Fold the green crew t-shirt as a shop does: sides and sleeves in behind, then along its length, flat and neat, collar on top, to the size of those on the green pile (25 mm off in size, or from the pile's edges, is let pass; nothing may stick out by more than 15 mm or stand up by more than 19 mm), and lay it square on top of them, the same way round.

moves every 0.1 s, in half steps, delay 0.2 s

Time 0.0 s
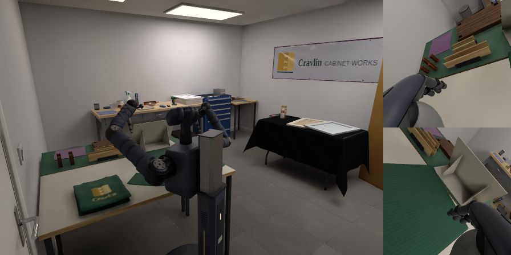C515 R500619684500600500417500555096t515488623i521606624m504606625r487607622l472604602e561638666 L381604633500600499583500445096t515512623i521394624m504394625r487393622l472396602e393583544

hold
E509499
E532495
E564489
E597484
E623480
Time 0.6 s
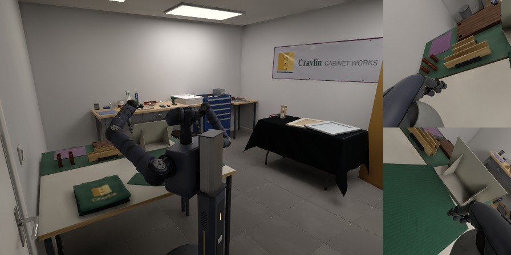C515 R500619684500600500417500555096t515488623i521606624m504606625r487607622l472604602e561638666 L381604633500600499583500445096t515512623i521394624m504394625r487393622l472396602e393583544

E637478
E638477
E625479
E600483
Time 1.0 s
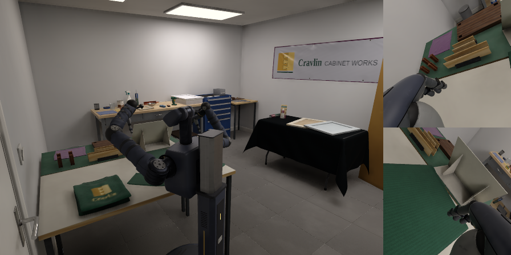C515 R500619684500600500417500555096t515488623i521606624m504606625r487607622l472604602e561638666 L381604633500600500583500445096t515512623i521394624m504394625r487393622l472396602e393583544

E565489
hold
hold
hold
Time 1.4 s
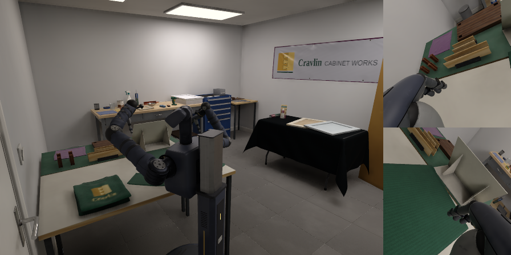C515 R500619684500600500417500555096t515488623i521606624m504606625r487607622l472604602e561638666 L381604633500600500583500445096t515512623i521394624m504394625r487393622l472396602e393583544

hold
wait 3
E492500
E475498
E449496
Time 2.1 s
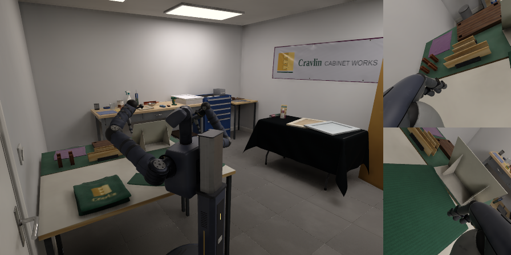C515 R500619684500600500417500555096t515488623i521606624m504606625r487607622l472604602e561638666 L381604633500600500583500445096t515512623i521394624m504394625r487393622l472396602e393583544

E420493
E392490
E368488
E349487
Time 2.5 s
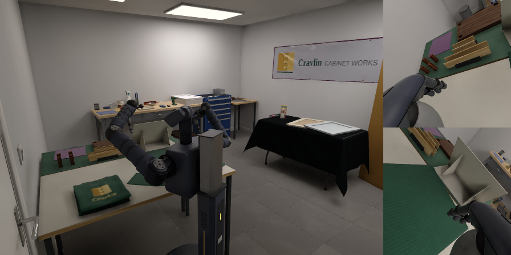C515 R500619684500600500417500555096t515488623i521606624m504606625r487607622l472604602e561638666 L381604633500600500583500445096t515512623i521394624m504394625r487393622l472396602e393583544

E336486
E329485
E329485
E335485
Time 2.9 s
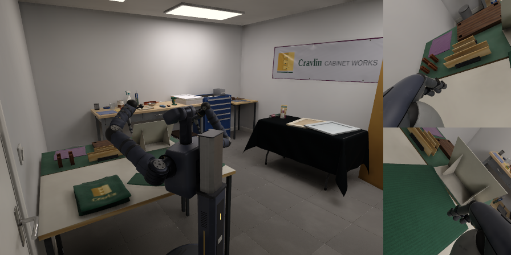C515 R500619684500600500417500555096t515488623i521606624m504606625r487607622l472604602e561638666 L381604633500600500583500445096t515512623i521394624m504394625r487393622l472396602e393583544

E347486
E365488
E388490
E415493
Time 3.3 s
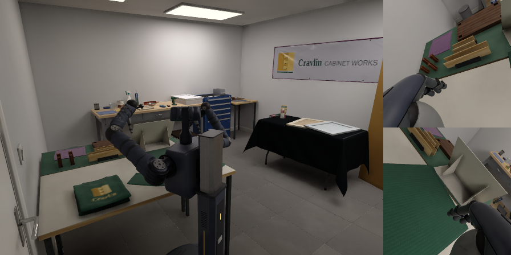C515 R500619684500600500417500555096t515488623i521606624m504606625r487607622l472604602e561638666 L381604633500600500583500445096t515512623i521394624m504394625r487393622l472396602e393583544

E446495
hold
hold
hold
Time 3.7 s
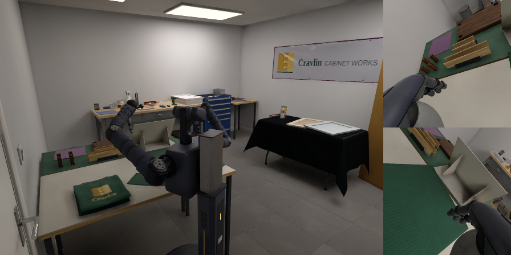C515 R500619684500600500417500555096t515488623i521606624m504606625r487607622l472604602e561638666 L381604633500600500583500445096t515512623i521394624m504394625r487393622l472396602e393583544

hold
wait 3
R500496500 L500496500
R500488500e500488500 L500488500e500488500
R500478500e500478500 L500478500e499476498
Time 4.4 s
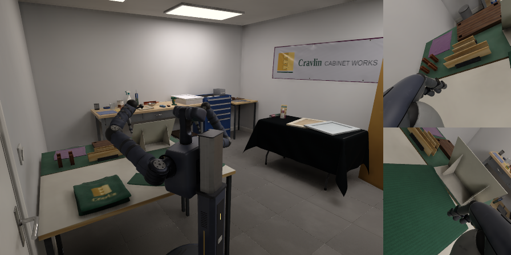C515 R500619684500600500417500555096t515488623i521606624m504606625r487607622l472604602e561638666 L381604633500600499583500445096t515512623i521394624m504394625r487393622l472396602e393583544

R501468497e500468500 L501468497e499466498
R501458497e500460500 L501458497e500462500
R500448500e499448503 L500448500e504454503
R500448500e499448503 L500448500e504454503
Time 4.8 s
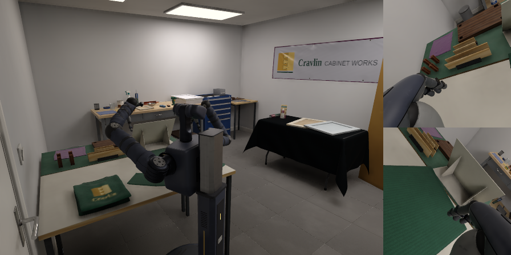C515 R500612684500600500417500556096t515488623i521606624m504606625r487607622l472604602e561631666 L381597633500600500583500445096t515512623i521394624m504394625r487393622l472396602e393577544

R500454500e500454500 L500454500e503456501
R499458498e500458500 L500458500e500458500
R499458498e500458500 L500460500e500458500
R500460500e500462500 L500462500e497460499
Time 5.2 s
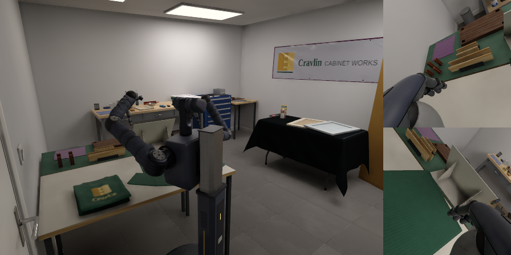C515 R500603684500600500417500556096t515488623i521606624m504606625r487607622l472604602e561620666 L381588633500600499583500445096t515512623i521394624m504394625r487393622l472396602e394567544

R500456500e500458500 L499456498e500458500
R500458500e500458500 L499458498e500458500
R499462498e500462500 L500462500e500460500
R499462498e500462500 L500462500e500460500
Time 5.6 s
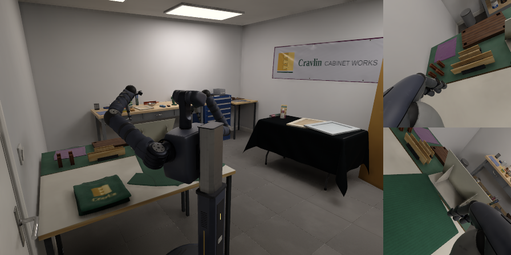C515 R500593684500600500417500555096t515488623i521606624m504606625r487607622l472604602e561611666 L381578633500600500583500445096t515512623i521394624m504394625r487393622l472396602e394558544

R500458500e500460500 L500458500e500460500
R500458500e500458500 L500458500e500460500
R502460499e500460500 L502460499e500460500
R500462500e500462500 L502462499e499462498
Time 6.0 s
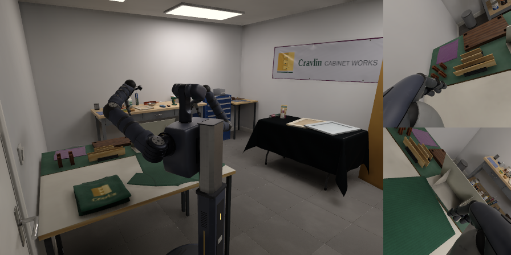C515 R500584684500600500417500555096t515488623i521606624m504606625r487607622l472604602e561603667 L381569634500600500583500445096t515512623i521394624m504394625r487393622l472396602e394549544

R500460500e500460500 L500460500e500460500
R500460500e500460500 L499460498e500460500
R499462498e500462500 L499462498e499462498
R499466498e499466498 L500466500e497464499
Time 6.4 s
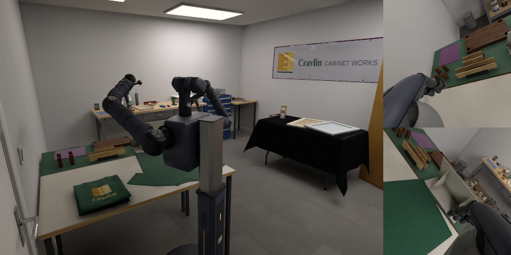C515 R500576684500600500417500555096t515488623i521606624m504606625r487607622l472604602e561594666 L381561634500600499583500445096t515512623i521394624m504394625r487393622l472396602e394540544

R500472500e501472497 L500472500e495466498
R500482500 L500482500e496476497
hold
hold
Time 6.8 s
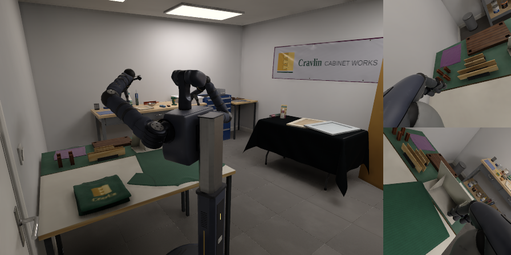C515 R500569684500600500417500555096t515488623i521606624m504606625r487607622l472604602e561588666 L381554633500600500583500445096t515512623i521394624m504394625r487393622l472396602e393533544

hold
hold
hold
E502501
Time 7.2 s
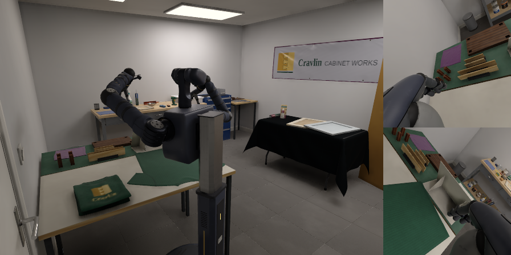C515 R500569684500600500417500555096t515488623i521606624m504606625r487607622l472604602e561588666 L381554634500600499583500445096t515512623i521394624m504394625r487393622l472396602e393533544

E516505
E541513
E572523
E603533
E629541
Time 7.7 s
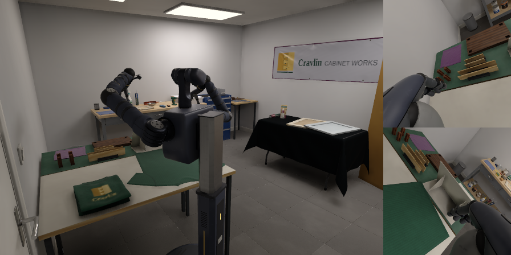C515 R500569684500600500417500555096t515488623i521606624m504606625r487607622l472604602e561588666 L381554634500600500583500445096t515512623i521394624m504394625r487393622l472396602e393533544

E647547
E657550
E658550
E650547
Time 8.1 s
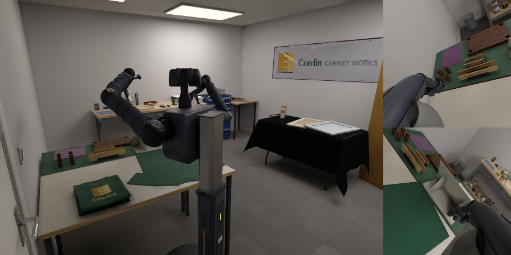C515 R500569684500600500417500555096t515488623i521606624m504606625r487607622l472604602e561588666 L381554634500600500583500445096t515512623i521394624m504394625r487393622l472396602e393533544

E632542
E607534
E575524
E543514
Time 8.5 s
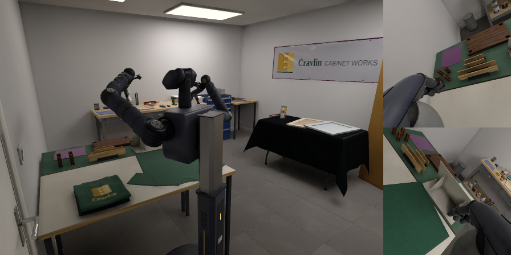C515 R500569684500600500417500555096t515488623i521606624m504606625r487607622l472604602e561588666 L381554634500600500583500445096t515512623i521394624m504394625r487393622l472396602e393533544

hold
hold
hold
hold
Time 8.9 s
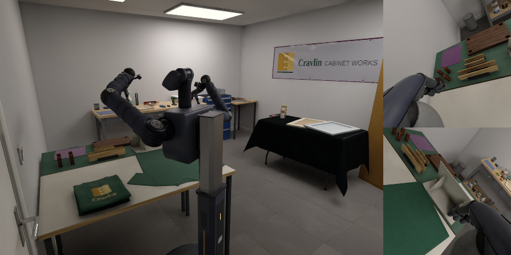C515 R500569684500600500417500555096t515488623i521606624m504606625r487607622l472604602e561588666 L381554634500600500583500445096t515512623i521394624m504394625r487393622l472396602e393533544

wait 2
B499500501
B497500506
B493500514
B488500524
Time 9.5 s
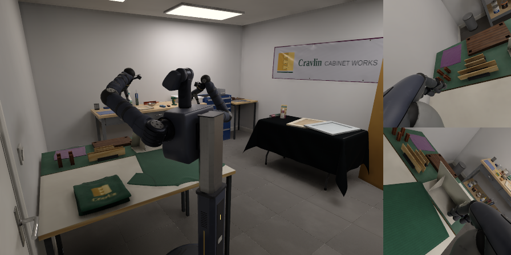C515 R500569684500600500416500555096t515488623i521606624m504606625r487607622l472604602e561588666 L381554633500600499584500445096t515512623i521394624m504394625r487393622l472396602e393533543

L500498493 B482499534
B478499542
R500496496 B474499549
L501498497 B470499555
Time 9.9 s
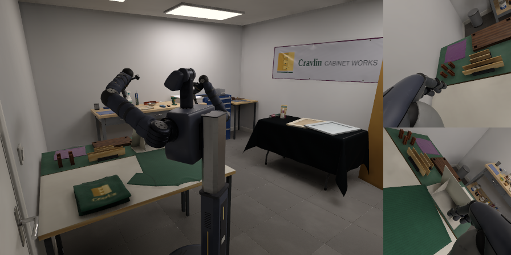C515 R493569681500600500412500548096t515488623i521606624m504606625r487607622l472604602e555588668 L378554620500600499588500452096t515512623i521394624m504394625r487393622l472396602e400533529

B467498563
R502500499 B464498569
B461497573
B459497577
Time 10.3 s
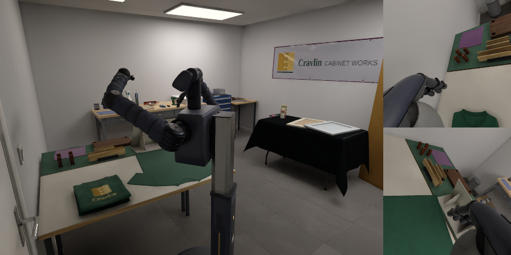C515 R479569669500600500405500530096t515488623i521606624m504606625r487607622l472604602e543588669 L379554586500600499596500471096t515512623i521394624m504394625r487393622l472396602e416533504

L503498497 B458497580
R502500500 B457497580
B457497581
B457496582
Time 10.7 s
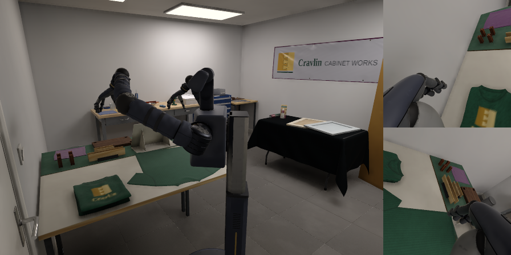C515 R467569654500600500400500509096t515488623i521606624m504606625r487607622l472604602e528588667 L386554552500600500600500491096t515512623i521394624m504394625r487393622l472396602e444533476

B457496581
B459497576
B461497571
B463497569
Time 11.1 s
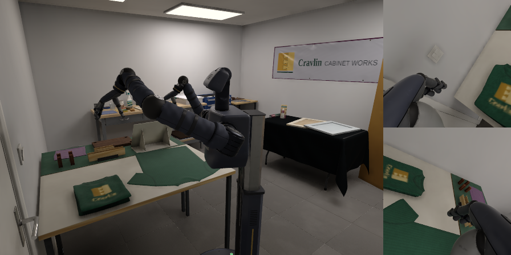C515 R457569634500600500401500485096t515488623i521606624m504606625r487607622l472604602e513588662 L404554515500600500599500516096t515512623i521394624m504394625r487393622l472396602e478533456

B466497564
B469498557
R500500500 L497500501 B473498549
B477498542
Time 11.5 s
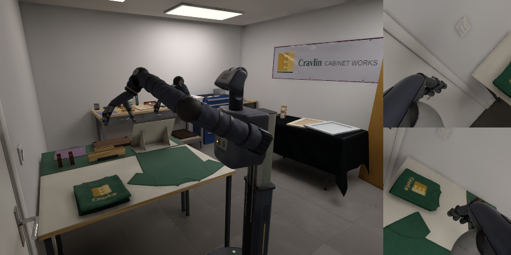C515 R453569616500600500406500465096t515488623i521606624m504606625r487607622l472604602e503588655 L425554489500600500593500536096t515512623i521394624m504394625r487393622l472396602e508533446

B481499535
B486499526
R499500502 B491499518
R498500504 L495502502 B496499510
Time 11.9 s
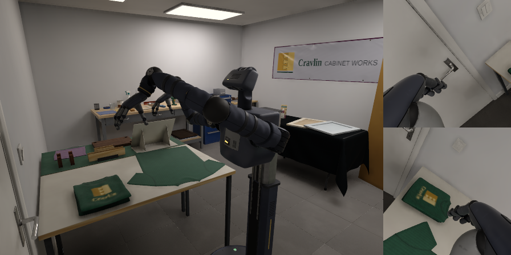C515 R453569605500600500411500454096t515488623i521606624m504606625r487607622l472604602e498588650 L440554476500600500589500546096t515512623i521394624m504394625r487393622l472396602e526533444

B497499504
R497502501 L497502501 B493499501
B486499501
B479499499
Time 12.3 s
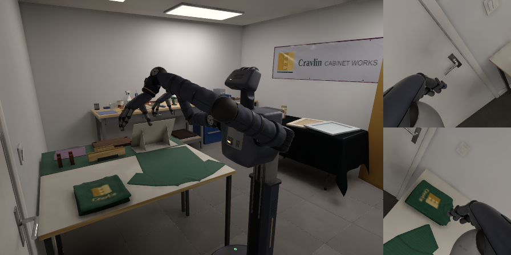C515 R453569604500600500412500452096t515488623i521606624m504606625r487607622l472604602e498588650 L443554474500600500587500549096t515512623i521394624m504394625r487393622l472396602e529533444

B472499497
B466500495
B460500494
B455500495
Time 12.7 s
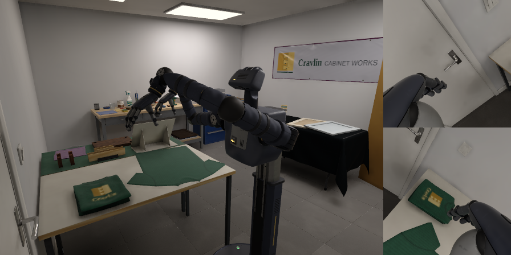C515 R461569607500600500413500451096t515488623i521606624m504606625r487607622l472604602e507588655 L453554478500600500587500550096t515512623i521394624m504394625r487393622l472396602e540533450

B449500495
B444500495
B440501496
B437501496
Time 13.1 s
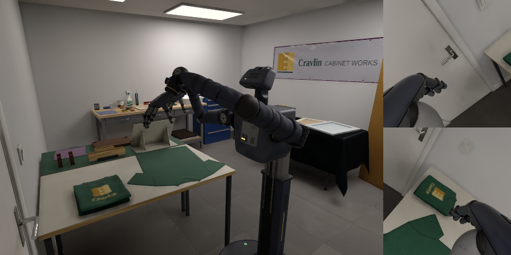C515 R481569619500600500413500451096t515488623i521606624m504606625r487607622l472604602e526588666 L473555490501600500587500549096t515512623i521394624m504394625r487393622l472396602e559533460

B433501497
B431501498
B429501499
B428501499
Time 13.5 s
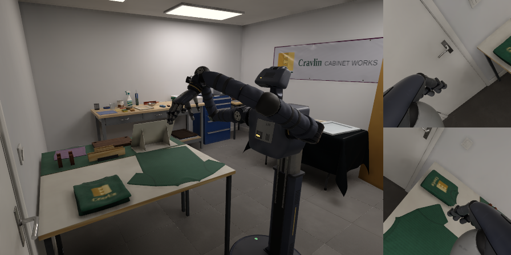C515 R507569634500600500413500451096t515488623i521606624m504606625r487607622l472604602e551588680 L497554505500600500587500549096t515512623i521394624m504394625r487393622l472396602e583533475

B427501500
B427501501
B427501502
B429500502
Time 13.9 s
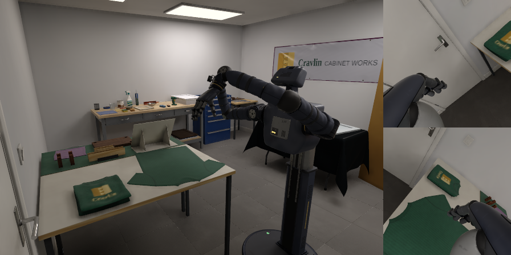C515 R531569648500600500412500452096t515488623i521606624m504606625r487607622l472604602e579588696 L522554518500600500587500549096t515512623i521394624m504394625r487393622l472396602e610533490

B431500502
B433500501
B436500500
B441500501
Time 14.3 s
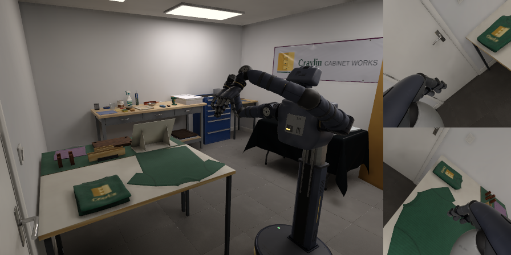C515 R558569663500600500413500451096t515488623i521606624m504606625r487607622l472604602e605588710 L549554533500600500587500549096t515512623i521394624m504394625r487393622l472396602e637533504

B445500500
B450500500
B455500500
B461500500
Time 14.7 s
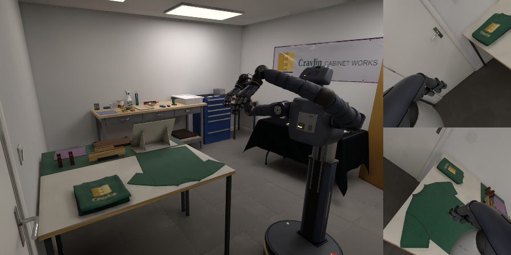C515 R582569676500600500413500451096t515488623i521606624m504606625r487607622l472604602e626588722 L573554547500600499587500549096t515512623i521394624m504394625r487393622l472396602e658533516

B466500500
B473500500
B479500500
B486500501
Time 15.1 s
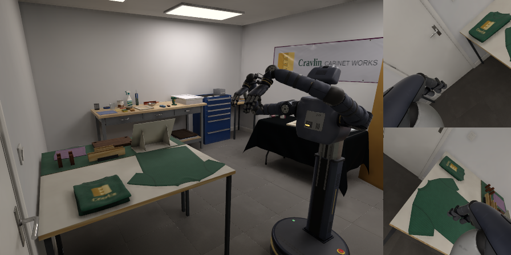C515 R596569684500600500413500451096t515488623i521606624m504606625r487607622l472604602e639588729 L586554554500600499587500549096t515512623i521394624m504394625r487393622l472396602e671533524

B493500501
B498500498
B500500493
B501500486
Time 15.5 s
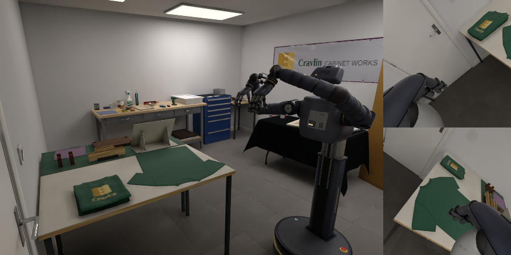C515 R599569685500600500413500451096t515488623i521606624m504606625r487607622l472604602e643588731 L590554556500600499587500549096t515512623i521394624m504394625r487393622l472396602e675533525

B501500478
L502498505 B500500470
B500500464
B500500457
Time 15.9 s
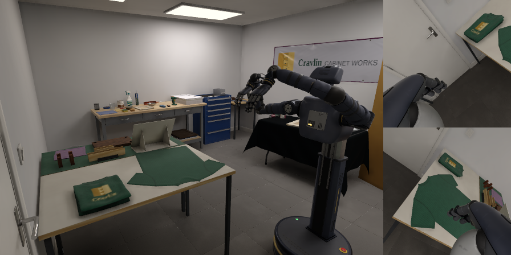C515 R602569691500600500410500456096t515488623i521606624m504606625r487607622l472604602e650588736 L586554562500600500590500545096t515512623i521394624m504394625r487393622l472396602e669533529

R502500501 B500500451
B500500445
B500500440
R501500503 L501498503 B500500435
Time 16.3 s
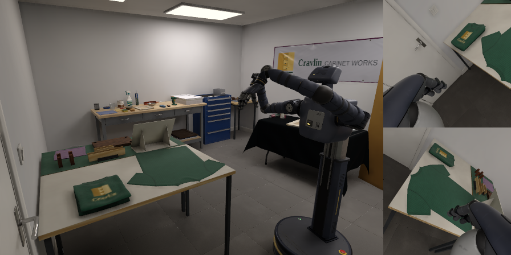C515 R613569707500600500405500468096t515488623i521606624m504606625r487607622l472604602e667588746 L579554582500600500595500532096t515512623i521394624m504394625r487393622l472396602e656533538

B500500431
B500500427
R502498500 L500500500 B500500423
B500500420
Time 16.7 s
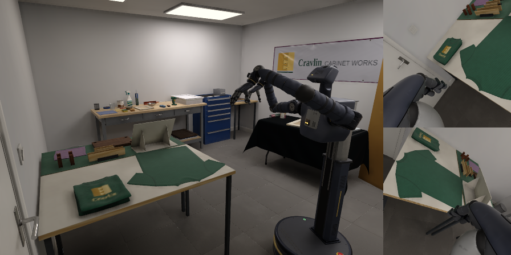C515 R632569728500600500401500488096t515488623i521606624m504606625r487607622l472604602e694588755 L575554612500600499599500513096t515512623i521394624m504394625r487393622l472396602e641533554

L502500502 B500500418
B499500416
B499500415
B500500415
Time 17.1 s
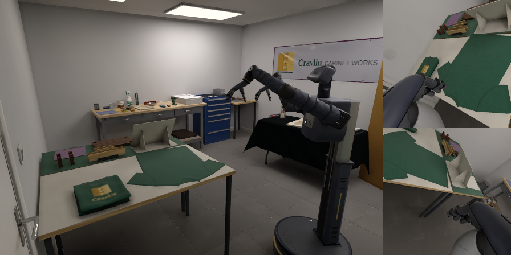C515 R661569747500600500401500512096t515488623i521606624m504606625r487607622l472604602e728588758 L577554648500600499599500488096t515512623i521394624m504394625r487393622l472396602e627533577

B500500416
B500500417
B500500419
B500500421
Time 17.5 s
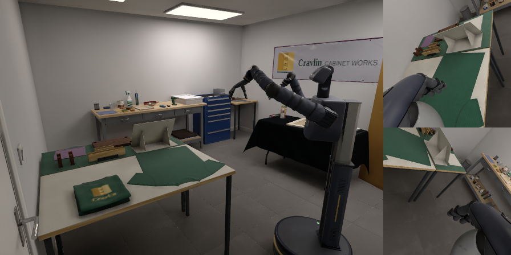C515 R700569760500600500408500539096t515488623i521606624m504606625r487607622l472604602e763588753 L591554689500600499592500461096t515512623i521394624m504394625r487393622l472396602e620533603

B500500423
B500500427
B500500432
L498500497 B500500437
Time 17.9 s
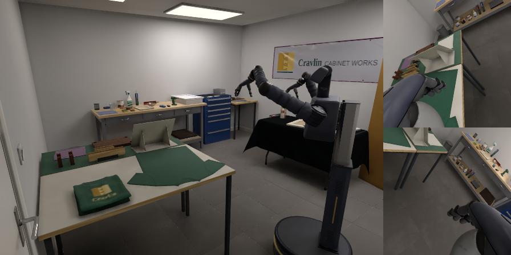C515 R733569763500600500420500560096t515488623i521606624m504606625r487607622l472604602e792588741 L611554718500600499581500441096t515512623i521394624m504394625r487393622l472396602e619533628

B500500441
B500500447
R499500499 B500500453
R497500500 B500500459
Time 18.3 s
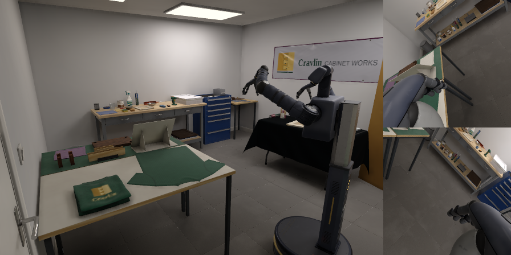C515 R756569759500600500430500572096t515488623i521606624m504606625r487607622l472604602e813588727 L628554735500600499570500429096t515512623i521394624m504394625r487393622l472396602e622533647

L497500497 B500500466
B500500473
B500500480
B500500487
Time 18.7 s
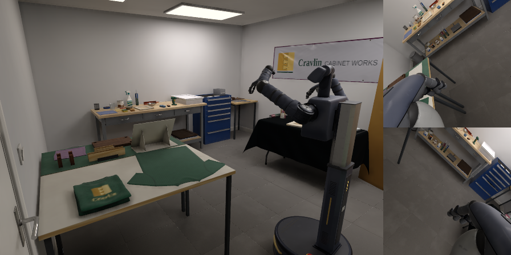C515 R772569755500600500439500579096t515488623i521606624m504606625r487607622l472604602e824588717 L642554746499600500561500421096t515512623i521394624m504394625r487393622l472396602e625533658

R496500499 L497500498
B503500499
B510500501
B519500501
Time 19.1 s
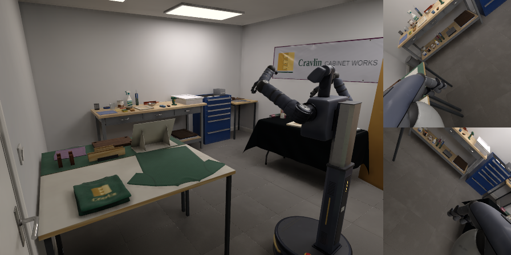C515 R776569754500600500442500581096t515488623i521606624m504606625r487607622l472604602e826588715 L646554748499600500559500419096t515512623i521394624m504394625r487393622l472396602e625533660

B528500500
B536500500
B542500500
R498500503 B549500500
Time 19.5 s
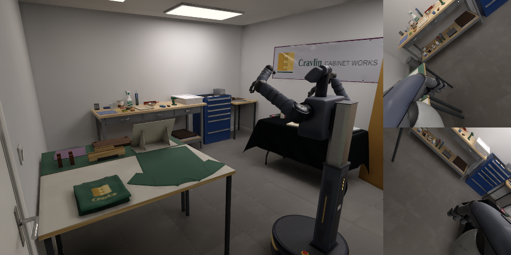C515 R770569761500600500442500581096t515488623i521606624m504606625r487607622l472604602e820588724 L641554755499600500559500419096t515512623i521394624m504394625r487393622l472396602e619533669

B555500500
B560500500
L496502505 B564500499
B567500499
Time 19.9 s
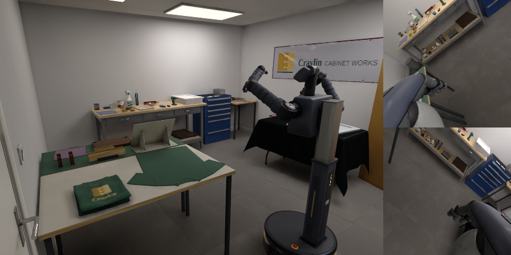C515 R756569781500600500442500581096t515488623i521606624m504606625r487607622l472604602e806588743 L626554776499600500559500419096t515512623i521394624m504394625r487393622l472396602e605533688

B569500499
B571500499
B572500499
B571500499
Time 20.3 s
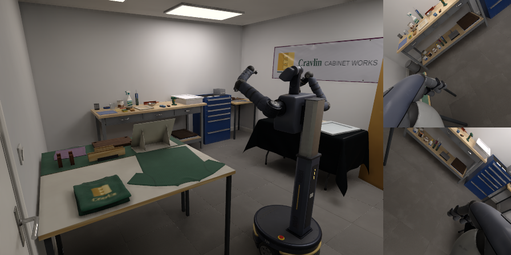C515 R741569803500600500442500581096t515488623i521606624m504606625r487607622l472604602e789588767 L611554798500600500558500419096t515512623i521394624m504394625r487393622l472396602e588533713

B569500499
B566500500
B562500500
B558500499
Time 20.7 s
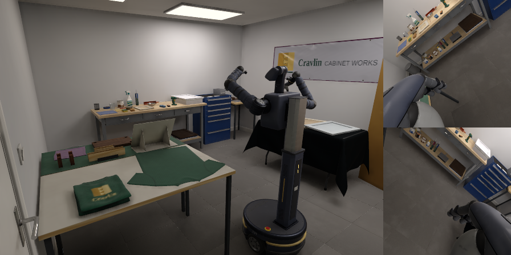C515 R721569831500600500442500582096t515488623i521606624m504606625r487607622l472604602e772588791 L591554826500600499558500419096t515512623i521394624m504394625r487393622l472396602e571533737

B553500499
B547500500
B539500500
B532500500
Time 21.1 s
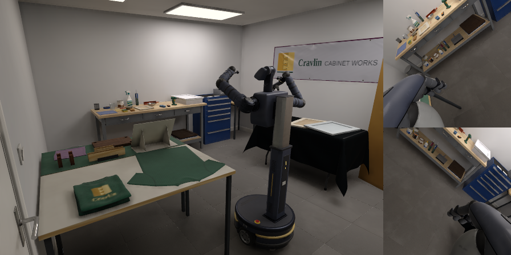C515 R709569847500600500442500582096t515488623i521606624m504606625r487607622l472604602e758588810 L579554843500600499558500419096t515512623i521394624m504394625r487393622l472396602e557533756

B524500500
B516500500
B508500500
B503500502
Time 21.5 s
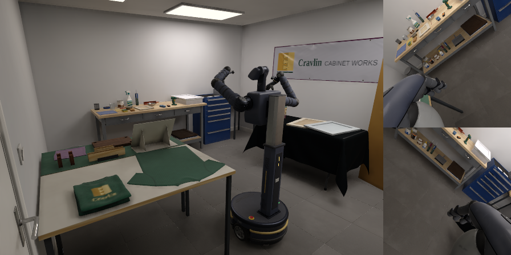C515 R701569858500600500442501582096t515488623i521606624m504606625r487607622l472604602e752588819 L572554853500600499558500419096t515512623i521394624m504394625r487393622l472396602e551533765

B502500508
B504500516
B507500524
B510500532
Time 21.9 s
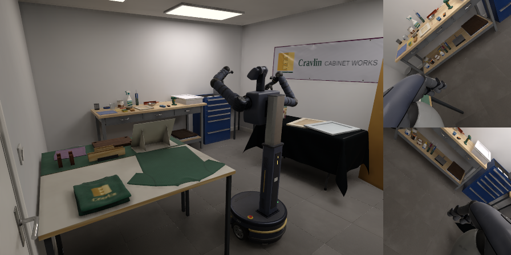C515 R699569859500600500441500581096t515488623i521606624m504606625r487607622l472604602e749588823 L570554853499600500559500419096t515512623i521394624m504394625r487393622l472396602e549533764

R493500502 L492502501 B513501539
B515501546
B516501551
B518501557
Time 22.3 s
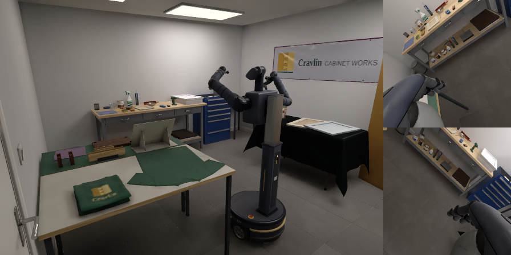C515 R682569868500600500433500574096t515488623i521606624m504606625r487607622l472604602e734588837 L553554848499600500567500426096t515512623i521394624m504394625r487393622l472396602e542533756

B520501562
R496500501 B522502567
L496502498 B523502572
B524502575
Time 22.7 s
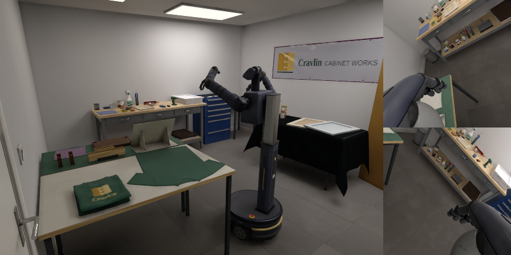C515 R646569878500600500419500559096t515488623i521606624m504606625r487607622l472604602e706588857 L525554832500600499581500441096t515512623i521394624m504394625r487393622l472396602e533533742

B525502577
B526502580
B526502582
B526502583
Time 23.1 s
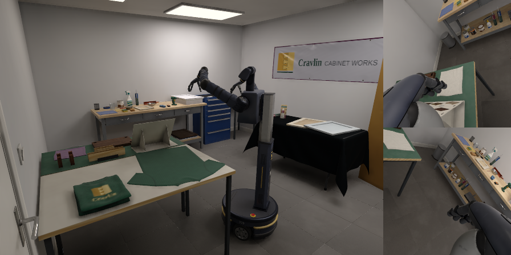C515 R608569881500600500409500541096t515488623i521606624m504606625r487607622l472604602e667588875 L499554811500600499591500459096t515512623i521394624m504394625r487393622l472396602e524533722

B527503584
B527503583
R499498496 B526502580
B525502578
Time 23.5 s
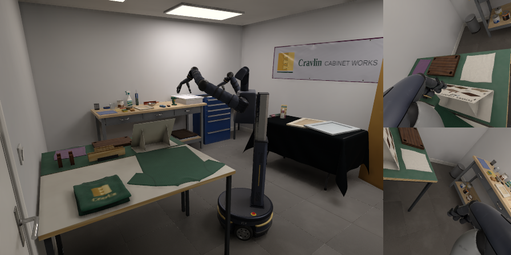C515 R556569873500600500401500514096t515488623i521606624m504606625r487607622l472604602e620588883 L471554774500600499599500487096t515512623i521394624m504394625r487393622l472396602e522533699

B525502578
B524502575
B522502569
B520502565
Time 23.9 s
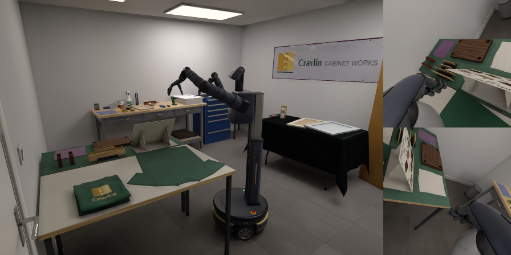C515 R522569857500600500400500493096t515488623i521606624m504606625r487607622l472604602e577587879 L459554744500600499600500507096t515512623i521394624m504394625r487393622l472396602e524533678

B519502560
B518502555
R504500501 L501498502 B516502548
B513501541
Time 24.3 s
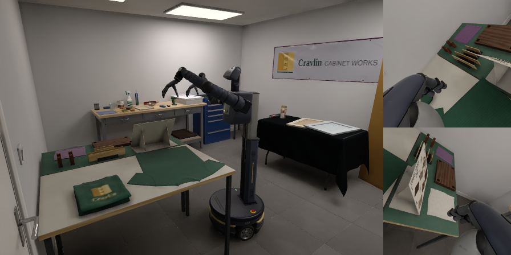C515 R490569834500600500404500472096t515488623i521606624m504606625r487607622l472604602e544587870 L453554710500600500596500528096t515512623i521394624m504394625r487393622l472396602e529533661

B511501535
R505498504 B509501529
B506501522
B504501514
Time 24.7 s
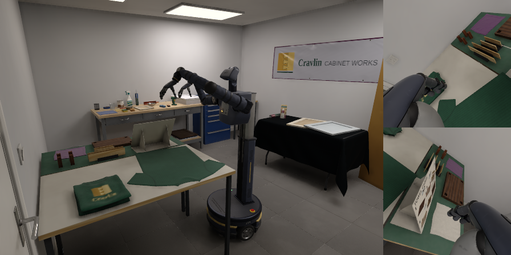C515 R477569821500600500407500463096t515488623i521606624m504606625r487607622l472604602e526588861 L452554694500600500593500538096t515512623i521394624m504394625r487393622l472396602e534533653

R503500503 L502498505 B502501508
hold
L501500503
hold
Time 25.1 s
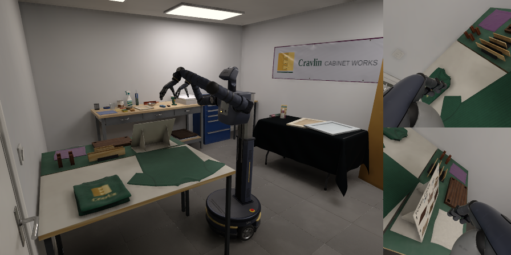C515 R474569817500600500408500460096t515488623i521606624m504606625r487607622l472604602e522588859 L452554689500600500591500541096t515512623i521394624m504394625r487393622l472396602e535533651

hold
hold
hold
hold
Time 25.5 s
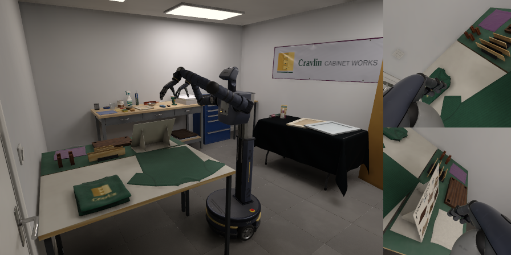C515 R474569817500600500409500460096t515488623i521606624m504606625r487607622l472604602e522588859 L453554689500600500591500541096t515512623i521394624m504394625r487393622l472396602e535533651

hold
B500500500
L499504502504500500500
L496510509511500500500
L495518517521498503500e499510488
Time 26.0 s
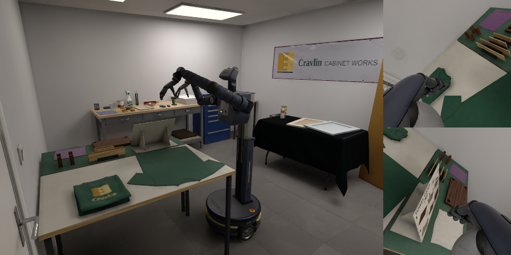C515 R474569817500600500409500459096t515488623i521606624m504606625r487607622l472604602e522588859 L452554689500600501591499541096t515512623i521394624m504394625r487393622l472396602e535534651

L492524527529498504500e501514483
L494528534539496502500e499522478
L494530543548494501500e499528473
L496530549557492499500e500532470
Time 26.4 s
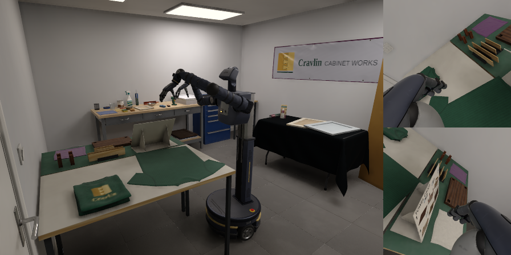C515 R474569817500600500409500459096t515488623i521606624m504606625r487607622l472604602e522588859 L451559696498598521591492542096t515512623i521394624m504394625r487393622l472396602e535537648

L498528554568488495500e502540466
L502520555577484490500e504546462
L505512557585480485500e508552458
L510502552593476478500e511554457
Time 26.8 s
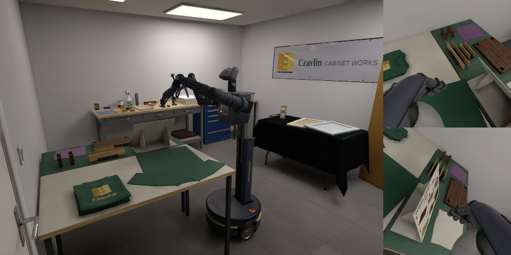C515 R474569817500600500409500460096t515488623i521606624m504606625r487607622l472604602e522588859 L450564709497577564586469540096t515512623i521394624m504394625r487393622l472396602e535545641

L510492542599472470500e512556457
L510482526605468461500e518564453
L508476508611466453500e523568453
L502474486615464444500e529568454
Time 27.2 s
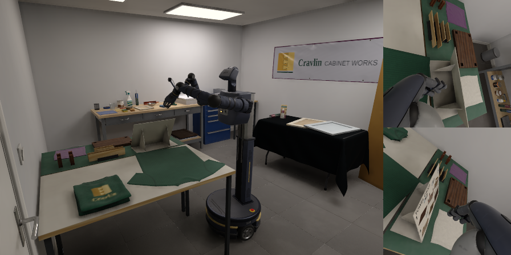C515 R474569817500600500409500460096t515488623i521606624m504606625r487607622l472604602e522588859 L452560720486507599564425514096t515512623i521394624m504394625r487393622l472396602e537557631

L496478461619464435500e532568457
L490488439621464429500
L486506417622464423500
L487526402623466419500
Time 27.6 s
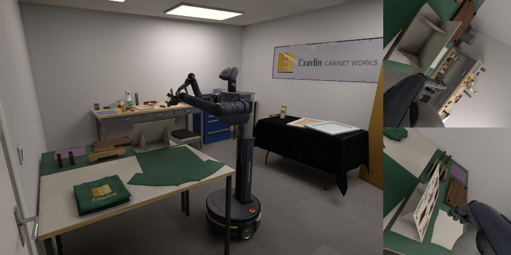C515 R474569817500600500409500460096t515488623i521606624m504606625r487607622l472604602e522588859 L449554712454450573531414460096t515512623i521394624m504394625r487393622l472396602e544571622

L490552390623466419500
L495578384623466419500
L504602383623464421500
L517622392619460424500e558552478
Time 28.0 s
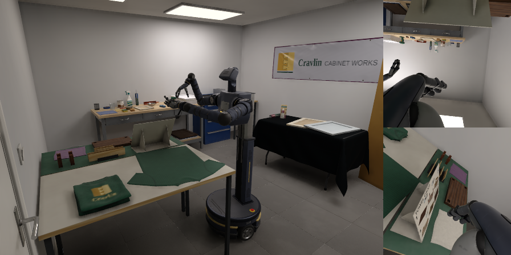C515 R474569817500600500409500460096t515488623i521606624m504606625r487607622l472604602e522588859 L445567683407464497512480403096t515512623i521394624m504394625r487393622l472396602e555585615

L533636401613458428500e559542480
L550642413607454432500e561538481
L566648426601452435500e559536485
L580644439592448440500e558530487
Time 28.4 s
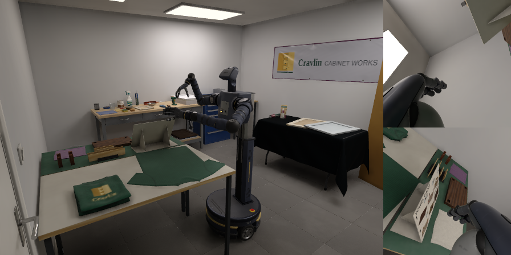C515 R474569817500600500409500459096t515488623i521606624m504606625r487607622l472604602e522588859 L452596663410526465543538418096t515512623i521394624m504394625r487393622l472396602e568595610

L590638450582448443500e555524489
L598626462572448447500e552518490
L602612473561448451500e547512492
L602596482551448455500e542510495
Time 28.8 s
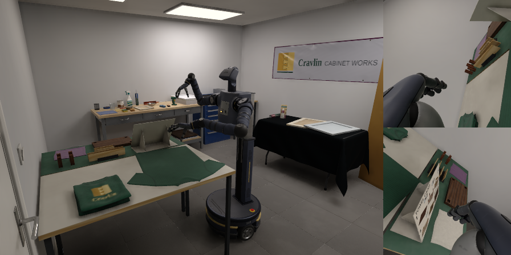C515 R474569817500600500409500460096t515488623i521606624m504606625r487607622l472604602e522588859 L475631652452584474588544480096t515512623i521394624m504394625r487393622l472396602e581601607

L598582487542452460500e537508497
L591568492533458464500e533504495
L581554494526464470500
L568540495520470474500
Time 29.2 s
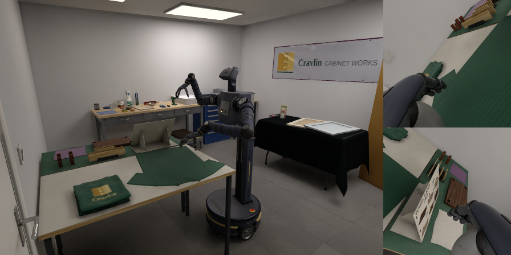C515 R474569817500600500409500459096t515488623i521606624m504606625r487607622l472604602e522588859 L495647650482598489596520518096t515512623i521394624m504394625r487393622l472396602e590603606

L554530498513476480500
L538520499508482486500
L522512499504490491500
L509504500
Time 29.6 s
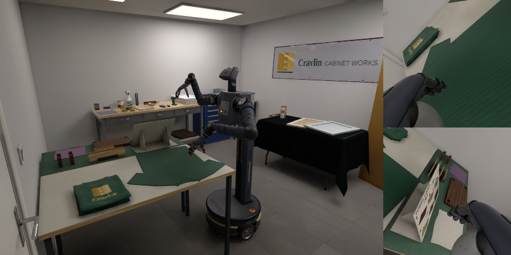C515 R474569817500600500409500460096t515488623i521606624m504606625r487607622l472604602e522588859 L509655649499600500592501538096t515512623i521394624m504394625r487393622l472396602e594603606

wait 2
L500498500500500500500
hold
R496504498 L500500500
R493508495498502499500
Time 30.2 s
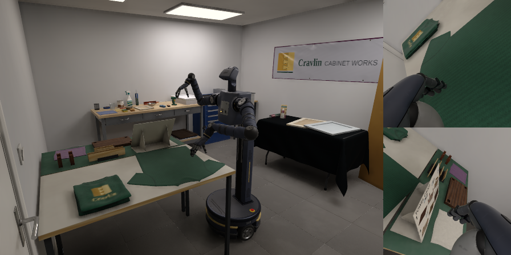C515 R474569817500600500409500460096t515488623i521606624m504606625r487607622l472604602e522588859 L509655649500600500592500539096t515512623i521394624m504394625r487393622l472396602e595603606

R491512491497504497500e493506495
R487516490497504497500e492510494
R482520486495504496500e493512495
R479524482495506496500e491514491
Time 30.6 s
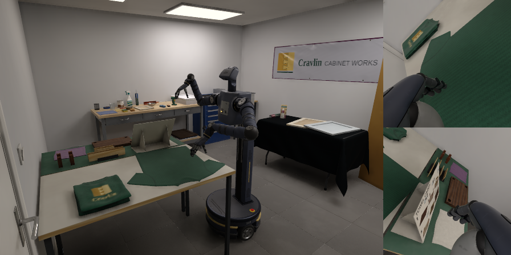C515 R471572815502600498408501462096t515488623i521606624m504606625r487607622l472604602e521589858 L509655650500600500592500539096t515512623i521394624m504394625r487393622l472396602e595603606

R477528479495506496500e484516486
R475532472494506493500e482518486
R473534466494506493500e482518486
R471536463495506496500e481518483
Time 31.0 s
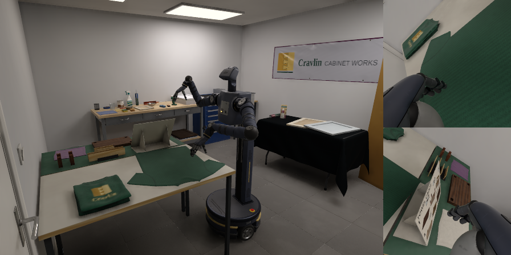C515 R467578810506600494406504465096t515488623i521606624m504606625r487607622l472604602e518593856 L509655650500600500592500539096t515512623i521394624m504394625r487393622l472396602e595604606

R469538456495506496500e478520481
R470540449496506494500e473522477
R471540443495504496500e472520474
R473538438495502496500e472518474
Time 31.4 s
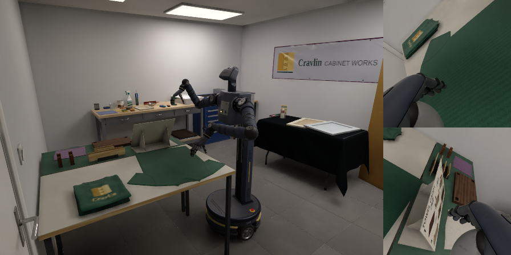C515 R461586801511599491405507469096t515488623i521606624m504606625r487607622l472604602e513596852 L509655650500600500592500539096t515512623i521394624m504394625r487393622l472396602e595604606

R475538432497502497500e470514474
R477536429e467512470
R479536425
R484534423
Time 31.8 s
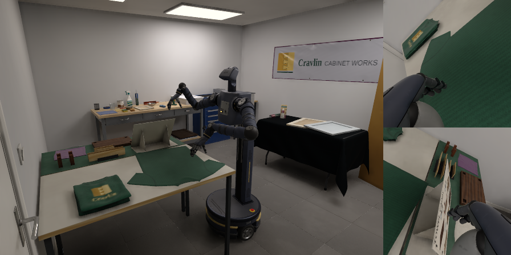C515 R455594786513599489405509471096t515488623i521606624m504606625r487607622l472604602e507599846 L509655650500600500592500539096t515512623i521394624m504394625r487393622l472396602e595604606

R487530420500498500500e464504467
R491528422501496503500e466496468
R494526425502496505500e470494469
R498524427502496505500e470492469
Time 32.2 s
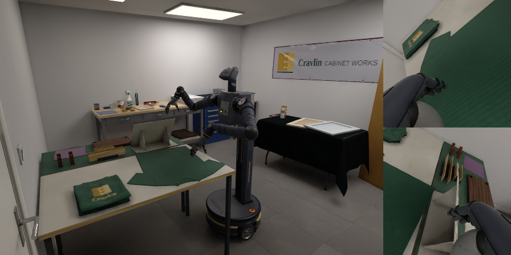C515 R452601769513599490405509469096t515488623i521606624m504606625r487607622l472604602e499600838 L509655650500600500592500539096t515512623i521394624m504394625r487393622l472396602e595604606

R500522430504496506500e470488469
R502520435504496506500e472488470
R503516440504494506500e475486473
R504516447503494508500e477482477
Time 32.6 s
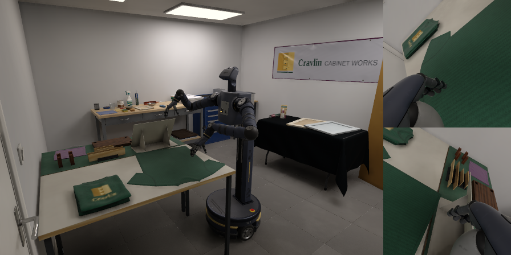C515 R452606754509599494406507467096t515488623i521606624m504606625r487607622l472604602e492598831 L509655649500600500592500539096t515512623i521394624m504394625r487393622l472396602e595603606

R505514454503496508500e480484480
R506512461504496506500e482484481
R506510466504496506500e485488480
R503510473504498506500e489490486
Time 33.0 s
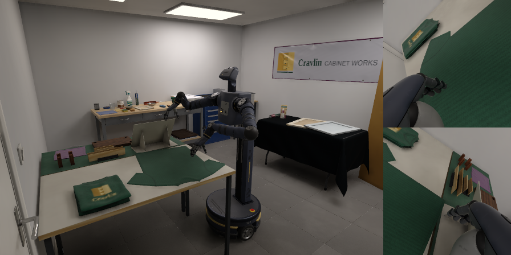C515 R452609744504600498407503463096t515488623i521606624m504606625r487607622l472604602e487594826 L509655650500600500592500539096t515512623i521394624m504394625r487393622l472396602e595604606

R503508477502498505500e491488491
R503506484501498503500e492492492
R502504490501498503500e495496491
hold
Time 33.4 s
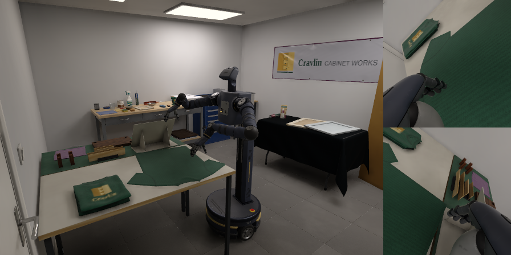C515 R453611739501600500408500462096t515488623i521606624m504606625r487607622l472604602e485592824 L509655649500600500592500539096t515512623i521394624m504394625r487393622l472396602e595604606

hold
R502500501
hold
hold
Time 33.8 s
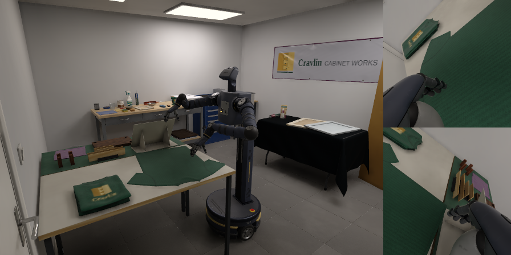C515 R453611738500600500408500461096t515488623i521606624m504606625r487607622l472604602e485592823 L509655649500600500592500539096t515512623i521394624m504394625r487393622l472396602e595603606

R501506503t500502500i500499500m500499500r500499500l500499500 L504504502t500498500i500501500m500501500r500501500l500501501
R504516506t500508502i500496501m500498500r500496500l500497502 L507508503t500492502i500504501m500502500r500505500l500503502
R508528508t500505501m500496500r500496500 L515512506t500495501m500504500
R509540510t500514503i500491502m500493500r500492500l500495503 L518516508t500486503i500509502m500507500r500508500l500505503
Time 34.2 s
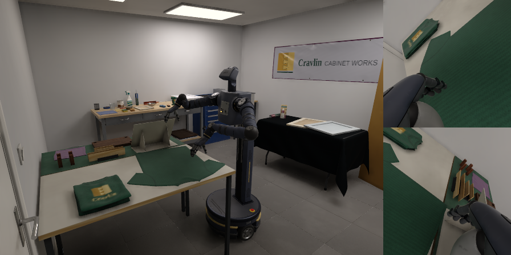C515 R453613739500600500408500461096t515491624i521604625m504605625r487605622l472603603e486592824 L510656650500600500592500539096t515509624i521396625m504395625r488395622l472397603e595604606

R511550514t500503500i500495500m500497500r500497500l501500500 L524522511t500497500i500505500m500503500r500503500l500502501
R514560517t500503500i500495500m500492500r500495500l500496502 L529526513t500497500i500505500m500508500r500505500l500503502
R518564519i500498499m500495500r500495500l500496502 L533526515i500502499m500505500r500505500l500503501
R517566521t500505499i500493500m500492500r500491500l500493503 L536526514t500495499i500507500m500508500r500509500l501506502
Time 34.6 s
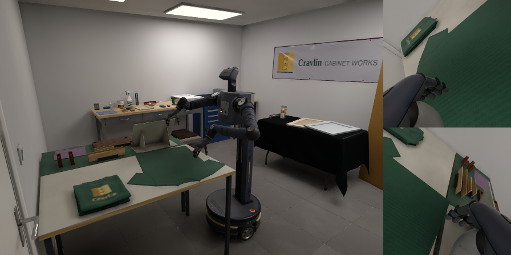C515 R456625742500600500408500461083t515498625i521596625m504597625r488598622l472599605e490596829 L516661653500600500592500539083t515502625i521404625m504403625r488402622l472401605e598605607

R520566520t500509499i500495500m500495500r500490500l501491503 L536526514t500491499i500505500m500505500r500505500l500505502e518500499
R520566520t500510500i500492500m500492500l500491503 L535524515t500490500i500508500m500508500r500508500l500506502
R520564520t500503500i500497500m500498500r500495500l500495501 L535524515t500497500i500503500m500502500
R522564521t500512500i500491500m500495500r500495500l500496501 L537522514t500488500i500509500m500505500r500507500l500504500
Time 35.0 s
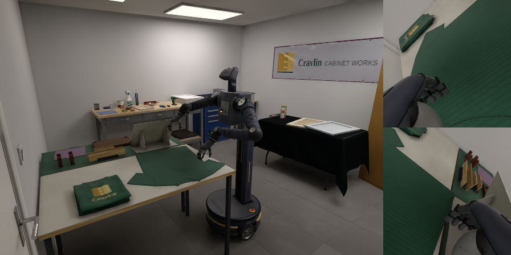C515 R460638746500600500408500461069t515506624i521590625m504591625r488588622l473590609e496599835 L523666655500600500592500539069t515494624i521410625m504409625r488410622l473411609e602606607

R523564523t500502500i500497500r500497500l500497500 L539522515t500498500i500503500r500503500l499499499
R523562521t500509500i500490500m500488500r500492500l500491500e523500523 L538520517t500491500i500510500m500512500r500508500l499505499
R525562522t500509500i500488500m500488500r500488500l500489500 L538520517t500491500i500512500m500512500r500512500l499504498
R525562522m500488500l500491500 L537518514m500512500r500511500
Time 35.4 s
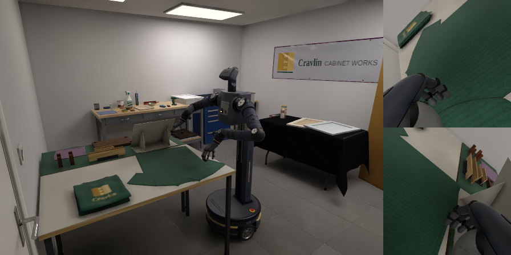C515 R464651751500600500408500461055t515513625i521582625m504584625r488583622l472583609e501600841 L531671659500600500592500539056t515487625i521418625m504416625r488417622l473417611e607607608

R527562523t500506499i500496499m500498499r500495500l500496500 L539518515t500494499i500504500m500502500r500505500l500504499
R529560524t501519496i500491498m500495499r500498500l500498500 L538516517t501481496i500509498m500505499r500502500l500505500
R531558523t500501500i500498500m500499500 L538516517t500499500i500503500m500501500
R531556523t501510497i500492499m500495499 L537514516t500489498i500508499m500506499l500502500
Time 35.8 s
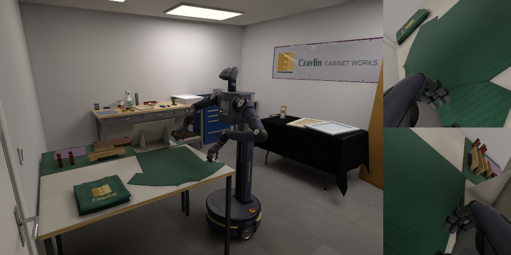C515 R471666756500600500408500461026t516530623i521569624m504573625r488573622l472574609e506602844 L540675663500600500592500539026t516470623i521431625m504427625r488427622l473425609e612608609

R526546520t499491502i500504501m500499501 L534512513t499509502i500496501m500501501
R523536517 L528510510m500501500
R518526513i500505501 L520508509
R512518508 L513504506
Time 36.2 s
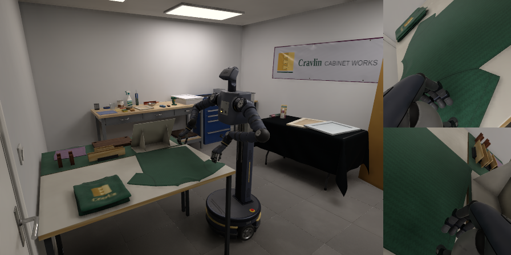C515 R477676760500600500408500461032t515524624i521571625m504572625r488572622l472574609e510603847 L547677665500600500592500539032t515476624i521430625m504429625r488428622l473426609e615609610

R505510504 L505502502
hold
R500500500
hold
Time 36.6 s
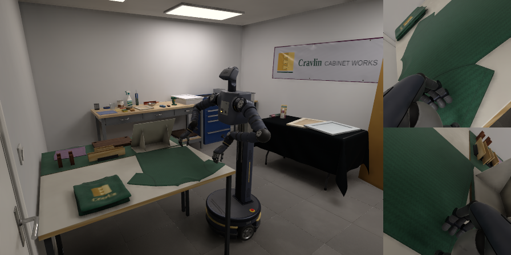C515 R478678761500600500408500461034t515522625i521571625m504572626r488572622l472574609e511603847 L548678666500600500592500539034t515478625i521429625m504429625r488428622l473426609e616609610

L500500500
R500504500 L500502500
R500508500 L500506500
R500510500 L500508500
R500508500 L500506500
R500508500 L500506500
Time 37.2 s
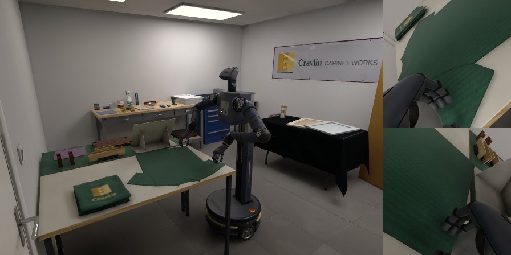C515 R478679761500600500408500461034t515522625i521571625m504572626r488572622l472574609e511604847 L548679666500600500592500539034t515478625i521429625m504429625r488428622l473426609e616610610

R500508500
R500508500 L500504500
R500508500 L500504500
R500508500 L500504500
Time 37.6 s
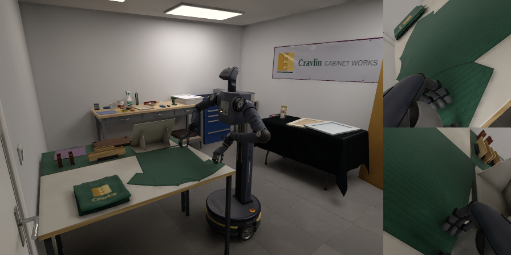C515 R478681761500600500408500461034t515522625i521571625m504572626r488572622l472574609e511605847 L548680666500600500592500539034t515478625i521429625m504429625r488428622l473426609e616610611

R500508500 L500504500
R502510501 L500504500
R502510501
L499502502
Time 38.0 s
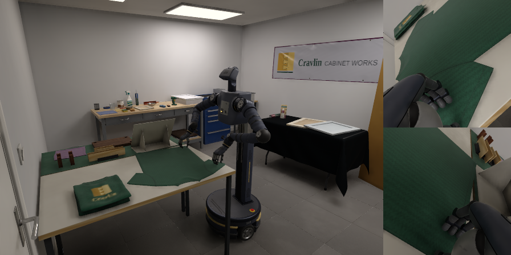C515 R478682761499600500408499461034t515522625i521571625m504571625r488572622l472574609e512606846 L548681666500600500592500539034t515478625i521429625m504429625r488428622l473426609e616611611

Rt501500500 L499504502
R502508501
hold
hold
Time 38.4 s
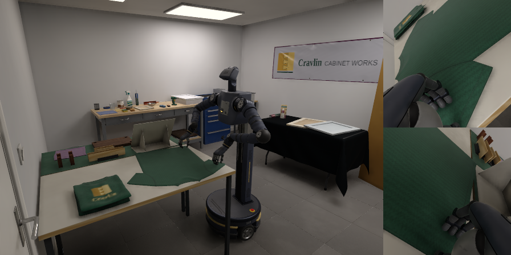C515 R478682761499600500408499461034t514522624i521571625m504571625r488572622l472574609e512606846 L548681666500600500592500539034t515478625i521429625m504429625r488428622l473426609e616611611

L500502500
hold
L498502499
Ri501501500 L498504499
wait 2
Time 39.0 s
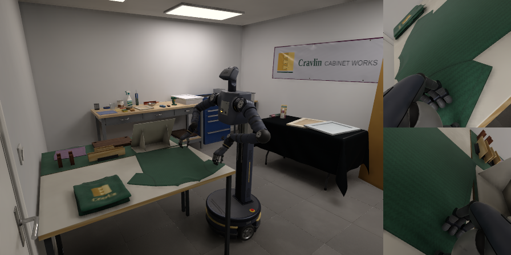C515 R478682761499600500408499461034t515522624i521571625m504571625r488572622l472574609e512606846 L548682666500600500592500539034t515478625i521429625m504429625r488428622l473426609e616611611

Rt502500499 L500504500
Rt502500500
R500506500t501504500i500499500m500499500r500494500l500494500 Lt500496499i500501500r500506500l500506500
R498506499t500511498i499496499m500497499 L498504499t501492498i500504499m500501500
R496508498t501522495i499490498m500495499 L496504498t501485497i500507499m500503500
Rt503530489i499484496m500492498 L495504498t502479494i500511497m500505498
R498506499t503527489i500484496m500492498r500498500l500498500 Lt503473490i500515496m500508498r500501500l500501500
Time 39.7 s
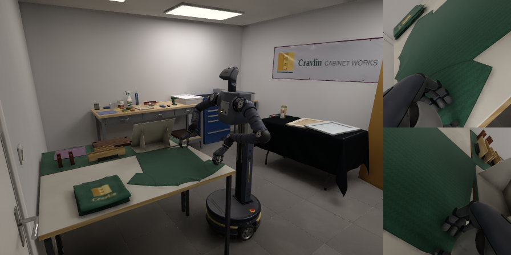C515 R477682761499600500408499461014t516537621i521565624m504567624r488566622l472568609e511606846 L548682666500600500592500539020t515468622i521433625m504431625r488434622l472432609e616611611

R498506499t501514494m500493499r500496500l500496500 L496504498t502479491i500514496m500507498r500503500l500503500
R498506499t501508497i500492498r500496500l500495500 L496502498t501488495m500506499r500504500
R496506498501500498500t500504499i499493499r500496500 L496502498t501492498i499509498r500504500l500504500
Rt500504499m500498500r500496500l500496500 L495502498m500503500r500504500l500504500
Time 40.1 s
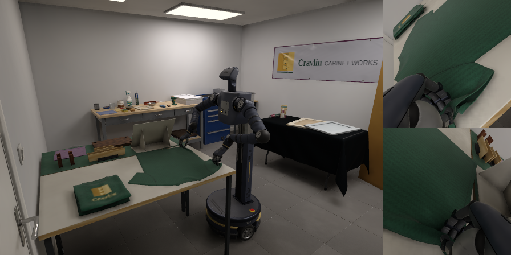C515 R477682760499600500408499461000t517547618i521560623m504560623r488563622l472565609e511606846 L547682665500600500592500539000t517453618i521440623m504439623r488436622l472434609e616611611

R496508500t499502500i500494499 L495504498t500494498i499508498r500503500l500504500
R494508499t500505499i500493498r500497500l500497500 L495504498i500509498r500503500l500503500
Rt500504499 L495504496t500495498i500508498m500502500r500503500l500503500
R494508499t501511496i500491497m500497500 L493506495t501490496i500511497m500503500
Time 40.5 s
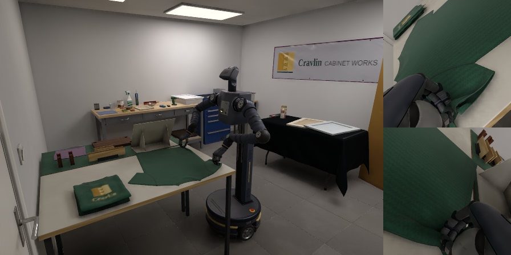C515 R476682760499600500408499461000t517545619i521559624m504558623r488559622l472561609e511606845 L547682665500600500592500539000t517454619i521440624m504440623r488440622l472439609e615611611

Ri500490497 L493506497
R494508499t502520490i499485494m500494498r500499500l501499500 L493504497t502483492i499514495m500505499r500501500l500501500
Lr500501500
R494508499t503523487i499482493m500494497r500498500l500498500 L495506496t503477488i498518493m500507498r500502500l500501500
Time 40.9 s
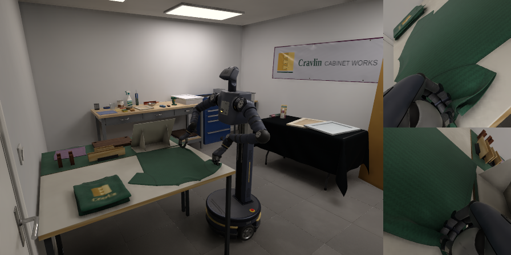C515 R475682760500600500408499461000t517547620i520559624m504556623r488557622l472559609e511607845 L545682665499600500592501539000t517454620i522441625m504442624r488443622l472441609e615611611

L495506496m501507497l500502500
R496508500t503524487i500481493m501494498l500498500 L495508496t503475486i499520492r500502500
Rt503524486i499480492m501494498r500499500 Li500522491m501508496r500502500l500502500
Rm501493498r500498500 Lt503475485
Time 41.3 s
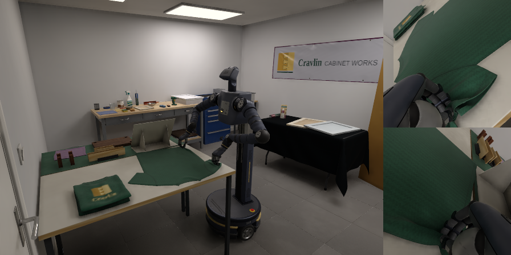C515 R475682760499600500408499461000t517547620i521559624m504555623r488556622l472558609e511607845 L545682665499600500592501539000t517453620i521440625m504443624r488444622l472443609e615611611

R497508501501500498500t503525485i499479491l500498500 L500506500t502475485
Rm500493497 Lt502475485i491515493m500509496r500501500l501502500
R498506504
Rr500499500 L500506500i492516493r500501500
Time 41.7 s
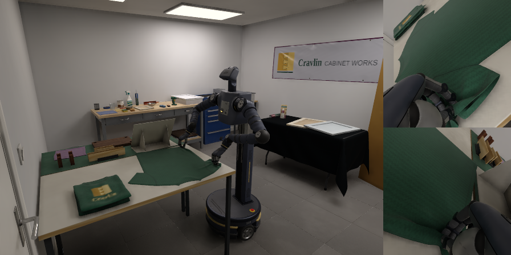C515 R475682759500600499408500461000t514548620i516560624m504555624r488554622l472555609e510607845 L545682664499600500592501539000t516450619i526444624m504443624r488446622l472445609e615611611

Li495519492m501510496
hold
Lr500501500
Rm501492497 Lm501511496
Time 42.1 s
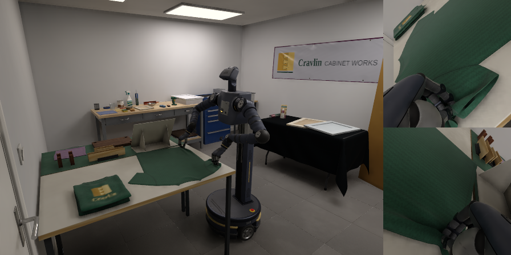C515 R475682759500600500408500461000t515548620i516560625m503555624r488553622l472555609e510607845 L544682664499600500592501539000t515450619i526445625m503442625r488448622l473446609e615611611

Lt505475485
Ri504478491 Lm501511495l500501500
L502508501r500501500
Rt504525485i500477491 Li494519491
Rt502524486i492482492m501493496r500499500l500499500
Ri491484493m501492496
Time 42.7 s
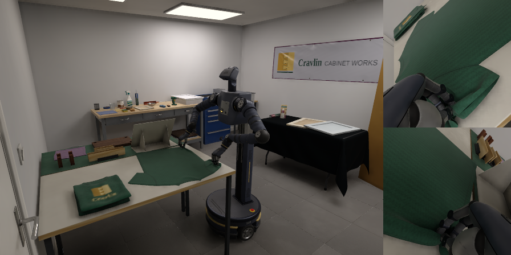C515 R474682760500600500408500461000t518550619i529555624m504554624r488553622l472555609e510607845 L544682664499600500592501539000t515450620i525444625m503443625r488448622l473446609e615611611

Rt503524486i492483493
Ri493481492r500499500l500499500
Rt504524486m501491496l500499500
Rt504525485i494480491m501490496r500499500l500498500
Rr500499500
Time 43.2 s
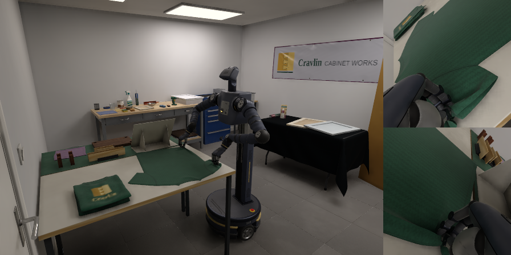C515 R475682759500600499408500461000t516551620i526556625m503554624r488552622l472554609e510607845 L545682665499600500592501539000t513450619i521444625m503442625r488449622l473446609e615612611

Ri496478490
Rt505524485i501475489m502489495r500499500
hold
Rt504524485
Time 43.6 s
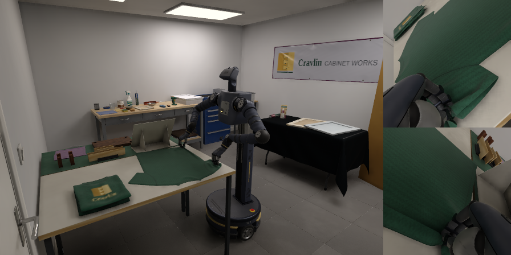C515 R474681759500600500408499461000t516552619i519560626m503555625r488551622l472552609e510607845 L545682665499600500592501539000t513450619i521444625m503442625r488449622l473446609e615612611

Rr500499500
Rm501489495
hold
Rl500499500
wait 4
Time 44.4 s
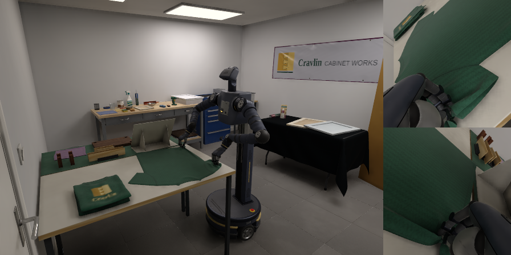C515 R474681760499600500408499461000t517553619i524557626m503553625r488549622l472551609e510606845 L545682665499600500592501539000t512450619i521444625m503442625r488449622l473446609e615612611

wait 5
L499508497
R501506498502500496500 L495502496500500496500
R499504497502500495500 L490494493501500494500
R496500498502500495500 L482484492t507475485i499521490
R495496498502500495500 L476474489502500496500
R490490498503500493500 L473468488502500496500m502513494
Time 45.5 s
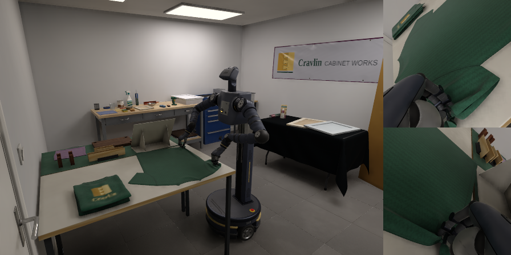C515 R474681759502600501408502461000t517553619i524557626m503553625r488549622l472551609e510606844 L543680663502600500592498539000t512450619i520443625m503441626r488449622l473446609e613611610

R488486497504500491500 L468464488502500495500
R488484497504500491500 L466462487502500495500
R487484494504500491500 L467462485502500495500
R487484494505500489500 L469462486502500495500
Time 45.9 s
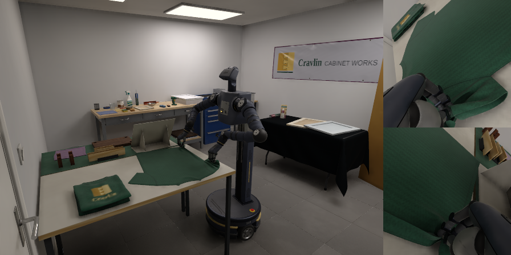C515 R472679759508600503408509461000t516554619i524556626m503553625r488549622l472551609e507605843 L536673661506600502592494539000t511450619i519443625m503441626r488449622l473446609e609609609

R489484495505500489500 L468464488503500493500
R488484497505500489500 L468466488503500493500
R486486496505500489500 L469468486502500495500
R485486494504500491500 L469468486502500495500
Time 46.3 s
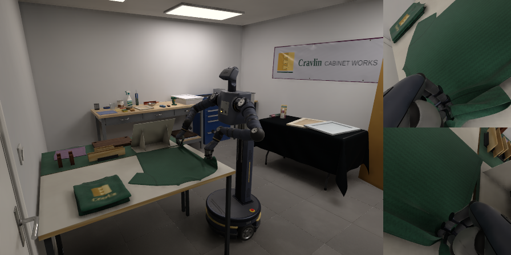C515 R469675758517598507409519462000t516554619i524556626m503553625r488549622l472551609e504605841 L529664658511599504592488538000t511450619i519443625m503441626r488449622l473446609e604606607

R487486494502500490500 L471470487502500495500
R487488494503500488500 L469470486502500495500
R485488495505500489500 L467470485503500493500e467486496
R485488494505500489500 L466468487503500493500
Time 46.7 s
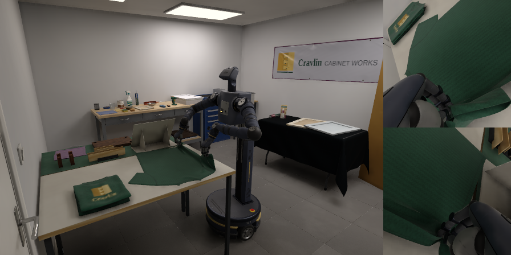C515 R467672757524597510411526463000t516554619i524556625m502553625r488549622l472551609e501605838 L523658655515599506591484538000t511450619i519443625m503441626r488449622l473446609e599604606

R485488494505500489500 L465468485502500495500
R483488495504500491500 L463468484502500495500
R484488493504500491500 L463466486502500495500
R484488493505500489500 L459464484501500494500
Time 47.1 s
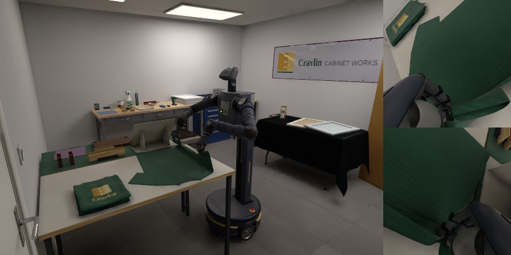C515 R464669755532594513413535464000t516554619i524555625m502553625r488549622l472551609e498605834 L515650652520598508590478538000t511450619i519443625m503441626r488449622l473446609e592602606

R481490494505500489500 L455464482502500495500
R481492494502500490500 L454468480502500495500
R484492493504500491500 L456476481502500495500
R485496494503500493500 L463492484502500496500
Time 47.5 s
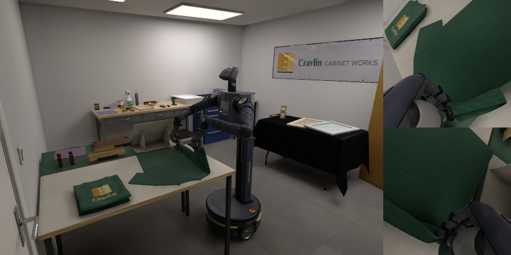C515 R460667754538591516416541465000t516554619i524555625m502554625r488549622l472551609e495606830 L506644648524597510589474537000t511450619i519443625m503441626r488449622l473446609e584600606

R489500495502500495500 L471506487502500496500
R493502497502500496500 L478510490
R495502498 L484506493
R496502498501500498500
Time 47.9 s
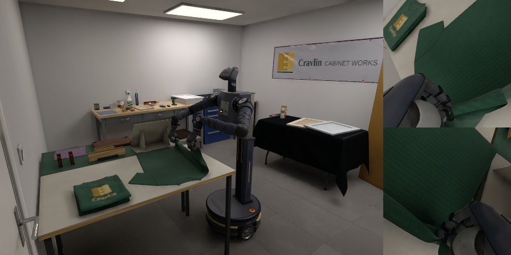C515 R458667753543589518418546466000t516554619i524555625m502554625r488549622l472551609e492606826 L500643645527596511588471537000t511450619i519443625m503441626r488449622l473446609e578600608

R500500500
hold
L500500500
hold
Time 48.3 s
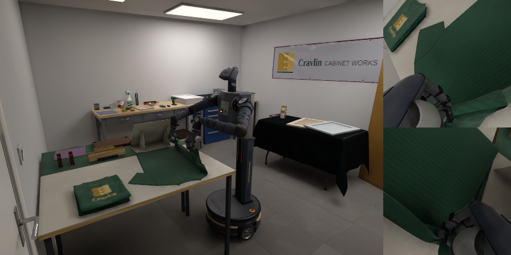C515 R458667753543588518419547466000t516554619i524555625m502554625r488549622l472551609e492606825 L499644645526596511588471537000t511450619i519443625m503441626r488449622l473446609e578600608

hold
L500500500501500498500
hold
hold
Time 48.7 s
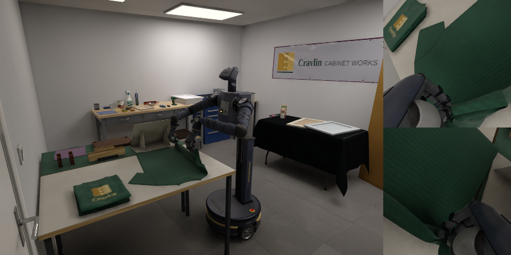C515 R458667753543588518419547466000t516554619i524555625m502554625r488549622l472551609e492606825 L499644645527596511588471537000t511450619i519443625m503441626r488449622l473446609e577600608

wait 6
R498496499 L497496497
R495494498 L492496494501498498500
R493498497502500496500 L483502490
R489502495502500495500 L473510488502500496500
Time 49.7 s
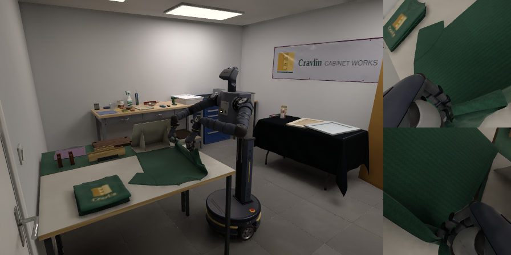C515 R457666753543588518419547466000t516554619i524555625m502554625r488549622l472551609e492606825 L498643644527596511588471537000t511450619i519443625m503441626r488449622l473446609e577600608

R487504494503500493500 L465516485502500496500
R485506495504500491500 L462522483502500495500
R483508495504500491500 L462524483502500495500e468500514
R483508495504500491500 L459524484502500495500
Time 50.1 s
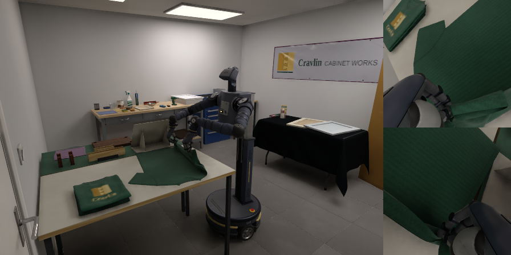C515 R455667752547586520421551467000t516554619i524555625m502554625r488549622l472551609e490607821 L492646642530595513587468537000t511450619i519443625m503441626r488449622l473446609e571601611

R485508494504500491500 L462526483500500496500
R485508494504500491500 L465530485501500494500
R485510494504500491500 L465530485502500495500
R486510496504500491500 L464532486502500495500
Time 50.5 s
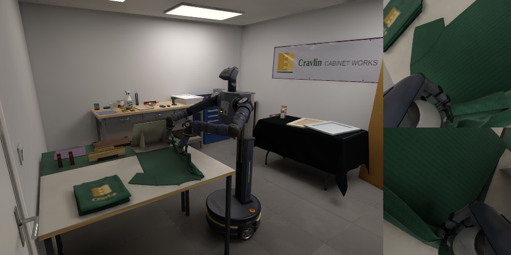C515 R452669750554581523425559469000t516554619i524555625m502554625r488549622l472551609e487608815 L483652638535593514585462536000t511450619i519443625m503441626r488449622l473446609e564602615

R486512496504500491500 L469534486502500496500
R487512494504500491500 L471534487502500496500
R489512495504500491500 L473536488502498495500
R489512495504500491500 L473538488502500495500
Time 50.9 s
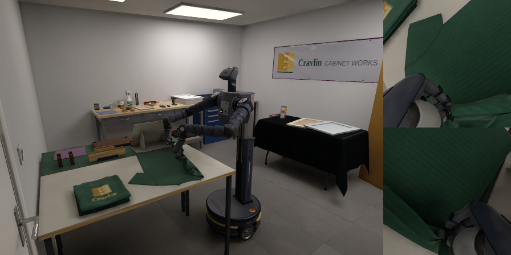C515 R449671749560576525430565471000t516554619i524555625m502554625r488549622l472551609e485609808 L476660635539591516584458535000t511450619i519443625m503441626r488449622l473446609e557604620

R491514496504500491500 L474540489502500495500
R490514498504500491500 L474542489502500496500
R492514499504500491500 L476542489500500496500
R493514497504500491500 L480542491501500494500
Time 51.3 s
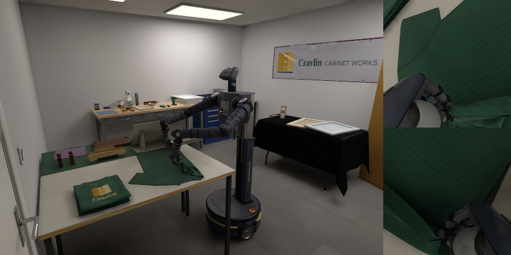C515 R447674749565571527434570472000t516554619i524555625m502554625r488549622l472551609e484609802 L471667632543589518582454535000t511450619i519443625m503441626r488449622l473446609e550605627

R495512498505500493500 L484538493
R496510498504500495500 L487532494501500498500
R498506499502500495500 L491524496501500498500
R498504499 L493516497
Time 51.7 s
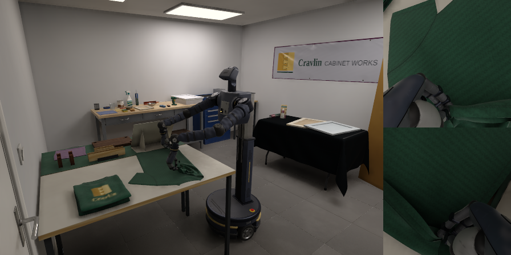C515 R446676748569566529439575475000t516554619i524555625m502554625r488549622l472551609e483610795 L466676630546587519580450534000t511450619i519443625m503441626r488449622l473446609e542606635

L496508498
hold
R500500500
hold
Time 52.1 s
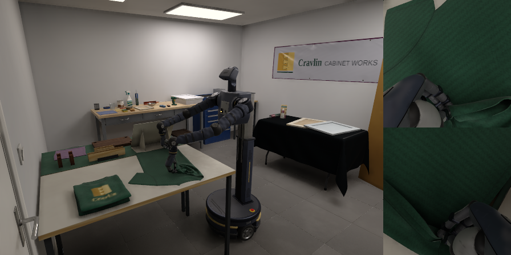C515 R445677748570565529440576475000t516554619i524555625m502554625r488549622l472551609e483610794 L465679630546586520580450534000t511450619i519443625m503441626r488449622l473446609e540606638

hold
hold
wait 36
R498498499499500502500t503520488i495480491m502491495 L498500499499500502500t508478487i500520491m501513494
R496498498498500504500t501507497i496487495m502496497r500504500l500504500 L496498498498500505500t506491496i501512495m501508496r500496500l499496500
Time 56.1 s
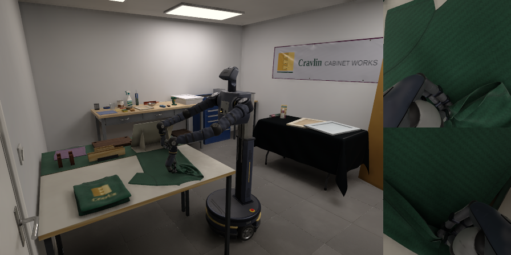C515 R445677748570565529440576475000t516554619i524555625m502554625r488549622l472551609e483610794 L465679630546587519580450534000t511450619i520443625m503440626r488449622l473446609e540606638

R496498498498498505500t499487503i497498498m502504499r500508500l500507500 L496498498497500507500t504509503i499501499m501502498r500492500l500494500
R496496498497498507500t499481506i498501500m501504500r500508500l500507500 L496498498497500507500t502517505i495494501m501500499r500492500l499492500
R496496498497500507500t499473506i498508500m501509500r500511500l500511500 L496498498498500505500t504523506i498489501m501496499r500491500l500491500
R496498500497502507500i499505500m500505500r500505500l500506500 L495498498498500505500t504518504i498492501m500497500r500496500l500495500
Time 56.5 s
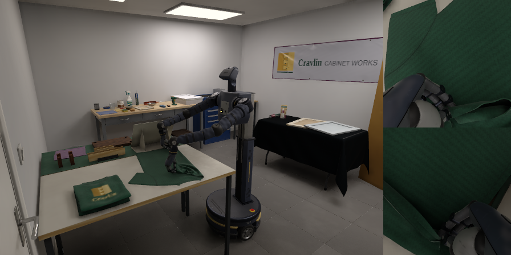C515 R444677747567568529437573473000t515548620i522556625m504557625r488556622l472557609e483610795 L464678630542589518582454535000t513456621i522444625m504441626r488442622l472441609e542607636

R496498498498500505500t500487501i499509500m500508500r500508500l501509500 L495498498497500507500t501511501i499492501m500494500r500493500l501493500
R496498498498500505500t500498500i499503500m500502500r500503500l501503500 L496498498497500507500t500502500i500498500m500497500r500497500l500497500
R495496496497500507500t500496499i500507500m500506500r500508500l500508500 L496498498497500507500t499503500i501495500m500494500r500493500l500493500
R495496498497500507500t500499500i500503500m500503500r500504500l500504500 L495498498497500507500t499501500i500498500m500497500r500497500l500497500
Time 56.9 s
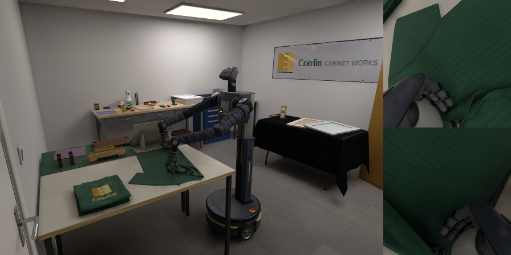C515 R443676747564572527434570472023t515527625i521565625m504565625r488565622l473566609e483610798 L463678629538591516584459536024t516473625i521434626m504435625r488435622l473433609e544607634

R493498497495500511500t500497500i500504500m500504500r500505500l500505500e500494515 L490496498496500509500t500503500i500496500m500496500r500496500l500496500
R489498495494500515500i500503500m500503500 L487498494495500511500l500498500
R486496492493500516500i500502500m500502500l500502500 L485498494494500513500r500498500l500498500
R486498492493500516500t499498500r500501500 L485498494496500514500t500502500i500499500m500499500
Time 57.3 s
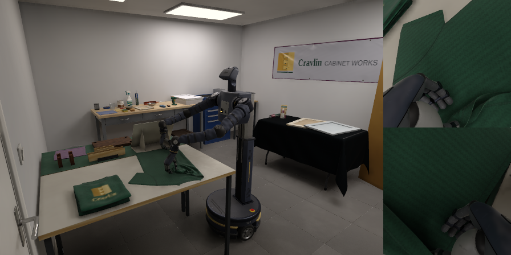C515 R441676746558578525428563470029t516525625i521569625m504569625r488570622l473572609e483609801 L461678628532594513587466537030t515475625i521431626m504431625r488430622l472428609e546608633

R486498492493500516500i500501500l500501500 L485496494497500512500r500499500l500499500
R486498492493500516500m500501500r500501500l500501500 L485496494495500511500i500499500m500499500r500499500l500499500e503496493
R486498492492500518500 L485498495494500513500
R486496492492500518500i500501500l500501500 L485498494494500513500i500499500r500499500l500499500
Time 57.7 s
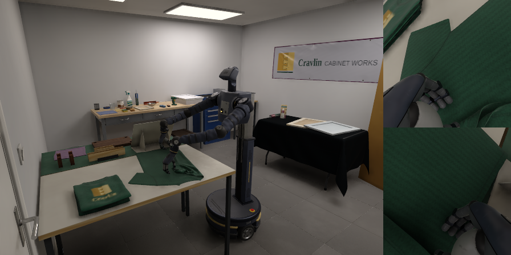C515 R438676744548585520421552467032t515523625i521571625m504570625r488571622l472573609e484609804 L457677627523597510589475538032t515477625i521430626m504430625r488429622l472427609e547608631

R486496492493500516500 L487498494495500511500
R486496492493500516500 L485494494495500511500
R489488491493500516500 L487486494496500509500
R494476489493500516500 L491476496497500507500
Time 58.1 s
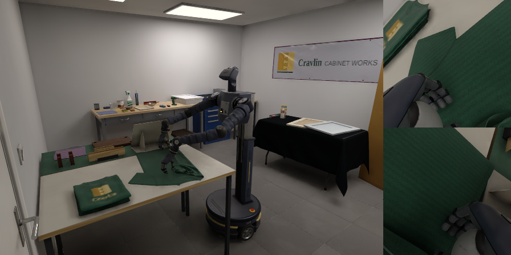C515 R434675742536592515415539464034t515523625i521571625m504571625r488572622l472574609e485610807 L454677625514599506591484538033t515477625i521429626m504429625r488428622l472426609e548608631

R495470487493500516500 L492470499497500507500
R494470489493500516500 L492468499498500505500
R494472489494500515500 L493470497498500505500
R494474489494500515500 L493470497498500505500
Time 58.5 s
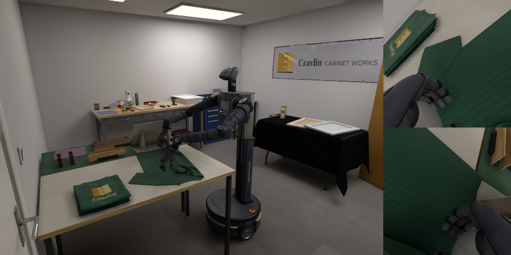C515 R432669739523597510411525462034t515523625i521571625m504571625r488572622l472574609e486609811 L451670625509600503592491539033t515477625i521429626m504429625r488428622l472426609e549607629

R492472488494500515500 L492470499498500505500
R494472489494500515500 L492468499498500505500
R495472487493500516500 L492470499499500506500
R495472487493500516500 L491470496499500506500
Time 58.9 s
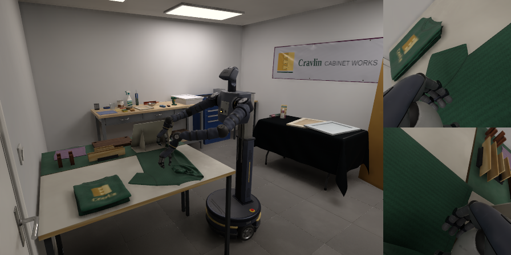C515 R430664736514599505409515461034t515523625i521571625m504571625r488572622l472574609e487608813 L449664624505600502592495539033t515477625i521429626m504429625r488428622l472426609e550605627

R494472489494500515500e500492511 L491470496498500505500
R493474490494500513500 L492472499498500505500
R496484494496500509500 L496482500498500504500
hold
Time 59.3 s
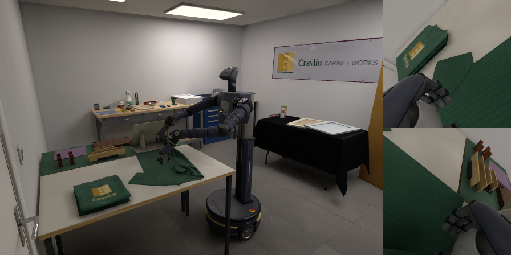C515 R428658734502600501408502461034t515523625i521571625m504571625r488572622l472574609e487607815 L447658623501600500592499539033t515477625i521429626m504429625r488428622l472426609e550604625

R500500500
hold
hold
hold
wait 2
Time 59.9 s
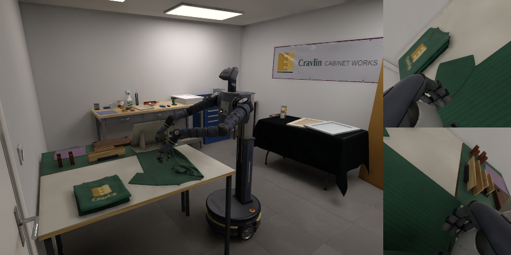C515 R428657733501600500408501461034t515523625i521571625m504571625r488572622l472574609e487607815 L447657623500600500592500539033t515477625i521429626m504429625r488428622l472426609e550604625

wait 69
R504500502502500501500 L503500499
R509500504 L504502500t500501500m500499500
R513500506 L504502500
R516498507 L507502499i500499500l500499500
R519498511 L509502500
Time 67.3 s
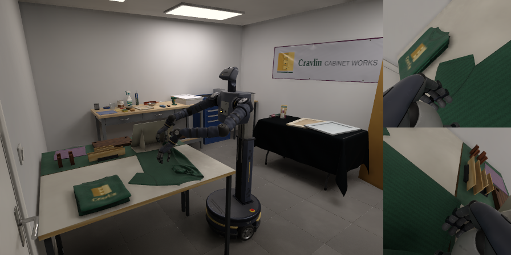C515 R430658734500600501408501461034t515523625i521571625m504571625r488572622l472574609e488607816 L448658623500600500592500539034t515478625i521429626m504428625r488428622l472426609e551604625

R523498512 L511504500t500501500r500499500e509496491
R526500516 L513504501
R527502518 L513504499i500499500m500499500r500499500l500499500
R529502517 L513506499
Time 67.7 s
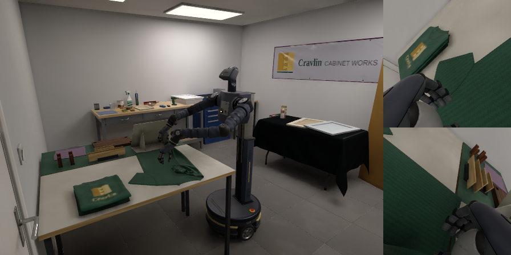C515 R435657737500600501408500461034t515523625i521571625m504571625r488572622l472574609e490607821 L450658623500600500592500539035t515478625i521428626m504428626r488427622l472426609e553604623

R531502518 L514506498t500501500r500499500
R531506518500500500500 L515506500
R529506519 L514504502t500501500i500499500m500499500r500499500l500499500
R529506519 L513504499
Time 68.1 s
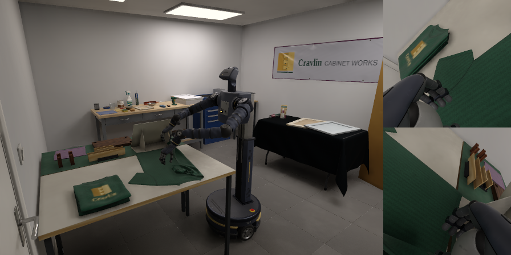C515 R441658741500600500408500461034t515523625i521571625m504571625r488572622l472574609e493607826 L453660623500600500592500539037t515479625i521427626m504427626r488426622l472425609e555605621

R527508518 L513506499t500501500r500499500
R527514518 L513506499
R522518519 L513506499t500501500i500499500m500499500l501499500
R514524517 L513504499
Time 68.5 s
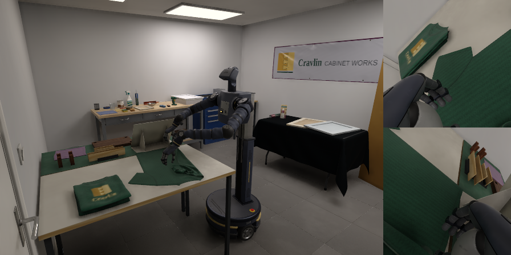C515 R447661745500600500408500461033t515523625i521571625m504571625r488572622l472574609e496606831 L456661623500600500592500539039t515480625i521426626m504426626r488425622l472424609e558605620

R505528513 L514504502t500501500r500499500l500499500
R494530508 L513506499l500499500
R484530502e497504492 L513506499t500501500i500499500m500499500
R478528495 L513506499l500499500
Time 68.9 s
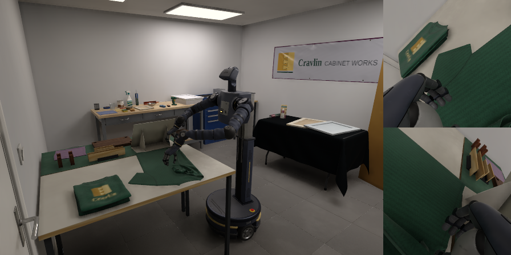C515 R448666748500600500408500461033t515523625i521571625m504571625r488572622l472574609e498607833 L459662623500600500592500539040t515481625i521425626m504425626r487425622l472423609e561606619

R477524492 L513506499t500501500r500499500l500499500
R476522494 L513506499
R475522493 L513504499t501502500i500499500m500499500l500499500
R474522490 L515504500
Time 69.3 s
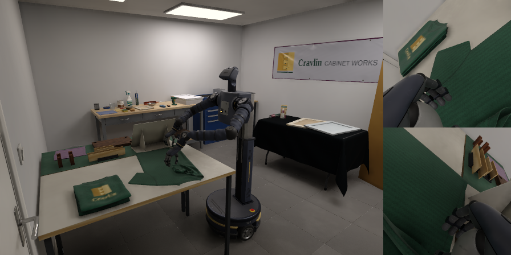C515 R443672746500600501408500461033t515523625i521571625m504571625r488572622l472574609e497609830 L462663623500600500592500539042t514481625i521424626m504425626r487424622l472422609e564607617

R476522489 L514506502r500499500l500499500
R477518492 L511506500
R482516492 L509504500
R485514494 L509502500
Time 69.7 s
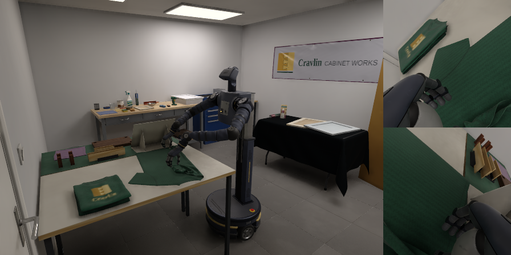C515 R437677744500600500408500461033t515523625i521571625m504571625r488572622l472574609e495612825 L465665623500600500592500539044t515483625i521424626m504424626r487423622l472421609e566607616

R489514495 L509502500
R493510497
R495506498t500496500i500503500m500504500r500504500l500504500 L504502500
R492504499t500493500i500506500m500506500r500506500l500506500
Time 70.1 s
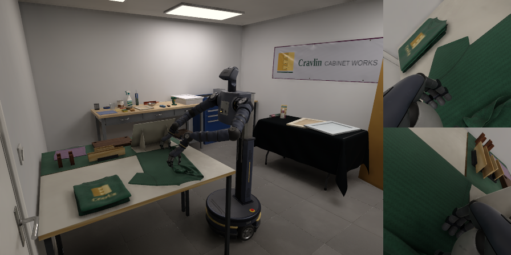C515 R435679743500600500408500461034t515523625i521571625m504571625r488572622l472574609e495613823 L466665623500600500592500539044t515483625i521424626m504424626r487423622l472421609e568608616

R488502497t500496500i500503500m500503500r500503500l500503500
R487500494t500490500i500509500m500509500r500509500l501507500
R487498494t500496500i500503500m500503500r500503500l500503500
R487498494t500489499i500510500m500510500r500510500l500510499
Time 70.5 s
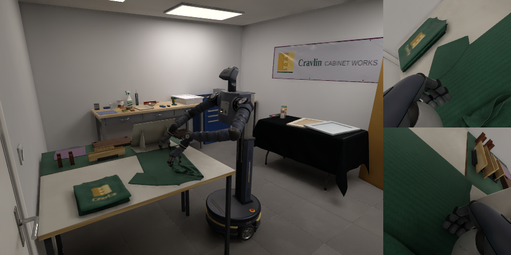C515 R433680742500600501408500461050t515514625i521579626m504579625r488580622l473581610e494614821 L466665623500600500592500539044t515483625i521424626m504424626r487423622l472421609e568608616

R489498495t500498500i500502500m500502500r500502500l500503500
R489500495t500491500i500510500m500510500r500510500l501507499
R487500494t500498500i500503500m500503500r500503500l500503500
R487500494t500490500i500511500m500511500r500511500l500509497
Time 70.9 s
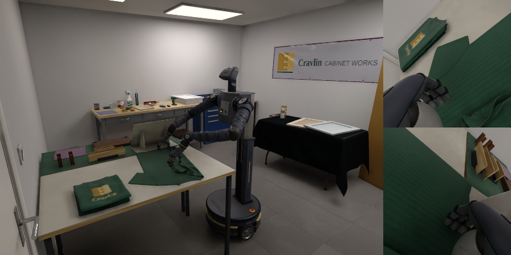C515 R430680741500600500408500461065t515506625i521587626m504587626r488587622l473588609e493614819 L466665623500600500592500539044t515483625i521424626m504424626r487423622l472421609e568608616

R487500494t500496500i500504500m500504500r500504500l500504499
R489498495t500488500i500511500m500512500r500511500l500508496
R489498495t500487498i500513498m500514499r500514500l500510496
R493494497l499509495
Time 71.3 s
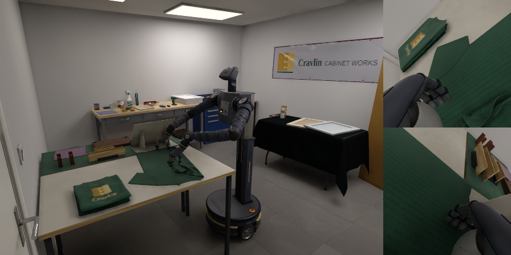C515 R427680740500600501408500461086t515496625i521598626m504597626r487597622l473596606e492614817 L466665623500600500592500539044t515483625i521424626m504424626r487423622l472421609e568608616

R498488499m500506500l499506497
R499484502
R502482501
R502482501
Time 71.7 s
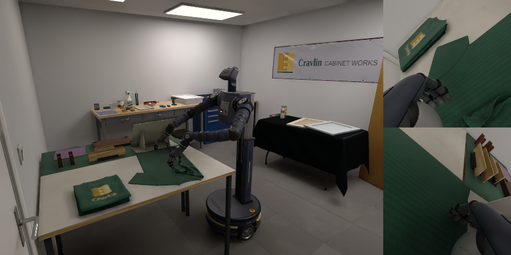C515 R427677740500600501408500461096t515488623i521606624m504606625r487607622l472603603e491613817 L466665623500600500592500539044t515483625i521424626m504424626r487423622l472421609e568608616

R500484500
R500484500
R500484500
R500490500
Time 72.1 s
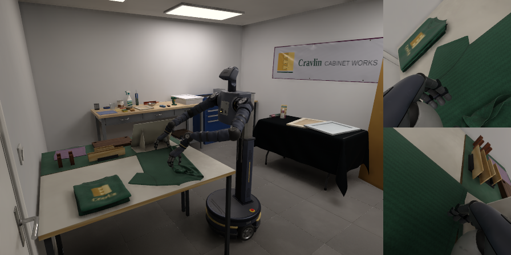C515 R427674740500600500408500461096t515488623i521606624m504606626r487607622l472604602e491612818 L466665623500600500592500539044t515483625i521424626m504424626r487423622l472421609e568608616

hold
hold
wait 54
R504494502t500501501i500499501m500499500r500498499l500499500e496490505
R507488503t500505502i500495502m500496500r500496499l500497502
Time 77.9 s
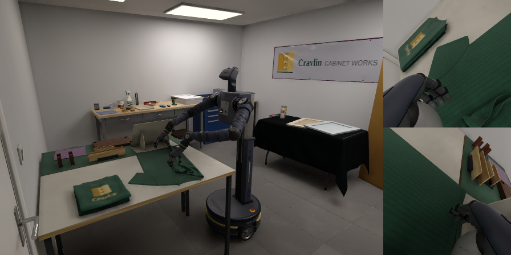C515 R427673740500600500408500461096t515488623i521606624m504606626r487607622l472604602e491612818 L466665623500600500592500539044t515483625i521424626m504424626r487423622l472421609e568608616

R513480506r500495500
R518474508t500508501i500492501m500496500r500495500l501495503
R523472512i500497500m500496500r500494500l501498501
R528474515i500495500m500492500r500495500l500497502
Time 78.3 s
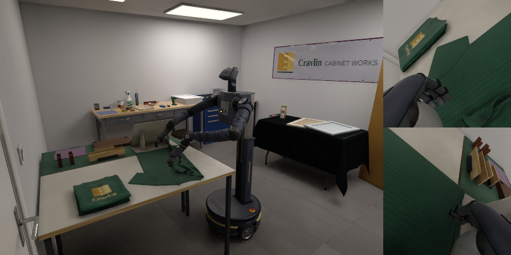C515 R429670741500600501408500461095t516492624i521601626m504602626r488603622l472602604e491609821 L466665623500600500592500539044t515483625i521424626m504424626r487423622l472421609e568608616

R532478516t499503500m500496500r500495500l500496502
R534484517t499508500i500492500m500493500r500495500l500492503
R534488517t499504500i500491500r500495500l500492503
R534490517t500506500i500491500m500492500r500491500l500495502
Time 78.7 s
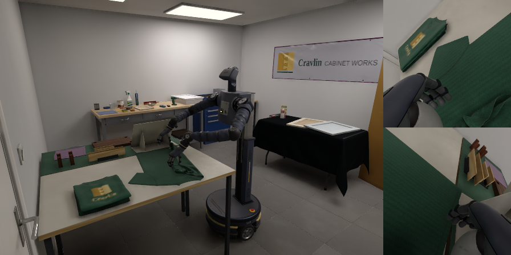C515 R436664744500600500408500461080t515500625i521594626m504595626r488595621l472595607e493607827 L466665623500600500592500539044t515483625i521424626m504424626r487423622l472421609e568608616

R536492518t499500500i500502500m500500499r500494500l500497501
R535496520t500510500i500499500m500498500r500495500
R533496519t499501500m500497500r500497500l500496500
R531498518t500509499i500491499m500488500r500495500l500495500
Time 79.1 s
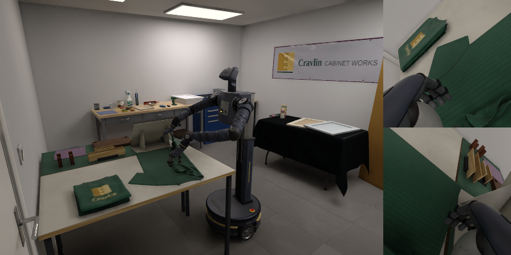C515 R443663748500600500408500461071t515504625i521589626m504591625r488587621l472589609e497605833 L466665623500600500592500539044t515483625i521424626m504424626r487423622l472421609e568608616

R525500513t499508499i500490499m500488500r500495500l500495500
R516502509t500503500i500500499m500499500l500498500
R507502505t500515498i500493499m500496499r500493500l500495500
R502500501t500502500i500497500m500497500r500497500l500497500
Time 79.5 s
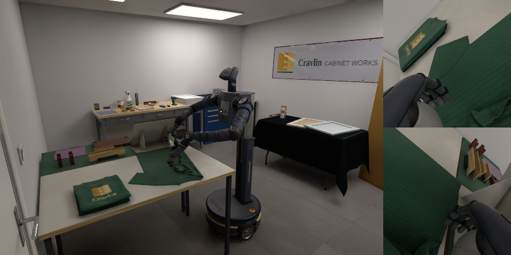C515 R449662752500600500408500461051t515514624i521580625m504580625r488582621l472583609e499603837 L466665623500600500592500539044t515483625i521424626m504424626r487423622l472421609e568608616

Rt500508499i500493500r500494500l500494500
Rt501519496i500488499m500492499r500494500l500494500
Rt499496500i500500501m500499500r500499500l501500500
Rt498491501m500501500r500502500l500502500
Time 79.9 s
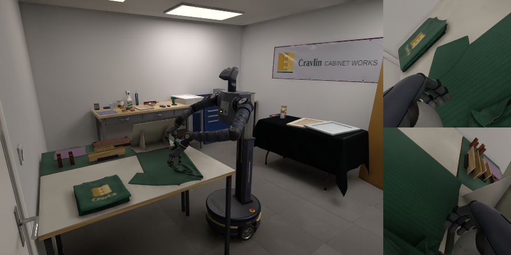C515 R449662752500600500408500461035t516525623i521573625m504576625r488575622l472577609e499603837 L466665623500600500592500539044t515483625i521424626m504424626r487423622l472421609e568608616

Ri500507501l500503500
Rt499493501
hold
hold
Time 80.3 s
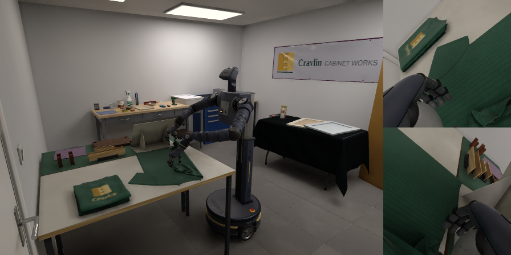C515 R449662752500600500408500461046t515516624i521577626m504577625r488577622l472579609e499603837 L466665623500600500592500539044t515483625i521424626m504424626r487423622l472421609e568608616

hold
Rt500501500
hold
hold
Rt500501500
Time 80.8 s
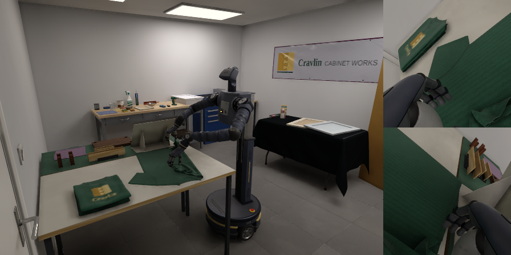C515 R449662752500600500408500461046t515516624i521577626m504577625r488577622l472579609e499603837 L466665623500600500592500539044t515483625i521424626m504424626r487423622l472421609e568608616

hold
hold
hold
hold
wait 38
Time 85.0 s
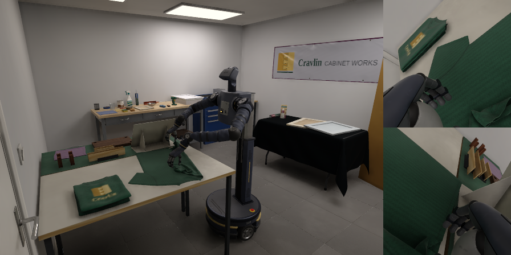C515 R449662752500600500408500461045t516517624i521577626m504577625r488577622l472579609e499603837 L466665623500600500592500539044t515483625i521424626m504424626r487423622l472421609e568608616

hold
hold
hold
hold
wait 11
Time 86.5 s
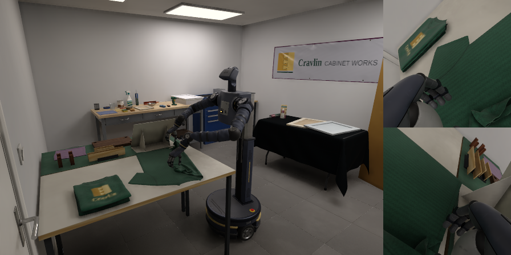C515 R449662752500600500408500461045t516517624i521577626m504577625r488577622l472579609e499603837 L466665623500600500592500539044t515483625i521424626m504424626r487423622l472421609e568608616

hold
L499502506
L498506510t500499500i500501500m500501500r500501500l500501500
L497510516
L495512522t500498500r500502500l500502500
L496514524i500501500m500501500
L496514524r500502500l500502500
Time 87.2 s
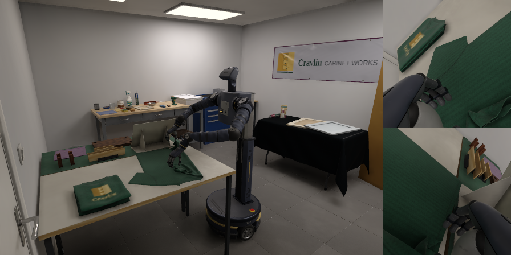C515 R449662752500600500408500461045t516517624i521577626m504577625r488577622l472579609e499603837 L466667626500600500592500539043t515482625i521424626m504424626r487424622l472422609e567609617

L496514524t500494499i500504499m500502499
L496514524499502502500t500499500i500501500m500501500r500502500l500502500
L495514522t500495499i500503499m500502499l500501500
L496514524500500500500t499501500i500501500m500502500l500501500
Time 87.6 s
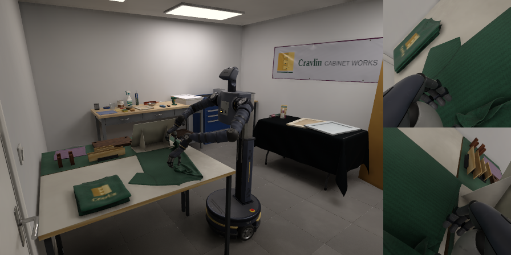C515 R449662752500600500408500461045t516517624i521577626m504577625r488577622l472579609e499603837 L465670632500600500592500538036t516478624i521427625m504426625r487426622l472424609e565611619

Rt499500500 L496510518t500496500i500502500m500501500
L497506512t500502500i500500501
Rt499499500
L501502503
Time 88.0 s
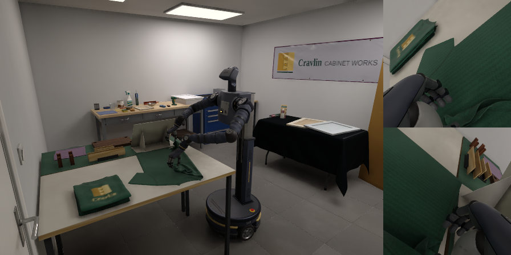C515 R449662752500600500408500461045t515517624i521577626m504577625r488577622l472579609e499603837 L464672635500600500592500538034t515477624i521428625m504427625r487427622l472425609e564613621

hold
hold
hold
hold
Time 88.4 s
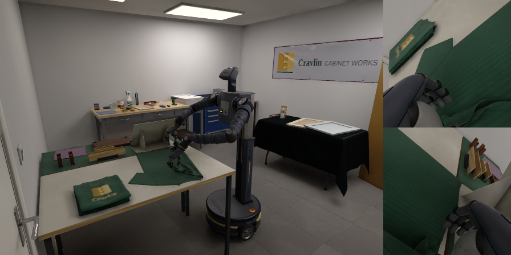C515 R449662752500600500408500461045t515517624i521577626m504577625r488577622l472579609e499603837 L464673636500600500592500538037t515479624i521428625m504427625r487427622l472425609e564613621

Rt499500500
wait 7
Rt500501500
Lt500501500i500499499m500499500r500499500l500499500
L501502503
L502504510
L504506515t500501500i500498500m500499500r500499500l500499500e500500500
L506508516t500501500m500499500r500499500l500498500
Rt500499500 L507508514t500502500i500498500m500498500r500498500
L507508514
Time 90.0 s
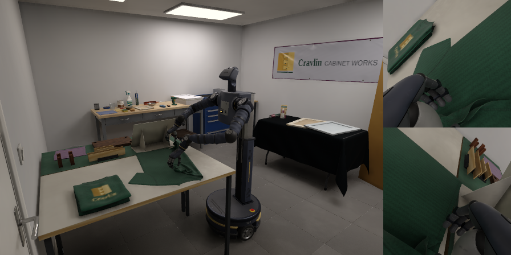C515 R449662752500600500408500461044t515517624i521577626m504577625r488577622l472579609e499603837 L464674638500600500592500538039t515480624i521426625m504426625r487425622l472423609e564614622

L504508511
L502510505
L502512501
L501512498
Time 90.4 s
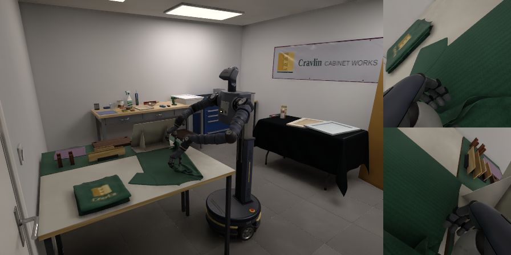C515 R449662752500600500408500461045t515517624i521577626m504577625r488577622l472579609e499603837 L465676641500600500592500538042t515482624i521425625m504424625r487424622l472422609e564615622

L500512500
L500510500
L500510500
L500510500t500499500m500501500r500501500
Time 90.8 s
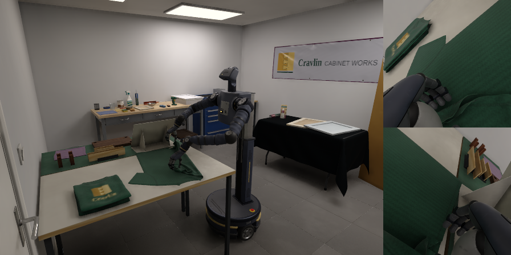C515 R449662752500600500408500461045t515517624i521577626m504577625r488577622l472579609e499603837 L465678641500600500592500538042t515482624i521425625m504424625r487424622l472422609e564616623

L498508499t500497500r500505500l500505500
L496504498t500493499i500503500
L496500498t501489499i500505500m500503500r500504500
Rt499500500 L496500498t501490498i500505499m500503499r500502500l501502500
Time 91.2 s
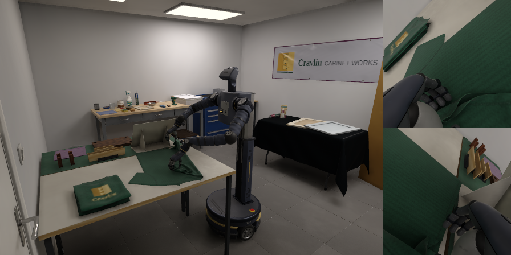C515 R449662752500600500408500461045t515517624i521577626m504577625r488577622l472579609e499603837 L465680640500600500592500538039t515479624i521425625m504425625r487428622l472426609e564617624

L496500498t501492499i500505500m500504500r500503500l501503500
L496498498t500494499i500504499m500504499r500504500l500504500
L494498499i500504500
Lt500496500i500504500m500503500r500503500l500503500
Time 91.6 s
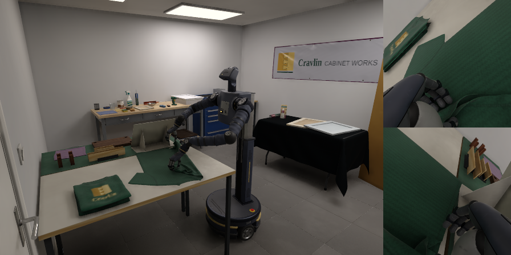C515 R449662752500600500408500461045t515517624i521577626m504577625r488577622l472579609e499603837 L464680640500600500592500538022t516468622i521432625m504430625r487431622l473430609e563617624

L496500498m500503500r500503500l500503500
L495500496t500497500i500503500m500503500r500503500l500503500
Lt500497500i500503500m500503500r500503500l500503500
L496500498t500497499i500503499m500503500r500503500l500503500
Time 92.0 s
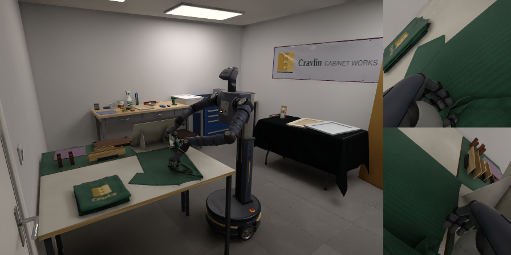C515 R449662752500600500408500461045t515517625i521577626m504577625r488577622l472579609e499603837 L463680640500600500592500538015t516464622i521436624m504433624r487435622l472433609e562616625

L496500498t500497499i500503499m500503500r500503500l500503500
L495498498m500503500r500503500l500503500
L495498498t500498500
L496500498i500501500
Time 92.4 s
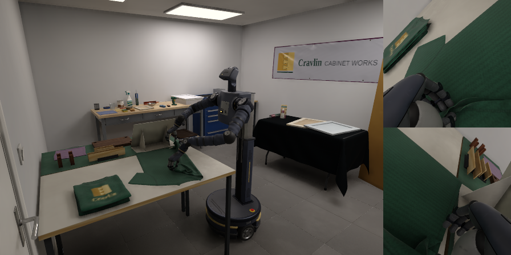C515 R449662752500600500408500461045t515517625i521577626m504577625r488577622l472579609e499603837 L462680639500600500592500538008t516461621i521439624m504437624r487439622l472437609e561616625

L496500498t500498500i500502500m500501500r500501500l500501500
L496500498m500502500r500502500l500502500
Lt500498499i500502500
Lr500502500
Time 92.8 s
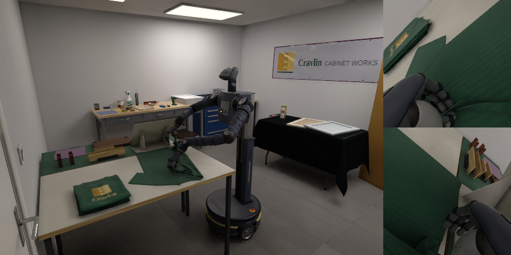C515 R449662752500600500408500461045t515517625i521577626m504577625r488577622l472579609e499603837 L461680639500600500592500538004t516459621i521441624m504439625r488441622l472440609e561616625

L500500500t500498500i500502500m500501500l501501500
hold
Lr500501500
Lt500498500i500502500m500502500r500502500l500502500
hold
L500500500
Lt500497499i499503499m500502499r500501500l500502500
Lr500501500
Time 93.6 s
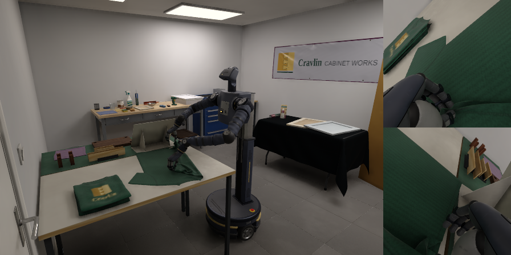C515 R449662752500600500408500461045t515517625i521577626m504577625r488577622l472579609e499603837 L461680639500600500592500538000t516457622i520443624m504443624r488445622l472444609e560616625

hold
Lm500501500r500501500
hold
hold
Lt500497499
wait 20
L501494498500498500500
R498500499t500501500i500499500 L502490496501498498500
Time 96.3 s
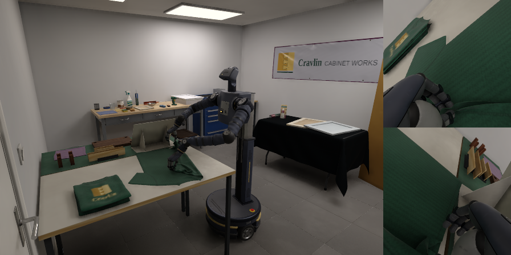C515 R449662752500600500408500461045t515517625i521577626m504577625r488577622l472579609e499603837 L461680639500600500592500538000t516457622i520443624m504443624r488446622l472444609e560616625

L502484495
R499498497r500498500l500498500 L502478495502500496500
R497498497m500499500r500499500l500499500 L503472493502500496500
R496500498t500501500i500499500m500500501r500497500l500498500 L505468489502500495500
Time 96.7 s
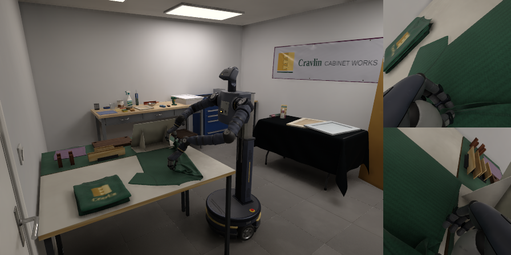C515 R448662751500600500408500461044t515517625i521576626m504577625r488576622l472578609e499603837 L462676638502600501592498539000t515457622i520443624m504443624r488446622l472444609e561615624

R496500498m500499500r499500500l501500500 L507464490502500495500e500476485
Rm501500500r500499500l500499500 L509458491502500495500e501474483
R498500499t500501500i500499500m500498500 L509454491502500495500e498474484
R498500499m499500500r500498500l500498500 L510452491503500493500
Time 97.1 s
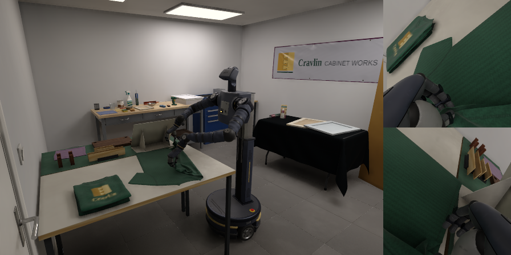C515 R448662751500600500408500461042t515518625i521575626m504576625r487575622l473577609e499603836 L463669636505600502592495539000t515457622i520443624m504443624r488446622l472444609e561610621

Rt500505499i500497499m500499499r500495500l500495500 L515450496503500493500
R501500498t500502500i500498500m500498500r500499500l500499500 L522450501502500495500
Rt500504500i500497500r500496500l500496500 L529448504502500495500
R503498499t499500500i500499500r500501500l500501500 L538448508502500495500
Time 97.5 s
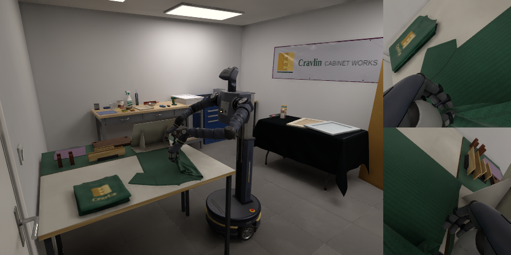C515 R447662750500600500408500461037t516521624i521573625m504574625r487572622l472574609e498604836 L467657635510599504591489539000t515457622i520443624m504443624r488446622l472444609e562605618

R504498500t500503500i500498500r500496500l500496500 L543450511502500495500
Rt499500500i500499500r500501500l500501500 L546454514502500495500
R504498502m500498500 L545460516502500495500
R506498501m500499500r500501500l500501500 L545466518503500493500
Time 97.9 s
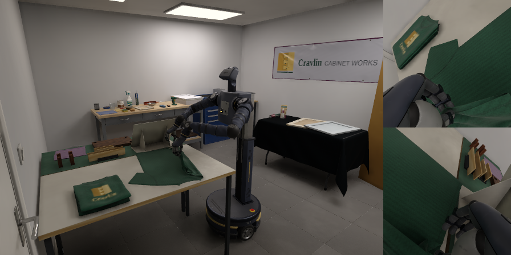C515 R448662750500600500408500461034t515523624i521571625m504573625r487570622l472572609e498604836 L476648637513599506591486539000t515457622i520443624m504443624r488446622l472444609e567602613

R508496501t500504500i500498500m500499500r500496500l500496500 L545470518503500493500
R510496502499500497500t500501500i500499500r500498500l500498500 L547474518503500493500
R512494503500500496500t500504499i500498499m500498499r500495500l500495500 L550478520502500495500e522484486
R514494502502500496500t500499500i500499500m500497500r500501500l500501500 L551480523502502495500
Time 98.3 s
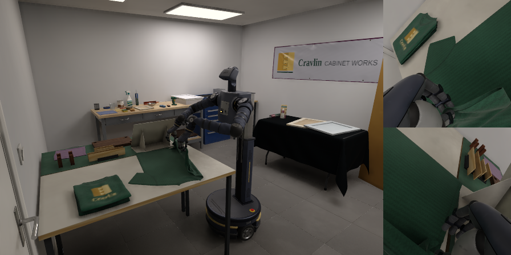C515 R450661751501600500408501461031t515525624i521570625m504572625r487569622l472571609e499603837 L486641641517598508590481539000t515456622i520443624m504443624r488446622l472444609e572599610

R514494502t500503500i500498500m500499500r500497500l500497500 L551480523502500495500
R515496505502500496500t500499501i500499501m500498501r500502500l500502500 L551484523503500493500
R516498507t500504500i500498500m500499500r500497500l500497500 L548488521503500493500
R517498505502500496500t500499500i500499500m500498500r500501500l500501500 L547492518502500495500
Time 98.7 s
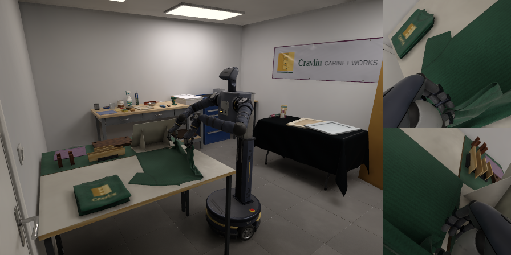C515 R453660752504600501408504461028t515526624i521568626m504570626r487568622l472569609e499602837 L498637647522597509589476538000t515456622i520443624m504443624r488446622l472444609e577597607

R517500505502500496500r500501500 L543498517502500495500
R519504506502500496500t500499500 L538504517502500495500
R523508508502500496500m500499500 L535510515503500493500
R526510510502500496500t500501500r500497500l501498500 L533514515503500493500
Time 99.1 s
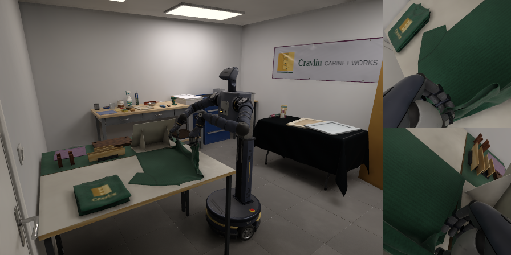C515 R457661753506600502408506462027t515526624i521567625m504568625r487568622l472570609e500602839 L506637650525596511589473538000t515456622i520443624m504443624r488446622l472444609e581597606

R528514510502500495500r500499500l501500500 L533518515502500495500
R530516511502500495500r500497500l500497500 L531520514502500495500
R528516510502500495500r500501500l500501500 L531522514502502495500
R528518510e505492509 L532524512
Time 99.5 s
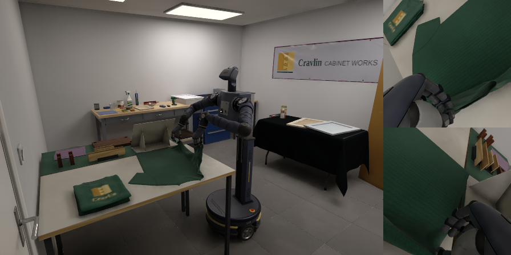C515 R464664755509599504408510462025t515527624i521567625m504567625r487566622l472568609e502601841 L514641653529595513587468537000t515456622i520443624m504443624r488446622l472444609e584598606

R526518510502500496500e505494509 L530524511502500496500
R524518511502500495500 L529524513i500503499
R522520510502500495500 L531526514
R518520508502500496500 L533526515
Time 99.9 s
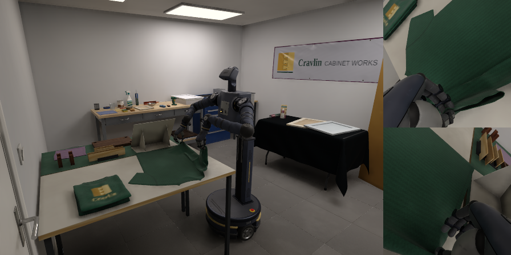C515 R469667757512599505409513462025t515527624i521567625m504567625r487567622l473569609e503601842 L520645656531594514587466537000t515456622i520443624m504443624r488446622l472444609e588600605

R518520508502500496500 L533528515m500501500
R516522507502500495500 L531530514
R515522506 L530532511e518502499
R513522506502500496500 L528530510
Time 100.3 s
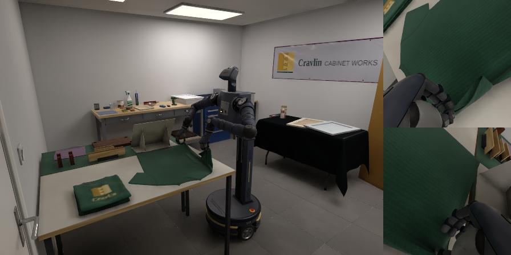C515 R473672759515599507409517462025t516527624i521567625m504567625r487568622l473570609e505602843 L527652659531594514587466537000t515456622i521443624m504444624r488446622l472444609e593602606

R513520506502500496500 L524528511i500503499r500501500
R510518502 L520526509
R507516503501500498500 L516522507
R505514502 L515518506
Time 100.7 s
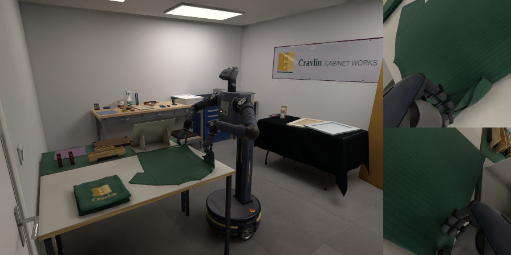C515 R475676760517598507409519462025t516527624i521567625m504567625r487568622l473570609e505603843 L532658661531594514587466537000t515456622i521443624m504444624r488446622l472444609e596603606

R505510502501500498500 L511514505
R504506502 L507510503
hold
L502500501
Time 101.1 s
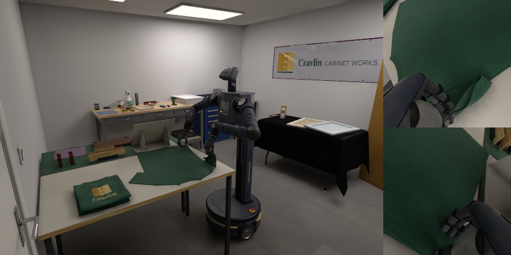C515 R476679761519598508410520462025t516527624i521567625m504567625r487568622l473570609e506604843 L535661662531594514586466537000t515456622i521443624m504444624r488447622l472444609e598604606

R500500500t499499500 Ll500501500
hold
Lt501497499
hold
hold
Rt500499500
hold
hold
L500500500
Rt499499501
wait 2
Rt500499500
hold
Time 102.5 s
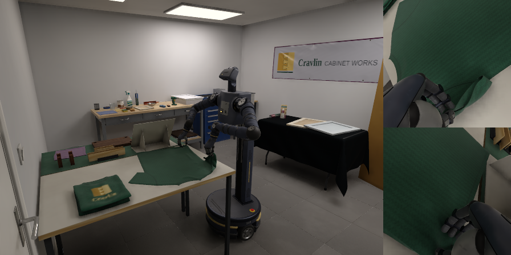C515 R476679761519598508410520462026t515526625i521567625m504567625r487568622l473570609e506604843 L535661662531594514586466537000t515456622i521443624m504444624r488447622l472445609e598604606

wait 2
R502504501
R502510501
R502514501
R502514501
R502512501
R504512502t500500499
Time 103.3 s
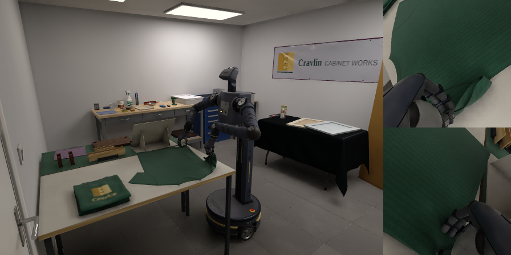C515 R476681761518598508409520462025t515526625i521566625m504567625r487568622l473570609e506605843 L535661662531594514587466537000t515456622i521443624m504444624r488447622l472445609e598604606

hold
R504508502t500501500
Rt500499500i500503501r500499500l500499500
Rt501504499i500501500m500500501r500495500l500495500
Rt501508498i500498500m500498500r500494500l500494500
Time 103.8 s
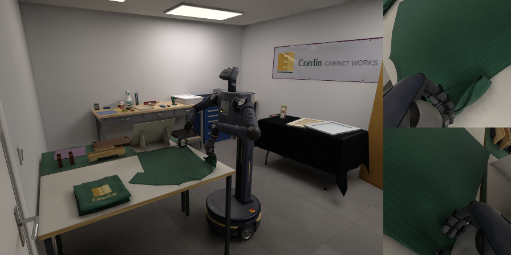C515 R476681761518598507409519462024t515526624i521565625m504566625r487567622l472569609e506605843 L535661662531594514587466537000t515456622i521443624m504444624r488447622l472445609e598604606

Rm500499500
R505502502t500503500i500499500r500499500l500499500
R505498502t499496501i500503501m500503501r500504500l500504500
R505498502t499490502i500507501m500506501r500509500l500509500
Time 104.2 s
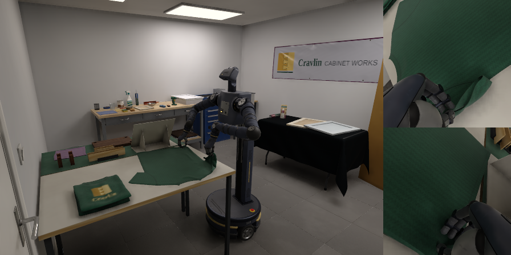C515 R476681761518598508409520462015t516533623i521563624m504564624r487562622l472564609e506605843 L535661662531594514586466537000t515456622i521443624m504444624r488447622l472445609e598604606

R505502502t499493502i500505501m500504501r500506500l500506500
R505506502t500491500i500509500m500508500r500508500l500508500
R507508503t500497500i501505500m500504500r500502500l500502500
Rt500492500i501511501m500510500r500505500l500505500
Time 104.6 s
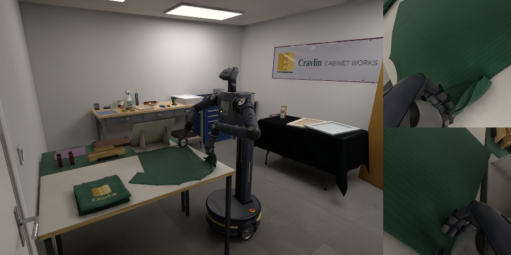C515 R477681761518598508409520462028t515525624i521568625m504569625r487570622l472572609e506605843 L535661662531594514587466537000t515456622i521443624m504444624r488447622l472445609e598604606

R505506502i501509501m500508501r500502500l500502500
R507506503t500489500i500513501m500511501r500505500l500505500
R507506503r500502500l500502500
Rt500485500i501516501m500512501r500505500l500505500
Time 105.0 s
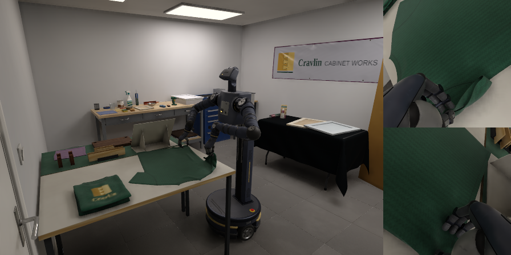C515 R478681761518598508409519462035t515523624i521572624m504574624r487574622l472576610e507604843 L535661662531594514587466537000t515456622i521443624m504444624r488447622l472445609e598604606

R505508504m500509501r500503500l500503500
R507506505t499481500i501518500m500512501r500505500l500505500
R507508505m500510501r500502500l500502500
R507508505t499476500i501520499m500513501r500504500l500504500
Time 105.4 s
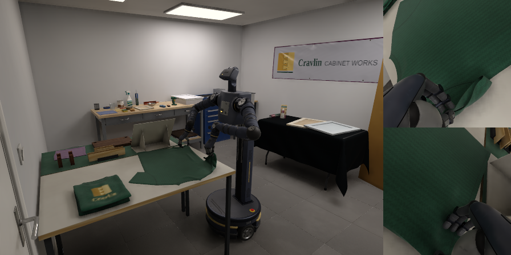C515 R479680762517598507409519462042t516521623i521577625m504580624r487579622l472581610e507604844 L535661662531594514587466537000t515456622i521443624m504444624r488447622l472445609e598604606

R507508503t499475500i501520499r500503500
R507508503t499472499i501521499m499514501r500505500l501504500
R509508504t500471498i501520499m499514501r500505500l501504500
R508508506t500470497i501521498m499514501
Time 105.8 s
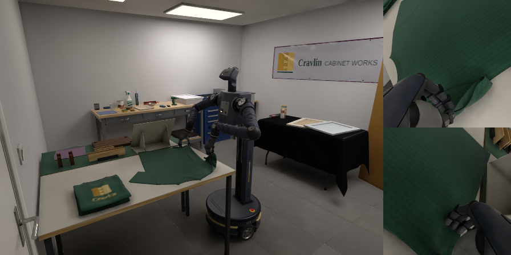C515 R480680762517598507409518462055t515514624i521584625m504585624r487584622l472587610e508604844 L535661662531594514587466537000t515456622i521443624m504444624r488447622l472445609e598604606

R508510506t500470497m500512501
Rt499486500i500504500m500503501r500496500l500495500
R505510502t500507500i500488501m500496501r500495500l500495500
R505508502t501523497i500481500m500492500l499497499
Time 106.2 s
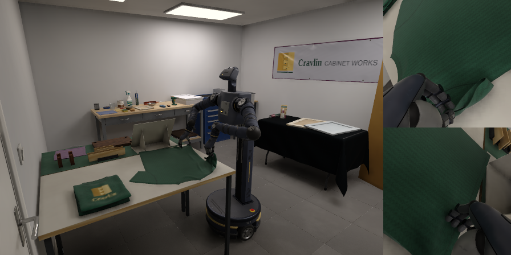C515 R481680762516598507409518462063t515510626i521589625m504588625r487585622l473584611e508603845 L535661662531594514587466537000t515456622i521443624m504444624r488447622l472445609e598604606

Rt502532493i500478498m500491499
Rt502525493i500480497m500489499r500493500l499496498
Rt501511496i500486497m500488499r500486500l500488499
Rt499496501i500494499m500491500r500485500l500486500
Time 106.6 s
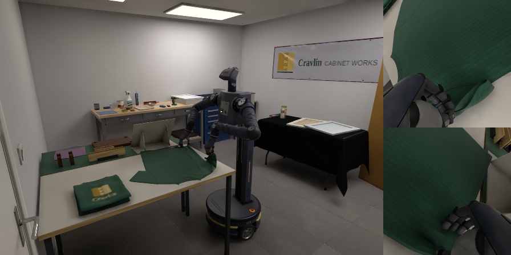C515 R481681763518598508409519462019t517539620i521567624m504577624r487581622l472582609e508604845 L535661662531594514586466537000t515456622i521443624m504444624r488447622l472445609e598604606

Rt498490504i500499501r500489500l500489500
Rt498490504i500501502m500498501r500493500l500494500
Rt499493502m500498501r500496500l500496500
Rr500496500l500497500
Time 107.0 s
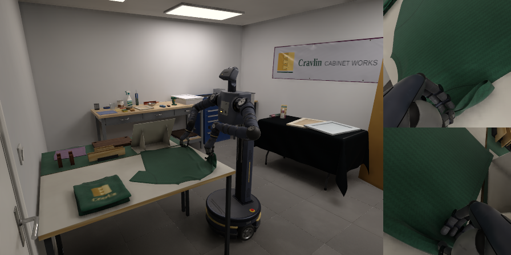C515 R481681763519598508410520462019t516531623i521563624m504569624r487564622l472566609e508604845 L535661662531594514587466537000t515456622i521443624m504444624r488447622l472445609e598604606

Rm500498500l500497500
Rt500498500m500499500
Rt500498501
Rt500498501
Rt500498501i500501501
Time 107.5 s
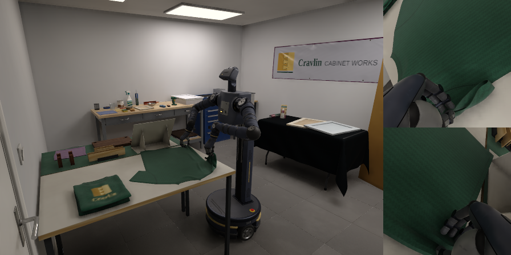C515 R481681763519598508410520462024t515526624i521563625m504567625r487561622l472562609e508604845 L535661662531594514586466537000t515456622i521443624m504444624r488447622l472445609e598604606

Rr500499500l500499500
hold
Rm500499500r500498500
Rl500499500
Ri500500499
Ri500499500
Ri500500501
hold
Rt500501500
Rm500499501l500499500
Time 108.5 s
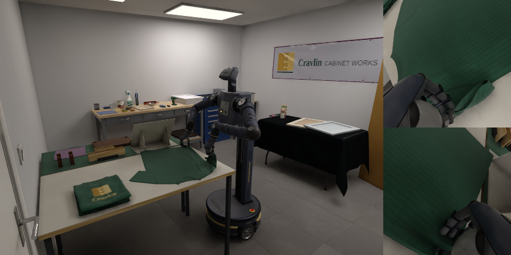C515 R481681763519598508410520462023t515526624i521562626m504566625r487559622l472561609e508604845 L535661662531594514587466537000t515456622i521443624m504444624r488447622l472445609e598604606

Ri500500499r500499500
Rt500501500m500498500
Ri500499500l501499500
Rr500499500
hold
Rt500501500
Rm500499500l500499500
Rr500499500
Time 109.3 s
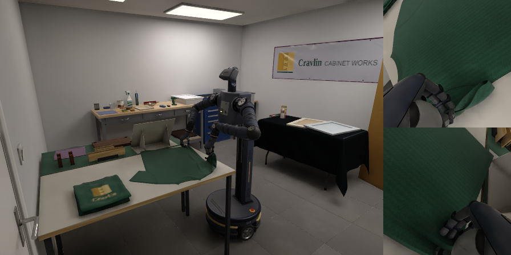C515 R481681763519598508410520462018t516528624i521560626m504564625r487557622l473559609e508604845 L535661662531594514586466537000t515456622i521443624m504444624r488447622l472445609e598604606

hold
Ri500499500m500499500
Rt499501500
hold
Rm500499500r500499500l500499500
Rt500501500
R500500500
R500498500t500499500i500502500m500501500r500503500l499504500
R500494500t500497500i500505500m500503500r500508500l500508500
R499494502t500492500i500512500m500509500r500514500l500512500
R500494500l500510500
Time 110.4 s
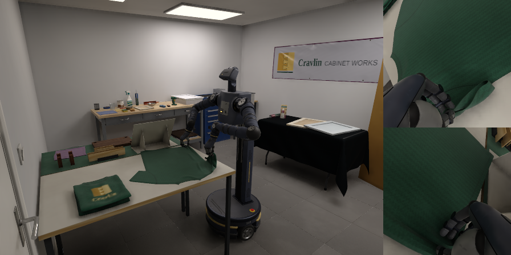C515 R481680763519598508410520462019t515529624i521562626m504564625r487559622l472561609e508603845 L535661662531594514586466537000t515456622i521443624m504444624r488447622l472445609e598604606

R500496500r500509500l500510500
Rl500506500
hold
hold
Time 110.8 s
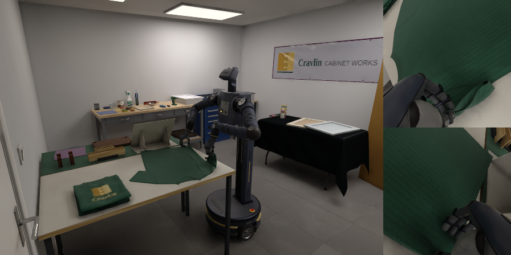C515 R481679763519598508410520462035t515522624i521572626m504572625r487572622l472574609e508603845 L535661662531594514586466537000t515456622i521443624m504444624r488447622l472445609e598604606

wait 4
R502506501
R502510501
R502514501
R504514502
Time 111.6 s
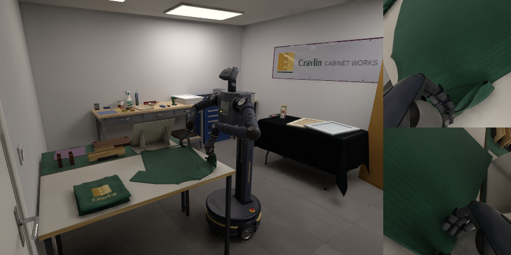C515 R481680763518598508410520462035t515522624i521572625m504572625r487573622l472575609e508603845 L535661662531594514587466537000t515456622i521443624m504444624r488447622l472445609e598604606

hold
Ri501503500
R504510502i501503501m500502501
R504508502
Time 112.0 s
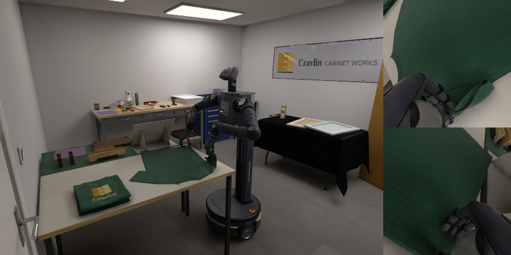C515 R481681763517598507409519462034t515522624i521570625m504571625r487573622l472575609e508604845 L535661662531594514587466537000t515456622i521443624m504444624r488447622l472445609e598604606

Ri500504501
R504508502
Rm500503501
R504506502t500497500i501507501m500505501r500503500l500503500
R505506502i501508501m500506501
R507506503t500495500i501510501m500508501r500505500l500504500
R507506503i501510501m500508501
R505506502t500496500i501511500m500509500r500504499l500504500
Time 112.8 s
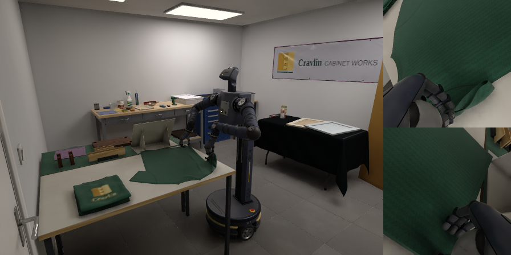C515 R482680763518598508409519462039t515519624i521573625m504574625r487575622l472577609e508603845 L535661662531594514587466537000t515456622i521443624m504444624r488447622l472445609e598604606

R505508502t500496500i500511500m500509500
R507508503t500494500i500512500m500509500r500504500l500504500
R507506505t499492500i500512500m500508500r500504500l500504500
R507508505t499490500i501513499m500509500r500504500l500504500
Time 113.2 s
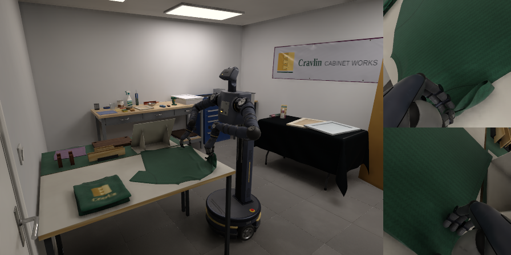C515 R483680763518598507409519462050t516516624i521580625m504582625r487580621l472582609e509603846 L535661662531594514587466537000t515456622i521443624m504444624r488447622l472445609e598604606

R505508504t499488500i501513499m500508500r500504500l501503500
R507508505502500496500t499486500i501514499m500508501r500504500l501503500
R507506505t499483500i500515500m500508501r500504500l500504500
R506508505t499482499
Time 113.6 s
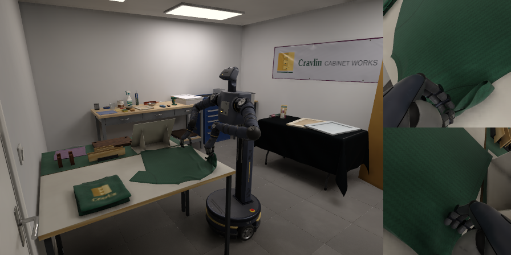C515 R484680764518598507409519462056t516514624i521585625m504587624r487585622l473587609e509603846 L535661662531594514587466537000t515456622i521443624m504444624r488447622l472445609e598604606

Rt499482499i500512499
R503508503t499481499
Rt498481499m500505501
Rt499490500i501506500m500503501r500497500l500498500
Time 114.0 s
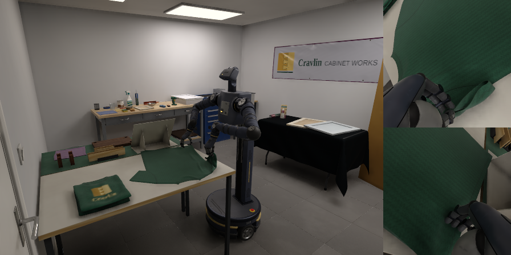C515 R485680764517598507409519462062t516512624i521588626m504589625r487588621l472589609e509602846 L535661662531594514587466537000t515456622i521443624m504444624r488447622l472445609e598604606

Rt500501499i500498500m500499500
Rt501508499i500494500m500498500
Rt500510499i500492500m500496500r500497500l499500499
Rt500506499i500492500m500495500r500494500l499498498
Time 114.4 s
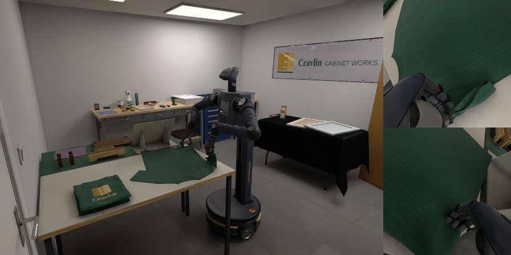C515 R484680764517598507409519462058t515515624i521588626m504587625r487585621l473584611e509602846 L535661662531594514587466537000t515456622i521443624m504444624r488447622l472445609e598604606

Rt500501500m500495500r500493500l499497498
Ri500495500m500495500r500493500l500495498
Rt500499500r500495500
Rm500498500r500496500l500497500
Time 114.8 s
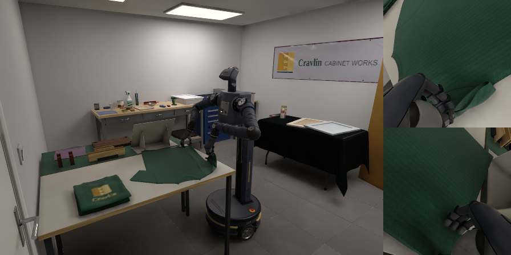C515 R485680764518598508409520462045t516521624i520580625m504580625r487578621l473579609e509602846 L535661662531594514587466537000t515456622i521443624m504444624r488447622l472445609e598604606

Rt499499500m500499500
Rr500498500l500498500
R504508502
R504510502
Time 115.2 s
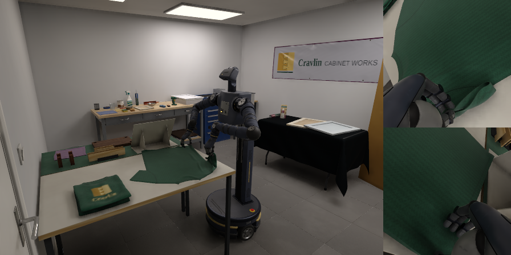C515 R485680764518598507409519462044t515520624i520578625m504578625r487573621l473575609e509602846 L535661662531594514587466537000t515456622i521443624m504444624r488447622l472445609e598604606

Rt500499500
R504512502
hold
R505512504i501500500
R507510505t500499501
R509506504t500494501i501505501m500505501r500506501l500505501
R509504504t500493501r500509500l500509500
R509504504t500484500i500513501m500514501r500518500l500517498
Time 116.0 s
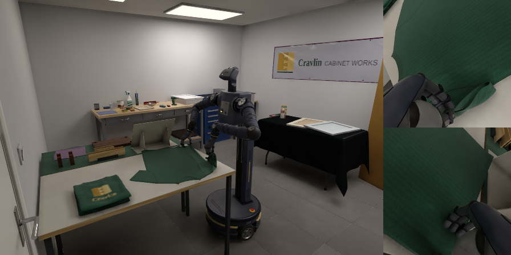C515 R485680764518598507409519462046t515518625i521579625m504579625r487574622l473577609e509602847 L535661662531594514587466537000t515456622i521443624m504444624r488447622l472445609e598604606

R509504504t500493500i500504500m500505501r500507499l500507499
R509504504t499485499i500513499m500513500r500510500l500508498
R508506506t499489499i501508499m500507500r500502500l501499501
R508504506t499478498i501518498m500517499r500510500l500507498
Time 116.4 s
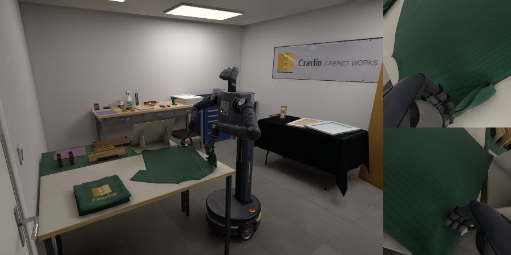C515 R486680765518598508409519462059t516511625i520585626m504585625r487588622l472589608e510602847 L535661662531594514587466537000t515456622i521443624m504444624r488447622l472445609e598604606

R508504506t499484498i501511499m500510500r500502500l500502500
R509504504t499474497i501519498m499518499r500509500l499508496
R509504504t499479496i501512498m499511499r500502500l500503499
R509504504t500471493i501517496m500520498r500510500l500509496
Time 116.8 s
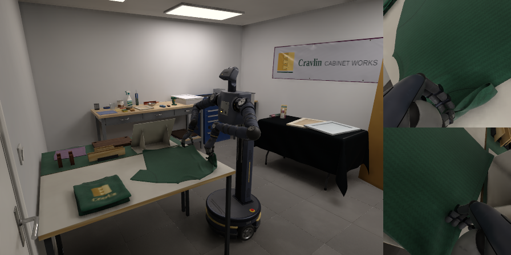C515 R487679765518598508409519462072t515506625i521594625m504593625r487594622l472594607e510601848 L535661662531594514587466537000t515456622i521443624m504444624r488447622l472445609e598604606

R508506506t500472490i501515494m500519498r500508500
Rt501476490m500519498
Ri500503498m500518498
R504506502t502483493i499496502m500518498
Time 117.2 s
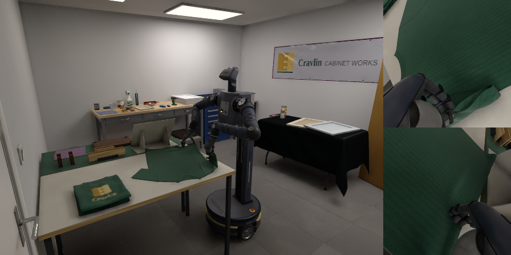C515 R488679766517598508409519462096t514490623i522612622m504601625r487605622l472602604e511601848 L535661662531594514587466537000t515456622i521443624m504444624r488447622l472445609e598604606

Rt500485494i499495502m500518497
Rt502486494i499495502m500518497
Rt503486494i500497501
Rt503488494
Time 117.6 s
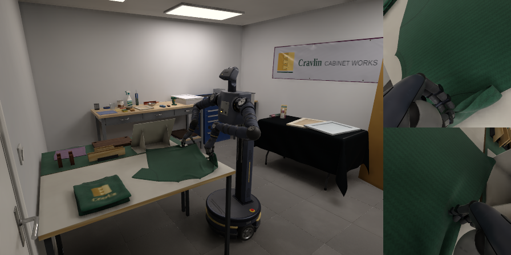C515 R488679766517598508409519462096t515487622i521607624m504606625r487606622l473602604e511601848 L535661662531594514587466537000t515456622i521443624m504444624r488447622l472445609e598604606

R504508502t501488494
hold
hold
Rt500488494m501514497
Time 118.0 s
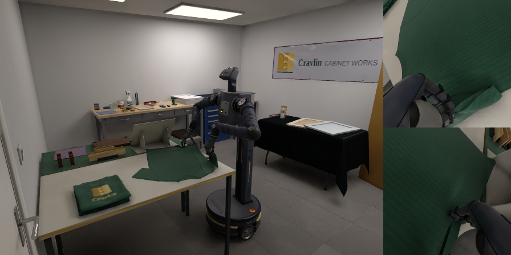C515 R489679766517598508409519462096t516488623i521603625m504607625r487606622l473602604e511601848 L535661662531594514587466537000t515456622i521443624m504444624r488447622l472445609e598604606

Rt501488495m501513497
hold
R504506502 L498500499498500499500
R504502500499500493500
R504498500496500494500m501512497 L498502499
R504496502493502495500m500508498
R503490503491504496500t500492496m500503499 L501502498
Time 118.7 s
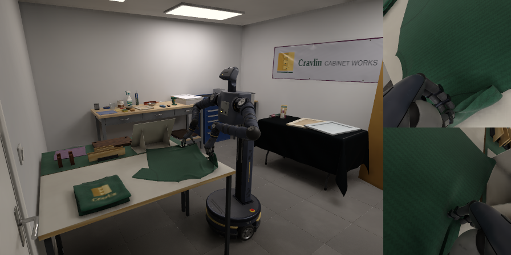C515 R489679766518598507409520462096t517486622i521603625m504612624r487606622l473602604e511600849 L535661662532594513586466537000t515456622i521443624m504444624r488447622l472445609e598604606

R502486505488504497500t499500500i500499500m500497501r500499500l500499500 L502504496
R502486505488504497500t498510504m500491502r500494500l500498501 L500504496
R502488505486506496500t498525508i500494502m500486503 L500504496
R500488504484508497500t499535507i500489502m500485502 L498504495
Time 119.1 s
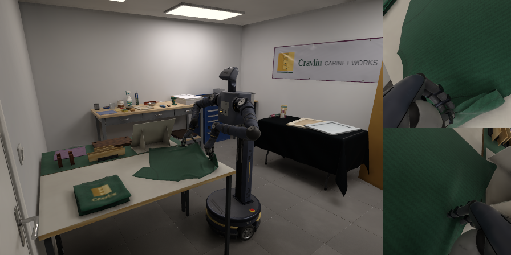C515 R489676766520598499409519463096t517480620i521600626m505614624r487605622l473600604e513595852 L535662661532594513586466537000t515456622i521443624m504444624r488447622l472445609e598604606

R499488506482508496500t499502501i500504499m499494500r500501500l499503499 L500504496
R501490507482508496500t500504500i500503499m499499500r500499500l499501500 L500504496
R501492507481508498500t500485497i500509498m500502499r500502500l499503499 L500504496
R501492507479508497500 L500504496
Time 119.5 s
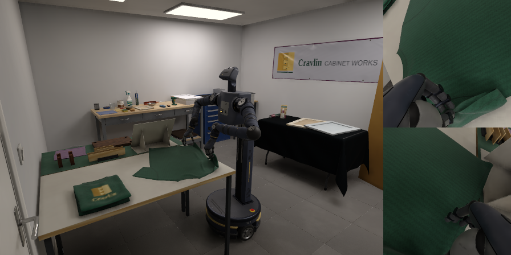C515 R490674767522596486407517466080t515503627i521596627m504600626r487601622l472600605e515589855 L535663661532594513586466537000t515456622i521443624m504444624r488447622l472445609e599604606

R499492506477510497500 L500504496
R500496504484508497500
R501498503
Re509506504
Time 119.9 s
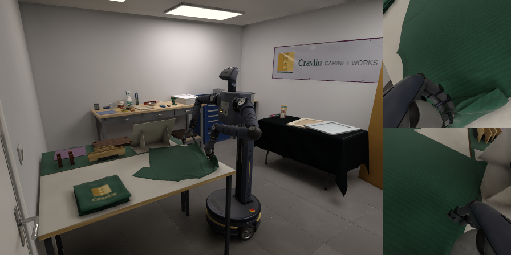C515 R490672767523593470405514470094t515493625i521602626m504602625r487602622l472601604e517583857 L535664659532594513586466537000t515456622i521443624m504444624r488447622l472445609e600604606

hold
Re512512503
hold
Re514516502
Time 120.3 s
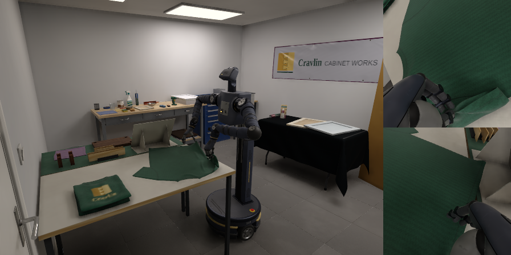C515 R490672767523592469405513471094t515493624i521602626m504602625r487602622l472601604e519584858 L535664659532594513586466537000t515456622i521443624m504444624r488447622l472445609e600603606

R498500499e517518505
Re519518506
Re520520504
Re524524504
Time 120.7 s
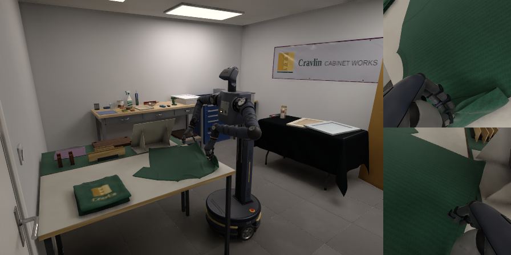C515 R490672768523592469405514471094t515493624i521602626m504602625r487602622l472601604e522588859 L535664660532594513586466537000t515456622i521443624m504444624r488447622l472445609e600604606

Re529530504
Re533534504
Re538540499
Re544544500
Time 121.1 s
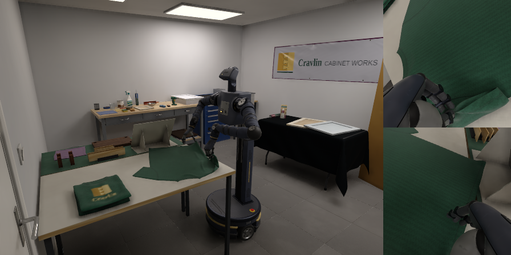C515 R490672768523592469405514471094t515493624i521602626m504602625r487602622l472601604e528594860 L535664660532594513586466537000t515456622i521443624m504444624r488447622l472445609e600604606

R500500500e548550495
Re550552491 L500500500
Re552556486
Re555560480
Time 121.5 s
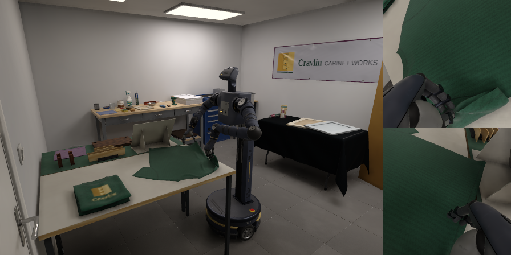C515 R490672768523592469405514471094t515493624i521602626m504602625r487602622l472601604e539604859 L535664660532594513586466537000t515456622i521443624m504444624r488447622l472445609e600603606

Re554560476
Re555560470
Re554562463
Rt500501500i500501500m500498500l500501499e552560457
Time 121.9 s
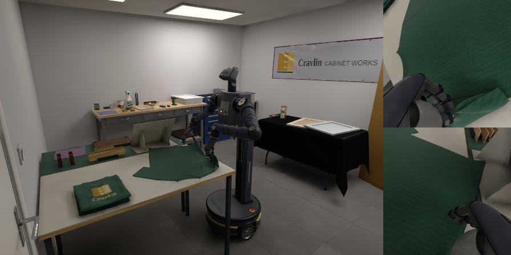C515 R490672768523592469405514471094t515493624i521602626m504602625r487602622l472601604e550617854 L535664660532594513586466537000t515456622i521443624m504444624r488447622l472445609e600604606

R499498502494502499500t500504500i500498500m500495500r500496499l500499501e547538468 L501502498
R500494504483506499500l500499500e538510488 L499502497
R501494507477510497500r500496500l500499501 L500504496
R503496508476512496500i500502499 L500504496
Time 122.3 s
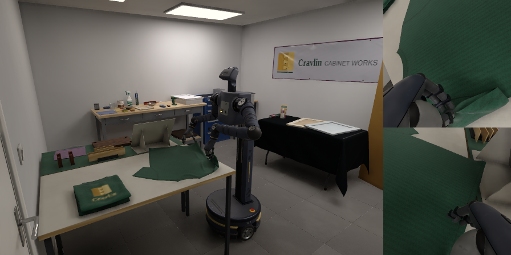C515 R490671768523591465405513471088t516495625i521599626m504599625r487600622l472601604e561625848 L535664659532594513586466537000t515456622i521443624m504444624r488447622l472445609e600603606

R501496507475512498500 L500504496
R501494507472512499500t499501500i500508498m500499500r500497500l501497502 L500504496
R502496510472512499500t500506501i500506499m500498501l501495502 L500504496
R503498508470512498500t500501500i500503498m500498500r500499500l500497501 L500504496
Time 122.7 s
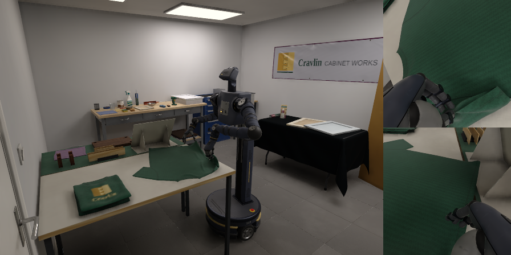C515 R490670768521582447403510477084t515497624i521595627m504597625r487597622l472601604e568623849 L534665658532594513586466537000t515456622i521443624m504444624r488447622l472445609e600603606

R503498508470512498500t500503500i500492499m500496500r500497500 L500502496
R503498508470512500500t500506501i500499501m500498500r500499500l500499501 L500502496
R503500508468512499500t500499500i500504500l500497502 L500504496
R503502508468512499500t500502500i500498500m500499500r500497500l501495502 L499504497
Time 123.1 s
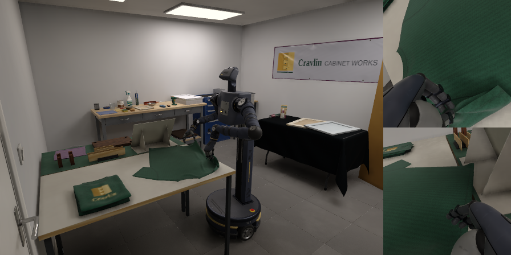C515 R491669770516566427401507485078t515501625i521596626m504593625r487594622l472597606e573620850 L534665657532594513586466537000t515456622i521443624m504444624r488447622l472445609e601603606

R503502508467514501500t500514500i500487501m500495500r500495500l500495502 L499504497
R501500507467512501500t501532497i500480500m500491499l500497501 L500504496
R502500505471510502500t500496499i501505499m500501500r500502500l500502499 L500502496
R503500503475510502500i500506498 L499502497
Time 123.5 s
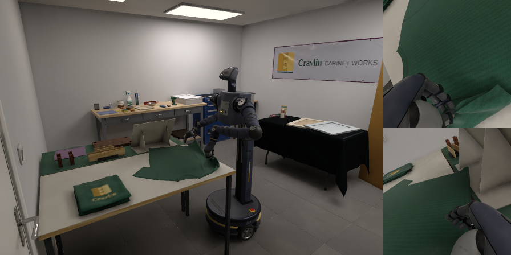C515 R491668771509549413400504492066t515509625i521590627m504590625r487590622l472592608e582625843 L534666657532594513586466537000t515456622i521443624m504444624r488447622l472445609e601603605

R504502502479508502500t499480500i500507499m500505501r500503500l500502499
R502502501487504501500t500494499i500498499m499500500r500499500l500498501 L498502499
R501502503493502501500i500497500m500497500r500497500l500496502
Rt500502500 L500500500
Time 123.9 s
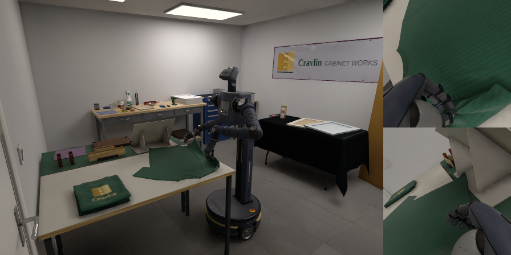C515 R491668771503533406400502498074t515503625i521592626m504592626r487593622l472594607e588631833 L534667656532594513586466537000t515456622i521443624m504444624r488447622l472445609e601603606

R500500500t500501500l500499500
Rl500501500
hold
hold
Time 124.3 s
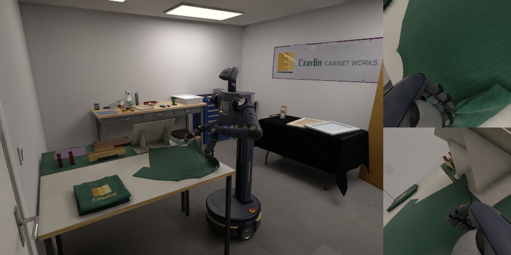C515 R491668771502531405400501499070t515504624i521590626m504589625r487590622l473589609e589631832 L534667656532594513586466537000t515456622i521443624m504444624r488447622l472445609e601603606

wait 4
Lt501493497i500505498m500502499
Lt502487494i500509497m500503498
L501500498
L502500495m500503499
L506500492t502487495
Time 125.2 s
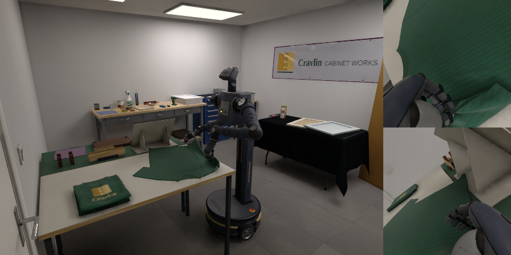C515 R491668771502531405400502498070t515504624i521590626m504589625r487590622l472591608e589631832 L534667656532594513586466537000t516455621i521444624m504445623r488447622l472445609e602603605

L507500490
L507500490i499509497m500503499
L507500490t502487494i499510497r500501500l500501500
L507500490m500504499
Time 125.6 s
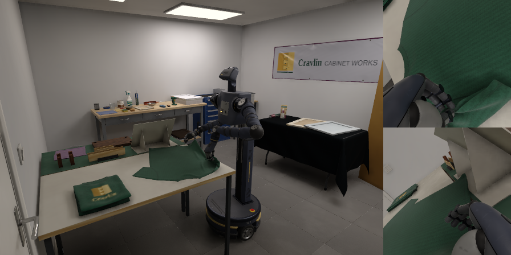C515 R491668771502531405400502498070t515504624i521590626m504589625r487590622l472591608e589631832 L535667654532594513586466537000t516455621i522444624m504445624r488447622l472445609e604601605

L507500490t502486494
L507500490i499510496r500501500l500501500
L507500490i499511496r500501500
L507500490t502485493m501504498l500501500
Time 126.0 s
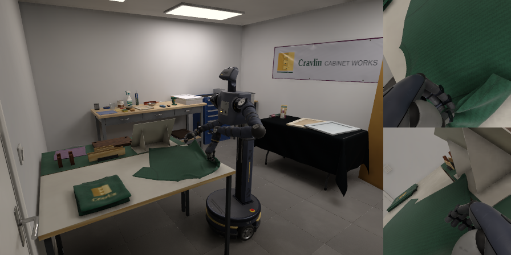C515 R491668771502531405400502498070t515504624i521590626m504589625r487590622l472591608e589631832 L537667652532594513586466537000t516455622i521444625m504446624r488448622l472446609e606600604

L507500490r500501500
L507500490
L507498490m500504498
L507498490
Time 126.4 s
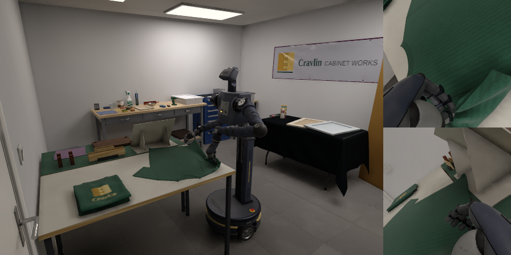C515 R491668771502531405400502498070t515504624i521590626m504589625r487590622l472591608e589631832 L538667649532594513586466537000t516455622i522444625m505446624r488449622l472447609e608598604

L506500492
L506500492
L505500489
L505500489
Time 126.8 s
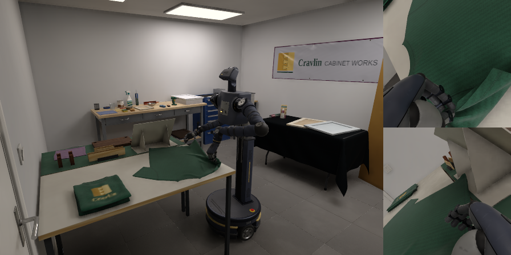C515 R491668771502531405400502498070t515504624i521590626m504589625r487590622l472591608e589631832 L540667647532594513586466537000t516455622i522444625m504446624r488449622l472447609e611596604

L507500490
L507500490
L507500490
L505500489
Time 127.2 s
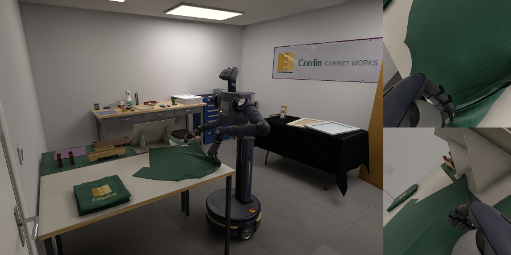C515 R491668771502531405400502498070t515504624i521590626m504589625r487590622l472591608e589631832 L541667645532594513586466537000t516455622i522444625m504446624r488449622l472447609e613594603

L505500489
L507500490
L507500490
L507500490
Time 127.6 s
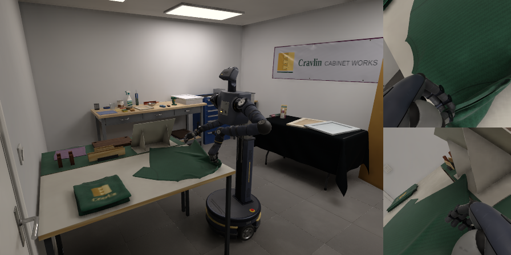C515 R491668771502531405400502499070t515504624i521590626m504589625r487590622l472591608e589631832 L542667643532594513586466537000t516455622i522444625m504446624r488449622l472447609e615593603

L507500490
Rt500500501 L507500490
hold
hold
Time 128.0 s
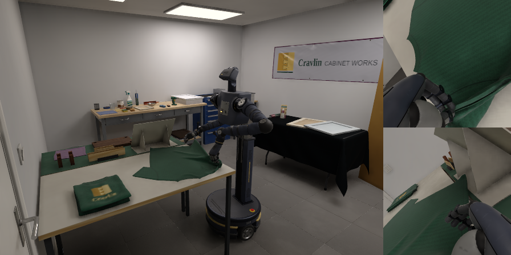C515 R491668771502531405400502499070t515504624i521590626m504589625r487590622l472591608e589631832 L543667641531594513586466537000t516455622i522444625m504446624r488449622l472447609e617591603

hold
hold
Rt500500499
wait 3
Rt500501500 L502498496
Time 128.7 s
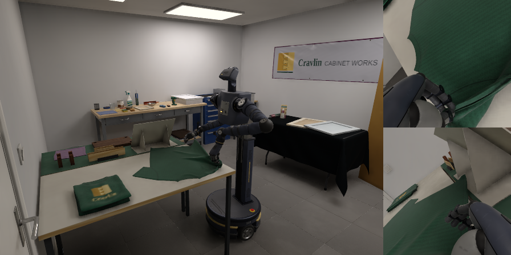C515 R491668771502531405400502499071t515504624i521590626m504589625r487590622l472591608e589631832 L543667641532594513586466537000t516455622i522444625m504446624r488449622l472447609e617591603

L503498493
L506500492
Rt499501500 L507500490
L507500490
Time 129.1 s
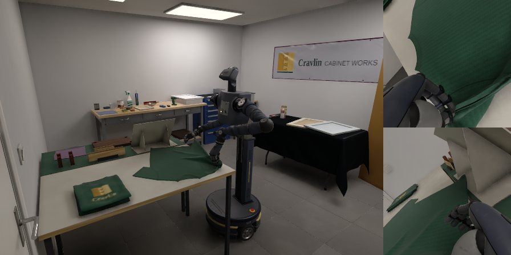C515 R491668771502531405400502499070t515504624i521590626m504589625r487590622l472591608e589631832 L544667640532594513586466537000t516455622i522444625m504446624r488449622l472447609e618590603

L507500490
L509500491
L509500491
L507500490
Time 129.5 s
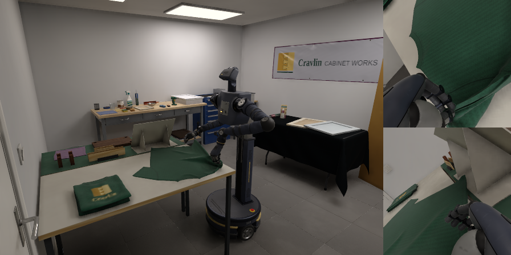C515 R491668771502531405400502499070t515504624i521590626m504589625r487590622l472591608e589631832 L545667638532594513586466537000t516455622i522444625m504446624r488449622l472447609e620588603

L508500488
L508498488
L508498488
L507500490
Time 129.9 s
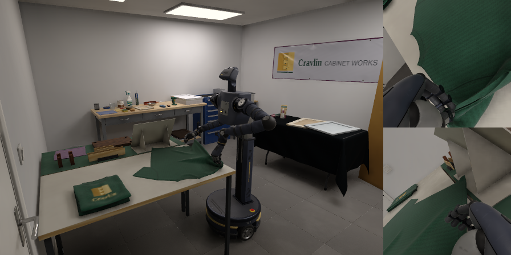C515 R491668771502531405400502499070t515504624i521590626m504589625r487590622l472591608e589631832 L547667636531594513586466537000t516455622i522444625m504447624r488449622l472447609e621586603

Rt499501500 L508500488
L508500488
L508500488
L508500488
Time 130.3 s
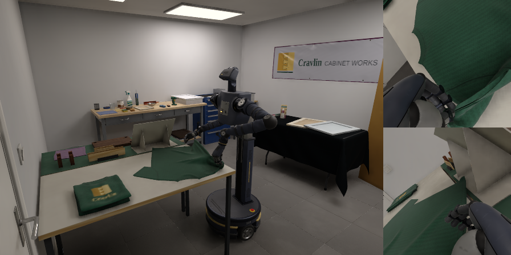C515 R491668771502531405400502499071t515504624i521590626m504589625r487590622l472591608e589631832 L548667634531594513586466537000t516455622i522444625m504447624r488449622l472447609e623584603

hold
hold
Rt498502500 L502500496
hold
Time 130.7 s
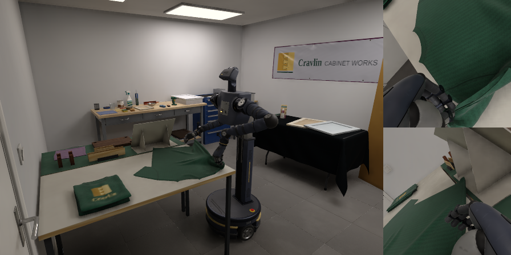C515 R491668771502531405400502499070t515504624i521590626m504589625r487590622l472591608e589631832 L549667633531594514586466537000t516455622i522444625m504447624r488449622l472447609e624583604

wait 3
Re493494510
Re488486523
Re484482532
Re484482530
R499500506501500498500
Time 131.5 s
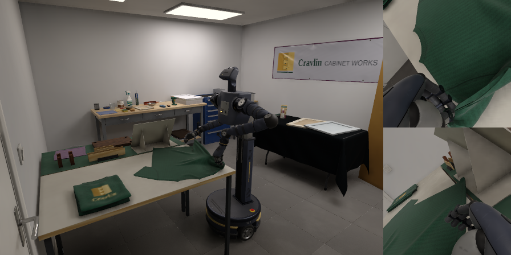C515 R491668771502531405400501499070t515504624i521590626m504589625r487590622l472591608e587629836 L549667633531594514586466537000t516455622i522444625m504447624r488449622l472447609e624583604

R499500508501504498500t498502500
R501500507503506499500
R501498507505510498500
R501498507507512499500
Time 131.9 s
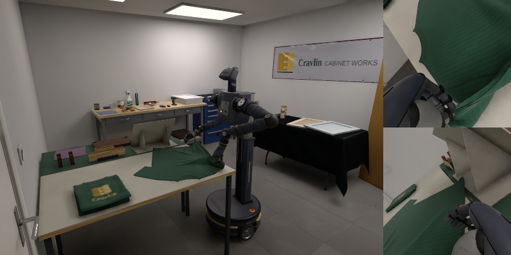C515 R491668771500532405400502501070t515504624i521590626m504589625r487590622l472591608e588627838 L549667633531594514586466537000t516455622i522444625m504447624r488449622l472447609e624583604

R502500510507514499500
R502500510508516497500
R504498511510518498500
R504498511510520498500t498503500
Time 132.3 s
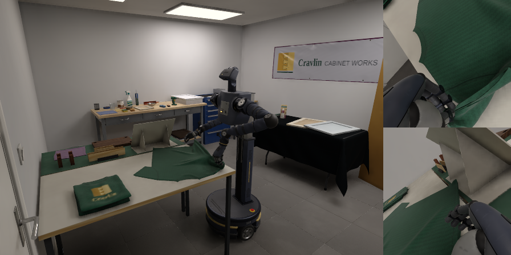C515 R491668772490536407401503512071t515504624i521590626m504589625r487590622l472591608e591624839 L549667633531594514586466537000t516455622i522444625m504447624r488449622l472447609e624583604

R504498511510520498500
R502498510510520498500
R502498510508520497500t499504500
R505498509508520497500t499505500
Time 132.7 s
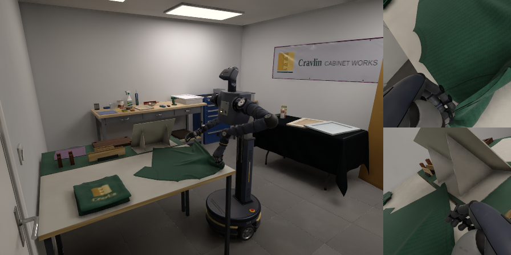C515 R492668774476544413404504528072t515503624i521590626m504589625r487590622l472591608e590617845 L549667633531594514586466537000t516455622i522444625m504447624r488449622l472447609e624583604

R505498509510520498500
R505498509510520498500
R506496507510520498500t498506500
R506498507510520498500t498507500
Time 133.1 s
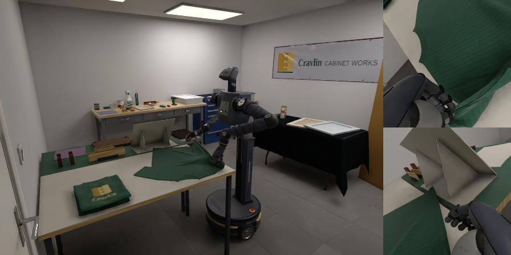C515 R492668775466549420409503541072t515502624i521590626m504589625r487590622l472591608e582609854 L549667633531594514586466537000t516455622i522444625m504447624r488449622l472447609e624583604

R505498509510520498500
R505498509510520498500t498508500
R506496507513520495500
R505494504519520491500t498509500
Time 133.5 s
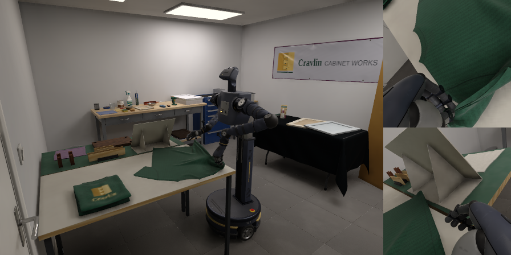C515 R494668777454556431417501556072t515502624i521590626m504589625r487590622l472591608e582611853 L549667633531594514586466537000t516455622i522444625m504447624r488449622l472447609e624583604

R503496503524518485500
R503496503527518484500
R503494503528516482500t499510500
R503494503528516482500
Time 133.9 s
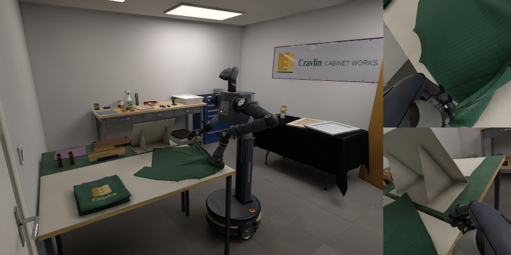C515 R494667778451570448426498567072t515503624i521590626m504589625r487590622l472591608e579616851 L549667633531594514586466537000t516455622i522444625m504447624r488449622l472447609e624583604

R502494501530516483500e494560454
R502494501530518483500e504570436
R502494501528518482500t498510500
R503494499528516482500
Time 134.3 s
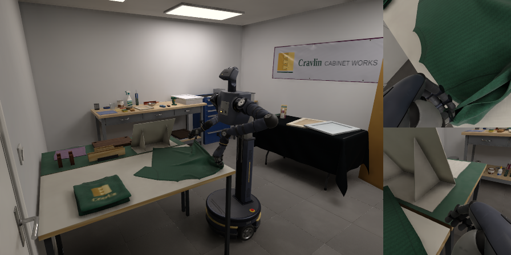C515 R495667779455583466433494574071t515503624i521590626m504589625r487590622l472591608e578628841 L549667633531594513586466537000t516455622i522444625m504447624r488449622l472447609e624583604

R501494498528516482500t498510500e481562428
R500494500530518483500e490560415
R500494500530518483500e494556405
R501494498528518482500t498511500e494548405
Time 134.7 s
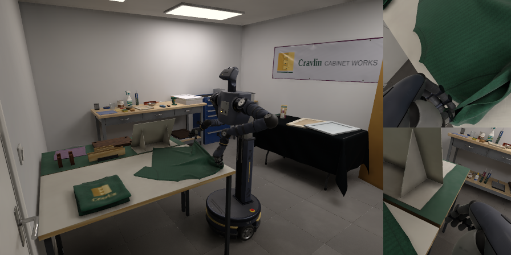C515 R496666779464592489442487580071t515503624i521590626m504589625r487590622l472591608e575641826 L549667633531594513586466537000t516455622i522444625m504447624r488449622l472447609e624583604

R501494498527516484500e489540412
R501494498524514485500
R500496500521514487500e484522438
R497496501517512490500e495514443
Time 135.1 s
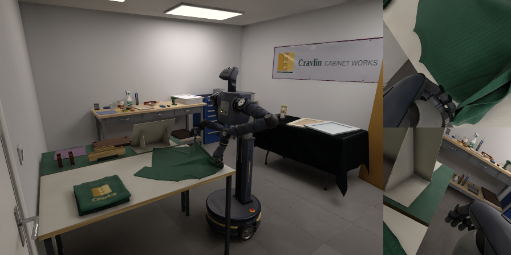C515 R497665779477596513450477584070t514504624i521590626m504589625r487590622l472591608e573650808 L549667633531594514586466537000t516455622i522444625m504447624r488449622l472447609e624583604

R500498500515510491500e497508453
R500498500514506493500e498506464
R499498502509504495500t500510500
hold
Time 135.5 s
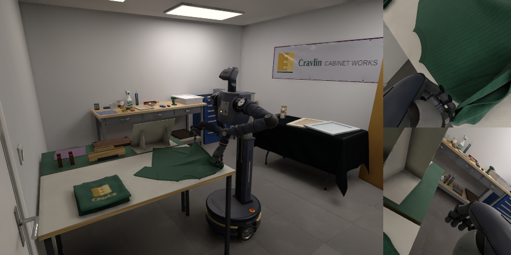C515 R497664779484596524454472584070t514504624i521590626m504589625r487590622l472591608e572652797 L549667633531594514586466537000t516455622i522444625m504447624r488449622l472447609e624583604

R498500505502502501500e502500495
R498500504e504500495
Rt500509500
hold
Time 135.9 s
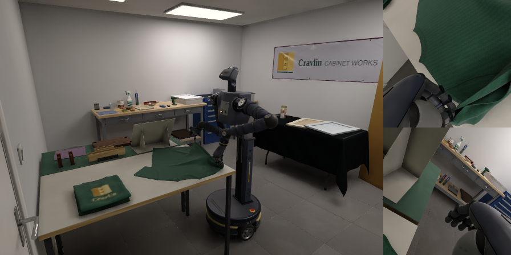C515 R497664779486596526455470584069t514505624i521590626m504589625r487590622l472591608e572652795 L549667633531594514586466537000t516455622i522444625m504447624r488449622l472447609e624583604

hold
hold
R498500504499498502500t501509501e511496500 L499498502498502499500
R500500504496496505500e522494501 L498496505
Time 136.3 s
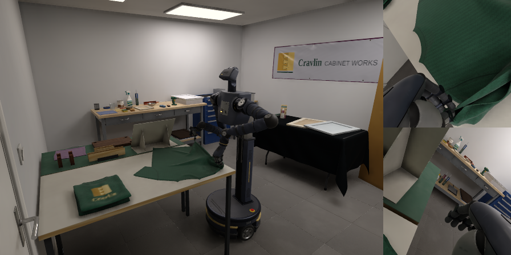C515 R497664779486595526455470584069t514505624i521590626m504589625r487590622l472591608e572652795 L549667633531594514586466537000t516455622i522444625m504447624r488449622l472447609e624583604

R499502506492494508500 L495496511
R499502506490492509500t500508500 L495496515
R499502506486490511500 L490494522
R499504508481488513500t499506500 L489492526
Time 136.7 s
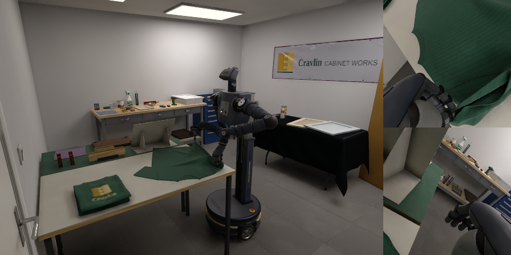C515 R497665779481596520453473584068t516506625i521590626m504589625r487590622l472591608e577651797 L548666635532594513587466536000t516455622i522444625m504447624r488449622l472447609e623585603

R500506509478484514500 L489492530
R501504507476482515500t499504500 L487494534
R499504506474484519500t499503499e529462578 L487494534
R498506505474484519500t499502499 L490494533
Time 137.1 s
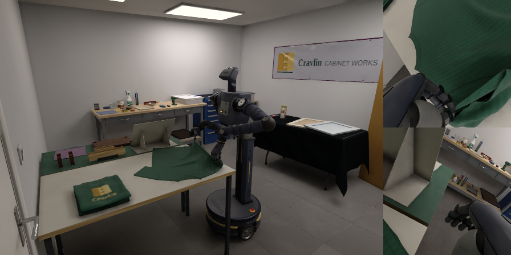C515 R497666779469595499445483582066t515508625i521590626m504589625r487590622l472591608e584646808 L545665642532594513587466536000t516455622i522444625m504447624r488449622l472447609e619589603

R498506505472482518500t499500499 L491496531501500498500
R500504504472482518500t499499500 L490498528
R499504502474482519500t499499500 L492498527501500498500e474514499
R499506502473482516500t500499500 L494498524
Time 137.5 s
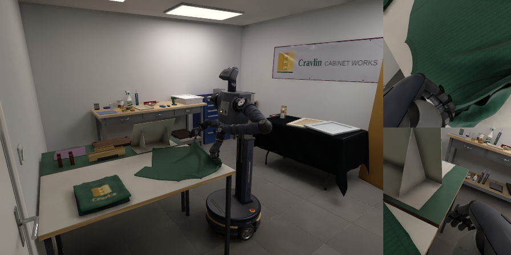C515 R496667779459589479438489578066t515508624i521590626m504589625r487590622l472591608e590636825 L544664648533594513586465536000t516455622i522444625m504447624r488449622l472447609e614594603

R499506502473482516500t500499500 L495498522501500498500
R497506503472484518500t500498500 L496500520
R497506501472484518500 L497500516501500498500
R497506501475482517500t500498500 L499500513
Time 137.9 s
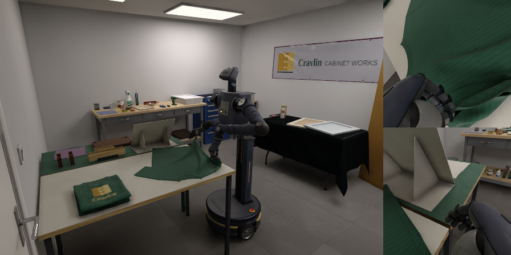C515 R495668779452577457429496571068t515506624i521590626m504589625r487590622l472591608e594624837 L542664653534593513586464536000t516455622i522444625m504447624r488449622l472447609e609596604

R497506501475482517500 L501500512502500496500
R497504501475482517500 L506502511
R498504499483482510500 L510506511502500495500
R497502497492480503500 L516508514503500493500
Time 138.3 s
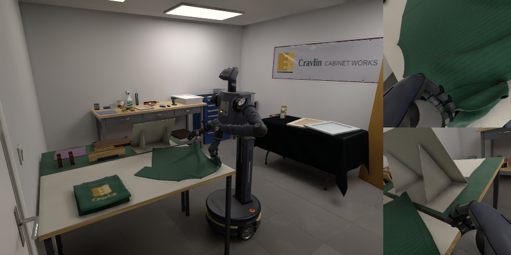C515 R494668778451560437421499561070t514504624i521590626m504589625r487590622l472591608e598617840 L543664655536592514585462536000t516455622i522444625m504447624r488449622l472447609e607598604

R495502498495480502500 L520510515503500493500
R493502497496480500500 L523512517503500493500
R494500495497480501500 L526514516504500491500
R495500496497478501500 L526514516504500491500
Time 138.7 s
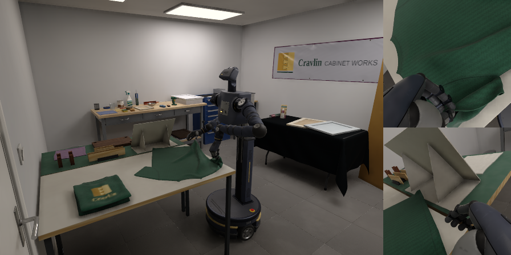C515 R494668777460556428413500549070t514504624i521590626m504589625r487590622l472591608e594614845 L547666659540590516583457535000t516455622i522444625m504447624r488449622l472447609e607599604

R495502496496478500500t501500501 L525514513503500493500
R495502496496480500500 L526514511502500495500
R495500496497480501500 L524514511502500495500
R496500494497480503500 L522514510
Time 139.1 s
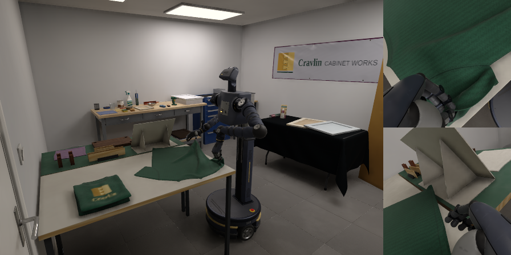C515 R493669775472554421406501534070t515504625i521590626m504589625r487590622l472591608e587612850 L553669662545587518580451534000t516455622i522444625m504447624r488449622l472447609e609601605

R496500494495480502500 L520514509502500496500
R496500494496480500500 L521516507
R496500494497478501500t500500499 L521516507501500498500
R495502496497480501500 L520516509501500498500
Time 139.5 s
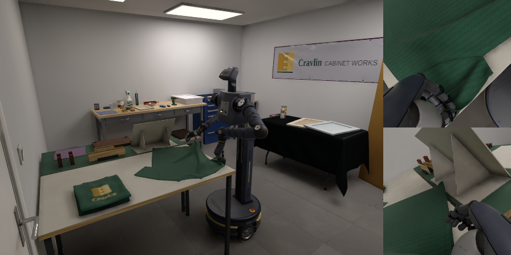C515 R493669774484551416402501519070t515504625i521590626m504589625r487590622l472591608e582611853 L558672664548586519579449533000t516455622i522444625m504447624r488449622l472447609e610601605

R495502496497482501500 L516516507501500498500
R498500495497484501500 L515516506
R500500496497486501500 L511514505
R499500497498488499500 L509510504
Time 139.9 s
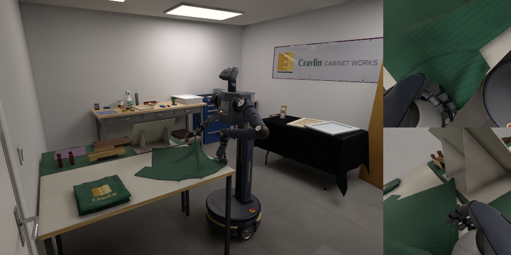C515 R493669772496549413400500504070t515505624i521590626m504589625r487590622l472591608e577612854 L562676665549585520578447533000t516455622i522444625m504447624r488449622l472447609e612602606

R499500497498492499500 L507508503
R499500497500494500500 L505506502
Rt499499500
hold
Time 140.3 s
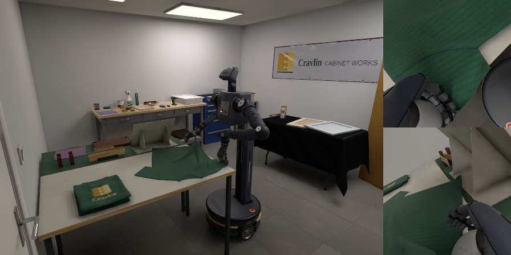C515 R492669772501548412400500499070t515505624i521590626m504589625r487590622l472591608e575612855 L563678666549585520578447533000t516455622i522444625m504447624r488449622l472447609e613603606

hold
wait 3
L500498500t501486494
L502498501501500498500t501492497i499507498m500500499r500497500l500498500
L500496500t499507501i499497500m500493501r500492500l500492500
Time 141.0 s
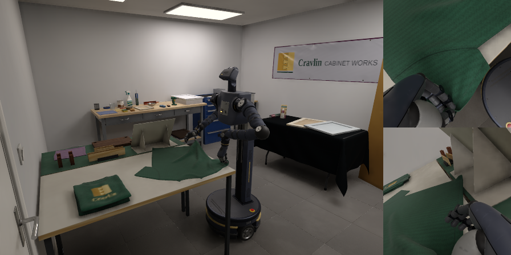C515 R493669772501548413400500498070t515504624i521590626m504589625r487590622l472591608e574612855 L563678666549585520578448533000t516455622i522444625m504447624r488449622l472447609e613603606

Lt499511502i499496500l500493500
L500498500t499521502i499487500m500485501r500485500l501490500
Rt500500501 L502498501t500511502i500494501m500496501r500495500l500495500
L500496500t500512500i500490500m500491500r500490500l500491500
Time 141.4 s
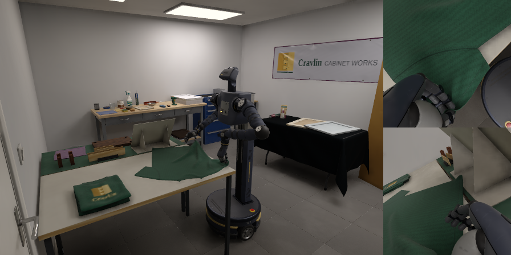C515 R493669772501548413400500498070t515504624i521590626m504589625r487590622l472591608e574612855 L563677666549585520578447533011t515465624i521439625m504439625r488440622l472439609e613603606

L500496500t500510500i500491500m500491500r500490500l501489500
L496490500l500489500
L493484501l500493500
L491480500
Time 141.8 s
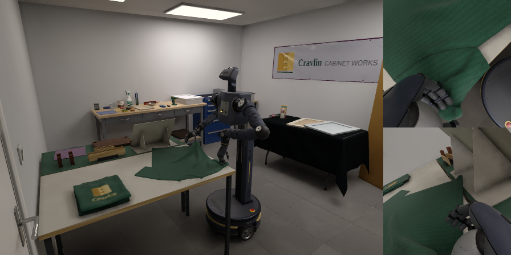C515 R493669772501548413400500498070t515504625i521590626m504589625r487590622l472591608e574612855 L563676666549585520578447533037t515479624i521427625m504427625r487427622l473426610e612602606

Rt500500499 L492480503
L492480503
L491480500
L491482500
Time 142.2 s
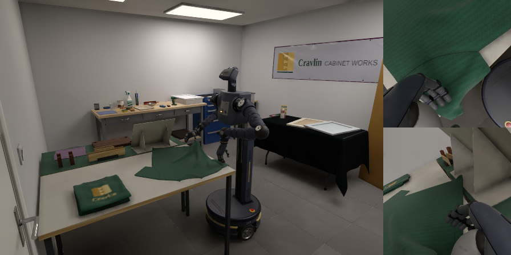C515 R493669772501548413400500498070t515505625i521590626m504589625r487590622l472591608e574612855 L561672666549585520578447533040t515481624i521426625m504425625r487425622l472424610e611602606

L493482501
L496488500
L497496501
hold
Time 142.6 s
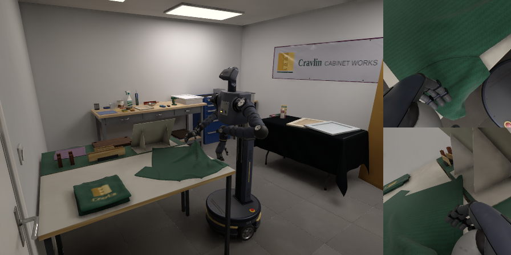C515 R493669772501548413400500498070t515505624i521590626m504589625r487590622l472591608e574612855 L560668666549585520578447533041t515481624i521426625m504425625r487425622l472424610e610601605

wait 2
Rt500499500
L498498499500502500500
L491496500501504503500
L482494501502508505500
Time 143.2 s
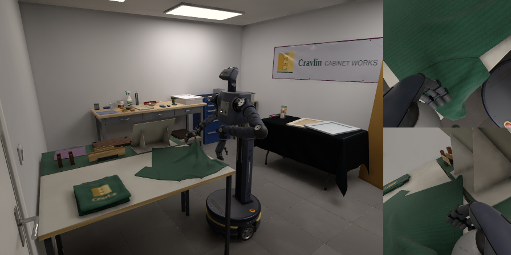C515 R493669772501548413400500498070t515504624i521590626m504589625r487590622l472591608e574612855 L559668666549585520578447532041t515481624i521426625m504425625r487425622l472424610e610602605

L476494500502512505500
L470492504501516507500
L462490507503520508500
L457488514502524510500e467506501
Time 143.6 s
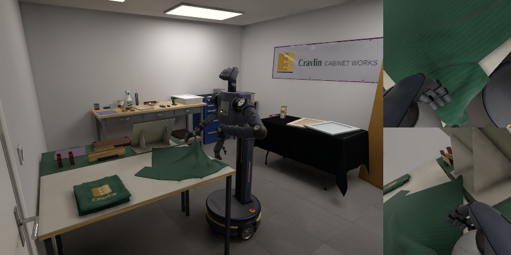C515 R493669772501548413400500498070t515504624i521590626m504589625r487590622l472591608e574612855 L553666667547587516584450523041t515481624i521426625m504425625r487425622l472424610e607602605

L450488519503526512500
L447488525505528513500
L449490530505530513500
L451492535502530514500
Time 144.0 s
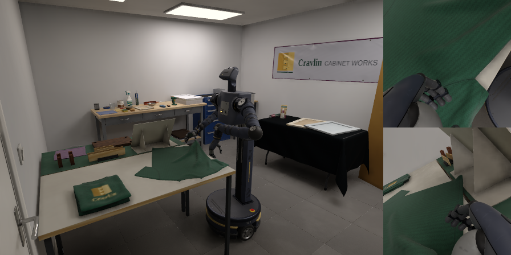C515 R493669772501548413400500498070t515504624i521590626m504589625r487590622l472591608e574612855 L544664670543590510590456507041t515481624i521426625m504425625r487425622l472424610e599604606

L454494539502530514500
Rt500500501 L458496540505530513500
L461498544505530513500
L462498547505530513500
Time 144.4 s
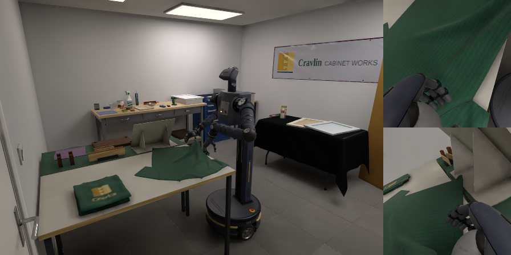C515 R493669772501548413400500498071t515504624i521590626m504589625r487590622l472591608e574612855 L533663678535593504593466484041t515481624i521426625m504425625r487425622l472424610e590609609

L464500547505530513500
L465500548505530513500
L467500551504528515500e459510519
Rt500500499 L470502552504528515500
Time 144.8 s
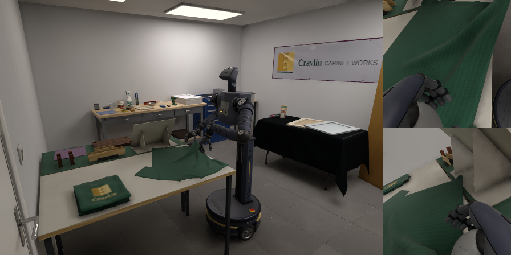C515 R493669772501548413400500498070t515504625i521590626m504589625r487590622l472591608e574612855 L524663690525597500589477460041t515481624i521426625m504425625r487425622l472424610e581613613

L473504551505530513500
L476504553505530513500
L476504555505530513500
L477504556505530513500
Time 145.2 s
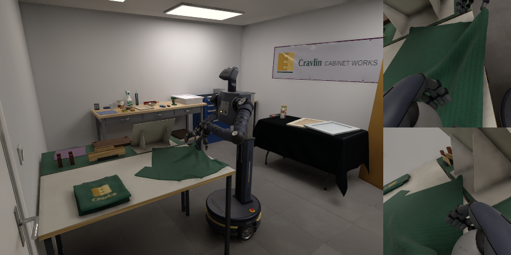C515 R493669772501548413400500498070t515505624i521590626m504589625r487590622l472591608e574612855 L518664701515599498579487440041t515481624i521426625m504425625r487425622l472424610e573615618

L480506555502530514500
L482508555502528514500
L486506557505528513500
L489506554504524511500
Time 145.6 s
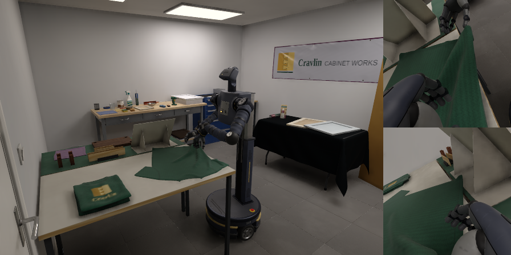C515 R493669772501548413400500498070t515505624i521590626m504589625r487590622l472591608e574612855 L513665714505600498565496424041t515481624i521426625m504425625r487425622l472424610e565618624

Rt499499500 L490508548503516508500
L493508541
L496506533
L497504527
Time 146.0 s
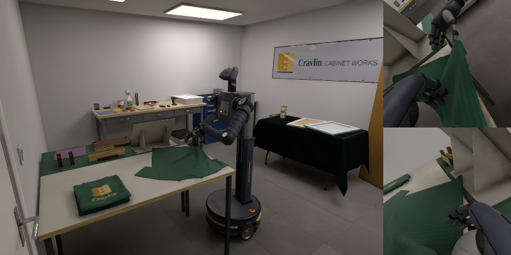C515 R492669772501548413400500498070t515504624i521590626m504589625r487590622l472591608e574612855 L511667724500600500557500418041t515481624i521426625m504425625r487425622l472424610e559621630

L498504519
L499502513
hold
Rt501500500
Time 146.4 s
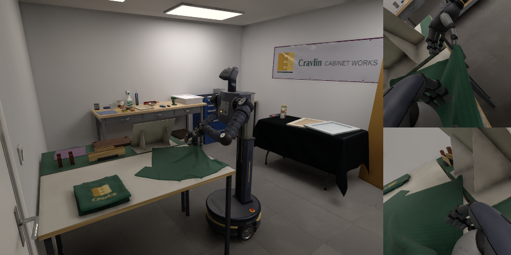C515 R493669772501548413400500498070t515504624i521590626m504589625r487590622l472591608e574612855 L511668727500600500557500418041t515481624i521426625m504425625r487425622l472424610e557623634

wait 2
Lt505498501i500496500
Lt528485499i502478499m500487503r500495501l500499500
Lt548463486i503457492m500462501r498475501l497490498
Lt548444469i505441476m500440490r497455494l493475493
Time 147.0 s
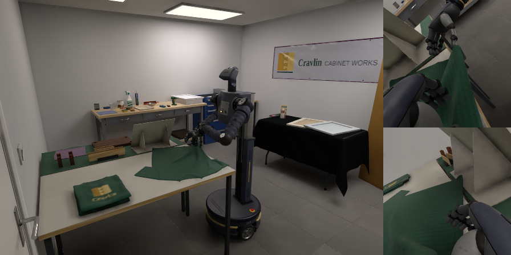C515 R493669772501548412400500498070t515504624i521590626m504589625r487590622l472591608e574612855 L511667727500600500557500418042t523478625i521419626m504423626r487424622l472423610e557623634

Rt499500500 Lt522436456m500441479r496443480l489462482
Lt496447460m500465482r497456477l491465478
Lt484469477i501494494l495479484
Lt487487491i501497496m500491491r499491491l498491491
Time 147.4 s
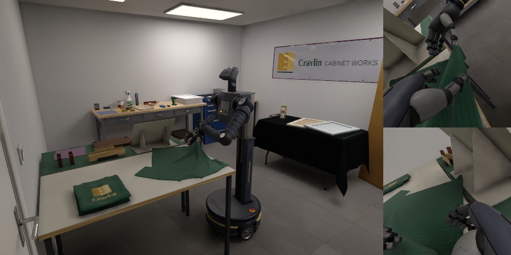C515 R493669772501548412400500498070t515504624i521590626m504589625r487590622l472591608e574612855 L511667727500600500557500418036t570409582i526362603m504356611r483364607l462386594e557623634

Lt493496499i501497496
L501500503t497499500i501496496r500498497
R501500498502500501500 L500504504502500501500r500497496
R499502497506500501500 L499508508504500502500r500497497
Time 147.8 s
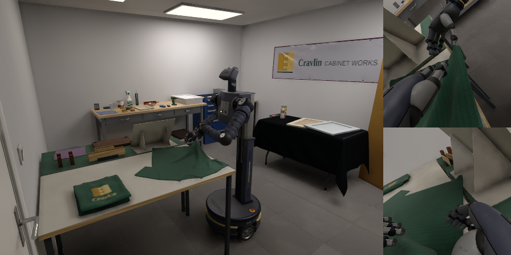C515 R492669772501549413400500498070t515504624i521590626m504589625r487590622l472591608e574612855 L511667728500600500557500418029t556396574i527357597m504347602r483357600l460377585e557623634

R499502497511498500500 L497512512503500503500i500500499
R498504499513498501500 L497514516505500504500i500501500
R498504499513498501500 L496518518507498505500r500499498
R499506497513498501500 L496520518506498505500r500500499
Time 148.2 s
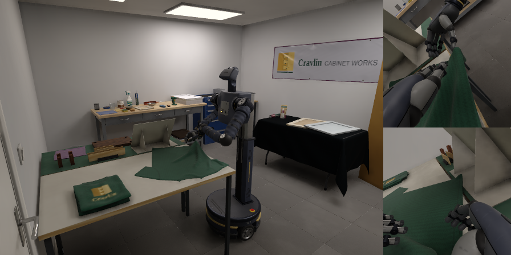C515 R492670771502554416400500498070t515504624i521590626m504589625r487590622l472591608e570608858 L510670730498600503557503418029t555396574i527357597m504347602r483354597l460377585e558625636

R497506497515498500500 L498522519507500505500i500499500r500501500
R497506497515498500500 L496524518507500505500
R496504498515498500500 L496524518507498505500
R496506498513498499500 L497524516506498505500i500500499
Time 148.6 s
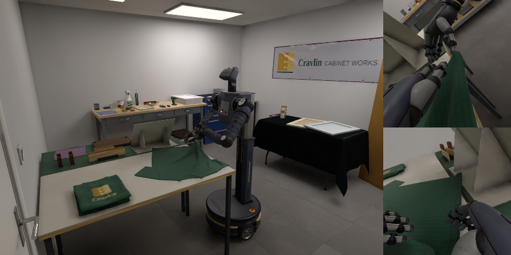C515 R492671771503563422400499496070t515504624i521590626m504589625r487590622l472591608e559602862 L509674734494600508557510419030t555396574i527356596m504347602r483355597l460377585e560629639

R499506497513496501500e448474508 L498526514507500505500i500499498
R497506497514496502500e450478504 L500528511507500505500
R497506497515498500500 L499528508507498505500i500499498
R497506497515498500500 L499528506507498505500
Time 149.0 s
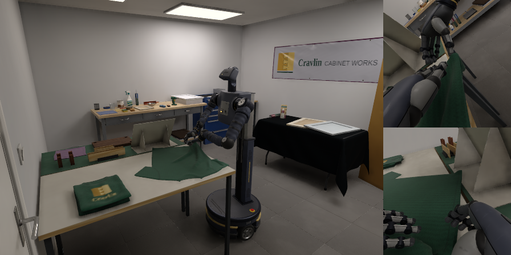C515 R491673771504570429400499494070t515504624i521590626m504589625r487590622l472591608e548596864 L508680738491599512558515420029t555396574i527358598m504347602r483355597l460377585e563633641

R499506497515498500500t501500500 L499528506507498505500
R498504499514498502500 L500528504507498505500
R498504499513498501500 L499524502505500502500
R499504497511498500500t499500500 L500520500504500502500
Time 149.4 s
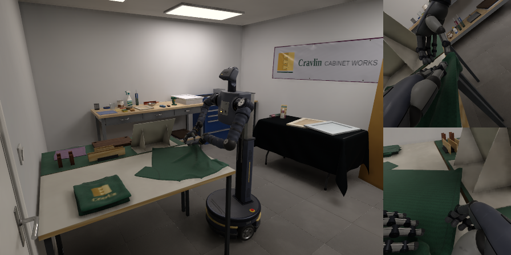C515 R491675771504578437400499493070t516504624i521590626m504589625r487590622l472591608e537592863 L508686740487598517558521421029t555396574i527359600m504347602r483355597l460377585e567636643

R498502499509498500500 L500514500503500503500
R500502500 L500508500
hold
hold
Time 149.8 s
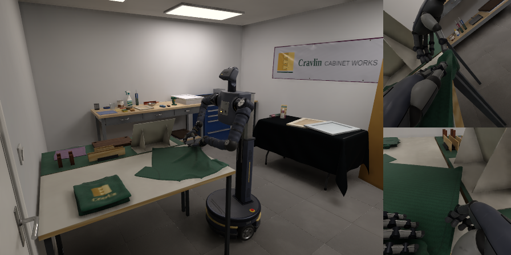C515 R491675771505582442400500492070t516504624i521590626m504589625r487590622l472591608e532590862 L508689740486597519558524422029t555396574i527359600m504347602r483355597l460377585e569637643

hold
L500500500
hold
L500506500
L500510500
Rt498500501 L502514501
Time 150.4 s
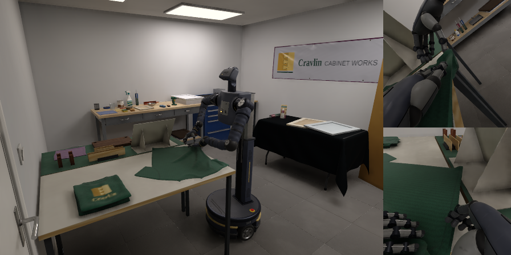C515 R491676771505581442400500492070t515504624i521590626m504589625r487590622l472591608e532590862 L508690740486597519558524422029t555396574i527359600m504347602r483355597l460377585e569637643

L500514500
L500514500
Rt499500500 L500514500
L500514500
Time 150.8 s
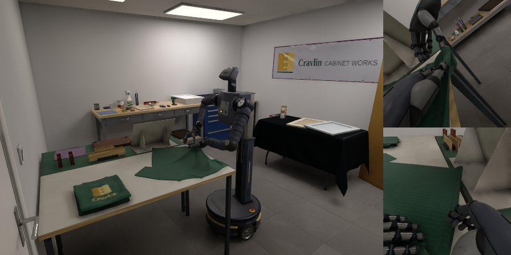C515 R491676771505581442400500492070t514504625i521590626m504589625r487590622l472591608e532590862 L508692740486597519558524422029t555396574i527359600m504347602r483355597l460377585e569638644

Rt500500499 L501514498
L501516498i500497496m501500501
L501518498i500498497
L501520498i500498497m501502503r500500501
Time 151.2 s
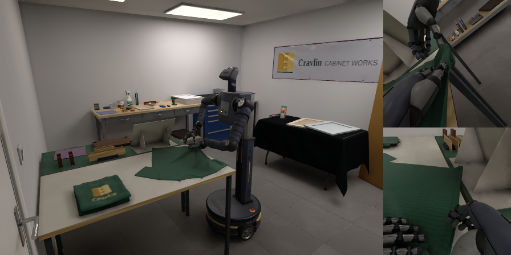C515 R491675771505581442400500492070t515505625i521590626m504589625r487590622l472591608e532590862 L508695740485597520557525422030t555396574i527357598m504345600r483355597l460377585e570639644

L501520498i500498497m500504504
L503520499i500499497
L503520497i500500497m500505506r500503503
L502522496i501500497m501507507r500504505
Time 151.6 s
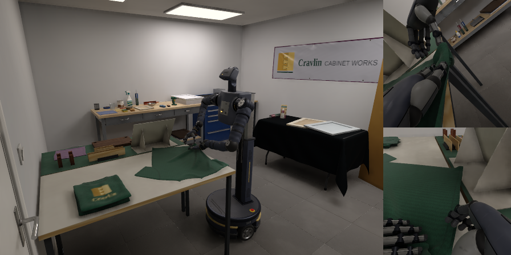C515 R491675771505581442400500492070t515505624i521590626m504589625r487590622l472591608e533590862 L508696740483596522557528423033t555396574i526354594m504343597r482353594l460377585e571639645

L502524496i501500498m501508509
L503524497i501501500m501509510r500506507
Rt500499500 L503524497i500502502m501510512r500507508
L504526495i500503503m501511513r500508509
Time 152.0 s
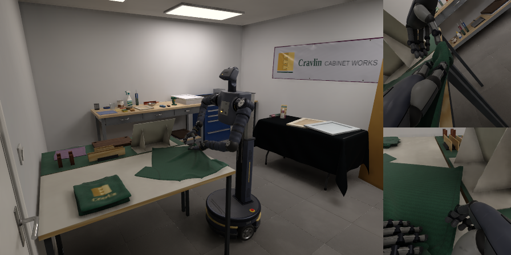C515 R491675771505581442400500492070t515505624i521590626m504589625r487590622l472591608e533590862 L507697740482596523557529423034t555396574i527353590m504342595r482351593l460377585e571640645

L504526495i500503504m501512514r500509510
L504526495i500504505m501513515r500509511
R497500501 Lt501500500i500504506m501514516r500510512
Li500505507m501515516r501511512
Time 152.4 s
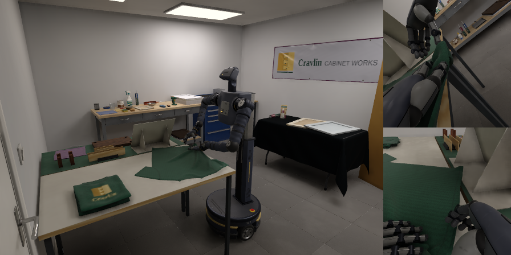C515 R491675771505581442400500492070t515504624i521590626m504589625r487590622l472591608e533590862 L507697741481595524556531423033t555396574i527354591m504342596r482352593l460377585e572640645

Li500505507m501516517
L505528493t499500500i500506508m502516517r501511511
L505532493i500506508m502517516r501511511
L506534492m502517516r501511511
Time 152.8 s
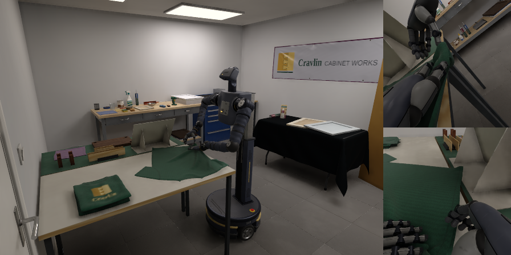C515 R491675771505581442400500492070t515504624i521590626m504589625r487590622l472591608e532590862 L507697741480595525556532423032t556396574i527355594m504344599r482354596l460377585e572640645

L506536492i500506507m502517516
Li500506507m502517516r501511511
hold
Li500506508m502518517
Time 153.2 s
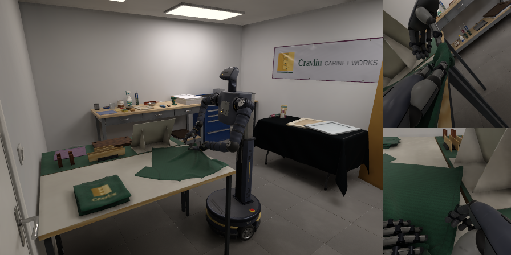C515 R491675771505581442400500492070t515504624i521590626m504589625r487590622l472591608e532590862 L507697741479594526556533424031t555396574i527355595m504345600r482355597l460377585e572640645

L507538490
Lr501511511
Li499507508m502519518
Rt499500500
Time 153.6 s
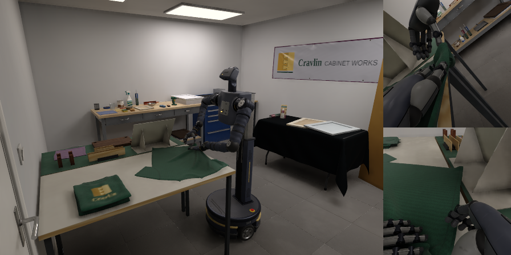C515 R491675771505581442400500492070t515504624i521590626m504589625r487590622l472591608e532590862 L507697741479594526555533424031t555396574i527355596m504345600r482355597l460377585e572640645

Lm502520518r501512512
Li499507507
R498500505 L509538491m502520518
R498500510e489484500 Lm502520518
R500500511e483478499
R500500511e483478499 Li500507506m502520518
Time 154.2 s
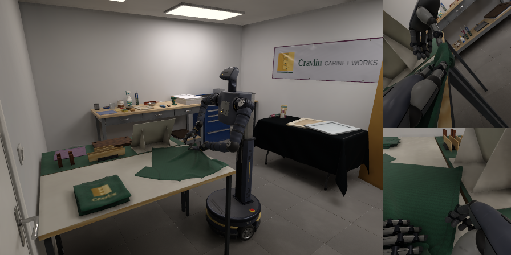C515 R491675772505581442400500492070t515505624i521590626m504589625r487590622l472591608e532589862 L507697741479594526555534424030t555396574i527356596m504346601r482355598l460377585e572640645

R499500513t499499499e483478499
R496500514e479476497 Li500507507m502521518
R499500513e480478496 Lt501500500
R499500513t499498500e478476495
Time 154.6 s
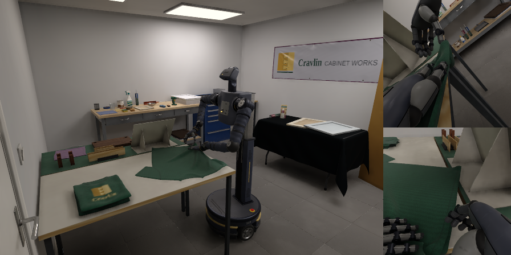C515 R491675774504581442400500492069t515506624i521590626m504589625r487590622l472591608e528584862 L507697741479594526556534424030t555396574i527357596m504346601r482355598l460377585e572640645

R499500513e473476492 Li499506507
R499500513t498497500 Li498506507
R500500511 Lt499500500m503521518r502510510
R500498511t497496500e472474490
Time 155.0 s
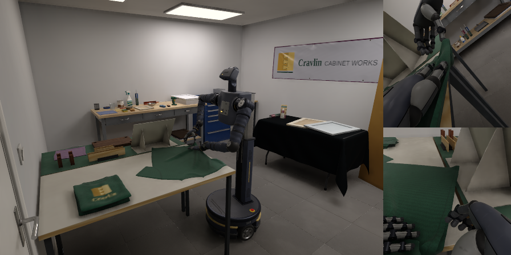C515 R491675777504582442400500492068t516506624i521590626m504589625r487590622l472591608e523579861 L507697741479594526555534424030t556396574i528356596m504346601r482356598l460377585e572640645

R499498513e473476488 Li497507507
R499500513t497496500e474478490
R501502513t497496500e477482492
R499500513e477480492 Li496507508r502510509
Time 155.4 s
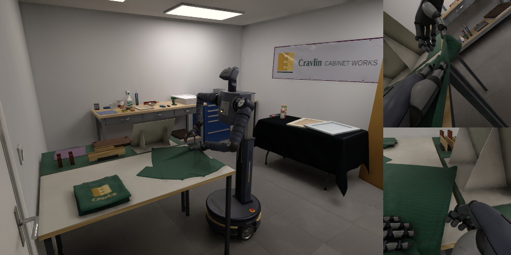C515 R492674779504581442400500492069t516505625i521590626m504589625r487590622l472591608e519575859 L507697741479594526555534424030t555396574i528356596m504346601r482356598l460377585e572640645

R498500514t496496499e480480491
R500500515t496496499e483482490
R501500513e484482491 Lm503522519r502509509
R501500513e486484492 Le483498508
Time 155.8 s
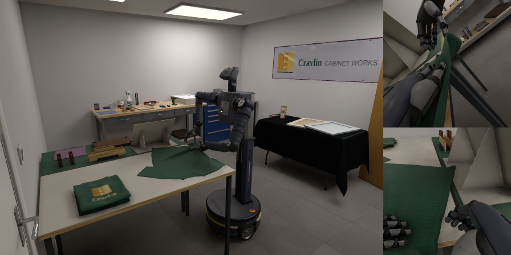C515 R492674781504581442400500492070t516504625i521590626m504589625r487590622l472591608e515572857 L507697741479594526555534424030t555396574i527356597m504346601r482356598l460377585e572639646

R500500515t495496499
R498500514 Li497508507
R500500515 Li496508507
R500500515t494495499 L507538490
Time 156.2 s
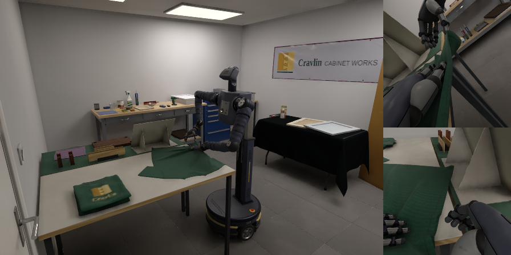C515 R492674784504581442400499492069t516505625i521590626m504589625r487590622l472591608e513569856 L507697741479594526555534424030t555396574i527356596m504346601r483356598l460377585e572640646

hold
R499502506 Lr501508509
Rt493495499
Lr501508508
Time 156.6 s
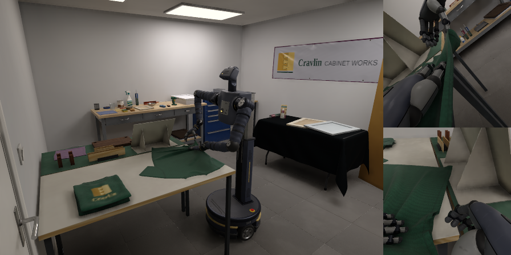C515 R492673785504581442400499493069t516505625i521590626m504589625r487590622l472591608e512568855 L507697741479594526555534424030t555396574i526357597m504346602r483356598l460377585e572640646

hold
Rt493494499 Li497507508r500508508
hold
Lr500508508
Lm503523519r500508507
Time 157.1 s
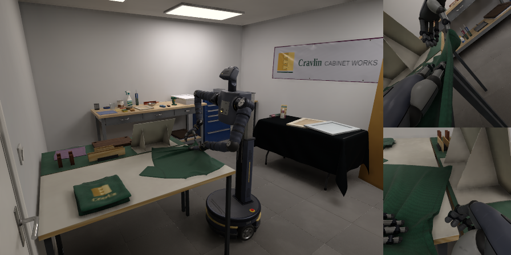C515 R492673785504581442400499493070t515504625i521590626m504589625r487590622l472591608e512568855 L507697742479594526555534424030t555396574i526356597m504346602r483356598l460377585e572640646

Rt493495498
L508538488
Li498507507r500507507
Rt494495499
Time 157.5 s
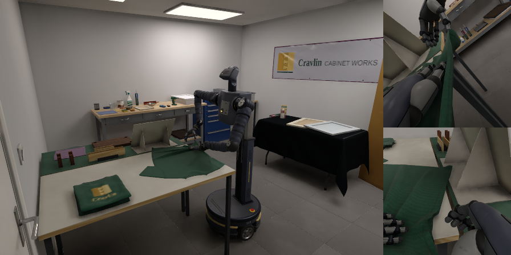C515 R492674785504581442400499493070t515504624i521590626m504589625r487590622l472591608e512568855 L507697742479594526555533424030t555396574i526357597m504347602r483356598l460377585e572639646

hold
Lr499506507
hold
hold
Lr499506506
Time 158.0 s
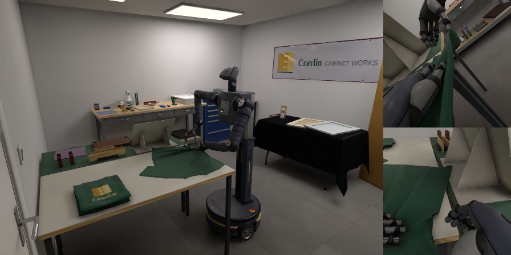C515 R492673785504581442400499493070t515504624i521590626m504589625r487590622l472591608e512568855 L507697742479594526555533424030t555396574i527357597m504347602r483356598l460377585e572639646

hold
Rt494496499
Rt495496499
Rt495496499
Rt495496499
Lr499505505
hold
R499502506t495496499 Lr498505505
R501502512
R502502514
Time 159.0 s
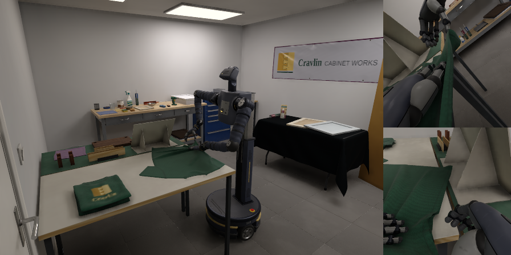C515 R492674785504581442400499493069t515505624i521590626m504589625r487590622l472591608e512568855 L507697742479594526555533424030t555396574i527357597m504346602r483356598l460377585e572639646

R504502515
R504500515
R504500515 Lm503523520
R504502515
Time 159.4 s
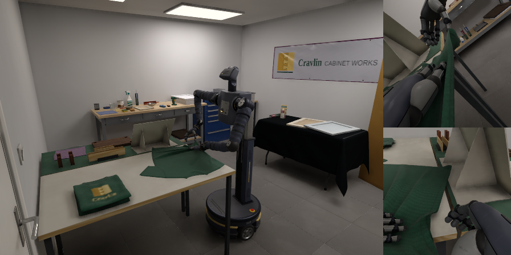C515 R493674787504581442400499493068t516506624i521590626m504589625r487590622l472591608e511567855 L507697742479594526555533424030t555396574i527356596m505346602r482356598l460377585e572639646

R503502517t493495498 Lr498505505
R503502517 Lm501524520r498505505
R503502517t492494498 Li498508508
R505502518t491494499
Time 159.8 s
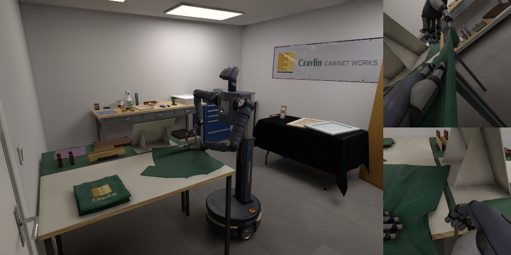C515 R494673789504581442400499493067t517508624i521590626m504589625r487590622l472591608e510566854 L507697742480594526555533423030t555396574i527356596m506346601r483355597l460377585e572639646

R504500519 Lm500525520
R504500519 L505538485485496485500i498507508
R504502519t490492498 Lm499525520r498504505
R506502520t489491498
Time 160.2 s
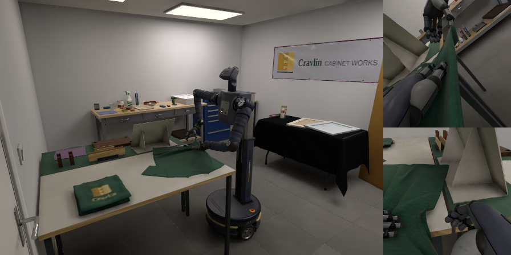C515 R495673791503581442400499493065t518509624i521590626m504589625r487590622l472591608e509565853 L507697742480594526555533423030t555396574i527357597m506346601r483355598l460377585e571639646

R506502520
R503502517t487490498 Li497508508m497525521r497505505
R502502514t487489498
Rt486489497 Lm496526521r496505505
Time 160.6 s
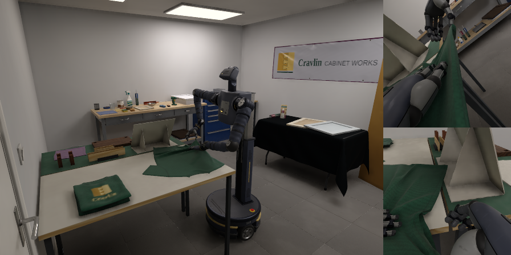C515 R495674793503581442400499493065t518509623i521590626m504589625r487590622l472591608e509564853 L508697743480594526554533423030t555396574i527356597m507346601r484355597l460377585e571639646

Rt486488497 Lm495526521
Rt485488497 Li497509508
Rt485489497 Lm495526521r496505505
Rt485489496 Lm495527521r496505505
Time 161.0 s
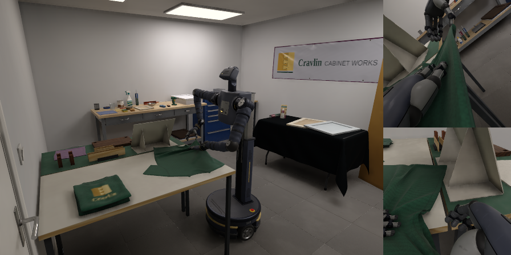C515 R495674793503581441400499494067t517507623i521590626m504589625r487590622l472591608e509564853 L508697743480594526554533422030t555396574i527356596m507346601r483355597l460377585e571639646

Li497508509m494527521
Lr495505505
Rt485489497 Lm494527521
hold
Rt485490497 Lm494527521
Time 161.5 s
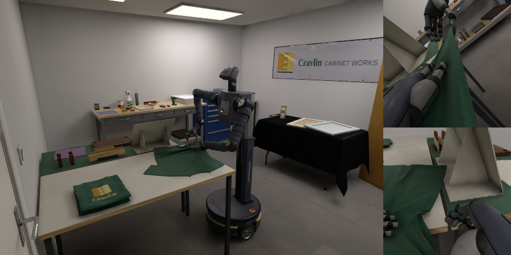C515 R495674793503581441400499494068t516506622i521590626m504589625r487590622l472591608e509564853 L508697743480594526553533422030t555396574i526356597m505346601r482355598l460377585e571639646

Li498508508
Lm494527522r497505505
hold
Lm493527522
R503500512503498499500 Lm493528522r498504504
R503498512500502500500 Li499508508
R502498514498504499500t485490497
R503500517498508499500
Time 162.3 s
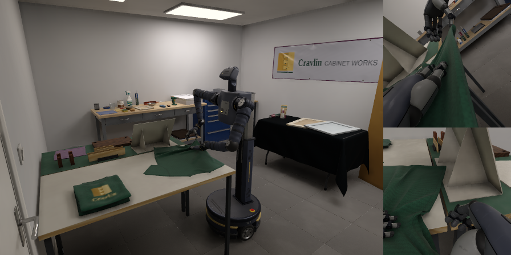C515 R495673794500580441400498497068t515506622i521590626m504589625r487590622l472591608e510565854 L508697743480594527553533422030t555396574i526356597m505346601r482355598l460377585e571639646

R503502517497512501500
R505500518495514502500 Lm493529522
R506500520495516502500
R506502520495518502500 Lr498504504
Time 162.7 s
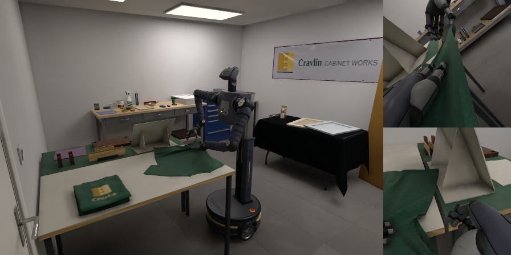C515 R495673795492578438400495507069t515505623i521590626m504589625r487590622l472591608e513568856 L508697743480594527553533422030t555396574i527357597m505346601r482355598l460377585e571639646

R507502518494518504500 Li498508508m493528521
R509500519494518504500 Lm492528521
R509500519492518503500 Lr499504504
R509502519493520501500
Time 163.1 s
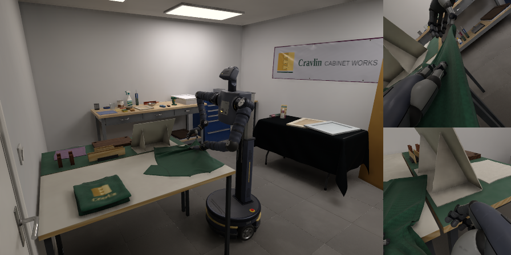C515 R496672797477573436404492525073t514501623i521590626m504589625r487590622l472591608e518573859 L508697743480594527553533422030t555396574i527357597m505346602r482356598l460377585e571639646

R509502519495520502500 Lr499503504
R510502517494518504500
R512502518494518504500
R512502518492518503500t488498497
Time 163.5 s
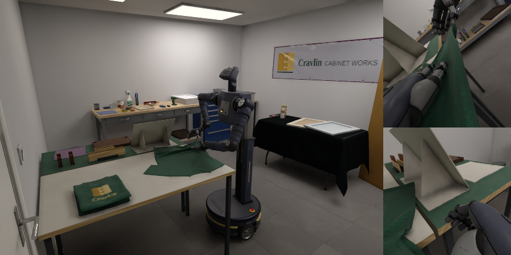C515 R496672798463568437410490542077t513498622i521590626m504589625r487590622l472591608e524579861 L508697743480594527553533422030t555396574i527357597m505346601r482355598l460377585e571639646

R512502518493518501500
R510502517495520502500
R511502516494520504500
R513502515492518503500t490502499 Lr498504503
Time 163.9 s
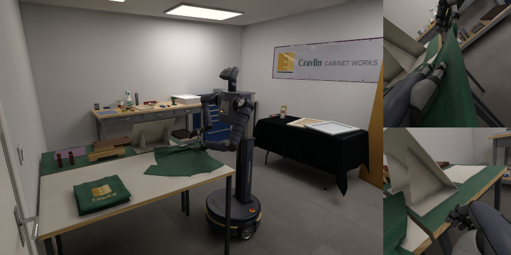C515 R497672800450563440419490557080t512494621i521590626m504589625r487590622l472591608e531585863 L508697743480594527553533422030t555396574i527357597m505346602r482355598l460377585e571639646

R513504515492518503500t491503499
R511504514494518504500t492504499 Lm492529522
R511502514494520504500t493504499
R512502512492520503500
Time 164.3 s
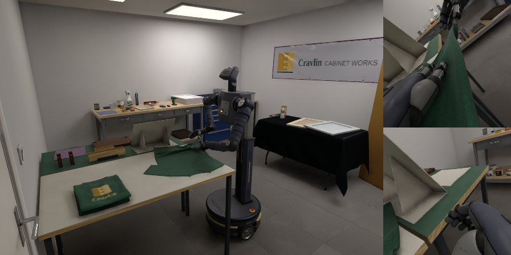C515 R499673802438556446429490570082t510493621i521590626m504589625r487590622l472591608e539592863 L508697743480594527553533422030t555396574i527357597m505346602r482356597l460377585e571639646

R512504512492520503500t494505500 Lr498503503
R512504512492518503500t495506500e523522497 Lm492529522
R511504509492520503500t496506500e521524496 Lr498502503
R511502509492520503500t497507500
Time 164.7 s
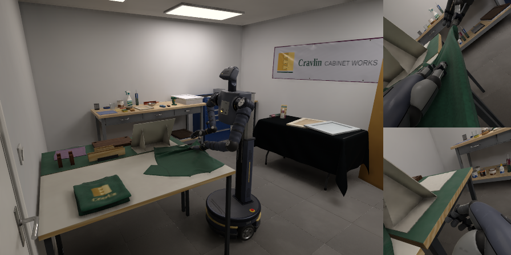C515 R500673803428551453442493581082t510492621i521590626m504589625r487590622l472591608e547599862 L508697743480594527553533422030t555396574i526357597m504346602r482356597l460377585e571639646

R511502509492520503500 Lm492529522
R512504508494520504500t498507501
R510504507494520504500t499508501
R510504507494516504500t500508501 Li499507507
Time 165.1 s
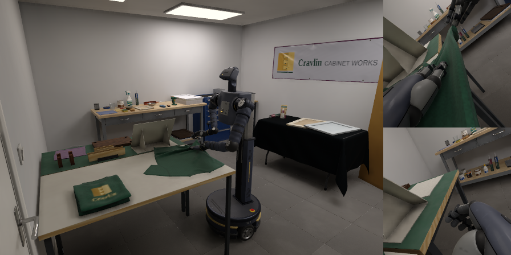C515 R502673804420546462455495589082t510493621i521590626m504589625r487590622l472591608e554606860 L508697743480594527553533422030t555396574i526357597m504346602r482355598l460377585e571640645

R508504508495514502500t501508501
R506502507496512500500t501508501
R502502501496508500500t503505501 Lr499503503
R498502499497504501500t504504502 L499538482
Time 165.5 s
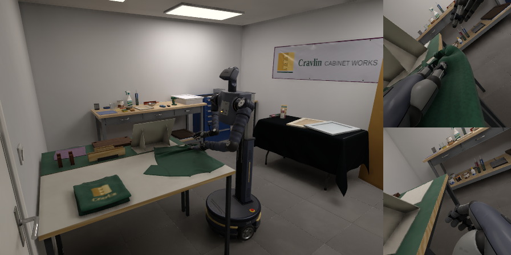C515 R504673805414542470466498594074t511501623i521590626m504589625r487590622l472591608e558610858 L508697742480594526554533423030t555396574i526357597m500347602r481355598l460377585e571640645

R496502498t504503501 Lm497528522
Lm498528522r500502503
hold
Lm499528522
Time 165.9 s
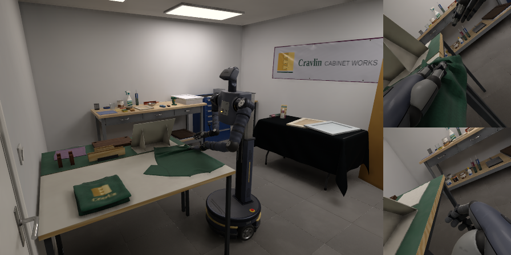C515 R504673805414541471467499595070t515504624i521590626m504589625r487590622l472591608e559611858 L508697742479594527554534423029t555396574i526357597m500347602r482355598l460377585e571640645

Lm499528522r500503503
Lm500528522r500502502
Li499506507r500502502
Lm500528522
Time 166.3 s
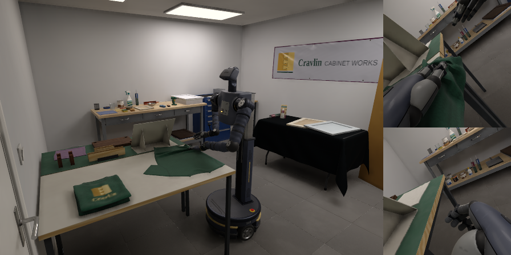C515 R504673805414542471467499594070t515504624i521590626m504589625r487590622l472591608e559611858 L508697742479594527554534423029t555396574i527357597m502347602r482355598l460377585e572640645

Li499506507m500528522
hold
Lm500528522r499503502
hold
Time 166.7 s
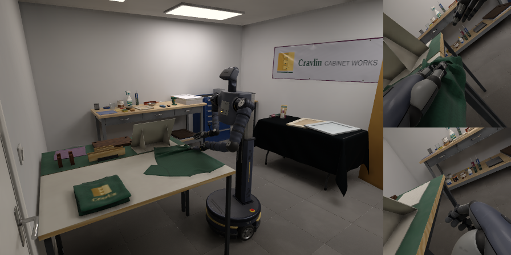C515 R504673805414542471467499594070t515504624i521590626m504589625r487590622l472591608e559611858 L507697742480594527555534423030t555396574i527357597m503346602r483355597l460377585e572640645

R496502500
R494502499 Li499507506m500528522
hold
Lr498502503
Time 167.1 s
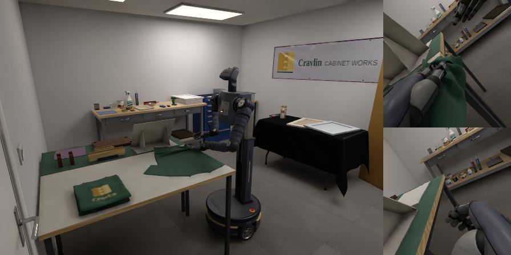C515 R503674805414542471467499594070t515504624i521590626m504589625r487590622l472591608e559611858 L507697742480594527555534423030t555396574i527357597m504346602r483356597l460377585e572640645

hold
Li498506506m500529522
hold
L504532486
L504524486i499505506
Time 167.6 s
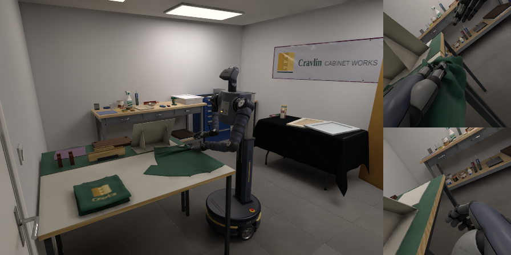C515 R503674805414542471467499594070t515504624i521590626m504589625r487590622l472591608e559611858 L507697742479594527555534424029t555396574i527357597m504347602r482355597l460377585e572640645

L503512484
R498502499 L502500481r499501502
L503488477i499503503m500526519
L505476474i500500501m500522516r501499499
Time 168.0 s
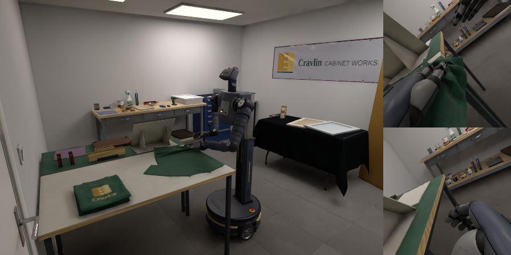C515 R503674805414542471467499594070t515504624i521590626m504589625r487590622l472591608e559611858 L507695741481595525556531423026t555396574i526360600m504350605r481357600l460377585e571639644

L508466466i501496496m500517512r501499498
L511460457i501495495m500513509r501500499
L514456449m499500500r501501500
L515454446m500488491r500497496
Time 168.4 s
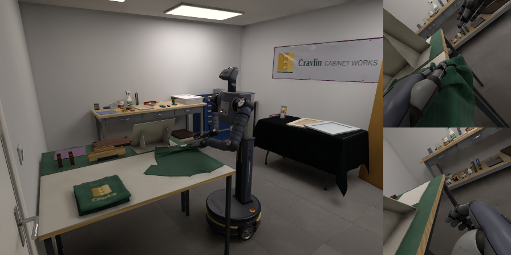C515 R503674805414542471467499594070t515504624i521590626m504589625r487590622l472591608e559611858 L509687734485597520558526422016t555396574i526359601m505371622r482358602l460377585e572635637

L519456443i500498497m500478483
L521460439i500498497m500481484
L521466437498494499500
L521470437496486498500i500499498m500495495
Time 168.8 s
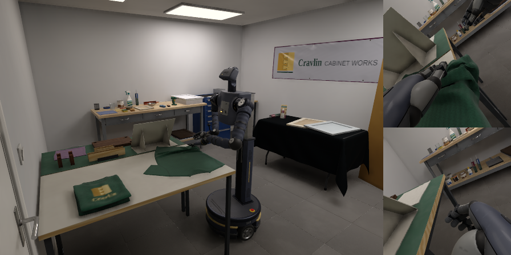C515 R503674805414542471467499594070t515504624i521590626m504589625r487590622l472591608e559611858 L513678723485597520558525422025t555396574i527357598m504355610r483359602l460377585e576627625

L522472435497480497500i500498497
L522474435497478497500
L525476434495478496500i501498497
L525478434495478498500
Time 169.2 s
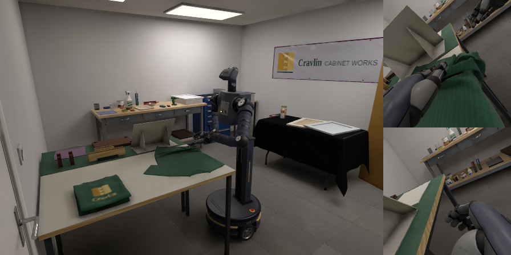C515 R503674805414542471467499594070t515504624i521590626m504589625r487590622l472591608e559611858 L518671707484598516568522430029t555396574i526358600m504346602r483358602l460377585e588622617

L523480434496480498500
L523480434497480497500e550458472
L525480434497478497500e549454474
L525480434495478498500e554456478
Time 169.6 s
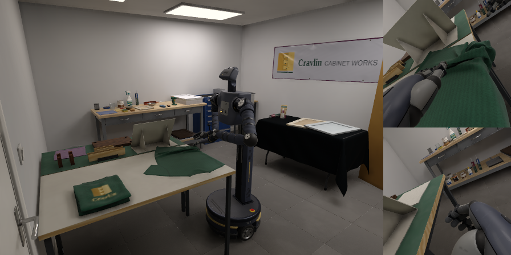C515 R503674805414542471467499594070t515504624i521590626m504589625r487590622l472591608e559611858 L522667694484598511577519440028t555396574i527359600m504346602r483358602l460377585e600614611

L525482434495480498500
L526484433497480497500
L526486433497478497500
L526486433496478498500
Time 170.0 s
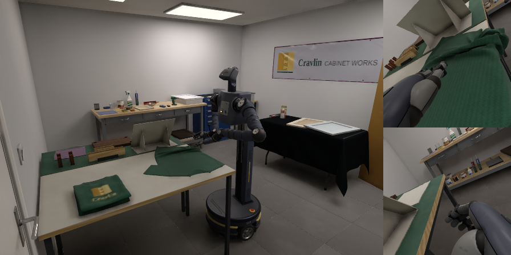C515 R503674805414542471467499594070t515504624i521590626m504589625r487590622l472591608e559611858 L529662678485599506588516454028t555396574i527359600m504346602r483358602l460377585e612604607

L526486433495480498500
L525486434495480498500
L524486436497480497500
L523488438497480497500
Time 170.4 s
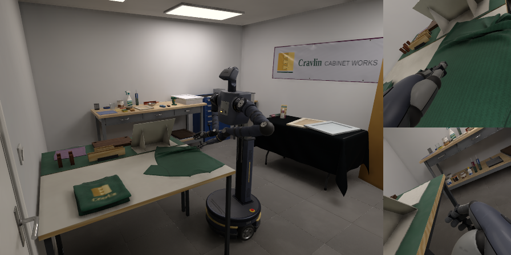C515 R503674805414542471467499594070t515504624i521590626m504589625r487590622l472591608e559611858 L534659665486599501593514467028t555396574i527359600m504347602r483358602l460377585e623591605

L523490444496482498500
L518492453496484498500
L515492461499488497500
L513494466499490497500
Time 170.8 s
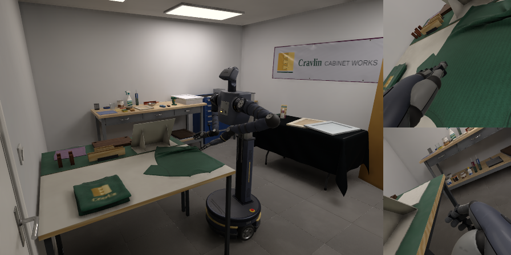C515 R503674805414542471467499594070t515504624i521590626m504589625r487590622l472591608e559611858 L538657652488599497597512480028t555396574i527359600m504347602r483358602l460377585e629580605

L510496474498492499500
L508498482498494499500
L504500491
hold
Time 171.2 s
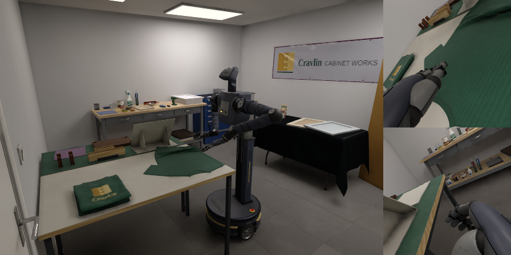C515 R503674805414542471467499594070t515504624i521590626m504589625r487590622l472591608e559611858 L541655645489599495599510488028t555396574i527359600m504347602r483358602l460377585e632574605

L500500500
hold
Lr500499498
Lt509506504i499501502m500502502
Lt523530519i497512511m500511510l501501501
Lt516560537i496524519m500526518r502510508l503505506
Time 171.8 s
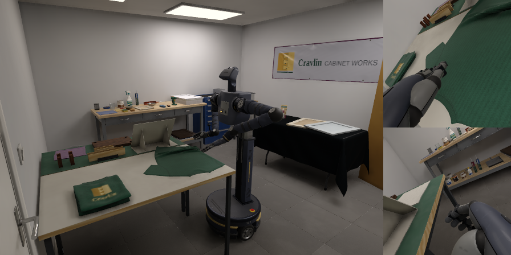C515 R503674805414542471467499594070t515504624i521590626m504589625r487590622l472591608e559611858 L541655644489599495599510488029t555396574i527359600m504347602r483359603l460377585e632574605

Lt484584545i496526518m500536518r504525515l508512513
Lt446587533i497524514m500531513r504526515l510515514
Lt445561514m500519506r502519508l508513511
Lt466532500m500511502r501509503
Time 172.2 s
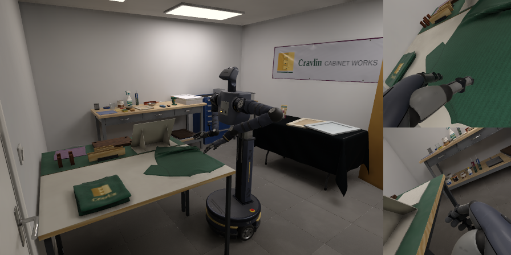C515 R503674805414542471467499594070t515504624i521590626m504589625r487590622l472591608e559611858 L541655644489599495599510488069t565465618i522384620m504378622r486377617l465385594e632574605

Lt490513497r500506501l502503502
Lt494505498
Lt495502499r500502500l501501501
Ll500500501
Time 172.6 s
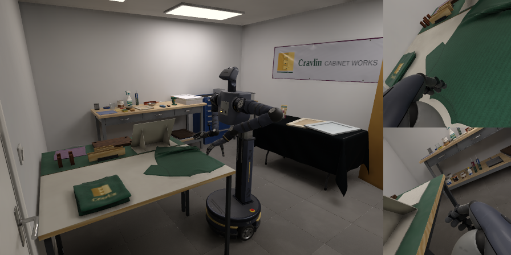C515 R503674805414542471467499594070t515504624i521590626m504589625r487590622l472591608e559611858 L541655644489599495599510488096t520512623i521394624m504394625r487393621l472395602e632574605

hold
hold
hold
hold
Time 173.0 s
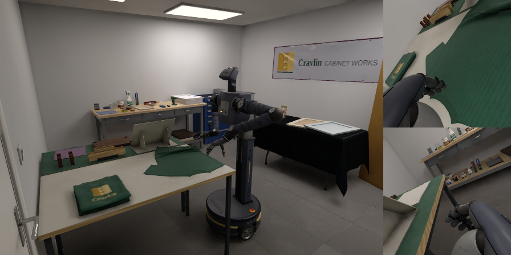C515 R503674805414542471467499594070t515504624i521590626m504589625r487590622l472591608e559611858 L541655644489599495599510488096t515512623i521394624m504394625r487393621l472397603e632574605

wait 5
B493500500
B478500500
B463500500
B455500500
B456500500
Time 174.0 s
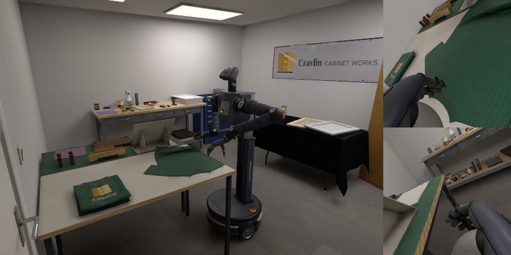C515 R507674807414542471467499594070t515504624i521590626m504589625r487590622l472591608e567611861 L546656646490599495599509488096t515512623i521394624m504394625r487393621l472397603e640574609

B465500500
B482500500
hold
hold
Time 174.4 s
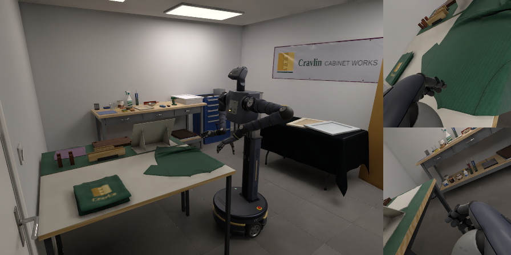C515 R525674815414541470467499594070t515504624i521590626m504589625r487590622l472591608e580611867 L564655654489599495599511488096t515512623i521394624m504394625r487393621l472397603e653574615

hold
hold
hold
hold
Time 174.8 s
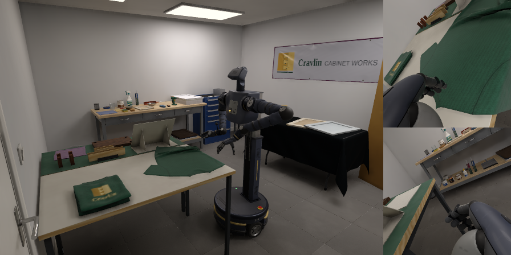C515 R524674814414542471467499594070t515504624i521590626m504589625r487590622l472591608e580611867 L562656653490599495599510488096t515512623i521394624m504394625r487393621l472397603e653574615

hold
hold
hold
hold
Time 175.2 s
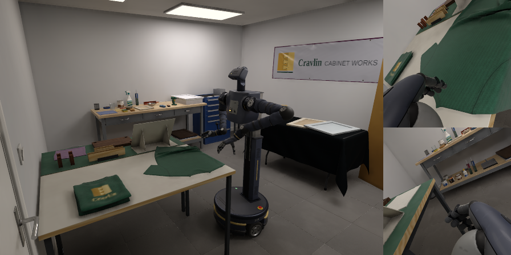C515 R524674814414542471467499594070t515504624i521590626m504589625r487590622l472591608e580611867 L562656653489599495599510488096t515512623i521394624m504394625r487393621l472397603e653574615

hold
hold
hold
hold
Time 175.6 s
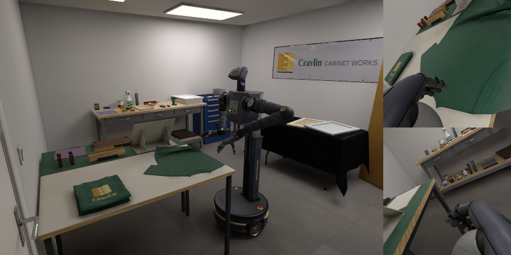C515 R524674814414542471467499594070t515504624i521590626m504589625r487590622l472591608e580611867 L562655654489599495599510488096t515512623i521394624m504394625r487393621l472397603e653574615

hold
hold
hold
hold
hold
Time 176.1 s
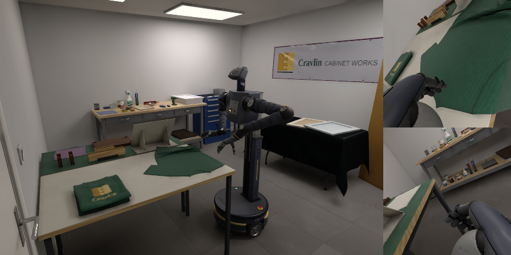C515 R524674814414542471467499594070t515504624i521590626m504589625r487590622l472591608e580611867 L562655653489599495599510488096t515512623i521394624m504394625r487393621l472397603e653574615

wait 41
R496498494497498501500
R491496485495494502500
R484492471491488505500
R479488458488482508500
R473484447485478509500e495504498
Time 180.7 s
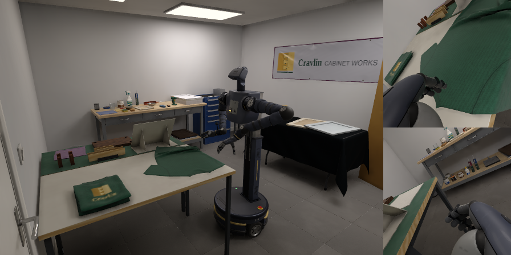C515 R522673811415539465463502593070t515504624i521590626m504589625r487590622l472591608e579611867 L562655654489599495599510488096t515512623i521394624m504394625r487393621l472397603e653574615

R472478435481472509500e495504498
R472472424479466513500e490504498
R475466414479460513500e484504497
R479460405479456513500e481504498
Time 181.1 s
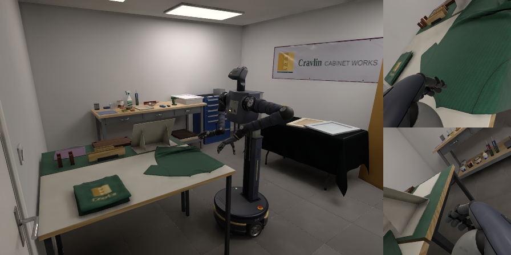C515 R516667794423524441442511580070t515504624i521590626m504589625r487590622l472591608e577613866 L562655653489599495599510488096t515512623i521394624m504394625r487393621l472397603e653574615

R486452398478450514500e480506496
R498448392481446513500e477504497
R509448390484442512500e475504498
R520448391489436515500e473502497
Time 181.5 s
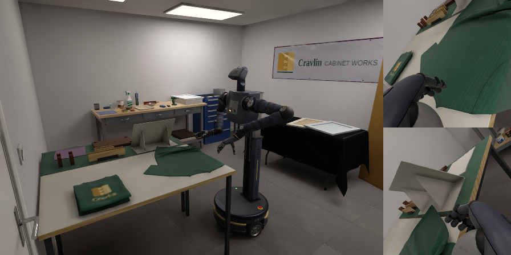C515 R514657773445509417419514556070t515504624i521590626m504589625r487590622l472591608e573614865 L562655654489599495599510488096t515512623i521394624m504394625r487393621l472397603e653574615

R533452396495434515500e473502497
R545460404501434513500e473502497
R555472415509434515500e471500496
R560484428517434516500e469498495
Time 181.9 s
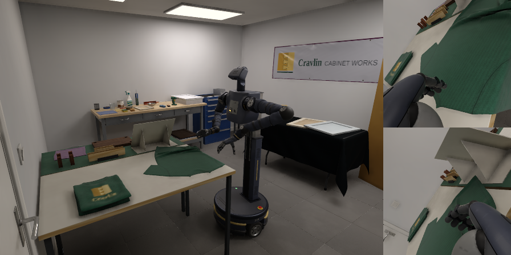C515 R524646747494502400400505506070t515504624i521590626m504589625r487590622l472591608e568616864 L562656654489599495599510488096t515512623i521394624m504394625r487393621l472397603e653574615

R561498442524438515500e469498497
R555514459533444515500e467498496
R548526475538448517500e467496496
R537536490543454517500e467494496
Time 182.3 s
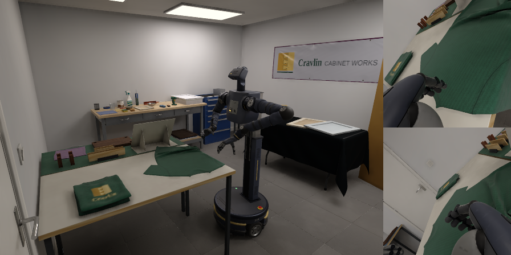C515 R537647737531519407405498468070t515504624i521590626m504589625r487590622l472591608e562616863 L562656654489599495599510488096t515512623i521394624m504394625r487393621l472397603e653574615

R520546504549462518500e468494494
R508546517552470521500e469494495
R491546529552478521500
R477544538552484521500
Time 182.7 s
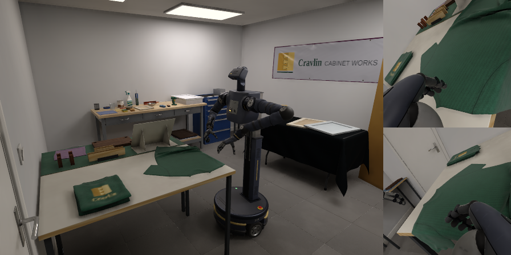C515 R543657738550553432419502442070t515504624i521590626m504589625r487590622l472591608e556615862 L562656653489599495599510488096t515512623i521394624m504394625r487393621l472397603e653574615

R464538545552490521500e474492495
R456532550549496522500e474490495
R450522552547502523500e476490496
R448514553545506522500e479492497
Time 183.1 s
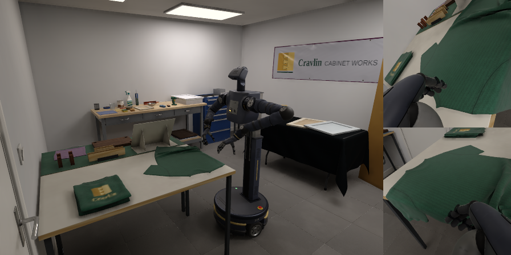C515 R534668750542583464422514439070t515504624i521590626m504589625r487590622l472591608e550613861 L562655653489599495599510488096t515512623i521394624m504394625r487393621l472397603e653574615

R448506553540508522500e482492496
R449498550535510520500e484494497
R453494547531510518500e484494497
R457490542528510517500e486494496
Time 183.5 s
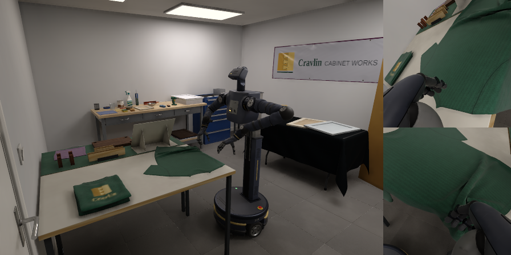C515 R524669761528595485416517448070t515504624i521590626m504589625r487590622l472591608e546611860 L562656654489599495599510488096t515512623i521394624m504394625r487393621l472397603e653574615

R461488538524510515500e488494497
R468488532518510513500
R476490524515508511500
R484492517509506509500
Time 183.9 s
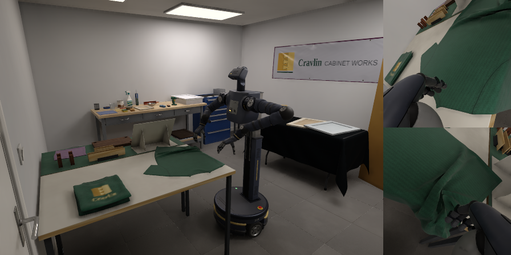C515 R515667770517599501411516458070t515504624i521590626m504589625r487590622l472591608e543610860 L562655653489599495599510488096t515512623i521394624m504394625r487393621l472397603e653574615

R489494510506504505500
hold
hold
hold
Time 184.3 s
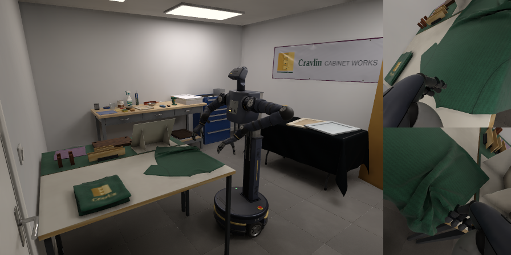C515 R512665773513599506409514462070t515504624i521590626m504589625r487590622l472591608e543610860 L562656654489599495599510488096t515512623i521394624m504394625r487393621l472397603e653574615

hold
R502500501
hold
R502498501
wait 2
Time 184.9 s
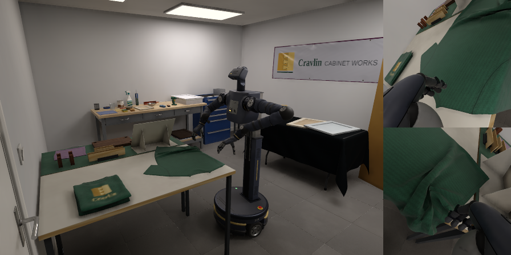C515 R512665773513599506409514461070t515504624i521590626m504589625r487590622l472591608e543610860 L562656653489599495599510488096t515512623i521394624m504394625r487393621l472397603e653574615

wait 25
R501502503
R500504504
R501506507
R502506510
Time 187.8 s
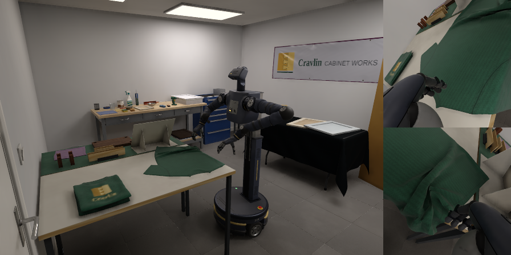C515 R512666773513599506409514461070t515504624i521590626m504589625r487590622l472591608e543609860 L562656653489599495599510488096t515512623i521394624m504394625r487393621l472397603e653574615

R502508514496498505500
R501510518491494511500
R502514521486490516500
R504514521482486520500
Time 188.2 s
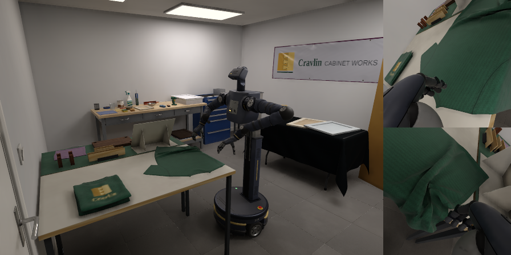C515 R512667776509600503409509459070t515504624i521590626m504589625r487590622l472591608e545603864 L562656653489599495599510488096t515512623i521394624m504394625r487393621l472397603e653574615

R504514521479484522500
R506516520479484522500
R504518519479486522500
R503520519479484522500
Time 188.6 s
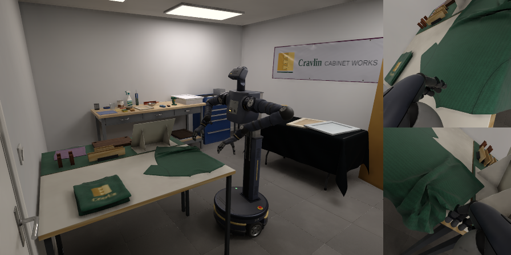C515 R512670780496599491413492451070t515504624i521590626m504589625r487590622l472591608e546589869 L562655654489599495599510488096t515512623i521394624m504394625r487393621l472397603e653574615

R503520517481484522500
R503520517481484522500e521504507
R502520516479486522500
R500520515479486522500
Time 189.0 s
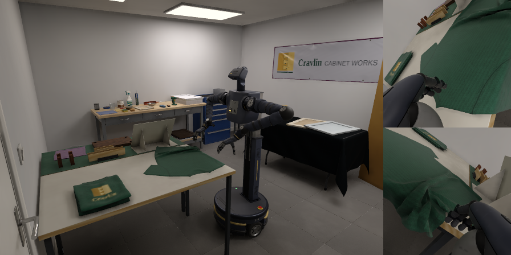C515 R513675783480594473424468443070t515504624i521590626m504589625r487590622l472591608e550586871 L562656654489599495599510488096t515512623i521394624m504394625r487393621l472397603e653574615

R500522515481484522500
R500524515481484522500
R500524511479484522500
R499524508479484522500
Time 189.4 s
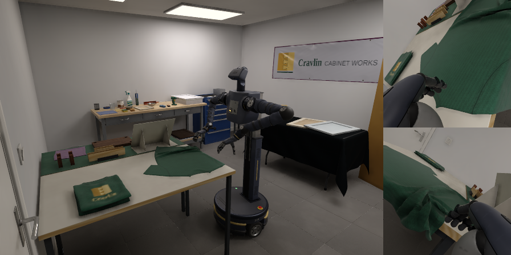C515 R513679786471587460436451441070t515504624i521590626m504589625r487590622l472591608e559593872 L562655654489599495599510488096t515512623i521394624m504394625r487393621l472397603e653574615

R499524506482486520500e498538486
R501522503483486519500e473532481
R499520502484488517500e449524477
R496518505486488516500e440520473
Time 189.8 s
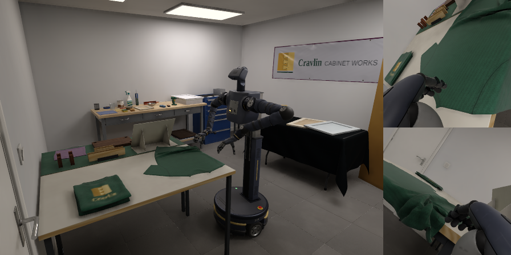C515 R512684787463573443453432444070t515504624i521590626m504589625r487590622l472591608e557601869 L562655654489599495599510488096t515512623i521394624m504394625r487393621l472397603e653574615

R498518505487490514500e443520470
R498518504488490512500e452524470
R499516502491492511500e458522471
R500512500494494508500e469518475
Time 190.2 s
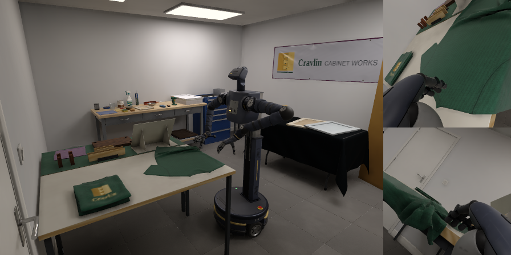C515 R512687787460563434464423448070t515504624i521590626m504589625r487590622l472591608e545606863 L562655653489599495599510488096t515512623i521394624m504394625r487393621l472397603e653574615

R498508499495494506500e481512483
R500504500e492508492
hold
hold
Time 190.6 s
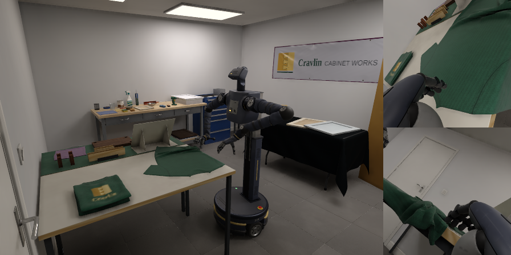C515 R511689787460557428472418450070t515504624i521590626m504589625r487590622l472591608e541608859 L562656653489599495599510488096t515512623i521394624m504394625r487393621l472397603e653574615

hold
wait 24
R502500496499502502500
R504500495497506503500
R507500490494510504500
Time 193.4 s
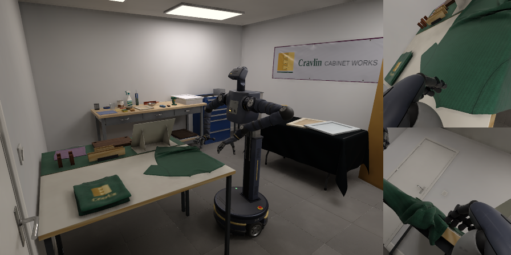C515 R511689787460557429472418450070t515504624i521590626m504589625r487590622l472591608e541609859 L562655654489599495599510488096t515512623i521394624m504394625r487393621l472397603e653574615

R508502486494514504500t500505500i500497500m500496500r500496500l500496501
R510502483493516506500i500496500m500495500r500495500
R507502479492518508500i500496500
R505502478491520509500t500504500i500499500m500499500l500499500
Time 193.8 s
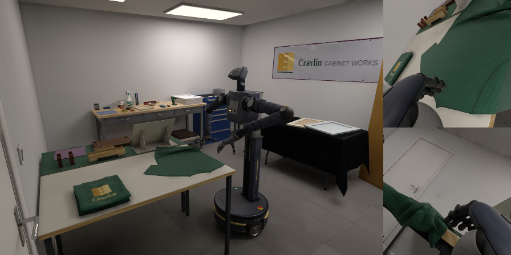C515 R513689784451552430470415457064t515508624i521587626m504586626r487587622l472588609e543613858 L562655654489599495599510488096t515512623i521394624m504394625r487393621l472397603e653574615

R502500477491520509500t500509500i500496500m500498500
R499502478490520507500t500500501i500499500m499500500
R497502477490520509500t500497500
R496502479491520509500t500495500
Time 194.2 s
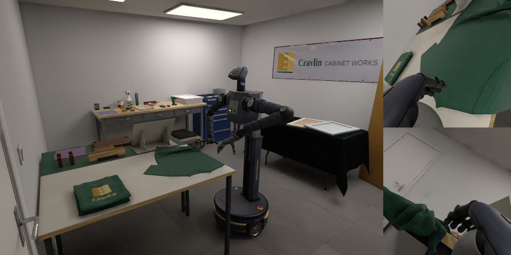C515 R512689780438544435470410468055t515514624i521584626m504584626r487585622l472587609e547620854 L562655654489599495599510488096t515512623i521394624m504394625r487393621l472397603e653574615

R494502480492518508500
R491500481493516506500
R489500480493514506500
R488500482
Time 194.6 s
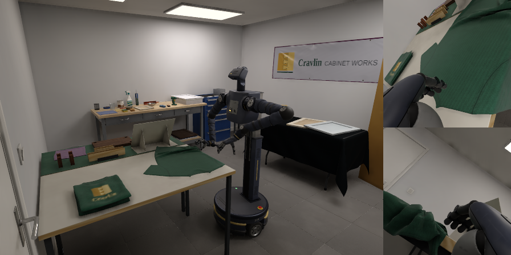C515 R511689776428537441471407476060t515509624i521584626m504585626r487585622l472587609e550627850 L562655653489599495599510488096t515512623i521394624m504394625r487393621l472397603e653574615

R488500484
R487500485
R489500486
R491500491
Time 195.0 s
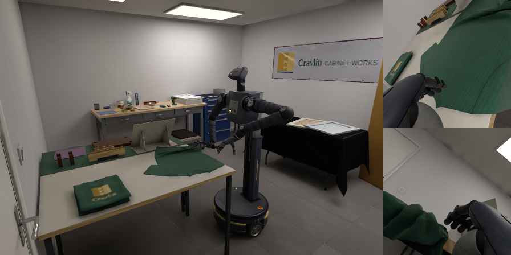C515 R508689772425534444472406480060t515509624i521584626m503585626r487585622l472587609e550630847 L562656653489599495599510488096t515512623i521394624m504394625r487393621l472397603e653574615

R494500495
hold
hold
hold
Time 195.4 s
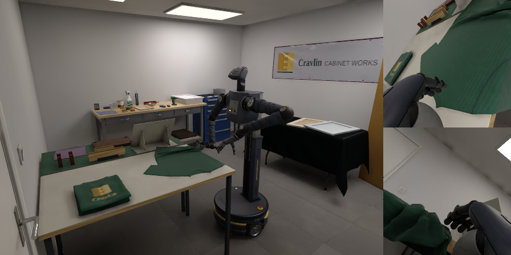C515 R507689771425534444472406480060t515509624i521584626m503585626r487585622l472587609e549630846 L562656653489599495599510488096t515512623i521394624m504394625r487393621l472397603e653574615

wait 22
R498500499t500501500r500499500l500499500
R495500496t500506500i500498500m501498500r500498500l500498500
R494502495t500502500
R495502496t500504500
Rt500499500m500499500
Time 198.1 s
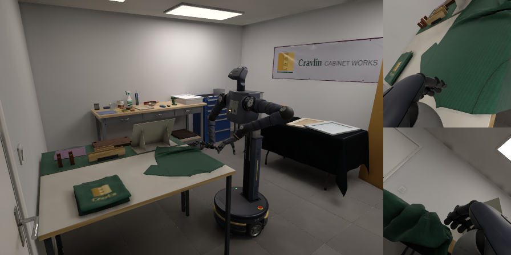C515 R506689770425534444472406480055t515512624i521583626m504583626r487583622l472585609e549630846 L562656653489599495599510488096t515512623i521394624m504394625r487393621l472397603e653574615

hold
Rt500502500i500496500m500496500r500496500l500497500
R499498502t500504500i500498500m500499500
Rt500502500i500498500m500497500
Rt500503500i500498500l500499500
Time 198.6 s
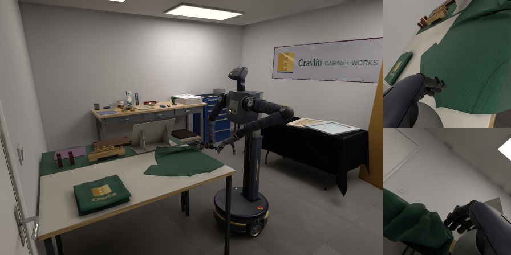C515 R506689770425534444472406480051t515514624i521580626m504580626r487580622l472582609e549631846 L562655653489599495599510488096t515512623i521394624m504394625r487393621l472397603e653574615

Rt500507499i500496499m500497499r500496500l500496500
R499498497t499500500i500499500m500499500
Rt500504500i500497500m500498500
Rt500499500m500497500
Rt500503500i500498500m500499500
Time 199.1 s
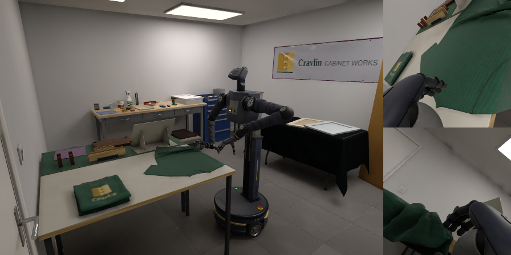C515 R505689770425534444472406480045t515518624i521578625m504578625r487576622l472578609e549630846 L562655653489599495599510488096t515512623i521394624m504394625r487393621l472397603e653574615

Rt500499500m500498500
Rt500502500i500496500m500496500r500497500l500497500
Rt500503500i500498500m500499500
R500498500t500502500i500497500m500497500
Rt500503500m500499500
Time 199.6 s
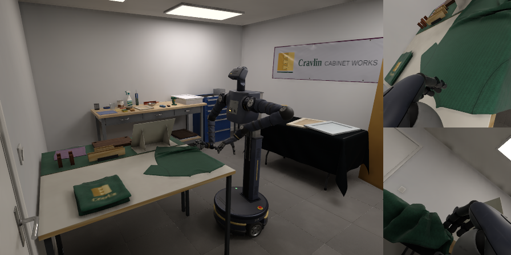C515 R505689770425534444472406480039t515520624i521574625m504574625r487575622l472577609e549630846 L562655653489599495599510488096t515512623i521394624m504394625r487393621l472397603e653574615

Rt499500500m500498500
Rt500504500i500498500r500494500l500494500
Rt500502500i500497500m500497500r500496500l500497500
R500498500t500503500i500498500m500499500r500495500l500495500
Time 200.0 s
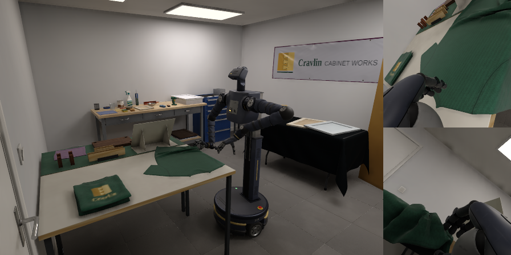C515 R505689770425534444472406480035t515522624i521572625m504572625r487572622l472574609e549630846 L562655653489599495599510488096t515512623i521394624m504394625r487393621l472397603e653574615

Rt501507498i500496499m500497499r500496500l500496500
Rt500501500i500499500m499500500r500497500
Rt500504500i500497500m500499500r500498500l501497500
Rt499500501i500497501m500496501l501500500
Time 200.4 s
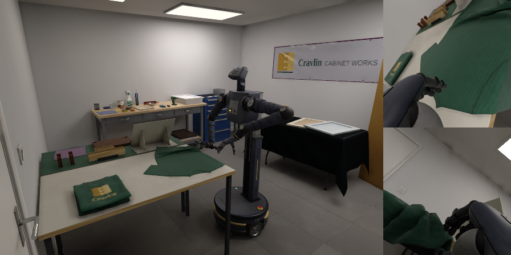C515 R505688770425534444472406480026t516528623i521568625m504570625r487566622l472568609e549630846 L562656653489599495599510488096t515512623i521394624m504394625r487393621l472397603e653574615

R500498500t500503500i500496500r500497500l500497500
Rt500504500i500495500m500495500
R498498499t501500500i500499500m500499500r500496500l500496500
Rt500504499i500497499m500499499r500496500l500496500
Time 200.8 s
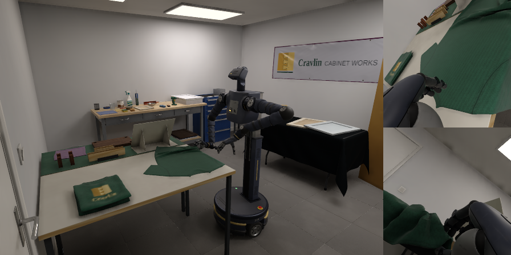C515 R505688770425534444472406480019t515530624i521564625m504565626r487563622l472565610e549630846 L562656653489599495599510488096t515512623i521394624m504394625r487393621l472397603e653574615

R501498498t500508498i500495499m500497499r500496500l500496500
R501498498t500511497i500494498
Rt500499501i501499500m500498500
Rt500498502i501499501m500496501
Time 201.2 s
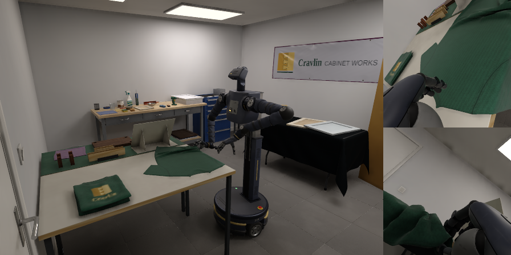C515 R505688769425534444472406480007t515538622i521558624m504563625r487559622l472561609e549630846 L562656653489599495599510488096t515512623i521394624m504394625r487393621l472397603e653574615

Rt500498502r500494500l500494500
R500498500t500502501i500497501m500496500
Rt500504500i500495500m500494500r500494500l501494500
Rt500505500i500495500r500494500l501494500
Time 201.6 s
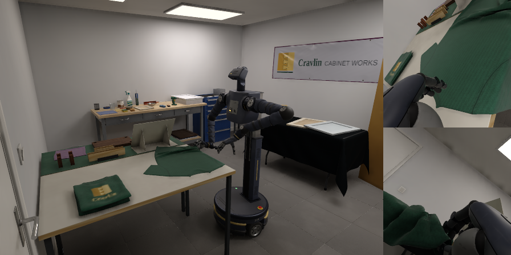C515 R505688769425534444472406480007t515536624i521558626m504559625r487554622l472556610e549630846 L562656653489599495599510488096t515512623i521394624m504394625r487393621l472397603e653574615

Rt500505500i500494500m500495500r500494500l500494500
Rt500505500i500494500m500494500
Rt500506500i499493499m500494500
Rt500508499i499493498m500494499
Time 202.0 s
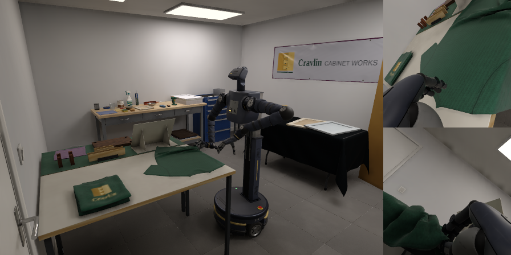C515 R505688769425534444472406480000t515539625i522554627m504554626r487548622l472550610e549630846 L562656653489599495599510488096t515512623i521394624m504394625r487393621l472397603e653574615

Rt500507498m500497498
Rt501512496i499492497m500496497
Rt501516494i499489496m500495497
Rt501517494i499489496
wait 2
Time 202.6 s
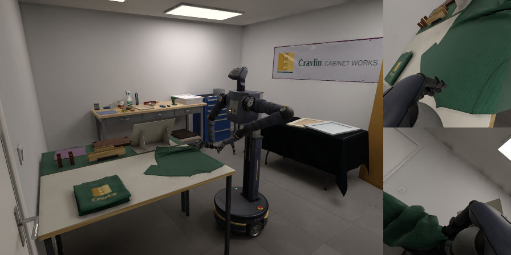C515 R505688769425534444472406480000t515539625i522552626m503551626r487547622l472549610e549630846 L562656653489599495599510488096t515512623i521394624m504394625r487393621l472397603e653574615

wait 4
R504500502 B502500500
R507500503 B504500500
R511500505 B506500500
R515500507 B508500500
R518500508 B510500500
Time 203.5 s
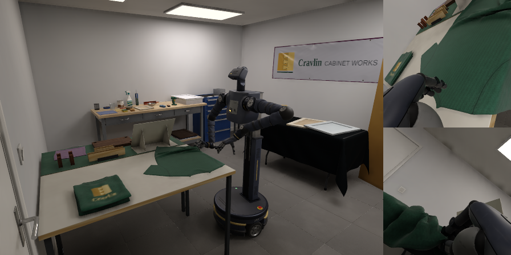C515 R505688769425534444472406480000t515539625i522552626m503551626r487547622l472549610e548630846 L561655653489599495599510488096t515512623i521394624m504394625r487393621l472397603e651574614

R520500509 B511500500
R522500510 B512500500
R524500511 B513500500
R527500512 B515500500
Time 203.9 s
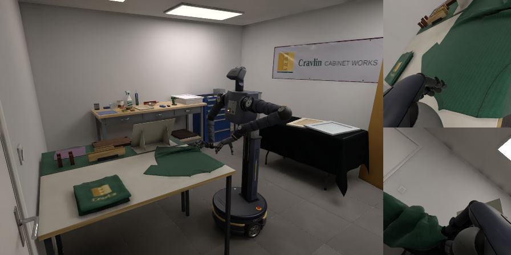C515 R505688769425534444472406480000t515539625i522552626m503551626r487547622l472549610e545629846 L557655651489599495599510488096t515512623i521394624m504394625r487393621l472397603e647574612

R529500513 B516500500
R527500512 B516500500
R529502513 B516500500
R529500513 B516500500
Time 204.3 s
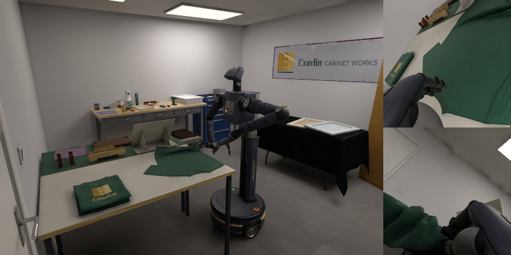C515 R505687769425534444472406480000t515539625i522552626m503551626r487547622l472549610e541629845 L551656649489599495599510488096t515512623i521394624m504394625r487393621l472397603e641574610

R529500513 B516500500
R527500512 B515500500
R526500511 B514500500
R524500511 B513500500
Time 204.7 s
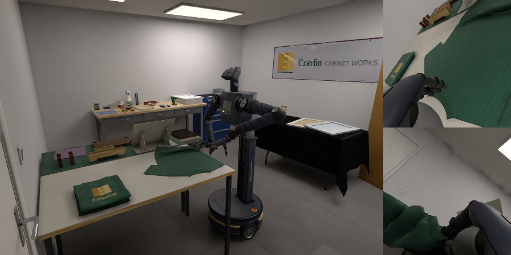C515 R505688769425534444472406480000t515539625i522552626m503551626r487547622l472549610e537628843 L545655646489599495599510488096t515512623i521394624m504394625r487393621l472397603e635574607

R524500511 B512500500
R520500509 B511500500
R516500507 B509500500
R513500506 B507500500
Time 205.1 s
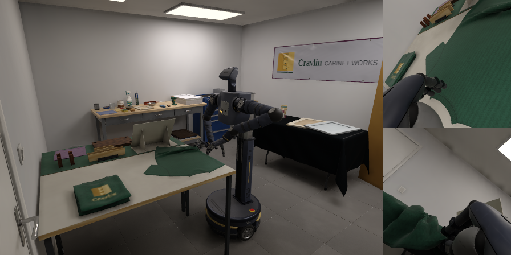C515 R505688769425534444472406480000t515539625i522552626m503551626r487547622l472549610e534628842 L540656644489599495599510488096t515512623i521394624m504394625r487393621l472397603e630574605

R509500504 B506500500
R507500503
hold
hold
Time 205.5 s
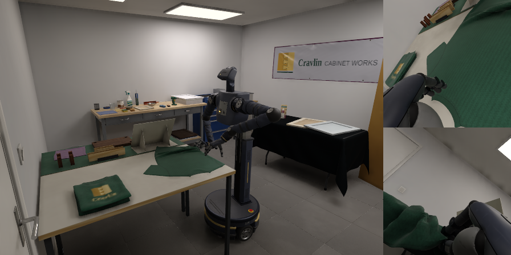C515 R505688769425534444472406480000t515539625i522552626m503551626r487547622l472549610e533628841 L537656642489599495599510488096t515512623i521394624m504394625r487393621l472397603e628574604

hold
hold
hold
hold
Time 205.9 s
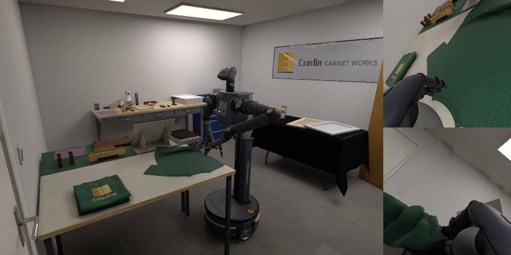C515 R505688769425534444472406480000t515539625i522552626m503551626r487547622l472549610e533628841 L537655642489599495599510488096t515512623i521394624m504394625r487393621l472397603e628574604

hold
hold
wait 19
R500498500 L489500500500498500500
R502496501501500498500 L477500498501494498500
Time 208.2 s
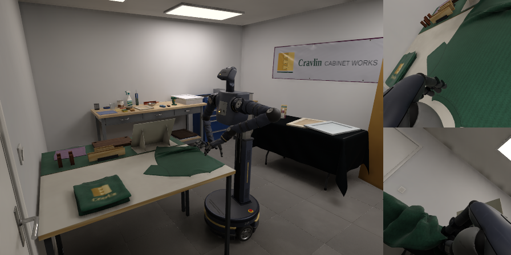C515 R505688769425534444472406480000t515539625i522552626m503551626r487547622l472549610e533628841 L537655642489599495599510488096t515512623i521394624m504394625r487393621l472397603e628574604

R501496503502502496500 L462500496501492498500
R499494502504502495500 L449500497501488498500
R499490502504502495500 L434500497503484499500
R501490503503502493500 L421502495503482497500
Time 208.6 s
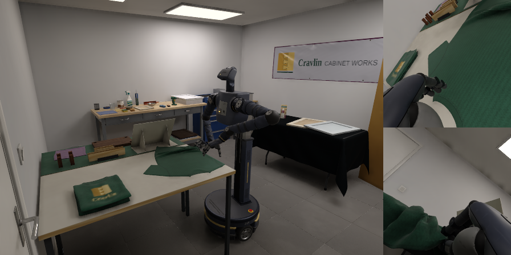C515 R506687770425537445470407478000t515539625i522552626m503551626r487547622l472549610e533626842 L530656642491599495599509494096t515512623i521394624m504394625r487393621l472397603e623582603

R500490504503502493500 L415504495502482496500
R500488504505502494500 L413504494502480496500
R498488504505502494500 L412506491503480497500
R498490504505504494500 L412508491503480497500
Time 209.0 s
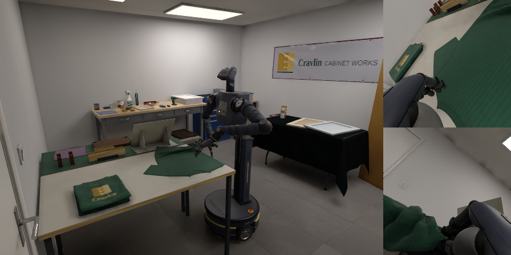C515 R506685770426542447466409477000t514539625i522552626m503551626r487547622l472549610e532623845 L514656641494600496600506506096t515512623i521394624m504394625r487393621l472397603e608599603

R498488504505504494500 L415510490501480498500e418546518
R499488502505502494500 L415512490501480498500
R497488503503502493500 L415514489503478497500
R497490503503502493500 L415518489503478497500
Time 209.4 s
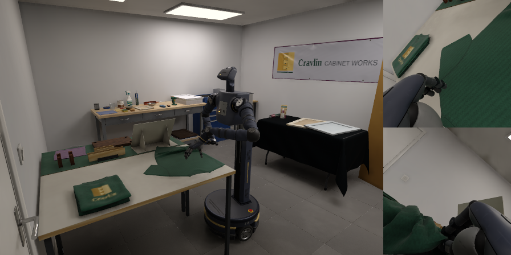C515 R505683771427548451460412474000t514539625i522552626m503551626r487547622l472549610e531619848 L496658639497600498598503521096t515512623i521394624m504394625r487393621l472397603e590610607

R497490503505502494500 L416522487501480498500
R497490503505504494500 L417524485501482498500
R496490505505504494500 L421528487
R496490505505502494500 L421534485
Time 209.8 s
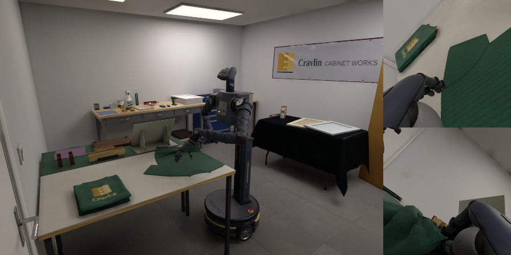C515 R504680772429554454455416471000t514539625i522552626m503551626r487547622l472549610e530616850 L475663636500600500593499537096t515512623i521394624m504394625r487393621l472397603e573616615

R495490502505502494500 L429542484e442504533
R495490502505502494500 L437546485
R495492502502502495500 L451548487499500502500
R495494502502502496500 L466546492
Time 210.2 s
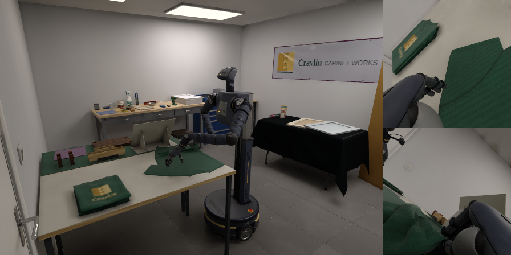C515 R504679773431558458450419469000t514539625i522552626m503551626r487547622l472549610e528612852 L461670634501600500592499538096t515512623i521394624m504394625r487393621l472397603e560618622

R497496503502502496500 L483538495
R499496502 L495528498
R500498500 L501516498
hold
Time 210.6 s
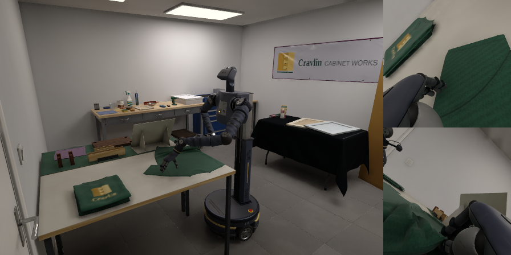C515 R503678773432561459447421469000t514539625i522552626m503551626r487547622l472549610e528610852 L454679632501600500592499538096t515512623i521394624m504394625r487393621l472397603e556620627

hold
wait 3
L500502500
L500504500
L500506500
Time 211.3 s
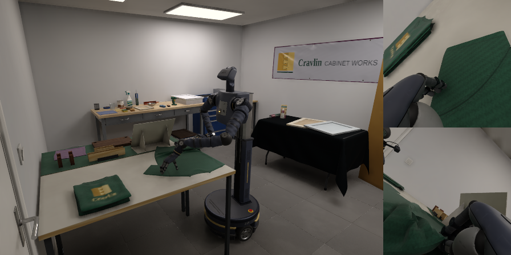C515 R503678773432561459447421469000t514539625i522552626m503551626r487547622l472549610e528610852 L455681632500600500592500538096t515512623i521394624m504394625r487393621l472397603e556620627

L500506500
L500504500
L500504500
L500506500
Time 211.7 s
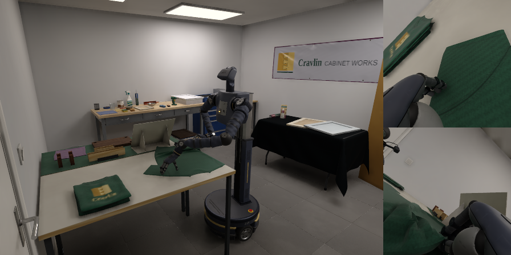C515 R503678773432561459447421469000t514539625i522552626m503551626r487547622l472549610e528610852 L454682632500600500592500538096t515512623i521394624m504394625r487393621l472397603e556620627

hold
Lm499500500
L500506500
hold
L501506498
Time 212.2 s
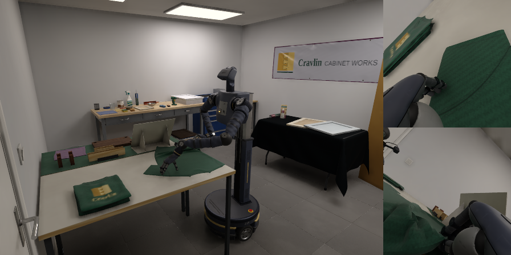C515 R503678773432561459447421469000t514539625i522552626m503551626r487547622l472549610e528610852 L454682632499600500592501538096t515512623i521394624m504394625r487393621l472397603e556621628

Lm500499501
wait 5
L502508496m501500500
L499508493
L499510488
L496508485
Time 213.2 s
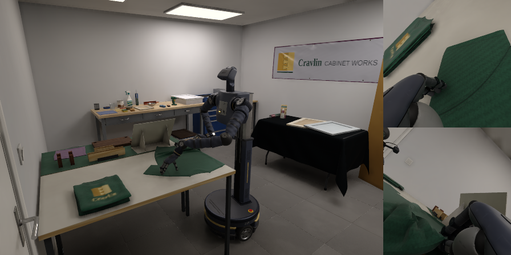C515 R503678774432561459447421469000t514539625i522552626m503551626r487547622l472549610e528610852 L454682632499600500592501538096t515512623i521394624m505394625r487393621l472397603e556621628

L495508482m499500501
L494508480
L494508475t499499500
L492510473m498500501
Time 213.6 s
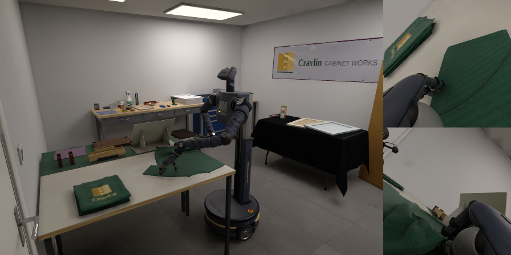C515 R503678774432561459447421469000t514539625i522552626m503551626r487547622l472549610e528610852 L453682628499600500592501538096t516513623i521394624m505393625r487393621l472397603e555620628

L492510473
L492510473
L493510471
L493510471t500499500
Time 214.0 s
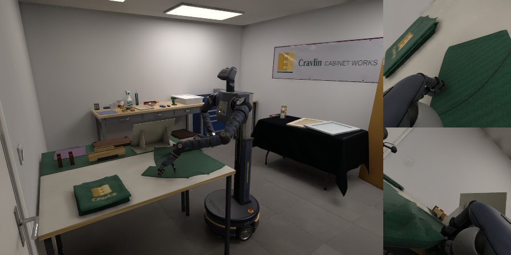C515 R503678774432561459447421469000t514539625i522552626m503551626r487547622l472549610e528610852 L451682624498600499593502538096t515512623i521394624m505393626r487393621l472397603e553618628

L493512471t500498500m498501500
L492512473t500497500
L494510473t500497500
L494510473t500497501
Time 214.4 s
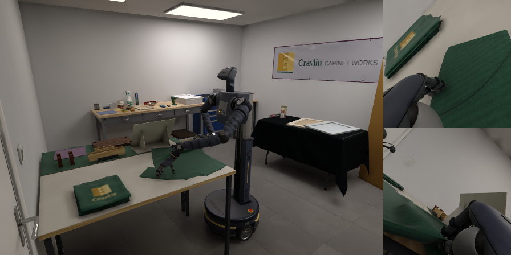C515 R503678774432561459447421469000t514539625i522552626m503551626r487547622l472549610e528610852 L449682618498600499593502538096t515511622i521394624m504394625r487393621l472397603e551617629

L493510471
L493510471
L494510473
L494510473t500499500
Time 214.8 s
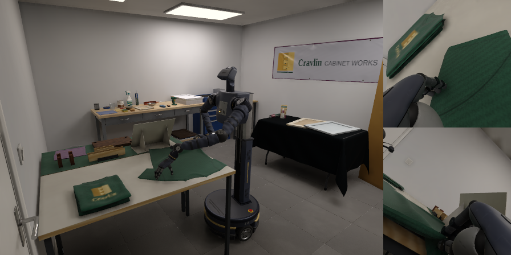C515 R503678774432561459447421469000t514539625i522552626m503551626r487547622l472549610e528610852 L447682613499600500592502538096t515509623i521394624m504394625r487393621l472397603e548615630

L493512471m499499501
R498500499503500499500 L493510473
L496510474
L496510474
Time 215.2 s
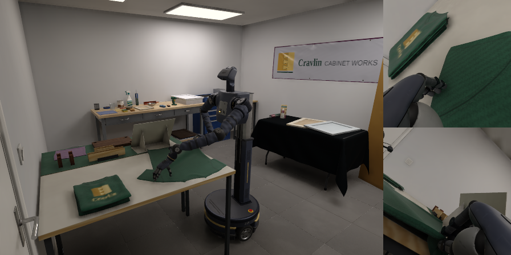C515 R503678774432562460447421469000t514539625i522552626m503551626r487547622l472549610e528610852 L445682609498600500592502538096t516509623i521394624m504395625r487393621l472397603e544613632

L496512479502498496500m498498500
L499510482m498497500
L502510486
L501510487m497496500
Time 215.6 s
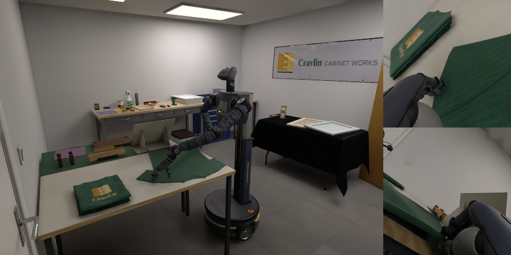C515 R503678774432562460447421468000t514540625i522552626m503551626r487547622l472549610e528610852 L443682605498600500592502538096t516509623i521394624m505396626r487393621l472397603e539610635

hold
Lm497495500
hold
hold
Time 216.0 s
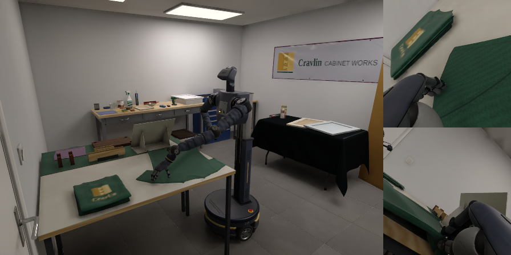C515 R503678774432562460447421468000t514540625i522552626m503551626r487547622l472549610e528610852 L443682604498600500592502538096t516509623i521394624m504394625r487393621l472397603e538609637

Lm498495499
hold
Lm498495499
Lm498495500
hold
hold
Lm498495500
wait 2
R499500497 L506500496
R497500497501502498500 L507488499
R496500494502504496500 L511472505500500500500t499501500m499499499
R496498494502504496500 L520458513t499503500m501503500
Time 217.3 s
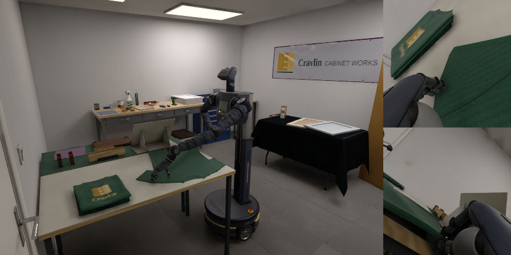C515 R502678773432562460447422468000t514539625i522552626m503551626r487547622l472549610e528610852 L444681604499600500592501539096t516508623i521394624m502390625r487393621l472397603e540610634

R496498494502504496500 L538454523499500502500t500504500m502504500
R494500493502504496500 L551456534498500504500
R494502493502504496500 L559464539498500504500m501502500
R494500493502504496500 L565470542501500503500
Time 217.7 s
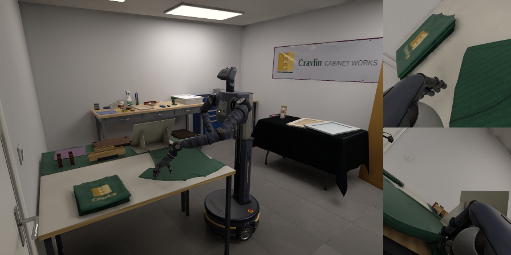C515 R501678772433565464443424469000t514539625i522552626m503551626r487547622l472549610e528611852 L451672608497600498592503539096t515512623i521394624m504393625r487393621l472397603e554613623

R495500496502504496500 L567476545501500503500
R497500497 L567480545498500504500e568502469
R499500497501502498500 L568484543498500504500
R498500499 L570486544
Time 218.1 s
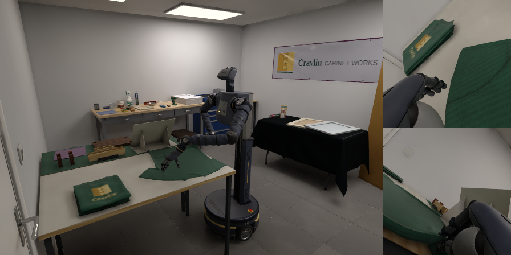C515 R500678771434567466441425470000t514539625i522552626m503551626r487547622l472549610e528611852 L463667617495600498592506539096t515513623i521394624m504393625r487393621l472397603e570615615

L570488544501500503500
L571488542498500504500
L571490542498500504500
L570490544
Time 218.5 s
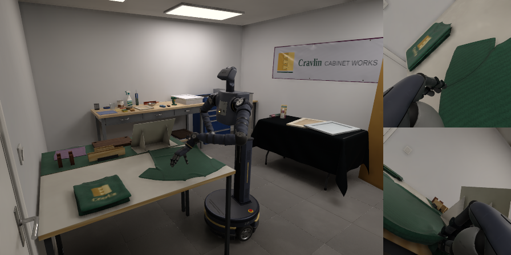C515 R500678771434567466440426470000t514539625i522552626m503551626r487547622l472549610e528611852 L478664626492600496592509539096t515513623i521394624m504393625r487393621l472397603e584615612

L571492542499500502500e549490489
L569492542498500504500
L569492542
L568494539499500502500
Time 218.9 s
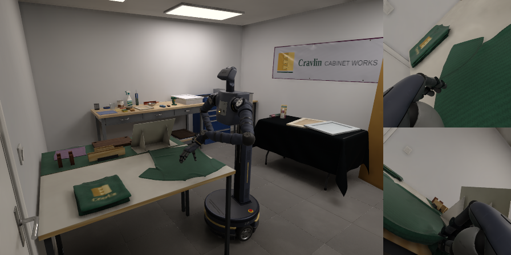C515 R500678771434567466440426470000t514539625i522552626m503551626r487547622l472549610e528611852 L493661635489599495591512539096t515513623i521394624m504393625r487393621l472397603e595614609

L559496535499500502500
L546496529499500502500
L533496519
L523498512
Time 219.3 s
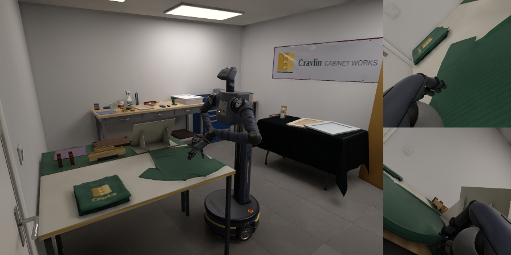C515 R500678771434567466440426470000t514539625i522552626m503551626r487547622l472549610e528611852 L507660643486599494591515539096t515513623i521394624m504393625r487393621l472397603e604613609

L513500506500500500500
hold
hold
hold
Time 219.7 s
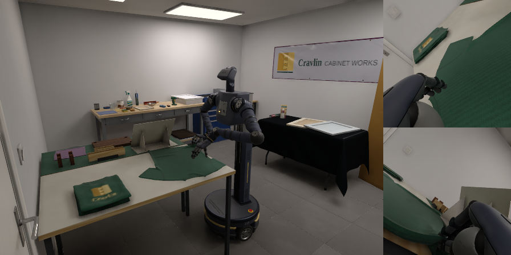C515 R500678771434567466440426470000t514539625i522552626m503551626r487547622l472549610e528611852 L511659646486599494591516539096t515513623i521394624m504393625r487393621l472397603e606613609

hold
R496500498 B499500500
R493500497 B497500500
R491500496 B494500500
R489500495 B493500500
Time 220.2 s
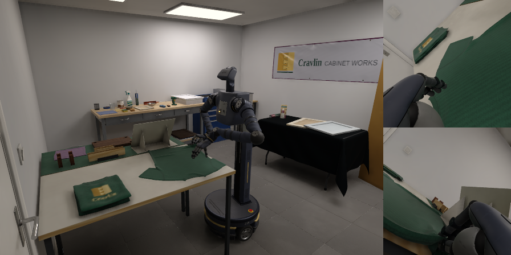C515 R500678771434567466440426470000t514539625i522552626m503551626r487547622l472549610e528611852 L512660646486599494591515539096t515513623i521394624m504393625r487393621l472397603e606613609

R487500494 B492500500
R484500493 B490500500
R480500491 B488500500
R478498490 B488500500
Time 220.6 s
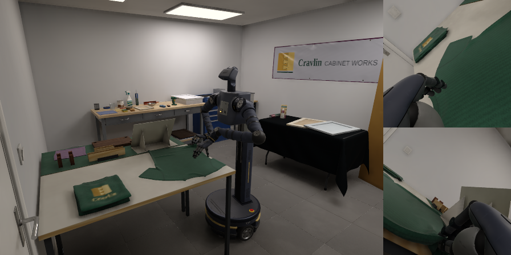C515 R500678771434567466440426470000t514539625i522552626m503551626r487547622l472549610e530612853 L515660648486599494591515539096t515513623i521394624m504393625r487393621l472397603e609613611

R476498489 B487500500
R473500488 B485500500
R473500488 B484500500
R474500489 B484500500
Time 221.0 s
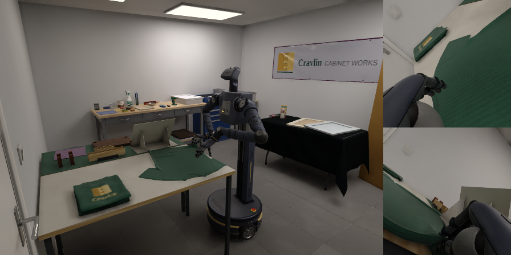C515 R500678771434567466440426470000t514539625i522552626m503551626r487547622l472549610e534612854 L521660650486599494591515539096t515513623i521394624m504393625r487393621l472397603e615613613

R473500488 B484500500
R471500487 B484500500
R471500487 B484500500
R471498487 B484500500
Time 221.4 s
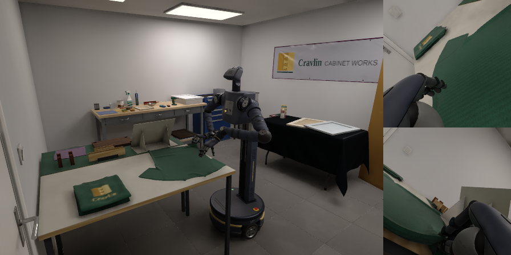C515 R500678771434567466440426470000t514539625i522552626m503551626r487547622l472549610e539613856 L527660653486599494591515539096t515513623i521394624m504393625r487393621l472397603e621613616

R473498488 B484500500
R473500488 B484500500
R474500489 B485500500
R476500489 B486500500
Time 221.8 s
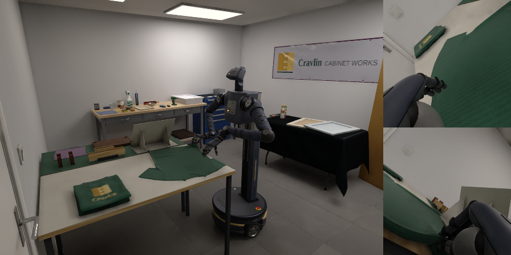C515 R500678771434567466440426470000t514539625i522552626m503551626r487547622l472549610e544614857 L533660655486599494591515539096t515513623i521394624m504393625r487393621l472397603e627613619

R476500489 B488500500
R478500490 B489500500
R482500492 B490500500
R485500493 B491500500
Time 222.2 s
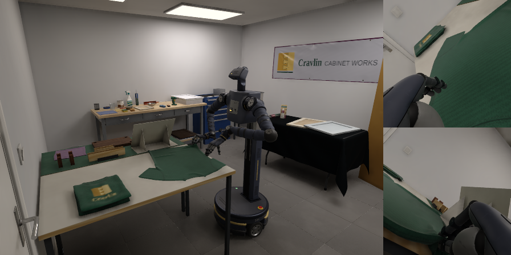C515 R500678771434567466440426470000t514539625i522552626m503551626r487547622l472549610e547615858 L538659658486599494591515539096t515513623i521394624m504393625r487393621l472397603e632613621

R489500495 B493500500
R491500496 B495500500
R493500497 B496500500
hold
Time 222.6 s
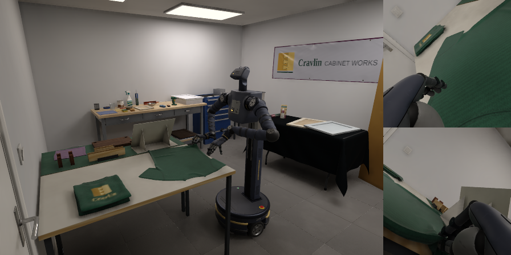C515 R501678771434567466440426470000t514539625i522552626m503551626r487547622l472549610e550616859 L541659659486599494591516539096t515513623i521394624m504393625r487393621l472397603e635613622

hold
hold
hold
L504500502499500502500
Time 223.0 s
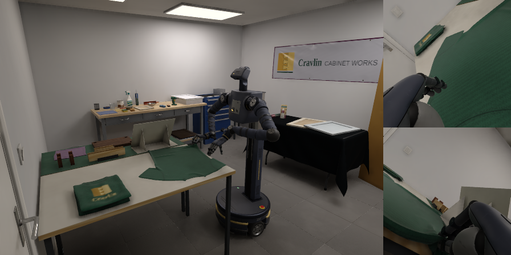C515 R501678771434567466440426470000t514539625i522552626m503551626r487547622l472549610e550616859 L541660659486599494591515539096t515513623i521394624m504393625r487393621l472397603e636613622

L507502503498500504500
L513504506498500505500
L514504508497500507500
L517506510495500511500
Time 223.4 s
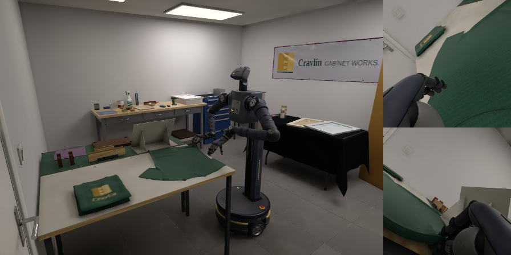C515 R501678771434567466440426470000t514539625i522552626m503551626r487547622l472549610e550616859 L543660660483598493590518539096t515513623i521394624m504393625r487393621l472397603e637613623

L521506512494500513500
L527508514493500515500
L528510515493500516500
L531512514493500516500
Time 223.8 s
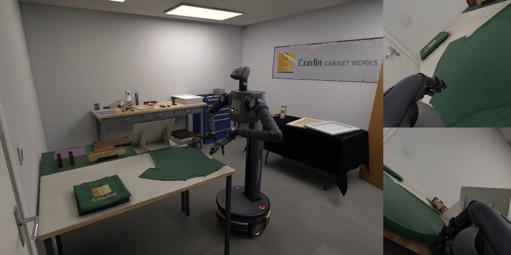C515 R501678771434567466440426470000t514539625i522552626m503551626r487547622l472549610e550616859 L547661662474596489588528538096t515513623i521394624m504394625r487393621l472397603e643613624

L532512516492500518500
L532512516492500518500
L532514516492498518500t500496501i500508501m500505500r500505500l500504502
L532516516492498518500t500488501i500516501m500512500r500513500l501510505
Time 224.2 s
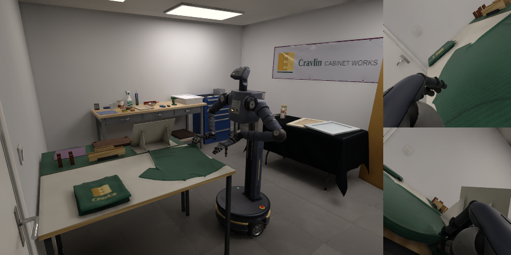C515 R501678771434567466440426470000t514539625i522552626m503551626r487547622l472549610e550616859 L553663665462591483584541536096t515513623i521394624m504394625r487393621l472397603e650615627

L531516518492500518500t500488501i500515501m500512500l501510505
L530516516492500518500t500487500i500512500m500512500r500512500l500511503
L530518516492500518500t500488500i500505500m500512500r500511500l500504502e518510514
L530520516492500518500t499494500i500504500m500505500r500505500l500504501
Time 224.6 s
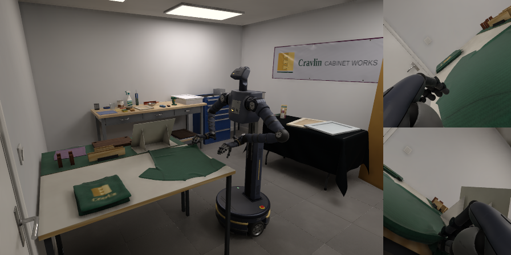C515 R501678771434567466440426470000t514540625i522552626m503551626r487547622l472549610e550616859 L559666669450584478577555534075t516499624i521411625m504407625r487407621l473409608e656617631

L528520515492500518500t500495500i500502500m500505500r500505500
L528522515492500518500t500494500i500504500m500501500r500502500l500502500
L527522514492498518500t500498500i500501500m500503500
L527524514492498518500t500494500i500504500
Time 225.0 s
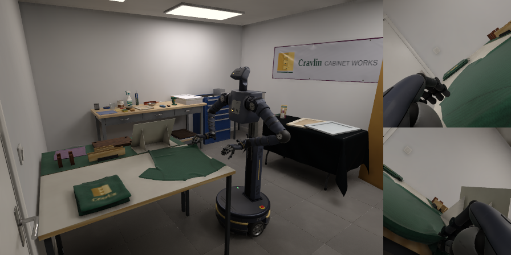C515 R501678771434567466440426470000t514540625i522552626m503551626r487547622l472549610e550616859 L566671672438573472567568530059t515490624i521416625m504414625r487415621l473413609e660620635

L527526514492500518500t500502500i500499500m500501500
L525528513492500518500t500502500
L523528512492500518500
L521530512492500518500
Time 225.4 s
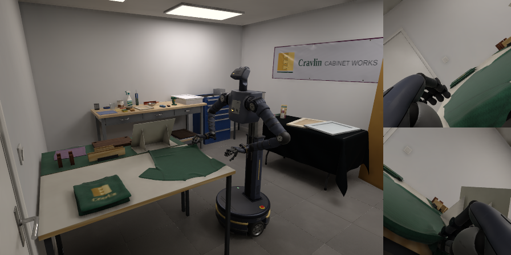C515 R501678771434567466440426470000t514540625i522552626m503551626r487547622l472549610e550616859 L571676675429563468558577526058t515489624i521417625m504416625r487415621l472413609e662625640

L518532513492500518500
L517534512493498516500
L514534508493498516500
L509534509493500516500
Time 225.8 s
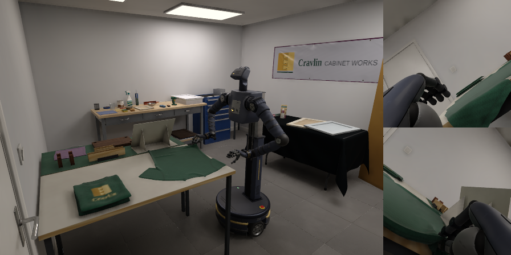C515 R501678771434567466440426470000t514540625i522552626m503551626r487547622l472549610e550616859 L575683677421550464545587521060t515491624i521416625m504416625r487415621l472413609e661631647

L508532508493500516500
L505530504492500514500
L503528503492500512500
L501524503496500509500
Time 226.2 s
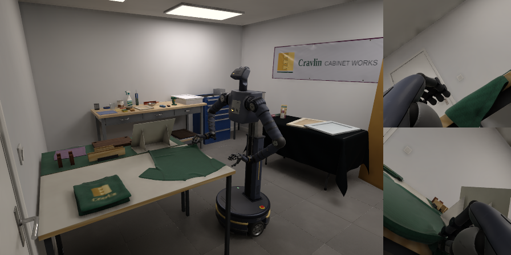C515 R501678771434567466440426470000t514540625i522552626m503551626r487547622l472549610e550616859 L576689679416537461534593515060t515491624i521416625m504416625r487415621l472413609e659637654

L501518503497500507500
L500514500498500505500
L498510499498500504500
hold
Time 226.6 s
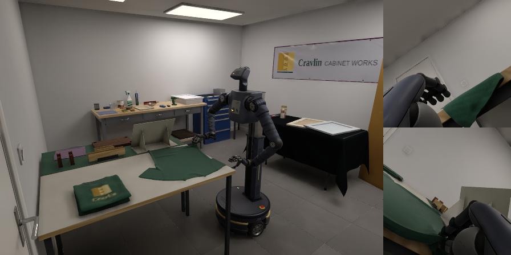C515 R501678771434567466440426470000t514540625i522552626m503551626r487547622l472549610e550616859 L576692679414532461529595513060t515491624i521416625m504416625r487415621l472413609e656641658

L500502500499498502500
hold
L500500500500500500500
Lt500502500i500498500m500498500r500498500l500498500
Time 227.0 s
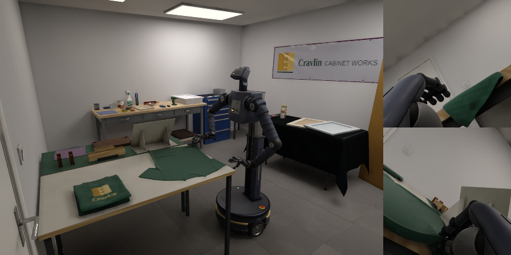C515 R501678771434567466440426470000t514540625i522552626m503551626r487547622l472549610e550616859 L576693679414530460528595513060t515491624i521416625m504416625r487415621l472413609e655642659

L497500497
L495500496t500504500i500496500m500496500r500496500l500497500
L491500496499500502500t500506500i500495500m500495500r500495500l500496499
L489502495498500504500t500504500i500497500m500497500r500497500l500498499
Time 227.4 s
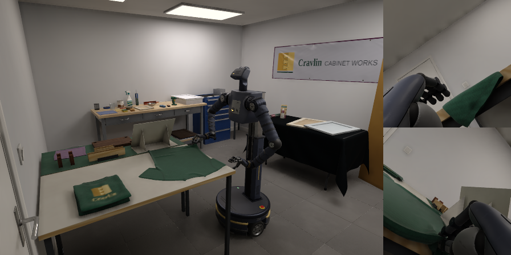C515 R501678771434567466440426470000t514540625i522552626m503551626r487547622l472549610e550616859 L576693678414531460528595513064t515493624i521414625m504414625r487413621l472410609e655642659

L487502494498500504500t500508500i500492500m500492500r500493500l500494498
L486502492498500504500t500503500i500496500m500496500r500497500l500497499
L483500490498500505500t500509500i500491500m500491500r500491500l500493497
L481500489498500505500t500504500i500496500m500496500r500496500l500497499
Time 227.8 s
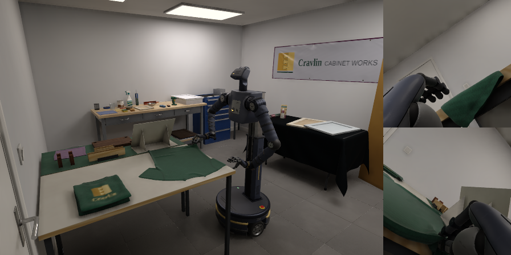C515 R501678771434567466440426470000t514540625i522552626m503551626r487547622l472549610e550616859 L572693677413527460525596511079t515500624i521406626m504406625r487406622l472404607e653643660

L478502490498500505500t500507500i500493500m500493500r500492500l500494497
L476502489498500505500l500496498
L474500489498500505500t500505499i500495499m500494500r500494500l500495498
L473500488498500505500t500504499m500496500r500496500l500497498
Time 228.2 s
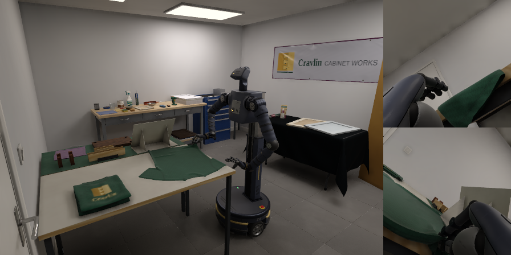C515 R501678771434567466440426470000t514540625i522552626m503551626r487547622l472549610e550616859 L568693675412523459521597510094t515508624i521398625m504399625r487398622l472399604e649644660

L469500486m500497500
L469500486499500502500
L469500486
L469498486
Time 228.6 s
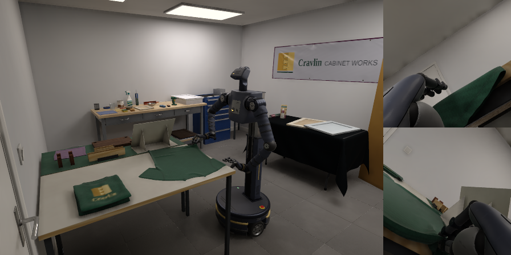C515 R501678771434567466440426470000t514540625i522552626m503551626r487547622l472549610e550616859 L561693672411520459518598508096t515511623i521397625m504395625r487394622l473399604e645645661

L473496488
L476496489i500499500r500501500l499498499
L487494494t501496501i500502500m500501500
L496490498t501498501m500503500r500503500l499499500
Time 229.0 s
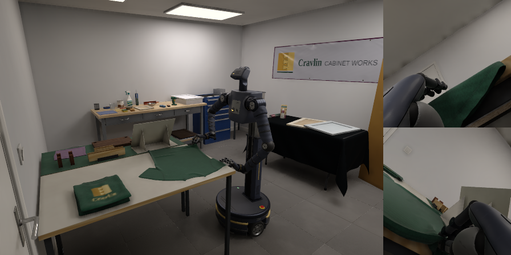C515 R501678771434567466440426470000t514540625i522552626m503551626r487547622l472549610e550616859 L555692669411520459518598508096t515512623i521396625m504395625r487395622l472399604e642646660

L502486501501500498500t500492502i500505501m500504500r500509500l500504502
L502486501502500496500t500497500i500502500r500503500l500501501
L507490503t500495501i500502500m501500500r500505500l500504502
L513492506501500498500t500491501i500505501m500501500r500503500
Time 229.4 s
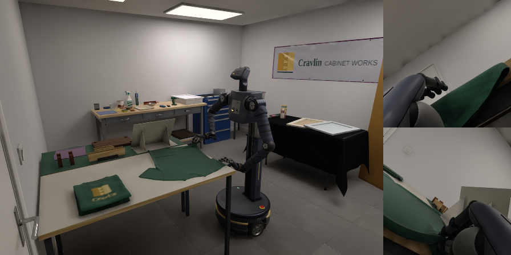C515 R501678771434567466440426470000t514540625i522552626m503551626r487547622l472549610e550616859 L555690669411521459519598509091t515505625i521401626m504399625r487401622l472401605e643644658

L516494507501500498500t500499500i500501500r500504500l500502501
L516494507501500498500t500490501i500506501m500504500r500503500l500501501
L517492505501500498500t500502499i500501499m500503500r500503500l500502501
L517492505t500499499i500507499m500508500r500505500l500504501
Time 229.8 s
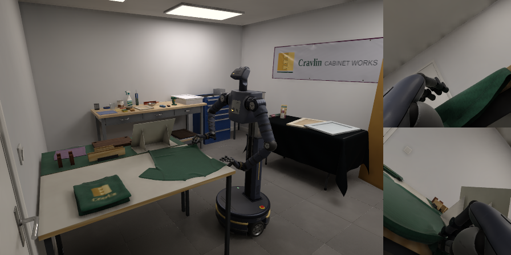C515 R501678771434567466440426470000t514540625i522552626m503551626r487547622l472549610e550616859 L558689671412523459521597510083t515500625i521404626m504400625r487404622l472404607e646643657

L516492507501500498500t500501499i500502499m500510500r500505500l500502501
L515492507t500494500i500505500m500512500r500505500l500506502
L515490507501500498500t500495500i500506500m500505500r500505500l500507501
L515490507502500496500t500493500i500510500m500507500r500508500l501508501
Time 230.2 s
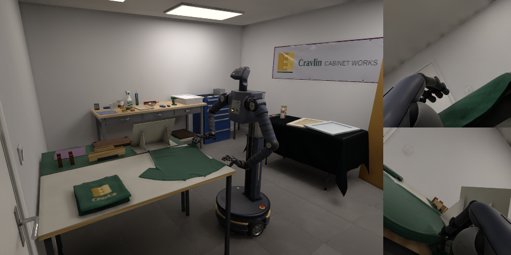C515 R501678771434567466440426470000t514540625i522552626m503551626r487547622l472549610e550616859 L562687672412525459522597510073t515498625i521409625m504411625r487410622l472408608e649642655

L513490506502500496500t500490500i500505500r500505500l500505500
L510490507502500496500t500490500i500505500m500509500r500508500l500505500
L510490507502500496500t500490500i500505500m500505500r500505500l500505500
L509490504502500496500t500490500i500509500m500508500r500508500l500505500
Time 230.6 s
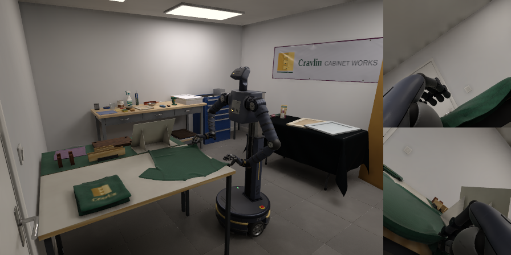C515 R501678771434567466440426470000t514540625i522552626m503551626r487547622l472549610e550616859 L565685673413527460525596511054t515487625i521418625m504418625r487417622l472417609e652640654

L507492503502500496500t500497500i500505500l500505500
L505492502502500496500t500497500i500505500m500505500r500505500l500505500
Lt500496500i500505500m500505500r500505500l500505500
L501496503m500505500r500505500l500505500
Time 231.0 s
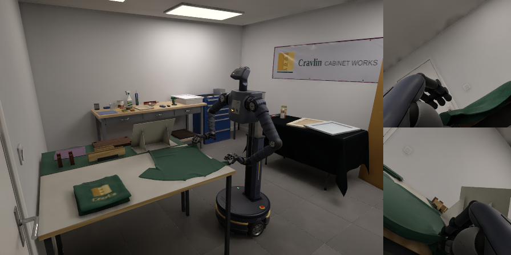C515 R501678771434567466440426470000t514540625i522552626m503551626r487547622l472549610e550616859 L566683674414531460528595513039t515480625i521426625m504427625r487426622l472424609e654638652

Lt500495499i500502500m500502500r500506500l500506500
Lt501487497i500506499m500504499r500506500l500506500
Lt499500500i500501500m500501500r500500499l501500500
Lr500498500l500498500
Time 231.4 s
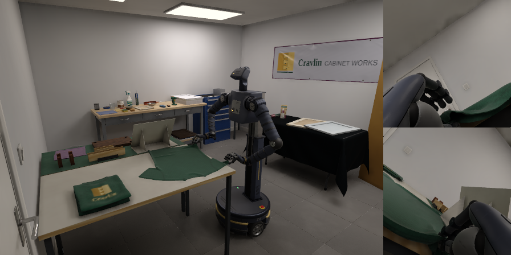C515 R501678771434567466440426470000t514540625i522552626m503551626r487547622l472549610e550616859 L566683675414531460528595513028t516473624i521430625m504430625r487432622l472430609e654638652

Lt499506501l500497500
L500500500501500498500
hold
hold
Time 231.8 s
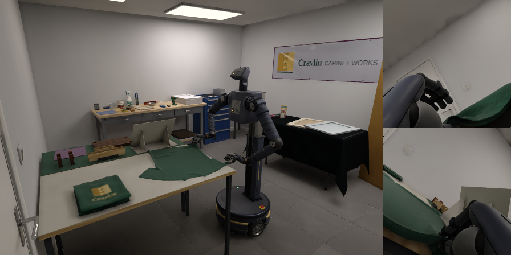C515 R501678771434567466440426470000t514540625i522552626m503551626r487547622l472549610e550616859 L566683675414531460528595513029t515475624i521431625m504431625r487430622l472428609e654638652

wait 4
Lt500498500i500501500m500501500r500506500l500506500
Lt501493499i500503500m500502500
Lt500498500i500501500m500501500
Lt500495499i500503499m500502499r500503500l500502500
Lt500502500i499500500m499500500l500502500
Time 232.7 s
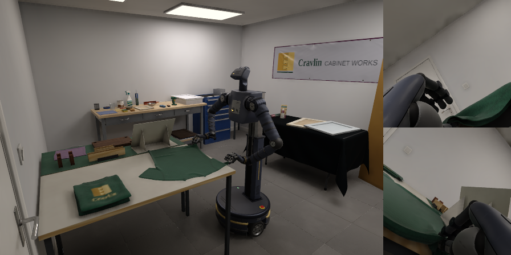C515 R501678771434567466440426470000t514540625i522552626m503551626r487547622l472549610e550616859 L566683675414532460529595513025t515472624i521432625m504432625r487435622l472433609e655638652

Lt500497500i500502500m500501500
Lt500494499i500503500m500502500r500501500
Lt501490498i500505499m500503499
Lt500502500i500499500m500500501r500501500l500501500
Lt500500501i500501500m500501500r500502500l500502500
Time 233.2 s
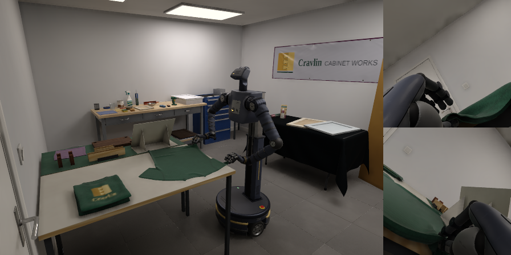C515 R501678771434567466440426470000t514540625i522552626m503551626r487547622l472549610e550616859 L566683675414532460529595513015t515466623i521436625m504435625r487438622l472436609e655638652

Lt499505502i500500501m500501501r500498500l500498500
Lt500499500i500501500m500501499r500501500l500501500
Lt500499500i500501500m500503500
Lm500501500r500504500l501504500
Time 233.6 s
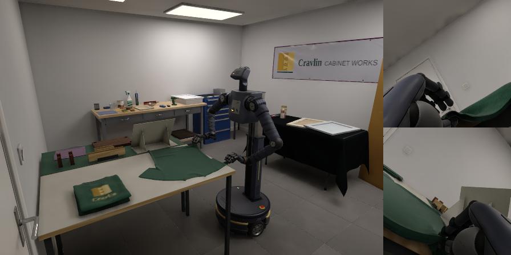C515 R501678771434567466440426470000t514540625i522552626m503551626r487547622l472549610e550616859 L566683675414532460529595513017t515468624i521437625m504436625r487438622l472436609e655638652

Lt500495499i500503500m500502500
Lt500501500i500499500m499500500
Lt500497500i500501500m500501500l500501500
Lt500502501i500501500m500502500r500498500l500498500
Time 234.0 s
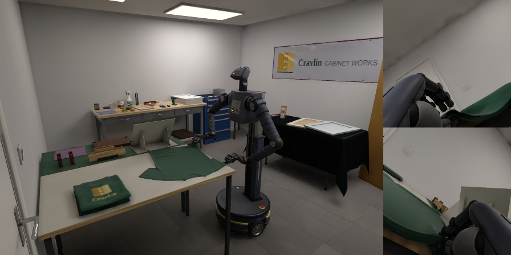C515 R501678771434567466440426470000t514540625i522552626m503551626r487547622l472549610e550616859 L566683675414532460529595513012t515465624i521438625m504438625r487442622l473440609e655638652

Lt500499500m501501500r500501500l500501500
Lt500502500m500502500r500498500l500498500
Lt500499500m500501500r500503500l500503500
Lt500494499i500502500l500502500
Lt500501500i500499500r500503500l500503500
Lt500497499i500502499m500502499r500502500l500502500
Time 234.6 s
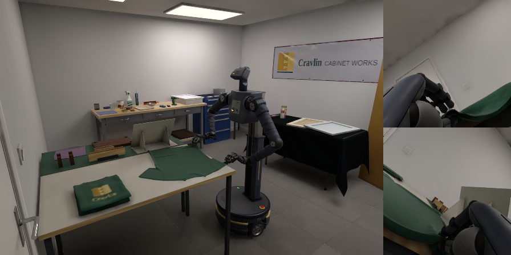C515 R501678771434567466440426470000t514540625i522552626m503551626r487547622l472549610e550616859 L566683675414532460529595513010t515464624i521440625m504440625r487443622l472441609e655638652

Lt499502501i500502500m500502500r500498500l500498500
Lt500498500i500501500m500501500r500501500l500501500
Lt500495499i500502500
Lt500501500i500501500m500501500r500499500l500499500
Lt500498501i500503501m500504501r500506500l500505500
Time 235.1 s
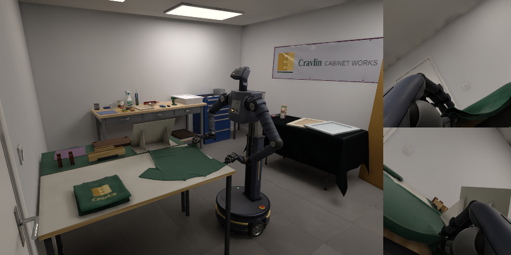C515 R501678771434567466440426470000t514540625i522552626m503551626r487547622l472549610e550616859 L566683675414532460529595513007t515463624i521441625m504441625r487443622l472441609e655638652

Lm500504500
Lt500497500i500504500m500505500
Lt500495500i500506500m500506500r500505499l501506500
Lt500495500i500506500m500505500
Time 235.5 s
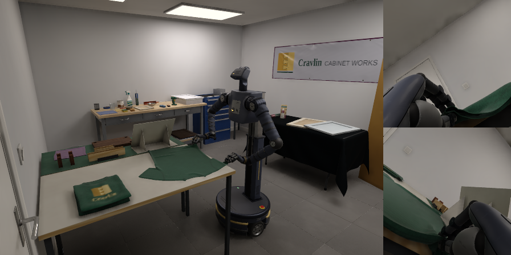C515 R501678771434567466440426470000t514540625i522552626m503551626r487547622l472549610e550616859 L566683675414532460529595513002t515461625i521444626m504445625r487449622l472446609e655638652

Lt500495500i500507499m500506500
Lt500493499i500507498m500505499
Lt501493498m500503499
Lt501487496i499508497m501504498
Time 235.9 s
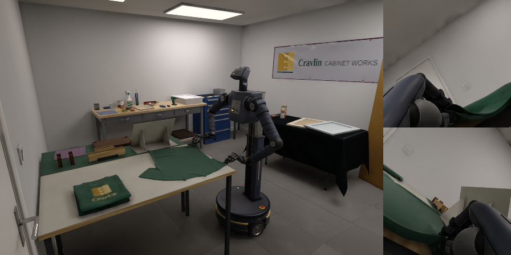C515 R501678771434567466440426470000t514540625i522552626m503551626r487547622l472549610e550616859 L566683675414532460529595513000t514461626i521448626m504450627r487453621l473451609e655638652

Lt502483494i499510496m501505497
hold
L500498500
R498496499501500498500 L498492499503502499500
R496494498502500495500 L495486496504502495500
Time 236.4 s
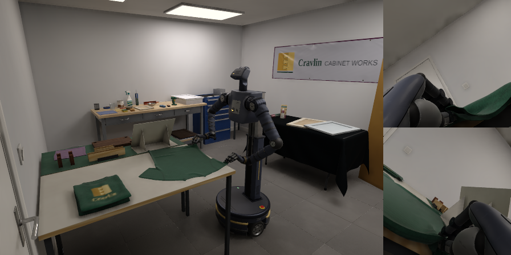C515 R501678771434567466440426470000t514540625i522552626m503551626r487547622l472549610e550616859 L566683675414532460529595513000t515460625i522448626m504450626r487453621l473451609e655638652

R496492498505502494500 L494482495504500491500
R495490498506502492500 L489476495505500489500
R493486497508502488500 L485470493507502485500
R489484495508502486500 L484466493507502484500e502472466
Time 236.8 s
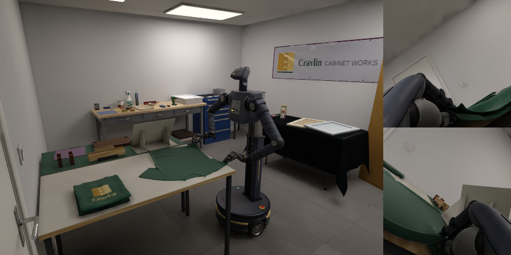C515 R500677771437571469436430468000t514540625i522552626m503551626r487547622l472549610e549614860 L565679674416538462534593516000t515460625i522448626m504450626r487453621l473451609e656635648

R489486495508500486500 L481466494508502482500
R488486497508502486500 L479466493508502482500
R486484496507502484500 L478464490508500482500
R487484494507502484500 L478464490508500482500
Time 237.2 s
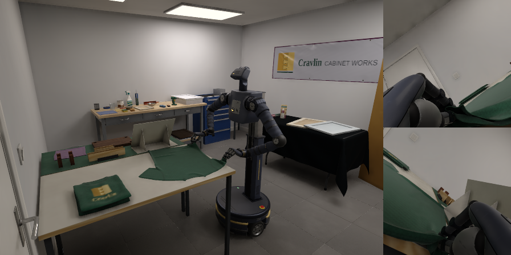C515 R498674770444579475429439465000t514540625i522552626m503551626r487547622l472549610e547610861 L561672672421551466547586521000t515460625i522448626m504450626r487453621l473451609e657629642

R487484494509502484500 L475464491508502482500
R485482493510502483500 L475464491508502482500
R482482492512502483500 L474464490509502480500
R482482492512502483500 L472464490509502480500
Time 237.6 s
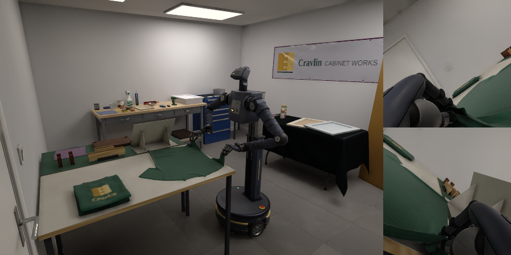C515 R495671769455587481421451463000t514540625i522552626m503551626r487547622l472549610e543607861 L556665671429564470558577526000t515460625i522448626m504450626r487453621l473451609e657624636

R480484491510502483500 L468462488507500479500
R480484491510502483500 L468464488507500479500
R480486491510502483500 L468468488509502480500
R479488493512502483500 L468470488509502480500
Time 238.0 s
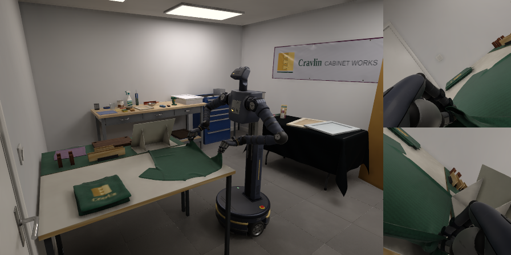C515 R491668768466593489415464461000t514540625i522552626m503551626r487547622l472549610e539605859 L550658668440576474570565530000t515460625i522448626m504450626r487453621l473451609e653620632

R477490492512502483500 L467472490509502480500
R478492490510502483500 L465474489510500478500
R476492489510502483500 L464474486510500478500e452490481
R475492491510502483500 L464476486510502478500
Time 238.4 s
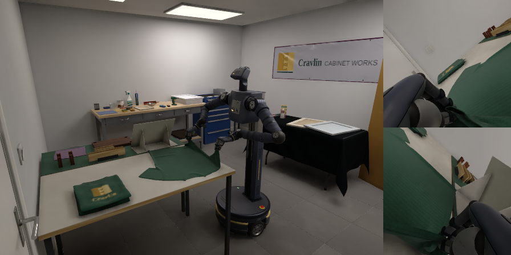C515 R487666766478598497411479460000t514540625i522552626m503551626r487547622l472549610e534605856 L543652666452586480579552533000t515460625i522448626m504450626r487453621l473451609e646619628

R474492490510502483500 L463478486508502477500
R477494492509500484500 L465480489509500480500
R480496491508500488500 L470482489507500484500
R485496493507500490500 L477488492506502487500
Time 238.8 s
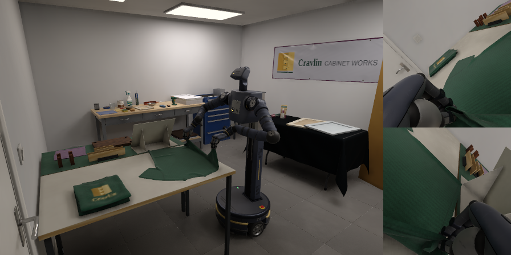C515 R482664764491599504409493459000t514540625i522552626m503551626r487547622l472549610e528605851 L536647663466593487586536535000t515460625i522448626m504450626r487453621l473451609e635617625

R489498495505502494500 L483490495504502491500
R493498497502500496500 L491494496502500495500
R497500501501500498500
hold
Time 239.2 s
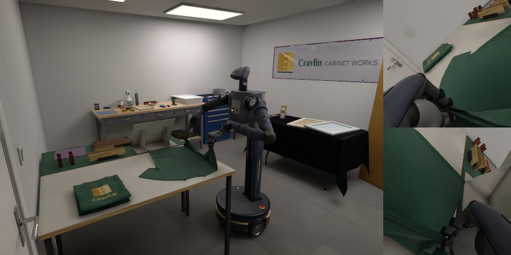C515 R480664763497600508409500459000t514540625i522552626m503551626r487547622l472549610e526606847 L532645662474596490589528535000t515460625i522448626m504450626r487453621l473451609e630616624

L500500500500500500500
L500500500
hold
hold
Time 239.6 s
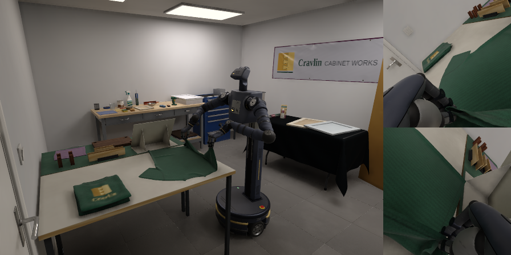C515 R480664764497600508409500460000t514540625i522552626m503551626r487547622l472549610e526606848 L532645662474596490589528535000t515460625i522448626m504450626r487453621l473451609e630616624

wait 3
R502500501 B501500500
R505500502 B503500500
R509500504 B505500500
R513500506 B507500500
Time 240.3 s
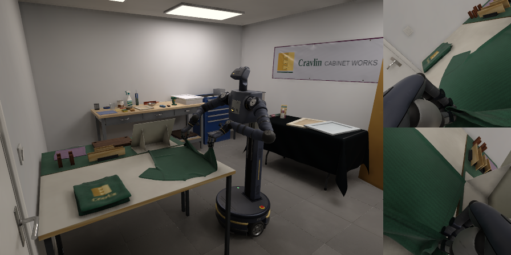C515 R480664764496600508409500460000t514540625i522552626m503551626r487547622l472549610e526606848 L532645662474596490589528535000t515460625i522448626m504450626r487453621l473451609e629616624

R516500507e502488510 B509500500
R520500509 B511500500
R522500510 B512500500
R526500511 B513500500
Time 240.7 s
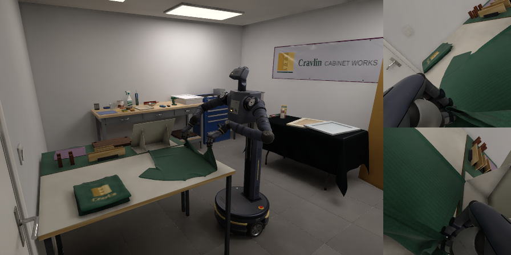C515 R480664764496600508409500460000t514540625i522552626m503551626r487547622l472549610e523604848 L528645660474596490589528535000t515460625i522448626m504450626r487453621l473451609e626616622

R526500511 B514500500
R527500512 B516500500
R529500513 B516500500
R527500512 B516500500
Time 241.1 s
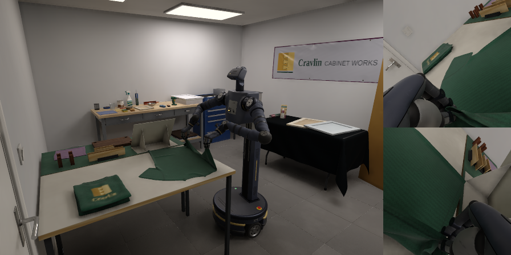C515 R480664764496600508408500460000t514540625i522552626m503551626r487547622l472549610e520602849 L523645658474596490589528535000t515460625i522448626m504450626r487453621l473451609e620616620

R527500512 B516500500
R529500513 B515500500
R528500510 B514500500
R526500511 B514500500
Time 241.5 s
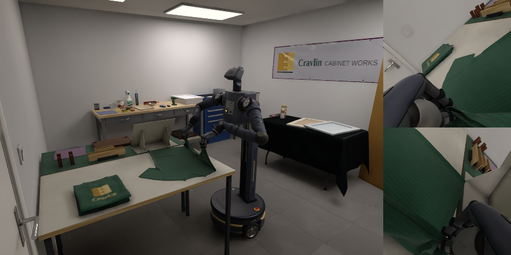C515 R480664764496600508409500460000t514540625i522552626m503551626r487547622l472549610e516601849 L516646655474596490589528535000t515460625i522448626m504450626r487453621l473451609e614616617

R522500510 B513500500
R518500508 B511500500
R516500507 B509500500
R515500507 B507500500
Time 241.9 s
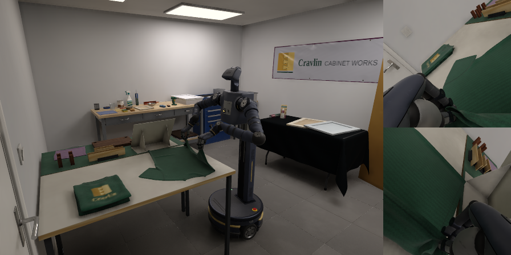C515 R480664763496600508409500460000t514540625i522552626m503551626r487547622l472549610e513599849 L511646653474596490589528535000t515460625i522448626m504450626r487453621l473451609e609616615

R511500505 B505500500
hold
hold
hold
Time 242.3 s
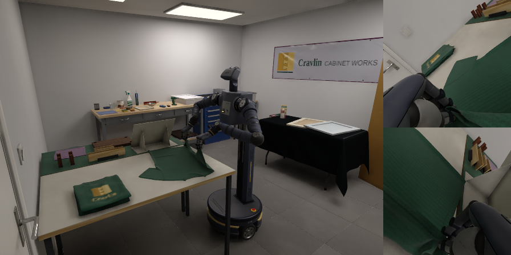C515 R480664763496600508409500460000t514540625i522552626m503551626r487547622l472549610e512598849 L509646652474596490589528535000t515460625i522448626m504450626r487453621l473451609e607616614

hold
hold
hold
hold
hold
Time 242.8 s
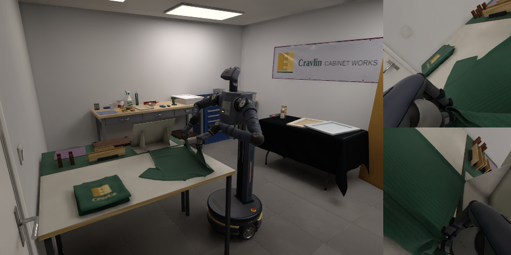C515 R480664763496600508409500460000t514540625i522552626m503551626r487547622l472549610e512598849 L509645652474596490589528535000t515460625i522448626m504450626r487453621l473451609e607616614

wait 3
R498500499501500498500 L496502498502500496500
R496500498502500495500 L492504499503500493500
R493502497505498494500 L486508498503500488500
R489502495506496492500 L481512494504500486500
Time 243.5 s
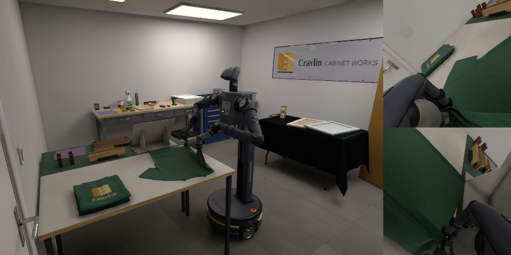C515 R480664763498600509409501460000t514540625i522552626m503551626r487547622l472549610e511599849 L509646652475596491590526535000t515460625i522448626m504450626r487453621l473451609e606616614

R487502494508496488500 L475516491505502483500
R485502493509496484500 L471516491508502482500
R485504493510496483500 L471518491509500480500
R484504493509494484500 L471520491509500480500
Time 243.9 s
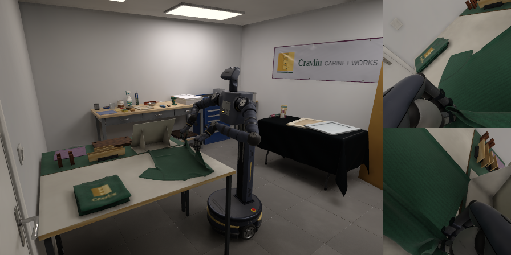C515 R477665762507599515410512457000t514540625i522552626m503551626r487547622l472549610e508600845 L504649650488599495593513535000t515460625i522448626m504450626r487453621l473451609e598617615

R484504493511494485500 L471520491507502479500
R485506493511494485500 L471520491506502481500
R487508494509494484500 L471522491506500481500
R485508493509494484500 L471524491508500482500
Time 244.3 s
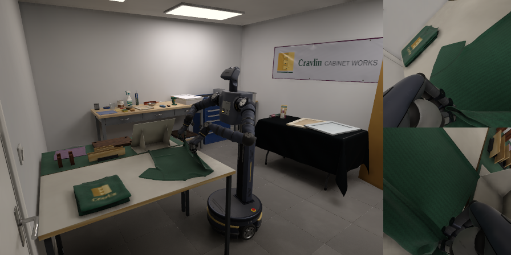C515 R474666761517596523415526455000t514540625i522552626m503551626r487547622l472549610e504602840 L498654649503600501594496535000t515460625i522448626m504450626r487453621l473451609e589618617

R485508495512494483500 L469524491508500482500
R485510493512494483500 L470526489506500481500
R485510493511494485500 L472526490506500481500
R487510494511494485500 L471526491507500484500
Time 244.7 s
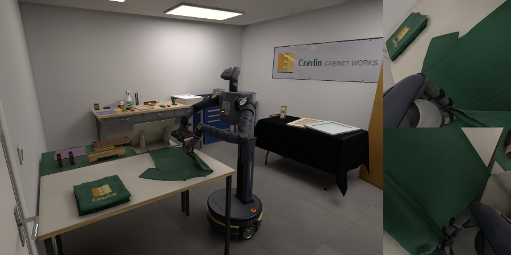C515 R472667760528591531421540454000t514540625i522552626m503551626r487547622l472549610e500605834 L492659647518598507592481534000t515460625i522448626m504450626r487453621l473451609e580618620

R489510495511494485500 L473526492507500484500
R489512495508494486500 L475526491505500483500
R487512494508494486500 L475524491505500483500
R489512495510494487500 L477526492505500483500
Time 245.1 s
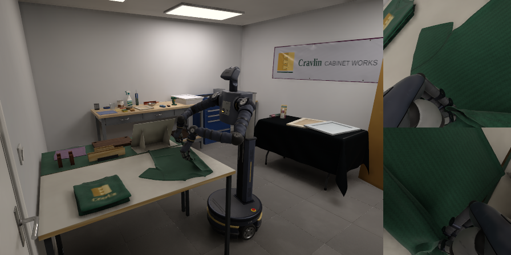C515 R469670759536585539428552454000t514540625i522552626m503551626r487547622l472549610e496607828 L487665645531594512588467533000t515459625i522448626m504450626r487453621l473451609e571618624

R489512495510494487500 L477526492505500483500
R489512495508494488500 L479526493507500485500
R489514495508494488500 L479524493507498485500
R491514496509494489500 L481524494505498485500
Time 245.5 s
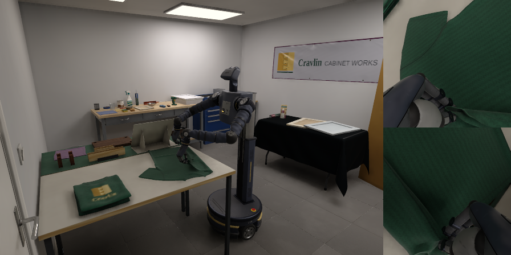C515 R467672759542578546435561455000t514540625i522552626m503551626r487547622l472549610e493609821 L483670644542589516584455531000t515459625i522448626m504450626r487453621l473451609e562617629

R493510497507494490500 L484520497504500486500
R495508498505496494500 L488518497502500490500
R496506498504498495500 L493512497503500493500
R498504499503498497500 L496508498
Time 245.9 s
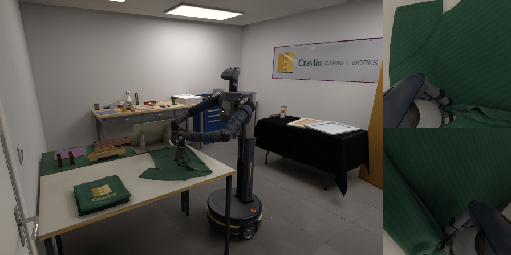C515 R466674758546572552442569456000t514540625i522552626m503551626r487547622l472549610e491610815 L479674643551584519578445530000t515459625i522448626m504450626r487453621l473451609e553615635

L496502498501500498500
hold
R500500500
L502500501
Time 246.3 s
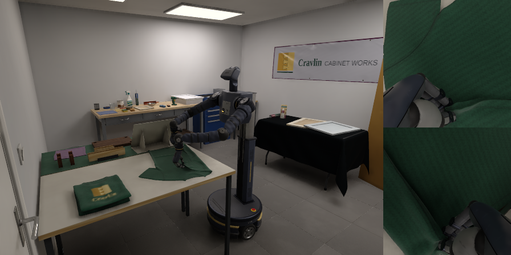C515 R465675758547570554444571457000t514540625i522552626m503551626r487547622l472549610e491610814 L478676643554582521577442529000t515459625i522448626m504450626r487453621l473451609e551614637

hold
hold
hold
R496500498 L496502498
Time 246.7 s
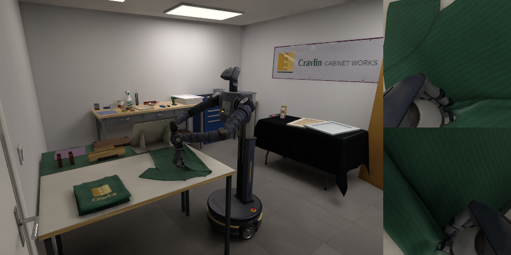C515 R465675758547570554444570457000t514540625i522552626m503551626r487547622l472549610e491610814 L479676643554582520577443529000t515459625i522448626m504450626r487453621l473451609e551614637

R492502499 L495502498
R488504497 L491504496
R486504496 L487504494
R486504496 L487506494
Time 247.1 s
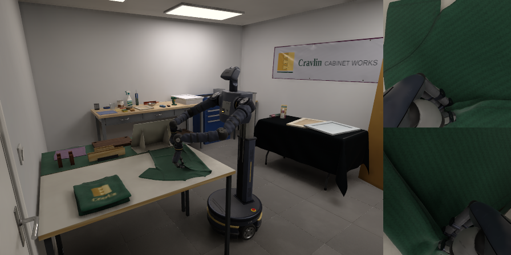C515 R464675758547570554444571457000t514540625i522552626m503551626r487547622l472549610e491610813 L477676642554582521577442529000t515459625i522448626m504450626r487453621l473451609e550614638

R486506496 L486504496
R487506494 L487504494
R486504496 L487504494
R488504497 L489506495
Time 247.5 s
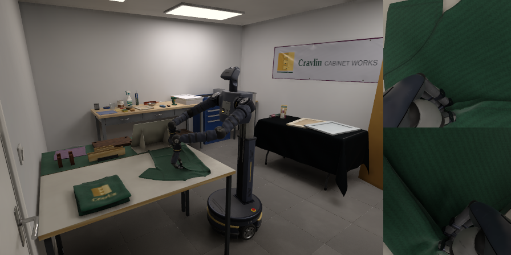C515 R461677757547570554444571457000t514540625i522552626m503551626r487547622l472549610e490611810 L475677641554582521576442529000t515459625i522448626m504450626r487453621l473451609e547612640

R493504497 L493504497
R496502498 L496500500
hold
hold
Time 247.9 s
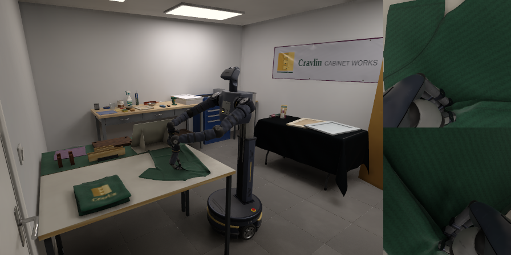C515 R459677756547570554444571457000t514540625i522552626m503551626r487547622l472549610e489611809 L473678640554582521577442529000t515459625i522448626m504450626r487453621l473451609e544611642

hold
R502496501 L501500498499500502500
R502494501t502513496i498492497m501497498r500501500l500502500 L500496500t501488496i498508497m500503498r500499500l499498500
R500494500497500501500t501501498i499502499m501505499r500508500l499510501 L500494500499500502500t501499498i499498499m500495498r500491501l498491500
R500494500t501500499m501503499l500507500 L500494500498500504500t500500499i499499499m500497499r500493500l500494500
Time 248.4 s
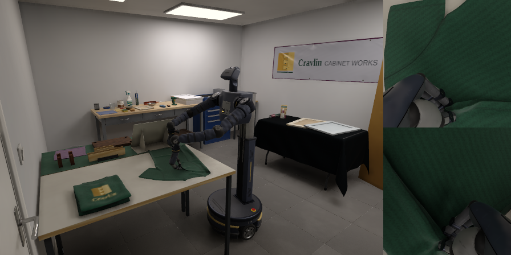C515 R459677756547570554444570457000t514540625i522552626m503551626r487547622l472549610e489611809 L473678640553582520577443529000t515459625i522448626m504449626r487453621l473451609e545611642

R500494500497500503500t501490499i500510499m500511500r500513500l500511500 L498496499498500505500t501510499i500487500m500489499r500488500l500490500
R496494498495502506500t501495500i500505499m500504500r500505500l501504499 L496494498496500509500t501505500i500495500m500495501r500496500l501496500
R496494498494502508500t500488500i500512499m500510500r500511500l499510500 L495492498495500511500t501512499i500489499m500490500r500490500l500491500
R496494498494502508500t500496500i500504500m500503500r500504500l501505500 L496494498497500512500t500504500i500498499m500497500r500496500l500494500
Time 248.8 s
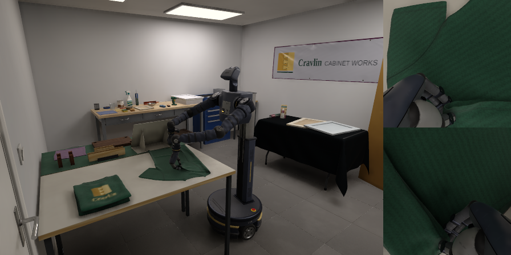C515 R459676756545573551442568455011t515534624i521559625m504560625r487559622l472560610e490610811 L472677640549585518579447530010t515465624i521439626m504441625r487441621l472441609e547612640

R496494498495502506500t500491500i500508500m500509500r500510500l500509500 L496494498497500512500t500509500i500492500m500491500r500490500l500489500
R495492498495502506500t500497500i500503501m500504500r500504500 L495494498494500513500t500504500i500497500m500496500r500495500l500494500
R494492495493502510500t500495500i500505500m500505500r500506500l500506500e501490513 L490492498494500513500t500505500i500495500m500494500r500494500l500493500e514500484
R492492494491504511500t500497500m500503500 L488492497496500514500t500503500l500497500
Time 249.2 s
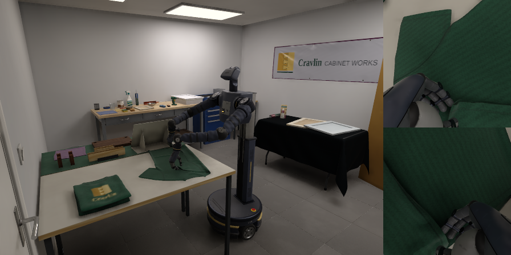C515 R458674755541577548438562453026t515526624i521567625m504567625r487568622l472569610e490610813 L470676639541590515584456532025t515473624i521433625m504433625r487433621l472431609e551614637

R491492491488506512500 L486490496495500515500i500497500r500497500l500497500
R491494491488506512500t500498500i500502500r500502500l500502500 L486492496493500515500t500502500m500498500
R491492491490506513500m500501500r500501500 L486490496493500515500
R488492492490506513500m500501500 L486490496495500515500t500502500i500499500r500499500l500499500
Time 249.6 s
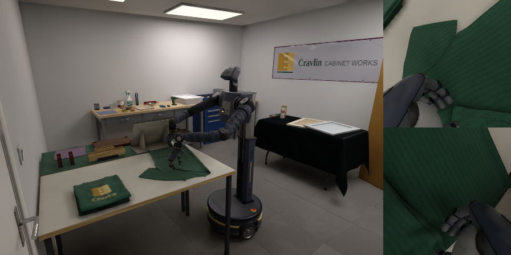C515 R456673754537584541431554451031t515524624i521570625m504570625r487571622l472572610e491609817 L468674639533594512588465533031t515476624i521430625m504430625r487430621l472428609e554614634

R490492493488506512500t500499500 L486492496495500515500
R491492491488506512500 L486490496493500515500
R491486490487506514500 L486486496493500515500
R490480489486508516500 L486480496495500515500
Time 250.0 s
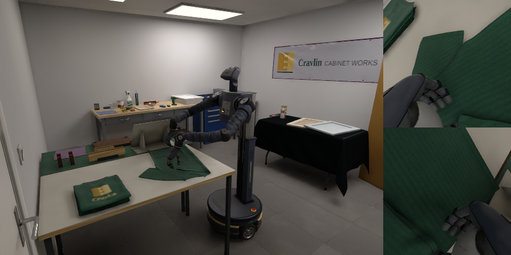C515 R453672751530590532425543450033t515523624i521571625m504571625r487571622l472573610e493609820 L464672638522597508591476534034t515478624i521429625m504429625r487428621l472427609e556615632

R490478489486508516500 L486478496495500515500
R491478485486506516500 L486478496493500515500
R490478487487506518500 L486478496493500515500
R490480489488508517500 L486480496496500514500
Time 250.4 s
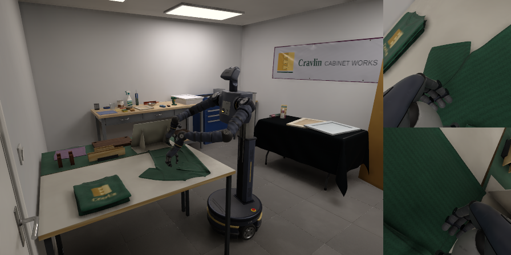C515 R450667748519596521417527451034t515523624i521571625m504571625r487571622l472573610e494608824 L460668637510599503593490535034t515478624i521429625m504429625r487428621l472427609e558616631

R494488493491504509500 L492488499498500510500
R499496497 L498496499
R500500500500500500500
hold
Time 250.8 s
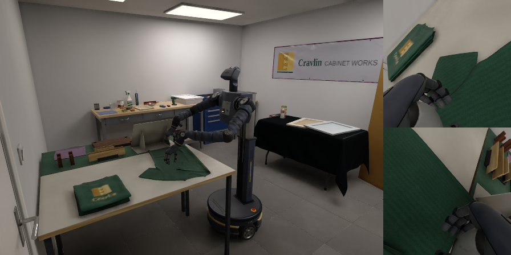C515 R448665746512598514414518452034t515523624i521571625m504571625r487571622l472573610e496608826 L458665636503600501594497535034t515478624i521429625m504429625r487428621l472427609e560616630

Rt500499500i500501500m500501500r500501500l500501500 Lt500501500i500499500m500499500r500499500l500499500
R499500497499502502500 L503500497
R494500493t500497500i500503500m500503500r500503500l500503500 L508500492t500503500i500497500m500497500r500497500l501497500
R492500488497504503500 L515500487
R488500484496506505500t501495500i500504500m500504500r500504500l500504500 L519502482500502500500t500504500i500496500m500496500r500496500l500495500
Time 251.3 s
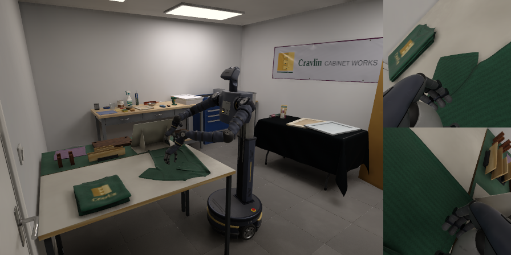C515 R448665746512598514413517453036t514522624i521572625m504572625r487573622l472575610e495608825 L459665635503600501594497535036t515479624i521428625m504428625r487427622l472425609e560616629

R487502481495508506500i500503500m500503500r500504500l500504500 L523502477t500504500i500496500m500496500r500497500
R484504477495508506500t500496500i500504500m500504500r500504500l500504500 L527502475499502502500t500504500i500496500m500496500r500496500l500496500
R484508477493508506500t500496500i500504500m500504500r500504500l501504500 L529504474t500504500i500496500m500496500r500496500l500496500
R484510477493510506500t500496500i500504500m500504500r500504500l501503499 L528506475t500504500i500497500m500497500r500496500
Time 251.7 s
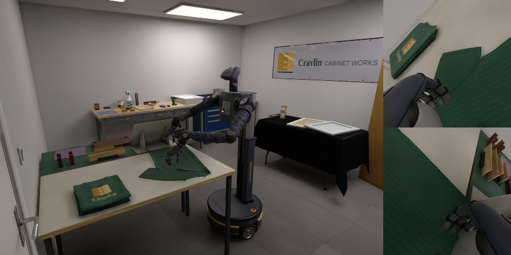C515 R445665741508599510410512457045t515517624i521577625m504577625r487577622l472580610e495611822 L463665631502600501594498534045t515483624i521423625m504423625r487423622l472420610e566616626

R485512480495510506500t500495500i500505500m500505500r500505500l500505499 L527508475499502502500t500505500i500495500m500496500r501495500l500496500
R484516482494508508500m500503500l500503500 L527512475
R487522485492508508500t500495500i500505500m500505500r500505500 L526516476t500505500i500495500m500495500r500495500l501497500e527496484
R492526488493508506500i500503500m500503500l500503500 L522520479500502500500r500497500l500497500
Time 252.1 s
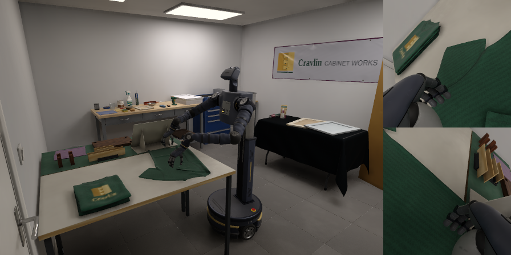C515 R441668737504600505407506463055t515512624i521582625m504582625r487583622l472585609e495614818 L469667625501600500594499533055t515488624i521418625m504418625r488417622l472415610e572617622

R493528490496508505500t500495500i500504500m500504500r500504500l501502500 L521526483t500504500i500496500m500495500r500496500l501498500
R494528493496506505500t500497500m500503500 L517530486l500498500
R497530497e502508495 L511534490499500502500l500498499
R498530499l500501500 L508534492
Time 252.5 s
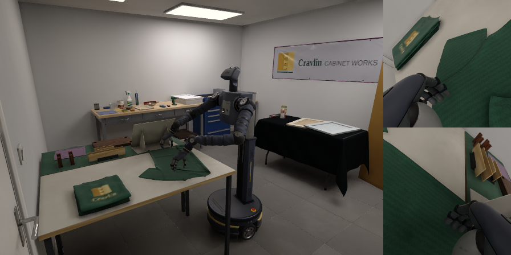C515 R439674734501600500405501468064t515507624i521587625m504586625r487587622l473587609e496618815 L474673621501600500595499532064t514493624i522413625m504413625r488413622l473412609e577617621

R498526499 L506532496500500500500
R501522498l499502500 L503528499
R501516498 L502522501
R500512500 L502514501
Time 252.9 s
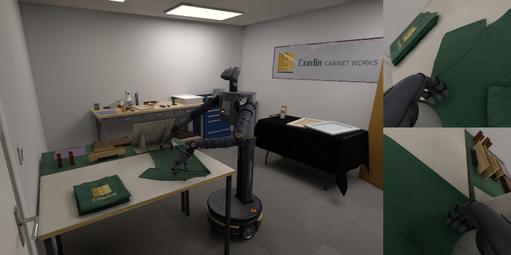C515 R439680734500600500405500468066t515506624i521587625m504587625r487588622l473589609e497619814 L475679620500600500595500532065t514493624i522413625m504413625r488412622l473414610e578620622

L500506500
hold
hold
hold
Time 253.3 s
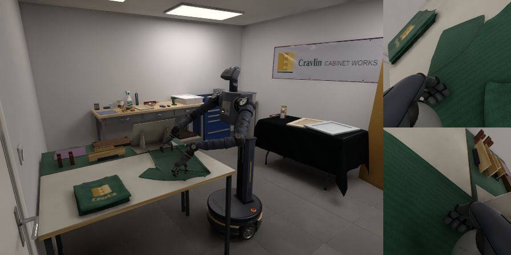C515 R439681734500600500405500468066t515506624i521587625m504587625r487588622l472590609e497620814 L475681620500600500595500532065t514493624i522413625m504413625r488412622l473414610e578620622

hold
R500502500499500502500 L500502500499500502500m501500500
R500504500498500505500 L502504501498500504500
R501504498 L503504499
R502504496500498500500 L505504498t501501500
R501504494 L507504494500498500500
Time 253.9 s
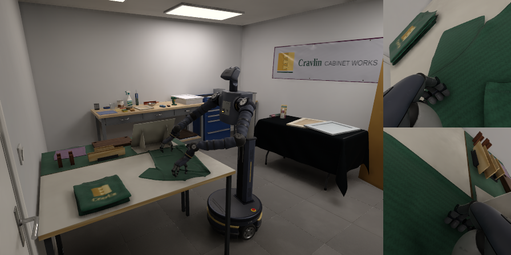C515 R439681734498600499405498468066t515506624i521587625m504587625r487588622l472590609e498620814 L475681620499600499595502532065t514493624i522413625m504413625r488412622l473414610e579621622

R500504491500498500500 L511504494
R500504489501496503500 L514504493500496500500
R502504486t502501501 L517504492500496500500m499500500
R501504483500496500500 L520504489500496500500t500501501
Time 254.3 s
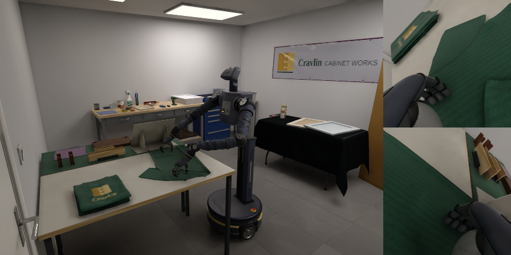C515 R439682732498600500406498466067t513505624i521587625m504587625r487588622l472590609e497620813 L478682619498600499594502534066t516493624i522413625m505413625r488412622l473414610e581621622

R502504481500494500500 L523504488500494500500t499501501
R502504481500494500500t503502500 L523504488500494500500
R503504479500494500500 L523504488500494500500
R503504479t502503500i500497500m500499500r500494500l500494500 L525504489500496500500
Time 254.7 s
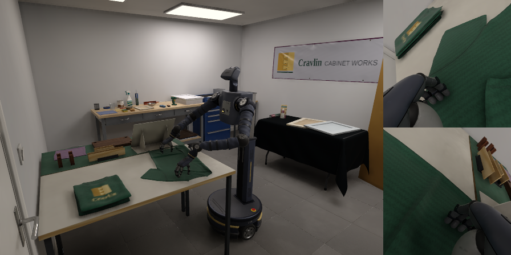C515 R439682729498600500407498462067t514506625i521587625m504587625r487588622l472590609e497621811 L482681617498600499593502538066t516493625i522413625m504413625r488412622l473414610e585621620

R503504479497496501500t501507500i499494500m500497500r500493500l500493500 L525506489500494500500t499499500i499503500m500501500r500506500l499503499
R503504479497494501500t501506500 L525506489500494500500t500494500i499505501m500502500
R503504479500494500500t501504500i500497500m500497500r500496500l500497500 L525504489500494500500t500489499i499507500m500504499
R501504478500494500500t501503500i500498500m500497500r500496500l500497500 L524506486498496499500t499492499m500504500r500503500l500501499
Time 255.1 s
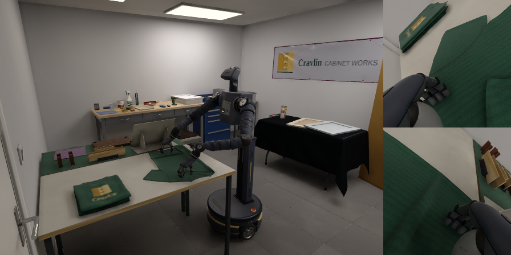C515 R440682725498600499409498459059t514509624i521582625m504585625r487581622l472583609e496621808 L487681615498600500591502542060t516490625i521416626m504414625r488417622l473417609e589621619

R501504478500494500500r500496500l500496500 L523506488498496499500i500505499m500505500r500505500l500503500
R503504479500494500500m500498500 L523504488500494500500t498498500i500504500m500505500r500507500l500506500
R503504479499494502500i500499500m500498500r500498500l500498500 L525504489500494500500i501504500m500505500r500507500l500506500
R503504479499494502500i500499500r500498500l500498500 L525504489500494500500m500504500r500505500l500505500
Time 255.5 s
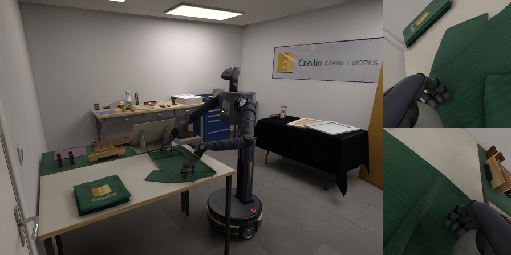C515 R440682721498600499411498455056t514510624i521580625m504582625r487577622l472579609e495621805 L491681613498600499589502545048t516483624i520422625m504419625r488422622l472420609e594620618

R503504477500494500500 L525504489500494500500t499501500i500502500m500503500r500504500l500504500
R503504477500494500500i500499500m500499500 L523504488500494500500i500502500m500502500r500503500l500503500
R503504479r500499500 L522504490m500502500r500503500l500503500
R504504482500496500500l500499500 L519504491498496499500
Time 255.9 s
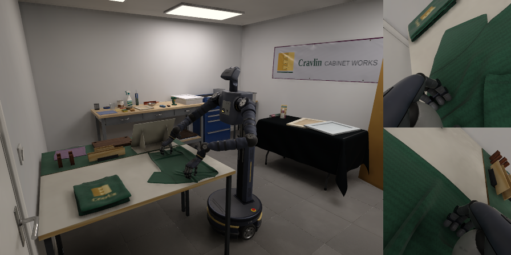C515 R440682716498600499413498451054t514511624i521579625m504581625r487575622l472577609e495621802 L496682611498600499587502549043t516482624i521425625m504423625r488429622l472427609e598620616

R503504484500496500500i500499500m500499500 L518504493500496500500i500501500m500502500
R501504487500496500500r500499500 L516504494500496500500r500501500l500501500
R502504490 L513504495t499501500i500501500
R502504490499498502500t501502500 L509504495
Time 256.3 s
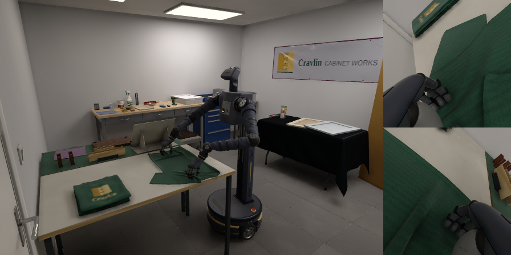C515 R441682714498600500414498449053t514511624i521579625m504580625r487574622l472576609e494622800 L500682610498600499586502551042t516482624i521426625m504425625r488430622l472428609e601619616

R501504492i500499500 L506504496501498498500i500501500l500501500
Rl500499500e496496498 L505504498r500501500
Rm500499500r500499500
Lm500501500
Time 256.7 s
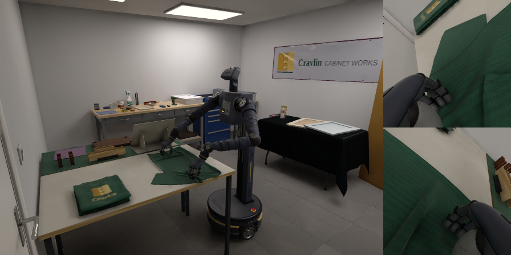C515 R441682712498600500414498448052t514511624i521578625m504580625r487574622l472576609e494621799 L501682609498600499585502552041t516482624i521427625m504425625r488431622l472429609e602619615

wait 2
R500504500r500501500 Li500499500m500499500r500499500l500499500
R497504501t501500500i500502500m500502500r500504500l500504500 Lt499502500i500498500m500498500r500495500l500496500
R496504505t501494500i500510500m500509500r500514500l501511500 L499504497t499510500i500488500m500489500r500484500l500484501
R494504508t501498500i500506500m500505500r500510500l501508500 Lt499504500i500494500m500496500r500490500l500490500
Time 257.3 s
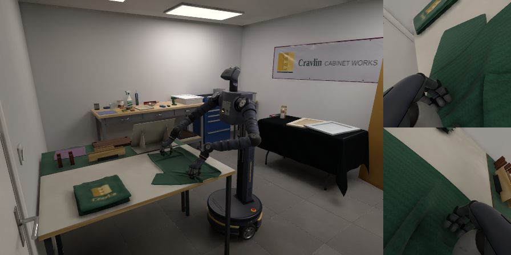C515 R440682713498600499414498448053t515511624i521579625m504580625r487576622l472577609e493621799 L501682609498600499585502552043t516482624i521426625m504424625r488429622l472427609e602618615

R494506508t500490500i500511500m500510500r500514499l501510499 Lt499512500i500487500m500489500r500486500l501487499
R494506508t500495500i500503500m500502500r500504499l500505500 Lt499506500i500496500m500496500r500496500l501497499
R493506510t499489500i500508500m500508500r500508500l500507499 L498504499t499515500i500490500m500486500r500489500l500490498
R493506510t499493500i500502500m500503500r500503500l500502500 Lt499508500i500499500m500494500r500498500l500499500
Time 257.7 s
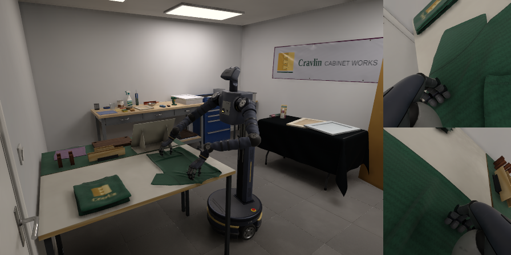C515 R439682714498600499414498448069t516505624i521589625m504588625r487589621l473590609e493621800 L501682609498600499585502552062t515491624i521414625m504414625r488415622l473412610e602618615

R493506510t498490499i500506500m500507500r500506500l500506498 Lt500516499i500491500m500486499r500491500l499490497
R493506510t498492499m500504500 Lt500511499i500496500m500492500r500496500l500495498
R494506508t498492499i500506500m500505500r500504500l500505498 L500504500t500516498i500491500m501487499r500491500l500492497
R495504506i500506499
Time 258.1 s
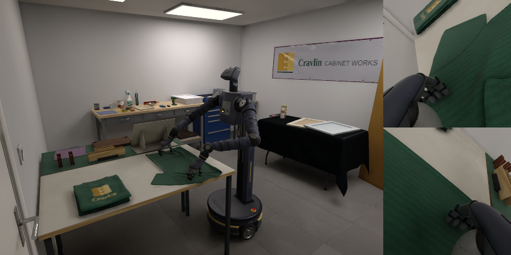C515 R438682716498600499414498448082t516497624i521593626m504594625r487595622l473595607e493620801 L501682609499600499585502552086t515505624i521407625m504401625r488406622l473407608e602619615

Rm500503500 Li500495500
Lt500499500i500499500m500498500r500501500l500499500
R499504502t499499500i500499500 Lt501487503i500505500m499505501r500504500l500502501
Rt500501501i500497501r500498500l500499501 Lt501477504i500510501m499509501
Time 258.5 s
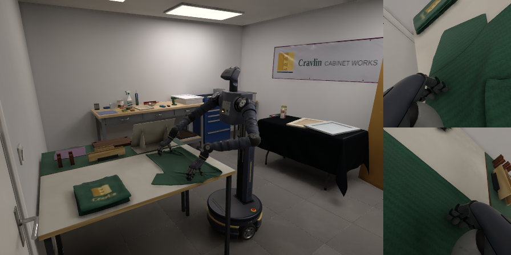C515 R437682716498600499414498448090t515493624i521598625m504597625r487597622l473597606e493620802 L501682609499600499585502552096t515513623i521402626m505394624r488402622l472403606e602619616

Rt500508502i500495501m500498500r500494500l500496502 Lt501470503i499513501m500511501
Rt500513502i500494501m500497500 L498504499t501478502r500502500l500502501
Rt500517502i500492501m500495500 Lt501488500r500503500l500502501e499496497
Rt500519501i500492501m500496500 Lt501498499i500500499m500502500r500505500l500503501
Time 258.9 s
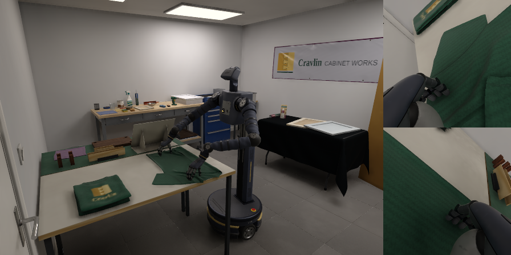C515 R438682717498600499414498448080t515499625i521593626m504595625r487591622l472593608e493620802 L501681609499600500585501552064t515489626i520415627m504405625r488406622l472406607e602618615

Rt501513500i500495500l500499500 Lt501503499i501498499l500503501
Rt501505500i500499500r500498500l500498501 Lt500504499m500502500r500505500l500504501
Rt501500499i500501499m500499500r500497500l500497501 Lt500503499i501500500m500503500r500505500l500505501
Rt500498499m500498500r500496500l500496501 Li500501500m500503500r500505500l500505501
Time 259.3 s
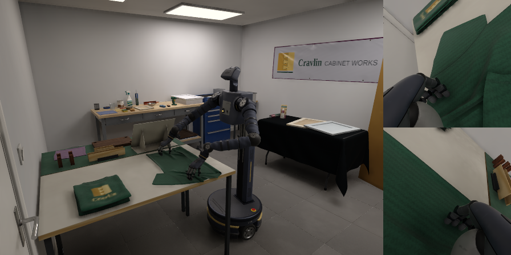C515 R438681717498600499414498448066t515509626i521587626m504592625r487590622l472592608e493620802 L501681609499600500585501552065t515490625i521413626m504407625r488412622l473410609e601618615

Rt500497499i500501499 Li500502500m500503500r500504500
Rt500499500i500500499m500497500r500496500l500497500 Lm500503500r500504500l500503500
Ri500499500m500497500r500496500l500497500 Li500502500
Rr500496500l500497500 Lm500502500r500502500l500502500
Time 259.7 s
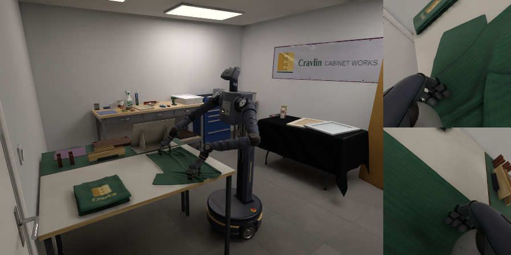C515 R437681717498600499414498448067t515507625i521587625m504590625r487586622l473587609e493620802 L500682609499600500585501552064t515491625i521415626m504410625r488416622l473415609e601618615

L498500499m500502500r500502500
Li500501500l500501500
hold
L500502500l500501500
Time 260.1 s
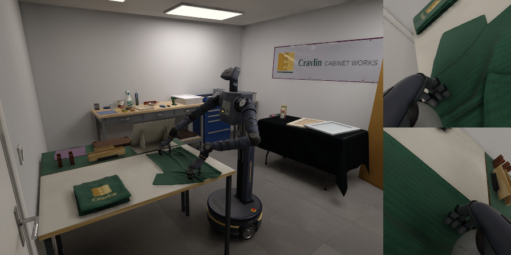C515 R437681716498600499414498448065t515507625i521587626m504588625r487582622l473584609e493620802 L500681609499600500585501552063t515492625i521416626m504412625r488419622l473417609e601618615

Lt500499500i500501500m500501500
Lt500499500
Rt500497499i500502500m500502500r500504500l500504500 L500504500t500504500i500495500m500497500r500494500l500495499
Rt500493499i500506500m500505500r500510500l500506499 Lt500512501i500488501m500491501r500485500l500486497
Rt500491500i500509500m500508500r500513500l500511497 L500504500t500516500i500484500m500487500r500483499l500484496
Rt500491500 Lt500514499m500489500r500486499
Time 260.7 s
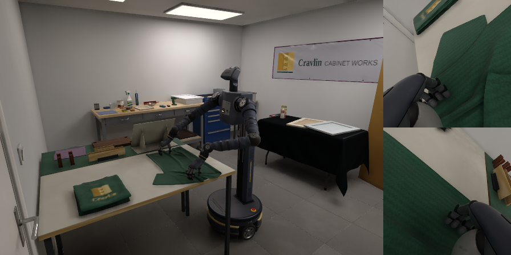C515 R437682717498600499414498448069t515505624i521589626m504590625r487586622l472588609e493620802 L500681609499600499585502552070t515495625i521412626m504409626r488413622l472412609e601618615

Rt500493500 Lt501509498i500493499m500492499r500492500l500494497
L500504500t501505498
Rl500501500
Rt501498499 Lm499499500
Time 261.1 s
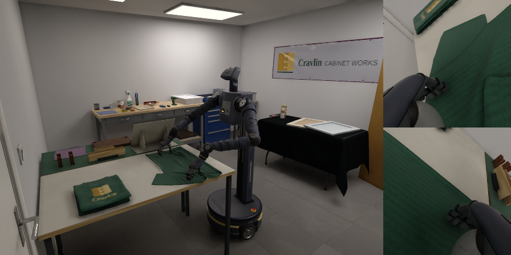C515 R437682716498600499414498448084t515497625i521596626m504596625r487596622l472596606e493620802 L501682609499600499585501552096t515509624i521399626m504397625r488398622l472401605e601618615

Rt501503500i500499500m500499500r500495500l500496502 Lt500501500
R500504500t501508501i500496500m500497500l500495502
R500500500t501511502i500494501m500496500r500495500l500495502 L500498500t500499501m500501500
R500496500t500508501i500496500r500497500 L500494500
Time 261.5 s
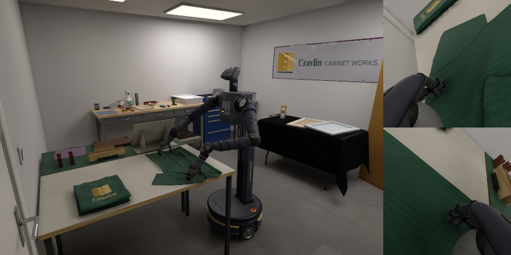C515 R437682717498600499414498448082t515497624i521594626m504595625r487592622l472594608e493620802 L501682609499600499585502552096t515510623i521398625m504397625r488398622l473401605e602618615

R500490500t500504500i500499500r500497500l500498501 L498488499
R500484500t500499499 L498482499t500498500i500501500m500501500r500503500l500501500
R500476500t500493499i500506500m500504500r500507500l500506498 L500476500r500500499l500498499
R500474500 L500474500r500499500
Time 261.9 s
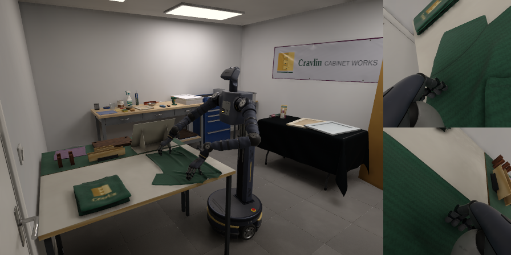C515 R437679717498600499414498448072t515504625i521591626m504592625r487589622l472590609e493619803 L500679609499600499585501552096t515509624i521399626m504398625r488400622l473403606e602617614

R500508500 L500508500i500499500l499496498
hold
hold
hold
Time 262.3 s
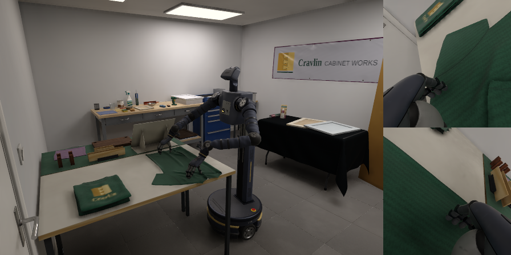C515 R438680717498600499414498448082t515498624i521596626m504596625r487596622l473595607e493620802 L501679609499600500585501552094t515508624i521398625m504398625r488398622l472400605e602617615

hold
R502494501 L502492501
R500490500 L501486498500498500500
R499484497500498500500 L496478494
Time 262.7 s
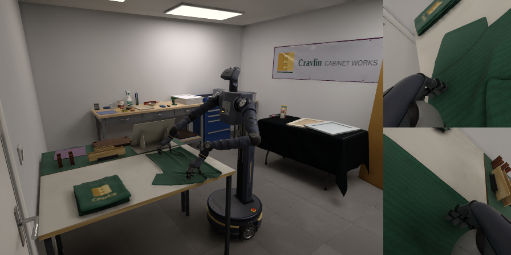C515 R438679717497600499414497448083t515498624i521596626m504596625r487596622l473595607e493619803 L501678609499600499585502552095t515508624i521398626m504398625r488398622l472400605e602617614

R498478495 L493474490500498500500
R497474492500498500500 L489472484500496500500
R494474489500496500500t500504500i500498500m500496500r500496500l500499501 L486472478499496502500t500497501i500504500m500505500r500503500l500502501
R490476483i500497500 L482476472499496502500t500496501r500504500
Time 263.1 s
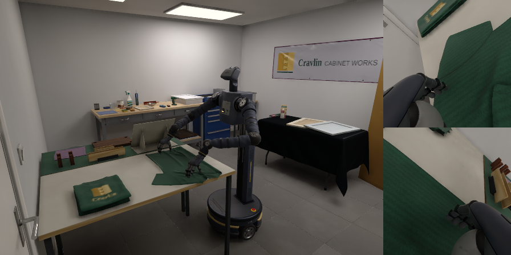C515 R437674715497600499415497447083t515498624i521596626m504596625r487596622l473595607e492618803 L499673606498600499584502554094t515508624i521399626m504398625r488398622l472400605e601615613

R489480480500498500500t500505500i500493500m500495500r500495500l500496502 L481482470500496500500t500492500i500507499m500506500r500508500l500505502
R488482477500498500500t500505500i500497500m500495500r500495500 L479486469500496500500t500492500i500503499m500505500r500504500l500504502
R487486475500496500500i500494500m500495500r500495500l500492502 L478490466500496500500t500494499i500507500m500509500r500507500l500505502
R487490475t500504500i500498500m500495500r500495500l500495501 L478492466499496502500t500494499i500506500m500505500r500504500l500504501
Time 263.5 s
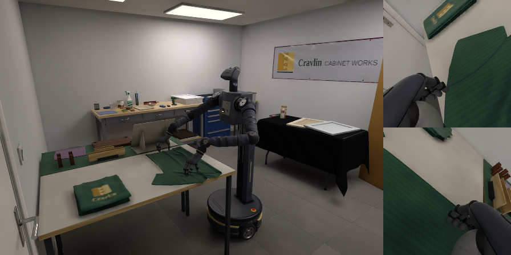C515 R435670711498600499416497446072t515504624i521590626m504590625r487591622l473592608e490616799 L495669600498600499583502556079t515499625i521406625m504405625r488405622l473407608e597614613

R488492473499498502500t500504500i500494500m500495500r500495500l500497500 L478494466499494502500t500495499i500510500m500508500r500508500l500504501
R488494473497498501500t500504500i500491500m500495500r500495500l499501499 L478496466t500496500i500505500r500510500l500506501
R486496472498496499500t500508500i500490500m500492500r500492500l499499498 L478498466498496499500t500493500i500508500m500508500r500511500l500506500
R485496474500496500500t500510500i500491499m500495500r500495500l499496498 L478498466498496499500t500490500m500510500r500510500
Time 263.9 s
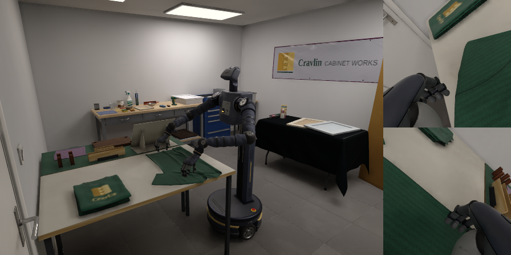C515 R432668705498600498418497443059t515509624i521582626m504583625r487583622l473582611e489615793 L489668592498600499581503559063t515493624i521415625m504414625r488415622l473414609e592614614

R486498472t500511500m500492500r500492500 L478498466499496502500t500489500i500509500r500507500l500507500
R488500473499498502500t500509500i500494500m500495500l500494499 L479500464499496502500t500489500i500507500m500510500r500505500
R488500473m500492500r500492500l500495500 L480502467499496502500t500490500i500508500m500508500r500505500l500509500
R487502475500498500500i500496500l500495500 L481502470499496502500t500499500i500502500m500501500r500506500
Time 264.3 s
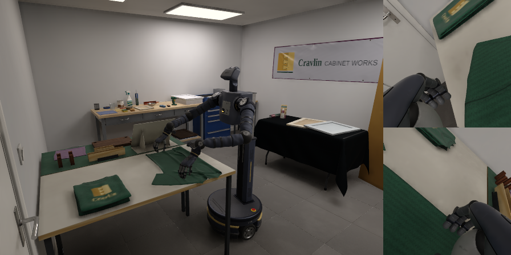C515 R429668699497600498419497442040t515520625i521575625m504575625r487576622l473578609e488614786 L485668585497600498579503561043t515482624i521424625m504424625r488424622l473421609e585613615

R488502477500498500500t500504500i500494500m500495500r500495500l500495500 L482500472498496499500t501486497i500509499m500504499r500507500l500507500
R492502483m500496500r500496500l500496500 L486500478498496499500t500497500i500505500m500504500
R493500490499498502500t500508498i500495499m500498499 L490500487
Rt499502500i500499500m500498500 L496500494t500498500i500502500m500501500
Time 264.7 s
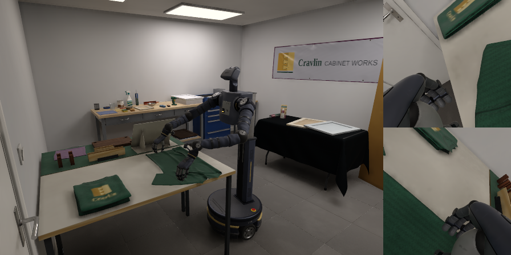C515 R427668695497600498419497441029t515524625i521568626m504569625r487569622l473571609e487613780 L481668579498600498577503564025t516471623i521432625m504430625r488431622l473429609e579613616

Lt501482495i500509498m500504499
Lt500496499i500502500m500501500
Rt500499500 Lt499506502i500498501
R500500500 Lt499512503
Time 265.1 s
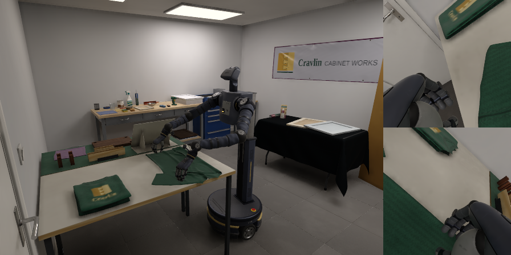C515 R426668694497600498420496440026t515526624i521567626m504567625r487568622l473570609e487613779 L481668579497600498577504564011t516462621i521438624m504434624r488432622l473430609e578613617

Re504508495
Re515522491
Re521532487
Re523534484
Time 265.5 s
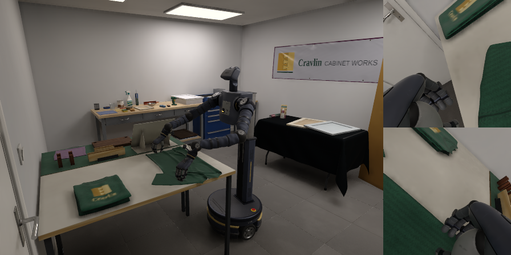C515 R426668694497600498420496440026t515526624i521567626m504567625r487568622l473570609e489615779 L481668578497600497577504564026t515473624i521433626m504433625r488432622l473430609e579613617

Re523532482
Re524528480
hold
hold
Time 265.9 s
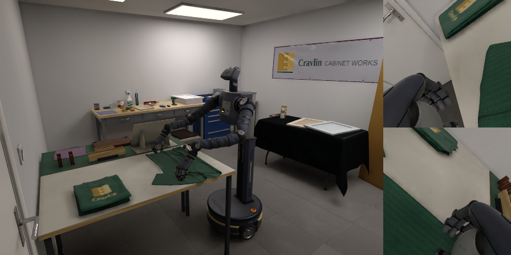C515 R426668694497600498420496440026t515526624i521567626m504567625r487568622l473570609e494622775 L481668578497600497577504564026t515474624i521433626m504433625r488432622l473430609e579613617

Re503506497
B505500494
B518500479
R496502500 B532499462
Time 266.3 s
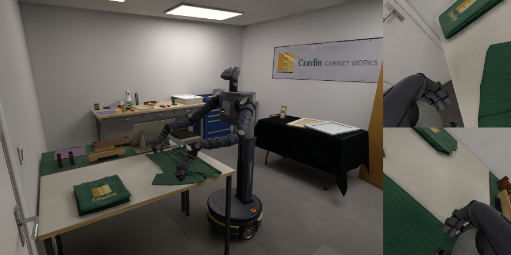C515 R425668696497600498419496441026t515526624i521567626m504567625r487568622l473570609e495623775 L478668579497600497578504563026t515474624i521433626m504433625r488432622l473430609e577613616

R488508502 L488506502 B541498452
L486508503 B540498454
B530499467
L510494501 B514500486
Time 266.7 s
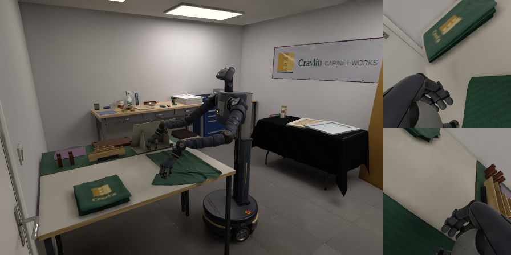C515 R405669712497600498413497451026t515526624i521567626m504567625r487568622l473570609e485623782 L444669590497600498585503553026t515474624i521433626m504433625r488432622l473430609e547613615

R518488496 L521488498
hold
R520488503
hold
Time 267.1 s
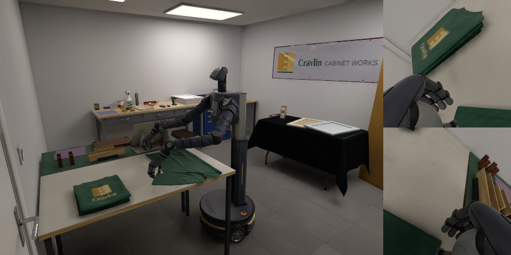C515 R403668714496600499412496453026t515526624i521567626m504567625r487568622l473570609e483624785 L439668592497600498586504551026t515474624i521433626m504433625r488432622l473430609e543613613

hold
hold
hold
hold
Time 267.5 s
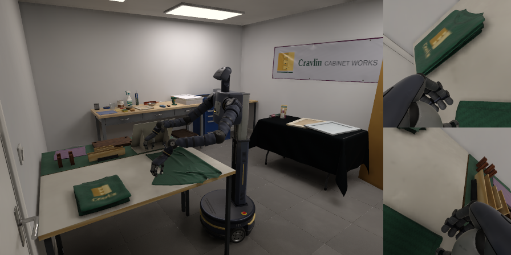C515 R402669715497600498412497453026t515526624i521567626m504567625r487568622l473570609e483623783 L438669592497600498586503551026t515474624i521433626m504433625r488432622l473430609e541613615

hold
R501502502500500500500 L499500502500500500500
R494512500501500498500 L492510500
R494516498501498496500 L488516499503498497500
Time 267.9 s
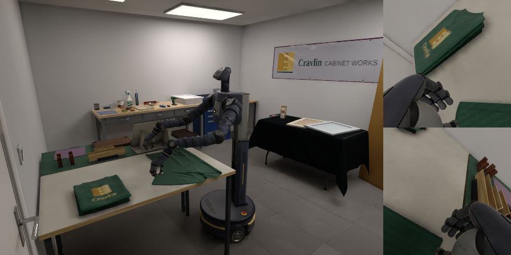C515 R403669715497600498412496453026t515526624i521567626m504567625r487568622l473570609e483623783 L438668592497600498586504551026t515474624i521433626m504433625r488432622l473430609e541613615

R498516499501496496500 L490516499503496497500
R500516500503498497500 L494516500501496496500
R498518499503498497500 L494518500501498496500
R496520499501498496500 L490520499503498497500
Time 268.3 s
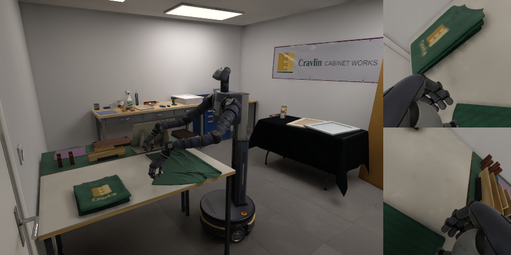C515 R402672715499600500412499452026t515526624i521567626m504567625r487568622l473570609e482622781 L436672592499600500585501553026t515474624i521433626m504433625r488432622l473430609e537613617

R496520499501498496500 L490520497503498497500
R498518499 L494520500
R499518502 L496520501
R499518502 L498520499
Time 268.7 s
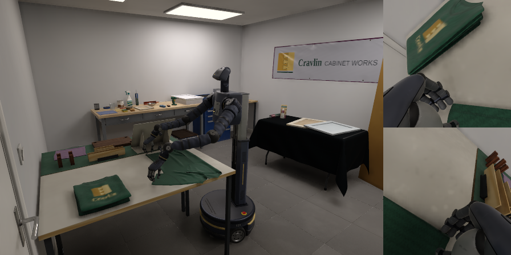C515 R401676714502600501413502451026t515526624i521567626m504567625r487568622l473570609e482622779 L435676592502600501584498554026t515474624i521433626m504433625r488432622l473430609e532613621

R500518500 L498518499
R499514498 L498516499
R500510500 L498510499
R500504500500498500500 L500504500
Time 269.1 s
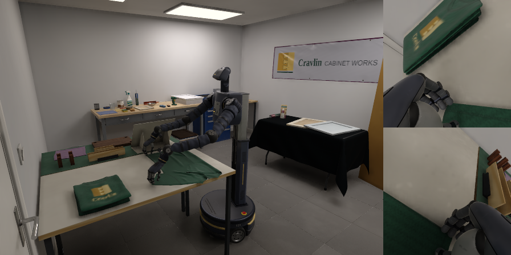C515 R401680715502600501413502451026t515526624i521567626m504567625r487568622l473570609e482622777 L434680592502600501584498554026t515474624i521433626m504433625r488432622l473430609e530614623

hold
hold
hold
hold
R496500499500502500500 L497502497
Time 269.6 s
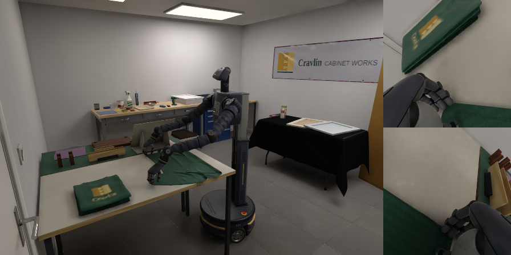C515 R401681714502600501413502450026t515526624i521567626m504567625r487568622l473570609e482622777 L434681592502600501584498554026t515474624i521433626m504433625r488432622l473430609e530614623

R495502497 L495502497500498500500
R495504497 L494504498
R498506499 L498506499
R500504500 L500506500
R502504501
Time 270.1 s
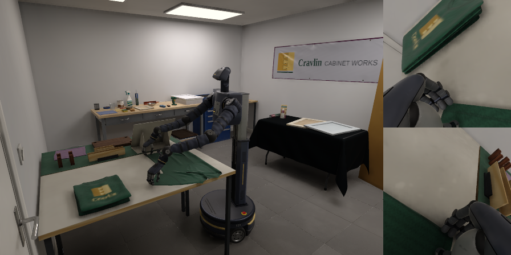C515 R400682714502600501413502451026t515526624i521567626m504567625r487568622l473570609e482621775 L433681591501600501584498555026t515474624i521433626m504433625r488432622l473430609e528614624

R500504500m500501500
hold
Lm500499501
Ri501501500
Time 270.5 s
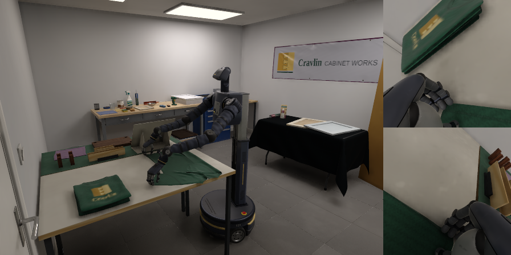C515 R400682714502600501413502451026t515526624i521567625m504567625r487568622l473570609e482621775 L433681591501600501584498555026t515474624i521433626m504433625r488432622l473430609e528614625

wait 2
R502504501t500502500i500498500m500499501r500498500l500498500 L502506501t500498500i500501500m500501500r500502500l500502500
Rt501504499m500500501r500494500l500494500 L504506501t500496499i500503499r500507500l500507500
R501504502t501508499i500496499m500499500 Lt501492498i500505499m500502499
R503504503t501511497i499494498m500497499l500495500 L504506501t501489497i500506498m500503499l500505500
R503504503r500498500
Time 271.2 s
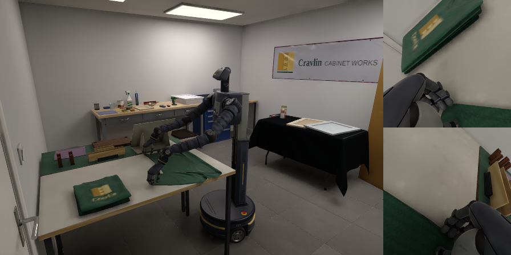C515 R401682714502600501413502451019t516531623i521564625m504566625r487562622l472565609e482622776 L433682592501600501584498554018t515469623i521437625m504435624r488438622l473436609e529614624

Rt500506498i500496499l500498500 L504504501r500501500l500501500
R501502502r500499500 L503502503
R503502503t500502500m500499500r500499500 L503502503t500498500i500501500m500501500r500501500l500501500
Rt500502500i500499500r500499500l500499500 Li500502500r500501500
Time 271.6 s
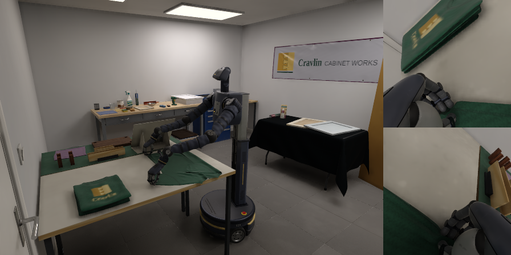C515 R401682714502600501413502451009t516538621i521560624m504563624r487561622l472562609e483622776 L434682592501600501584498555009t516462621i521440623m504437624r488439622l473437609e530614624

R501502502i500498500m500499500r500499500 L504502501t500498500l500501500
R504502501t500502500m500499500r500498500l500499500 Li500502500m500501501r500502500l500501500
R504502501i500498500m500499500l500499500 L504502501t500498500i500502500l500502500
Rt500502500i500498500m500498501l500498500 L503502503m500501501
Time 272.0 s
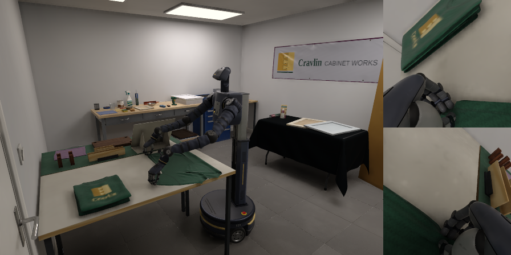C515 R402682715502600501413502451006t516539622i521559624m504562624r487560622l472561609e483623777 L435682592501600501584498554006t516461622i521441624m504438624r488440622l472438609e531615623

R502502501r500499500 Lt500498500i500502500m500501500r500502500l500502500
Rt500502499m500498500r500498500 Lt500498500i500502500m500501500l500502500
Rt500503500i500497500m500498500l500498500 Li500502500m500501500r500502500
Rr500498500 Lt500498499m500502500l500502500
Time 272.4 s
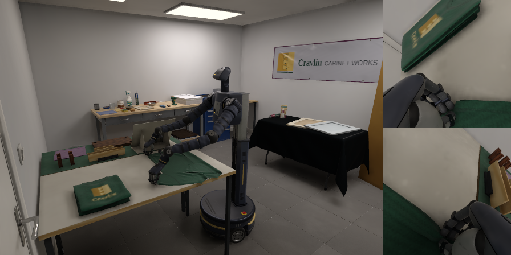C515 R402682715502600501413502451003t516541622i521558624m504560624r487558622l472560609e483623778 L435682593501600501584498555003t516459622i521443624m504440624r488443622l472441609e531615623

Rt500503499 Lt500497499i500502499r500502500
Rt500504499i500497499m500498500r500498500l500498500
Ri499496499r500498500 Li500502500l500501500
hold
Rt500505499m500498500
Ri500496499r500499500l500499500 Li500503499m500501500r499501500
Lt501497499l500501500
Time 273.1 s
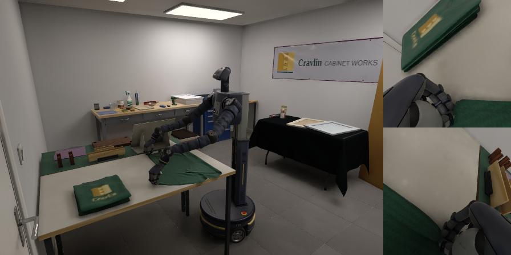C515 R402682715502600501413502451001t515541623i521557625m504558625r487554622l472556609e483623778 L435682593501600501584498555000t515458622i521444624m504443624r487446622l472443609e531615623

Rt501506498i500495498m500497499r500499500l500498500
Rr500499500
L500502500
R500500500i500495499 L500500500
R500496500 L500496500
R500492500 L500492500
R500490500r500499500 L498488499
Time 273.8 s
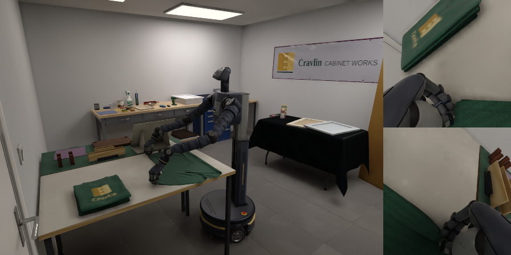C515 R402681715502600501413502451001t516541623i521556625m504557625r487553622l472554609e483623778 L435682593502600501584498555000t516458622i521444624m504443624r487446622l472444609e531615623

R498488499i500495498 L498486499
R498486499 L498484499
R497484497 L498486499
R497486497 L496488499
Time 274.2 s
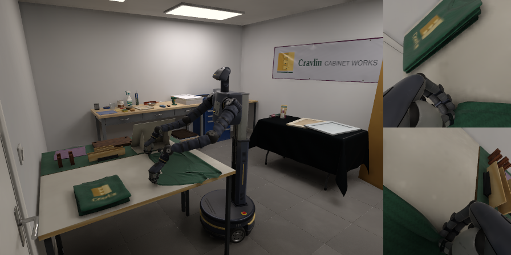C515 R402679715502600501413502451001t516541623i521556625m504557625r487552622l472554609e483623779 L435679592502600501584498555000t516458622i521444624m504443624r487446622l472444609e532614622

R499490498 L497490497
R498492499 L498492499
hold
L500498500
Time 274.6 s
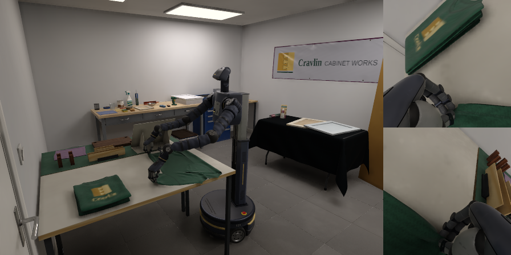C515 R402677714502600501413502451001t516541623i521556625m504557625r487552622l472554609e482622778 L434677592502600501584498555000t516458622i521444624m504443624r487446622l472444609e532614621

hold
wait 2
R498500499 L498500499
R497500497 L497500497
R493500496 L495500497
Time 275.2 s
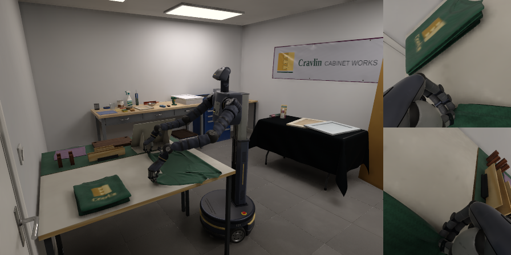C515 R401677715502600501413502451001t516541623i521556625m504557625r487552622l472554609e482622778 L434677592502600501584498555000t516458622i521444624m504443624r487446622l472444609e531613622

R489500493 L493498494
R488500493 L491500494
R489498493 L491500494
R489498495 L493500494
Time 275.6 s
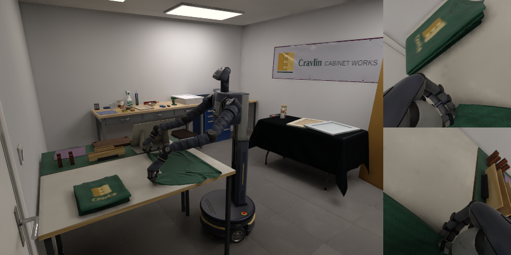C515 R399677713502600501413502451001t516541623i521556625m504557625r487552622l472554609e481620775 L433677591502600501584498554000t516458622i521444624m504443624r487446622l472444609e529612623

R489500495 L493498494
R489500495 L491500494
R487498494 L492500492498500499500
R491500495 L493500494
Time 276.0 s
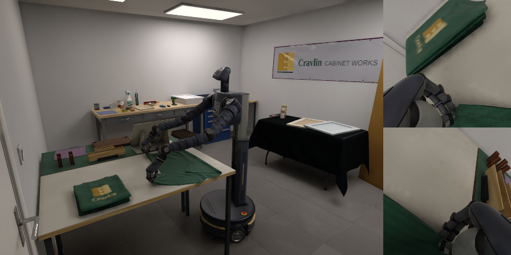C515 R397677712502600501413502451001t516541623i521556625m504557625r487552622l472554609e480617772 L431677589502600501584498554000t516458622i521444624m504443624r487446622l472444609e526611625

R495500497
hold
R498498499
L501500498
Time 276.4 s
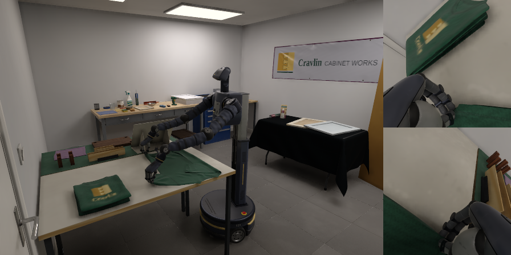C515 R395677711502600501413502451001t516541623i521556625m504557625r487552622l472554609e479615770 L430677589502600501584498554000t516458622i521444624m504443624r487446622l472444609e524610626

hold
hold
hold
hold
R502498501499500502500 L503494503
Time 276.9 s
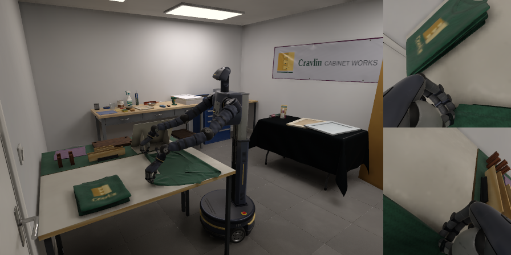C515 R395677711502600501413502451001t516541623i521556625m504557625r487552622l472554609e479615769 L430677588502600501584498555000t516458622i521444624m504443624r487446622l472444609e524610626

R504496501 L507490504501502502500
R505496503499500502500 L511486505
R505492503 L512482507499500502500
R507492504499500502500 L516476510
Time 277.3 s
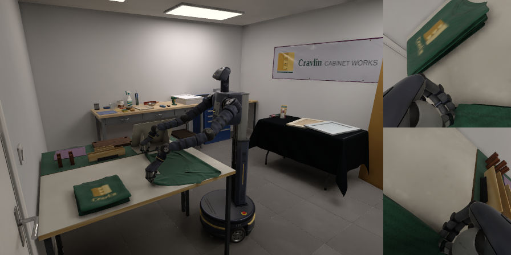C515 R396676711501600501413501451001t516541623i521556625m504557625r487552622l472554609e480617771 L431675589501600501584499554000t516458622i521444624m504443624r487446622l472444609e528611623

R507492506499500502500 L521474514
R509490506497500503500 L523468514499500502500
R511488507497500503500 L529464516497500503500e546498467
R512488507497500503500 L532462519497500503500
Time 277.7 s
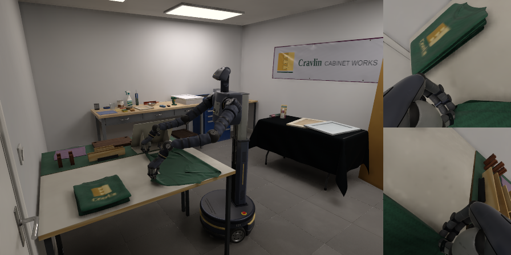C515 R397674712499600500413499451001t516541623i521556625m504557625r487552622l472554609e481619775 L435669592500600500584500554000t516458622i521444624m504443624r487446622l472444609e535613618

R512486509497500505500 L536462522499500504500
R514488508497500505500 L537462524499500504500
R514490510498500506500 L537462524497500503500
R514490508497500505500 L539464525497500503500
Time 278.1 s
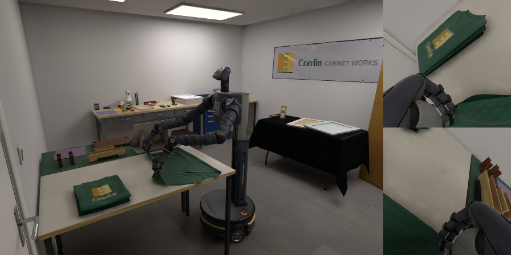C515 R400672714495600497413495451001t516541623i521556625m504557625r487552622l472554609e483623781 L443661596496600498584504554000t516458622i521444624m504443624r487446622l472444609e546612611

R514492510497500503500 L539466525499500504500
R514492508497500503500 L541466525499502504500
R514492510497500505500 L543466526497502503500
R516492510497498505500e510510532 L546466529497500503500
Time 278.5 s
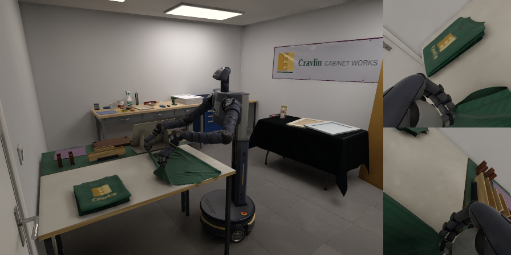C515 R403670716492600495413490451001t516541623i521556625m504557625r487552622l472554609e485626786 L451654601493600496584508554000t516458622i521444624m504443624r487446622l472444609e556610607

R518492511497500505500 L546464529497500503500
R516492510496500507500 L547466531497502503500e543474480
R516494510496500507500 L549468532498502506500
R516494510497500505500 L550472530498502506500
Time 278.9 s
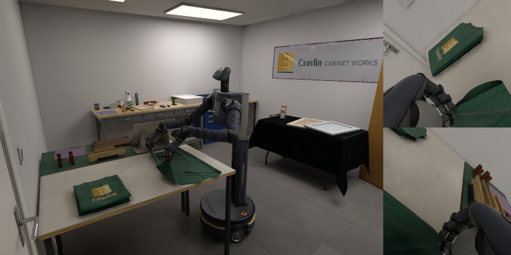C515 R406668718487599493414485451000t516541623i521556625m504557625r487552622l472554609e488628792 L461646608490599493584513553000t516458622i521444624m504443624r487446622l472444609e565606602

R518496511497500505500 L550478530497502505500
R518496511496500507500 L548484529497502505500
R518498511496500507500 L547490531497500503500
R516500510496500507500 L546498529497500505500
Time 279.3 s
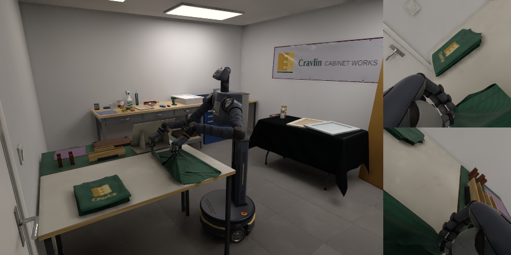C515 R409667720482598490415479452000t516541623i521556625m504557625r487552622l472554609e491631797 L472641614484598491584518552000t516458622i521444624m504443624r487446622l472444609e575601599

R514502510496500507500 L546506529496502507500
R516504510496500507500 L546514529496502507500
R516504510496500507500 L546520529496502507500
R516506510495500509500 L546524529496502507500
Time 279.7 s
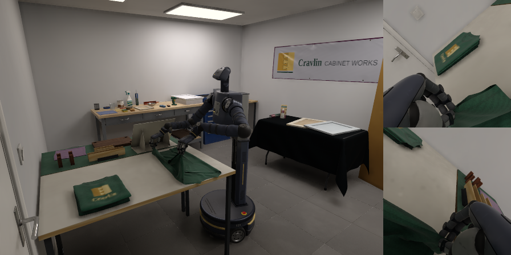C515 R412667722477596487416473452000t516541623i521556625m504557625r487552622l472554609e496634802 L482642620480597488583524551000t516458622i521444624m504443624r487446622l472444609e583597598

R514508508495500509500 L546528531496500507500
R514508508496500507500 L546532531496500507500
R516508510496500507500 L544534528494502507500
R516508510495500509500 L541534524494502507500
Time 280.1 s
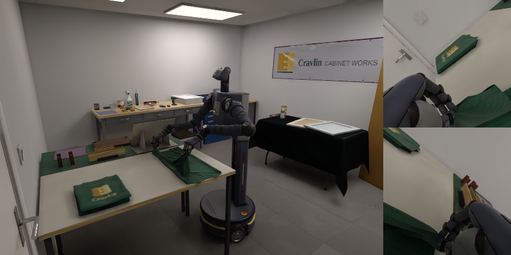C515 R416668724470594484418466454000t516541623i521556625m504557625r487552622l472554609e501637805 L492649627473595484581531549000t516458622i521444624m504443624r487446622l472444609e589595598

R514508510494500509500 L539534523496500507500
R512508507494500507500 L537532524496500507500
R512510507496500507500 L535532524496500507500e511516507
R512510507496500507500 L536534522496500507500e511516507
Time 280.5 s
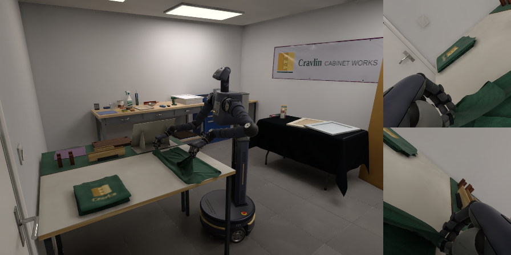C515 R419670726465591480420459455000t516541623i521556625m504557625r487552622l472554609e506640808 L501656633468593481580537547000t516458621i521444624m504443624r487446622l472444609e593597600

R512510507496500507500 L534534521496500507500
R512512507496500507500 L534536521497500505500
R512512507496500507500 L532536519497500505500
R512510507496500507500 L528534518496500507500
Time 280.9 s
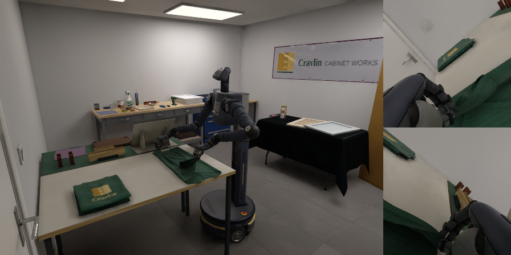C515 R421672728460589478423454456000t516541623i521556625m504557625r487552622l472554609e512643810 L507662636464591479578542546000t516458621i521444624m504443624r487446622l472444609e596601602

R511510507496500507500 L526534517496500507500
R509510505497500505500 L521532514497500505500
R507510504499500504500 L518528511497500503500
R505508503499500504500 L514522508497500503500
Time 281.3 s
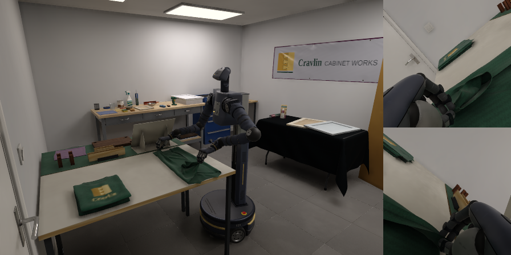C515 R423674729456586475425449457000t516541623i521556625m504557625r487552622l472554609e517645810 L512669640459588476576547545000t516458621i521444624m504443624r487446622l472444609e599607605

R503506505497500503500 L512518507
R503504503 L511514507499500502500
R503504503499500502500 L507510504
hold
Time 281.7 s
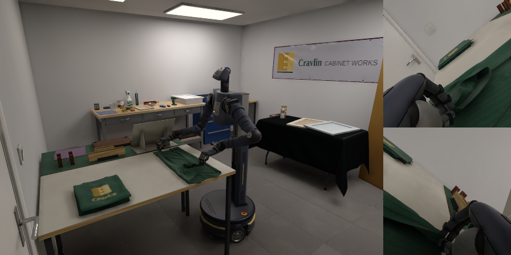C515 R424676729454585474426447458000t516541623i521556625m504557625r487552622l472554609e520646810 L515673642457587475575549544000t516458621i521444624m504443624r487446622l472444609e600610607

L500502500
hold
hold
R500500500
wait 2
L502500501
R501502502 L506500502
R503502503 L512500503
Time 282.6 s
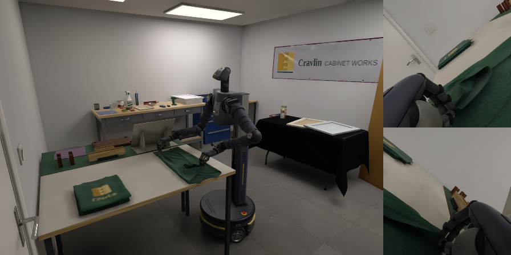C515 R424676730454585474426447458000t516541623i521556625m504557625r487552622l472554609e520646810 L516674642457587475575550544000t516458621i521444624m504443624r487446622l472444609e601610607

R503502505 L514500504499502502500
R503502505 L516500502
R505504505 L516502502
R505504503 L514504502500502500500
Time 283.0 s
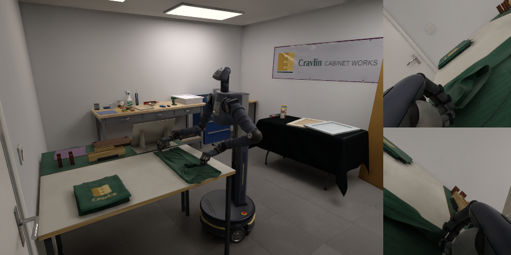C515 R425677730454585474426447458000t516541623i521556625m504557625r487552622l472554609e521646811 L518674642456586475575550543000t516458621i521444624m504443624r487446622l472444609e602609607

R503504503 L514506502
R503502505 L512508501
R505502505 L510508503
R503502503 L508506502500502500500
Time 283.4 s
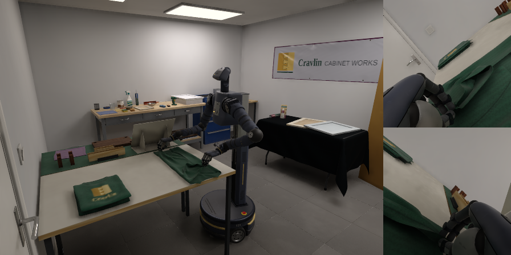C515 R425677731454585474426447458000t516541623i521556625m504557625r487552622l472554609e522646811 L521675643456586476575550543000t516458621i521444624m504443624r487446622l472444609e603608607

R501502502 L506506502
hold
hold
hold
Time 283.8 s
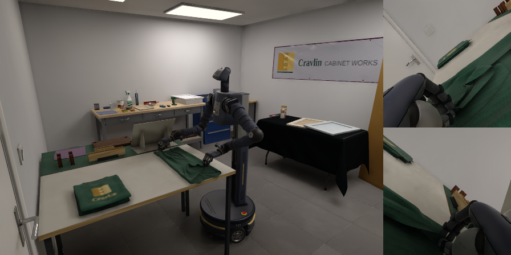C515 R426678732454585474426447458000t516541623i521556625m504557625r487552622l472554609e522646812 L522677643456586476576550542000t516458621i521444624m504443624r487446622l472444609e603608607

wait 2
R500498500t500505498r500501500 L500498500t500499500i499502500l500499500
R500496500t500499500i499500500m500501500r500505500l500504500 L500496500t500504501i500498500m500497501r500495500l500495500
R500494500t499487501i500510500m500509500r500511500l500513500 L500494500t500514502i500490501m500490501r501492499l500489500
Rt499485502i500512501m500511501r500515500l500512500 L500494500t500516502i500487501m500489501r501487500
R500496500t499486501i500511500 L500496500m500492501l500492500
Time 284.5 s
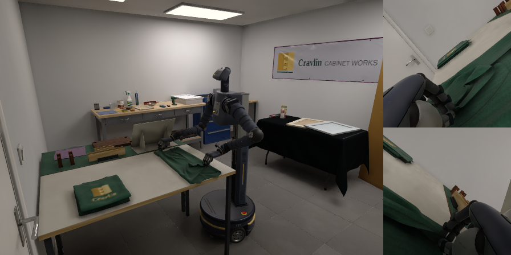C515 R426677732454585474426447458002t516540623i521556625m504558625r487555622l472556609e522646812 L522676643456587476576550542002t515459622i521444624m504442624r487444622l472441609e603608607

R500494500i500505500r500507500l501506500 L500496500r500493500l500494500
R500492500501500498500t500498500 L500492500
R500490500 L500490500501500498500t500501501
R500484500501498496500 L500486500501500496500
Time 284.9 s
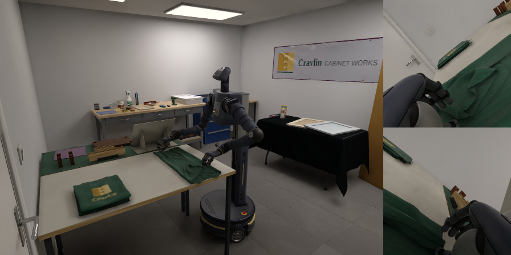C515 R426676732454585474426447458028t515525624i521568625m504568626r487568622l472569609e522646812 L522675643456587476576550542027t515474624i521432625m504432625r488432622l472431609e603607607

R502480501503498495500 L500480500502500494500
R501478502503500495500e479484515 L499478502503500495500
R504478501502500494500 L499478502503500495500
R503480503503500495500 L502480501502500494500
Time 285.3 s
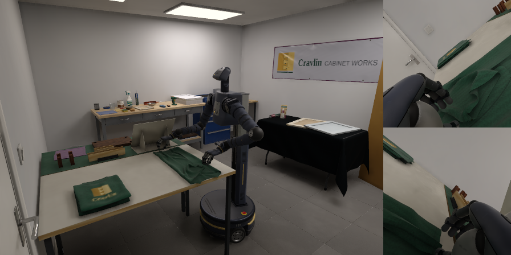C515 R426673732457587475425450457028t515526624i521568625m504568626r487569622l473570609e518643815 L522672643459588477577547543028t515475625i521432625m504432625r488431621l472429609e602604605

R505478503503500495500 L502480501502500494500
R505478503503500495500 L502478501503500495500
R507480504502500494500 L501478502503500495500
R505486503501500496500 L499484502
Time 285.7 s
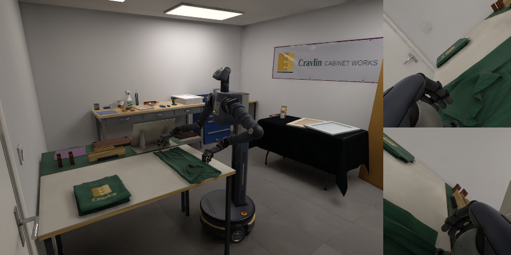C515 R427668733460589477423454456028t515526624i521568625m504568626r487569622l473570609e515641817 L523667643462590479579543543028t515475625i521432625m504432625r488431621l472429609e602600603

R503490503 L500490500501500498500
R501494502501500498500 L500494500
hold
R500500500
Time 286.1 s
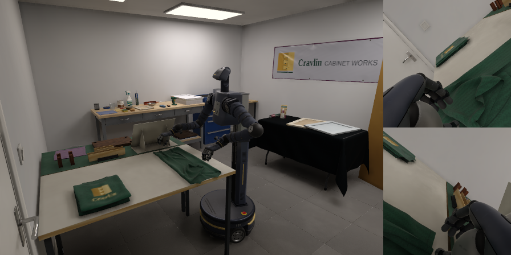C515 R428665733462590478422456455028t515526624i521568625m504568626r487569622l473570609e514640819 L523664644465591480580541544028t515475625i521432625m504432625r488431621l472429609e601598602

hold
hold
L491500502502500494500
L478500504503498488500
R500500500 L465502507503496480500
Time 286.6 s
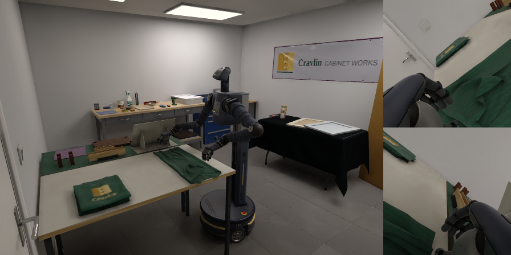C515 R428665733462590478422456455028t515526624i521568625m504568626r487569622l473570609e514640819 L522664644466592480581539544028t515475625i521432625m504432625r488431621l472429609e601598602

L456502511505494474500e464550511
L453504512506494471500
L456504511506496471500
L462506511505496472500
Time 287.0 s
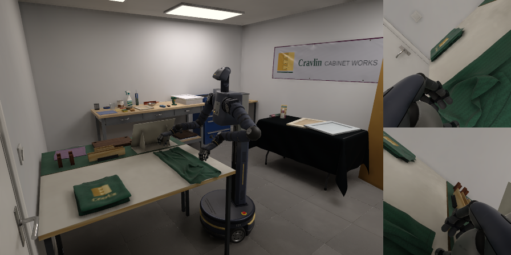C515 R428665733462590478422456455028t515526624i521568625m504568626r487569622l473570609e514640819 L515665645481596482584526548028t515475625i521431625m504432625r488431621l472429609e594608604

L466508510505496474500
L468512512505496474500
L470514511505496474500
L472514511505496474500
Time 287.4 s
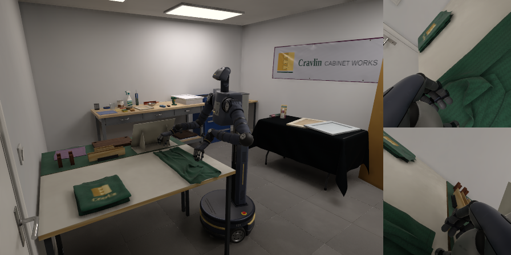C515 R428665733462590478422456455028t515526624i521568625m504568626r487569622l473570609e514640819 L508667648501599486586506551028t515475625i521431625m504432625r488431621l472429609e583618609

L475516510506498477500
L480518507505498481500
L484520506504498485500
L489520503503500488500
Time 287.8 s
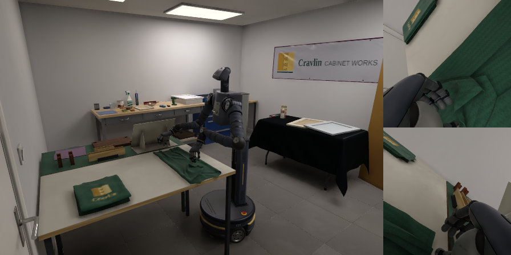C515 R428665733463590478422456455028t515526624i521568625m504568626r487569622l473570609e514640819 L502671650521597490584487553028t515475625i521431625m504432625r488431621l472429609e573625613

L493520502504500493500
L498520501503500497500
L499520502503500497500
L500518500
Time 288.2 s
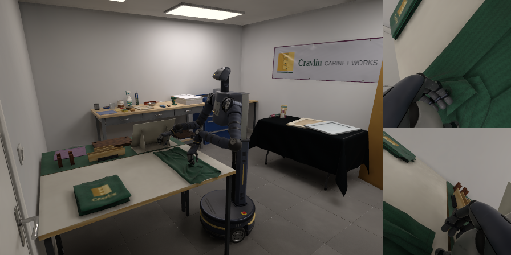C515 R428665733463590478422456455028t515526624i521568625m504568626r487569622l473570609e514640819 L501675651528596493583480553028t515475625i521431625m504432625r488431621l472429609e571627615

L500512500
L497506503
L496502507
L493500512
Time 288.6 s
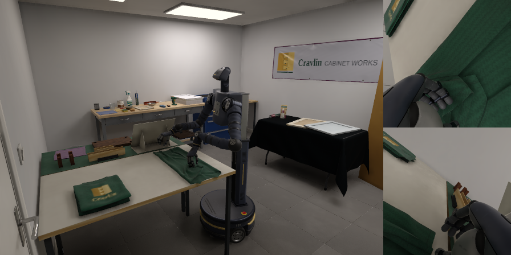C515 R428665733463590478422456455028t515526624i521568625m504568626r487569622l473570609e514640819 L501678651529596494582479553028t515475625i521431625m504432625r488431621l472429609e571628616

L492500514
L491500516
L491502516
L491502516
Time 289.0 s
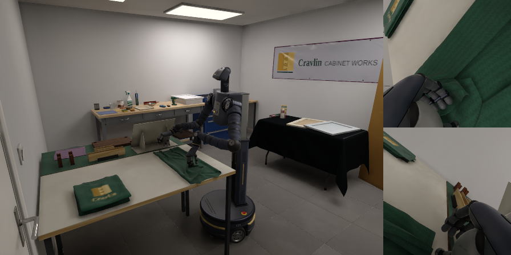C515 R428665733463590478422456455028t515526624i521568625m504568626r487569622l473570609e514640819 L499678654529596494582479552028t515475625i521431625m504432625r488431621l472429609e568630618

L491500516
L491500516
L491500516
L492500514
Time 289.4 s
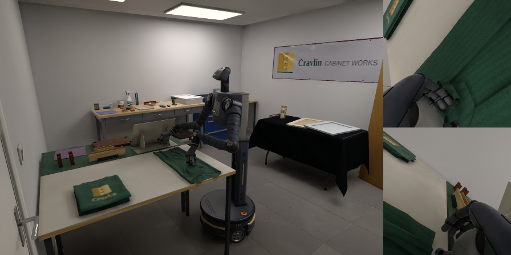C515 R428665733462590478422456455028t515526624i521568625m504568626r487569622l473570609e514640819 L497678658529596494582479552028t515475625i521431625m504432625r488431621l472429609e566632621

L491500516
L491502516
L491502516
L493500512e486502507
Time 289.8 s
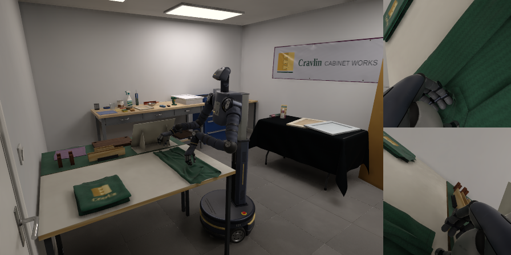C515 R428665733462590478422456455028t515526624i521568625m504568626r487569622l473570609e514640819 L495678661529596494582479553028t515475625i521431625m504432625r488431621l472429609e563634624

L495498509e489500503
L497496505e494500500
L498492506501500502500
L499486504501498504500
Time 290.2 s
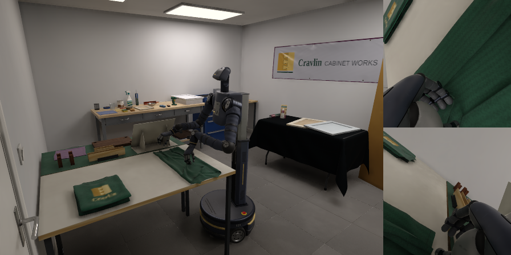C515 R428665733463590478422456455028t515526624i521568625m504568626r487569622l473570609e514640819 L494678663529596493582479553028t515475625i521431625m504432625r488431621l472429609e561634625

L501482502500498506500
L504478501502500509500
L504476499502500509500
L506474500501498511500
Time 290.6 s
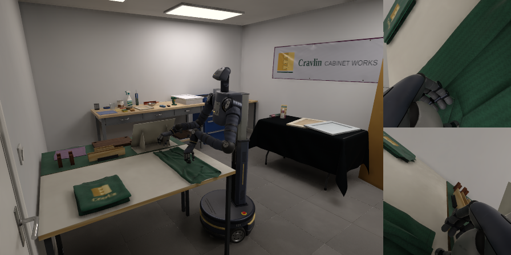C515 R428665733463590478422456455028t515526624i521568625m504568626r487569622l473570609e514640819 L494675664525597494583482553028t515475625i521431625m504432625r488431621l472429609e561634624

L510472501501498513500
L511472497498500514500
L509472496499500512500
L507484498500500506500
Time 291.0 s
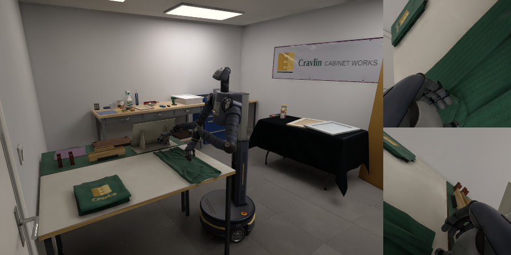C515 R428665733463590478422456455028t515526624i521568625m504568626r487569622l473570609e514640819 L495669664516599495584489554028t515475625i521431625m504432625r488431621l472429609e565633622

hold
L500500500
hold
hold
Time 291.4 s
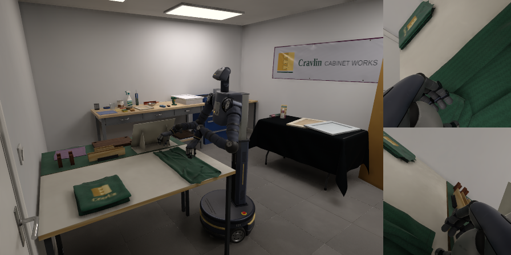C515 R428665733463590478422456455028t515526624i521568625m504568626r487569622l473570609e514640819 L496666664512599495584492554028t515475625i521431625m504432625r488431621l472429609e566632621

B500500503
B500500508
B499500515
B497500521
B497500527
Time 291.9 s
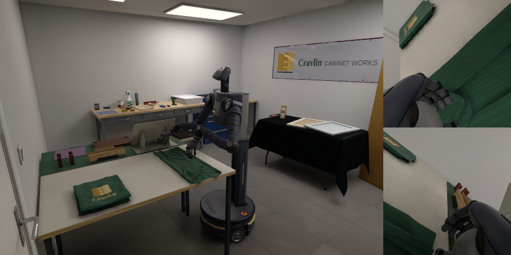C515 R428665730463590477423456454028t515526624i521568625m504568626r487569622l473570609e513640817 L498666662512599495583492555028t515475625i521431625m504432625r488431621l472429609e568632621

R503498499 B496500533
L503500499 B496500538
B495500543
B495500548
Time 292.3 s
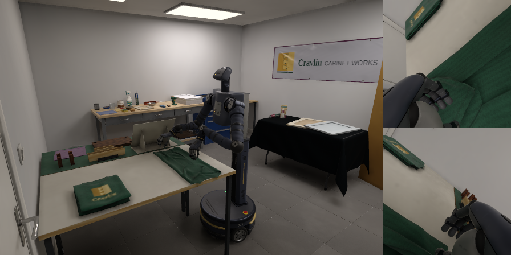C515 R431665717465590474427456447028t515526624i521568625m504568626r487569622l473570609e507640811 L507666655513599496577492563028t515475625i521431625m504432625r488431621l472429609e581632621

R501500498 B494500553
B493500558
B492500562
L501500498499498502500 B492500566
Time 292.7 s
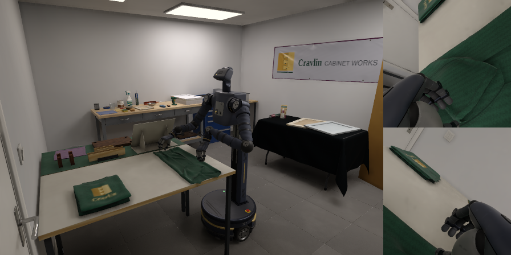C515 R437665698469590469435456438028t515526624i521568625m504568626r487569622l473570609e498640800 L520666647513599498568492573028t515475625i521431625m504432625r488431621l472429609e601632623

B492500570
L500500500500500500500 B492499574
B491499578
R501498499 B491499580
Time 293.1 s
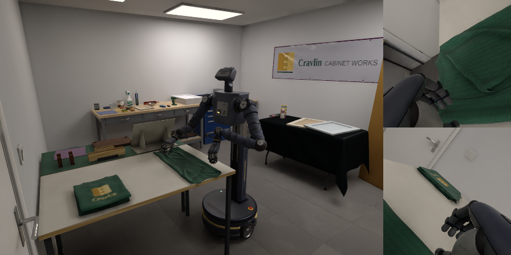C515 R450665671476590464449456426028t515526624i521568625m504568626r487569622l473570609e490640783 L542667638513599500552493585028t515475625i521431625m504432625r488431621l472429609e627632631

L501498501 B490499582
R501500502500498500500 B490499584
R501500502 B490499586
B490499588
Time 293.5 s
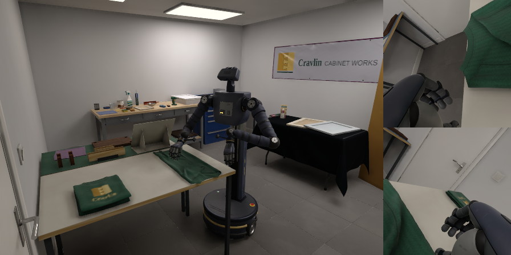C515 R473665644485590459468457416028t515526624i521568625m504568626r487569622l473570609e485640762 L570666633512599504531493595028t515475625i521431625m504432625r488431621l472429609e654632647

B490499588
B490499588
B490499587
B490499587
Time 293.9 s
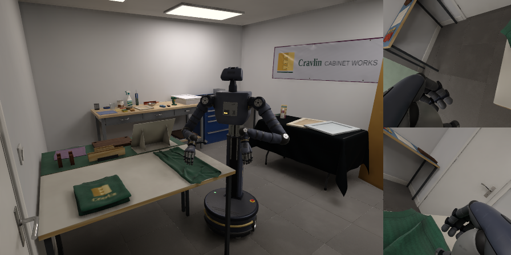C515 R509665619498590457494457410028t515526624i521568625m504568626r487569622l473570609e485640738 L604666637511599507502493600028t515475625i521431625m504432625r488431621l472429609e678632671

B490499586
B490499585
B491499583
B491499580
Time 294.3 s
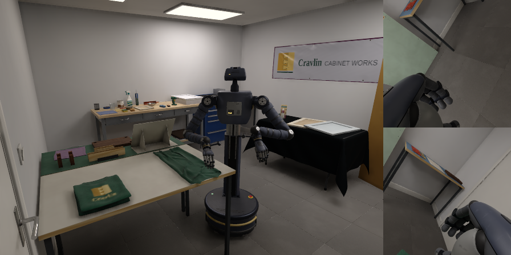C515 R540665608508590457515457411028t515526624i521568625m504568626r487569622l473570609e491640716 L629666646509599509479493598028t515475625i521431625m504432625r488431621l472429609e695632700

B491499577
R498500500 B491499574
B492499571
B492499567
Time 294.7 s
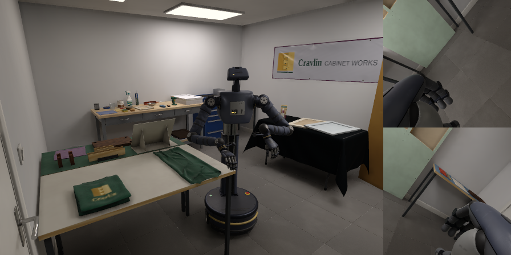C515 R575665604517590460535457417028t515526624i521568625m504568626r487569622l473570609e502640697 L652666662506599511457493590028t515475625i521431625m504432625r488431621l472429609e704632730

B493499563
B494499558
B494499554
R498500499 B494500549
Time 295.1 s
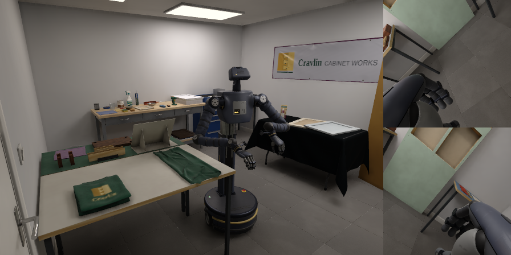C515 R604665606525590465551457426028t515526624i521568625m504568626r487569622l473570609e513640684 L668666679504599512440493580028t515475625i521431625m504432625r488431621l472429609e706632755

L498500499 B495500544
B496500539
B496500534
B497500528
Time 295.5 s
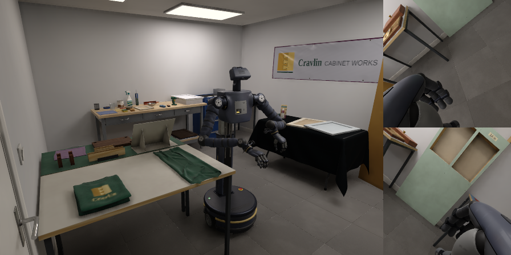C515 R624665612530590468561457434028t515526624i521568625m504568626r487569622l473570609e523640676 L678666693502599512429493570028t515475625i521431625m504432625r488431621l472429609e704632772

B497500522
R497500501500502500500 B498500516
R496500500 L498500499 B499500510
R498500499
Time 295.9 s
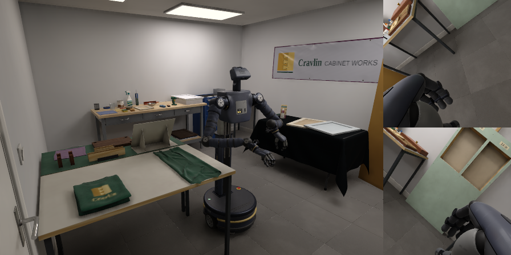C515 R635665617532590471566457439028t515526624i521568625m504568626r487569622l473570609e528640673 L682666702501599513424493564028t515475625i521431625m504432625r488431621l472429609e702632782

hold
hold
hold
hold
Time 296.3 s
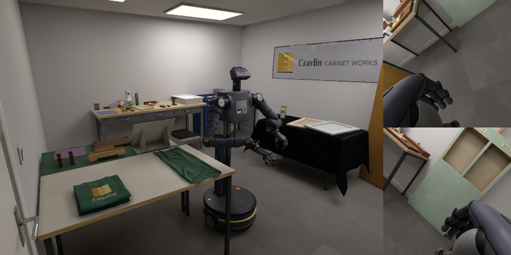C515 R636665617532590471566457439028t515526624i521568625m504568626r487569622l473570609e529640673 L682667703501599513423493563028t515475625i521431625m504432625r488431621l472429609e702632782

B503500500
B509500500
B517500500
B524500500
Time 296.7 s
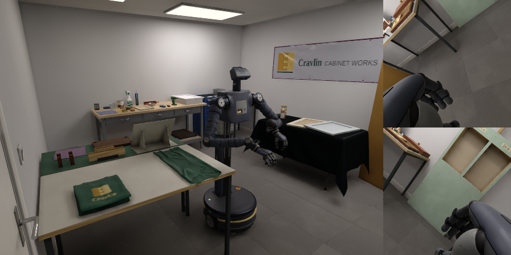C515 R637665616532590471566456439028t515526624i521568625m504568626r487569622l473570609e530640672 L683666702501599512423493564028t515475625i521431625m504432625r488431621l472429609e702632781

B531500501
B537500501
B544500500
B549500500
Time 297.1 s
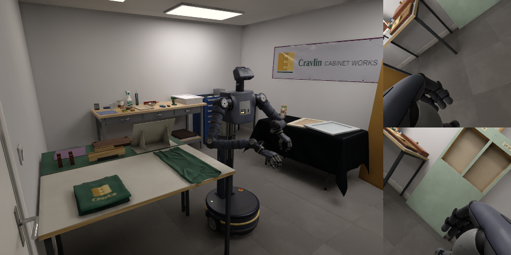C515 R645665603532590471566456439028t515526624i521568625m504568626r487569622l473570609e537640661 L691666689501599513423493563028t515475625i521431625m504432625r488431621l472429609e709632770

B554500500
B559500500
B564500500
B567500500
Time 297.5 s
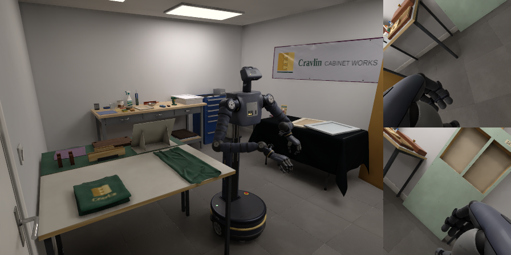C515 R656665586532590471566457439028t515526624i521568625m504568626r487569622l473570609e549640641 L702666671501599513423493563028t515475625i521431625m504432625r488431621l472429609e722632751

B569500500
B571500500
B572500500
B573500500
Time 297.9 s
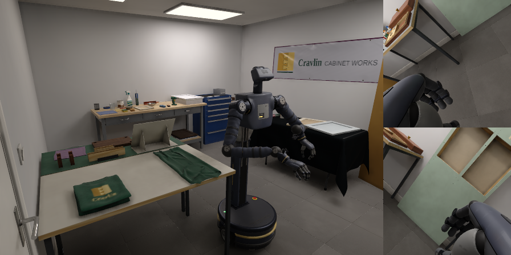C515 R673665560532590471566457439028t515526624i521568625m504568626r487569622l473570609e565640616 L719666646501599513423493563028t515475625i521431625m504432625r488431621l472429609e738632726

B572500500
B571500501
B570500501
B568500500
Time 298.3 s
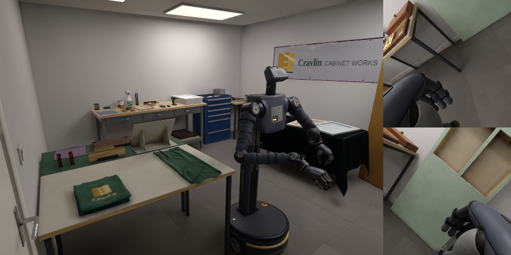C515 R690665534532590471566457439028t515526624i521568625m504568626r487569622l473570609e582640590 L736667620501599513423493563028t515475625i521431625m504432625r488431621l472429609e755632699

B564500500
B560500500
B555500500
B550500500
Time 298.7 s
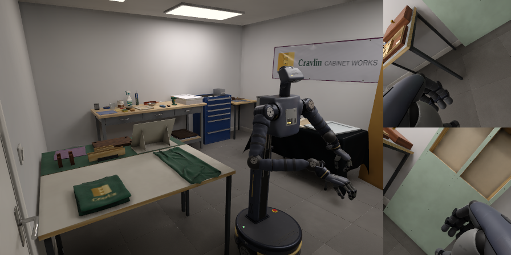C515 R707665508532590471566457439028t515526624i521568625m504568626r487569622l473570609e597640566 L752667594501599513423493563028t515475625i521431625m504432625r488431621l472429609e770632676

B545500500
B539500500
B532500500
B525500500
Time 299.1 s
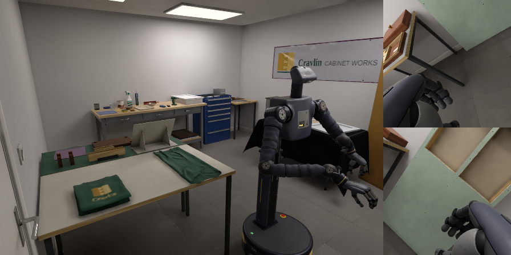C515 R717665492532590471566457439028t515526624i521568625m504568626r487569622l473570609e608640550 L763667578501599513423493563028t515475625i521431625m504432625r488431621l472429609e781632659

B518500500
B511500500
B505500499
B503500496
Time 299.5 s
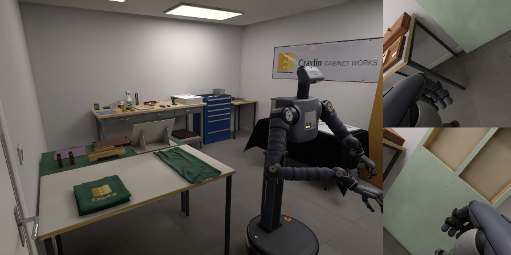C515 R721665486532590471566457439028t515526624i521568625m504568626r487569622l473570609e613640543 L766667572501599513423493563028t515475625i521431625m504432625r488431621l472429609e785632652

B504500490
B508500482
B512500475
R499502497 B515500468
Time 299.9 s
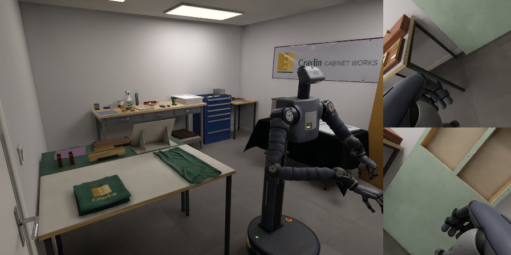C515 R716665483531590470564456437028t515526624i521568625m504568626r487569622l473570609e612640542 L765666567502599512425493566028t515475625i521431625m504432625r488431621l472429609e787632647

L499500497 B518500462
R498500499 B521499456
R498500499 B524499449
B527499444
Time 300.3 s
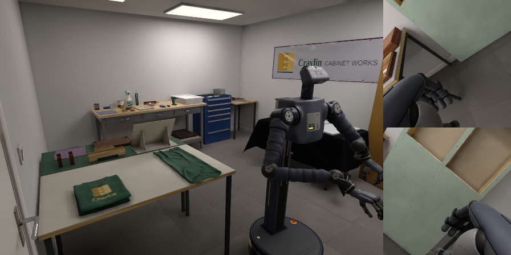C515 R705665473528590467557457431028t515526624i521568625m504568626r487569622l473570609e606640543 L762666552503599512432493573028t515475625i521431625m504432625r488431621l472429609e792632628

B529498440
L499500497 B531498434
R498500499 B534498431
L498500500 B536498428
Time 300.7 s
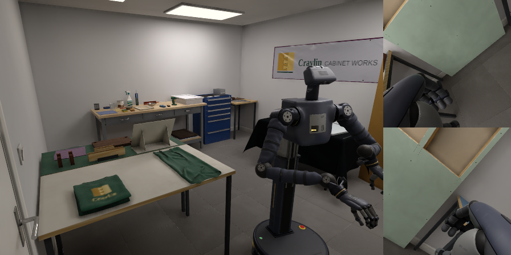C515 R681665459521590462544457421028t515526624i521568625m504568626r487569622l473570609e597640546 L752666526505599512447493584028t515475625i521431625m504432625r488431621l472429609e795632595

B537497423
R498500500 B538497420
B539497419
B540497418
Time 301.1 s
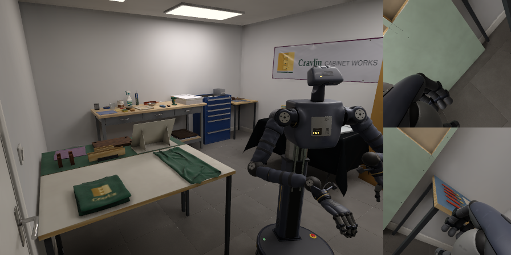C515 R649665447512590458525457413028t515526624i521568625m504568626r487569622l473570609e587640551 L733667496508599510468493594028t515475625i521431625m504432625r488431621l472429609e791632553

B541497416
B541497416
B541497416
B541497416
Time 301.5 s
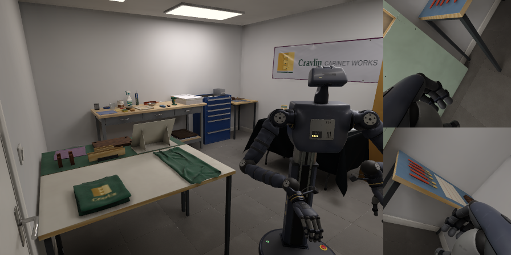C515 R612665443502590457502457410028t515526624i521568625m504568626r487569622l473570609e577640559 L705667469510599508492493599028t515475625i521431625m504432625r488431621l472429609e776632510

B540497417
R498500501 B539497419
B538497422
B536497425
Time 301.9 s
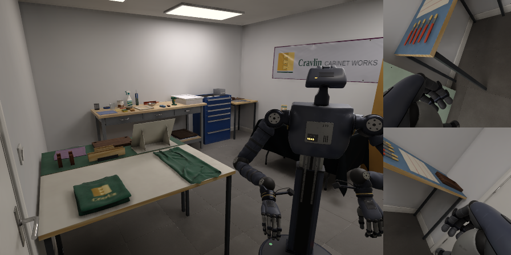C515 R570665449490590458477457413028t515526624i521568625m504568626r487569622l473570609e570640569 L668667448512599505520493598028t515475625i521431625m504432625r488431621l472429609e750632473

B535497429
B533497434
B531498438
R503500500 B528498443
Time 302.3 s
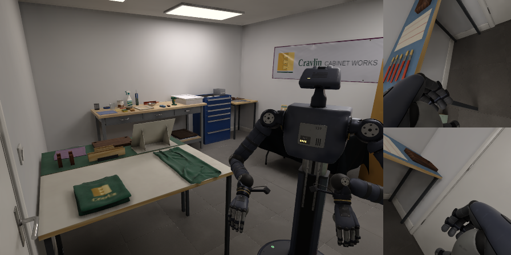C515 R544665460482590461461457419028t515526624i521568625m504568626r487569622l473570609e566640579 L639667441513599503538493592028t515475625i521431625m504432625r488431621l472429609e721632446

B525498448
B523498453
B520498460
B517499466
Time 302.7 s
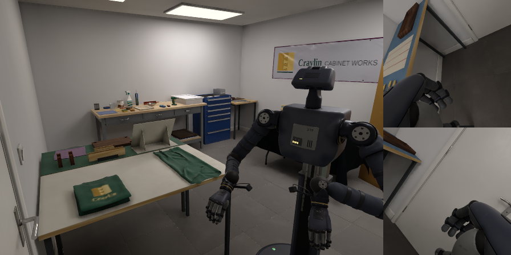C515 R521665475475590465447457427028t515526624i521568625m504568626r487569622l473570609e565640587 L612666439513599500554493584028t515475625i521431625m504432625r488431621l472429609e695632430

R501498498 L503500500 B514499473
B510499478
B507499484
R503500500 L503498500 B504499491
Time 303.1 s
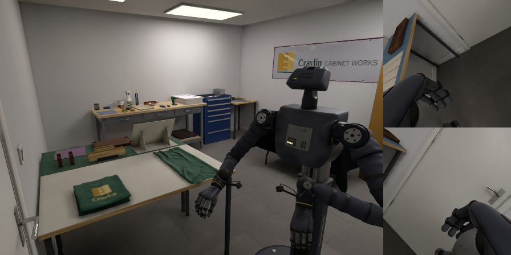C515 R513665481473590466442457431028t515526624i521568625m504568626r487569622l473570609e564640591 L601667439513599499560493580028t515475625i521431625m504432625r488431621l472429609e681632424

B502499495
B502499493
R500498500 B506499486
B510499479
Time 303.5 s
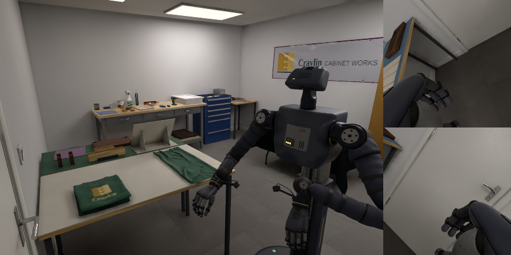C515 R511665483472590467441457432028t515526624i521568625m504568626r487569622l473570609e564640592 L598666439513599499562493579028t515475625i521431625m504432625r488431621l472429609e678632422

B513499474
B516499469
R499500502 L499500502 B519498463
L499500502 B522498458
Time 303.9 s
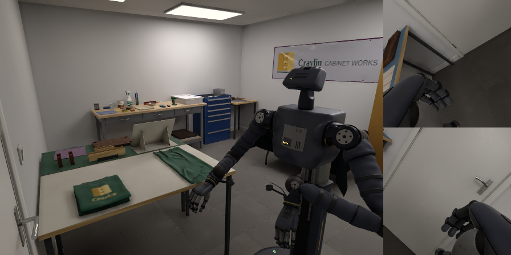C515 R503665492469590470435457437028t515526624i521568625m504568626r487569622l473570609e565640596 L585666441513599498568493573028t515475625i521431625m504432625r488431621l472429609e664632417

B524498453
B527498449
B530498444
R499500502 B532498440
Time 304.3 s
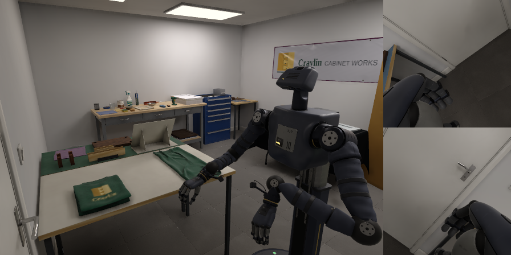C515 R489665512465590475426457448028t515526624i521568625m504568626r487569622l473570609e567640604 L562666448512599496579493561028t515475625i521431625m504432625r488431621l472429609e636632412

B533497435
L499500502 B535497431
B537497429
B538497426
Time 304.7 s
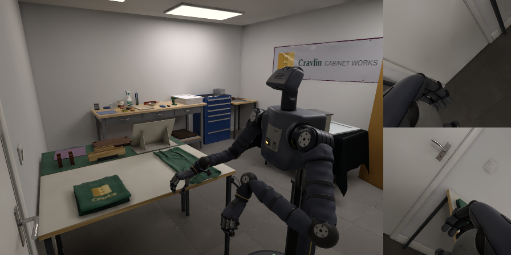C515 R475665540460590483417457465028t515526624i521568625m504568626r487569622l473570609e570640614 L533666462511599494590493543028t515475625i521431625m504432625r488431621l472429609e597632412

B539497423
B540497422
R502500502 B540497421
B540497420
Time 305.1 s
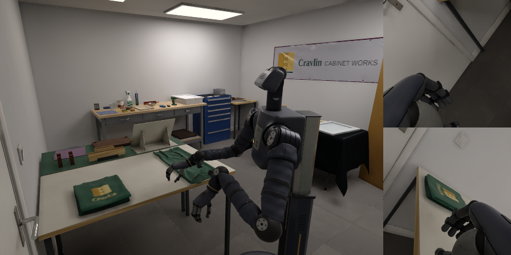C515 R465665580457590494411457489028t515526624i521568625m504568626r487569622l473570609e577640624 L500667489509599491598493517028t515475625i521431625m504432625r488431621l472429609e554632421

B540497420
B540497421
B539497422
B538497423
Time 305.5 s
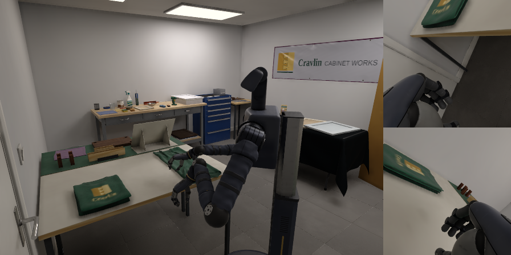C515 R466665614457590504410457509028t515526624i521568625m504568626r487569622l473570609e586640633 L480667517507599489600493495028t515475625i521431625m504432625r488431621l472429609e512632442

B537497425
B535497429
B533498433
B532498437
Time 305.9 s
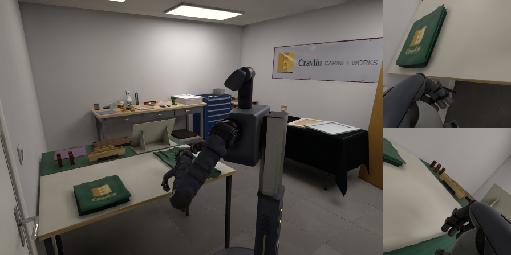C515 R476665648459590514415457530028t515526624i521568625m504568626r487569622l473570609e597640638 L466667551504599488596493472028t515475625i521431625m504432625r488431621l472429609e480632471

B530498440
R500500500 B528498445
R500500500 B525499452
B522499458
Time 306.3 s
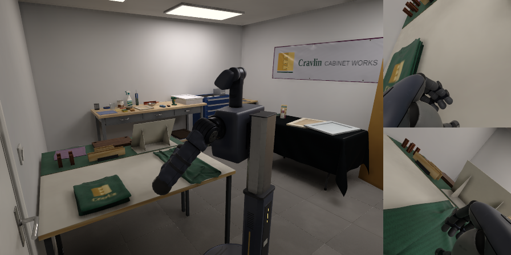C515 R489665674463590522423457546028t515526624i521568625m504568626r487569622l473570609e606640641 L461667581501599487588493454028t515475625i521431625m504432625r488431621l472429609e459632499

B519499461
R500498497 B517499466
B514499473
B510499479
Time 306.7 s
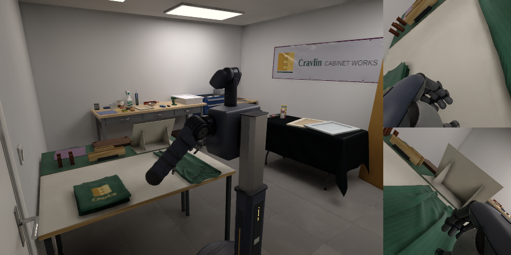C515 R500665689465590526429457555028t515526624i521568625m504568626r487569622l473570609e612640642 L461667600500599487582493443028t515475625i521431625m504432625r488431621l472429609e448632519

L500500497 B507499485
R498498496 L499498494 B504500491
hold
hold
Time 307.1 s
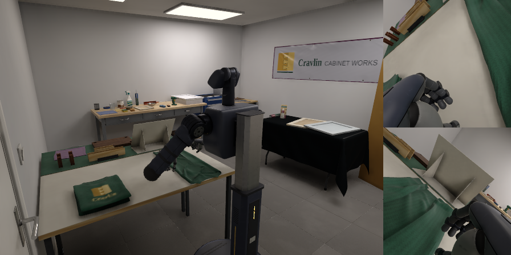C515 R504665694467590528431457558028t515526624i521568625m504568626r487569622l473570609e613640642 L461667606499599487579493440028t515475625i521431625m504432625r488431621l472429609e445632526

hold
hold
R502500501
hold
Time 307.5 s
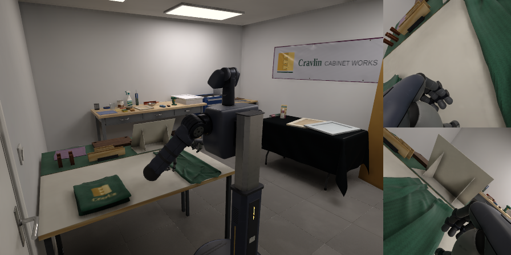C515 R504665694467590528431457558028t515526624i521568625m504568626r487569622l473570609e613640642 L461666606499599487579493439028t515475625i521431625m504432625r488431621l472429609e445632526

L500500500
hold
hold
R505500493498500499500 L504498501500502500500
R507498486496500495500 L507498500501506498500
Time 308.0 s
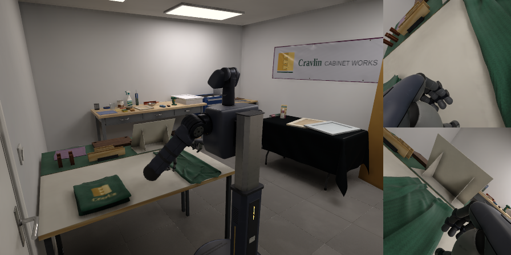C515 R504665694467590528432457559028t515526624i521568625m504568626r487569622l473570609e613640642 L461666607499599487579493439028t515475625i521431625m504432625r488431621l472429609e445632527

R511498476495500494500 L513498499499508497500
R514496469491502492500 L518496498499510497500
R520496460489502488500 L524496500499516497500
R523496453487500486500 L529496500501518496500
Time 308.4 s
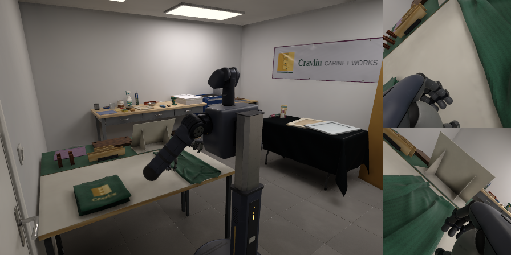C515 R507665689471593524430462561028t515526624i521568625m504568626r487569622l473570609e615640641 L464666607500599487576492435028t515475625i521431625m504432625r488431621l472429609e445632526

R526498448487500484500 L530496502501520496500
R528498446485502483500 L533496501499520494500
R527496443485502483500 L533496501499520494500
R527498443485502483500 L533498501499520494500
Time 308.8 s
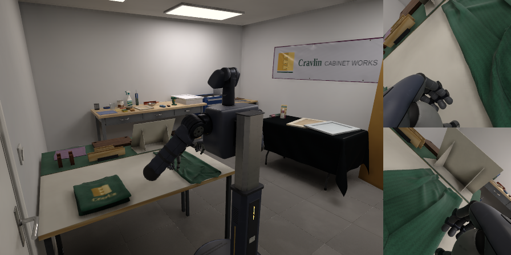C515 R513664678482597515427476564028t515526624i521568625m504568626r487569622l473570609e617639641 L471665607501599487565489425028t515475625i521431625m504432625r488431621l472429609e445632526

R527498443485502483500 L533502501499520494500
R527500443484500484500 L533504501501522496500
R527500443484500484500 L533504501501522496500
R529502444485502483500 L532508500499520494500
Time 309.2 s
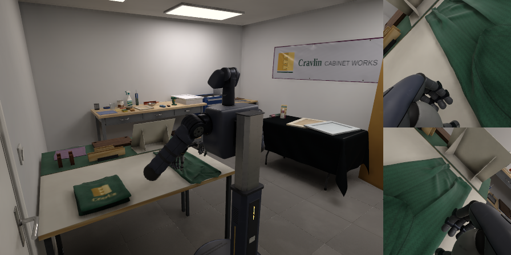C515 R519664665494600505426492567028t515526624i521568625m504568626r487569622l473570609e618640640 L478665607503599486552487416028t515475625i521431625m504432625r488431621l472429609e445633527

R529504444485502483500e494502498 L532512500499520494500
R528506446485502483500 L529516500499520494500
R528506446487500486500 L526520501501518496500
R527512443491500489500 L523524502501514496500
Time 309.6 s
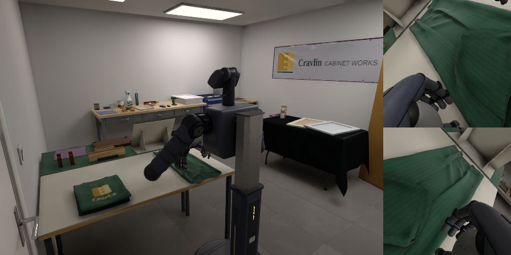C515 R527665651507599493427510568028t515526624i521568625m504568626r487569622l473570609e617641638 L485668607504599485536484408028t515475625i521431625m504432625r488431621l472429609e445633527

R529520444495500494500 L517528500
R528526449 L512530501
R523536460 L509530501
R517544473 L507530500e504502498
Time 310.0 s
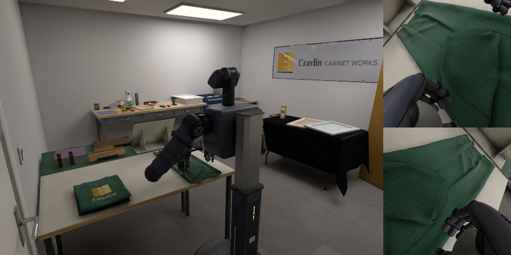C515 R533670640511599489428515567028t515526624i521568625m504568626r487569622l473570609e622642633 L489674607505599485532484407028t515475625i521431625m504432625r488431621l472429609e447634526

R510546482 L504526501
R503540492 L500520500
R499530497 L500514500
R501520498 L500510500
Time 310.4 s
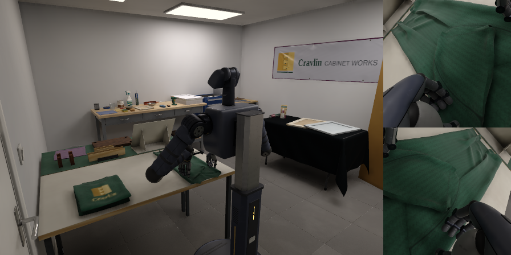C515 R534679637511599489428515567028t515526624i521568625m504568626r487569622l473570609e627642628 L490679607505599485532484407028t515475625i521431625m504432625r488431621l472429609e448635525

R501510498 L500506500
hold
hold
hold
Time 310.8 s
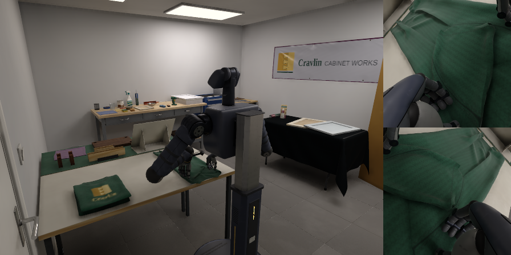C515 R534680636511599490428515567028t515526624i521568625m504568625r487569622l473570609e627642627 L490680608505599485532485407028t515475625i521432625m504432625r487431622l472429609e448635525

Rm500501500 Lm500499500
hold
Lr499500501
Ri500500501
Rr501500500 Li501499501
R501502498 L502502497
R502502497 L503502495m500499501
R506504492 L506504492i500499500
R508504488 L506504487r501500500
R509502487i500500499r499500500 L509504484
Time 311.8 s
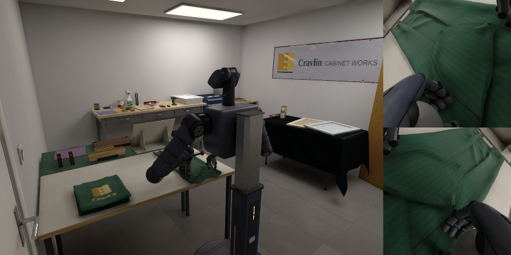C515 R535680636510599490428515567028t515526624i521568626m504569625r488569622l473570609e628642627 L490680607505599486532485406028t515475625i521431626m504431626r487431622l472429609e449635524

R510502485 L510504482r501499499
R511502484 L511502484
R511502484 L511502484
R511502484 L510504482
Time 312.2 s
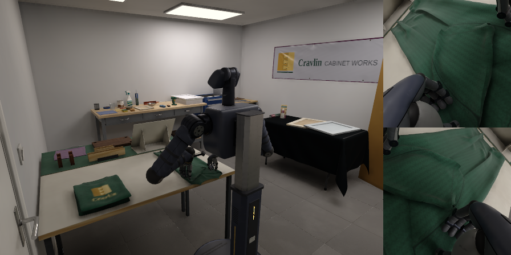C515 R537680633511599490428515567028t515526624i521568625m504569625r487569622l473570609e630642625 L492680604505599486532485406028t515475625i521431626m504431626r488431621l472429609e449635522

R511502484 L510502482r499500500
R511502484 L510502482i500501500
R510502485e508496498 L510504482
R510502485e507496500 L510504482m500500499
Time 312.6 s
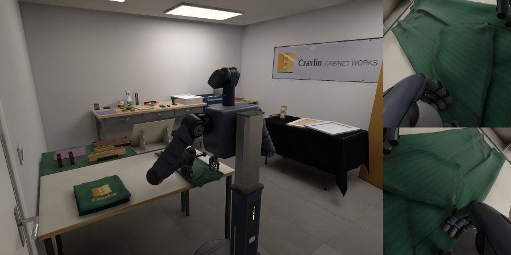C515 R539680629511599490428515567028t515526624i521568625m504569625r487569622l473570609e632641623 L494680600505599486532485406028t515475625i521431626m504431626r487431621l472429609e450635520

R510502485 L511502484
R510502485 L510502485
R509502487i500500501 L507502486i499500499
R507502490 L505502489
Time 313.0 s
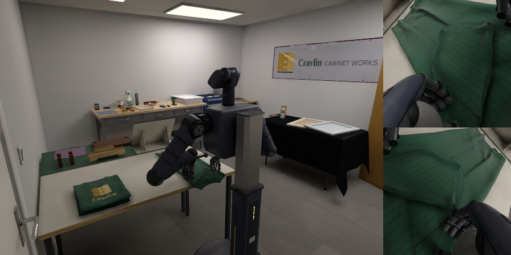C515 R541680626511599490428515567028t515526624i521568625m504569625r487569622l473570609e634640623 L496680598505599486532485407028t515475625i521432626m504431625r487431621l472429609e451636518

L505502493
R502502497i500499500 L502502497m500500501
Lr501501501
Rm500499501 Li501500501
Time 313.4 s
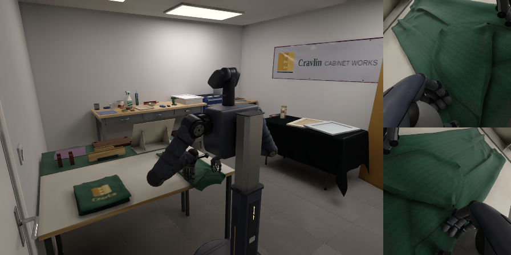C515 R542680625511599490428515567028t515526624i521568626m504569625r487569622l473570609e634640622 L497680596505599485532484407028t515475625i520432625m504431625r487431621l472429609e451636517

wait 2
Lm500501500
Rm500500499
Ri500500499
R500496500 L500494500r499499500
R500486500m500501500 L500486500
R498476503 L498478503m500499500
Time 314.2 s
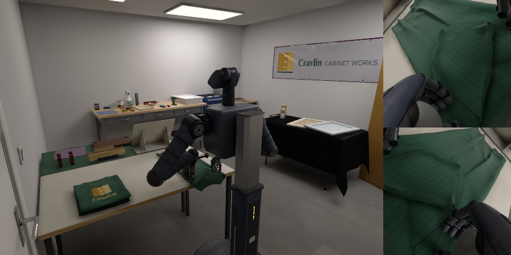C515 R542680625511599490428515567027t515526624i521568625m504568625r487569622l473570609e634640622 L497680596505599485532484407028t515475625i521432625m504432625r488432622l472429609e451636517

R495468507 L497470505
R490462510 L493462510
R488458514 L488456514
R482452522 L482452522e483492532
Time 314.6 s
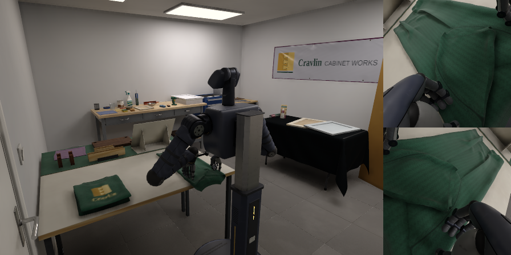C515 R541674626511599489428515567028t515526624i521568625m504569625r487569622l473570609e632641624 L496674597505599485532484407028t515475625i521432626m504431625r487431622l472429609e450636520

R477450530 L478450528
R470448540 L471448538502500501500
R465448547502500501500 L468450543
R462452552 L464452548502500501500
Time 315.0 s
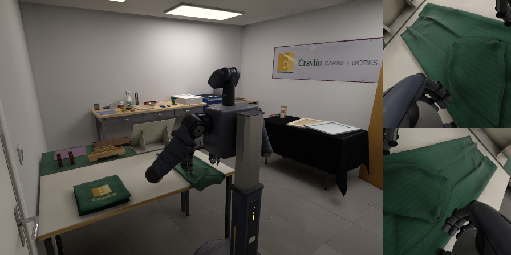C515 R537664631511599489428515567028t515526624i521568625m504569625r487569622l473570609e623643629 L492664602505599485532485407028t515475625i521432626m504431625r487431622l472429609e447634527

R461458553502500501500 L460456550502500501500
R457460555 L460460555503498499500
R456464557502498501500 L459462556503498499500
R457466558 L457466555
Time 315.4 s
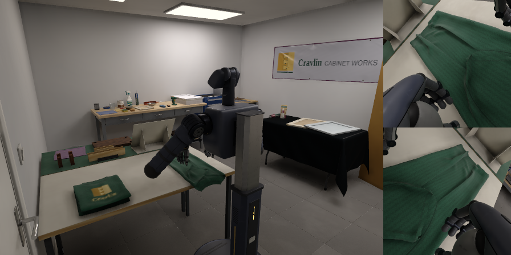C515 R529654643510599490428514568028t515526624i521568625m504569625r487569622l473570609e609643638 L484654613504599487532486406028t515475625i521432626m504431625r487431622l472429609e443631537

R457468558503500502500 L457468555503500502500
R456470560 L457470558
R456474560t500497500i500503500m500503500r500503500l500504500 L456472560t500503500i500497500m500497500r500497500l500497500e485478539
R455476561501500503500 L456474560503498499500e487476537
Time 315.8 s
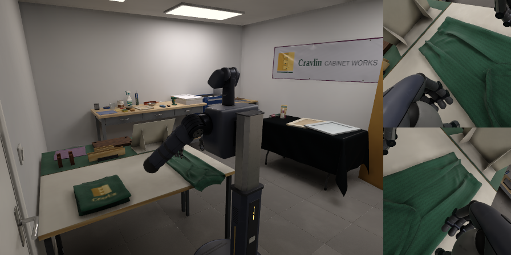C515 R519647655509599492427512567028t515526624i521568625m504569625r487569622l473570609e598640646 L475647625504599488533488406028t515475625i521432626m504431625r487431622l472429609e441628546

R455478561502498504500t500495500i500505500m500504500r500504500l500505500 L456476560504498501500t500503500i500497500l500497500
R455478561t500496500i500504500m500504500r500504500l500504500 L456478560t500504500i500496500m500496500r500496500l500496500
R457478563503500502500 L456480560m500497500
R457480563 L455482561503500502500
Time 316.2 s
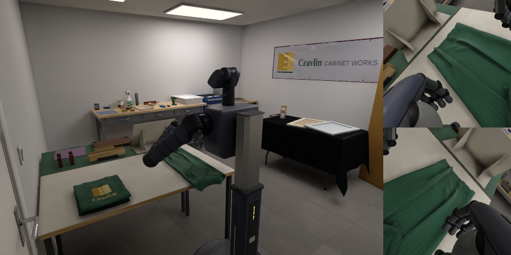C515 R509642669508599492426511567035t515522624i521572625m504572625r487572622l473575609e589635652 L465641638504599490534489406034t515478625i521429626m504428625r487428622l472426609e439623555

R455484561 L455482561
R454484563502500504500 L455482561504498501500
R456484564 L456484560
R456486564503500502500 L456486560503500502500
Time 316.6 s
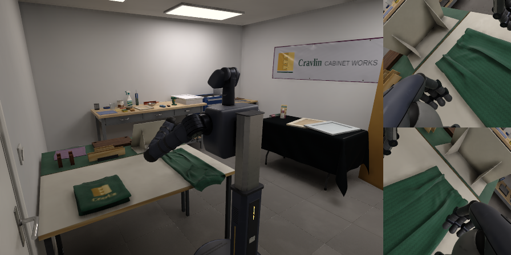C515 R499638682508599493426510567039t515520624i521574625m504575625r487575622l473577609e580629657 L456637652503600491534491406040t515480625i521426626m504426625r487425622l472423609e439619564

R456488564 L457488563503500502500
R456490564503500502500 L456490564
R456490564 L456490564504500501500
R456490564503498502500 L457490563
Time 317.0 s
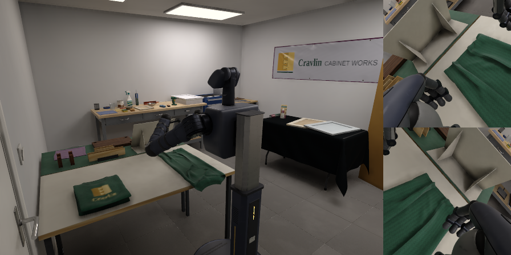C515 R490635696506600494426508567039t515520624i521574625m504575625r487575622l473577609e571621661 L446635665503600493534492406040t515480625i521426626m504426625r487425622l472423609e440613573

R457492563 L458492561503498502500
R461494560502500504500 L461494560503498502500
R464496555 L464496555
R469498549503500502500 L470496547
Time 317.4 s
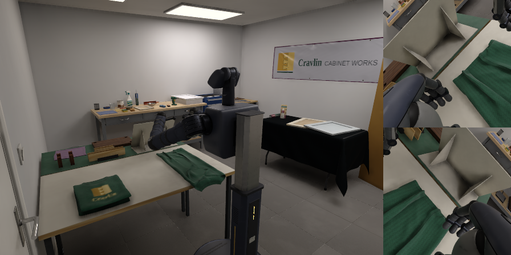C515 R480633710505600495425507566039t515520624i521574625m504575625r487575622l473577609e561612664 L436633679502600494535494406040t515480625i521426626m504426625r487425622l472423609e443607583

R470498543 L474496541503500502500
R476498535 L476498535
R482498529 L481500528
R487500523503500502500 L487500523502498501500
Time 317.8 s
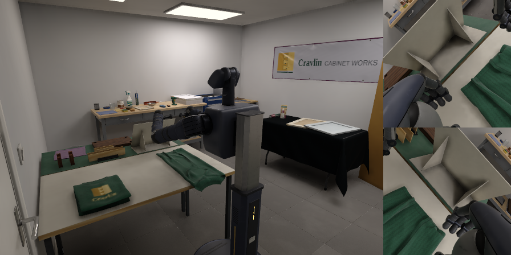C515 R473633720504600496425506566039t515520624i521574625m504575625r487575622l473577609e553603665 L430632689502600495534495406040t515480625i521426626m504426625r487425622l472423609e447600592

R490500518 L491498516
L495498507
L497498501
L498500499
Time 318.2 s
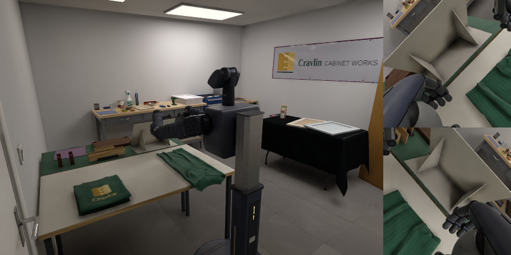C515 R470633725503600497425504566039t515520624i521574625m504575625r487575622l473577609e550598665 L427632694501600496535496407040t515480625i521426626m504426625r487425622l472423609e449597595

R500500500
hold
B501500500
B509500496
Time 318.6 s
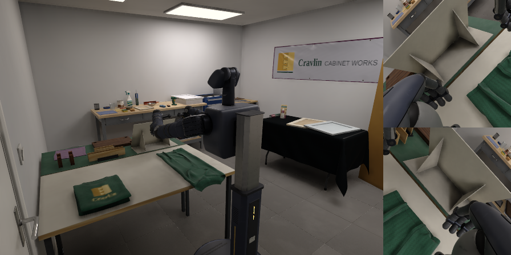C515 R470633725503600497425504566039t515520624i521574625m504575625r487575622l473577609e550599665 L427632694501600496535496407040t515480625i521426626m504426625r487425622l472423609e449597595

B523500490
B534500485
B537499484
B530500485
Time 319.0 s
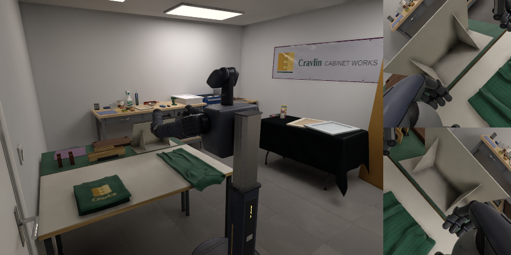C515 R470632733503600498426504568039t515520624i521574625m504575625r487575622l473577609e548599672 L426631703501600497533497406040t515480625i521426626m504426625r487425622l472423609e446597605

B516500493
hold
hold
hold
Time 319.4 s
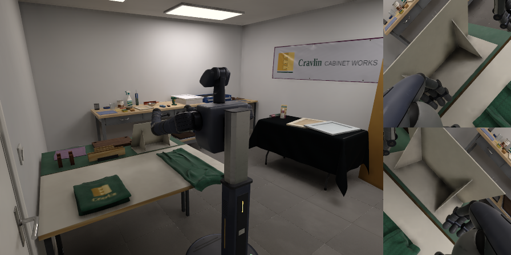C515 R468635747504600496429506570039t515520624i521574625m504575625r487575622l473577609e548600679 L423634717501600495531495405040t515480625i521426626m504426625r487425622l472423609e441598613

hold
R506492490 L511492493503502499500
R498502503
R488514519
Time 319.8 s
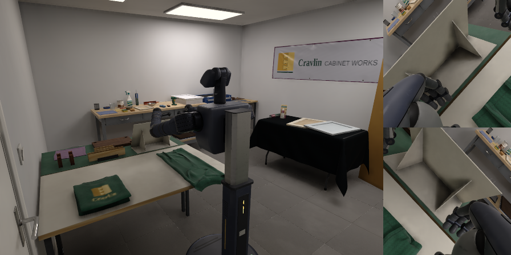C515 R472631740503600498428503570040t515520624i521574625m504575625r487575622l473577609e549601679 L427630711500600497530497405040t515480625i521426626m504426625r487425622l472423609e441598612

R486520519
L494506506
R505492491 L505492491
R509498489 L509496489
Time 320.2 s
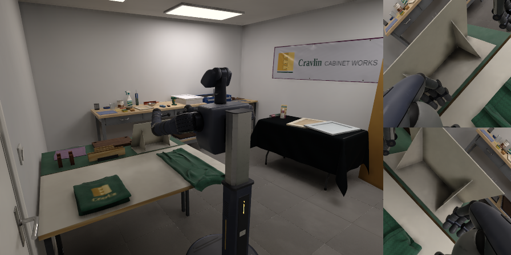C515 R469634744504600497428505569040t515520624i521574625m504575625r487575622l473577609e547598679 L425633715502600496530496405040t515480625i521426626m504426625r487425622l472423609e443597614

R504516498e502518501 L502514497e500518500
R500534504e500532500 L495534504e500532500
R497548505e500540500 L495548504e500540500
R497548501e498540499 L500548500e501542498
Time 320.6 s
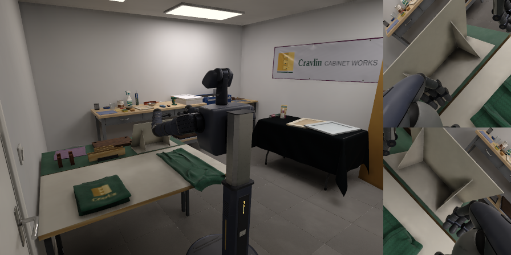C515 R470637743503600497428504570040t515520624i521574625m504575625r487575622l473577609e547602678 L425636713501600497530497405040t515480625i521426626m504426625r487425622l472423609e443601614

R502542497e498540499 L502542497e500540500
R502536497e500540500 L504536498e500538500
R500538500e500540500 L500538500e500538500
R501538503e500538500 L499540502e500540500
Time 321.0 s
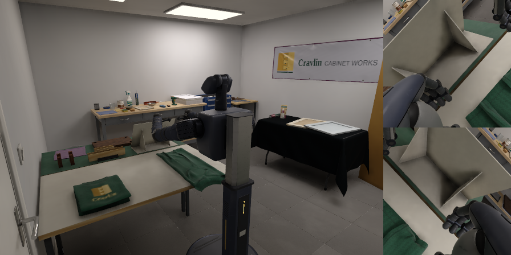C515 R470646743503600497428504570040t515520624i521574625m504575625r487575622l473577609e547611678 L426645713501600497530497405040t515480625i521426626m504426625r487425622l472423609e443609614

R500538500e500538500 L500540500e500540500
R501534498e500536500 L501536498e500538500
R501534498e500534500 L501532498e500534500
R500532500e499532502 L500530500e499532502
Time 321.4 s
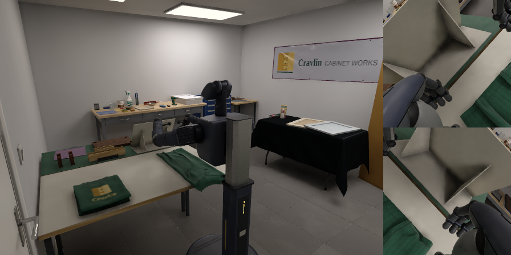C515 R470655743503600497428504570040t515520624i521574625m504575625r487575622l473577609e547619678 L425654714501600497530496405040t515480625i521426626m504426625r487425622l472423609e443618614

R500536500e499536502 L500536500e499536502
R500538500e500538500 L500540500e500538500
R500536500e500536500 L500536500e500536500
R500534500e500536500 L500534500e500536500
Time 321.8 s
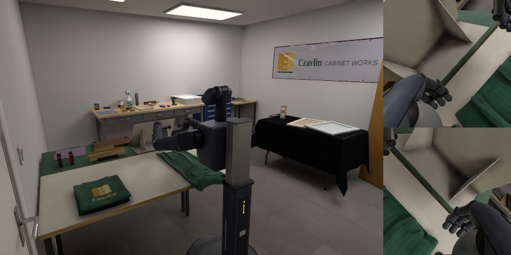C515 R470664743503600497428504570040t515520624i521574625m504575625r487575622l473577609e547627678 L425663714501600497530496405040t515480625i521426626m504426625r487425622l472423609e443625614

R500530500e499536502 L500530500e499536502
R500520500e499528502 L500520500e499528502
hold
hold
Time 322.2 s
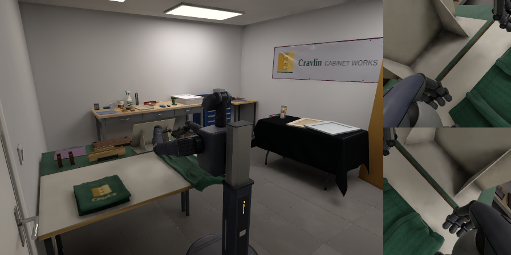C515 R470669743503600497428504570040t515520624i521574625m504575625r487575622l473577609e547634678 L425668714501600497530496405040t515480625i521426626m504426625r487425622l472423609e443633614

hold
hold
R500502500 L500502500
hold
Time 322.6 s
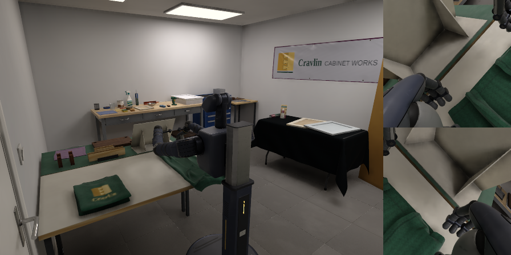C515 R470669743503600497428504570040t515520624i521574625m504575625r487575622l473577609e547634678 L425668714501600497530497405040t515480625i521426626m504426625r487425622l472423609e443633614

R500502500 L500502500
R499504502 L498504503
R498508503498500499500 L497508505498500499500
R497512505 L497510505
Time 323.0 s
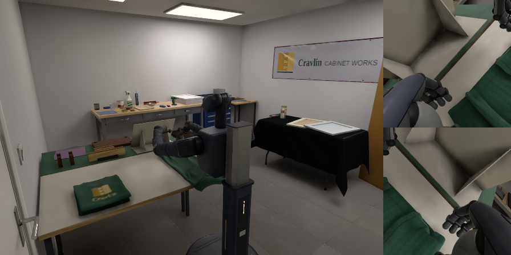C515 R470670743503600497428504570040t515520624i521574625m504575625r487575622l473577609e547634678 L425669714501600497530496405040t515480625i521426626m504426625r487425622l472423609e443633614

R498514503 L497514505497498501500
R499516502 L497518505
R499518502498500499500 L500520504498498499500
R499520502 L498522503498498499500
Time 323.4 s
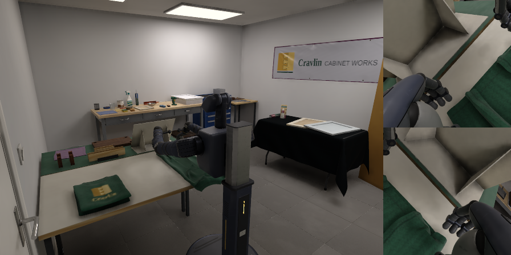C515 R470672744504600496428505570040t515520624i521574625m504575625r487575622l473577609e545633678 L424671715502600495531495405040t515480625i521426626m504426625r487425622l472423609e445631616

R497520501 L499522502
R500520500 L499522502
R500520500 L500522500
R500520500 L500520500
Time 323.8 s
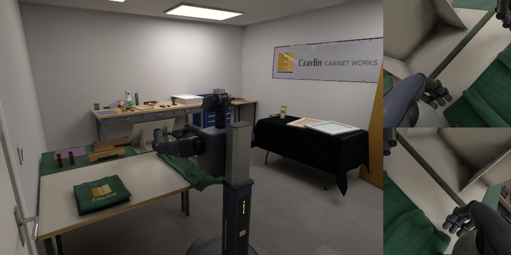C515 R469677744504600495428506570040t515520624i521574625m504575625r487575622l473577609e544633677 L424676716502600494532494405040t515480625i521426626m504426625r487425622l472423609e447632617

R500520500 L500520500
R500516500 L500518500
R500514500 L500516500
R500512500 L500512500
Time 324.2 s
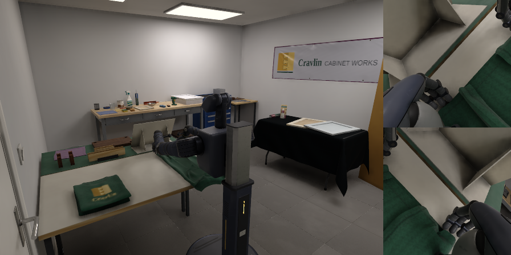C515 R469681744504600496428506570039t515520624i521574625m504575625r487575622l473577609e544634677 L424681716502600494532494405040t515480625i521426626m504426625r487425622l472423609e448633617

R500508500 L500510500
R500508500t500499500 L500512500
hold
Lt500500499
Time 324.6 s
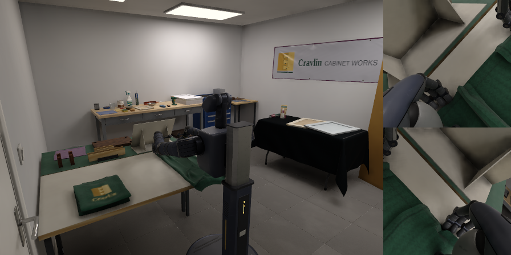C515 R469682744504600496428506570039t515520624i521574625m504575625r487575622l473577609e544634676 L424681716502600495532494405040t515481624i521426625m504426625r487425622l472423609e448633618

hold
Ri500500501
Rt501498501 Lt501499500
Ri500501501 Li500499500
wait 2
R502508501t500501500i500499500m500498500r500498500l500498500 L501510498t501498500i500501500m500502500r501502499l501502500
R503506499t500505499i500497499m500499500r500493500l500493500 L502508497t501497500m500501500r501506499l501506500
Rt501509498i500494499m500498500 Lt501493500i500504500m500502500r500506500
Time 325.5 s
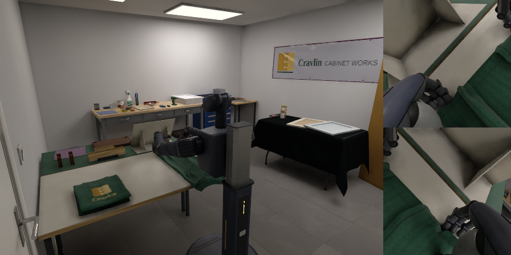C515 R469682744504600496428506569039t515520625i521574626m504574625r487575622l473577609e544635676 L424681716502600495532495405040t515481624i521426625m504426625r487425622l472424609e448633618

R504506498t501513498i500493499m500498500 L500508496t501489498i500507499m500503499r500505500
Rt501511498 L500508496t501489498l500502500
R503506499i500496499m500497499r500498500l500498500 L500508496t501491498i500506499m500504499r500503500l500503500
R503506499t500506499i500496500m500497500r500497500l500497500 L500506496
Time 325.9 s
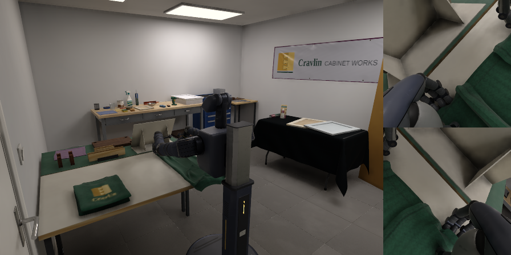C515 R470682743504600496428506570025t516530623i521567625m504572625r487568622l473570609e545636676 L424681715502600494532494405028t515473623i521431625m504429625r488431621l473429609e447634617

R503504499l500497500 Lt500495500i500503500m500503500r500503500l500503500
R503504499t500504499i500497500m500498500r500498500l500497500 L499506497i500503500m500502500r500503500
R503504499t500504499i500497499m500497499r500497500l500497500 L499506497t500496500m500502500l500502500
R503504499t500504499i500497499m500497499l500497500 L499506497t501495499i500504499m500503500r500503500l500503500
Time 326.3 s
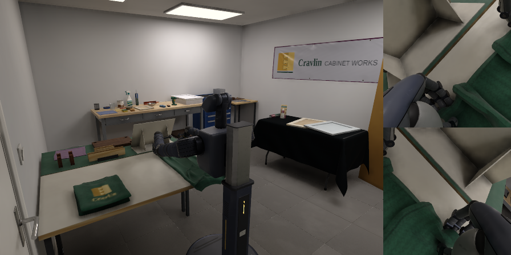C515 R470682743504600496428506570016t516534622i521563624m504569625r487565622l472567609e546637676 L425681714502600494532494405020t515469623i521435625m504433624r488435622l473433610e447635616

R503504499 L499506497t500495499m500503500l500503500
R503504499t500503500r500499500 L500506496r500503500l500503500
R503504499i500498500m500499500r500499500 L500506496t500496499i500503500m500502500
R501504498l500499500 Lt500496499
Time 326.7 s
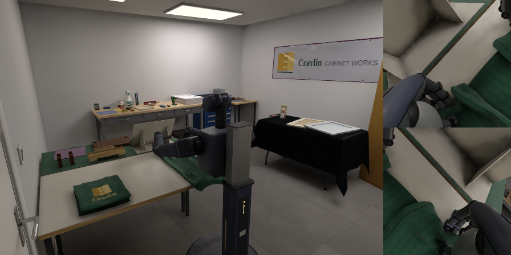C515 R471682743504600496428506570012t516537622i521562624m504566624r487562622l472564609e547638677 L425681714502600494532494405014t515466622i521437624m504436624r488438622l473436610e446636615

R504504498t500503500i500497500m500498501r500498500 L499506497i500503500m500502500r500501500l500501500
Rm500498500l500498500 L500506496t500496500i500503500r500502500l500502500
R503504499t500503499i500496499m500498500r500498500 L499506494i500503500m500502500
R504504498t500503499m500498500r500498500l500498500 L499506494t501496499i500504499r500502500l500502500
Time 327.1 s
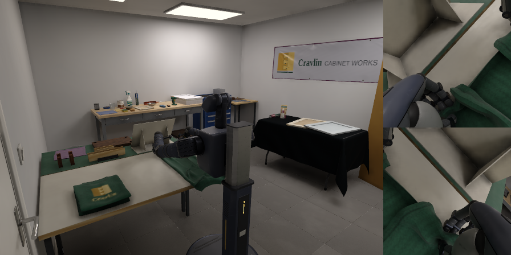C515 R471682742504600496428506570009t516539622i521561625m504564624r487561622l472563609e547639677 L425681713502600495532494405011t515464622i521438625m504437624r488440622l473438610e445637614

Ri500496499m500498500l500498500 Lt501496499i499505499m500503500r500502500l500502500
R503504499 L499506494r500502500l500502500
R503504499r500499500 Lr500502500
Rt500503499i499496499 Lt500496499i500504499m500502499r500502500l500501500
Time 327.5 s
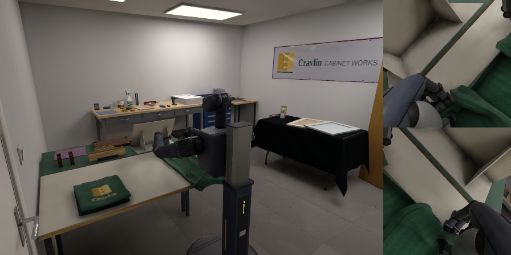C515 R472682742504600496428506570007t516539622i521560624m504563624r487559622l472561609e548640677 L425681713502600495532494405008t516462622i521440625m504439625r488442622l472440610e445638613

L499506497i500505499l500501500
hold
Rm500499500 Lt500496499m500502500l500501500
Rl500499500 Lr500501500
Rr500499500 Lt500495499
Ri500496499 Ll500501500
Li500505499m500502500r500501500
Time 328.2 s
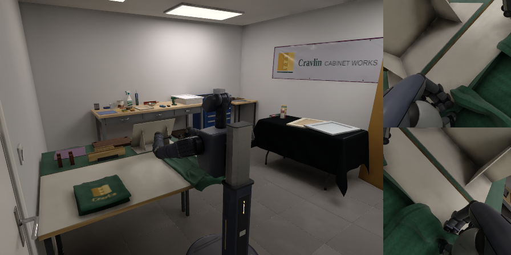C515 R472682742504600496428506570006t516540622i521559624m504562625r487557622l472559609e548641677 L425681712502600495532494405005t516461622i521441625m504441625r487445622l472443609e445638613

Lm500503499r500502500l500501500
Lt500495498i500506498l500501500
Lt500494498l500501500
hold
R501504498 Lt500494499
hold
R500500500 L499502497
R501494498500500500500 L499496497m500503499r500501500l500501500
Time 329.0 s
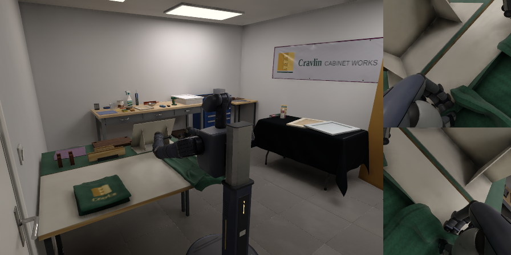C515 R472682741504600496428506570006t516540622i521559624m504562625r487557622l472559609e549641677 L425681712502600495532494405004t516461623i521441625m504442625r487445622l472444609e445638613

R502484497502500501500 L500488496502498501500i500506498
R505478496503502502500 L501480494505498503500t500494498
R506476494502502504500t500503500m500499500 L504478490r500501499
R507476493502500504500 L504478490503500502500
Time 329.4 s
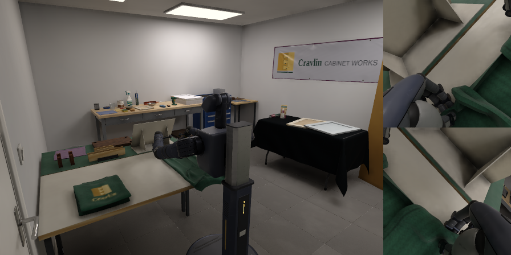C515 R472679741503600497429504570005t516540622i521559624m504562625r487557622l472559609e550642677 L426679712501600496533496406004t516460623i521442625m504442625r487446622l472445609e443639611

R505476491503500502500 L505476491504500500500
R505480491503500502500t500504499i500496499m500498499r500499500l500499500 L505478489504498500500
R506480490503500502500i500495499 L505480489503498502500
R509478489502502504500 L505482489503498502500
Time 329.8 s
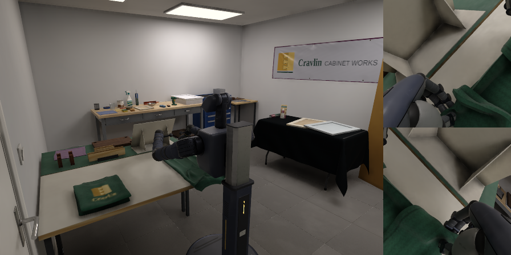C515 R473674739501600499429501570004t516541622i521559625m504561625r487557622l472559609e553644677 L427674710500600499533499406003t516460623i521442625m504442625r487447621l472445609e441641608

R508478491502502504500m500499500r500499500l500499500 L506480487503500502500
R508482491503500502500t500504499 L505482489i499506499
R505486491r500499500 L504486490502500501500
R503492495m500498500 L501492494l500501500
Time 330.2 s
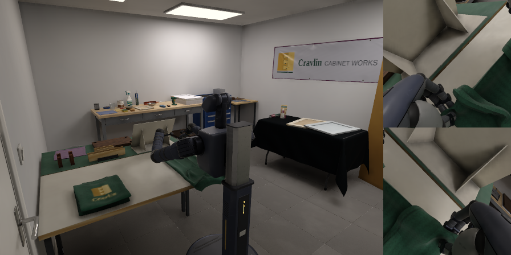C515 R475670737499600502430498571004t516541622i521558625m504560624r487556622l472558609e556647677 L428670707499600502534502406003t516460623i521442625m504442625r487447621l472445609e439642606

R501496498499500502500t500505499i500495499r500499500l500499500 Lt500493498i500506498m500503499r500501500
Ri500494498
R500500500500500500500t500505498m500498499r500499500 Li500506498
Rt500506498i499493498r500498500l500499500 Li499507498m501503499l500501500
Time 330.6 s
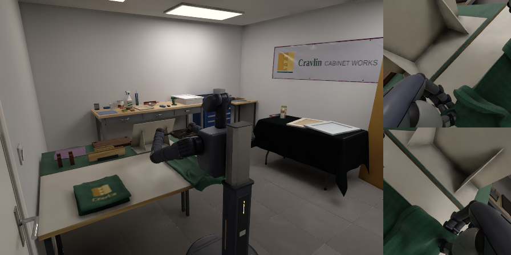C515 R475669737498600502430497571003t516541623i521558625m504560625r487555622l472557609e557647677 L428669706498600502534502406003t516461623i521442625m504443625r487447621l472446609e438642605

R500500500
Lr500501500
Lt500492497m500504499
Rm500498500
R501498498l501499500 L501498498503500499500
R503494495502500501500 L503494495
R505490491i500493498m500498499 L504488490503500499500e489500488
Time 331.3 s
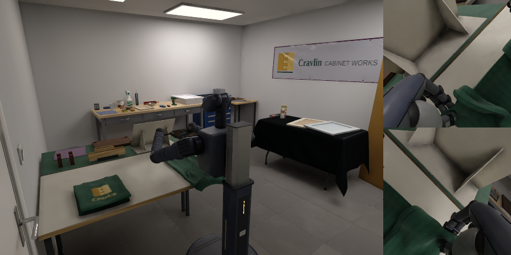C515 R475669737498600502429497571003t516541623i521558625m504559625r487553622l472556609e557647677 L428669707499600502534503406003t516461623i521443626m504443625r487448621l472447609e438643605

R507484488502500501500 L507482488
R509478485t500507498 L509478485502500501500
R514472481502500501500e522502506 L513474480502500501500
R516468477503500502500e529500511 L513468475504500500500
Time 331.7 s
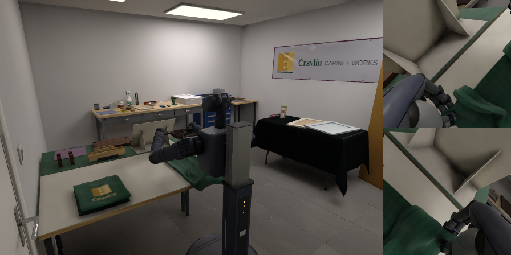C515 R477666734497600503429496571002t516541623i521558626m504559625r487553622l473555609e559648677 L429666704499600504534505406003t516461623i521443626m504443625r487449621l472447609e436643602

R518464471m500498499r500499500l500499500e525500509 L515462472
R519462469501500503500 L519460469502500501500
R519460469501500503500m500497499 L519460469502500501500
R519462469501500503500 L519460469503500502500
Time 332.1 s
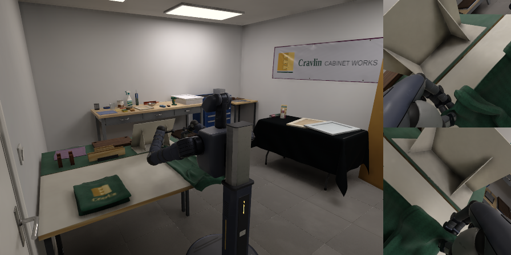C515 R480659729496600505430493571002t516541623i521558626m504559625r487553622l473555609e564649679 L432659699498600507534507406003t516461623i521443626m504443625r487449621l472447609e433643599

R520462468503500502500i499492497 L520460468504500500500
R520462468503500502500e520494510 L518462467
R520460468e520490513 L518462467502500501500
R522458469501500503500 L520458468503500502500
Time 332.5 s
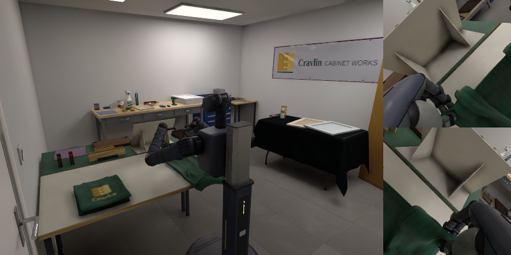C515 R484650722493599508430490571002t516541623i521558626m504558625r487552622l473554609e568649680 L437650692497599510534510406003t516461623i521443626m504443625r487449621l472447609e430643595

R521460466502500504500 L521458466503500502500
R521458466503500502500 L521458466503500502500
R522458464503500502500 L521458466504500500500
R522458464502500504500 L522458464504500500500
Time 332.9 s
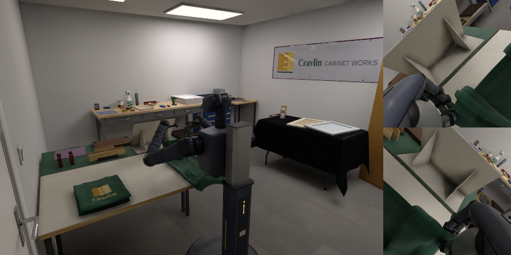C515 R489641715491599510430487571002t516541623i521558626m504558625r487552622l473554609e570648681 L441641685495599513534514407003t516461623i521443626m504443625r487449621l472447609e428642593

R522460464502500504500 L522460464503500502500
R522460464503500502500 L522462464503500502500
R522462464503500502500 L523462463
R522466464 L523464463503500499500
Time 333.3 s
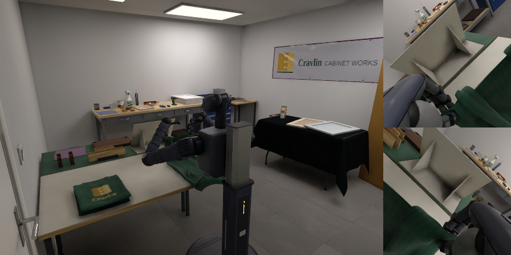C515 R494632707488599513431483570002t516541623i521558626m504558625r487552622l473554609e571647682 L446632677494598516534517407003t516461623i521443626m504443625r487449621l472447609e427641592

R523468463502500501500 L522468464503500502500e490488494
R523470463503500502500e514480511 L522472464503500502500e488482493
R523472463502498504500e526472519 L522472464503500502500e483474489
R523474463501498503500e526468519 L523472463e475468487
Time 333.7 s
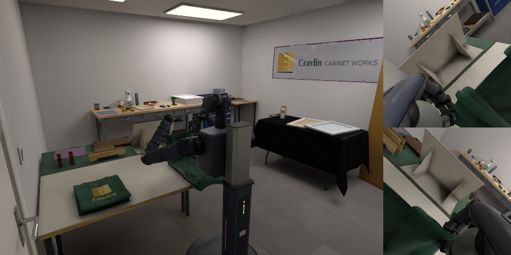C515 R498626700487598514431481570002t516541623i521558626m504558625r487552622l473554609e572644684 L450626670493598519534520408003t516461623i521443626m504443625r487449621l472447609e425638592

R525474464502500501500e522468518 L523474463502500501500e476462485
R522474464503500502500e523464516 L523476463503500499500e479462485
R523476463e523464516 L523476463504500500500e480462483
R523480463501500503500e521464515 L522478464e480460483
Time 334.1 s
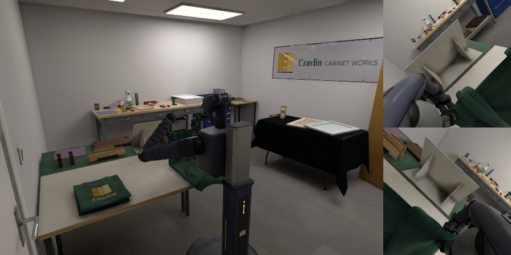C515 R503620692485597517431477569002t516541623i521558626m504558625r487552622l473554609e578637688 L455620662492597521534523409003t516461623i521443626m504443625r487449621l472447609e420630588

R521482466e522464514 L521482466502502501500e482460484
R519484469502500501500e519466512 L518484471502500501500e485464486
R516486474e518470509 L516486474e486470489
R513492480e510480506 L513490480e489478491
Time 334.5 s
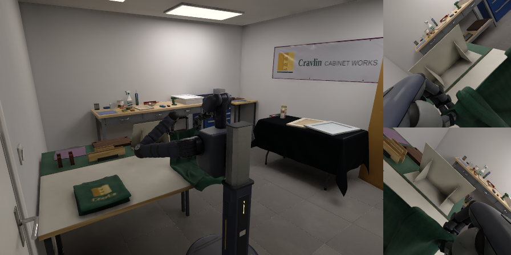C515 R507616685483597518432475569002t516541623i521558626m504558625r487552622l473554609e582629691 L460616655491597524533525409003t516461623i521443626m504443625r487449621l472447609e417622585

R508494486500500500500e511484505 L508494486500500500500e489482491
R505496491e510486504 L505496491e493486493
hold
R501500498 L501498498
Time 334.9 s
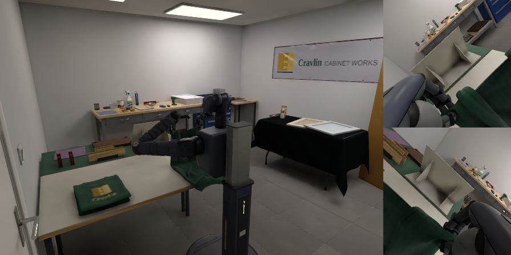C515 R510614681482597519432474569002t516541623i521558626m504558625r487552622l473554609e585625692 L462614651491597524533526409003t516461623i521443626m504443625r487449621l472447609e415617583

hold
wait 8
L500500500
R499498502 L499500502 B499500500
R498498503 L498500503 B498500500
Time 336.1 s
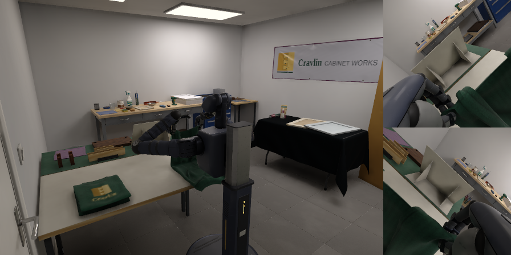C515 R510614681483597519432474569002t516541623i521558626m504558625r487552622l473554609e585625692 L462614651491597524533526409003t516461623i521443626m504443625r487449621l472447609e415617583

R498500503 L498500503 B497500500
R497500505 L497498505 B496500500
R497500508 L496498507 B495500500
R495498509 L495500509 B495500501
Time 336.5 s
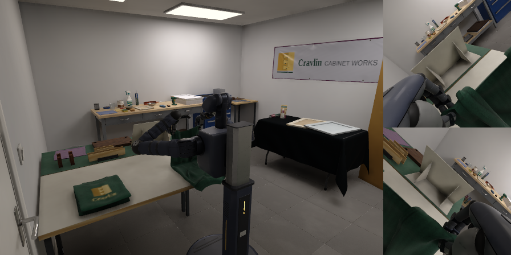C515 R510614681483597519432475569002t516541623i521558626m504558625r487552622l473554609e585625691 L462614651491597524533526409003t516461623i521443626m504443625r487449621l472447609e416617582

R494498510 L494500510 B494500501
R493500512 L491500511 B493500500
R493500512 L491500511 B493500500
R493500512 L493498512 B492500500
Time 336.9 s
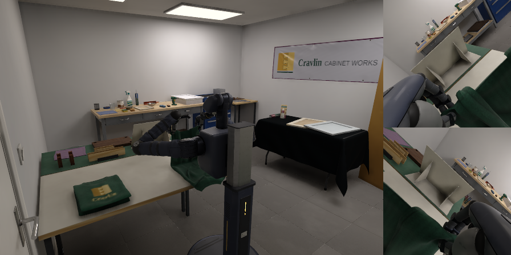C515 R510614681483597519432475569002t516541623i521558626m504558625r487552622l473554609e587625688 L462614651491597524533526409003t516461623i521443626m504443625r487449621l472447609e417618580

R491500515 L491498515 B491500500
R489500517 L489500517 B490500500
R489498517 L489500517 B489500501
R488498519 L488500519 B489500501
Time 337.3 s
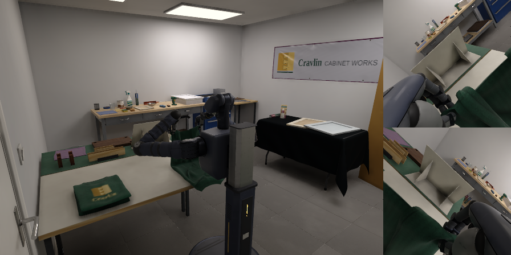C515 R510614681483597519432475569002t516541623i521558626m504558625r487552622l473554609e589625685 L462614651491597524533526409003t516461623i521443626m504443625r487449621l472447609e419618577

R488498519501500503500 L488500519 B488500500
R489500521 L487500520 B488500500
R488500523 L486500522 B487500500
R485500524 L485498524 B487500500
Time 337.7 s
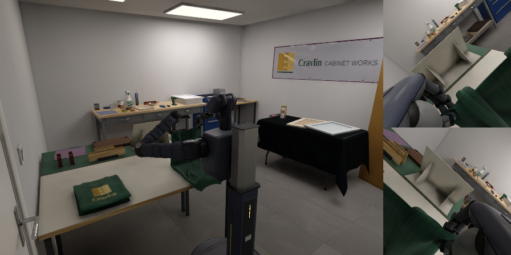C515 R510614681482597519432474569002t516541623i521558626m504558625r487552622l473554609e591626681 L462614651491597524533526409003t516461623i521443626m504443625r487449621l472447609e422618574

R484500523 L485500524 B486500500
R485500524 L485498524 B485500500
R486498527500500500500 L485498524 B485500500
R486498527 L485498524 B485500500
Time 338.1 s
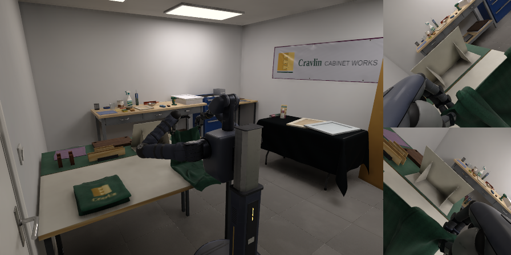C515 R510614681482597519432474569002t516541623i521558626m504558625r487552622l473554609e593626676 L462614651491597524533526409003t516461623i521443626m504443625r487449621l472447609e426618570

R483500527 L483500527 B484500500
R481500526 L480500528 B483500500
R484498526 L481500526 B483500501
R483498527 L483498527 B483500501
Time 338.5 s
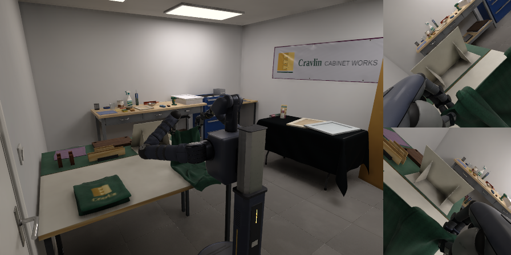C515 R510614681482597518432474569002t516541623i521558626m504558625r487552622l473554609e595625670 L462614651491597524533525409003t516461623i521443626m504443625r487449621l472447609e431619566

R482500529 L482500529 B483500500
R481500531 L482500529 B483500500
R484500530 L482500529 B483500500
R482498529 L482498529 B483500500
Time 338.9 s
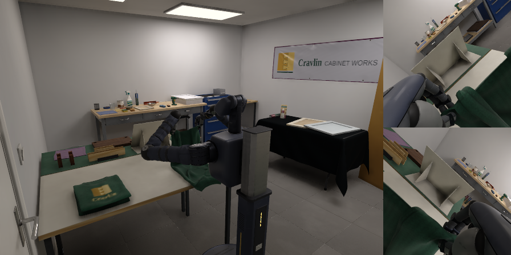C515 R510614681482597518432474569002t516541623i521558626m504558625r487552622l473554609e597625664 L462614651491597524533525409003t516461623i521443626m504443625r487449621l472447609e436618562

R482498529 L482498529 B483500500
R482500529 L481498531 B482500500
R482500529 L481500531 B482500500
R482498529 L482500529 B482500500
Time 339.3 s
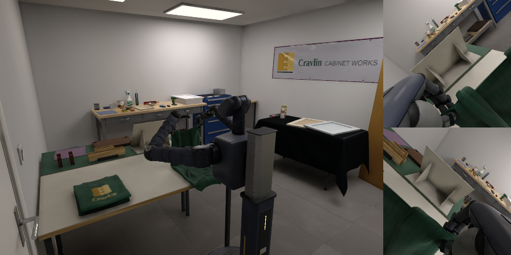C515 R510614681482597518432475569002t516541623i521558626m504558625r487552622l473554609e598624657 L462614651491597524533526409003t516461623i521443626m504443625r487449621l472447609e441618558

R484498530 L482500529 B483500500
R481500531 L482500529e503490507 B483500500
R481500531 L482500529e505490510 B483500500
R482500529 L480498528 B483500500
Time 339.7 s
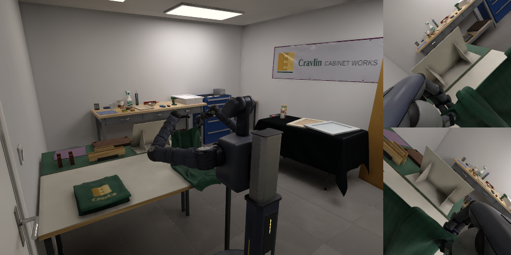C515 R509614681482597518432475569002t516541623i521558626m504558625r487552622l473554609e599622650 L462614651491597524533526409003t516461623i521443626m504443625r487449621l472447609e447616555

R484498526 L483500527 B483500500
R484498526 L483500527 B484500500
R483500527 L483500527 B484500500
R485500528 L481498526 B484500500
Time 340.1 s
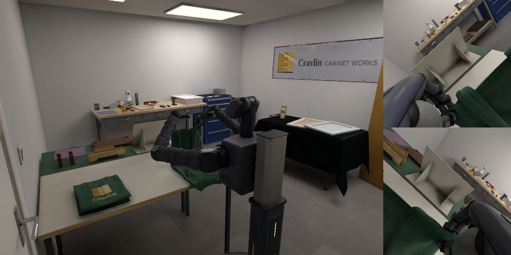C515 R509614681482597518432474569002t516541623i521558626m504558625r487552622l473554609e599620644 L462614651491597524533526409003t516461623i521443626m504443625r487449621l472447609e452615552

R484500526 L484500526 B485500500
R485498524 L485498524 B485500500
R484500526 L485500524 B485500500
R485500524 L485500524 B486500500
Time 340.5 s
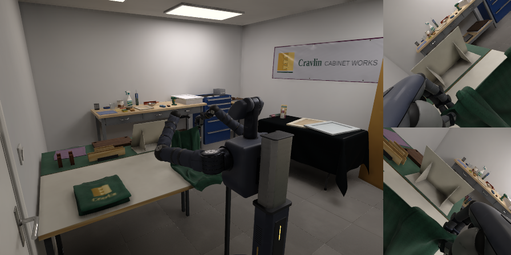C515 R509614681482597518432474569002t516541623i521558626m504558625r487552622l473554609e599618638 L462614651491597524533526409003t516461623i521443626m504443625r487449621l472447609e458614549

R486498522 L486500522 B487500500
R488498523 L486500522 B488500500
R487500520 L487498520 B488500500
R488500519 L488498519 B488500500
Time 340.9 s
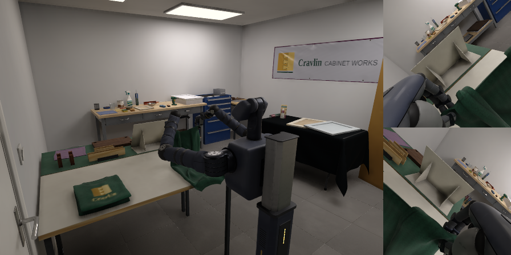C515 R509614682482597518432474569002t516541623i521558626m504558625r487552622l473554609e598616632 L462614652491597524533526409003t516461623i521443626m504443625r487449621l472447609e464612547

R489498517 L489500517 B489500500
R491496515 L491500515 B490500500
R491500515 L489500514 B491500500
R491502515 L491500515 B491500499
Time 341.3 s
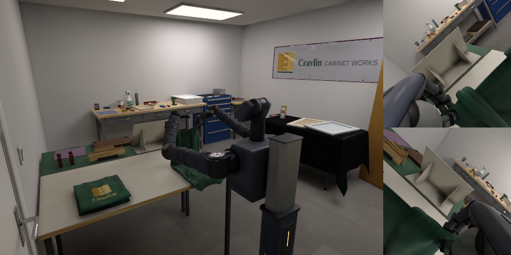C515 R509614681482597518432474569002t516541623i521558626m504558625r487552622l473554609e598614627 L462614651491597524534526409003t516461623i521443626m504443625r487449621l472447609e468611546

R492500514 L492498514 B492500499
R494498513 L493498512 B493500500
R495498511 L494498510 B493500500
R494500510 L494502510 B494500500
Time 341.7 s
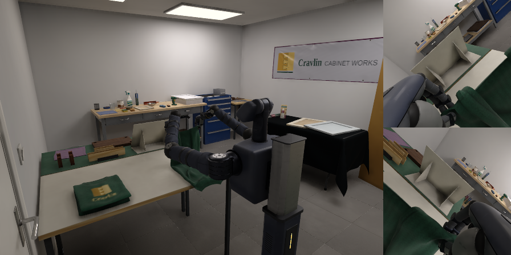C515 R510614681482597518432474569002t516541623i521558626m504558625r487552622l473554609e597612623 L462614651491597524533526409003t516461623i521443626m504443625r487449621l472447609e472609545

R496500507 L495500509 B495500500
R496498507 L496498507 B496500500
R497500505 L497500505 B497500500
R498500503 B498500500
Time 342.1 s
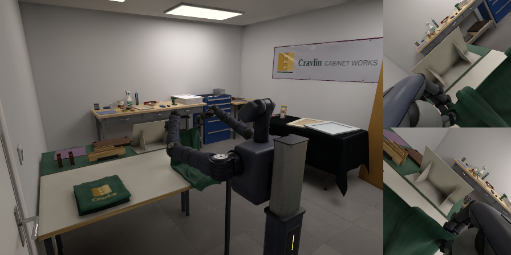C515 R510614681482597518432474569002t516541623i521558626m504558625r487552622l473554609e596611621 L462614651491597524533526409003t516461623i521443626m504443625r487449621l472447609e475608545

L499500502
R499498502
hold
hold
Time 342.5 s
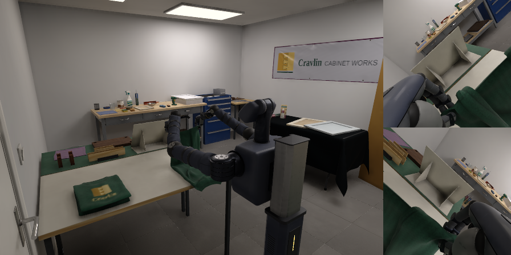C515 R509614681482597518432474569002t516541623i521558626m504558625r487552622l473554609e596610620 L462614651491597524533526409003t516461623i521443626m504443625r487449621l472447609e476608545

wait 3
R503500495 L503500495
R506502490502500501500 L505502491502502501500
R508504486 L508504486
R512508481501500503500 L510506480502500501500
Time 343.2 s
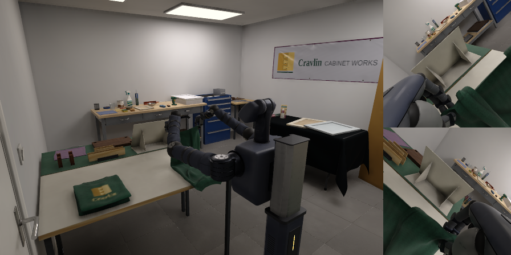C515 R510614681482597519432474569002t516541623i521558626m504558625r487552622l473554609e597611621 L462614651491597525533526409003t516461623i521443626m504443625r487449621l472447609e475609544

R515508476502500504500 L513508475504500500500
R520512472502500504500 L518510471504500500500
R521514466504500505500 L521514466504500500500
R524518461504500505500 L523516463506500501500
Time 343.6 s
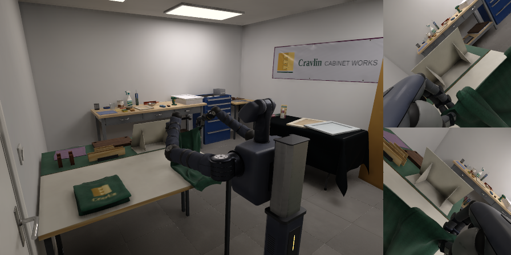C515 R513616676479596521433471568002t516541623i521558626m504558625r487552622l473554609e603618622 L465616646490596528532529410003t516461623i521443626m504443625r487449621l472447609e471614539

R527520460504500505500 L524520461506500501500
R526520462504498505500 L524520461505500503500
R524522461505498503500 L524522461507500504500
R524524461505500503500 L523524463508500503500
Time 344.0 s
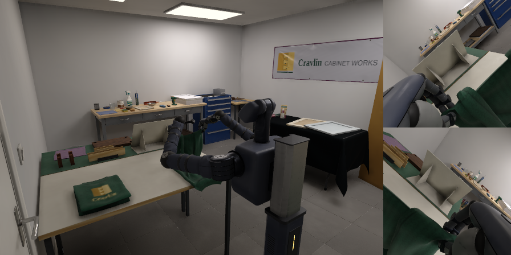C515 R517619669476594524434466567002t516541623i521558626m504558625r487552622l473554609e612627623 L470619639489594532532533411003t516461623i521443626m504443625r487449621l472447609e466621532

R524524461504500505500 L523524463506500501500
R523524463506500506500 L524524461506500501500e485526463
R525526464506500506500 L524526461508500503500e485524460
R526528462506500506500 L523528463508500503500
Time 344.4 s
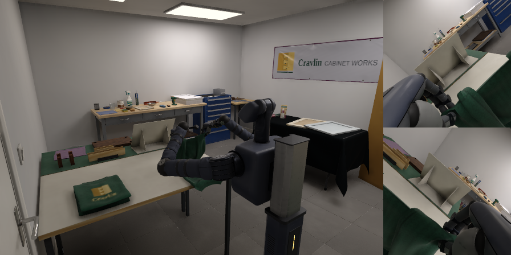C515 R522624660472592528435461565002t516541623i521558625m504558625r487552622l473554609e620635622 L475624631487592537532539414003t516461623i521443626m504443625r487449621l472447609e462628524

R524530461506500506500 L523530463508502503500
R523534463506500506500e543530487 L524534461508502503500
R525538464506500506500 L524536461508500503500
R524538461506500506500 L524538461510500504500
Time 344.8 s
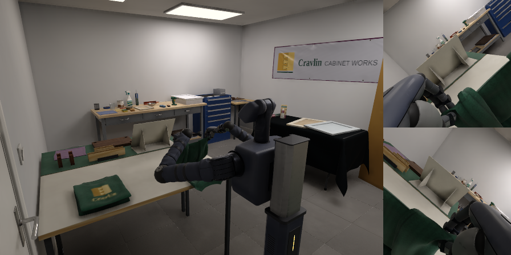C515 R528631652468589532437455563002t516541623i521558625m504558625r487552622l473554609e629642619 L480631623485589543530545416003t516461623i521443626m504443625r487449621l472447609e460634515

R524540461506500506500 L523540463509500505500
R523540463507500507500 L523540463510500504500
R523540463507498507500 L523540463510500504500
R525542464507498507500 L523540463508500503500
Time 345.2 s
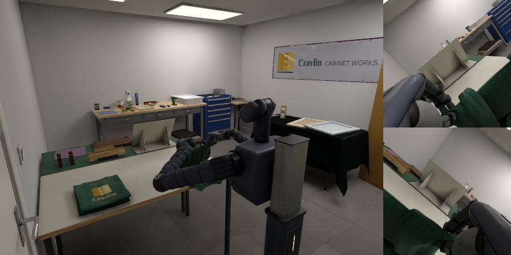C515 R533640644463585538440447561002t516541623i521558625m504558625r487552622l473554609e638650614 L486640614482585550529553420003t516461623i521443626m504443625r487449621l472447609e460642506

R524540465507500507500 L522540464508500503500
R522540464506500506500 L521542466510500504500
R521540466506500506500 L521542466510500504500e506526459
R521540466506500506500 L521540466508500503500
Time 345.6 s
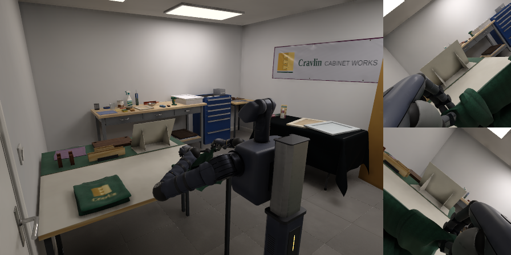C515 R538647637459581542443442558002t516541623i521558625m504558625r487552622l473554609e646657607 L490647607481581555528558423003t516461623i521443626m504443625r487449621l472447609e462649497

R521540466506500506500e538522465 L523538467508500503500
R523540467506500506500e539520463 L521540466508500503500
R523542467507500507500e540522459 L521542466507500504500
R520542468507500507500 L520542468509500505500
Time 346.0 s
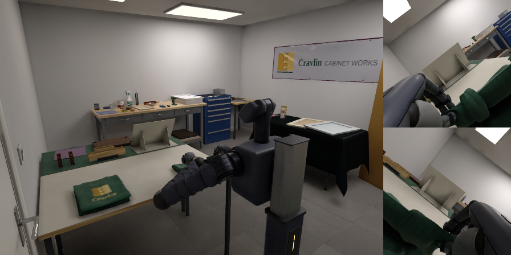C515 R542656630455577545445437555002t516541623i521558625m504558625r487552622l473554609e655662600 L494656600479577560526564427002t516460623i521443626m504443625r487449621l472447609e464654488

R519542469506500506500 L519540469510500504500
R519542469506500506500 L519542469508500503500
R518536471506500506500 L517538473506500501500
R516532474504500505500 L516532477506500501500
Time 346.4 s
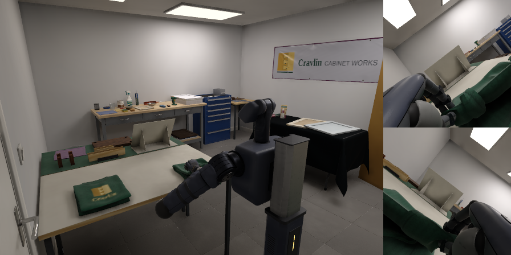C515 R547666622451572549449431551002t516541623i521558625m504558625r487552622l473554609e662667590 L499666592477572565524569432002t516460623i521443626m504443625r487449621l472447609e468659479

R514528481502500504500 L512526481506500501500
R511524486502500504500 L509522485503500502500
R506516490 L507518488503500502500
R505512491502500501500 L505514491
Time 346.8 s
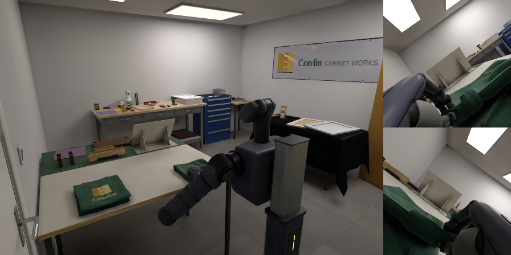C515 R550672618449569551451428549002t516541623i521558625m504558625r487552622l473554609e667670582 L502672588476569568523572435002t516460623i521443626m504443625r487449621l472447609e471662473

Le499498497
R501502498 L501502498
hold
hold
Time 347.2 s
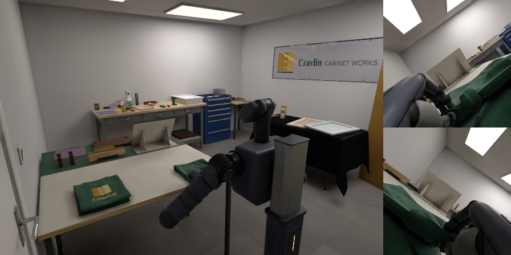C515 R551673617449568552452427548002t516541623i521558625m504558625r487552622l473554609e668670580 L503673587476568569523573436002t516460623i521443626m504443625r487449621l472447609e472662472

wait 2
R501502498i500493498e502498501 L501502498
R502506497t500503499i500495499m500499500r500502500l499502500e504498498 L501506494t500496499i500504498m500501499r500498500l500498500
R504508493t499494500i500503499m500504500r500509500l499509500e504500498 L503508492498498499500t500505501i500497500m500495500r500491501l500493500
R507508493498500499500t499488501i500507499m500507500r500511500l500509500 L503508492t499510501i500492500m500492500r500486500l500489500
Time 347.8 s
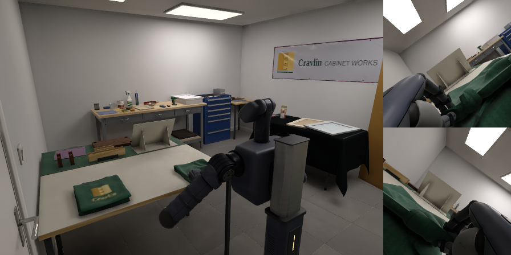C515 R551674616449568552452427549003t516540623i521558626m504558625r487553622l472555609e668670580 L503674586476569569523573435003t516461623i521443625m504443625r487448621l472446609e472662471

R506506494497500498500t499488501i500508500m500507500r500511500l500507500 L503506495496500500500t499511501i500492500m500492500
R502506497497500498500l501507500 L503506495i500494500l500493500
R503508495498500496500t500497500l500505500 L504506493497500498500t500503500m500498500l500495500
R505508491496500495500 L505508491495500497500
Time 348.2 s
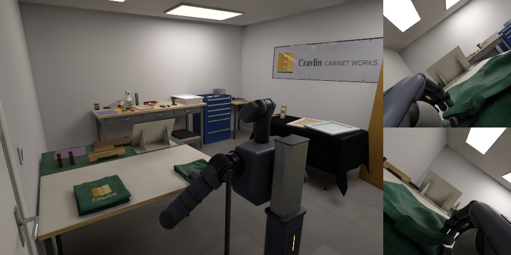C515 R552676615450570550451429550022t515528624i521565625m504565625r487565622l472566609e669670580 L504676585476570567524571434022t515472624i521435625m504434625r487435621l472434609e472663471

R506508490496500495500 L508508491494500499500
R506508490495500497500 L508508491494500499500
R507506488497500498500 L507508488495500497500
R508506486498500496500 L508506486497500498500
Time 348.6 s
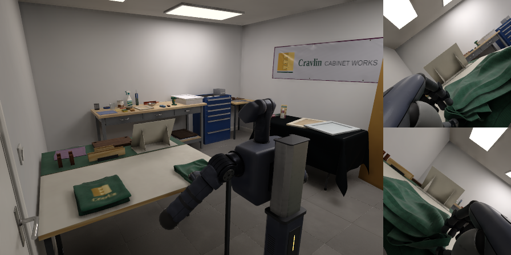C515 R553678613452573548449432552022t515528624i521566626m504566625r487566622l472568609e670669580 L505678583477573564525568431022t515472624i521434625m504434625r487434621l472432609e473663470

R509506485498500496500 L509504485496500500500
R509504485497500498500 L509504485
R511502483 L509502485498500499500
R511500483 L512500484
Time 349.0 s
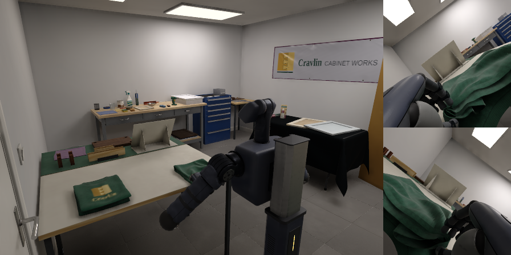C515 R555679610453575547447434553022t515528624i521566626m504566625r487566622l472568609e671669578 L507679580477575562526566429022t515472624i521434625m504434625r487434621l472432609e473663469

R511500483 L513500482e501496491
R511500483502500501500 L512500481502500501500e501496491
R509500485 L509500485
R507502488502500501500t500497501i500503500m500503501r500503500l500503500 L506502490502500501500t500504500i500497500m500497500r500496500l501497500
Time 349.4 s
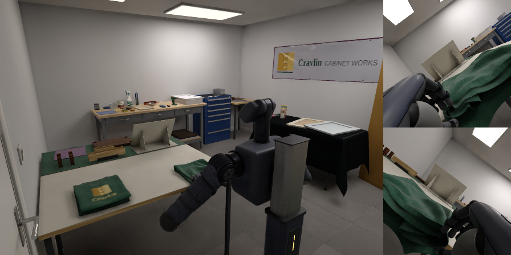C515 R558679606453575547448433553022t515528624i521566626m504566625r487566622l472568609e674669576 L510679576477575562526566430022t515472624i521434625m504434625r487434621l472432609e474662466

R504500493503500502500 L506500494504500500500
R501498494504500505500t500496500i500504500m500504500r500504500l500504500 L504498498506500501500t500504500i500497500m500497500r500496500l500496500
R501500494506502509500t500495500i500504500m500505500r500505500l500505500 L505500496510498504500t500505500i500496500m500496500r500496500l500495500
R503502492509502512500t500497500i500502500m500502500r500502500l500503500e506504478 L507504493514498504500i500496500m500496500
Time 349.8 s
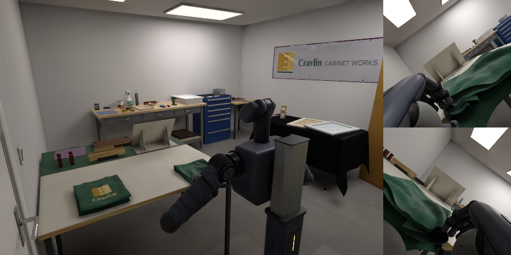C515 R558679604451573549449431552028t515525625i521569626m504569626r487569622l472571609e675669573 L511679575477573564525568432029t515475624i521431625m504431625r487430621l473429609e475663465

R504506490510502514500t500494500i500506500m500506500r500506500l500506500 L510506492517500503500t500506500i500494500m500494500r500494500l500494500
R503510488512500515500t500497500i500503500m500503500r500503500l500503500 L510508492518500504500t500503500i500497500m500497500r500497500l500497500
R503514492512500515500t500493500i500507500m500507500r500507500l500507500 L507512493518498504500t500507500i500494500m500494500r500494500l500494500
R501514494512500515500t500497500i500502500m501502500r500502500l500502500 L506514494518498504500t500504500i500497500m500497500r500497500l500497500
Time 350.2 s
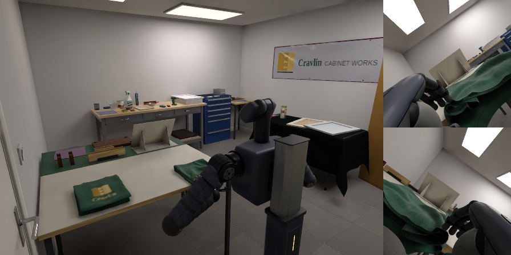C515 R559680602445564554457423547039t515520625i521574626m503574626r487575622l472577609e677670567 L512679573474564572523577440040t515481624i521426625m504426625r487425621l472423610e478665461

R500514496512502515500t500492500i500507500m501507500r500507500l501506500 L505514496520498505500t500507500i500493500m500493500r500493500l500493500
R502514497512502515500t500498500i500502500m500502500r500502500l500502500 L503514495520498505500t500503500i500497500m500497500r500497500l500497500
R501514498511500516500t500492500i500508500m500508500r500508500l500508500 L502514497518498504500t501507500i500492500m500492500r500492500l501495500
R502514501511500516500t500498500i500503500m500502500r500503500l500503500 L501514498518498504500t501503500i500497500m500497500r500497500l500498500
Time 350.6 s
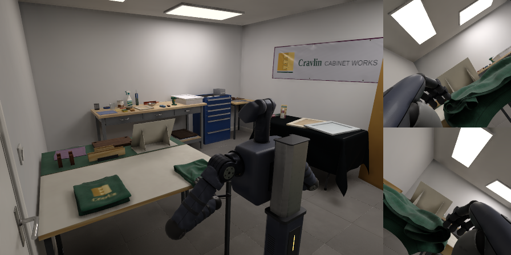C515 R559682602440552560466415539051t515514625i521580626m504580626r487580622l472582609e677672562 L513682572471552580521585453052t514487624i521420625m504419625r487419621l472416610e481667459

R502512501512502515500t500491500i500509500m500509500r500509500l501506499 L499514497518498504500t500508500i500492500m500492500r500492500l500493499
R502512501512502515500t501497500i500503500m500503500r500503500l500502500 L498512499518498504500t500503500i500498500m500498500r500498500l500497499
R501512503512502515500t501491500i500508500m500509500r500508500l500507498 L498510499517500503500t500508500i500492500m500492500r500492500l500493498
R501510503511500512500t500495500i500504500m500504500r500504500l500503499 L498510499514500504500t500503500i500497500m500497500r500497500l500497499
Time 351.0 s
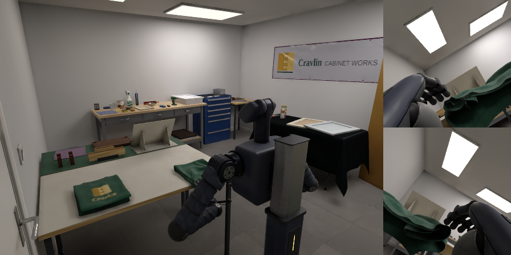C515 R559685602434537565478407531065t515507625i521587626m504587626r487588622l472590609e676673562 L513685572468538587519592467066t515493624i521413626m504413626r487412622l473411609e484670460

R499504502506500509500t500491500i500508500m500508500r500508500l500507497 L497506501512500503500t500509500i500492500m500492500r500492500l500494498
R501500503504500505500 L499500502508498503500l500496498
R499500502502500504500
L500500500500500500500
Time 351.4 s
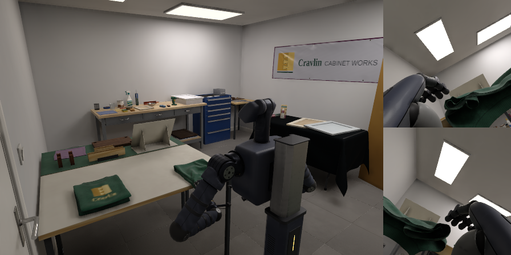C515 R559685602432530567483405526081t515498625i521595626m504595626r487595622l473594607e674674563 L513685572467530589517595474081t515501624i521405626m504406626r487405622l472405607e485671461

R500500500
hold
Ri500501500m500501500r501501500 Li500499500m500499500r500499500l499496498
R499500502501500498500 L497504501502500501500
R495502504503500499500t500495500i500505500m500505500r500505500l500505497 L495506504505500503500t500504500i500496500m500496500r500496500l499494497
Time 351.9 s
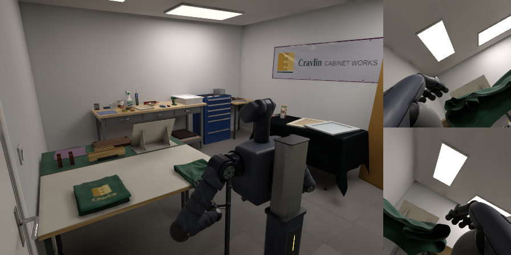C515 R559685602432530567484405526084t515497625i521596626m504596626r487596622l472596607e673674563 L513685572467530589517595474084t515503624i521404626m504404626r487404622l473406607e485671461

R492500509506500501500 L493506507507500504500i500496500m500495500r500495500l499494497
R491498511507500504500t500495499i500504499m500505499r500505500l499506497 L493504512507500504500l499494497
R492500514507500504500t500497499i500503499m500504499r500504499l499506497 L491504515507500504500t500504499i500496499m500495499r500495500l499494497
R492500514509500505500 L491506515509500505500l499494497
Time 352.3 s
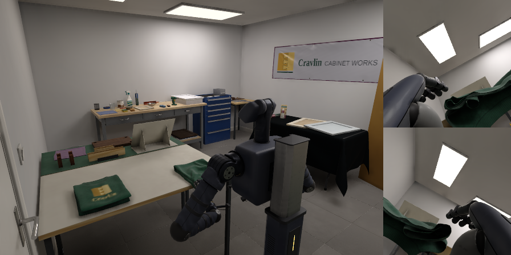C515 R558685604432527568484404523093t515493624i521601626m504600626r487601622l473597606e672675564 L511686573466526590515596477092t515507624i521400626m504400626r487399622l473404607e485672463

R491502515509500505500m500502500 L491508515509500505500m500497500l499494497
R491504515506500506500r500501500 L491508515507500504500
R491506515505500503500 L489506517505500503500
R489504517505500503500 L489504517505500503500
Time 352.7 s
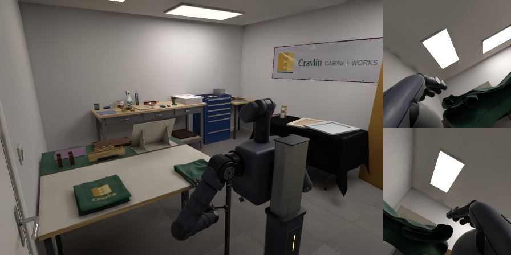C515 R556685607431521569488402517096t515490624i521602626m504604625r487604621l472602604e668676566 L509687577465520592511598483096t515510623i521397625m504396625r487395622l472399604e486674467

R488502519505500503500 L487504518505500503500
R488504519503500502500 L487502518503500502500
R488504519503500502500 L489502517503500502500
R489502517503500502500 L489502517503500502500
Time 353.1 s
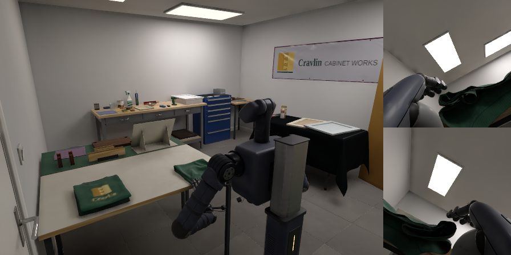C515 R553686611430516570491401514096t515490624i521602626m504604625r487605621l472602604e665678569 L507688581465515592509599487096t515510623i521396625m504395625r487395622l472398604e486674470

R491500515 L491500515
R491498511 L492498514
R491492511 L494492510
R494488510498500499500t500504501i500498500m500495500r500495500l500498501 L494488510498500499500t500496501i500504501m500504500r500504500l500502501
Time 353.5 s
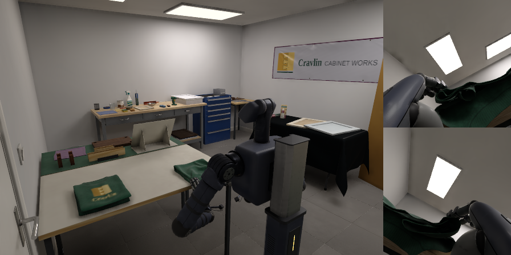C515 R551686614430514570492401512096t515490624i521602626m504604625r487605621l472602604e662678570 L505688584465513593508599489096t515510623i521396625m504395625r487395622l472398604e486675473

R496490507497500498500t500507502i499500500m500498501 L496490507497500498500t500492502m500501500
R500494504497500498500t500515503i500497501m500497501r500494500l500497501 L498492503497500498500t500486503i500507502m500502501r500507500l500504502
R499494502497500498500t500505500i500501499m500495500r500495500l500498501 L499490502497500498500t500495500i500505500m500505500l500503501
R499494502497500498500t500505499i500496499m500491499r500494500l500495502 L497488501497500498500t500498500m500509500r500505500l500505502
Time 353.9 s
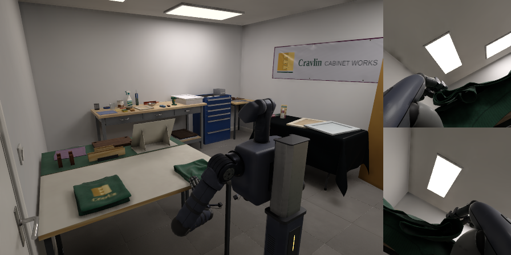C515 R550685616430516570491401514091t515495625i521599626m504601626r487600621l473598605e662678571 L503686586465515593509599487092t515505624i521400626m504397625r487399622l472401605e485674473

R499496502495500497500t500497499i500494499m500491500r500494500 L498488499495500497500t500501499m500510499r500505500
R500494500495500497500t500503499i500494498m500493500r500494500l500495502 L500488500495500497500t500494500i500505500r500508500l500504502
R500492500495500497500i500492499m500495500r500494500l499497501 L502488501495500497500t500492500i500504500m500505500r500505500
R500492500495500497500t500506500m500495500r500494500l499496500 L502488501495500497500i500508500m500508501r500508500l500504500
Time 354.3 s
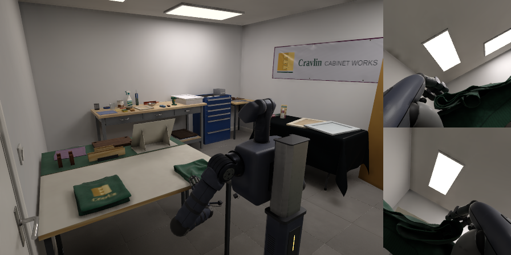C515 R550684616431520569489402517077t515500625i521593626m504592625r488593621l473591609e663678571 L503684586465519592511598484080t515500625i521405626m504407625r487406622l473409609e484673472

R499490502493500496500t500509500i500494500m500495500r500494500 L499488502493500496500t500492499i500510499m500505500r500505500l500504500
R500490500493500496500i500495500m500491500r500495500l500496500 L497488501493500496500i500511500m500508500r500508500l500504500
R500488500495500497500t500509500i500495500m500495500r500495500l500495500 L500490500495500497500t500492500i500505500l499505500
R500490500495500497500t500503500i500495500m500495500r500495500l500495500 L500492500495500497500t500496500i500505500m500505500r500505500
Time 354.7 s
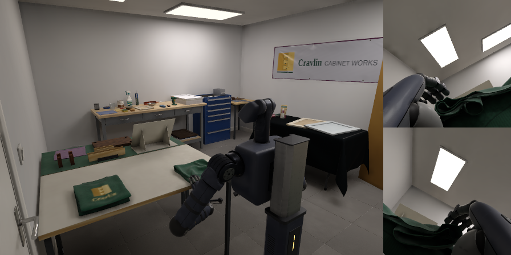C515 R549682617431525568486403521062t515508625i521585625m504586625r488586621l472586609e664677570 L503682587466524591513597479061t515491624i521416625m504414625r487414622l473414609e483672471

R500490500t500503500i500495500m500496500r500495500 L500492500t500499500i500501500m500501500r500506500l500505500
R500492500497500498500t500503500i500498500m500498500r500494500l500496500 L500492500497500498500t501490499i500507499m500503499r500506500l500504500e492494502
Rt501514498i500493499m500496499r500494500l500496500 Lt500499500i500501500m500503500r500501500l501500500
R500498500t500502500i500498500m500499500r500497500l500498500 Lt500493500i500504500r500504500l500503500
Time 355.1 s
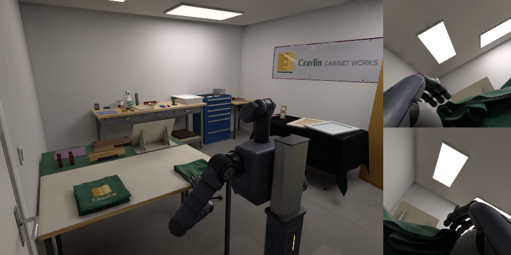C515 R550680616432528567484404524050t515514625i521579625m504579625r488580621l472580609e665677569 L503680587467527590515596476051t515486624i521421625m504419625r487422622l472420609e482671470

Rt500498500i501500500r500502500l500502500 Lt500503500i500498500r500498500l500498500
Rl500503500 Lt500503500i500499500
hold
hold
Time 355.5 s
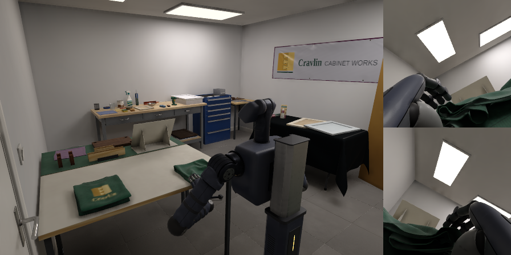C515 R550680617432529567484405525045t515517624i521577625m504578625r488577621l472579609e665677569 L503680587467528590516596476044t515481624i521423625m504422625r487424622l472421609e482671470

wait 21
R498502499t500505500i500496500m500496500r500495500l500496500 L502502501t500495500i500504500m500505500r500505500l500505500
R498506496i499498500m500499500r500494500l500494500 L503506502t500496500i500502500m500501500r500506500l500506500
R498506496t500504500i499498500m500497500r500498500l500497500 L504506500t500497500i500502500m500503500r500503500l500502500
R498506496t500505500i500496500m500495500r500495500l500495500 L504506500t500496500i500504500m500505500r500505500l500505500
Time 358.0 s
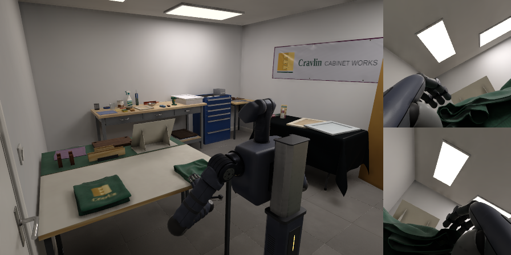C515 R549680616432529567484405525042t515518625i521575625m504575625r488575621l472577609e665677569 L503680587467528590516596476042t515482624i521425625m504425625r487425622l472423609e482672471

R498506496l500495500 L504506500r500505500l500505500
R498506496t500504500i500492500m500495500l500495500 L504506500t500493500i500508500m500505500r500505500
R499506497t500505500i500496500m500495500r500495500l500495500 L503506499t500496500i500504500m500505500r500506500l500505500
R501506498i500493500m500495500l500495500 L503506499t500493500i500507500m500505500r500505500l500505500
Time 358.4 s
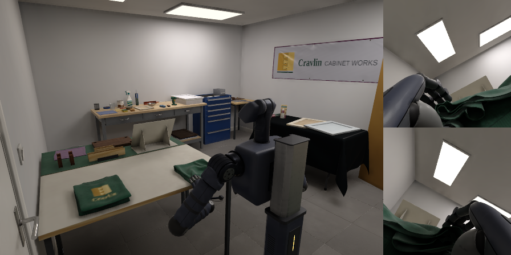C515 R549681616432529567484405525034t515523625i521572625m504571625r488571621l472572609e664678569 L504681587467528590516596476035t515478624i521428625m504429625r487430622l472428609e483672471

R501506498t500505500i500496500m500495500r500495500l500495500 L501506498t500496500m500505500r500506500l500505500
R501506498t500505500i500495500m500495500r500495500l500495500 L501506498t500493500i500504500m500505500r500506500l500505500
R501508498t500505500i500496500m500495500l500495500 L501506498t500496500i500505500m500505500r500505500l500506500
R501506498t500505500i500496500m500495500r500495500l500496500 L501506498t500496500m500506500
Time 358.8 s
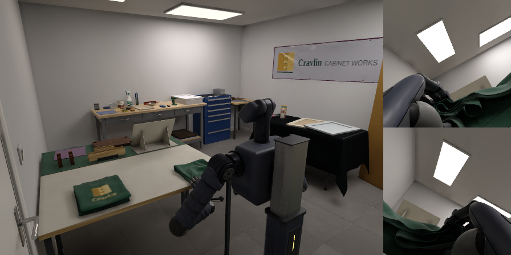C515 R549683615432529567484405525022t515528625i521565625m504565625r488565621l472566609e664678568 L505683587467528590516596476022t515472624i521436625m504435625r487437622l472434609e483673471

R501504498t500505500i500495500m500496500r500496500 L501504498t500496500i500505500
Rt500506498i500497499m500498499r500494500l501496500 Lt500495499i500502499m500502499r500504500l500504500
Rt501514496i500493498m500496498r500494500l501495500 Lt501487496i500506498m500504498r500505500l500505500
Rt502520493i499490497m500494498r500495500 Lt501481493i500510496m501506497r500505500
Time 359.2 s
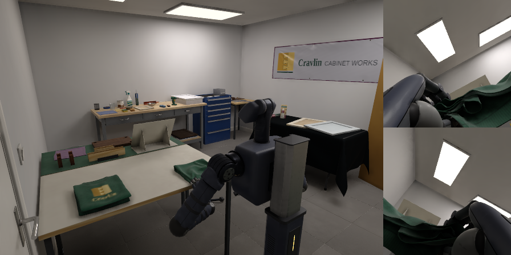C515 R549684615432529567484405525012t515533625i521560625m504560626r488560621l472561609e664678568 L505684586467528590516596476012t515467624i521440625m504440626r487441622l472439609e483673471

Ri499490497m500494498l500497500 Lt501483494m501507498
R500502500 L500502500
Ri500488496m500494498r500498500l500499500
Rl500499500 Li499510497
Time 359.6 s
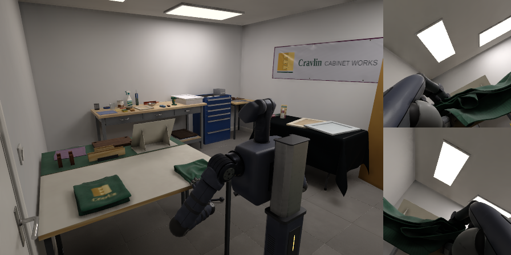C515 R549684615432529567484404525004t516540623i521560625m504559625r487555622l473556609e664678568 L505684586467528590516596476005t516461623i522441625m504440626r487446622l472444609e484673471

Rt501515494 Lt501486494r500501500l501501500
Rm501493497l500499500 Lt501485494m500507497
hold
Li499511496l500501500
Lr500501499
hold
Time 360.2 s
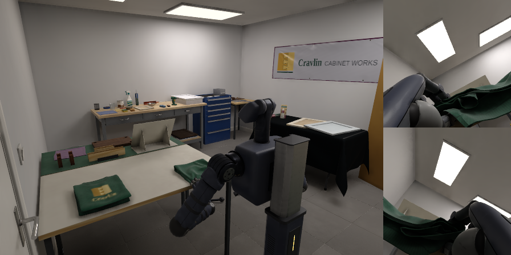C515 R549684615432529567484404525004t516540623i522560626m504559625r487554622l473555609e664678568 L505684586467528590516596476005t516461623i521441625m504441626r487447621l473445609e484673471

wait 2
R500496500 L500498500
R500492500 L500492500498500499500
R500488500498500499500 L500486500497500498500
R499482502497500498500 L499482502495500497500m500507497
R498476503495500497500 L498476503493500496500
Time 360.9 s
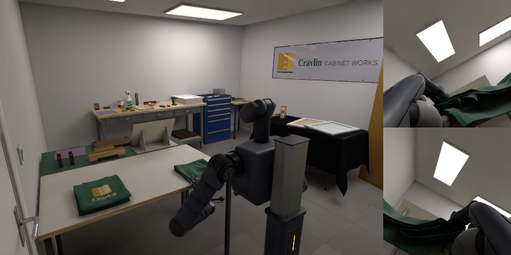C515 R549682615432530567484405525004t516540623i522560625m504558625r487554622l473555609e665678568 L505682586467530590516595475004t516461623i521441625m504441626r487447621l473445609e483672470

R497472505493500496500 L495470504493500496500
R497468505493500493500 L497468505493500496500
R496466507493500493500 L495468509491500495500
R493464512490500494500 L492466514490500494500
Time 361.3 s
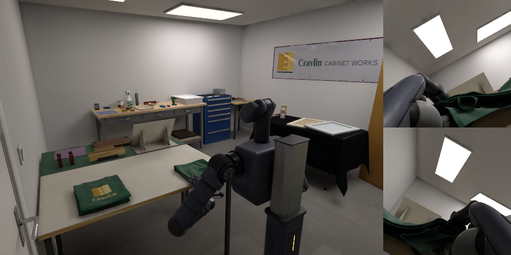C515 R548676616434536565479407531004t516540623i522559625m504558625r487553622l473555609e665677568 L504676587468536588520593469004t516461623i521441625m504441626r487447621l473445609e482671470

R488462519488500493500r500499500 L489464517488500493500
R485460524486500492500 L485462521486500489500
R481460526485500491500 L481460526486500489500
R480460528485500491500t501516494 L479460530485500491500e474484534
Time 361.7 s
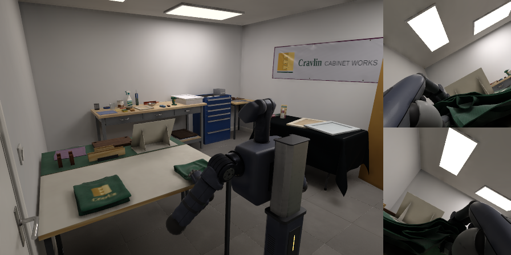C515 R546669619436545562475411538004t516540623i522559625m504558625r487553622l473555609e663678570 L502670591471545584525589461004t516461623i521441625m504441626r487447621l473446609e479669472

R481462531483500489500 L481460531483500489500e473480540
R482464529483500489500 L482462529483500489500
R481462526485500491500 L482464529485500491500
R482462529485500491500i499488496l500499500 L482464529485500491500
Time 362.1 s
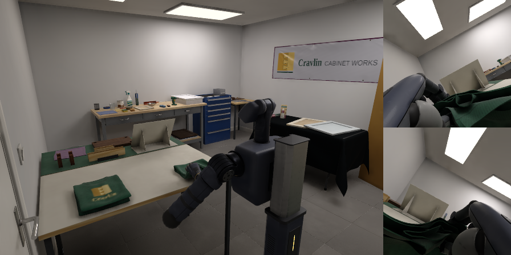C515 R542662626439557556469418548004t516540623i522559625m504558625r487553622l473555609e658675582 L498662597475557578532581451004t516461623i521441625m504442625r487447621l473446609e474666479

R481462531485500491500 L482464529485500491500
R481464531485500491500 L479462530485500491500
R482464529485500491500r500499499 L481464531485500491500
R481466526487500490500 L483468527486500492500
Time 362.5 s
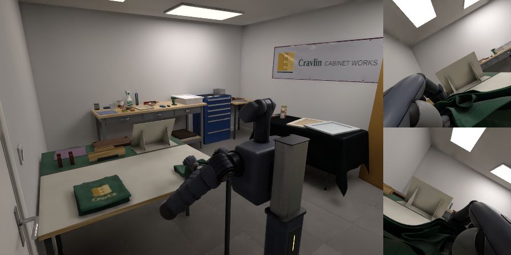C515 R538653632444568548462428558004t516539623i522558625m504558625r487553622l472554609e650669594 L493653604479568570538572441004t516461623i521441625m504442625r487447621l473446609e469661489

R484472523489500491500 L485472524489500491500e482470536
R488480519491500495500r500499500 L488478516493500493500
R494484513493500496500m500494498 L491484511495500497500
R497492505 L497492505
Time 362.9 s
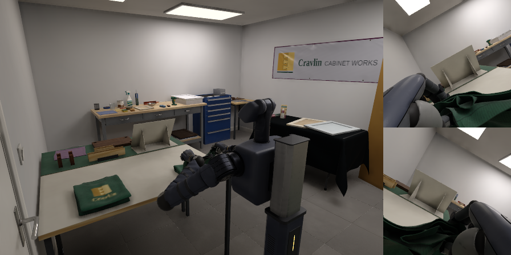C515 R535648637448574542459435564004t516539624i522558625m504557625r487552622l472554609e644664602 L491648608483574565541565436004t516461623i521441625m504442625r487447621l473446609e466655497

hold
Rt501517493
Rm500494497 L500500500
hold
hold
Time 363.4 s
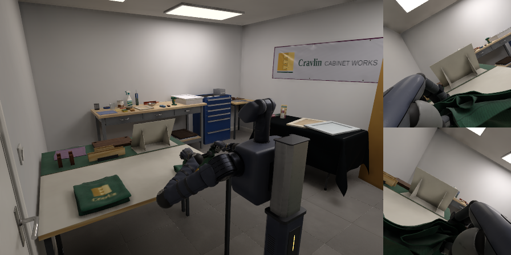C515 R534648637449575542458436564003t516539624i522558625m504557625r487552622l472554609e642663603 L490648609483575564541565436004t516461623i521441625m504442625r487447621l473446609e466654498

hold
L500500500498500499500
R500498500 L500498500
R500492500e502492501 L500492500e500492500
R500482500e502482501 L501482498e500484500
R501472498e502472501 L501472498e500474500
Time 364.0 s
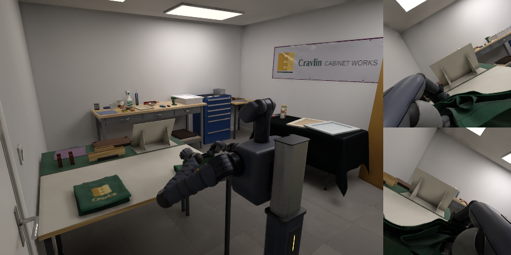C515 R534647637449575542458436564003t516539624i522558625m504557625r487552622l472554609e642663603 L490647609484575564542564435004t516461623i521441625m504442625r487447621l473446609e466654498

R501464498e500464500 L501464498e500464500
R500456500e500458500 L500456500e500458500
R500448500e498454503 L500450500e499454502
R500448500e498454503 L500448500e498454503
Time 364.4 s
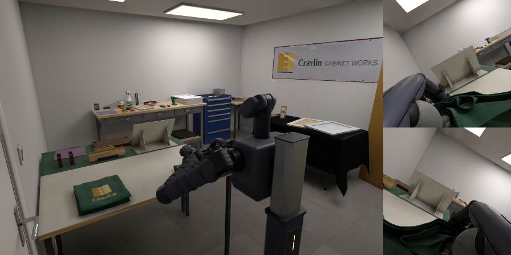C515 R534639637449575542458436564003t516539624i522558625m504557625r487552622l472554609e642655604 L490639609484575564542564435004t516461623i521441625m504442625r487447621l473446609e466646498

R500450500e499456502 L500450500e499454502
R500454500e500456500 L500454500e500456500
R501456498e500456500 L501456498e500456500
R501458498e502458501 L501456498e500458500
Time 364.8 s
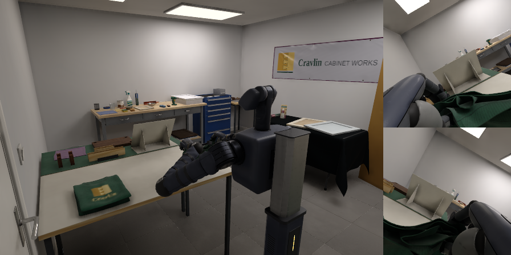C515 R534629637449575542458436564003t516539624i522558625m504557625r487552622l472554609e642645604 L490629609484575564542564435004t516461623i521441625m504442625r487447621l473446609e465636499

R500460500e501460498 L500458500e500460500
R500458500e500458500 L500458500e500458500
R500456500e500458500 L500456500e500456500
R500454500e500456500 L500454500e500456500
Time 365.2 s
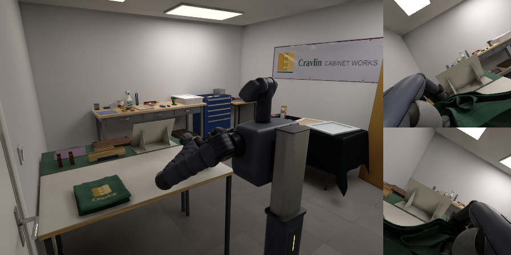C515 R534620637449575542458436564003t516539624i522558625m504557625r487552622l472554609e642636604 L490620609484575564542564435004t516461623i521441625m504442625r487447621l473446609e465627499

R501454498e500456500 L501454498e500456500
R501458498e503458499 L501458498e499458497
R502460501e503458499 L500460500e499458497
R502460501e500458500 L500458500e500458500
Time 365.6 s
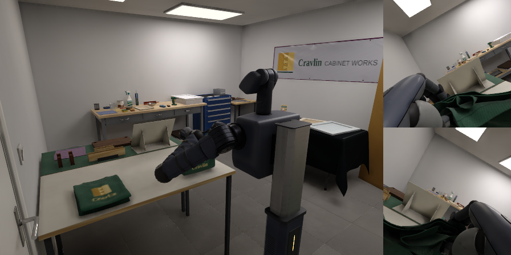C515 R534609637449575542458436564003t516539624i522558625m504557625r487552622l472554609e642627604 L490609609484575564542564435004t516461623i521441625m504442625r487447621l473446609e465618499

R500458500e500458500 L500458500e500458500
R500456500e500458500 L500456500e500458500
R500456500e500458500 L501456498e500458500
R501458498e500458500 L501458498e500458500
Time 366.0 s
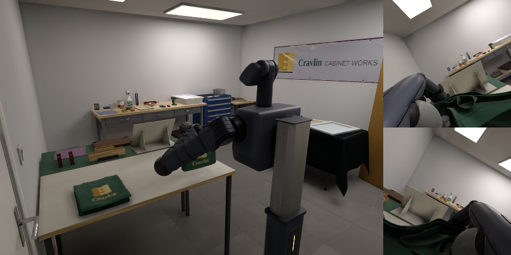C515 R534601637449575542458436564003t516539624i522558625m504557625r487552622l472554609e642617604 L490601609484575564542564435004t516461623i521441625m504442625r487447621l473446609e465609499

R501458498e500458500 L500460500e499458497
R500458500e500458500 L500458500e500458500
R500460500e501460498 L501460498e501460498
R501468498e503462495 L501468498e500462496
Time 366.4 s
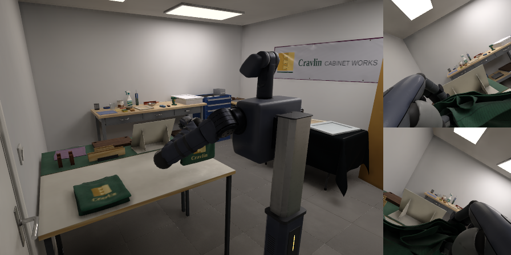C515 R534591637449575542458436564003t516539624i522558625m504557625r487552622l472554609e642608604 L490591609484575564542564435004t516461623i521441625m504442625r487447621l473446609e465600499

R501478498e505472496 L500478500e500472496
R500488500e501484498 L500488500e501486498
R500496500e500496500
Re499500502
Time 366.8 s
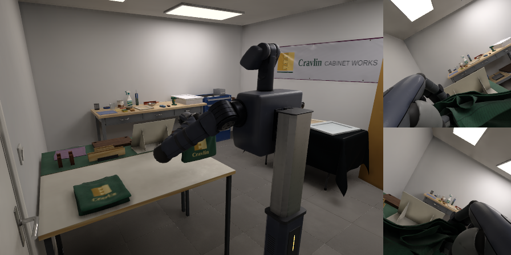C515 R535587637449575542458436564003t516539624i522558625m504557625r487552622l472554609e643602603 L490587609484575564542564435004t516461623i521441625m504442625r487447621l473446609e466594498

hold
hold
hold
hold
hold
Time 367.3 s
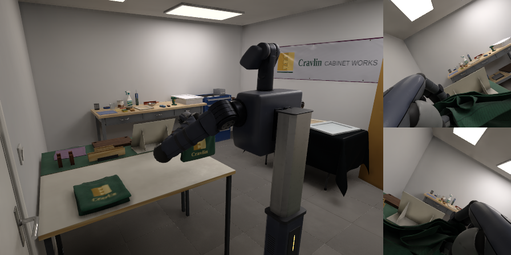C515 R534587637449575542458436564003t516539624i522558625m504557625r487552622l472554609e643602603 L490587609484575564542564435004t516461623i521441625m504442625r487447621l473446609e466594498

hold
hold
hold
hold
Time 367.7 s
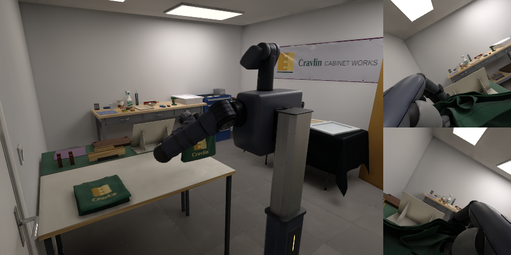C515 R534587637449575542458436564003t516539624i522558625m504557625r487552622l472554609e643602603 L490587609484575564542564435004t516461623i521441625m504442625r487447621l473446609e466594498

hold
hold
hold
hold
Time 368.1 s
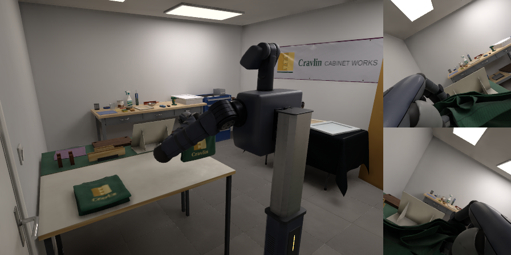C515 R534587637449575542458436564003t516539624i522558625m504557625r487552622l472554609e643602603 L490587609484575564542564435004t516461623i521441625m504442625r487447621l473446609e466594498

B500500502
B499500508
B498500516
B498500524
R498498496 L498498496 B497500531
B496500538
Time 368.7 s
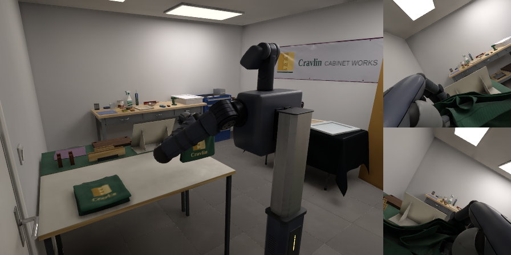C515 R529587635447575540455436562003t516539624i522558625m504557625r487552622l472554609e638602605 L486587604481575563544564437004t516461623i521441625m504442625r487447621l473446609e466594492

B496500545
L500500497 B496500552
R498498499 L500500497 B495500558
B494500563
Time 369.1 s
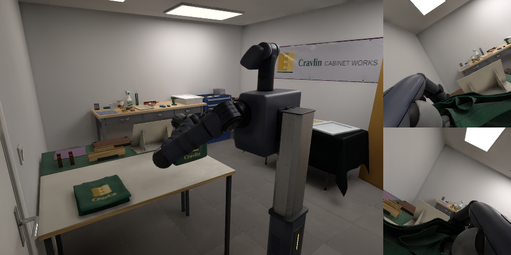C515 R513587624443575532448436556003t516539624i522558625m504557625r487552622l472554609e625602609 L474587588473575560552564443004t515461623i521441625m504442625r487447621l473446609e469594475

B493500568
L500498497 B493500573
B493499577
R500498497 B493499579
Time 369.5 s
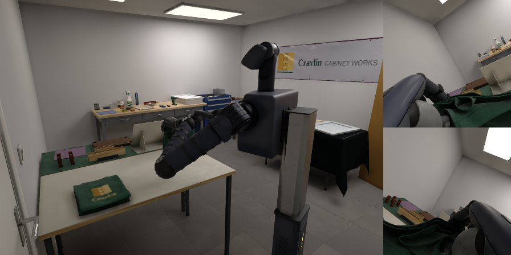C515 R491587604437575520437436544003t516539624i522558625m504557625r487552622l472554609e604602612 L460587561462575553562564455004t515461623i521441625m504442625r487447621l473446609e478594449

B492499581
B492499583
L504498498 B492499584
B492499584
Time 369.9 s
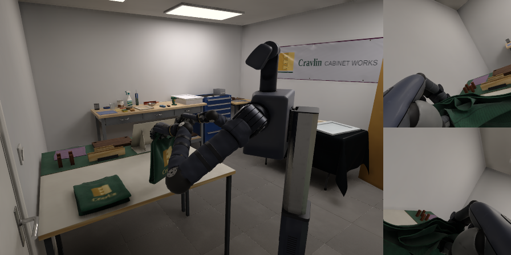C515 R472587578434575506429436530003t516539624i522558625m504557625r487552622l472554609e578603609 L452587530451575544571564469004t515461623i521441625m504442625r487447621l473446609e496594420

B492499583
B492499582
B493499580
B493499577
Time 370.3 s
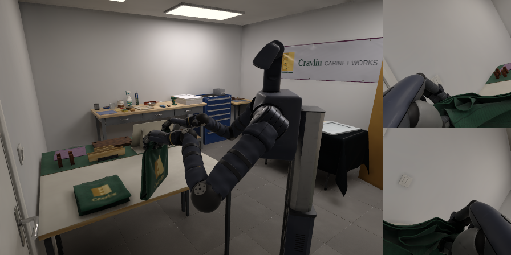C515 R458587539435575488424436509003t517539624i522558625m504557625r487552622l472554609e553603600 L451587487441575529576564490004t514461623i521441625m504442625r487447621l473446609e521594397

B493499573
B494499569
R502500502 B494499564
Rt500517493 B494499559
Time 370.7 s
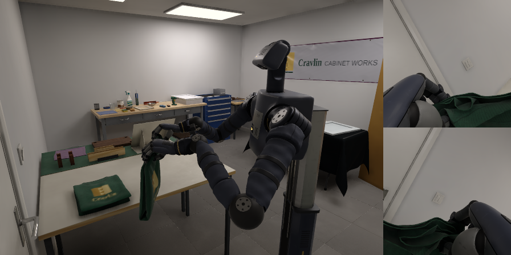C515 R454587510439575475424436494003t517539624i522558625m504557625r487552622l472554609e533603587 L458587458436575516577564506004t514461623i521441625m504442626r487447621l473446609e547594382

B495500553
R502498502 B496500547
L500500502 B497500540
R499500504 B497500533
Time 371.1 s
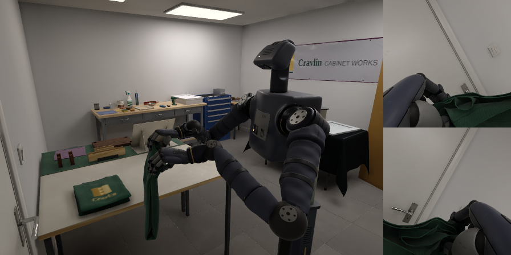C515 R456587485444575465426436481003t517539624i522558625m504557625r487552622l472554609e521603575 L469587434434575505575564519004t514461623i521441625m504442626r487447621l473446609e568594375

B498500526
L499498504 B498500519
B499500511
R501498503 B502500504
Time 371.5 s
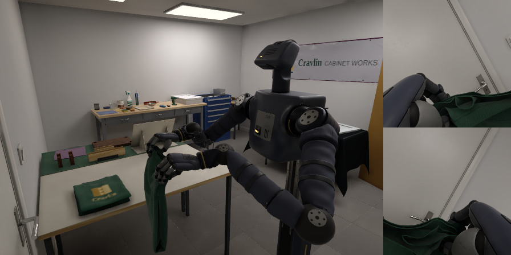C515 R459587471448575460428436474003t517539624i522558625m504557625r487552622l472554609e516603569 L476587422434575499572564526004t514461623i521441625m504441626r487447621l473446609e579594373

L499500502 B510500500
B522500499
R492504499 B535500500
B546500501
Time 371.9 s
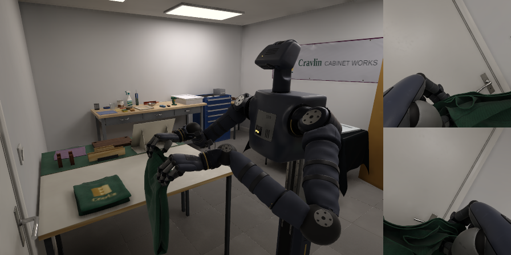C515 R456586470447575459428435474003t517539624i522558625m504557625r487552622l472554609e511602567 L474586421434575498572564526004t514461623i521441625m504441626r487447621l473446609e575594371

B554500502
B560500501
B564500501
B564500500
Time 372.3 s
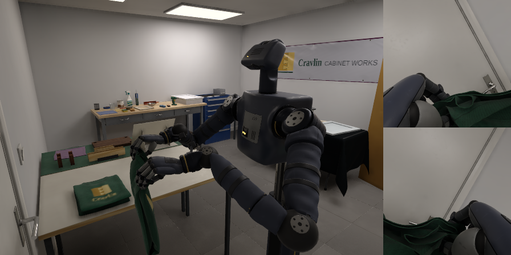C515 R437587463448575459428436473003t517539624i522558625m504557625r487552622l472554609e490602560 L454587414434575498572564526004t514461623i521441625m504441626r487447621l473446609e554594364

B560500500
B554500500
B546500500
L508496503499500502500 B536500500
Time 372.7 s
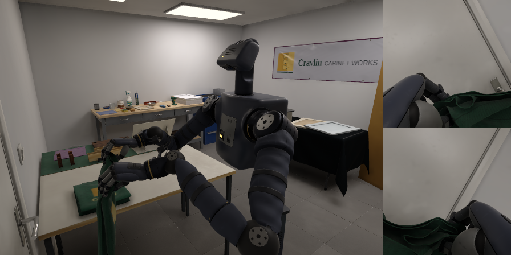C515 R411587454448575460428436473003t517539624i522558625m504556625r487552622l472554609e466602551 L429587405434575498573564526004t514461623i521441625m504441626r487447621l473446609e530594355

B524500500
B511500500
B503500496
B502500487
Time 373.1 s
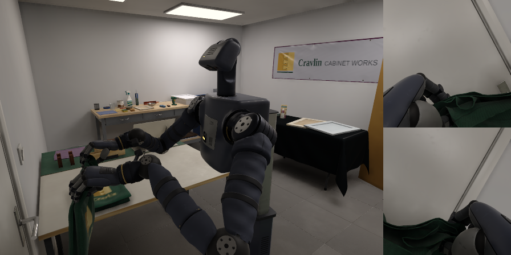C515 R397587449448575459428436473003t517539624i522558625m504556625r487552622l472554609e455602547 L415588400434575498572564526004t514461623i521441625m504441626r487447621l473446609e519594352

B504500477
L495500503 B507500468
R493504502 B509500460
R495502503 B511499452
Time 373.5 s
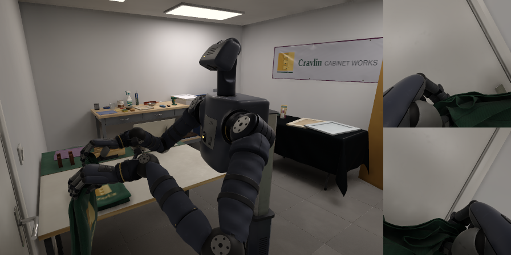C515 R397586455446575462427436476003t517539624i522558625m504556625r487552622l472554609e458602552 L413587406434575501573564523004t514461623i521441625m504441626r487447621l473446609e511594353

B513499445
L504498503 B515499439
B516499434
L498500502 B517499428
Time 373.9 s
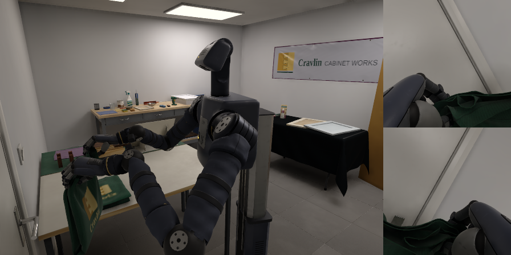C515 R390587477441575470424436488003t517539624i522558625m504557625r487552622l472554609e466602564 L398587425435575511576564512004t514461623i521441625m504441626r487447621l473446609e486594359

L498500502 B519499424
R502500504 B520499421
B520498419
B519498418
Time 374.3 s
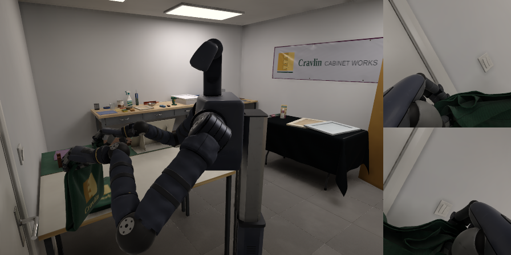C515 R387587514436575486424436507003t517539624i522558625m504557625r487552622l472554609e481602578 L382587462440575527576564493004t515461623i521441625m504442626r487447621l473446609e454594374

L502498502 B519498419
R502498500500502500500 B519498421
B519498423
B518498427
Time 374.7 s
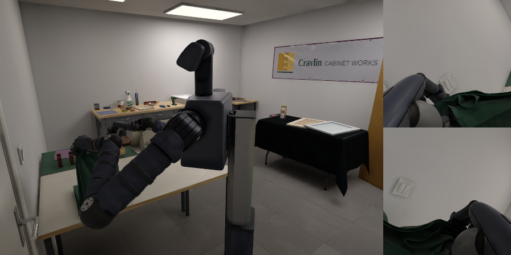C515 R393587545434575500427436523003t516539623i522558625m504557625r487552622l472554609e501602588 L376587496447575539573564476004t515461623i521441625m504442626r487447621l473446609e424594397

B517499432
B515499437
B514499442
L502498496 B512499448
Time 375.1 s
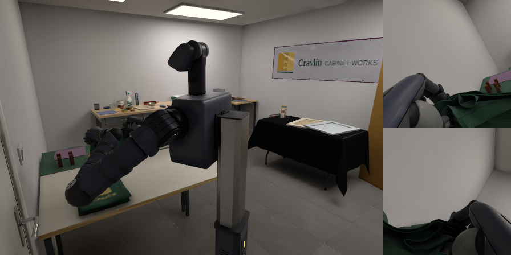C515 R404587575436575515434436539003t516539623i522558625m504557625r487552622l472554609e518602593 L377587530457575550566564461004t515461623i521441625m504442625r487447621l473446609e404594423

B510499456
R500500497 B508499465
R499498496 B507499474
L499498496 B504499483
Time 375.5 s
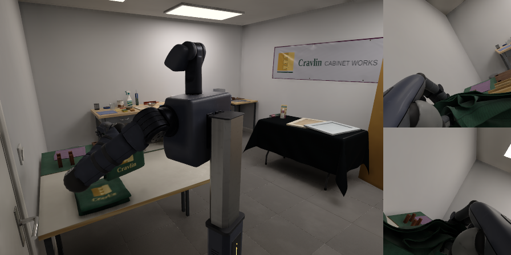C515 R416587593439575524440436548003t516539623i522558625m504557625r487552622l472554609e530603594 L383587553464575556560564452004t515461623i521441625m504442625r487447621l473446609e394594441

R497498497 B502499491
L500498494
hold
hold
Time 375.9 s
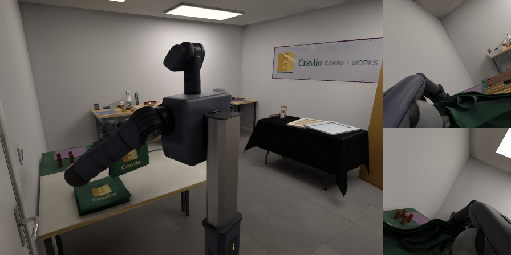C515 R419587598440575527442436551003t516539623i522558625m504557625r487552622l472554609e532603594 L385587559467575557557564449004t515461623i521441625m504442625r487447621l473446609e391594445

hold
B500500500
hold
hold
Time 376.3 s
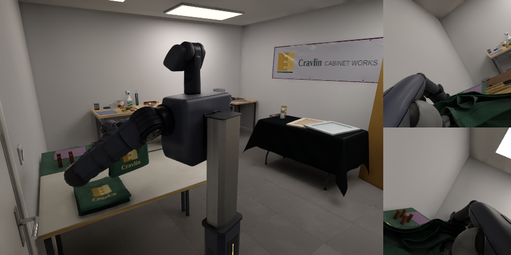C515 R420587598440575527442436551003t516539623i522558625m504557625r487552622l472554609e532603594 L385587559467575557557564449004t515461623i521441625m504442625r487447621l473446609e392594445

hold
hold
hold
hold
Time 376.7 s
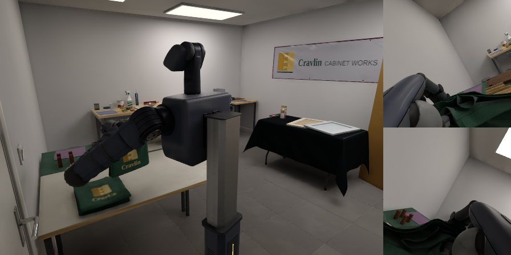C515 R420587598440575527442436551003t516539623i522558625m504557625r487552622l472554609e532603594 L385587558467575557557564449004t515461623i521441625m504442625r487447621l473446609e392594445

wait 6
R500500494 L495500491
R498500486497500500500 L489500483499502499500
R494500473496502498500 L486498472497504497500
R492500461496506496500 L482498465496506496500
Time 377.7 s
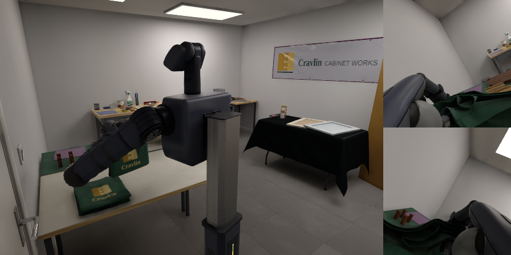C515 R419587597440575526442436551003t516539623i522558625m504557625r487552622l472554609e531603594 L384587557467575557558564449004t516461623i521441625m504442625r487447621l473446609e391593443

R487500450495508494500 L478502458495506494500
R483500443493508493500 L474502454493508493500
R483502440493506493500 L472502452493508493500
R484504441493506493500e440508473 L472502452493508493500
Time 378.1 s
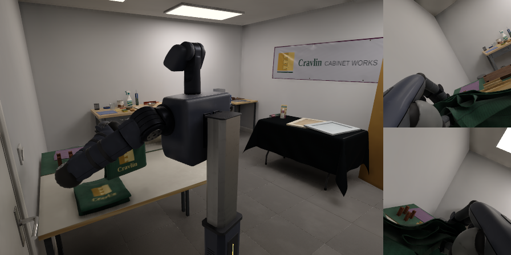C515 R416587585445579525443442558003t516539623i522558625m504557625r487552622l472554609e521607589 L379588547474579555557558443004t516461623i521441625m504442625r487447621l473446609e389587431

R487504444493508493500e440504470 L477504454492508494500
R485502446493508493500e442504466 L478504455492508494500
R485504446492506494500e445504464 L476504456493508493500
R485506448492506494500e449504462 L476504456493506493500
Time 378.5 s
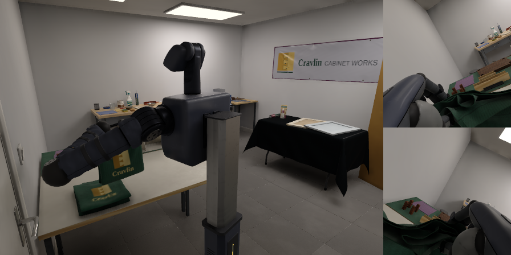C515 R414588574450583524443447563003t516539623i522558625m504557625r487552622l472554609e509608582 L374589538480583552557553437004t516461623i521441625m504442625r487447621l473446609e389577418

R487504450493506493500e452502462 L478504458492506494500
R487504450493506493500e452498462 L479504459492506494500
R488506451492508494500e458498463 L481506461492506494500
R489506453492506494500 L482506462492506494500
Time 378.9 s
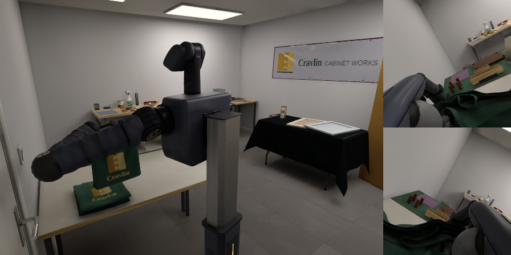C515 R411590563455587522443453568003t516539623i522558625m504557625r487552622l472554609e498609574 L369590529487587548556546432004t516461623i521441625m504442625r487447621l473446609e391567408

R488508454492506494500 L482506462492506494500
R488510454492506494500e464490476 L482508462492506494500
R489510456492504494500e464480490 L483510464492506494500
R489508458493504493500e465476494 L482510465492504494500
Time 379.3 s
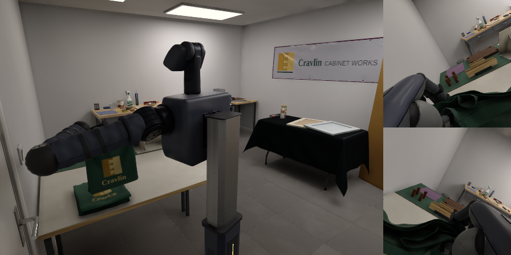C515 R408592553460590518445460574003t515539623i522558625m504557625r487552622l472554609e490608567 L366592521493590543555540426004t516461623i521442625m504442625r487447621l473446609e394559402

R489510458492504494500e466476493 L483508467493504495500
R490510460492506494500e469476493 L485510465493506495500
R490512460492506494500e471478492 L486512467492506494500
R492512461493504495500i498489496e474482489 L486512470492504494500
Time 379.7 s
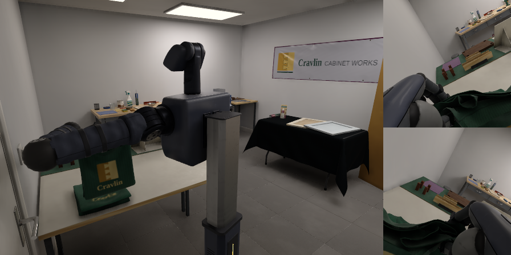C515 R406594543465592515446467578003t515539624i522558625m504557625r487552622l472554609e483603565 L362594513498592539554533422004t516461623i521442625m504442625r487447621l473446609e396554398

R492510467493502495500e484498477 L490512474493504495500
R494508476493502495500e493512463 L492510480494504497500
R498506483e499514466 L495506486497502497500
R499504487497502500500e500510479 L496504490497500497500
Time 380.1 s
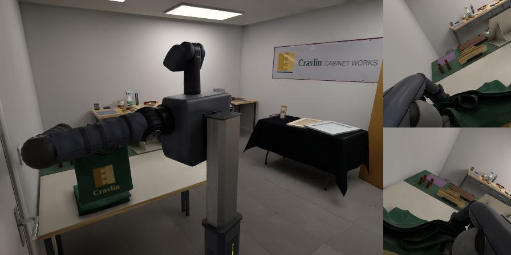C515 R404597536468594511447473580003t515539623i521558625m504557625r487552622l472554609e479602560 L359597507503594534552528419004t516461623i521442625m504442625r487447621l473446609e398551396

R500502494
L500500500
hold
hold
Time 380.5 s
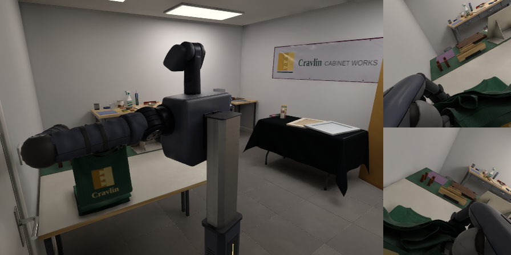C515 R404597534468594510448474581003t515539623i521558625m504557625r487552622l472554609e479603558 L359597506504594533552526419004t516461623i521442625m504442625r487447621l473446609e398551395

hold
hold
R501498499
hold
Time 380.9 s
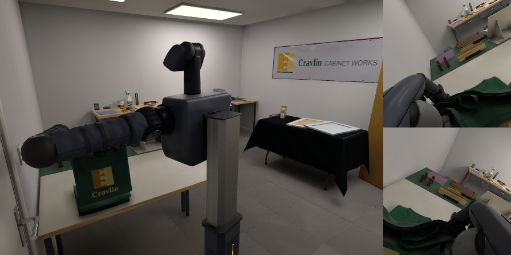C515 R404597534468594510448474581003t515539623i521558625m504557625r487552622l472554609e479603558 L359597506504594533553526419004t516461623i521442625m504442625r487447621l473446609e398551395

hold
hold
hold
hold
hold
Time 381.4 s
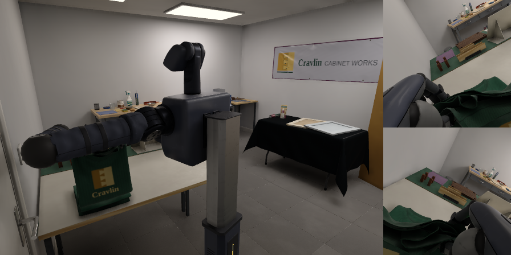C515 R404597534468594510448474581003t515539623i521558625m504557625r487552622l472554609e479603558 L359597506504594533553526419004t516461623i521442625m504442625r487447621l473446609e398551395

hold
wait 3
R501502501500500497500 L501502499
R501506501 L503504500497502500500
R501510501497500497500 L501508501496502498500
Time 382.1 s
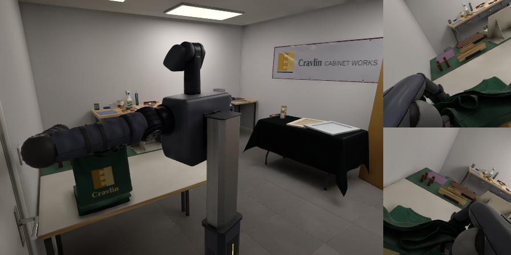C515 R404597534468594510448474581003t515539623i521558625m504557625r487552622l472554609e479603558 L359597506504594533552526419004t516461623i521442625m504442625r487447621l473446609e398551395

R500514503496500498500e504498510 L500512503496500498500
R497518506496500498500e502494517 L498518504496500498500
R497520508494500497500e502496517 L497522506494500497500
R497524508493500495500e503494519 L495524507494500497500
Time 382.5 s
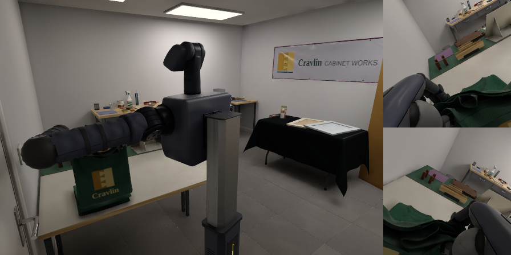C515 R404600535470595508447476582003t515539623i521558625m504557625r487552622l472554609e480603559 L359600506505595530552523418004t516461623i521442625m504442625r487447621l473446609e397553397

R494524508493500495500e503490524 L492524510494500497500
R494526511493500495500e502486528 L492524510493498495500
R494524514493500495500e503486530 L492524512493500495500
R491522517493500495500e503484530 L491522517493500495500
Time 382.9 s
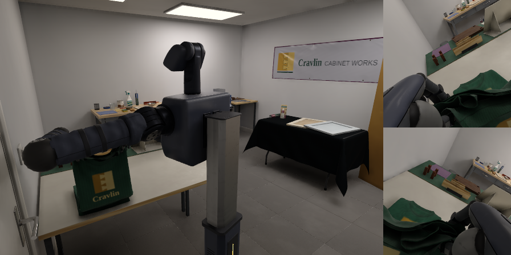C515 R403605536473596504447482583003t515539623i521558625m504557625r487552622l472554609e481601564 L358605507508596526553518417004t516461623i521442625m504442625r487447621l473446609e394557400

R489522518493500495500e501482531 L491522519493500495500
R488524522493500495500e501480531 L486522521493500495500
R486522523493500495500e501478531 L485522522493500495500
R485522525493500495500e503480527 L485522525492500497500
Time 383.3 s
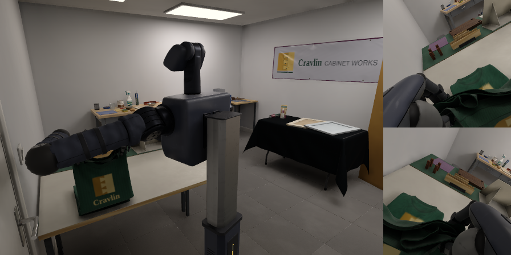C515 R401611540477597499446488583003t515539624i521558625m504557625r487552622l472554609e481597571 L356611511511597521553512416004t516461623i521442625m504442625r487447621l473446609e391563406

R486524526492500497500e505490520 L486524526492500497500
R486524526490500495500e508498512 L485524525493500495500
R485524528492500494500 L485526525493500495500
R483524526492500494500 L483524526490498495500
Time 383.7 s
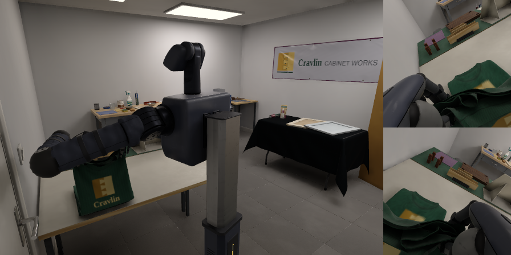C515 R398616545480598494446494584003t515539624i521558625m504556625r487552622l472554609e482595575 L352616516515598516553506416004t516461623i521442625m504442625r487447621l473446609e388569414

R483526526490500495500 L485526528490500495500
R483526529490500495500 L483526529492500494500
R482528530490500495500 L482528530492500494500
R482528530490500495500 L480528529490500495500
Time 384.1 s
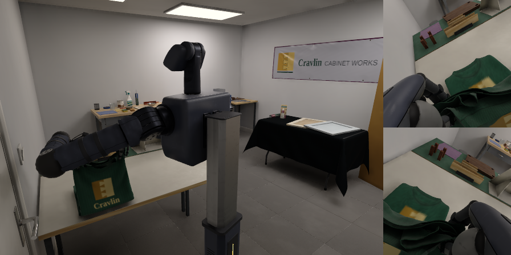C515 R393622551485598486446503584003t515539624i521558625m504556625r487552622l472554609e483595576 L349622522519598509554497416004t516461623i521442625m504442625r487447621l473446609e385573424

R483528529492500494500 L480526529490500495500
R482526530493500495500 L482528530492500497500
R482526527493500495500 L483528529492500497500
R483526529493500495500 L483528529493500495500
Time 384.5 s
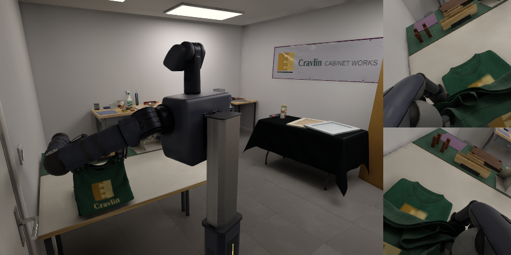C515 R389629557489597480446511584003t515539624i521558625m504556625r487552622l472554609e483595576 L344629528523597502553489416004t516461623i521442625m504442625r487447621l473446609e383576436

R483526529490500495500 L482526530492498494500
R482526530490500495500 L482528530490498495500
R482526530493500495500 L482528527492500497500
R485526528494500497500e487486501 L483526526494500497500
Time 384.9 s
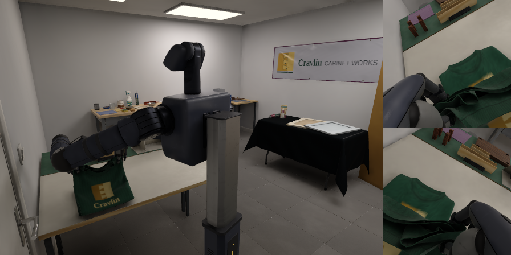C515 R386634563493596474446518583003t515539624i521558625m504556625r487552622l472554609e481594575 L341634534527596497553482417004t516461623i521442625m504442625r487447621l473446609e383578449

R486524523494502497500e488482505 L485522525494500497500
R488520519494502497500e488482505 L488518519494500497500
R489514515496500498500e489484502 L491516517496500498500
R492510512496500498500e491486502 L492512512497500500500
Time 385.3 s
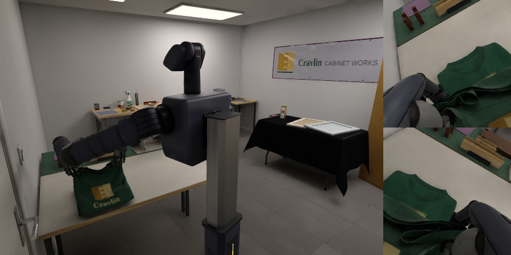C515 R383639568495595470448523582003t515539624i521558625m504556625r487552622l472554609e478590575 L338639539530595492552476418004t516461623i521442625m504442625r487447621l473446609e384579462

R495506510e494488503 L495508507497500500500
Re497492503 L497502503
hold
hold
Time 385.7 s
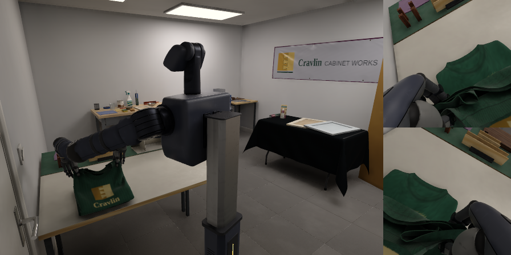C515 R381642571496594467448526581003t515539624i521558625m504556625r487552622l472554609e477588576 L336642541531594490552474419004t516461623i521442625m504442625r487447621l473446609e385578467

hold
R500500500
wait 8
R501500499 L501500499
R503500497 L503500497 B501500500
R504500496 L505500493 B503500499
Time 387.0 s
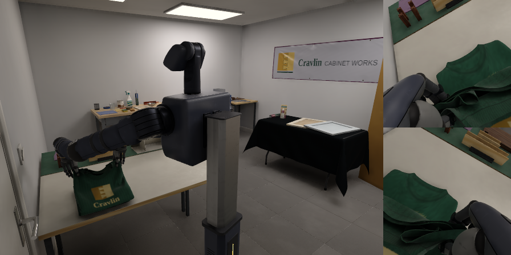C515 R381642571496595468448526581003t515539624i521558625m504556625r487552622l472554609e477588576 L336642541531595490552474419004t516461623i521442625m504442625r487447621l473446609e385578467

R506500495 L506500495 B504500499
R507500493 L507500493 B505500498
R507500490 L509500489 B506500498
R509500486500498500500 L511500485 B507500498
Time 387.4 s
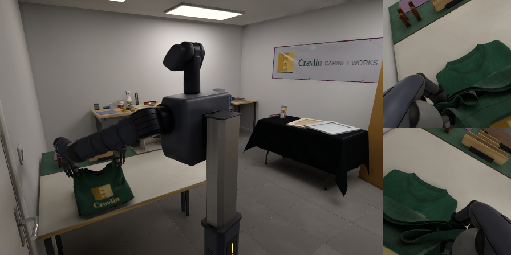C515 R381642571496595468448526582003t515539624i521558625m504556625r487552622l472554609e477589577 L336642541531595490552474419004t516461623i521442625m504442625r487447621l473446609e383579465

R512500484 L512500484500498500500 B508500497
R513500482 L511498482 B510500497
R513500482 L512498481e494496467 B511500497
R512500481499498499500 L515500478 B511500497
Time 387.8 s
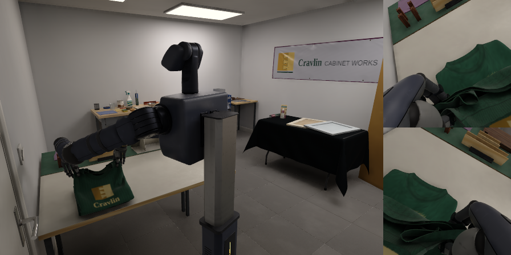C515 R382642571496595468448526582003t515539624i521558625m504556625r487552622l472554609e477590580 L336642542530595490552474419004t516461623i521442625m504442625r487447621l473446609e380580463

R513500479 L515500475500498497500 B512500496
R515498475500498500500 L518500472 B513500495
R516500474 L518498472500498500500 B513500495
R518500472500498500500 L519500471 B514500496
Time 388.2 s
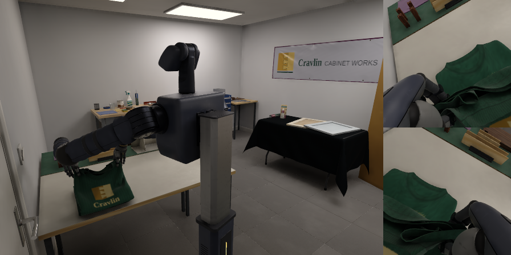C515 R382642571496595468448526582003t515539624i521558625m504556625r487552622l472554609e476592585 L337642542531594490552474418004t516461623i521442625m504442625r487447621l473446609e375579460

R516500471 L519498468500498500500 B515500496
R517500469499498499500 L519500465 B516500495
R519500471499498499500 L520500466 B516500495
R519500470500498500500e508506503 L522500468500498500500 B516500495
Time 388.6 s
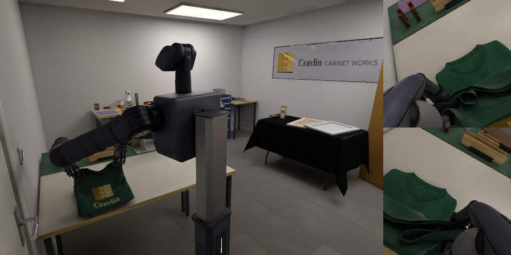C515 R382642571496595468448526582003t515539624i521558625m504556625r487552622l472554609e475595589 L337642542531595490552474418004t516461623i521442625m504442625r487447621l473446609e370579456

R520500466500498500500 L521498465 B517500495
R520498466500498500500 L523498463499498499500 B517500494
R520500466499496499500 L521500465 B517500494
R520500469 L521502465500498500500 B517500494
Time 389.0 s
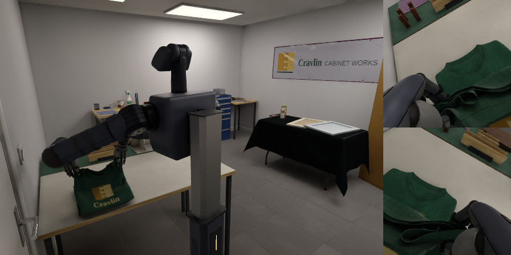C515 R382642570496595468449526582003t515539624i521558625m504556625r487552622l472554609e473597594 L337642541530595490552474418004t516461623i521442625m504442625r487447621l473446609e366578454

R519500466500498500500 L521500462 B517500495
R519500466500498500500 L522498460500498500500 B517500495
R519500466 L520498461500496497500 B517500495
R519500468500498500500 L520500464 B517500495
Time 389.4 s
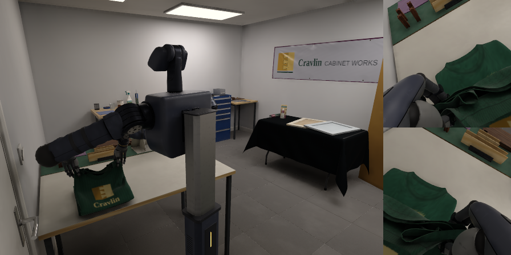C515 R382642570496595468448526582003t515539624i521558625m504556625r487552622l472554609e471600598 L337642541530595489551474418004t516461623i521442625m504442625r487447621l473446609e361576452

R518500467500496500500 L522500465 B516500495
R519500468e501504499 L520500467500498500500 B516500495
R517498470 L520500467 B516500495
R516498471500498500500 L519498468500498500500 B515500495
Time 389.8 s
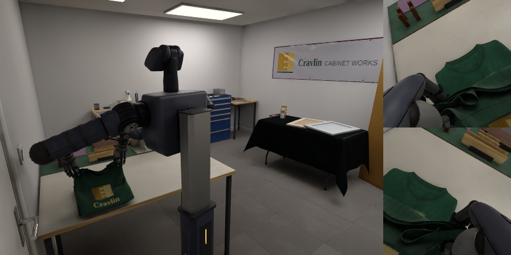C515 R382642570496595468448526581003t515539624i521558625m504556625r487552622l472554609e469601603 L337642541531594490552474418004t516461623i521442625m504442625r487447621l473446609e357572451

R516500471 L517498470 B514500495
R516500474499498499500 L517500470500498500500 B513500495
R514500472 L517500469 B513500496
R513500474500498500500 L515500471 B512500497
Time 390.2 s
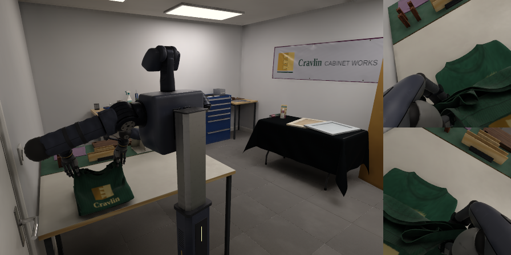C515 R382642570496595468448526582003t515539624i521558625m504556625r487552622l472554609e466603606 L337642541531595490552474418004t516461623i521442625m504442625r487447621l473446609e354568451

R513500477 L514500475500498500500 B511500497
R510500480500498500500 L513500477 B510500496
R510498482 L511498478 B509500497
R510498485500498500500 L512498481499498499500 B508500498
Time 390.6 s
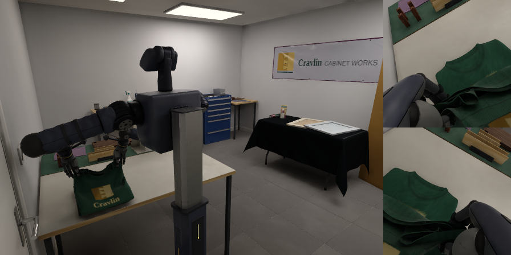C515 R382642569496595468448526581003t515539624i521558625m504556625r487552622l472554609e464605608 L337642540531595490552474419004t516461623i521442625m504442625r487447621l473446609e352564451

R509500484 L509500484 B507500498
R506500487 L508500485 B506500498
R505500491 L506500487 B505500498
R504500493500498500500 L505500491 B504500499
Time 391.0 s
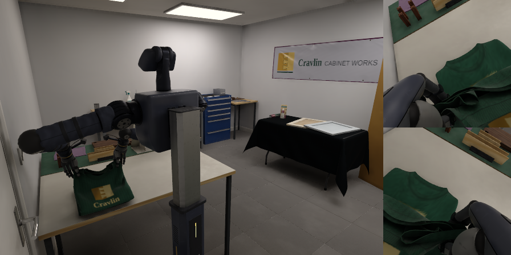C515 R382642569496595468448526581003t515539624i521558625m504556625r487552622l472554609e463605609 L337642540531594490552474419004t516461623i521442625m504442625r487447621l473446609e350562451

R504500493 L505498494 B503500499
L501498496
R500498497 L501500496500498500500
L500500497
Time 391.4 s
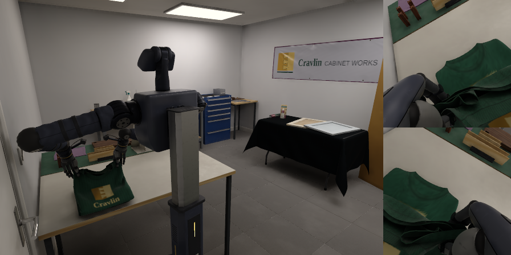C515 R382642569497595468448526581003t515539624i521558625m504556625r487552622l472554609e462606610 L337642540531594489552474419004t516461623i521442625m504442625r487447621l473446609e350561451

hold
R500500500 L500498500
hold
hold
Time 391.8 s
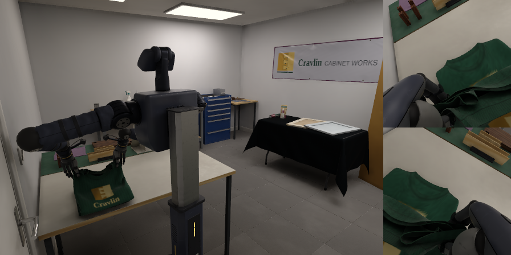C515 R382642569497595468448526581003t515539624i521558625m504556625r487552622l472554609e462606610 L337642539532594490553474419004t516461623i521442625m504442625r487447621l473446609e350560451

hold
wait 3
R499502502 L499502504
R496504505497500500500 L496504507498500499500
R494508510494500498500 L494508510497500497500
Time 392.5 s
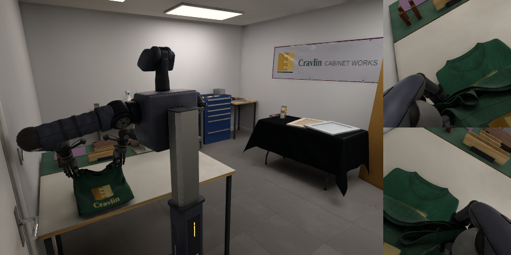C515 R382642569497595468447526581003t515539624i521558625m504556625r487552622l472554609e462606610 L337642540532594490553473419004t516461623i521442625m504442625r487447621l473446609e350561451

R493512515493500496500 L491510513495500496500
R489516519493500496500 L490514518493500496500
R486518522493500496500 L487518521493498496500
R486518522494500495500 L487520521493500496500
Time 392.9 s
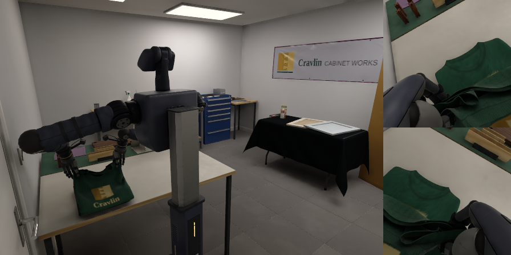C515 R379645572499593463448532579003t515539624i521558625m504556625r487552622l472554609e463606610 L335645543534593486552469420004t516461623i521442625m504442625r487447621l473446609e348565455

R487518521492500493500 L487518521491500495500
R487518521491498495500 L487518521491500495500
R487518521493498496500 L487520521491500495500
R486518522493500496500 L489520519491500495500
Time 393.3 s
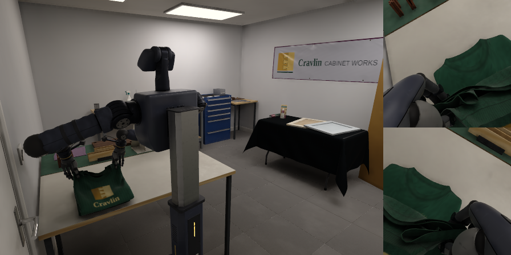C515 R377649576503590457449538577003t515539624i521558625m504556625r487552622l472554609e462605610 L332649547538590480551462423004t516461623i521442625m504442625r487447621l473446609e347572463

R487520521491500495500 L489520519493498496500
R489520519491500495500 L487518518493498496500
R489520519491500495500 L487520518491500495500
R486520519491500495500 L486520519492500493500
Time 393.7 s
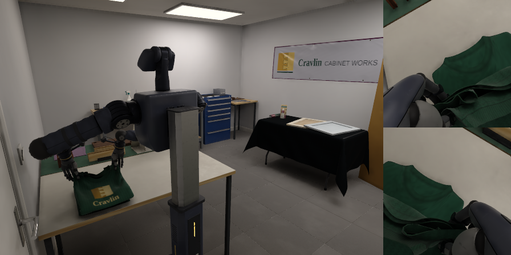C515 R374653580507587452451545574003t515539624i521558625m504556625r487552622l472554609e461605610 L329653551541587475550455426004t516461623i521442625m504442625r487447621l473446609e346577470

R489520519492500493500 L489520519492500493500
R489520519492500493500e483482507 L489520519491500495500
R489520519491500495500e481474513 L489520519491500495500
R489520519491500495500e482476508 L488522516491500495500
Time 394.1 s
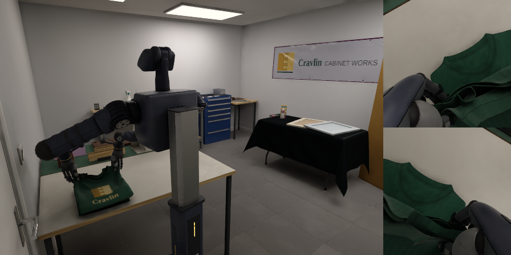C515 R372657584511584447452551571003t515539624i521558625m504556625r487552622l472554609e458602610 L327657554545584470547449428004t516461623i521442625m504442625r487447621l473446609e345581479

R488522516491500495500e480482501 L488522516491500495500
R488522516491500495500e479484497 L488522516491500495500
R489520519490500494500e477484493 L488520516491500495500
R489520519490500494500e474484488 L488520516490500494500
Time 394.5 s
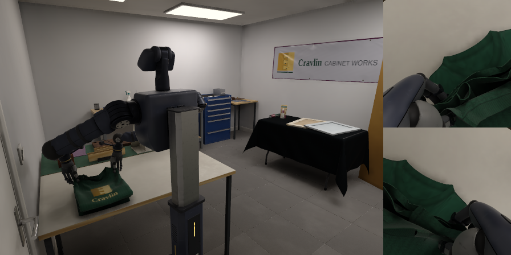C515 R369662587514580441455558568003t515539624i521558625m504556625r487552622l472554609e454598611 L325662558549580465545442432004t516461623i521442625m504442625r487447621l473446609e345585489

R490522518492500493500e472484486 L491522516490498494500
R491518513494500495500e475484486 L493520515493498496500
R492514512493500496500e478486486 L494516510493500496500
R495510509e482486490 L495510509
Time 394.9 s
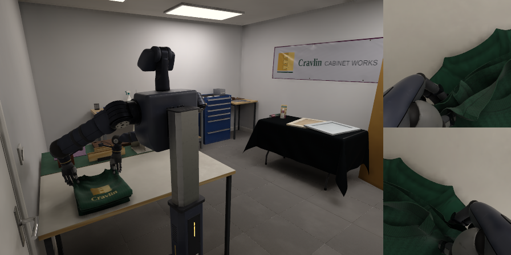C515 R367666591518574435458565563003t515539624i521558625m504556625r487552622l472554609e448595608 L323667561553574459543435437004t516461623i521442625m504442625r487447621l473446609e346587500

R498508506498500499500e487490494 L498506506496500499500
hold
hold
L500500500
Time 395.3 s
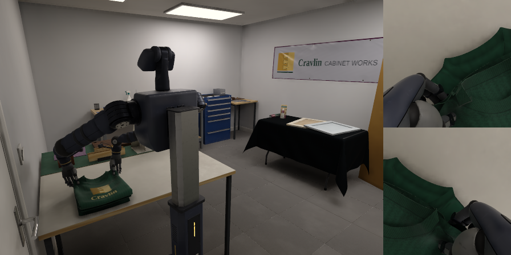C515 R366668592519573434458567562003t515539624i521558625m504556625r487552622l472554609e445592606 L322668562554573457542433439004t516461623i521442625m504442625r487447621l473446609e347588506

hold
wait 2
R500500503
R499502504
R499500502
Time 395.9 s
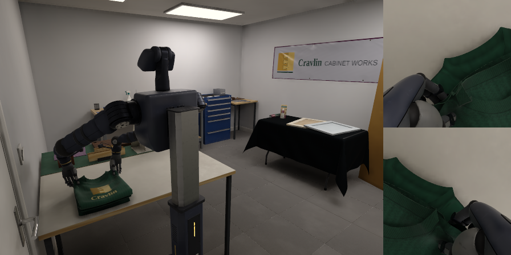C515 R366668592519573434458567562003t515539624i521558625m504556625r487552622l472554609e446592606 L322668562554573457542433439004t516461623i521442625m504442625r487447621l473446609e347588506

hold
hold
hold
hold
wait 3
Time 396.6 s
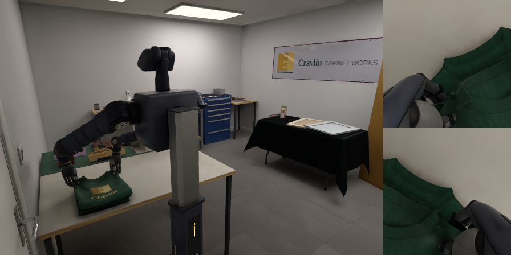C515 R366668592519573434458567562003t515539624i521558625m504556625r487552622l472554609e445592606 L322668562554573457542433439004t516461623i521442625m504442625r487447621l473446609e347588506

Rm501495498
Rt501508496i500496498m500500499r500505501l499505501 Lt501494497i500504498m500500499r500495501l499495500
Rt500494500i500505500m500508501r500512500l499509500 Lt500506500i500495500m500493500r500491500l500491500
Rt500487501i500510500m500511501r500516500l500514500 Lt499513501i500490500m500490500r501486500l499486500
Rt500486501i500510500m500511500l501509500 Lt499514502i500490501m500490501r500488500l499488500
R500500500i500507500m500506500l500508500 Lm500495500l500492500
Rt500496500i500502500m500502500l500505500 Lt500504500i500498500r500497500
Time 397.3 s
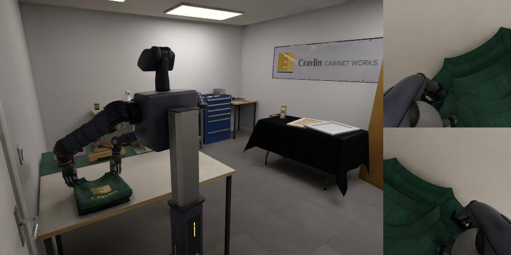C515 R366668592519573434458567562023t515528624i521566625m504567625r487567622l472566610e445592606 L322668562554573457542433439023t515471624i521433625m504433625r488434621l472432609e347588506

Rt500499500 Ll501499500
Rt500501500 Lt500499500i500501500
R499500502 L497500503501502498500
R498500506 L496502507
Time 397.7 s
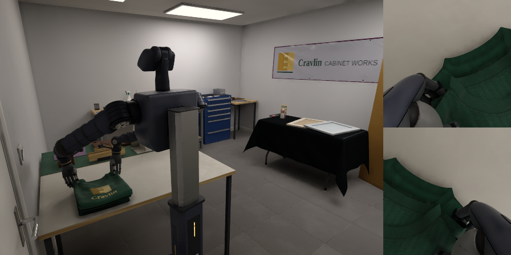C515 R366668592519573434458567562029t515524624i521568625m504569625r487568622l472571610e445592606 L322668562554573457542433439029t515475624i521431625m504432625r488431621l472429609e347588506

R494500510e490486499 L494502510502500501500
R491500513502500501500e487484500 L492500512503500503500
R490500515504500501500e491486495 L493500515503500503500
R493500515506500502500e491494495 L491500516504500501500
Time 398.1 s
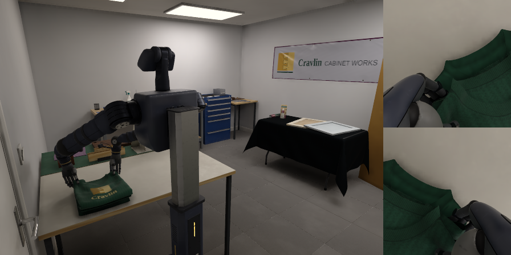C515 R365668594519573435458566562028t515525624i521568625m504568625r487568622l472571610e443590605 L321668564553574458542434437028t515474624i521432626m504432625r488431621l472429609e348588508

R491500516505500504500e494494495 L490500515506500502500
R490500515505500504500 L490500515505500504500
R490500515505500504500 L491500516505500504500
R491500513507500504500 L491498516506500505500
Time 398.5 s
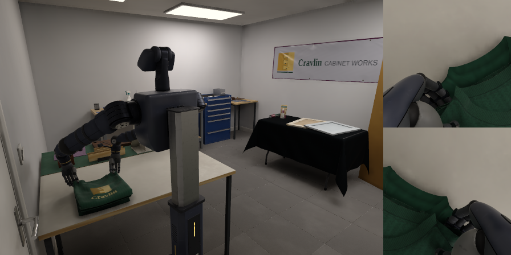C515 R363668598517576437457563564028t515525624i521568625m504568625r487568622l472571610e441588604 L318668567552576460543437435028t515474624i521432626m504432625r488431621l472429609e348588512

R493498515507500504500 L490498515506500505500
R493498515506500505500 L491498513506500505500
R491498516508502507500 L493498515509500505500
R490496515509500505500 L491498513510500506500
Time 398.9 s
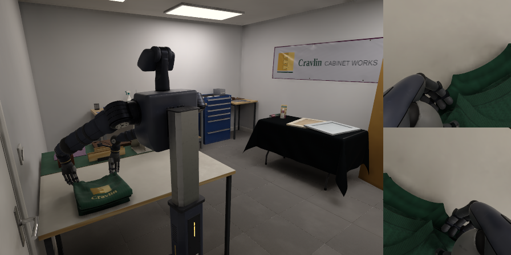C515 R361668601515579441455559567028t515525624i521568625m504568625r487568622l472571610e441588604 L316668571549579464545441433028t515474624i521432626m504432625r488431621l472429609e349587513

R490496515510500506500 L491496513510500506500
R491496513509500508500 L491494513510500506500
R494496513510500506500 L491496513509498508500
R494496510509500505500 L492496512508498507500
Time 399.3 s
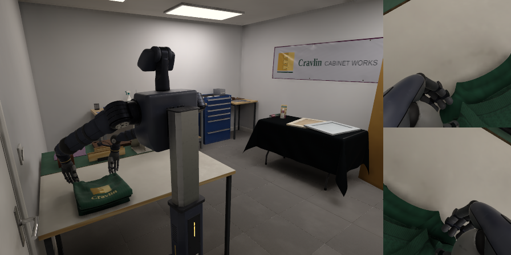C515 R358668604511584446452552571028t515525624i521568625m504568625r487568622l472571610e442588605 L314667574546584470547449428028t515474624i521432626m504432625r488431621l472429609e348588512

R495496509506500505500 L495496509507500504500
R495498506505500504500 L498498506506500502500
hold
hold
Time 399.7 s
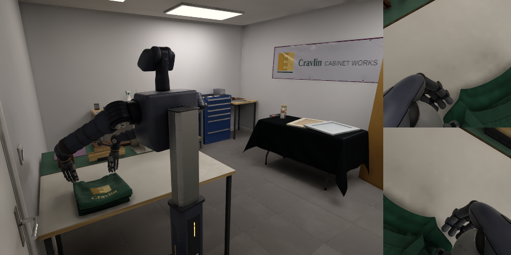C515 R357667606508587451450546574028t515525624i521568625m504568625r487568622l472571610e442588607 L313667577543587475550454426028t515474624i521432626m504432625r488431621l472429609e348588510

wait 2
Lt500502501i500497501m500502500
Lt500511502i499486502m501512491r500507497l501503499
Lt500525501i496473501m501521475r501522482l504518493
Lt501532498i495469497m502522458r502530460l507531474
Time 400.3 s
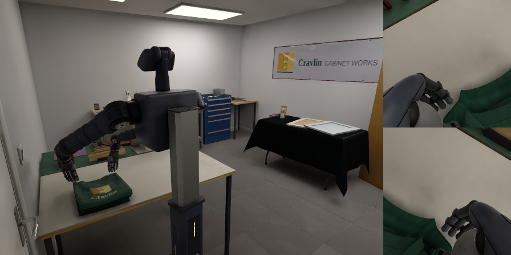C515 R357667606508587451450546574028t515525624i521568625m504568625r487568622l472571610e442588607 L313667577543587475550454426034t515481626i521423627m504439620r488435620l473431609e348588510

Lt500527497i495477496m501512462r502520453l506528457
Li498488497m501504479r501506465l503514461
Li499496499m501501493r500498487l500502479
Lm500500496r500500498l500498492
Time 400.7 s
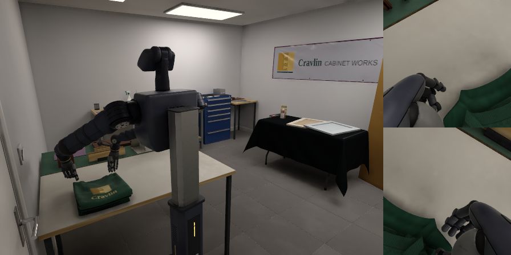C515 R357667606508587451450546574028t515525624i521568625m504568625r487568622l472571610e442588607 L313667577543587475550454426070t515511623i516395624m506457579r490461572l479463568e348588510

Lr500500498
Rt500498501i500503501m500498499 Lr500500498l500499497
Rt500489502i499514502m501488491r501493496l501497499 Lr500500498
Rt500476502i497526502m501478474r501480482l504482492 Lr500500498
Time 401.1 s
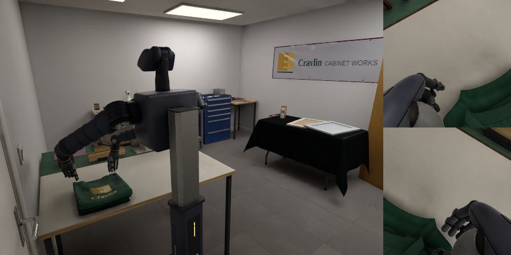C515 R357667606508587451450546574028t515525624i521569625m504568625r487568622l472571610e442588607 L313667577543587475550454426071t515512623i515395624m506457575r490460568l479461560e348588510

Rt500468499i495528499m502479460r502472462l507469474
Rt500473497i495523496m501488462r502479455l506472457
Ri497512496m501498479r501492464l502487461
Rm501498492l500498479
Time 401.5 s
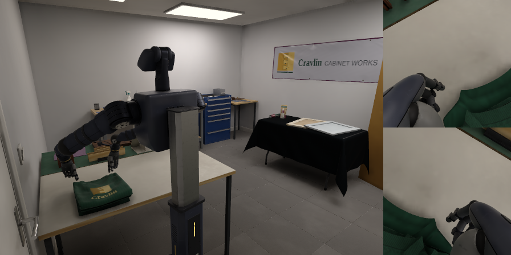C515 R357667606508587451450546574066t515492624i516601625m506544581r490539578l479538575e442588607 L313667577543587475550454426071t515512623i515395624m506457575r490460566l478461559e348588510

Rm500500495r500502495l500501492
Rr500500498l500501497
Rr500501499
hold
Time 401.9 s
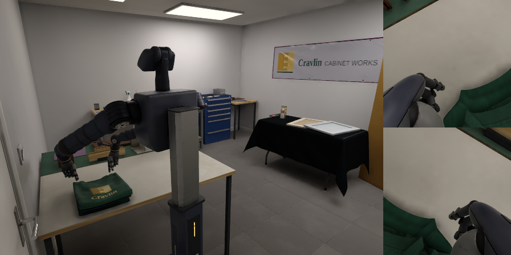C515 R357667606508587451450546574070t515488623i515602625m506544575r490540567l478539561e442588607 L313667577543587475550454426071t515512623i515395624m506457575r490460566l478461559e348588510

hold
Rl501500500
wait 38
Rt500503501i500501500 Lt501498501i500502501
R500498497497502503500 L503500500
R497498495493504505500t500508501i500496500 L506500500497502500500t500492501i499503501
R495500490489508506500t500507501 L510500501494502498500t500495501i500506501
R492502488488510508500t500509500i500492500 L513500503493502496500t500491501i500511501
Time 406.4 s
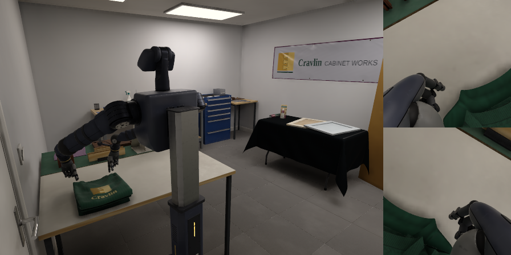C515 R357667606506586450451546574068t515490624i515602625m506544574r490540566l479539560e443588607 L313667577543587475549454426069t515510624i516397624m506457575r490460566l478461559e348588510

R493504486487510509500t500505500 L515504505493500496500t500490500i500512500
R492506485484512510500t500507500i500491500e509508505 L515504505495500496500i500511500
R493506486484512510500t500508500i500493500e507506504 L513506503494502495500i500510500
R492506488485512511500t500510501i500490501m500500499r500500499l500500499e509510502 L511506502493502496500t500496498
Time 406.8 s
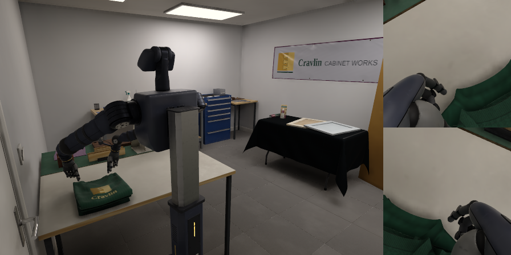C515 R355667603497581442453550572053t515500624i515593625m506544574r490540566l479539560e445590608 L316668577544584470548450428050t515498626i515409625m506457575r490460566l478461559e349588513

R493510486485510511500t501523499i501478499m500500497r500500497l500500497e507512501 L512508505494502498500t500490500i500511500
R493514483485510508500t501526497i502473497l501500497e504510495 L514512502493502496500t500488500i500511500
R495512485486508507500t503534491i504465491m500500497r500500497e502508494 L511510502t500488500i500505500
R495508490490506505500t503535487i504467487m500500497r500500497l501501497e504508495 L507508498495500496500t500495500i500502500
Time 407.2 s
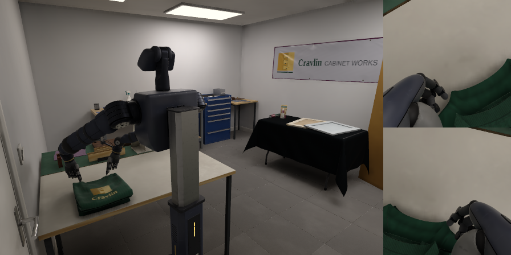C515 R352669600485573433455555570020t516523624i516570625m506544572r490540564l479539558e446592608 L319669578546582465545445430034t515488624i515423626m506457575r490460566l478461559e350588517

Rt499489502i498512503m500499503r500500502l500500502e503504500 Lt500493499i501511498m500500499r500500499l501500499
R500500497499500502500t498480506i497521507m500500504r500500502l500500502 Lt502480496i503525494m500500497r500500497l501500498
Rr500501503l500499503 L503504497t503466489i505537486m500500497l501500497
Ri498507501r500500502l500500502 Lt503471491i504525490m500500497r500500497
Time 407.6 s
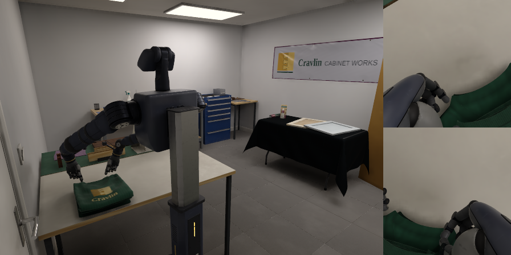C515 R352670599481569430456557569009t516530623i517565624m506543573r490540564l479539558e447593608 L319670578548580464544443431016t515477623i516435624m506457573r490460565l479461558e351589519

Rm500500501 Lt499514504i497479506m500500502r500500502l500500502
Ri498504500 Li497476507r500500502l500500502
Lt498517504
Ri498504500 Li497493501r500499501l500500501
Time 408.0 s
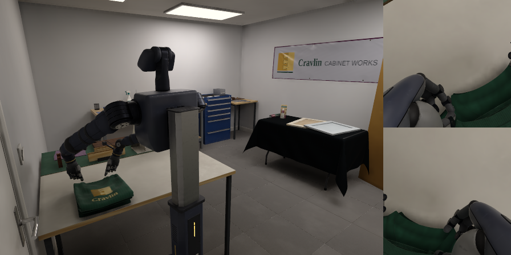C515 R352670598481569430456557569020t515521625i516570625m506544574r490540566l479539560e447593608 L320670577548580464544443431002t516466622i520442623m506457572r490460564l479461558e351589519

Li498496501
Ri499504501 Li498497501r500500501
Li498497500
Li498496500
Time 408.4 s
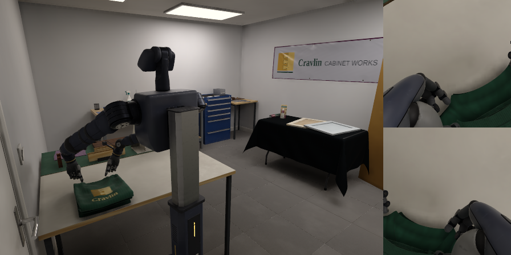C515 R352670598481569430456557569021t515521625i515572626m506544574r490540566l479539560e447593608 L320670578548580464544443431021t515479624i515429625m506457574r490460566l478461559e351588519

hold
R502498501i500504500 L500498500
R502492501 L499492502
R503490500 L501490498
R504492493i500500499 L504492495
R509496487i500497500 L509496489i501502500
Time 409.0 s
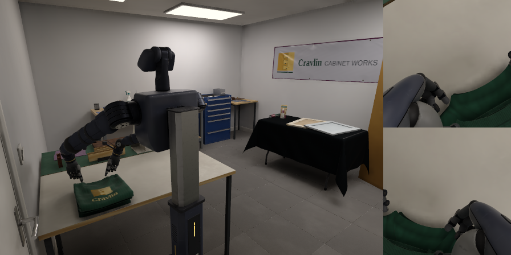C515 R352669599481570431456557569023t515521625i515575626m506544574r490540566l479539560e448593610 L319668578548580464544443431023t515479624i514426625m506457574r490460566l478461559e350588518

R511500481 L513500482
R513502479 L514502478
R514502478500498500500 L515500473
R514502481 L515500476e491496461
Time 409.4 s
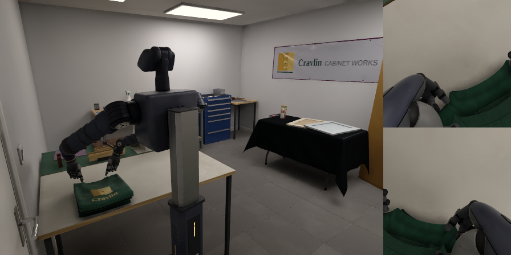C515 R354668596481569431456557569022t515521625i515573626m506544574r490540566l479539560e451594612 L322668575548580464544443431022t515479624i515427626m506457574r490460566l478461559e349589511

R510502485 L512500484
R506500490 L508502491500500500500
R505500494 L505502494
R503500497 L503500497
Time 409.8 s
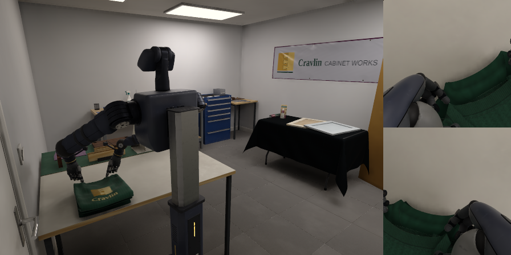C515 R356669592482570431455557569022t515521625i515573626m506544574r490540566l479539560e453595613 L324668571548580464544443431022t515479624i515427626m506457574r490460566l478461559e348589505

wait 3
L500500500
R501500498 L501500498
R502498494500502500500 L504498495
R505500494 L505498494
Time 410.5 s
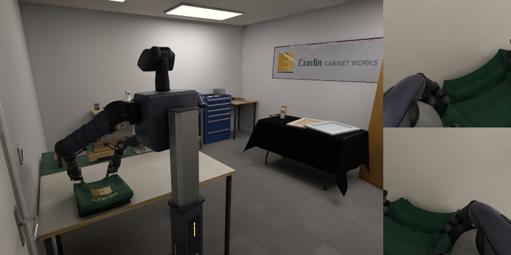C515 R357669591482570430455557569022t515521625i515573626m506544574r490540566l479539560e454596613 L325669570548580464544443431022t515479624i515427626m506457574r490460566l478461559e348589504

R504500495 L502500494
R503500497 L501500496
hold
hold
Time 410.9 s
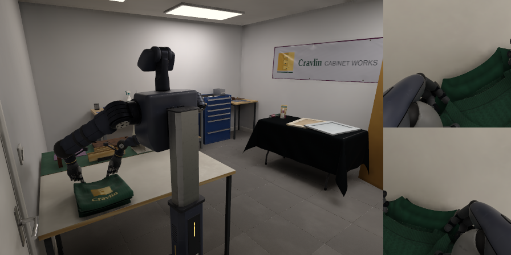C515 R357669590481570431456557569022t515521625i515573626m506544574r490540566l479539560e454596614 L325669569548580464544443431022t515479624i515427626m506457574r490460566l478461559e347589503

Rt500504500i500495500 Lt500496500i500505500
Rt500505500i500494500 Lt500495500
Rt500505500i500494500 Li500505500
Rt500505500i500493500 Lt500496500i500506500
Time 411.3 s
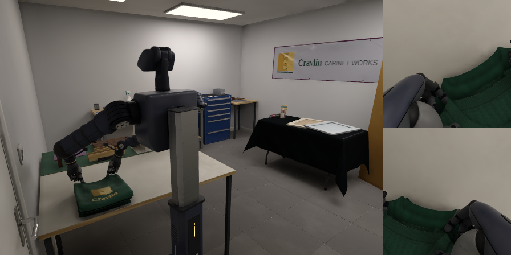C515 R357669590481570431456557569016t515525625i515569626m506544574r490540566l479539560e454596614 L325669569548580464544443431016t515475624i515431626m506457574r490460566l478461559e347589502

Rt500505500i500494500 Lt500496500i500506500
Rt500505500i501493500 Lt500496500i500506500
Rt500505500i501493500 Lt500496500i500506500
Rt500505500i501493500 Lt500496500i500506500
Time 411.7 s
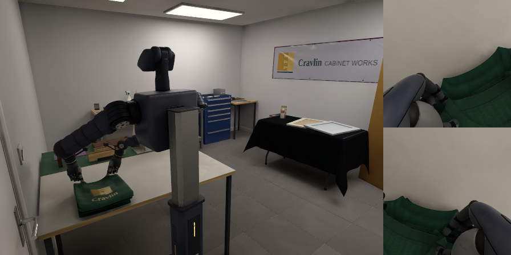C515 R357669590481570431456557569007t515530625i516562626m506544574r490540566l479539560e454596614 L325669569548580464544443431008t515471624i515438626m506457574r490460566l478461559e347589502

Rt500505500i501493500 Lt500496500i501506500
Rt500505499i501493499 Lt500496500i501507500
Rt500506500i501492499 Lt500496500i501506500
Ri501493498 Lt500496500i501507499
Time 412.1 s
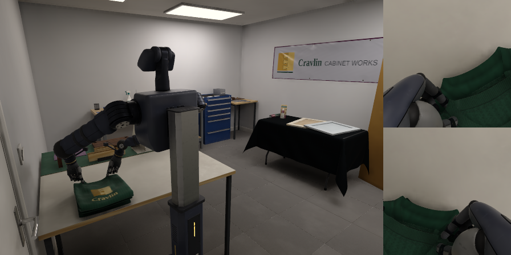C515 R357669590481570431456557569000t515534625i517555626m506544574r490540566l479539560e454596614 L325669569548580464544443431001t515467624i516444626m506457574r490460566l478461559e347589502

Rt499505500i500495499 Lt500495500i501507498
Rt500506499i500497499 Lt500495500
Rt500508499 Lt500494500
Lt500495499i500501499
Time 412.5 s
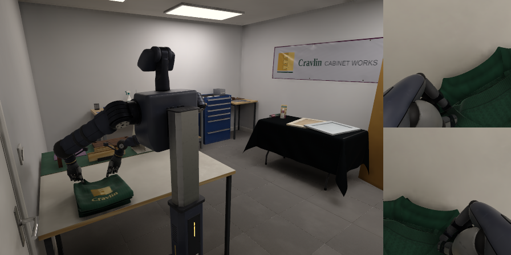C515 R357669590481570431456557569000t515539625i517550625m506544574r490540566l479539560e454596614 L325669569548580464544443431000t515464625i517448626m506457574r490460566l478461559e347589502

Rt500507499 Lt501492498i501507498r500500499
Ri500499500 Lt501488496i502512496m500500497r500500497l501500497
Rt501508497i501494498m500500499r500500499l500500499
Rt501511496i502489496m500500497r500500497l501500497 Lm500500497r500500497
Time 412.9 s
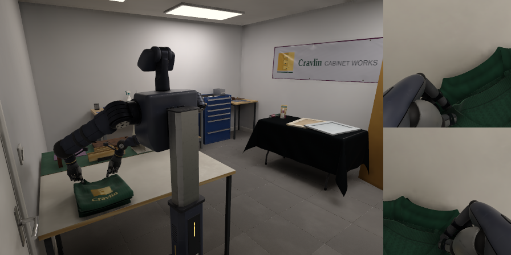C515 R357669590481570431456557569000t514542625i516553626m506544574r490540566l479539560e454596614 L325669569548580464544443431000t515463625i517448626m506457572r490460565l479461558e347589502

Lm500500497r500500497l501499497
Rm500500497r500500497 Lm500500497r500500497
R499498502t502519493i503482493m500500497r500500497l500500498 Lm500500497r500500497
R497494503t504531485i506470484m500500497l500500498 Lm500500497r500500497l500500498
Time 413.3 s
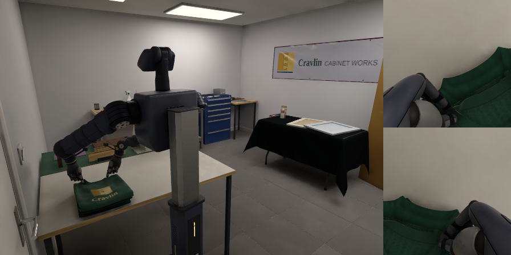C515 R357669590481570431456557569000t514542625i517552626m506544571r490540563l479539557e454596614 L325669569548580464544443431000t515463625i517448626m506457569r490460561l479460554e347589502

R496490505500498500500t504529486i505472485 Lm500500497l500500498
R495492509t503512494i502488494m500500501r500500501l501500501 Lm500500497r500499497l500500498
R494496513t503490499i499510499m500500505r500501503l501499502 Lm500500497l500499498
R494500513t503481500i497521501r500500504l500499503 Lm500499498
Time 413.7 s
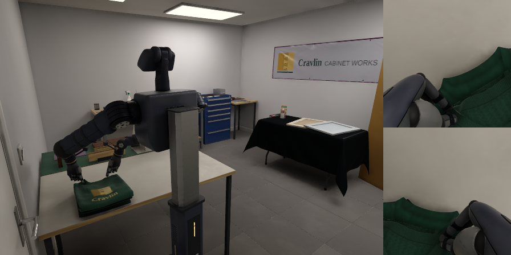C515 R356667591482570430455557569000t512543624i517551625m506544569r490540561l479539555e454595614 L325669569548580464544443431000t515463625i517448626m506456565r490460558l479460552e347589502

R495502509i498517501m500500504r500501503 Lr500499499
R496504505r500500502l500500502 Lm500499499l500499499
R499504502 Lr499499499
R501504498 Lr499499499l500499500
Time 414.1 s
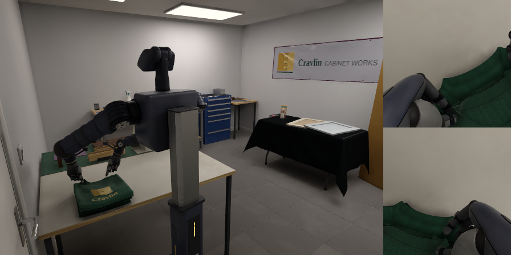C515 R355667593482570430455557569015t515526624i515568626m506544574r490540565l479538559e452595613 L325669569548580464544443431000t515463625i517448626m506456563r490459557l479459551e347589502

R501504498 Lr499498499
hold
hold
hold
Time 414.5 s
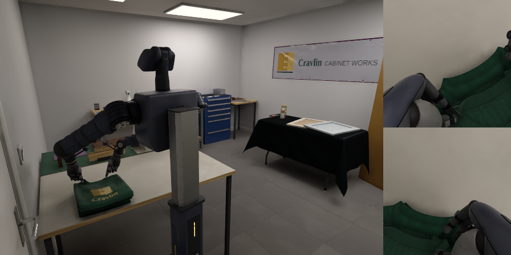C515 R355668593482570430455557569017t515524624i515569626m506544574r490540566l479539559e452595612 L325669569548580464544443431000t515463625i517448626m506455563r490457556l478458551e347589502

hold
R501502498
R503506497498502499500
R504506495
R504502493
R507500492
R508500491
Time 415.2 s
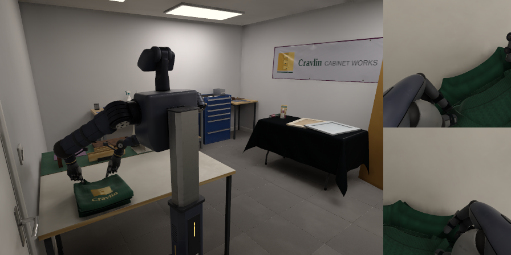C515 R356669592482569430456558569017t515524624i515569626m506544574r490540566l479539559e453596612 L325669569548580464544443431000t515463625i517448626m506455563r490457556l478458551e347589502

R508498491
R506498490e503496508
R505498491
R504498493
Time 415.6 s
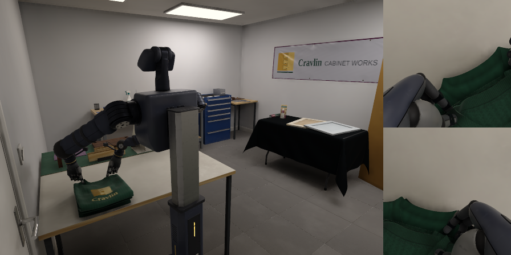C515 R357669590482569430456558569017t515524624i515569626m506544574r490540566l479539559e454596613 L325669569548580464544443431000t515463625i517448626m506455563r490457556l478458551e347589502

hold
hold
hold
Rt500503500i500495499
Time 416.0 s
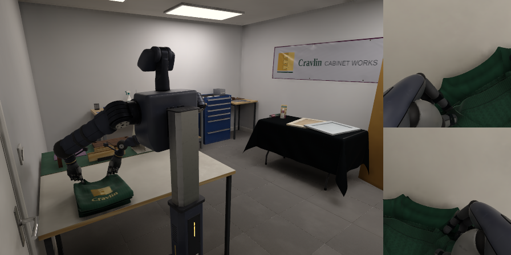C515 R358669589482569430456558569017t515524624i515569626m506544574r490540566l479539559e454596614 L325669569548580464544443431000t515463625i517448626m506455563r490457556l478458551e347589502

R503502500502498501500t500505500i500494499
Ri500494500
R502504501t500504500i500496500
Rt500504500i500496500
Ri500495500
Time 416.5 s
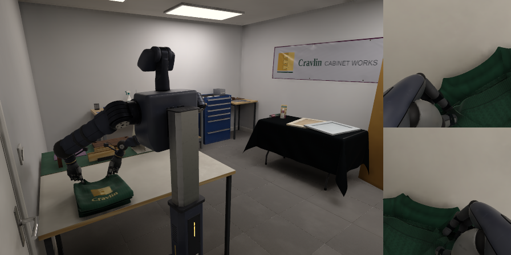C515 R358669589482570431455557569009t515529624i516563626m506544574r490540566l479539559e455596614 L325669569548580464544443431000t515463625i517448626m506455563r490457556l478458551e347589502

Rt500504500
Rt500504500i501495500
Rt500505500i501494500
Rt500505500i501494500
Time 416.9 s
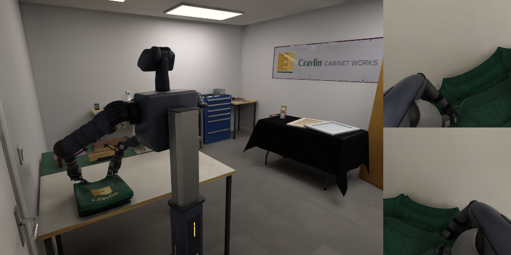C515 R358670589482570430455557569004t515532625i516558626m506544574r490540566l479539559e455596614 L325669569548580464544443431000t515463625i517448626m506455563r490457556l478458551e347589502

Rt500506500i501493499
Rt499506499i501492498
Rt499508499i501492498
Rt499503499
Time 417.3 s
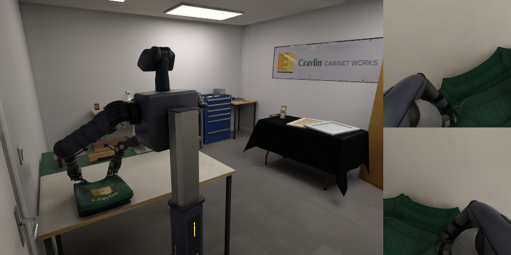C515 R358670589482570430455557569000t516535625i517554626m506544574r490540566l479539559e455596614 L325669569548580464544443431000t515463625i517448626m506455563r490457556l478458551e347589502

Rt500505499i501496499
R500500500t500511497i501491497m500500498r500500499l500501499
Rt501514496i502489496m500500497r500500497l501500497
Rm500500497
Rm500500497r500500497l501500497
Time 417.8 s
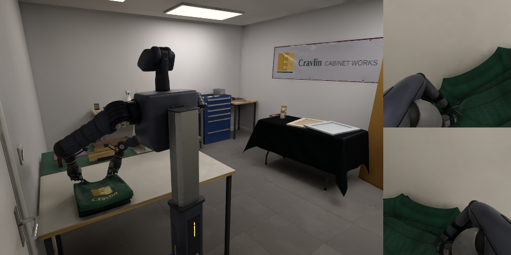C515 R358670589482570430455557569000t515536625i516552626m506544573r490540565l479539558e454596614 L325669569548580464544443431000t515463625i517448626m506455563r490457556l478458551e347589502

Rm500500497r500500497l501500497
Rm500500497
R499498502m500500497r500500497l500500498 L500498503
R497496503500502500500m500500497r500500497l500501498 L499498504
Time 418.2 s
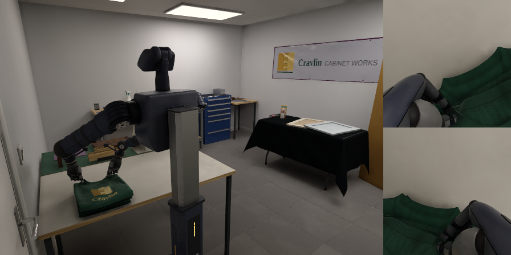C515 R358670589482570430455557569000t516536625i517552626m506544569r491540561l480539554e454596614 L325669569548580464544443431000t515463625i517448626m506455563r490457556l478458551e347589502

R496494505m500500497 L498496506502500501500
R496494507m500500497r499501498 L496494507
R495494509502500501500m500500497l500501499 L496494507
R495494509m500501498 L498496509502500501500
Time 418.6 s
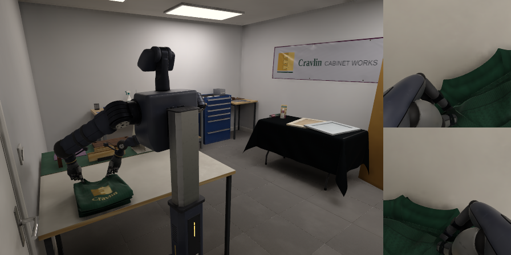C515 R357669590482570431456557569000t516536625i517552626m506544565r491540558l479540552e454596614 L325668570547581464545443431000t515463625i517448626m506455563r490457556l478458551e347588503

R495494509502500501500r500501499 L496498507
R496496510502500501500m500501499r500501499l500501499 L495498509503500500500
R496496510503500503500 L495498509503500500500
R495496512r500501499 L496498510503500503500
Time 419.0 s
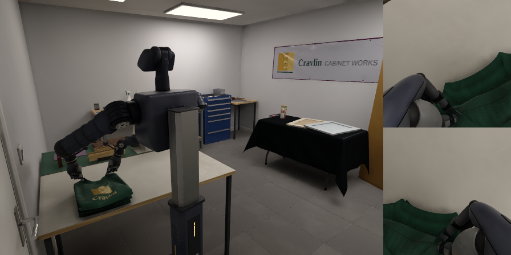C515 R356667592481570431455556570000t516536625i517552626m506545563r490541557l479541552e454595614 L324667572547581465545444430000t515463625i517448626m506455563r490457556l478458551e347588505

R495496512503500500500r500501499 L498498511
R495498512504500501500 L496498510503500503500
R495498509r500501499 L495498509
R496500507502500501500 L498498506
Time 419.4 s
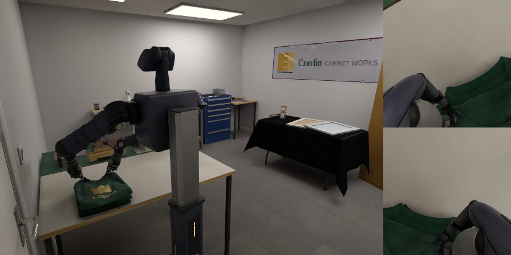C515 R355667594480572433455554571000t516536625i517552626m506545563r490542556l478542551e453594614 L323667574546583467546446429000t515463625i517448626m506455563r490457556l478458551e348588506

hold
hold
hold
hold
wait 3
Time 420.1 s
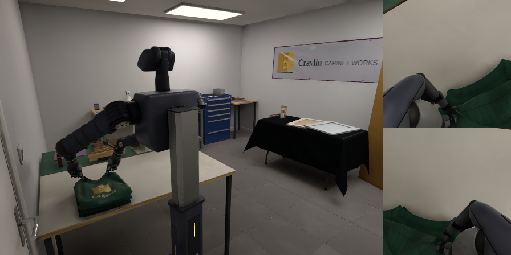C515 R355667595480572433454553571000t516536625i517552626m506545563r490543556l478542551e453594614 L323667575545583467546447429000t515463625i517448626m506455563r490457556l478458551e348588506

R500498503502500501500 L499500502502500501500
L497500503
R497500503502500501500 L495500506502498501500
R497502503503500503500 L495500509504500501500
R497502503 L495502509
R499502504503500503500 L496502507502500501500
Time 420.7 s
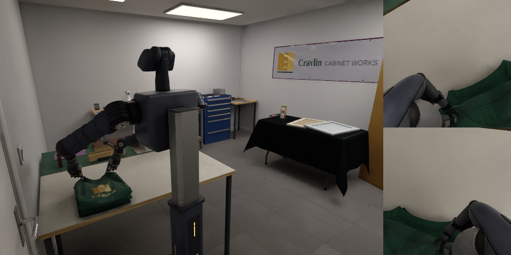C515 R354667596479573435454552572000t516536625i517552626m506545563r490543556l478542551e453594614 L322667576545584469547449428000t515463625i517448626m506455563r490457556l478458551e348588507

R499502504 L498502509503500503500
R499504504503500503500 L496502507503500503500
R499504504 L496504507
R499504504502500501500 L496504507503500503500
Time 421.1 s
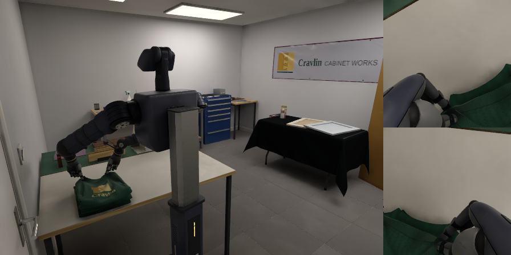C515 R354667597478573436453550573000t516536625i517552626m506545563r490543556l478542551e453594614 L321667577544585471547450427000t515463625i517448626m506455563r490457556l478458551e348589508

R498506506503500503500 L498504506
R496506505 L496506505502500501500
R497504503503500500500 L496504505502500501500
R500504503 L497504503502500501500
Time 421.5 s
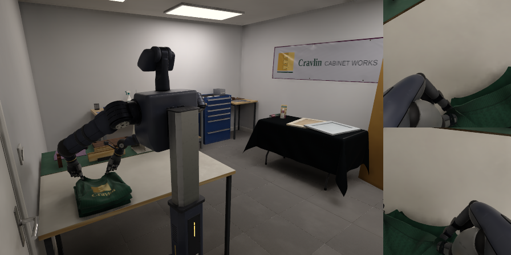C515 R354669598477574437452548574000t516536625i517552626m506545563r490543556l478542551e453595614 L320668579543586472548452426000t515463625i517448626m506455563r490457556l478458551e349589509

R500502503502500501500
hold
hold
hold
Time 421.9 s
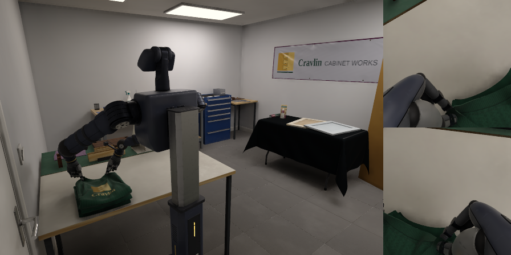C515 R353669598477575438452547574000t516536625i517552626m506545563r490543556l478542551e453595614 L320669579542586473548453426000t515463625i517448626m506455563r490457556l478458551e349589510

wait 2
R501500498t500511497i501491497m500500501r500500501 L500498500t501489496i502510496r500500501
Rt499504498i499499499m500499504r500499502l500499501 Lt500497498i500501499m500501504r500501504l500500502
Rt499495499i498509500m500500506r500498506l501498506 Lt500506499i498490500m500502508r500503508l501503505
Rt499491499i498515500m500498508r500497507l501498505 Lt500510500i498486500m500501507r500502505l501503507
R499500502t499490500i498514499m500499507r500499507l500499504 L499500502503500500500t500511500i498485500
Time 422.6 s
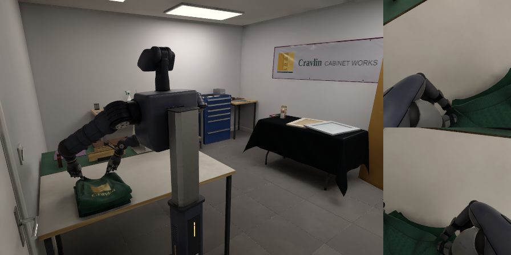C515 R353669598477575438452547574000t516536625i516555626m506544566r490542558l478540553e453595614 L320669579542586473548453426000t515464624i516446626m506457567r490459560l478459553e349589509

R496500507502500501500t500494500i499508499 L498500506t500506500i499492500m500500502r500500502l500500504
R492498512504500501500t500498500i500502500m500500502r500500502l500500502 L495498509503498503500i500498500m500500502l500500502
R490498515506500502500i500499500m500500502r500500502 L492498512505500504500m500500502r500500502
R488498516505500504500m500500501 L491498513505500504500m500500502r500500502
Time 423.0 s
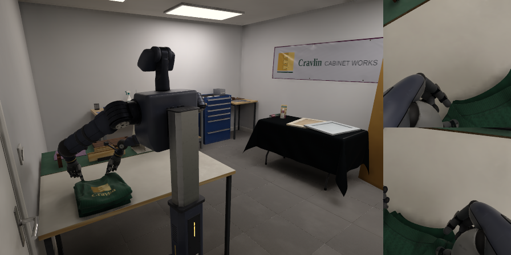C515 R353669599477575439452546575013t515527624i515567625m506543573r490540565l478539556e452594613 L319669580542587474548454425013t515473624i515433626m506457571r490460563l478461559e349589510

R488500516505500504500l500500502 L491500513506500502500m500500502
R490500515507500504500 L491498513507500504500
R491498516507500504500 L492498512506500505500
R491498516506500505500 L492498509506500505500
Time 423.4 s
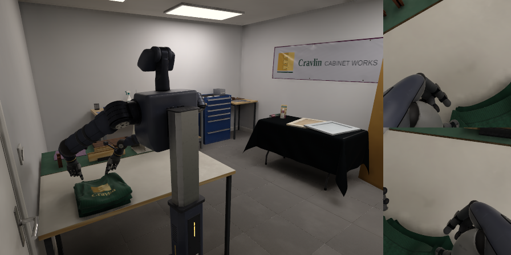C515 R350669603475577441451542576013t515527624i515567625m506543574r490540566l478539559e451594612 L317669583540589477549458423013t515473624i515433626m506457573r490460566l478461559e350590511

R491498513506500505500 L492498509506500505500
R492496512507500504500 L492496509507500504500
R492490512507500504500 L492492509507500504500
R492486512506500505500 L492490509506500505500
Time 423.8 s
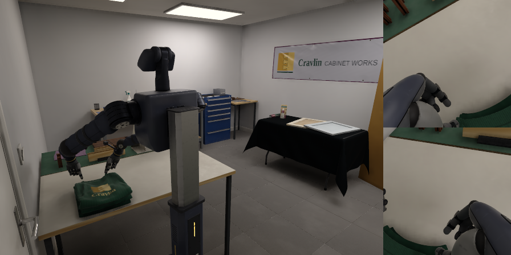C515 R348669606472579446449536578013t515527624i515567625m506543574r490540566l478539559e450593612 L315668586536591482551465421013t515473624i515433626m506457574r490460566l478461559e350590511

R492486512506502505500 L493486508506500505500
R495490509505502504500 L495488506506500502500
R498492506503500503500 L497492503504500501500
Re498492506 L500496503503500503500
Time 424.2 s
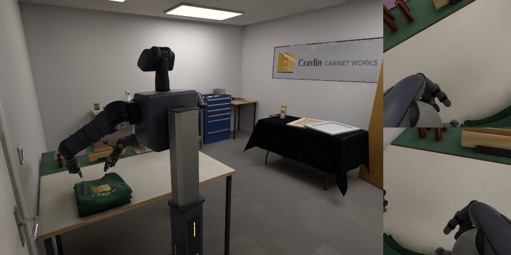C515 R346666609469581450449531580013t515527624i515567625m506543574r490540566l478539559e450592613 L313666588534593486552470420013t515473624i515433626m506457574r490460566l478461559e349589510

hold
hold
hold
hold
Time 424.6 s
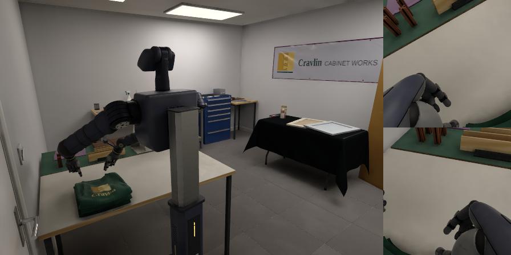C515 R346666609469581450448530580013t515527624i515567625m506543574r490540566l478539559e450591614 L313665588533594488552471419013t515473624i515433626m506457574r490460566l478461559e349589509

R501492498500500497500 L500494500498500499500
R501482498500498494500 L500484497497500497500
R503470497499496492500 L501472496495500496500
R509464492499496489500 L502462489493500496500
R516458487498496487500 L506456481491500495500
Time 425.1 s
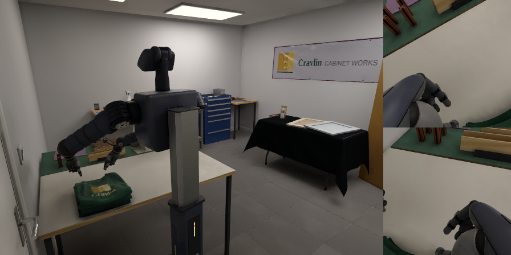C515 R347662609473582449448532579013t515527624i515567625m506543574r490540566l478539559e450589615 L313662587534593486551469420013t515473624i515433626m506457574r490460566l478461559e348588508

R521456481497494485500 L508458472490500494500
R527460478496494483500 L509462468490500494500e484476473
R529464475496494483500 L510464464491500492500
R532468475496494483500 L511468459491500492500
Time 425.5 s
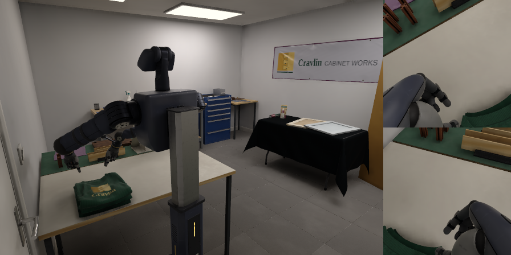C515 R351653605483583447449539577013t515527624i515567625m506543574r490540566l478539559e451585620 L315653582538590479550461423013t515473624i515433626m506457574r490460566l478461559e345584503

R535470472496492483500e504478517 L513472458488500492500
R536474470496494483500e505480515 L514476456488500492500
R536476470496494483500e505484512 L512476455491500492500
R537480469496494483500 L514480454491500492500
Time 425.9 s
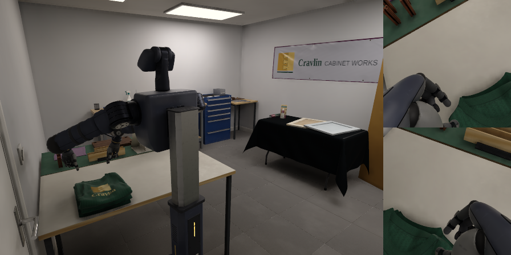C515 R359647599495583445451546574013t515527624i515567625m506543574r490540566l478539559e452581624 L318647573542586473548453426013t515473624i515433626m506457574r490460566l478461559e343580496

R536480470497494485500 L512480455490500494500
R535484472497494485500 L513484458490500494500
R531488476496494486500 L511486462492500493500
R524490481498496490500 L509492471494500495500
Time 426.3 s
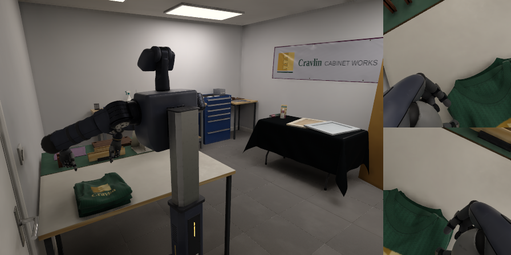C515 R367643593506582443454553571013t515527624i515567625m506543574r490540566l478539559e453579626 L320643564546583468546447429013t515473624i515433626m506457574r490460566l478461559e342577489

R516494487498498493500 L506494481
R508498494 L502496491
L500498497498500499500
hold
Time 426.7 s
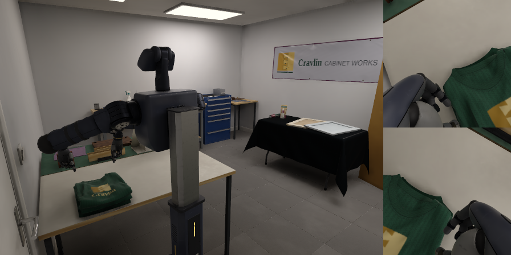C515 R371641590513581442456557569013t515527624i515567625m506543574r490540566l478539559e453579626 L322641558548580465545443431013t515473624i515433626m506457574r490460566l478461559e342576486

hold
B496500500
B485500500
B470500500
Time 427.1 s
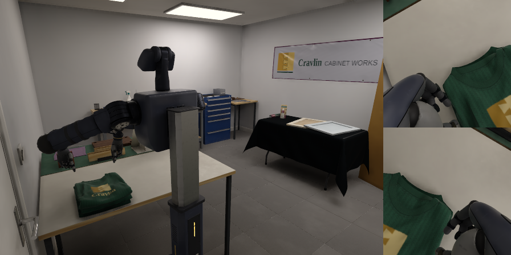C515 R372642590513580442456557569013t515527624i515567625m506543574r490540566l478539559e454579626 L322641558549580464544442432013t515473624i515433626m506457574r490460566l478461559e342576486

B456500500
R509492489 B447500500
B444500500
B446500500
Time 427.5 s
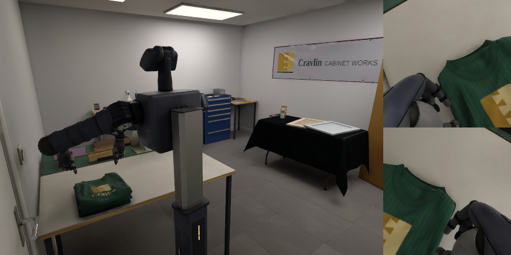C515 R382642577513580442456558569013t515527624i515567625m506543574r490540566l478539559e465579613 L333642545549580464544442432013t515473624i515433626m506457574r490460566l478461559e353576473

B454500500
B466500500
B482500500
hold
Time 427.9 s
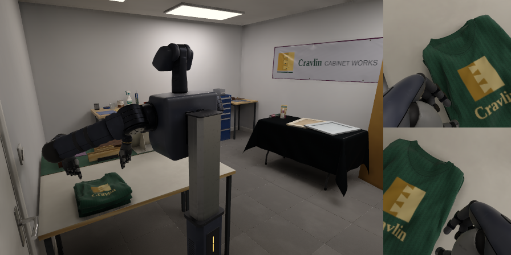C515 R396641561513581442456557569013t515527624i515567625m506543574r490540566l478539559e478579598 L346641530548580465545443431013t515473624i515433626m506457574r490460566l478461559e366576458

hold
hold
hold
hold
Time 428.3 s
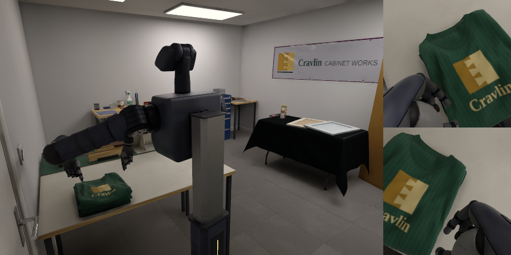C515 R397641560513580442456557569013t515527624i515567625m506543574r490540566l478539559e479579597 L347641529549580464545442432013t515473624i515433626m506457574r490460566l478461559e367576457

hold
hold
hold
Lt501499500i500499500
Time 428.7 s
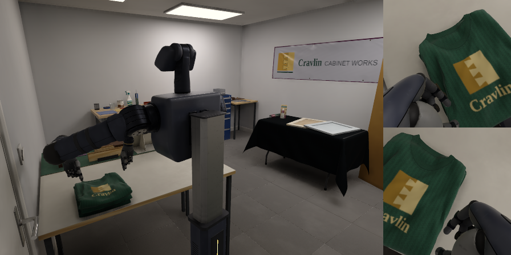C515 R397641560513580442456557569013t515527624i515567625m506543574r490540566l478539559e479579597 L347641528549580464545442431013t515473624i515433626m506457574r490460566l478461559e367576457

Lt517492500i500489501m500500505r500500502
Lt540475491i499458495m498486535r500501518l501501507
Lt549456476i505439483m496440551r497472549l496491531
Lt534444461i508443476m498397525r492421546l487454544
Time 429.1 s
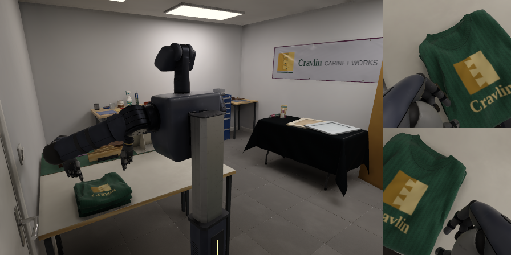C515 R397641560513580442456557569013t515527624i515567625m506543574r490540566l478539559e479579597 L347641529549580464544442431013t524470625i515427626m506457577r490460567l478461560e367576457

Lt505445456i509463477m500408497r493401515l479422521
Lt490463469i508484486m502450480l483430498
Lt488482486i505494493r500470483l492460483
Lt492494497i503497496m500493492r500490491l501489492
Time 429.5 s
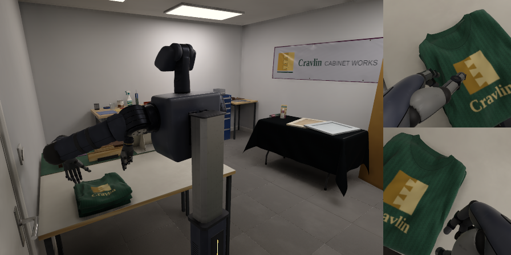C515 R397641560513580442456557569013t515527624i515567625m506543574r490540566l478539559e479579597 L347641529549580464544442431033t567407581i523361602m504357612r482376614l462403603e367576457

Rt501501500i500501500 Lt495498501r500493493l502494494
Rt518508500i500512501m500500505r500500502 Lt499500501
Rt540525491i500538497m498514535r499499517l501497506
Rt549543476i503561483m496560551r496528548l496510533
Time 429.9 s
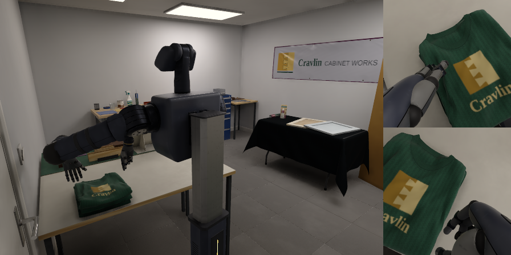C515 R397641560513580442456557569013t519528625i515569626m506543575r490540567l478539560e479579597 L347641529549580464545442431029t556396574i527357597m504347602r482356598l460378586e367576457

Rt534556461i509560474m498603524r493580545l486547544
Rt505555456i509539476m500591496r493599515l479579522 Lt498499500
Rt489537470i508516486m502550480l484569497
Rt487517488i504505495m501515489l492539482
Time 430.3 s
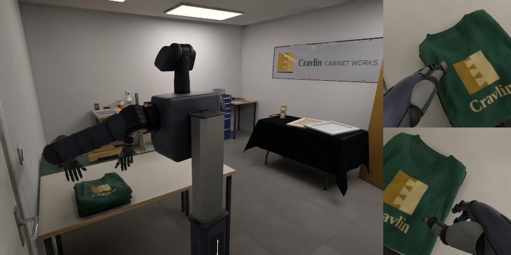C515 R397641560513580442456557569035t572577595i520633607m503621623r485589622l470563603e479579597 L347641529549580464545442431030t557397574i527357597m504347602r482355598l460377585e367576457

Rt491505498i503503497m500506495r500510491l501511491
R501500498502500501500t496502500i501502498m500505495r500507493l501507493 L500500500502500501500
R501500496505498504500i501501498 L503502497506500505500t501500500
R501502490510496506500t499500500i500501498l500503497 L505502497509502508500
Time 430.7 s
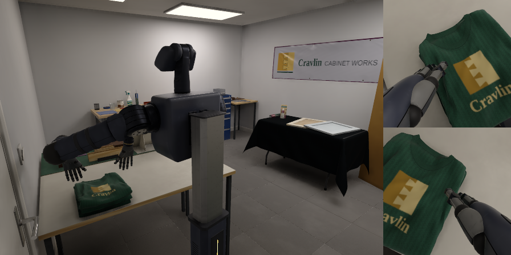C515 R397641560513580442456557569029t557603575i527643597m504651605r482641601l460619589e479579597 L347641529549580465545442431029t555396574i527357597m504347602r482355598l460377585e367576457

R500504487516494509500i500500499 L508502497512502510500
R502504483518494510500 L508502494515502513500
R500502482519494511500t501500499 L508504494518504516500t498499500
R500504482521494513500 L507504495520504517500
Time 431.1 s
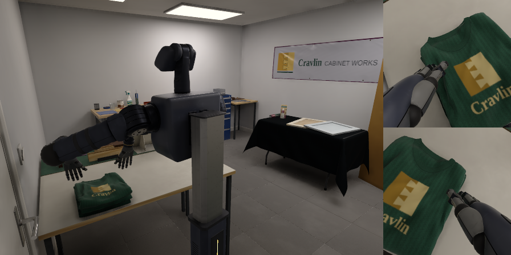C515 R397642559510586450451548572030t555604575i527644596m504653602r482645597l460623585e479579597 L348642528543585470547451427030t557397574i527357597m504347602r482355597l460377585e368576450

R499504483522492514500 L508506494520502517500
R500504482522492514500 L508506494521502515500t501500500
R499502480524492515500 L510504495522504517500
R499502480525492517500e487494491 L510502495523504520500
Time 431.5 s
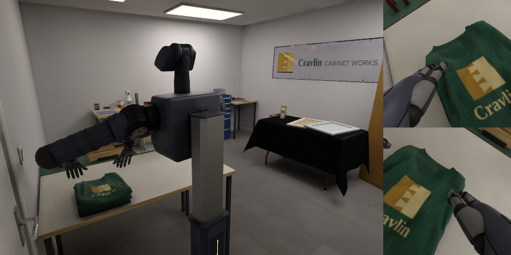C515 R396643555504593465443531576029t555604574i527643596m504653602r482645597l460623585e477579596 L349643527531593482551468420029t555396574i527357597m504347602r482355597l460377585e370574440

R498502477527490515500 L510502495523504520500t499500500
R499502480527490515500 L510502495523504520500
R497502479525492517500e491518479 L508500497523504520500
R497502479525492517500e498532477 L508500497524504521500
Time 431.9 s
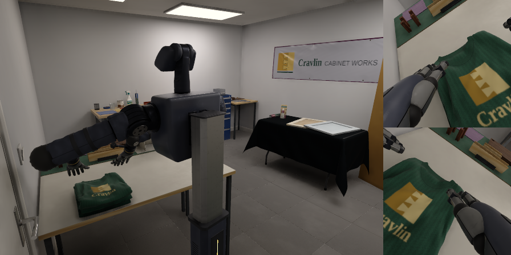C515 R395644551493599485434506575029t556604574i527643596m504653602r482645597l460623585e474578593 L350644527515599500551492414030t557397574i527357597m504347602r482355597l460377585e373571431

R498500477525490517500e500536476 L508500497523504520500t499499500
R497498479524490515500e500534476 L510498495523504520500t501500500
R499498480524492515500e501534474 L508496497524504518500t501500500
R497498482525492514500e502534473 L508498497522504517500t499500500
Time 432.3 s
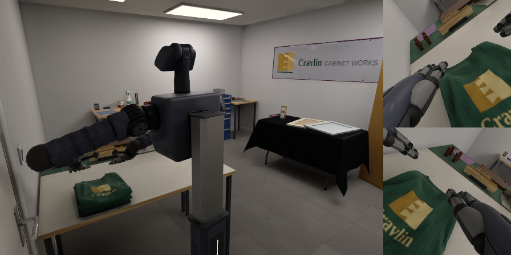C515 R394644547481598503430484570029t556604574i527643596m504653602r482645597l460623585e474585588 L352644527500599517548515413029t556396574i527357597m504347602r482355597l460377585e376569424

R497498482522492514500e504534474 L510498498520504517500t501500500
R496498483521494513500e505532476 L510498498518504516500t501500500
R497498485519494511500e508532475 L507496498517502514500t500500501
R497496485518494510500e508530478 L507496498517502514500t499500500
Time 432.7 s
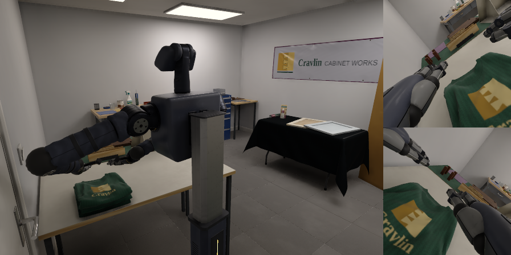C515 R393643544471594518429466562029t556604574i527643596m504653602r482645597l460623585e475592583 L353643527489594532542534416030t557396574i527357597m504347602r482355597l460377585e381572419

R499496486515494510500e507524482 L507496498515502513500t501500500
R499496489513496509500e503516487 L504498498509502511500t499500500
Re502508491 L501498498505500507500
L500500500
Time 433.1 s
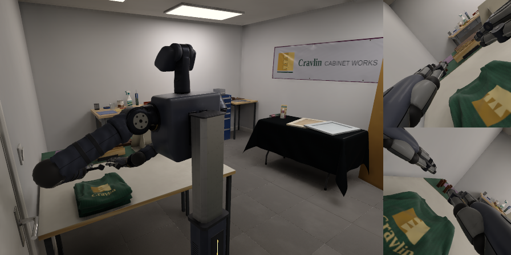C515 R392642542464589527429455555029t556604574i527643596m504653602r482645597l460623585e476597579 L354642527482589542538545419030t557397574i527357597m504347602r482355597l460377585e388580414

hold
hold
R500502500 Lt501500500
R500508500e499508502 L500508500e496504502
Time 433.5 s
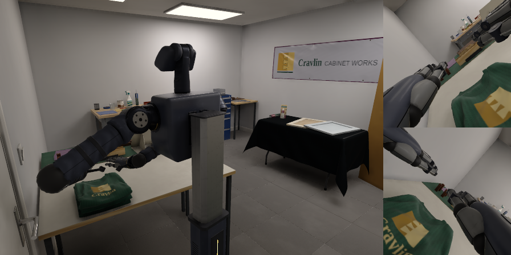C515 R392642541463588528430453554029t556604574i527643596m504653602r482645597l460623585e476597578 L354642527480588543537547420029t555396575i527357597m504347602r482355597l460377585e389582414

R500522500e499522502 L500522500e496518502
R500536500e502536501 L500536500e500534500
R500548500e501544498 L500548500e503546500
R500554500e503548497 L500554500e504552501
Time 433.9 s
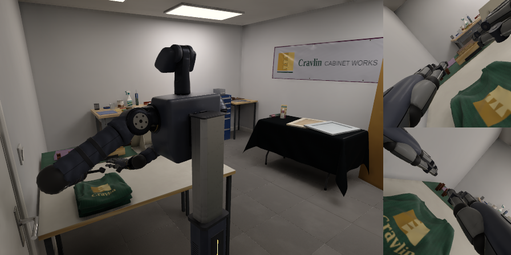C515 R392645541463588528430453554029t556604574i527643596m504653602r482645597l460623585e476602578 L354645526480588543537547420030t556396575i527357597m504347602r482355597l460377585e389586414

R501548498e501544498 L500548500e502548501
R501540498e502540501 L500540500e500540500
R502536501e502540501 L500538500e500538500
R502538501e502540501 L500538500e500538500
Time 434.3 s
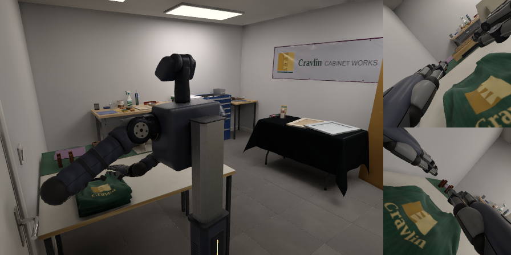C515 R392656541463588528430453554029t556604574i527643596m504653602r482645597l460623585e476611578 L354656527480588543537547420030t556396575i527357597m504347602r482355597l460377585e390596415

R500540500e500540500 L500538500e500540500
R500540500e499540502 L500538500e500540500
R500540500e499540502 L500540500e500540500
R500536500e499540502 L500538500e498538499
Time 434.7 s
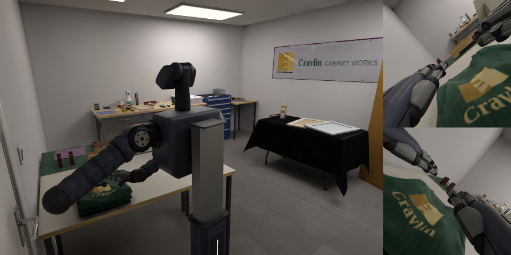C515 R392665541463588528430453554029t556604574i527643596m504653602r482645597l460623585e477620578 L354665527480588543537547420030t556396575i527357597m504347602r482355597l460377585e390605414

R500528500e499536504 L500530500e494530498
R500514500e499522504 L502514501e496516499
Re500506503
hold
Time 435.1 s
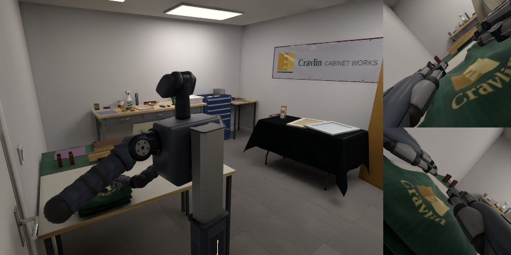C515 R392672541463588528430453554029t556604574i527643596m504653602r482645597l460623585e476627578 L354672527480588543537547420030t556396575i527357597m504347602r482355597l460377585e389611414

L501502498
hold
R500502500
R500504500 L500504500
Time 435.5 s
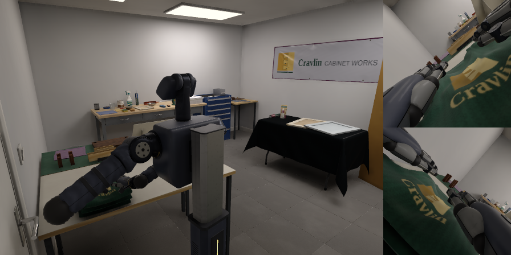C515 R392672541463588528430453554029t556604574i527643596m504653602r482645597l460623585e476627578 L354672526480588543537547420030t556396575i527357597m504347602r482355597l460377585e389611414

R500508500502500501500 L500508500
R501512498e510512495 L502510501
R501512498e511516494 L502510501
R502512501e510514495 L500510500
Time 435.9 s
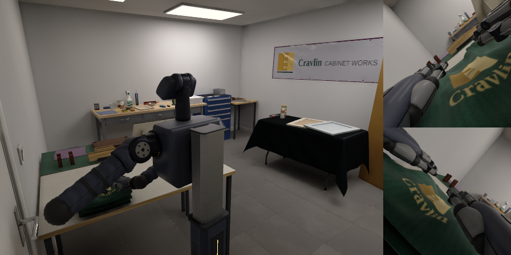C515 R392673541462588529430452553029t556604574i527643596m504653602r482645597l460623585e477629577 L354673526480588543537547420030t556396575i527357597m504347602r482355597l460377585e390612414

R500512503e508510497 L498512499
R500512500e508510497 L500512500
R500512500e507510495 L502512501
R500512500e507510495 L500510500500502500500
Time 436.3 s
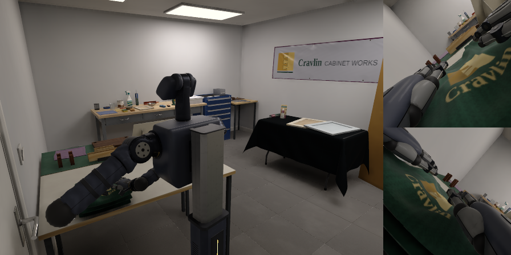C515 R392676541462588529430453553029t556604574i527643596m504653602r482645597l460623585e479631576 L354676526480588543537547420030t556396575i527357597m504347602r482355597l460377585e390614415

R502512501e508508497 L500510500
R502510501e507508495 L501512498500500500500
R500510500e507508495 L501512498
R501512498e507510495 L500512500
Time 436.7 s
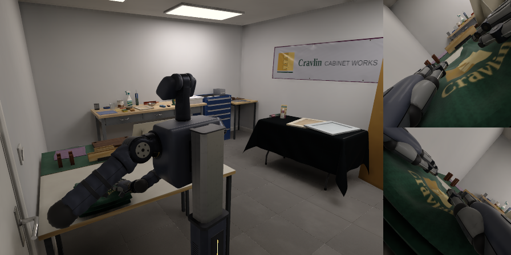C515 R392678541462588529430452553029t556604574i527643596m504653602r482645597l460623585e480633575 L354678527480588543536547420030t556396575i527357597m504347602r482355597l460377585e391616415

R501512498e508510494 L500512500
R500512500e508510494 L500512500
R499510502e507508495 L500512500
R500512500e508510494 L502510501
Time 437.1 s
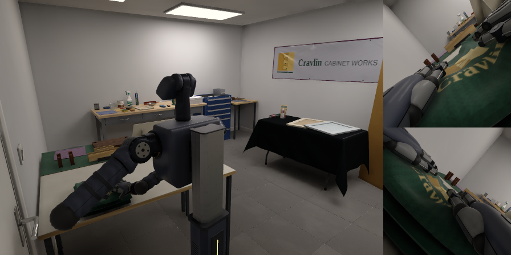C515 R392680541462588529430453553029t556604574i527643596m504653602r482645597l460623585e481635574 L354681526480588543537547420030t556396575i527357597m504347602r482355597l460377585e393618416

R500512500e508510494 L500510500
R500512500e508510494 L500512500
R500512500e509510492 L500512500
R500512500e511510494 L500512500
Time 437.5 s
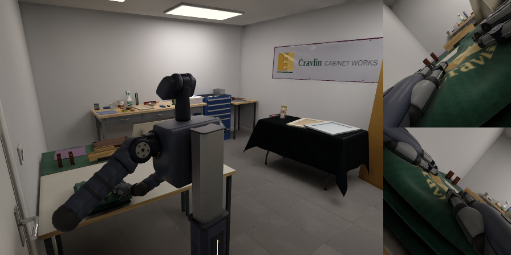C515 R392683541462588529430452553029t556604574i527643596m504653602r482645597l460623585e483637572 L354683527480588543537547420030t556396575i527357597m504347602r482355597l460377585e394620417

R500510500e511510494 L500510500
Re508508497 L500508500t499500500
hold
hold
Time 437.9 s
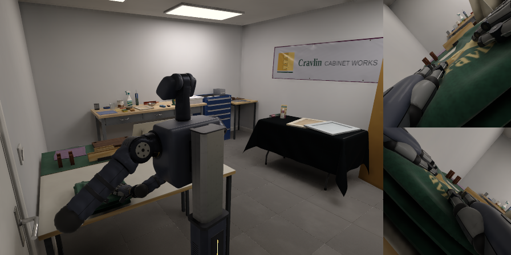C515 R392685541462588529430453553029t556604574i527643596m504653602r482645597l460623585e484639571 L354685527480588543537547420029t556396574i527357597m504347602r482355597l460377585e394622417

hold
R500504500 L500504500
R500508500 L500508500t501500500
R500512500 L500512500
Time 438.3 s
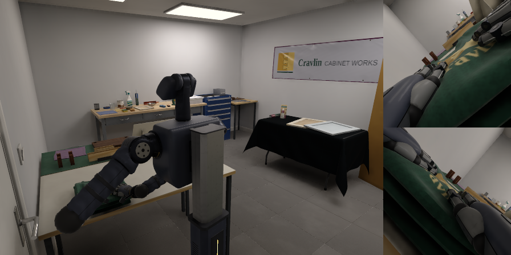C515 R392686541462588529430452553029t556604574i527643596m504653602r482645597l460623585e485640571 L354686526480588543537547420029t555396574i527357597m504347602r482355597l460377585e394622417

R500514500 L500514500
R500514500t500500501i500500501 L500512500
R500514500 L500512500
R502514501 L500514500
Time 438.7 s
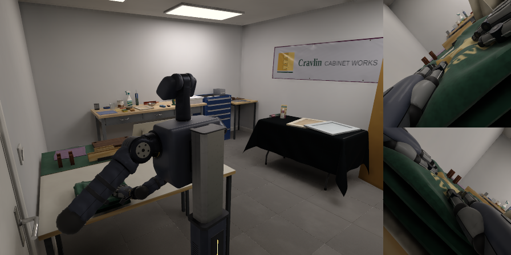C515 R392687541462588529430452553030t556604574i527644596m504654602r482645597l460623585e485640570 L354687527480588543537547420029t556396574i527356597m504347602r483355597l460377585e395624418

R500516503 L500516500i499500500
R502518504t500500501i500499501r500499501 L500516500
R502518504 L500518500
R502520504t501500500 L498520499m501500501l499500500
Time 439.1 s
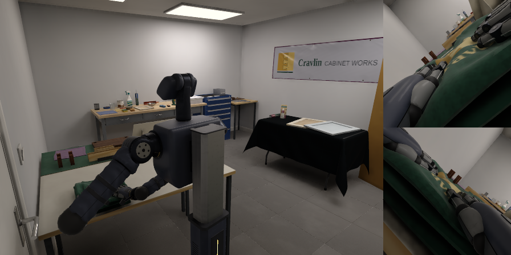C515 R392688541461588529431452553030t557604574i526644596m504654601r482645597l460623585e485640569 L354688527480588543537547420029t555396574i526356596m504346601r482355597l460377585e396624418

R502522504t498500500m501499502r500499501 L498520499i500501501
Ri500498501l500499501 L498522499t501501501r500501501
Rt496501501 Ll500501501
R502522507t497501501i501498501m501499500 L498522499m500501501
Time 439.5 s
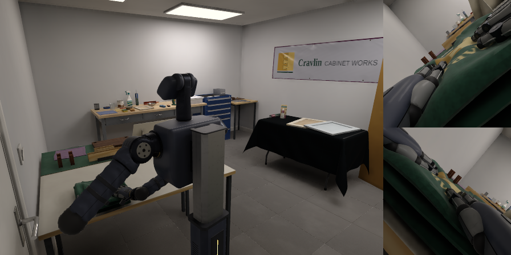C515 R392688540461588529431452554031t558603574i526644596m504655601r482645597l460623585e485640569 L354688527481588543537547420029t555395574i527357596m505346601r483355597l459376584e396624418

Rt494502501m501500500 L498524499
R502522507t499500501i501499502m501499500 Lt502502501l501501501
Rt501499501m500497502l500499501 Lm499501501
Rt502498501m500497503r500498502
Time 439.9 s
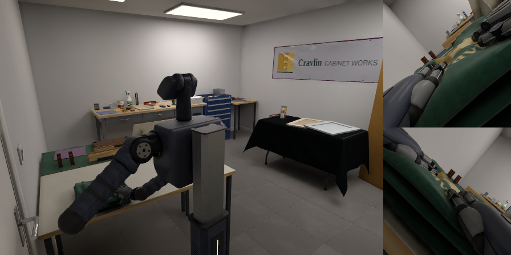C515 R392688541461588528431452554029t553605574i527643596m505655600r482645597l460623585e485640569 L354688527481588543537547420029t555395574i527357596m505346602r483355597l460377585e396624418

Rt502498501 L500524500t503502502
Rm500498503 Li500500501m499501501r499501501
Ri499499502r500499501
Rt503499501
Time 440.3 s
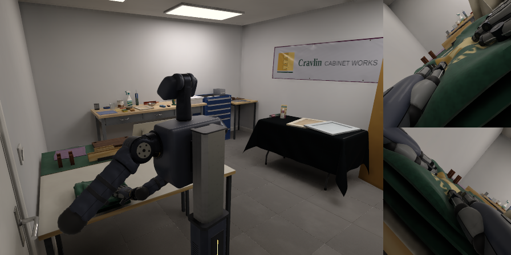C515 R392688541461588528431452553029t554604574i528643597m505653602r483644598l460623585e485640569 L354688527481588543537547420030t555396574i527356596m504346602r482355597l460377585e395624418

Rt504499501m499498502 Lm500502501
Li500501501
Lr500501501l500500501
Ri499499501r499499501
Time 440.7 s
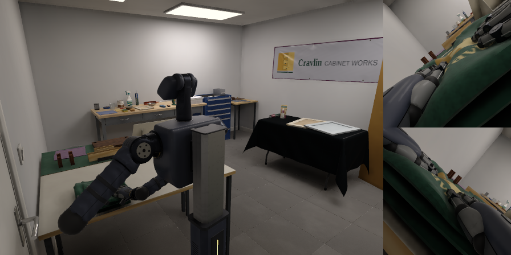C515 R392688541461587528431452553030t556604575i527643597m505653602r483645597l460623585e485640569 L354688527481588544537547420030t556396575i527356597m504347602r482355597l460377585e396625418

hold
Ri499500500 Lm500501502
R502520507501500496500i500499500 L498522499r501501501
R503516508501500493500e510506498 L498518499497498503500m501501502l499500500
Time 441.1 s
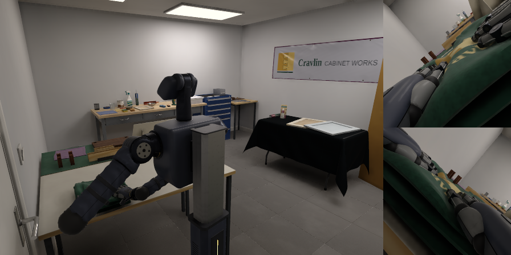C515 R392688541461588528431452553030t556604575i526644597m505653602r482645597l460623585e485640569 L354688527481588544537547420030t556396575i527356597m504347602r482355597l460377586e396625418

R502510507e514510496 L498512499i500501500
R502502507e512510495 L498504499r500500501l500500499
R500494506l499500501e513508498 L499496502t501501500m500500501l500500499
R500484506i500499501m499499502e510506498 L499486502
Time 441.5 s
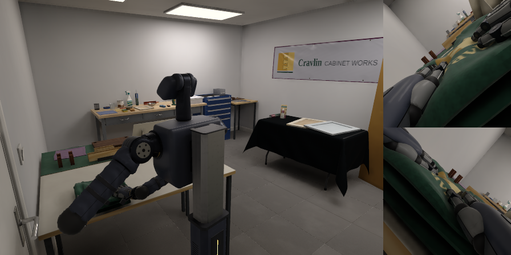C515 R392687541463588529429453553030t557603575i527643596m505653602r482644598l460622585e487642569 L354687526480588542537547420030t556397575i527357597m505347603r483355597l460378586e395624418

R500474503t499501500r500500501e511508496 L500476500l500501499
R499468502500500500500i500501500m499500500r500501500l500500499e510506498 L502468501m500499498r500500499l500501500
R500466500t498501499m500501499l500501498 L502464501t500499500i500499500m500498497l500501500
R500466500l501501499 L502464501t499499500l500497496
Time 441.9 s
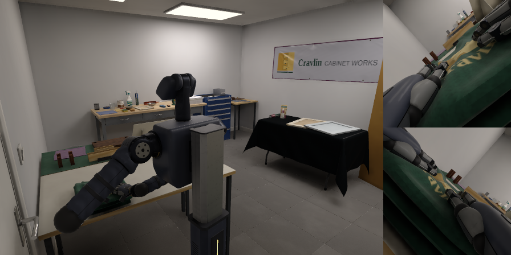C515 R392682542464589529429454553029t557603575i527643597m504652604r482645598l459622586e489643568 L354683527480588542537547420030t557397575i527357597m505347603r483356598l461380589e393620416

R499470502m501501498r500502498 L500470500m500499498
R499474502 L500474500m500498497
R500484500 L500482500
R501492498l500499500 Lm500497497
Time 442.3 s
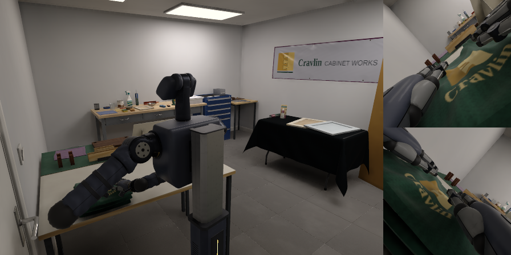C515 R392676542464589529429454553029t555604574i527644597m504653602r482645597l460624585e488643569 L354676527480588542537547420029t556396575i527356597m505349605r483355597l461380589e391615415

hold
Lm500497496
Lm500498497
R495500512 L493498508m500500499
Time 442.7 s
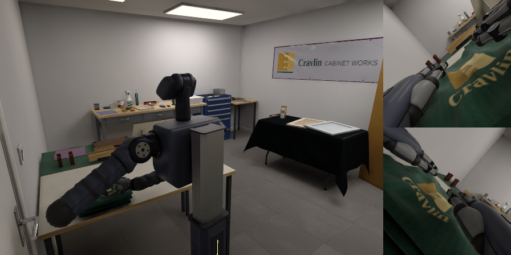C515 R392675542464589529429454553030t555604574i527644597m505653602r482646597l460622585e488642569 L354675527479588542537547420030t556396575i527356597m505346602r483355597l461380589e390614415

R488498526 L486496517
R482496540e496486523 L478496526m500501501
R478496544e495482524 L475496532498502499500
R476496546 L473494532
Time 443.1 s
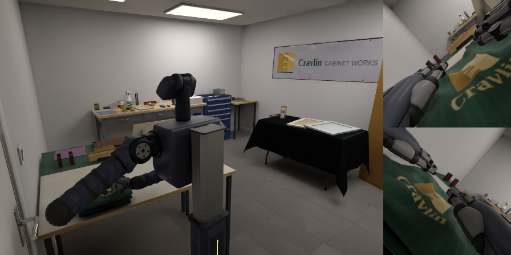C515 R390674547464589529429454553030t555604574i527644597m505653602r482646597l460623585e488641572 L351674530480588542537547420030t556396575i527356597m505347601r483355597l461380589e387614418

R477496548498498499500 L473494532
R477494551 L474494533
R477494548 L473494535500502500500
R477496548e493484520 L473496535498502499500
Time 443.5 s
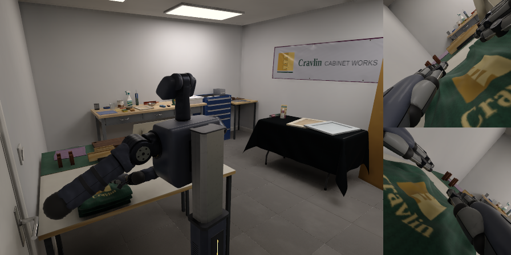C515 R384673558464589528428455553030t555604574i527644597m505653602r482646597l460623585e487638577 L345673538480589542536546419030t556396575i527356597m505347602r483355597l461380589e381612425

R476498546e493482520 L473498535498502499500
R478500544498500499500 L474500533
R480502541 L478500531500502500500
R481502537 L481502528
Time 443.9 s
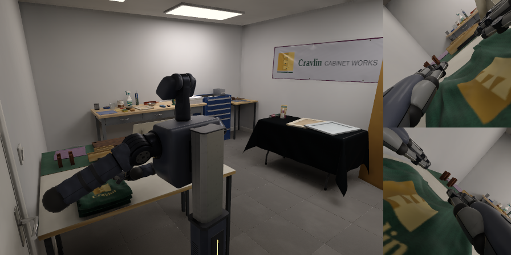C515 R379673567464589527428455553030t555604574i527644597m505653602r482646597l460623585e486634580 L339673544482589541535545418030t556396575i527356597m505347602r483355597l461380589e376611433

R483504532500498500500 L481504526498502499500
R484506528 L483508522
R488510526 L486508519
R490512521497500500500 L490512518500502500500
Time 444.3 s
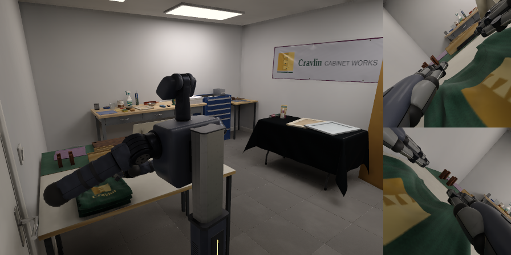C515 R375674575465590527427456552030t555604574i527644597m505653602r482646597l460623585e485632582 L335674551483590541534544417030t556396575i527356597m505347602r483355597l461380589e373610440

R491512516 L490512515
R493514515500498500500 L491514513497502500500
R494518513 L494516510
R495518509e494496500 L495518509
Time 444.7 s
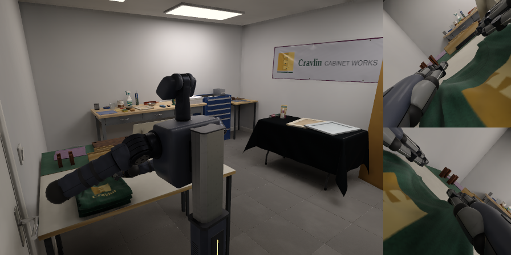C515 R373677578465590526427456552030t555604574i527644597m505653602r482646597l460623585e484632582 L333677553484590540533544416030t556396575i527356597m505347602r483355597l461380589e371611445

R496518505498500499500 L496520505498502499500
R498518506 L497520503
R500520503 L500518503
R500518500 L502520501
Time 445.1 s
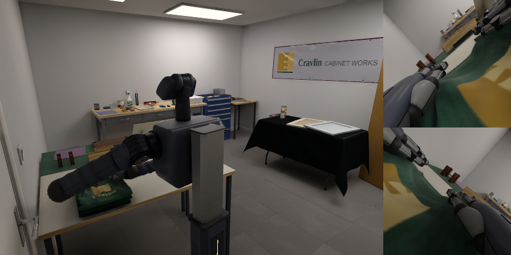C515 R372681580466590525426457552030t555604574i527644597m505653602r482646597l460623585e483632581 L332682555485590540532543416030t556396575i527356597m505347602r483355597l461380589e371612448

R500516500 L500516500
R500516500 L500516500
R500514500 L500512500
R500510500 L500508500
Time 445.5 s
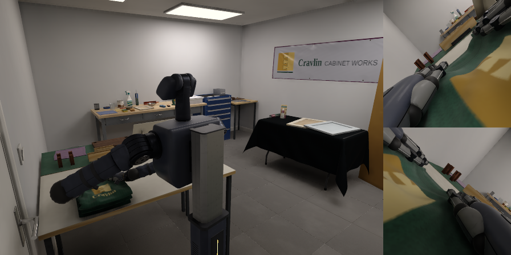C515 R372685580465590525426457552030t555604574i527644597m505653601r482646597l460623585e483633579 L332685555485590540533543416030t556396575i527356597m505347602r483355597l461380589e372615449

Rm500500501
hold
hold
R500502500498498499500 L500502500t499500499
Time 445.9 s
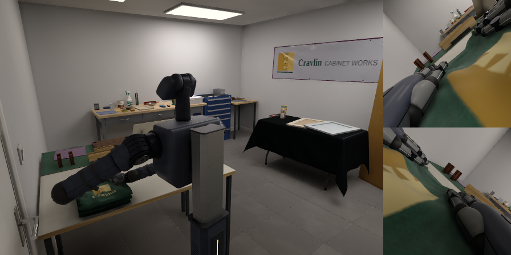C515 R372686580465590525426457552030t555604574i527644597m504654601r482646597l460623585e483633579 L332686555485590540533543416030t556396575i527356597m505347602r483355597l461380588e373616450

R502506501m500498502 L500508500
R502510501500500500500 L500512500
R500514500 L500514500t501500500
R500514500 L500514500t500499500
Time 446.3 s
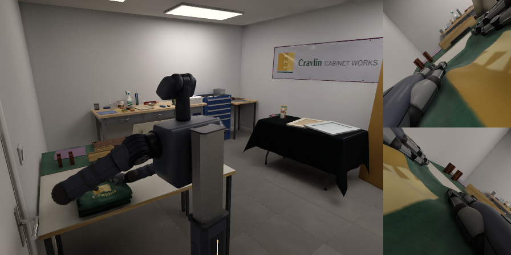C515 R373687580465590525426457552030t555604574i527644597m504654601r482646597l460623585e483633579 L332687555485590540533543416030t554396574i527356597m505347602r483355597l461380588e373617450

R500512500 L501516498
R500514500i500499501 L500518500t500500501l499498497
R500516500r501501498 L498520499t500501501l499497496
R500518500t501499501i500498501 L498520499t501501501i500501501l500500499
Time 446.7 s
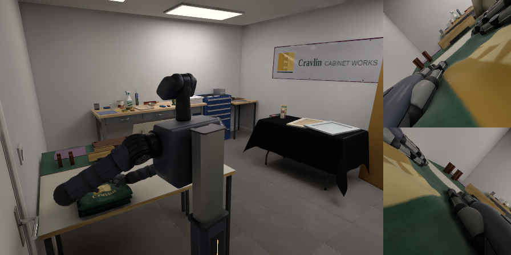C515 R372688580464590525426457552030t555604573i527645596m504653602r482646596l460623585e483634578 L332688555484590541532543416029t556395573i526356596m505347602r482355597l461379588e374618451

R500522500i500498502 L498524499l499497495
R500522500t501499502r500501498 Lt498500502i501502501l500500498
R501524498i500498503r500501497 L498526499t500501502l500499497
R502526501i500497503r500501496 L498528499t500501502l500499497
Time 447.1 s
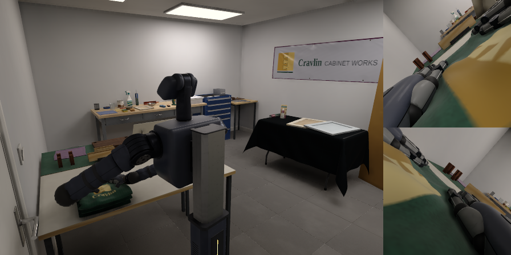C515 R372688580464590525427456552030t555604573i527645595m504654601r482646597l460623585e482634577 L333689555485590541533544416029t556396573i526356596m505347602r482355597l460378587e374619451

R502526501r500502495 Lt499501502l500499496
Rt501498502i500497503r501501495 L497530497l499495491
R502528504i500497504r500499501 Lt501502502i500501501l499495490
Rt501498503m501498503r500498505l500500501 Lt501502502r500500501l500499499
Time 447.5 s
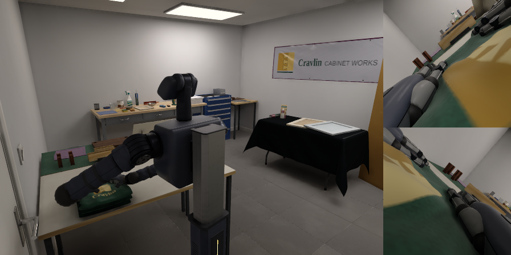C515 R372688580464590525427456552030t555605573i526644595m504654601r482648592l460623585e482634577 L333689555485590541533544416029t554395574i527357596m505347602r482355597l460377584e374619451

Ri500496505m500497503r500497506 Li500501502m499500500l500500502
R502528501t501498503 Lt502502502l500502505
Rm501497503 Ll500502503
Lt503502502i499501502l501502503
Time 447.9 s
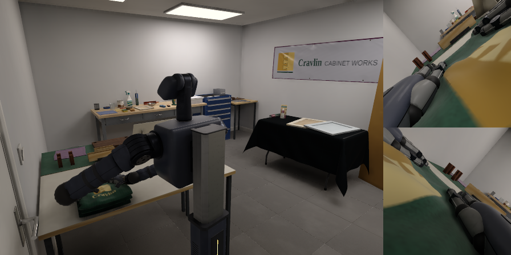C515 R372688580463590525427456552030t555604574i526644596m504654601r482646597l460623585e482634577 L333689555486590541533543416029t554396574i527357597m505346602r483354597l460375582e374618451

Ri501496504
R503522503i501496505m501497504 L498524499
R503512503t501498503r500499502 L498512499t502502502r499501501
R500500503i500495505 L498500499
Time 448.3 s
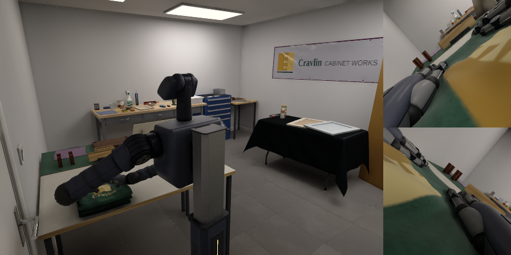C515 R372688580463590525427456552030t555604574i527644596m504654601r482645597l460623585e483634577 L333689555485590541533543416030t555396574i527356597m504346602r483354597l460377585e374618451

R500488503e500490513 L498488499r500502501
R502478501r500500499e494478522 L498476499
R500468500i500498501r500501498e493472526 L499466502i500501500r500500499
R500466500498500499500t500501499i500501499m500501498 L502466501500500500500t500499499i500499499
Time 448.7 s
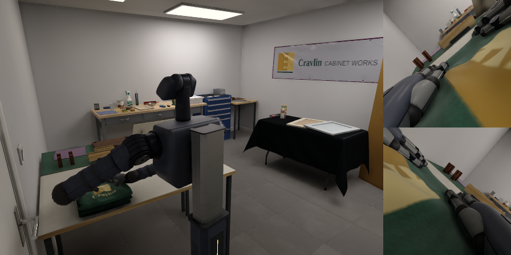C515 R372685580465590525426457552028t556602577i527640600m505651605r482644598l460623586e483632580 L332686555485591540533542416031t557397576i527357598m504346602r482357599l460377585e373616449

R501474498496502499500t499501498i500503497m500502497r500502497 L503472500498500496500t499499499
R501478498494504498500t501501498 L504478498497500495500t498499499r500499500
R501478496493506496500t499501499i500503498 L501478496495498496500i500499499
R502476494493506496500t499501499r500502497 L505478494495498493500i500499498
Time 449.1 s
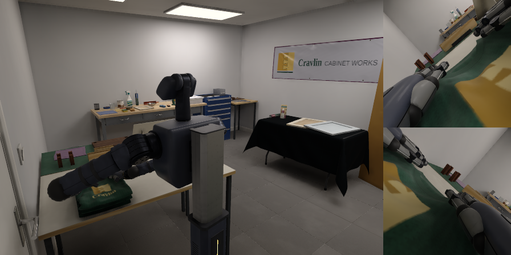C515 R373679580466591523427459554029t557603575i527642598m505653602r483643600l460623586e482630583 L333680554487591539534541415030t556397575i527356597m504346602r482355597l460377585e370609448

R506476490491506498500t500500499 L505476491494496492500
R509474489491508498500t500500499i500500499 L508474488494496492500
R512472489490508496500i500501498 L507472482494496492500i500499498
R513470485490508496500 L509470481494496492500
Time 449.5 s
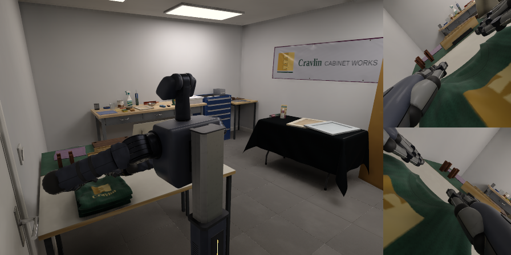C515 R374674578469593519429464561030t556604574i527644597m505653602r483642601l460623586e482629583 L334675552490593534538535414030t555397575i526358599m504346602r482355597l460377585e367601447

R516470482490508496500i500501498e499492507 L510470477492496491500
R520472477488508495500i500502497 L512472474492496491500
R522472477488508495500i500502497 L512470468492496491500i500498497
R525472474488508495500i500502497 L513472464492498491500
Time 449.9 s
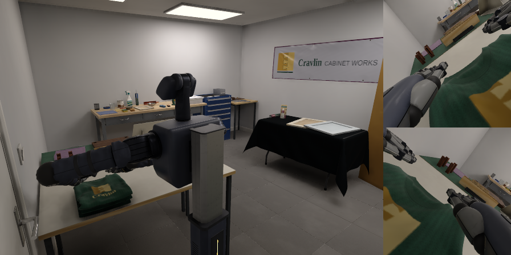C515 R378667573473596512432473568029t556604574i527641600m505653602r483642601l460623586e482628585 L336667546496596529543528414029t555397575i526358600m504346602r482355597l460377585e365591444

R528472471490510496500 L516472461492498491500e501446477
R530472468490510496500 L518474458494496489500
R531474464488508495500 L518474455494496489500
R533474462488508495500 L518476452492496491500e518484455
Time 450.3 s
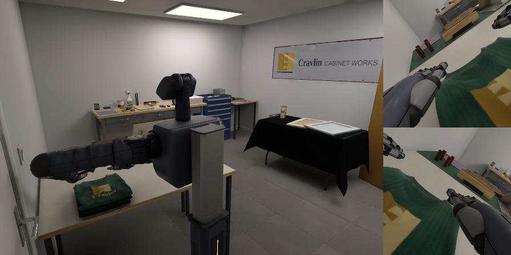C515 R384662567476597507436479574028t556604574i526641600m505653602r483642601l460623586e483629584 L339662539501597524547521414029t555397575i526359600m504346602r482355597l460377585e366580439

R534476463488508495500 L518476452492496491500e522500450
R534478463491508495500 L518478449492496491500
R534480463491508495500e495498496 L516478451494498492500
R534482463490506496500e492488506 L515482452494498492500
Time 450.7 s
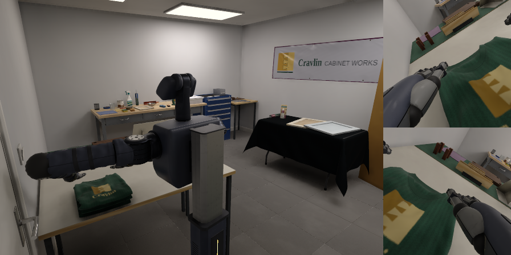C515 R391656559479598500440487579028t556604574i526641600m505653602r483642601l460623586e483631582 L343657528507598519551513415029t555397575i526359600m504346602r482355597l460377585e371578428

R534484466493506496500e492484512 L515484455494498492500
R532486469493506496500e491482511 L515484458495498493500
R528486471493504496500e491484508 L513486461497498495500
R521490479494504498500e494494500 L509490471495498496500
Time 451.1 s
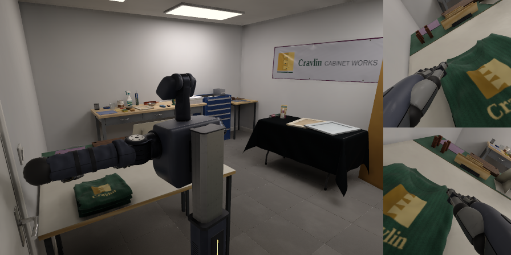C515 R398653551481598495444494583028t556604574i526641600m505653602r483642601l460623586e481628584 L347653517512598516553507415029t555397575i526359600m504346602r482355597l460377585e376578418

R509496489 L505496485
hold
hold
R500500500
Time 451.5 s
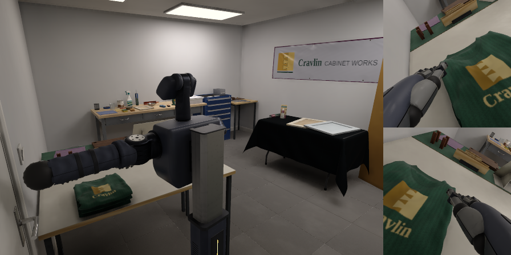C515 R401652548482598493446496584028t556604574i526641600m505653602r483642601l460623586e481627584 L348652513514598514554505416029t555397575i526359600m504346602r482355597l460377585e379579415

hold
hold
R501498498
hold
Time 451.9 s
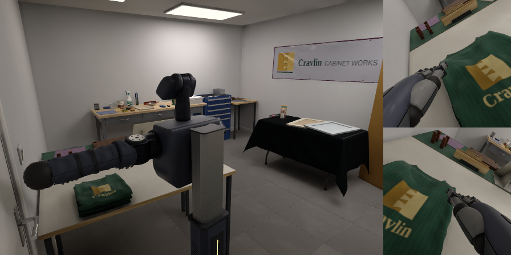C515 R401651548482598493446496584028t556604574i526641600m505653602r483642601l460623586e481627584 L348652513514598514554505416029t555397575i526359600m504346602r482355597l460377585e379579415

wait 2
R500498500 L500496500
R500488500e498486499 L500488500e500488500
R500472500e500470500 L500474500e500472500
R501460498e498460499 L502458501e500460500
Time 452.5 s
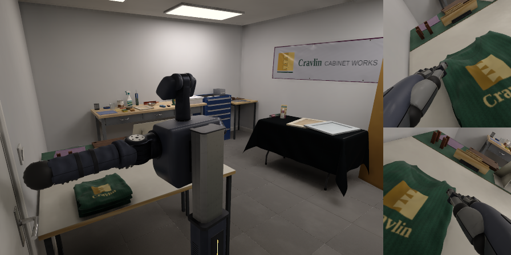C515 R401649548482598493446496584028t556604574i526641600m505653602r483642601l460623586e480626584 L348650513514598514554504416029t555397575i526359600m504346602r482355597l460377585e379578415

R501450498e497456500 L502448501e503458497
R501450498e497456500 L501450498e503458497
R500454500e498456499 L500454500e501458498
R500458500e500458500 L500458500e500458500
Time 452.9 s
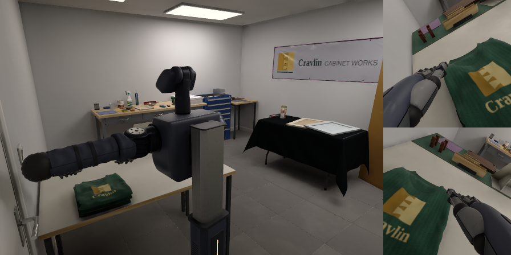C515 R401640548482598493446496584028t556604574i526641600m505653602r483642601l460623586e480617584 L348641513514598514554505416029t555397575i526359600m504346602r482355597l460377585e379569414

R502458501e500458500 L500456500e500458500
R502460501e500458500 L500460500e500458500
R502460501e500460500 L500460500e500458500
R500460500e500460500 L500460500e500458500
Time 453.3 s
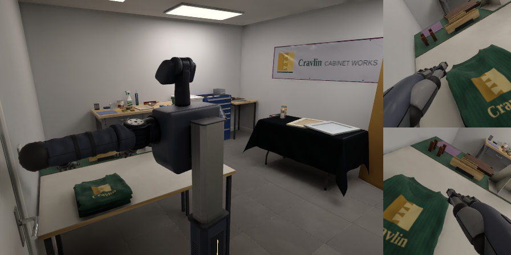C515 R401631548482598493446496584028t556604574i526641600m505653602r483642601l460623586e480608584 L348631513514598514554505416029t555397575i526359600m504346602r482355597l460377585e379560414

R500458500e500460500 L500460500e500458500
R500464500e501462498 L500464500e499460502
R500478500e504468498 L500476500e497464503
hold
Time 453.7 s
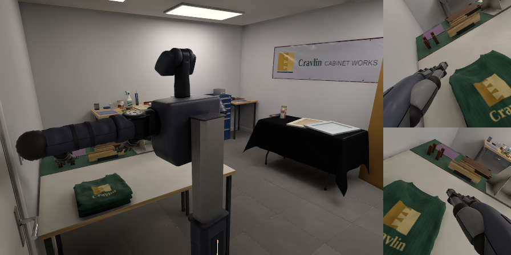C515 R401622548482598493446496584028t556604574i526641600m505653602r483642601l460623586e480599584 L348622513514598514554505416029t555397575i526359600m504346602r482355597l460377585e379551414

hold
hold
R500496500 L502498501
hold
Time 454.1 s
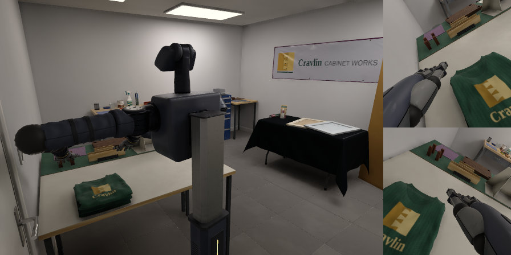C515 R401622548482598493446496584028t556604574i526641600m505653602r483642601l460623586e480597584 L348622513514598514554505416029t555397575i526359600m504346602r482355597l460377585e379549415

R501500498502498501500 L503500500
R504508498504492501500 L505508497503500503500
R507514495507486504500 L510514495505502507500
R508518494509482505500 L512518495506504508500
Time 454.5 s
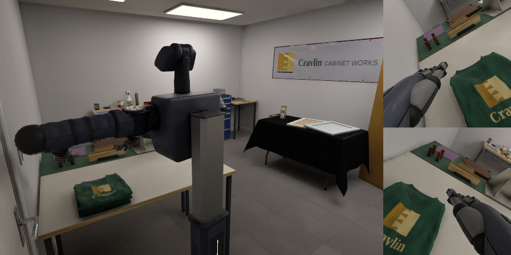C515 R401622548482598494444495582028t556604574i526641600m505653602r483642601l460623586e481597584 L348623513513598515554506416029t555397575i526359600m504346602r482355597l460377585e379549414

R511522494510480506500 L515520495508504509500
R512524492512478508500 L519524493506502511500
R511526491512476508500 L519526493508502512500
R511528491512472508500 L519528493511504512500
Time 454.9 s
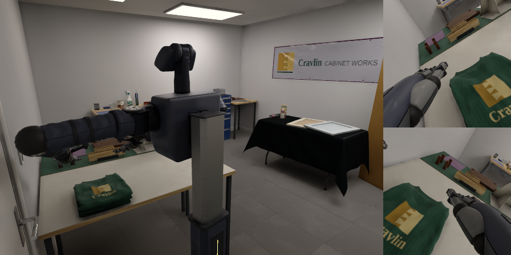C515 R403627546478597499433486572028t556604574i526641600m505653602r483642601l460623586e485598588 L351627512506598519551513415029t555397575i526359600m504346602r482355597l460377585e381550412

R511528491512472508500 L519528493509504511500
R509524492509476508500e520494520 L517524493506504511500
R509520492509480508500 L515520495506504511500
R508520494510482506500 L515520495508504509500
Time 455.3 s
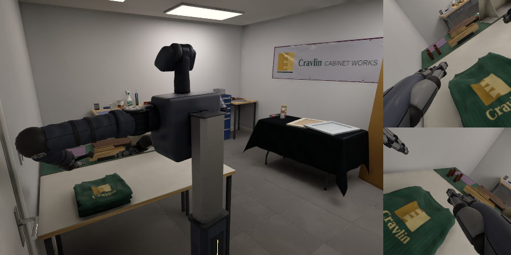C515 R405632544472596502421476556028t556604574i526641600m505653602r483642601l460623586e490598592 L355633511499597525547523415029t555397575i526359600m504346602r482355597l460377585e382551411

R509522492509480505500 L515520495508502509500
R508520494509480505500 L512518495506502508500
R508520494509480508500 L515520495506504508500
R509524492510478506500 L517524496508504509500
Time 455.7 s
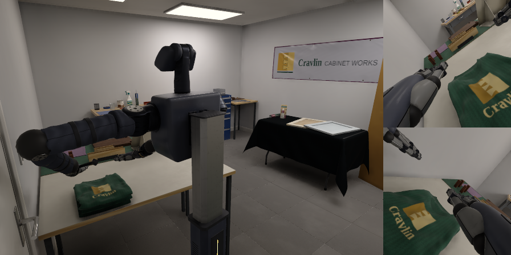C515 R407637543467594505414467540028t556604574i526641600m505653602r483642601l460623586e494598594 L358638509493595531543531415029t555397575i526359600m504346602r482355597l460377585e382552411

R509526489510476506500e512494513 L518522494509504511500
R508522491510478506500 L517520496509504511500
R508520494510480506500 L515520495508504509500
R505516494508482507500 L514516496506502508500
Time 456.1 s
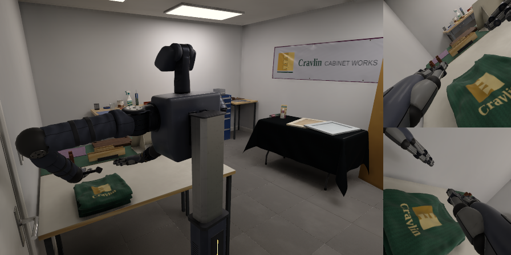C515 R408642541462592507411461525028t556604574i526641600m505653602r483642601l460623586e497597597 L361642508487592536538538416029t555397575i526359600m504346602r482355597l460377585e380551414

R504514495505488504500 L511512496503502505500
hold
R501502498502498501500
hold
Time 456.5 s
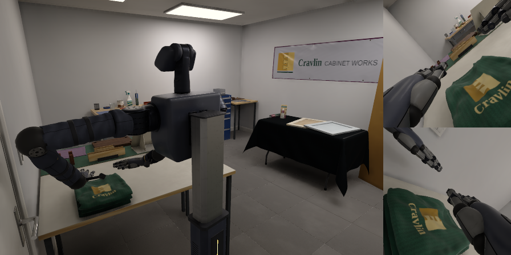C515 R409645540458591507411458515028t556604574i526641600m505653602r483642601l460623586e499597598 L363645508484591539535542416029t555397575i526359600m504346602r482355597l460377585e378551417

hold
R502502501 L500502500
R502510501e499508502 L502512501e499512502
R500526500e496524502 L502526501e500528500
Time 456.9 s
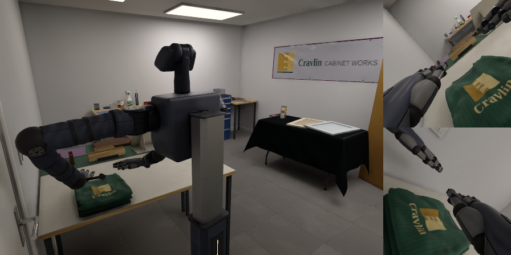C515 R409645540458590507411457514028t556604574i526641600m505653602r483642601l460623586e499597598 L363645508484591539535542416029t555397575i526359600m504346602r482355597l460377585e378551417

R500540500e497538500 L500540500e500540500
R500550500e501546498 L499550502e493544508
R500552500e503548497 L500554500e492544512
R500546500e501544498 L500546500e496542505
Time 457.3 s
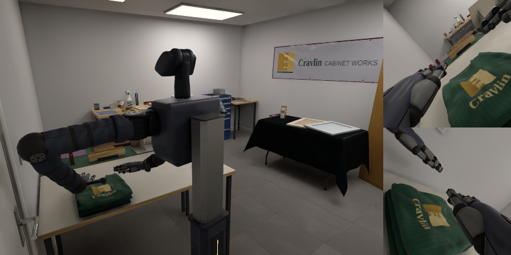C515 R409653540458590507411457514029t556604574i526641600m505653602r483642601l460623586e499604598 L363653508484591539535542416029t555397575i526358600m504346602r482355597l460377585e377559418

R500540500e500540500 L500540500e501542498
R500538500e500540500 L500538500e501540498
R500540500e500542500 L501540498e500540500
R500540500e500542500 L500540500e500542500
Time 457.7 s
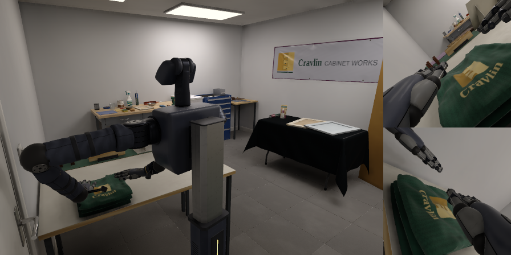C515 R409663540458590507411457514029t556604574i526642600m505653602r483643601l460623586e499614598 L363663508484591539535542416029t555397575i526358600m504346602r482355597l460377585e376568419

R500540500e500542500 L500540500e501542498
R500540500e500542500 L500540500e501542498
R500536500e499538502 L500534500e505542494
R500522500e496528505 L500522500e510536485
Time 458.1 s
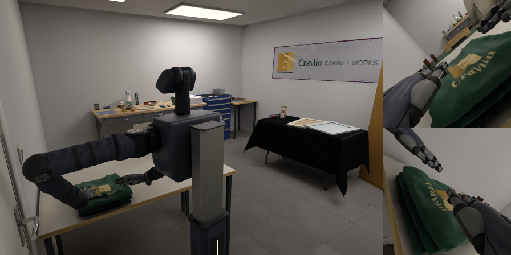C515 R409672540458590507411457514029t556604574i526642600m505653602r483643601l460623586e499623598 L363672508484591539535542416029t555397575i526358599m504346602r482355597l460377585e376577419

hold
R503500500 L502500501
hold
hold
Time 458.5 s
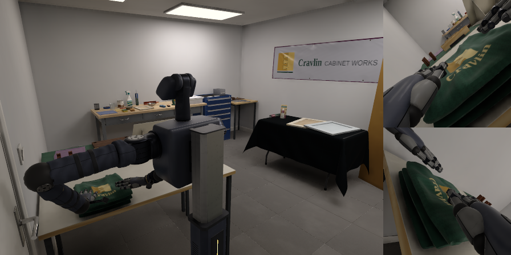C515 R409674540458590507411457514029t556604574i526642599m505653602r483643601l460623586e498626598 L363674508484591539535542416029t555397575i526358599m504346602r482355597l460377585e378581416

Li501498497
R498504499i500502497 L498502499
R497512500498502499500 L498510499
R499518502 L498518499502500501500
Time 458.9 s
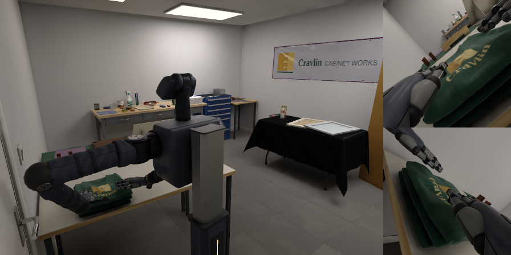C515 R409675540458590507411457514029t556604574i526642599m505653602r483643601l460623586e498627598 L363675508484591539535542416029t555397575i527359600m504346602r482355597l460377585e377581417

R500522500 L500522500
R500526500 L500524500
R500526500 L500526500e489514522
R502524501 L500526500
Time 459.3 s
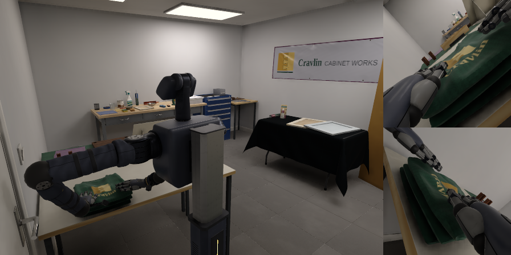C515 R408679540458591507411458515028t556604574i526641600m505653602r483643600l460623586e499629596 L363679508483590540535543417029t555397575i527359600m504346602r482355597l460377585e374582422

R501522498 L500522500
R501522498 L500518500
R500518500e498502496 L502518501e496512510
R502514501i501503496r500503497 L502514501
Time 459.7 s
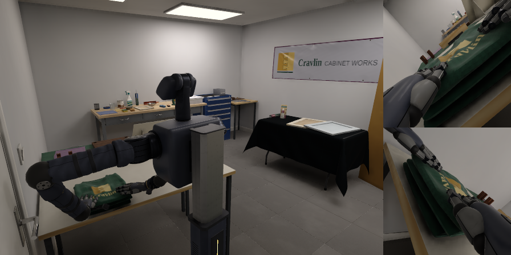C515 R409684540458591507411458515029t556604574i526642600m505653602r483643600l460623586e500631595 L363684508483590540535543417029t555397575i527359600m504346602r482355597l460377585e372585426

Ri501503495 L501508498i500497496
R500504500i501504495r499502497 Li500497496
Ri501503494m499500500r499501498 Lt500499499i501497495
Rt500500501i501503495r499500500 L500502500i501497495
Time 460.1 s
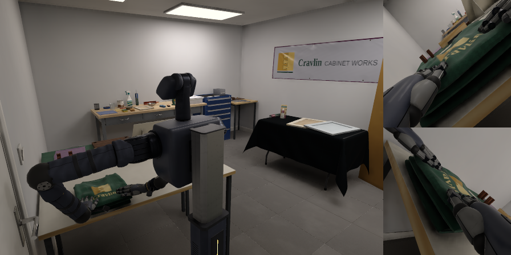C515 R409686540458591507411458515030t556604574i527644597m505653601r483645597l460623585e500631594 L363686508483590540535543417030t555396575i526357598m504346602r482355597l460377585e372586426

R500500500i501503494m499500501r500499501 Lr501501500
Ri501503494l500500499 Li501497495
Ri501504492 Li501497494
R500506500i500502497 L500506500i501496493
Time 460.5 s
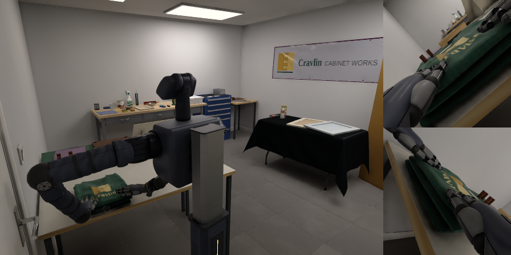C515 R409686540458591507411458515031t556604575i527645595m504654601r482645598l460623585e500631594 L363686508483590540535543417029t555396574i526356597m504346602r483355597l460377585e372586426

R500512500i500500499m500499501 L500512500i501496491
R500516500i500499501l500500501 L500514500t500500501i501496491r500500501
R502516501 L500512500i501497493
R503516500 L500512500t501501501i500503505m501501501l500501501
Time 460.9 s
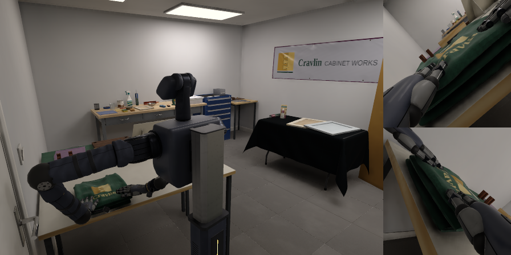C515 R409687540457590507411457515031t556604575i527645596m504655600r482646597l460624584e500632594 L363688508483590540535543417032t556396574i527352588m504346600r483354596l460377585e371587428

R502518501498500496500t499500500i500500499m500497502 L498514499t498500501i499505509m501502502r500502503
R502520501i500500499m500496503l500498502 L498516499t500501501i499506510m501502503r500503503
R502520501i500500499 L500516497r500504504
R502520501i500499499m500496505r501497503 L500518497i499504505m501503504r500504504
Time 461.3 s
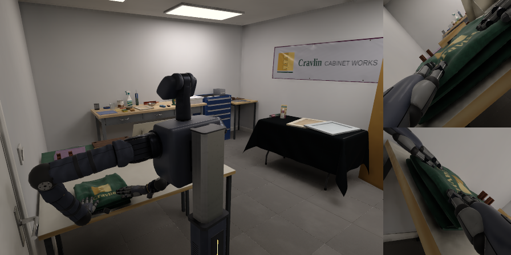C515 R409688540456590507412455515031t555604574i527646595m504655599r482646595l460624584e501633593 L363688508483589541535545417031t554395574i527354593m504345600r482353595l460377585e371588429

R503522500i500499500m500495506r501497504 L500520497494500498500t502501502l499500500
R503522500i501499499r501496504l500498503 L500522497i499504505m501504504r500504505
R502522501i501500498m501494507r501496505l500497503 Lt502502502i499505505
R502524501t501500500i501500498m501493508 L498522496t500501503i499505506m502504505r500505506
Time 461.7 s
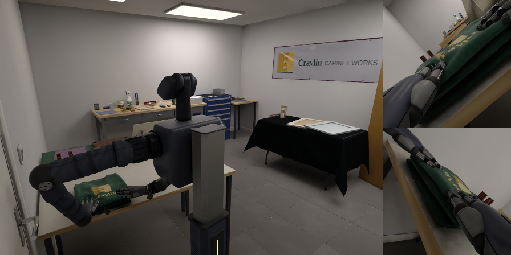C515 R408689540455589508412454515032t555604574i527647593m504656598r482647595l460624584e501634593 L363689508482589542535546418031t556396573i527354594m504345600r482353595l460377585e370589430

R503524500i501500497m501493509r501495506 L498524496t501502503i499505506m502504505
R503524500i501500497m501492509r501494507l500497504 Lt501502503i499506507r500506506l501501500
R503526500i501500498m501491510 Lm502505505r500506507
Ri501499499m501490511r501493508l501496505 Lt501503504i499506507l501500500
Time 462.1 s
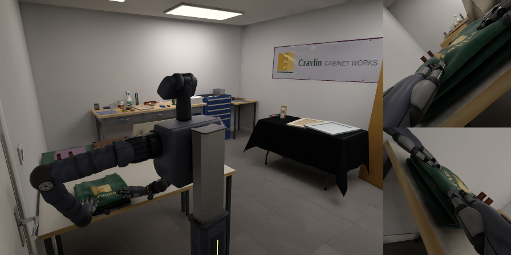C515 R409689540455589508412454514033t556604574i527648590m504656598r482647594l460624583e502634592 L363689508482588543534547419030t556395573i527355595m504346601r482354596l460377585e370589430

Ri500498502r501492509l501495505 L500526494t502503504i499506507m502505505
R502526501i500497503m501489513 Lt501503504i499507507r500506507
Ri500497505m501488513r501491510l500495505 Li499507507
R503528500i500496506m501487513l500495506 Lr501506507
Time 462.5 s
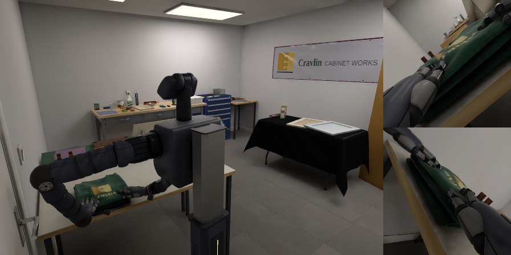C515 R408690540454588508413453514032t556604574i528647589m504656598r482647594l460624584e502634592 L363689509482588544534547419030t556396574i527356596m504347602r482354597l460377585e370589430

R503528500i500496506m501487513r502490510l500495506 L500526494i499506507
Ri499496506m501487513r502490510l501494506 Lr501507507
Ri499495507m501487514r502490510 Li499507508
Rt499500501i499495507m502486514r502490510
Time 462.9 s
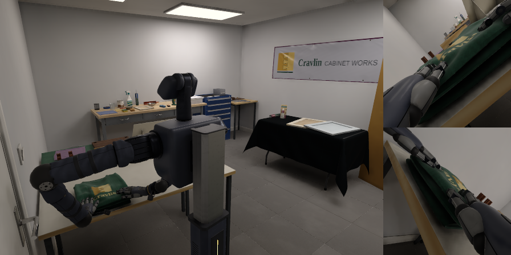C515 R408689540453588509413452514031t556604574i527645593m504655600r482646596l460623585e502635592 L363689509482588544534547419030t555396575i527356596m504347602r482355597l460377585e370589430

Ri499495508r502490510 Lt502503503
R504522501494500482500t500500501 L498520493485500495500
R504506501491500477500t501499500i499494507m502486513r502491510 L497508492480500493500t503502502e511490475
R504496501491500477500i499494507m502486513r502491510 L498496493480500493500r500506506
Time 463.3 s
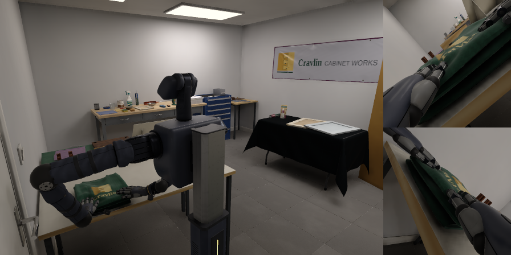C515 R408688540455589508412454514030t556604575i527644596m504654602r482644598l460621586e502634592 L363688508482589542535545418030t555397575i527356597m505347602r483355598l460377585e370589430

R502494501t499501500 L498490493m501503504
R500490503496500486500i499495505m501490510r501494506l500499502 L497484497
R500482503t499501500m501492508r501496503l499501500 L496476499494500498500t499499499r500503503
R500474503i499502497m501495505r501499501l499503498e485476514 L497468500t498498498i499503502m500500501
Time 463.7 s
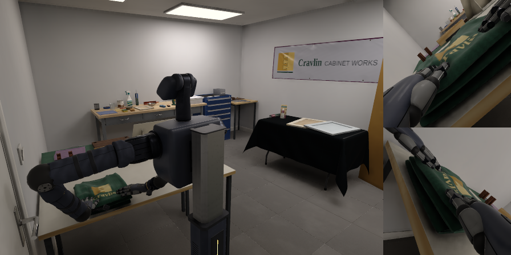C515 R409684540461592505409460515023t556604575i527637604m505647609r483639604l461619590e500631595 L363684508485592536535539415028t558398577i527361601m505350605r483359602l461377585e373586423

R499466502i499505493m500498502r500501499l499503496e485476514 L499462502i499500500m499498497r500499499
R497466500t499500500i500507491r499506494e488480511 L500464503i500497496m499497496r500496496
R500470500t501500500i501506493m499505495r499506493l500502498e492484506 L500470503i501495495r500495495
R500480500t499500500i501505494m499507493r499505494l500502497 L500480500i501496495
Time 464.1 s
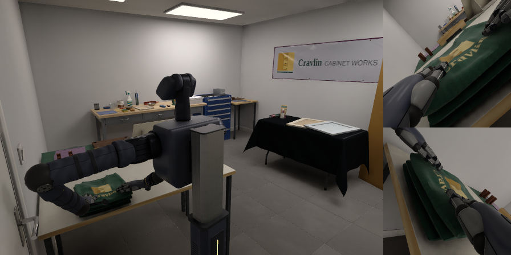C515 R408678540463593505408463515022t556604575i526639603m505644612r484640603l460621588e498627598 L363678508485593535536538415027t556397575i526361602m505348604r483359601l461377585e377583417

Rm499507493 Li501497497
Rt499500500m500506494l500502497
Rl500502497
Ri500499500l500502497
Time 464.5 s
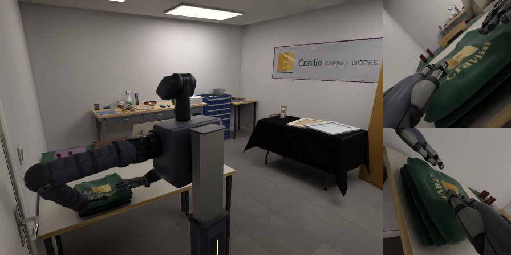C515 R408675540464593505408463515027t555604575i526641600m504652604r483644597l460621588e497625598 L363675508485593535536538415030t556396575i527357597m505347602r483355598l461377585e378581415

Ri500503497
hold
R499502502
Ri500500499
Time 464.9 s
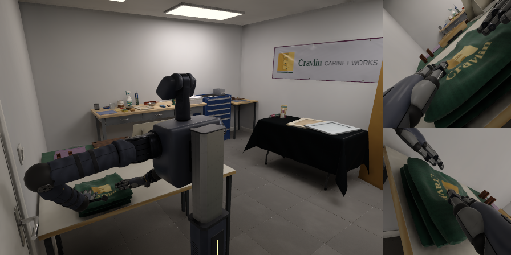C515 R408675540464593505408463515029t555604574i526641600m505654602r483645597l461621588e497625598 L363675508485593535536538415030t556396575i527357597m505347602r483355598l461377585e378581416

Ri500500499
Ri500500499
Ri501503496
hold
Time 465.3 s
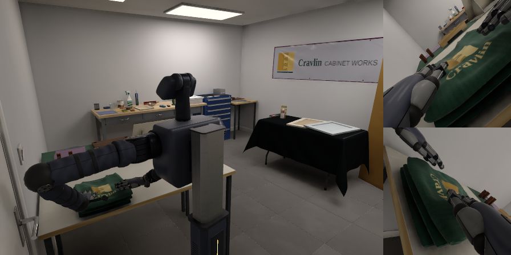C515 R408676540464593505408463515028t555604574i526640601m505654602r483645597l461621588e497625598 L363675508485593535536538415030t556396575i527357597m505347602r483355598l461377585e378581416

R502492501e500492500 L502492501e499492502
R502480501e500480500 L502478501e499480502
R500464500e500466500 L500464500e501466498
R500454500e500458500 L500454500e504458495
R500446500e499454502 L501448498e507454492
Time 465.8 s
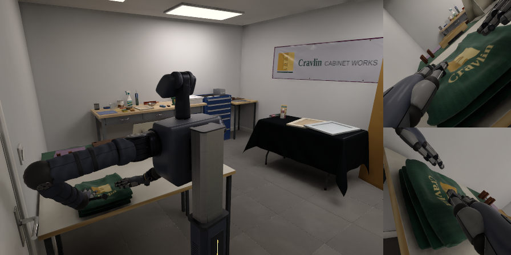C515 R408671541464593505408463515028t555604574i527640601m505654602r483645597l461621588e497621598 L362671508485593535536538415030t556396575i527357597m505347602r483355598l461377585e379577415

R500452500e500456500 L500452500e503456497
R500456500e500458500 L500456500e500458500
R500460500e500458500 L502460501e499458502
R500462500e500458500 L502460501e499460502
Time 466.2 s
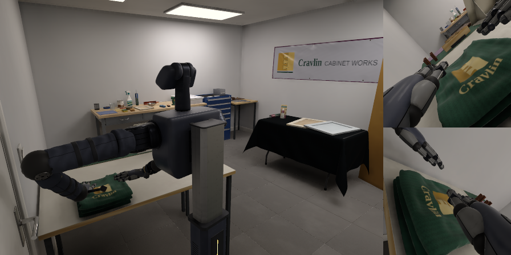C515 R408659541464593505408463515028t555604574i527640601m505654602r483645597l461621588e497612599 L363659508485593535536538415030t556396575i527357597m505347602r483355598l461377585e379568414

R502462501e500460500 L500460500e499460502
R502460501e500460500 L500460500e499460502
R500458500e500460500 L500460500e499460502
R500462500e500460497 L500462500e497460503
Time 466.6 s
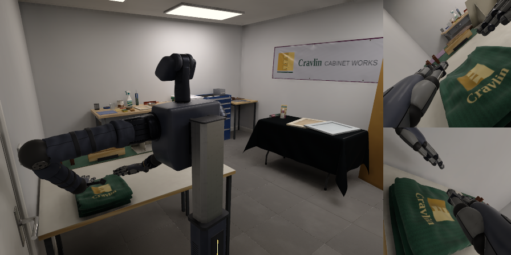C515 R408652541464593505408463515028t555604574i527640601m505654602r483645597l461621588e497603599 L363651508485593535536538415030t556396575i527357597m505347602r483355598l461377585e379559414

R501472498e501464496 L500472500e492462509
R501486498e501478496 L500484500e492476509
R500496500 L500496500e497492503
hold
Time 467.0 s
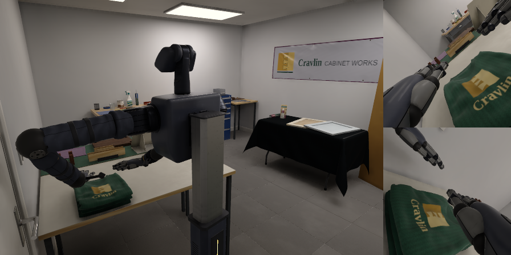C515 R408646540463593505408463515028t555604574i527641601m505654602r483645597l461621588e497595598 L363645508485593535536538415030t556396575i527357597m505347602r483355598l461377585e378551416

hold
Ri500499500
Ri500503496
L504502498
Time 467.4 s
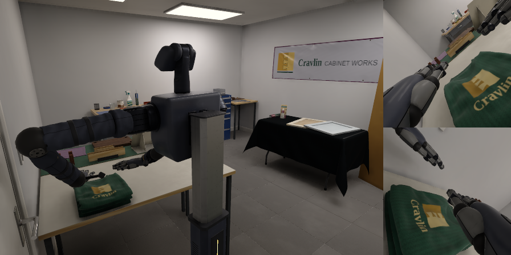C515 R408646541464593505408463515028t555604574i526639602m505654602r483645597l461621588e498596598 L363645508485593535536538415030t556396575i527357597m505347602r483355598l461377585e378552416

L507508495
L508516494
L509520492501498498500
Ri500499500 L511520491
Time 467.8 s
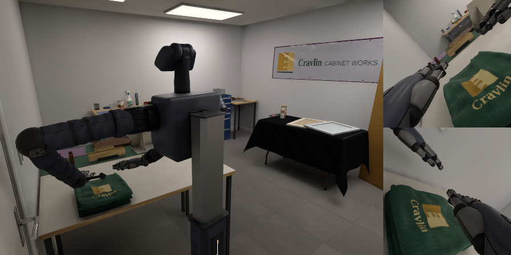C515 R408646541464593505408463515028t555604574i526641601m505654602r483645597l461621587e498596598 L364648507485593535536538415030t556396575i527357597m505347602r483355598l461377585e378552417

Ri500503496 L511522491
L511526491e496512510
L511528491501498498500e496518510
L511530491e495520512
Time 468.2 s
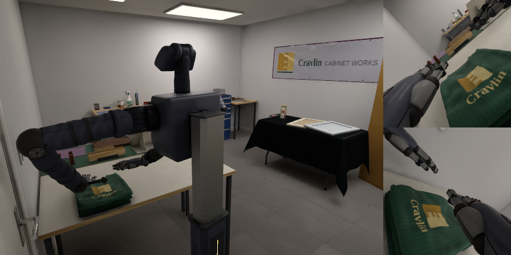C515 R408646541464593505408463515028t555604574i526640601m505654602r483645597l461621587e498596598 L366652505485592535537538415030t556396575i527357597m505347602r483355598l461377585e376554419

Ri500499500 L509532492501498498500e494520513
Ri501503496 L508534491e493518515
L509534492500498500500e493522518
Rl499502497 L509536492500498500500e494524516
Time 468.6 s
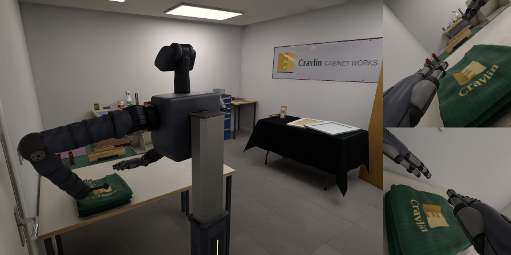C515 R408646541464593505408463515027t555604574i526639603m505654602r483645597l461622587e498596598 L368659503486592536538538416030t556396575i527357597m505347602r483355598l461377585e375558422

L509538492501498498500e496528517
L507538495
Ri500499500l500502498 L507538495500498500500
Ri500503496 L505538497501498498500
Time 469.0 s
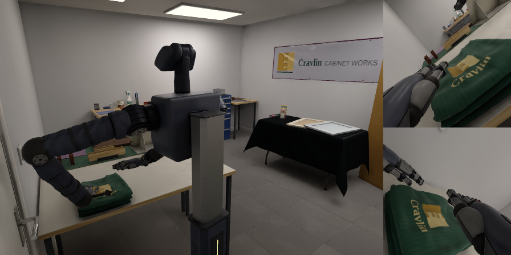C515 R408646541464593505408463515028t555604574i527641600m505654602r483645597l460621587e498595598 L370668502486592536540539417030t556396575i527357597m505347602r483355598l461377585e374564426

Ri500503496 L504538495501498498500
Rl499502498 L503536497
L504534498500498500500
L503532500
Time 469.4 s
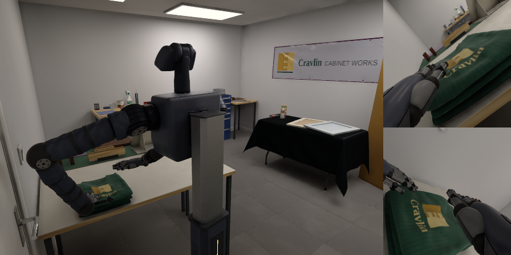C515 R408646541464593505408463515028t555604574i526640601m505654602r483645597l460623585e498595598 L371676501486592537541539418030t556396575i527357597m505347602r483355598l461377585e373570430

L501532498500498500500
L500528500
L502524501
L500514500
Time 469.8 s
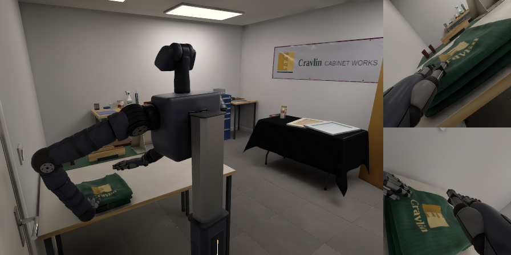C515 R408646541464593505408463515028t555604574i526640601m505654602r483645597l460623585e498595598 L371683501486592537542539418030t556396575i527357597m505347602r483355598l461377585e373576434

L500506500501500498500
hold
L501500498
Lr499500500
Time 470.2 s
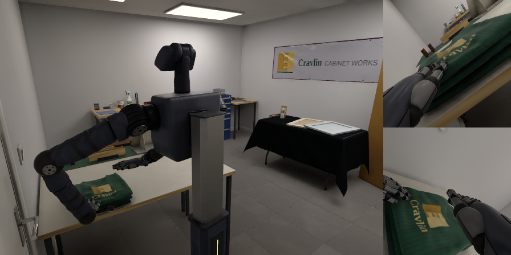C515 R408646541464593505408463515028t555604574i526640601m505654602r483645597l460623585e498595598 L371684501486592538542540419030t556396575i527357597m505347602r483355597l461377585e374577435

hold
L500500500
L500502500r500501501
L500508500
L501512498
L503514500
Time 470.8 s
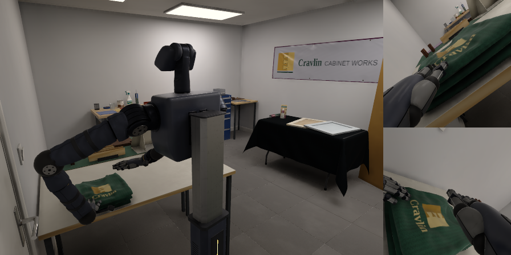C515 R408646541464593505408463515028t555604574i526640601m505654602r483645597l460623585e498595598 L371685501486592538542540419030t556396575i527357597m505347602r482355597l461377585e374578435

L503514500
L501512498
L501512498r500502503
L501514498m500503503r500503504
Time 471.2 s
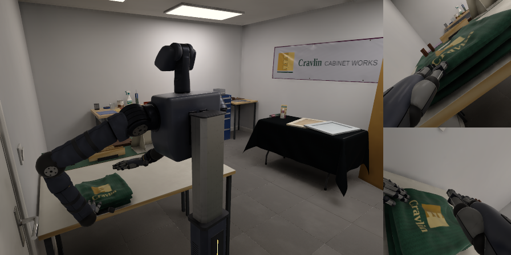C515 R408646541464593505408463515028t555604574i526641601m505654602r483645597l460623585e498595598 L371687501486591538542541419031t556396575i527356596m505345600r482354595l461377585e374580436

L501514498m499503504r500504505l499500500
L504514498m499504505r500505506
L504514498i499502503m499505506r500506506
L503516497m500506507r500507507
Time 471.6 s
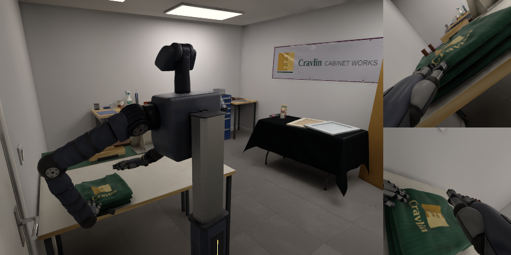C515 R409646541463593505408463515028t555604574i526641601m505654602r483645597l460623585e498595598 L371688501485591540542542420032t556396575i527355595m504344598r482352594l460377584e375582437

L503518497i500503504m500506508r501507508l500501501
Ri500499500 L503518497m500507508r501508509
Ri500503496 L503518497m500508509l500501502
L503520497i500504504m500508509r501509510
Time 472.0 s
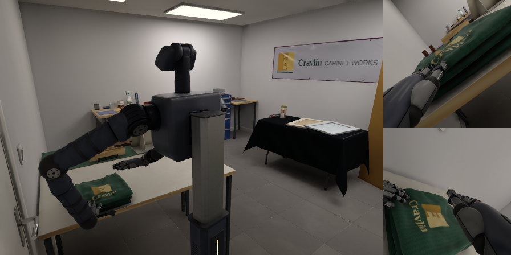C515 R409646541463593505408463515028t555604574i526641601m505654602r483645597l460623585e498595598 L371689501484590541542544420033t556396575i526355595m504343598r482352593l460377584e375583437

L504520495m500509510r501510511
L504520495i500505505l501501500
L504522495m500510511r501511512
Li500505506r501512513
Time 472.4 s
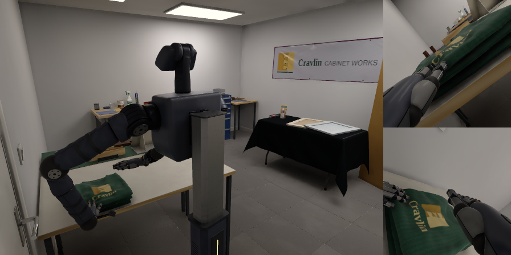C515 R409646541463593505408463515028t555604574i526641601m505654602r483645597l460623585e498595598 L371689501483589542541545421032t556396575i527355595m504344599r482352594l460377585e375583438

Ri500499500 Li500505506m500511511
Ri501503496 Li500506506m500511512r501512513l500500499
Lm499511511r501513513l500500498
Lm499511512l500499498
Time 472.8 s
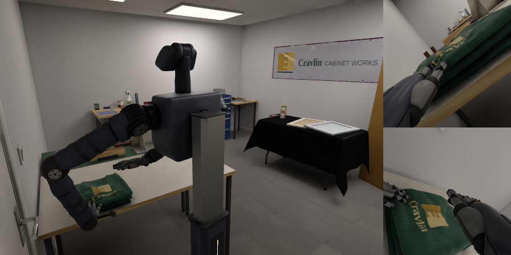C515 R409646541463593505408463515028t555604574i526639602m505654602r483645597l460623585e498595598 L371689501482589542541546421031t556396575i527356596m505345600r482353595l460378586e375584438

Lm499512511r501513513l500499497
Ri500499500 Li499505506m499512511l500498496
Ri500503496 L505514494r500513513l499497495
L505502494l499497493
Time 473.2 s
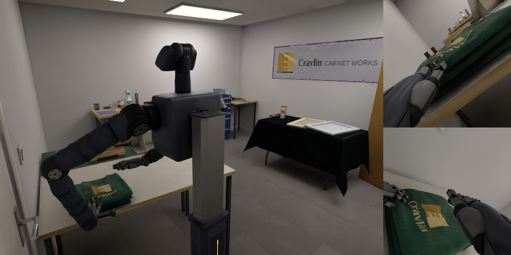C515 R409646541463593505408463515028t555604574i526639602m505654602r483645597l460623585e498595598 L371689501482589542541546421030t556396575i527357597m504346601r482354596l460377586e375584438

L504492495m500511511r501513513l499496493
L504484495i500503503r501512511
L503474497i500501501m500507507r501509508l500501502
Ri500499500 L501466498494500495500i501499499m500504504r501506505l501504506
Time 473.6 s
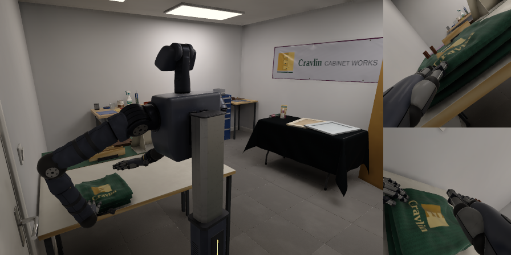C515 R408646541464593505408463515028t555604574i526641600m505654602r483645597l460623585e498596598 L371685501484590540542543420025t556396575i526361601m504352607r482360603l459374579e374579435

Ri500503496 L499458502i501496496m500500501r500502501l501503505
L496452505m501495496r500498498
L499448504i500497497m501492492r500492493l500500501
Ri501503496 L499446504r500491492
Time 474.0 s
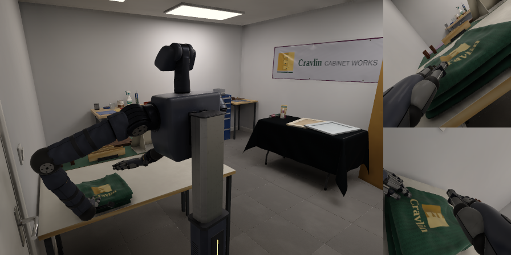C515 R408646541464593505408463515028t555604574i526640601m505654602r483645597l460623585e498595598 L371677501486592538543540419026t556396575i527358598m504354610r483365607l460377584e374572430

Ri500499500 L497444503m500496495r500493493
Ri501503496 L497444503l500500499
L499446504
L499450504
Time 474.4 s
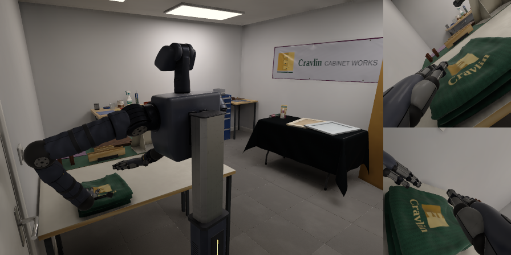C515 R408646541464593505408463515028t555604574i526639602m505654602r483645597l460623585e498595598 L370665502486592537543539419030t556396575i527356597m505347602r483356598l460377585e375563423

Ri500503496 L497452503l500499499
Ri500499500 L499458502
Ri500503496 L497462503l499498498
L497468503l499498498
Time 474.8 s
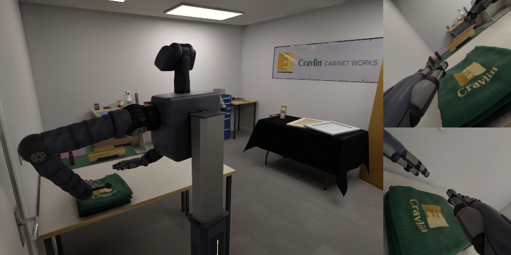C515 R408646541464593505408463515028t555604574i526640601m505654602r483645597l460623585e498595598 L370654502486592537543539419030t556396575i527356597m505347602r483356598l460377586e377556418

L499476502
L500484500
Ri500499500 L500490500
Ri500502497 Ll500501501
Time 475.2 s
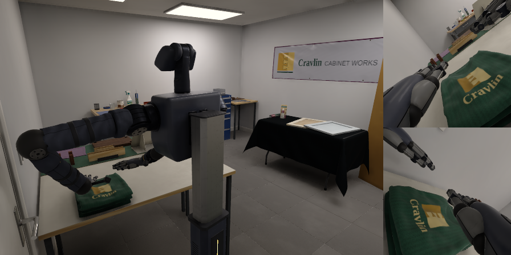C515 R408646541464593505408463515029t555604574i526641600m505654602r483645597l460623585e498595598 L370649503486592537543539419030t556396575i527356597m505347602r483356598l460376584e379553415

hold
hold
Ri501504495 B498500500
B490500500
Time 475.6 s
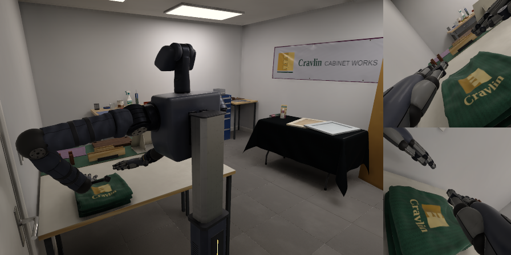C515 R408646541464593505408463515028t555604574i526640601m505654602r483645597l460623585e498595598 L370648503487592538543540419030t556396575i527356597m505347602r483356598l460377585e379552415

B476500500
B462500500
Ri500499500 B451500500
Ri500503496 B444500500
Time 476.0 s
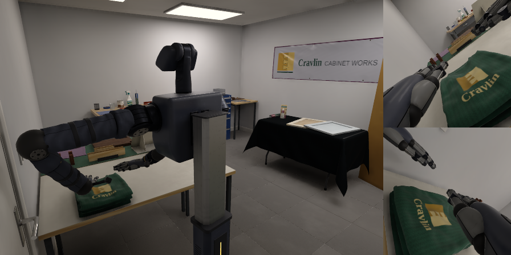C515 R413646535464593504408464515028t555604574i527641600m505654602r483645597l460623585e504595591 L375649497487592537543539418030t556396575i527356597m505347602r483356598l460377585e385552408

B441500500
B444500500
B451500500
B462500500
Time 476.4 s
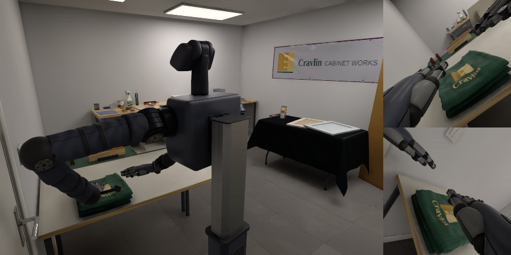C515 R432646513463593505408463515028t555604574i526641600m505654602r483645597l460623585e520595573 L394648475486592538543540419030t556396575i527356597m505347602r483356598l460377585e401552389

Ri500499500 B476500500
Ri500503496
hold
hold
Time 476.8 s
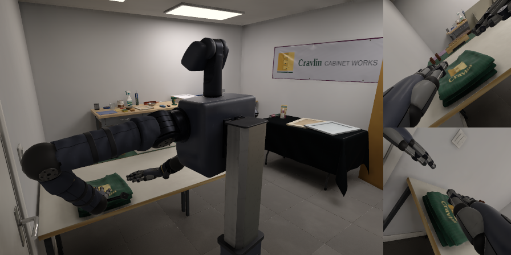C515 R438645506463593505408463515028t555604574i526640602m505654602r483645597l460623585e527596564 L400648468486591538543540419030t556396575i527356597m505347602r483356598l460377585e409552381

hold
Ri500499500
Ri501503497
hold
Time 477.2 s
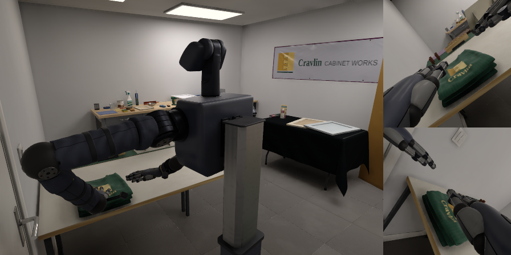C515 R438646507464593505408463515028t555604574i526639602m505654602r483645597l460623585e527595564 L399648469487592538543540419030t556396575i527356597m505347602r483356598l460377585e408552381

hold
Ri500500499
Ri500500499
Ri500500499
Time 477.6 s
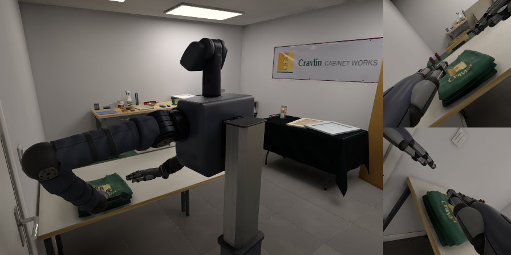C515 R437646507464593505408463515029t555604574i527642599m505654602r483645597l460623585e527595564 L399649469487592537543539419030t556396575i527356597m505347602r483356598l460377585e408552381

Ri500503496
hold
hold
hold
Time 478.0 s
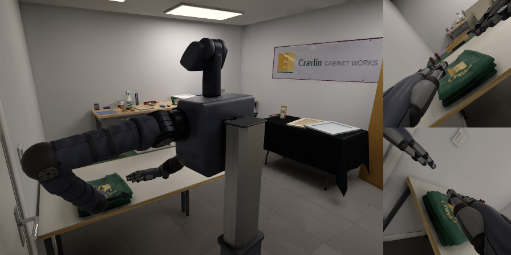C515 R438646507464593505408463515028t555604574i526640601m505654602r483645597l460623585e527595564 L399648469486592538543540419030t556396575i527356597m505347602r483356598l460377585e408552381

hold
hold
hold
hold
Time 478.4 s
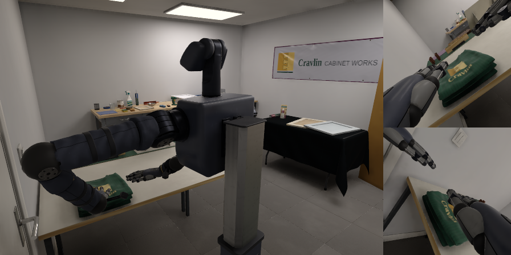C515 R438646507464593505408463515028t555604574i526640601m505654602r483645597l460623585e527595564 L399648469487592538543540419030t556396575i527356597m505347602r483356598l460377585e408552381

hold
hold
hold
hold
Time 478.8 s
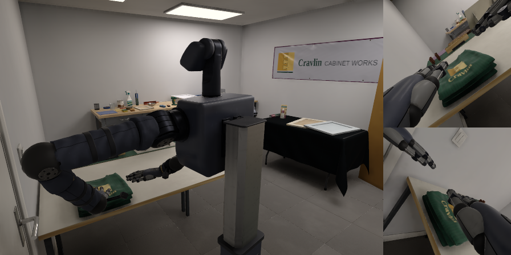C515 R438646507464593505408463515028t555604574i526640601m505654602r483645597l460623585e527595564 L399649469487592538543540419030t556396575i527356597m505347602r483356598l460377585e408552381

done
